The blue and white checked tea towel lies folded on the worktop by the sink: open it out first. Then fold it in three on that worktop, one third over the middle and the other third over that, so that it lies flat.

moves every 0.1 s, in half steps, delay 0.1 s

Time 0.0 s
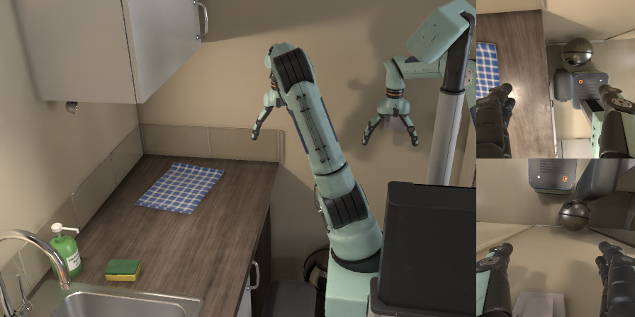C528 R639708676500600500402500520152t500408677i515590678m485590678e673620595 L535688656500600500598500480152t500592677i515409678m485409678e538601569

hold
L490506493500508500500
L471518484500522500500
L459526478500530500500
L455528477500532500500
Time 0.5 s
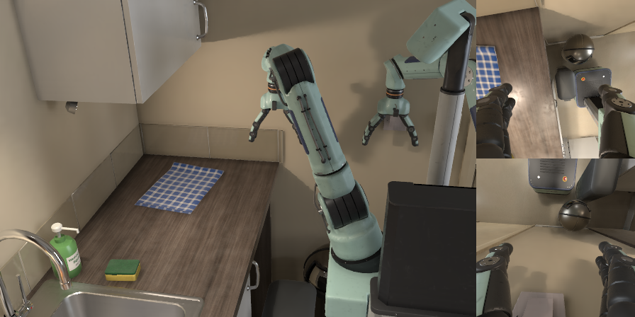C528 R639708676500600500402500520152t500408677i515590678m485590678e673620595 L531691654500600500595500469152t500592677i515409678m485409678e538601568

L455528475500532500500
L456526474500532500500
L456526474500532500500
L457526476500532500500
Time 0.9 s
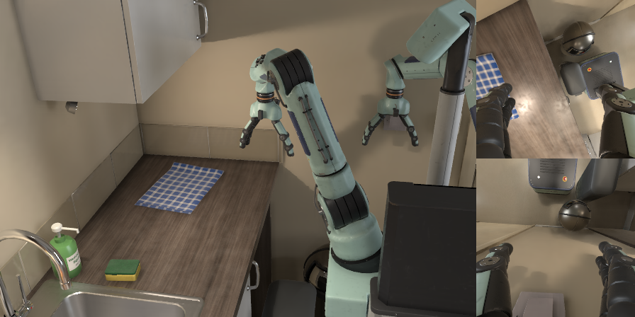C528 R639708676500600500402500520152t500408677i515590678m485590678e673620595 L520698648500600500583500445152t500592677i515409678m485409678e536601565

L455526477500532500500
L457526476500532502500
L455528475500532502500
L457526476500532500500
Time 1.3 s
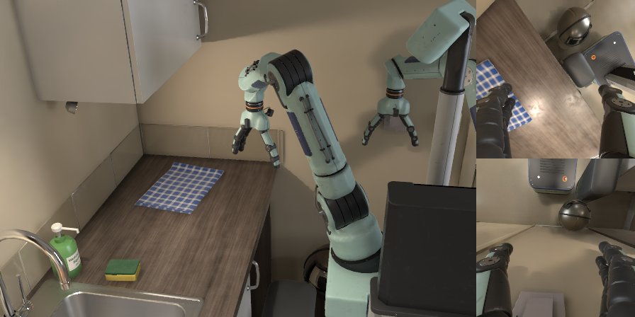C528 R639708676500600500402500520152t500408677i515590678m485590678e673620595 L510704643500600500568500426152t500592677i515409678m485409678e536601564

L457526476500532500500
L457526476500532500500
L456528474500532500500
L456528474500532502500
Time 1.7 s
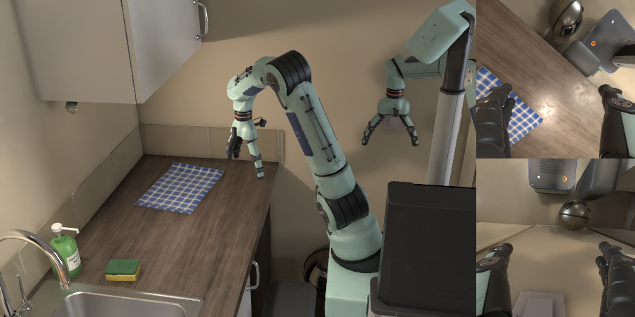C528 R639708676500600500402500520152t500408677i515590678m485590678e673620595 L501709638500600500548500412152t500592677i515409678m485409678e534602565

L456528474500532502500
L456528474500532500500
L457528476500532500500
L455526477500532500500
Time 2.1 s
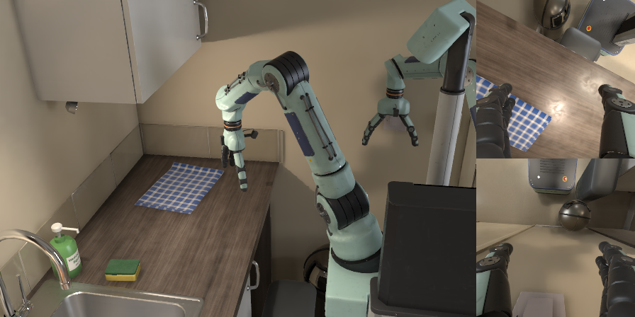C528 R639708676500600500402500520152t500408677i515590678m485590678e673620595 L492716633500600500525500403152t500592677i515409678m485409678e533603567

L455526477500532500500
L457526476502532502500
L457528476500532502500
L457528476500532500500
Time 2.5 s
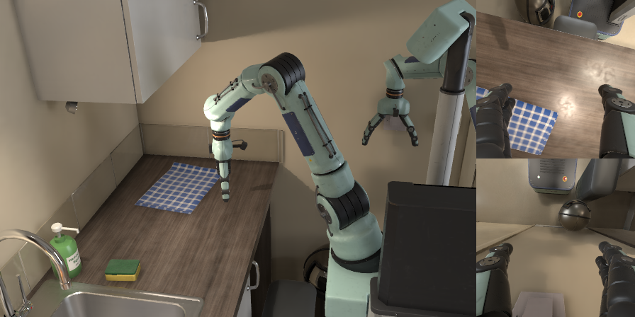C528 R639708676500600500402500520152t500408677i515590678m485590678e673620595 L483721629500600500504500400152t500592677i515409678m485409678e531604569

L457526476500532500500
L456526474500532502500
L456526474500532502500
L457526476500532500500
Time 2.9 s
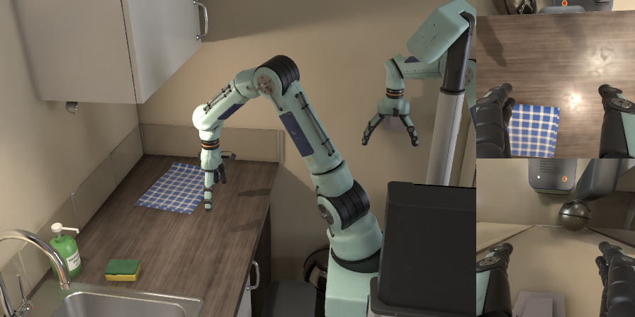C528 R639708676500600500402500520152t500408677i515590678m485590678e673620595 L472727623500600500477500403152t500592677i515409678m485409678e527607574

L467520482500524500500
hold
L498500498
hold
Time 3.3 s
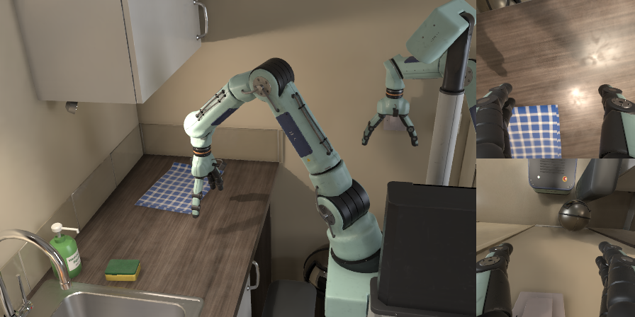C528 R639708676500600500402500520152t500408677i515590678m485590678e673620595 L468730620500600500466500406152t500592677i515409678m485409678e525609575

hold
L494504504500494500500t500496500i500504500m500504500
L485508511500484500500t500493500i500508500m500508500
L479510515500476500500t500490500i500510500m500510500
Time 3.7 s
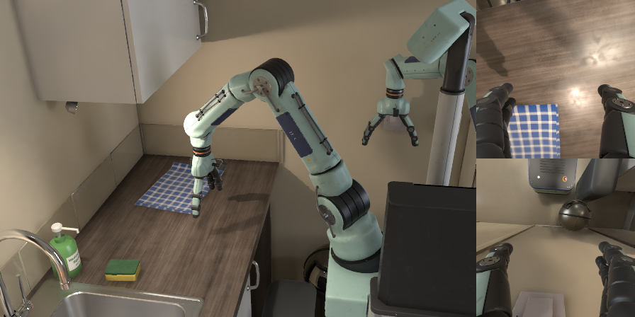C528 R639708676500600500402500520152t500408677i515590678m485590678e673620595 L467731621500600500472500404151t500588677i515414678m485414678e524610577

L475512515500474500500t500490500i500510500m500510500
L475512515500474500500t500491500i500510500m500510500
L477510515500474500500t500493500i500510500m500510500
L477510513500474502500t500494500i500510500m500510500
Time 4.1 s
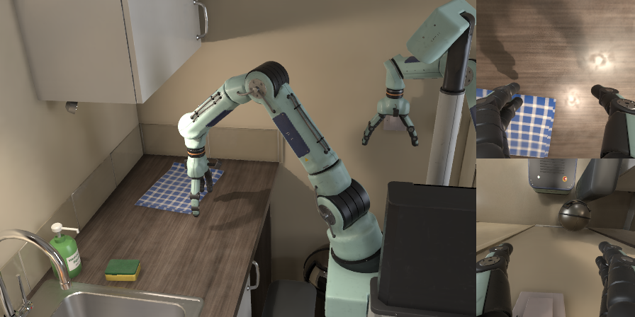C528 R639708676500600500402500520152t500408677i515590678m485590678e673620595 L461733625500600500491500400127t500576677i515427678m485427678e521614582

L477512513500474502500t500494500i500511500m500511500
L477510515502474500500t500493500i500511500m500511500
L477512515502474500500t500493500i500511500m500511500
L475512515500474500500t500492500i500511500m500511500
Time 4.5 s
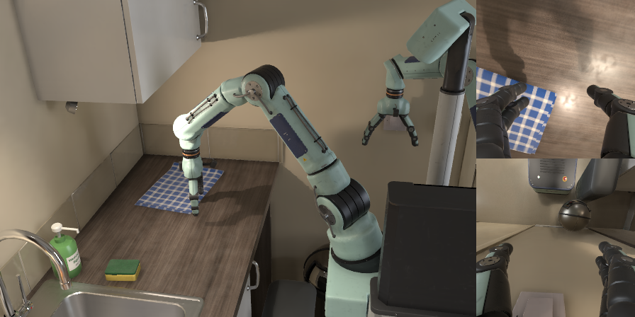C528 R639708676500600500402500520152t500408677i515590678m485590678e673620595 L456736628500600500511500401105t500568677i515440678m485440678e518617587

L477510515500474500500t500492500i500511500m500511500
L477510515500474502500t500491500i500510500m500510500
L477510515500474502500t500491500i500505500m500505500
L477512515500474500500t500491500i500504500m500504500
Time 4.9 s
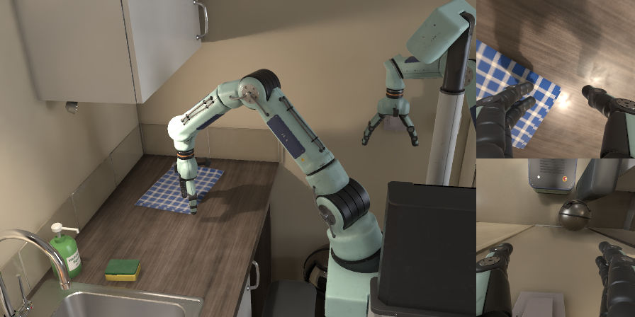C528 R639708676500600500402500520152t500408677i515590678m485590678e673620595 L451738632500600500530500405084t500558677i515452678m485452678e515622592

L475512515500474500500t500491500
L481510511502480500500t500500499i500503500m500503500
Lt500494499i500508499m500508499
Lt500498500i500500499m500500499
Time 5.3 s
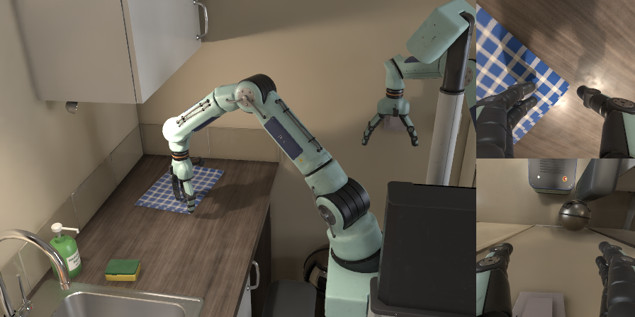C528 R639708676500600500402500520152t500408677i515590678m485590678e673620595 L447740634500600500543500410074t500552677i515455678m485455678e513626595

Lt500497500i500501500m500501500
Lt500499500i500496500m500496500
L502504500500500502500
L502512500502500502500i500498500m500498500
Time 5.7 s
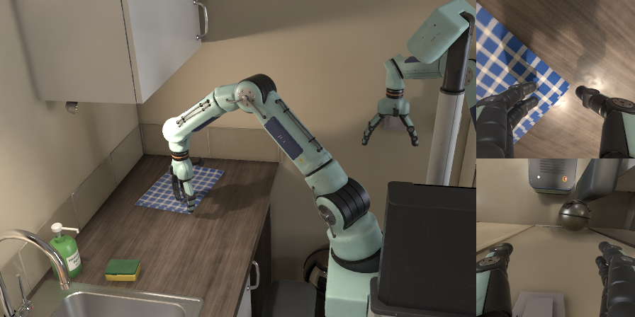C528 R639708676500600500402500520152t500408677i515590678m485590678e673620595 L447740634500600501543501410072t500549676i515454678m485454678e514625595

L504518500504500502500
L504522498506500504500
L502518498
L500512498
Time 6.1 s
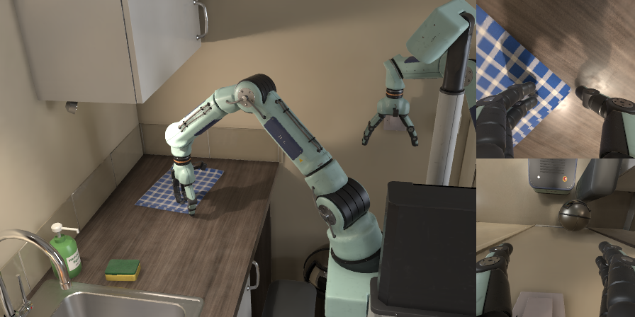C528 R639708676500600500402500520152t500408677i515590678m485590678e673620595 L448744634498600504543504410072t500548676i515454678m485454678e513625594

L500510498
L500510500
hold
L502510500
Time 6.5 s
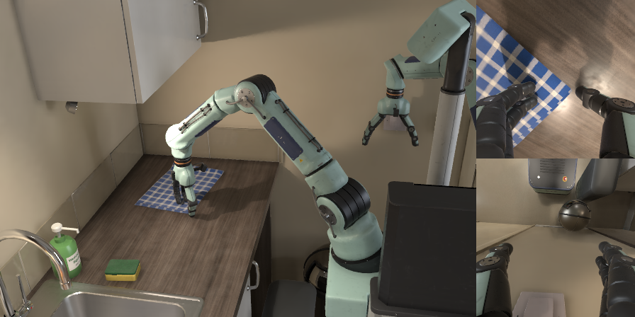C528 R639708676500600500402500520152t500408677i515590678m485590678e673620595 L448745634498600503543504410072t500548676i515454678m485454678e513626595

hold
hold
L500508500498500498500
L500506500494500496500t500499501i500500501
Lm500500501
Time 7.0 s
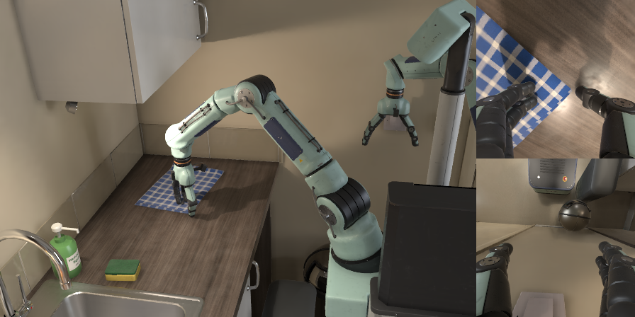C528 R639708676500600500402500520152t500408677i515590678m485590678e673620595 L448745634499600502543502410072t500548676i515454678m485454678e513627596

L502506498496500498500
Lt500501500
L500508500t500501500
hold
Lt500498500i500502500m500502500
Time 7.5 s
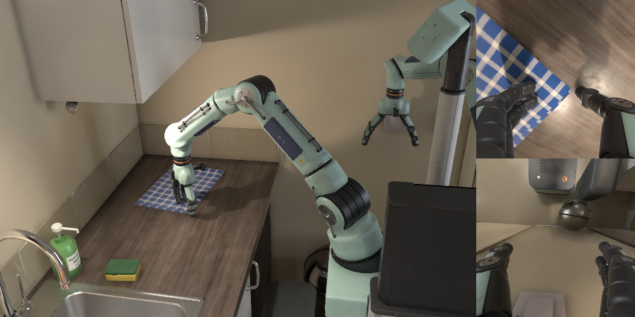C528 R639708676500600500402500520152t500408677i515590678m485590678e673620595 L448745634499600501543501410072t500548677i515454678m485454678e513627596

L500508502t500494500i500505500m500505500
L498510506t500491500i500508500m500508500
L496510508t500489500i500511500m500511500
L496510508t500489500i500512500m500512500
L496510508t500494500i500512500m500512500
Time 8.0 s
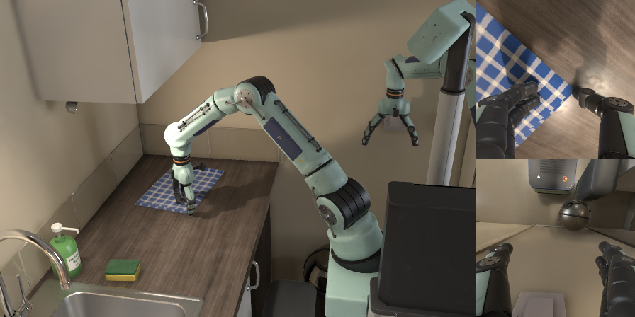C528 R639708676500600500402500520152t500408677i515590678m485590678e673620595 L447745636499600501543502410054t500538677i515461678m485461678e512628597

L498510506t500494499i500505500m500505500
L498510506i500505500m500505500
L498510506t500495499i500502500
L498510504t500489497i500507498m500508498
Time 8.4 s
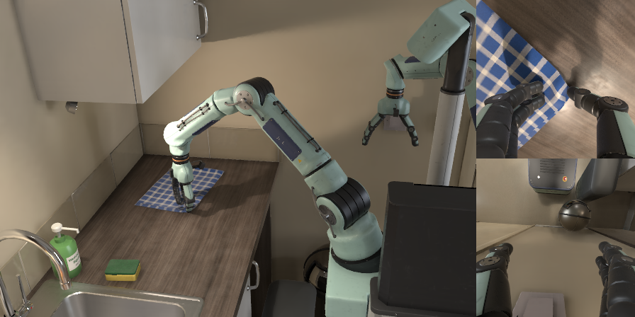C528 R639708676500600500402500520152t500408677i515590678m485590678e673620595 L446745638499600501543501410039t500531676i515470677m485470678e512629598

Lt500483495i500511497m500512497
Lt500488496i500509498m500509498
Lt500496499i500504500m500505500
Lt500502502i500500502m500501501
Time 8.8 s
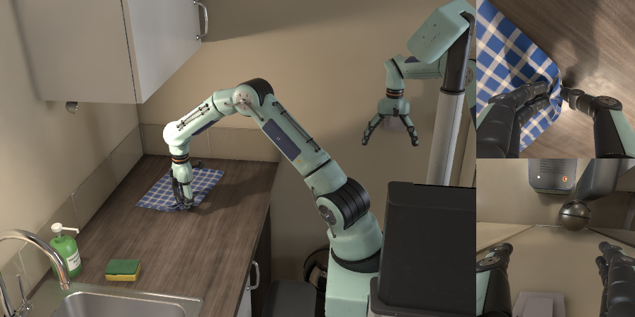C528 R639708676500600500402500520152t500408677i515590678m485590678e673620595 L446746638499600501543501410016t500517672i515479675m485479675e512630599

Lt500504503i500499502m500499502
Li500498502m500498502
Lt500502501
Lt500502501
Lt500500501i500499501m500500501
L500508500t500493498i500504499m500505499
L498508502t500485494i500510497m500510497
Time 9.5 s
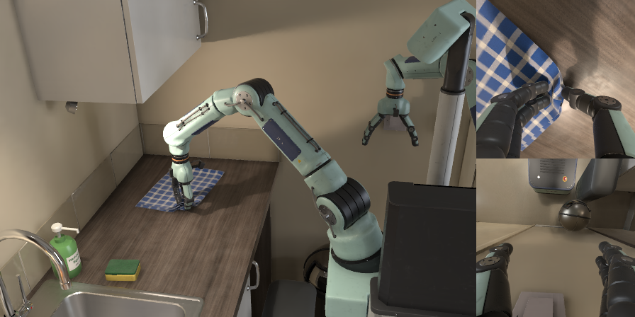C528 R639708676500600500402500520152t500408677i515590678m485590678e673620595 L446745638499600501543501410019t500520675i515479676m485479677e512630599

L498508502t500482492i500513496m500514495
L498508500i500512497
L500504500t500490497m500509498
hold
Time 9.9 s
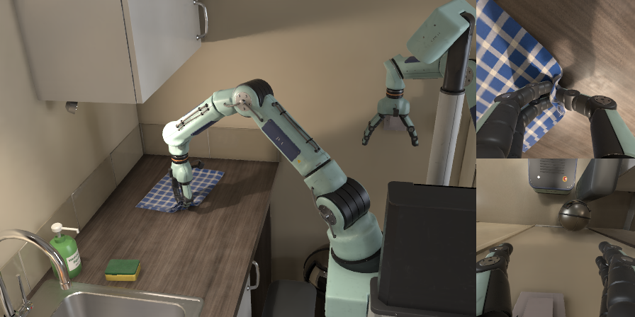C528 R639708676500600500402500520152t500408677i515590678m485590678e673620595 L446746639500600500543500410002t500511672i515486675m485487675e511631599

Li500509498m500509498
L500506498t500489495i500510497m500509497
Lt500488495i500511497m500510497
hold
hold
Lt500487494m500510496
Li500511496m500511496
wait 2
L504500492
L507494486
L509488481
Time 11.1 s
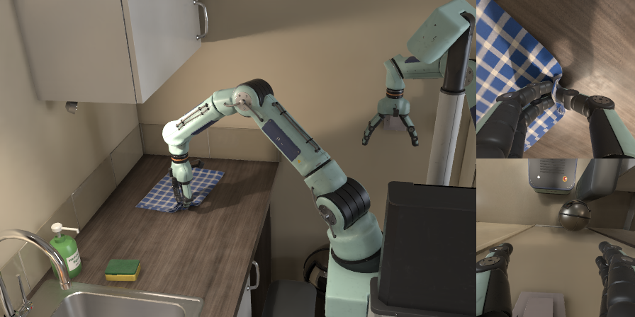C528 R639708676500600500402500520152t500408677i515590678m485590678e673620595 L446745638500600500543500410000t500510673i515487675m485488676e512629598

L509484481
L509482483
L507484486
L506490492
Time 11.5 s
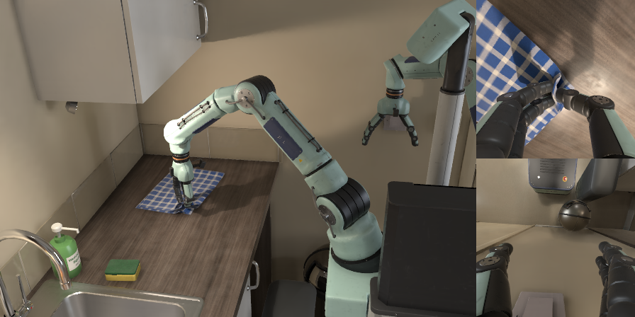C528 R639708676500600500402500520152t500408677i515590678m485590678e673620595 L448742634500600500543500410000t500510673i515488675m485488676e513626595

L502496498
hold
hold
hold
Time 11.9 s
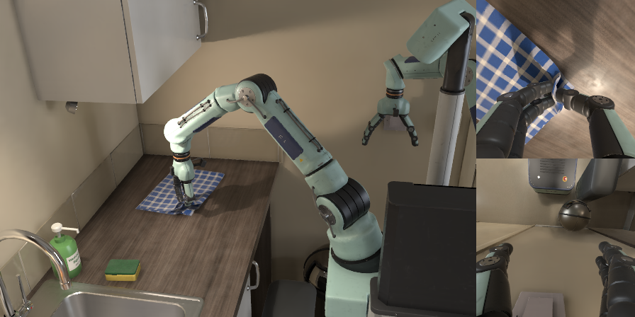C528 R639708676500600500402500520152t500408677i515590678m485590678e673620595 L448741634500600500543500410000t500510673i515488675m485488676e514625595

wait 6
L506502492
L509502483
L511502479
L513502479
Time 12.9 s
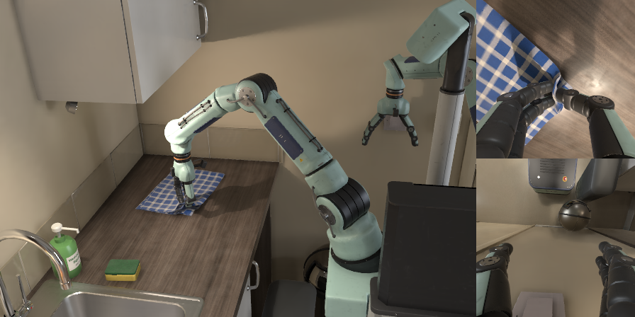C528 R639708676500600500402500520152t500408677i515590678m485590678e673620595 L449741631500600500543500410000t500510673i515488675m485488676e514624594

L519504473
L522502467500498500500
L526500460
L526500458500498500500
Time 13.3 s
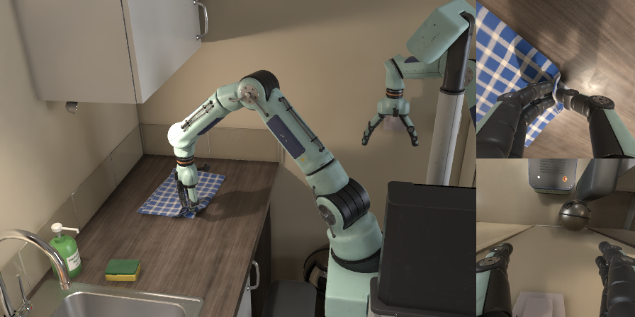C528 R639708676500600500402500520152t500408677i515590678m485590678e673620595 L453742625500600500543500410000t500510673i515488675m485488676e516620589

L526500458500498500500
L524500461500498498500
L526500460500496498500
L526500458
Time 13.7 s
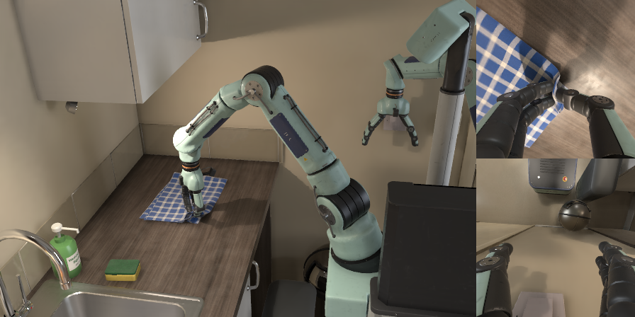C528 R639708676500600500402500520152t500408677i515590678m485590678e673620595 L459742617500600500545500411000t500510673i515488675m485488676e519615583

L526498460498498500500
L526500460498498500500
L528500462
L526500460500498500500
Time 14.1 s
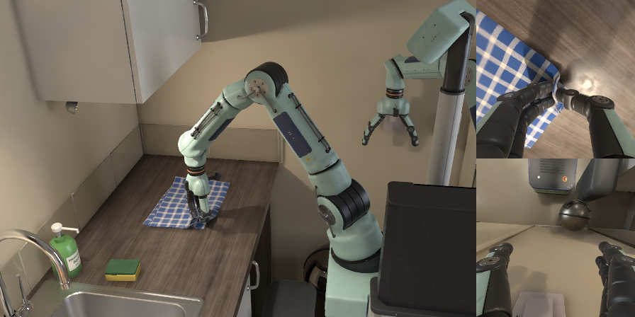C528 R639708676500600500402500520152t500408677i515590678m485590678e673620595 L464742608500600500546500411000t500510673i515488675m485488676e522611578

L526500460
L526500460500496498500
L526502462
L524502465
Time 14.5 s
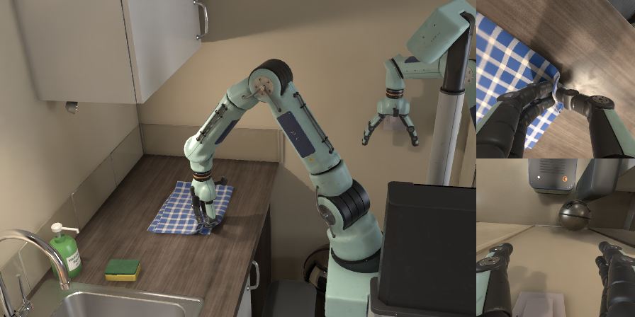C528 R639708676500600500402500520152t500408677i515590678m485590678e673620595 L469742600500600500548500412000t500510673i515488675m485488676e524608572

L515500477
hold
L500500498498498500500
L500500500
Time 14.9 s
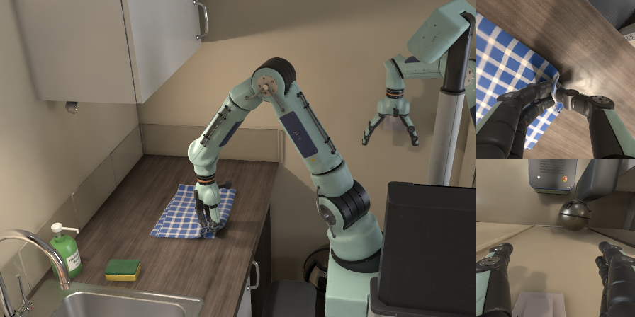C528 R639708676500600500402500520152t500408677i515590678m485590678e673620595 L472743596500600500549500413000t500510673i515488675m485488676e525607570

L502500500500500500500
hold
L500500500
L502498498
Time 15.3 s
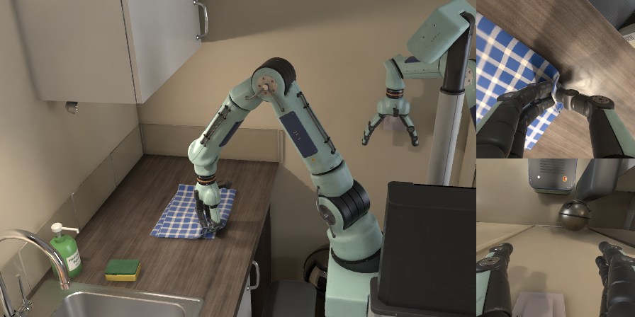C528 R639708676500600500402500520152t500408677i515590678m485590678e673620595 L472743596500600500549500413000t500510673i515488675m485488676e525607570

L513498483
L524500469
L530500460
L530500460500502500500
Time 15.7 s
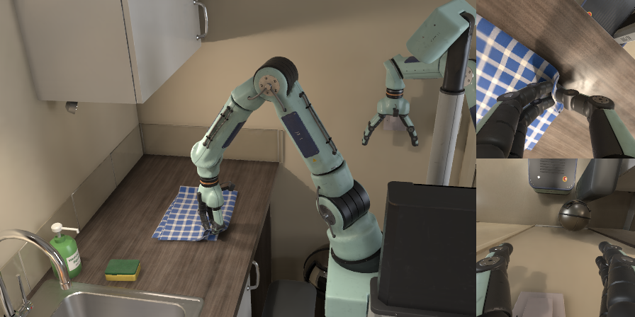C528 R639708676500600500402500520152t500408677i515590678m485590678e673620595 L476743590500600500549500413000t500510673i515488675m485488676e528605566

L530498460
L530498460500502500500
L532500460
L530500460
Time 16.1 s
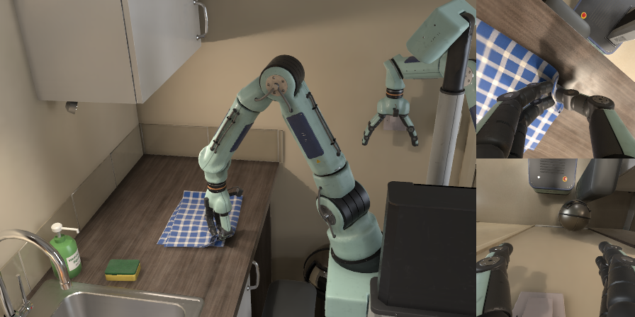C528 R639708676500600500402500520152t500408677i515590678m485590678e673620595 L483743582500600500548501412000t500510673i515488675m485488676e531602559

L526500458
L520500457498502500500
L516500455
L516500455500502498500
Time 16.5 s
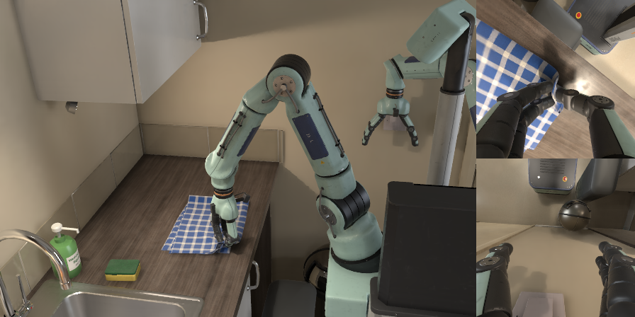C528 R639708676500600500402500520152t500408677i515590678m485590678e673620595 L487743572500600500547500412000t500510673i515488675m485488676e535601553

L514500455
L514500455500502500500
L516500455
L518500455498502500500
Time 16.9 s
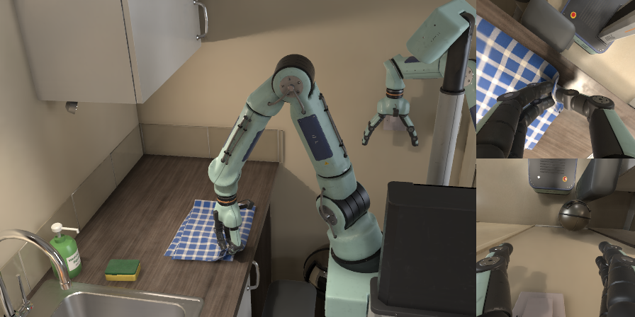C528 R639708676500600500402500520152t500408677i515590678m485590678e673620595 L490743563500600501546500411000t500510673i515488675m485488676e538599548

L518500455498502500500
L516500457
L509500473500502500500
hold
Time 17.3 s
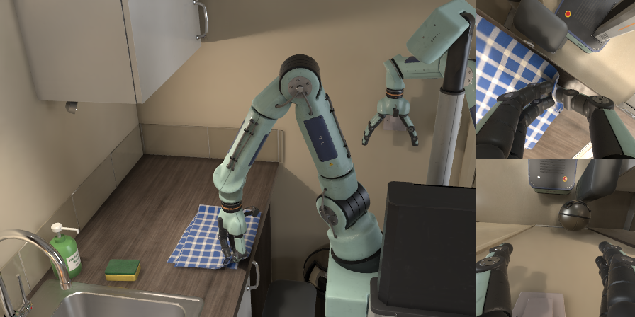C528 R639708676500600500402500520152t500408677i515590678m485590678e673620595 L493743554500600500544500410000t500510673i515488675m485488676e540599544

hold
hold
hold
hold
L500486504
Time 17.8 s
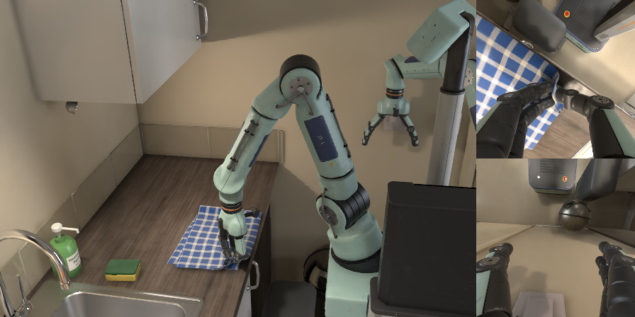C528 R639708676500600500402500520152t500408677i515590678m485590678e673620595 L493743555500600500544500410000t500510673i515488675m485488676e540599544

L500474506
L500468508
L500468508
L498468508
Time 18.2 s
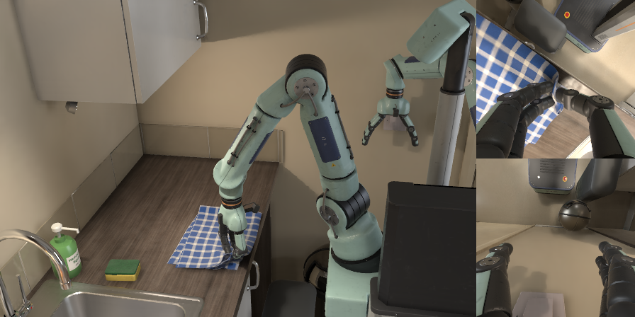C528 R639708676500600500402500520152t500408677i515590678m485590678e673620595 L493737556500600500544500410000t500510673i515488675m485488676e546597540

L498468508
L501464514
L503458522
L501454526
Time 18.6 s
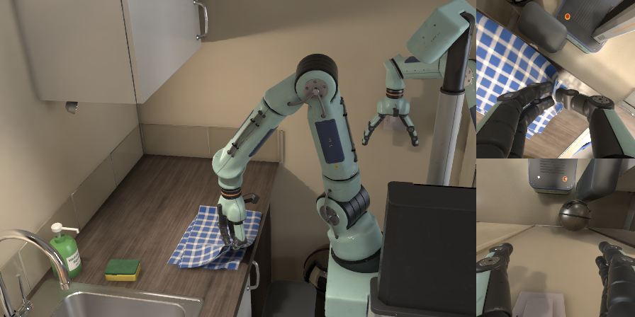C528 R639708676500600500402500520152t500408677i515590678m485590678e673620595 L493730559500600500544500410000t500510673i515488675m485488676e552596535

L501454526
L501454526
L499458524
L501474516
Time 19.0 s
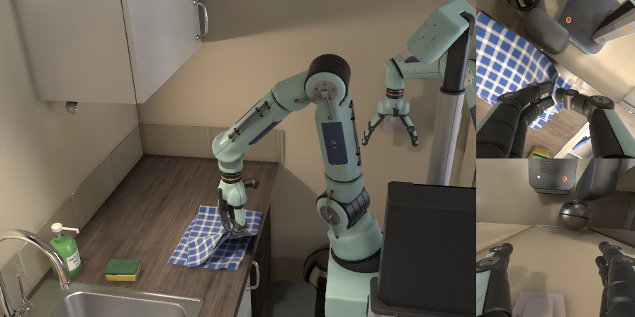C528 R639708676500600500402500520152t500408677i515590678m485590678e673620595 L494720564499600500544500410000t500510673i515488675m485488676e557596532

hold
L500500500
hold
hold
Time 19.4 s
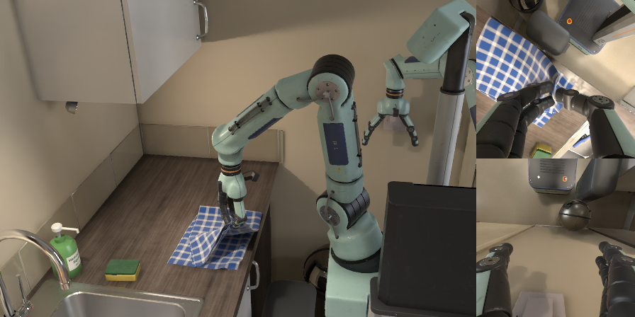C528 R639708676500600500402500520152t500408677i515590678m485590678e673620595 L494718565500600500544500410000t500510673i515488675m485488676e557596532

hold
L495468524502508508500
L491436551503516516500
L491422561501520520500
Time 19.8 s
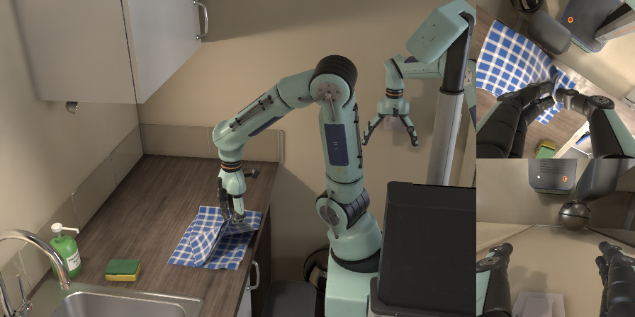C528 R639708676500600500402500520152t500408677i515590678m485590678e673620595 L492711571494600501539503408000t500510673i515488675m485488676e561596529

L491428561501520520500
L491436563501520518500
L494440564501520518500e516500497
L494442564501520520500e514498501
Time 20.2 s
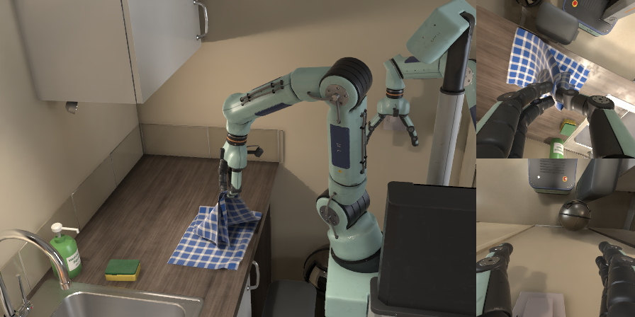C528 R639708676500600500402500520152t500408677i515590678m485590678e673620595 L491698582482598503526508404000t500510673i515488675m485488676e565596526

L492444565501520520500t500487494e508498504
L492452571499520518500
L494460574497520520500i500511496
L494464578497520520500
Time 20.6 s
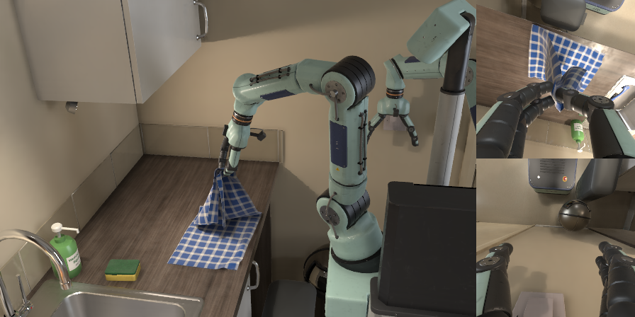C528 R639708676500600500402500520152t500408677i515590678m485590678e673620595 L489686599467594506508509401000t500510673i515487675m485488676e566596529

L496464578497520520500t500486494
L504470578497520518500
L514478579497518516500m500512495
L520482579495518514500i500512496
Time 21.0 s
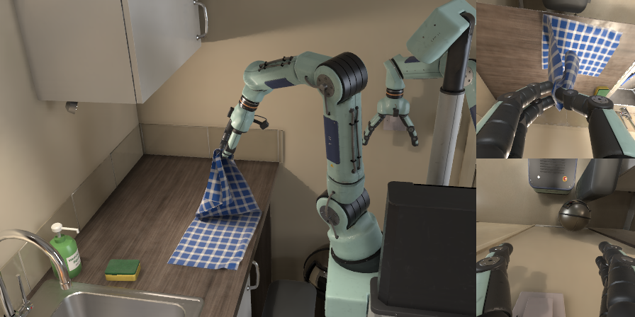C528 R639708676500600500402500520152t500408677i515590678m485590678e673620595 L489680616456589509493506400000t500510674i515487676m485488676e562595535

L520484579495518512500
L517492581495518510500t500486493
L517502583492516504500
L517504583492514502500i500512495
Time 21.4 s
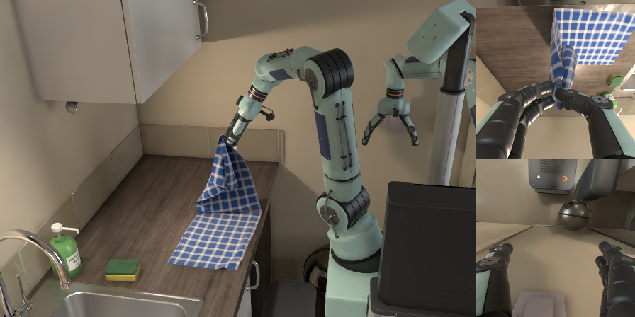C528 R639708676500600500402500520152t500408677i515590678m485590678e673620595 L493678634451587510480500402000t500510674i515488676m485488676e554595545

L517504581494514502500
L516512579500516498500
L518520577506516496500
L516524575508516496500
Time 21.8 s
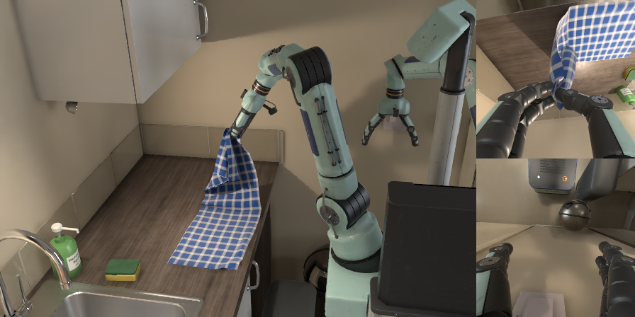C528 R639708676500600500402500520152t500408677i515590678m485590678e673620595 L497680651453587514470499405000t500510674i515488676m485488676e545597557

L516524575508516494500
L520532573508516492500
L526540569505516490500
L530546564503516488500
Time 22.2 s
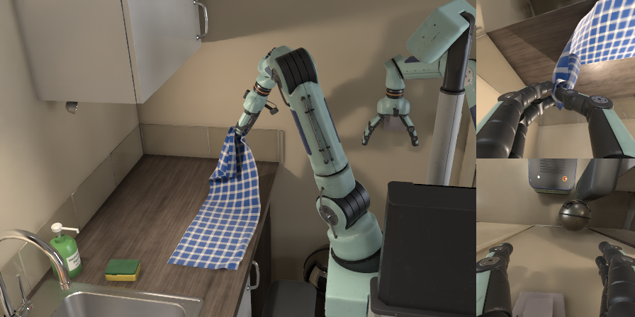C528 R639708676500600500402500520152t500408677i515590678m485590678e673620595 L502688667461589522459504409000t500510674i515488676m485488676e537601567

L530546564501516488500
L529552560501516488500
L527556555501516488500
L527560551499516488500m500512495e463534546
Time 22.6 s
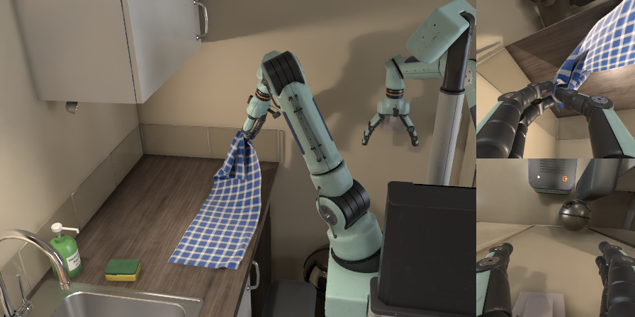C528 R639708676500600500402500520152t500408677i515590678m485590678e673620595 L508699680471592526450508414000t500510674i515488676m485488676e530606578

L525556549499516488500
L512538529
L505512510
hold
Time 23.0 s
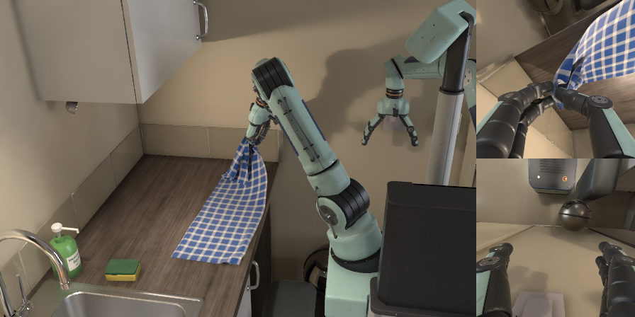C528 R639708676500600500402500520152t500408677i515590678m485590678e673620595 L512707687478594526444510418000t500510674i515488676m485488676e525612584

hold
hold
hold
hold
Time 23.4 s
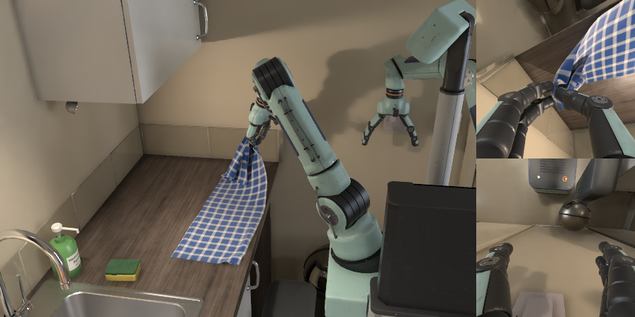C528 R639708676500600500402500520152t500408677i515590678m485590678e673620595 L512707686478594527444511418000t500510674i515488676m485488676e525611584

hold
hold
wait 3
L500510508498514498500
L501520514496528496500
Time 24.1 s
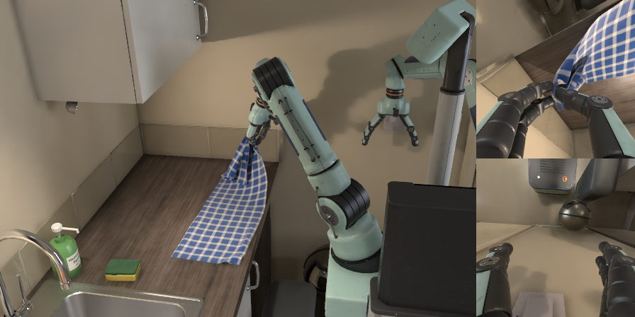C528 R639708676500600500402500520152t500408677i515590678m485590678e673620595 L512707687479594527443511418000t500510674i515488676m485488676e525612585

L501526518494534496500
L503524518496534496500
L503524518496534496500
L503524518496534498500
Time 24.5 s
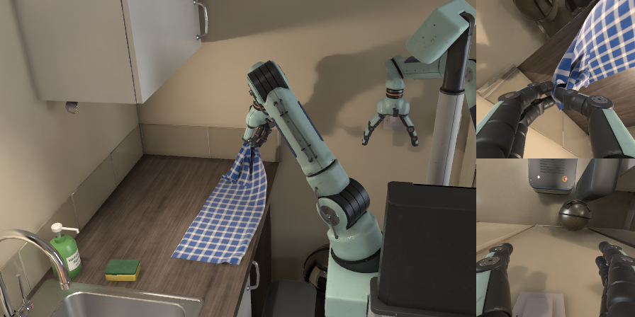C528 R639708676500600500402500520152t500408677i515590678m485590678e673620595 L512712690488595527425509434000t500510674i515488676m485488676e520616588

L501524518496534498500m500512495
L501526516496532498500
L505530516498530500500
L511536515498526504500t500485493
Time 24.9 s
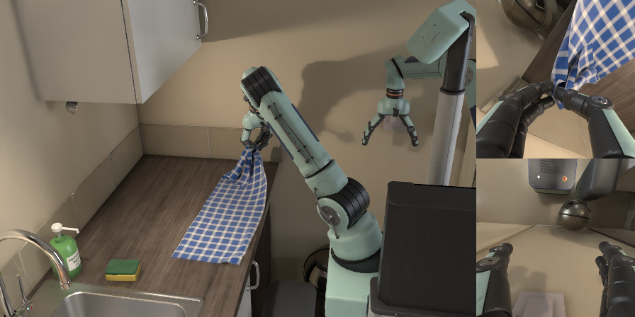C528 R639708676500600500402500520152t500408677i515590678m485590678e673620595 L513718694496596526412508454000t500509674i515489676m485489676e516622593

L513538515498524506500
L511536515500524506500
L511536513500524506500i500512496m500513495
L511536511500524508500
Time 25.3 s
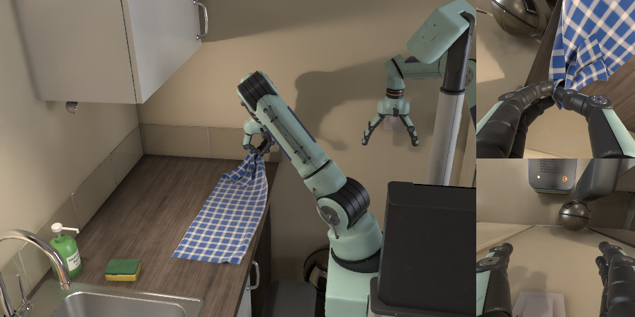C528 R639708676500600500402500520152t500408677i515590678m485590678e673620595 L515726697497597526404504471000t500509674i515488676m485488676e514627597

L511538513500524508500
L511534513500524506500i500512495
L509520510500516504500t500485493i500512495
L502506504
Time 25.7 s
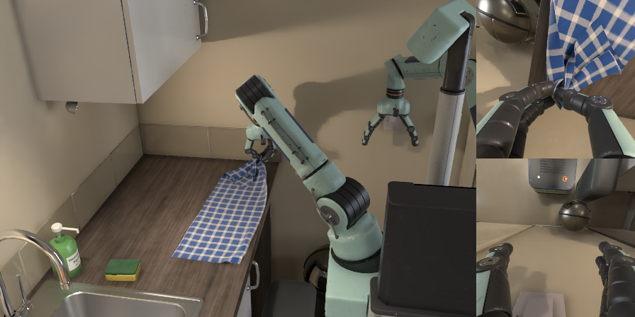C528 R639708676500600500402500520152t500408677i515590678m485590678e673620595 L517734700497596526401500488000t500509674i515489676m485489677e513630601

L500500500500500500500m500513494
L500500498m500514494
Lt500485492i500513495
hold
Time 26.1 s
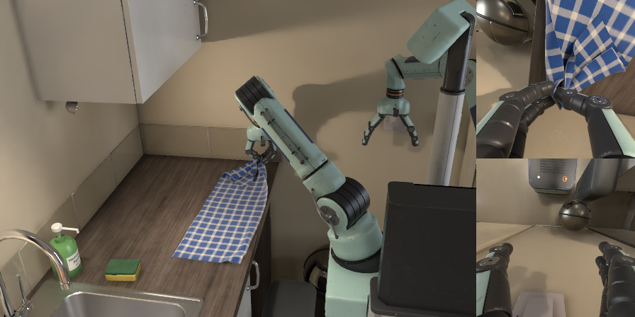C528 R639708676500600500402500520152t500408677i515590678m485590678e673620595 L517734700496596526401499489000t500509674i515489676m485489677e513630601

hold
L512510505500498500500e496510508
L523524509
L529532510500498500500
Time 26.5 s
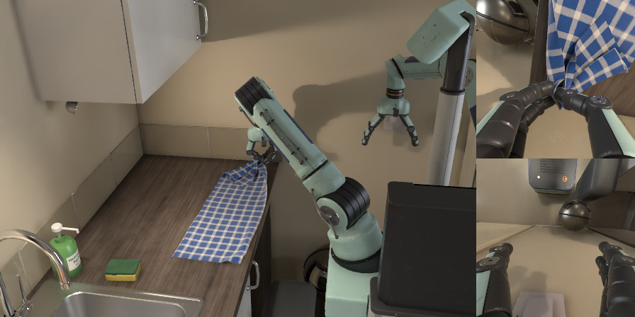C528 R639708676500600500402500520152t500408677i515590678m485590678e673620595 L520737701496597526401499488000t500509674i515489676m485489677e513632603

L527530511500496498500
L529530508
L525528509500498500500
L516518505
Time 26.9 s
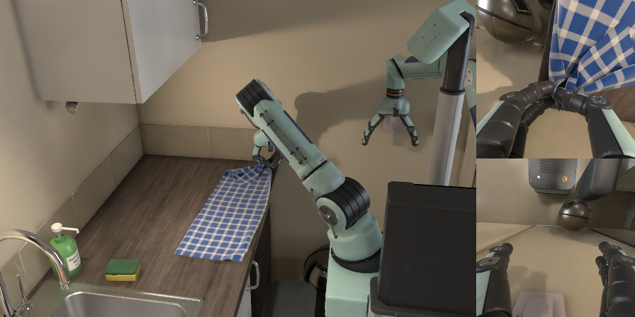C528 R639708676500600500402500520152t500408677i515590678m485590678e673620595 L525742703496597526401500486000t500509674i515489676m485489677e514635606

hold
hold
hold
hold
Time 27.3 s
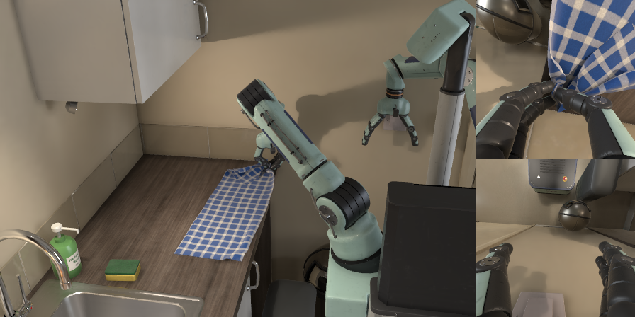C528 R639708676500600500402500520152t500408677i515590678m485590678e673620595 L526744703496597526401500486000t500509674i515489677m485489677e514635608

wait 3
L500498500t500492496i500506497m500507497
Lt500510500i500490500m500491500
L500496500t500524502i500479501m500479501
Lt500526503i500476502m500477501
L500496500t500522502i500481501m500481501
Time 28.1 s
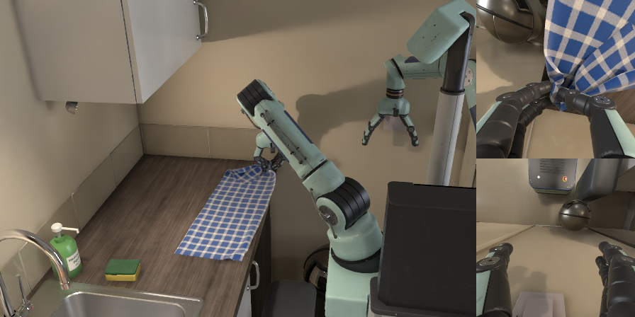C528 R639708676500600500402500520152t500408677i515590678m485590678e673620595 L526743703496597526401500486024t500524675i515477677m485477677e514635608

Lt500510501i500491501
L500496500t500504500m500496500
Li500499500
hold
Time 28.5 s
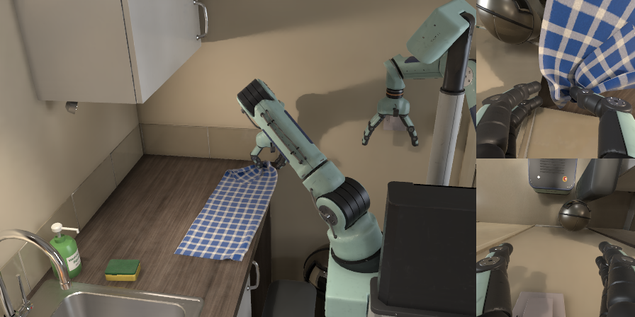C528 R639708676500600500402500520152t500408677i515590678m485590678e673620595 L526743703496597526401500486052t500538677i515464678m485463678e514635608

hold
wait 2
L498488498
L498474496
L496468494
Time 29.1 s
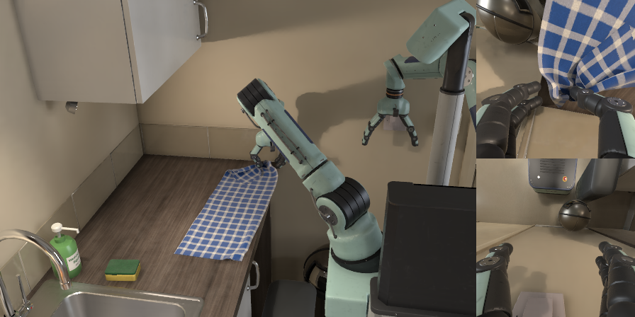C528 R639708676500600500402500520152t500408677i515590678m485590678e673620595 L526741703496597526401500486052t500538677i515463678m485463678e514634607

L496468494
L494470494
L492470494500498500500
L479472487500494498500
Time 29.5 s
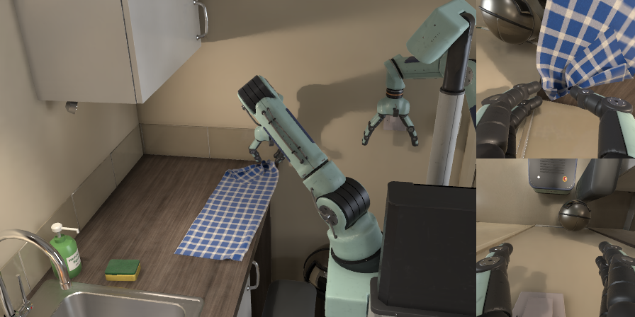C528 R639708676500600500402500520152t500408677i515590678m485590678e673620595 L524733702496597526401500486052t500538677i515463678m485463678e515630603

L467474480498490496500
L459476476496490496500
L457476478496490496500
L457476476496488496500
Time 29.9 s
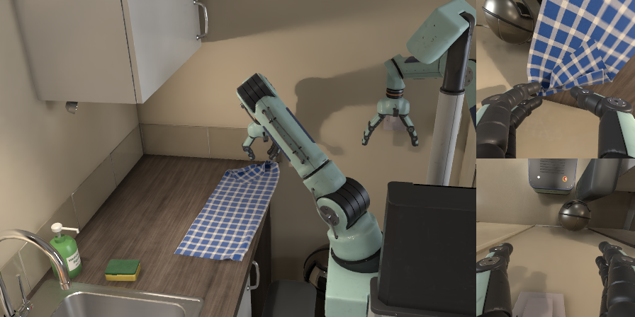C528 R639708676500600500402500520152t500408677i515590678m485590678e673620595 L516728697497597524402502478052t500538677i515463678m485463678e514627598

L457476476496488498500
L457476476498488498500
L461478478498490496500
L475486485498494498500
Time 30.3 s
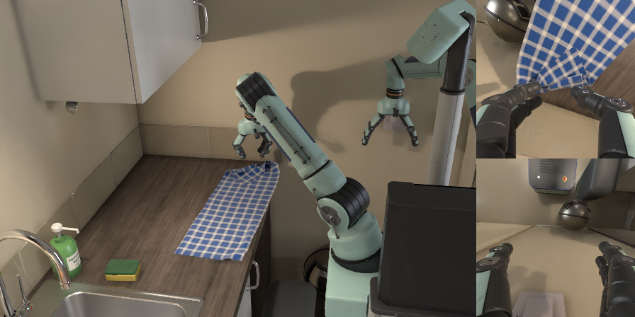C528 R639708676500600500402500520152t500408677i515590678m485590678e673620595 L508724693497598522404503471052t500538677i515463678m485463678e514625595

L492494494
L500500500
hold
L500502498500496500500
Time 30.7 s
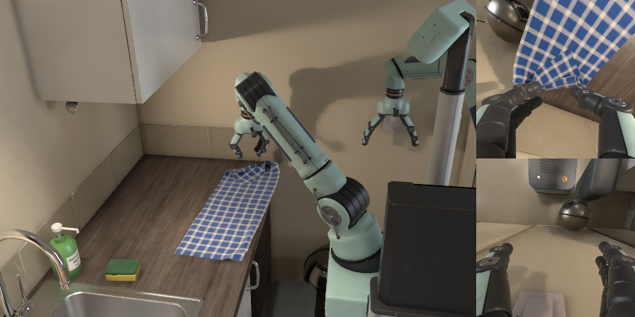C528 R639708676500600500402500520152t500408677i515590678m485590678e673620595 L506722692497598521405504469052t500538677i515463678m485463678e513625593

L499504490500484498500e498498496
L501506482500470496500e502494492
L503506478500464496500e507488490
L503504476498462496500
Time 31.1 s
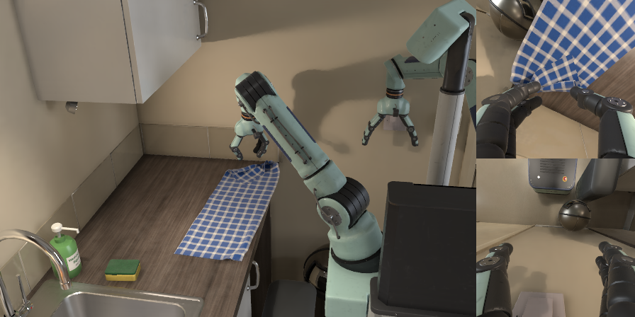C528 R639708676500600500402500520152t500408677i515590678m485590678e673620595 L506724688495598520412506452052t500538677i515463678m485463678e514623592

L503504476498462496500
L501508476500464496500
L503508478500464496500
L503506478500462496500
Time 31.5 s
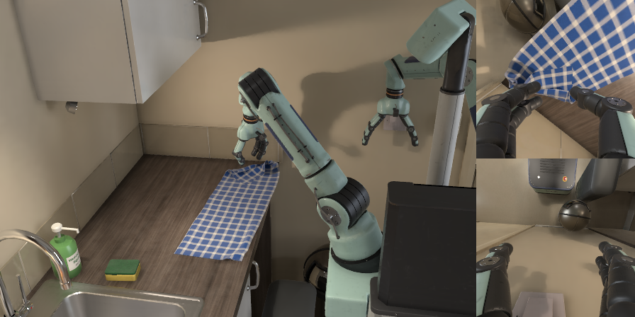C528 R639708676500600500402500520152t500408677i515590678m485590678e673620595 L506725684493598518427507433052t500538677i515463678m485463678e516621590

L503508478500462496500
L501508476498464496500
L501506476498464496500
L503506476500462496500
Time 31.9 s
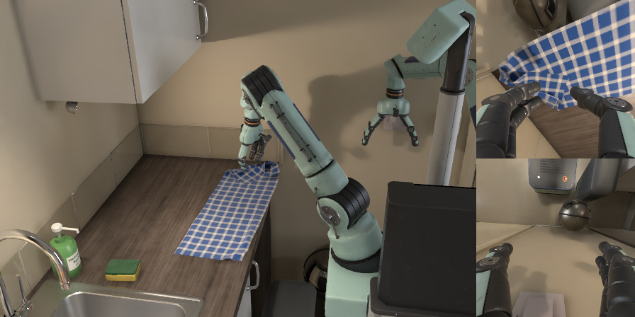C528 R639708676500600500402500520152t500408677i515590678m485590678e673620595 L507727678491598515451509413052t500538677i515463678m485463678e518618589

L503508476500462496500
L501508478500464494500
L501508478500464494500
L503506478498462496500
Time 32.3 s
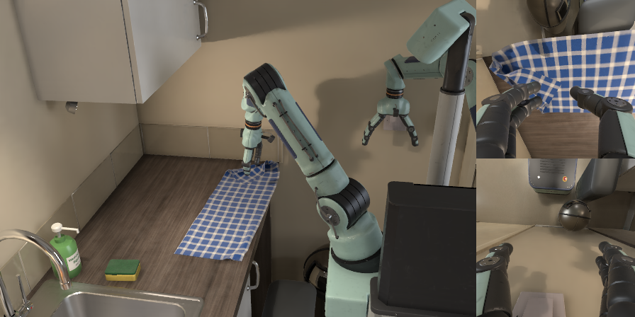C528 R639708676500600500402500520152t500408677i515590678m485590678e673620595 L507729673491599513478510403052t500538677i515463678m485463678e520616587

L503506476498462496500
L503506478500464496500
L501506478500464496500
L503506478498462496500e498498494
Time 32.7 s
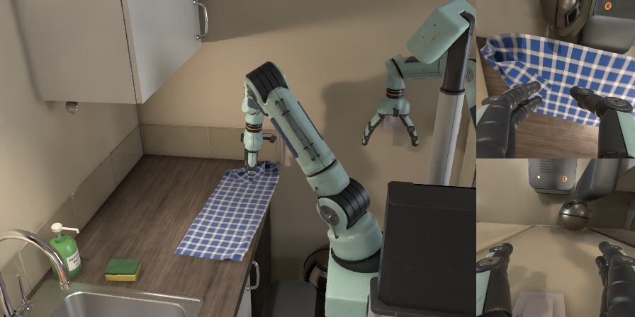C528 R639708676500600500402500520152t500408677i515590678m485590678e673620595 L507730668491599509506510401052t500538677i515463678m485463678e521615586

L503508476498462496500
L501508476500464496500
L501508478500464496500
L503508478500462496500
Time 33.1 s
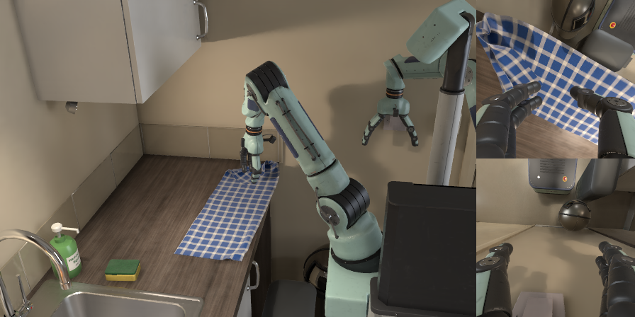C528 R639708676500600500402500520152t500408677i515590678m485590678e673620595 L508732663492599506534509406052t500538677i515463678m485463678e521614585

L503508478500462496500
L501506476500464496500
L501506476500464494500
L501506478500462494500
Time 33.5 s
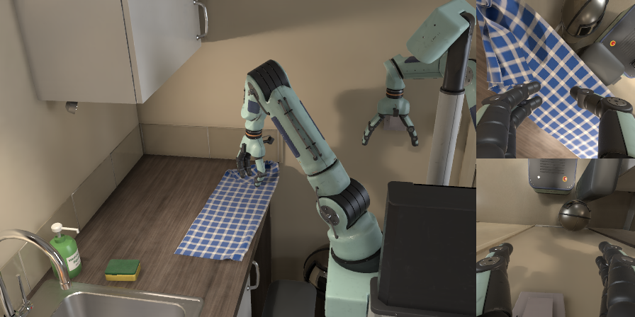C528 R639708676500600500402500520152t500408677i515590678m485590678e673620595 L508733658494600504559507419052t500538677i515463678m485463678e522613583

L501508478498462496500
L503508476498464496500
L503506476500464496500
L501506476500462496500
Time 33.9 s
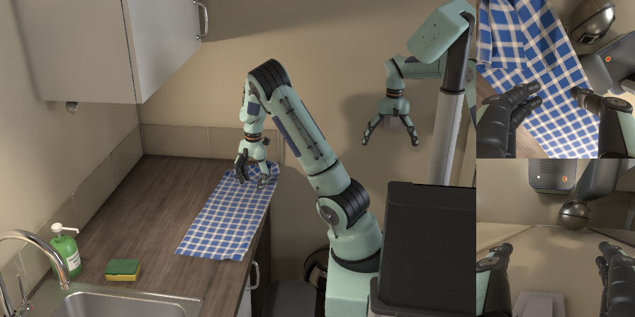C528 R639708676500600500402500520152t500408677i515590678m485590678e673620595 L508735653496600502579504439052t500538677i515463678m485463678e523612582

L501508476500462496500
L501508478500464496500
L501506476498464496500
L501506478498466496500
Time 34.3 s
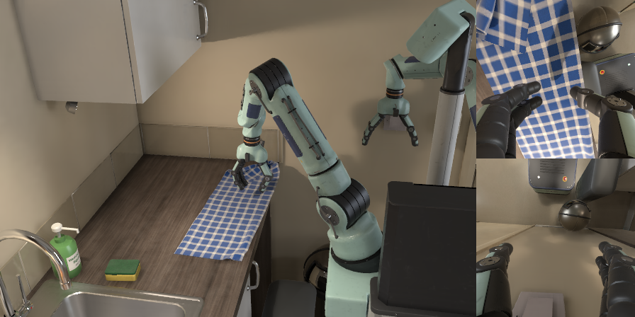C528 R639708676500600500402500520152t500408677i515590678m485590678e673620595 L508736648498600500593502463052t500538677i515463678m485463678e524611580

L501504486500478496500
hold
hold
hold
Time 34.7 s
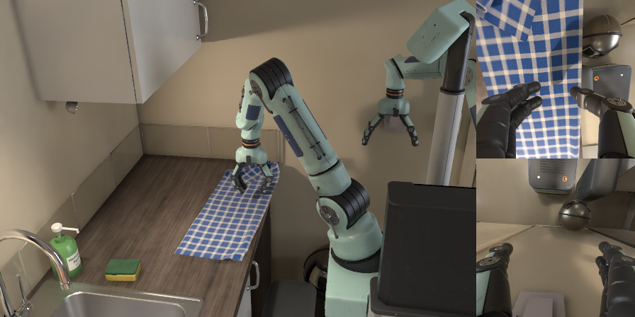C528 R639708676500600500402500520152t500408677i515590678m485590678e673620595 L509737647500600500596500472052t500538677i515463678m485463678e524611580

L502512500500498502500
L506526500
L508532500500498502500
L508528498500496502500
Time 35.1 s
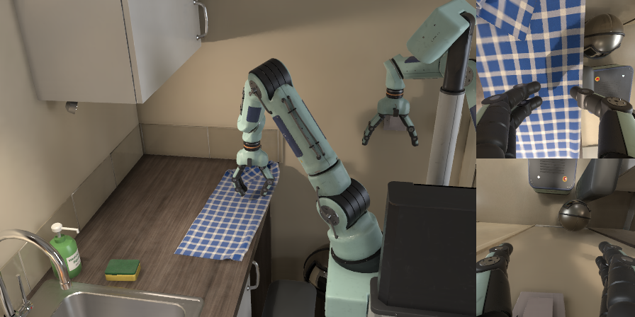C528 R639708676500600500402500520152t500408677i515590678m485590678e673620595 L509741647499600500596501473052t500538677i515463678m485463678e523611581

L506520498
L502512500
L500508500
L500508500
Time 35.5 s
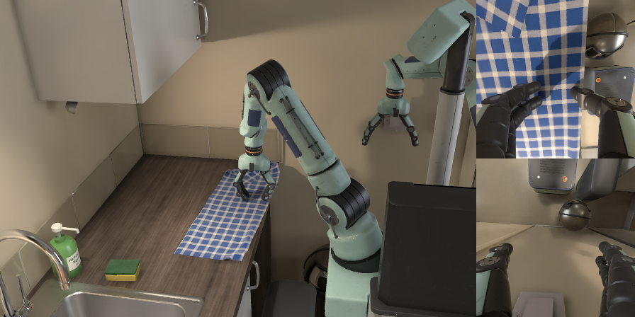C528 R639708676500600500402500520152t500408677i515590678m485590678e673620595 L510745646498600500597502475052t500538677i515463678m485463678e522613583

hold
hold
hold
L498504500t500497500i500503500m500503500
L494504500t500493500i500507500m500507500
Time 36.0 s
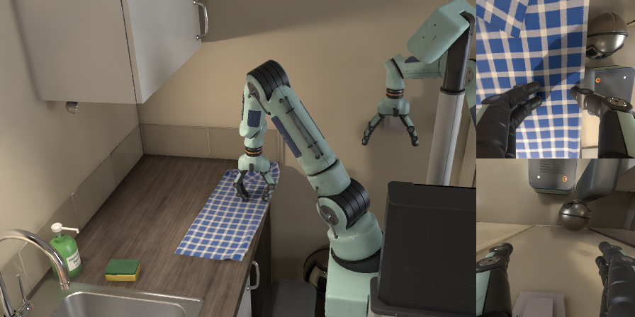C528 R639708676500600500402500520152t500408677i515590678m485590678e673620595 L510745646499600500597501475052t500538676i515464678m485463678e522613584

L492504500t500490500i500510500m500510500
L492504500t500496500i500503500m500503500
L492504502t500488497i500509498m500509498
L492504502t500481494i500515496m500515496
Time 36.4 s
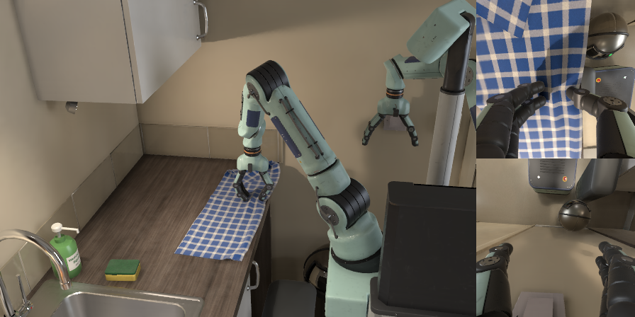C528 R639708676500600500402500520152t500408677i515590678m485590678e673620595 L509745647499600500597501475036t500529676i515471678m485471678e521614584

L492504502t500480494i500516496m500515496
L494502500m500511497
Lt500497500i500505500m500505500
Lt500503503i500500502m500501502
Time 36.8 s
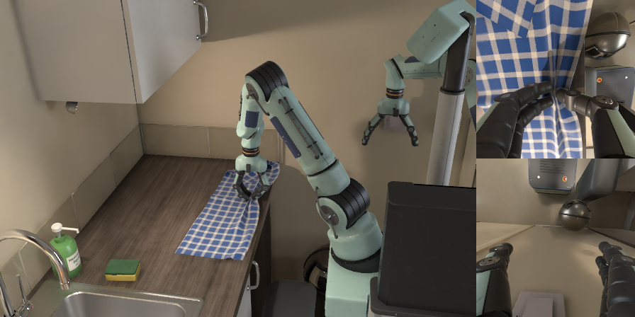C528 R639708676500600500402500520152t500408677i515590678m485590678e673620595 L507746647499600500597501475003t500511671i515486675m485486674e521614584

Lt500505504i500498502m500498502
Lt500505504i500498502m500498502
Lt500504503
Lt500504502i500498501m500498501
Lm500499501
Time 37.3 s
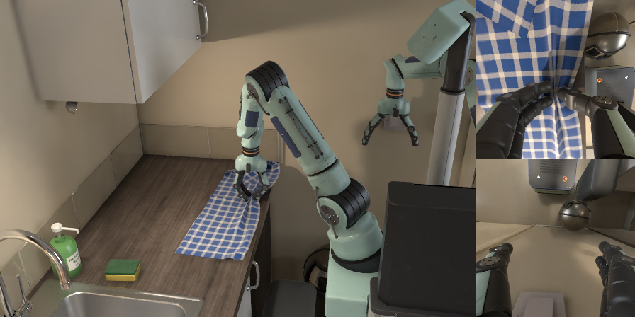C528 R639708676500600500402500520152t500408677i515590678m485590678e673620595 L507745647498600500597502475009t500516675i515485677m485484677e521614584

Lt500502501
Lt500502501i500498501m500499501
hold
Lt500503501m500498501
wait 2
L500502500t500498500i500502500m500502500
Lt500490497i500507498m500507498
Lt500483493i500513495m500513495
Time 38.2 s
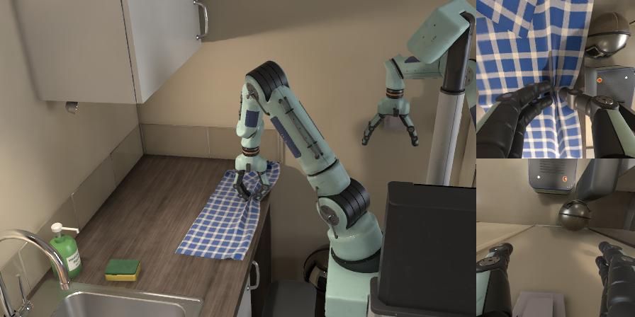C528 R639708676500600500402500520152t500408677i515590678m485590678e673620595 L507745647498600500597502475008t500516675i515485677m485485677e521614584

L500502500t500483493i500514495m500514495
Lt500488495i500511496
Li500510497m500510496
Lt500489496m500511496
Lt500489495i500511496
Lt500488495
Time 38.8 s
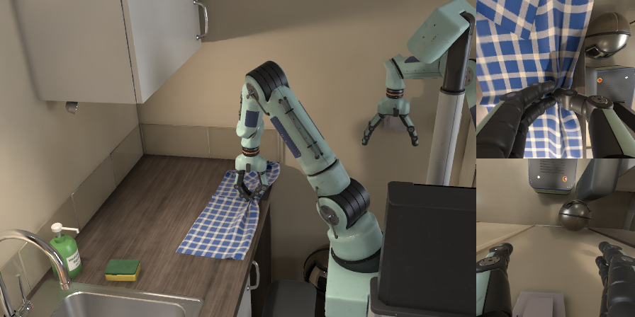C528 R639708676500600500402500520152t500408677i515590678m485590678e673620595 L507745647498600500597502475000t500507673i515491676m485490676e521614584

Lm500512495
Li500512495
Lt500488494
hold
L500500500
L500492500
L498480500
L498474500t500487494m500512495
L498474500
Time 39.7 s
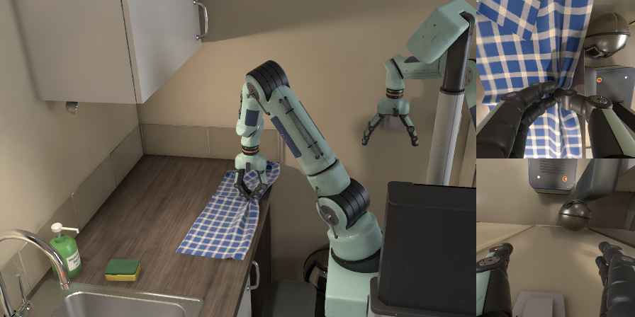C528 R639708676500600500402500520152t500408677i515590678m485590678e673620595 L507742647498600500597502475000t500507673i515491676m485490676e522613582

L498474500
L496474502m500513495
L498474500
L498476500i500513495
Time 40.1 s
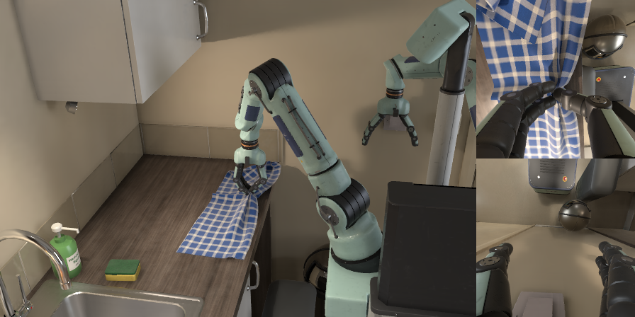C528 R639708676500600500402500520152t500408677i515590678m485590678e673620595 L506737647498600500597502475000t500507673i515491676m485491677e524611580

L500484500
Lt500486493m500513494
hold
hold
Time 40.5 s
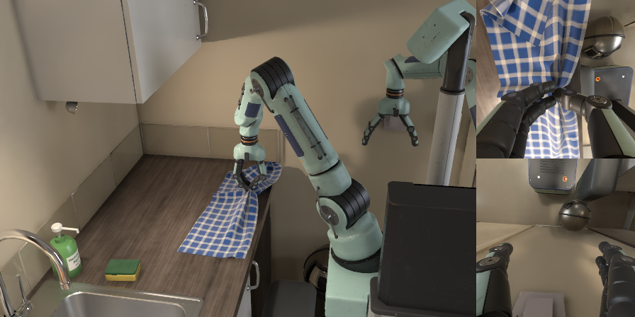C528 R639708676500600500402500520152t500408677i515590678m485590678e673620595 L506734647498600500597502475000t500508674i515492677m485491677e525610579

hold
L492490502
L486478503
L482474503
L482474503
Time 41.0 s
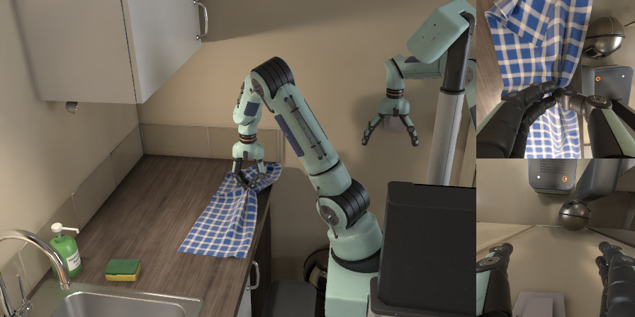C528 R639708676500600500402500520152t500408677i515590678m485590678e673620595 L504731648498600500597502475000t500508674i515492677m485491677e525609578

L484474503
L484474503
L484476503
L484476503
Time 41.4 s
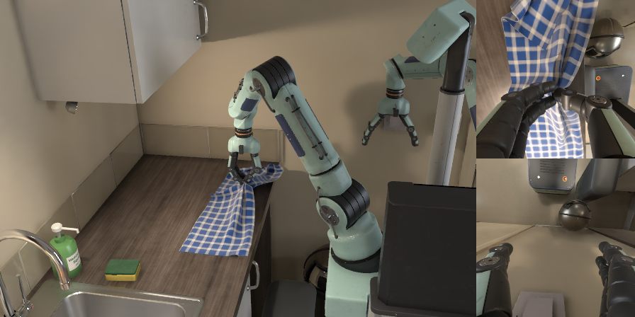C528 R639708676500600500402500520152t500408677i515590678m485590678e673620595 L501726649498600500597502475000t500508674i515492677m485491677e526609577

L490486503
hold
hold
hold
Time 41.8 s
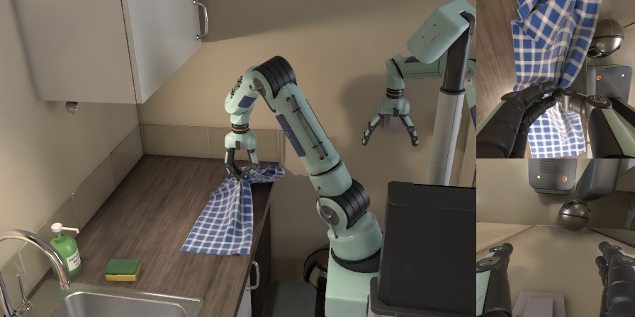C528 R639708676500600500402500520152t500408677i515590678m485590678e673620595 L499724649499600500597502475000t500508674i515492677m485491677e526609577

hold
hold
hold
hold
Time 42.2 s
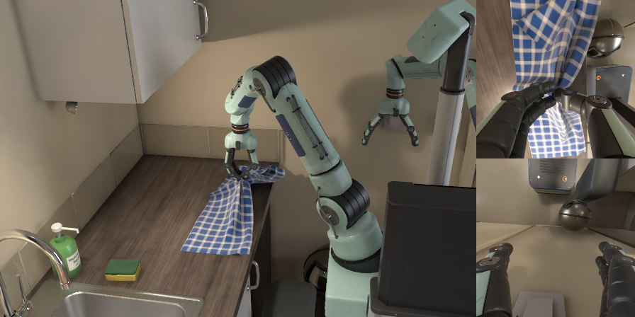C528 R639708676500600500402500520152t500408677i515590678m485590678e673620595 L499724649498600500597502475000t500508674i515492677m485491677e526609577

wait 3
Lt500490496i500509496m500509496
Lt500495498i500506498m500506498
Lt500497500i500503499m500504499
Lt500499500i500502499m500503499
Lt500500501i500502499m500502499
Li500501500
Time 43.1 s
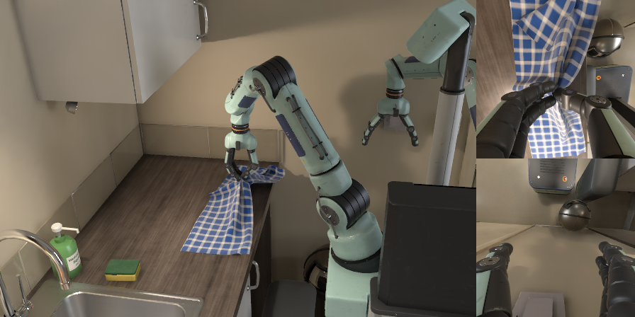C528 R639708676500600500402500520152t500408677i515590678m485590678e673620595 L499724649498600500597502475000t500509675i515491677m485490677e526609577

Lt500501500m500501500
hold
Li500500501
Lt500501501i500499501
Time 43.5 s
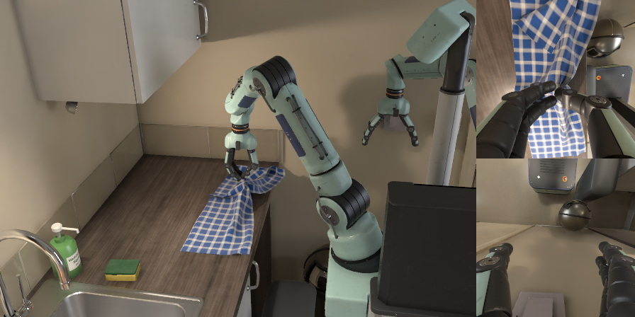C528 R639708676500600500402500520152t500408677i515590678m485590678e673620595 L499724649498600500597502475000t500510675i515492677m485491677e526609577

Lm500499500
hold
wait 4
L515502513498516504500t500503501i500497501m500498501
L530504526496530506500t500514501i500486501m500487501e493508512
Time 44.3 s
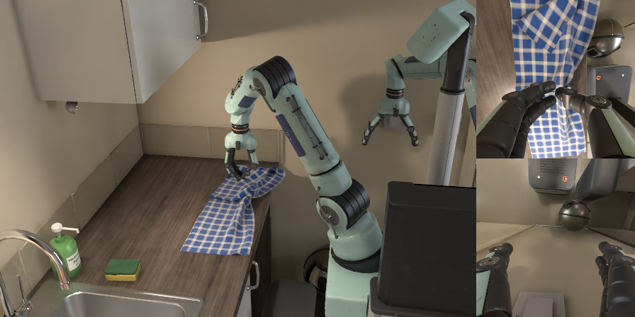C528 R639708676500600500402500520152t500408677i515590678m485590678e673620595 L500724650498600500596502471000t500511676i515491678m485490677e526609577

L536504534496536506500t500522501i500476501m500475501
L532504532496536504500t500522500i500480500m500476500
L534504532496538504500t500518499i500482499m500482499
L534504532496538506500t500510499
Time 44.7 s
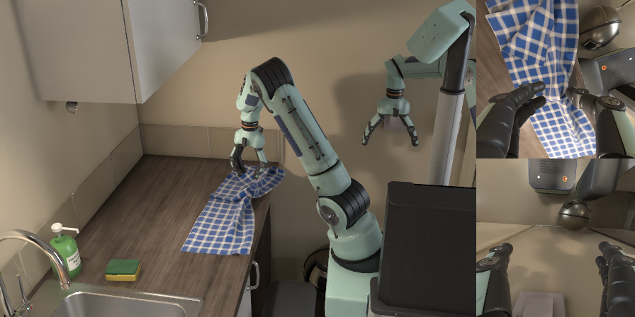C528 R639708676500600500402500520152t500408677i515590678m485590678e673620595 L507725657493600498584505446046t500535677i515468679m485466678e525611582

L534504532496536506500m500496500
L534504532496536506500
L534504532496536506500
L534504532496536506500
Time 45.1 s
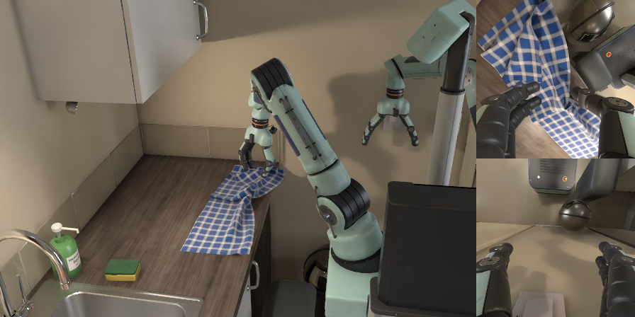C528 R639708676500600500402500520152t500408677i515590678m485590678e673620595 L514726664488599498566506425056t500540676i515462678m485462678e525613588

L536504530496536506500
L534504530496538506500
L534504532496538506500
L534504532496536506500
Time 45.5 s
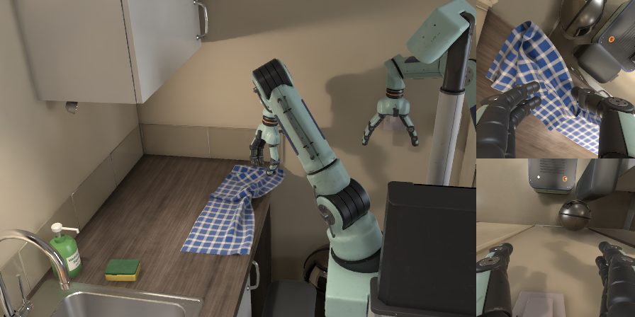C528 R639708676500600500402500520152t500408677i515590678m485590678e673620595 L522727670483599499542506410056t500540676i515462678m485462678e526616593

L532504530496536506500
L534504530496536506500
L534504530496536504500
L534504532494536504500
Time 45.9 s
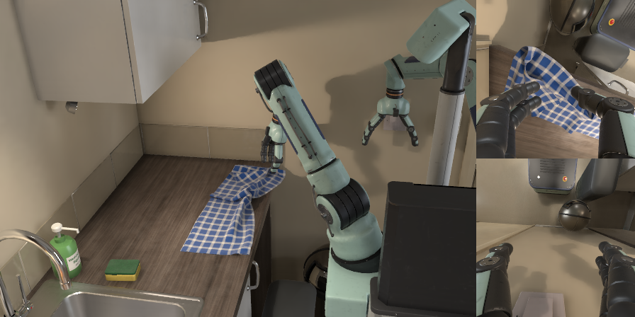C528 R639708676500600500402500520152t500408677i515590678m485590678e673620595 L529728677479598501516504401056t500540676i515462678m485462678e527618599

L534504532496536506500e504518528
L536504532496536506500
L534504530496536506500
L532502528496534506500
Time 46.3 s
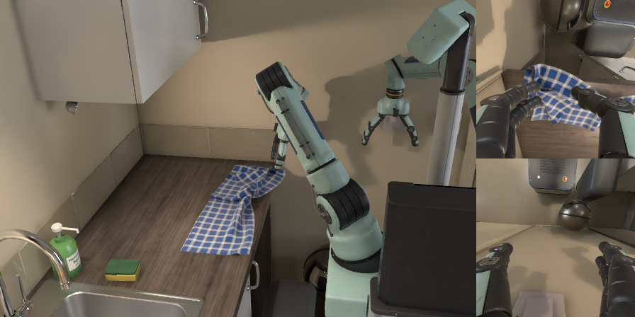C528 R639708676500600500402500520152t500408677i515590678m485590678e673620595 L536729684476597504489501401056t500540676i515462678m485462678e529622605

L519502517498522504500
hold
L500500500
hold
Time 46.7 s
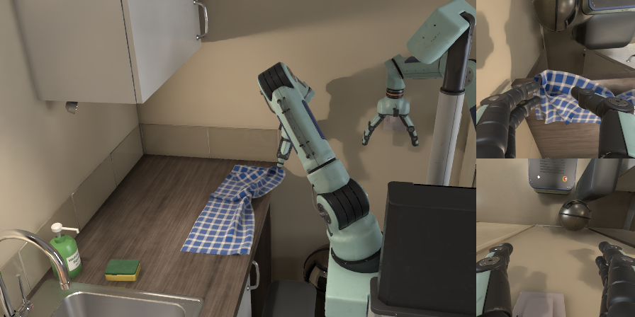C528 R639708676500600500402500520152t500408677i515590678m485590678e673620595 L538729686474597505479500402056t500540676i515462678m485462678e530622607

R496500500500502502500t500501500i500499500m500499500 L496498502t500499500i500501500m500502500
R474504497498514508500t500505500i500495500m500495500 L476500509504500496500t500495500i500505500m500505500
R450508493497526514500t500508500i500492500m500492500 L455502515510500491500
R435510492495532518500t500510500i500490500m500490500 L443502519511502489500t500495500i500505500m500505500
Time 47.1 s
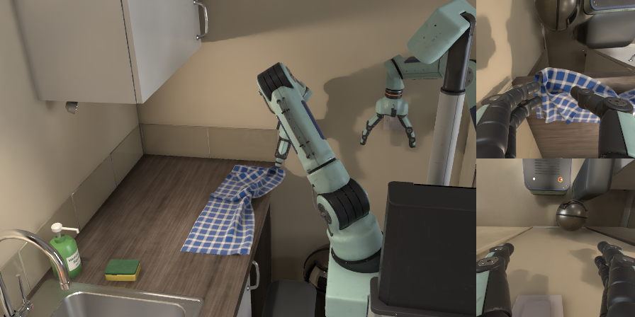C528 R634708675494600499405495530149t500413677i515585679m485585679e672621596 L534729688477597508479503402049t500536676i515465678m485465678e528623605

R433510490495532518500t500510500i500490500m500490500 L441500521509502489500t500499500i500500501m500501500
R435510492495532518500t500509500i500490500m500490500 L445500521509502489500t500495499i500503499m500504499
R433510490495532520500t500507499i500490499m500490499 L445500521511502489500t500499500i500501500m500501500
R433510490497532520500t500506499i500490499m500490499 L443500521511502489500t500499500i500502500m500501500
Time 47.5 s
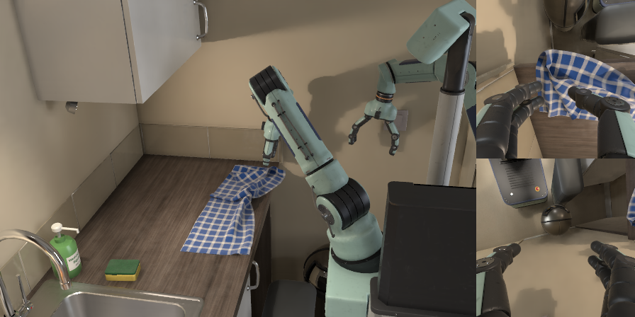C528 R621710674483598498414486550127t500424677i515573679m485573679e670622597 L523729692484598514478511403043t500533676i515467678m485468678e523624603

R435510490497532520500t500506500i500490500m500490500 L445502519511500489500t500495499i500505499m500505499
R435508492497534520500t500507500i500490500m500490500 L445502519509500489500t500501500i500500501m500499500e465518488
R437510491495534520500t500508500i500489500m500489500 L445502521510502491500t500496500i500503500m500503500e463522488
R435510492495532520500t500508500i500488500m500488500 L445502521511502489500t500501501i500499501m500499501
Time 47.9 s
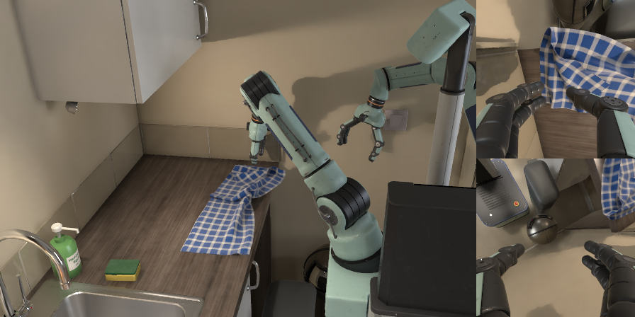C528 R604713672467595502435476572103t500433677i515559678m485559678e668621596 L510730698492597522479520404039t500531676i515469678m485470677e515628600

R435510490497532520500t500508500i500488500m500488500 L443502521511502489500
R435510490497532520500t500508500i500488500m500488500 L443502519511502489500i500499500
R433510490497532520500t500509500i500488500m500488500 L447502519510502491500t500501500
R426514496497530518500t500509500i500488500m500488500 L467504512508500496500
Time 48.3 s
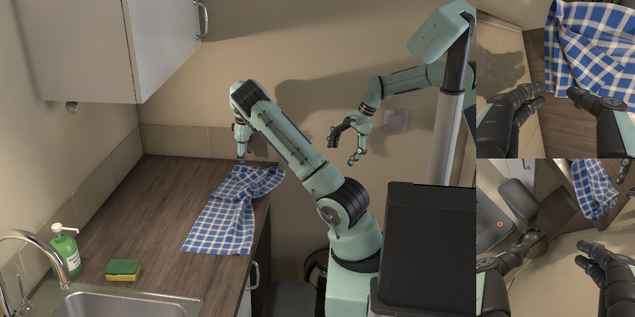C528 R590715670456589509458471586079t500443677i515545678m485545678e665621594 L498730702500596529479529406039t500531677i515469678m485470678e508633599

R416520501497530518500t500509500i500495500m500495500 L490506507
R412524503497530518500t500510500i500495500m500495500 L502506502
R412524503497528516500t500510500i500496500m500497500 L502506502500500500500
R412524503497528516500t500511500i500497500m500497500 L500506502
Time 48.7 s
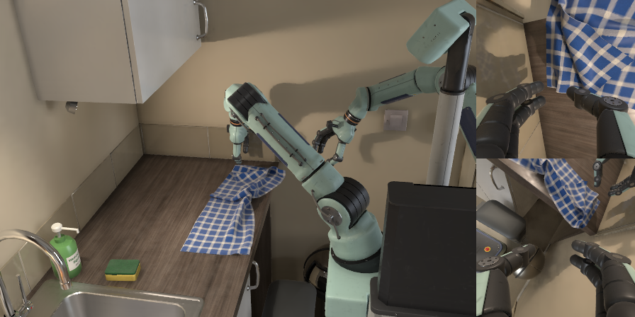C528 R571720671448584516481470593060t500455677i515537678m485537678e656624595 L497731703501595531480531407040t500532676i515469678m485470678e507635599

R412524503497528518500t500503500i500497500m500497500 L500506502
R414524505499528518500t500508499i500492499m500492499 L502506502
R414524505499530518500t500502500i500499500m500499500 L502504502
R412524503499530516500t500504500i500499500m500498500 L500506502
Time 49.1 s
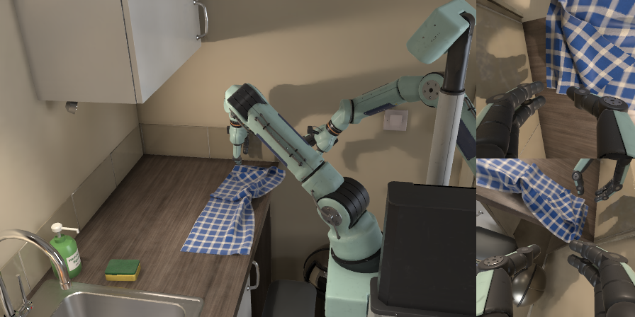C528 R552725672442578526505472596046t500463676i515532678m485532678e645630595 L497733704501595531480531407040t500532676i515469678m485470678e507635600

R412524501497528516500t500500501i500504500m500503500 L500506502
R410524501497528518500 L502506502
R412524503499530518500t500499500i500502500 L502504502
R410524503499530516500 L502504502
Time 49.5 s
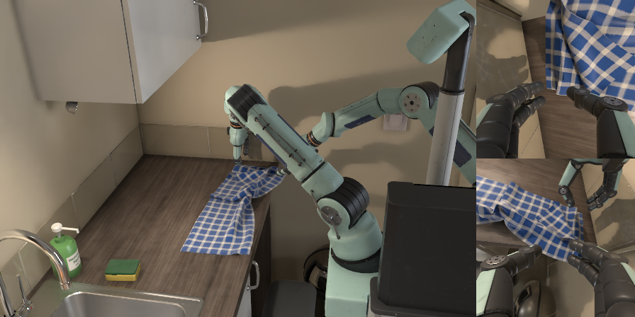C528 R533730673440571536529477593049t500463677i515535678m485535678e630638592 L497734704501595531480531407040t500532676i515469678m485470678e507636600

R410524503499528516500 L500506502
R410524505499528516500 L500506504
R416522505499528516500 L502506504
R444512501501518510500
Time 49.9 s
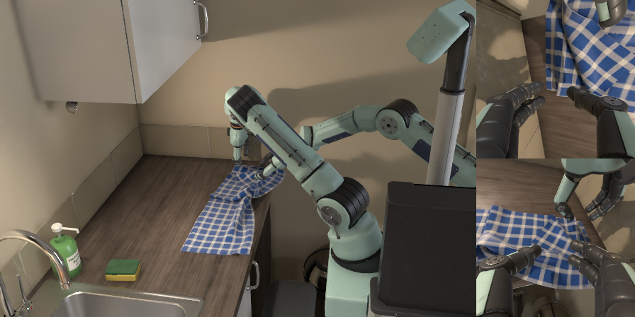C528 R514735674441566547550484585050t500463677i515535678m485535678e611651584 L497735705501595531480531407040t500532676i515469678m485470678e507637601

hold
R500498502502500502500
hold
hold
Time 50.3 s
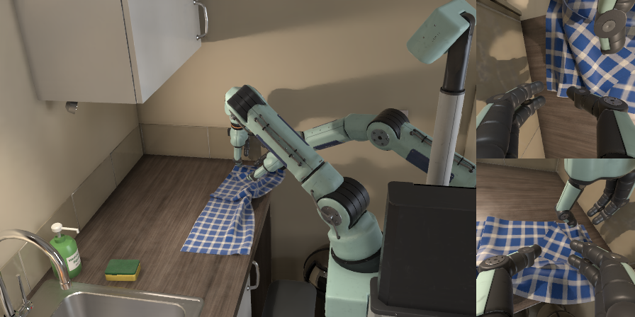C528 R512735674441564549552484584050t500463677i515535678m485535678e609653583 L498735705501595531480531407040t500532676i515469678m485470678e507637601

hold
hold
R494508504 L500508502492500500500
R488516509 L500516506486500499500
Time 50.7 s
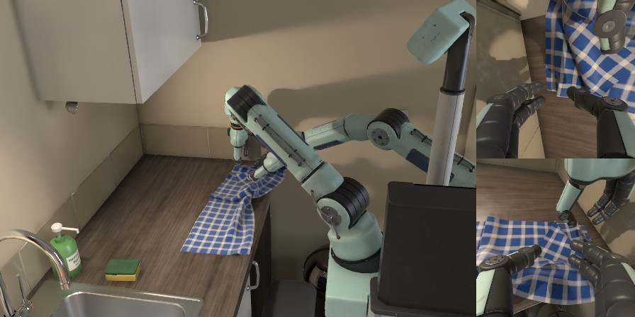C528 R511736675441564549552484584050t500463677i515535678m485535678e609654583 L497736705501596529480529406040t500532676i515469678m485470678e507638602

R485522513 L500522508482500499500
R485522513 L500520506482500499500
R487520511 L502518506482500499500
R487520511 L502518506484500499500
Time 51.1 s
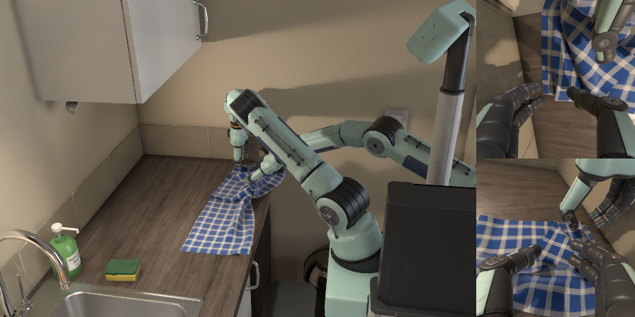C528 R508740677441565549552484584050t500463677i515535678m485535678e606661584 L497740706502599517480517403040t500532676i515469678m485470678e509645611

R492516508 L502516504490500499500
R498512502 L500510502
R500508498 L500506500
R500508498 L502508500
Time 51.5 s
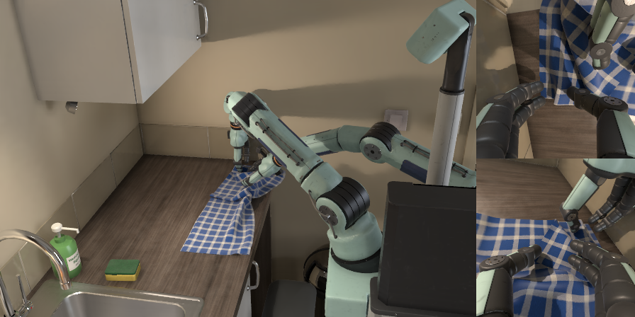C528 R507743678441564549552484584050t500463677i515535678m485535678e605665585 L498743707503599512480512403040t500532676i515469678m485470678e510648614

hold
hold
hold
hold
L500500500
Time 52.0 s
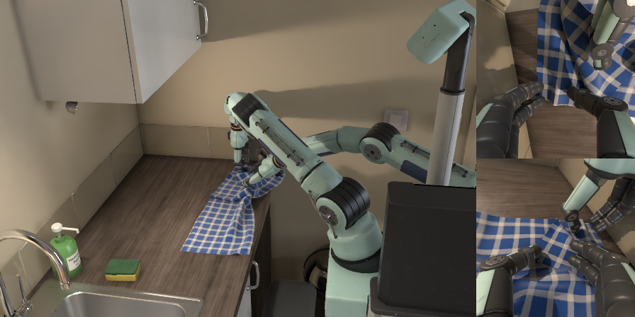C528 R507744678441564549552484584050t500463677i515535678m485535678e605665585 L498744707503599512480512403040t500532676i515469678m485470678e509648615

hold
R502500500t500501500
L500502500
R502502502 L500504502
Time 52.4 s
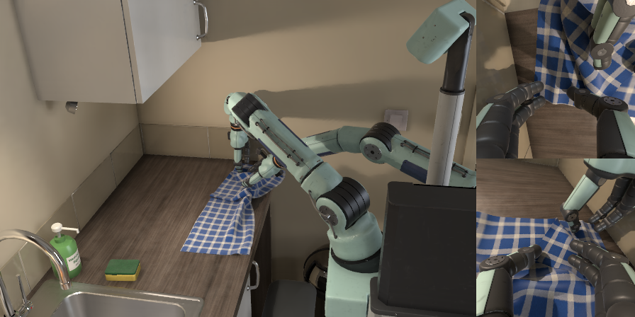C528 R507744678441564549552484584050t500463677i515535678m485535678e605665585 L498744707503599512480512403040t500532676i515469678m485470678e509648615

R502502502
hold
R502500500502500498500
R500500500
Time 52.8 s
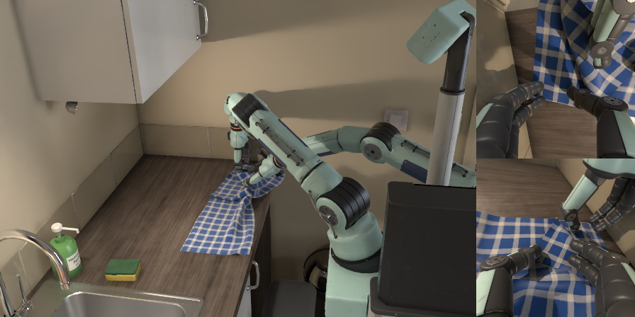C528 R507744678441564549552484584049t500463677i515535678m485535678e605665585 L498744707503599512480512403040t500532676i515469678m485470678e510649615

hold
Lt500501501
R502502502500498500500t500502500i500499500m500499500 Lt500499501i500502500m500502500
R502502504506494496500t500505500i500495500m500495500 L500504500t500496500i500505500m500505500
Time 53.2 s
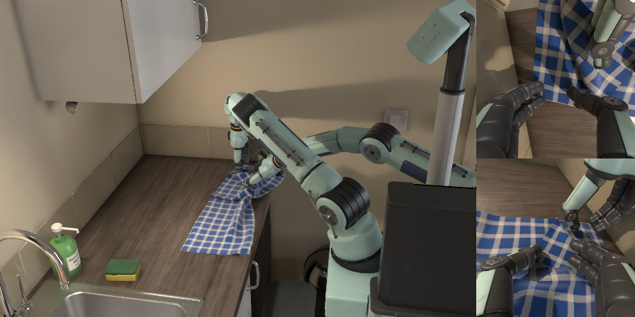C528 R507744678441564549551483584049t500464677i515535678m485535678e605665585 L498744707503599512480512403039t500531677i515469678m485470678e510649615

R502502506512488491500t500508500i500492500m500492500 L500506502t500495500i500505500m500505500
R502504506513486489500t500505500i500489500m500490500 L500508502t500495500i500505500m500505500
R502504508511488489500t500505500i500496500m500496500 L502508502t500495500i500505500m500505500
R502506506508492494500t500505500i500495500m500496500 L502508502t500496500i500505500m500505500
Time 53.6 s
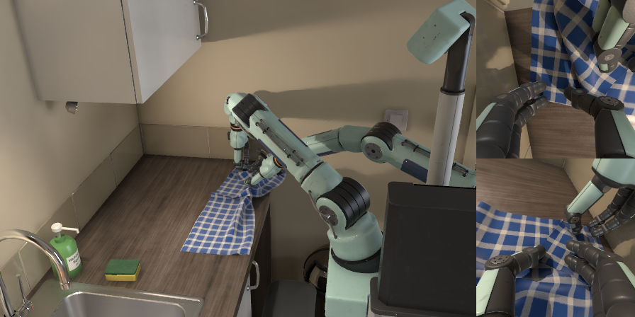C528 R507744679441564549544474586033t500471676i515527678m485527678e606665586 L498745707502599512480512403028t500526676i515475678m485475678e510649615

R502506504t500507498i500496499m500496499 Lt500496501i500505500m500505500
Rt500500501i500499500m500499500 Lt500497501i500505500m500505500
Rt500501500i500499500m500499500 L500506500t500497501i500505500m500505500
Rt500506499i500495499m500495499 Lt500496501i500505500m500505500
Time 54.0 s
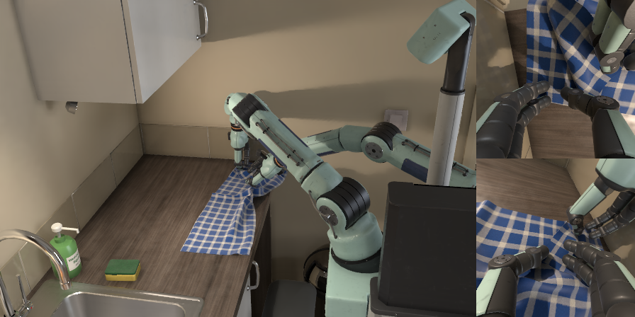C528 R508744680441564549541471587025t500476676i515524678m485524677e606665587 L498745707502599512480512403015t500519676i515481678m485482678e510649615

Rt500499500i500500501m500500501 Lt500496501i500505500m500505500
Rt500497501 Lt500496500i500505500m500505500
Ri500502501m500502501 Lt500496500i500506500m500505500
Rt500495502 Lt500496500i500506500m500505500
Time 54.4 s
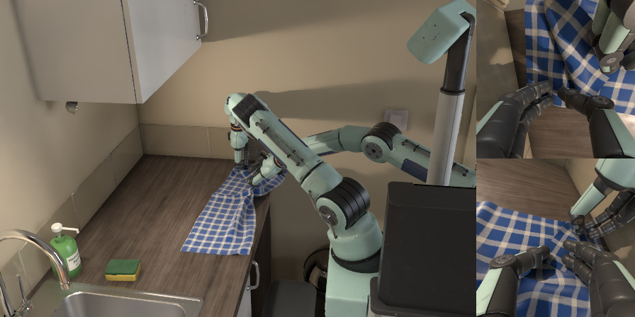C528 R508744680441564549541471587023t500478675i515523678m485523678e606665587 L498745707502599512480512403003t500513676i515487678m485488678e510649615

Rt500495502 Lt500496501i500506500m500505500
Rt500495502 L500504500t500497501i500506500m500506500
Rt500495502 Lt500496501i500506500m500506500
Rt500495502 Lt500495500i500506499m500505500
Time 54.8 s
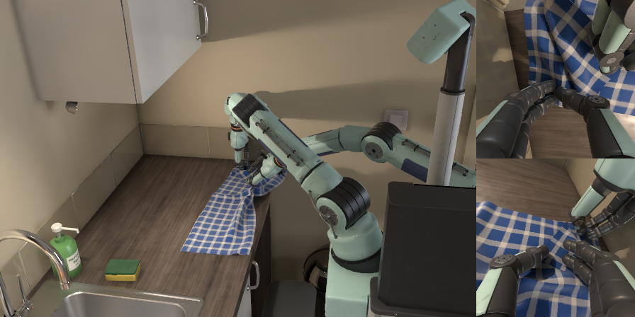C528 R508744680441564549541471587024t500476676i515523678m485523678e606665587 L498745707502599512480512403000t500509677i515492679m485494679e510649615

Rt500495502 Lt500495498i500506497m500504498
Lt500487494i500513494m500511495
Rt500495501 Lt500480489i500519491m500516492
Lt500478488i500520490m500516492
Lt500480489i500520491
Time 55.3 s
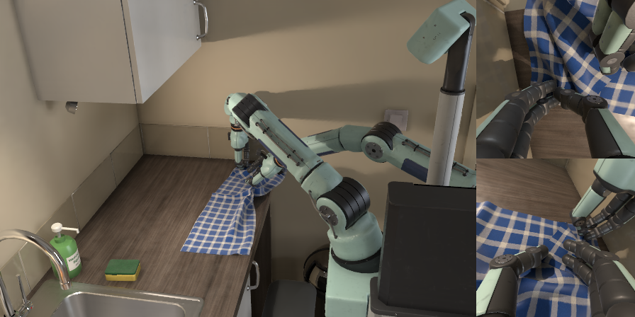C528 R508744680441564549541471587026t500475677i515523678m485523678e606665587 L498745707503599512480513403000t500505676i515494679m485498677e509649615

hold
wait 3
R502504502t500492501i500503500m500503500
R504504504498502502500t500488501i500507500m500507500
R504504506498504502500t500483500i500510500m500510500
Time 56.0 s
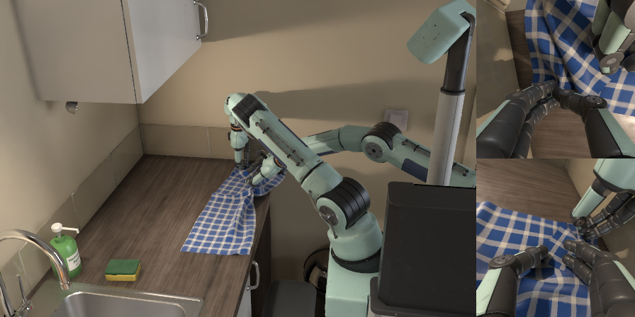C528 R508744680441564549541471586029t500473677i515524678m485525678e607665588 L498745707503599512480513403000t500505676i515495679m485498677e509649615

R504504506500504502500t500482500i500510500m500510500
R504504506500502502500t500484500m500506500
R504504506500502502500t500488500
R506504506500502502500
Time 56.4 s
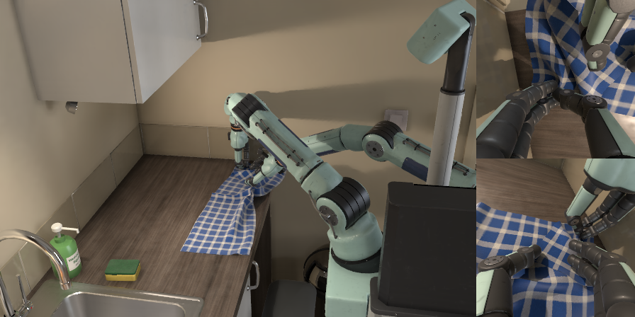C528 R509743682440562551544473585053t500459676i515535678m485535678e608665588 L498745707503599512480513403000t500505676i515495679m485498677e509649615

R506504504498504502500t500495501
R504506502494508506500t500498501
R504510500490510509500t500500501
R504510500488512509500t500502501
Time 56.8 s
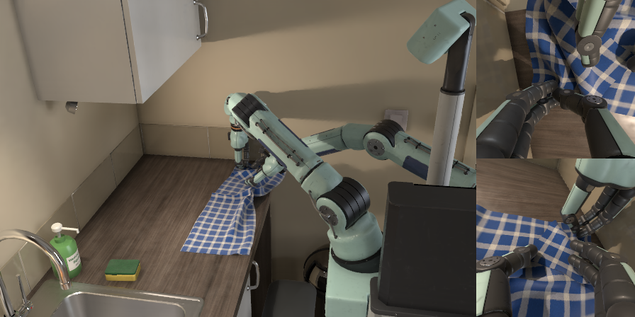C528 R510743683440561552549477584057t500456676i515535678m485535678e609664589 L498745707503599512480513403000t500505676i515495679m485498677e509649615

R504508500488512509500t500503501
R502506498492508506500t500499500i500498500m500498500
Rt500506499i500493499m500493499
Rt500510498i500490498m500490498
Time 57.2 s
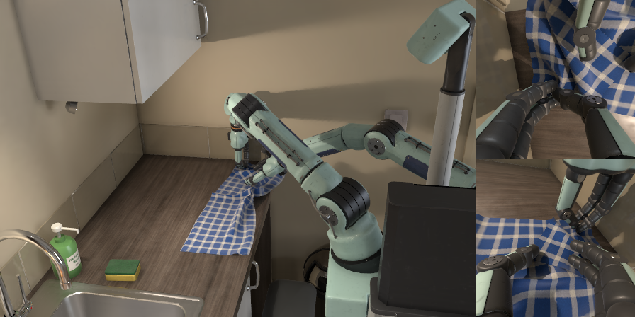C528 R511744683440561552556486582054t500458677i515535678m485534678e609664589 L498745707503599512480513403000t500505676i515495679m485498677e509649615

Rt500510498
Ri500495499m500493499
R500502500t500502500
Rt500500501i500499501m500497501
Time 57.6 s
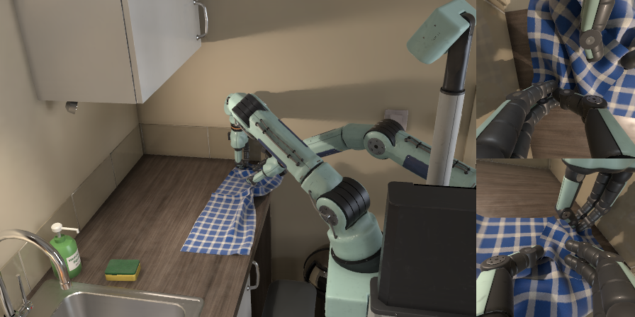C528 R511744683440561552556485582035t500468675i515525677m485526677e609664589 L498745707503599512480513403000t500505675i515495679m485498677e509649615

hold
R498504498502498498500t500506499i500495499m500493499
R494504496504494496500t500514496i500488497m500487496
R492504494506492494500t500519493i500484495m500483494
R492504494506492494500t500516495i500486496m500485495
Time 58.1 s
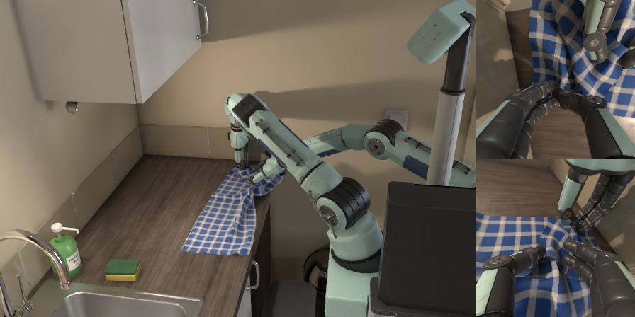C528 R510744682440561552553482583020t500477673i515518676m485519676e608664589 L498745707503599512480513403000t500505675i515495679m485498677e509649615

R494504492506492494500t500511497i500490497m500488497
R494504492506492494500i500494499
R494504492506494496500t500504500i500496500m500491499
R494504494508494496500t500502501i500498501m500493499
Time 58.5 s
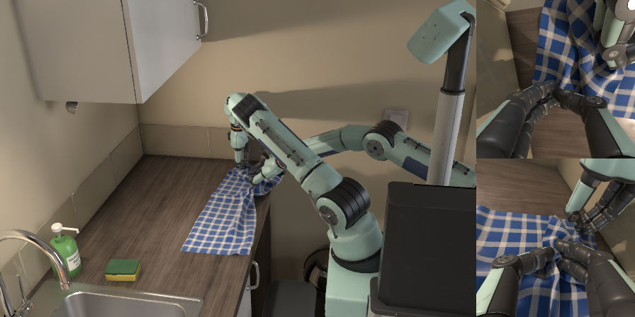C528 R509744681440562551547475585000t500487671i515507673m485512674e607664588 L498745707503599512480513403000t500505675i515495679m485498677e509649615

R494504492508492494500t500500502i500500502m500495500
R494504492506492494500t500498502i500501502m500497500
R494504492506492494500t500497502i500502502m500498501
R492506494506492494500t500496502i500502502
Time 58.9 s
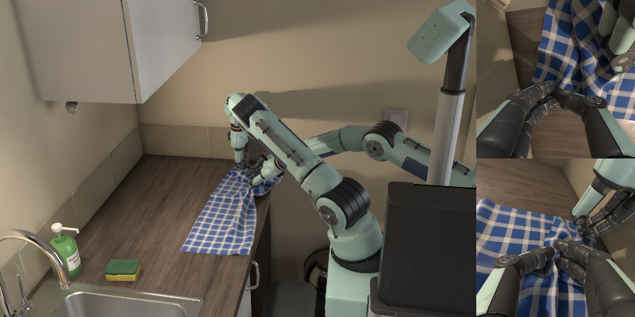C528 R508744679440561552542469585001t500486673i515508675m485511676e607664587 L498745707503599512480513403000t500505675i515495679m485498677e509649615

R494506494504494496500t500496502i500502502m500498501
Ri500502501m500498500
Rm500498500
Rt500497501
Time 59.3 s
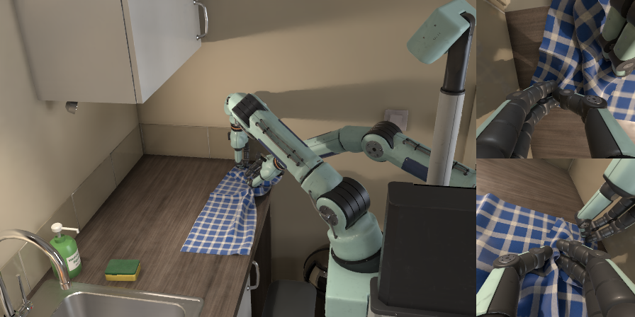C528 R507744679440561551538465586007t500483675i515511678m485513678e607664587 L498745707503599512480513403000t500505675i515495679m485498677e509649615

hold
Rm500499500
Ri500501501
hold
R498502502
R496498502t500497502
R496494502
R496490502t500498501
R498490504i500499500m500499500
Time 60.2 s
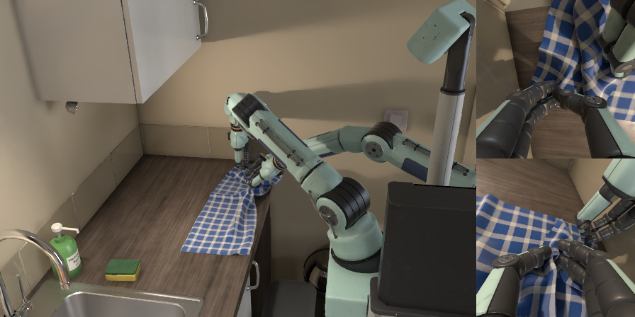C528 R506744679440562551538466586009t500481676i515512678m485512678e606665586 L498745707503599512480513403000t500505675i515495679m485498677e509649615

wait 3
R500500500
Rt500501500m500499500
Rt500506498i500496498m500495498
Rt500513495i500490496m500490496
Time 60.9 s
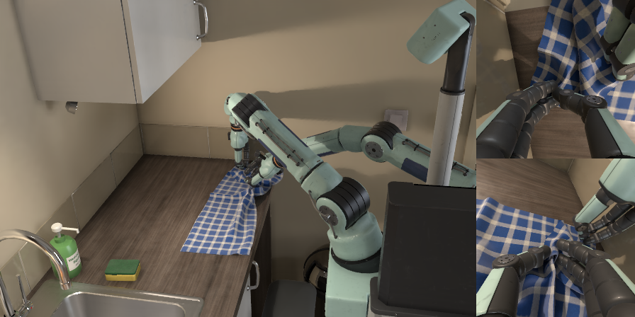C528 R506743679440562551538466586008t500480676i515511678m485511678e606665586 L498745707503599512480513403000t500505675i515495679m485498677e509649615

Rt500519491i500485493m500485493
Rt500516493i500487495m500486494
Rt500514494i500489495
hold
Rt500514494m500486494
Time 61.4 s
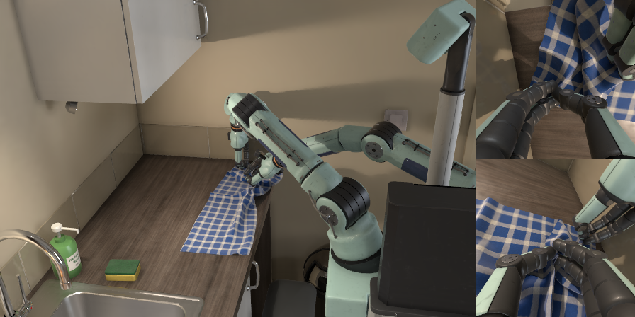C528 R506743679440562551538465586000t500489674i515504675m485507677e606665586 L498745707503599512480513403000t500505675i515495679m485498677e509649615

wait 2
Ri500489495
R500498500
R502492500t500514493 L498500498
R502486498 L496496498
R504482496 L496492498
R504482496 L496490498i500514492
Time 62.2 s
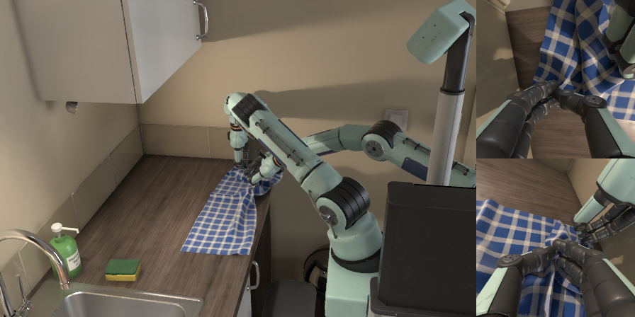C528 R507741679440562551538466586000t500489674i515503676m485507677e606663586 L497744707503599512480512403000t500504675i515499678m485498677e509649615

R506482498 L498488498
R506482498 L498488498i500510494
R506482498 L498486498
R504484498 L498488498
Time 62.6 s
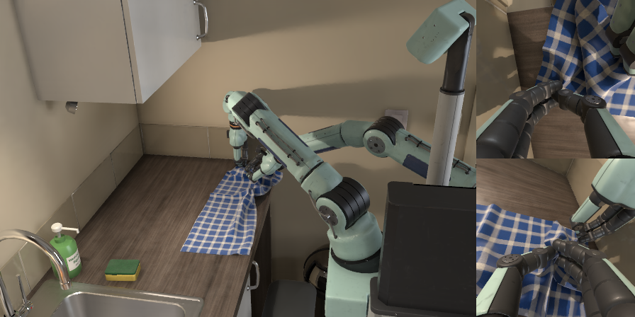C528 R507738678440562551538466586000t500489674i515503676m485506677e607660585 L497742706503599512480512403000t500502675i515503675m485498677e510648614

L498492500
R502498498
Lt500484491
hold
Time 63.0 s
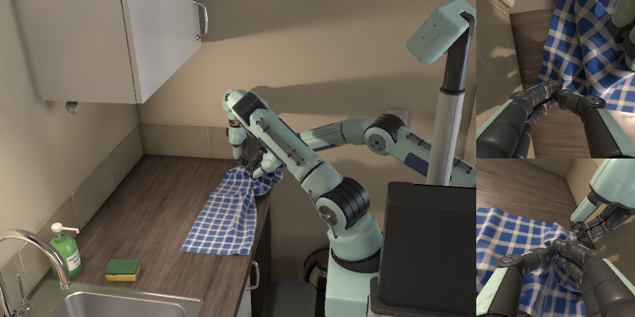C528 R508736678440562551538466586000t500489674i515503675m485506677e608658585 L496740706503599512480512403000t500502675i515503675m485498677e510647614

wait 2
Rt500512494i500491496m500487494
Rt500507497i500495498m500491496
Rt500504499i500497499m500494498
Rt500502500i500499500m500496499
Rt500501500i500500501m500497499
Rt500500501m500497499
Ri500500501
Rt500500501
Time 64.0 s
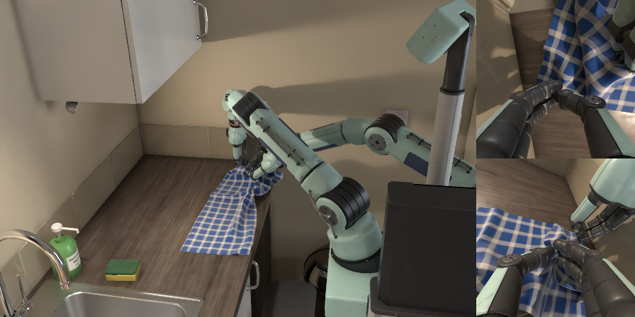C528 R508735678440562551538466586000t500486676i515505678m485507678e608658585 L496740706503599512480512403000t500502675i515503675m485498677e510647614

Rm500497500
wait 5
R502490498
R506482496
R508478494
R508478494
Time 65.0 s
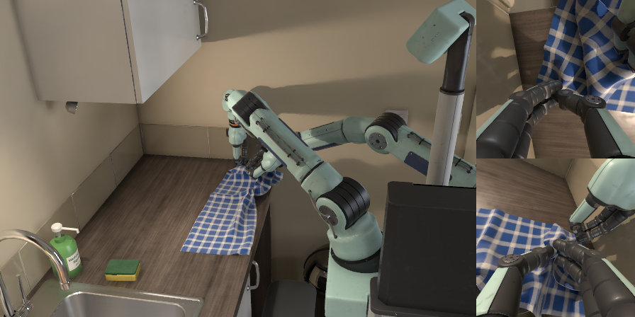C528 R509733677440562551538466586000t500486676i515504678m485506678e609655584 L496740706503599512480512403000t500502675i515504675m485498677e510647614

R506480494
R506478494
R508478492
R508480494 Lt500506502i500490503m500496501
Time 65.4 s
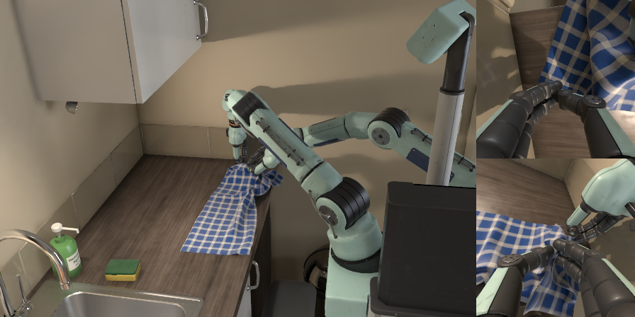C528 R510729676440562551538466586000t500486677i515504678m485506678e610652583 L496740706503599512480512403000t500502675i515504675m485498677e510647614

R504488496
Lt500505502
hold
Lt500501500i500497501m500501499
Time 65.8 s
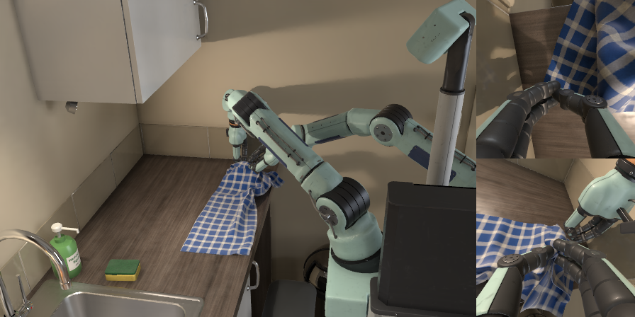C528 R511727675440562551538466586000t500486677i515504678m485506678e610649582 L496740706503599512480512403000t500504675i515499676m485495678e510647614

Lt500499500
Lt500499499i500499500m500502499
Lt500496498i500501499m500504498
Lt500498499i500501500m500503499
Lt500494497i500503499m500506498
hold
Lt500497499i500501500m500503499
Lt500498499i500499500m500502499
Lt500499499
Lt500499500i500498501m500501500
Lt500496498i500501499m500504498
hold
Lt500499499i500499500m500502499
Lt500496498i500502500m500504498
Lt500494497i500503499m500506497
hold
Lt500496498i500501499m500504498
Li500502499
Lt500495498m500505498
Lt500494497i500503499m500506498
hold
Lt500496498i500501499m500504498
Lt500498499i500500501m500503499
Li500501500
Lt500497498m500504498
Lt500499500i500499500m500502499
hold
Lt500497499i500500499m500503499
Lt500499499i500499500m500502499
hold
Lt500497499i500501500m500503499
Lt500494497i500504499m500506497
Li500503499
Lt500499499i500499500m500502499
Lt500498499i500501500m500503499
Lt500496498i500502499m500504498
Lt500494498i500503499m500506498
Lt500496498i500502499m500505498
Lt500497499i500501500m500504499
Lt500501500i500498501m500501500
hold
Lt500502501i500497501m500500499
Lt500499500i500499500m500502499
Lt500498499i500500499
Lt500497499i500501500m500503499
Li500501500
Lt500497498m500504498
R502502496 L502500498t500500499i500499500m500501499
R503512490 L504498498t500513502i500486502m500488501
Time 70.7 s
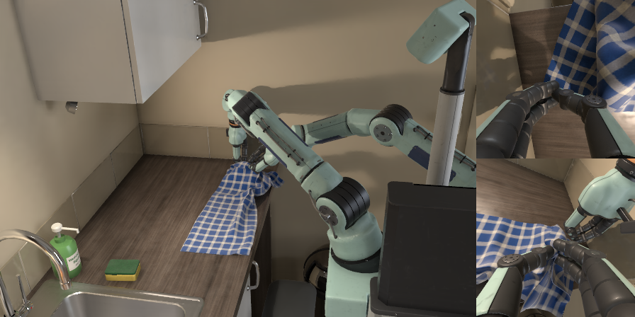C528 R511727675440562551538466586000t500486677i515504678m485506678e610649582 L496740706503599512480512403000t500504675i515498676m485495677e510647614

R505520484 L506494496t500526502i500474502m500479501
R507524480 L506494496t500531502i500467502m500474501
R507522480 L506496496t500523500i500476500m500479500
R507522482 L506496496t500514500i500486500m500484500
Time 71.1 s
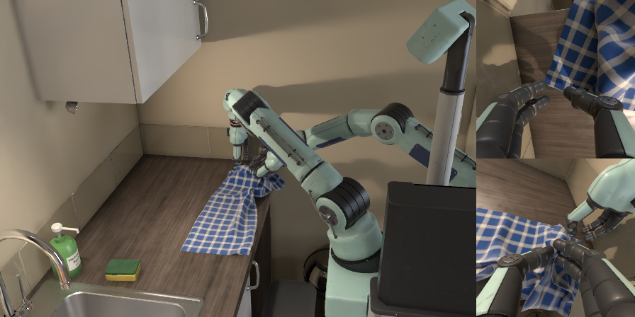C528 R512732671440562551538466586000t500486677i515504678m485506678e611648582 L497740705503599512480512403041t500533677i515468678m485471678e510646613

R507522482 L506496496t500506500
R507522480 L506496496
R505518484 L508496496498498500500
R504510492 L510500491494490500500
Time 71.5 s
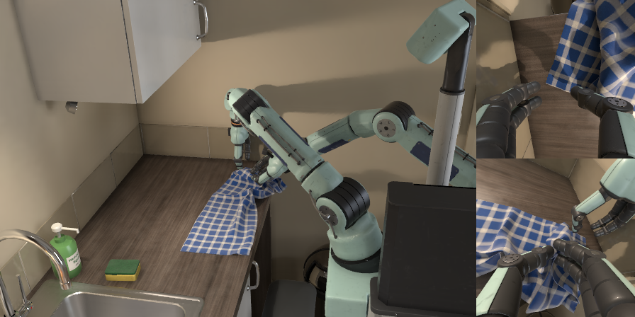C528 R513736667440562551538465586000t500486677i515504678m485506678e613647583 L499739705503599512481512403054t500539677i515463678m485462678e510644612

L513506489490484503500e507504510
L513508489488482503500e509506514
L513508489488480501500
L513506487488480501500
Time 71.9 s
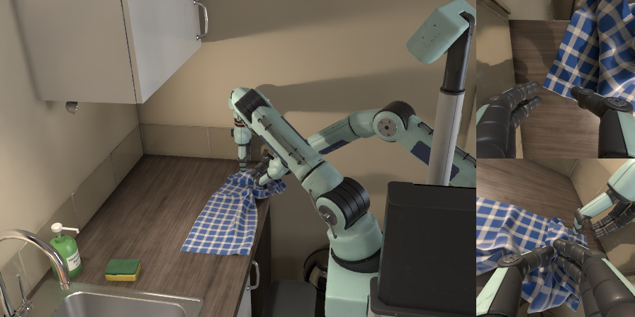C528 R513737667440562551538466586000t500486677i515504678m485506678e613647583 L501740702500600504494504400054t500539677i515463678m485462678e512645615

L513506489490486501500
hold
R500500498 L502500498500498500500
hold
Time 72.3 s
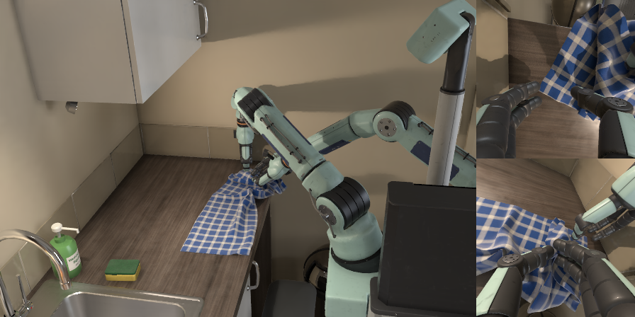C528 R513737667440562551538466586000t500486677i515504678m485506678e613647583 L503741701500600500500500400054t500539677i515463678m485462678e514645616

L500500500500500500500
L502500500
hold
L502500496500498500500
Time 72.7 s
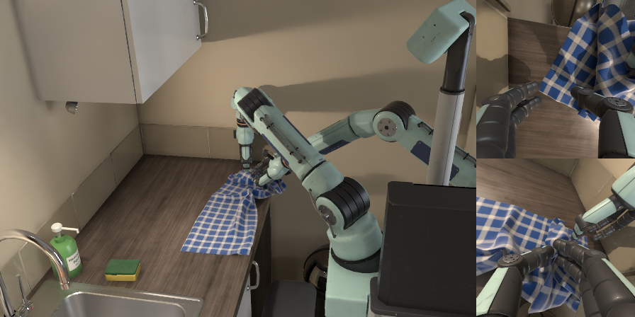C528 R513737667440562551538466586000t500486677i515504678m485506678e613647583 L503741700500600500500500400054t500539677i515463678m485462678e514645616

L503506490500496500500
L505512484500494500500
L507512482500494500500
L505510486500494500500
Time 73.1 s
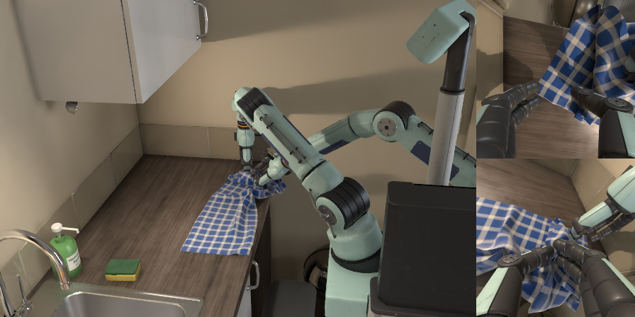C528 R513737667440562551538466586000t500486677i515504678m485506678e613647583 L504743698500600500504500400054t500539677i515463678m485462678e513644614

L504508494
L500508500
L500508500
L500506500
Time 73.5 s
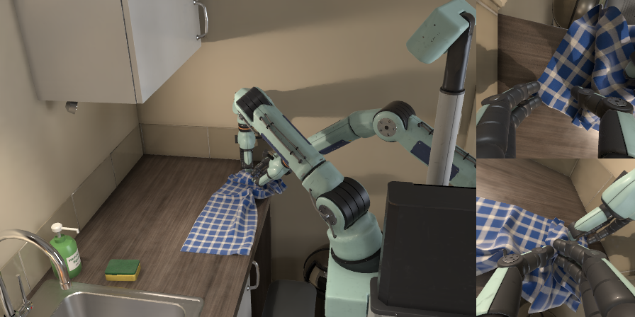C528 R513737667440562551538466586000t500486677i515504678m485506678e613647583 L504745697500600500506500400054t500539677i515463678m485462678e513644614

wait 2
Li500499500
hold
L500502498t500499500i500501500m500501500
L502502494t500495500i500505500m500505500
L501502490
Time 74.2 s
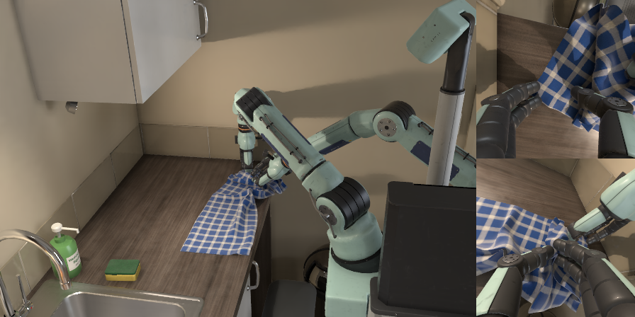C528 R513737667440562551538466586000t500486677i515504678m485506678e613647583 L504745697500600500506500400052t500538677i515463678m485463678e513643614

L501502488t500495500i500505500m500505500
L501502488t500495500i500505500m500505500
L501502488t500495500i500505500m500505500
L501502488t500495500i500505500m500505500
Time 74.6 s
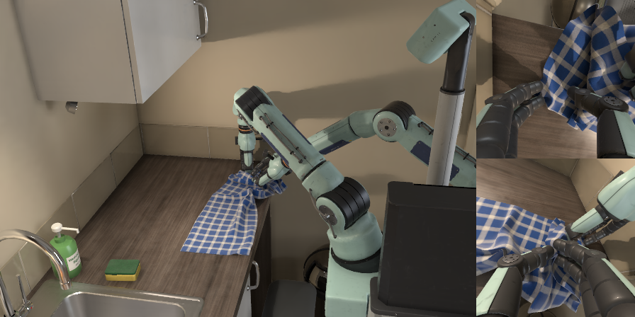C528 R513737667440562551538466586000t500486677i515504678m485506678e613647583 L504745694500600500506500400039t500531676i515470678m485469678e512642612

L499502488t500495500i500505500m500505500
L499502488t500496500i500505500m500504500
L501502488t500496500i500505500m500504500
L503502490t500496500i500505500m500504500
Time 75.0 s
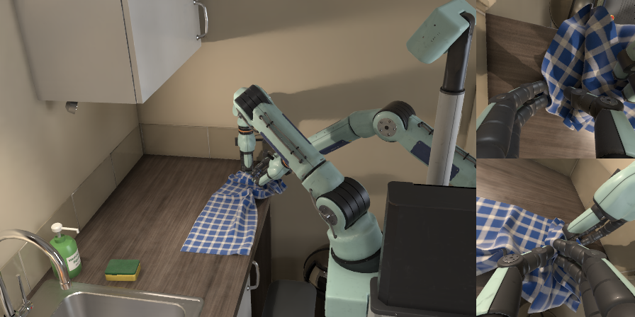C528 R513737667440562551538466586000t500486677i515504678m485506678e613647583 L504745692500600500506500400027t500524676i515475678m485475678e512640610

L502502492t500496500i500505500m500504500
Lt500496500i500505500m500504500
Lt500496500i500505500m500504500
Li500505500m500504500
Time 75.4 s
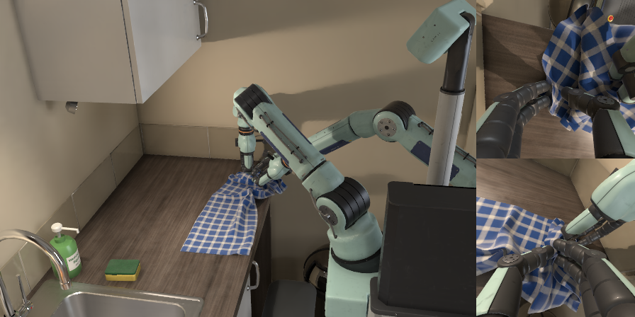C528 R513737667440562551538466586000t500486677i515504678m485506678e613647583 L504745691500600500506500400017t500519676i515481678m485479678e512640610

Lt500497500i500505500m500504500
Lt500497500i500504500m500504500
Lt500497500i500504500m500504500
Lt500497500i500504500m500504500
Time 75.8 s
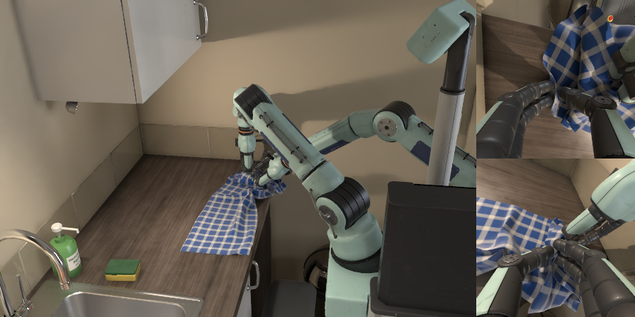C528 R513737667440562551538466586000t500486677i515504678m485506678e613647583 L504745691500600500506500400008t500516676i515486678m485484678e512640610

Lt500497501i500504501m500504501
Lt500497500i500504500m500504500
Lt500496500i500505500m500504500
Lt500495500i500506500m500505500
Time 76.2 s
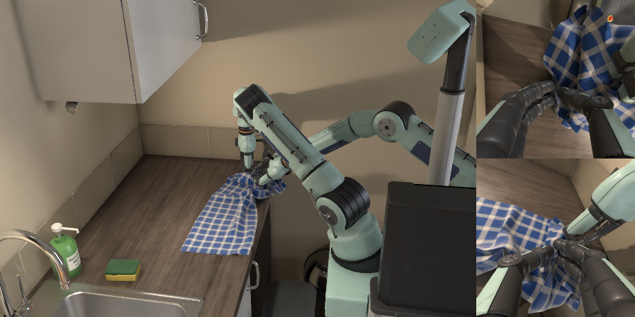C528 R513737667440562551538466586000t500486677i515504678m485506678e613647583 L504745691500600500506500400001t500513676i515490678m485488678e512640610

Lm500505500
Lt500501500i500506500m500506500
Lt500500499i500503499m500507499
Lm500508499
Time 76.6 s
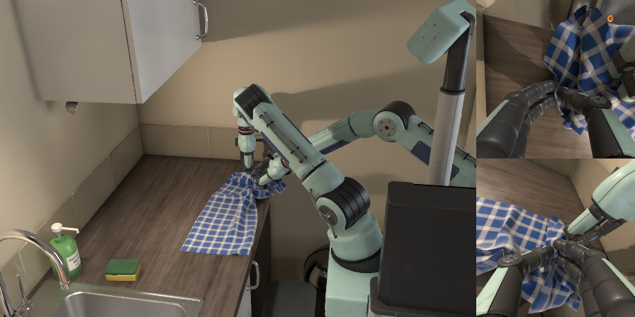C528 R513737667440562551538466586000t500486677i515504678m485506678e613647583 L504745691500600500506500400000t500515678i515493679m485491679e512639610

Lt500494498i500504498m500503498
Lt500491497i500507497m500504497
Lt500488495i500509496m500506496
Lt500489496m500507497
hold
R500494500 L494500504
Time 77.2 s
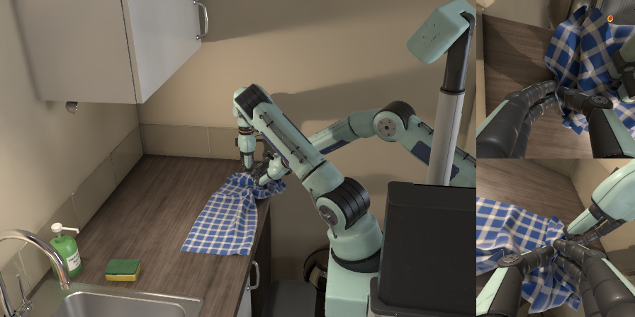C528 R513737667440562551538466586000t500486677i515504678m485506678e613647583 L504745691500600500506500400000t500514677i515493679m485491679e512640610

R500486500 L484494509
R502478500 L477486511
R502476500 L473482514
R500478500 L473486512502500502500
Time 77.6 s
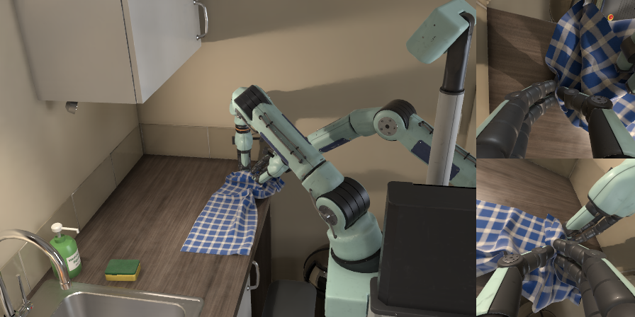C528 R514733667440562551538466586000t500486677i515504678m485506679e613645581 L500743693500600500506500400000t500514677i515493679m485491679e512641611

R498484500 L473494512504500504500
R500488500 L471498512506500506500
R502488500 L469498512508500506500
R502490500 L469498514508500506500
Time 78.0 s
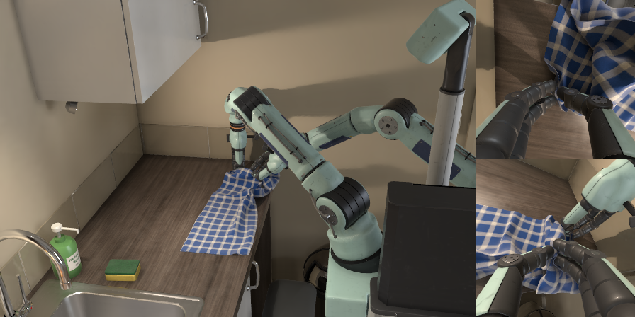C528 R513730667440562551538466586000t500486677i515504678m485506679e613643580 L494742696497600504506504400000t500514677i515493679m485491679e511642611

R500490500 L471498512506500506500
R500490500 L471500512506500506500
R500488500 L471498512508500506500e488506493
R500488500 L471498514508500506500
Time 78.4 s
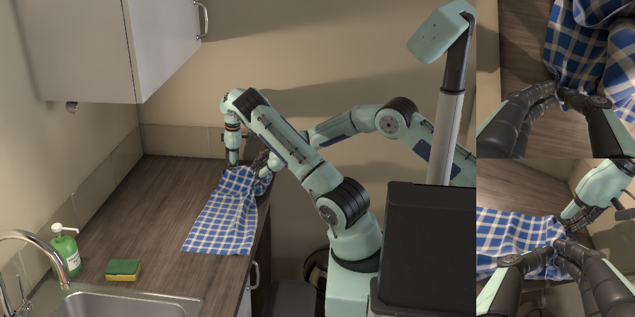C528 R513728667440562551538466586000t500486677i515504678m485506679e613642579 L487742699493599509505509401000t500513677i515493679m485491679e509643610

R500488500 L469498512508500506500
R500488500 L471498514508500506500
R500488500 L469498514508500506500
R500490498 L469500512506500506500
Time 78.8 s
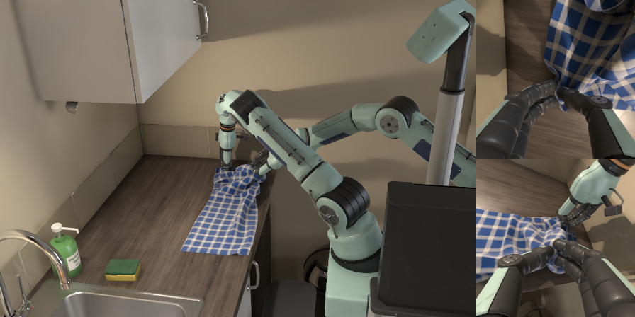C528 R513726667440562551538466586000t500486677i515504678m485506679e613642578 L481741701490599514505515401000t500513677i515493679m485491679e508644610

R500490500 L469500512506500506500
R502490500 L471498512508500506500
R502490500 L471498512508500506500
R502492500 L476498509506500506500
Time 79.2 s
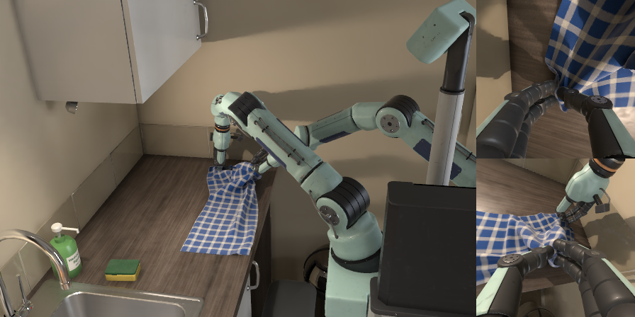C528 R513723667440562551538466586000t500486677i515504678m485506679e613640577 L474741704486597520504520402000t500513677i515493679m485491679e506646610

R500496500
hold
hold
hold
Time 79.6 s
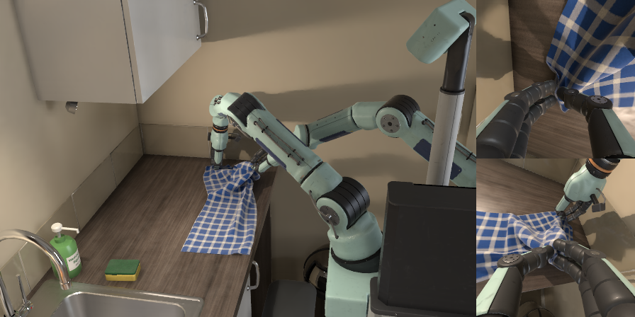C528 R513723667440562551538466586000t500486677i515504678m485506679e613640577 L472741705485597521504522402000t500513677i515493679m485491679e506646610

hold
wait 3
R505496510 L482490503508496504500
R509492518t500504498i500498499m500496498 L466480508514492507500
R511490521t500507497i500496498m500494497 L458476508519490509500
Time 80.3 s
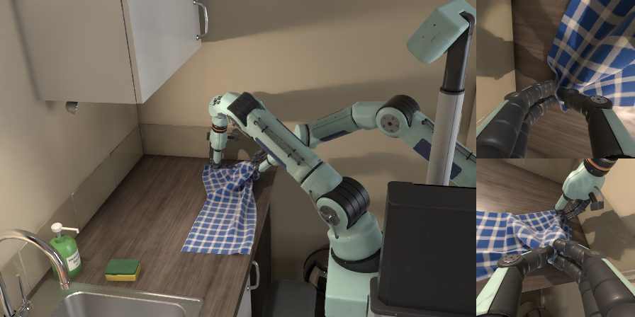C528 R514722669440562551538466586000t500486676i515504677m485506678e614640578 L468739706481595525506527404000t500513677i515493679m485491679e506645608

R511490521t500507497i500495498m500493497 L460478508519488509500
R509490522 L458476506519488509500
R509490522 L458476508519490509500
R511490523 L458478508519490509500
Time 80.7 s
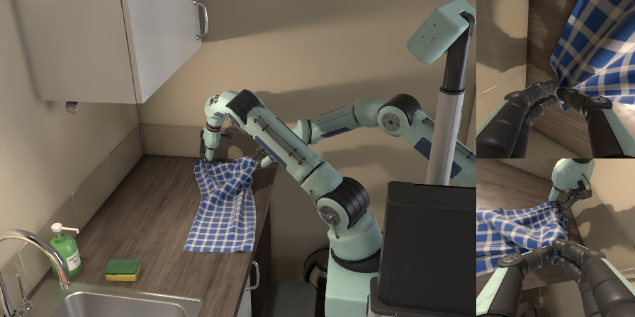C528 R516720674440562551538466586000t500487676i515503677m485505678e615641581 L459734708473589536512540409000t500513677i515493679m485491679e505641604

R511492523 L458478508519490511500e495492486
R511492521500502500500 L460478506519490509500
R511494521500504498500 L460480504519490509500
R511496521498504498500e488510497 L458480504519490509500
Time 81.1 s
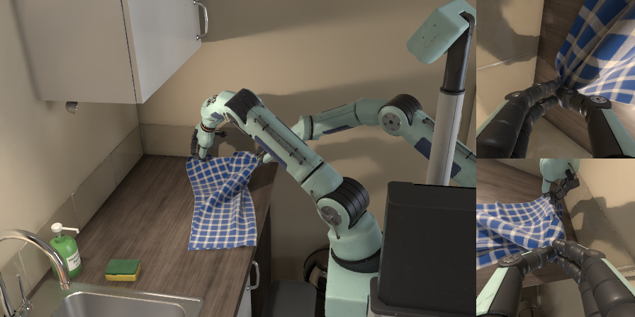C528 R518719678441562552539466585000t500487676i515503677m485505678e616642582 L450729710464582545516553417000t500511677i515494678m485494678e505640602

R509496524498504498500 L458482506518490507500
R509496524 L458480506518490507500
R511496523500504498500 L456480504519490509500
R511496525498504498500 L458480506519490509500
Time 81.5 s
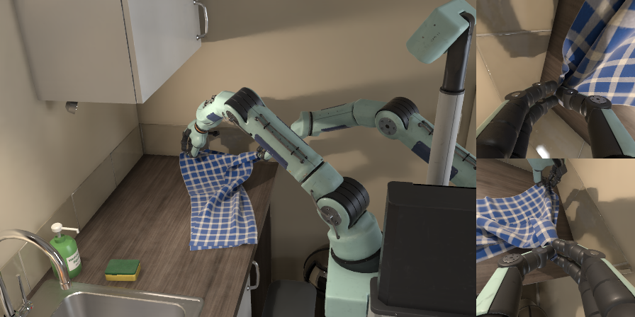C528 R521718684443564553541466585000t500487676i515503677m485505678e614645583 L441725711457573552519564426000t500511677i515494678m485494678e505639601

R509496522498504498500 L462482506518492507500
R507498514 L476488503512496505500
R504500504
hold
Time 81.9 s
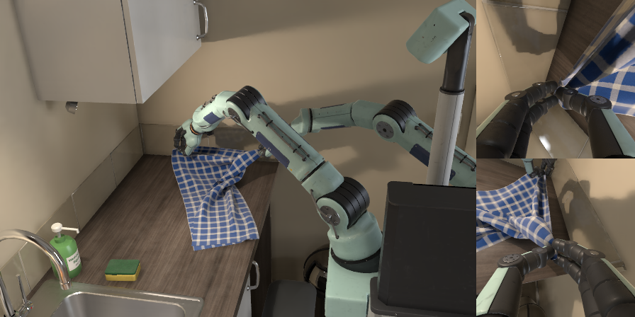C528 R522718687445564553542467585000t500487676i515503677m485506679e613647584 L436723712452567557519571432000t500511677i515495678m485494678e506638602

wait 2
L498500500
hold
R500500496 L498502500500498500500
R489510485 L488516501500496496500
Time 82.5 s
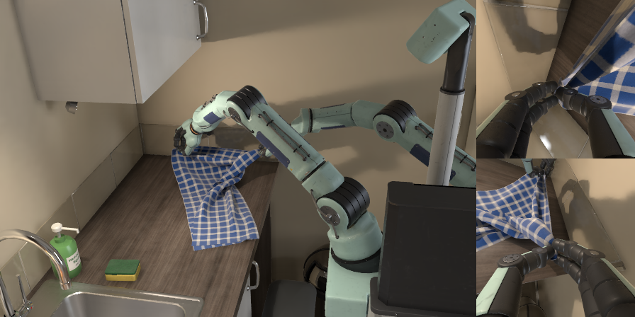C528 R522718687445564553542467584000t500487676i515503677m485506679e613647584 L436723712452567557519571433000t500511677i515495678m485494678e506638602

R476520471500498500500 L478530501500494494500
R470524464498498500500 L470538502502492492500
R470522464498498502500 L472538502502490492500
R470522464 L474536501502490492500
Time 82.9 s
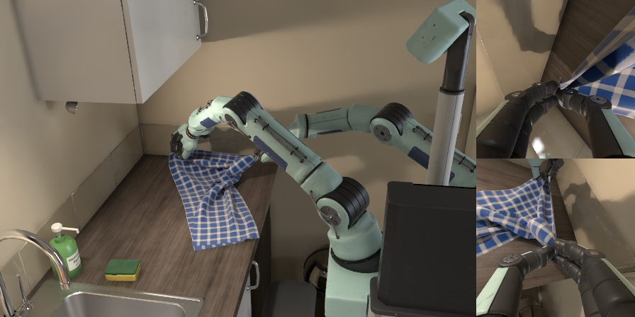C528 R516722680444564552541468585000t500487676i515503677m485505678e610648581 L430730713453569555527570434000t500511677i515495678m485494678e502645604

R468524464498498502500 L474536501502492492500
R466524464 L472538502502492492500
R470520466498498500500 L476534501502492492500
R483512479 L486520501
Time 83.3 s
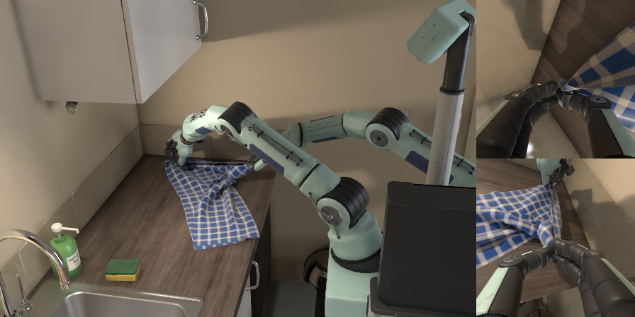C528 R509727673442565550540469586000t500487676i515503677m485505678e606651577 L425738713454572552536569437000t500511677i515495678m485494678e498654606

R496504494
hold
hold
hold
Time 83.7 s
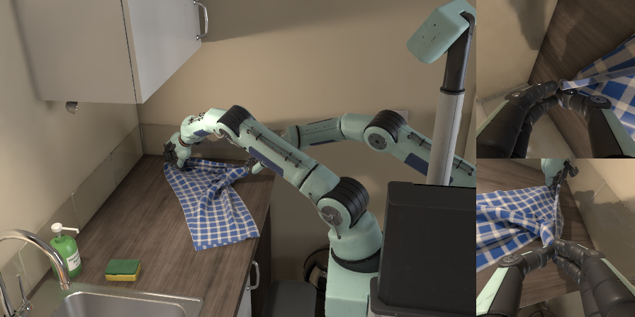C528 R508728672442565550540469586000t500487676i515503677m485505678e605652577 L424739713454572552536569437000t500511677i515495678m485494678e498655606

hold
hold
R502498498
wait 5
L500498500t500495497i500504498m500501498
L500496500t500507499i500490500m500489500
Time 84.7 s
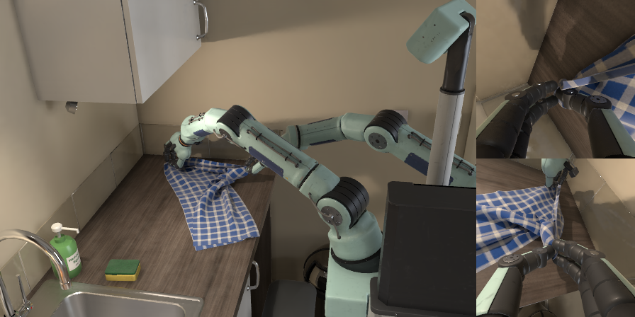C528 R508728672442565550540469586000t500487676i515503677m485505678e606651577 L424739713454572552536569437000t500511677i515495678m485494677e498655606

L500494500t500521500i500478500m500477501
L500494500t500523501i500472500m500480501
L500494500t500519501m500479501
L500494500t500509500i500488500
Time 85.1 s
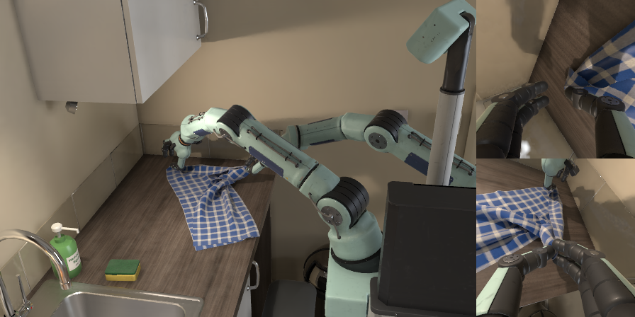C528 R508728672442565550540469586000t500487676i515503677m485505678e606651577 L424738713454572552536569437040t500533677i515470678m485472678e498654606

Lm500492500
L502498500
hold
Li500499500
L500500502
L495502512502500502500
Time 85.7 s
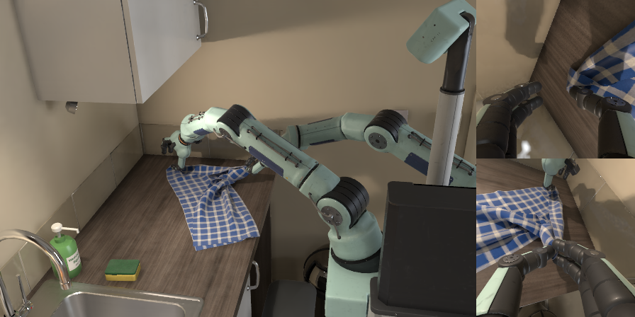C528 R508728672442565550540469586000t500487676i515503677m485505678e606651577 L424737713454572552536569437050t500537677i515465678m485465678e498654606

L489504523504500504500
L485506527506500504500
L487502525506500504500
L498482504504500504500
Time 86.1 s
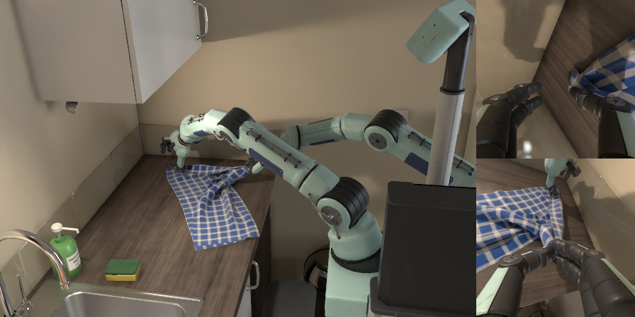C528 R508728672442565550540469586000t500487676i515503677m485505678e606651577 L422738718453569554535571439050t500537677i515465678m485465678e498660609

L509458481
L514446467e506442468
L514452467e506448466
L509472479e503468480
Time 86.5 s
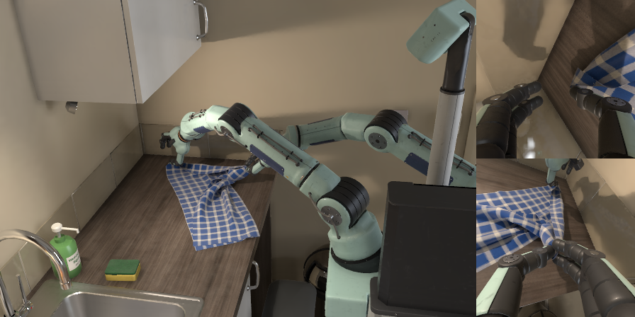C528 R508728672442565550540469586000t500487676i515503677m485505678e606651577 L423730714452568555534573440050t500537677i515465678m485465678e499649603

Le502490492
hold
hold
hold
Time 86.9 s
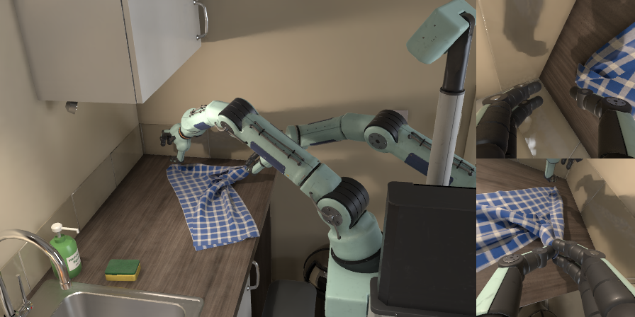C528 R508728672442565550540469586000t500487676i515503677m485504678e606651577 L424728712452568555534573440050t500537677i515465678m485465678e500648602

hold
hold
L507500476502486492500
L513498449505474482500
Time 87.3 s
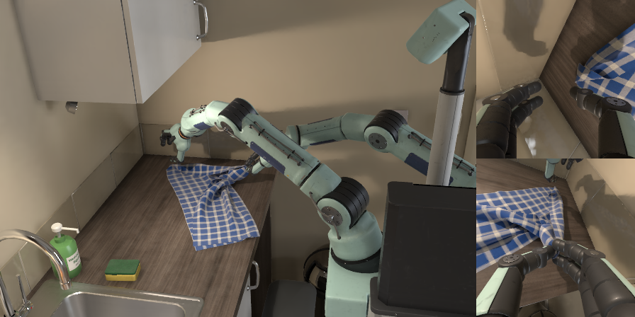C528 R508728672442565550540469586000t500487676i515503677m485504678e606651577 L424728712452568555535572441050t500537677i515465678m485465678e500648602

L519494439507468480500
L517496439505468478500
L517500441505468478500
L517500439505468478500
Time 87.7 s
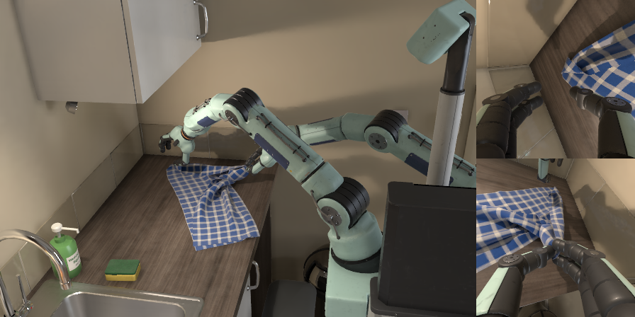C528 R508728672442565550540469586000t500487676i515503677m485504678e606651577 L428727697451574546561567457050t500537677i515465678m485465678e505637598

L517498439505468478500
L517500439505468478500
L517502439503468478500
L515500441503470478500e502478470
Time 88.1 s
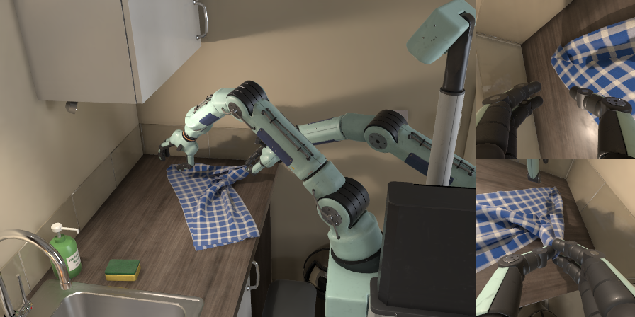C528 R508728672442565550540469586000t500487676i515503677m485504678e606651577 L431728684454580537579557477050t500537677i515465678m485465678e507630593

L515498441505468478500e500478468
L517498439505468478500
L517498441505470478500
L517498441505470478500
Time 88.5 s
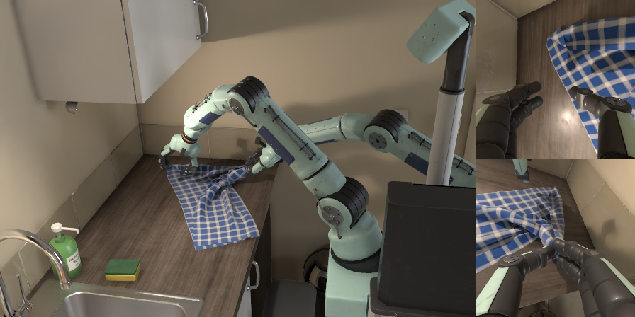C528 R508728672442565550540469586000t500487676i515503677m485504678e605651577 L435727671459586531590544498050t500537677i515465678m485465678e508625586

L515500437505468478500
L515500437505468478500
L515500439505468478500
L515498439505468478500
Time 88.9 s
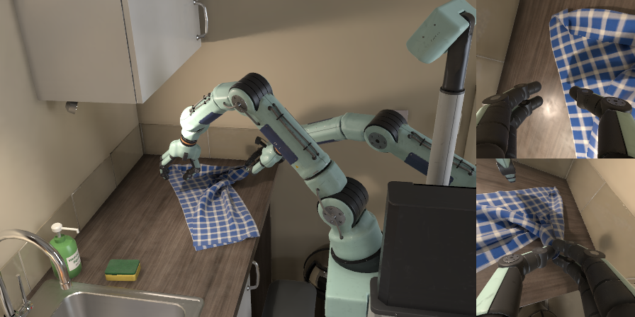C528 R508728672442565550540469586000t500487676i515503677m485504678e606651577 L438728657467591525593528522050t500537677i515465678m485465678e510620580

L515498439505470478500
L515500441505468480500
L519502443503466484500
L521506445501466488500
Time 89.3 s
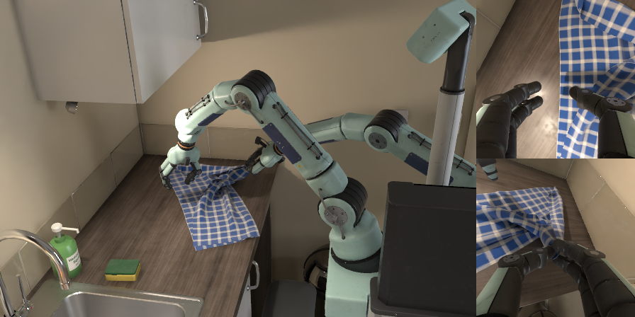C528 R508728672442565550540469586000t500487676i515503677m485504678e606651577 L441728645474594522588514545050t500537677i515465678m485465678e513616575

L523508445499466488500
L523508445497464488500
L523508445497464490500
L525508447499466490500
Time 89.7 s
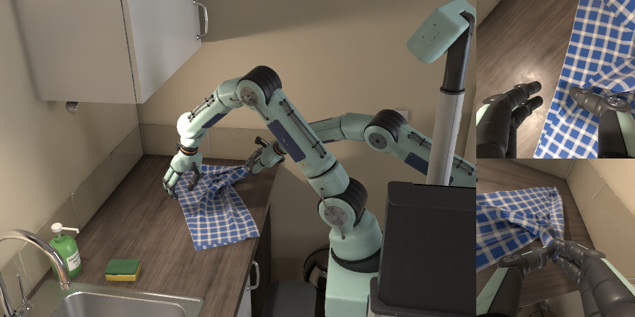C528 R508728672442565550540469586000t500487676i515503677m485504678e606651577 L446730633477596515574508567050t500537677i515465678m485465678e517613572

L525508445499466490500
L523506443499464490500
L523508445497464488500
L523508445497464488500
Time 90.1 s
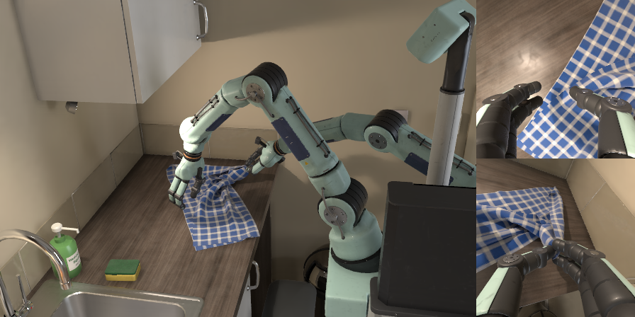C528 R508728672442565550540469586000t500487676i515503677m485504678e606651577 L451731620481598509554503584050t500537677i515465678m485465678e520610569

L523508445499466490500
L523508445499466490500
L523508445499464488500
L523508445499464488500
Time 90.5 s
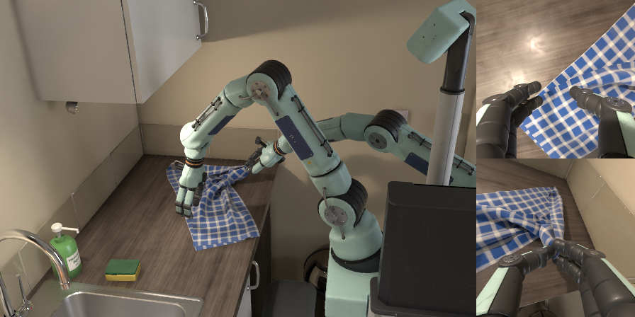C528 R508728672442565550540469586000t500487676i515503677m485504678e606651577 L456733608487599505531500595050t500537677i515465678m485465678e522608567

L521510443497466490500
L521508443497466490500
L523508445499464490500
L523508445499464490500
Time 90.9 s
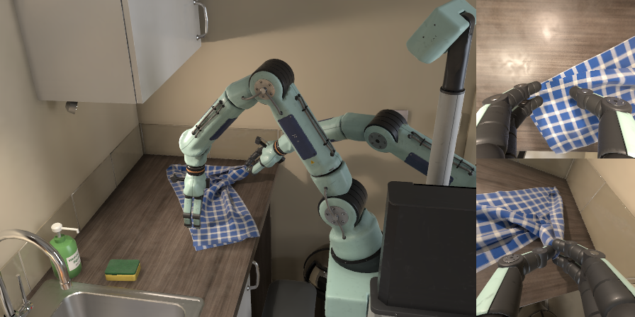C528 R508728672442565550540469586000t500487676i515503677m485504678e606651577 L461735596493600501505499600050t500537677i515465678m485465678e524606564

L523508443499464488500
L519506447499468490500
L512504467500480494500
L505502490
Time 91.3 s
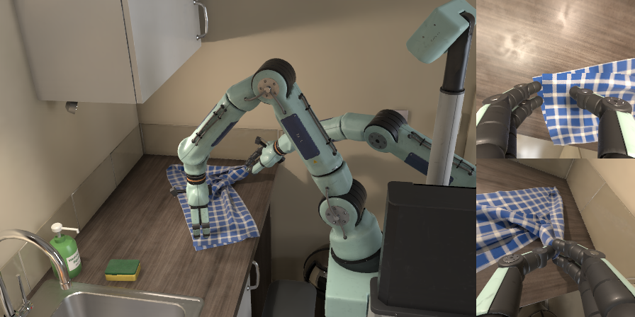C528 R508728672442565550540469586000t500487676i515503677m485504678e606651577 L465737586499600501482499598050t500537677i515465678m485465678e525606562

L502500500
hold
L500502500
L502512500
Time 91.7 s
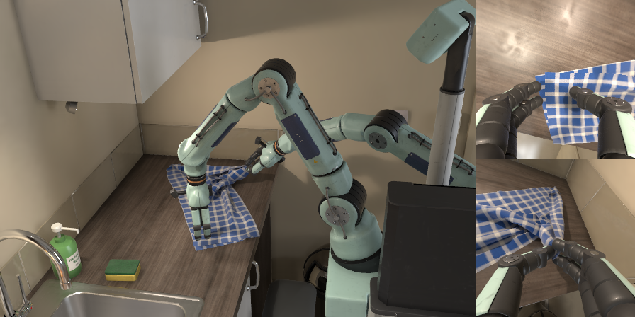C528 R508728672442565550540469586000t500487676i515503677m485504678e606651577 L465737586500600501482499598050t500537677i515465678m485465678e525606563

L506524498
L506530498
L506530498
L504522500
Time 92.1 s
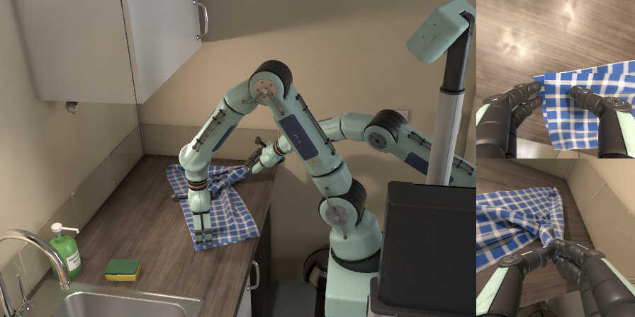C528 R508728672442565550540469586000t500487676i515503677m485504678e606651577 L466743585500600500482500598050t500537677i515465678m485465678e522607564

L500512500
L500508500
L500508498
hold
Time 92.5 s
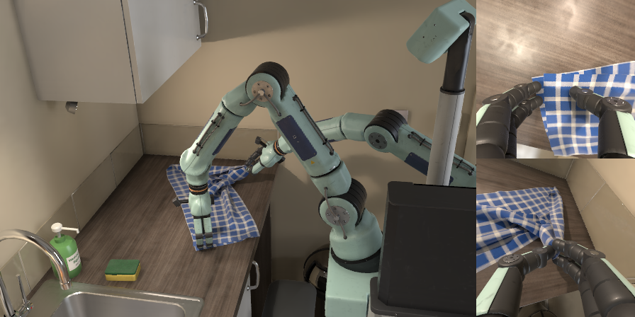C528 R508728672442565550540469586000t500487676i515503677m485504678e606651577 L466745585500600500482500598050t500537677i515465678m485465678e521608565

hold
L500502504t500498500i500501500m500501500
L498502508t500495500i500505500m500505500
L499502510t500492500i500508500m500508500e494504496
L499502510t500490500i500511500m500511500
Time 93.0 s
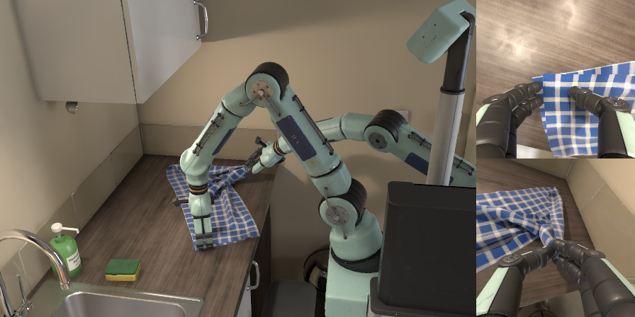C528 R508728672442565550540469586000t500487676i515503677m485504678e606651577 L466745586500600500482500598044t500534676i515467678m485467678e520609564

L498502508i500507500m500507500
L499504510t500497500i500502500m500502500
L498504508t500494498i500504499m500504499
L498502508t500493498i500506499m500506499
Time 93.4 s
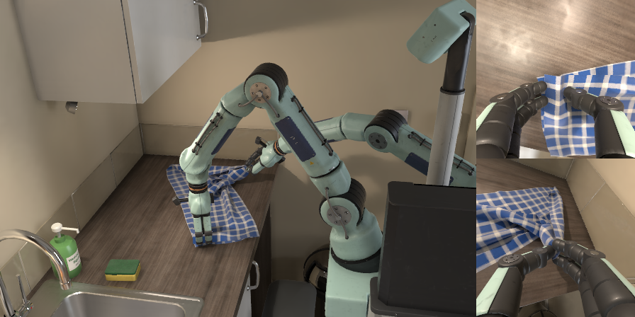C528 R508728672442565550540469586000t500487676i515503677m485504678e606651577 L465745588500600501482499598028t500525676i515475678m485474678e520609565

hold
Lt500495499i500504499m500504499
Lt500496499i500503499m500504499
hold
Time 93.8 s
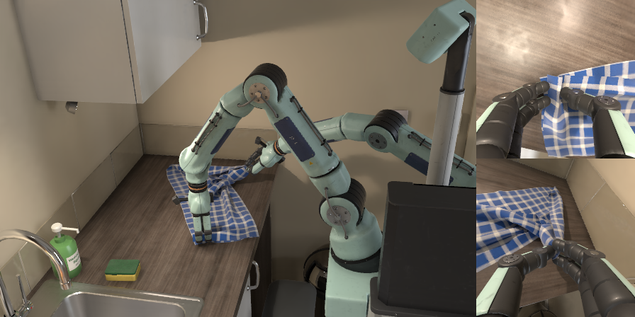C528 R508728672442565550540469586000t500487676i515503677m485504678e606651577 L465745589500600500482500598014t500517674i515481676m485481676e520609565

Lt500497500i500502500
Li500502500m500502500
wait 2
Lt500501501i500500501m500500501
Lt500502501i500499501m500499501
hold
L500502502t500498500i500502500m500502500
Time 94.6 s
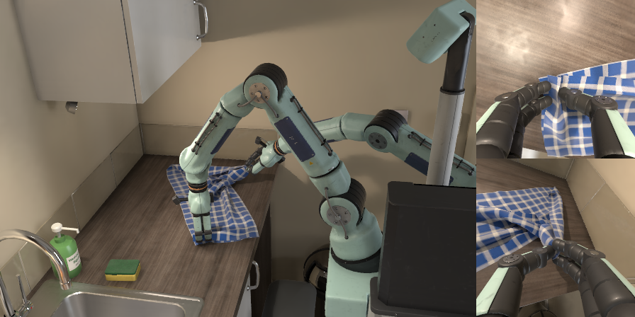C528 R508728672442565550540469586000t500487676i515503677m485504678e606651577 L465745589500600500482499598011t500517675i515483677m485483677e520609565

L498502506t500496499i500504499m500504499
L498502508t500496499
L498502508t500496499i500503499m500503499
L500500506i500503500m500503500
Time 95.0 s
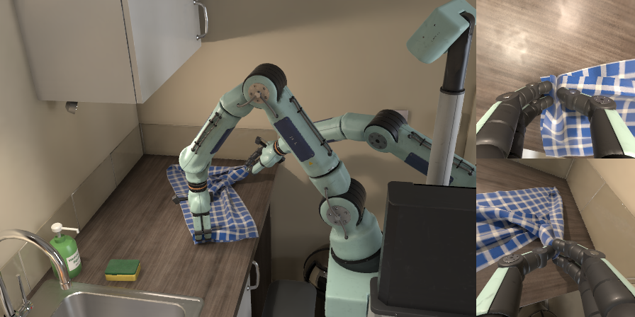C528 R508728672442565550540469586000t500487676i515503677m485504678e606651577 L465745590500600500482500598005t500513674i515485677m485485676e519610565

hold
hold
Lt500497500i500504499m500503499
Lm500503499
Lt500497499
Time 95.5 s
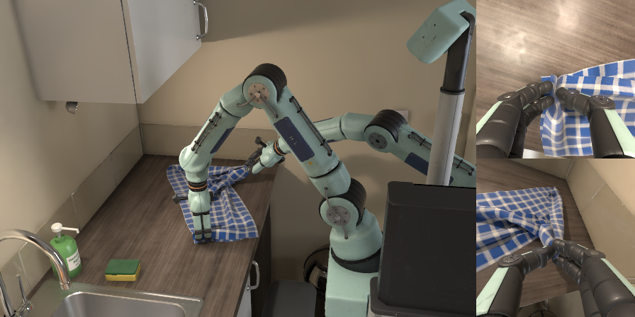C528 R508728672442565550540469586000t500487676i515503677m485504678e606651577 L465745591500600500482500598003t500512675i515486677m485486677e519610565

L500502500t500497499i500504499m500504499
hold
Lt500497499
L492498498
L482492497
L474488493i500504499
L472486494t500497499m500503499
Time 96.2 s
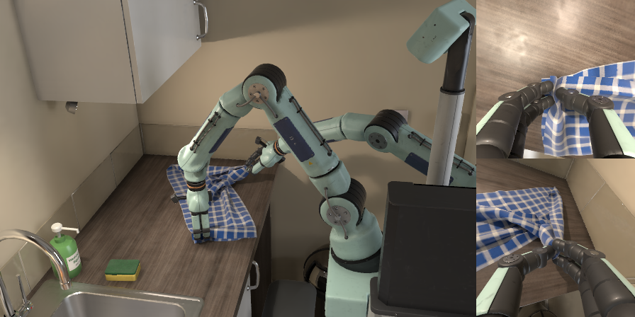C528 R508728672442565550540469586000t500487676i515503677m485504678e606651577 L463744591500600500482500598001t500511674i515488677m485488677e519610565

R500500498 L461488492500502500500i500503499
R498500496 L447494491500506502500
R496500494 L439498489500510502500m500503499
R496500492 L437498489500510502500t500496499
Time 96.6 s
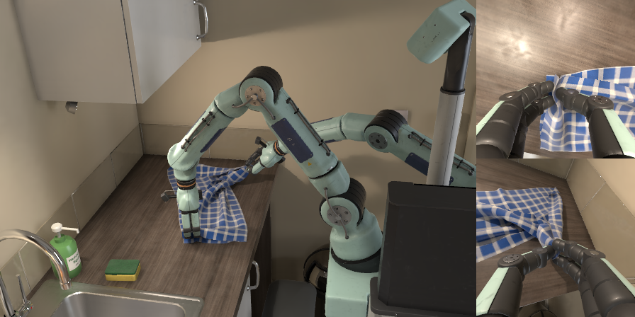C528 R508728672442565550540469586000t500487676i515503677m485504678e605651577 L455742589499600500484499599000t500511675i515489677m485488677e516612566

R496500494 L437496489500510504500
R496498494 L437496491500510504500i500503499m500504499
R496500494 L437496489500510504500
R498500494 L437498489500510504500
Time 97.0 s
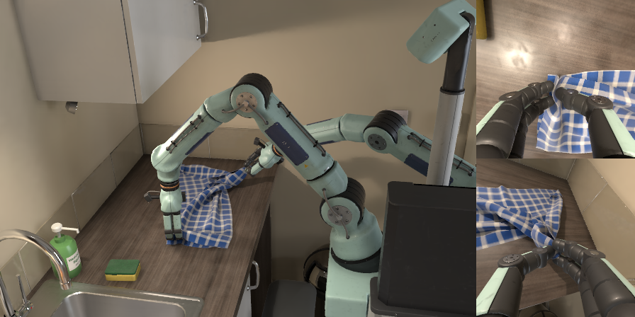C528 R507728670442565550540469586000t500487676i515503677m485504678e605651575 L441742587498600501492499600000t500511675i515488677m485488677e509617567

R498500494 L437498489500512504500i500504499
R496498494 L437498491500510504500e467530492
L439500491500510506500
R498498496 L444500493500510506500
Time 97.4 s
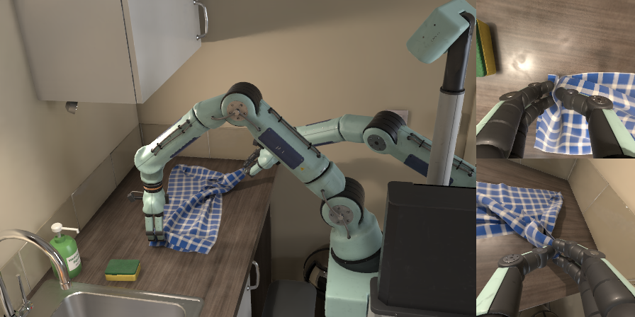C528 R506728669442565550540469586000t500488676i515503677m485504678e604652574 L426741585496600501501499600000t500511675i515489677m485488677e501625566

R498498496 L446500495500510506500m500504499
L446500495500510506500
R496500498 L446502493500510506500t500495499
R496500498 L446502493500510506500
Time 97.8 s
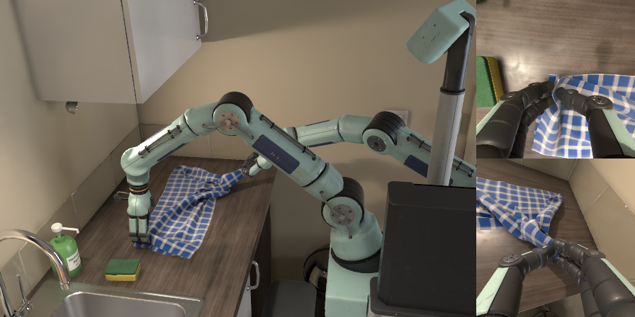C528 R505728668442565550540469586000t500488676i515503677m485504678e603652574 L413742584492600502509499600000t500511675i515489677m485488677e495631566

R498500498 L446502493498510506500t500495498m500504498
R498500498 L446504493498510506500t500495498i500505499m500505498
R498500498 L446504495500510506500
R498500498 L446502495500510506500
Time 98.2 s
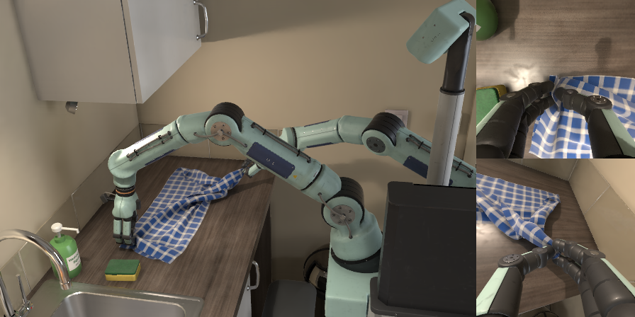C528 R504728668442565550540469586000t500487676i515503677m485504678e603652573 L402742582489599502516500599000t500510675i515489678m485488677e489639566

L462500496500508506500
hold
L498498500m500505498
hold
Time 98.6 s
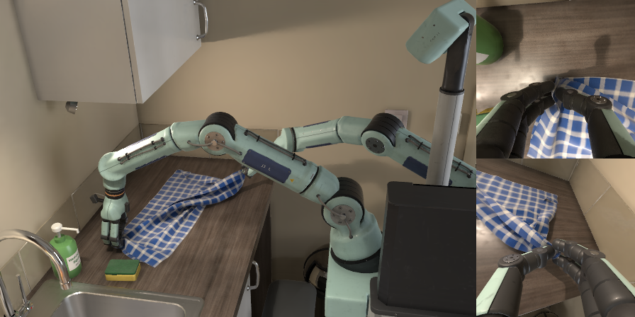C528 R504728668442565550540469586000t500487676i515503677m485504678e603652573 L395743582486599502521500598000t500510675i515489678m485489677e487643565

R500500500
hold
hold
hold
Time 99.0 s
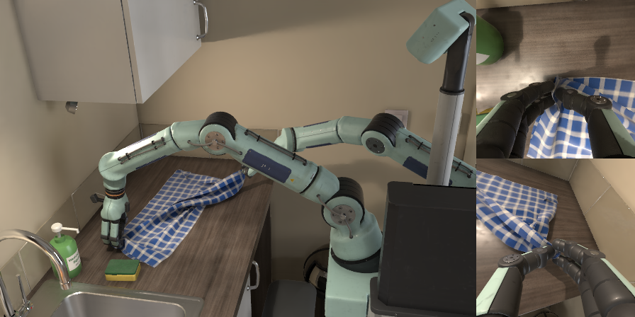C528 R504728668442565550540469586000t500487676i515503677m485504678e603652573 L395743582486599502520500598000t500510675i515489678m485489677e487643565

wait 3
L500500504497500488500
L499500510497500478500
L499502514497500476500
L501504510497500486500
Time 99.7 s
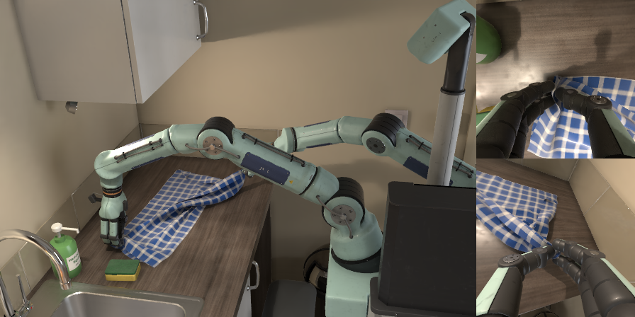C528 R504728668442565550540469586000t500487676i515503677m485504678e603652573 L395743583496600501520500598000t500510675i515489678m485489677e482653567

L502504502
L502506498
L500508500
L500510500
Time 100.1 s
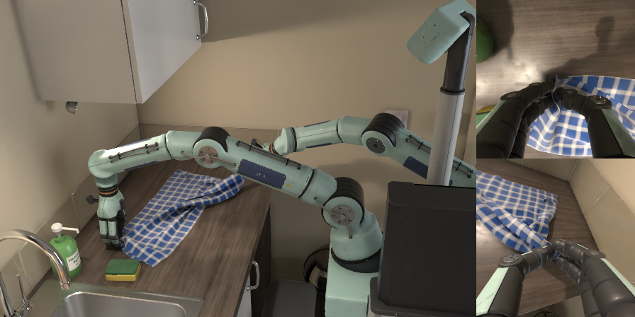C528 R504728668442565550540469586000t500487676i515503677m485504678e603652573 L395744584500600500520500598000t500510675i515489678m485489677e481655568

L502508500
L502506500i500505498
Lt500495498
hold
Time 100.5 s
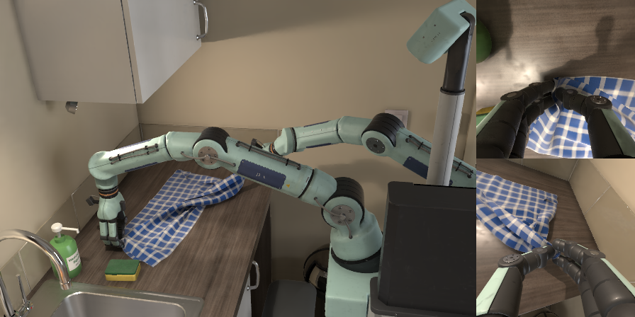C528 R504728668442565550540469586000t500487676i515503677m485504678e603652573 L395745584499600500520500598000t500510675i515489678m485489677e481655568

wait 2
L500504496i500504498
L500504492t500504500i500497499m500497500
L499504490t500518501i500484500m500484501
L499502488t500523502i500480501m500479501
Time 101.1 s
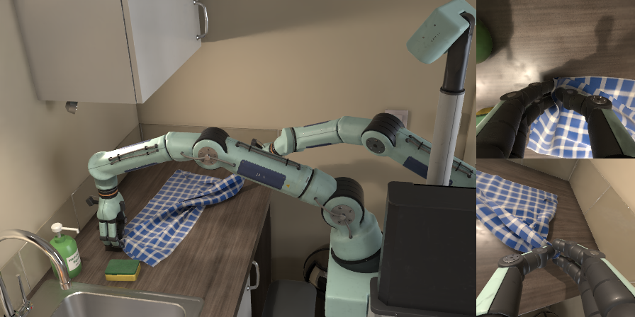C528 R504728668442565550540469586000t500487676i515503677m485504678e603652573 L395745583500600500520500598002t500512675i515487677m485487677e481656567

L499502488t500525501i500479501m500480501
L499502490t500520500m500488500
L498502492t500515500
L498500492t500509500
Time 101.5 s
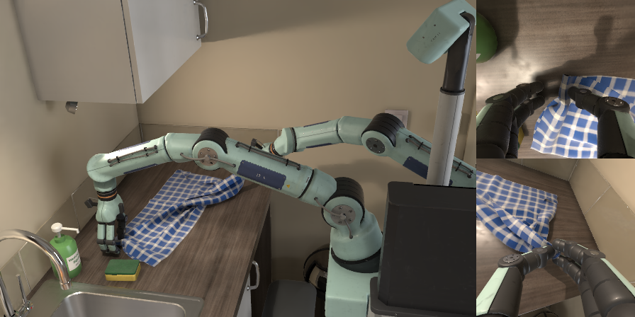C528 R504728668442565550540469586000t500487676i515503677m485504678e603652573 L395745581500600500520500598051t500539676i515465678m485466678e480656566

L499500490
L499500490t500501500
Lt500498501
Lt500496501
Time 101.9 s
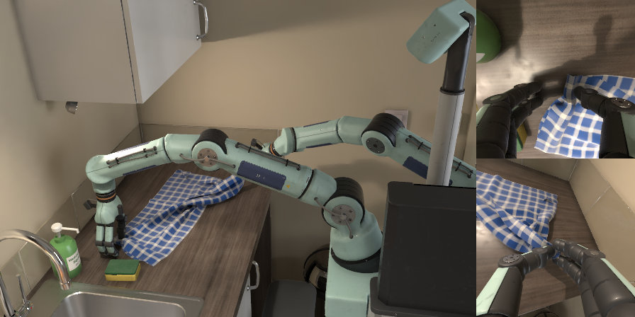C528 R504728668442565550540469586000t500487676i515503677m485504678e603652573 L394745579500600500520500598058t500545676i515464678m485465678e480656566

Lt500495501
Lt500495500
Lt500495500
hold
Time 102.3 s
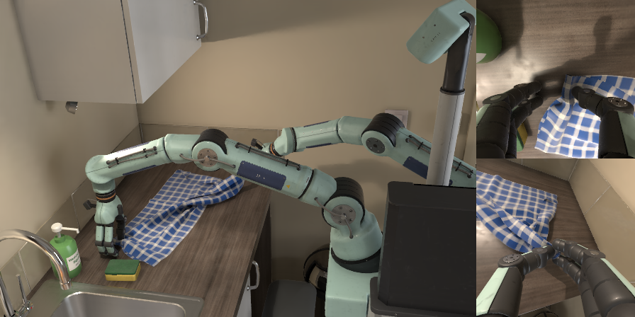C528 R504728668442565550540469586000t500487676i515503677m485504678e603652573 L394745579500600500520500598054t500540677i515464678m485465678e480656565

Lt500496500
hold
Lt500498499
hold
L500498498
L500490498
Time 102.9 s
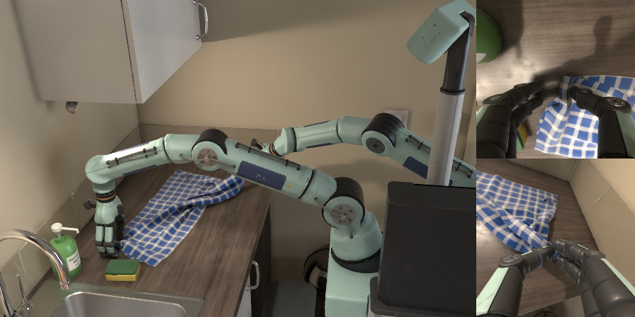C528 R504728668442565550540469586000t500487676i515503677m485504678e603652573 L394745579500600500520500598049t500536676i515464678m485465678e480656565

L500480498
L500476498t500501501
L500478498
hold
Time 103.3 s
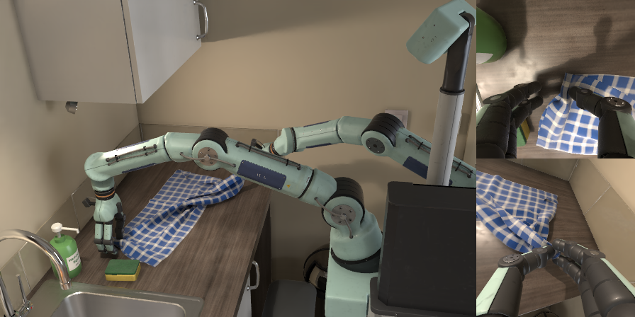C528 R504728668442565550540469586000t500487676i515503677m485504678e603652573 L394741578500600500520500598049t500536677i515464678m485465678e481654565

L500496500
hold
hold
R504476502502500502500
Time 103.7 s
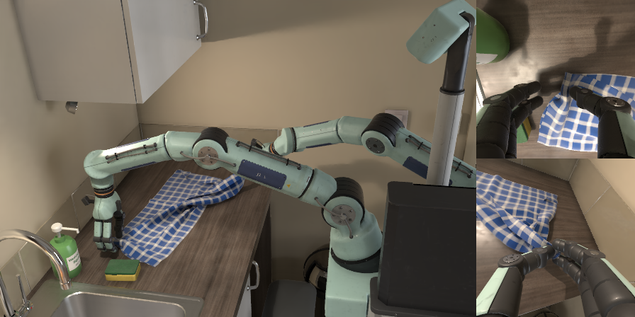C528 R504728668442565550540469586000t500487676i515503677m485504678e603652573 L394740578500600500520500598050t500537677i515464678m485465678e481654565

R506454504
R506444506502500502500
R506448506502500502500
R506446508
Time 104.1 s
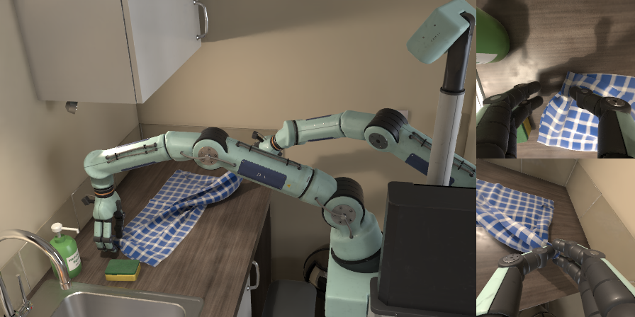C528 R505717669441563551540468586000t500487676i515503677m485504678e605647572 L394740578500600500520500598050t500537677i515464678m485465678e481654565

R506446508502500502500
R506444508502500504500
R506444508
R506446508502500502500
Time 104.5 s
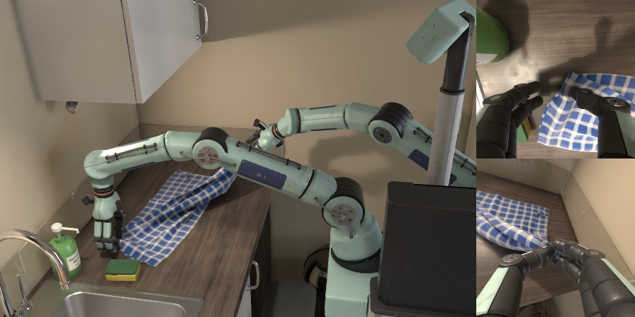C528 R506706670440561552541468585000t500487676i515503677m485504678e607643571 L394740578500600500520500598050t500537677i515464678m485465678e481654565

R504446508502500502500
R506444508502500504500
R506448506
R506466504
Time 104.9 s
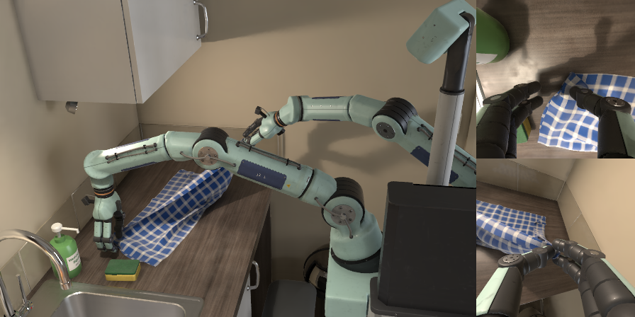C528 R507695672439559553542467585000t500487676i515503677m485504678e609640571 L394740578500600500520500598050t500537677i515464678m485465678e481654565

hold
hold
hold
hold
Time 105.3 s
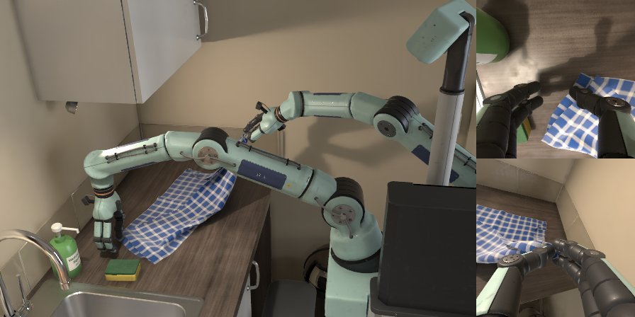C528 R508693672439559553542467585000t500488676i515503677m485504678e610639571 L394740578500600500520500598050t500537677i515464678m485465678e481654565

hold
hold
hold
hold
hold
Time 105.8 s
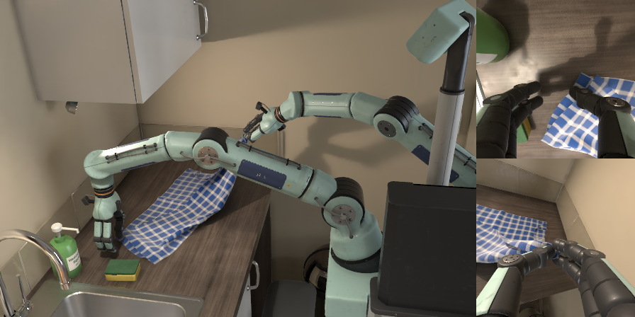C528 R508693672439559553542467585000t500488676i515503677m485504678e610639571 L394740578500600500520500598050t500537677i515464678m485465678e481654565

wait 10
L511476521500492500500t500502500i500498500m500498500
L520452541500484500500t500506500i500495500m500494500
L523440553500482500500t500509500i500492500m500491500e519468517
L525446551500482498500t500511500i500490500m500489500
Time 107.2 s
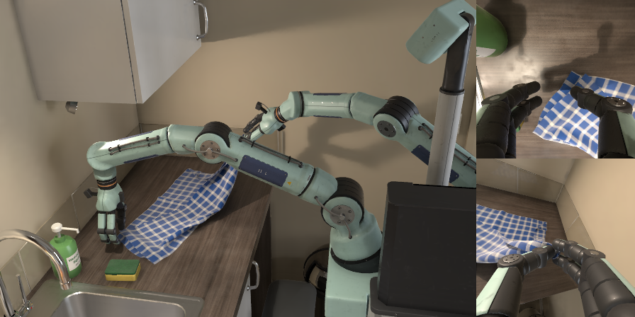C528 R508693672439559553542467585000t500488676i515503677m485504678e610639571 L397732585499600500511500599059t500542677i515460678m485460678e484649568

L535462556498480498500i500492500
L548476561494480498500
L554480565494480496500
L554482565494480496500
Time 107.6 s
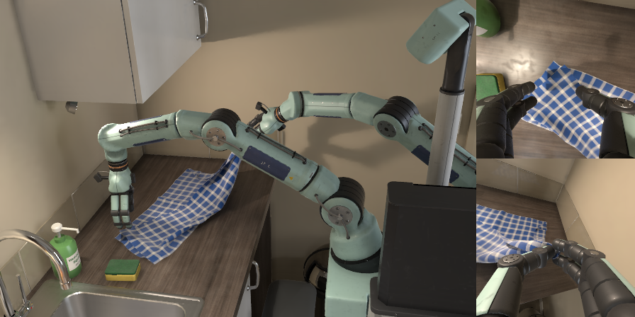C528 R508693672439559553542467585000t500488676i515503677m485504678e610639571 L406726598501600497497503600074t500549677i515453678m485452678e490642575

L554484563494480496500
L554480565494480496500
L554480565494480496500
L554480567494480496500
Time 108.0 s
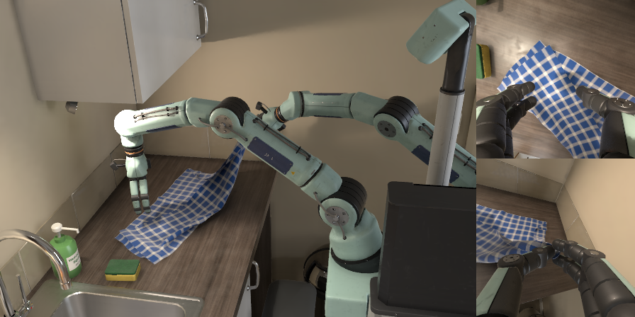C528 R508693672439559553542467585000t500488676i515503677m485504678e610639571 L418722612504600493481507598075t500549677i515452678m485452678e496637582

L554480567494480496500
L556482567494480496500
L558488563492482496500
L559494561492486498500
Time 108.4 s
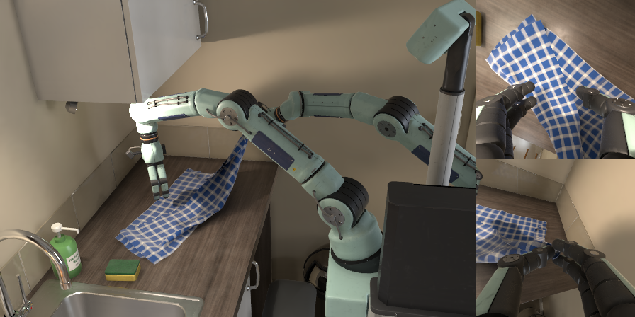C528 R508693672439559553542467585000t500488676i515503677m485504678e610639571 L430719625507599489467513594075t500549677i515452678m485452678e501634589

L561500561492486498500e517494525
L561500559492486496500
L561500559492486496500
L561502559494486498500
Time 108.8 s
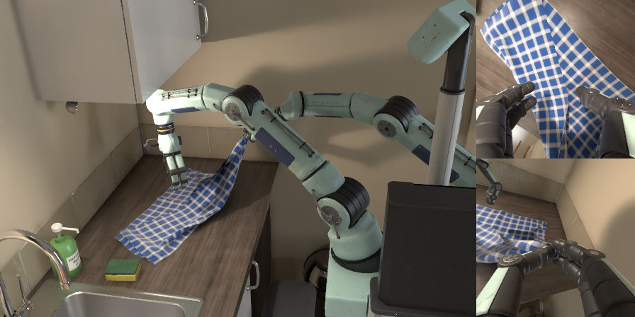C528 R508693672439559553542467585000t500487676i515503677m485504678e610639571 L443719638510598484458519589075t500549677i515452678m485452678e505634595

L561502559494488498500
L561500559492488496500
L561500559492486496500
L557500555494486498500
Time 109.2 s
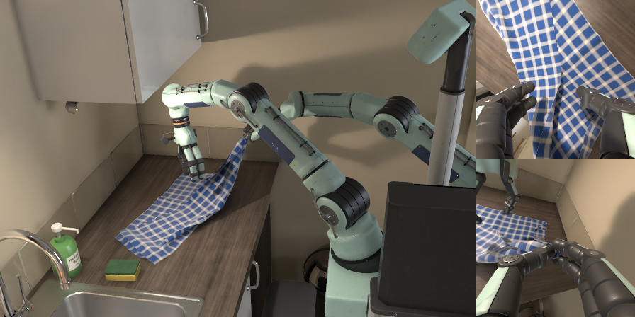C528 R508693672439559553542467585000t500488676i515503677m485504678e610639571 L456719651513597480450524583075t500549677i515452678m485452678e509635603

L536498532496492498500
L513498511
hold
hold
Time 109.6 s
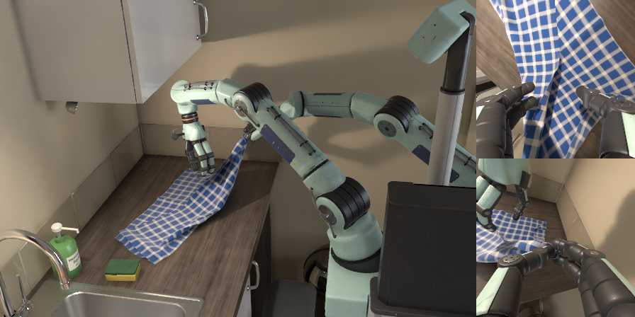C528 R508693672439559553542467585000t500488676i515503677m485504678e610639571 L461719655514597478447526581075t500549677i515452678m485452678e511637606

hold
hold
hold
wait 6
L503524488492498494500
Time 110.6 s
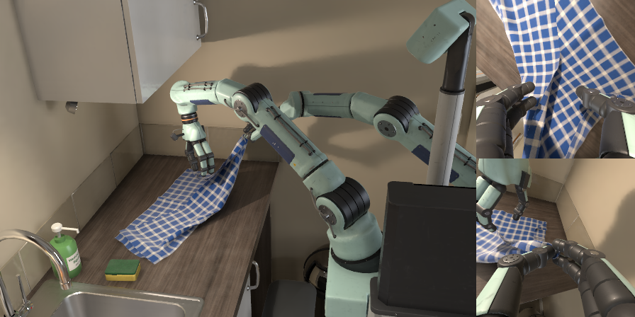C528 R508693672439559553542467585000t500488676i515503677m485504678e610639571 L461719655515597479447526581075t500549677i515452678m485452678e511637606

L507552476483498489500
L507566474479498487500
L505560474481496489500
L509544475487496491500
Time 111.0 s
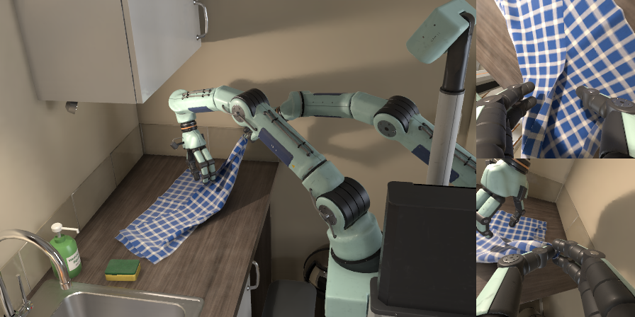C528 R508693672439559553542467585000t500488676i515503677m485504678e610639571 L462729650522592468448539576075t500550677i515452678m485452678e507646611

L511530477492498494500
L513524481494500496500
L513522483494500496500
L507512490
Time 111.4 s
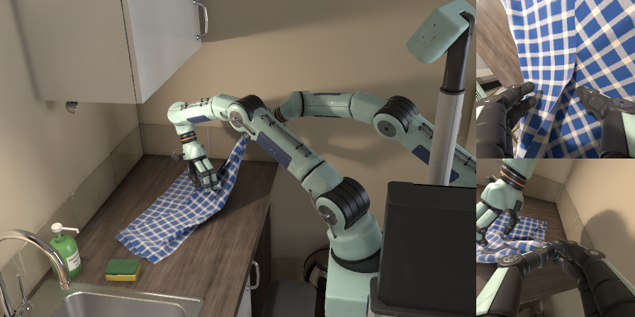C528 R508693672439559553542467585000t500488676i515503677m485504678e610639571 L464736645526589463449546573075t500549677i515452678m485452678e507648612

L502504496
hold
hold
hold
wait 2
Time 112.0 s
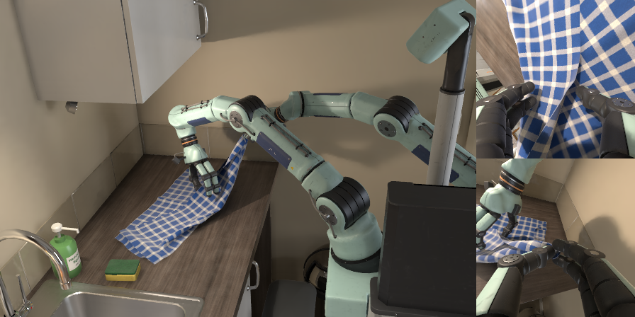C528 R508693672439559553542467585000t500488676i515503677m485504678e610639571 L465737644527588462449547572075t500549677i515452678m485452678e506648612

hold
L502500500t500499500i500501500m500501500
L502502498t500495500i500505500m500505500
L502502498t500492500i500508500m500508500
L502502498t500489500i500511500m500511500
L502504498t500489500i500512500m500512500
Lt500488500i500512500m500512500
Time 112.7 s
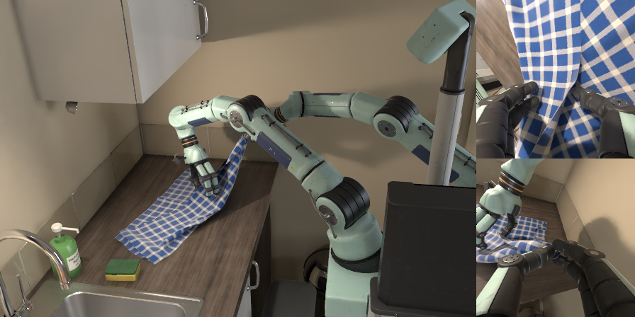C528 R508693672439559553542467585000t500488676i515503677m485504678e610639571 L465738644527588462449547572057t500540677i515461678m485461678e507648611

Lt500489500i500512500m500512500
L502500500t500489500i500512500m500512500
Lt500489500i500512500m500512500e494500494
Lt500497499i500502499m500502499
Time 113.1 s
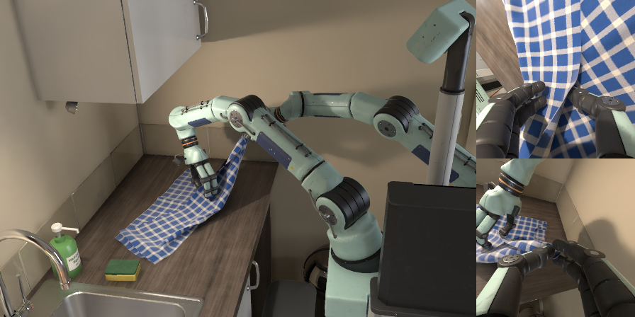C528 R508693672439559553542467585000t500487676i515503677m485504678e610639571 L465738644527588462449547572032t500528677i515474679m485474678e507648611

Lt500494498i500505499m500504499
Lt500491497i500506498m500506498
Li500507498m500507498
hold
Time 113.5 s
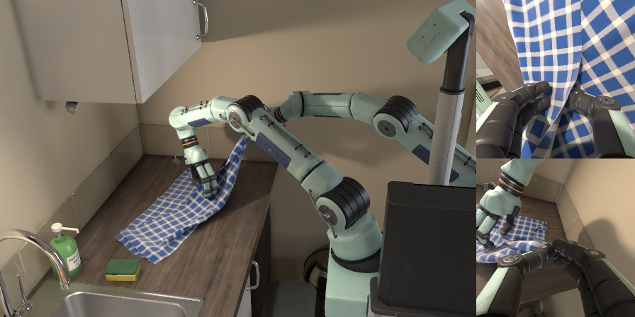C528 R508693672439559553542467585000t500487676i515503677m485504678e610639571 L465738644527588462449547572013t500517675i515483677m485482677e506648611

Lt500497499i500503499m500503499
Lt500499500i500501500m500501500
Lt500501501i500500501m500500501
Lt500502501i500499501m500499501
Lt500502501i500499501m500499501
Lt500502501
Li500499501m500499501
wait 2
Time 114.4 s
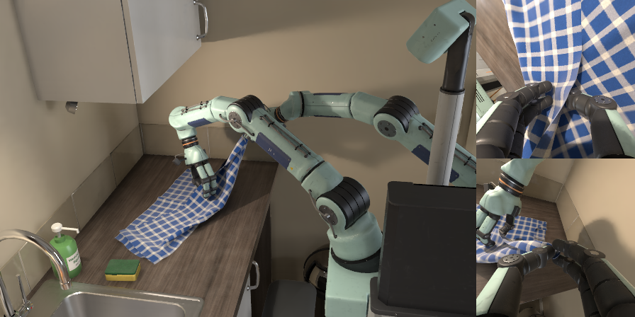C528 R508693672439559553542467585000t500487676i515503677m485504678e610639571 L465738644527588462449547572010t500516676i515484678m485483678e506648611

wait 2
R502500502 L489498491502500502500
R504500504 L479498481504500502500t500501501
R506500504 L473498477504500504500
R506500504 L475498479504500504500
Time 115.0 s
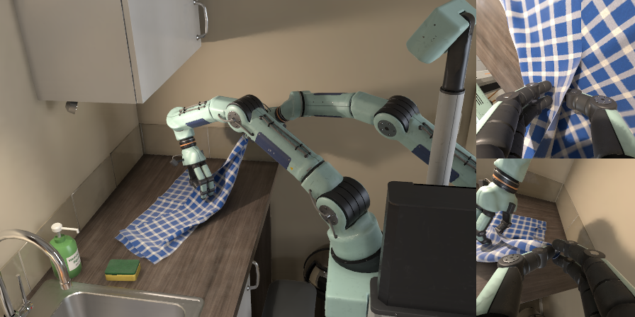C528 R508693673439559553542467585000t500488676i515503677m485504678e610639571 L462738641526589463449545573011t500517676i515484678m485483678e505647609

R506500504 L475498481504500504500
R506500504 L473498479506500504500
R504498504 L473498479506500504500t500497500i500503500m500502500
R506498504 L473498479504500504500t500495500i500504500m500504500
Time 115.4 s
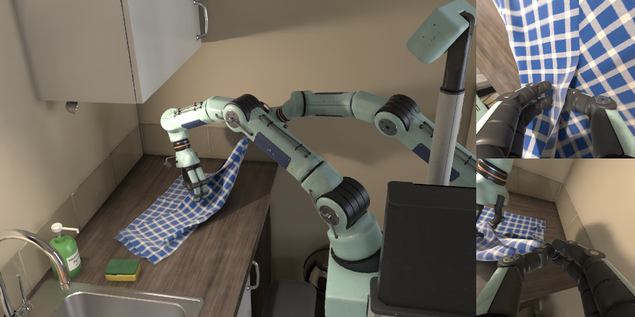C528 R509693674439559553542467585000t500487676i515503677m485504678e611638572 L456738637523591467447541575010t500517677i515484678m485484678e503645605

R506500504 L475498479504500504500t500495500i500505500m500504500
R506500504 L475498479504500504500t500495500i500505500m500504500
R504498504 L473498479504500504500t500495500i500505500m500504500
R504498504 L475498481504500504500t500495500i500505500m500504500
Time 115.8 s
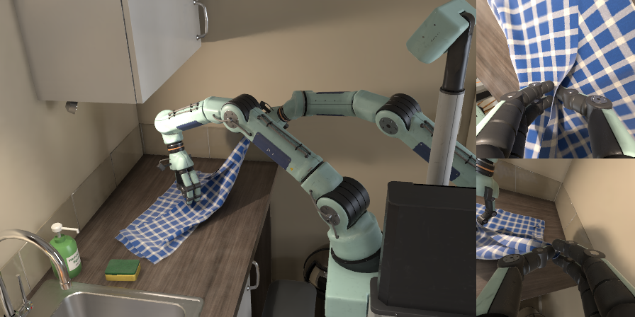C528 R511693674439559553542467585000t500487676i515503677m485504678e612638572 L451738633521593469446538576000t500511677i515489678m485488678e502644603

L485498489t500495500i500505500m500505500
Lt500495500i500505500m500505500
Li500506499m500505500
Lt500498499i500506499m500506500
Lt500495498i500504498m500503499
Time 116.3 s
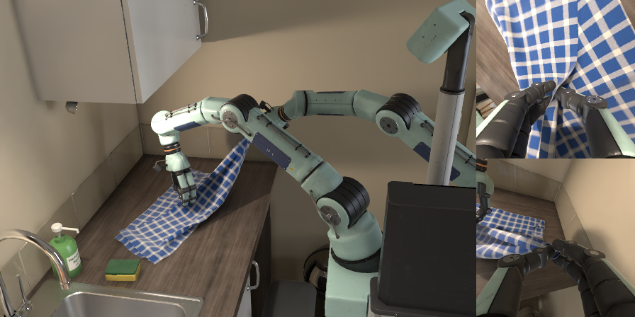C528 R511693675439559553542467585000t500487676i515503677m485504678e612638573 L448738631520593471446536576000t500509678i515492679m485491679e501643601

Li500504498
Li500504498m500502498
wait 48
R504500502 L489500491502500502500
R506500504 L479500481504500502500
R508500504 L473498477506500502500
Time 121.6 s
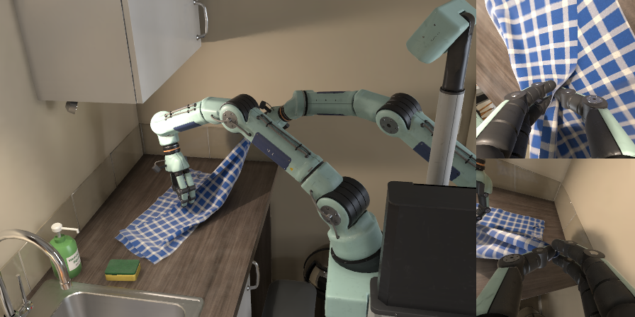C528 R511693675439559553542467585000t500488676i515501676m485504678e612638573 L446738629519594472446534577000t500509678i515492679m485491679e500643600

R506500502t500506498 L475496481506500504500
R506500504 L473498479504500504500
R508500508 L473500477504500504500
R511498509t500507497 L471502476504500504500
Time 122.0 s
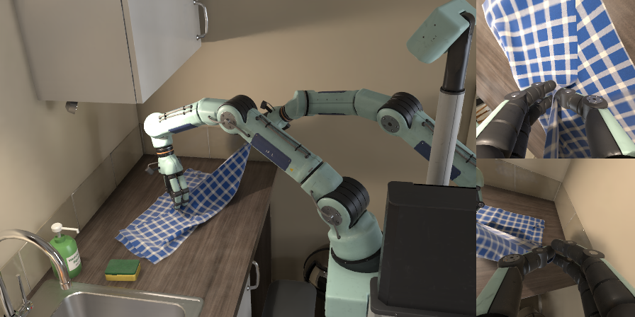C528 R513693676439559553542467585000t500489676i515501676m485502677e613637574 L440737625518595475445530578000t500508678i515492679m485491679e499643597

R506500504i500498499m500496499 L473498479504500504500
R504500502t500505498i500497499 L475496479504500504500
R504502502 L475498479504500504500
R506502504i500499499m500499498 L475498479506500504500
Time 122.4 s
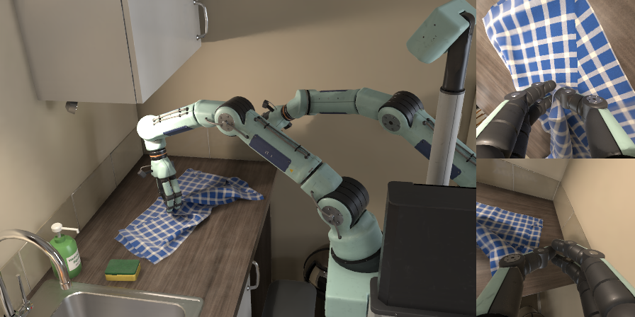C528 R514693677439559553542467585000t500489675i515501676m485502677e614637574 L434737621515596479444526579000t500508678i515492679m485491679e497643594

R506500504 L473498479506500504500
R506500504 L473498479504500504500
R504500504t500505498m500498499 L473500481504500504500
R506502506 L473500479504500504500
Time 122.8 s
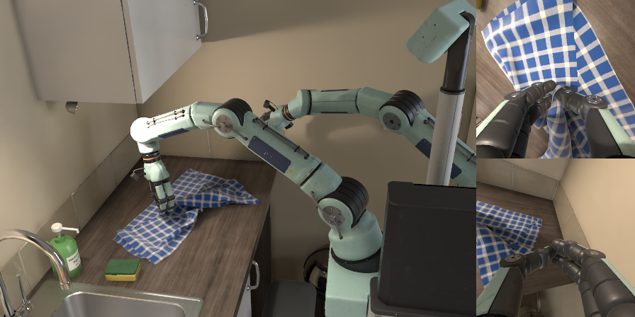C528 R515694678439559553542467585000t500490675i515502676m485503676e615636575 L428737617513598482444522580000t500508678i515492679m485491679e495643591

R506500504 L475498477504500504500
R506498504 L475496477504500504500
R506500504 L475498479504500504500
R506500504 L475500481504500504500
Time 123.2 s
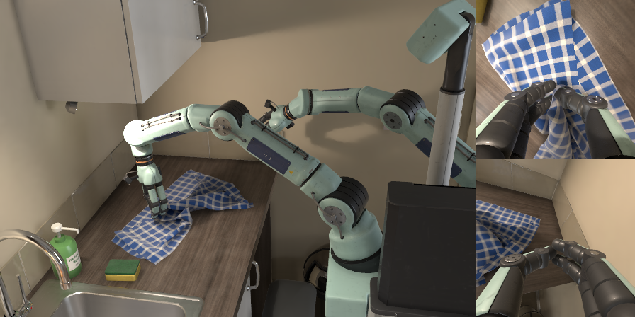C528 R516694679439559553542467585000t500491675i515502676m485503677e616636576 L422737612511598485443518580000t500508678i515492679m485491679e493644588

R506500504 L475498481504500504500
L483498489504500504500
hold
hold
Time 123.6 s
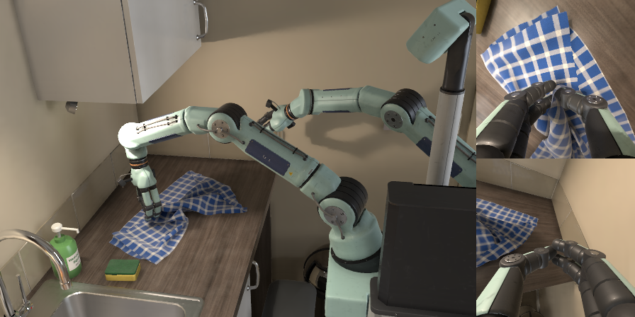C528 R517694679439559553542467585000t500491675i515502676m485503677e616636576 L419737610509599488443515581000t500508678i515492679m485491679e492644586

L502498500
hold
R502500500
hold
hold
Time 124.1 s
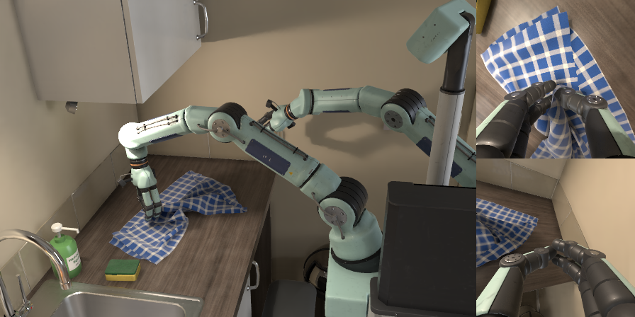C528 R517694679439559553542467585000t500491675i515502676m485503677e616636576 L419737610508599488443515581000t500508678i515492679m485491679e492644586

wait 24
R496516470494500496500
R493534442486502493500t500499499i500504500m500503500
R490542428481502491500t500484501i500513501m500513501
R492544432481502489500t500477502i500530502m500530502
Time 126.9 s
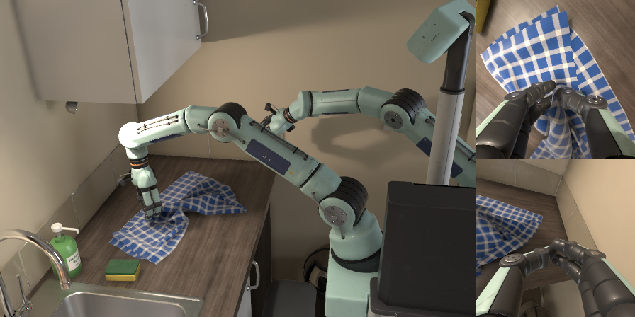C528 R516699671441564549541472587000t500490675i515504676m485505677e614635571 L419737610508599488443515581000t500508678i515492679m485491679e492644586

R492544434481502489500t500472502i500526502m500526502
R492544432481502489500t500480501i500522501m500522501
R490542428481502489500i500515500m500514500e474510461
R490542432483502489500
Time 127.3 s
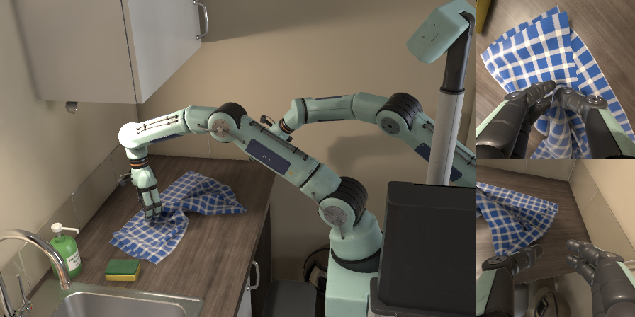C528 R514708656447575540541481589050t500461677i515533678m485534679e608636564 L419737610508599488443515581000t500508678i515492679m485491679e492644586

R483544441485500489500m500505499
R475544449487496489500
R471546454489494487500
R471546454491494486500
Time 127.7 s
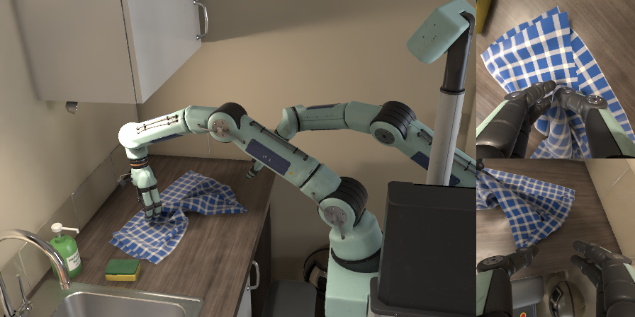C528 R510718644453582532539487591060t500458677i515541678m485540678e603642560 L419737610508599488443515581000t500508678i515492679m485491679e492644586

R469546454491494488500
R471546454491496488500
R471546454491496488500
R472544458491494488500
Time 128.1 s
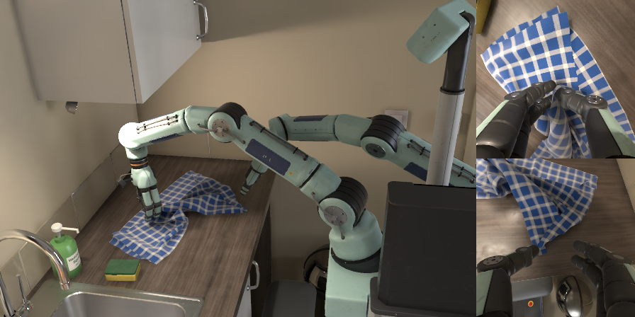C528 R503728634460588525534489593060t500458677i515541678m485541678e597652559 L419737610508599488443515581000t500508678i515492679m485491679e492644586

R479540477
R486538499
R488534509
R486534509
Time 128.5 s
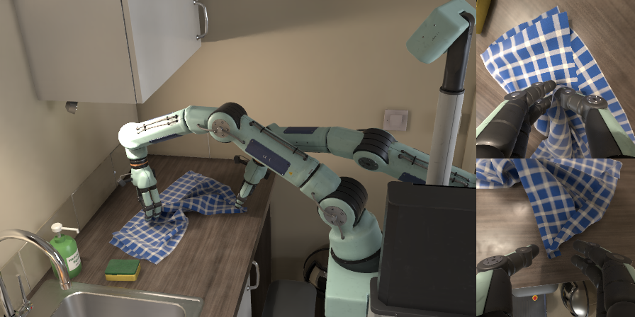C528 R499737630464591521532491594060t500458677i515541678m485541678e594661562 L419737610508599488443515581000t500508678i515492679m485491679e492644586

R484534507
R486532507
R492520506
hold
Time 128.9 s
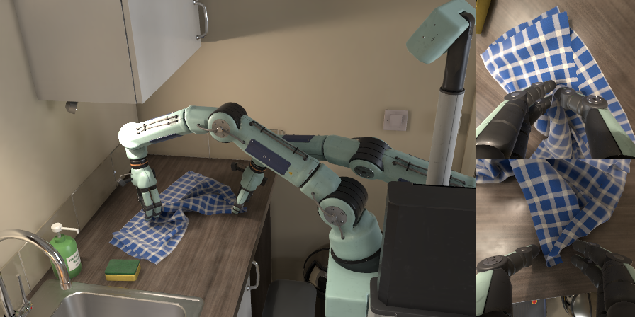C528 R496744632463591521532491594060t500458677i515541678m485541678e592668565 L419737610508599488443515581000t500508678i515492679m485491679e492644586

R500502500500500500500
Rt500500499
hold
Rt500502500i500498500m500499500
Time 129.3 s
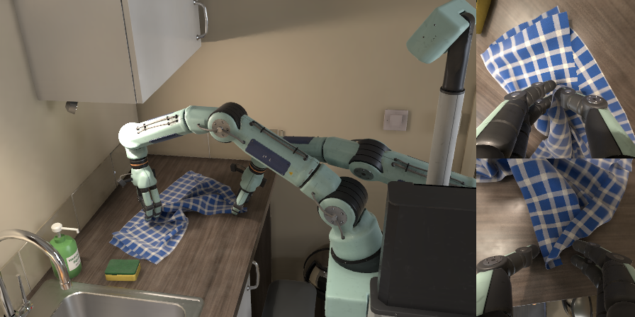C528 R496744632463591521532491594060t500458676i515541678m485541678e592668565 L419737610508599488443515581000t500508678i515492679m485491679e492644586

Rt500505500i500495500m500495500
R500500498i500495500
Rt500505500i500495500m500495500
R498500498t500505500i500495500m500495500
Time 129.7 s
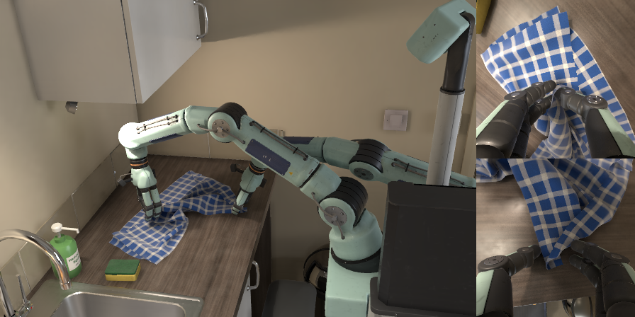C528 R496744631463591521532491594053t500462676i515537678m485537678e592668565 L419737610508599488443515581000t500508678i515492679m485491679e492644586

R498500498t500505500i500495500m500495500e504496506
R500500496t500505500i500495500m500495500e504494508 Le496504494
Rt500505500i500495500m500495500e502496504
R500498498t500504500i500495500m500495500
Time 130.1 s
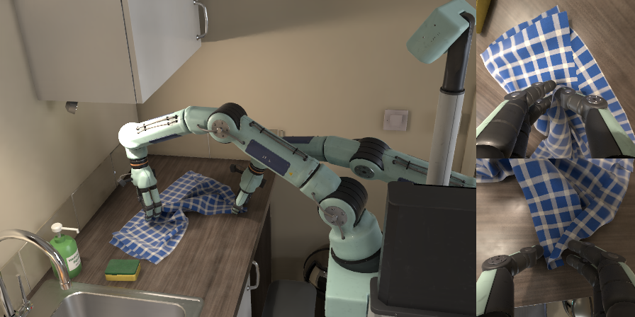C528 R496744631463591521532491594040t500468676i515530678m485531678e593667566 L419737610508599488443515581000t500508678i515492679m485491679e492644585

R498498496t500505500i500495500m500495500
Rt500504500i500495500m500495500
R500500496t500504500i500495500m500496500
Rt500504500i500495500m500495500
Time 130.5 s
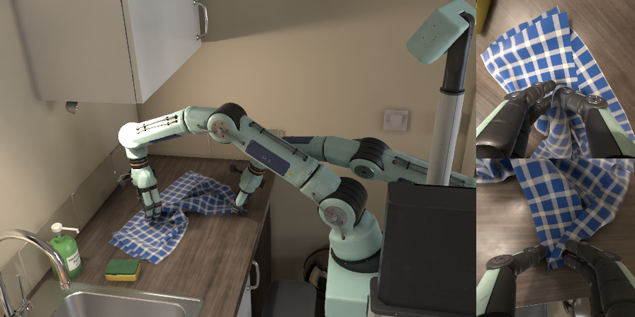C528 R495744630463591521532491594029t500473676i515524678m485525678e593667565 L419737610508599488443515581000t500508678i515492679m485491679e492644585

Rt500504500i500495500
Rt500504500i500495500m500496500
Rt500504500i500495500m500495500
Rt500504500i500495500
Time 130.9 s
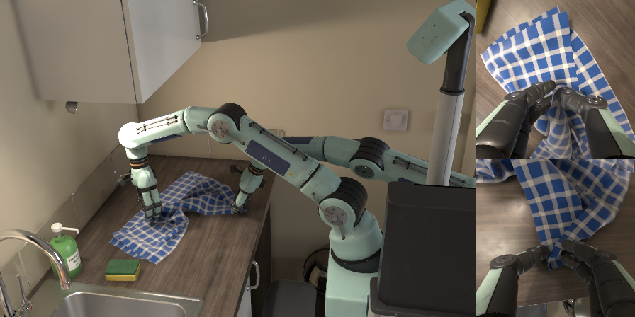C528 R495744630463591521532491594019t500478676i515519678m485521678e593667565 L419737610508599488443515581000t500508678i515492679m485491679e492644585

Rt500504500i500494500m500495500
Rt500504500i500494500m500495500
Rt500504500i500494500m500495500
Rt500504500i500494500m500495500
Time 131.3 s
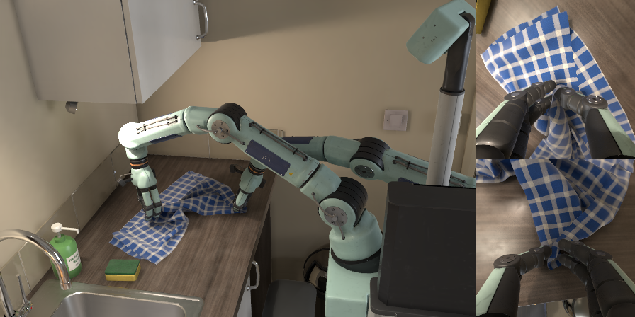C528 R495744630463591521532491594009t500483676i515512678m485516678e593667565 L419737610508599488443515581000t500508678i515492679m485491679e492644585

Rt500504500i500494500m500495500
Rt500504501i500494500m500494500
Rt500504500i500494499
Rt500505500m500494499
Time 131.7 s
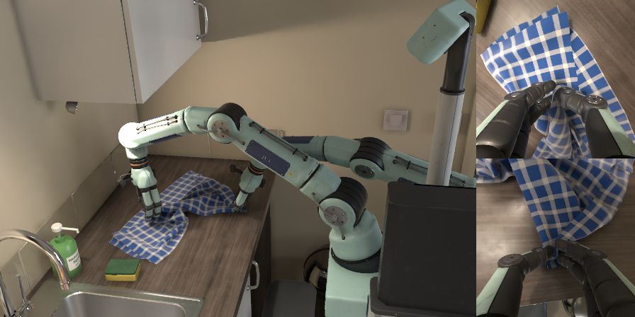C528 R495744630463591521532491594000t500487677i515506679m485512679e593667565 L419737610508599488443515581000t500508678i515492679m485491679e492644585

Rt500506499m500494499
Rt500506500m500494500
Rt500506500m500495500
Rm500494499
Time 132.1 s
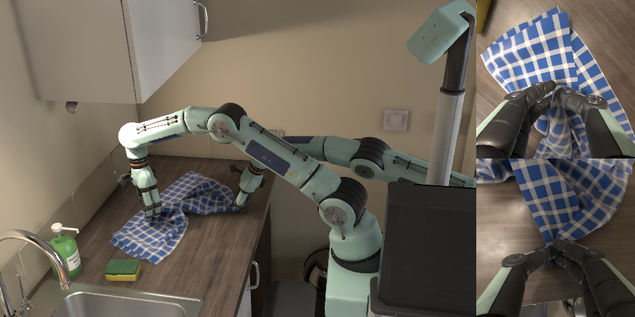C528 R495744630463591521532491594000t500491678i515504678m485509679e593667565 L419737610508599488443515581000t500508678i515492679m485491679e492644585

Rt500505498i500497499m500496498
Rt500509496i500494498m500492497
Rt500512494i500491497m500489496
Rt500513494i500492497m500488496
Ri500493497m500488495
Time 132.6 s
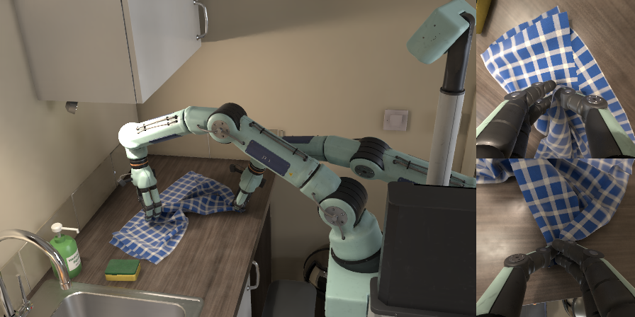C528 R495744630463591521532491594000t500492678i515501678m485509679e593667565 L419737610508599488443515581000t500508678i515492679m485491679e492644585

hold
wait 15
R502490504500500502500 L502498502498500498500
R504474506502500506500 L504498504
R507462510504502508500t500511495i500495498m500489496 L504498506498500498500
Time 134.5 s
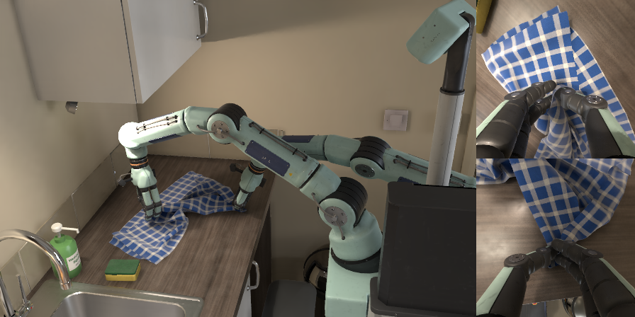C528 R496741631462590522532491594000t500492678i515501678m485509679e594664565 L419737610509599487443516580000t500508678i515492679m485491679e492645586

R509460510504502506500t500508496i500497498m500492497 L506496506498500498500
R509462520506500506500t500507497i500498499 L513496509496500498500
R512462533508500508500 L519496515494500496500
R516462539509502510500 L523494519494500496500
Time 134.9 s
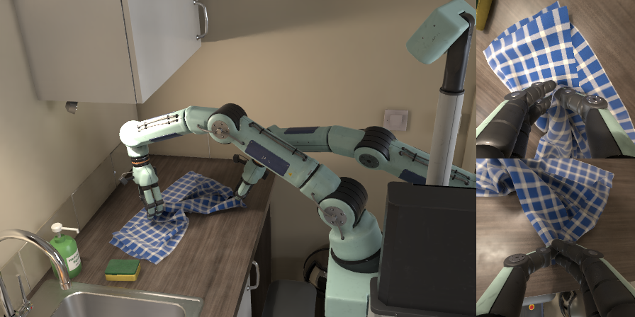C528 R497733635458587526533488594000t500492678i515502678m485510679e596656564 L422736612511598484443519580000t500508678i515492679m485491679e493645588

R516462539508502508500 L523496519494500496500
R514462539508500508500 L521496519494500496500
R514462539509500510500 L521496519494500494500
R516464539509502510500 L523494521494500494500
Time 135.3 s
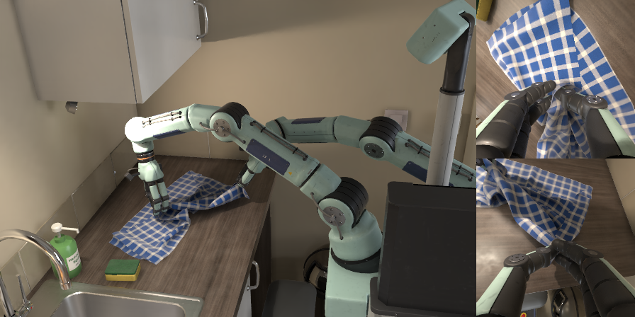C528 R501725644452582532534484593000t500492678i515502678m485509679e600650566 L426735616514597480444525579000t500508678i515492679m485491679e494646591

R516462537508502508500 L523496521494500496500
R514468541508502508500 L525500521494500496500
R513474547508502508500 L527504523494500494500
R513480547510504507500 L529506524492500492500
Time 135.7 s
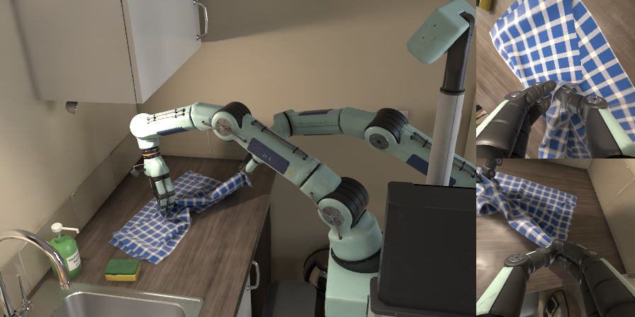C528 R504718653448577537537481591000t500492678i515502678m485509679e604646569 L432735621517595475445530578000t500508678i515492679m485491679e495647595

R513478545511504509500 L529506522492500494500
R513478545509504510500 L531508522494500494500
R513476547508502508500 L531506522492500494500
R511478547510502507500 L531506522492500494500
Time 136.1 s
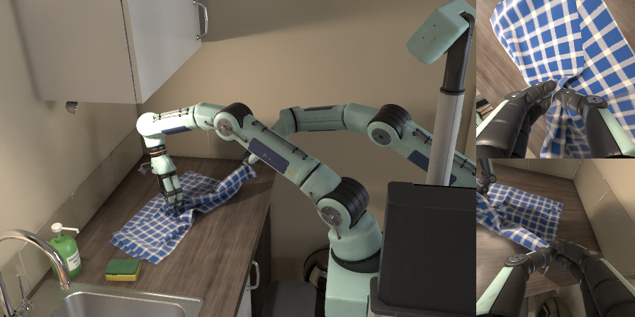C528 R506713663445571543540477589000t500492678i515502678m485509679e607645572 L438736625521593470446537576000t500508678i515492679m485491679e497650600

R511480545510504507500 L527506521494500494500
R508486528506502506500 L519504513496500496500
hold
hold
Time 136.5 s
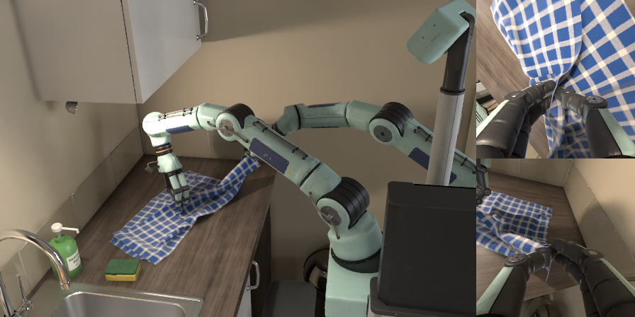C528 R507710670443567547542474587000t500492678i515502678m485509679e608645575 L442737628523591467447541575000t500508678i515492679m485491679e498652603

hold
hold
R502500500
hold
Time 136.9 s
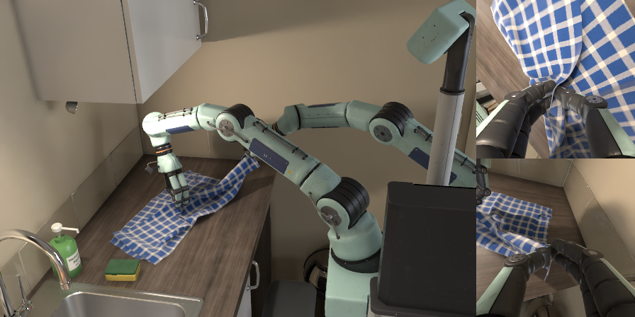C528 R507710670443567548542474587000t500492678i515502678m485509679e608645575 L442737628523591467447541575000t500508678i515492679m485491679e498652603

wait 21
R508496506 L500498498
R517490511 L498500498t500498498i500502498m500501499
R521486515 L498500498t500504499i500497499m500497500
R519486513 L498500498t500508499i500493499m500494500
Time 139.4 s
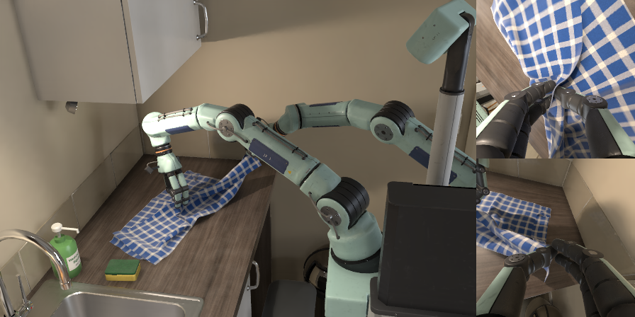C528 R510709671443567548542474587000t500492678i515502678m485509679e610643576 L442737628523591467447541575000t500509678i515492679m485491679e497652603

R519488513 Lt500508499i500493499
R519488513 L496500496m500496500
R515490509 L487500491502500502500t500502500
R506494504 L479500483
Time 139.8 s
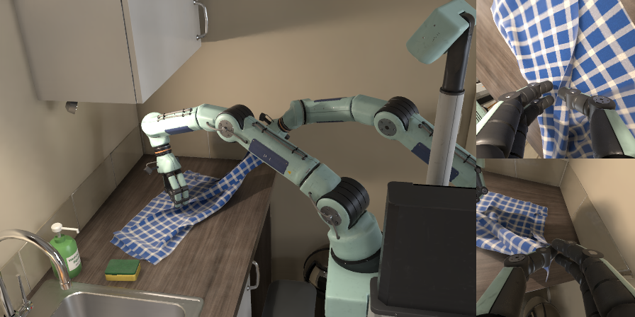C528 R514707674443567548542474587000t500492678i515502678m485509679e613641577 L441737627523591467447541575009t500517676i515485678m485485679e497652602

R502496502 L475500481504500502500
R504498502 L475502481504500502500
R506498504 L477502481504500504500
R504496504 L477500481504500504500
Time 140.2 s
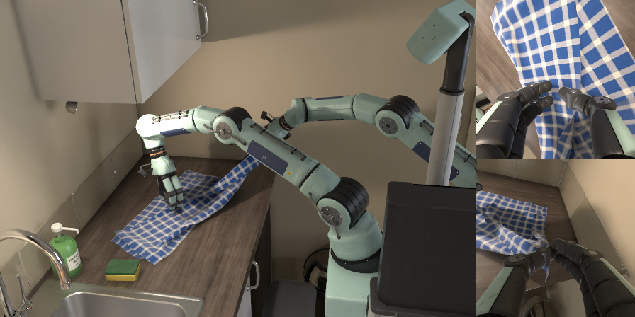C528 R514706674443567548542474587000t500492678i515502678m485509679e613641578 L436738623522593469446538576010t500517677i515485678m485485679e495653600

R504496504 L475498479504500504500
R504498504 L475500479504500504500
R504498502 L477500481504500504500
R504498502 L477500483
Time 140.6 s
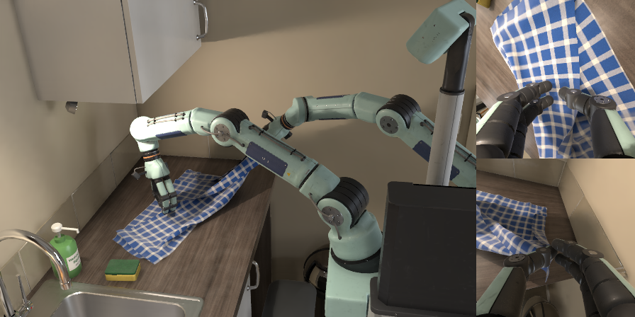C528 R515706675443567548542474587000t500492678i515502678m485509679e614640578 L431738620520594472446535576010t500517677i515485678m485485679e493653598

R504498502 L485500489502500502500
hold
hold
hold
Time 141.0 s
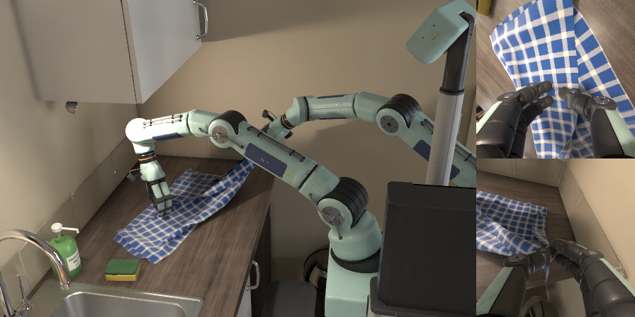C528 R515705675443567548542474587000t500492678i515502678m485509679e614640578 L428738618519595473445533577010t500517677i515485678m485485679e492654596

hold
L500500500
hold
hold
R494484498 L509482514t500503500i500497500m500496499
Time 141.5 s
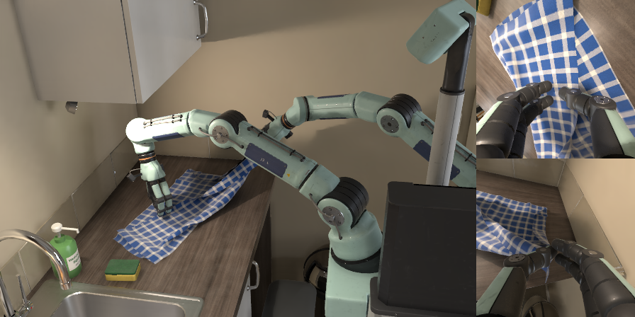C528 R515705675443567548542474587000t500492678i515502678m485509679e614640578 L428738618519595473445533577010t500517677i515485678m485485679e492654596

R488470495502500502500 L515464525502500500500t500507500i500493500m500493499
R488464493504498504500 L520454531502500502500t500510500i500490501m500490500e514474501
R490466495504498504500 L522456531502500502500t500511500i500489500m500489500
R488468495504498502500 L530468542t500511500i500489500m500488500
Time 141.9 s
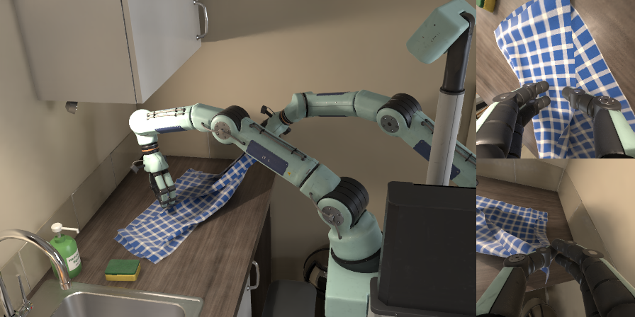C528 R513699675441565549542473587000t500492678i515502678m485509679e614639577 L431730624518595475445531578028t500527677i515476678m485476678e495649597

R490472495504500502500 L537480554t500511500i500488500m500488500
R490472497 L541484558t500511500i500488500m500488500
R492470496502500502500 L541482558t500511500i500488500m500488500
R492470496502498502500 L541484556t500510500i500489500m500490500
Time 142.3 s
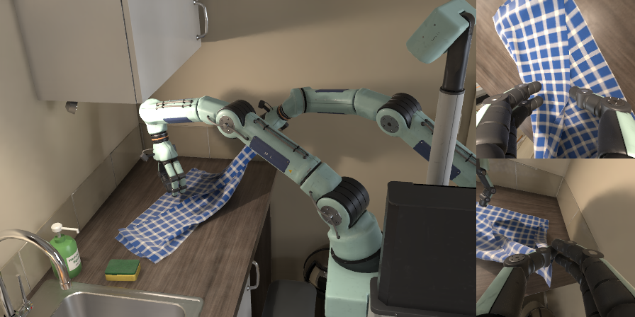C528 R510693674441563550542472586000t500492678i515502678m485509679e613638575 L440725636518595475445531578056t500540677i515461678m485461678e499647602

R492470496502498502500 L541486556i500493500m500493500
R492472496 L541486556
R492474496502500502500 L541484552
R496484496 L526490533
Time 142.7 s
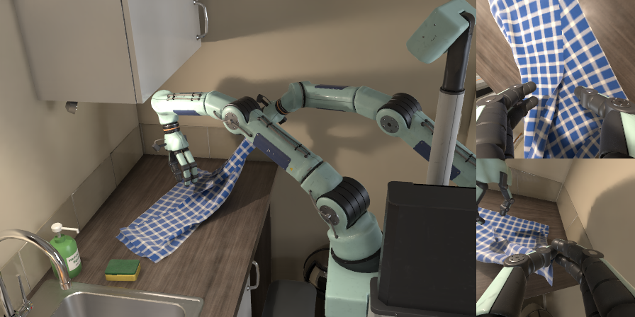C528 R509687673439562550542471586000t500492678i515502678m485509679e613638575 L448723647518595475445531578069t500546677i515455678m485455678e504647607

R498492498502500500500
L500500500
R500500500
hold
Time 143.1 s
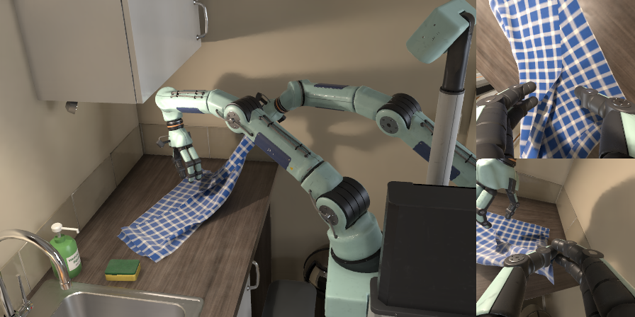C528 R508686673440562550542470586000t500492678i515502678m485509679e613638574 L449722649518595475445531578069t500546677i515455678m485455678e504647608

hold
hold
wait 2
L504500500
L518512497498498498500
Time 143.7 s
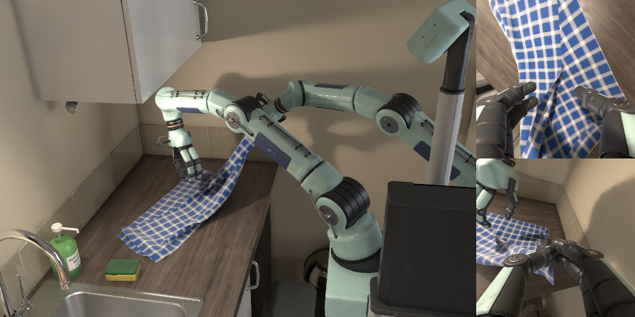C528 R508686673440562550542470586000t500492678i515502678m485509679e613638574 L450722649518595475445531578069t500546677i515455678m485455678e504647608

L534526496496496496500
L544532498494494496500
L544530498494494496500
L544530498494494494500e504494500
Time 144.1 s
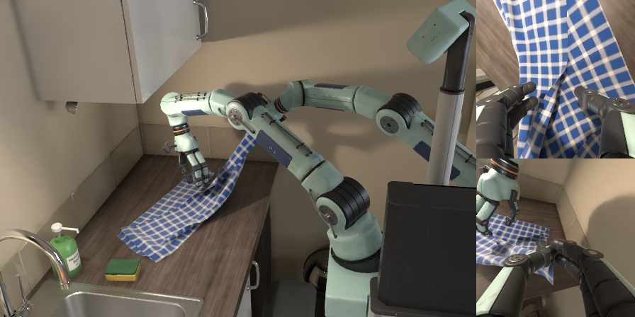C528 R508686673440562550542470586000t500492678i515502678m485509679e613638574 L458728648521594472443535574069t500546677i515455678m485455678e507644608

L540530496494496494500e502500500
L528530492494498494500e500504502
L515528487494498496500
L509528483494498496500
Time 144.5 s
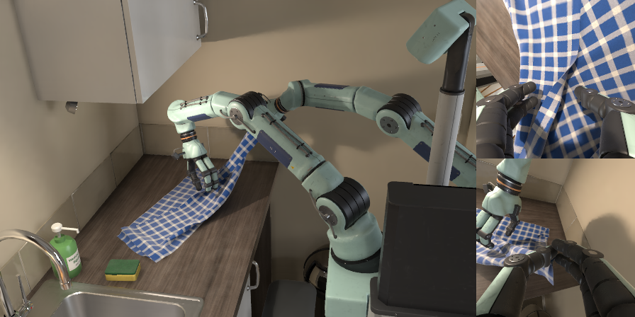C528 R508686673440562551542470586000t500492678i515502678m485509679e613638574 L464735646525591468443541571069t500546677i515455678m485455678e507644609

L509528483496500494500
L507516490
hold
hold
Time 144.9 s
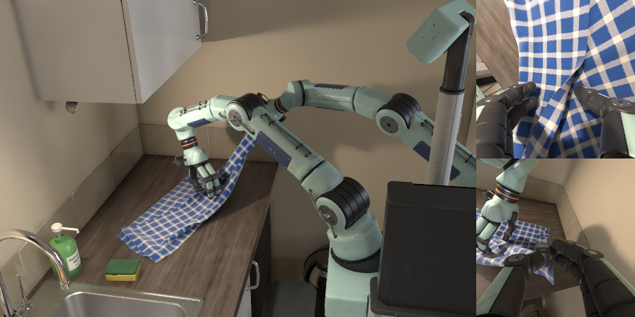C528 R508686673440562550542470586000t500492678i515502678m485509679e613638574 L465739644528590466444544570069t500546677i515455678m485455678e506646609

hold
R500500500
hold
L500500500
Lt500498500i500502500m500502500
Lt500495500i500505500m500505500
L500500500t500491500i500509500m500509500
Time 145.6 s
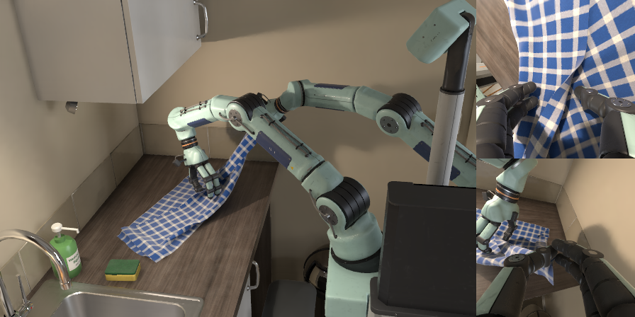C528 R508686673440562550542470586000t500492678i515502678m485509679e613638574 L465739644528590466444544570066t500545677i515456678m485456678e506646609

Lt500489500i500511500m500511500
Lt500489500i500512500m500511500
Lt500489500i500512500m500512500
Lt500489500i500511500m500512500
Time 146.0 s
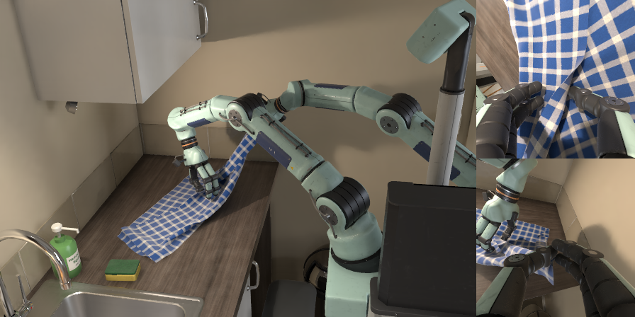C528 R508686673440562550542470586000t500492678i515502678m485509679e613638574 L465739644528590466444544570040t500532677i515470678m485469678e506646609

Lt500488500i500511500m500512500
Lt500488500i500511500m500512500
Lt500497499i500502499m500502499
L500500500t500495498i500505499m500504499
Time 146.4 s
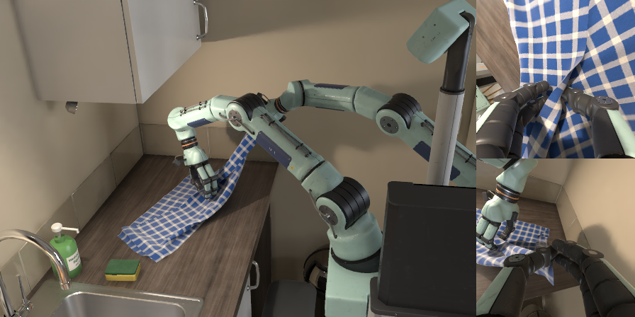C528 R508686673440562550542470586000t500492678i515502678m485509679e613638574 L465739644528590466444544570015t500519677i515481678m485482678e506646609

L500502500t500492497i500507498m500506498
hold
Lm500505499
L500502500t500497499i500503499m500503499
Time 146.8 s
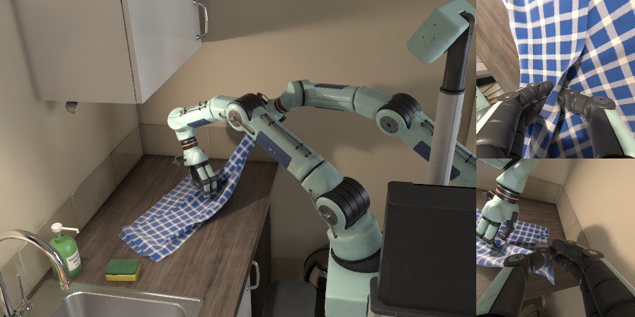C528 R508686673440562550542470586000t500492678i515502678m485509679e613638574 L465739644528590466444544570002t500512674i515487676m485487676e506646609

hold
Lm500502500
L502500500t500499500
Lt500500501i500500501
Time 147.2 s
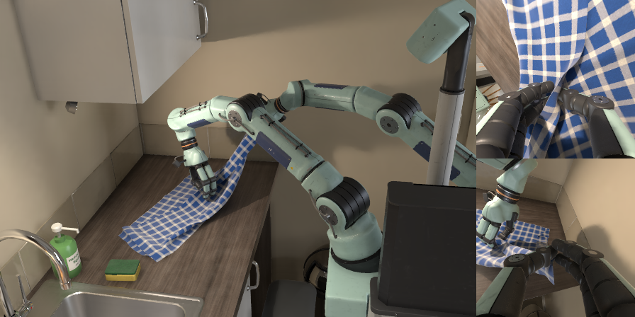C528 R508686673440562550542470586000t500492678i515502678m485509679e613638574 L465740644528590466444544570000t500510674i515489676m485489676e506646609

L502502500
L500502500t500501501m500499501
L500502500
Lt500502501i500499501
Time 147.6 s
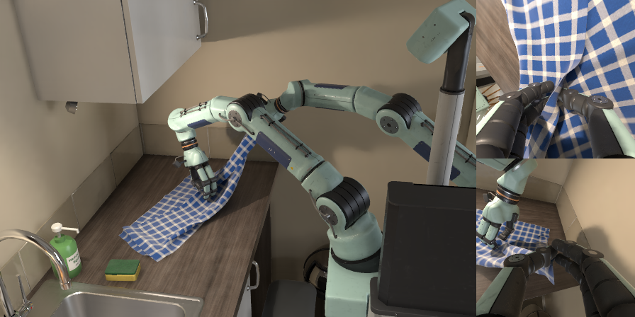C528 R508686673440562550542470586000t500492678i515502678m485509679e613638574 L465740644528590466444544570000t500511675i515489677m485488677e506646609

hold
L500500500t500502501m500499500
hold
Lt500501501i500499500m500499501
hold
L500500498
R502500502 L492500492
R504500504 L483502487
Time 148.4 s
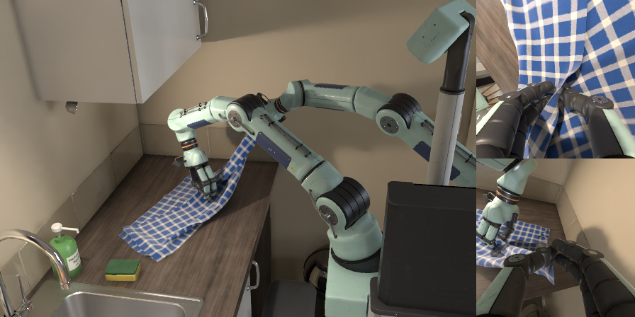C528 R508686673440562550542470586000t500492678i515502678m485509679e613638574 L465740644528590466444544570004t500513676i515487678m485487678e505647609

R504500504 L479504483
R504500504 L477504483
R506500506 L477504483
R506500506 L477504481t500503500i500499500m500499500
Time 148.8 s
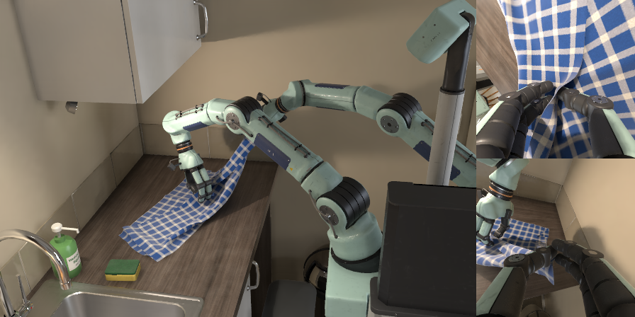C528 R509686674440562551542470586000t500492678i515502678m485509679e613638575 L460741640528590466444544570004t500513676i515487678m485487678e503649608

R504500506 L477502479
R504500504 L475500477
R504500504 L473500475m500499500
R504500504 L475500475500500502500
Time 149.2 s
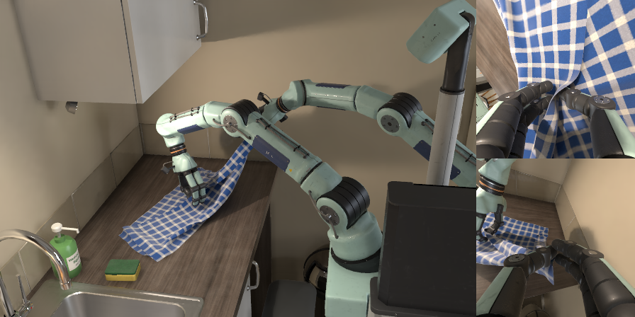C528 R510686675440562551542470586000t500492678i515502678m485509679e614638576 L454742636528590466444544570008t500516676i515486678m485486678e501650606

R504500506 L475500475
R506500506 L475498475
R506500504 L473500475
R504500502 L475500477
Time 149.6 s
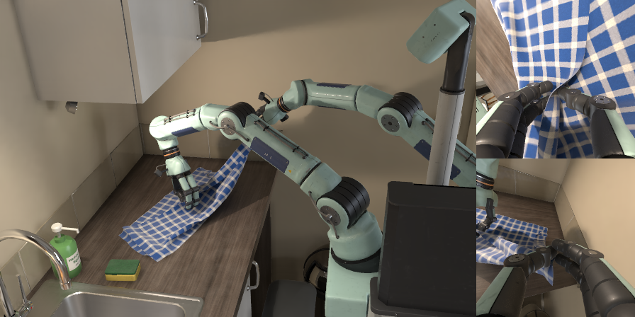C528 R511687676440562551542470586000t500492678i515502678m485509679e614638577 L448742630527590466443543570008t500516676i515486678m485486678e498652604

R502500502 L485500485
L496500496
hold
hold
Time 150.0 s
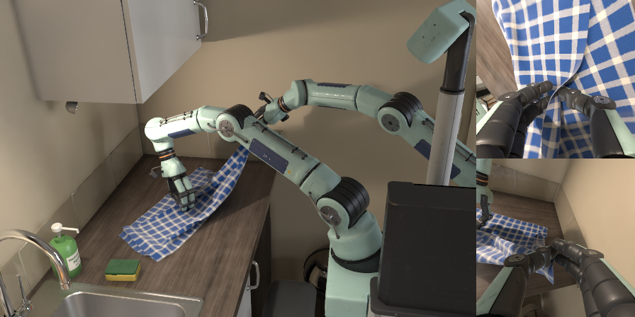C528 R511687677440562550542470586000t500492678i515502678m485509679e614638577 L446742629527590466443543570008t500516676i515486678m485486678e498653604

hold
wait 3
L489500491
R502500502 L479500483502500502500
R502500502 L475500477
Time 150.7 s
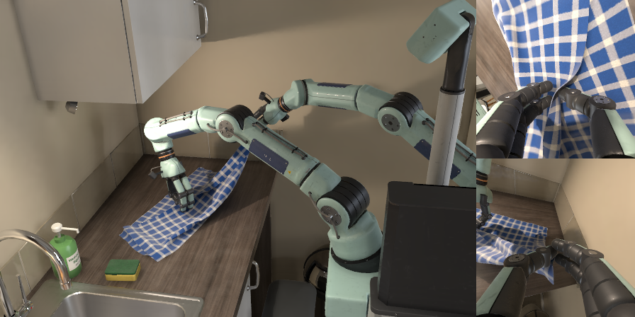C528 R511687677440562550542470586000t500492678i515502678m485509679e614638577 L444742627527590467443543570008t500516676i515486678m485486678e497653603

R504500502 L477498477502500502500
L477500479502500502500
R504500502 L475498479502500502500
R502500502 L475500479502500502500
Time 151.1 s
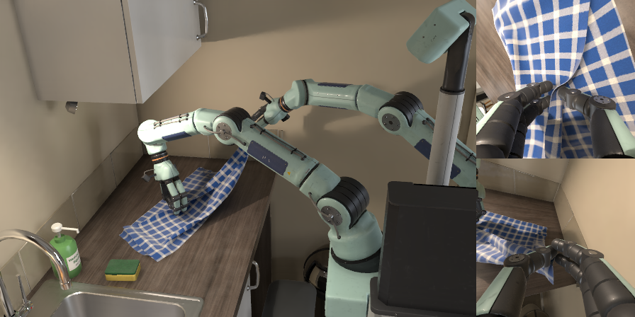C528 R512687677440562551542470586000t500492678i515502678m485509679e615638577 L439742622526591468443541571008t500516676i515486678m485486678e495654601

R502500504 L475500479
L475500479502500502500
R504500502 L477500479502500502500
R504500502 L477498479504500502500
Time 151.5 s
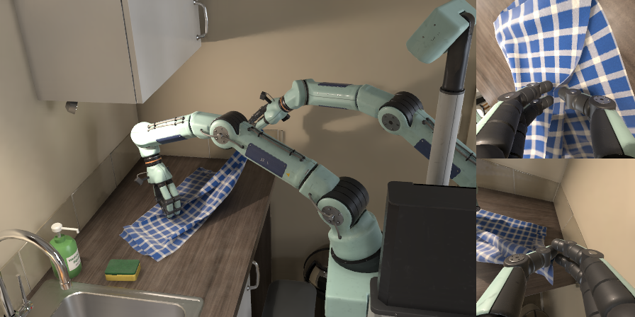C528 R512687677440562550542470586000t500492678i515502678m485509679e615638578 L433742618525592469443539572008t500516676i515486678m485486678e492656599

L475498477504500504500
R502500504 L475500477504500504500
R502500502 L477500479504500504500
R504500502 L477500477504500504500e491496476
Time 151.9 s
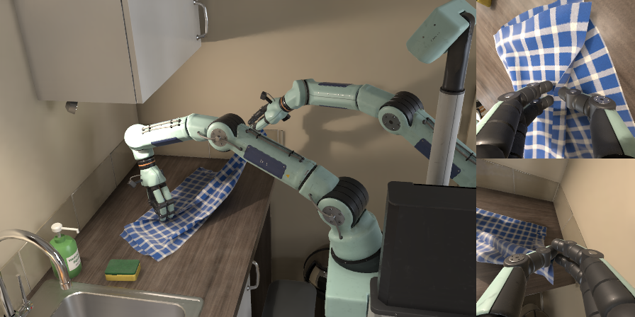C528 R513687678440562550542470586000t500492678i515502678m485509679e615638578 L428742614523593472442536573008t500516676i515486678m485485678e490657595

R504498502 L475498477504500506500
R504498502 L475498477504500506500
R504500502 L477498481504500504500
L485500487
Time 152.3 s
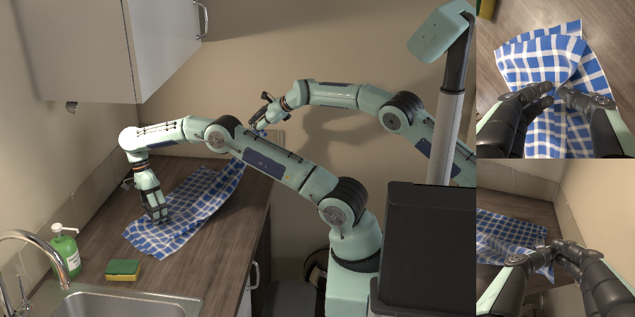C528 R513687678440562550542470586000t500492678i515502678m485509679e616638578 L422742609520595475441532574008t500516676i515486678m485485678e488656591

hold
R500500500
L502498500
hold
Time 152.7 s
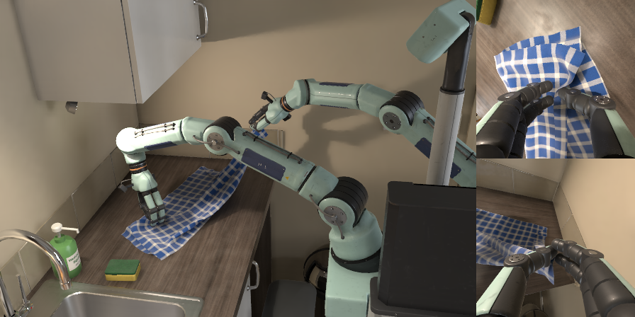C528 R513687679440562550542470586000t500492678i515502678m485509679e616638578 L422742609520595475440531574008t500516676i515486678m485485678e488657591

hold
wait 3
L494498492502500502500
L485498487504500504500
L481498483504500504500
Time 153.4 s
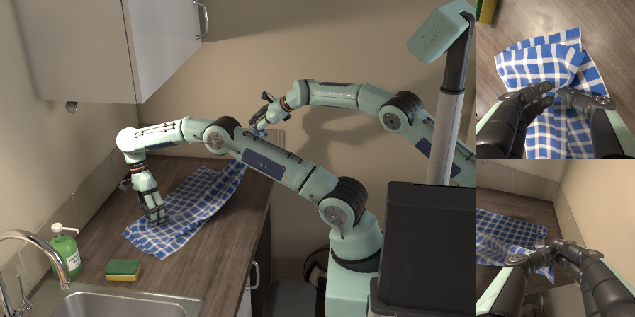C528 R513687679440562550542470586000t500492678i515502678m485509679e616638578 L421742608519595476440530574008t500516676i515486678m485485678e488656590

L481500485504500502500
L481500485504500502500
L481500483504500504500
L483498483504500504500
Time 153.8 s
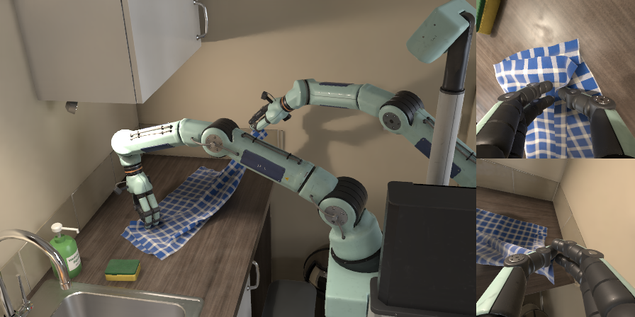C528 R513687679440562550542470586000t500492678i515502678m485509679e616638578 L416742604517596479440527575008t500516676i515486678m485485678e486657587

L483498485504500504500
L489498491
hold
hold
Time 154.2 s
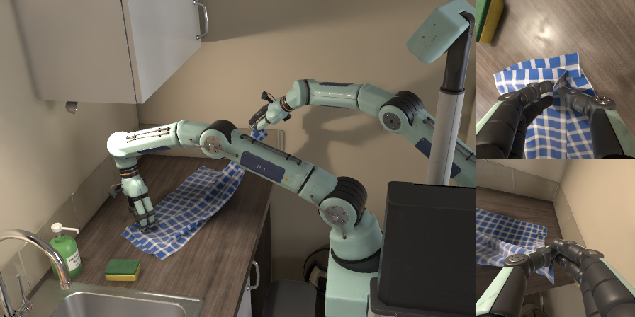C528 R513687679440562550542470586000t500492678i515502678m485509679e616638578 L414742602515597481439524575008t500516676i515486678m485485678e485657586

hold
hold
L500500498502500502500t500497500i500503500m500504500
L500500496504500504500t500495500i500504500m500505500
L500500496506500504500i500504500m500505500
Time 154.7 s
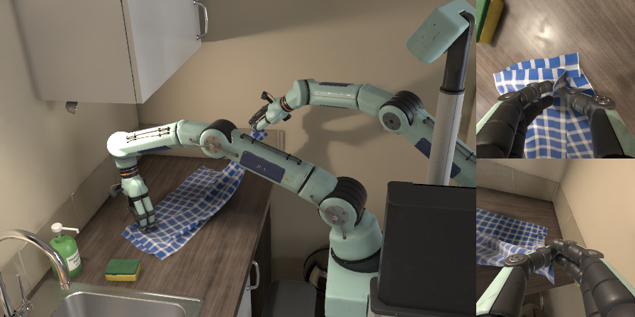C528 R513687679440562550542470586000t500492678i515502678m485509679e616638578 L413742602514597482439523576005t500515676i515487678m485487678e486655585

L500502496506500506500t500495500i500504500m500505500
L500502496504500506500t500495500i500504500m500505500
L500502496504500504500i500504500m500505500
L500502496506500504500t500495500i500505500m500505500
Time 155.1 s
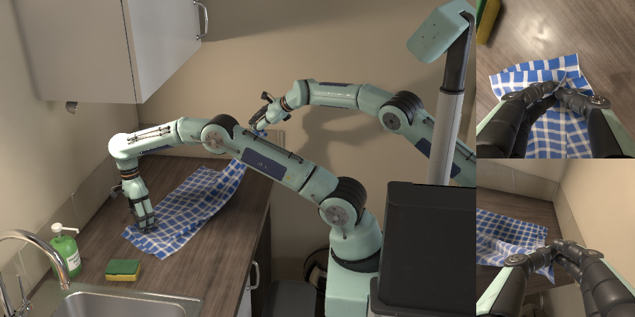C528 R513687679440562550542470586000t500492678i515502678m485509679e616638578 L413742601511598486438518577000t500509677i515491678m485493678e487651583

L500500494506500506500t500495500i500506500
Lt500498499i500502499m500502499
Lt500494497i500506498m500505498
Lt500490495i500509496m500507497
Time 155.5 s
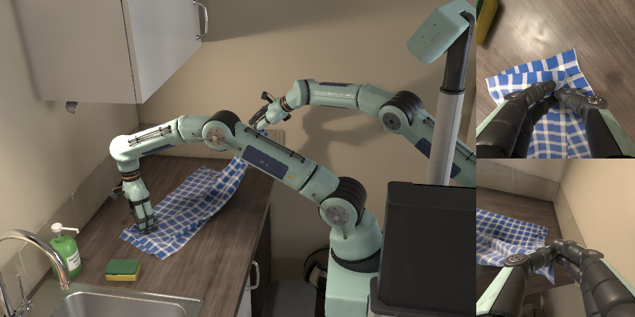C528 R513687678440562550542470586000t500492678i515502678m485509679e616638578 L413743600509599489438514577000t500509678i515492680m485495679e488648581

Lt500489495m500508497
Li500509496
hold
L500500500t500490496
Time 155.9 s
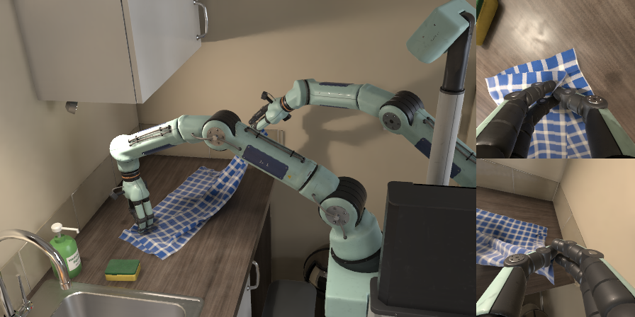C528 R513687679440562550542470586000t500492678i515502678m485509679e616638578 L413743600509599489438514577000t500507677i515492679m485498678e488648581

hold
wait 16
L502496500
R502500502 L502484498502498502500
L504470494504496504500
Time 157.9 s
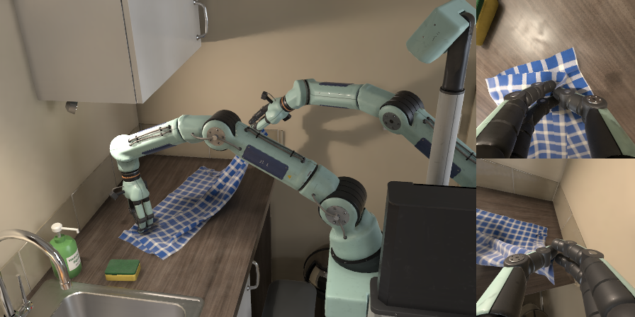C528 R513687679440562550542470586000t500492678i515502678m485509679e616638578 L413742600508599490437513577000t500507677i515492679m485498678e489647581

R502502502 L506464492504496504500
L508462494504496504500
R502502502 L508464494504496504500
R504502502 L508462494504496504500
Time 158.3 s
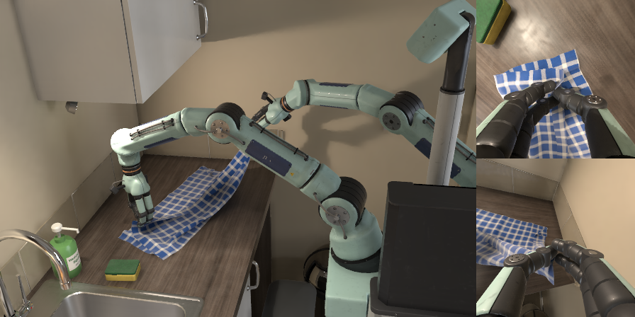C528 R513688679440562550542470586000t500492678i515502678m485509679e616638579 L414734599505600493435509575000t500507677i515492679m485498678e492639578

R504504506 L513456487504494502500
R502506508 L517452481504492502500
R502508508 L519450477504490504500
R504506508 L521450477504488504500
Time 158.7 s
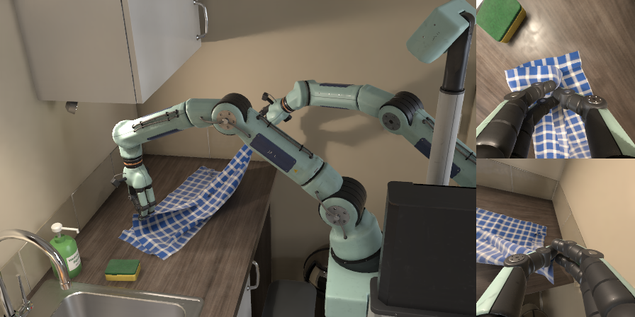C528 R514689681440562550542470586000t500492678i515502678m485509679e616639580 L417724596503600497431505572000t500507677i515492679m485498678e498630575

R505506510 L521450477502488502500e531460474
R505508510 L521450477502490502500e529464474
R505510510 L521450477502490502500
R504508508 L519454479504490502500
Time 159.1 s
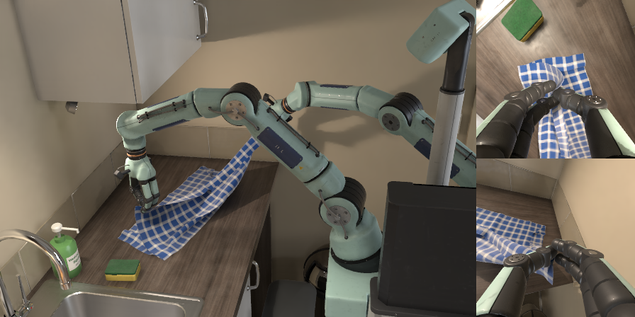C528 R515691683440562550542470586000t500492678i515502678m485509679e616641582 L422714591501600499425501566000t500507677i515492679m485498678e505622570

L511470487502494502500
hold
hold
hold
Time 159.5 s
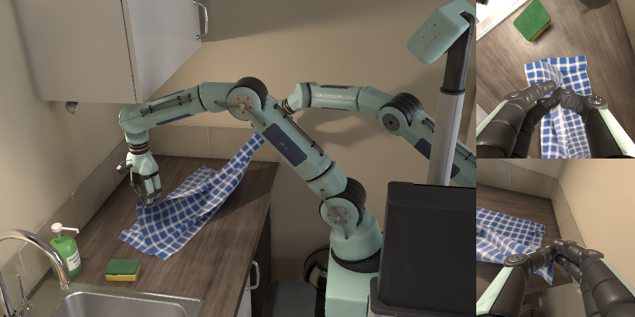C528 R515692683440562550542470586000t500492678i515502678m485509679e616641582 L423710589500600500423500564000t500507677i515492679m485498678e507619569

R502500500
hold
hold
hold
hold
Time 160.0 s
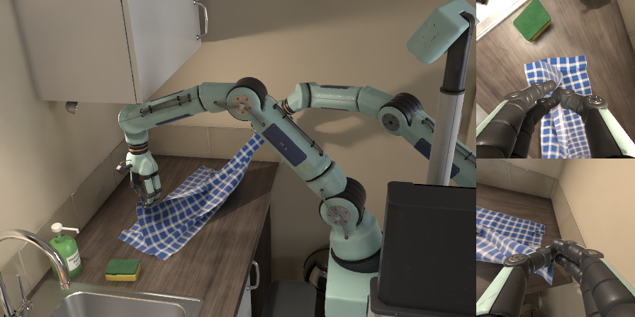C528 R515692683440562550542470586000t500492678i515502678m485509679e616641582 L423710589500600500423500564000t500507677i515492679m485498678e507619569

hold
hold
hold
hold
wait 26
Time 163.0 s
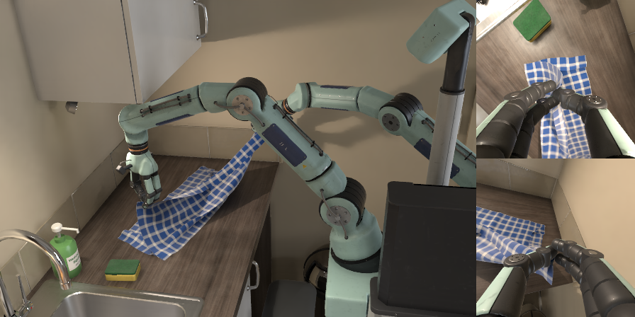C528 R515692683440562550542470586000t500492678i515502678m485509679e616641582 L423710589500600500423500564000t500506677i515492679m485498678e507619569

hold
hold
hold
hold
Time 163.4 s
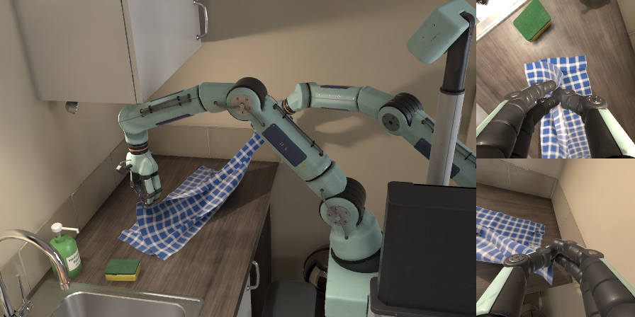C528 R515692683440562550542470586000t500492678i515502678m485509679e616641582 L423710589500600500423500564000t500506677i515492679m485498678e507619569

hold
hold
hold
hold
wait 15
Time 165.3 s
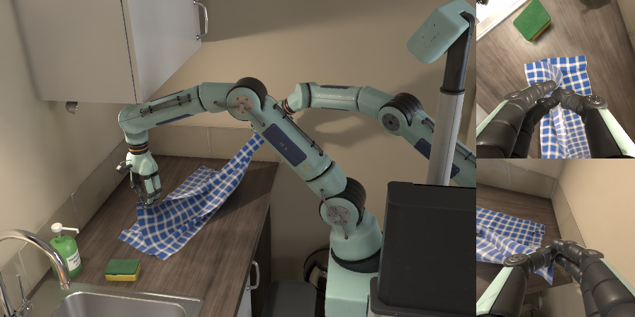C528 R515692683440562550542470586000t500492678i515502678m485509679e616641582 L423710589500600500423500564000t500506677i515492679m485497678e507619569

hold
hold
hold
hold
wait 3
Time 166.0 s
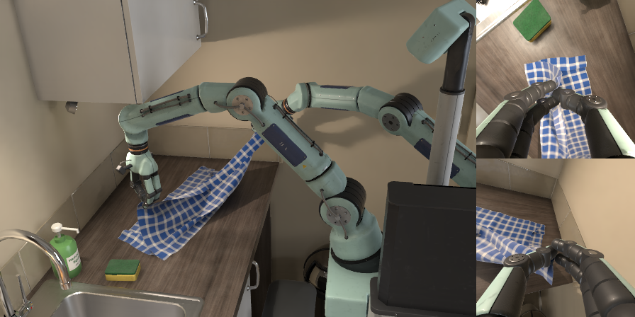C528 R515692683440562550542470586000t500492678i515502678m485509679e616641582 L423710589500600500423500564000t500506677i515492679m485497678e507619569

hold
hold
hold
hold
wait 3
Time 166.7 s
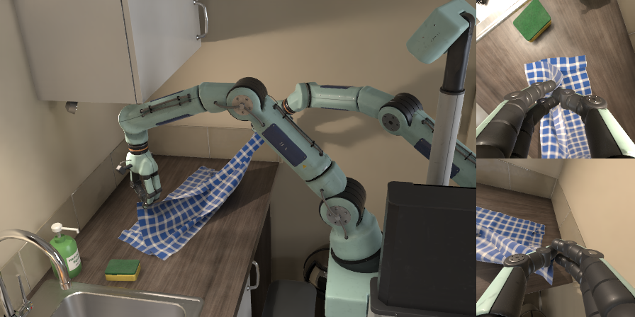C528 R515692683440562550542470586000t500492678i515502678m485509679e616641582 L423710589500600500423500564000t500506677i515492679m485497678e507619569

hold
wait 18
R504494504 L511484487500496500500
R507488510 L521468473500494500500
R511486511 L524458467500492500500
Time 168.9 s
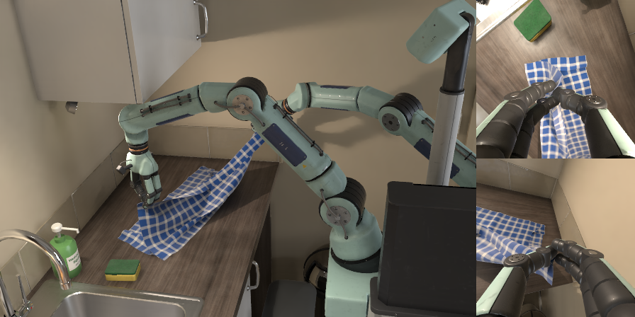C528 R515691684440562550542470586000t500492678i515502678m485509679e617641583 L424708587500600500422500562000t500506677i515492679m485498678e510617567

R511488509 L524460469500492500500
R510486507 L522446465500490502500
R518478505 L526430458502490506500
R515490487 L514488491502500502500
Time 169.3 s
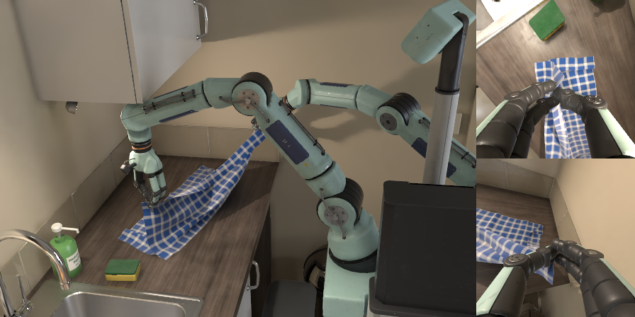C528 R516690688440562550542470586000t500492678i515502678m485509679e618641584 L428706584503600499420503560000t500506677i515492679m485498678e513614566

R507500484 L511488489
hold
L502488494500500502500
L496488502
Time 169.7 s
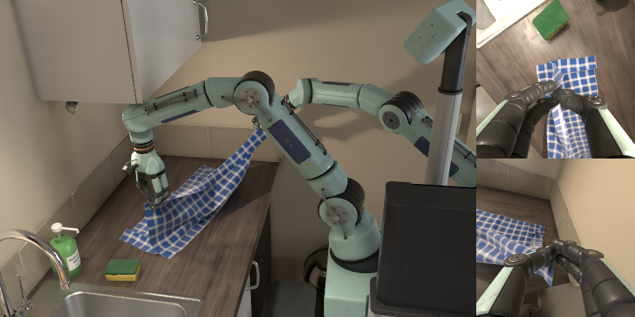C528 R517689685439562550541471586000t500492678i515502678m485509679e618641583 L430706582503600499420503559000t500506677i515492679m485498678e513614566

R502500500 L500502500500500500500
R500500498 L500510498
R502500500 L502516500
R504500502 L502518502
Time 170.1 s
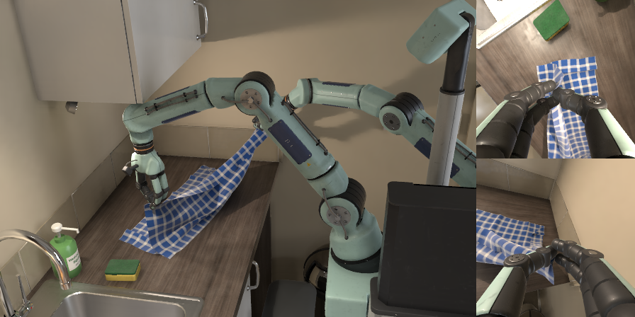C528 R517689685440562550542470586000t500492678i515502678m485509679e617641583 L430708582504600499420503559000t500506677i515492679m485498678e512615566

hold
hold
hold
R498498496
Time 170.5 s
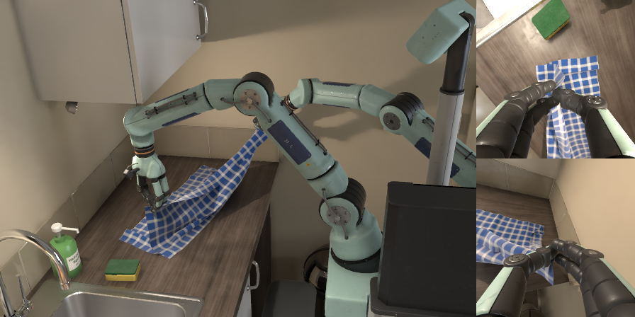C528 R517689686440562551542470586000t500492678i515502678m485509679e618641584 L431709583504600499420503560000t500506677i515492679m485498678e512615566

L500500500
hold
R502498502
L502498500
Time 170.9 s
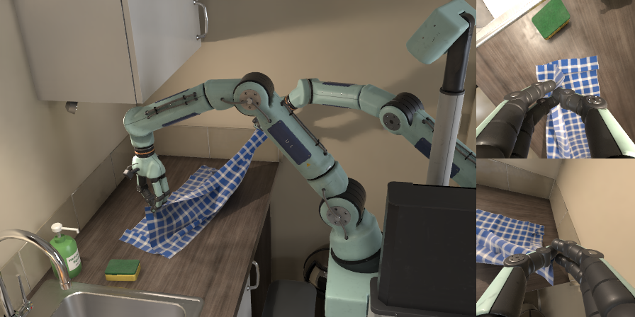C528 R517689685440562551542470586000t500492678i515502678m485509679e618641584 L430710583504600499420503559000t500506677i515492679m485498678e512615566

hold
hold
hold
hold
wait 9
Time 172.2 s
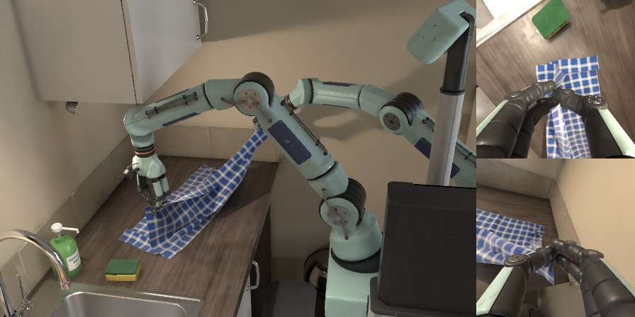C528 R517689686440562550542470586000t500492678i515502678m485509679e618641584 L431709583504600499420503559000t500506677i515492679m485498678e512615566

hold
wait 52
L510502491503498510500
R502500502 L519504481507496518500
R506498502 L527504476509496522500
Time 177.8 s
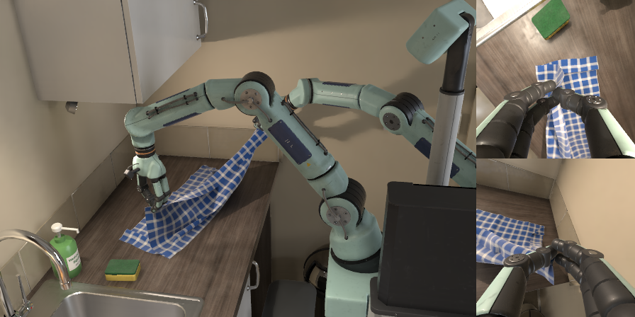C528 R517689686440562550542470586000t500492678i515502678m485509679e618641584 L431710582499600501419499559000t500506677i515492679m485498678e517611564

R506498504 L527502474507496524500
R504498506 L527494474505496522500
R504496506 L530484472505494520500
R506492504 L534478470505492518500
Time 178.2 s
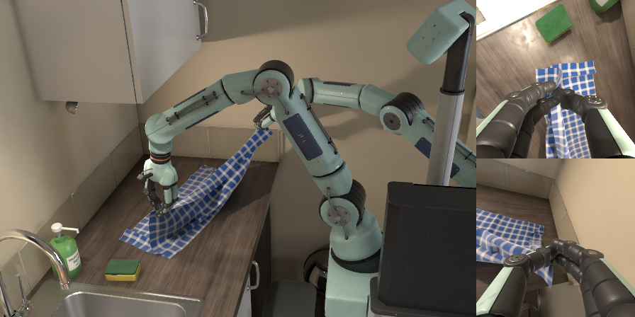C528 R518689687440562550542470586000t500492678i515502678m485509679e618641585 L437710576483598506419483556000t500506677i515492679m485498678e530603559

R508492504 L534474470505492516500
R510492505 L531466474503494510500
R512492505502502502500 L527458478500494504500
R512490503502504502500 L527454480500494500500
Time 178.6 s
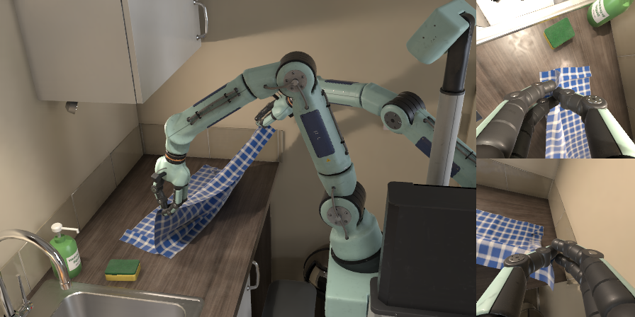C528 R520687688440561551542470586000t500492678i515502678m485509679e620640585 L443703570473596507418473551000t500506677i515492679m485498678e543598554

R512490503502504502500 L527454480500494500500
R512490503502504500500 L527454478500494500500
R514492503502504500500 L525454481500494500500
R512490503504504502500 L525454481500494500500
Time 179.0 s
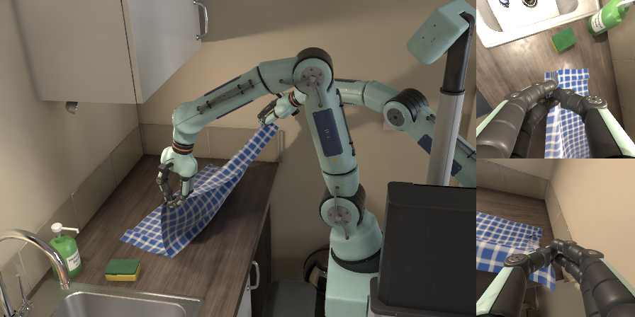C528 R522685689441560553544469584000t500492678i515502678m485509679e620637583 L449693566472596507416472547000t500506677i515492679m485498678e552595551

R514494503504504502500 L527458480500494500500
R520508501 L537480482500494496500
R528526500500502500500 L547504481499494490500
R530534502 L553516481499494488500
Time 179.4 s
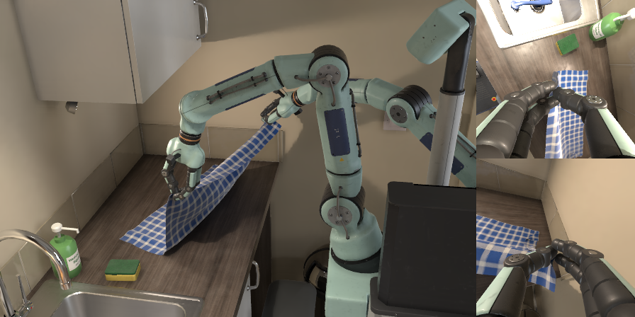C528 R525685689441559556546468583000t500492678i515502678m485509679e622635582 L455687562472596506414473543000t500506677i515492679m485498678e559594549

R530534500 L555518479499494488500
R530532498 L555518479499494488500
R532534500 L553522479497496488500
R526538501 L547530483497496490500
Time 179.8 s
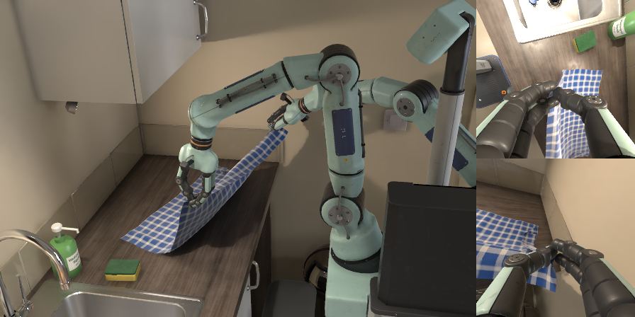C528 R533693689441558556547468582000t500492678i515502678m485509679e628630584 L468691557481598504410481539000t500506677i515492679m485498678e565594548

R520538499 L539540486497498490500
R518540499 L535546486499498490500
R516542499 L535548488499500490500
R518542497 L535546488498500492500
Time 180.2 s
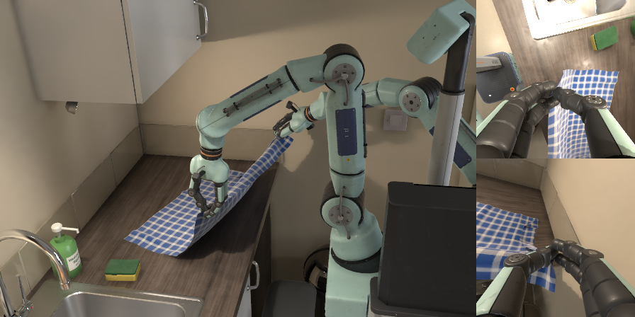C528 R537702689442559556547468582000t500492678i515502678m485509679e632630587 L476700554488599503408488538000t500506677i515492679m485498678e565594548

R518540497 L535546488498498492500
R518540499 L535546488498498492500
R518542499 L535546490498500492500
R516544497 L528546490500500494500
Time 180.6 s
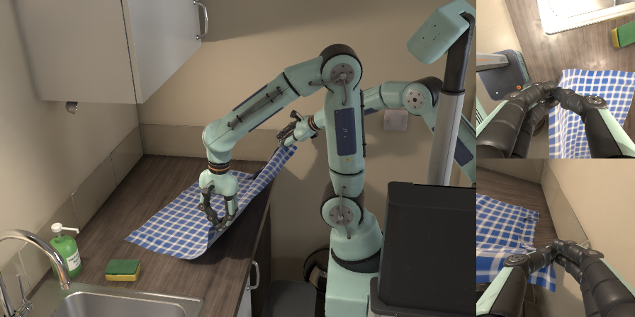C528 R540711689442559556547468582000t500492678i515502678m485509679e636631591 L484710552493600501407493537000t500506677i515492679m485498678e564594548

R514544499 L522548491500500494500
R512546497 L518550493498500494500
R512548499 L516550495
R512546499 L518548493500500496500
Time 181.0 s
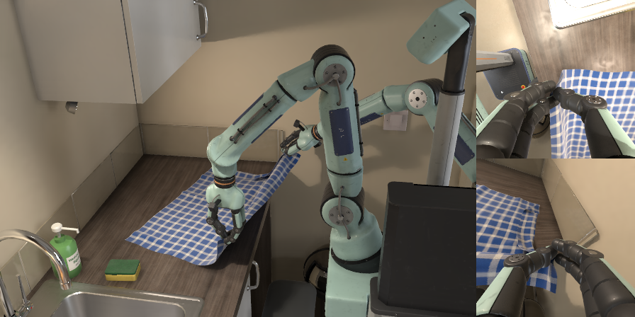C528 R543721688442559556547468582000t500492678i515502678m485509679e639635596 L489721550498600500407498537000t500506677i515492679m485498678e558594550

R512540501 L518544491500500496500
R508526500 L512528495
hold
hold
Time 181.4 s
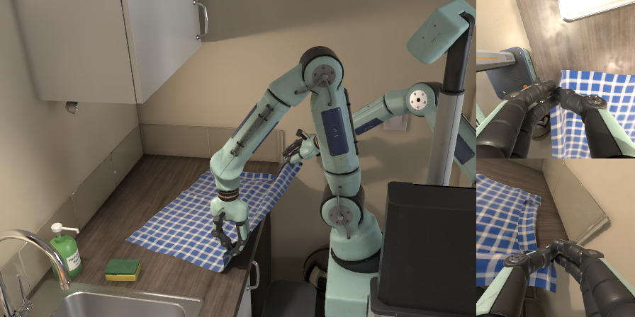C528 R545728688442559556547468582000t500492678i515502678m485509679e641637600 L492729549500600500407500537000t500506677i515492679m485498678e554595550

hold
hold
hold
hold
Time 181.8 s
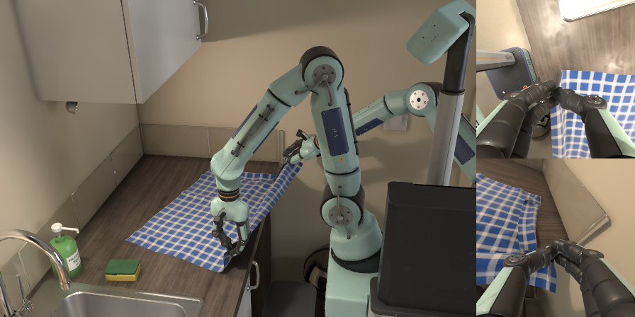C528 R545727688441559556547468582000t500492678i515502678m485509679e641637600 L492729549500600500407500537000t500506677i515492679m485498678e554595550

hold
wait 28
R502504496 L510514493498502492500
R502508492 L519526485493504486500
R501510490 L523532483493504482500
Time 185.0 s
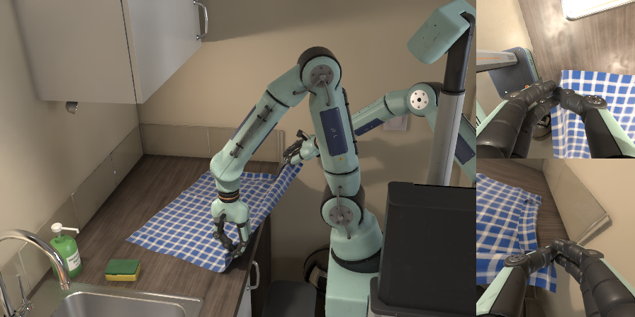C528 R545728687441559556547468582000t500492678i515502678m485509679e641637600 L494731547505600498408505539000t500506677i515492679m485498678e550596551

R501510488 L523532485493504482500
R501510488 L519532485493504484500
R499508490 L513530487491506484500
R499508490 L509530489491506484500
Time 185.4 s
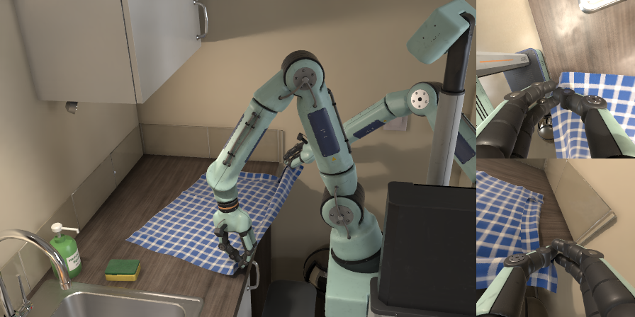C528 R546730685441559556547468582000t500492678i515502678m485509679e642637600 L498738544517598492411519541000t500506677i515492679m485498678e540599554

R501508490 L510528491493504486500
R502504494 L506516494496502492500
L502504496
hold
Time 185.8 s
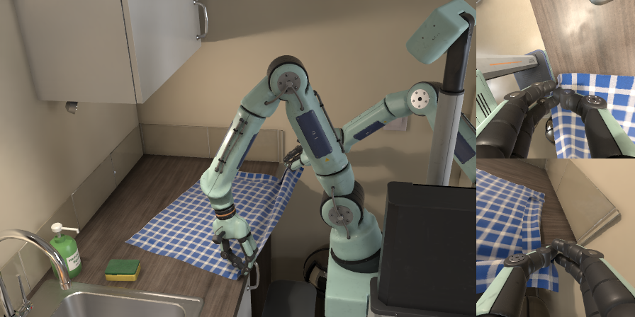C528 R546731684442559556547468582000t500492678i515502678m485509679e642637600 L499742543523597488413526542000t500506677i515492679m485498678e533601556

hold
hold
hold
hold
hold
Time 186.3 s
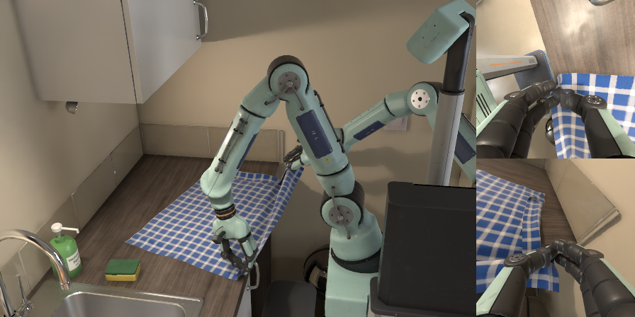C528 R546731684441559556547468582000t500492678i515502678m485509679e642637600 L499742542523597488413526542000t500506677i515492679m485498678e534601556

hold
Lt500492496i500509496m500505497
L502498500t500500498i500502498m500497499
Lt500512500i500491499m500485501
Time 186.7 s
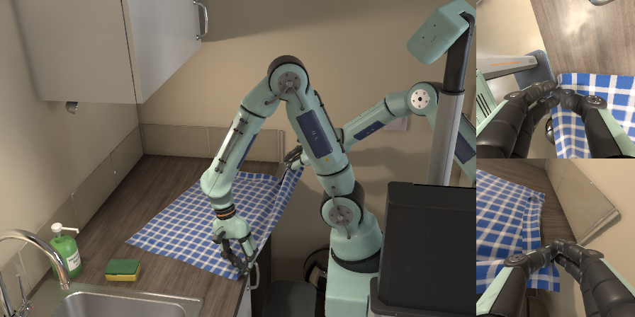C528 R546731684441559556547468582000t500492678i515502678m485509679e642637600 L499742543523597488413526542000t500506677i515492679m485498678e534601556

L500496500t500513499i500485499m500487500
Lt500516501i500485500m500486500
L500496500i500491500m500488500
Li500497500m500492500
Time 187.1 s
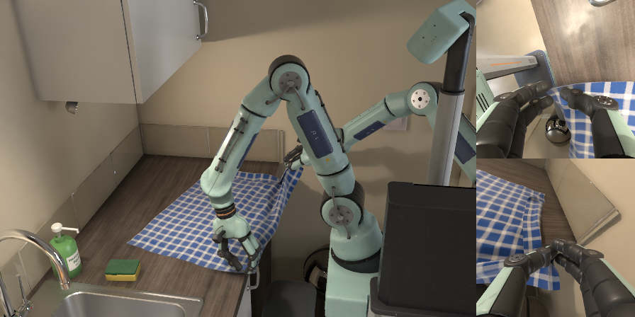C528 R546731684441559556547468582000t500492678i515502678m485509679e642637600 L499741542523597488413526542021t500523677i515477678m485482677e534601556

Lm500495501
hold
hold
hold
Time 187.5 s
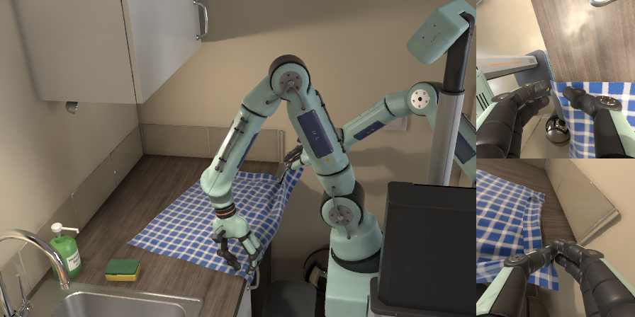C528 R546731684441559556547468582000t500492678i515502678m485509679e642637600 L499741543523597488413526542025t500524677i515477678m485477678e534601556

hold
hold
L496488504502502502500
L490474507504504506500
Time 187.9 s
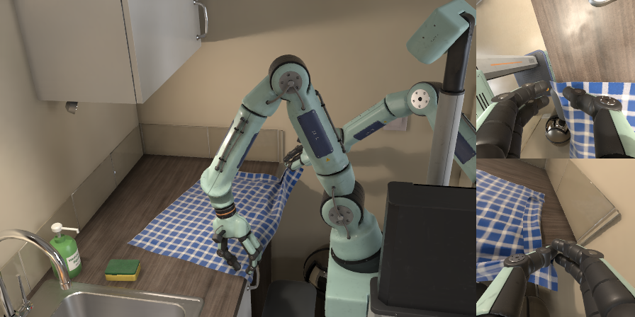C528 R546731684442559556547468582000t500492678i515502678m485509679e642637600 L499740543522597489413525542025t500524677i515477678m485477678e535601555

L488468509504504508500
L490468509504504506500
L488468509504506506500
L488470507502506506500
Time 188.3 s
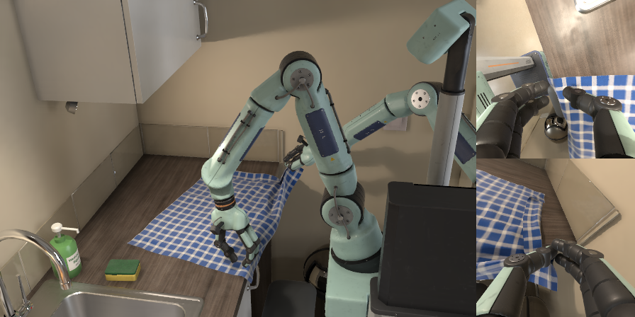C528 R546731684442559556547468582000t500492678i515502678m485509679e642637600 L496733545517598491414519546025t500524677i515477678m485477678e543598553

L496482504502502504500
L500494502
L500500500500500500500
hold
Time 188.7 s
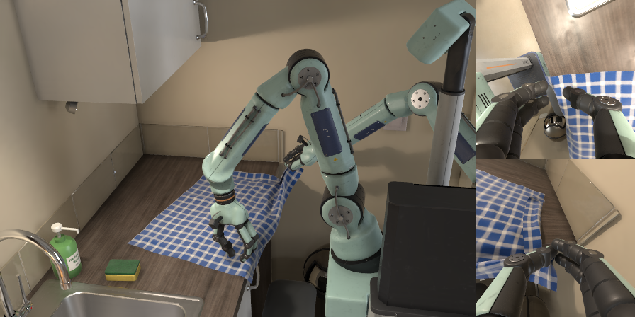C528 R546731684441559556547468582000t500492678i515502678m485509679e642637600 L496731545515599492414517547025t500524677i515477678m485477678e546597553

hold
hold
hold
hold
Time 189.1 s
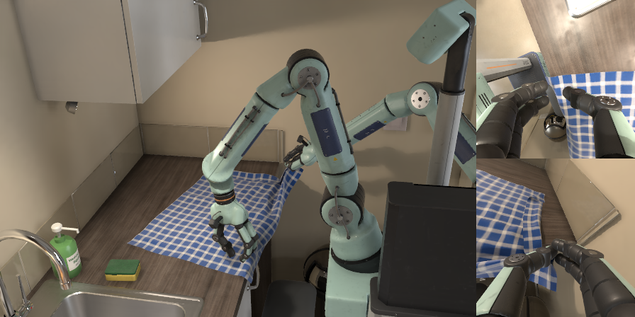C528 R546731684441559556547468582000t500492678i515502678m485509679e642637600 L496731545515598492414517547025t500524677i515477678m485477678e545597553

hold
hold
hold
hold
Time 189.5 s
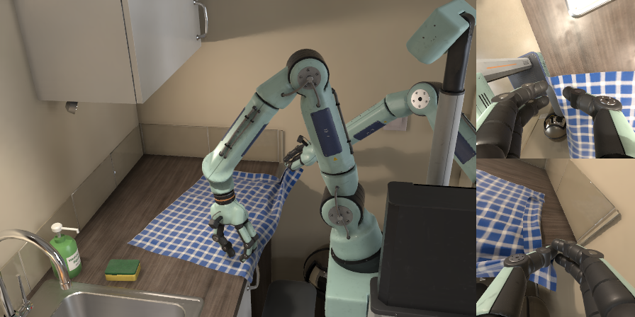C528 R546731684441559556547468582000t500492678i515502678m485509679e642637600 L496731545515598492414517547025t500524677i515477678m485477678e545597553

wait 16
L475498513502514504500t500497500i500503500m500503500
L447496527506528508500t500494500i500505500m500506500
L436494534508532508500
L436494532509532510500t500494500i500505500m500506500
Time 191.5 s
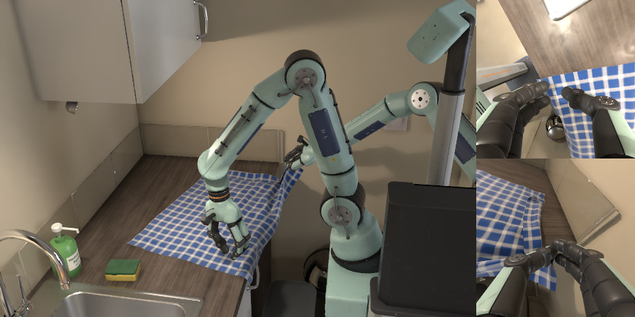C528 R546731684441559556547468582000t500492678i515502678m485509679e642637600 L487730550510599493422512561016t500520677i515481678m485481678e542598553

L438494532509532510500t500494500i500505500m500506500
L438494532509532510500i500505500
L436494532509532510500t500498499i500501499m500502499
L436494530509532510500t500495498i500503499m500504498
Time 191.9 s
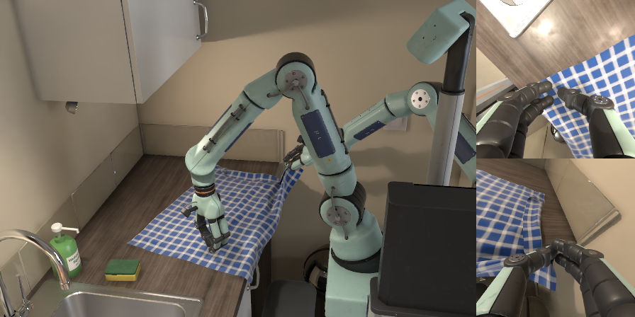C528 R546731684441559556547468582000t500492678i515502678m485509679e642637600 L473729557503600497438504579005t500514677i515486678m485487678e537600555

L436496532506534506500t500500499i500502500m500501500
L434502532502534504500t500501501
L430506532500534502500t500502501
L432504532500534500500
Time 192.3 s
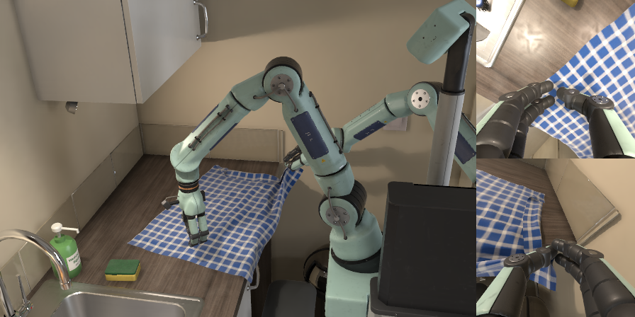C528 R546731684441559556547468582000t500492678i515502678m485509679e642637600 L458729564500600499460501592004t500514676i515487678m485487678e528604559

L434504534500534500500
L434504534502534502500
L432504534502534502500
L432504532500534502500
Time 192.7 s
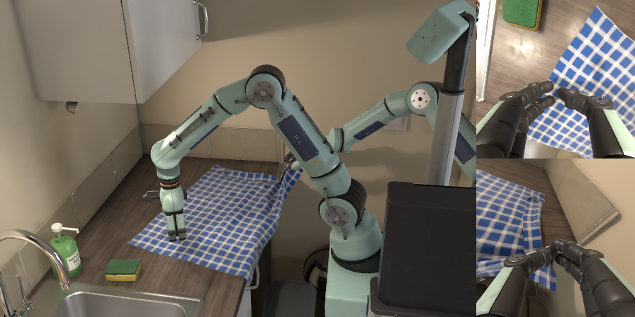C528 R546731684441559556547468582000t500492678i515502678m485509679e642637600 L444730572501600500485500599004t500514676i515487678m485487678e517611564

L432504534500534502500e453536513
L432506534500534502500
L433514528500532502500
L436522530502532500500
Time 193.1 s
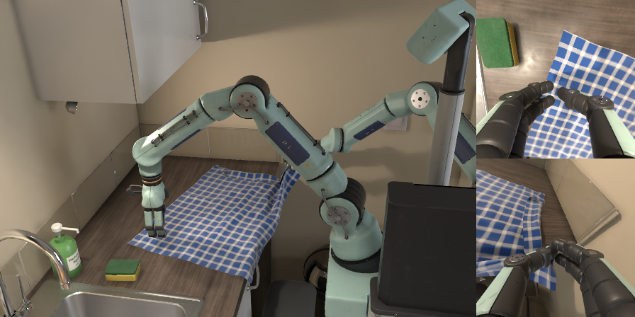C528 R546731683441559556547468582000t500492678i515502678m485509679e642637600 L429732579500600499510501600004t500514676i515487678m485487678e506620568

L438526530502532500500
L437528528500530502500
L437528526500530502500
L441526525500528502500
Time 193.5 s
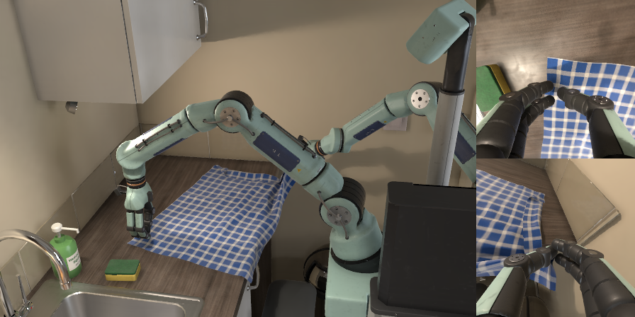C528 R546731684441559556547468582000t500492678i515502678m485509679e642637600 L415738585501600500533500594004t500514676i515487678m485487678e495633571

L465516514500518502500
L488504505
hold
L502498500
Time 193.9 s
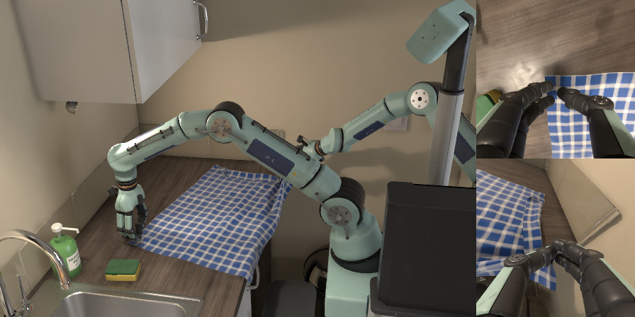C528 R546731684441559556547468582000t500492678i515502678m485509679e642637600 L411740587500600499540500592004t500514676i515487678m485487678e492637572

hold
hold
hold
hold
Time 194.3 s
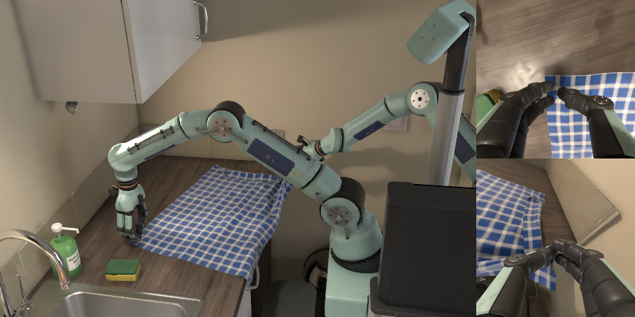C528 R546731684441559556547468582000t500492678i515502678m485509679e642637600 L411740587500600500540500592004t500514676i515487678m485487678e492637572

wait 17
L500506502
L500514504
L502518506
L502518504
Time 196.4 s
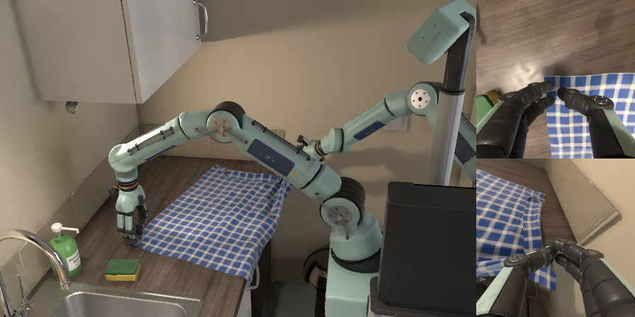C528 R546731684441559556547468582000t500492678i515502678m485509679e642637600 L411742587500600500540500592004t500514676i515487678m485487678e492638573

L502512502
L502508502
L500508502
L500508500
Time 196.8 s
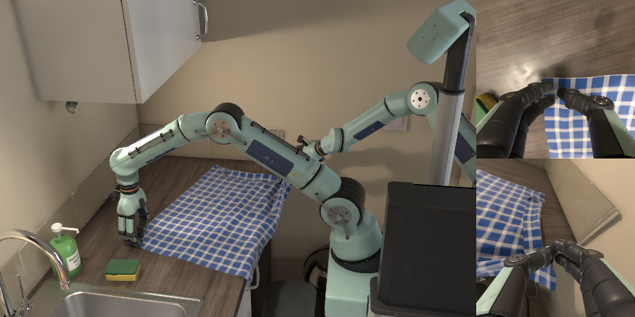C528 R546731684441559556547468582000t500492678i515502678m485509679e642637600 L411745588500600500540500592004t500514676i515487678m485487678e491639573

hold
hold
hold
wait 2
R490500493 L489504491
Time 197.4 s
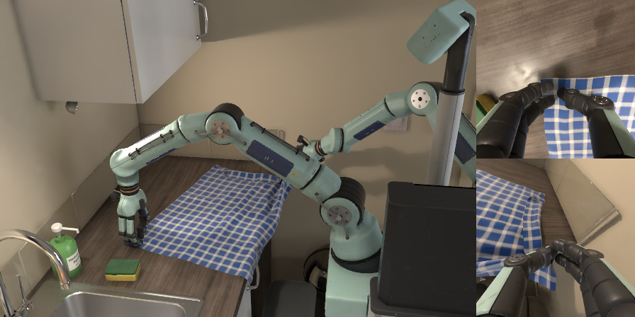C528 R546731684441559556547468582000t500492678i515502678m485509679e642637600 L411745588500600500540500592004t500514676i515488678m485488678e491639573

R477500485 L479504483m500499500
R471500482 L473504477
R473500483 L473502477500498500500
R475500483 L475502477t500501501
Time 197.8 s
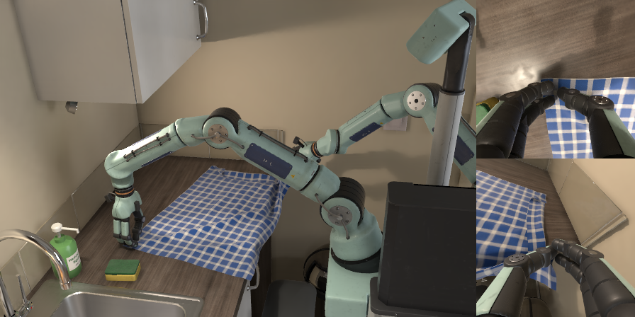C528 R540731680441559556547468582000t500492678i515502678m485509679e637637597 L406745584500600500540500592004t500514676i515488678m485488678e488643572

R475500483 L475502479
R473500483 L473502477
R473500483 L473504477500498500500
R473500483 L473504479
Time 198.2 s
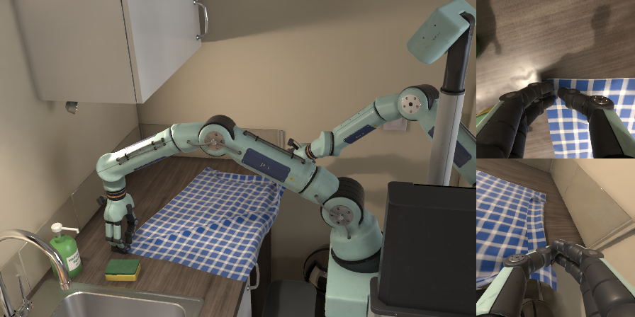C528 R535732677441559556547468582000t500492678i515502678m485509679e631638594 L401745580500600500539500592005t500515677i515488678m485487678e485648570

R475500483 L475504479
R475500483 L473504477t500499500
R473498483 L473504477500498500500
R473498483 L473504477
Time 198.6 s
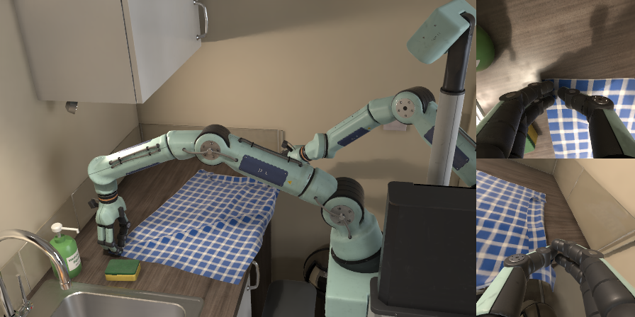C528 R530731674441559556547468582000t500492678i515502678m485509679e628638591 L396745577500600500538500592005t500514677i515488678m485487678e482653568

R475500483 L475504477498498502500
R485500491 L483504487
L494504494
R500498500
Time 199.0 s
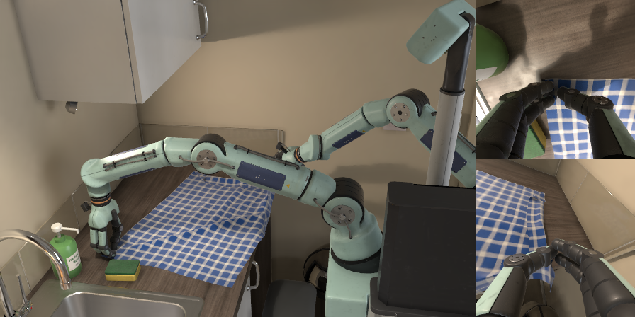C528 R526731671442559556547468582000t500492678i515502678m485509679e623639587 L392745574500600500537500593004t500514677i515488678m485487678e479659566

Lt500500499
hold
hold
hold
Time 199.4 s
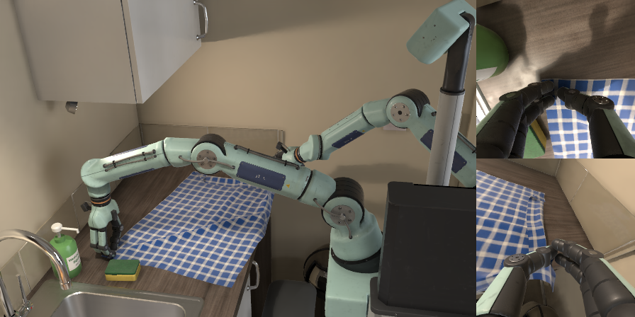C528 R526731671442559556547468582000t500492678i515502678m485509679e623639587 L392745574500600500537500593004t500514676i515488678m485487678e479659566

R500500500
Lt500500501m500501500
hold
hold
hold
hold
Lt500501500m500499500
hold
hold
Lt500501501
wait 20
L502490502t500503500i500498500m500499500
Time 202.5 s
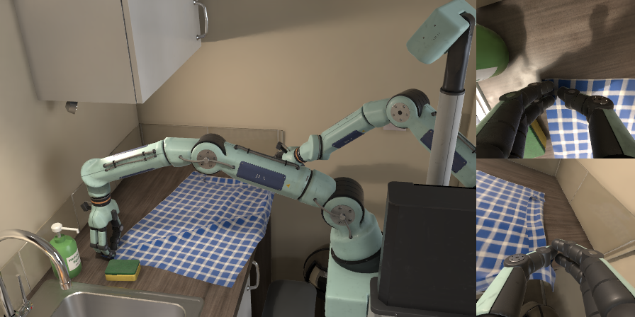C528 R526731671441559556547468582000t500492678i515502678m485509679e623639587 L392745574500600500537500593004t500514677i515488678m485487678e479659566

L504476504t500508500i500494500m500495500
L504466506t500510499i500491500m500492500
L509464510t500510500i500489500m500489500
L520468531502502502500t500509500i500489500m500488500
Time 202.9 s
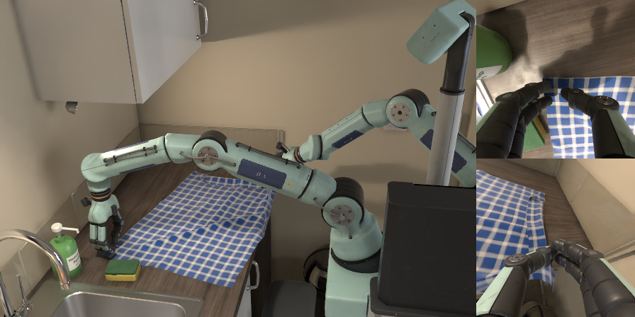C528 R526731671441559556547468582000t500492678i515502678m485509679e623639587 L393739575499600500537500593021t500524676i515480678m485480678e481656567

L533470552502506504500t500510500i500489500m500488500e531442514
L538466564502508504500t500511500i500488500m500488500e535438516
L538466566502508506500t500510500i500489500m500489500e535442520
L536468566502508506500t500507500
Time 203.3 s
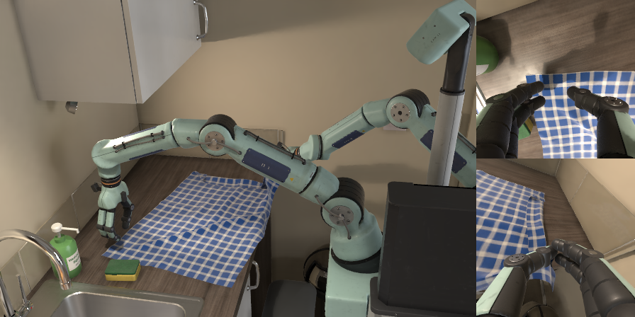C528 R526731671441559556547468582000t500492678i515502678m485509679e623639587 L400732587496600502542500591048t500536677i515466678m485466678e488643571

L538470566504508504500
L538476572504510506500
L540490578505512510500
L543496582507514512500
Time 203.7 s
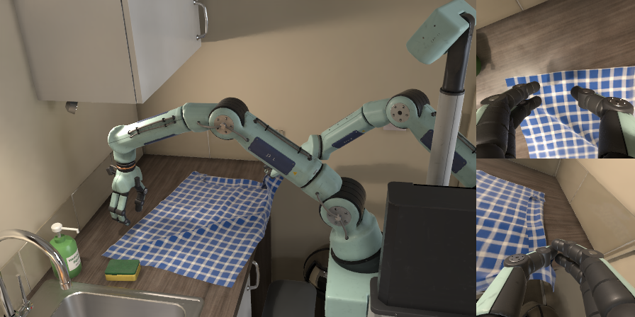C528 R526731671441559556547468582000t500492678i515502678m485509679e623639587 L408728603491599505548500587055t500540677i515462678m485462678e496633575

L545494582507514512500
L543492582507514510500
L543492584507514510500
L541492584507514512500
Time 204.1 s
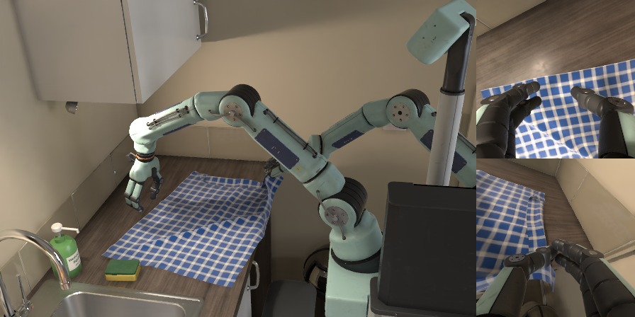C528 R526731671442559556547468582000t500492678i515502678m485509679e623639587 L417727621484598511557500582055t500540677i515462678m485462678e503626578

L543492582505514512500
L543492580505514512500
L543494582507514510500
L541494582507514510500
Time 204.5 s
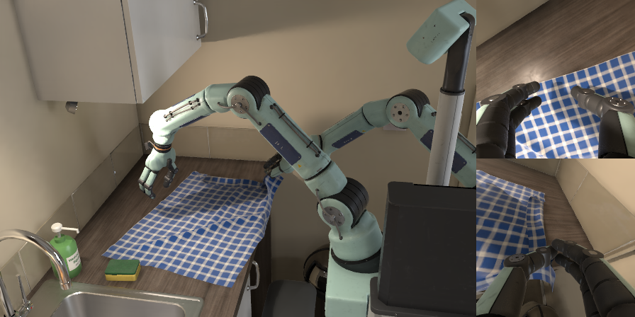C528 R526731671442559556547468582000t500492678i515502678m485509679e623639587 L426725639477596517566502575055t500540677i515462678m485462678e509622581

L543496580507514512500e515490509
L544500578507514512500
L544504576509514512500
L546508578509516512500
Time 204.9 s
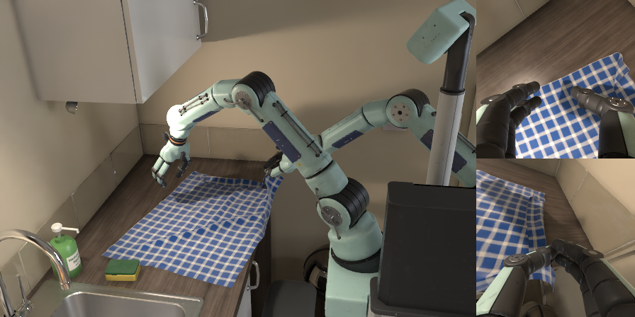C528 R526731671441559556547468582000t500492678i515502678m485509679e623639587 L435725656471593525573504568055t500540677i515462678m485462678e513620584

L546508578509516514500
L544508578509516514500
L544508578509514512500
L546508576509514512500
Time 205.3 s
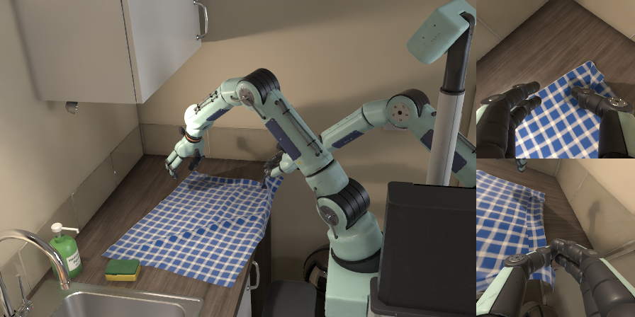C528 R526731671442559556547468582000t500492678i515502678m485509679e623639587 L445727673467588534580507560055t500540677i515462678m485462678e516620590

L546506576509516512500
L546506578509516512500
L542508572507514512500
L527506547504508508500
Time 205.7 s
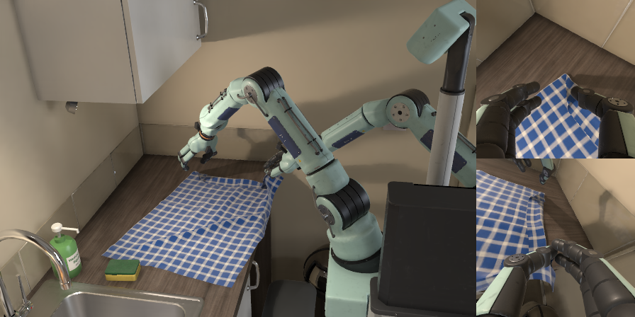C528 R526731671442559556547468582000t500492678i515502678m485509679e623639587 L454729689464583542585511551055t500540677i515462678m485462678e520622597

hold
hold
L500498498
hold
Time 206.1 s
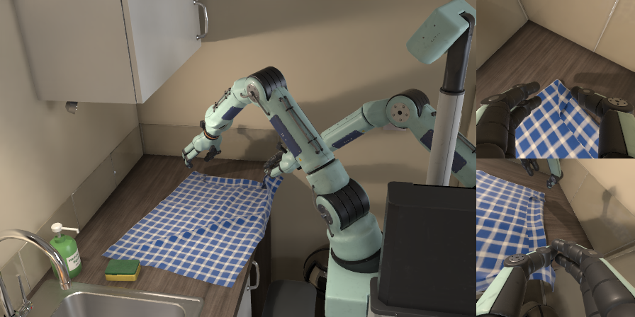C528 R525731671441559556547468582000t500492678i515502678m485509679e623639587 L455729691463582543586512550055t500540677i515462678m485462678e521622599

hold
hold
hold
hold
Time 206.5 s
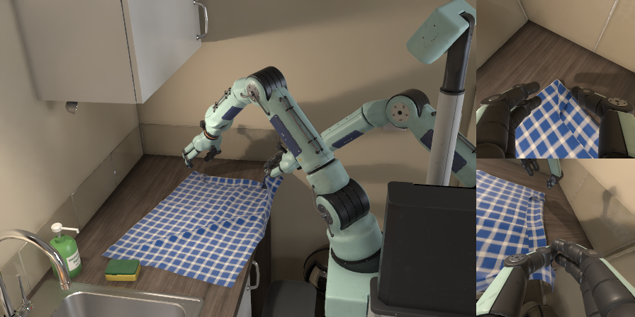C528 R526731671441559556547468582000t500492678i515502678m485509679e623639587 L455729691463582543586512550055t500540677i515462678m485462678e521622599

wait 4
Rm500493497
hold
hold
L498514498496488496500t500497500i500503500m500503500
L498528496492474492500t500495500i500505500m500505500
L498534498487468491500e508526542
L496532496487468489500i500502500m500502500e504530540
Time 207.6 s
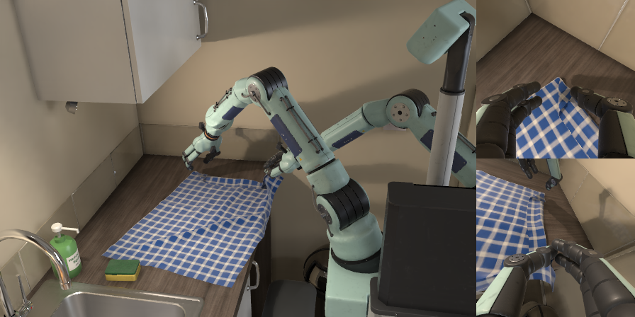C528 R526731671441559556547468582000t500492678i515502678m485509679e623639587 L455733690462585536579511560049t500536677i515465678m485465678e523625605

L494532492487468489500m500501500e504532542
L498530494489472491500m500501500
L500520498494482494500
hold
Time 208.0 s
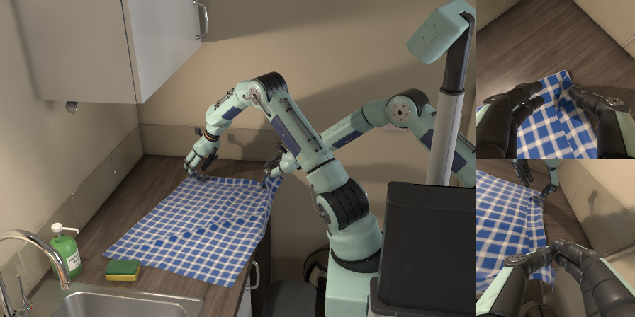C528 R526731671441559556547468582000t500492678i515502678m485509679e623639587 L454740689462590520566511575046t500535677i515466678m485467678e523631612

hold
hold
hold
hold
hold
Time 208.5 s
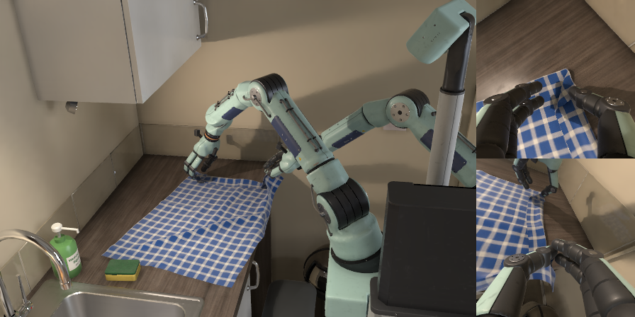C528 R526731671441559556547468582000t500492678i515502678m485509679e623639587 L454740689462591519565511575046t500535677i515466678m485467678e523631612

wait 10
L498514498
L496526496
L496526496
L498514498
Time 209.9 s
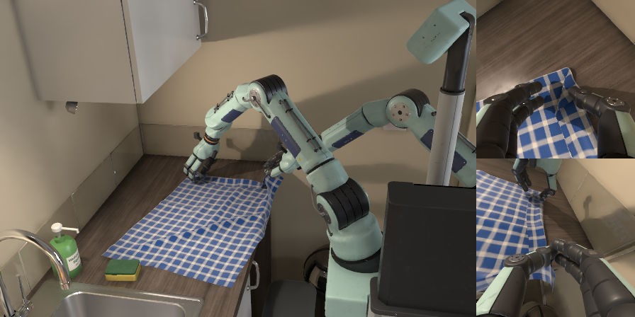C528 R526731671442559556547468582000t500492678i515502678m485509679e623639587 L453744689463591519565511576046t500535677i515466678m485467678e522633613

L502506498
L502508498
L500508500498500500500
hold
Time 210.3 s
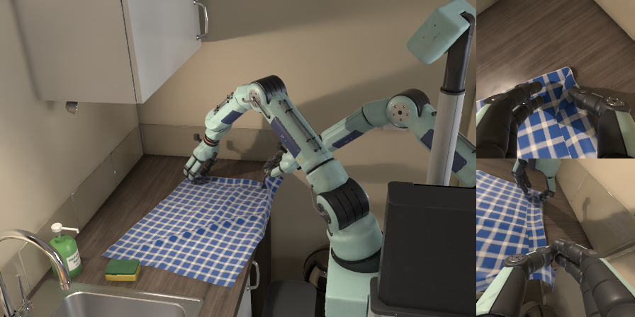C528 R526731671441559556547468582000t500492678i515502678m485509679e623639587 L453744689463591520565510576045t500534676i515466678m485467678e522633613

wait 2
Lt500501501
R500500502
hold
L500506500t500505501i500498500m500497500
L500506504498498500500t500509501i500494500m500494500
R500500500 L500508508500494500500t500514500i500491500m500490500
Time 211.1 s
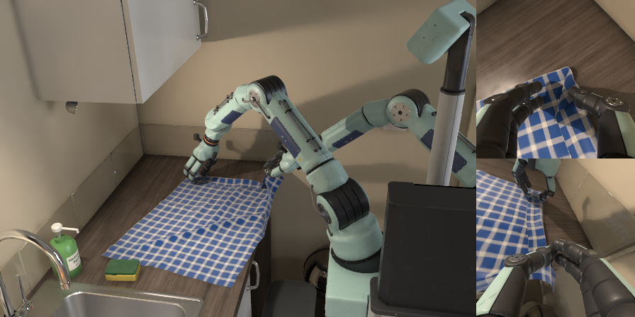C528 R526731671441559556547468582000t500492678i515502678m485509679e623639587 L453744689463591520565510576046t500534676i515466678m485466678e522634614

L501508512502494500500t500519500i500489500m500489500
L503506514500494500500t500522500i500488500m500488500
L503506514500494500500t500522499i500490500m500490500
R500500500 L503506514500494500500t500517499
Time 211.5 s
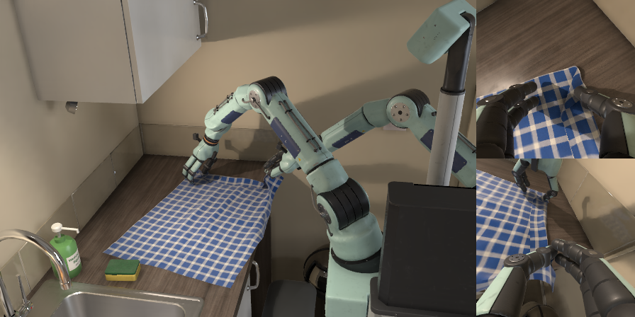C528 R526731671441559556547468582000t500492678i515502678m485509679e623639587 L453744691463591519561508579077t500552676i515453678m485453678e523635615

L501506512500494500500m500497500
L501504512500496500500t500505500
L500504508500498500500t500500501
Lt500498501i500501500m500502500
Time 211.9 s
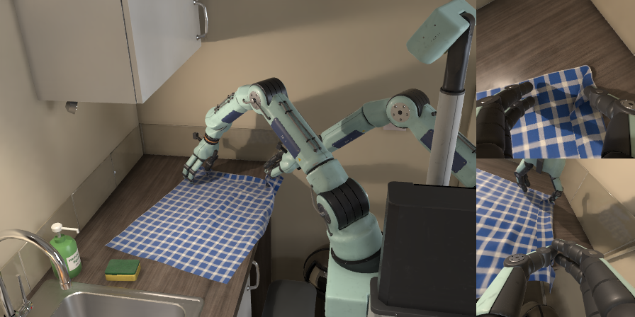C528 R526731671442559556547468582000t500492678i515502678m485509679e623639587 L453744693463591519558507581093t500564675i515449678m485448678e523636617

Lt500492501i500504500m500505500
L500504500t500488501i500506500m500507500
Lt500488501i500507500m500507500
R500500502 Lt500490500i500506500m500506500
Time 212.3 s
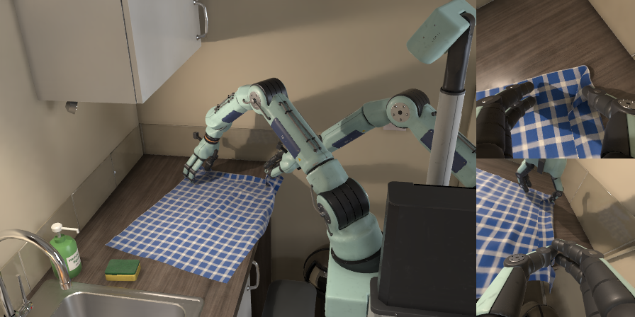C528 R526731671442559556547468582000t500492678i515502678m485509679e623639587 L454744693463591520558506581082t500557676i515453678m485452678e523636617

Lm500505500
Lt500495500i500504500m500505500
Lm500505500
Lm500504500
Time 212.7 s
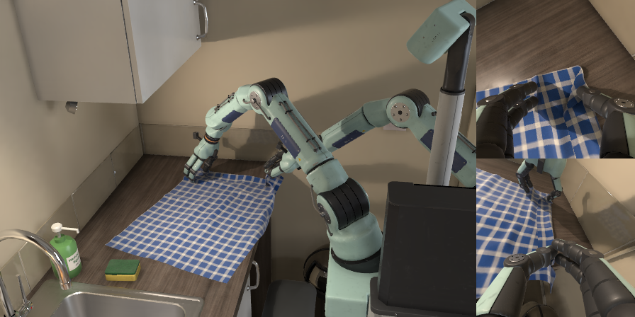C528 R526731671441559556547468582000t500492678i515502678m485509679e623639587 L453744693462591519558507581068t500549676i515459678m485457678e523636617

R500500500
Li500501500m500503500
Lt500501500m500502500
Lt500501500
Lt500500501
Lt500499500
hold
L500506500500498500500
L502506498500496500500
R500500500 L504506498502494500500
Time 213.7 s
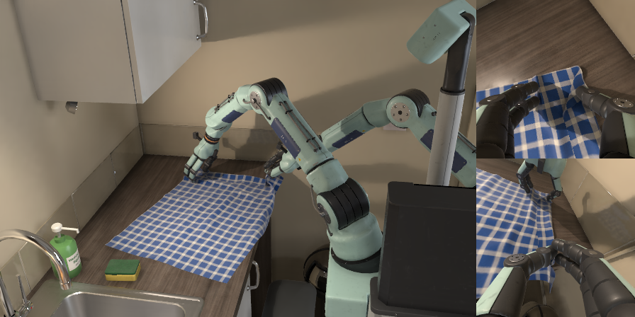C528 R526731671441559556547468582000t500492678i515502678m485509679e623639587 L453744693462591519557507582067t500549676i515460678m485458678e523636617

L506508498502492498500
L506508496504492498500
L506510496504492498500
L508510498502492498500
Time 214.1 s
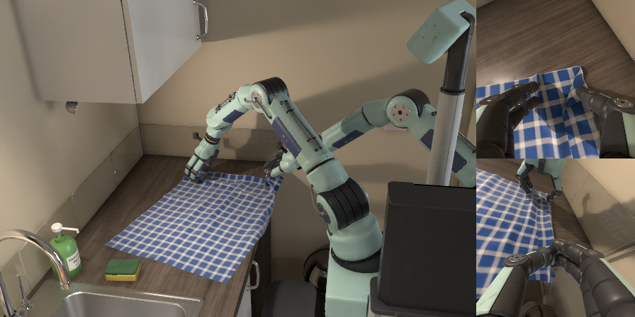C528 R526731671441559556547468582000t500492678i515502678m485509679e623639587 L454744693461590519553505585067t500549676i515460678m485459677e524636617

hold
hold
L504510498502498496500
hold
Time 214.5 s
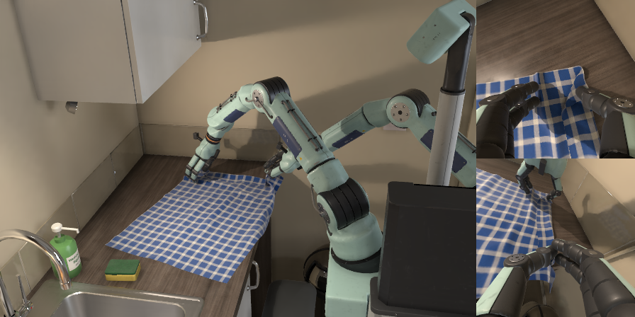C528 R526731671441559556547468582000t500492678i515502678m485509679e623639587 L454744692461590518552505585067t500549676i515460678m485458677e525636617

hold
L504510500
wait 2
L502510496t500501500i500499500m500500501
L500510494t500510502i500488502m500489503
L498510492t500520501i500473501m500478501
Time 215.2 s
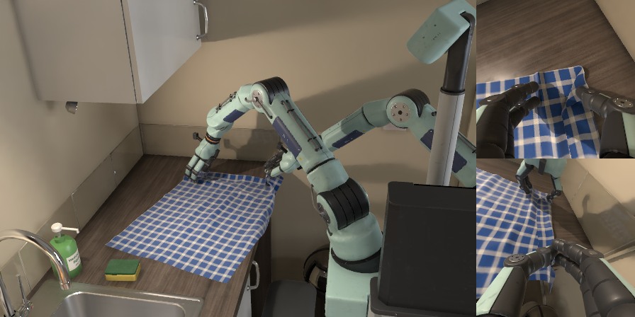C528 R526731671441559556547468582000t500492678i515502678m485509679e623639587 L454744692462591518552505586070t500551677i515457679m485459678e525636617

L495510490502498498500t500528500i500470500m500469501
L493512488i500474498m500468499
L493512488m500471498
L491510488504498498500t500505499m500473496
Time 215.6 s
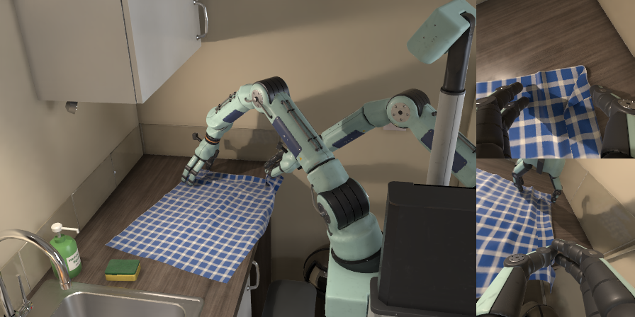C528 R526731671441559556547468582000t500492678i515502678m485509679e623639587 L454744691462591518551505586125t500577677i515427679m485433678e524635617

L491508490m500478496
L496504494
L500502498500500500500i500499500m500504501
Lm500512503
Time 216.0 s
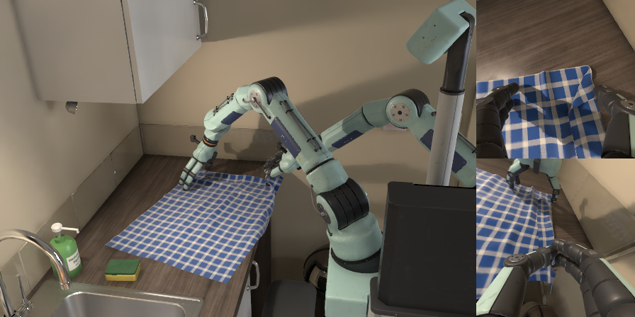C528 R525731671441559556547468582000t500492678i515502678m485509679e623639587 L452745690462591519550502586144t500582676i515423678m485409675e523635615

Lt500497500m500512503
R500500500 Lt500497501i500502501m500506503
Lt500494502i500504501m500507503
Lt500492502i500507501m500508503
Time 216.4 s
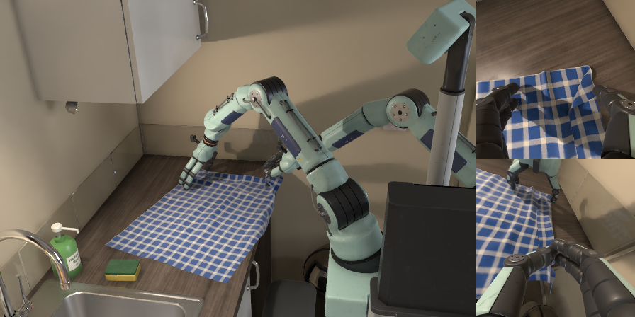C528 R526731671441559556547468582000t500492678i515502678m485509679e623639587 L452745689462591519550503586138t500580676i515424679m485416677e523635615

Lt500491502i500506501m500509503
hold
Lt500496501
Li500499500m500506501
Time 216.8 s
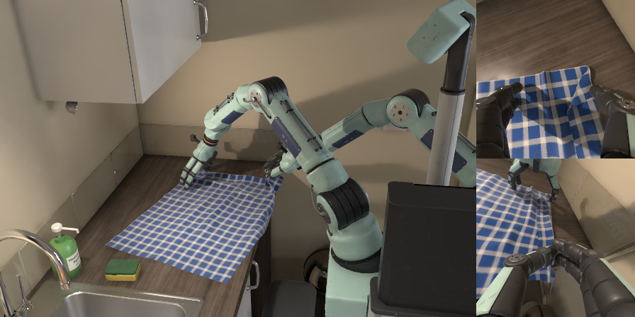C528 R526731671441559556547468582000t500492678i515502678m485509679e623639587 L452745690462591519550503586128t500575678i515429679m485419678e523635615

Lt500499500m500505501
Lt500500499i500498499m500504500
Lt500503499i500497499m500502500
hold
Li500499499m500503500
Lt500501500
hold
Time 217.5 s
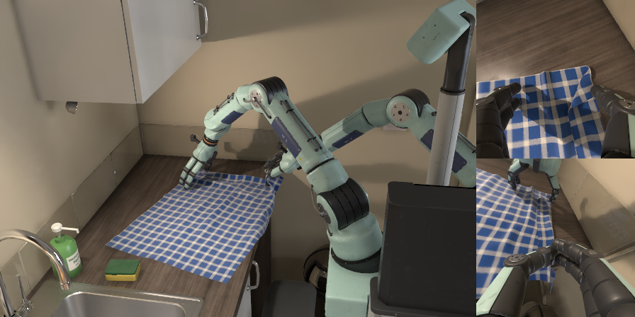C528 R526731671441559556547468582000t500492678i515502678m485509679e623639587 L452745689462591519550503586132t500577677i515426678m485420677e523635616

hold
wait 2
R502498506 L502492502t500498500i500501500m500504501
R505496512 L502478502t500495501i500504501m500506502
R507494516 L502464502t500491501i500506501m500508502
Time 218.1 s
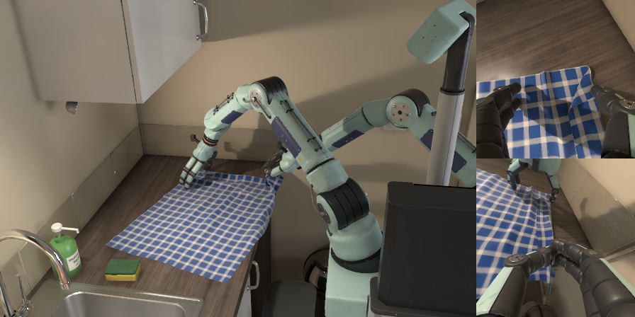C528 R526731672442559556547468582000t500492678i515502678m485509679e623639587 L452743690462591519550503586128t500576677i515427678m485423678e524634615

R509494514 L506462500t500492501i500506501
R511494517 L518470499500498496500t500502499i500501499m500501499
R513494523 L532482498497496490500t500502499i500503499m500502499
R516494527 L540484498495496488500t500501499i500503499m500502499
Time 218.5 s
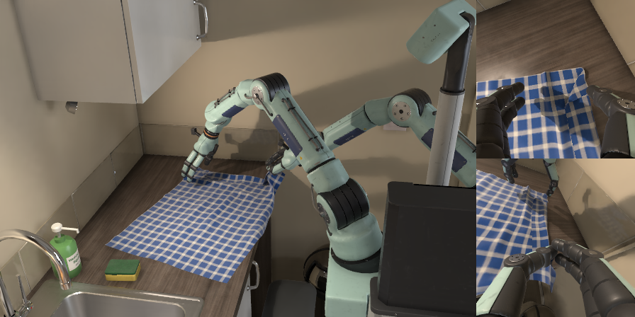C528 R528730676442559556547468582000t500492678i515502678m485509679e625639589 L456737689465592518549502587120t500572677i515432678m485428678e525631613

R516494527 L542482496495496488500t500497500i500505500m500504500
R516494527 L542482496497496488500t500495500i500506500m500504500
R513494525 L540484498497496488500i500506500m500505500
R516494527 L538484498495496488500t500497500i500506500m500504500e497494490
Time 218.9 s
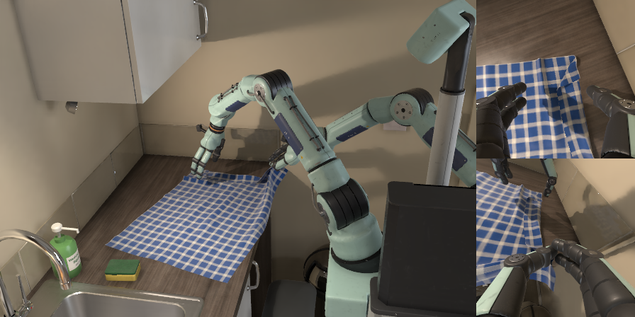C528 R531728682442559556547468582000t500492678i515502678m485509679e628640593 L465733689472595515547500588109t500568677i515439678m485433678e527628611

R516494527 L540486496495496486500t500497500i500506500m500505500e497494490
R515496525 L542490494495496488500t500497500i500506500m500505500
R513500521500502502500 L546494495495496490500t500496500i500506500m500505500
R513500521502502502500 L548496495495496490500t500496500i500505500m500505500
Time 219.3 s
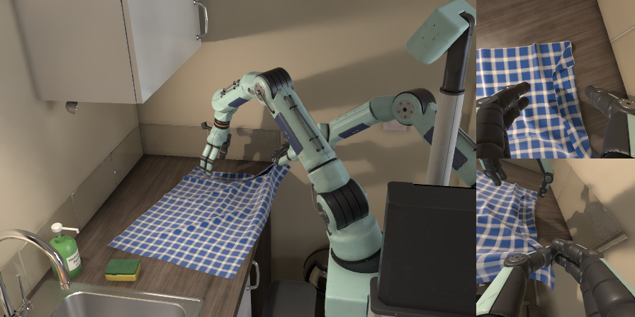C528 R535728687442558556547468582000t500492678i515502678m485509679e630641596 L474731687480597511544499590100t500564677i515446678m485439678e528626609

R513500519502502502500 L548496493495496488500t500496500i500505500m500505500
R513498519502502502500 L548496493495498490500t500496500i500505500m500505500
R513498519502504502500 L550498493495498490500t500496500i500505500m500505500
R513500521 L550498493495496490500t500496500i500505500m500505500
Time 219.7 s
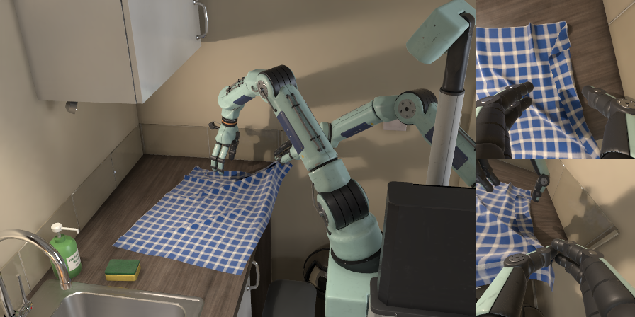C528 R537727692442557558549468581000t500492678i515502678m485509679e632642598 L485731686486599508542499591089t500560677i515451678m485444678e530624608

R513500519502502502500 L544498494495496490500t500496500i500505500m500505500
R509500512 L528498496t500496500i500505500m500505500
R504500504 L512500499498500496500t500496500i500505500m500505500
Lt500496500i500505500m500505500
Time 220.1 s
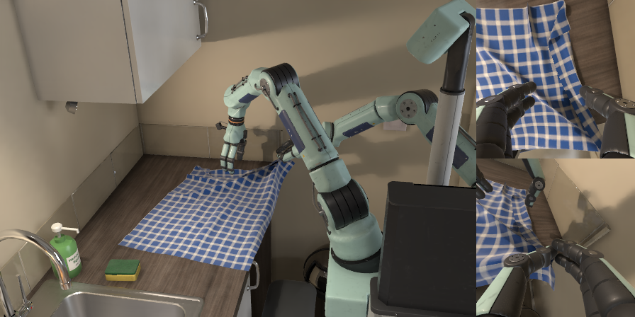C528 R539728695442556559550467580000t500492678i515502678m485509679e634643600 L491730685490599506541499591080t500556677i515456678m485449678e531623608

Lt500495500i500505500m500505500
Lt500495500i500505500m500505500
L500498500t500495500i500505500m500505500
Lt500495500i500505500m500505500
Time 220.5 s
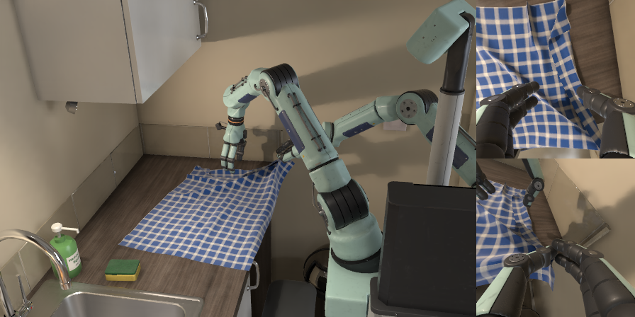C528 R539728695442556559550467580000t500492678i515502678m485509679e634643600 L491730685491599505541499591068t500549677i515463678m485456678e531623609

Lt500495500i500505500m500505500
Lt500495500i500505500m500505500
Lt500495500i500505500m500505500
Lt500495500i500505500m500505500
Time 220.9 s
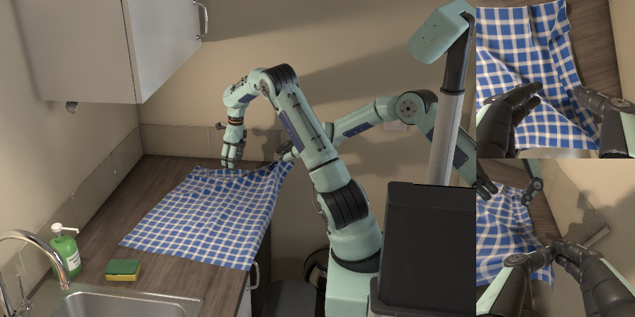C528 R539728695442556559550467580000t500492678i515502678m485509679e634643600 L491730685491599505541499591056t500543677i515468678m485461678e531623609

Lt500495500i500504500m500505500
Lt500495500i500504500m500505500
Lt500494500i500504500m500505500
Lt500494500i500504500m500505500
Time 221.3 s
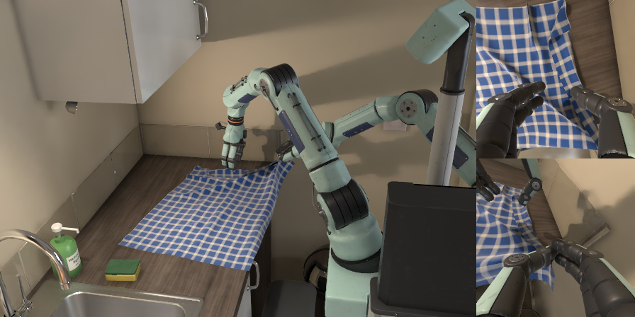C528 R539728695442556559550467580000t500492678i515502678m485509679e634643600 L491730685491599505541499591046t500538677i515473678m485466678e531623609

Lt500494500i500504500m500505500
Lt500494500i500504500m500505500
Lt500494500i500504500m500505500
Lt500494500i500504500m500505500
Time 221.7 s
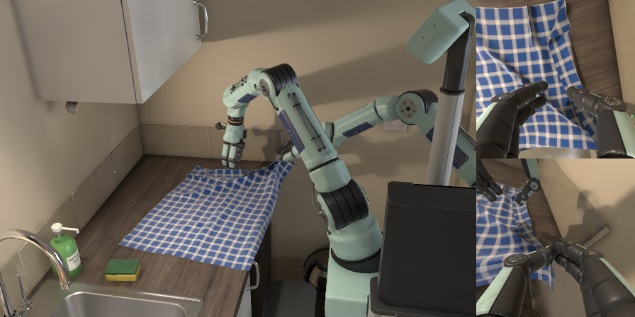C528 R539728695442556559550467580000t500492678i515502678m485509679e634643600 L491730685491599505541499591032t500530677i515478678m485473678e531623609

Lt500494500i500504500m500505500
Lt500494500i500504500m500505500
Lt500494500i500504500m500505500
Lt500494500i500504500m500505500
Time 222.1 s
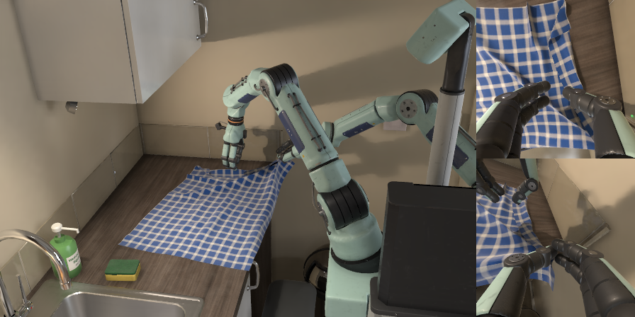C528 R539728695442556559550467580000t500492678i515502678m485509679e634643600 L491730685491599505541499591019t500522677i515483678m485479678e531623609

Lt500494500i500504500m500505500
Lt500494500i500504500m500505500
Lt500495500m500505500
Lt500498499i500501500m500502499
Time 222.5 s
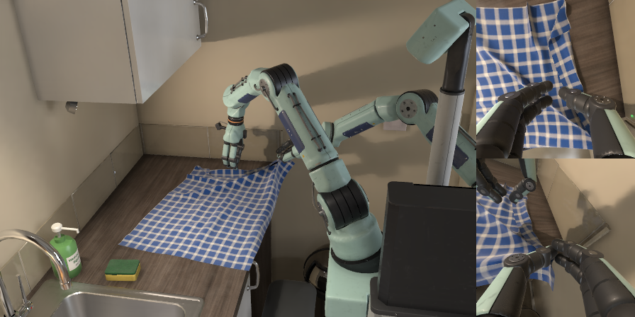C528 R539728695442556559550467580000t500492678i515502678m485509679e634643600 L491730685491599505541499591007t500515677i515487678m485484678e531623609

L496500500500500502500t500497498i500502499m500502499
L472502504500504506500t500505500i500495500m500495500
L446506509503508510500t500517501i500483501m500484501
L433508512503510512500t500524501i500479501m500478501
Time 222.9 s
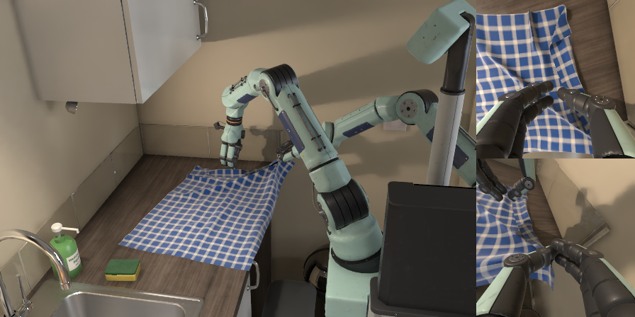C528 R539728695442556559550467580000t500492678i515502678m485509679e634643600 L485731686487599506543500590016t500520677i515482678m485481678e530625610

L431506514503510514500t500520500i500479500m500481500
L433504514503510516500
L435506512503510516500
L433506512503510514500
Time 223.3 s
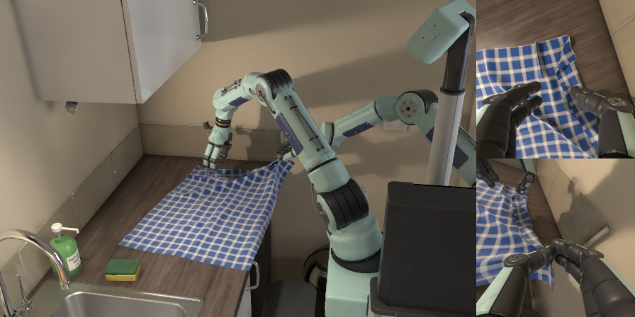C528 R539728695442556559550467580000t500492678i515502678m485509679e634643600 L470732689478597509550503587055t500539677i515462678m485462678e527629613

L433508512501510514500e478524507
L432506510501510514500
L437506512503510514500
L452510509
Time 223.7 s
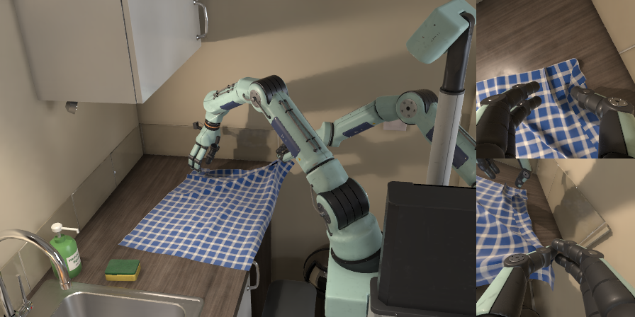C528 R539728695442556559550467580000t500492678i515502678m485509679e634643600 L455734692470595511556508583056t500540677i515462678m485462678e522635615

L470516506502502504500
L476520505
L478518505
L488512503
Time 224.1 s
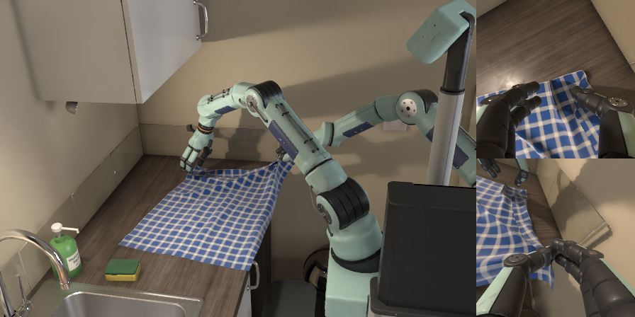C528 R539728695442556559550467580000t500492678i515502678m485509679e634643600 L449738693468594512556508582056t500540677i515462678m485462678e520640617

L496502500
hold
hold
hold
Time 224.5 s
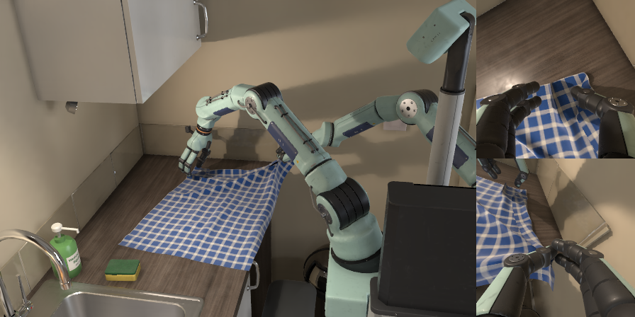C528 R539728695442556559550467580000t500492678i515502678m485509679e634643600 L449738693468594513556508582056t500540677i515462678m485462678e519640617

hold
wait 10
L502510496
L504520494
L506526492
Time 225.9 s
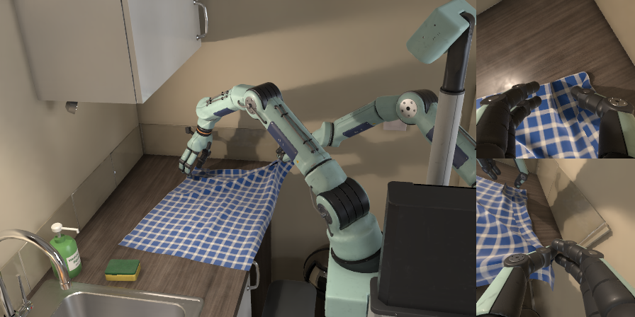C528 R539728695442556559550467580000t500492678i515502678m485509679e634643600 L449740692468594513556508582056t500540677i515462678m485462678e519640617

L506524494
L504518496
L500510498
L500508500
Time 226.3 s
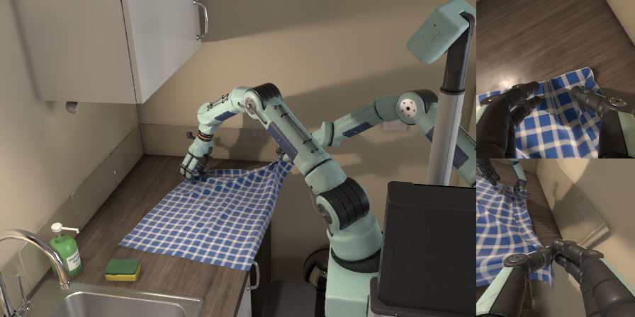C528 R539728695442556559550467580000t500492678i515502678m485509679e634643600 L450744692468594513556508582056t500540677i515462678m485462678e519641617

L500506500
hold
L500506498
Lt500501500
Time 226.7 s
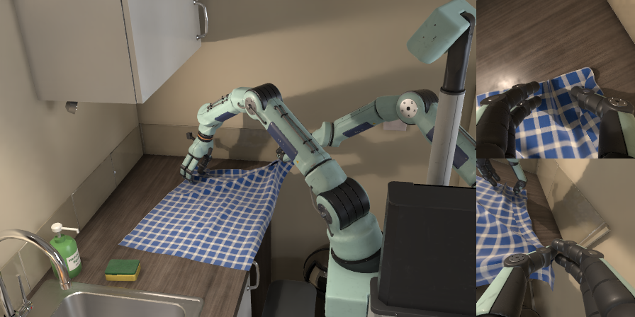C528 R539728695442556559550467580000t500492678i515502678m485509679e634643600 L450744692468594513556507582055t500539676i515462678m485462678e519641617

hold
Lt500501501
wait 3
L500508496496504500500t500499500i500502500m500502500
L497508490494510502500t500495500i500505500m500505500
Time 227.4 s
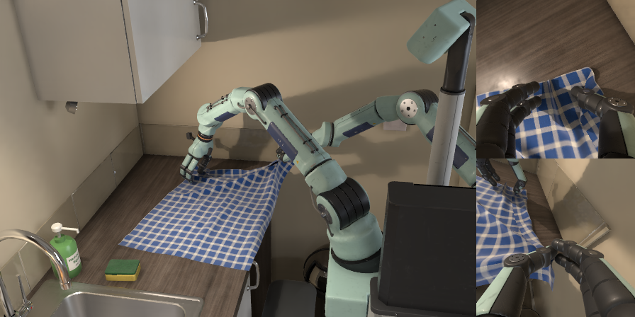C528 R539728695442556559550467580000t500492678i515502678m485509679e634643600 L450744692468594514557507582055t500540677i515462678m485462678e519641617

L497508486492516502500
L497510482490520503500i500505500m500505500
L493510482490518503500t500495500i500505500m500505500
L491512482492514502500t500495500i500505500m500505500
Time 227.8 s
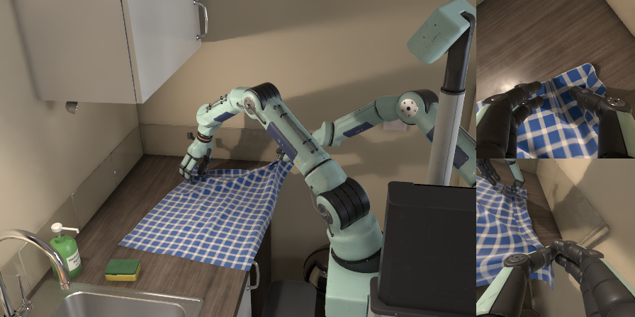C528 R539727695442556559550467580000t500492678i515502678m485509679e634643600 L449744690469594514566511575047t500537677i515467678m485467678e518640615

L489512483494508502500t500495500i500505500m500505500
L489512485t500495500i500505500m500505500
L489510487t500495500i500505500m500505500
L491510488t500495500i500505500m500505500
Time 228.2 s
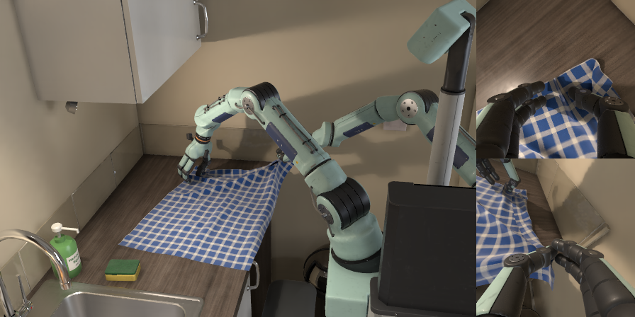C528 R539727694442556559550467580000t500492678i515502678m485509679e634643600 L448744687469594514569512571038t500533677i515473678m485473678e517639614

Lt500495500i500505500m500505500
L496510494t500495500i500505500m500505500
Lt500495500i500505500m500505500
Lt500495500i500505500m500505500
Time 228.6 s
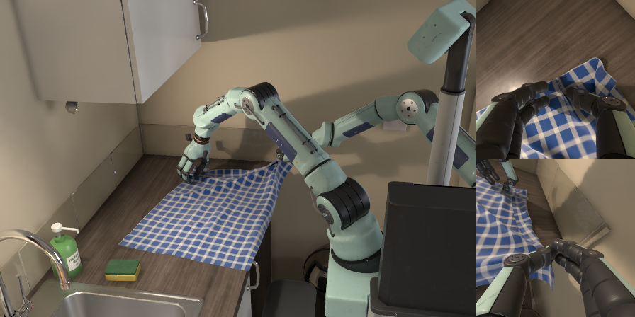C528 R539727694442556559550467580000t500492678i515502678m485509679e634643600 L447744687469594514569512571027t500528676i515479678m485479678e516639614

Lt500495500i500505500m500505500
Lt500496500i500505500m500505500
Lt500496500i500505500m500505500
Lt500496500i500505500m500505500
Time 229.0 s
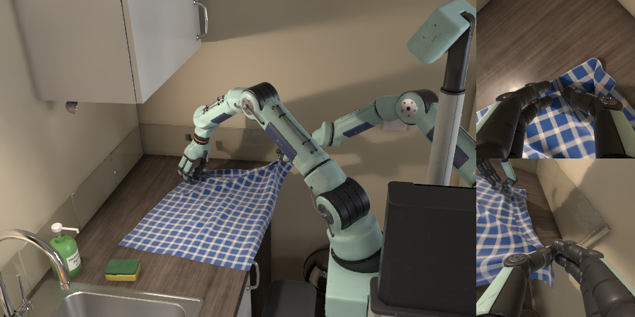C528 R539727694442556559550467580000t500492678i515502678m485509679e634643600 L447744686469594514569513571017t500524676i515484678m485485678e516639614

L498508496t500496500i500505500m500505500
Lt500496500i500505500m500505500
Lt500496500i500505500m500505500
Lt500496500i500505500m500505500
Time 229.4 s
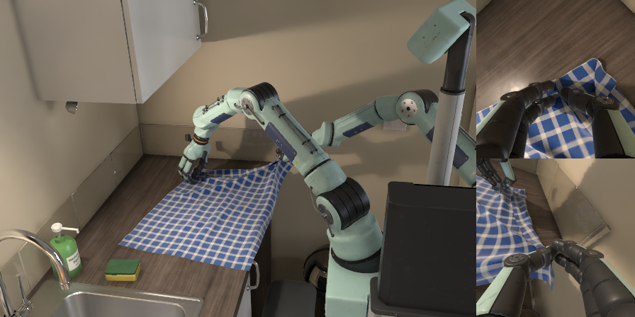C528 R539727694442556559550467580000t500492678i515502678m485509679e634643600 L446744686468594513569514571007t500519676i515490678m485490678e516639614

L502508502t500496500i500505500
R500500500 Lt500496500i500505500m500505500
Lt500496500m500505500
Lt500496500m500506500
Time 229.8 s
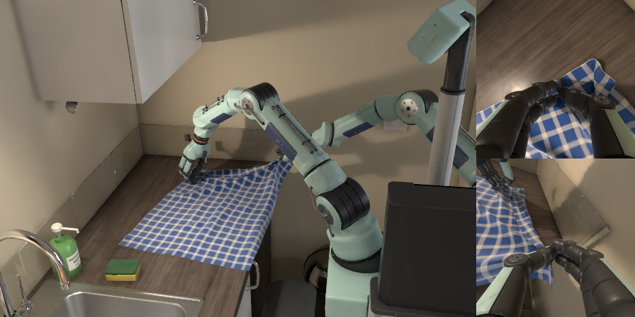C528 R539727694442556559550467580000t500492678i515502678m485509679e634643600 L446744685468594512569514571000t500515676i515495678m485492678e516639614

Lt500496500
Lt500496500
Lt500495500
Lt500495500
Lt500495500
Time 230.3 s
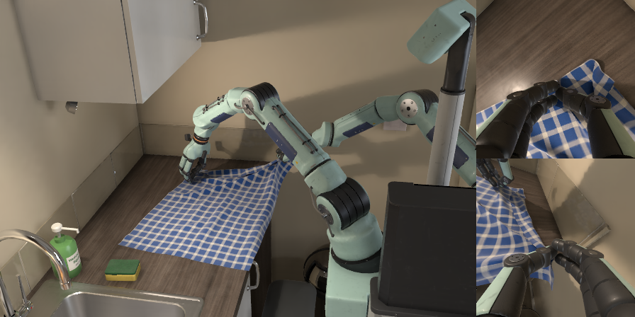C528 R539727694442556559550467580000t500492678i515502678m485509679e634643600 L446744685468594512569515571000t500509677i515496679m485493679e517639614

Lt500498499i500502499m500504498
R500502502 Lt500495498i500505498m500507497
Lt500493496i500507497m500510496
L504510504t500492496i500508496
Lm500510497
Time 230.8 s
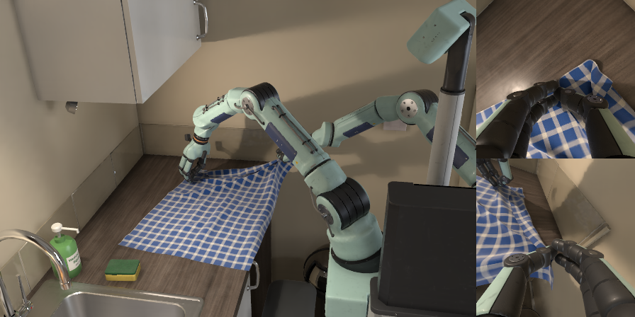C528 R539728694442556559550467580000t500492678i515502678m485509679e634643600 L446744686468594512569514571000t500507676i515496679m485495678e517639614

Li500507497m500508497
hold
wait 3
L502498506
L503488510
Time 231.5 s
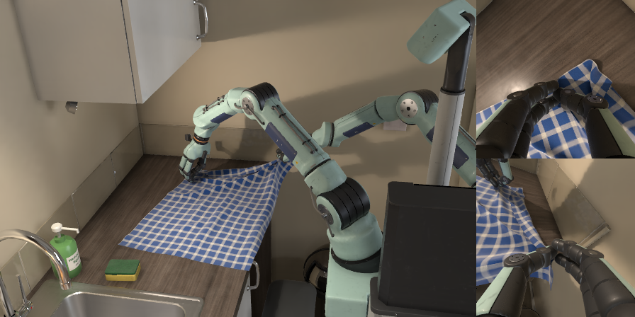C528 R539728695442556559550467580000t500492678i515502678m485509679e634643600 L446744686468594512569514571000t500506676i515497678m485498677e517639614

L501478512t500495498i500506498m500504499
L501476510t500497499i500504499m500502500
L498482506i500503499m500501500
Li500504498m500502499
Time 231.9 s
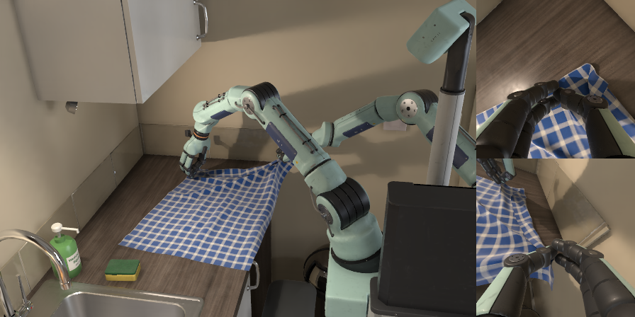C528 R539728695442556559550467580000t500492678i515502678m485509679e634643600 L446740688468594513569514571000t500507676i515497679m485499678e517639614

L500500500t500495498i500505498m500503499
Lt500501500i500497499m500495500
Li500496500
hold
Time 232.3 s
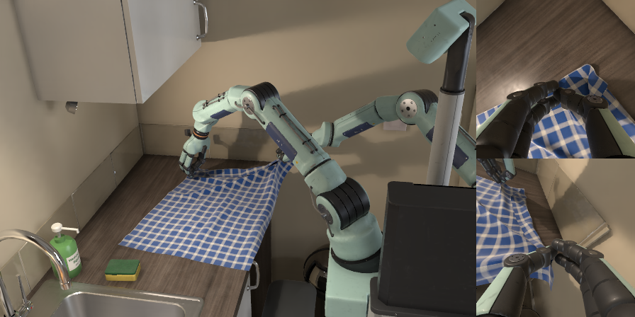C528 R539728695442556559550467580000t500492678i515502678m485509679e634643600 L446740688468594513569514571000t500507676i515495678m485496677e517639614

Lt500499500i500500499m500499500
Lt500497499i500502499m500502499
Li500503499
Li500502499
Lm500501499
Lt500499499
Lt500498499m500501500
Lt500497499i500503499m500502500
Lt500496499
Lt500498499i500502499
Lt500499500i500501500m500500499
Lt500501500m500500499
Lt500499500
Lt500499499i500502499m500501500
Lt500498499m500502500
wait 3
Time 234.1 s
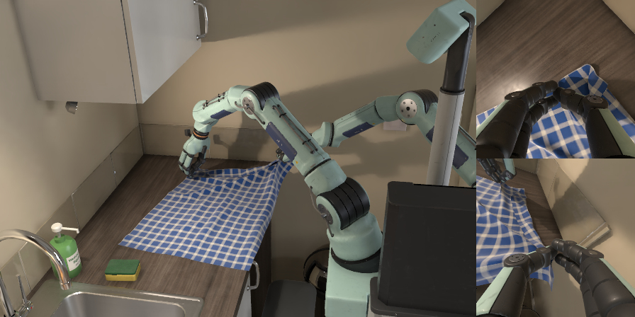C528 R539728695442556559550467580000t500492678i515502678m485509679e634643600 L446740688468594513569514571000t500506676i515495678m485495677e517639614

Lm500501499
hold
L502500502500498500500t500503500i500497500m500497500
L504500504502494500500t500516502i500487501m500486502
L504502504504492500500t500525501i500471501m500471501
L504502504504492498500t500528500i500476500m500476500
L506502504502492498500t500520499i500479499m500479499
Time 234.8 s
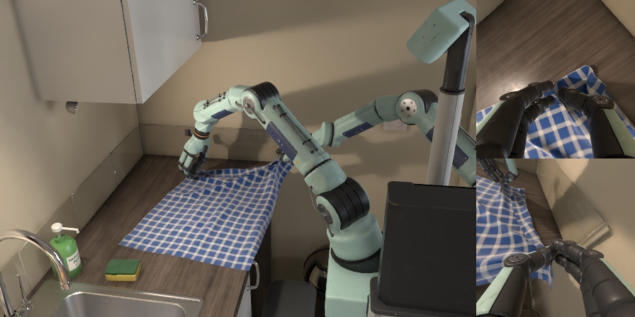C528 R539728695442556559550467580000t500492678i515502678m485509679e634643600 L447740689468594513566512574025t500525677i515477679m485477679e518639615

L506504504502490500500
L504504504504490500500m500493500
L504502504504490498500i500497500
L506502504502490498500
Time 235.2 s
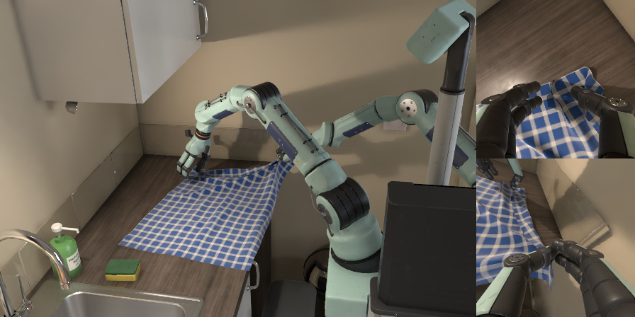C528 R539728695442556559550467580000t500492678i515502678m485509679e634643600 L448741690468594513561510579055t500540676i515462678m485462678e519640616

L506502506502492500500
L504500504502494500500
hold
hold
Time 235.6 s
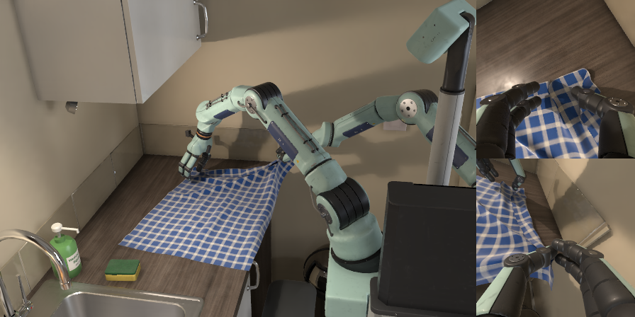C528 R539728695442556559550467580000t500492678i515502678m485509679e634643600 L449741691468594512556508582056t500540676i515462678m485462678e519640617

hold
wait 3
L502506500
L502512500
L500514500
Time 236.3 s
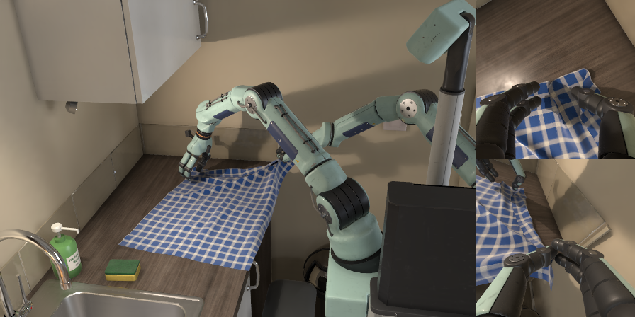C528 R539728695442556559550467580000t500492678i515502678m485509679e634643600 L449742691468594512556508582056t500540676i515462678m485462678e519640617

L500514500
L500514500
L502512500
L500512498500500500500
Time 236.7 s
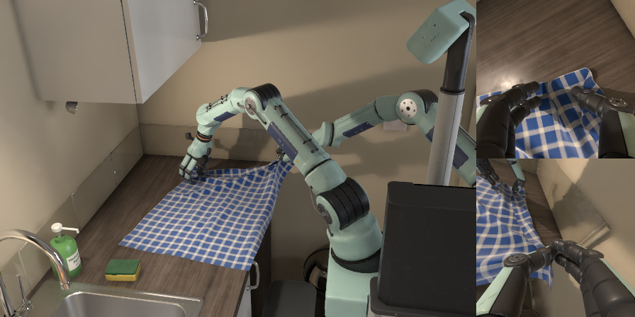C528 R539728695442556559550467580000t500492678i515502678m485509679e634643600 L449744691468594513556508582055t500539676i515462678m485462678e519641618

L500512498t500501501
Lt500502501
hold
Lt500502501
hold
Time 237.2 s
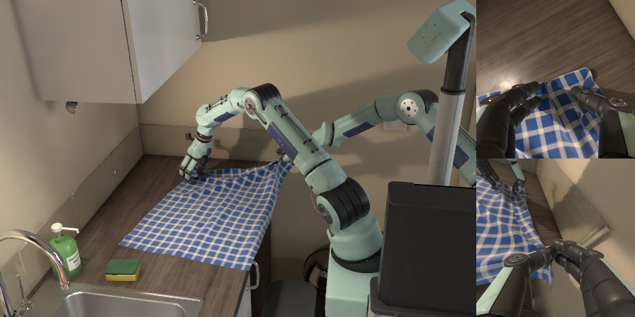C528 R539728694442556559550467580000t500492678i515502678m485509679e634643600 L449744691469594514557507582055t500539676i515462678m485462678e519641617

Lt500503501
hold
hold
hold
Lt500503502m500499501
hold
hold
Lt500504501
Lm500501500
hold
Lm500501499
Lt500504500
hold
Lm500499500
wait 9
Lt500504501
hold
hold
hold
Lt500504501
Lt500504502
hold
hold
hold
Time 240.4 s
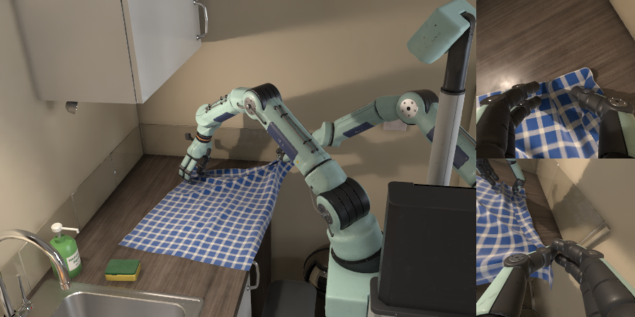C528 R539728694442556559550467580000t500492678i515502678m485509679e634643600 L449744691469594514557507582056t500540677i515462678m485462678e518641617

Lt500504501
hold
hold
hold
hold
hold
hold
Lt500504500
hold
hold
hold
hold
hold
Lt500504501
hold
hold
hold
hold
hold
hold
hold
hold
hold
Lt500504502
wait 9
Lt500504500
hold
hold
hold
Lt500504501
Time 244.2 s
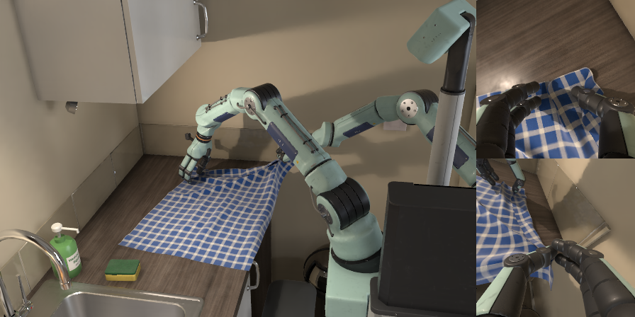C528 R539728694442556559550467580000t500492678i515502678m485509679e634643600 L449744691469594514556507582056t500540676i515462678m485462678e518641617

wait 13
Lt500503501
Lt500503502
L500510502496494496500
L498506502491486490500
L496502504489480485500
L494500506491478484500
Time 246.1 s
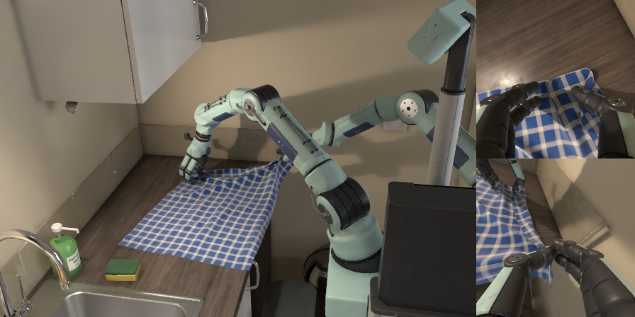C528 R539728694442556559550467580000t500492678i515502678m485509679e634643600 L449744691473596509551506586056t500540677i515462678m485462678e517646619

L496498504491478484500t500502500
L498494502491478484500
L498496502495484488500t500499499
L498502502t500498499
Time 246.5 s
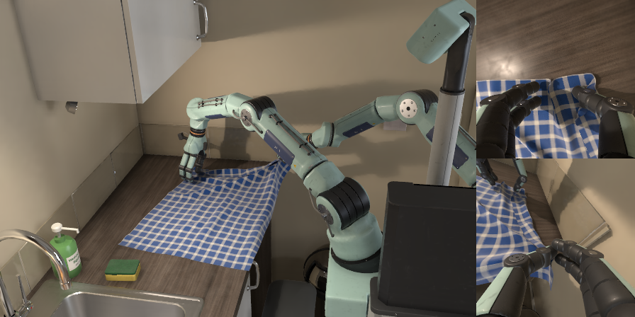C528 R539728695442556559550467580000t500492678i515502678m485509679e634643600 L448743691483599500538506592059t500543678i515462678m485462678e514657624

L500506500t500498499
L502506500
L502506500
L500506500
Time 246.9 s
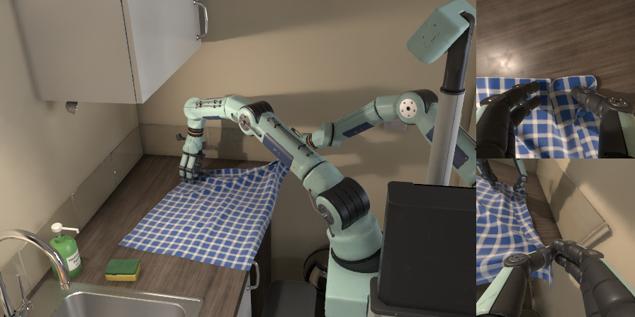C528 R539728695442556559550467580000t500492678i515502678m485509679e634643600 L448745691485599500537506593056t500540677i515462678m485462678e514658624

L500508498
hold
hold
hold
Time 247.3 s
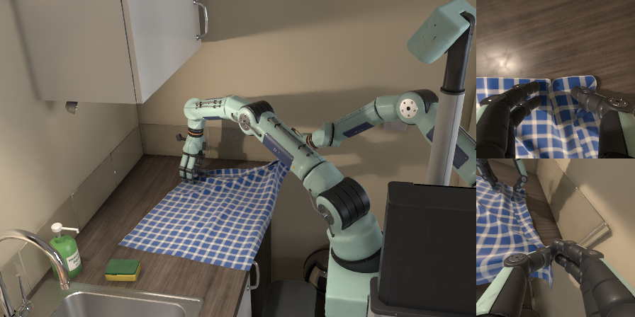C528 R539728695442556559550467580000t500492678i515502678m485509679e634643600 L448745691485599501537505593056t500540676i515462678m485462678e514657624

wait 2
L500506496496500500500
L498506494t500496500i500504500m500504500
L498506492t500492500i500507500m500507500
L495508488496500502500t500489500i500510500m500510500
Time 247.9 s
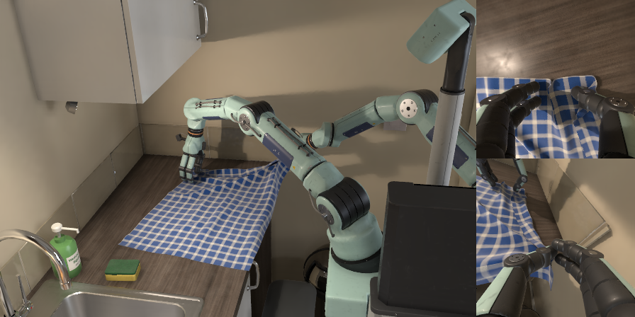C528 R539728695442556559550467580000t500492678i515502678m485509679e634643600 L448745691485599500537505593056t500540676i515462678m485462678e514658624

L495508488494500502500t500488500i500511500m500511500
L495508488492500502500t500498500i500501500m500502500
L495508488t500495499i500504499m500504499
L495510486494500502500t500493499i500506499m500506499
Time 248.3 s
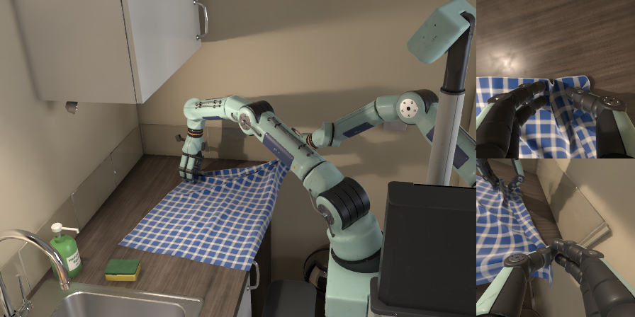C528 R539728695442556559550467580000t500492678i515502678m485509679e634643600 L447745689484599498537508593035t500529676i515472678m485472678e514657624

Lt500492499
Lt500495499
L500508496t500496499i500504499m500504499
Lt500505502i500497501m500497501
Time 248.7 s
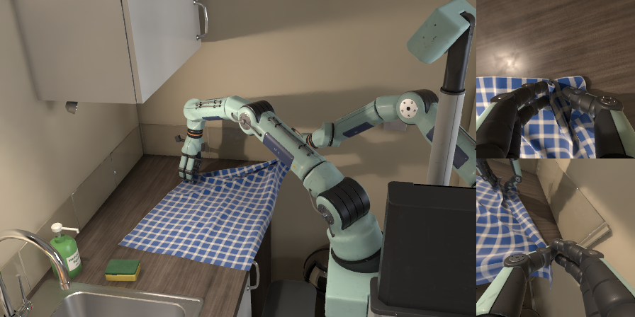C528 R539728695442556559550467580000t500492678i515502678m485509679e634643600 L447745688483599497537509593021t500522674i515478677m485478677e514657624

Lt500507503
Lt500508504
Lt500508504i500499501
Lt500508503
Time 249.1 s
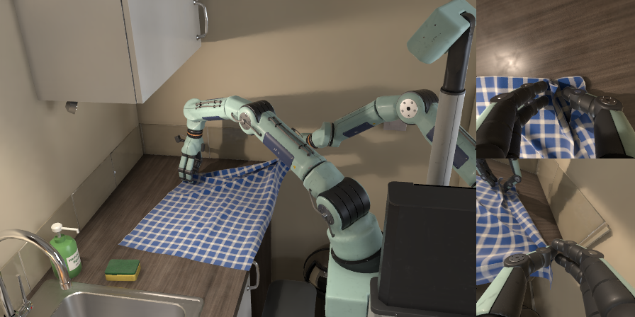C528 R539728694442556559550467580000t500492678i515502678m485509679e634643600 L446745687483598496537510593024t500523675i515476678m485476678e514657624

L500510500t500508503
Lt500509503
R500500500
R498500500 Lt500509503
Lt500509503
Lt500510503
hold
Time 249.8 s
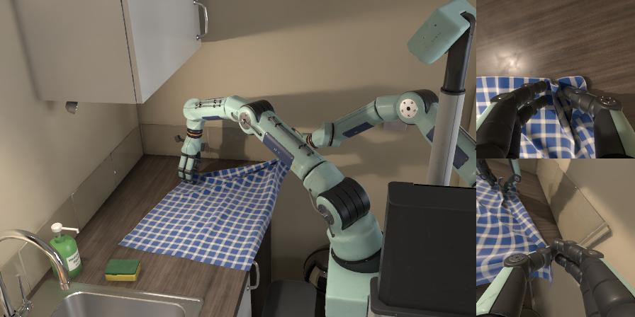C528 R539727694442556559550467580000t500492678i515502678m485509679e634643600 L446744687483598497537509593027t500525677i515476678m485475678e514657623

hold
L502512502
Lt500510502
R500500502
hold
hold
hold
Lt500507502
hold
hold
Lt500506502
hold
hold
hold
Lt500506502
Lt500505502
hold
Lt500505501
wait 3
Lt500505502
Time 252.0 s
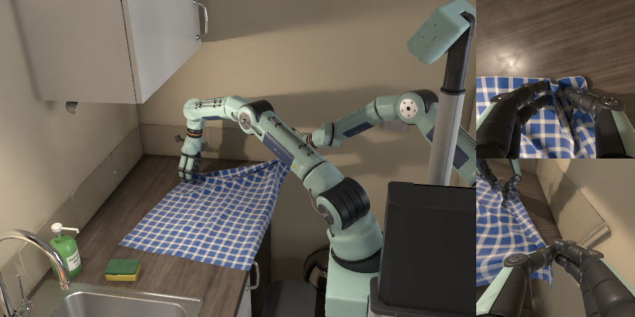C528 R539727695442556559550467580000t500492678i515502678m485509679e634643600 L446744688483598497537509593029t500527676i515476678m485475678e514657623

hold
hold
hold
hold
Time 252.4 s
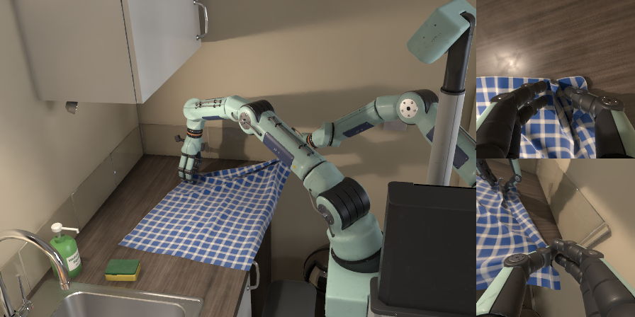C528 R539727695442556559550467580000t500492678i515502678m485509679e634643600 L446744688483598497537509593028t500527676i515476678m485475678e514657623

Lt500504502
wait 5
Lt500499501i500502500m500501500
Lt500495500i500505500m500504500
Lt500495500i500505500
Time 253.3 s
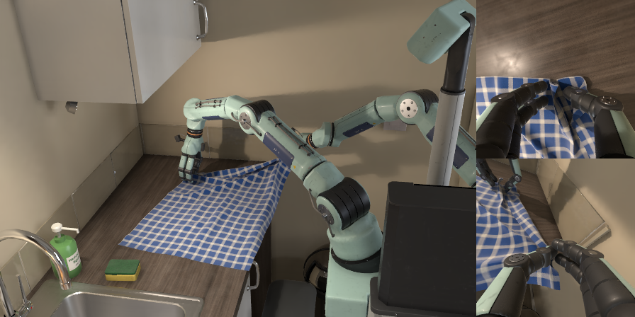C528 R539727695442556559550467580000t500492678i515502678m485509679e634643600 L446744688483599497537509593025t500524677i515477678m485476678e514657624

Lt500495500i500505500m500504500
Lt500495500i500505500m500504500
Lt500496500i500505500m500504500
Lt500496501i500505500m500504501
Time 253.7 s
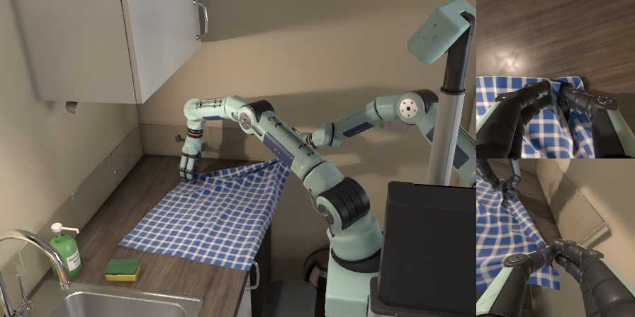C528 R539727695442556559550467580000t500492678i515502678m485509679e634643600 L447745688483599497537509593012t500517676i515483678m485481678e514657624

Lt500497501i500506500m500504500
L498506494t500497501i500506500m500505500
Lt500496501i500506500m500506500
L498506494t500496501i500506500m500505500
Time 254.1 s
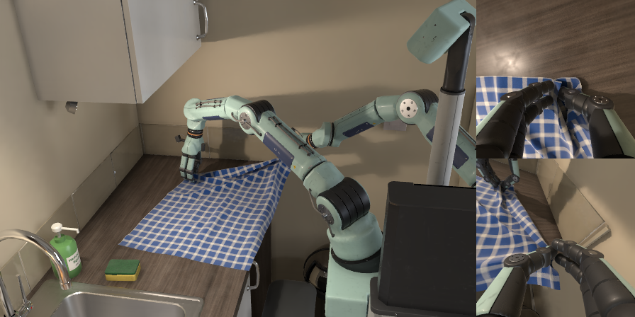C528 R539727695442556559550467580000t500492678i515502678m485509679e634643600 L447745688483599496537510593002t500513676i515490679m485486678e514657624

Lt500495500i500506500m500506500
Lt500499499i500507499m500507499
L498508496t500499499m500507499
Lm500508499
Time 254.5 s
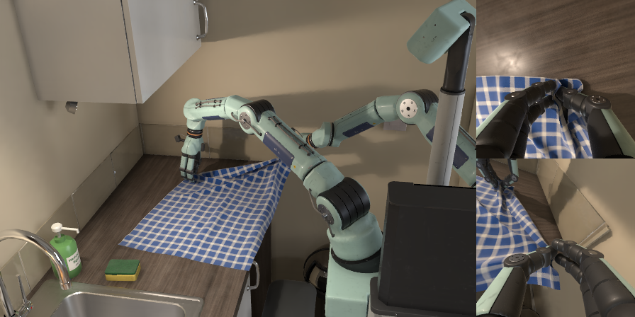C528 R539727695442556559550467580000t500492678i515502678m485509679e634643600 L446745687483598496537510593000t500513677i515493679m485490679e514656623

Lm500508499
Lt500496498i500505498m500504498
Lt500492497i500507497m500506497
Lt500489496i500509496m500508496
hold
L500508498498500500500
hold
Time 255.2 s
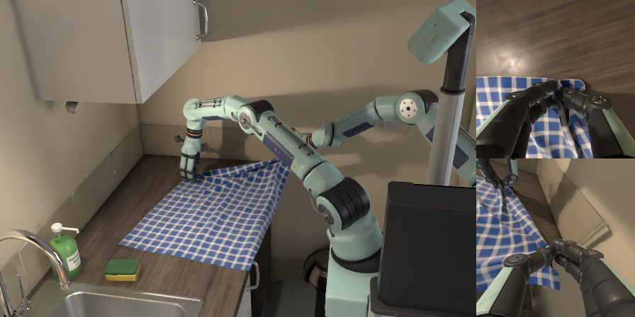C528 R539727695442556559550467580000t500492678i515502678m485509679e634643600 L446745687483598496537510592000t500513677i515494679m485492679e514657623

hold
Lm500507497
L500506500
hold
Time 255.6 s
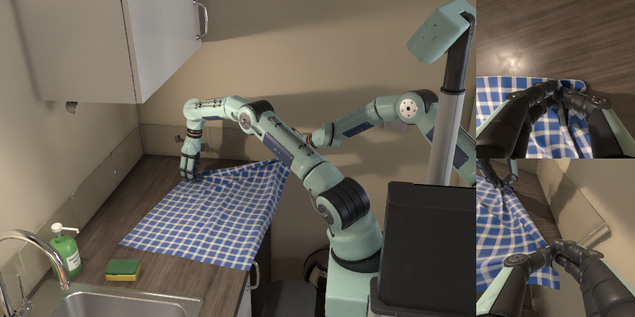C528 R539727695442556559550467580000t500492678i515502678m485509679e634643600 L446745687483598496537510592000t500512677i515494679m485493679e514657624

hold
hold
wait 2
R498500500 L500494502502502502500
R496500500 L500480504504502506500
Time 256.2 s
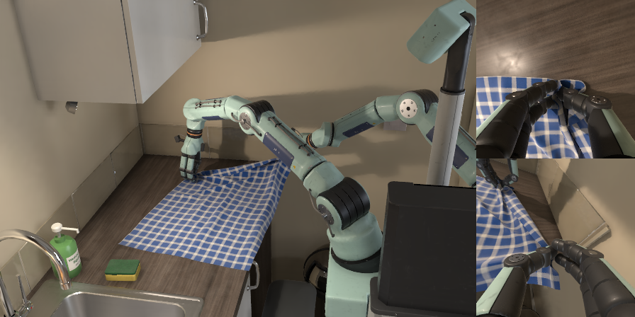C528 R539727695442556559550467580000t500492678i515502678m485509679e634643600 L446744687483598496537510592000t500512677i515494679m485493679e514656623

R494498498 L500468506506502508500t500492497i500508497m500506498
R494496498 L500464506506502508500t500494498i500506498m500504498
R494496498 L500466506506502508500t500495498m500503498e507466484
R494496500 L499466510507504510500
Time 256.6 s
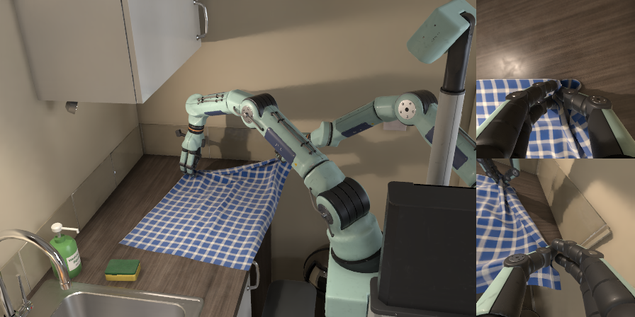C528 R537727694442556559550467580000t500492678i515502678m485509679e633644599 L446737689477597501538508592000t500513677i515494679m485493678e516649621

R490494503 L493460516509504514500
R484492503502500502500 L489454523511506517500
R480492503 L485452525511506517500
R478490503502500502500 L485450527511506517500
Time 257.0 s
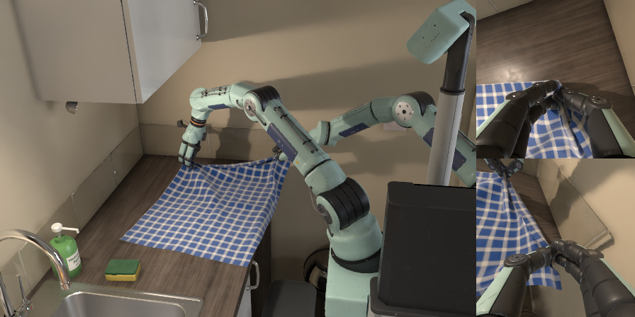C528 R534726695442555560551467580000t500492678i515502678m485509679e630645598 L444728693467594509541505591000t500513677i515494679m485492678e519642618

R478490503502500502500 L483448525511506519500
R480492503504500504500 L483450525513506519500
R480494505 L481456525513506519500
R478496507504500504500 L481464525513506519500
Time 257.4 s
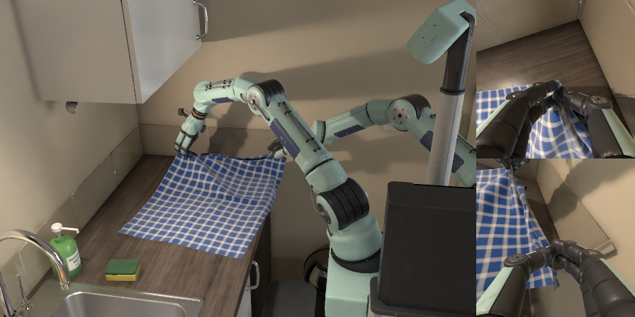C528 R530724696441553561551467579000t500492678i515502678m485509679e627647597 L439718699455587519544503590000t500513677i515494679m485492678e523636616

R476496505504500502500 L479470523513506519500
R478496505504500502500 L479470523513506519500
R478494503506500504500 L481470521513506517500
R482498505 L481472521513506517500
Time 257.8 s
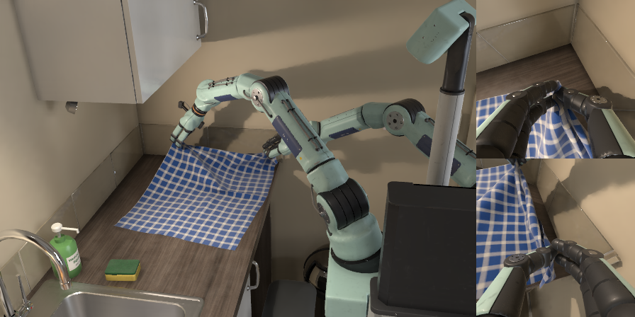C528 R525723697440550562552465578000t500492678i515502678m485509679e624651597 L435711704445578529548501588000t500513677i515494679m485493678e525634615

R488498503502498502500 L489484513509504512500
L496494504
hold
R500500500
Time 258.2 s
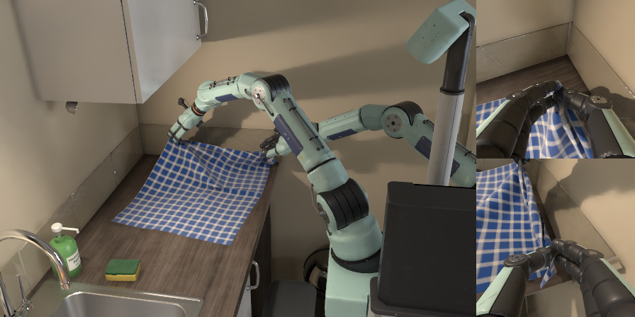C528 R523723698439549562551464578000t500492678i515502678m485509679e623652597 L433709706442574533549500587000t500513677i515494679m485493678e526633615

hold
hold
hold
hold
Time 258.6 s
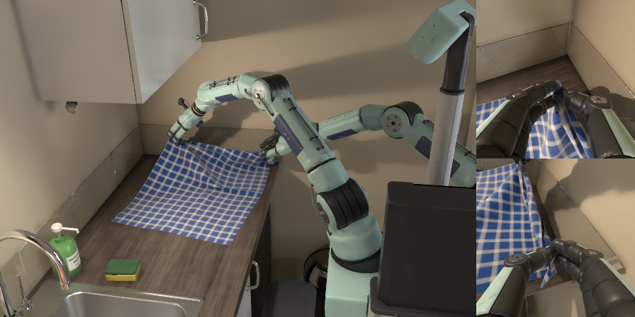C528 R523723698439549562551465578000t500492678i515502678m485509679e623652597 L433709706442574533549500587000t500513677i515494679m485493678e526633615

hold
hold
hold
hold
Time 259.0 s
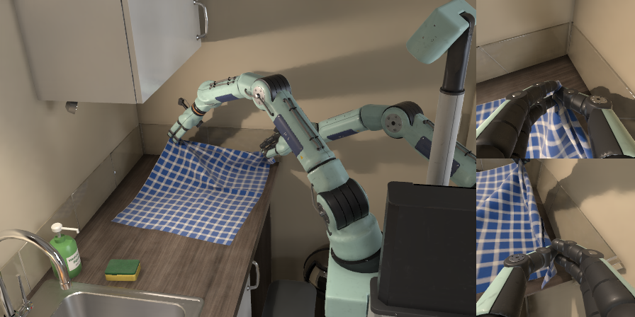C528 R523723698439549562551465578000t500492678i515502678m485509679e623652598 L433709706442574533549500587000t500513677i515494679m485493678e526633615

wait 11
R498502502 L499508510
R496502504 L495518522
R492504506502500502500 L494526528
R492504506 L494526528
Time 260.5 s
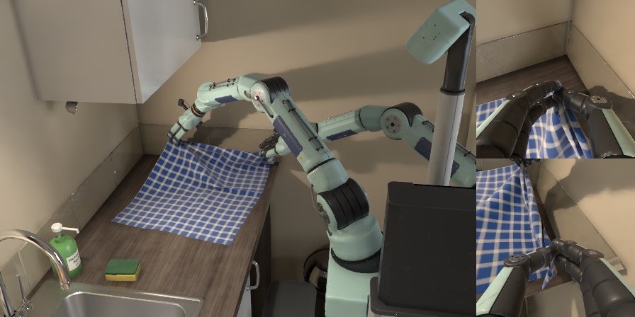C528 R522723698439548562551464578000t500492678i515502678m485509679e623653598 L432712709442574533549500587000t500513677i515494679m485493678e525635617

R494504504 L496522528
R494502504 L493522524
R494504502 L492524504500500498500
R498506498 L493524486498500496500
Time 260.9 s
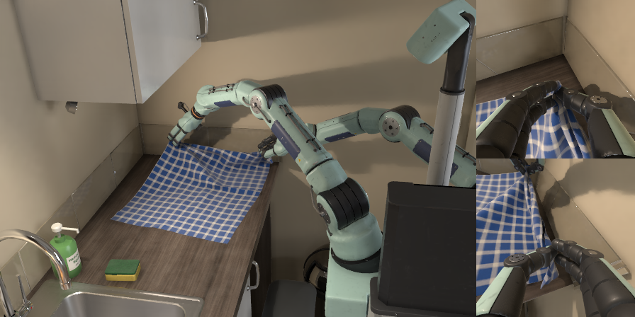C528 R521724700438548563551464578000t500492678i515502678m485509679e621656598 L431718714442575532549500587000t500513677i515494679m485493678e523644622

R500502496 L495520476498500496500
R500502498 L495520474498498494500
R498504498 L493522476498498494500
R496506498 L493524476496498494500
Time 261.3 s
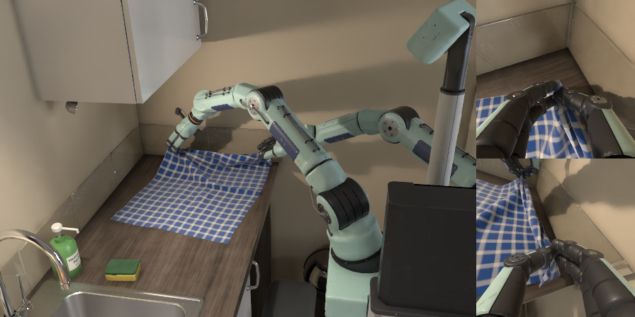C528 R520725699438548563551464578000t500492678i515502678m485509679e621656598 L430722710445577531548500588000t500513677i515494679m485493678e521644621

R498504498 L495524474496498494500
R498504498 L495522476496498494500
R498502498 L495522476498498494500
R498504498 L495524476498498492500
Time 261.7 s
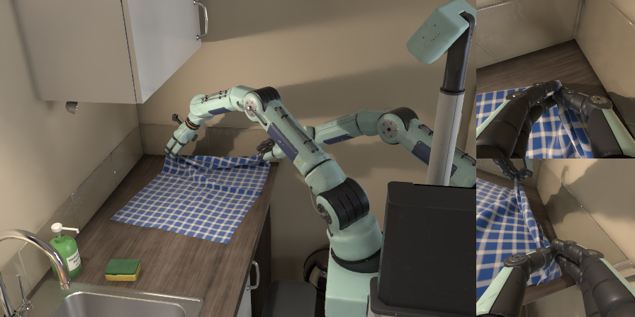C528 R519726699438548563551464578000t500492678i515502678m485509679e620657598 L428728704448581528547500588000t500513677i515494679m485493678e518644619

R500504498 L492522472496498492500
R500504496 L494524470496498492500
R500504498 L494524470498498492500e481502485
R500506498 L494524468498498492500e481502485
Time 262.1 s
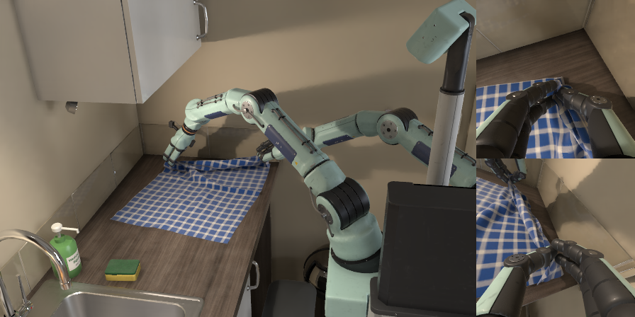C528 R519727698438547563552464578000t500492678i515502678m485509679e620658598 L427733698452584525546500589000t500513677i515494679m485493678e515645617

R500506496 L492524468496498492500e483504487
R500506496 L494524470496498492500e483506489
R500506496 L492524468496498494500
R502506496 L494522470498498494500
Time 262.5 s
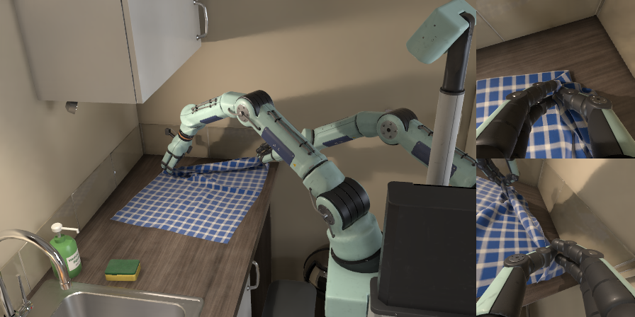C528 R519729698438547563551464578000t500492678i515502678m485509679e620658598 L425739691456587522544500590000t500513677i515494679m485493678e512646615

R502504498 L497514480498498496500
hold
L500500500
hold
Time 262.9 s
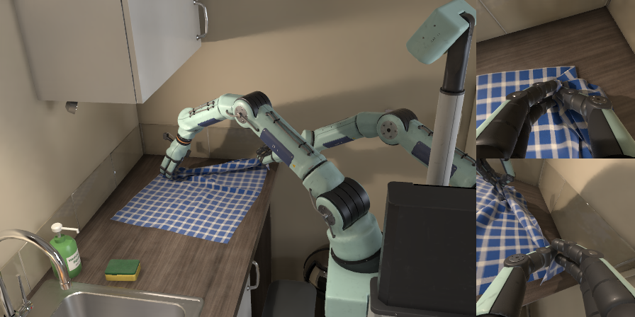C528 R519729697438547563552464578000t500492678i515502678m485509679e620658598 L425741689458588520544500590000t500513677i515494679m485493678e511646614

R500498500
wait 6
L500498498
Lt500499498i500501498m500499499
L498498496t500508499i500489499m500489500
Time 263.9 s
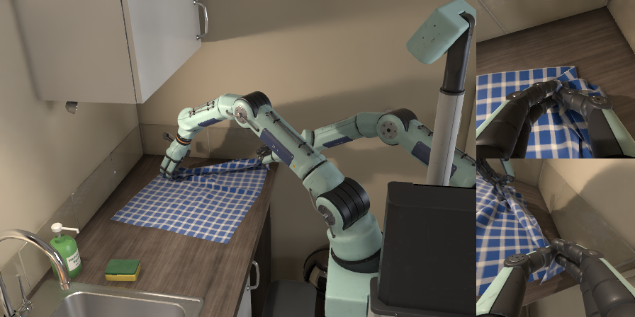C528 R519729697438547563551464578000t500492678i515502678m485509679e620658598 L425740688458588520544500590000t500513677i515494679m485493678e511646614

Lt500515500i500484499m500481501
L500498496t500516501i500482500m500482501
Lt500510500i500485500m500488500
L500498498i500491500
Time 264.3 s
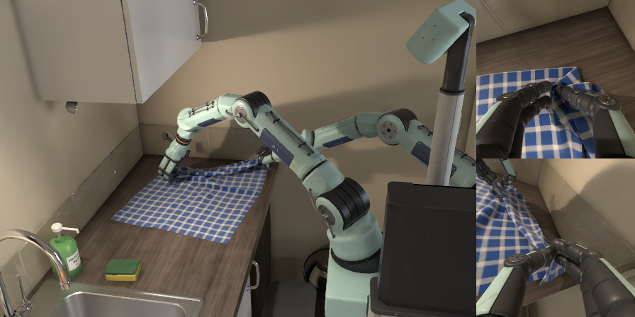C528 R519729697438548563551464578000t500492678i515502678m485509679e620658598 L424740688458588520544500590028t500527677i515479678m485475679e511646613

hold
hold
hold
hold
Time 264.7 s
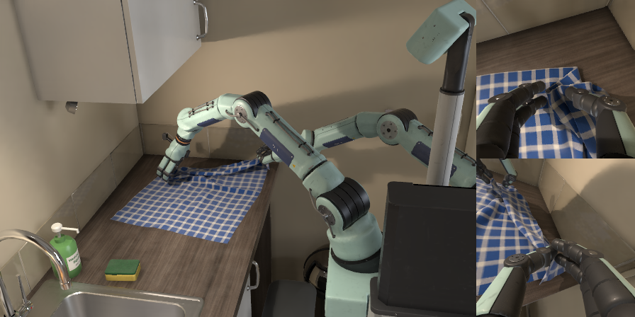C528 R519729697438548563551464578000t500492678i515502678m485509679e620658598 L424740688457588520544500590035t500529676i515472678m485472678e511646613

L506476498498496494500t500502500i500498500m500498500
L512454497495492488500t500506500i500494500m500495500
L514442497495490486500t500509500i500491500m500491500
L514450497495492488500t500510500i500489500m500489500
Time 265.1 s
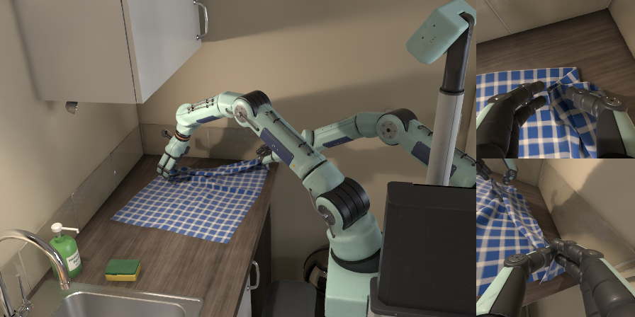C528 R519729697438547563551464578000t500492678i515502678m485509679e620658598 L426734687461591517540500592042t500533676i515469678m485469678e511645613

L508470498496496492500t500511500i500489500m500489500
Lt500509500i500491500m500491500
Lm500494500
hold
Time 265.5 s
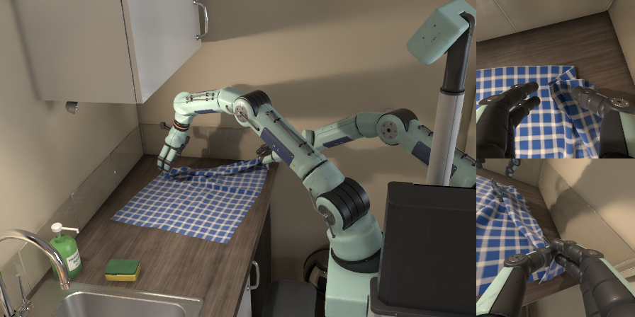C528 R519729697438548563551464578000t500492678i515502678m485509679e620658598 L427729687465593514538500593066t500545676i515457678m485457678e511645614

hold
L505496476496512498500t500501500i500498500m500498500
L509496451490526497500t500505500i500495500m500495500
L511494437488530495500t500508500i500492500m500492500
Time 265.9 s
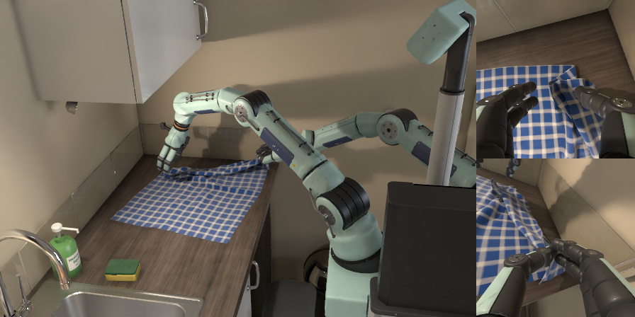C528 R519729698438548563552464578000t500492678i515502678m485509679e620658598 L428729683467593514543502590070t500547676i515455678m485454678e511641610

L511496439488530495500t500511500i500490500m500490500
L509498441488532495500t500511500i500489500m500489500
L511498441488532493500t500511500i500488500m500488500
L511496441488530493500t500511500i500488500m500488500
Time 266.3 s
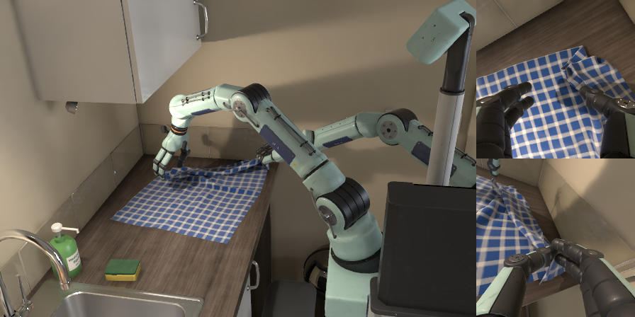C528 R519729698438548563551464578000t500492678i515502678m485509679e620658598 L430728670473595512563508577094t500559676i515443678m485443678e509634601

L509498441488530493500t500512500i500488500m500488500
L509498441488532495500t500510500i500490500m500490500
L509498439488532495500
L509496441488530493500t500503500
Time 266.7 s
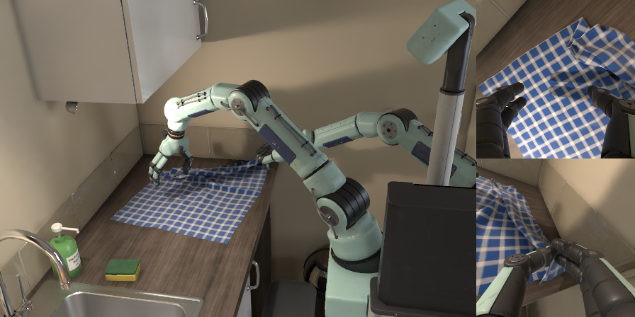C528 R519729698438548563551464578000t500492678i515502678m485509679e620658598 L432728658479597509580511559121t500572677i515429679m485429678e509629594

L509498441490530493500
L507506438490532493500e490486463
L504510436492534492500e488490463
L502514434494534492500
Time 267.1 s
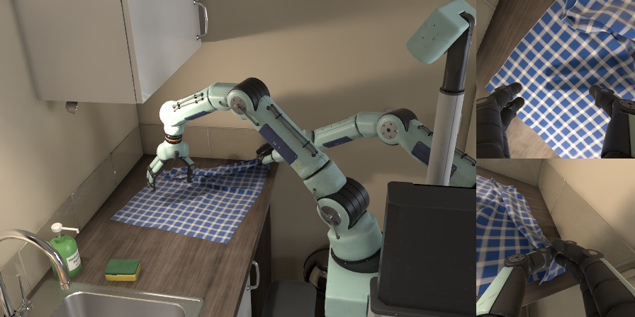C528 R519729698438548563551464578000t500492678i515502678m485509679e620658598 L434728646485599506591511541124t500574677i515428679m485428678e508627589

L504516436494534492500
L504514436494536492500
L504514436494536492500
L502516434494534492500
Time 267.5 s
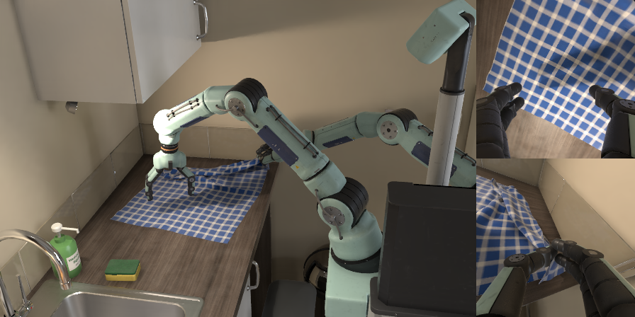C528 R519729697438547563551464578000t500492678i515502678m485509679e620658598 L435732631492600505599507511124t500574677i515428679m485428678e506625580

L504516434493534490500
L504516436493534490500
L505516440494534492500
L503520452496528496500
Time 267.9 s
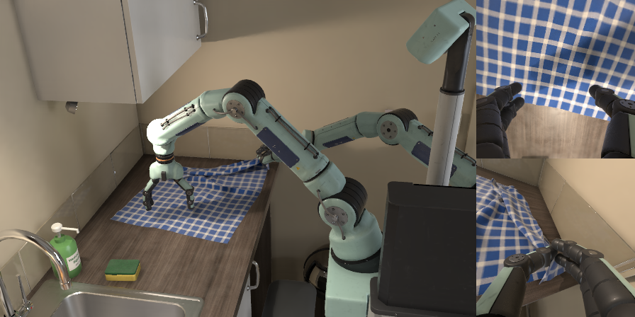C528 R519729697438547563551464578000t500492678i515502678m485509679e620658598 L435735617499600501599502485124t500574677i515428679m485428678e504624576

L502522468498522498500
L501522476498518500500
L501522480500516500500
L501512486500510500500
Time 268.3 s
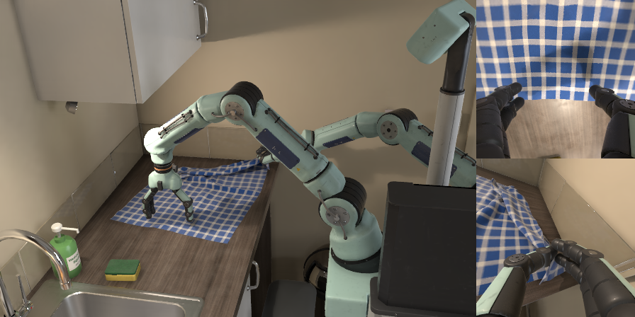C528 R519729697438548563551464578000t500492678i515502678m485509679e620658598 L436740610500600500595500469124t500574677i515428679m485428678e503625574

L502504494
hold
L500500500500500500500
hold
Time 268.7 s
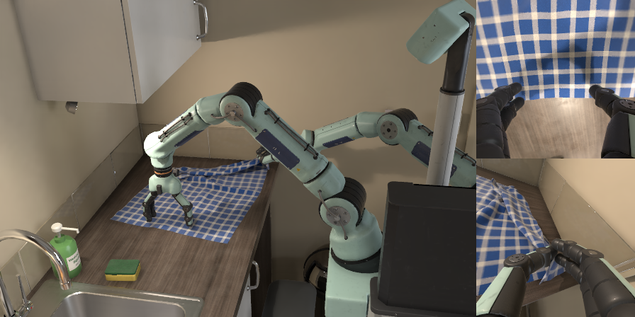C528 R519729697438548563551464578000t500492678i515502678m485509679e620658598 L436741608500600500594500466124t500574677i515428679m485428678e503625574

hold
L502510500500500502500
L502520500
L500518500
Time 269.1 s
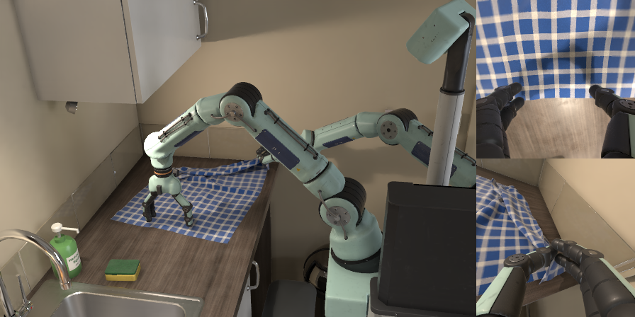C528 R519729697438547563551464578000t500492678i515502678m485509679e620658598 L436743608499600500594501466124t500574677i515428679m485427678e502625574

L500510500
L500506500
L500506500
hold
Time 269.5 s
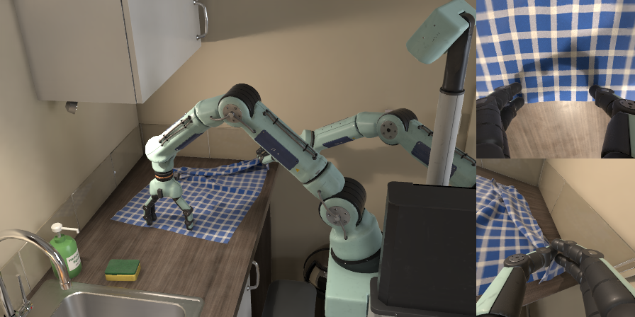C528 R519729697438547563551464578000t500492678i515502678m485509679e620658598 L436745608499600500594501466124t500574677i515428679m485427678e502626574

hold
hold
hold
R500500500 L503500484500498502500
R498502500 L506500466
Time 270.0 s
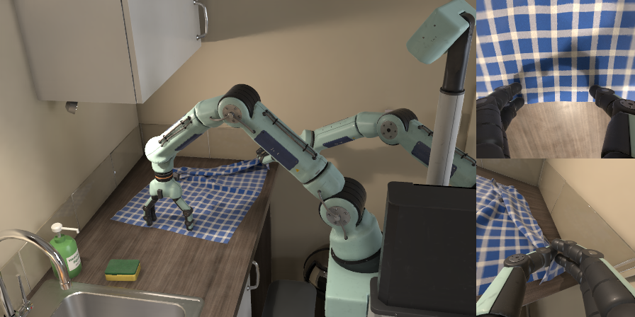C528 R519729698438548563551464578000t500492678i515502678m485509679e620658598 L436745607499600500594501467125t500575677i515428679m485427678e502626574

L508500456500496500500
R498502502 L506500456502496500500
L506500458502496500500
R498502502 L508500458500496500500
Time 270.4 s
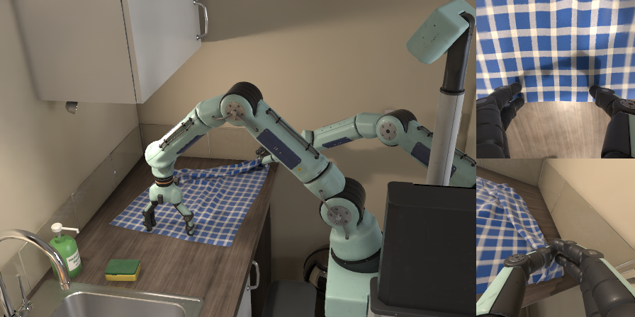C528 R519730698438548563551464578000t500492678i515502678m485509679e620659598 L437745598499600501595501469125t500575677i515428679m485427678e504623570

R498500500 L506500460
R498502500 L506502460500496500500
R498502500 L506500460
R498502502 L508502460500496502500
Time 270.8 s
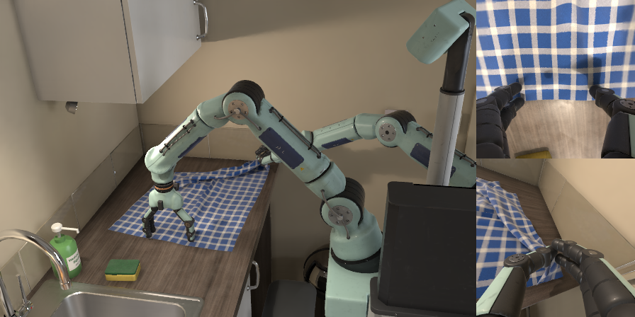C528 R518730698438548563551464578000t500492678i515502678m485509679e619660598 L438745589499600501596501472125t500574677i515428679m485427678e505621567

L506502460
R500502502502502502500 L506502462498496500500
R498502500 L504502464
R498502500 L504500466500498500500e503494482
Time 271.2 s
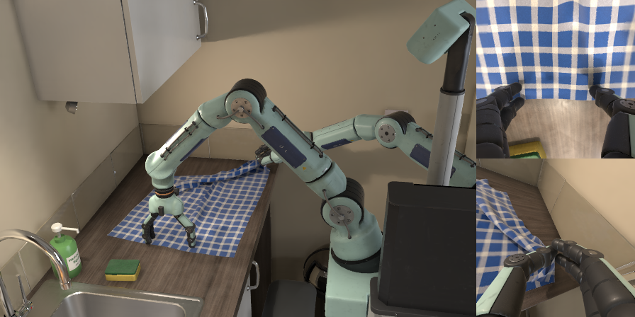C528 R518731698438547564552464577000t500492678i515502678m485509679e619661598 L439745581499600500597501475125t500574677i515427679m485427678e507619565

R498500502 L504500466500498500500t500501500
R500502502 L506500464500496500500
L506500466
R500502502 L506502464500496502500t500501500
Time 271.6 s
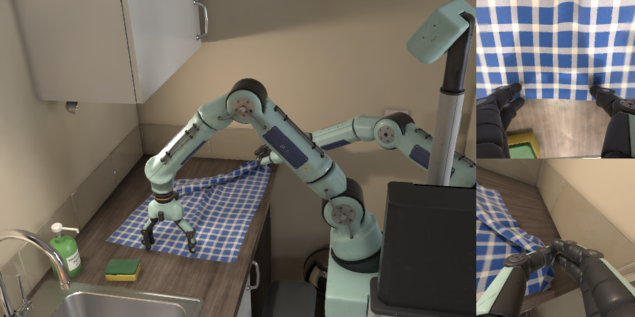C528 R518731699438547564552464577000t500492678i515502678m485509679e619662598 L440745574499600500597501477125t500575676i515427679m485427678e507618562

R498502500 L504500464
R498502500502500502500 L504500464500498500500
R498500500 L504502466500498500500
R500500502 L506500468500496500500t500499501
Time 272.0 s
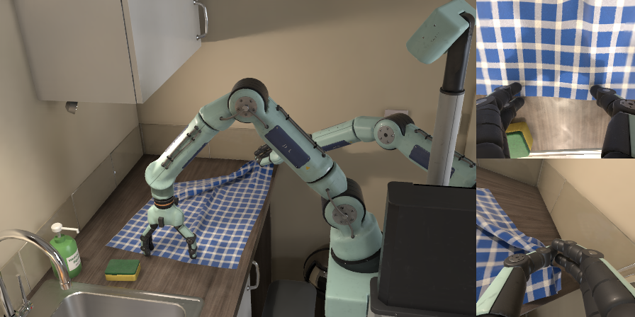C528 R517732699438546564553464577000t500492678i515502678m485509679e619662599 L441745567499600500598501478126t500576676i515427679m485427678e508617560

L505500478
Lt500499500
Lt500499500
hold
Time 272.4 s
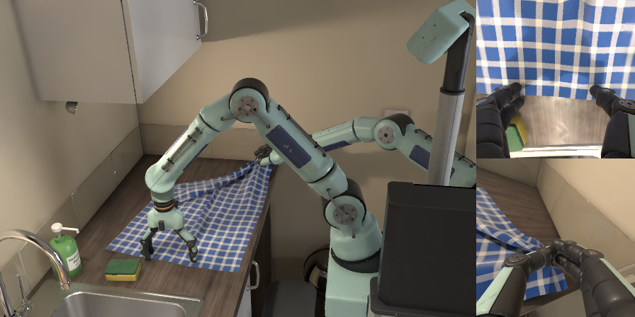C528 R517732699438545564553464577000t500492678i515502678m485509679e619663599 L442745564499600500598501480126t500576677i515427679m485427678e509617559

hold
R500500500 Lt500498500
hold
L500500500t500498500
L500490502t500495500i500504500m500504500
L500478504t500492500i500507500m500508500
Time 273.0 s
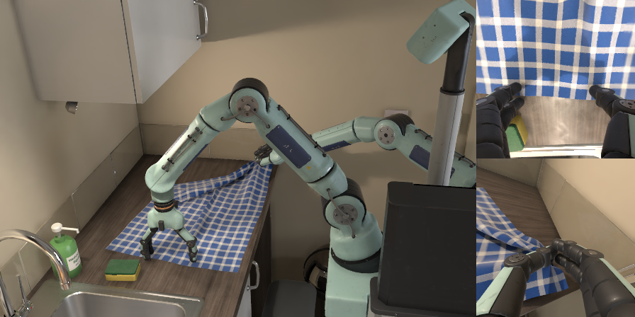C528 R517732699438545564553464577000t500492678i515502678m485509679e619663599 L442745564499600500598501480123t500573677i515428679m485428678e509616559

L500470504t500490500i500510500m500510500
L500468508t500491500i500511500m500511500
L498468532502488502500t500494500i500511500m500511500
L493468558504474504500t500495500i500511500m500511500
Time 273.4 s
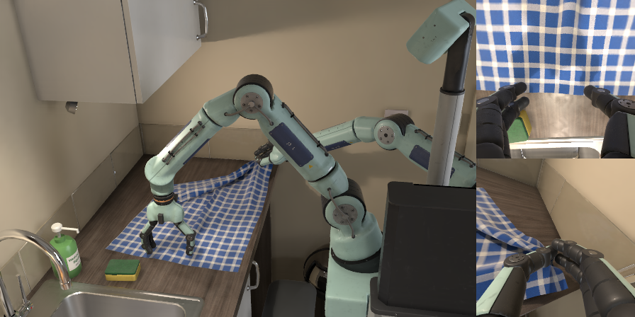C528 R517732699438545564553464577000t500492678i515502678m485509679e619663599 L441738567498600501599502483099t500562677i515441678m485441678e512614559

L492466573504466506500t500495500i500511500m500511500
L492466577504466506500t500493500i500511500m500512500
L492466577504466506500t500492500i500512500m500512500
L490468577504466506500t500492500i500511500m500511500
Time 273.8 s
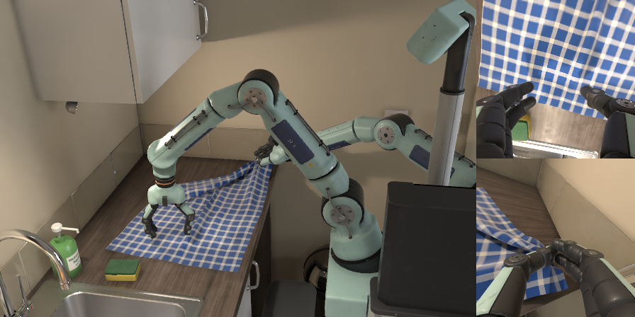C528 R517732699438545564553464577000t500492678i515502678m485509679e619663599 L440731583494600503599506509079t500555677i515454678m485454678e515612563

L488478579506466506500t500491500i500505500m500505500
L489492583508468506500t500490500i500504500m500504500
L489498585510468505500t500494500i500501500m500501500
L489500587510468505500t500498499i500505499m500504499
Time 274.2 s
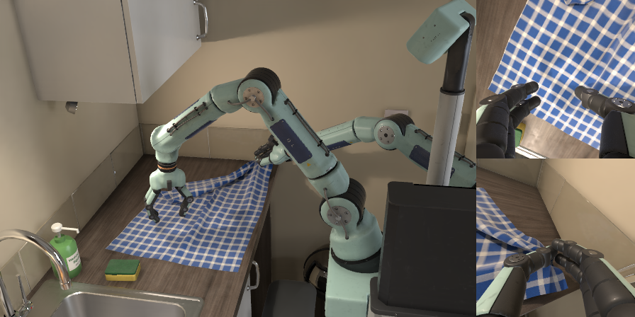C528 R517732699438545564553464577000t500492678i515502678m485509679e619663599 L437728601489599506594509533062t500545677i515460679m485461678e515613567

L489498587508468508500t500499500i500501500m500501500
L491498589508468508500t500496500e489514523
L489496589510468507500t500497500i500501500m500501500
L487496585510468507500t500499500i500500499m500499500
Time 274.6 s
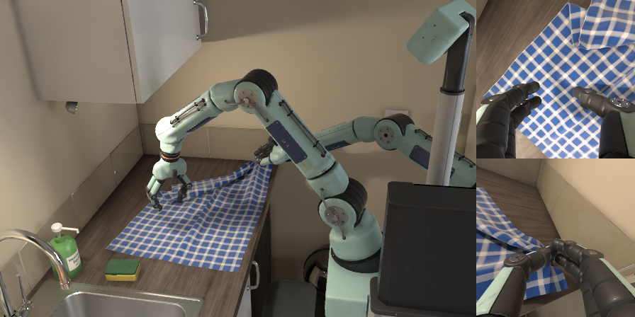C528 R517732699438545564553464577000t500492678i515502678m485509679e619663599 L434728620483598509583510555058t500542676i515462678m485462678e513616573

L489496587510468507500i500500499m500500499
L489498587508468508500t500498500i500499500m500499500
L491506583506472508500t500498500
L494514578503476510500
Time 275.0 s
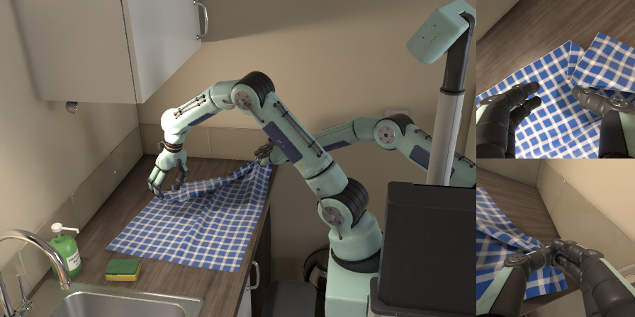C528 R517732699438545564553464577000t500492678i515502678m485509679e619663599 L432728638476597509567510573057t500541676i515461678m485461678e511621582

L494518576499478510500
L492520577499478510500
L490520575499478510500
L492520573499478512500
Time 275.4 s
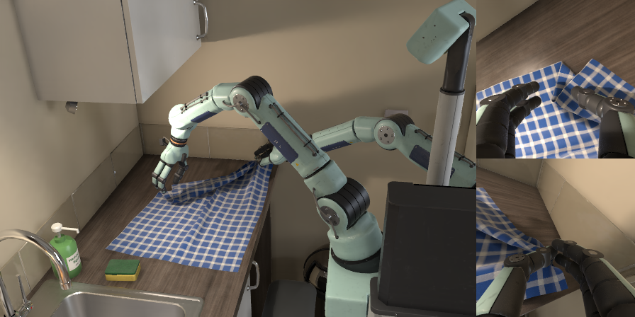C528 R517732699438545564553464577000t500492678i515502678m485509679e619663599 L430732654469595504553514583056t500540676i515461678m485461678e510629595

L494518574499478512500
L494518572499480510500e502552564
L497512548500486508500e500536540
hold
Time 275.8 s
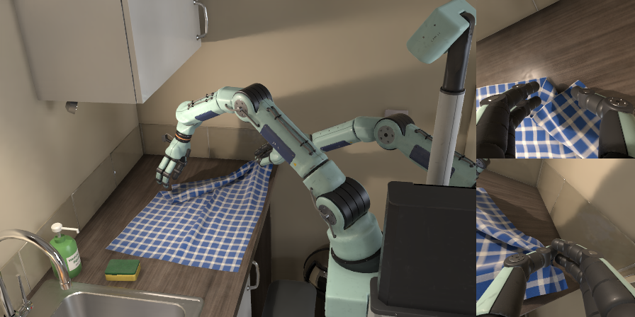C528 R517732699438545564553464577000t500492678i515502678m485509679e619663599 L429736668462593498540518590056t500540676i515461678m485461678e511639608

hold
hold
hold
hold
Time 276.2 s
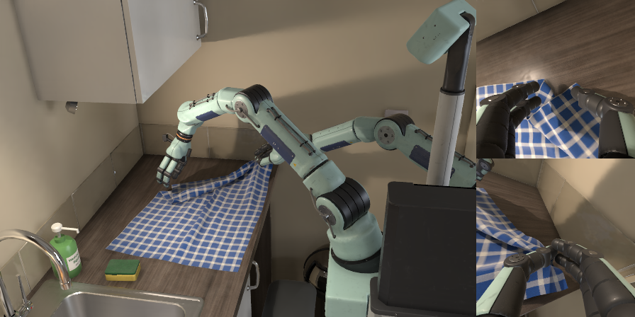C528 R517732699438545564553464577000t500492678i515502678m485509679e619663599 L429736668462592498539518590056t500540676i515461678m485461678e511639608

hold
L502512498494500502500
L504524498488500505500
L506530500486500505500
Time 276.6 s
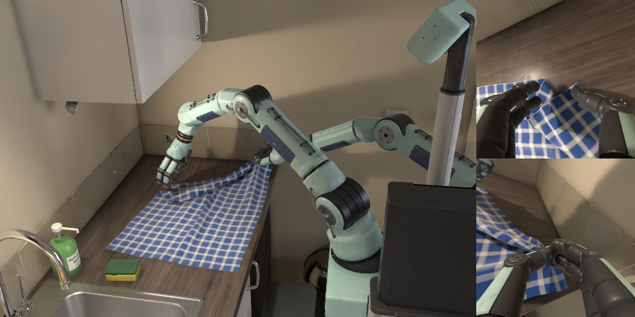C528 R517732699438545564553464577000t500492678i515502678m485509679e619663599 L429737668461592496539521590056t500540676i515461678m485461678e511639609

L504526498488500505500
L504518498
L502510500498500502500
L500508498
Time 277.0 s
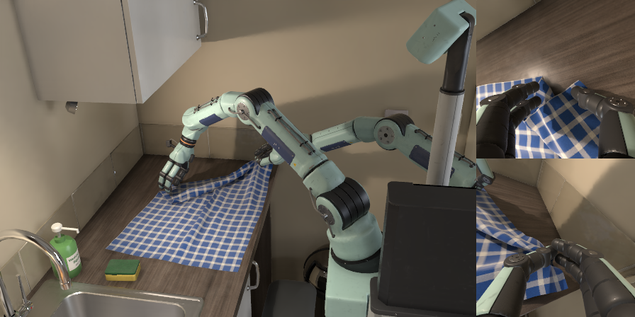C528 R517732699438545564553464577000t500492678i515502678m485509679e619663599 L429742667458590490539528588056t500540676i515461678m485461678e513643614

L500508498
L500508498
Lt500501501
hold
Lt500502501
L500508498
L497508510498502502500t500503501
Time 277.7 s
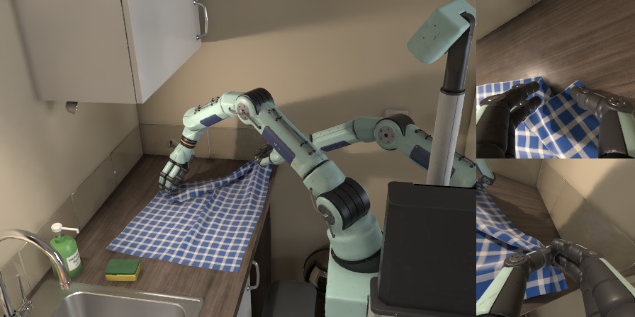C528 R517732699438545564553464577000t500492678i515502678m485509679e619663599 L430742668458590490539527588055t500539676i515461678m485461678e513643614

R498502502 L495508522498504506500
L494508532500504508500
R500504502 L494508534500504508500t500506501
R500502502 L494508534500504508500
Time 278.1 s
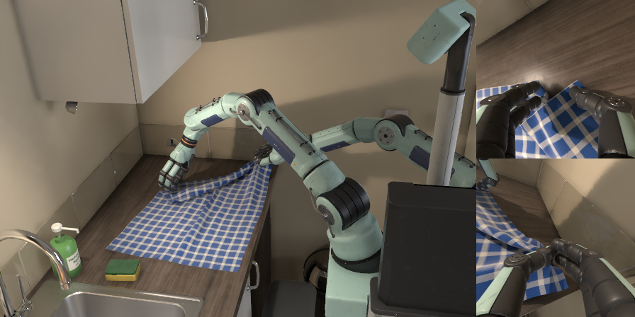C528 R517732699438545564553464577000t500492678i515502678m485509679e619663599 L428743672454589492540528587053t500536676i515461678m485461678e513646616

L494508534500504508500t500508501
R498504502 L494506534500504508500
L494506532500504508500t500509502
R498504502 L496508534500504508500
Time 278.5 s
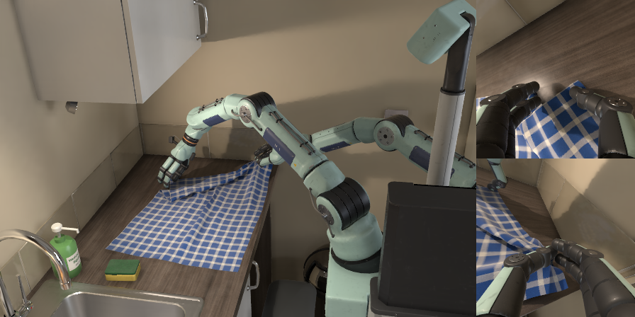C528 R517732699438545564553464577000t500492678i515502678m485509679e618664599 L427742679449586494541530586054t500538676i515461678m485461678e515650620

L496508534500504508500t500509502
R498504502 L496510534502504508500
R498504504 L494510532502504508500
L496510534502506506500
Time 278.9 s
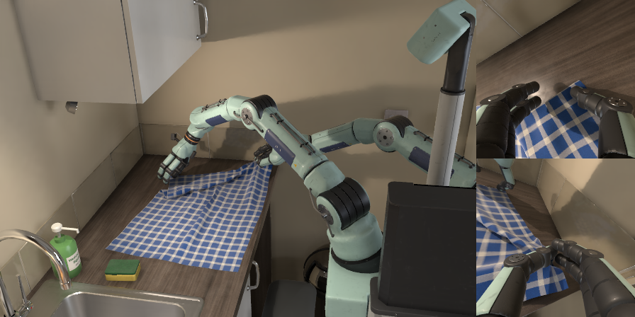C528 R517733700438545564553464577000t500492678i515502678m485509679e618665599 L426742686445583498542530586055t500539677i515461678m485461678e516653623

R500504504 L496510534502506506500t500508501
R500504504 L496510534502506508500
R498506504502500502500 L496510534502506508500
L498510534502506508500t500508501
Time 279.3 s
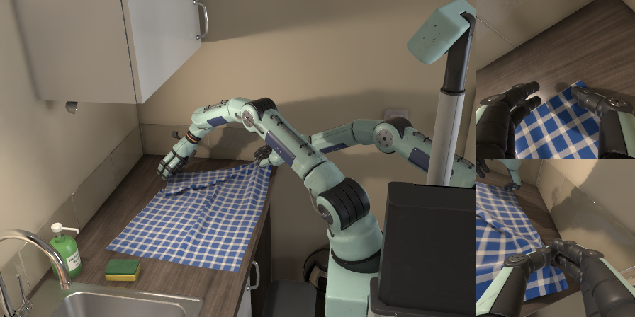C528 R516734700438545564553464577000t500492678i515502678m485509679e618666600 L424742693441580502544530585056t500540677i515461678m485461678e517657626

R498506502 L498510534502506508500
L496510532502506508500
R500504504 L496510530502504508500
L497510520
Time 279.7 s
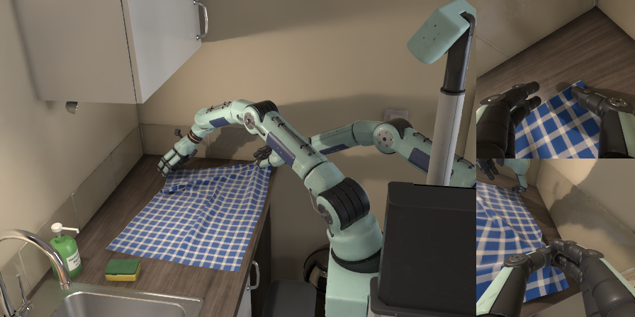C528 R516734701438544564553463576000t500492678i515502678m485509679e619667601 L423742700437577507546530584057t500541677i515461678m485461678e518660628

L500510508500502502500
hold
R498502500 Lt500506500
hold
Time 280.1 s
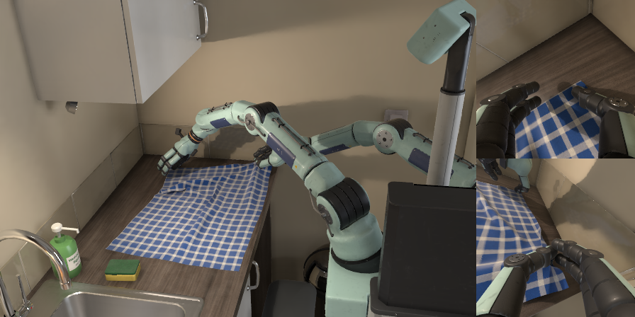C528 R516734701438544564553463576000t500492678i515502678m485509679e618667601 L423742701435576509546530584058t500541677i515461678m485461678e518660628

hold
Lt500505501
L502508502
L502506504
L500504506
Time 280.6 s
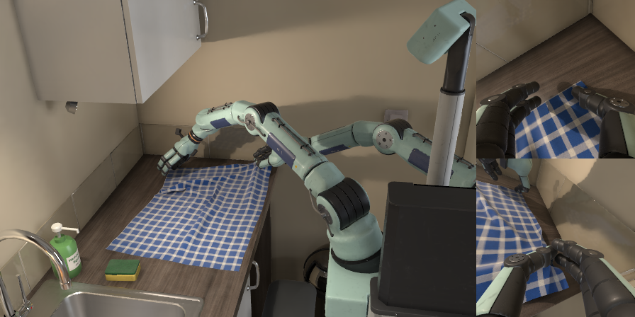C528 R516735701438544564553463576000t500492678i515502678m485509679e618667601 L423742701435576508546530584057t500541676i515461678m485461678e518661629

R498504500 L499504514500502500500
R496510500502500502500 L497506522504502504500t500504501
R496514500 L495508526506504506500t500503501
R498514502 L498508530504506506500t500502501
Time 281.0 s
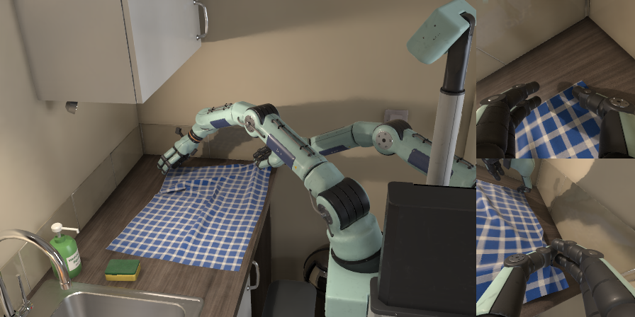C528 R516736701437543565553463576000t500492678i515502678m485509679e618669601 L422742705434575511547529584058t500542677i515461678m485461678e518663630

R494510500502500502500 L498508530504506504500
R494512500 L498508530506504504500
R496514500502502502500 L496506530506504506500t500503501
R494514500 L496506530506506506500
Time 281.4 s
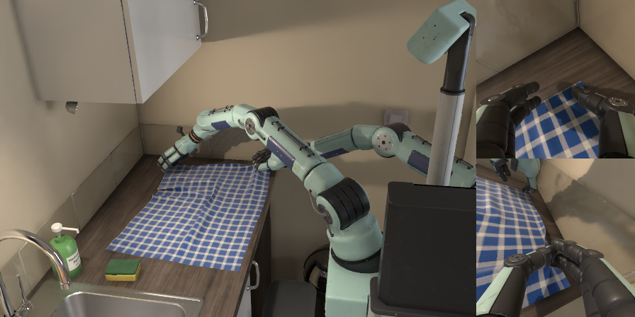C528 R515738701437542565554463576000t500492678i515502678m485509679e618671602 L422743710433572516549527583057t500541677i515461678m485461678e518666631

R494514500 L498506530506506506500
R494512500 L496506528506504504500
R498508500500500502500 L497506518
L498506506500502502500t500502500
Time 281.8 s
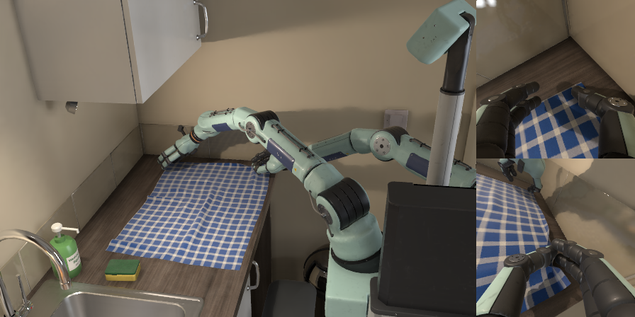C528 R513741701437541566555463575000t500492678i515502678m485509679e617675602 L421743717431569522551524583057t500541677i515461678m485461678e518671632

hold
L500504500
L500504500
Lt500502500
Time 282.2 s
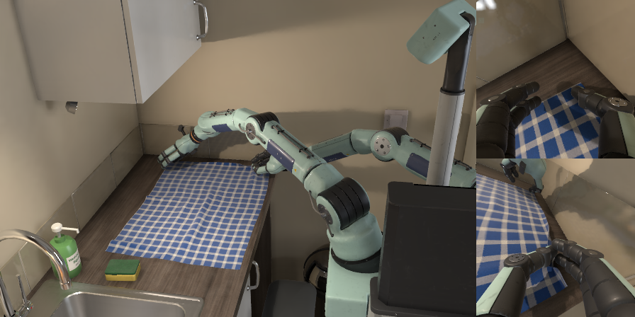C528 R514741701437541566555463575000t500492678i515502678m485509679e618675602 L421743718431568523551525582057t500540677i515461678m485461678e519671632

hold
R500502502
hold
hold
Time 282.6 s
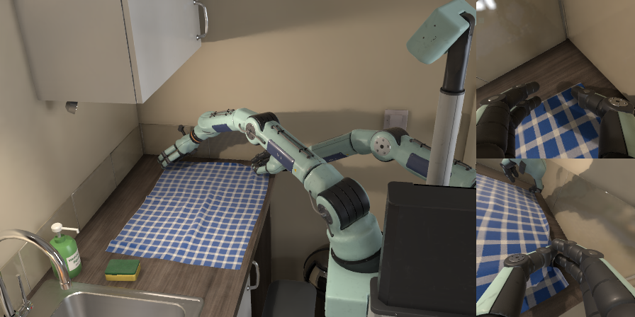C528 R514742701437541566555463575000t500492678i515502678m485509679e618675602 L421743718431568523551525582057t500540676i515461678m485461678e519671632

hold
hold
hold
hold
hold
Lt500501500
hold
Lt500501501
hold
hold
hold
Lt500502500
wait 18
R500500502t500505497i500499499m500494498 L500500500t500498500i500503500m500503500
R500500506t500496498i500508500m500502498 L500498500t500499500i500501500m500501500
R502500508t500484499i500515500m500513499 L500494498t500495499i500503499m500503499
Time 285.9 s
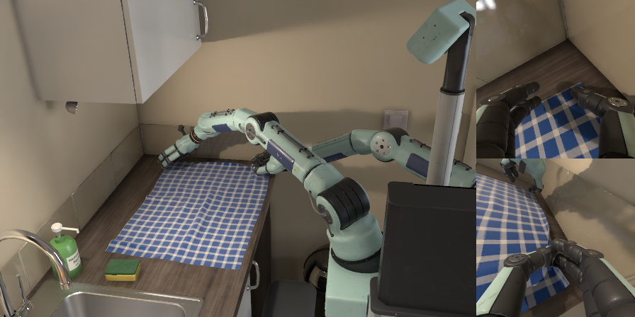C528 R514742702437541566555463575000t500492678i515502678m485509679e618675602 L421743718431569522551525582056t500540677i515462678m485461678e519671632

R502498506t500486499i500520501m500518499 L500492498t500492498i500505499m500505499
R502498506t500483500i500520500m500516500 L500490500t500492498i500506499m500506499
R502498506t500490500i500514500 L500492500t500493499i500505500m500506500
R502500508i500508500 L500492500t500503502i500498501m500499501
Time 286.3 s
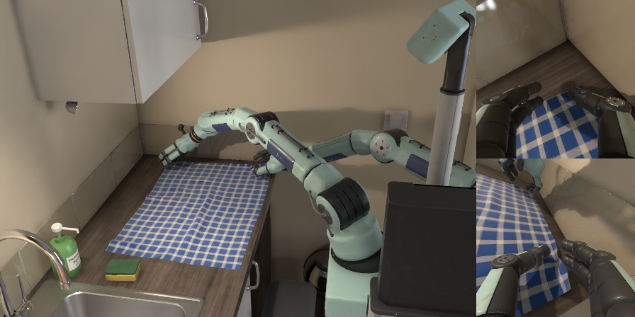C528 R514742703437541566555463575027t500475676i515523678m485525678e618677603 L421742718431569522551525582042t500532675i515467677m485467677e519670632

R502500506 L500492500t500505502i500498501
hold
Li500499500
R500500500
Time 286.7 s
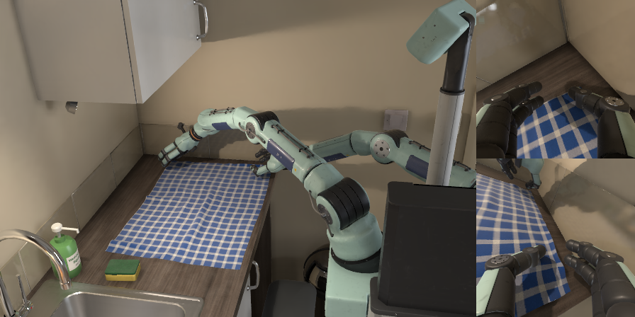C528 R514742704437541566555463575035t500471676i515528678m485527678e618677603 L421741718431569522551525582047t500535677i515466678m485466678e519670632

hold
R502498500t500498500i500502500m500503500 L502498500
R512490493492498500500t500494500i500506500m500506500 L506492502504506500500e493474486
R521478489484494499500t500494500i500506500m500507500 L510486505508514498500e491456478
R525470485478492499500 L512482507510516497500e493454476
R525474483476492499500t500498500 L513484509510516497500
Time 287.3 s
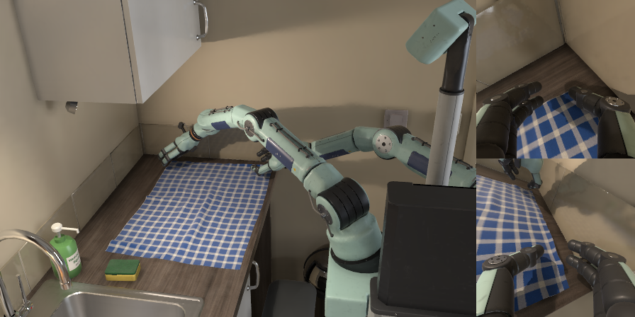C528 R517739703436546561553469579045t500465676i515533678m485533678e622670605 L422739719433568529556522580047t500536677i515465678m485466678e517663629

R525476487478492501500 L513486509508518498500
R523478487480490501500 L512486507508516498500
R518484491486494499500 L508490504506510498500
hold
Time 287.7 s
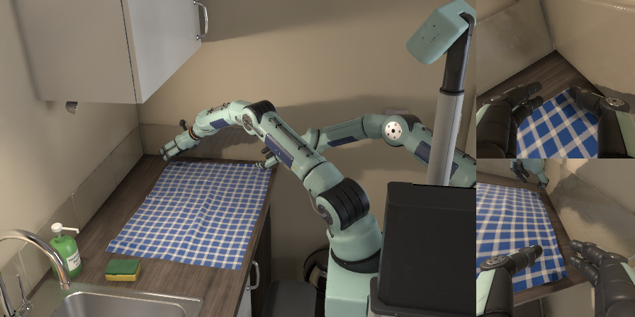C528 R522734699432554550548481586048t500464676i515534678m485535678e628663607 L425736721438567540565516574048t500536677i515465678m485466678e516657625

hold
hold
hold
hold
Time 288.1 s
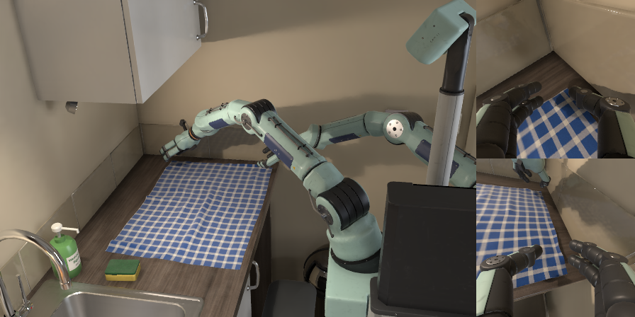C528 R522734699432555549548482586048t500464676i515534678m485535678e628663607 L425736721438567541566516574048t500536677i515465678m485466678e516657625

hold
hold
hold
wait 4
R498516498500494498500 L498510500498494502500
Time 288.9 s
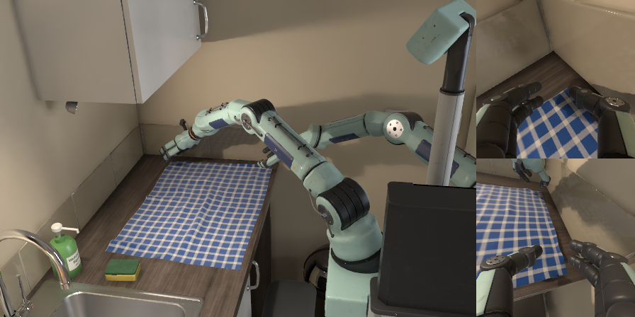C528 R522734699432555549548482586048t500464676i515534678m485535678e628663607 L425736721438567541566516574048t500536677i515465678m485466678e516657625

R494530496502490496500 L496524500498490502500
R494538498502488494500 L498532504498488502500
R494534498502488494500 L498528502498488502500
R498526496 L500520500498492502500
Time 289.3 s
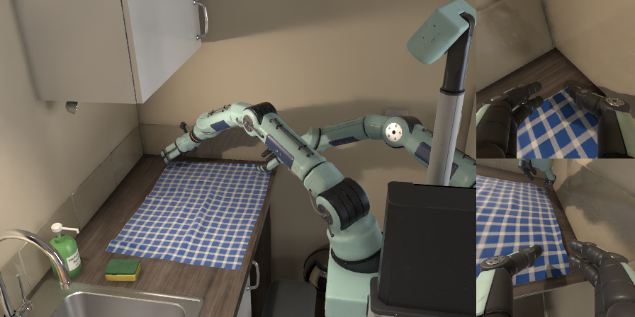C528 R521740698431557545541480589048t500464676i515534678m485535678e628670609 L424741721435567536560517578048t500536677i515465678m485466678e518663629

R500518498500496500500 L500514500
R500514498500498500500 L500514500500498500500
R500514500 L500512500
hold
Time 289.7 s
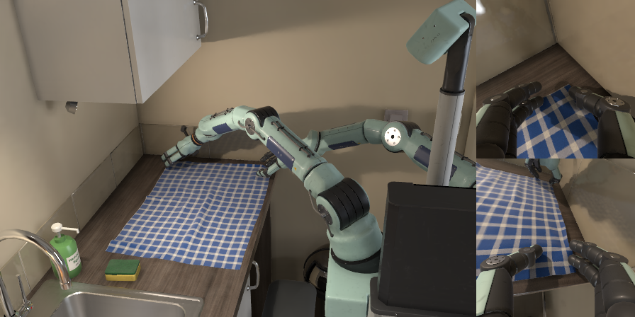C528 R520744698430558543538479590048t500464676i515534678m485535678e628673610 L424744721434567534558518579047t500535677i515465678m485466678e518665630

Lt500501500
hold
L500506498
hold
Lt500502500
Rt500501500i500499500m500499500 Lt500499500i500501500m500502500
R500506500t500505500i500495500m500495500 Lt500496500i500505500m500505500
Rt500508500m500492500 L500508498t500492500i500508500
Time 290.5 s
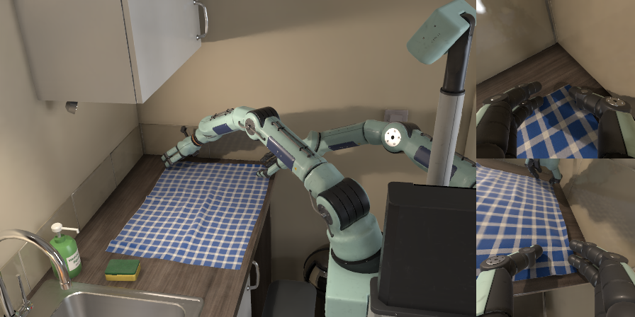C528 R520744698430557543538480590047t500465676i515534678m485535678e628673610 L424744721433567534558517580047t500535676i515466678m485466678e518665630

R502506504502500498500t500504500i500495500m500496500 L500508500496502500500t500496500i500505500m500505500
R504506506504498498500t500504500i500496500m500496500 L500506502494504502500t500496500i500505500m500505500
R504506506506496496500t500504500i500496500m500496500 L500506502494504502500t500496500i500504500m500505500
R504506508506496496500t500502500i500499500m500499500 L502506504494504502500i500503499m500502499
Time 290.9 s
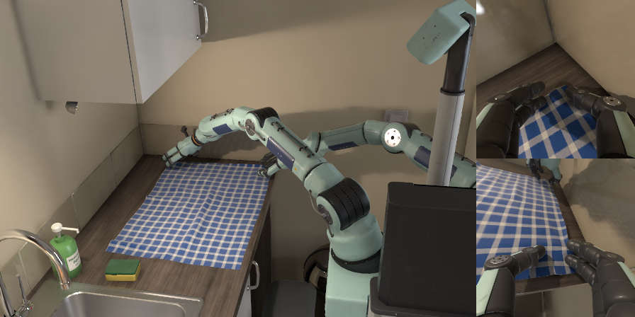C528 R521745698430557543537478590035t500471676i515528678m485528678e628674610 L424744722434567534559519578034t500529676i515473678m485473678e518666631

R504506508506496496500t500506499i500496499m500495499 L502508504492506502500t500492498i500506498m500505498
R504506508508494494500t500510497i500492498m500492498 L502508506490506503500t500489497i500508498m500508498
R504506508510494493500t500511497i500492498m500492498 L502508506490506505500
R502506506508494496500i500494499m500494499 L502504508492508504500t500495499
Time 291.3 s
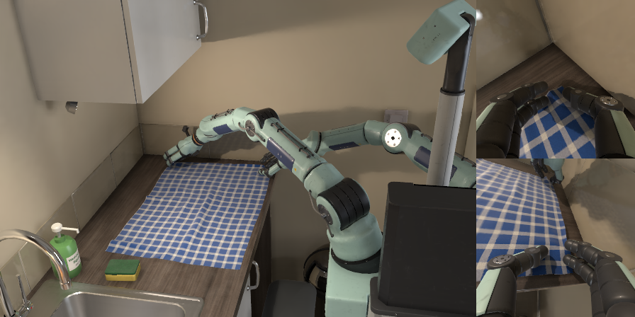C528 R521745700430558543533472590020t500479674i515522677m485522677e629675610 L425745723434567533562524575018t500520674i515480676m485478676e519668631

R502502502506496498500t500502500 Lt500500501i500501500m500503500
R500502500502498498500t500491503i500505502m500506502 L502504502498502500500t500502502i500500501m500501501
R500502500i500506502m500508503 Lt500503502i500499502m500500501
Rt500491503 L500504500
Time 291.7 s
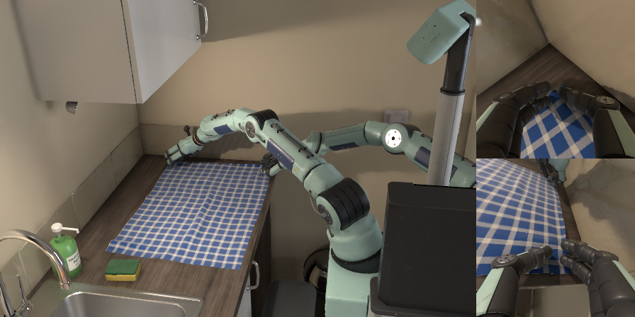C528 R522745700430557543530469590014t500482674i515519676m485519676e629675611 L425745724433567533564528572014t500517674i515482676m485480677e519668631

Rt500492503m500502501
Rt500491503
Rt500490502i500502500 L500504500t500504502
R498504496496502502500t500485502i500505500m500503499 L500500498504496498500t500507502i500496500m500497501
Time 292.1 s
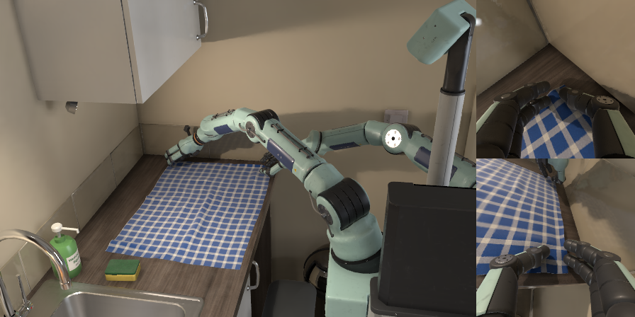C528 R522745701430557543530469590024t500478675i515524678m485526679e629675611 L425745724433567533564528572015t500518675i515481678m485480677e519668632

R496500496492506504500t500481502i500508500m500507499 L500498494508494496500t500513502i500490500m500491501
R496498498490506505500t500479502i500508501m500508500 L500494492508492496500t500516502i500486501m500487501
R496498496490506505500t500483501i500506500m500506500 L502494492508492496500t500514501m500489500
R496500496492506502500t500488501 L502496494506494496500t500511500i500493500
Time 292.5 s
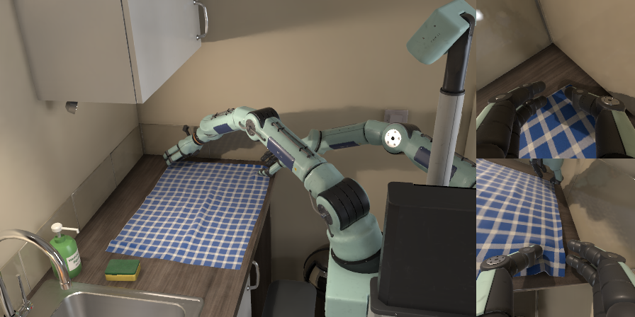C528 R522744701430557543535476590051t500460677i515533678m485533678e629674610 L425744722434567533560522577041t500532677i515469678m485469678e519666631

R496500494494504502500 L500498494506494498500
R496500494496504502500t500497500 L496498494t500503500
R498502496496504502500t500501500 L498498494504496498500t500499500
R498504496t500503500 L498502496t500498500
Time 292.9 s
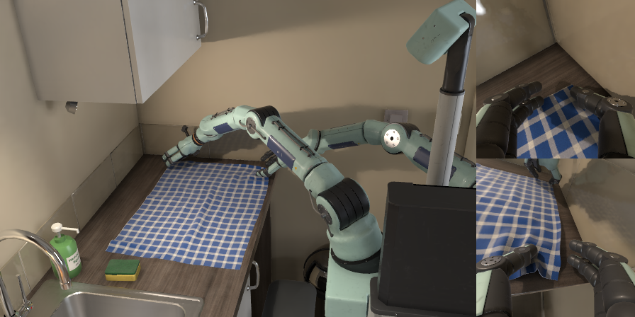C528 R521744700430558543538480590057t500455677i515534678m485534678e628674610 L425744721434567533558518579049t500538677i515466678m485466678e519664630

R500508498t500505500 L500506498t500498500
R500510500t500505500 L500510500
R502514502t500506500 L500510500t500499500
Rt500506500 L500510500
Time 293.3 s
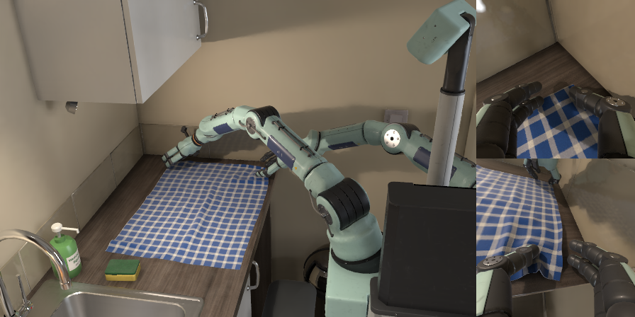C528 R520744699430557542539481590052t500459677i515534678m485534678e628674610 L425744721434567534558517580047t500536676i515466678m485466678e519665631

R502512504t500506499
Rt500506499
hold
R502510504t500504500
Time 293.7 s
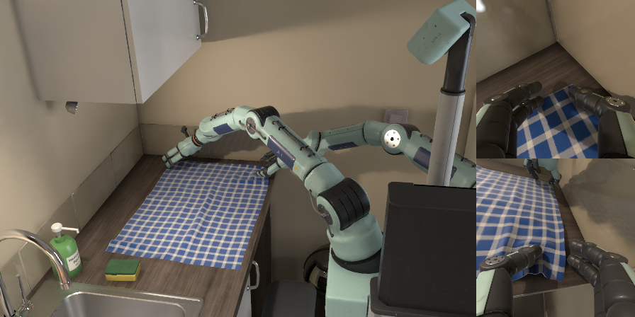C528 R520744699430557542539481590047t500464676i515534678m485534678e628675610 L425744721434567534558516580047t500535676i515466678m485466678e519665631

Rt500503500 Lt500500501
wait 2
R502510506504500496500t500503500i500499500m500498500 L500510502496502502500t500498500i500502500m500501500
R504510506506498496500t500505500i500495500m500495500 L500510504494504502500t500495500i500505500m500505500
R506510506506496496500 L502510506492504502500t500495500
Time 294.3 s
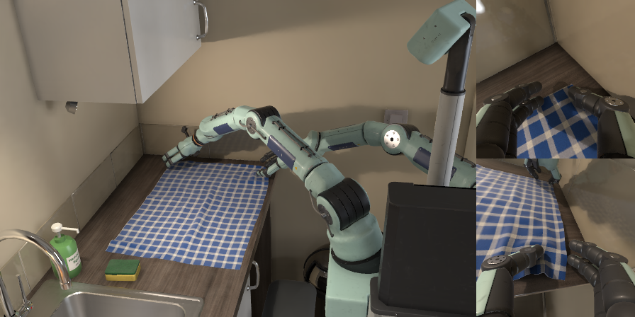C528 R520744699430557543538479590043t500467676i515533678m485532678e628675610 L425744722434566535559518579043t500533677i515468678m485467678e519665631

R506510508506496496500t500505500i500495500m500495500 L500510506492502502500t500495500i500505500m500505500
R504510508506496496500t500504500i500495500m500495500 L500510506492504502500t500495500i500505500m500505500
R504510506508496494500t500504500i500495500 L500510504492504502500i500505500
R504510506508496494500t500504499i500497499m500497499 L500510504492504502500t500496499i500503499m500503499
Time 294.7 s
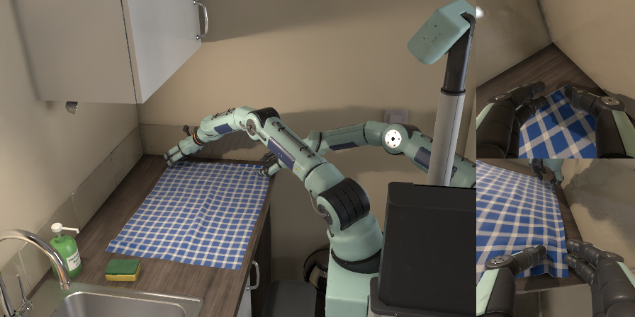C528 R521745700430557543535475590031t500472676i515526678m485526678e629675611 L426744723434567534561522576031t500527676i515474678m485474678e519667631

R504510506506496494500t500509497i500493498m500493498 L500512504494506502500t500490497i500507498m500507498
R504510506506496494500t500511497i500492498m500491498 L500512504494506502500t500489497i500508498m500508498
R502508504508496496500t500508498m500493498 L500510504492504502500t500493498i500505499m500506499
Rt500503500m500496499 Lt500498500m500503500
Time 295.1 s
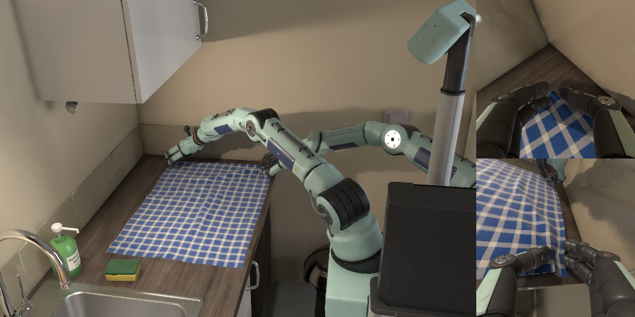C528 R522745700430557543531470590015t500483673i515519676m485521677e629676611 L426745724434567533563526573014t500516673i515481676m485478676e519668632

Rt500500501i500500501m500497500 Lt500510503i500495502m500497502
Rt500498502m500499501 L500506502m500496502
Rt500497502i500502501 Lm500496502
Lt500509503
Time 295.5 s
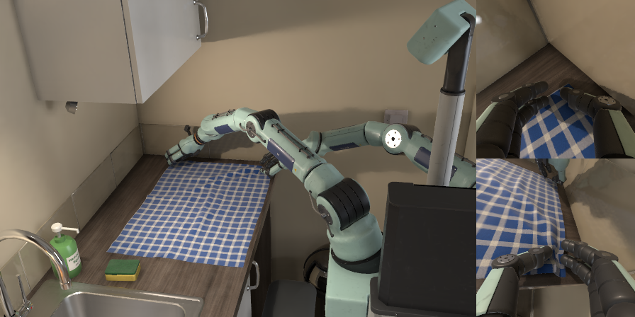C528 R522745700430557544531469590015t500482674i515519677m485520677e629675611 L426745724434567533563527573021t500520674i515477678m485476678e519668632

Ri500501501 Lt500510503i500499500m500500499
Rt500497502 Lt500511504m500501500
Rm500500501 Lt500511504m500501500
Lt500511504
Lt500511503
Rm500499500 Lt500511503
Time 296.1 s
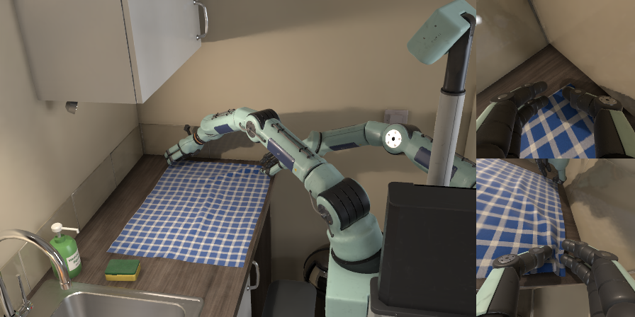C528 R522745700430557544531469590015t500482675i515520678m485520678e629675611 L426744724434567533563526573026t500524676i515476678m485475678e519668632

R498506502500498498500t500499501i500499500m500498500 L502510502500500500500
R500508504502496496500t500503500i500495499m500495499 L502498502502496498500t500511503
R502510508504496496500t500508497i500492497m500492497 L502486504506494496500
R502510508504498498500t500511496i500490497m500489496 L500486504
Rt500509496i500492497m500491497 L500490502t500497499
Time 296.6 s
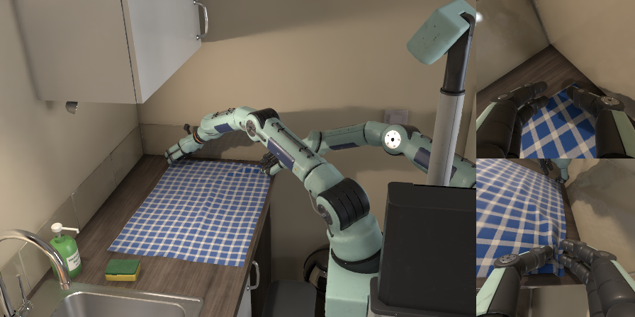C528 R522745701430557543529467590009t500485675i515516677m485517677e629676611 L426743724434567533562524575035t500533679i515476678m485476678e519667631

Rm500492498 Lt500493498
Rt500503499i500496499m500492498 Lt500492498
R502510498
Rt500502500i500498500m500492498
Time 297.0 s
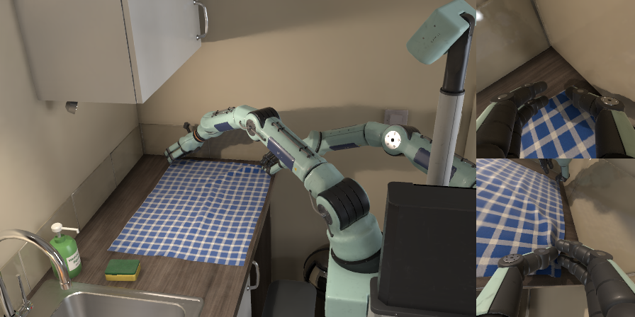C528 R522745702430557544529466590000t500494671i515508674m485513676e629677611 L426742724434567534562523575029t500528677i515476678m485476678e519666631

Ri500498500 L500500500500496500500t500501500i500498500m500498500
Rt500502500m500492498 L504500500504484504500t500505500i500495500m500495500
Rt500502500i500497500 L508500502508472508500t500508500i500492500m500492500
Rt500503499m500491497 L510498501510466507500i500493500m500493500
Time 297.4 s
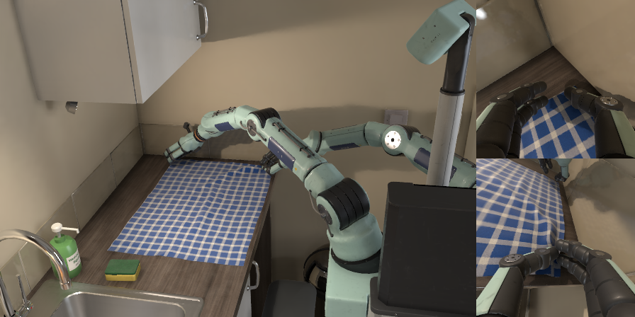C528 R522745702430557544529466589000t500495672i515508675m485513677e629676611 L426742724431565530555522580034t500529677i515473678m485473678e523669634

Ri500496499m500491497 L508498502510464507500i500495500
Rt500503499m500491497 L506498502511464509500
R500510498 L508500502511466509500
Rt500503499i500496499 L508500502506474508500
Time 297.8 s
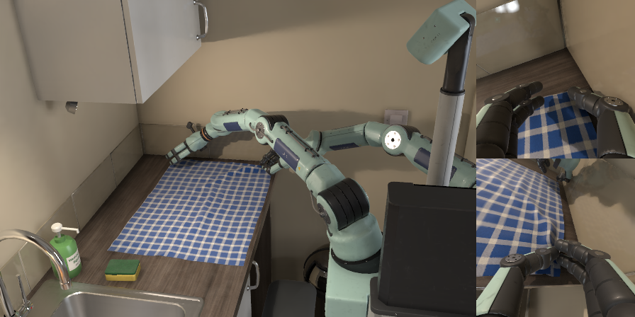C528 R522745702430557544529466589000t500495672i515507675m485512677e629677611 L428741724421560516532517593045t500534677i515467678m485467678e528680640

Rm500491497 L504500502504484506500
Rt500504499 L500500504502488504500
Ri500495498 L504500502502488502500t500502500e484590495
R498510496m500491497 L508502500502490502500t500503499e490574495
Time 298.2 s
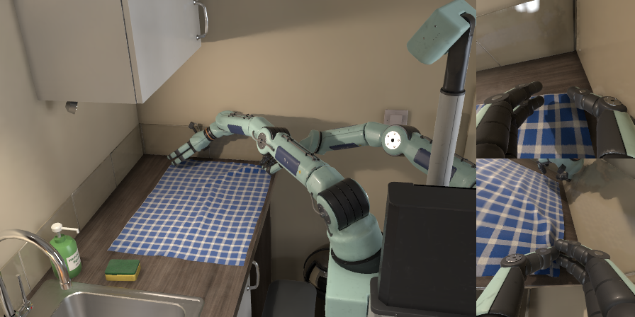C528 R522745702430557544529466589000t500496672i515507676m485511677e629677611 L427741723418556508520515597043t500532677i515467678m485467678e526695640

R500510496t500504498 L510502499t500505499e500528502
Ri500494498m500491497 L512502499500494500500
R500512502 Lt500508500
R500512502 L514500497t500510500e510486507
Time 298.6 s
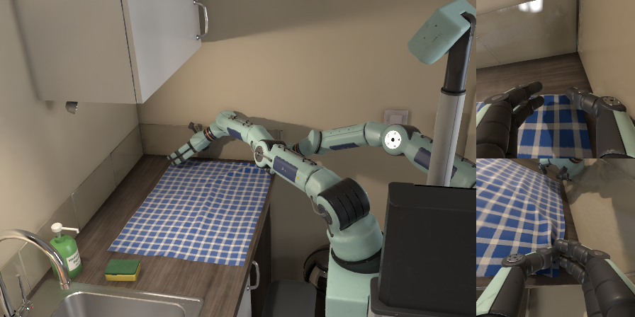C528 R522745702430557544529466590000t500496673i515507676m485509677e629676611 L427741724418556509519512597040t500529676i515467678m485467678e525699639

R500512502t500505498m500492497 Lt500511501e512482507
Lt500512501
Lt500513501
Rm500491497 Lt500514500
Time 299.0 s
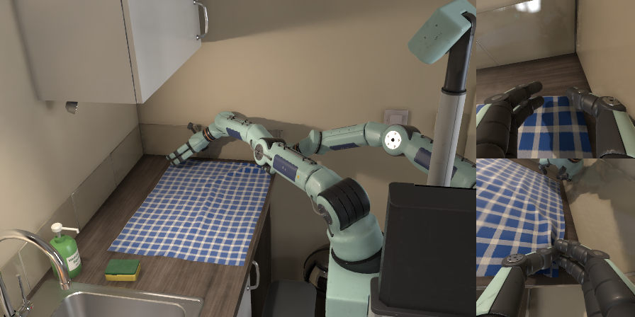C528 R522744701430557544529466590000t500496673i515507676m485509677e629676611 L426741724418556511521512597041t500530677i515467678m485467678e525697639

Lt500514500
Ri500494498 Lt500515500
L531498488t500516500
L531496488t500517499
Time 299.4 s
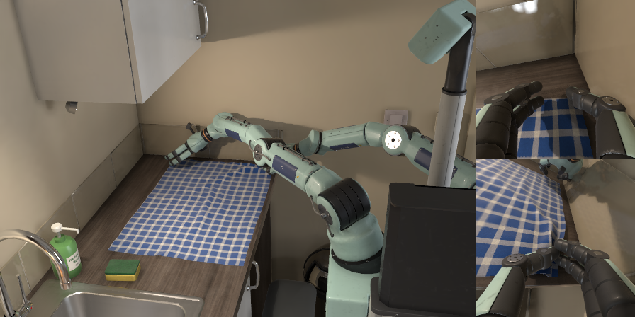C528 R522744701430557544528466590000t500496673i515507676m485508677e629676611 L425741725418556514523511597041t500530677i515467678m485467678e524697639

L529494488492486500500t500518499e523478513
L533494482492488498500t500519499e533422516
Ri500493497 L539492482490490497500t500518499e533420514
L533488488490496499500
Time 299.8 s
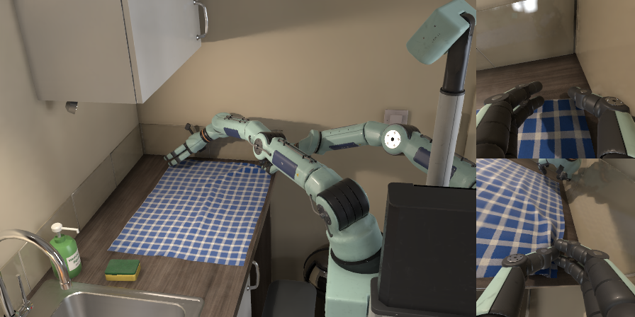C528 R522744702430557544529466590000t500496673i515507676m485506676e629676611 L426742723419557513524511597049t500538676i515467678m485467678e528683640

Rt500506498 L516490493492498498500t500509499
L510500491494504494500t500506500
L505498488494512492500t500502500
L501496488491520490500t500499500
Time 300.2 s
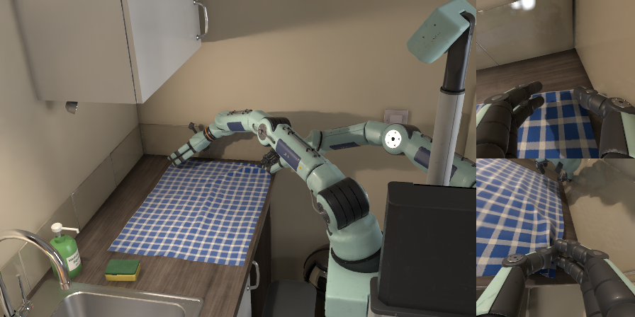C528 R523744702430557544529466590000t500496674i515506676m485506676e629676611 L429741722421560514528514595057t500546676i515467678m485467678e529673639

R502514500m500493498 L496498492489524489500t500493501
R500514500t500507497 L494500492491526486500t500490501
R498514498 L494500494491526486500t500491501
L496498498493528488500t500494500
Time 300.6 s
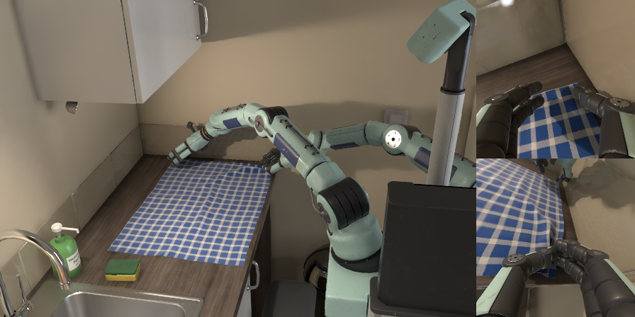C528 R523744702430557544529466590000t500496674i515506676m485506676e629676611 L429740720430567523545518587050t500539677i515467678m485467678e524664634

L498500500493528486500
L498500500491528486500
L498498502493526488500
L500498504498516492500
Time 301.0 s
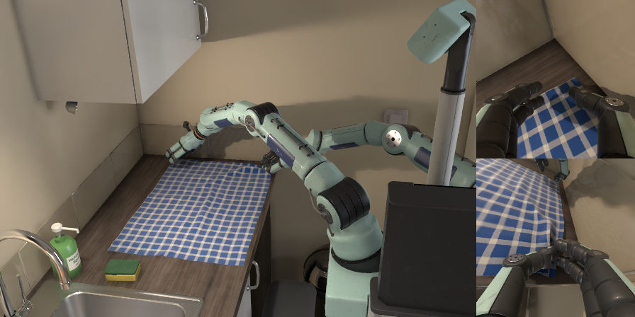C528 R523744702431557544529466590000t500496674i515506676m485506676e629676611 L429740720441574532563518575046t500535677i515467678m485467678e515661627

L502500504500506496500
R498514500 L504502504500502498500
hold
R498514498
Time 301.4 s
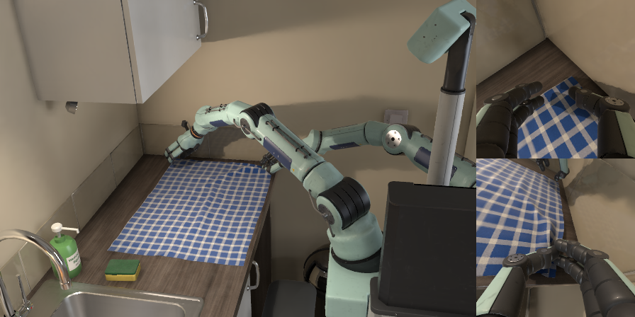C528 R523744702431557544529466590000t500496674i515506676m485506676e629676611 L429740720445576534567517572046t500535677i515467678m485467678e514661626

hold
L498502502
hold
R498510498 L498502504500506498500
R498502498 L500504508504516496500
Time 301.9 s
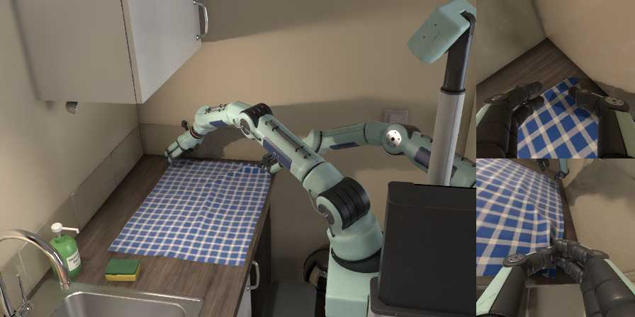C528 R523744702431557544529466590000t500496674i515506676m485506676e629676611 L429740721445576534568517572046t500535677i515467678m485467678e513661625

R498496498 L499504512508524494500
R498490500i500493497 L499502512508526494500
R500482500500498500500 L499502514508526494500
R502478500 L501502514510526493500
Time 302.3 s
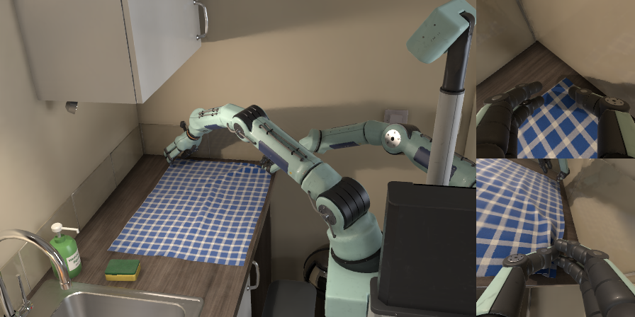C528 R522743702431558543528467590000t500496674i515506676m485506677e629675611 L429741724455577546579511560046t500535677i515467678m485467678e506662620

R500484500 L501504510508522494500
L500506504
L500510502
R504500502 L502510502
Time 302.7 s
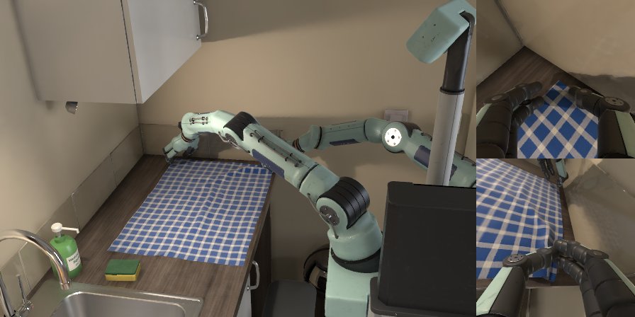C528 R522741702430558543528467590000t500496674i515506676m485506677e629673610 L430742726463576553586506550046t500535677i515467678m485467678e502665616

L500510498
L500510498
L502508498
Lm500499500
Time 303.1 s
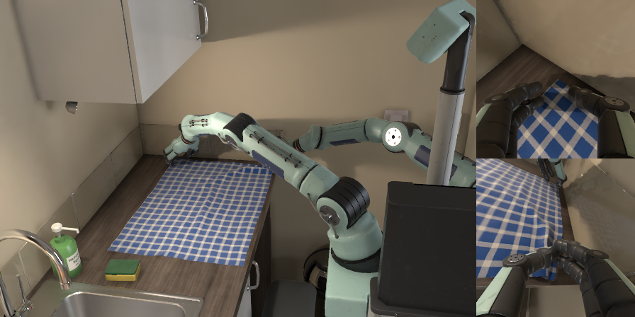C528 R522740702430558543528467590000t500496674i515506676m485506677e629673611 L430744726463576554586506551046t500535677i515467678m485467678e502666616

L500508498500496500500
L498508498500486500500
L496506496500478498500
L496506494500476498500
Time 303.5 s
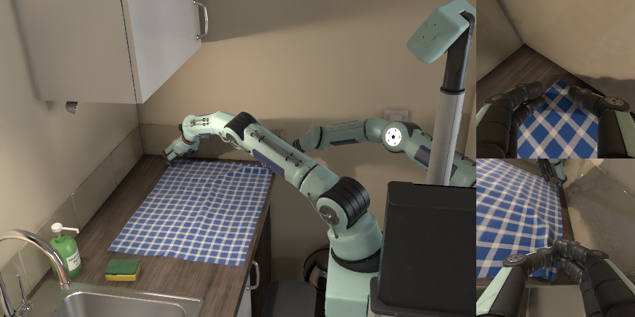C528 R522740702430558543528467590000t500496674i515506676m485506677e629673610 L429744725459575552583506556045t500535677i515467678m485468678e504665619

L494506492500476500500m500498501
L496506492498476500500m500497501
L496506494498476500500m500496501
L494506494498476500500
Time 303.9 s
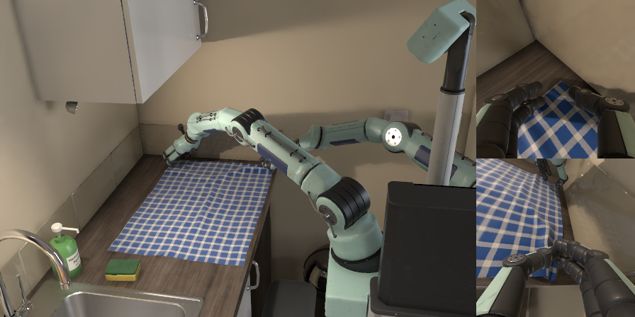C528 R522740702430558543528467590000t500496674i515506676m485506677e629673610 L428744724452575544572506569045t500535677i515467678m485469678e510665624

L496506494496486502500m500495501
L502508496492500504500
L504510498490508507500m500495501
L504510500490512507500
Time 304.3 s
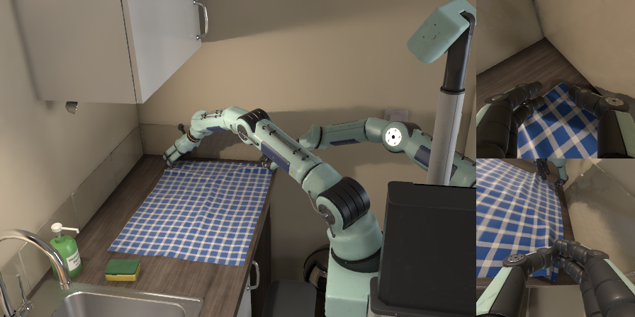C528 R522741702430558543528467590000t500496674i515506676m485506677e629673610 L427744723447576539568510573046t500535677i515467678m485468678e512666626

L504510500492510504500
L502510498494506502500m500499500
Lt500501500m500502500
hold
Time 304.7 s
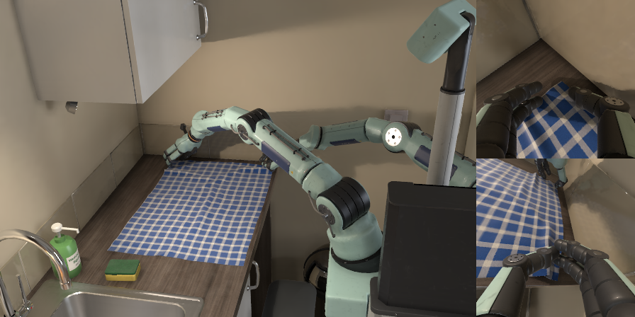C528 R522740702430558543528467590000t500496674i515506676m485506677e629673611 L427744724447575539572516568046t500534676i515467678m485464678e512666626

hold
R496498496494506500500t500504498i500496498m500496498
R493496490488512503500t500490501i500508501m500509500 Lm500501500
R491496488486514503500t500481502i500518501m500521501 Lt500502501
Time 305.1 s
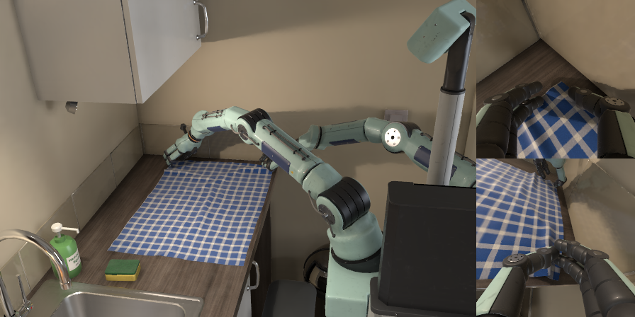C528 R522740701431559543532471590000t500495674i515508676m485507677e627672609 L427744724447575539572515568045t500534676i515467678m485466678e512666626

R493498490486514501500t500474503i500526502m500526502
R493496490486514501500t500477502i500521501m500521501
R491496488486514501500
Lt500502501
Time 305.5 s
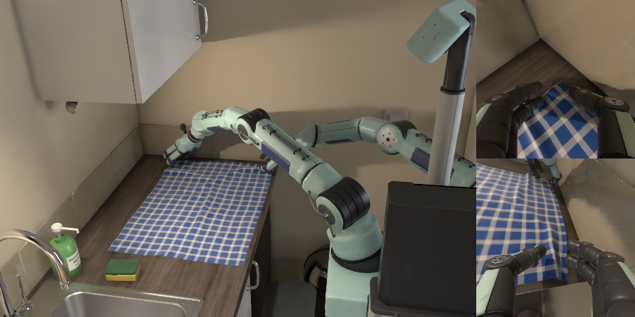C528 R521740699435562544540480589040t500469677i515531678m485531678e624671606 L427744724447575539572515568045t500534676i515467678m485466678e512666626

R498504498
R500512500498500500500 Lt500502501
R500518500
R500518500500500500500 L502512498496502500500
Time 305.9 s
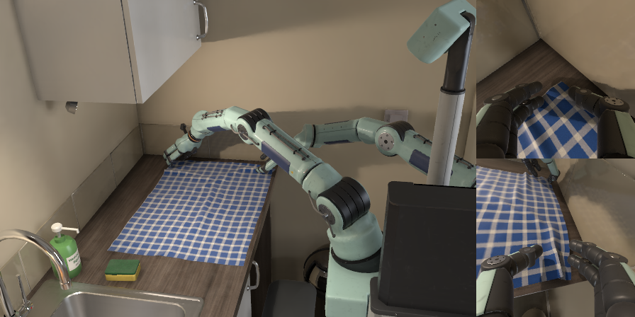C528 R520741698436563543542482589047t500465677i515534678m485534678e622672605 L427744724447575539572515568045t500534677i515467678m485466678e512666626

R500518502
R498518502 L502512498496502502500t500503500e496506498
R500516502 L502512498496502502500
R500510500 L502512498496502500500
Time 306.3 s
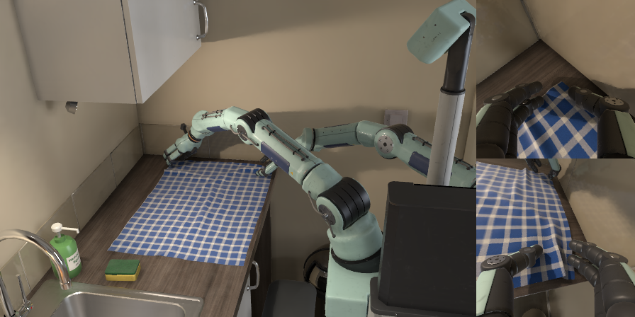C528 R520744698435563543542482589046t500465676i515534678m485534678e622674605 L427744724447575539573517567046t500535676i515467678m485466678e511666625

Lt500503501
Rt500499500
L502512498
Rt500498501
hold
Rt500500501i500499500m500499500 L502512498496502500500t500500501i500502500m500502500
R500508502506494496500t500504500i500495500m500496500 L502512498492506502500t500495500i500505500m500505500
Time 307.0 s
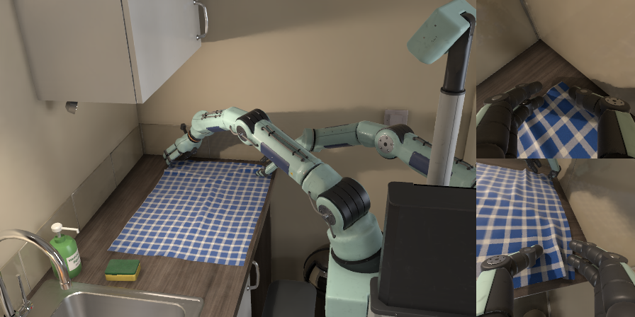C528 R520744698435563543542483589046t500466676i515534678m485534678e622674605 L427744724447575539573517566046t500535677i515467678m485467678e511666625

R500508502512488491500 L502512498490508505500t500496499i500503499m500503499
R502510504510490493500t500504500m500496500 L500514498492506502500t500491497i500507498m500507498
Rt500504500 Lt500487496i500510497m500510497
R502510502t500508498i500495499m500495499 L498512496t500490498i500508499
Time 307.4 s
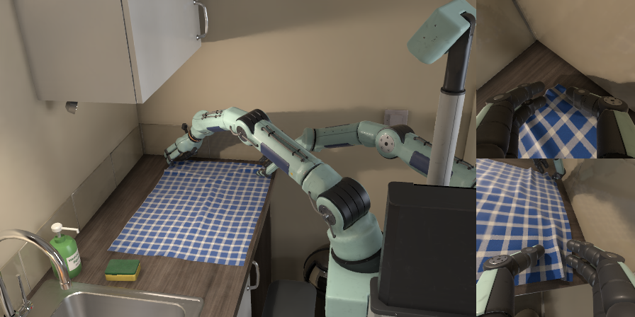C528 R520744698434562543537477590038t500469676i515529678m485530678e622675606 L428744724447576539575520563033t500528675i515473677m485472677e511666625

Rt500510497i500493498m500493498 Lt500496500i500503500m500504500
Rt500499500i500500501m500500501
R500506502502500498500t500494502i500503501m500502501 L502506500498500500500t500502502i500499501
Rt500492503m500504501 Lt500503502m500499501
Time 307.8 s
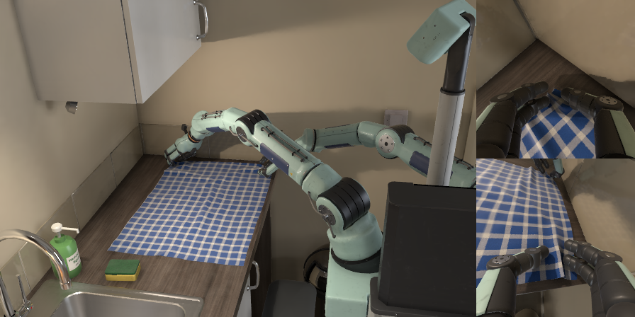C528 R520745699435562543537476590030t500475675i515527678m485527678e623675606 L427745723447576538575521562021t500521674i515478676m485478676e511667625

Ri500500501m500501500 Li500499501m500499501
R498508498506494496500t500499502i500495500m500496500 L500508500494508502500t500500501i500502500m500502500
R496508496513486489500t500502501 L502508502486518509500t500497499i500505499m500505499
R498510496513486489500m500496500 L502510502486518509500m500505499
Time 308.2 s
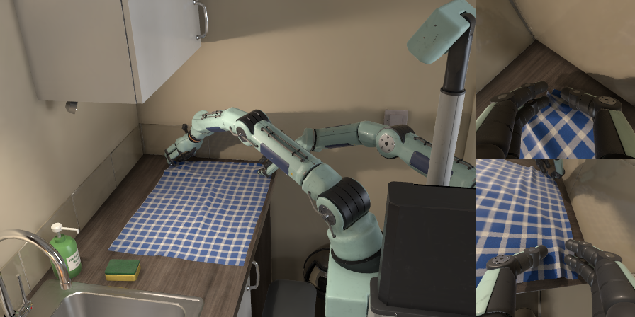C528 R520744699435562543531471590027t500475676i515525678m485525678e623675606 L428745724447576538578526556018t500519674i515479677m485479677e511667625

R500512500508492494500t500502500i500496499 L500510500492510504500t500498500
R502512502t500506498i500493498m500495498 Lt500501501i500501500m500501500
Rt500498501i500501500m500499500 Lt500503502i500500501m500499501
Ri500502501 Lt500504502i500498501
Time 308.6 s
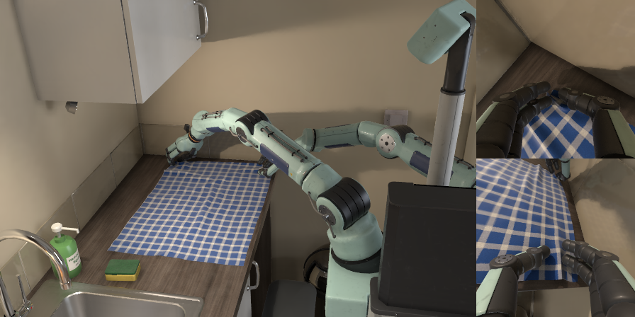C528 R520745698434562542528468590018t500481674i515520677m485522677e623675606 L428745724447576539580529552013t500517673i515481676m485482676e511667625

Rt500493503 Lt500505502m500498501
Rt500493503 Lt500505503
Rt500493503 Li500499501
R500500502t500493503 L500508498m500499501
R498486504t500492503 L500506496
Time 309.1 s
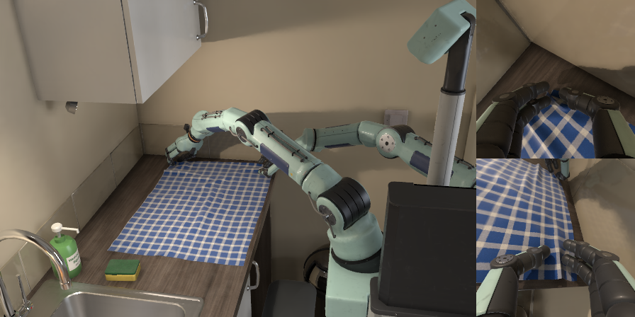C528 R520744699434562543528467590022t500478676i515523678m485523678e623675607 L428745723447576539580529552015t500518674i515479678m485480677e511666625

R498482504 L500506496
Rt500498500 Lm500501500
Rt500503499
Rt500504498 Li500501500
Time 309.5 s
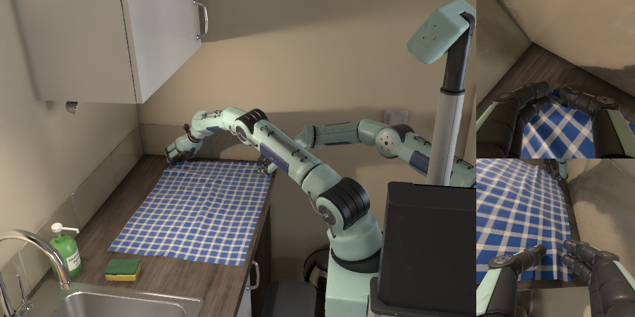C528 R520742699435563543527467590028t500472678i515523678m485523678e623674606 L428744723447576539580529552017t500519675i515479678m485480678e511666625

hold
R502498504494506504500t500498499i500504500m500504500 L498506494500494498500t500504501i500499500m500499500
R504498508485514511500t500494500i500507500m500507501 L493506488504486496500t500509501i500494500m500493500
R505498512477518515500t500490500i500510500m500510500 L491506484508480494500t500514501i500488500m500488500
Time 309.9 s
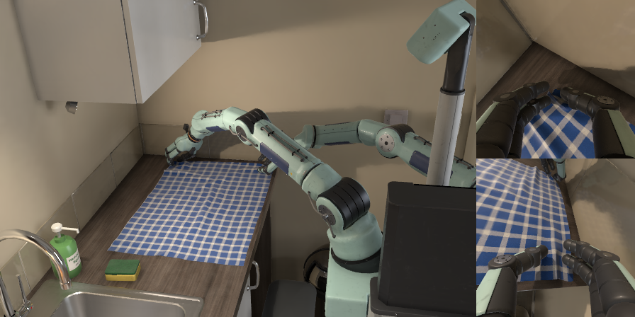C528 R520742700435563543533473590031t500472677i515526678m485526678e623674606 L427744722447576538578527556021t500522676i515478678m485478678e511666625

R505498514475518515500t500491500i500510500m500510500 L489504483508476494500t500513501i500488500m500488500
R505500510481514511500 L493506488506482496500t500512501i500492500
L498506494t500509501
R502502502m500501500 L500506496500494500500t500508501
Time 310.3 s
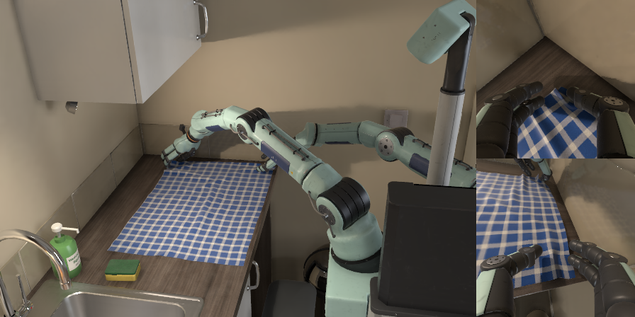C528 R521741702434563541543488589049t500464677i515535678m485535678e623677607 L425744720445576535572521566043t500533676i515467678m485467678e511665625

R500508500500500500500 L502508494500488500500t500507501
R502512502 L502508492500484498500t500506501
R500514500 L502508492500482498500
R500512500 L501508490500482498500
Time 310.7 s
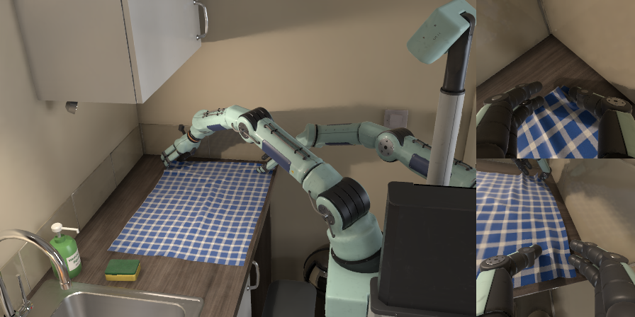C528 R521743702434563541543488589050t500463677i515536678m485536678e623678607 L425744718442576531565519574048t500537676i515467678m485467678e513665627

R500512500 L501508490500482500500t500502501
R500510502 L501508490498486500500
Lt500499501
R500506496 L500510496498496500500
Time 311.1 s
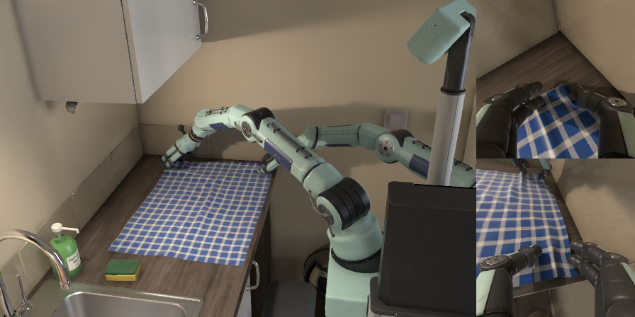C528 R521744702433562541543488589049t500463677i515536678m485535678e623679608 L425743717440576526558518579051t500540677i515467678m485467678e515666628

R499506488 L500510494498494500500t500497500
R497506484498498500500 L498510492498492500500t500496500
R497506480m500499500 L498510492496490500500t500495500
R497506480498498500500 L497510490496490500500t500495500
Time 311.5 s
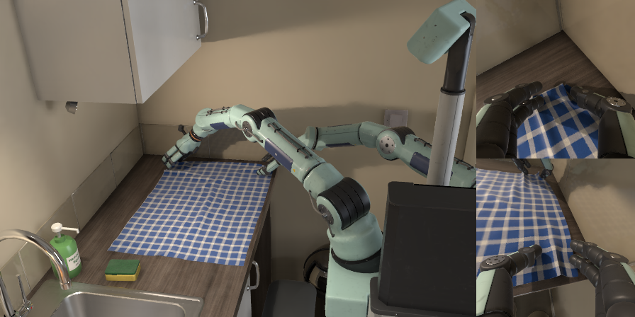C528 R521744699433562541543488590051t500463677i515536678m485538678e624676608 L425744716439576524554518582048t500537677i515467678m485467678e516667629

R495506480m500497500 L498510492498490500500t500496499i500503500m500502500
R497506482498498500500m500496500 L497510490498490500500t500495498i500504499m500504499
R497506480498496500500m500495500 L498508492498490502500t500497499
R497506480m500495500 L498508492498490502500i500502500m500502500
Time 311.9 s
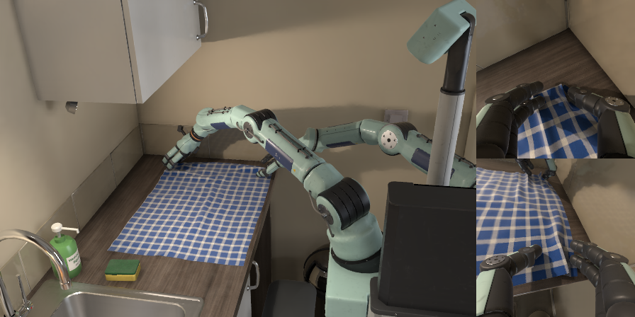C528 R520744696432562540541487590051t500463677i515536678m485539679e625672607 L425744715438576520548517586041t500533676i515470677m485470677e517668630

R497506480m500494499 L500506492498490500500
R495506484m500493499 L500506494498492500500t500500501
L500506496
Rm500494499
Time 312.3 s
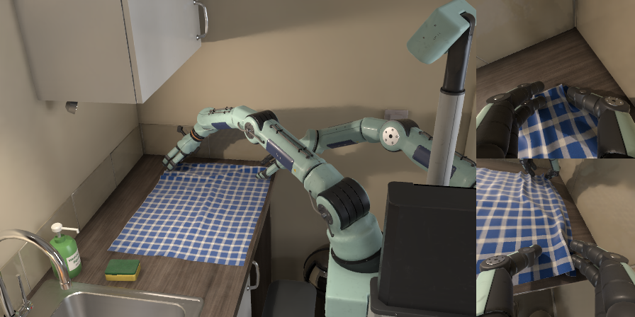C528 R520744693432562539541487590050t500463677i515536678m485536678e625670607 L425744714437576517544517588040t500533676i515470678m485470678e518669631

hold
Ri500499500
R500506498500496498500t500504500i500495500m500495500 L498508496492504500500t500496499i500503500m500503500
R500508496506490494500t500508500i500492500m500492500 L498510496486512503500t500491498i500507499m500507499
R498508496510488493500t500510500i500490500m500490500 L498512496482518503500t500486496i500510497m500510497
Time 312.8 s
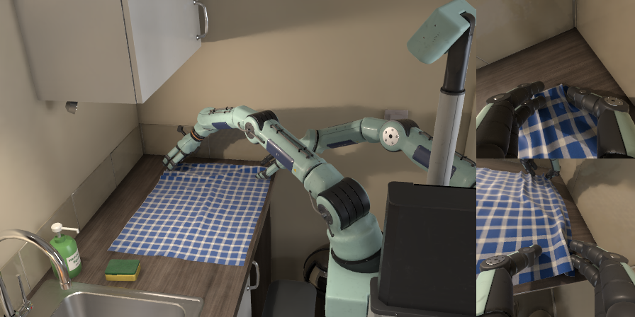C528 R520744694432562539539486591046t500465677i515533678m485534678e626670607 L425744714437576516546520587038t500532676i515472678m485471678e518669631

R498508494512488493500t500505500i500494500m500495500 L498512496478522503500t500488497i500510498m500510498
R500508498510490493500t500505500i500495500m500495500 L498510496484516503500t500491498i500508498m500508498
Rt500503499i500497499m500498499 L500508498492508502500t500495499i500506499m500506499
Rt500507498i500494498m500494498 Li500504500m500505500
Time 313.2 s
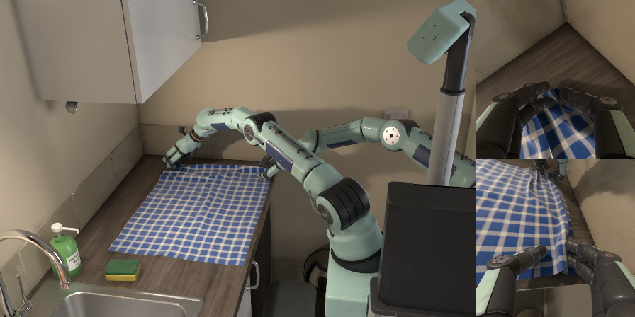C528 R519744693432562538531478592030t500473676i515525678m485527678e626670608 L424745713437576516556530578012t500517672i515483675m485482675e517670631

Rt500511496i500491497m500491497 Lt500511505i500493503m500494503
Rt500509497i500493498m500493498 Lt500513506m500492503
R500506498t500505499 Lt500515506m500491503
Rt500492503i500506502m500502502 Lt500515506m500496501
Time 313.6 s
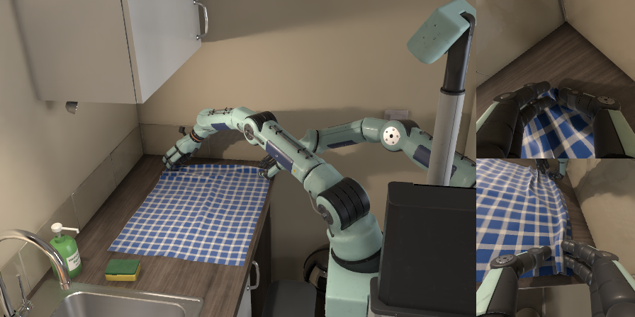C528 R520745693432562538531477592013t500484673i515517676m485522676e626670608 L424744713437576516556531577018t500519674i515478678m485478678e517670631

Lt500515505m500499500
R498506500m500503503 Lt500515505
Lt500514504
Rt500498501 Lt500515504
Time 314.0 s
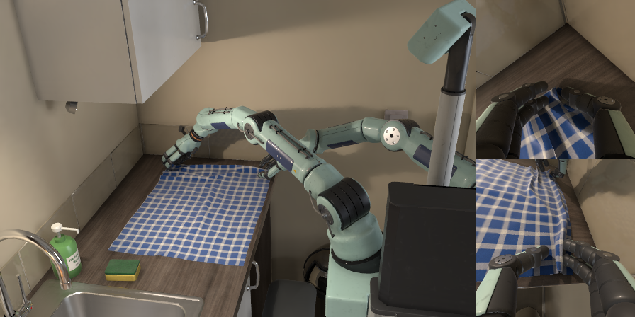C528 R520745693432562538531477592024t500476676i515523678m485523678e626670607 L424744712436576516556531577023t500522676i515477678m485476678e517669631

hold
R498508502502498498500t500501501i500498500m500498500 L502516506498502498500t500502502i500502500m500502500
R500508502510490493500t500504501i500496501m500495500 L502516506492508500500t500498500i500505500m500505500
R500508504516484491500i500496500 L500518506488512503500t500497500
Rt500501500i500499500m500498499 Li500504500m500504500
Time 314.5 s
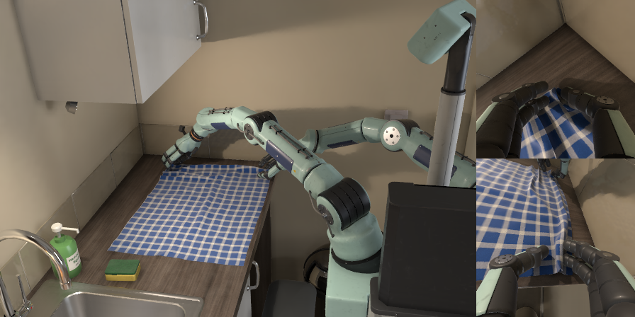C528 R520744693432562538526472592020t500478677i515521678m485520679e627670608 L424744714437576516559533574017t500519676i515480678m485479678e517670631

Rt500506498i500495498m500494498 L498514498t500499500i500501499m500501499
R500510502t500510496i500492497m500491497 Lt500497500i500503499m500503499
R500508500502500498500t500509497 Li500503499
Rt500504499i500496499m500495499
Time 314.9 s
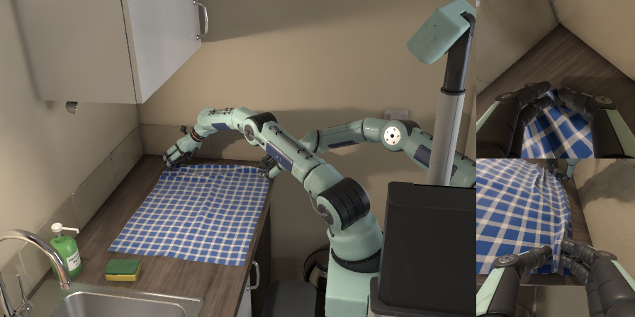C528 R520745693432562538523469592009t500484675i515516677m485515677e627671608 L425745714437576516560535572010t500514674i515482677m485482677e517671632

Rt500500501i500499501
Rt500497502i500502502m500498500 L498508496t500502501
Rt500500501i500500501m500496499 Lt500501501i500501500m500501500
R500504500t500505498i500495499m500492498 L500506498t500497499i500504499m500504499
Rt500509496i500492497m500489497 Lt500492497i500508497m500508497
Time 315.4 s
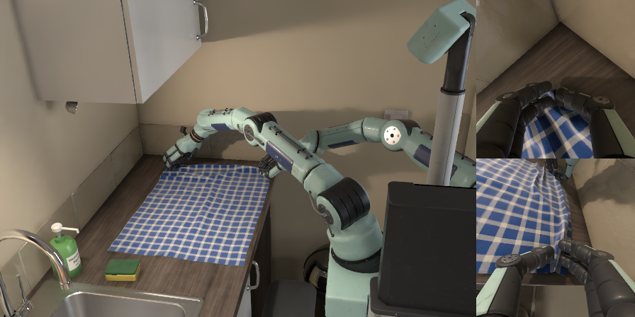C528 R520745693432562539523468592005t500487675i515513677m485515677e627670608 L424745714437576516560535572004t500511674i515485677m485484677e517671631

Rt500509496
Rt500506498i500495498m500491497 L500506500t500494498i500506498m500507498
R500506498 Lt500494498
Rm500491497 L502506500500500498500
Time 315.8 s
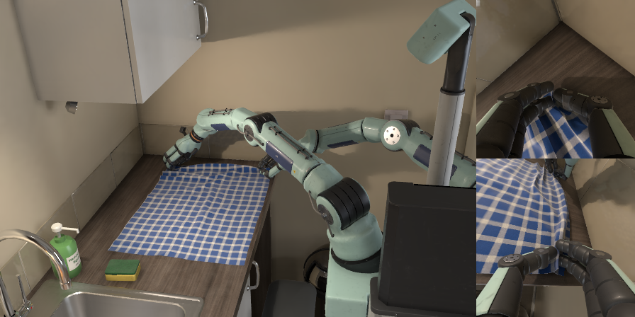C528 R520745693432562539523468592000t500492673i515509675m485511677e627670608 L424745713436576515560536572000t500507673i515490675m485487676e517671631

Rt500506498 Li500505499m500506499
Lt500495498m500507498
Ri500495499
Ri500494498m500490496 Li500505498m500507498
Lt500494498
Rt500507497
R500502500 L502504502m500508498
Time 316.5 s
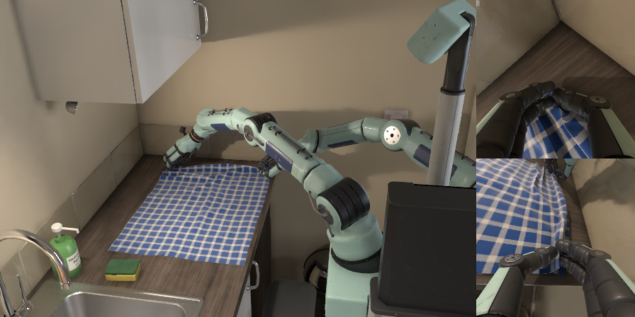C528 R520744693432562539523468592000t500492674i515509676m485511677e627670608 L424745713437576515560536572000t500506673i515490676m485487676e517671631

R500490502 L502492504500500500500i500506498
R498478502500500502500 L500478506502500502500
R498468504t500504499i500496499m500492498 L500468504502500504500
R500468504500500502500t500500501i500499500m500496499 L502466502502500504500t500498500i500502500m500504499
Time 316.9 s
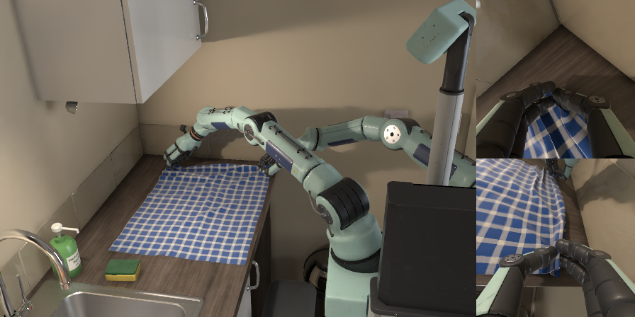C528 R520741694432562539523468592000t500492674i515509676m485510677e627668608 L424741714436575516560536572000t500505673i515493675m485488677e518669631

R500468504 L502468504500500504500t500501501i500498501m500502500
R500470506500500502500t500501500m500496499 L498470504500500504500
R500468504502500502500 L498470504t500499500i500499501m500503499
R500474504502500502500i500498500 L500472502500500504500
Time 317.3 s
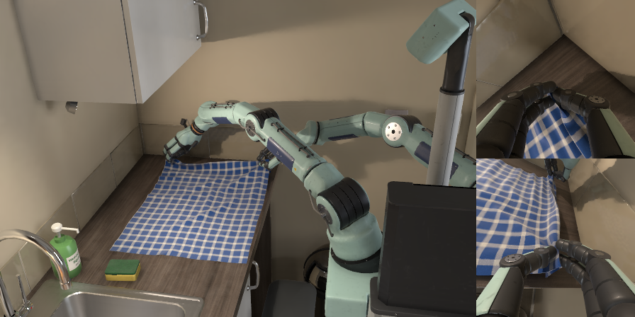C528 R520734695431561539524468592000t500491675i515509677m485509678e628666607 L424735715434573516559537572000t500506674i515492676m485489677e519666631

R498484502t500502499m500496498 L502484502
Li500501500
R500500500t500503499m500495498 Lm500504499
hold
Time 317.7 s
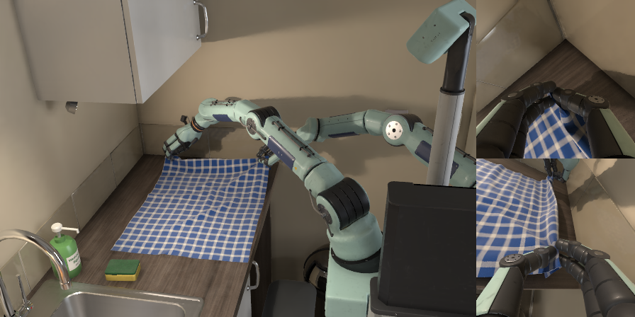C528 R519732695431560539524468592000t500491675i515509677m485509678e628665607 L424733715433572516558538572000t500506674i515492677m485489677e520665631

L500498500
Li500501500
Ri500498499 Lt500498500
hold
hold
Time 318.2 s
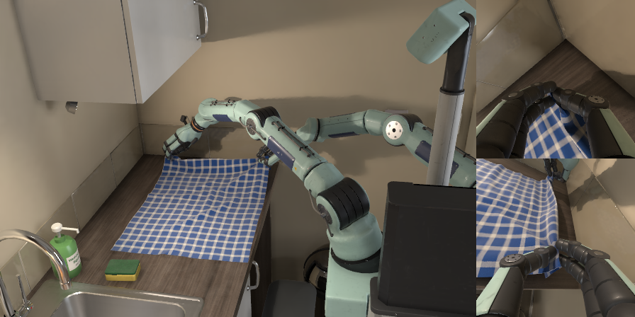C528 R520732695431560540524467591000t500491675i515509677m485509678e628665607 L424733715433572516558538572000t500506675i515493677m485489678e519665631

Lt500497499i500501499m500505498
hold
R500492500500498502500 L500492502
R498476502502498504500 L498476506502500504500i500501500
R496462504502500506500 L496462508502502508500
R494458504502500506500 L494456508503504510500
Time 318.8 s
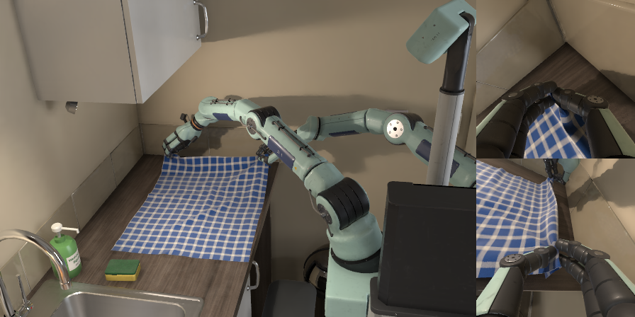C528 R519728696429558540524467591000t500491675i515509677m485509678e629664607 L424728716431570518558539572000t500506675i515493676m485489678e520664631

R494458504502500506500 L492456506503504510500
R494458506504500506500 L494458508503502510500
R496458506504500506500 L497458510503502510500
R496458504502500506500 L496456508503504510500
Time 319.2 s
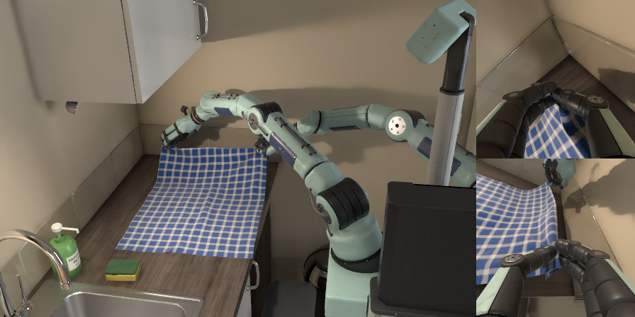C528 R518719697427554541525466590000t500491675i515509677m485509678e630661607 L422719718427565520557541571000t500506675i515493676m485489678e522661631

R496458502502500506500 L494458504503504510500
R496458502504500506500 L496458504503502510500
R496458504504500506500 L496458506502502508500e502484492
R496460506502500506500 L496458506502504508500e500482492
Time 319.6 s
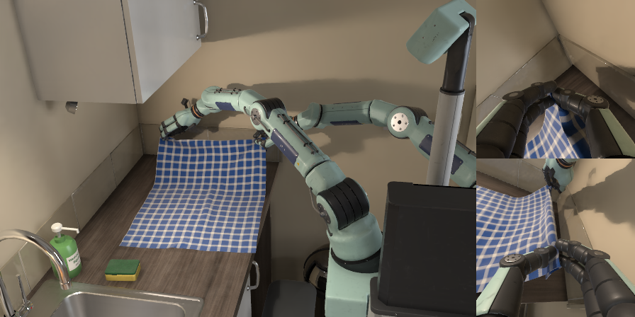C528 R517711698425550542527465590000t500491675i515509677m485509678e631659606 L421711719423560523555544571000t500506675i515493676m485489678e523657630

R496466502502500504500 L494466502502502508500e502486494
L498482502e504494498
L500494502
hold
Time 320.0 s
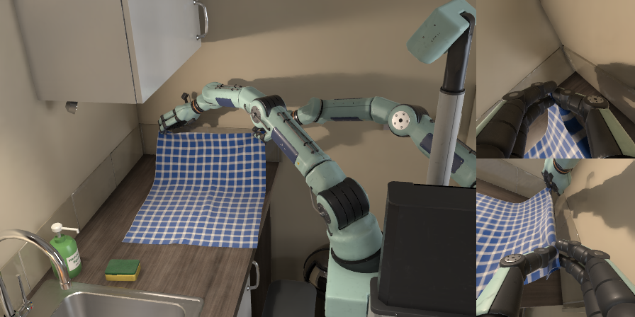C528 R516705698424548543528464589000t500491675i515509677m485509678e631657606 L420705720421557525555545571000t500506675i515493676m485489678e524655629

hold
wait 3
R500498500
hold
hold
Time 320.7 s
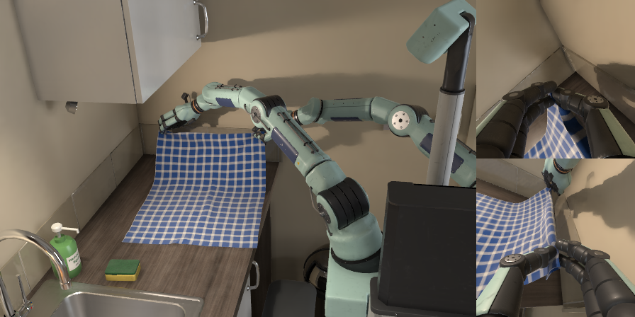C528 R516705698424548543528464589000t500491675i515509677m485509678e631657606 L420705720421557525555545571000t500506675i515493676m485489678e524655629

hold
R502500500 L502488500502500504500
R504498500 L504476498502500506500
R506496498 L506468498502500508500
R506498498 L506470500502500508500
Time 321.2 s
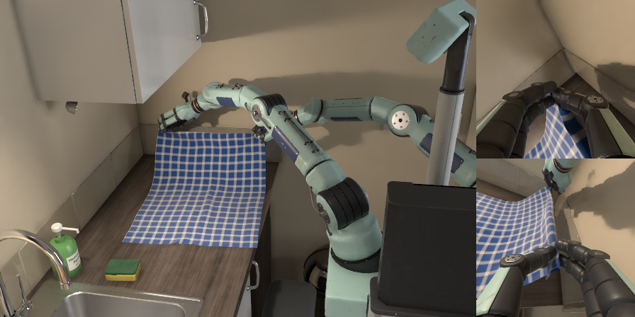C528 R516705698424548543528464589000t500491675i515509677m485509678e632657606 L421702720420554525553546571000t500506675i515493676m485489678e526651629

R506500498 L504472500502500508500
L504474500502500506500
R504496500 L504482498500500504500
L502494500
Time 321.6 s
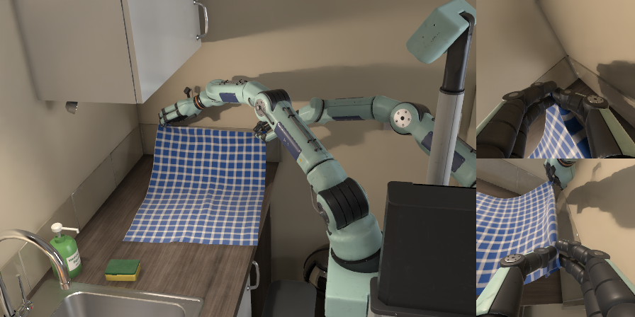C528 R517705698424548543528464589000t500491675i515509677m485509678e633656606 L422696720417550526551547572000t500506675i515493676m485489678e528648628

hold
hold
hold
hold
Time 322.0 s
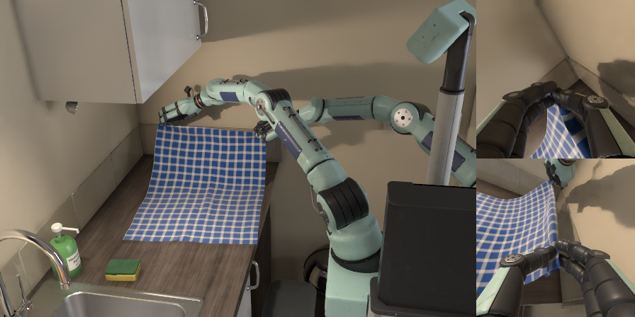C528 R517705698424548543528464589000t500491675i515509677m485509678e633656606 L422696720417550526551547572000t500506675i515493676m485489678e528649629

R500500500
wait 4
R498506498498500498500 L495508488500498498500
R496510496498498496500 L489516477500496496500
R492514494498496496500 L484520471500496494500
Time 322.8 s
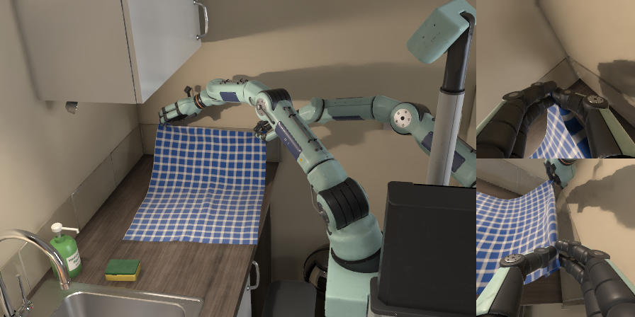C528 R517706698424549542527465590000t500491675i515509677m485509678e631657606 L421698719417550525551547572000t500506675i515494676m485489678e527648628

R494512496498496496500 L484522473498496494500
R494514494498498496500 L484522473498496494500
R494514492498498496500 L486522473498494494500
R495514488498496496500 L488522469498494492500
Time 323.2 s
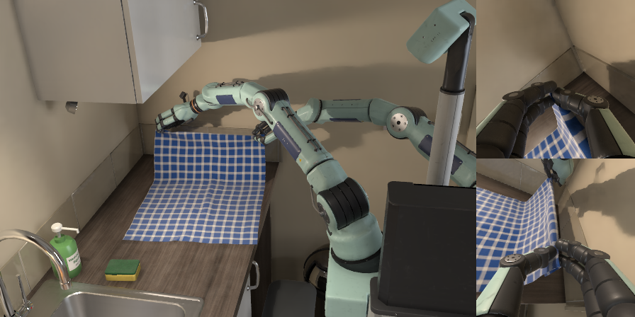C528 R515709697425552540524466591000t500491675i515509677m485509678e629660606 L418703713419554522551546573000t500506675i515494676m485489678e525648626

R497514486500496496500 L492524468497496490500
R499518484498496496500 L492524468497496490500
R497516482498498496500 L492526468498496492500
R497516484498498496500 L492528468498494492500
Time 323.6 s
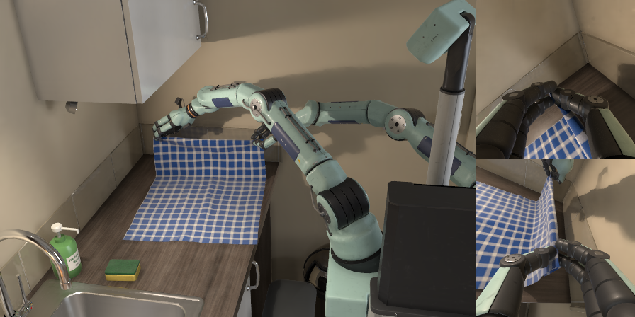C528 R515713693425555537520466592000t500491675i515508677m485509678e628659605 L416708706422560518551544574000t500506675i515494676m485489678e522647624

R497516482498496496500 L492526466499494490500
R497522476498496494500 L492528464499496490500
R496528468498498494500 L494532462497496490500
R496532464498498494500 L494534460497496488500
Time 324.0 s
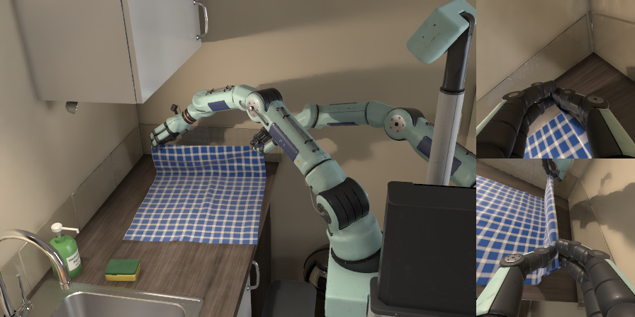C528 R514717689426558534517467593000t500491675i515508677m485509678e627658604 L414715699425565515551541576000t500506675i515494676m485489678e520646622

R496534462498498494500 L494536460497498488500
R496532462498498494500 L494534462497498488500
R496532462498498494500 L494534460497496490500
R496532464498498494500 L494532460499496490500
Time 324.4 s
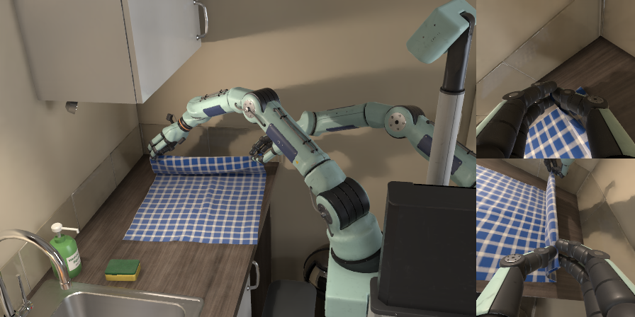C528 R513724681428561533515468593000t500491675i515508677m485509678e627655602 L413722690431571512552538576000t500506675i515494676m485489678e516645618

R496532466498498494500 L494534460499496490500
R496526468496498494500 L494528464499496490500
R498520470496498494500 L496526466497498490500
R498518472498500494500 L498522470497498490500
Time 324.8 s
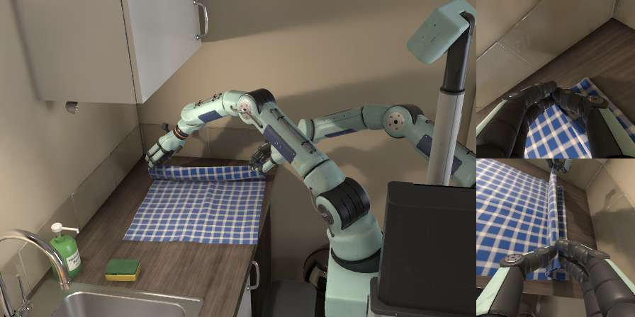C528 R512731674430565530512469594000t500491675i515508677m485509678e625654600 L411729682435576510553535577000t500506675i515494676m485489678e513644615

R498516472498500494500 L496520468500498492500
R496518470498500494500 L496520468500498492500
R499516474498500494500 L498520468500498492500e481498479
R498518472498500494500 L498520470500498492500
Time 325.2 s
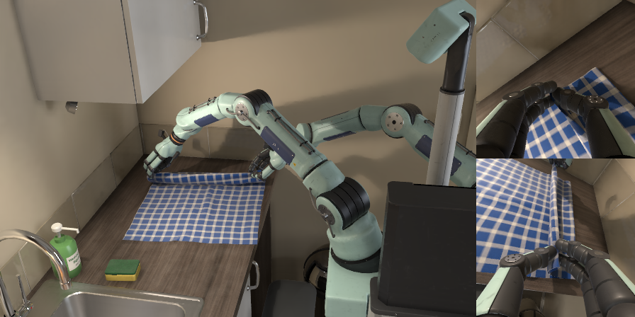C528 R511735668433568529511470595000t500491675i515508677m485509678e622653597 L411734676440580508554533578000t500506675i515494676m485489678e510644612

R499516474498500494500 L496518468498498492500
R499510482 L499512480500498494500
hold
hold
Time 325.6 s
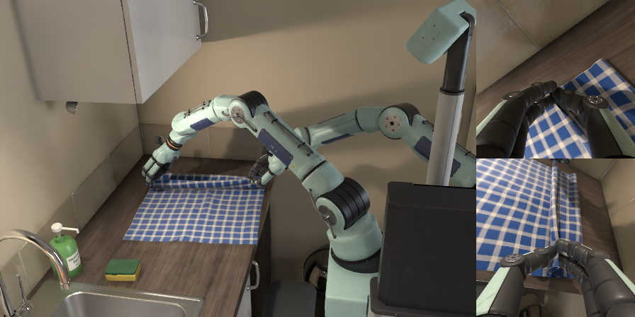C528 R511738663435571528510471595000t500491675i515508677m485509678e620652595 L410738671444582507554531578000t500506675i515494676m485489678e508644609

hold
hold
hold
L500500500
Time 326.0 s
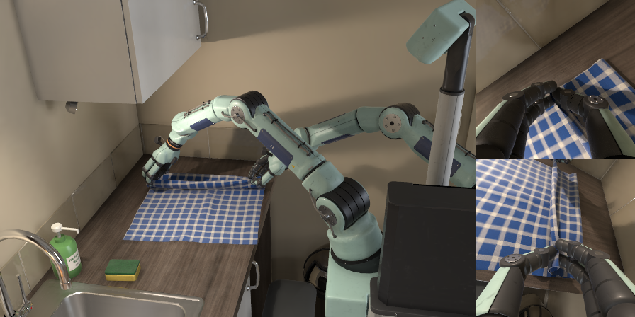C528 R511738663435571528510471595000t500491675i515508677m485509678e620652595 L410738671444582507554530578000t500506675i515494676m485489678e508644609

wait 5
R500500498500498500500 L499502490
R500502498500496498500 L499506480500498498500
R500504498500496498500 L497506474
R500504498500496498500 L497506476498498498500
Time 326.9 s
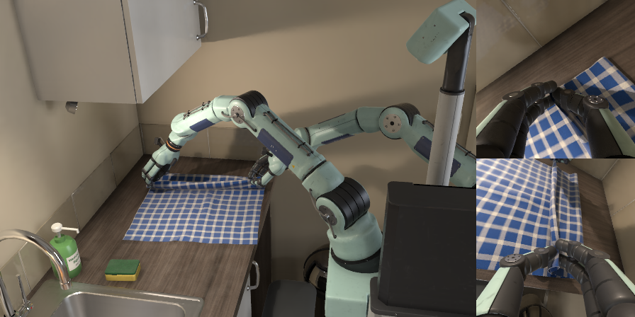C528 R511738663435571527508471595000t500491675i515508677m485509678e620652595 L410738668444583506554530579000t500506675i515494676m485489678e507643608

L499504484
R502500500500498500500
hold
hold
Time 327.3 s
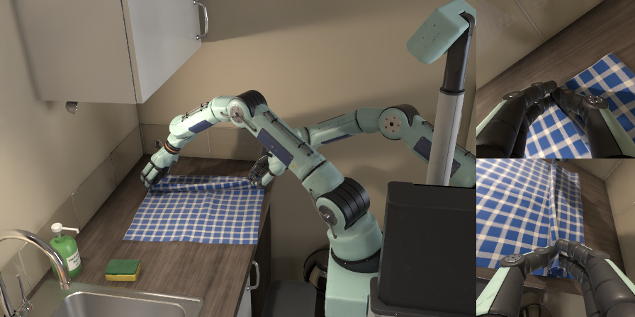C528 R511739663435572526506471596000t500491675i515508677m485509678e621653596 L410739665445583505553530579000t500506675i515494676m485489678e507643607

hold
hold
R498500496492504502500t500499500i500501500m500499499 L496498494502496500500t500501500i500498501m500502499
R498500492486506505500t500487502i500514502m500512501 L493496490502492500500t500515502i500485502m500490500
R497500490484506505500t500473502i500526502m500524501 L491496486502492500500t500530502i500471502m500476501
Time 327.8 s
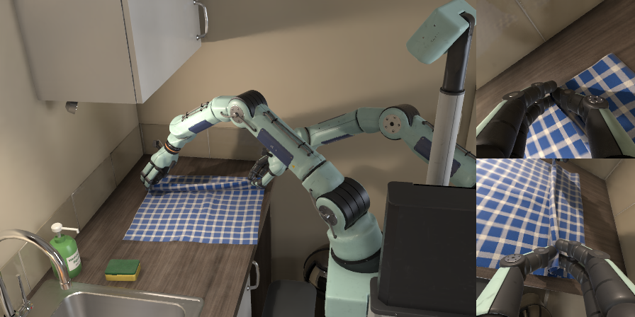C528 R510739662435572524508475596000t500490675i515509677m485509678e621653596 L409739665445583505552530580000t500507675i515493677m485488678e507643607

R499498490484508505500i500522501m500522500 L495494488502492500500t500526501i500475501m500477501
R501498490484508505500t500479500i500521500m500521500 L495492486500492500500t500523500i500479500m500479500
R499498488484506505500m500513499 L495492488500492500500
R500498492484508505500 L495492488502492500500
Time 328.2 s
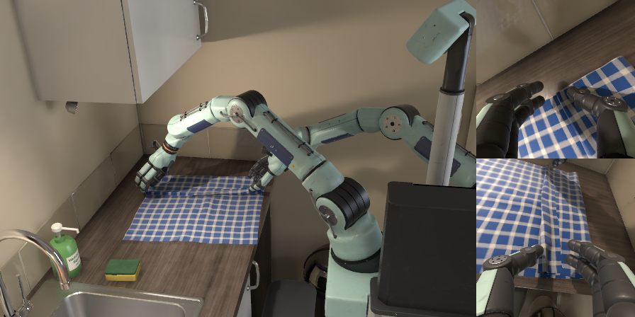C528 R510738660433572519514487598051t500462677i515536679m485535678e622654597 L408738662445583502547529583052t500538677i515464678m485463678e507643607

R497496490484508505500 L497494488502492500500i500497500m500498500
R497494490484506503500 L497496488500492500500
R498492494484506503500 L500496492500492500500
R496494496484508503500 L502498494502492500500
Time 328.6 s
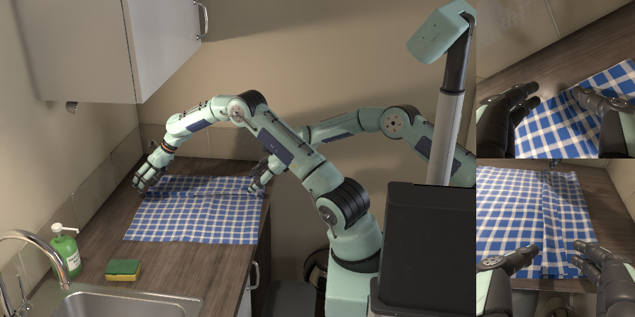C528 R510738658432572515520499598060t500458677i515541678m485540678e622654598 L407737659445583500542529586060t500542677i515460678m485459678e507642607

R498494498486508503500 L502498494502492500500
R498496500492504502500 L502498496
L502500500500498500500
hold
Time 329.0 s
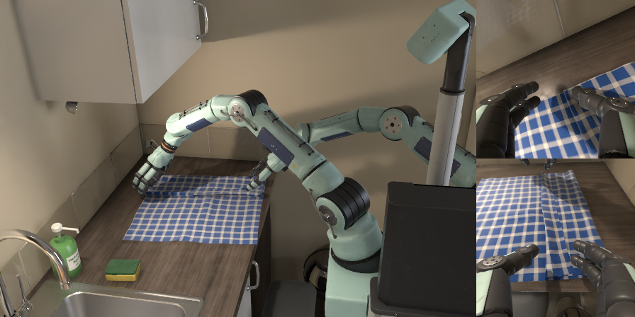C528 R509737658431572512524507597060t500458677i515541678m485540678e622655598 L407736658445583498538527588060t500542677i515460678m485459678e508642607

hold
R502500498
hold
R496500500 L510500501
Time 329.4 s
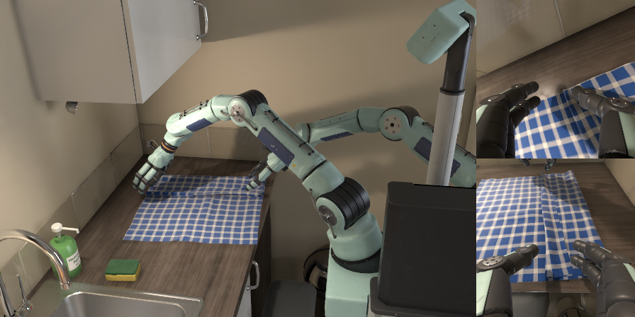C528 R509737658431572512524507597060t500458677i515541678m485540678e622655598 L407737659445583498538528588060t500542677i515460678m485459678e508642608

R486500503 L530502504500504500500
R478500501 L544502508500506500500
R476502501 L549502511500506500500
R476500503 L549502509500506500500
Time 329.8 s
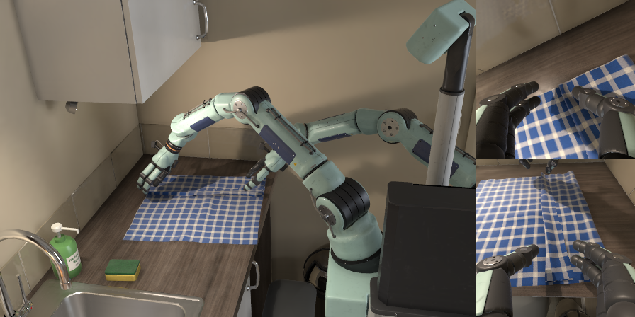C528 R506737658431572512524507597060t500458677i515541678m485540678e618659597 L414737660445583500541527587060t500542677i515460678m485459678e512637608

R478502503 L549502509500506500500
R484502501 L538504506500506500500
R492510496500500500500 L518510501
R498514496 L504516496
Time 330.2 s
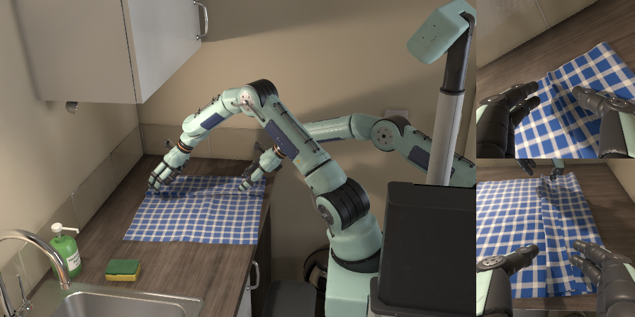C528 R502737659431572512524507597060t500458677i515541678m485540678e616663596 L422738661444583502544527586060t500542677i515460678m485459678e516634608

R500516496 L502518496
R502512492 L502512492
R501506484 L501504486
R499500478 L499500480
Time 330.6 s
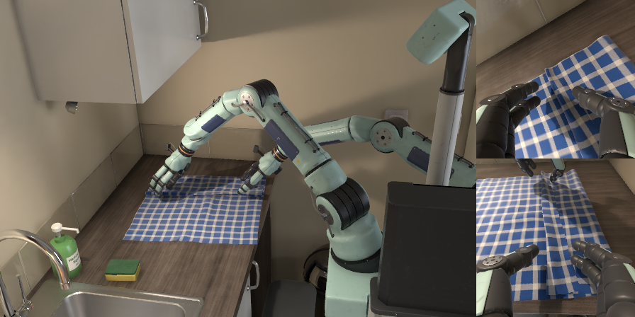C528 R501741657431572511524507597060t500458677i515541678m485540678e615663596 L423741660445583502544527585060t500542677i515460678m485459678e516634608

R497498476 L497498480e493494486
R499498478 L497498482
R499500478 L499500482
R499500480 L499500480
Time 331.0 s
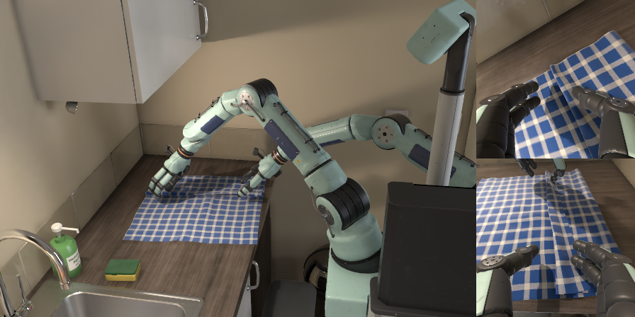C528 R501741652431572512524507597060t500458677i515541678m485540678e616659594 L422741656445583502544527585060t500542677i515460678m485459678e515632605

R499498478 L499500480
R499498478 L499498480
R499500478 L499498480
R499500480 L499500480
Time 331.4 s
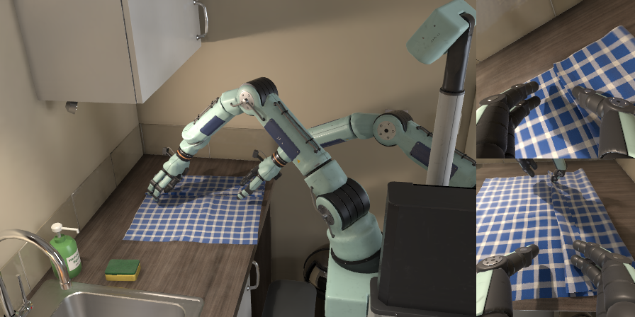C528 R500740648431572512524507597060t500458677i515541678m485540678e616656593 L422741652444583502544527585060t500542677i515460678m485459678e515631603

R499500478 L499500480
R499498484 L499498484
L502498492
hold
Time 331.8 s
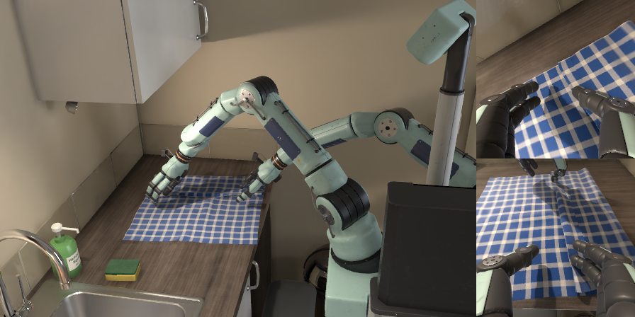C528 R500740644431572512524507597060t500458677i515541678m485540678e616654592 L421741648445583502544527585060t500542677i515460678m485459678e515629602

hold
hold
hold
hold
R500500492 L500500494
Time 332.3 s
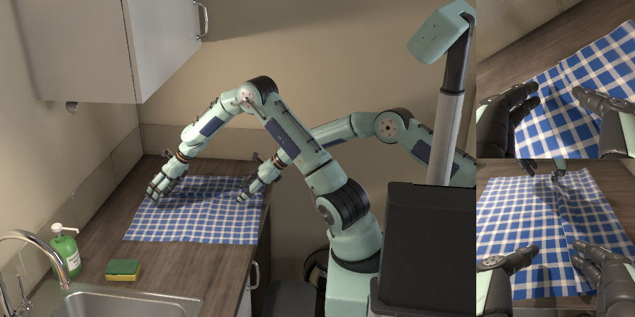C528 R500740644431572512524507597060t500458677i515541678m485540678e616654592 L421741648445583502544527585060t500542677i515460678m485459678e515629602

R499500484 L499500486
R499500480 L499500482
R499500482 L499498484
R499498482 L499500484
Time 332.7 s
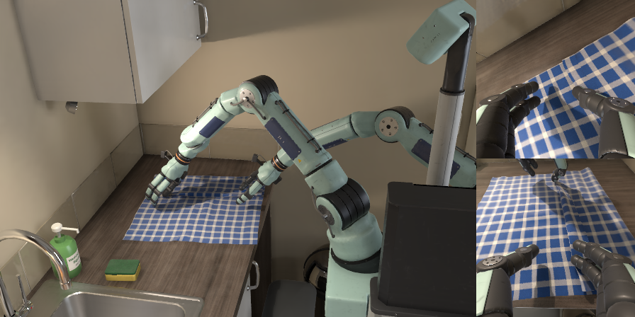C528 R500741641431572512524507597060t500458677i515541678m485540678e616652590 L421741645445583502544527585060t500542677i515460678m485459678e515628601

R499500482 L497500482
R499500482 L497500482
R499502480 L499498484
R499500482 L499500484
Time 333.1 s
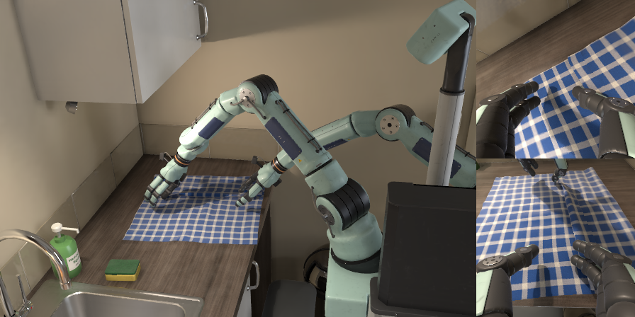C528 R500741637431572512524507597060t500458677i515541678m485540678e616651589 L421741642445583502544527585060t500542677i515460678m485459678e515628600

R499498482 L499500482
R499496480 L499498482
R499496478 L499496482
R499496476 L499496480
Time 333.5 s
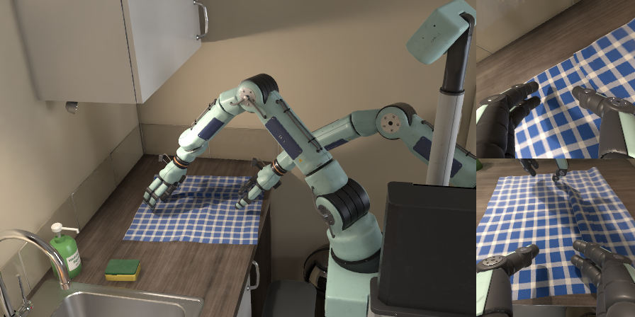C528 R499740633431572512524507597060t500458677i515541678m485540678e616648587 L420741638445583502544527585060t500542677i515460678m485459678e515626598

R499496476 L499496478
R497496476 L499496478
R499496478 L499496480
L501498488
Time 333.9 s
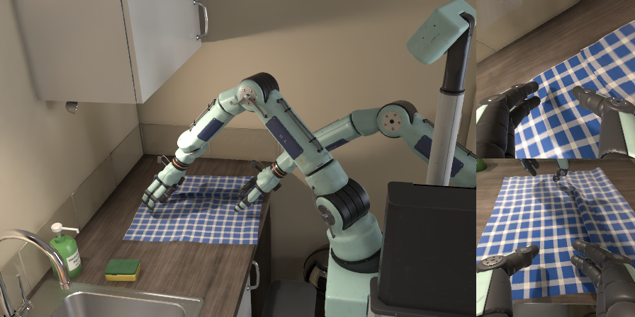C528 R499740627431572512524507597060t500458677i515541678m485540678e616645585 L420740633445583502544527585060t500542677i515460678m485459678e515625595

hold
R500502500
hold
hold
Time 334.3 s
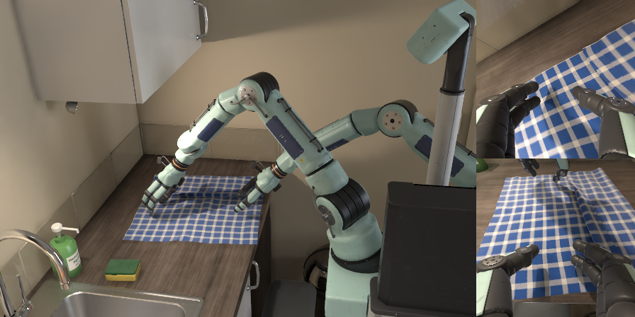C528 R498740627431572512524507597060t500458677i515541678m485540678e615645585 L420740633445583502544527585060t500542677i515460678m485459678e515624595

hold
R503484490t500504500i500496500m500497501 L512484507502494494500t500496500i500504500m500504500
R507470478t500505500i500495500m500495501 L525470515505490488500t500493500i500507500m500507500
R508462471t500501499i500499499m500499500 L531460516507488486500t500490500i500510500m500510500
R509466473t500505499i500496499m500496499 L535466518505488486500t500497499i500502499m500502499
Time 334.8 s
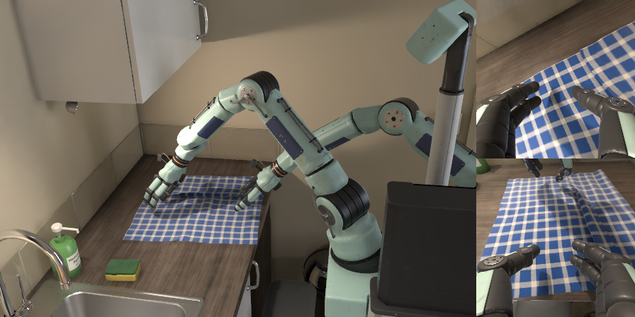C528 R499736624431572512524507597054t500461677i515538679m485537678e617640582 L423736635449586502541523588051t500538677i515464678m485464678e516622591

R509476477504494500500t500502500i500498500m500498500 L550478535505486482500t500493498i500506499m500506499
R509488475506488498500t500504500i500497500m500497500 L569492548503484478500t500497500i500503500m500502500
R509494473508486498500t500506499i500495499m500495499 L575498554501482478500t500498500i500502500m500502500e503504514
R509496473508486498500t500499500i500501500m500501500 L577500554501482478500t500494499i500505499m500505499
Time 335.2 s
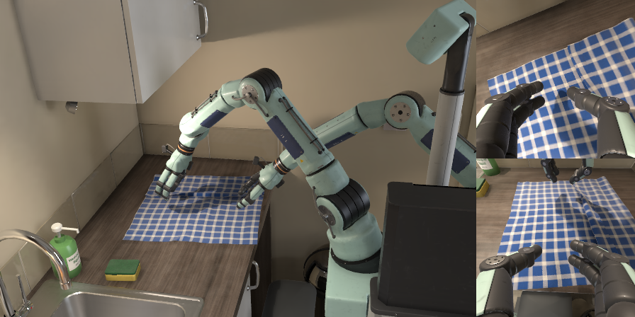C528 R501731618431572510518504598048t500464676i515535678m485535678e619636580 L436732643461592499534515593039t500531676i515470678m485469678e518621592

R509496473508486498500i500501500m500501500 L575500552503482478500t500499500i500501500m500502500
R509494473508486498500 L577498554503484478500t500497500i500503500m500502500
R511494473508486496500 L577498554501484478500t500502501i500499501m500499501
R509496473508486496500 L577500554501482478500
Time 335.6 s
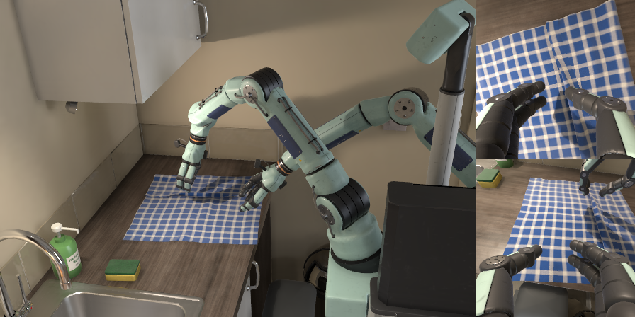C528 R503730613431572508508497600049t500463676i515535678m485535678e621633579 L452732654476597497524509597034t500528676i515472678m485472678e519622597

R509496473508486498500 L577502554503482478500
R509494473508486498500 L577500552503482478500
R508492471508486498500 L577500554503484478500
R509496473508488498500 L571504550503484480500
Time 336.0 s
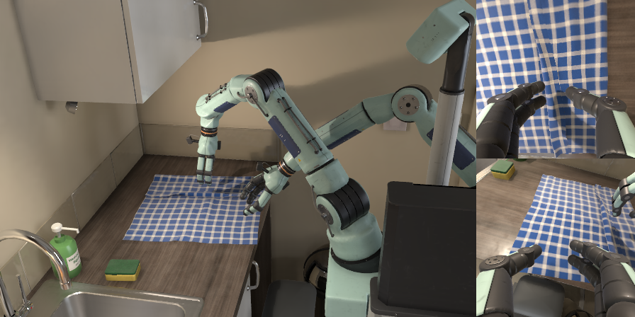C528 R505729607432573505498491600049t500463676i515535678m485535678e623630578 L470733665493600496512505599036t500530676i515471678m485471678e520625602

R505498484504492498500 L550520535501490488500
L527532519
L515540509500500498500
R500500500500500500500 L512542507
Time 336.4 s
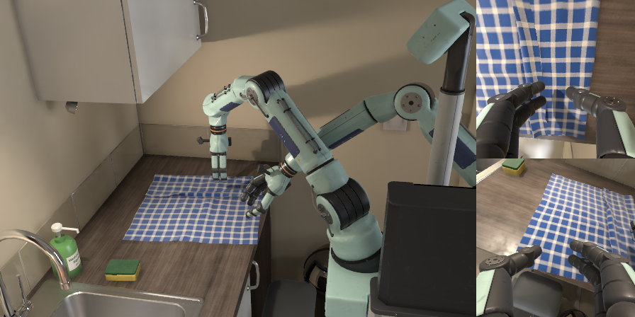C528 R505729604433574504493489599049t500463676i515535678m485535678e623630577 L479737672500600496506504600036t500530676i515471678m485471678e520629607

L506532506
L502520502
L500514500
L500514498e492506498
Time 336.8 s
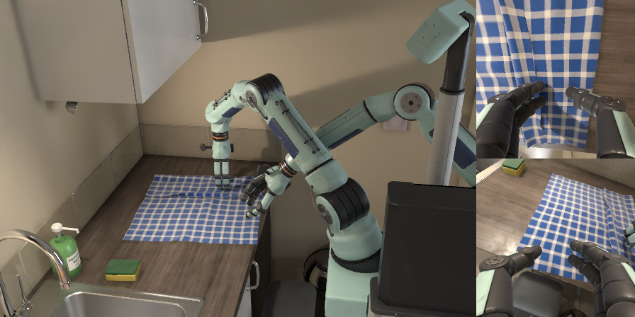C528 R505729604433574504493488599049t500463676i515535678m485535678e623630577 L481744673501600496506504600036t500530676i515471678m485471678e520631609

L500510500
hold
hold
Lt500501501
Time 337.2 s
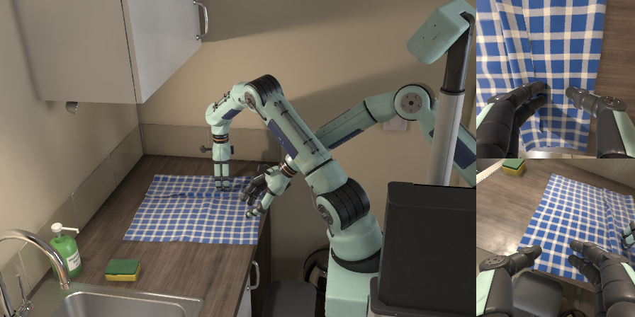C528 R505729604433574504493488599049t500463676i515535678m485535678e623630577 L481745673501600497506503600036t500529676i515471678m485471678e519631608

Lt500502501
hold
Li500493500m500493500
Li500490502m500490502
Li500490502m500490502
Li500489501m500489501
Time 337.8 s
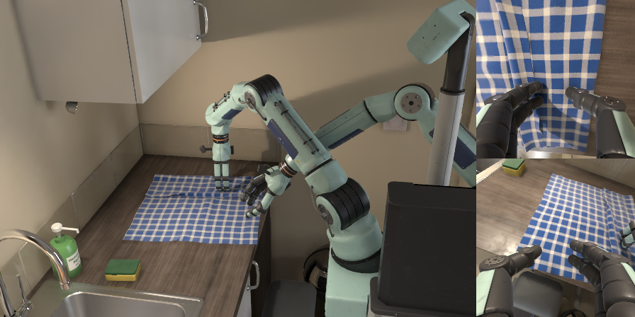C528 R505729604433574504493488599049t500463676i515535678m485535678e623630577 L481745673501600497506503600043t500529676i515464679m485463680e519631608

Li500489501m500490501
Li500489501m500490501
Li500490500m500490500
Li500490500
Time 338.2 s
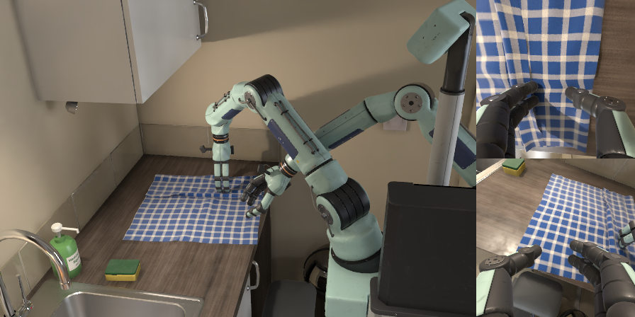C528 R505729604433574504493488599049t500463676i515535678m485535678e623630577 L481745673501600497506503600051t500529676i515456680m485454680e519631608

Li500491500m500492500
Li500491499m500492499
Li500492499m500492499
Li500492499m500493499
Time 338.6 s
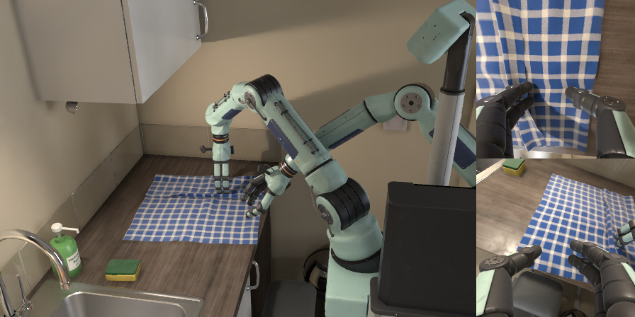C528 R505729604433574504493488599049t500463676i515535678m485535678e623630577 L481745673501600497506503600062t500529676i515445679m485444679e519631608

Li500492499m500493499
hold
hold
hold
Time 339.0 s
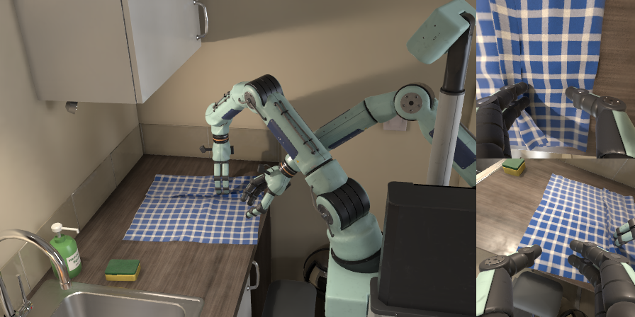C528 R505729604433574504493488599049t500463676i515535678m485535678e623630577 L481745673501600497506503600069t500529676i515438678m485438679e519631608

Li500492499m500491499
Li500495500m500495500
Lm500496500
Li500498501m500498501
Li500498501m500497501
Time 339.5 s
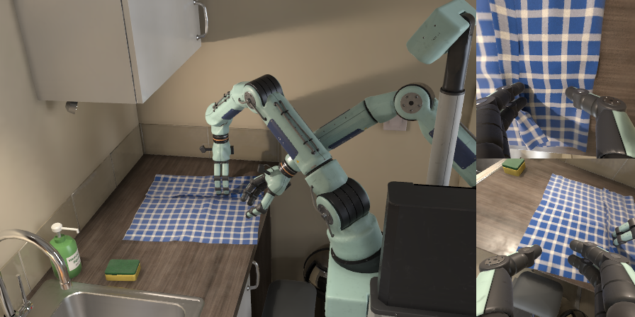C528 R505729604433574504493488599049t500463676i515535678m485535678e623630577 L481745673501600497506503600074t500529676i515433678m485433678e519631608

Li500497501
Li500496500m500496500
Li500496500m500496500
Li500496500m500496500
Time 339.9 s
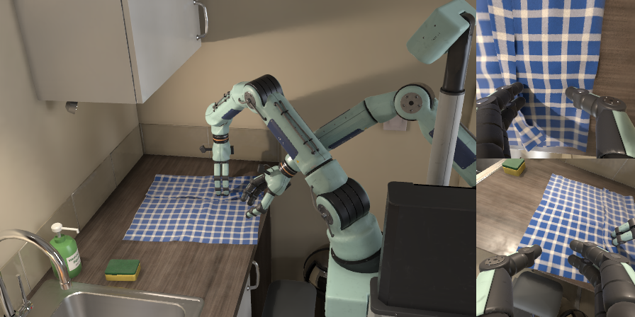C528 R505729604433574504493488599049t500463676i515535678m485535678e623630577 L481745673501600497506503600079t500529676i515428679m485427679e519631608

Li500496500m500496500
Li500496500m500496500
Li500496500m500496500
Li500496500m500496500
Li500496500m500496500
Li500496500m500496500
Li500496500m500496500
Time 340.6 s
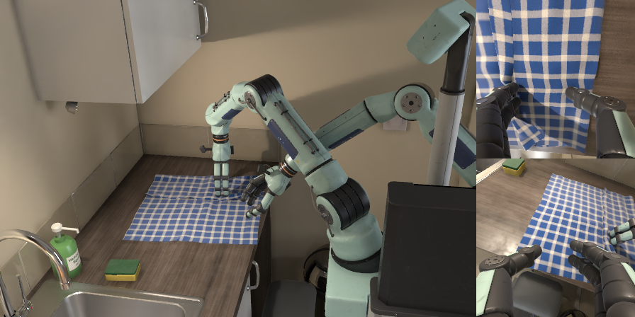C528 R505729604433574504493488599049t500463676i515535678m485535678e623630577 L481745673501600497506503600089t500530676i515419679m485418679e519631608

Li500496499m500496499
Li500496499m500495499
Li500496499m500495499
hold
Li500497500m500496499
L500504498i500497500m500496499
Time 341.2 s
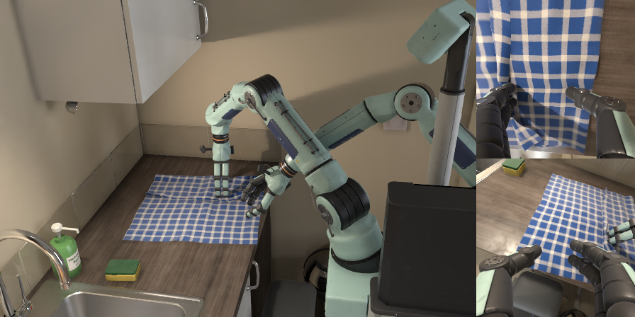C528 R505729604433574504493488599049t500463676i515535678m485535678e623630577 L481745673501600497506503600094t500530676i515415678m485412678e519631608

Li500497500m500496499
Li500496499m500496499
Li500495499m500496499
Li500495498m500497499
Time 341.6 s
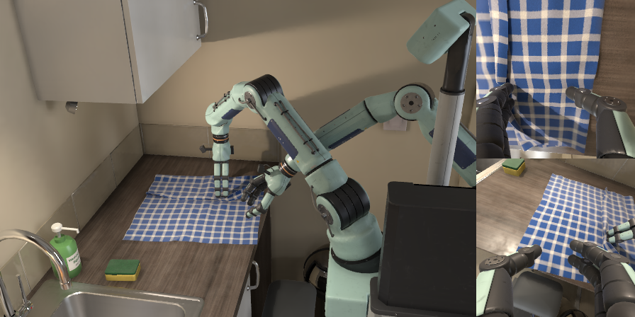C528 R505729604433574504493488599049t500463676i515535678m485535678e623630577 L481745673501600497506503600099t500530677i515411678m485407677e519631608

Li500495498
Li500496498
hold
Li500499500
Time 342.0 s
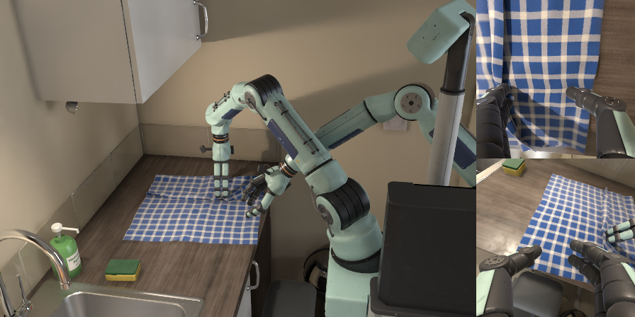C528 R505729604433574504493488599049t500463676i515535678m485535678e623630577 L481745673501600497506503600103t500531677i515405676m485405676e519631608

hold
hold
hold
hold
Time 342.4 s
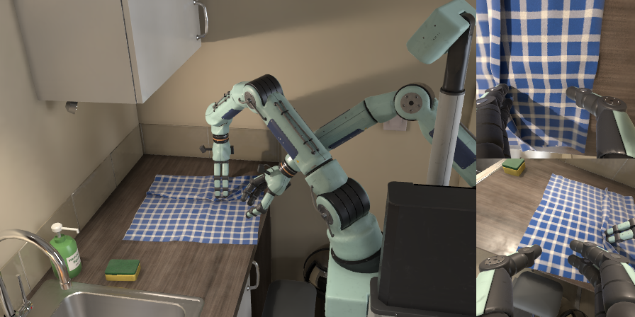C528 R505729604433574504493488599049t500463676i515535678m485535678e623630577 L481745673501600497506503600104t500531677i515404676m485405676e519631608

hold
L500492494508500500500
L499482490514500499500
L499484482512500499500
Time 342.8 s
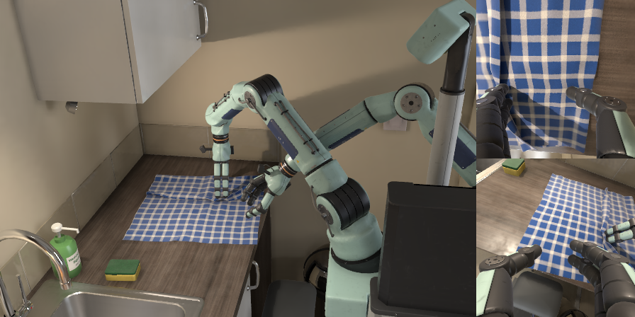C528 R505729604433574504493489599049t500463676i515535678m485535678e623630577 L480744672501600501506499600105t500531677i515404676m485405676e519628605

L499494478
L499500476
L497500474
L498500472
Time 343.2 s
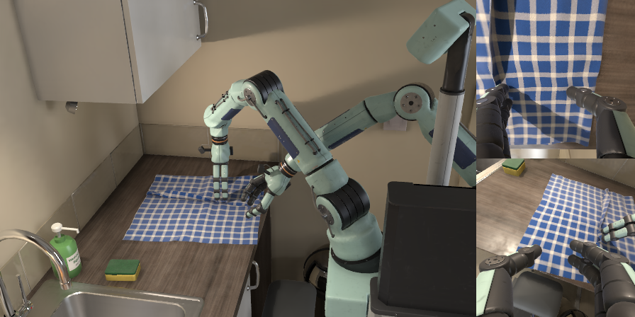C528 R505729604433574504493489599049t500463676i515535678m485535678e623630577 L480743668501600504506496600105t500531677i515404676m485405676e519625600

L498500472
L499500474
L499500476
L499500484
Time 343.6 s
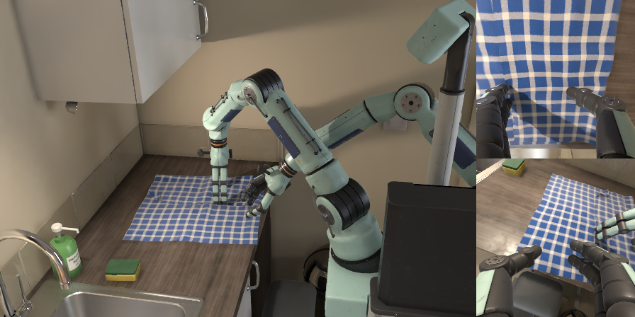C528 R505729604433574504493489599049t500463676i515535678m485535678e623630577 L479743662501600504506496600105t500531677i515404676m485405676e519623597

hold
hold
hold
hold
hold
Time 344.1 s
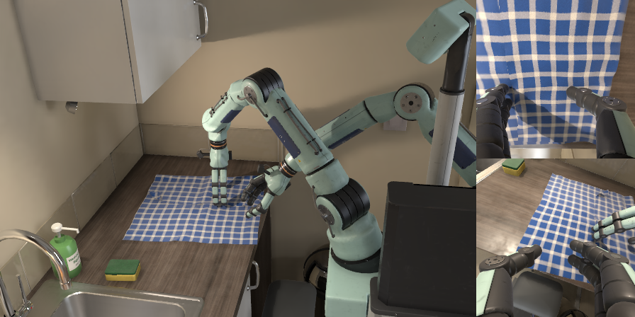C528 R505729604433574504493489599049t500463676i515535678m485535678e623630577 L479743661501600504506496600105t500531677i515404676m485405676e519622597

L486470503
L474446505
L480456503
L494484500
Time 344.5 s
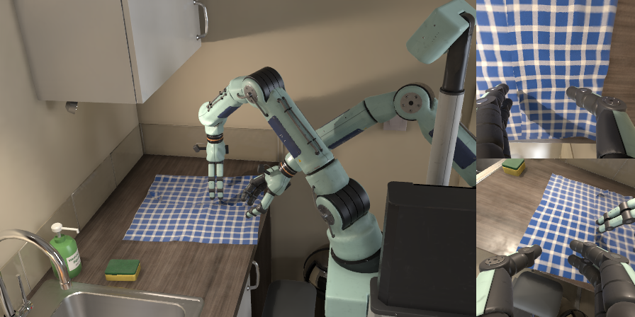C528 R505729604433574504493488599049t500463676i515535678m485535678e623630577 L476735661501600504506496600105t500531677i515404676m485405676e519621595

hold
hold
L466498502500502508500t500526501i500507502m500507502
L428494506499504516500t500533499i500511502m500510502
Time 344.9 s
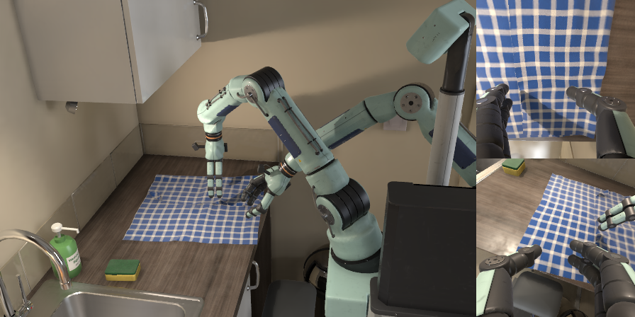C528 R506729604433574504493488599049t500463676i515535678m485535678e623630577 L473735662499600504507496600108t500536678i515406676m485406677e519622596

L412494509499506518500t500525499i500513502m500512502
L414494509501506520500t500508498i500511500m500511500e483522511
L414492507501506520500t500501500i500510500m500510500e482520509
L414490507501504520500t500501500i500510500m500510500e485522513
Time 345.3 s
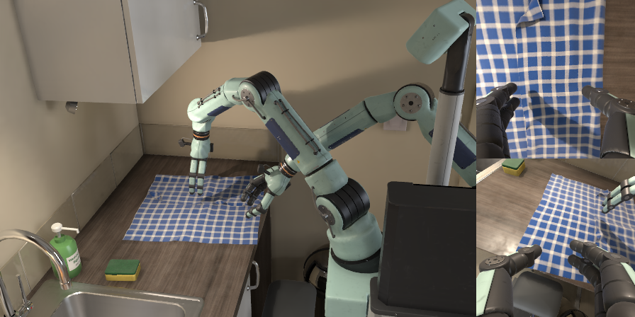C528 R505729604433574504493488599049t500463676i515535678m485535678e623630577 L454733663486599504512497599116t500560677i515422678m485422678e515627599

L412492507499504520500t500513500i500510500m500510500e485524515
L414492507499506520500t500513500i500511500m500511500
L414490509501506520500i500511500m500511500
L420492506501504520500i500511500m500511500
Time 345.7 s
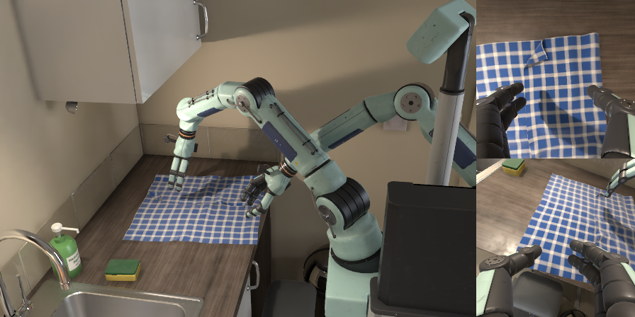C528 R505729604433574504493488599049t500463676i515535678m485535678e623630577 L435731665473596505516499599115t500572677i515435678m485435678e512633602

L450496505501502514500i500511500m500511500
L482498503i500512500m500512500
Li500512500m500512500
Li500512500m500512500
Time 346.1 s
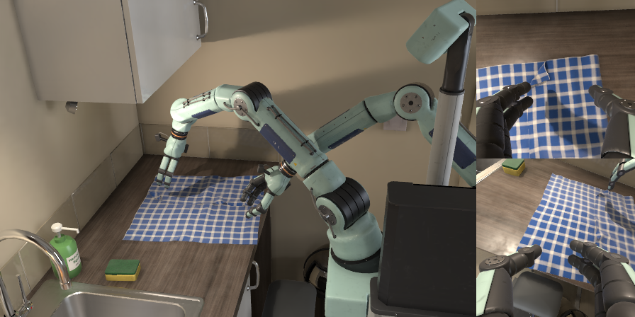C528 R505729604433574504493488599049t500463676i515535678m485535678e623630577 L428731666467594505516500599103t500574677i515449678m485448678e511635603

Li500512500m500511500
L500500500i500512500m500511500
Li500512500m500512500
Li500511500m500512500
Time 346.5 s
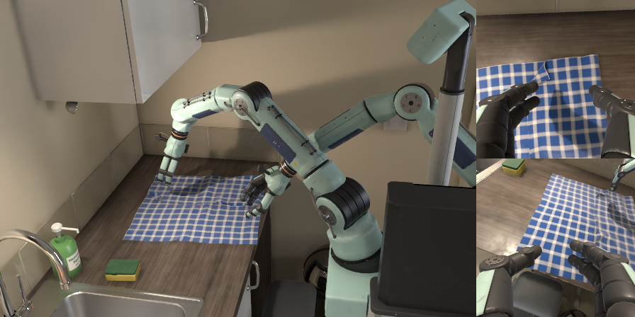C528 R505729604433574504493488599049t500463676i515535678m485535678e623630577 L428731666467594506516500599091t500574677i515461678m485460678e511635603

Lt500487500i500501500m500501500
Lt500480500i500503499m500502499
Lt500491500i500502500m500503500
Lt500495500i500504500m500505500
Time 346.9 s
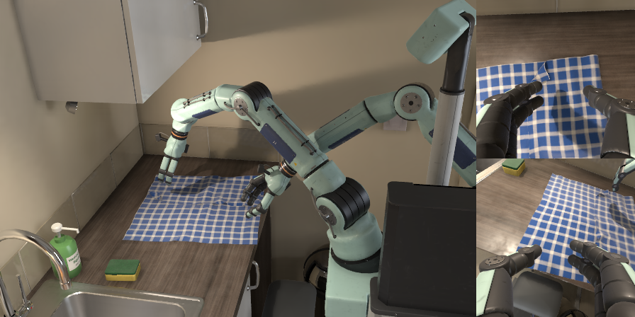C528 R505729604433574504493489599049t500463676i515535678m485535678e623630577 L428731666467594506516500599068t500559677i515468678m485467678e511635603

Lt500496499
Lt500492500i500502500
Lt500490500
Lt500489500
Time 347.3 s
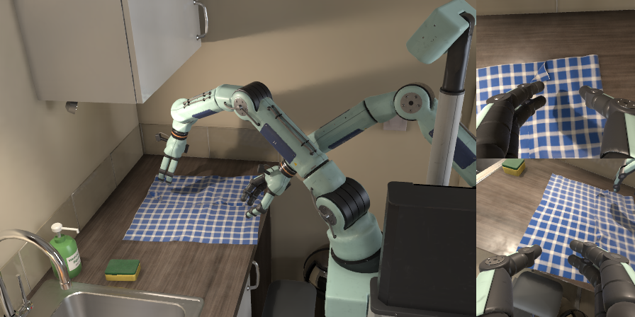C528 R505729604433574504493489599049t500463676i515535678m485535678e623630577 L428731666467594506516500599059t500552677i515471678m485471678e511635603

Lt500489500
Lt500488500
Lt500488500
Lt500489500
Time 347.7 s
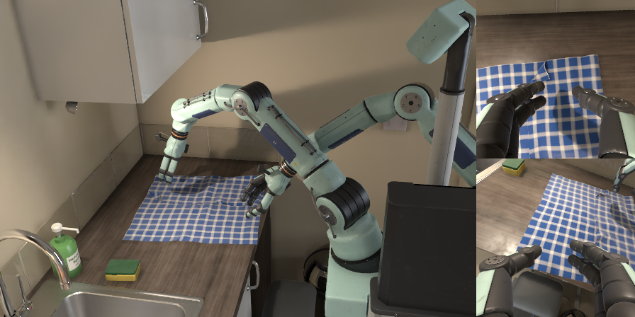C528 R505729604433574504493489599049t500463676i515535678m485535678e623630577 L428731666467594506516500599045t500538677i515471678m485471678e511635603

Lt500496499i500504499m500504499
Lt500499500i500500501m500501500
L500504502498510498500t500498500i500499500
L500510504494522494500t500495500i500501500m500502500
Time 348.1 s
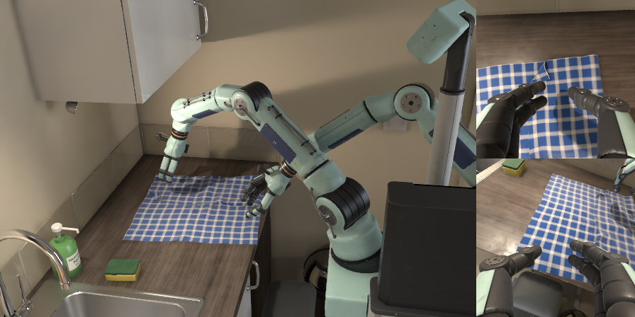C528 R505729604433574504493488599049t500463676i515535678m485535678e623630577 L428731666468594506519500598039t500533676i515472678m485472678e510635603

L498516504492530492500t500500501i500499500m500499500
L498516506492532492500t500499500
L498514506492532492500i500499500
L498516508493532490500
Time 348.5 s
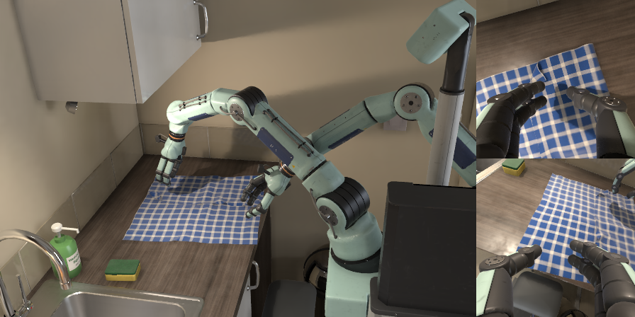C528 R505729604433574504493488599049t500463676i515535678m485535678e623630577 L428735668474596506541505591037t500531677i515471678m485472678e506640604

L498516506493530490500
L498516506492530492500
L498514506492532492500
L500514506492532492500
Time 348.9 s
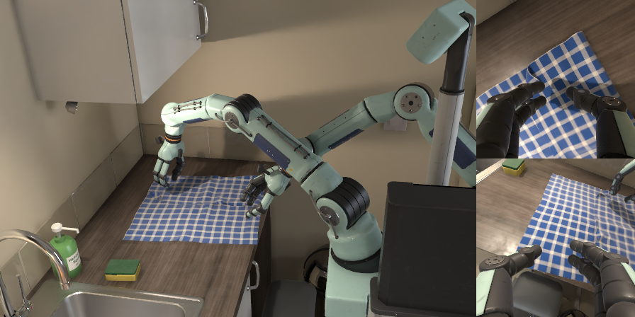C528 R505729604433574504493488599049t500463676i515535678m485535678e623630577 L428738669482598505562507579037t500531677i515471678m485471678e502647605

L498516504492530492500
L498514506494530492500
L500516506496522494500
L500518502
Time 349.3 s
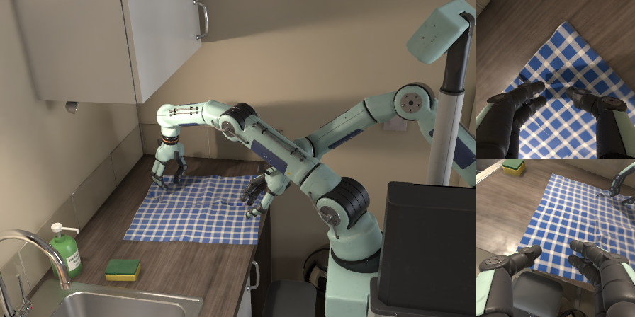C528 R505729604433574504493488599049t500463676i515535678m485535678e623630577 L428742670488599504577507564037t500531677i515471678m485471678e499655608

L500518500
L500516500
L500512500
hold
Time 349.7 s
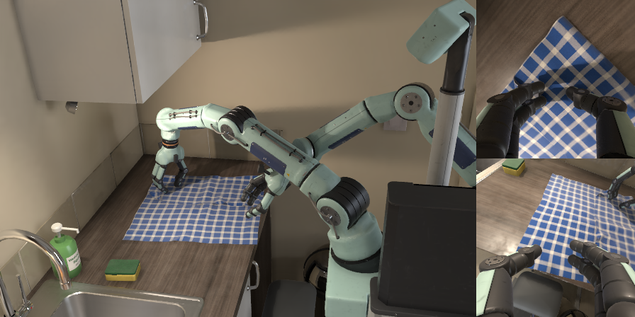C528 R505729604433574504493488599049t500463676i515535678m485535678e623630577 L428745670488599504577507563036t500530676i515471678m485471678e499656608

hold
L500504500i500494500m500494500
Li500490502m500490502
Li500490502m500490502
Li500489501m500489501
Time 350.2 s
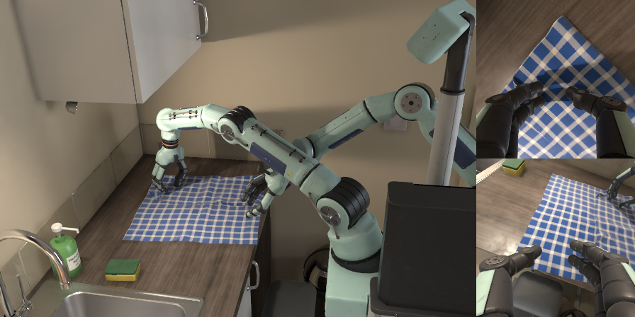C528 R505729604433574504493488599049t500463676i515535678m485535678e623630577 L428745670488599504577507563043t500530676i515464679m485465679e499656608

Li500489501m500489501
Li500489501m500489501
Li500489500m500489500
Li500489500m500489500
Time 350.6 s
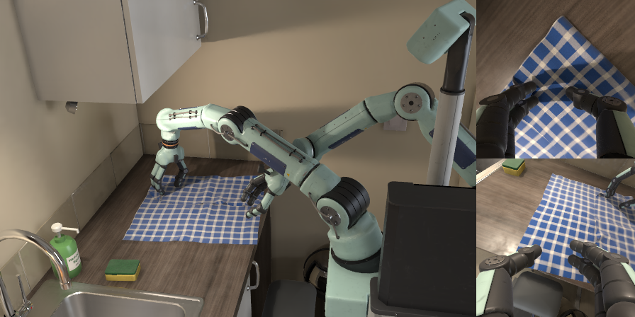C528 R505729604433574504493488599049t500463676i515535678m485535678e623630577 L428745670488599504577507563054t500530676i515453680m485454680e499656608

Li500489500m500489500
Li500489499m500489499
Li500490499m500490499
Li500492500m500492500
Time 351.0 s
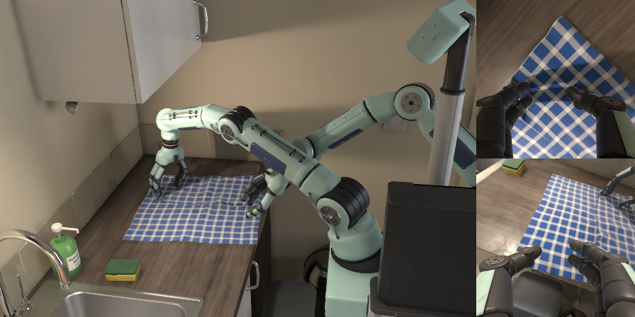C528 R505729604433574504493488599049t500463676i515535678m485535678e623630577 L428745670488599504577507563068t500530676i515439680m485439680e499656608

Li500495500m500495500
Li500496500m500496500
Li500496500m500496500
hold
Li500497500m500497500
Li500497500m500497500
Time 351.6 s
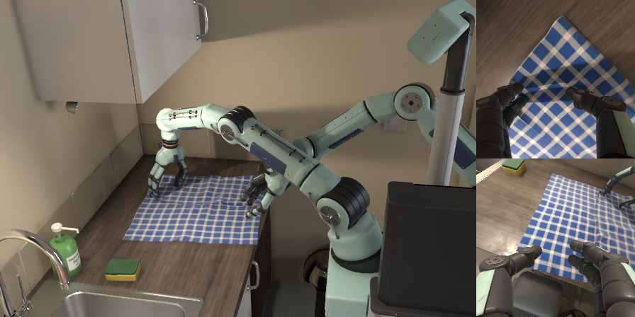C528 R505729604433574504493488599049t500463676i515535678m485535678e623630577 L428745670488599504577507563078t500530676i515428680m485429680e499656608

Li500497500m500497500
Li500497500m500497500
Li500497500m500497500
Li500497500m500497500
Li500497500m500497500
Li500497500m500497500
Li500497500m500497500
Li500497500m500497500
Li500497500m500497500
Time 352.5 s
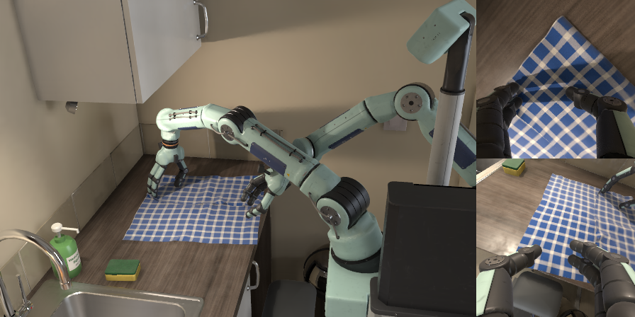C528 R505729604433574504493488599049t500463676i515535678m485535678e623630577 L428745670488599504577507563089t500530676i515417680m485419680e499656608

Li500497500m500497500
Li500496500m500497500
Li500496499m500496499
L500504498498500500500i500495499m500496499
Li500495498m500496499
Li500496499
Li500497499m500497500
Lm500497500
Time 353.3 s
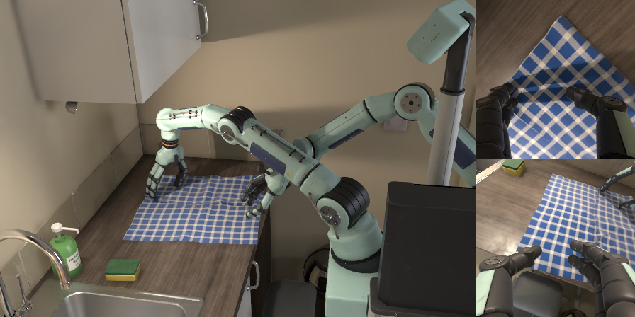C528 R505729604433574504493488599049t500463676i515535678m485535678e623630577 L428745670489599503577507563096t500530676i515410678m485412679e499656608

Li500499500m500497500
Lm500497499
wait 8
L498502500500498500500
L492492500508492492500
L486484499513486485500
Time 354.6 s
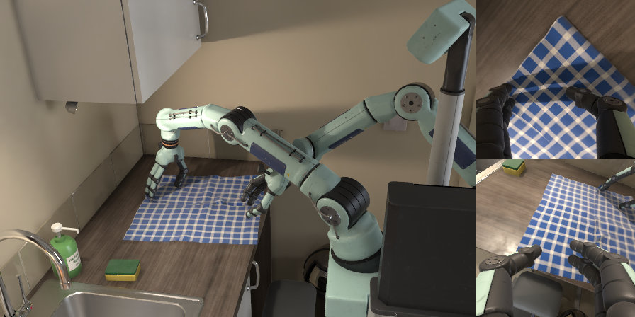C528 R505729604433574504493488599049t500463676i515535678m485535678e623630577 L428745670490599504576505564098t500530676i515410678m485409678e498658608

L481486491509490489500
L483496483
L483500481
L481500479
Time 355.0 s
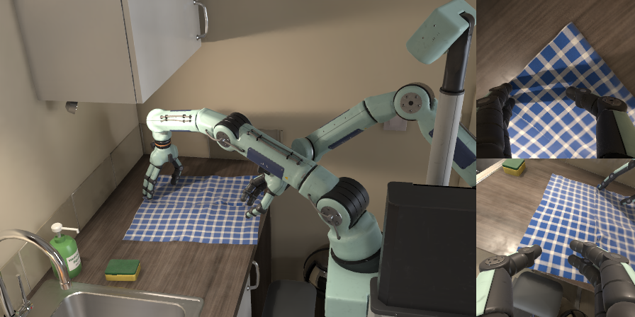C528 R505729604433574504493489599049t500463676i515535678m485535678e623630577 L424743668496599509573497569098t500530676i515410678m485409678e495661605

L483500479
L483500477
L483500477
L483498479
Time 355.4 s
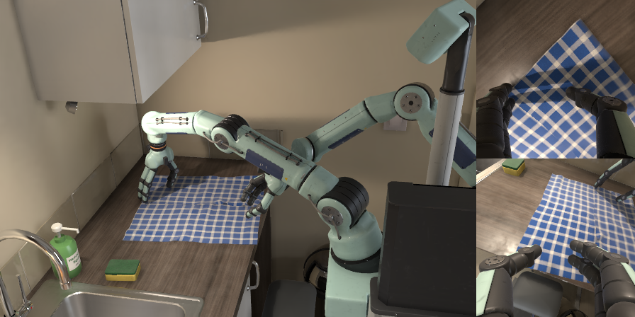C528 R505729604433574504493489599049t500463676i515535678m485535678e623630577 L420743663496599509573497568098t500530676i515410678m485409678e493662603

L483490479
L483480477
L483474475
L483476479
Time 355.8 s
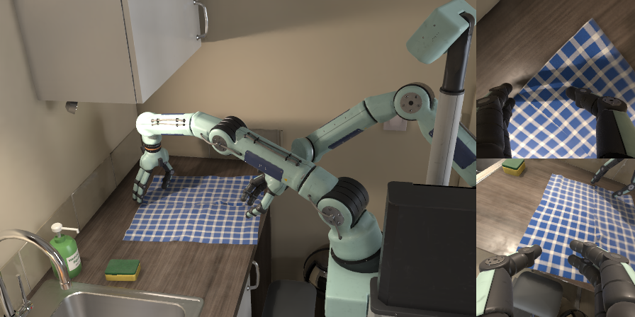C528 R505729604433574504493489599049t500463676i515535678m485535678e623630577 L416740659495599509573497568098t500530676i515410678m485409678e491662601

L489486489
L496496496
hold
hold
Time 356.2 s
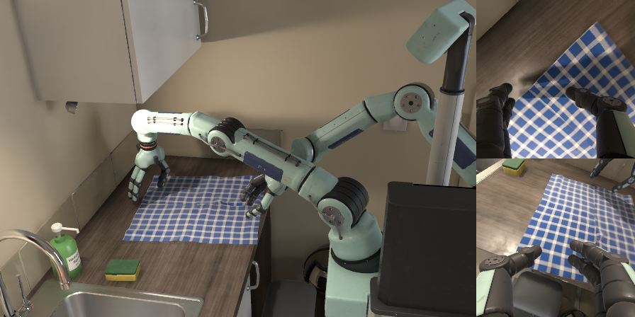C528 R505729604433574504493489599049t500463676i515535678m485535678e623630577 L414738657496599509573497568098t500530676i515410678m485409678e491662600

hold
Le495500490
hold
Le491502486
hold
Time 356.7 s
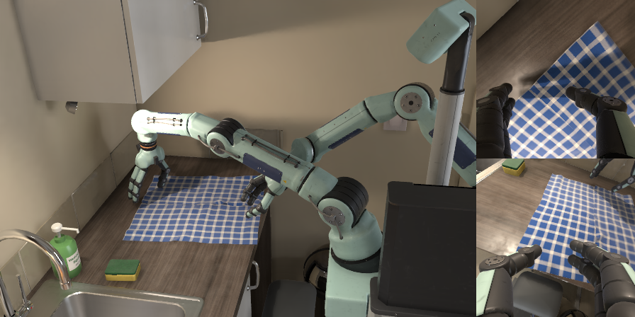C528 R505729604433574504493488599049t500463676i515535678m485535678e623629578 L414738657495599509573497568098t500530676i515410678m485409678e489663598

Le491504486
hold
Le491506486
hold
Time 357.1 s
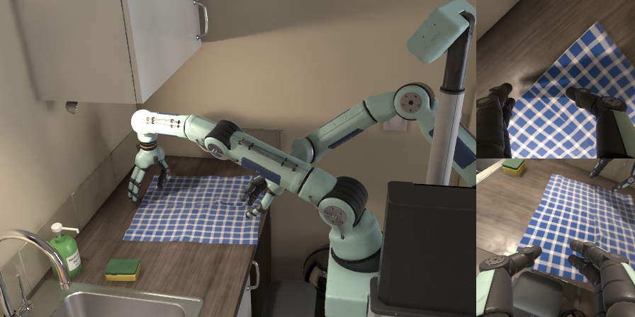C528 R505729604433574504493489599049t500463676i515535678m485535678e623629578 L414738657495599509573497568098t500530676i515410678m485409678e488663597

Le493508488
L502498500
Le491508488
hold
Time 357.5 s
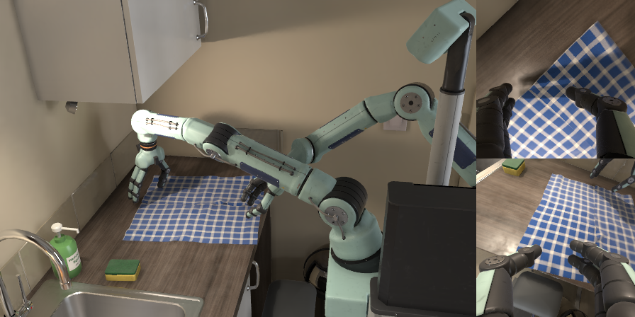C528 R505729604433574504493489599049t500463676i515535678m485535678e623630577 L414738657495599509573497569098t500530676i515410678m485409678e486665594

Le491510488
hold
Le491510490
hold
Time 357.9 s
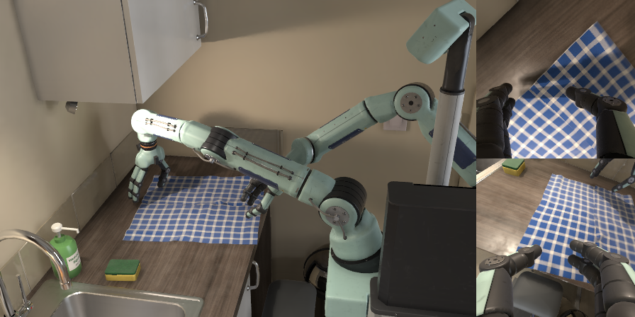C528 R505729604433574504493488599049t500463676i515535678m485535678e623629577 L414738657495599509573497568098t500530676i515410678m485409678e485666592

Le493512490
hold
Rt500501500i500499500m500499500 L500500496500498500500t500501500i500502500m500502500e493510490
R500500496500504496500t500505500i500496500m500496500 L499494486498494500500i500505500m500506500e493498480
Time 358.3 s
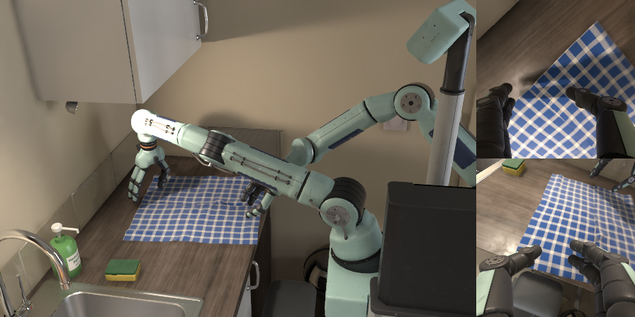C528 R505729604433574504493489599049t500463676i515535678m485535678e623630577 L414738656495599509573497569098t500530676i515410678m485409678e483668590

R502502492500510492500 L496490472498488500500i500508500m500508500e492486470
R499502488499512490500t500505500i500496500m500496500 L494486464498486500500i500509500m500510500
R499504490499512490500i500498500 L496488462498486500500i500510500m500510500
R500504494499510490500t500501500i500500501m500499500 L496486466498486500500i500510500m500510500
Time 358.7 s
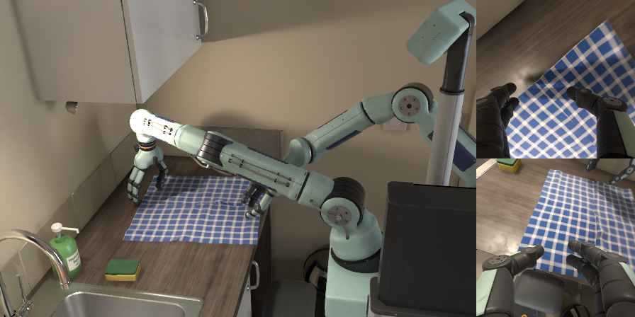C528 R506729602437577507498489599041t500468676i515531678m485531678e620628571 L413736651495600507568498574090t500531676i515418679m485418678e482666586

R500502492499510488500t500501500i500499500m500499500 L496488462496486500500i500511499m500510499
R499502488499508488500t500505499i500496499m500496499 L494492456496486498500i500510499m500511499
R499502486499504486500t500500501i500499500m500499500 L493496452498484498500i500510500m500511500
R499504488499502486500t500499500 L493500450498482498500i500510500m500511500
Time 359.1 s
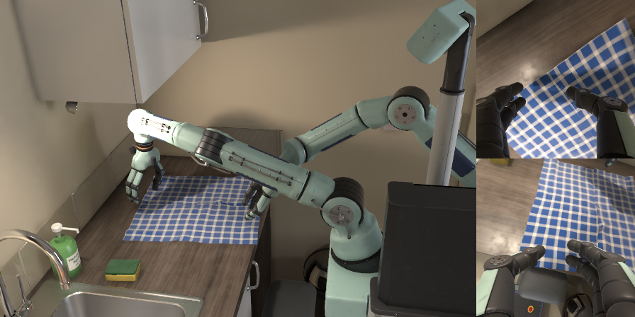C528 R505730600445583510504490599035t500471676i515529677m485528677e613629559 L412734642494600504558500581075t500531676i515433678m485434678e481660578

R499502486499502486500 L493500452500484498500i500511500m500511500
R499504486497502486500 L493500450500484496500i500512500m500511500
R497502486497500486500 L491498448498484496500i500512500m500511500
R497504486499500486500 L491498448498484496500i500512500m500512500e496496470
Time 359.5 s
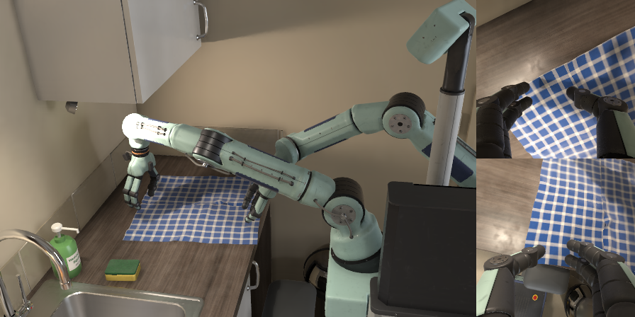C528 R505731598453588510504491600037t500469676i515530678m485529678e609631554 L410734633495600504549499587064t500531676i515445678m485445678e481658572

R499504486499502486500 L493498450498484498500i500512500m500512500e496496468
R499504486497502486500 L491500448498482498500i500511500m500512500e496494470
R497504486497500486500 L493500450498484496500i500511500m500512500
R499506488499500486500 L494504456498484496500i500512500m500511500
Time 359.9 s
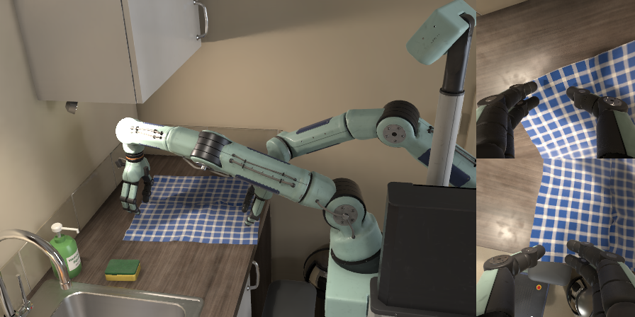C528 R505732594463593508504493600037t500469676i515530678m485529678e603636550 L408734620497600501536500593048t500531676i515460678m485461678e480656564

R499510486499500488500 L494508460498486498500t500496500i500501500m500501500
R499510486499500488500 L494508460498488498500t500499500i500501500m500500501
R499510490499500488500 L494508460498488498500i500502500m500502500
R499512490499500488500 L494510462498486498500t500499500i500502500m500502500
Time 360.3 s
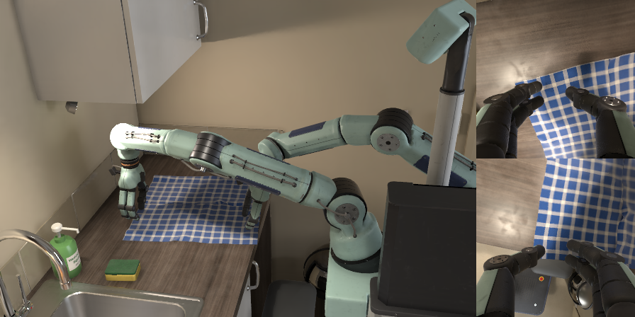C528 R505734592472596508503493600037t500469676i515530678m485529678e599641548 L407735612499600500527500596041t500529676i515466678m485466678e480655560

R499512488499500490500 L494510462498486498500t500494499i500505499m500505499
R499512488499500490500 L494510462498488498500t500501500i500502500m500503500
R497512488499500488500 L494508460498488500500i500502500
R499514488499500488500 L494510462498488500500
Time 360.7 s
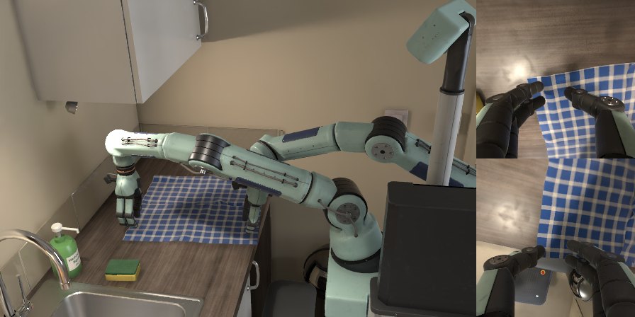C528 R505736590478597507503493600037t500469676i515530678m485529678e597644547 L405737604500600499518501598035t500527676i515470678m485470678e480655557

R499512490499500490500 L494510464498488498500
R500506494500500494500 L499506478498492498500
hold
hold
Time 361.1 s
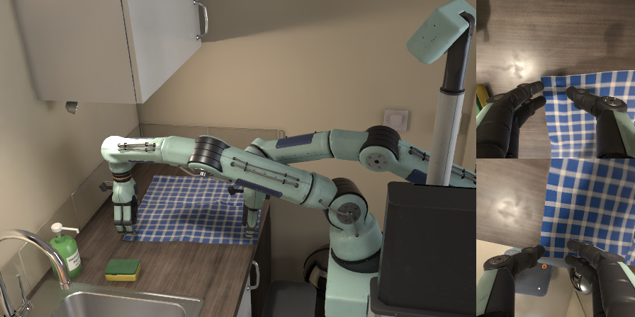C528 R505739588486599507503494600037t500469676i515530678m485529678e594650547 L404739597501600497510503599038t500530676i515470678m485471678e479655555

hold
R498508498 L500508500
R496518498 L500518498
R496524498 L500522498
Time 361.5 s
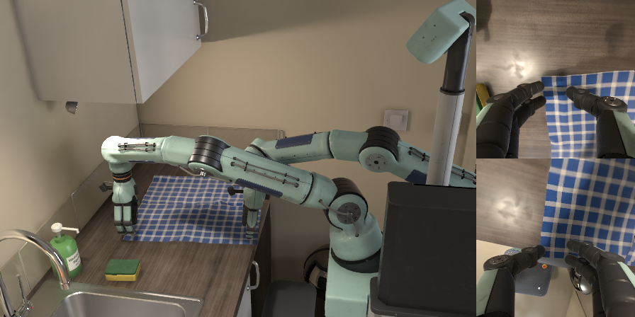C528 R505740587486599507502494600037t500469676i515530678m485529678e593652547 L404741597501600497510503599038t500530676i515470678m485471678e479656555

R498522498 L500520498
R500516500 L502516500
R500512500 L502514500
R500510500 L500512500
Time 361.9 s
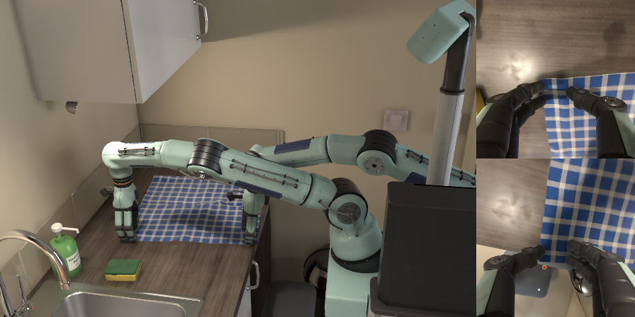C528 R504744587486599507502494600037t500469676i515530678m485529678e592653547 L404745597501600497510503599038t500530676i515470678m485471678e479657554

R500510500 L500510498
R500510502t500499501 L500512498
Lt500502501
hold
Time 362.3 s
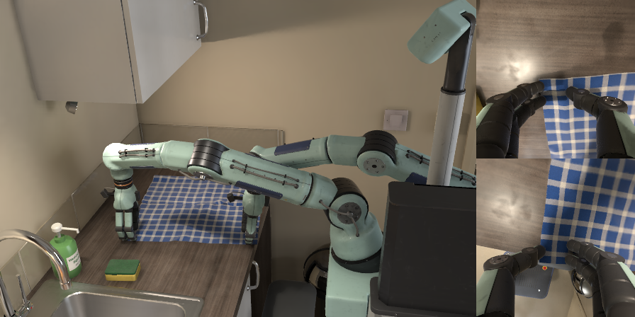C528 R504745587485599506502494600036t500470676i515530678m485529678e592654547 L404745597500600498510502599037t500530676i515470678m485471678e478657554

Rt500498501 L500510498
R500510502
hold
Rt500497501 Lt500503502
Rt500497502 Le496510496
hold
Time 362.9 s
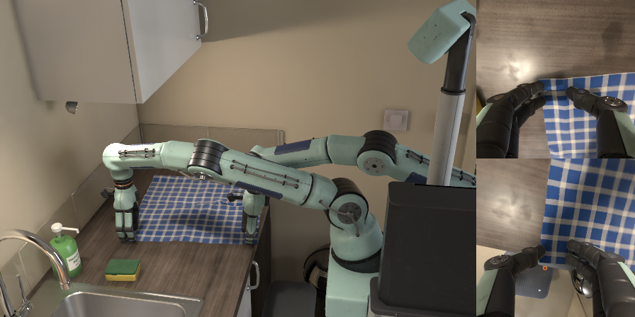C528 R504745587485599506502495600036t500470676i515530678m485529678e592654548 L404745597500600498510502599037t500530676i515470678m485471678e478658553

Le493516490
Rt500499501i500499500 Lt500500501m500501500
R500512504504500500500t500504500i500495500m500496500 L500512502t500496500i500504500m500505500e496516496
R500512508506500500500t500505500 L500512506t500494500
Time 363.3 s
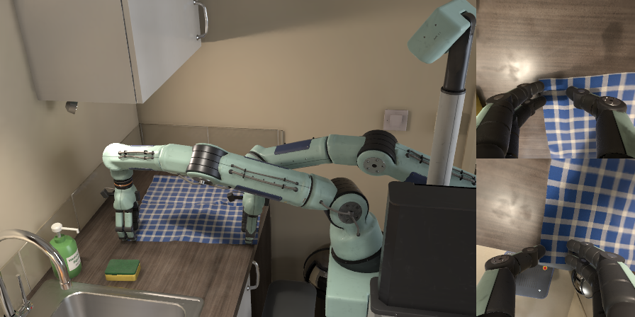C528 R504745587485599506502495600036t500470677i515530678m485529678e592653548 L404745597500600498510502599038t500530677i515470678m485471678e478659551

R501512512508500498500t500505500i500495500 L500512508t500494500i500504500m500505500
R499514514510500497500t500505500i500495500m500496501 L501512510496500500500t500495500i500504500m500505500
R501514514508500500500t500505500m500496501 L500512508494500500500i500504500
R501516514508500500500t500502500i500499500m500499500 L500512508i500504500
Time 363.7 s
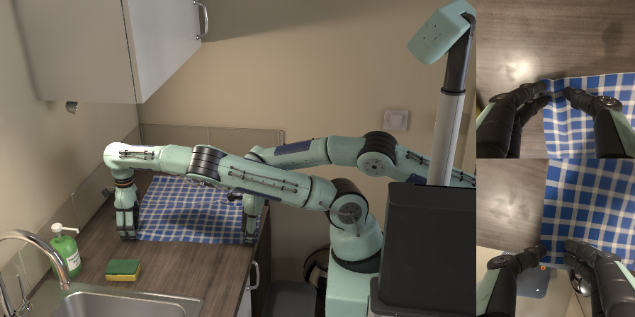C528 R504745588486599509502492600029t500473677i515524678m485525678e592654547 L405745599500600498510502599025t500523676i515475678m485476678e477660552

R501516514t500507499i500496499m500497499 Lt500496499m500503499e494514506
Rt500510497i500493498m500494498 Lt500493498i500505498m500506498
Rt500511497i500493498m500494498 Lt500493498i500505498m500507498
Lt500496499i500503499m500504499
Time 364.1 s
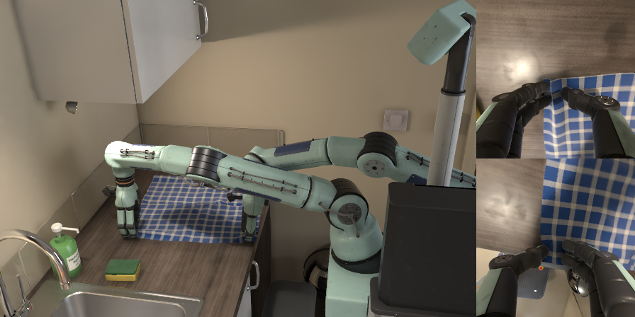C528 R504745589486598511502490599015t500481674i515518677m485519677e592654546 L405746600500600497510503599014t500517674i515480677m485482677e477662553

R502510504504500500500t500501501i500498500m500498500 L500508498t500500501i500500501m500501500
R502508502t500498502i500500501m500500501 Lt500502502m500499501
Rt500497502i500501501m500501501 L500508498t500503502i500498501m500498501
Rt500496502
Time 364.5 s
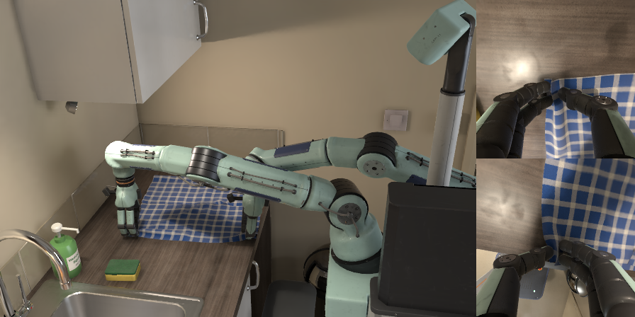C528 R504745590485598512502488599008t500485674i515516677m485517677e592654546 L405746600500600496510504599010t500515674i515481677m485483677e477662554

Ri500501501 Li500498501
Rm500502501 Lt500503502e496510498
Rt500495503i500501501 Le494518492
Lm500499501e491524488
Le491524486
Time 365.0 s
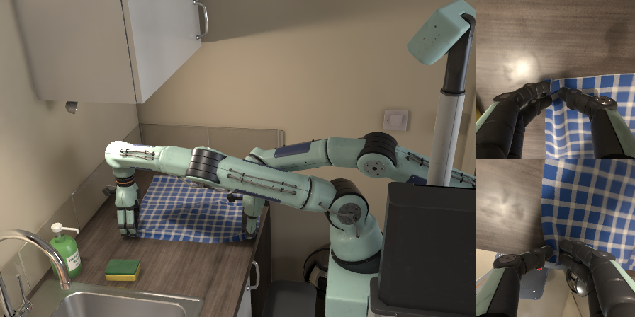C528 R504745590485598512502488599010t500485674i515517678m485517677e592654546 L405746600500600496510504599011t500516675i515480677m485483677e477663553

Rt500496502 Le491524488
Le491526490
Le491528490
Le491526490
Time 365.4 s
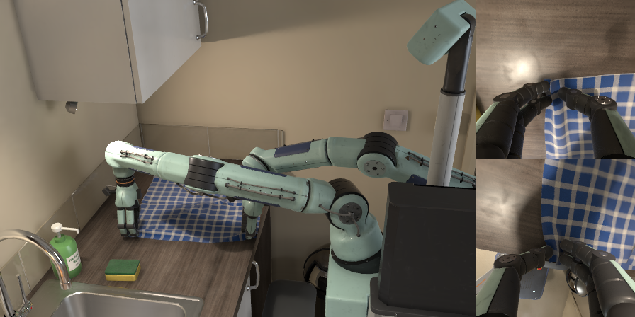C528 R504745590485598512502488599010t500485674i515517678m485518678e592654546 L405745600500600496510504599012t500516675i515480678m485482678e475668549

R500510502502500498500t500499501i500497499m500498500 L500510500498500498500t500500501i500502500m500502500
R502510506506498500500t500503500i500494498m500494499 L500510504496500498500t500496499i500505499m500506498
R502510508508496500500t500508497i500491496m500491497 L500510508494500500500t500491497i500509497m500509497
R503510512508496500500t500509497i500491497m500491497 L500510508t500490496i500509497m500509496
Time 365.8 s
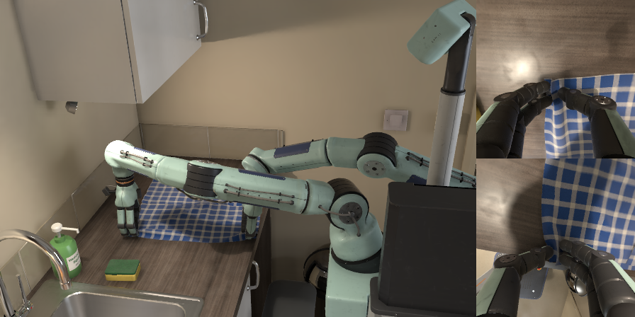C528 R504745590485598514501486599005t500486674i515513677m485515677e592653544 L405746601500600495510505599006t500513674i515483677m485485677e474670551

R503508510508496500500t500507498i500493498m500493498 L500510506496500500500m500507498
R502506508510496499500 L500506506494500500500i500505499
R502506506508496500500t500505499 L500506506
R502508506t500506498i500495498m500494498
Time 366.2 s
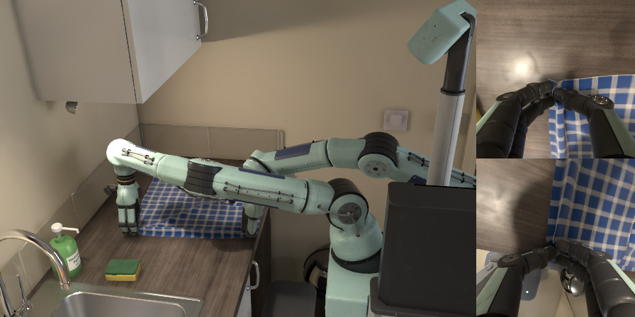C528 R504746592485597519498480598000t500491673i515509676m485511676e592652542 L405746602500600492510508599000t500509673i515487676m485489676e474670553

Ri500494498 Lt500494498m500506498
Rt500506498
Li500506498
hold
Lm500507498
Rt500507498
hold
Rm500493498
Ri500493498
R502504508t500507497 L502504504500500500500
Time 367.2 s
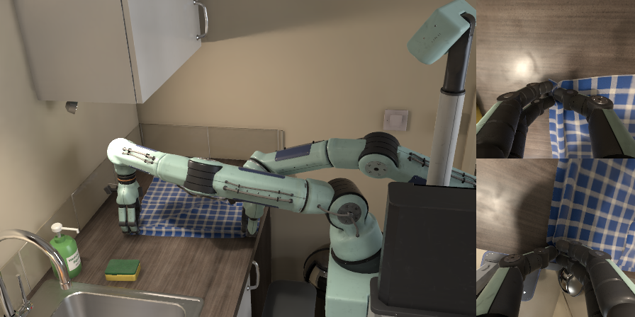C528 R504745592484597520497479598000t500492674i515509676m485511677e592652542 L405746603499600491510509599000t500509673i515487676m485489676e475670553

R505498512500500502500 L504496508502500502500
R505490514498500504500t500508497i500493497m500492497 L505488510502500506500
R507482512498500504500i500493497 L505480510504500506500
R505478512498500504500t500506498i500495498m500494498 L505478510504500506500t500493498i500506498
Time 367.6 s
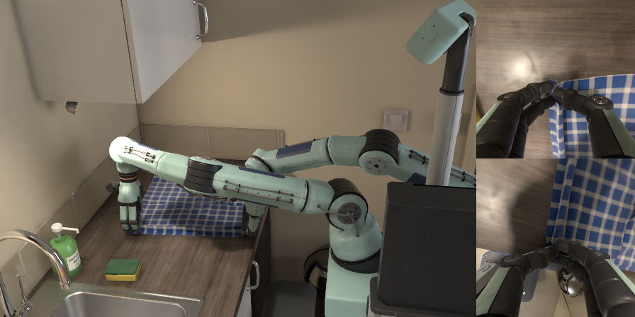C528 R505743594483597519498480598000t500492674i515508676m485510677e593650544 L406744605497600493510507599000t500509673i515487676m485490676e475668551

R503480512498502504500t500502499i500497499m500497499 L505480510504500506500
R503482516498502506500t500501500i500498500m500498500 L505480514504500508500t500493498i500505499m500506498
R503480520496502508500 L503478518505500510500t500493497i500506498
R503478522494502508500m500497499 L503478520507500512500m500507497
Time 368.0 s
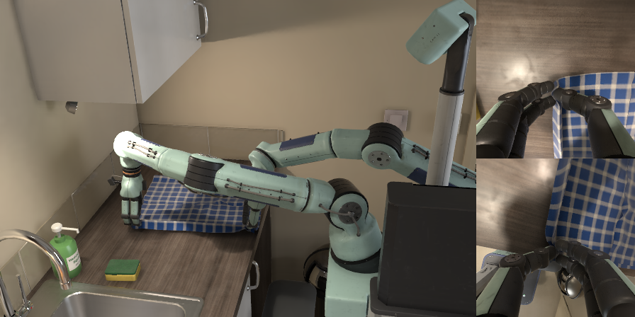C528 R505739597478596518500482598000t500491675i515508677m485510677e596646546 L406739607491600496509505599000t500507674i515489676m485490677e476664548

R503478524494500508500t500502499 L503480522507502512500t500493497m500508497
R503478522497500510500i500497499m500497499 L503480520507502512500
R503478522497502510500 L505478522507500512500
R505484518496502508500 L505482516505500510500e501494486
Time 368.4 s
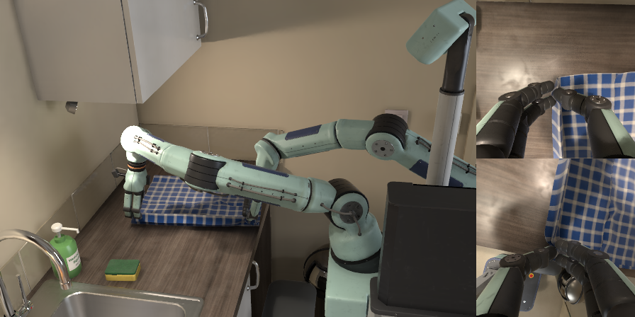C528 R506735602472595515502485599000t500491675i515508677m485510677e599642551 L407735612482598501510501600000t500507674i515489676m485490677e478660545

Rt500503499 Li500507498
L500500502
hold
Lt500492497
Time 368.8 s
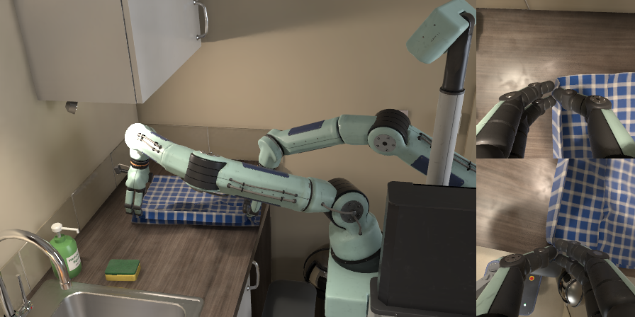C528 R506734603470594514502486599000t500491675i515508677m485510677e600641552 L407734613480598502510500599000t500508674i515489677m485491677e478660544

hold
L500500500m500508497
R502492508498500502500 L500494506500500506500
R505480520496500508500 L503482518501500514500t500492496i500507497
R506472530495502514500 L506470528503500522500m500509497
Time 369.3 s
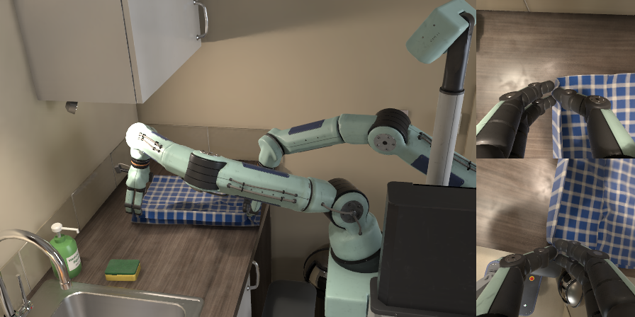C528 R506732605468594513503487599000t500491675i515508677m485510677e602639554 L407732615476597502510500600000t500507674i515489677m485490677e478659543

R508470532495502516500m500496499 L508468532503500524500
R506468532495502516500m500497499 L506468532503500524500
R504468532493502516500 L504470532501500524500
R506470534493502516500t500504499m500496499 L506470530501500522500t500491496
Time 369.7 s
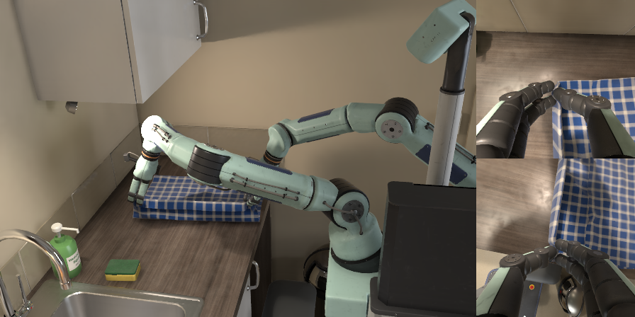C528 R507725612457590510506492599000t500491675i515508677m485510677e608634561 L407725622459591504510500600000t500508674i515489677m485491677e481653542

R506470534495502516500i500497499 L508472532503500520500
R506472534495502514500t500503499m500497499 L506472534503500520500e507488510
R506472534495502514500 L506472536501500518500e505490516
R506474536495502514500m500496499 L506474536501500518500
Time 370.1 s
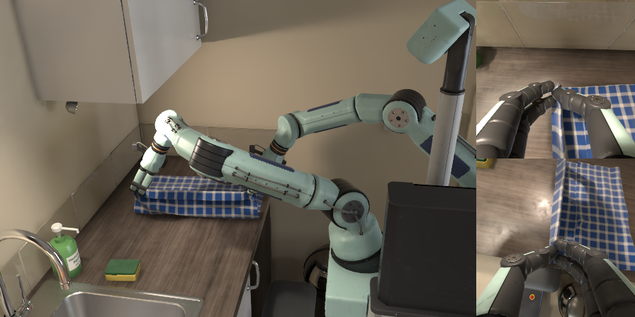C528 R508719619448585507508496600000t500491675i515506677m485509678e615632568 L408719629446584505510500600000t500508674i515489677m485491677e482649545

R506472536495502516500 L506474536501500520500i500508497
R506478536495502514500 L506478534501500516500
R504486538499502510500t500504499i500498500 L504484536501500510500
R504492540500504508500 L504490540502500506500
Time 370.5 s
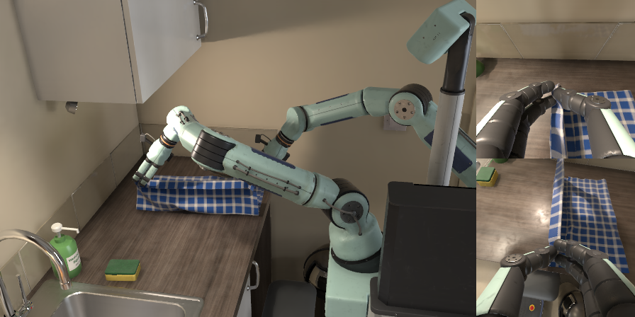C528 R509714627440580506510500600000t500491675i515505677m485509678e620631576 L409714637437578506510500600000t500508674i515489677m485491677e483647550

R504494538500504508500 L504492538502500506500
R506494538501502510500i500498499m500495498 L504492538500500506500
R506492538501502510500t500505498 L504492538500500506500
R504500538500504506500 L504500538500500502500
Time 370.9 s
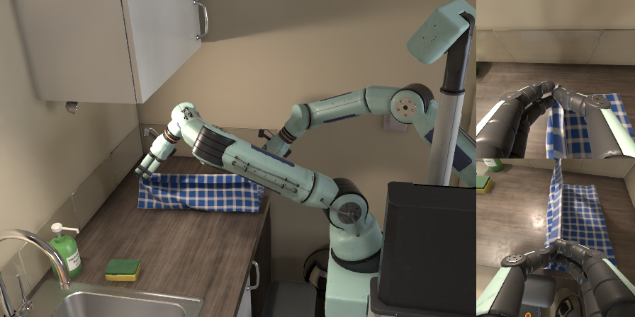C528 R509713635435576508512500599000t500492676i515505677m485509678e624632581 L410713645434575506510500600000t500508674i515489677m485491677e483647557

R502512534500504504500 L504512534500500496500
R502522530500504502500 L502522532500500494500e490528531
R504524532500506502500 L502524532500500492500
R504524530502506502500 L504524532500500492500
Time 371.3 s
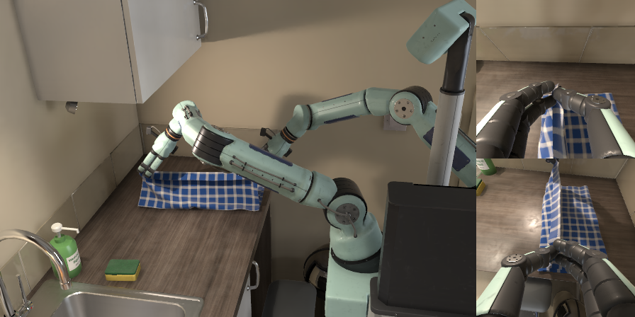C528 R510717642434575510515501599000t500492676i515505677m485510678e623636585 L411717652438578506509500600000t500508674i515489677m485491677e482652564

R504524532502506502500 L504522532500502492500
R504526532 L506524530500500492500
R504526532500504500500 L504524530500500492500
R502524530500504502500 L502524532500500492500
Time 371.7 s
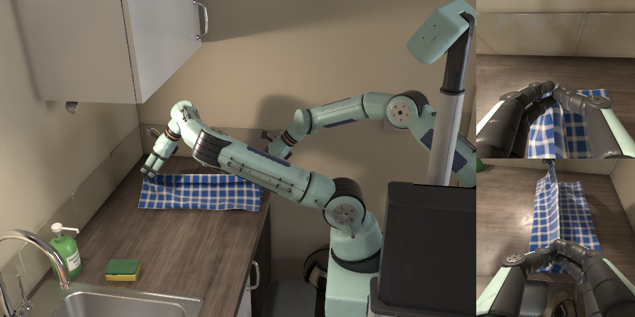C528 R510722649434574513519500598000t500492676i515505677m485510678e623641589 L412722659443582506510500600000t500508674i515489677m485491677e481657571

R504524528500504502500 L502524528500500492500
R504524528 L502524528500500492500
R504526528500502500500 L502524528500500492500
R501526526500502500500 L504524528500500492500
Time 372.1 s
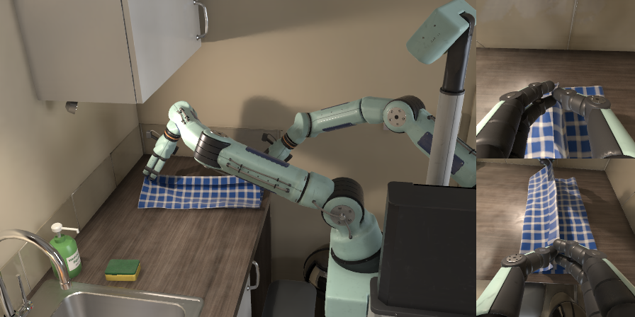C528 R511728655434574514521500598000t500492676i515505677m485510678e622647593 L412728665448585505509500600000t500508674i515489677m485491677e481662579

R501526526 L504524528500500492500
R504524528500502500500 L504524528500500494500
R504526528500504500500 L504522528500502494500
R504524528 L503524526500500492500
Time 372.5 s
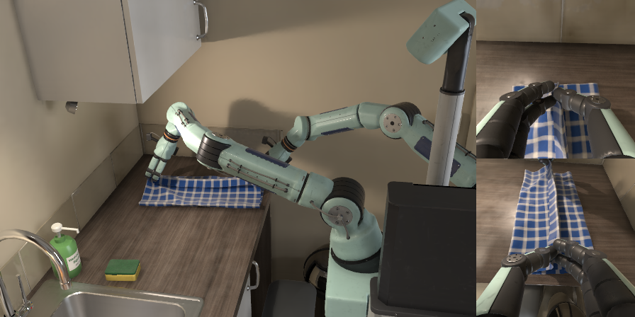C528 R511733661434574515522500597000t500492676i515505677m485510678e621653596 L413733671453588505510500600000t500508674i515489677m485491677e482667587

R503524526 L501524526500500492500
R503518522 L501520522500500494500
hold
R502500502
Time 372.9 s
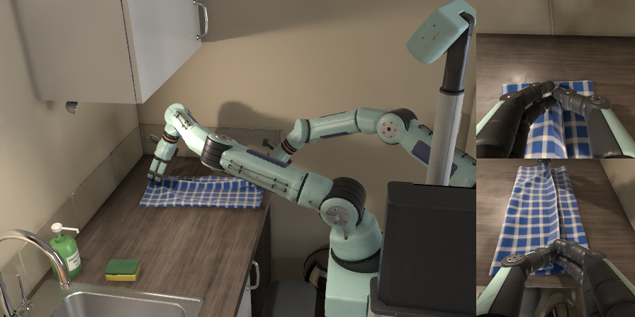C528 R512737666434574515523500597000t500492676i515505677m485510678e620658598 L413737675457590504510500600000t500508674i515489677m485491677e484672593

hold
R500500500500502500500
hold
hold
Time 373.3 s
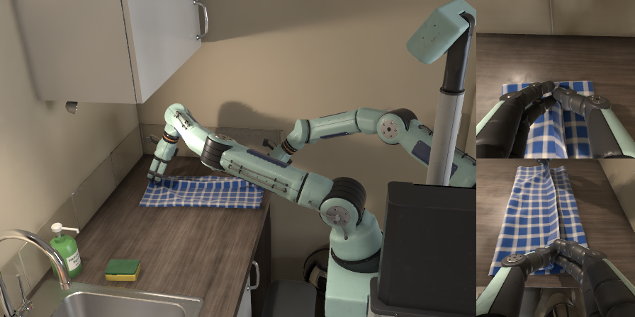C528 R512737666435574516523500597000t500492676i515505677m485510678e620658598 L413737675457590504510500600000t500508674i515489677m485491677e484672593

hold
hold
R502502508506500500500 L501506510500500498500
R503506516510500497500 L499510520
R505508520512500497500 L499512524500500498500
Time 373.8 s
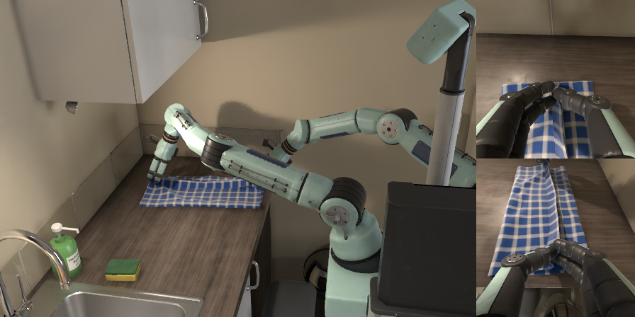C528 R512737667435574518523498597000t500492676i515505677m485510678e620658598 L413738676458591504510500600000t500508674i515489677m485491677e485673596

R505508518510500497500 L499510522500500498500
R503504512506500498500 L501506512
hold
R500500500502500500500
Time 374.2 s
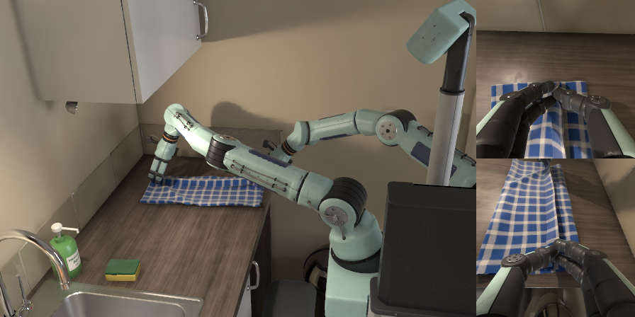C528 R513739670436574521523492597000t500492676i515505677m485510678e619659598 L413740680459591504510500600000t500508674i515489677m485491677e487676601

hold
hold
hold
hold
R502500506504500500500t500504498 L500500506504500500500i500507497
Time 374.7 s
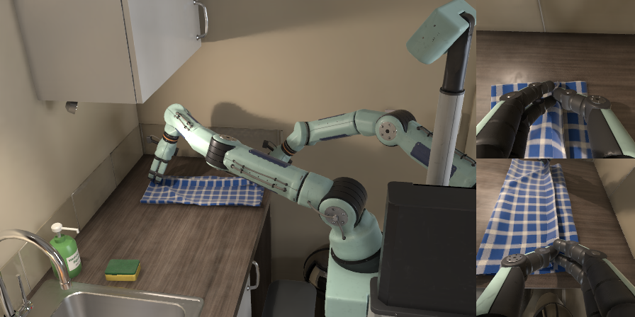C528 R513739670436574522523491597000t500492676i515505677m485510678e619659597 L413740680459591504510500600000t500508674i515489677m485491677e487676601

R503500512510500497500t500495500i500508501m500504500 L501500510508500502500t500501499i500498499m500499499e491508488
R503498514514500497500t500485501i500523502m500519501 L503498512510500501500t500520502i500482501m500482501e489506483
R503494512514500497500t500471501i500530501m500528500 L503494512510500501500t500531502i500474501m500476501e489502483
R505492514514500497500i500523501m500524500 L503492514510500501500t500528502i500474502m500478501
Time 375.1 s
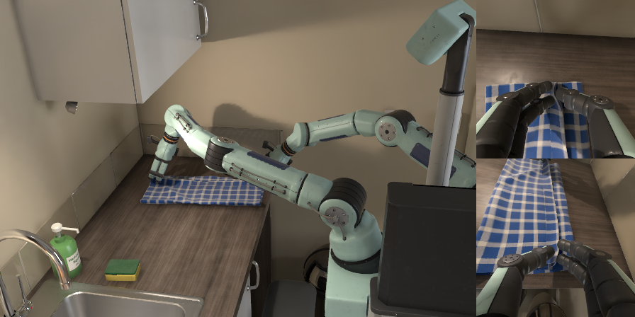C528 R513738673437573528523483596023t500478677i515523678m485524679e618658596 L413739683458590510510494599025t500524676i515476677m485478678e485677598

R507494516512500497500t500480500i500518500m500516500 L505494514510500501500t500518500m500482500
R507494514512500497500m500508500 L503496512510500501500t500508500
R505490512514502497500t500495500 L503494512510500501500i500497500
R505490510514502497500 L501494510510500501500
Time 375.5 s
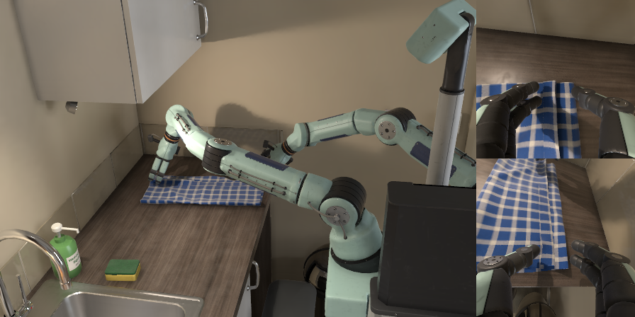C528 R514737676439571534522474594058t500459677i515539678m485539678e618657595 L414738685457589515510488599058t500541676i515460678m485461678e484676596

R502492508514500497500 L501494510510500501500
R502494506514500495500 L500496508510500501500
R502496502512500495500 L502496504508500502500
R500496500
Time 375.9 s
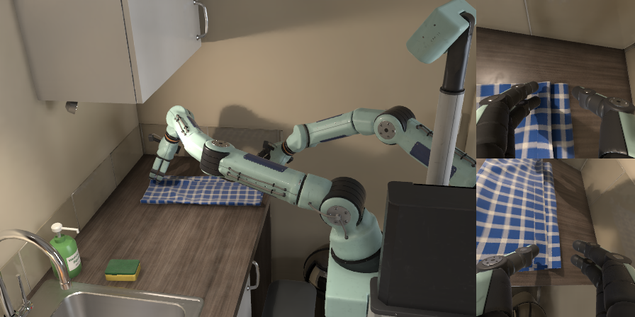C528 R515735677441569542522464591060t500458677i515541678m485540678e616654592 L414737687456587522509480598060t500542677i515459678m485460678e482677591

R500498500502500500500 L502496500502500500500
L500498500
hold
R502498498t500499500i500501500m500501500 L502498498t500498500i500502500m500502500
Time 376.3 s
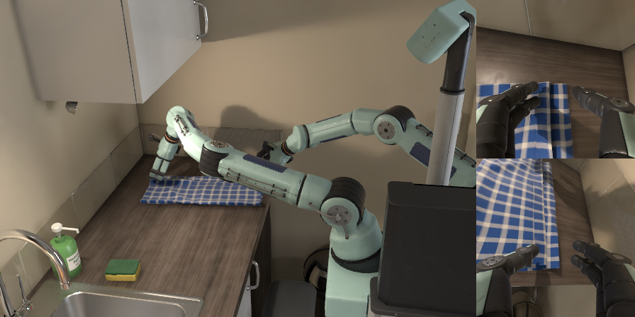C528 R515735678441569542521463590060t500458677i515541678m485540678e616654591 L414737687456587523509479597060t500542677i515459678m485460678e482676591

R512486495496500500500t500495500i500505500m500505500 L516486491496500496500t500495500i500506500m500505500
R524472493492498502500t500492500i500508500m500508500 L531472484491502490500t500491500i500509500m500509500
R530462492488498503500t500489500i500511500m500511500 L539464480489502487500t500499500i500501500m500501500
R533464490486498503500t500489500i500512500m500512500 L539466478489502487500t500495499i500504499m500504499
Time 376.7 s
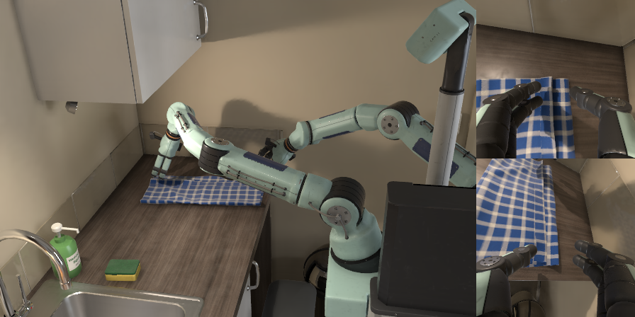C528 R519730676440570538521468592075t500451677i515548678m485548678e621648593 L419732684461590519509484598047t500536677i515466678m485466678e483671590

R539466486486496503500t500489500i500512500m500512500 L545484473489502483500t500498500i500502500m500501500
R551470477484496503500t500489500i500512500m500512500 L556500469491502480500t500495500i500505500m500505500
R559470475484496503500t500488500i500511500m500511500 L564506468491500478500t500496500i500504500e495490480
R560470471484496503500t500488500i500511500m500511500 L564506468491500478500t500498500i500502500m500501500e497492484
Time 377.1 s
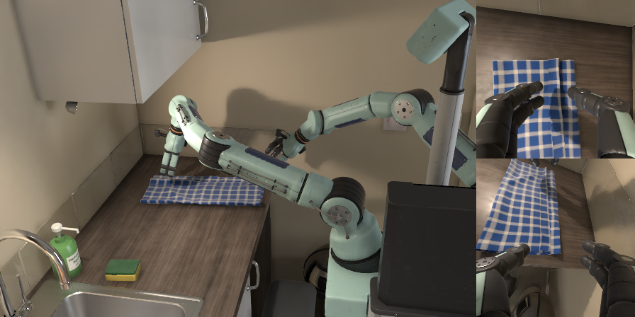C528 R529724671437572530520478595103t500437677i515562679m485562679e632639595 L431731678473595513509489599040t500532676i515469678m485469678e482667587

R559472473484496503500t500488500i500511500m500511500 L562508470489500479500t500493498i500506498m500505499e497492486
R557474473482496503500t500489500i500512500m500512500 L562506470489502479500t500499500i500501500m500501500e497492488
R557472473482496501500t500491500i500512499m500512499 L564506470491502478500t500496499i500503499m500503499
R556476471482496501500t500490499i500511499m500511499 L562508468491500478500t500503501i500499501m500500501
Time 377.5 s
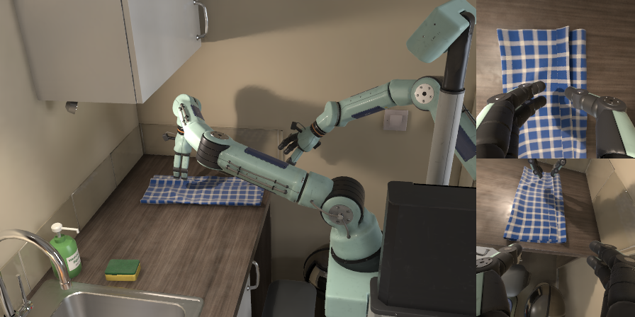C528 R541718665435573520518489598131t500423677i515576679m485576679e646630596 L444733671488599506508495600034t500528676i515472677m485471677e481665583

R556472471482496503500t500491500i500511499m500511499 L562506470489500479500t500502501
R555474475484498503500t500490501i500507501m500511500 L561508473491500480500
R533484484490498501500t500494501i500507500 L549520479493500486500
R510494493t500497500 L531530484e491518484
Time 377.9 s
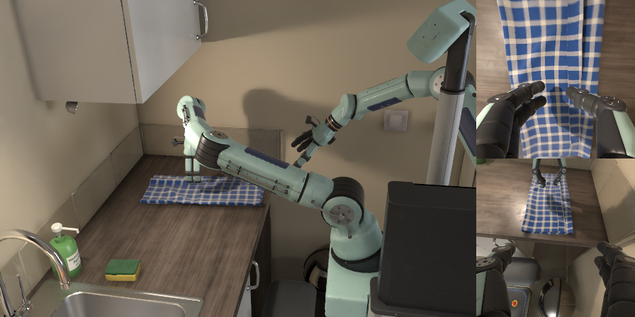C528 R551713660433574512517499599152t500410677i515588678m485591678e656625596 L457735666500600500508500600037t500530677i515471678m485471678e481663580

Rt500497499 L521538489
R500500502 L520536491
L514524495
L504518496
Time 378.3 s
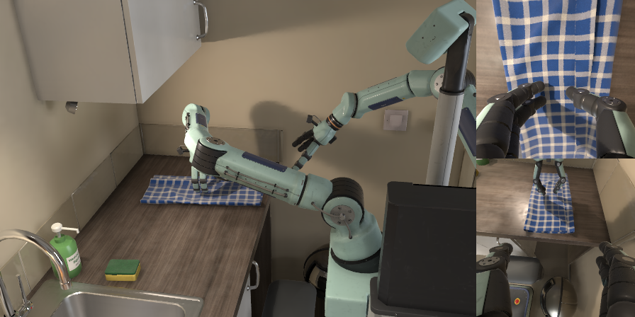C528 R551713660434574511516500599152t500407676i515591678m485591678e656625596 L461742664501600499508500600037t500530677i515471678m485471678e479667577

L500518498
L500516500
hold
hold
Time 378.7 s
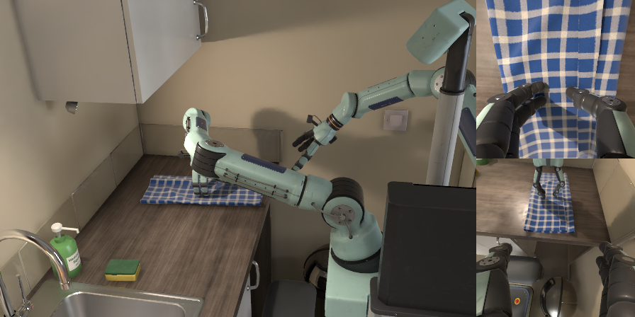C528 R551713660434574511516500599152t500407676i515591678m485591678e656625596 L461745663501600499508501600037t500530677i515471678m485471678e479669577

L500502500
hold
hold
Li500499500m500499499
L500504500
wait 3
Lt500510500
Lt500513502m500500501
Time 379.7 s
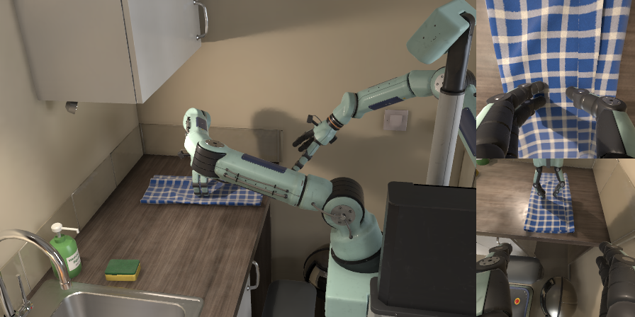C528 R551713660434574511516500599152t500407676i515591678m485591678e656625596 L461745663501600499508501600038t500532677i515471678m485471677e479669577

Lt500513502
Lt500513501
Lt500513500
Lt500513500
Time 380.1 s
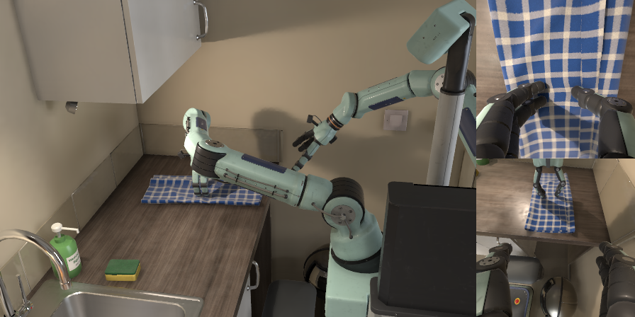C528 R551713660434574511516500599152t500407676i515591678m485591678e656625596 L461745663501600500508500600048t500543677i515472678m485472678e478669577

Lt500513500
Lt500513500
Lt500513500
Lt500513499
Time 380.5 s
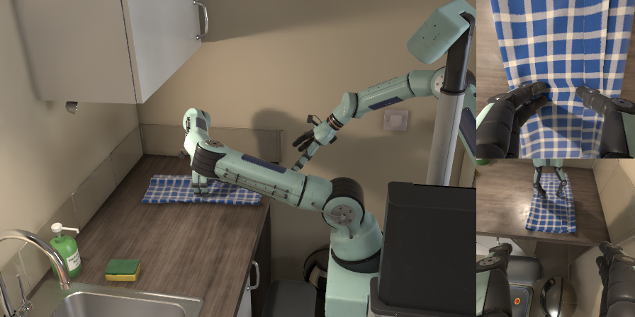C528 R551713660434574511516500599152t500407676i515591678m485591678e656625596 L461745663501600500508500600058t500553677i515472677m485473678e478669577

Lt500513499
Lt500510499
Lt500507500
Lt500505500
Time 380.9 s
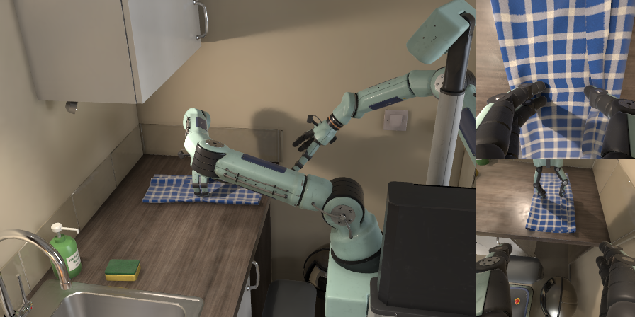C528 R551713660434574511516500599152t500407676i515591678m485591678e656625596 L461745663501600499508501600071t500566676i515472678m485472678e479669577

Lt500505500
Lt500504500
Lt500504500
Lt500504500
hold
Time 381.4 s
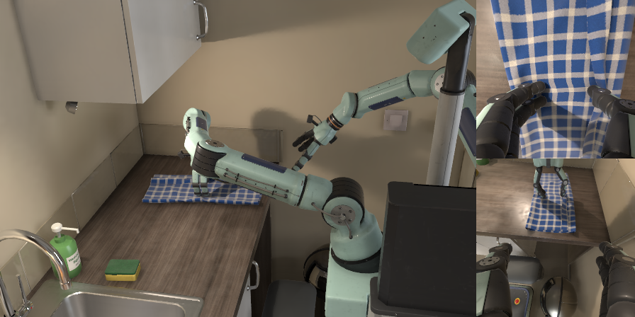C528 R551713660434574511516500599152t500407676i515591678m485591678e656625596 L461745663501600499508501600079t500573677i515472678m485472678e479669577

hold
hold
L500494502494500500500t500501500
L502486506488500501500
L503486512490500501500
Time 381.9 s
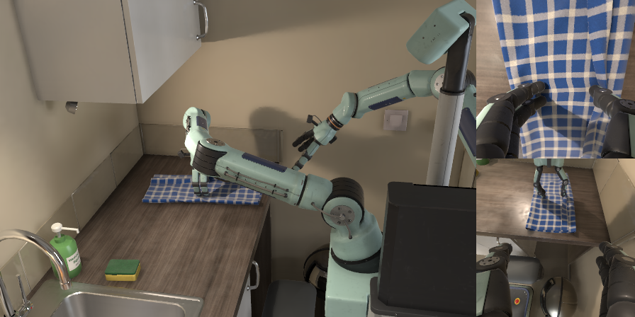C528 R551713660434574511516500599152t500407676i515591678m485591678e656625596 L461744664501600495508505600081t500574677i515471678m485471678e480667581

L503492514
L501496516
L501498518
L503496520
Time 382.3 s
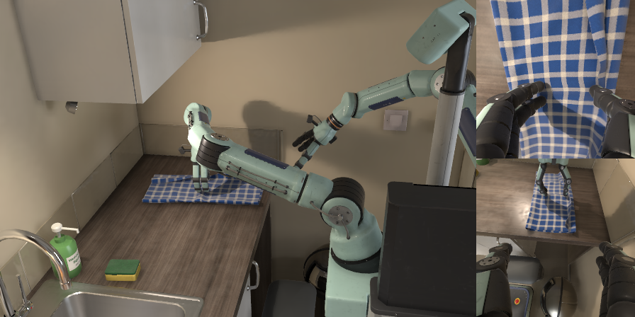C528 R551713660434574511516500599152t500407676i515591678m485591678e656625596 L461743667501600493508507599081t500575677i515471678m485471678e482667585

L503494522
L503494522
L501494522
L501494522e507508524
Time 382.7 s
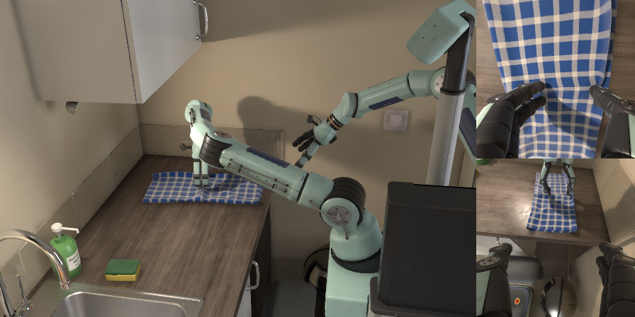C528 R551713660434574511516500599152t500407676i515591678m485591678e656625596 L462741672501600493508507599081t500575677i515471678m485471678e484667591

L503492522e509508524
L503486518e511500521
L501478516e511494519
L501476514
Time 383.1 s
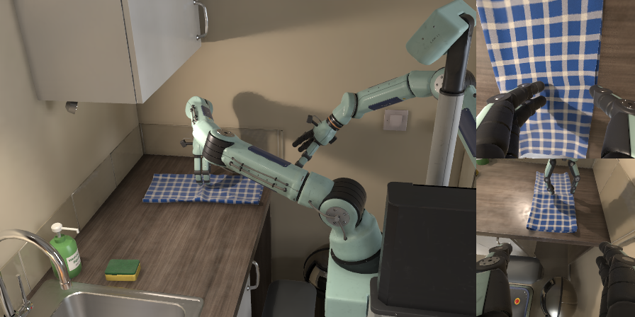C528 R551713660434574511516500599152t500407676i515591678m485591678e656625596 L462738676501600493508507599081t500575677i515471678m485471678e486668595

L501480514
L500488508
hold
hold
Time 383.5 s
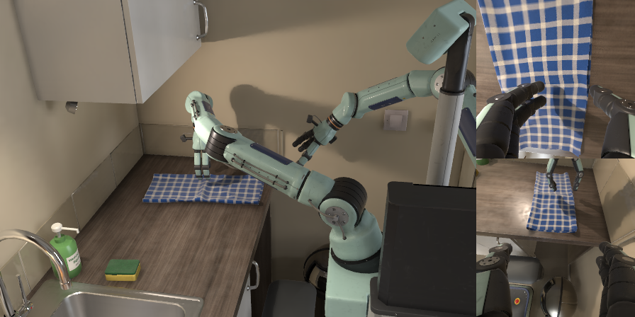C528 R551713660434574511516500599152t500407676i515591678m485591678e656625596 L462736678501600493508507599081t500575677i515471678m485471678e488667597

hold
L500496494500514500500t500489500i500486500m500485500
L499492486502528500500t500485500
L499490480502532500500t500484500
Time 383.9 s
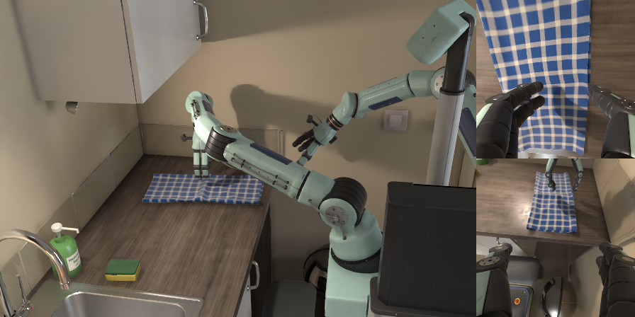C528 R551713660434574511516500599152t500407676i515591678m485591678e656625596 L462735677500600494518506598082t500566677i515461678m485461678e487665595

L499490480502532500500t500487500
L499492480502532500500t500488500
L499492480502532498500t500488500
L499490480502532498500t500499500i500501500m500502500e490492472
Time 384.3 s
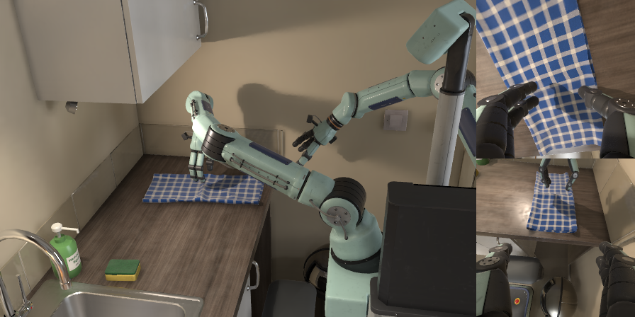C528 R551713660434574511516500599152t500407676i515591678m485591678e656625596 L462733672499600495541505591071t500550677i515457678m485456678e485662589

L501490480502532498500t500496499i500505499m500505499e490494472
L499490480502532500500t500498500i500499500m500500499e492490472
L499490482502534500500i500501500m500501500e495490476
L499496482502534498500t500497500i500497500m500497500
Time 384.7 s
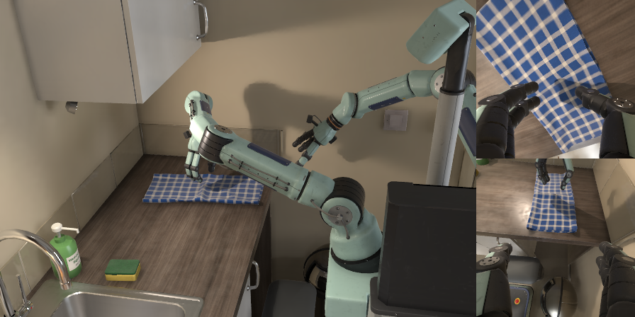C528 R551713660434574511516500599152t500407676i515591678m485591678e656625596 L461731669498600497559503580066t500547676i515459678m485459678e484660585

L501502482500536498500i500498500
L501506482500536498500t500499500
L499506482500536500500
L501506480500536500500
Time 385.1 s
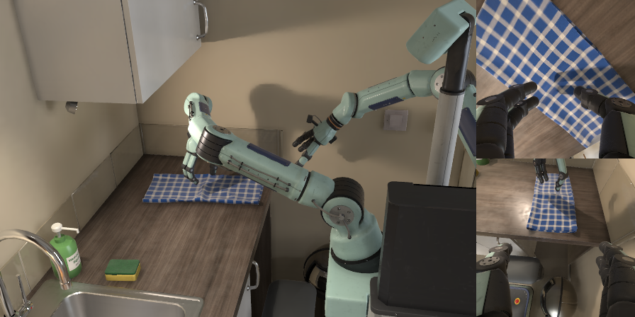C528 R551713660434574511516500599152t500407676i515591678m485591678e656625596 L461732664498600498581503559066t500545676i515457678m485457678e483658579

L501504480500538498500e493500476
L501504482502538498500
L501506482502536498500
L501506482500536498500
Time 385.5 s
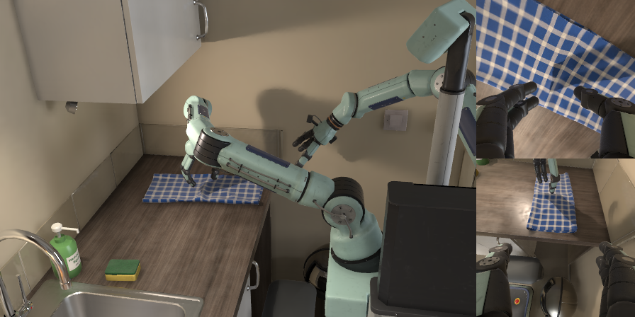C528 R551713660434574511516500599152t500407676i515591678m485591678e656625596 L461733660499600499594501534066t500545676i515457678m485456678e481658574

L499506482500538500500
L499506482500538500500
L499504482500536498500e495504480
L501504482500536498500
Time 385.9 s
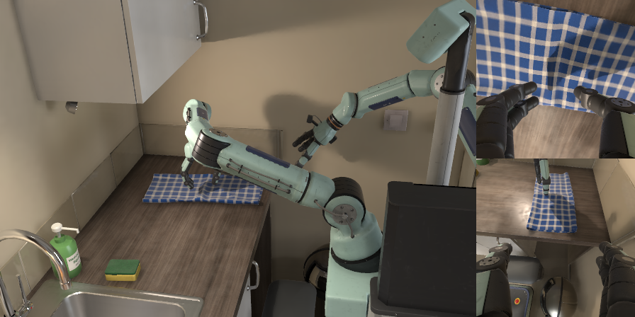C528 R551713660434574511516500599152t500407676i515591678m485591678e656625596 L461734657499600500600501507066t500545676i515457678m485456678e481657570

L501504482500534498500
L499502490500522500500
L500500496
L500500500500500500500
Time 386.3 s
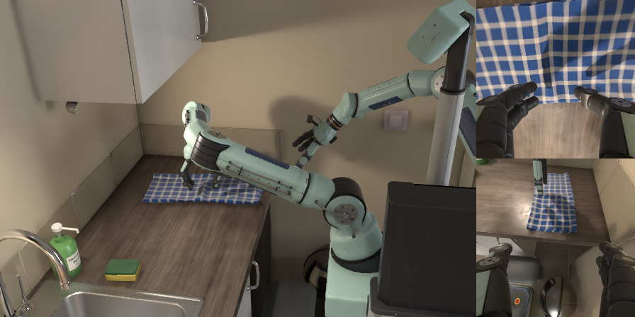C528 R551713660434574511516500599152t500407676i515591678m485591678e656625596 L461735654499600500599501490066t500545676i515457678m485456678e480657568

hold
L500502500
L498512502
L496522504
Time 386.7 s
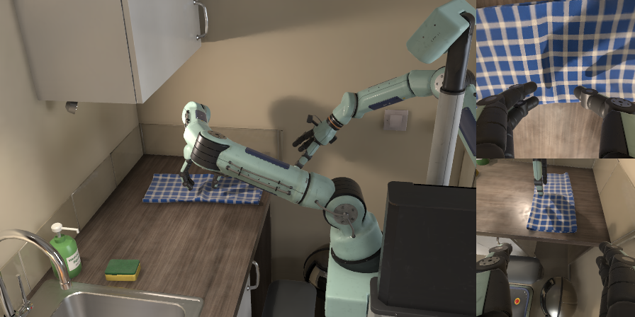C528 R551713660434574511516500599152t500407676i515591678m485591678e656625596 L461736654500600500600500490066t500545676i515457678m485456678e480658568

L494526504
L496526504
L498522502
L500518502
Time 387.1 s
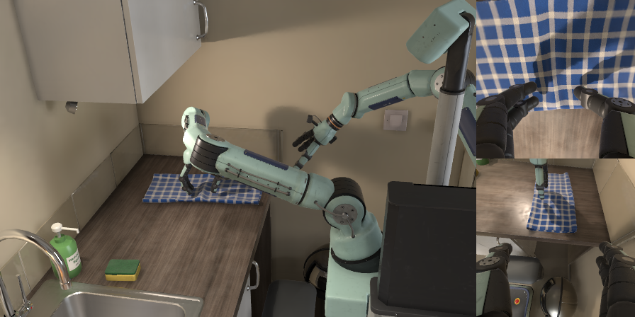C528 R551713660434574511516500599152t500407676i515591678m485591678e656625596 L460742655500600500600500490066t500545676i515457678m485456678e479661569

L500518500e494518498
L502518500
hold
hold
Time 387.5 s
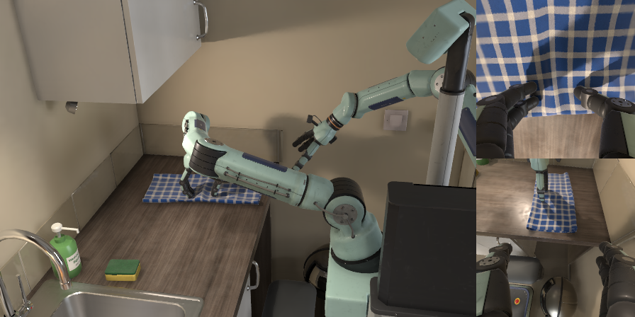C528 R551713660434574511516500599152t500407676i515591678m485591678e656625596 L460745655500600500600500490066t500545676i515457678m485456678e478663569

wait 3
Lt500502500i500498500m500498500
Lt500506500i500493500m500494500
Lt500508500i500491500m500492500
Lt500506500i500492500
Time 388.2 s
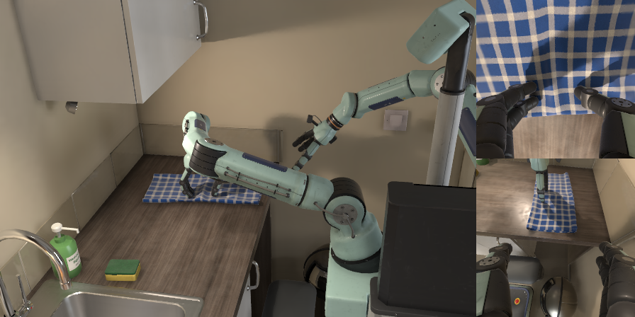C528 R551713660434574511516500599152t500407676i515591678m485591678e656625596 L460745655500600500600500490070t500547676i515455678m485455678e478663569

Li500494500
Li500496500
Li500499500
hold
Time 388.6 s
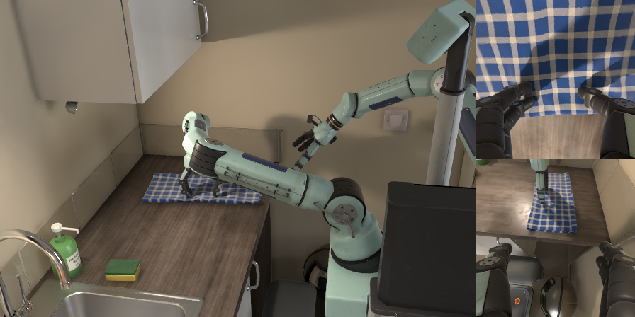C528 R551713660434574511516500599152t500407676i515591678m485591678e656625596 L460745655500600500600500490082t500553676i515447678m485449678e478663569

Li500501500
hold
Li500501500
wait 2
L500490500
L500480500
L500474500
L502472498
L510470495500496498500
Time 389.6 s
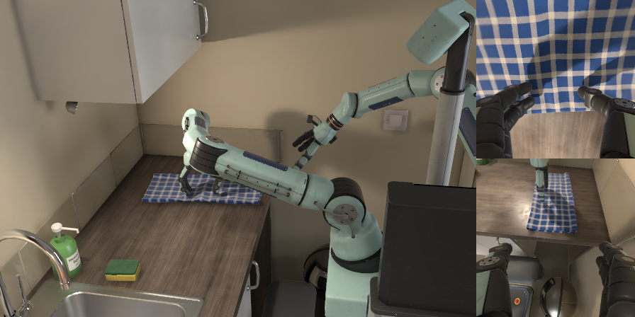C528 R551713660434574511516500599152t500407676i515591678m485591678e656625596 L460741655499600500600501490082t500553676i515448678m485449678e479660569

L518468491500492498500
L519468489500490500500
L519468489500490500500e505482486
L519466489500492498500e505484486
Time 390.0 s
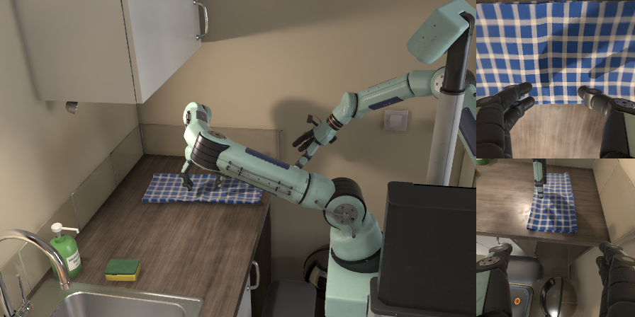C528 R551713660434574511516500599152t500407676i515591678m485591678e656625596 L464734653500600500600500496082t500553676i515448678m485449678e481655566

L519470489500492498500
L512480493
hold
hold
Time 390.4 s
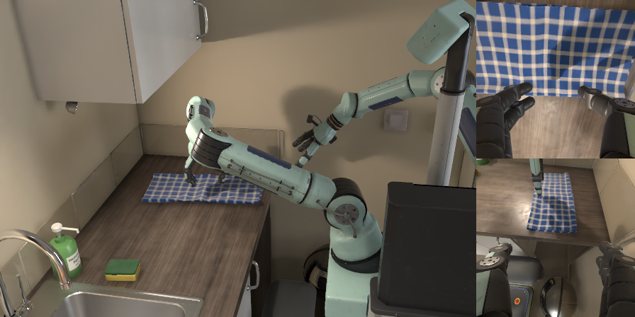C528 R551713660434574511516500599152t500407676i515591678m485591678e656625596 L467729652501600500600499500082t500553676i515448678m485449678e482653564

hold
R530498494 L528494500502498500500t500502500i500499500m500498500
R557496489 L554488503504496500500t500505500i500496500m500495500
R573494488 L564484502506496502500t500509500i500492500m500492500e501490484
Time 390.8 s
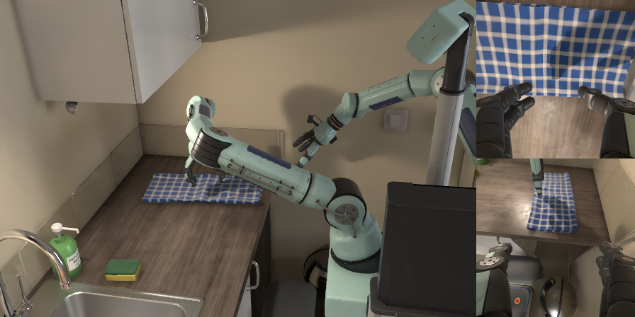C528 R555713659434574511517500599152t500407676i515591678m485591678e661623595 L470728652501600501600499501084t500554676i515447678m485448678e482651563

R569496486 L562486503506496500500t500511500i500490500m500489500e499494484
R565498486 L560490503506496500500t500511500i500489500m500489500e501494488
R567498486 L560488505506498500500t500511500i500489500m500488500e503494490
R569498486 L564484504506498500500t500511500i500488500m500489500e504494492
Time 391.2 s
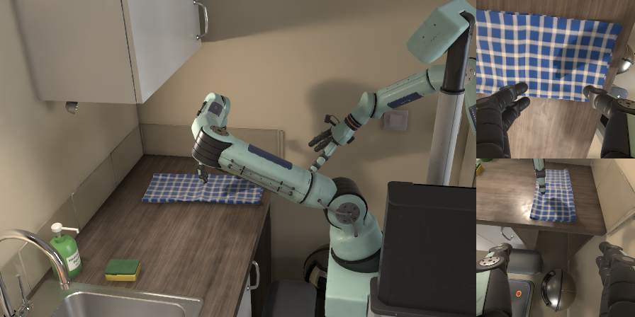C528 R570712656434574512517499599152t500407676i515591678m485591678e674618593 L483726653500600506600500504108t500566677i515436678m485436678e482650560

R569498486 L566484504506496498500i500488500m500488500e502494496
R567498486 L572486506506496498500t500512500i500488500m500489500e502494498
R567498486 L581486508506496500500t500513500i500489500m500489500e502494502
R571500486 L589486507508496502500t500510501i500491500m500489500e504496508
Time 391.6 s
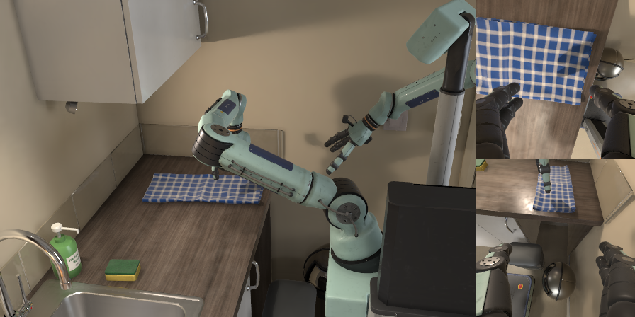C528 R584711653434574512517499599152t500407676i515591678m485591678e685614589 L498722654500599510600499507136t500580677i515421678m485421678e483648560

R569498486 L589486509508496500500t500510500i500493501m500490500e505496512
R567498488 L589486509508498500500i500494500e505494518
R567498488 L587484509508498500500e505492522
R569500488 L589484507508496500500e507492526
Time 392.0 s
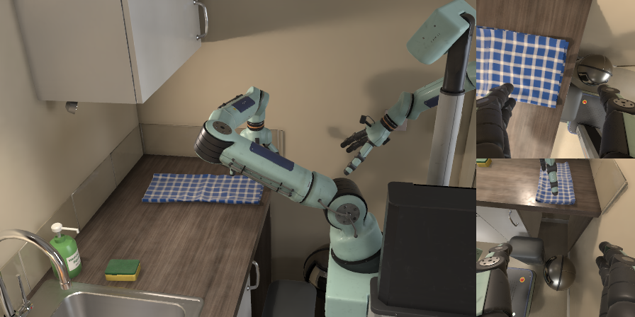C528 R599711650434574512517499599152t500407676i515591678m485591678e696612585 L517719656498599516600500510152t500592677i515410678m485409678e485646564

R567498486 L589486507508496500500e510492532
R567498486 L591486509508496500500e512490537
R569498488 L591484511508496500500e516490543
R569500486 L589484511508498500500
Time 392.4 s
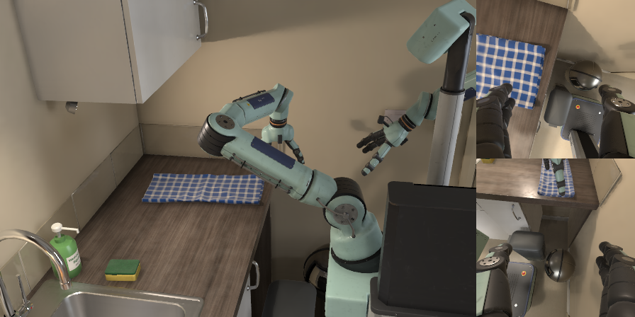C528 R614711647434574512517499599152t500407676i515591678m485591678e706610579 L537716658497598522599500513152t500592677i515410678m485409678e488644572

R563500488 L583486509506498500500
R538498492 L550492505504498500500
hold
R498500498
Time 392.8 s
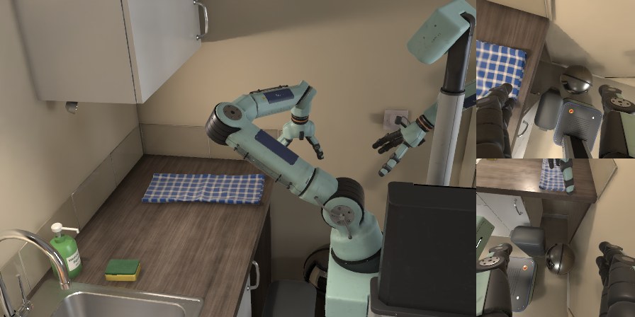C528 R625711645434574512517499599152t500407676i515591678m485591678e711610575 L551714660496597525599500515152t500592677i515410678m485409678e491641578

L498500500
hold
L502500500
hold
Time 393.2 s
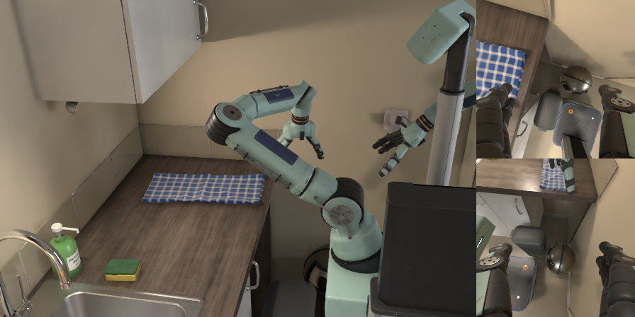C528 R625711645434574511516500599152t500407676i515591678m485591678e710610575 L550714660497597525599500515152t500592677i515410678m485409678e491641578

hold
hold
hold
hold
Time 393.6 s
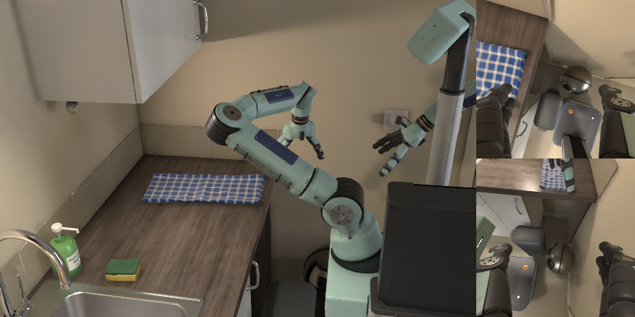C528 R625711645434574511516500599152t500407676i515591678m485591678e710610575 L550714660497597525599500515152t500592677i515410678m485409678e491641578

hold
hold
hold
hold
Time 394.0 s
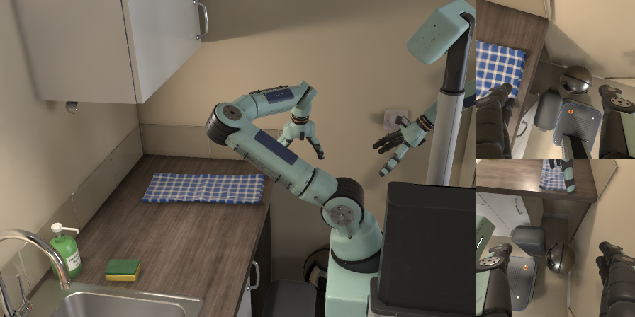C528 R625711645434574511516500599152t500407676i515591678m485591678e710610575 L550714660497597525599500515152t500592677i515410678m485409678e491641578

hold
hold
hold
hold
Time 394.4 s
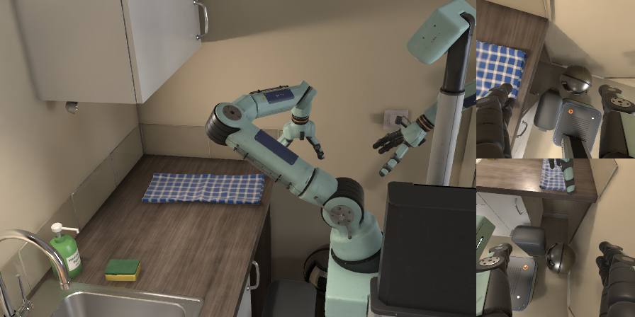C528 R625711645434574511516500599152t500407676i515591678m485591678e710610575 L550714660497597525599500515152t500592677i515410678m485409678e491641578

done
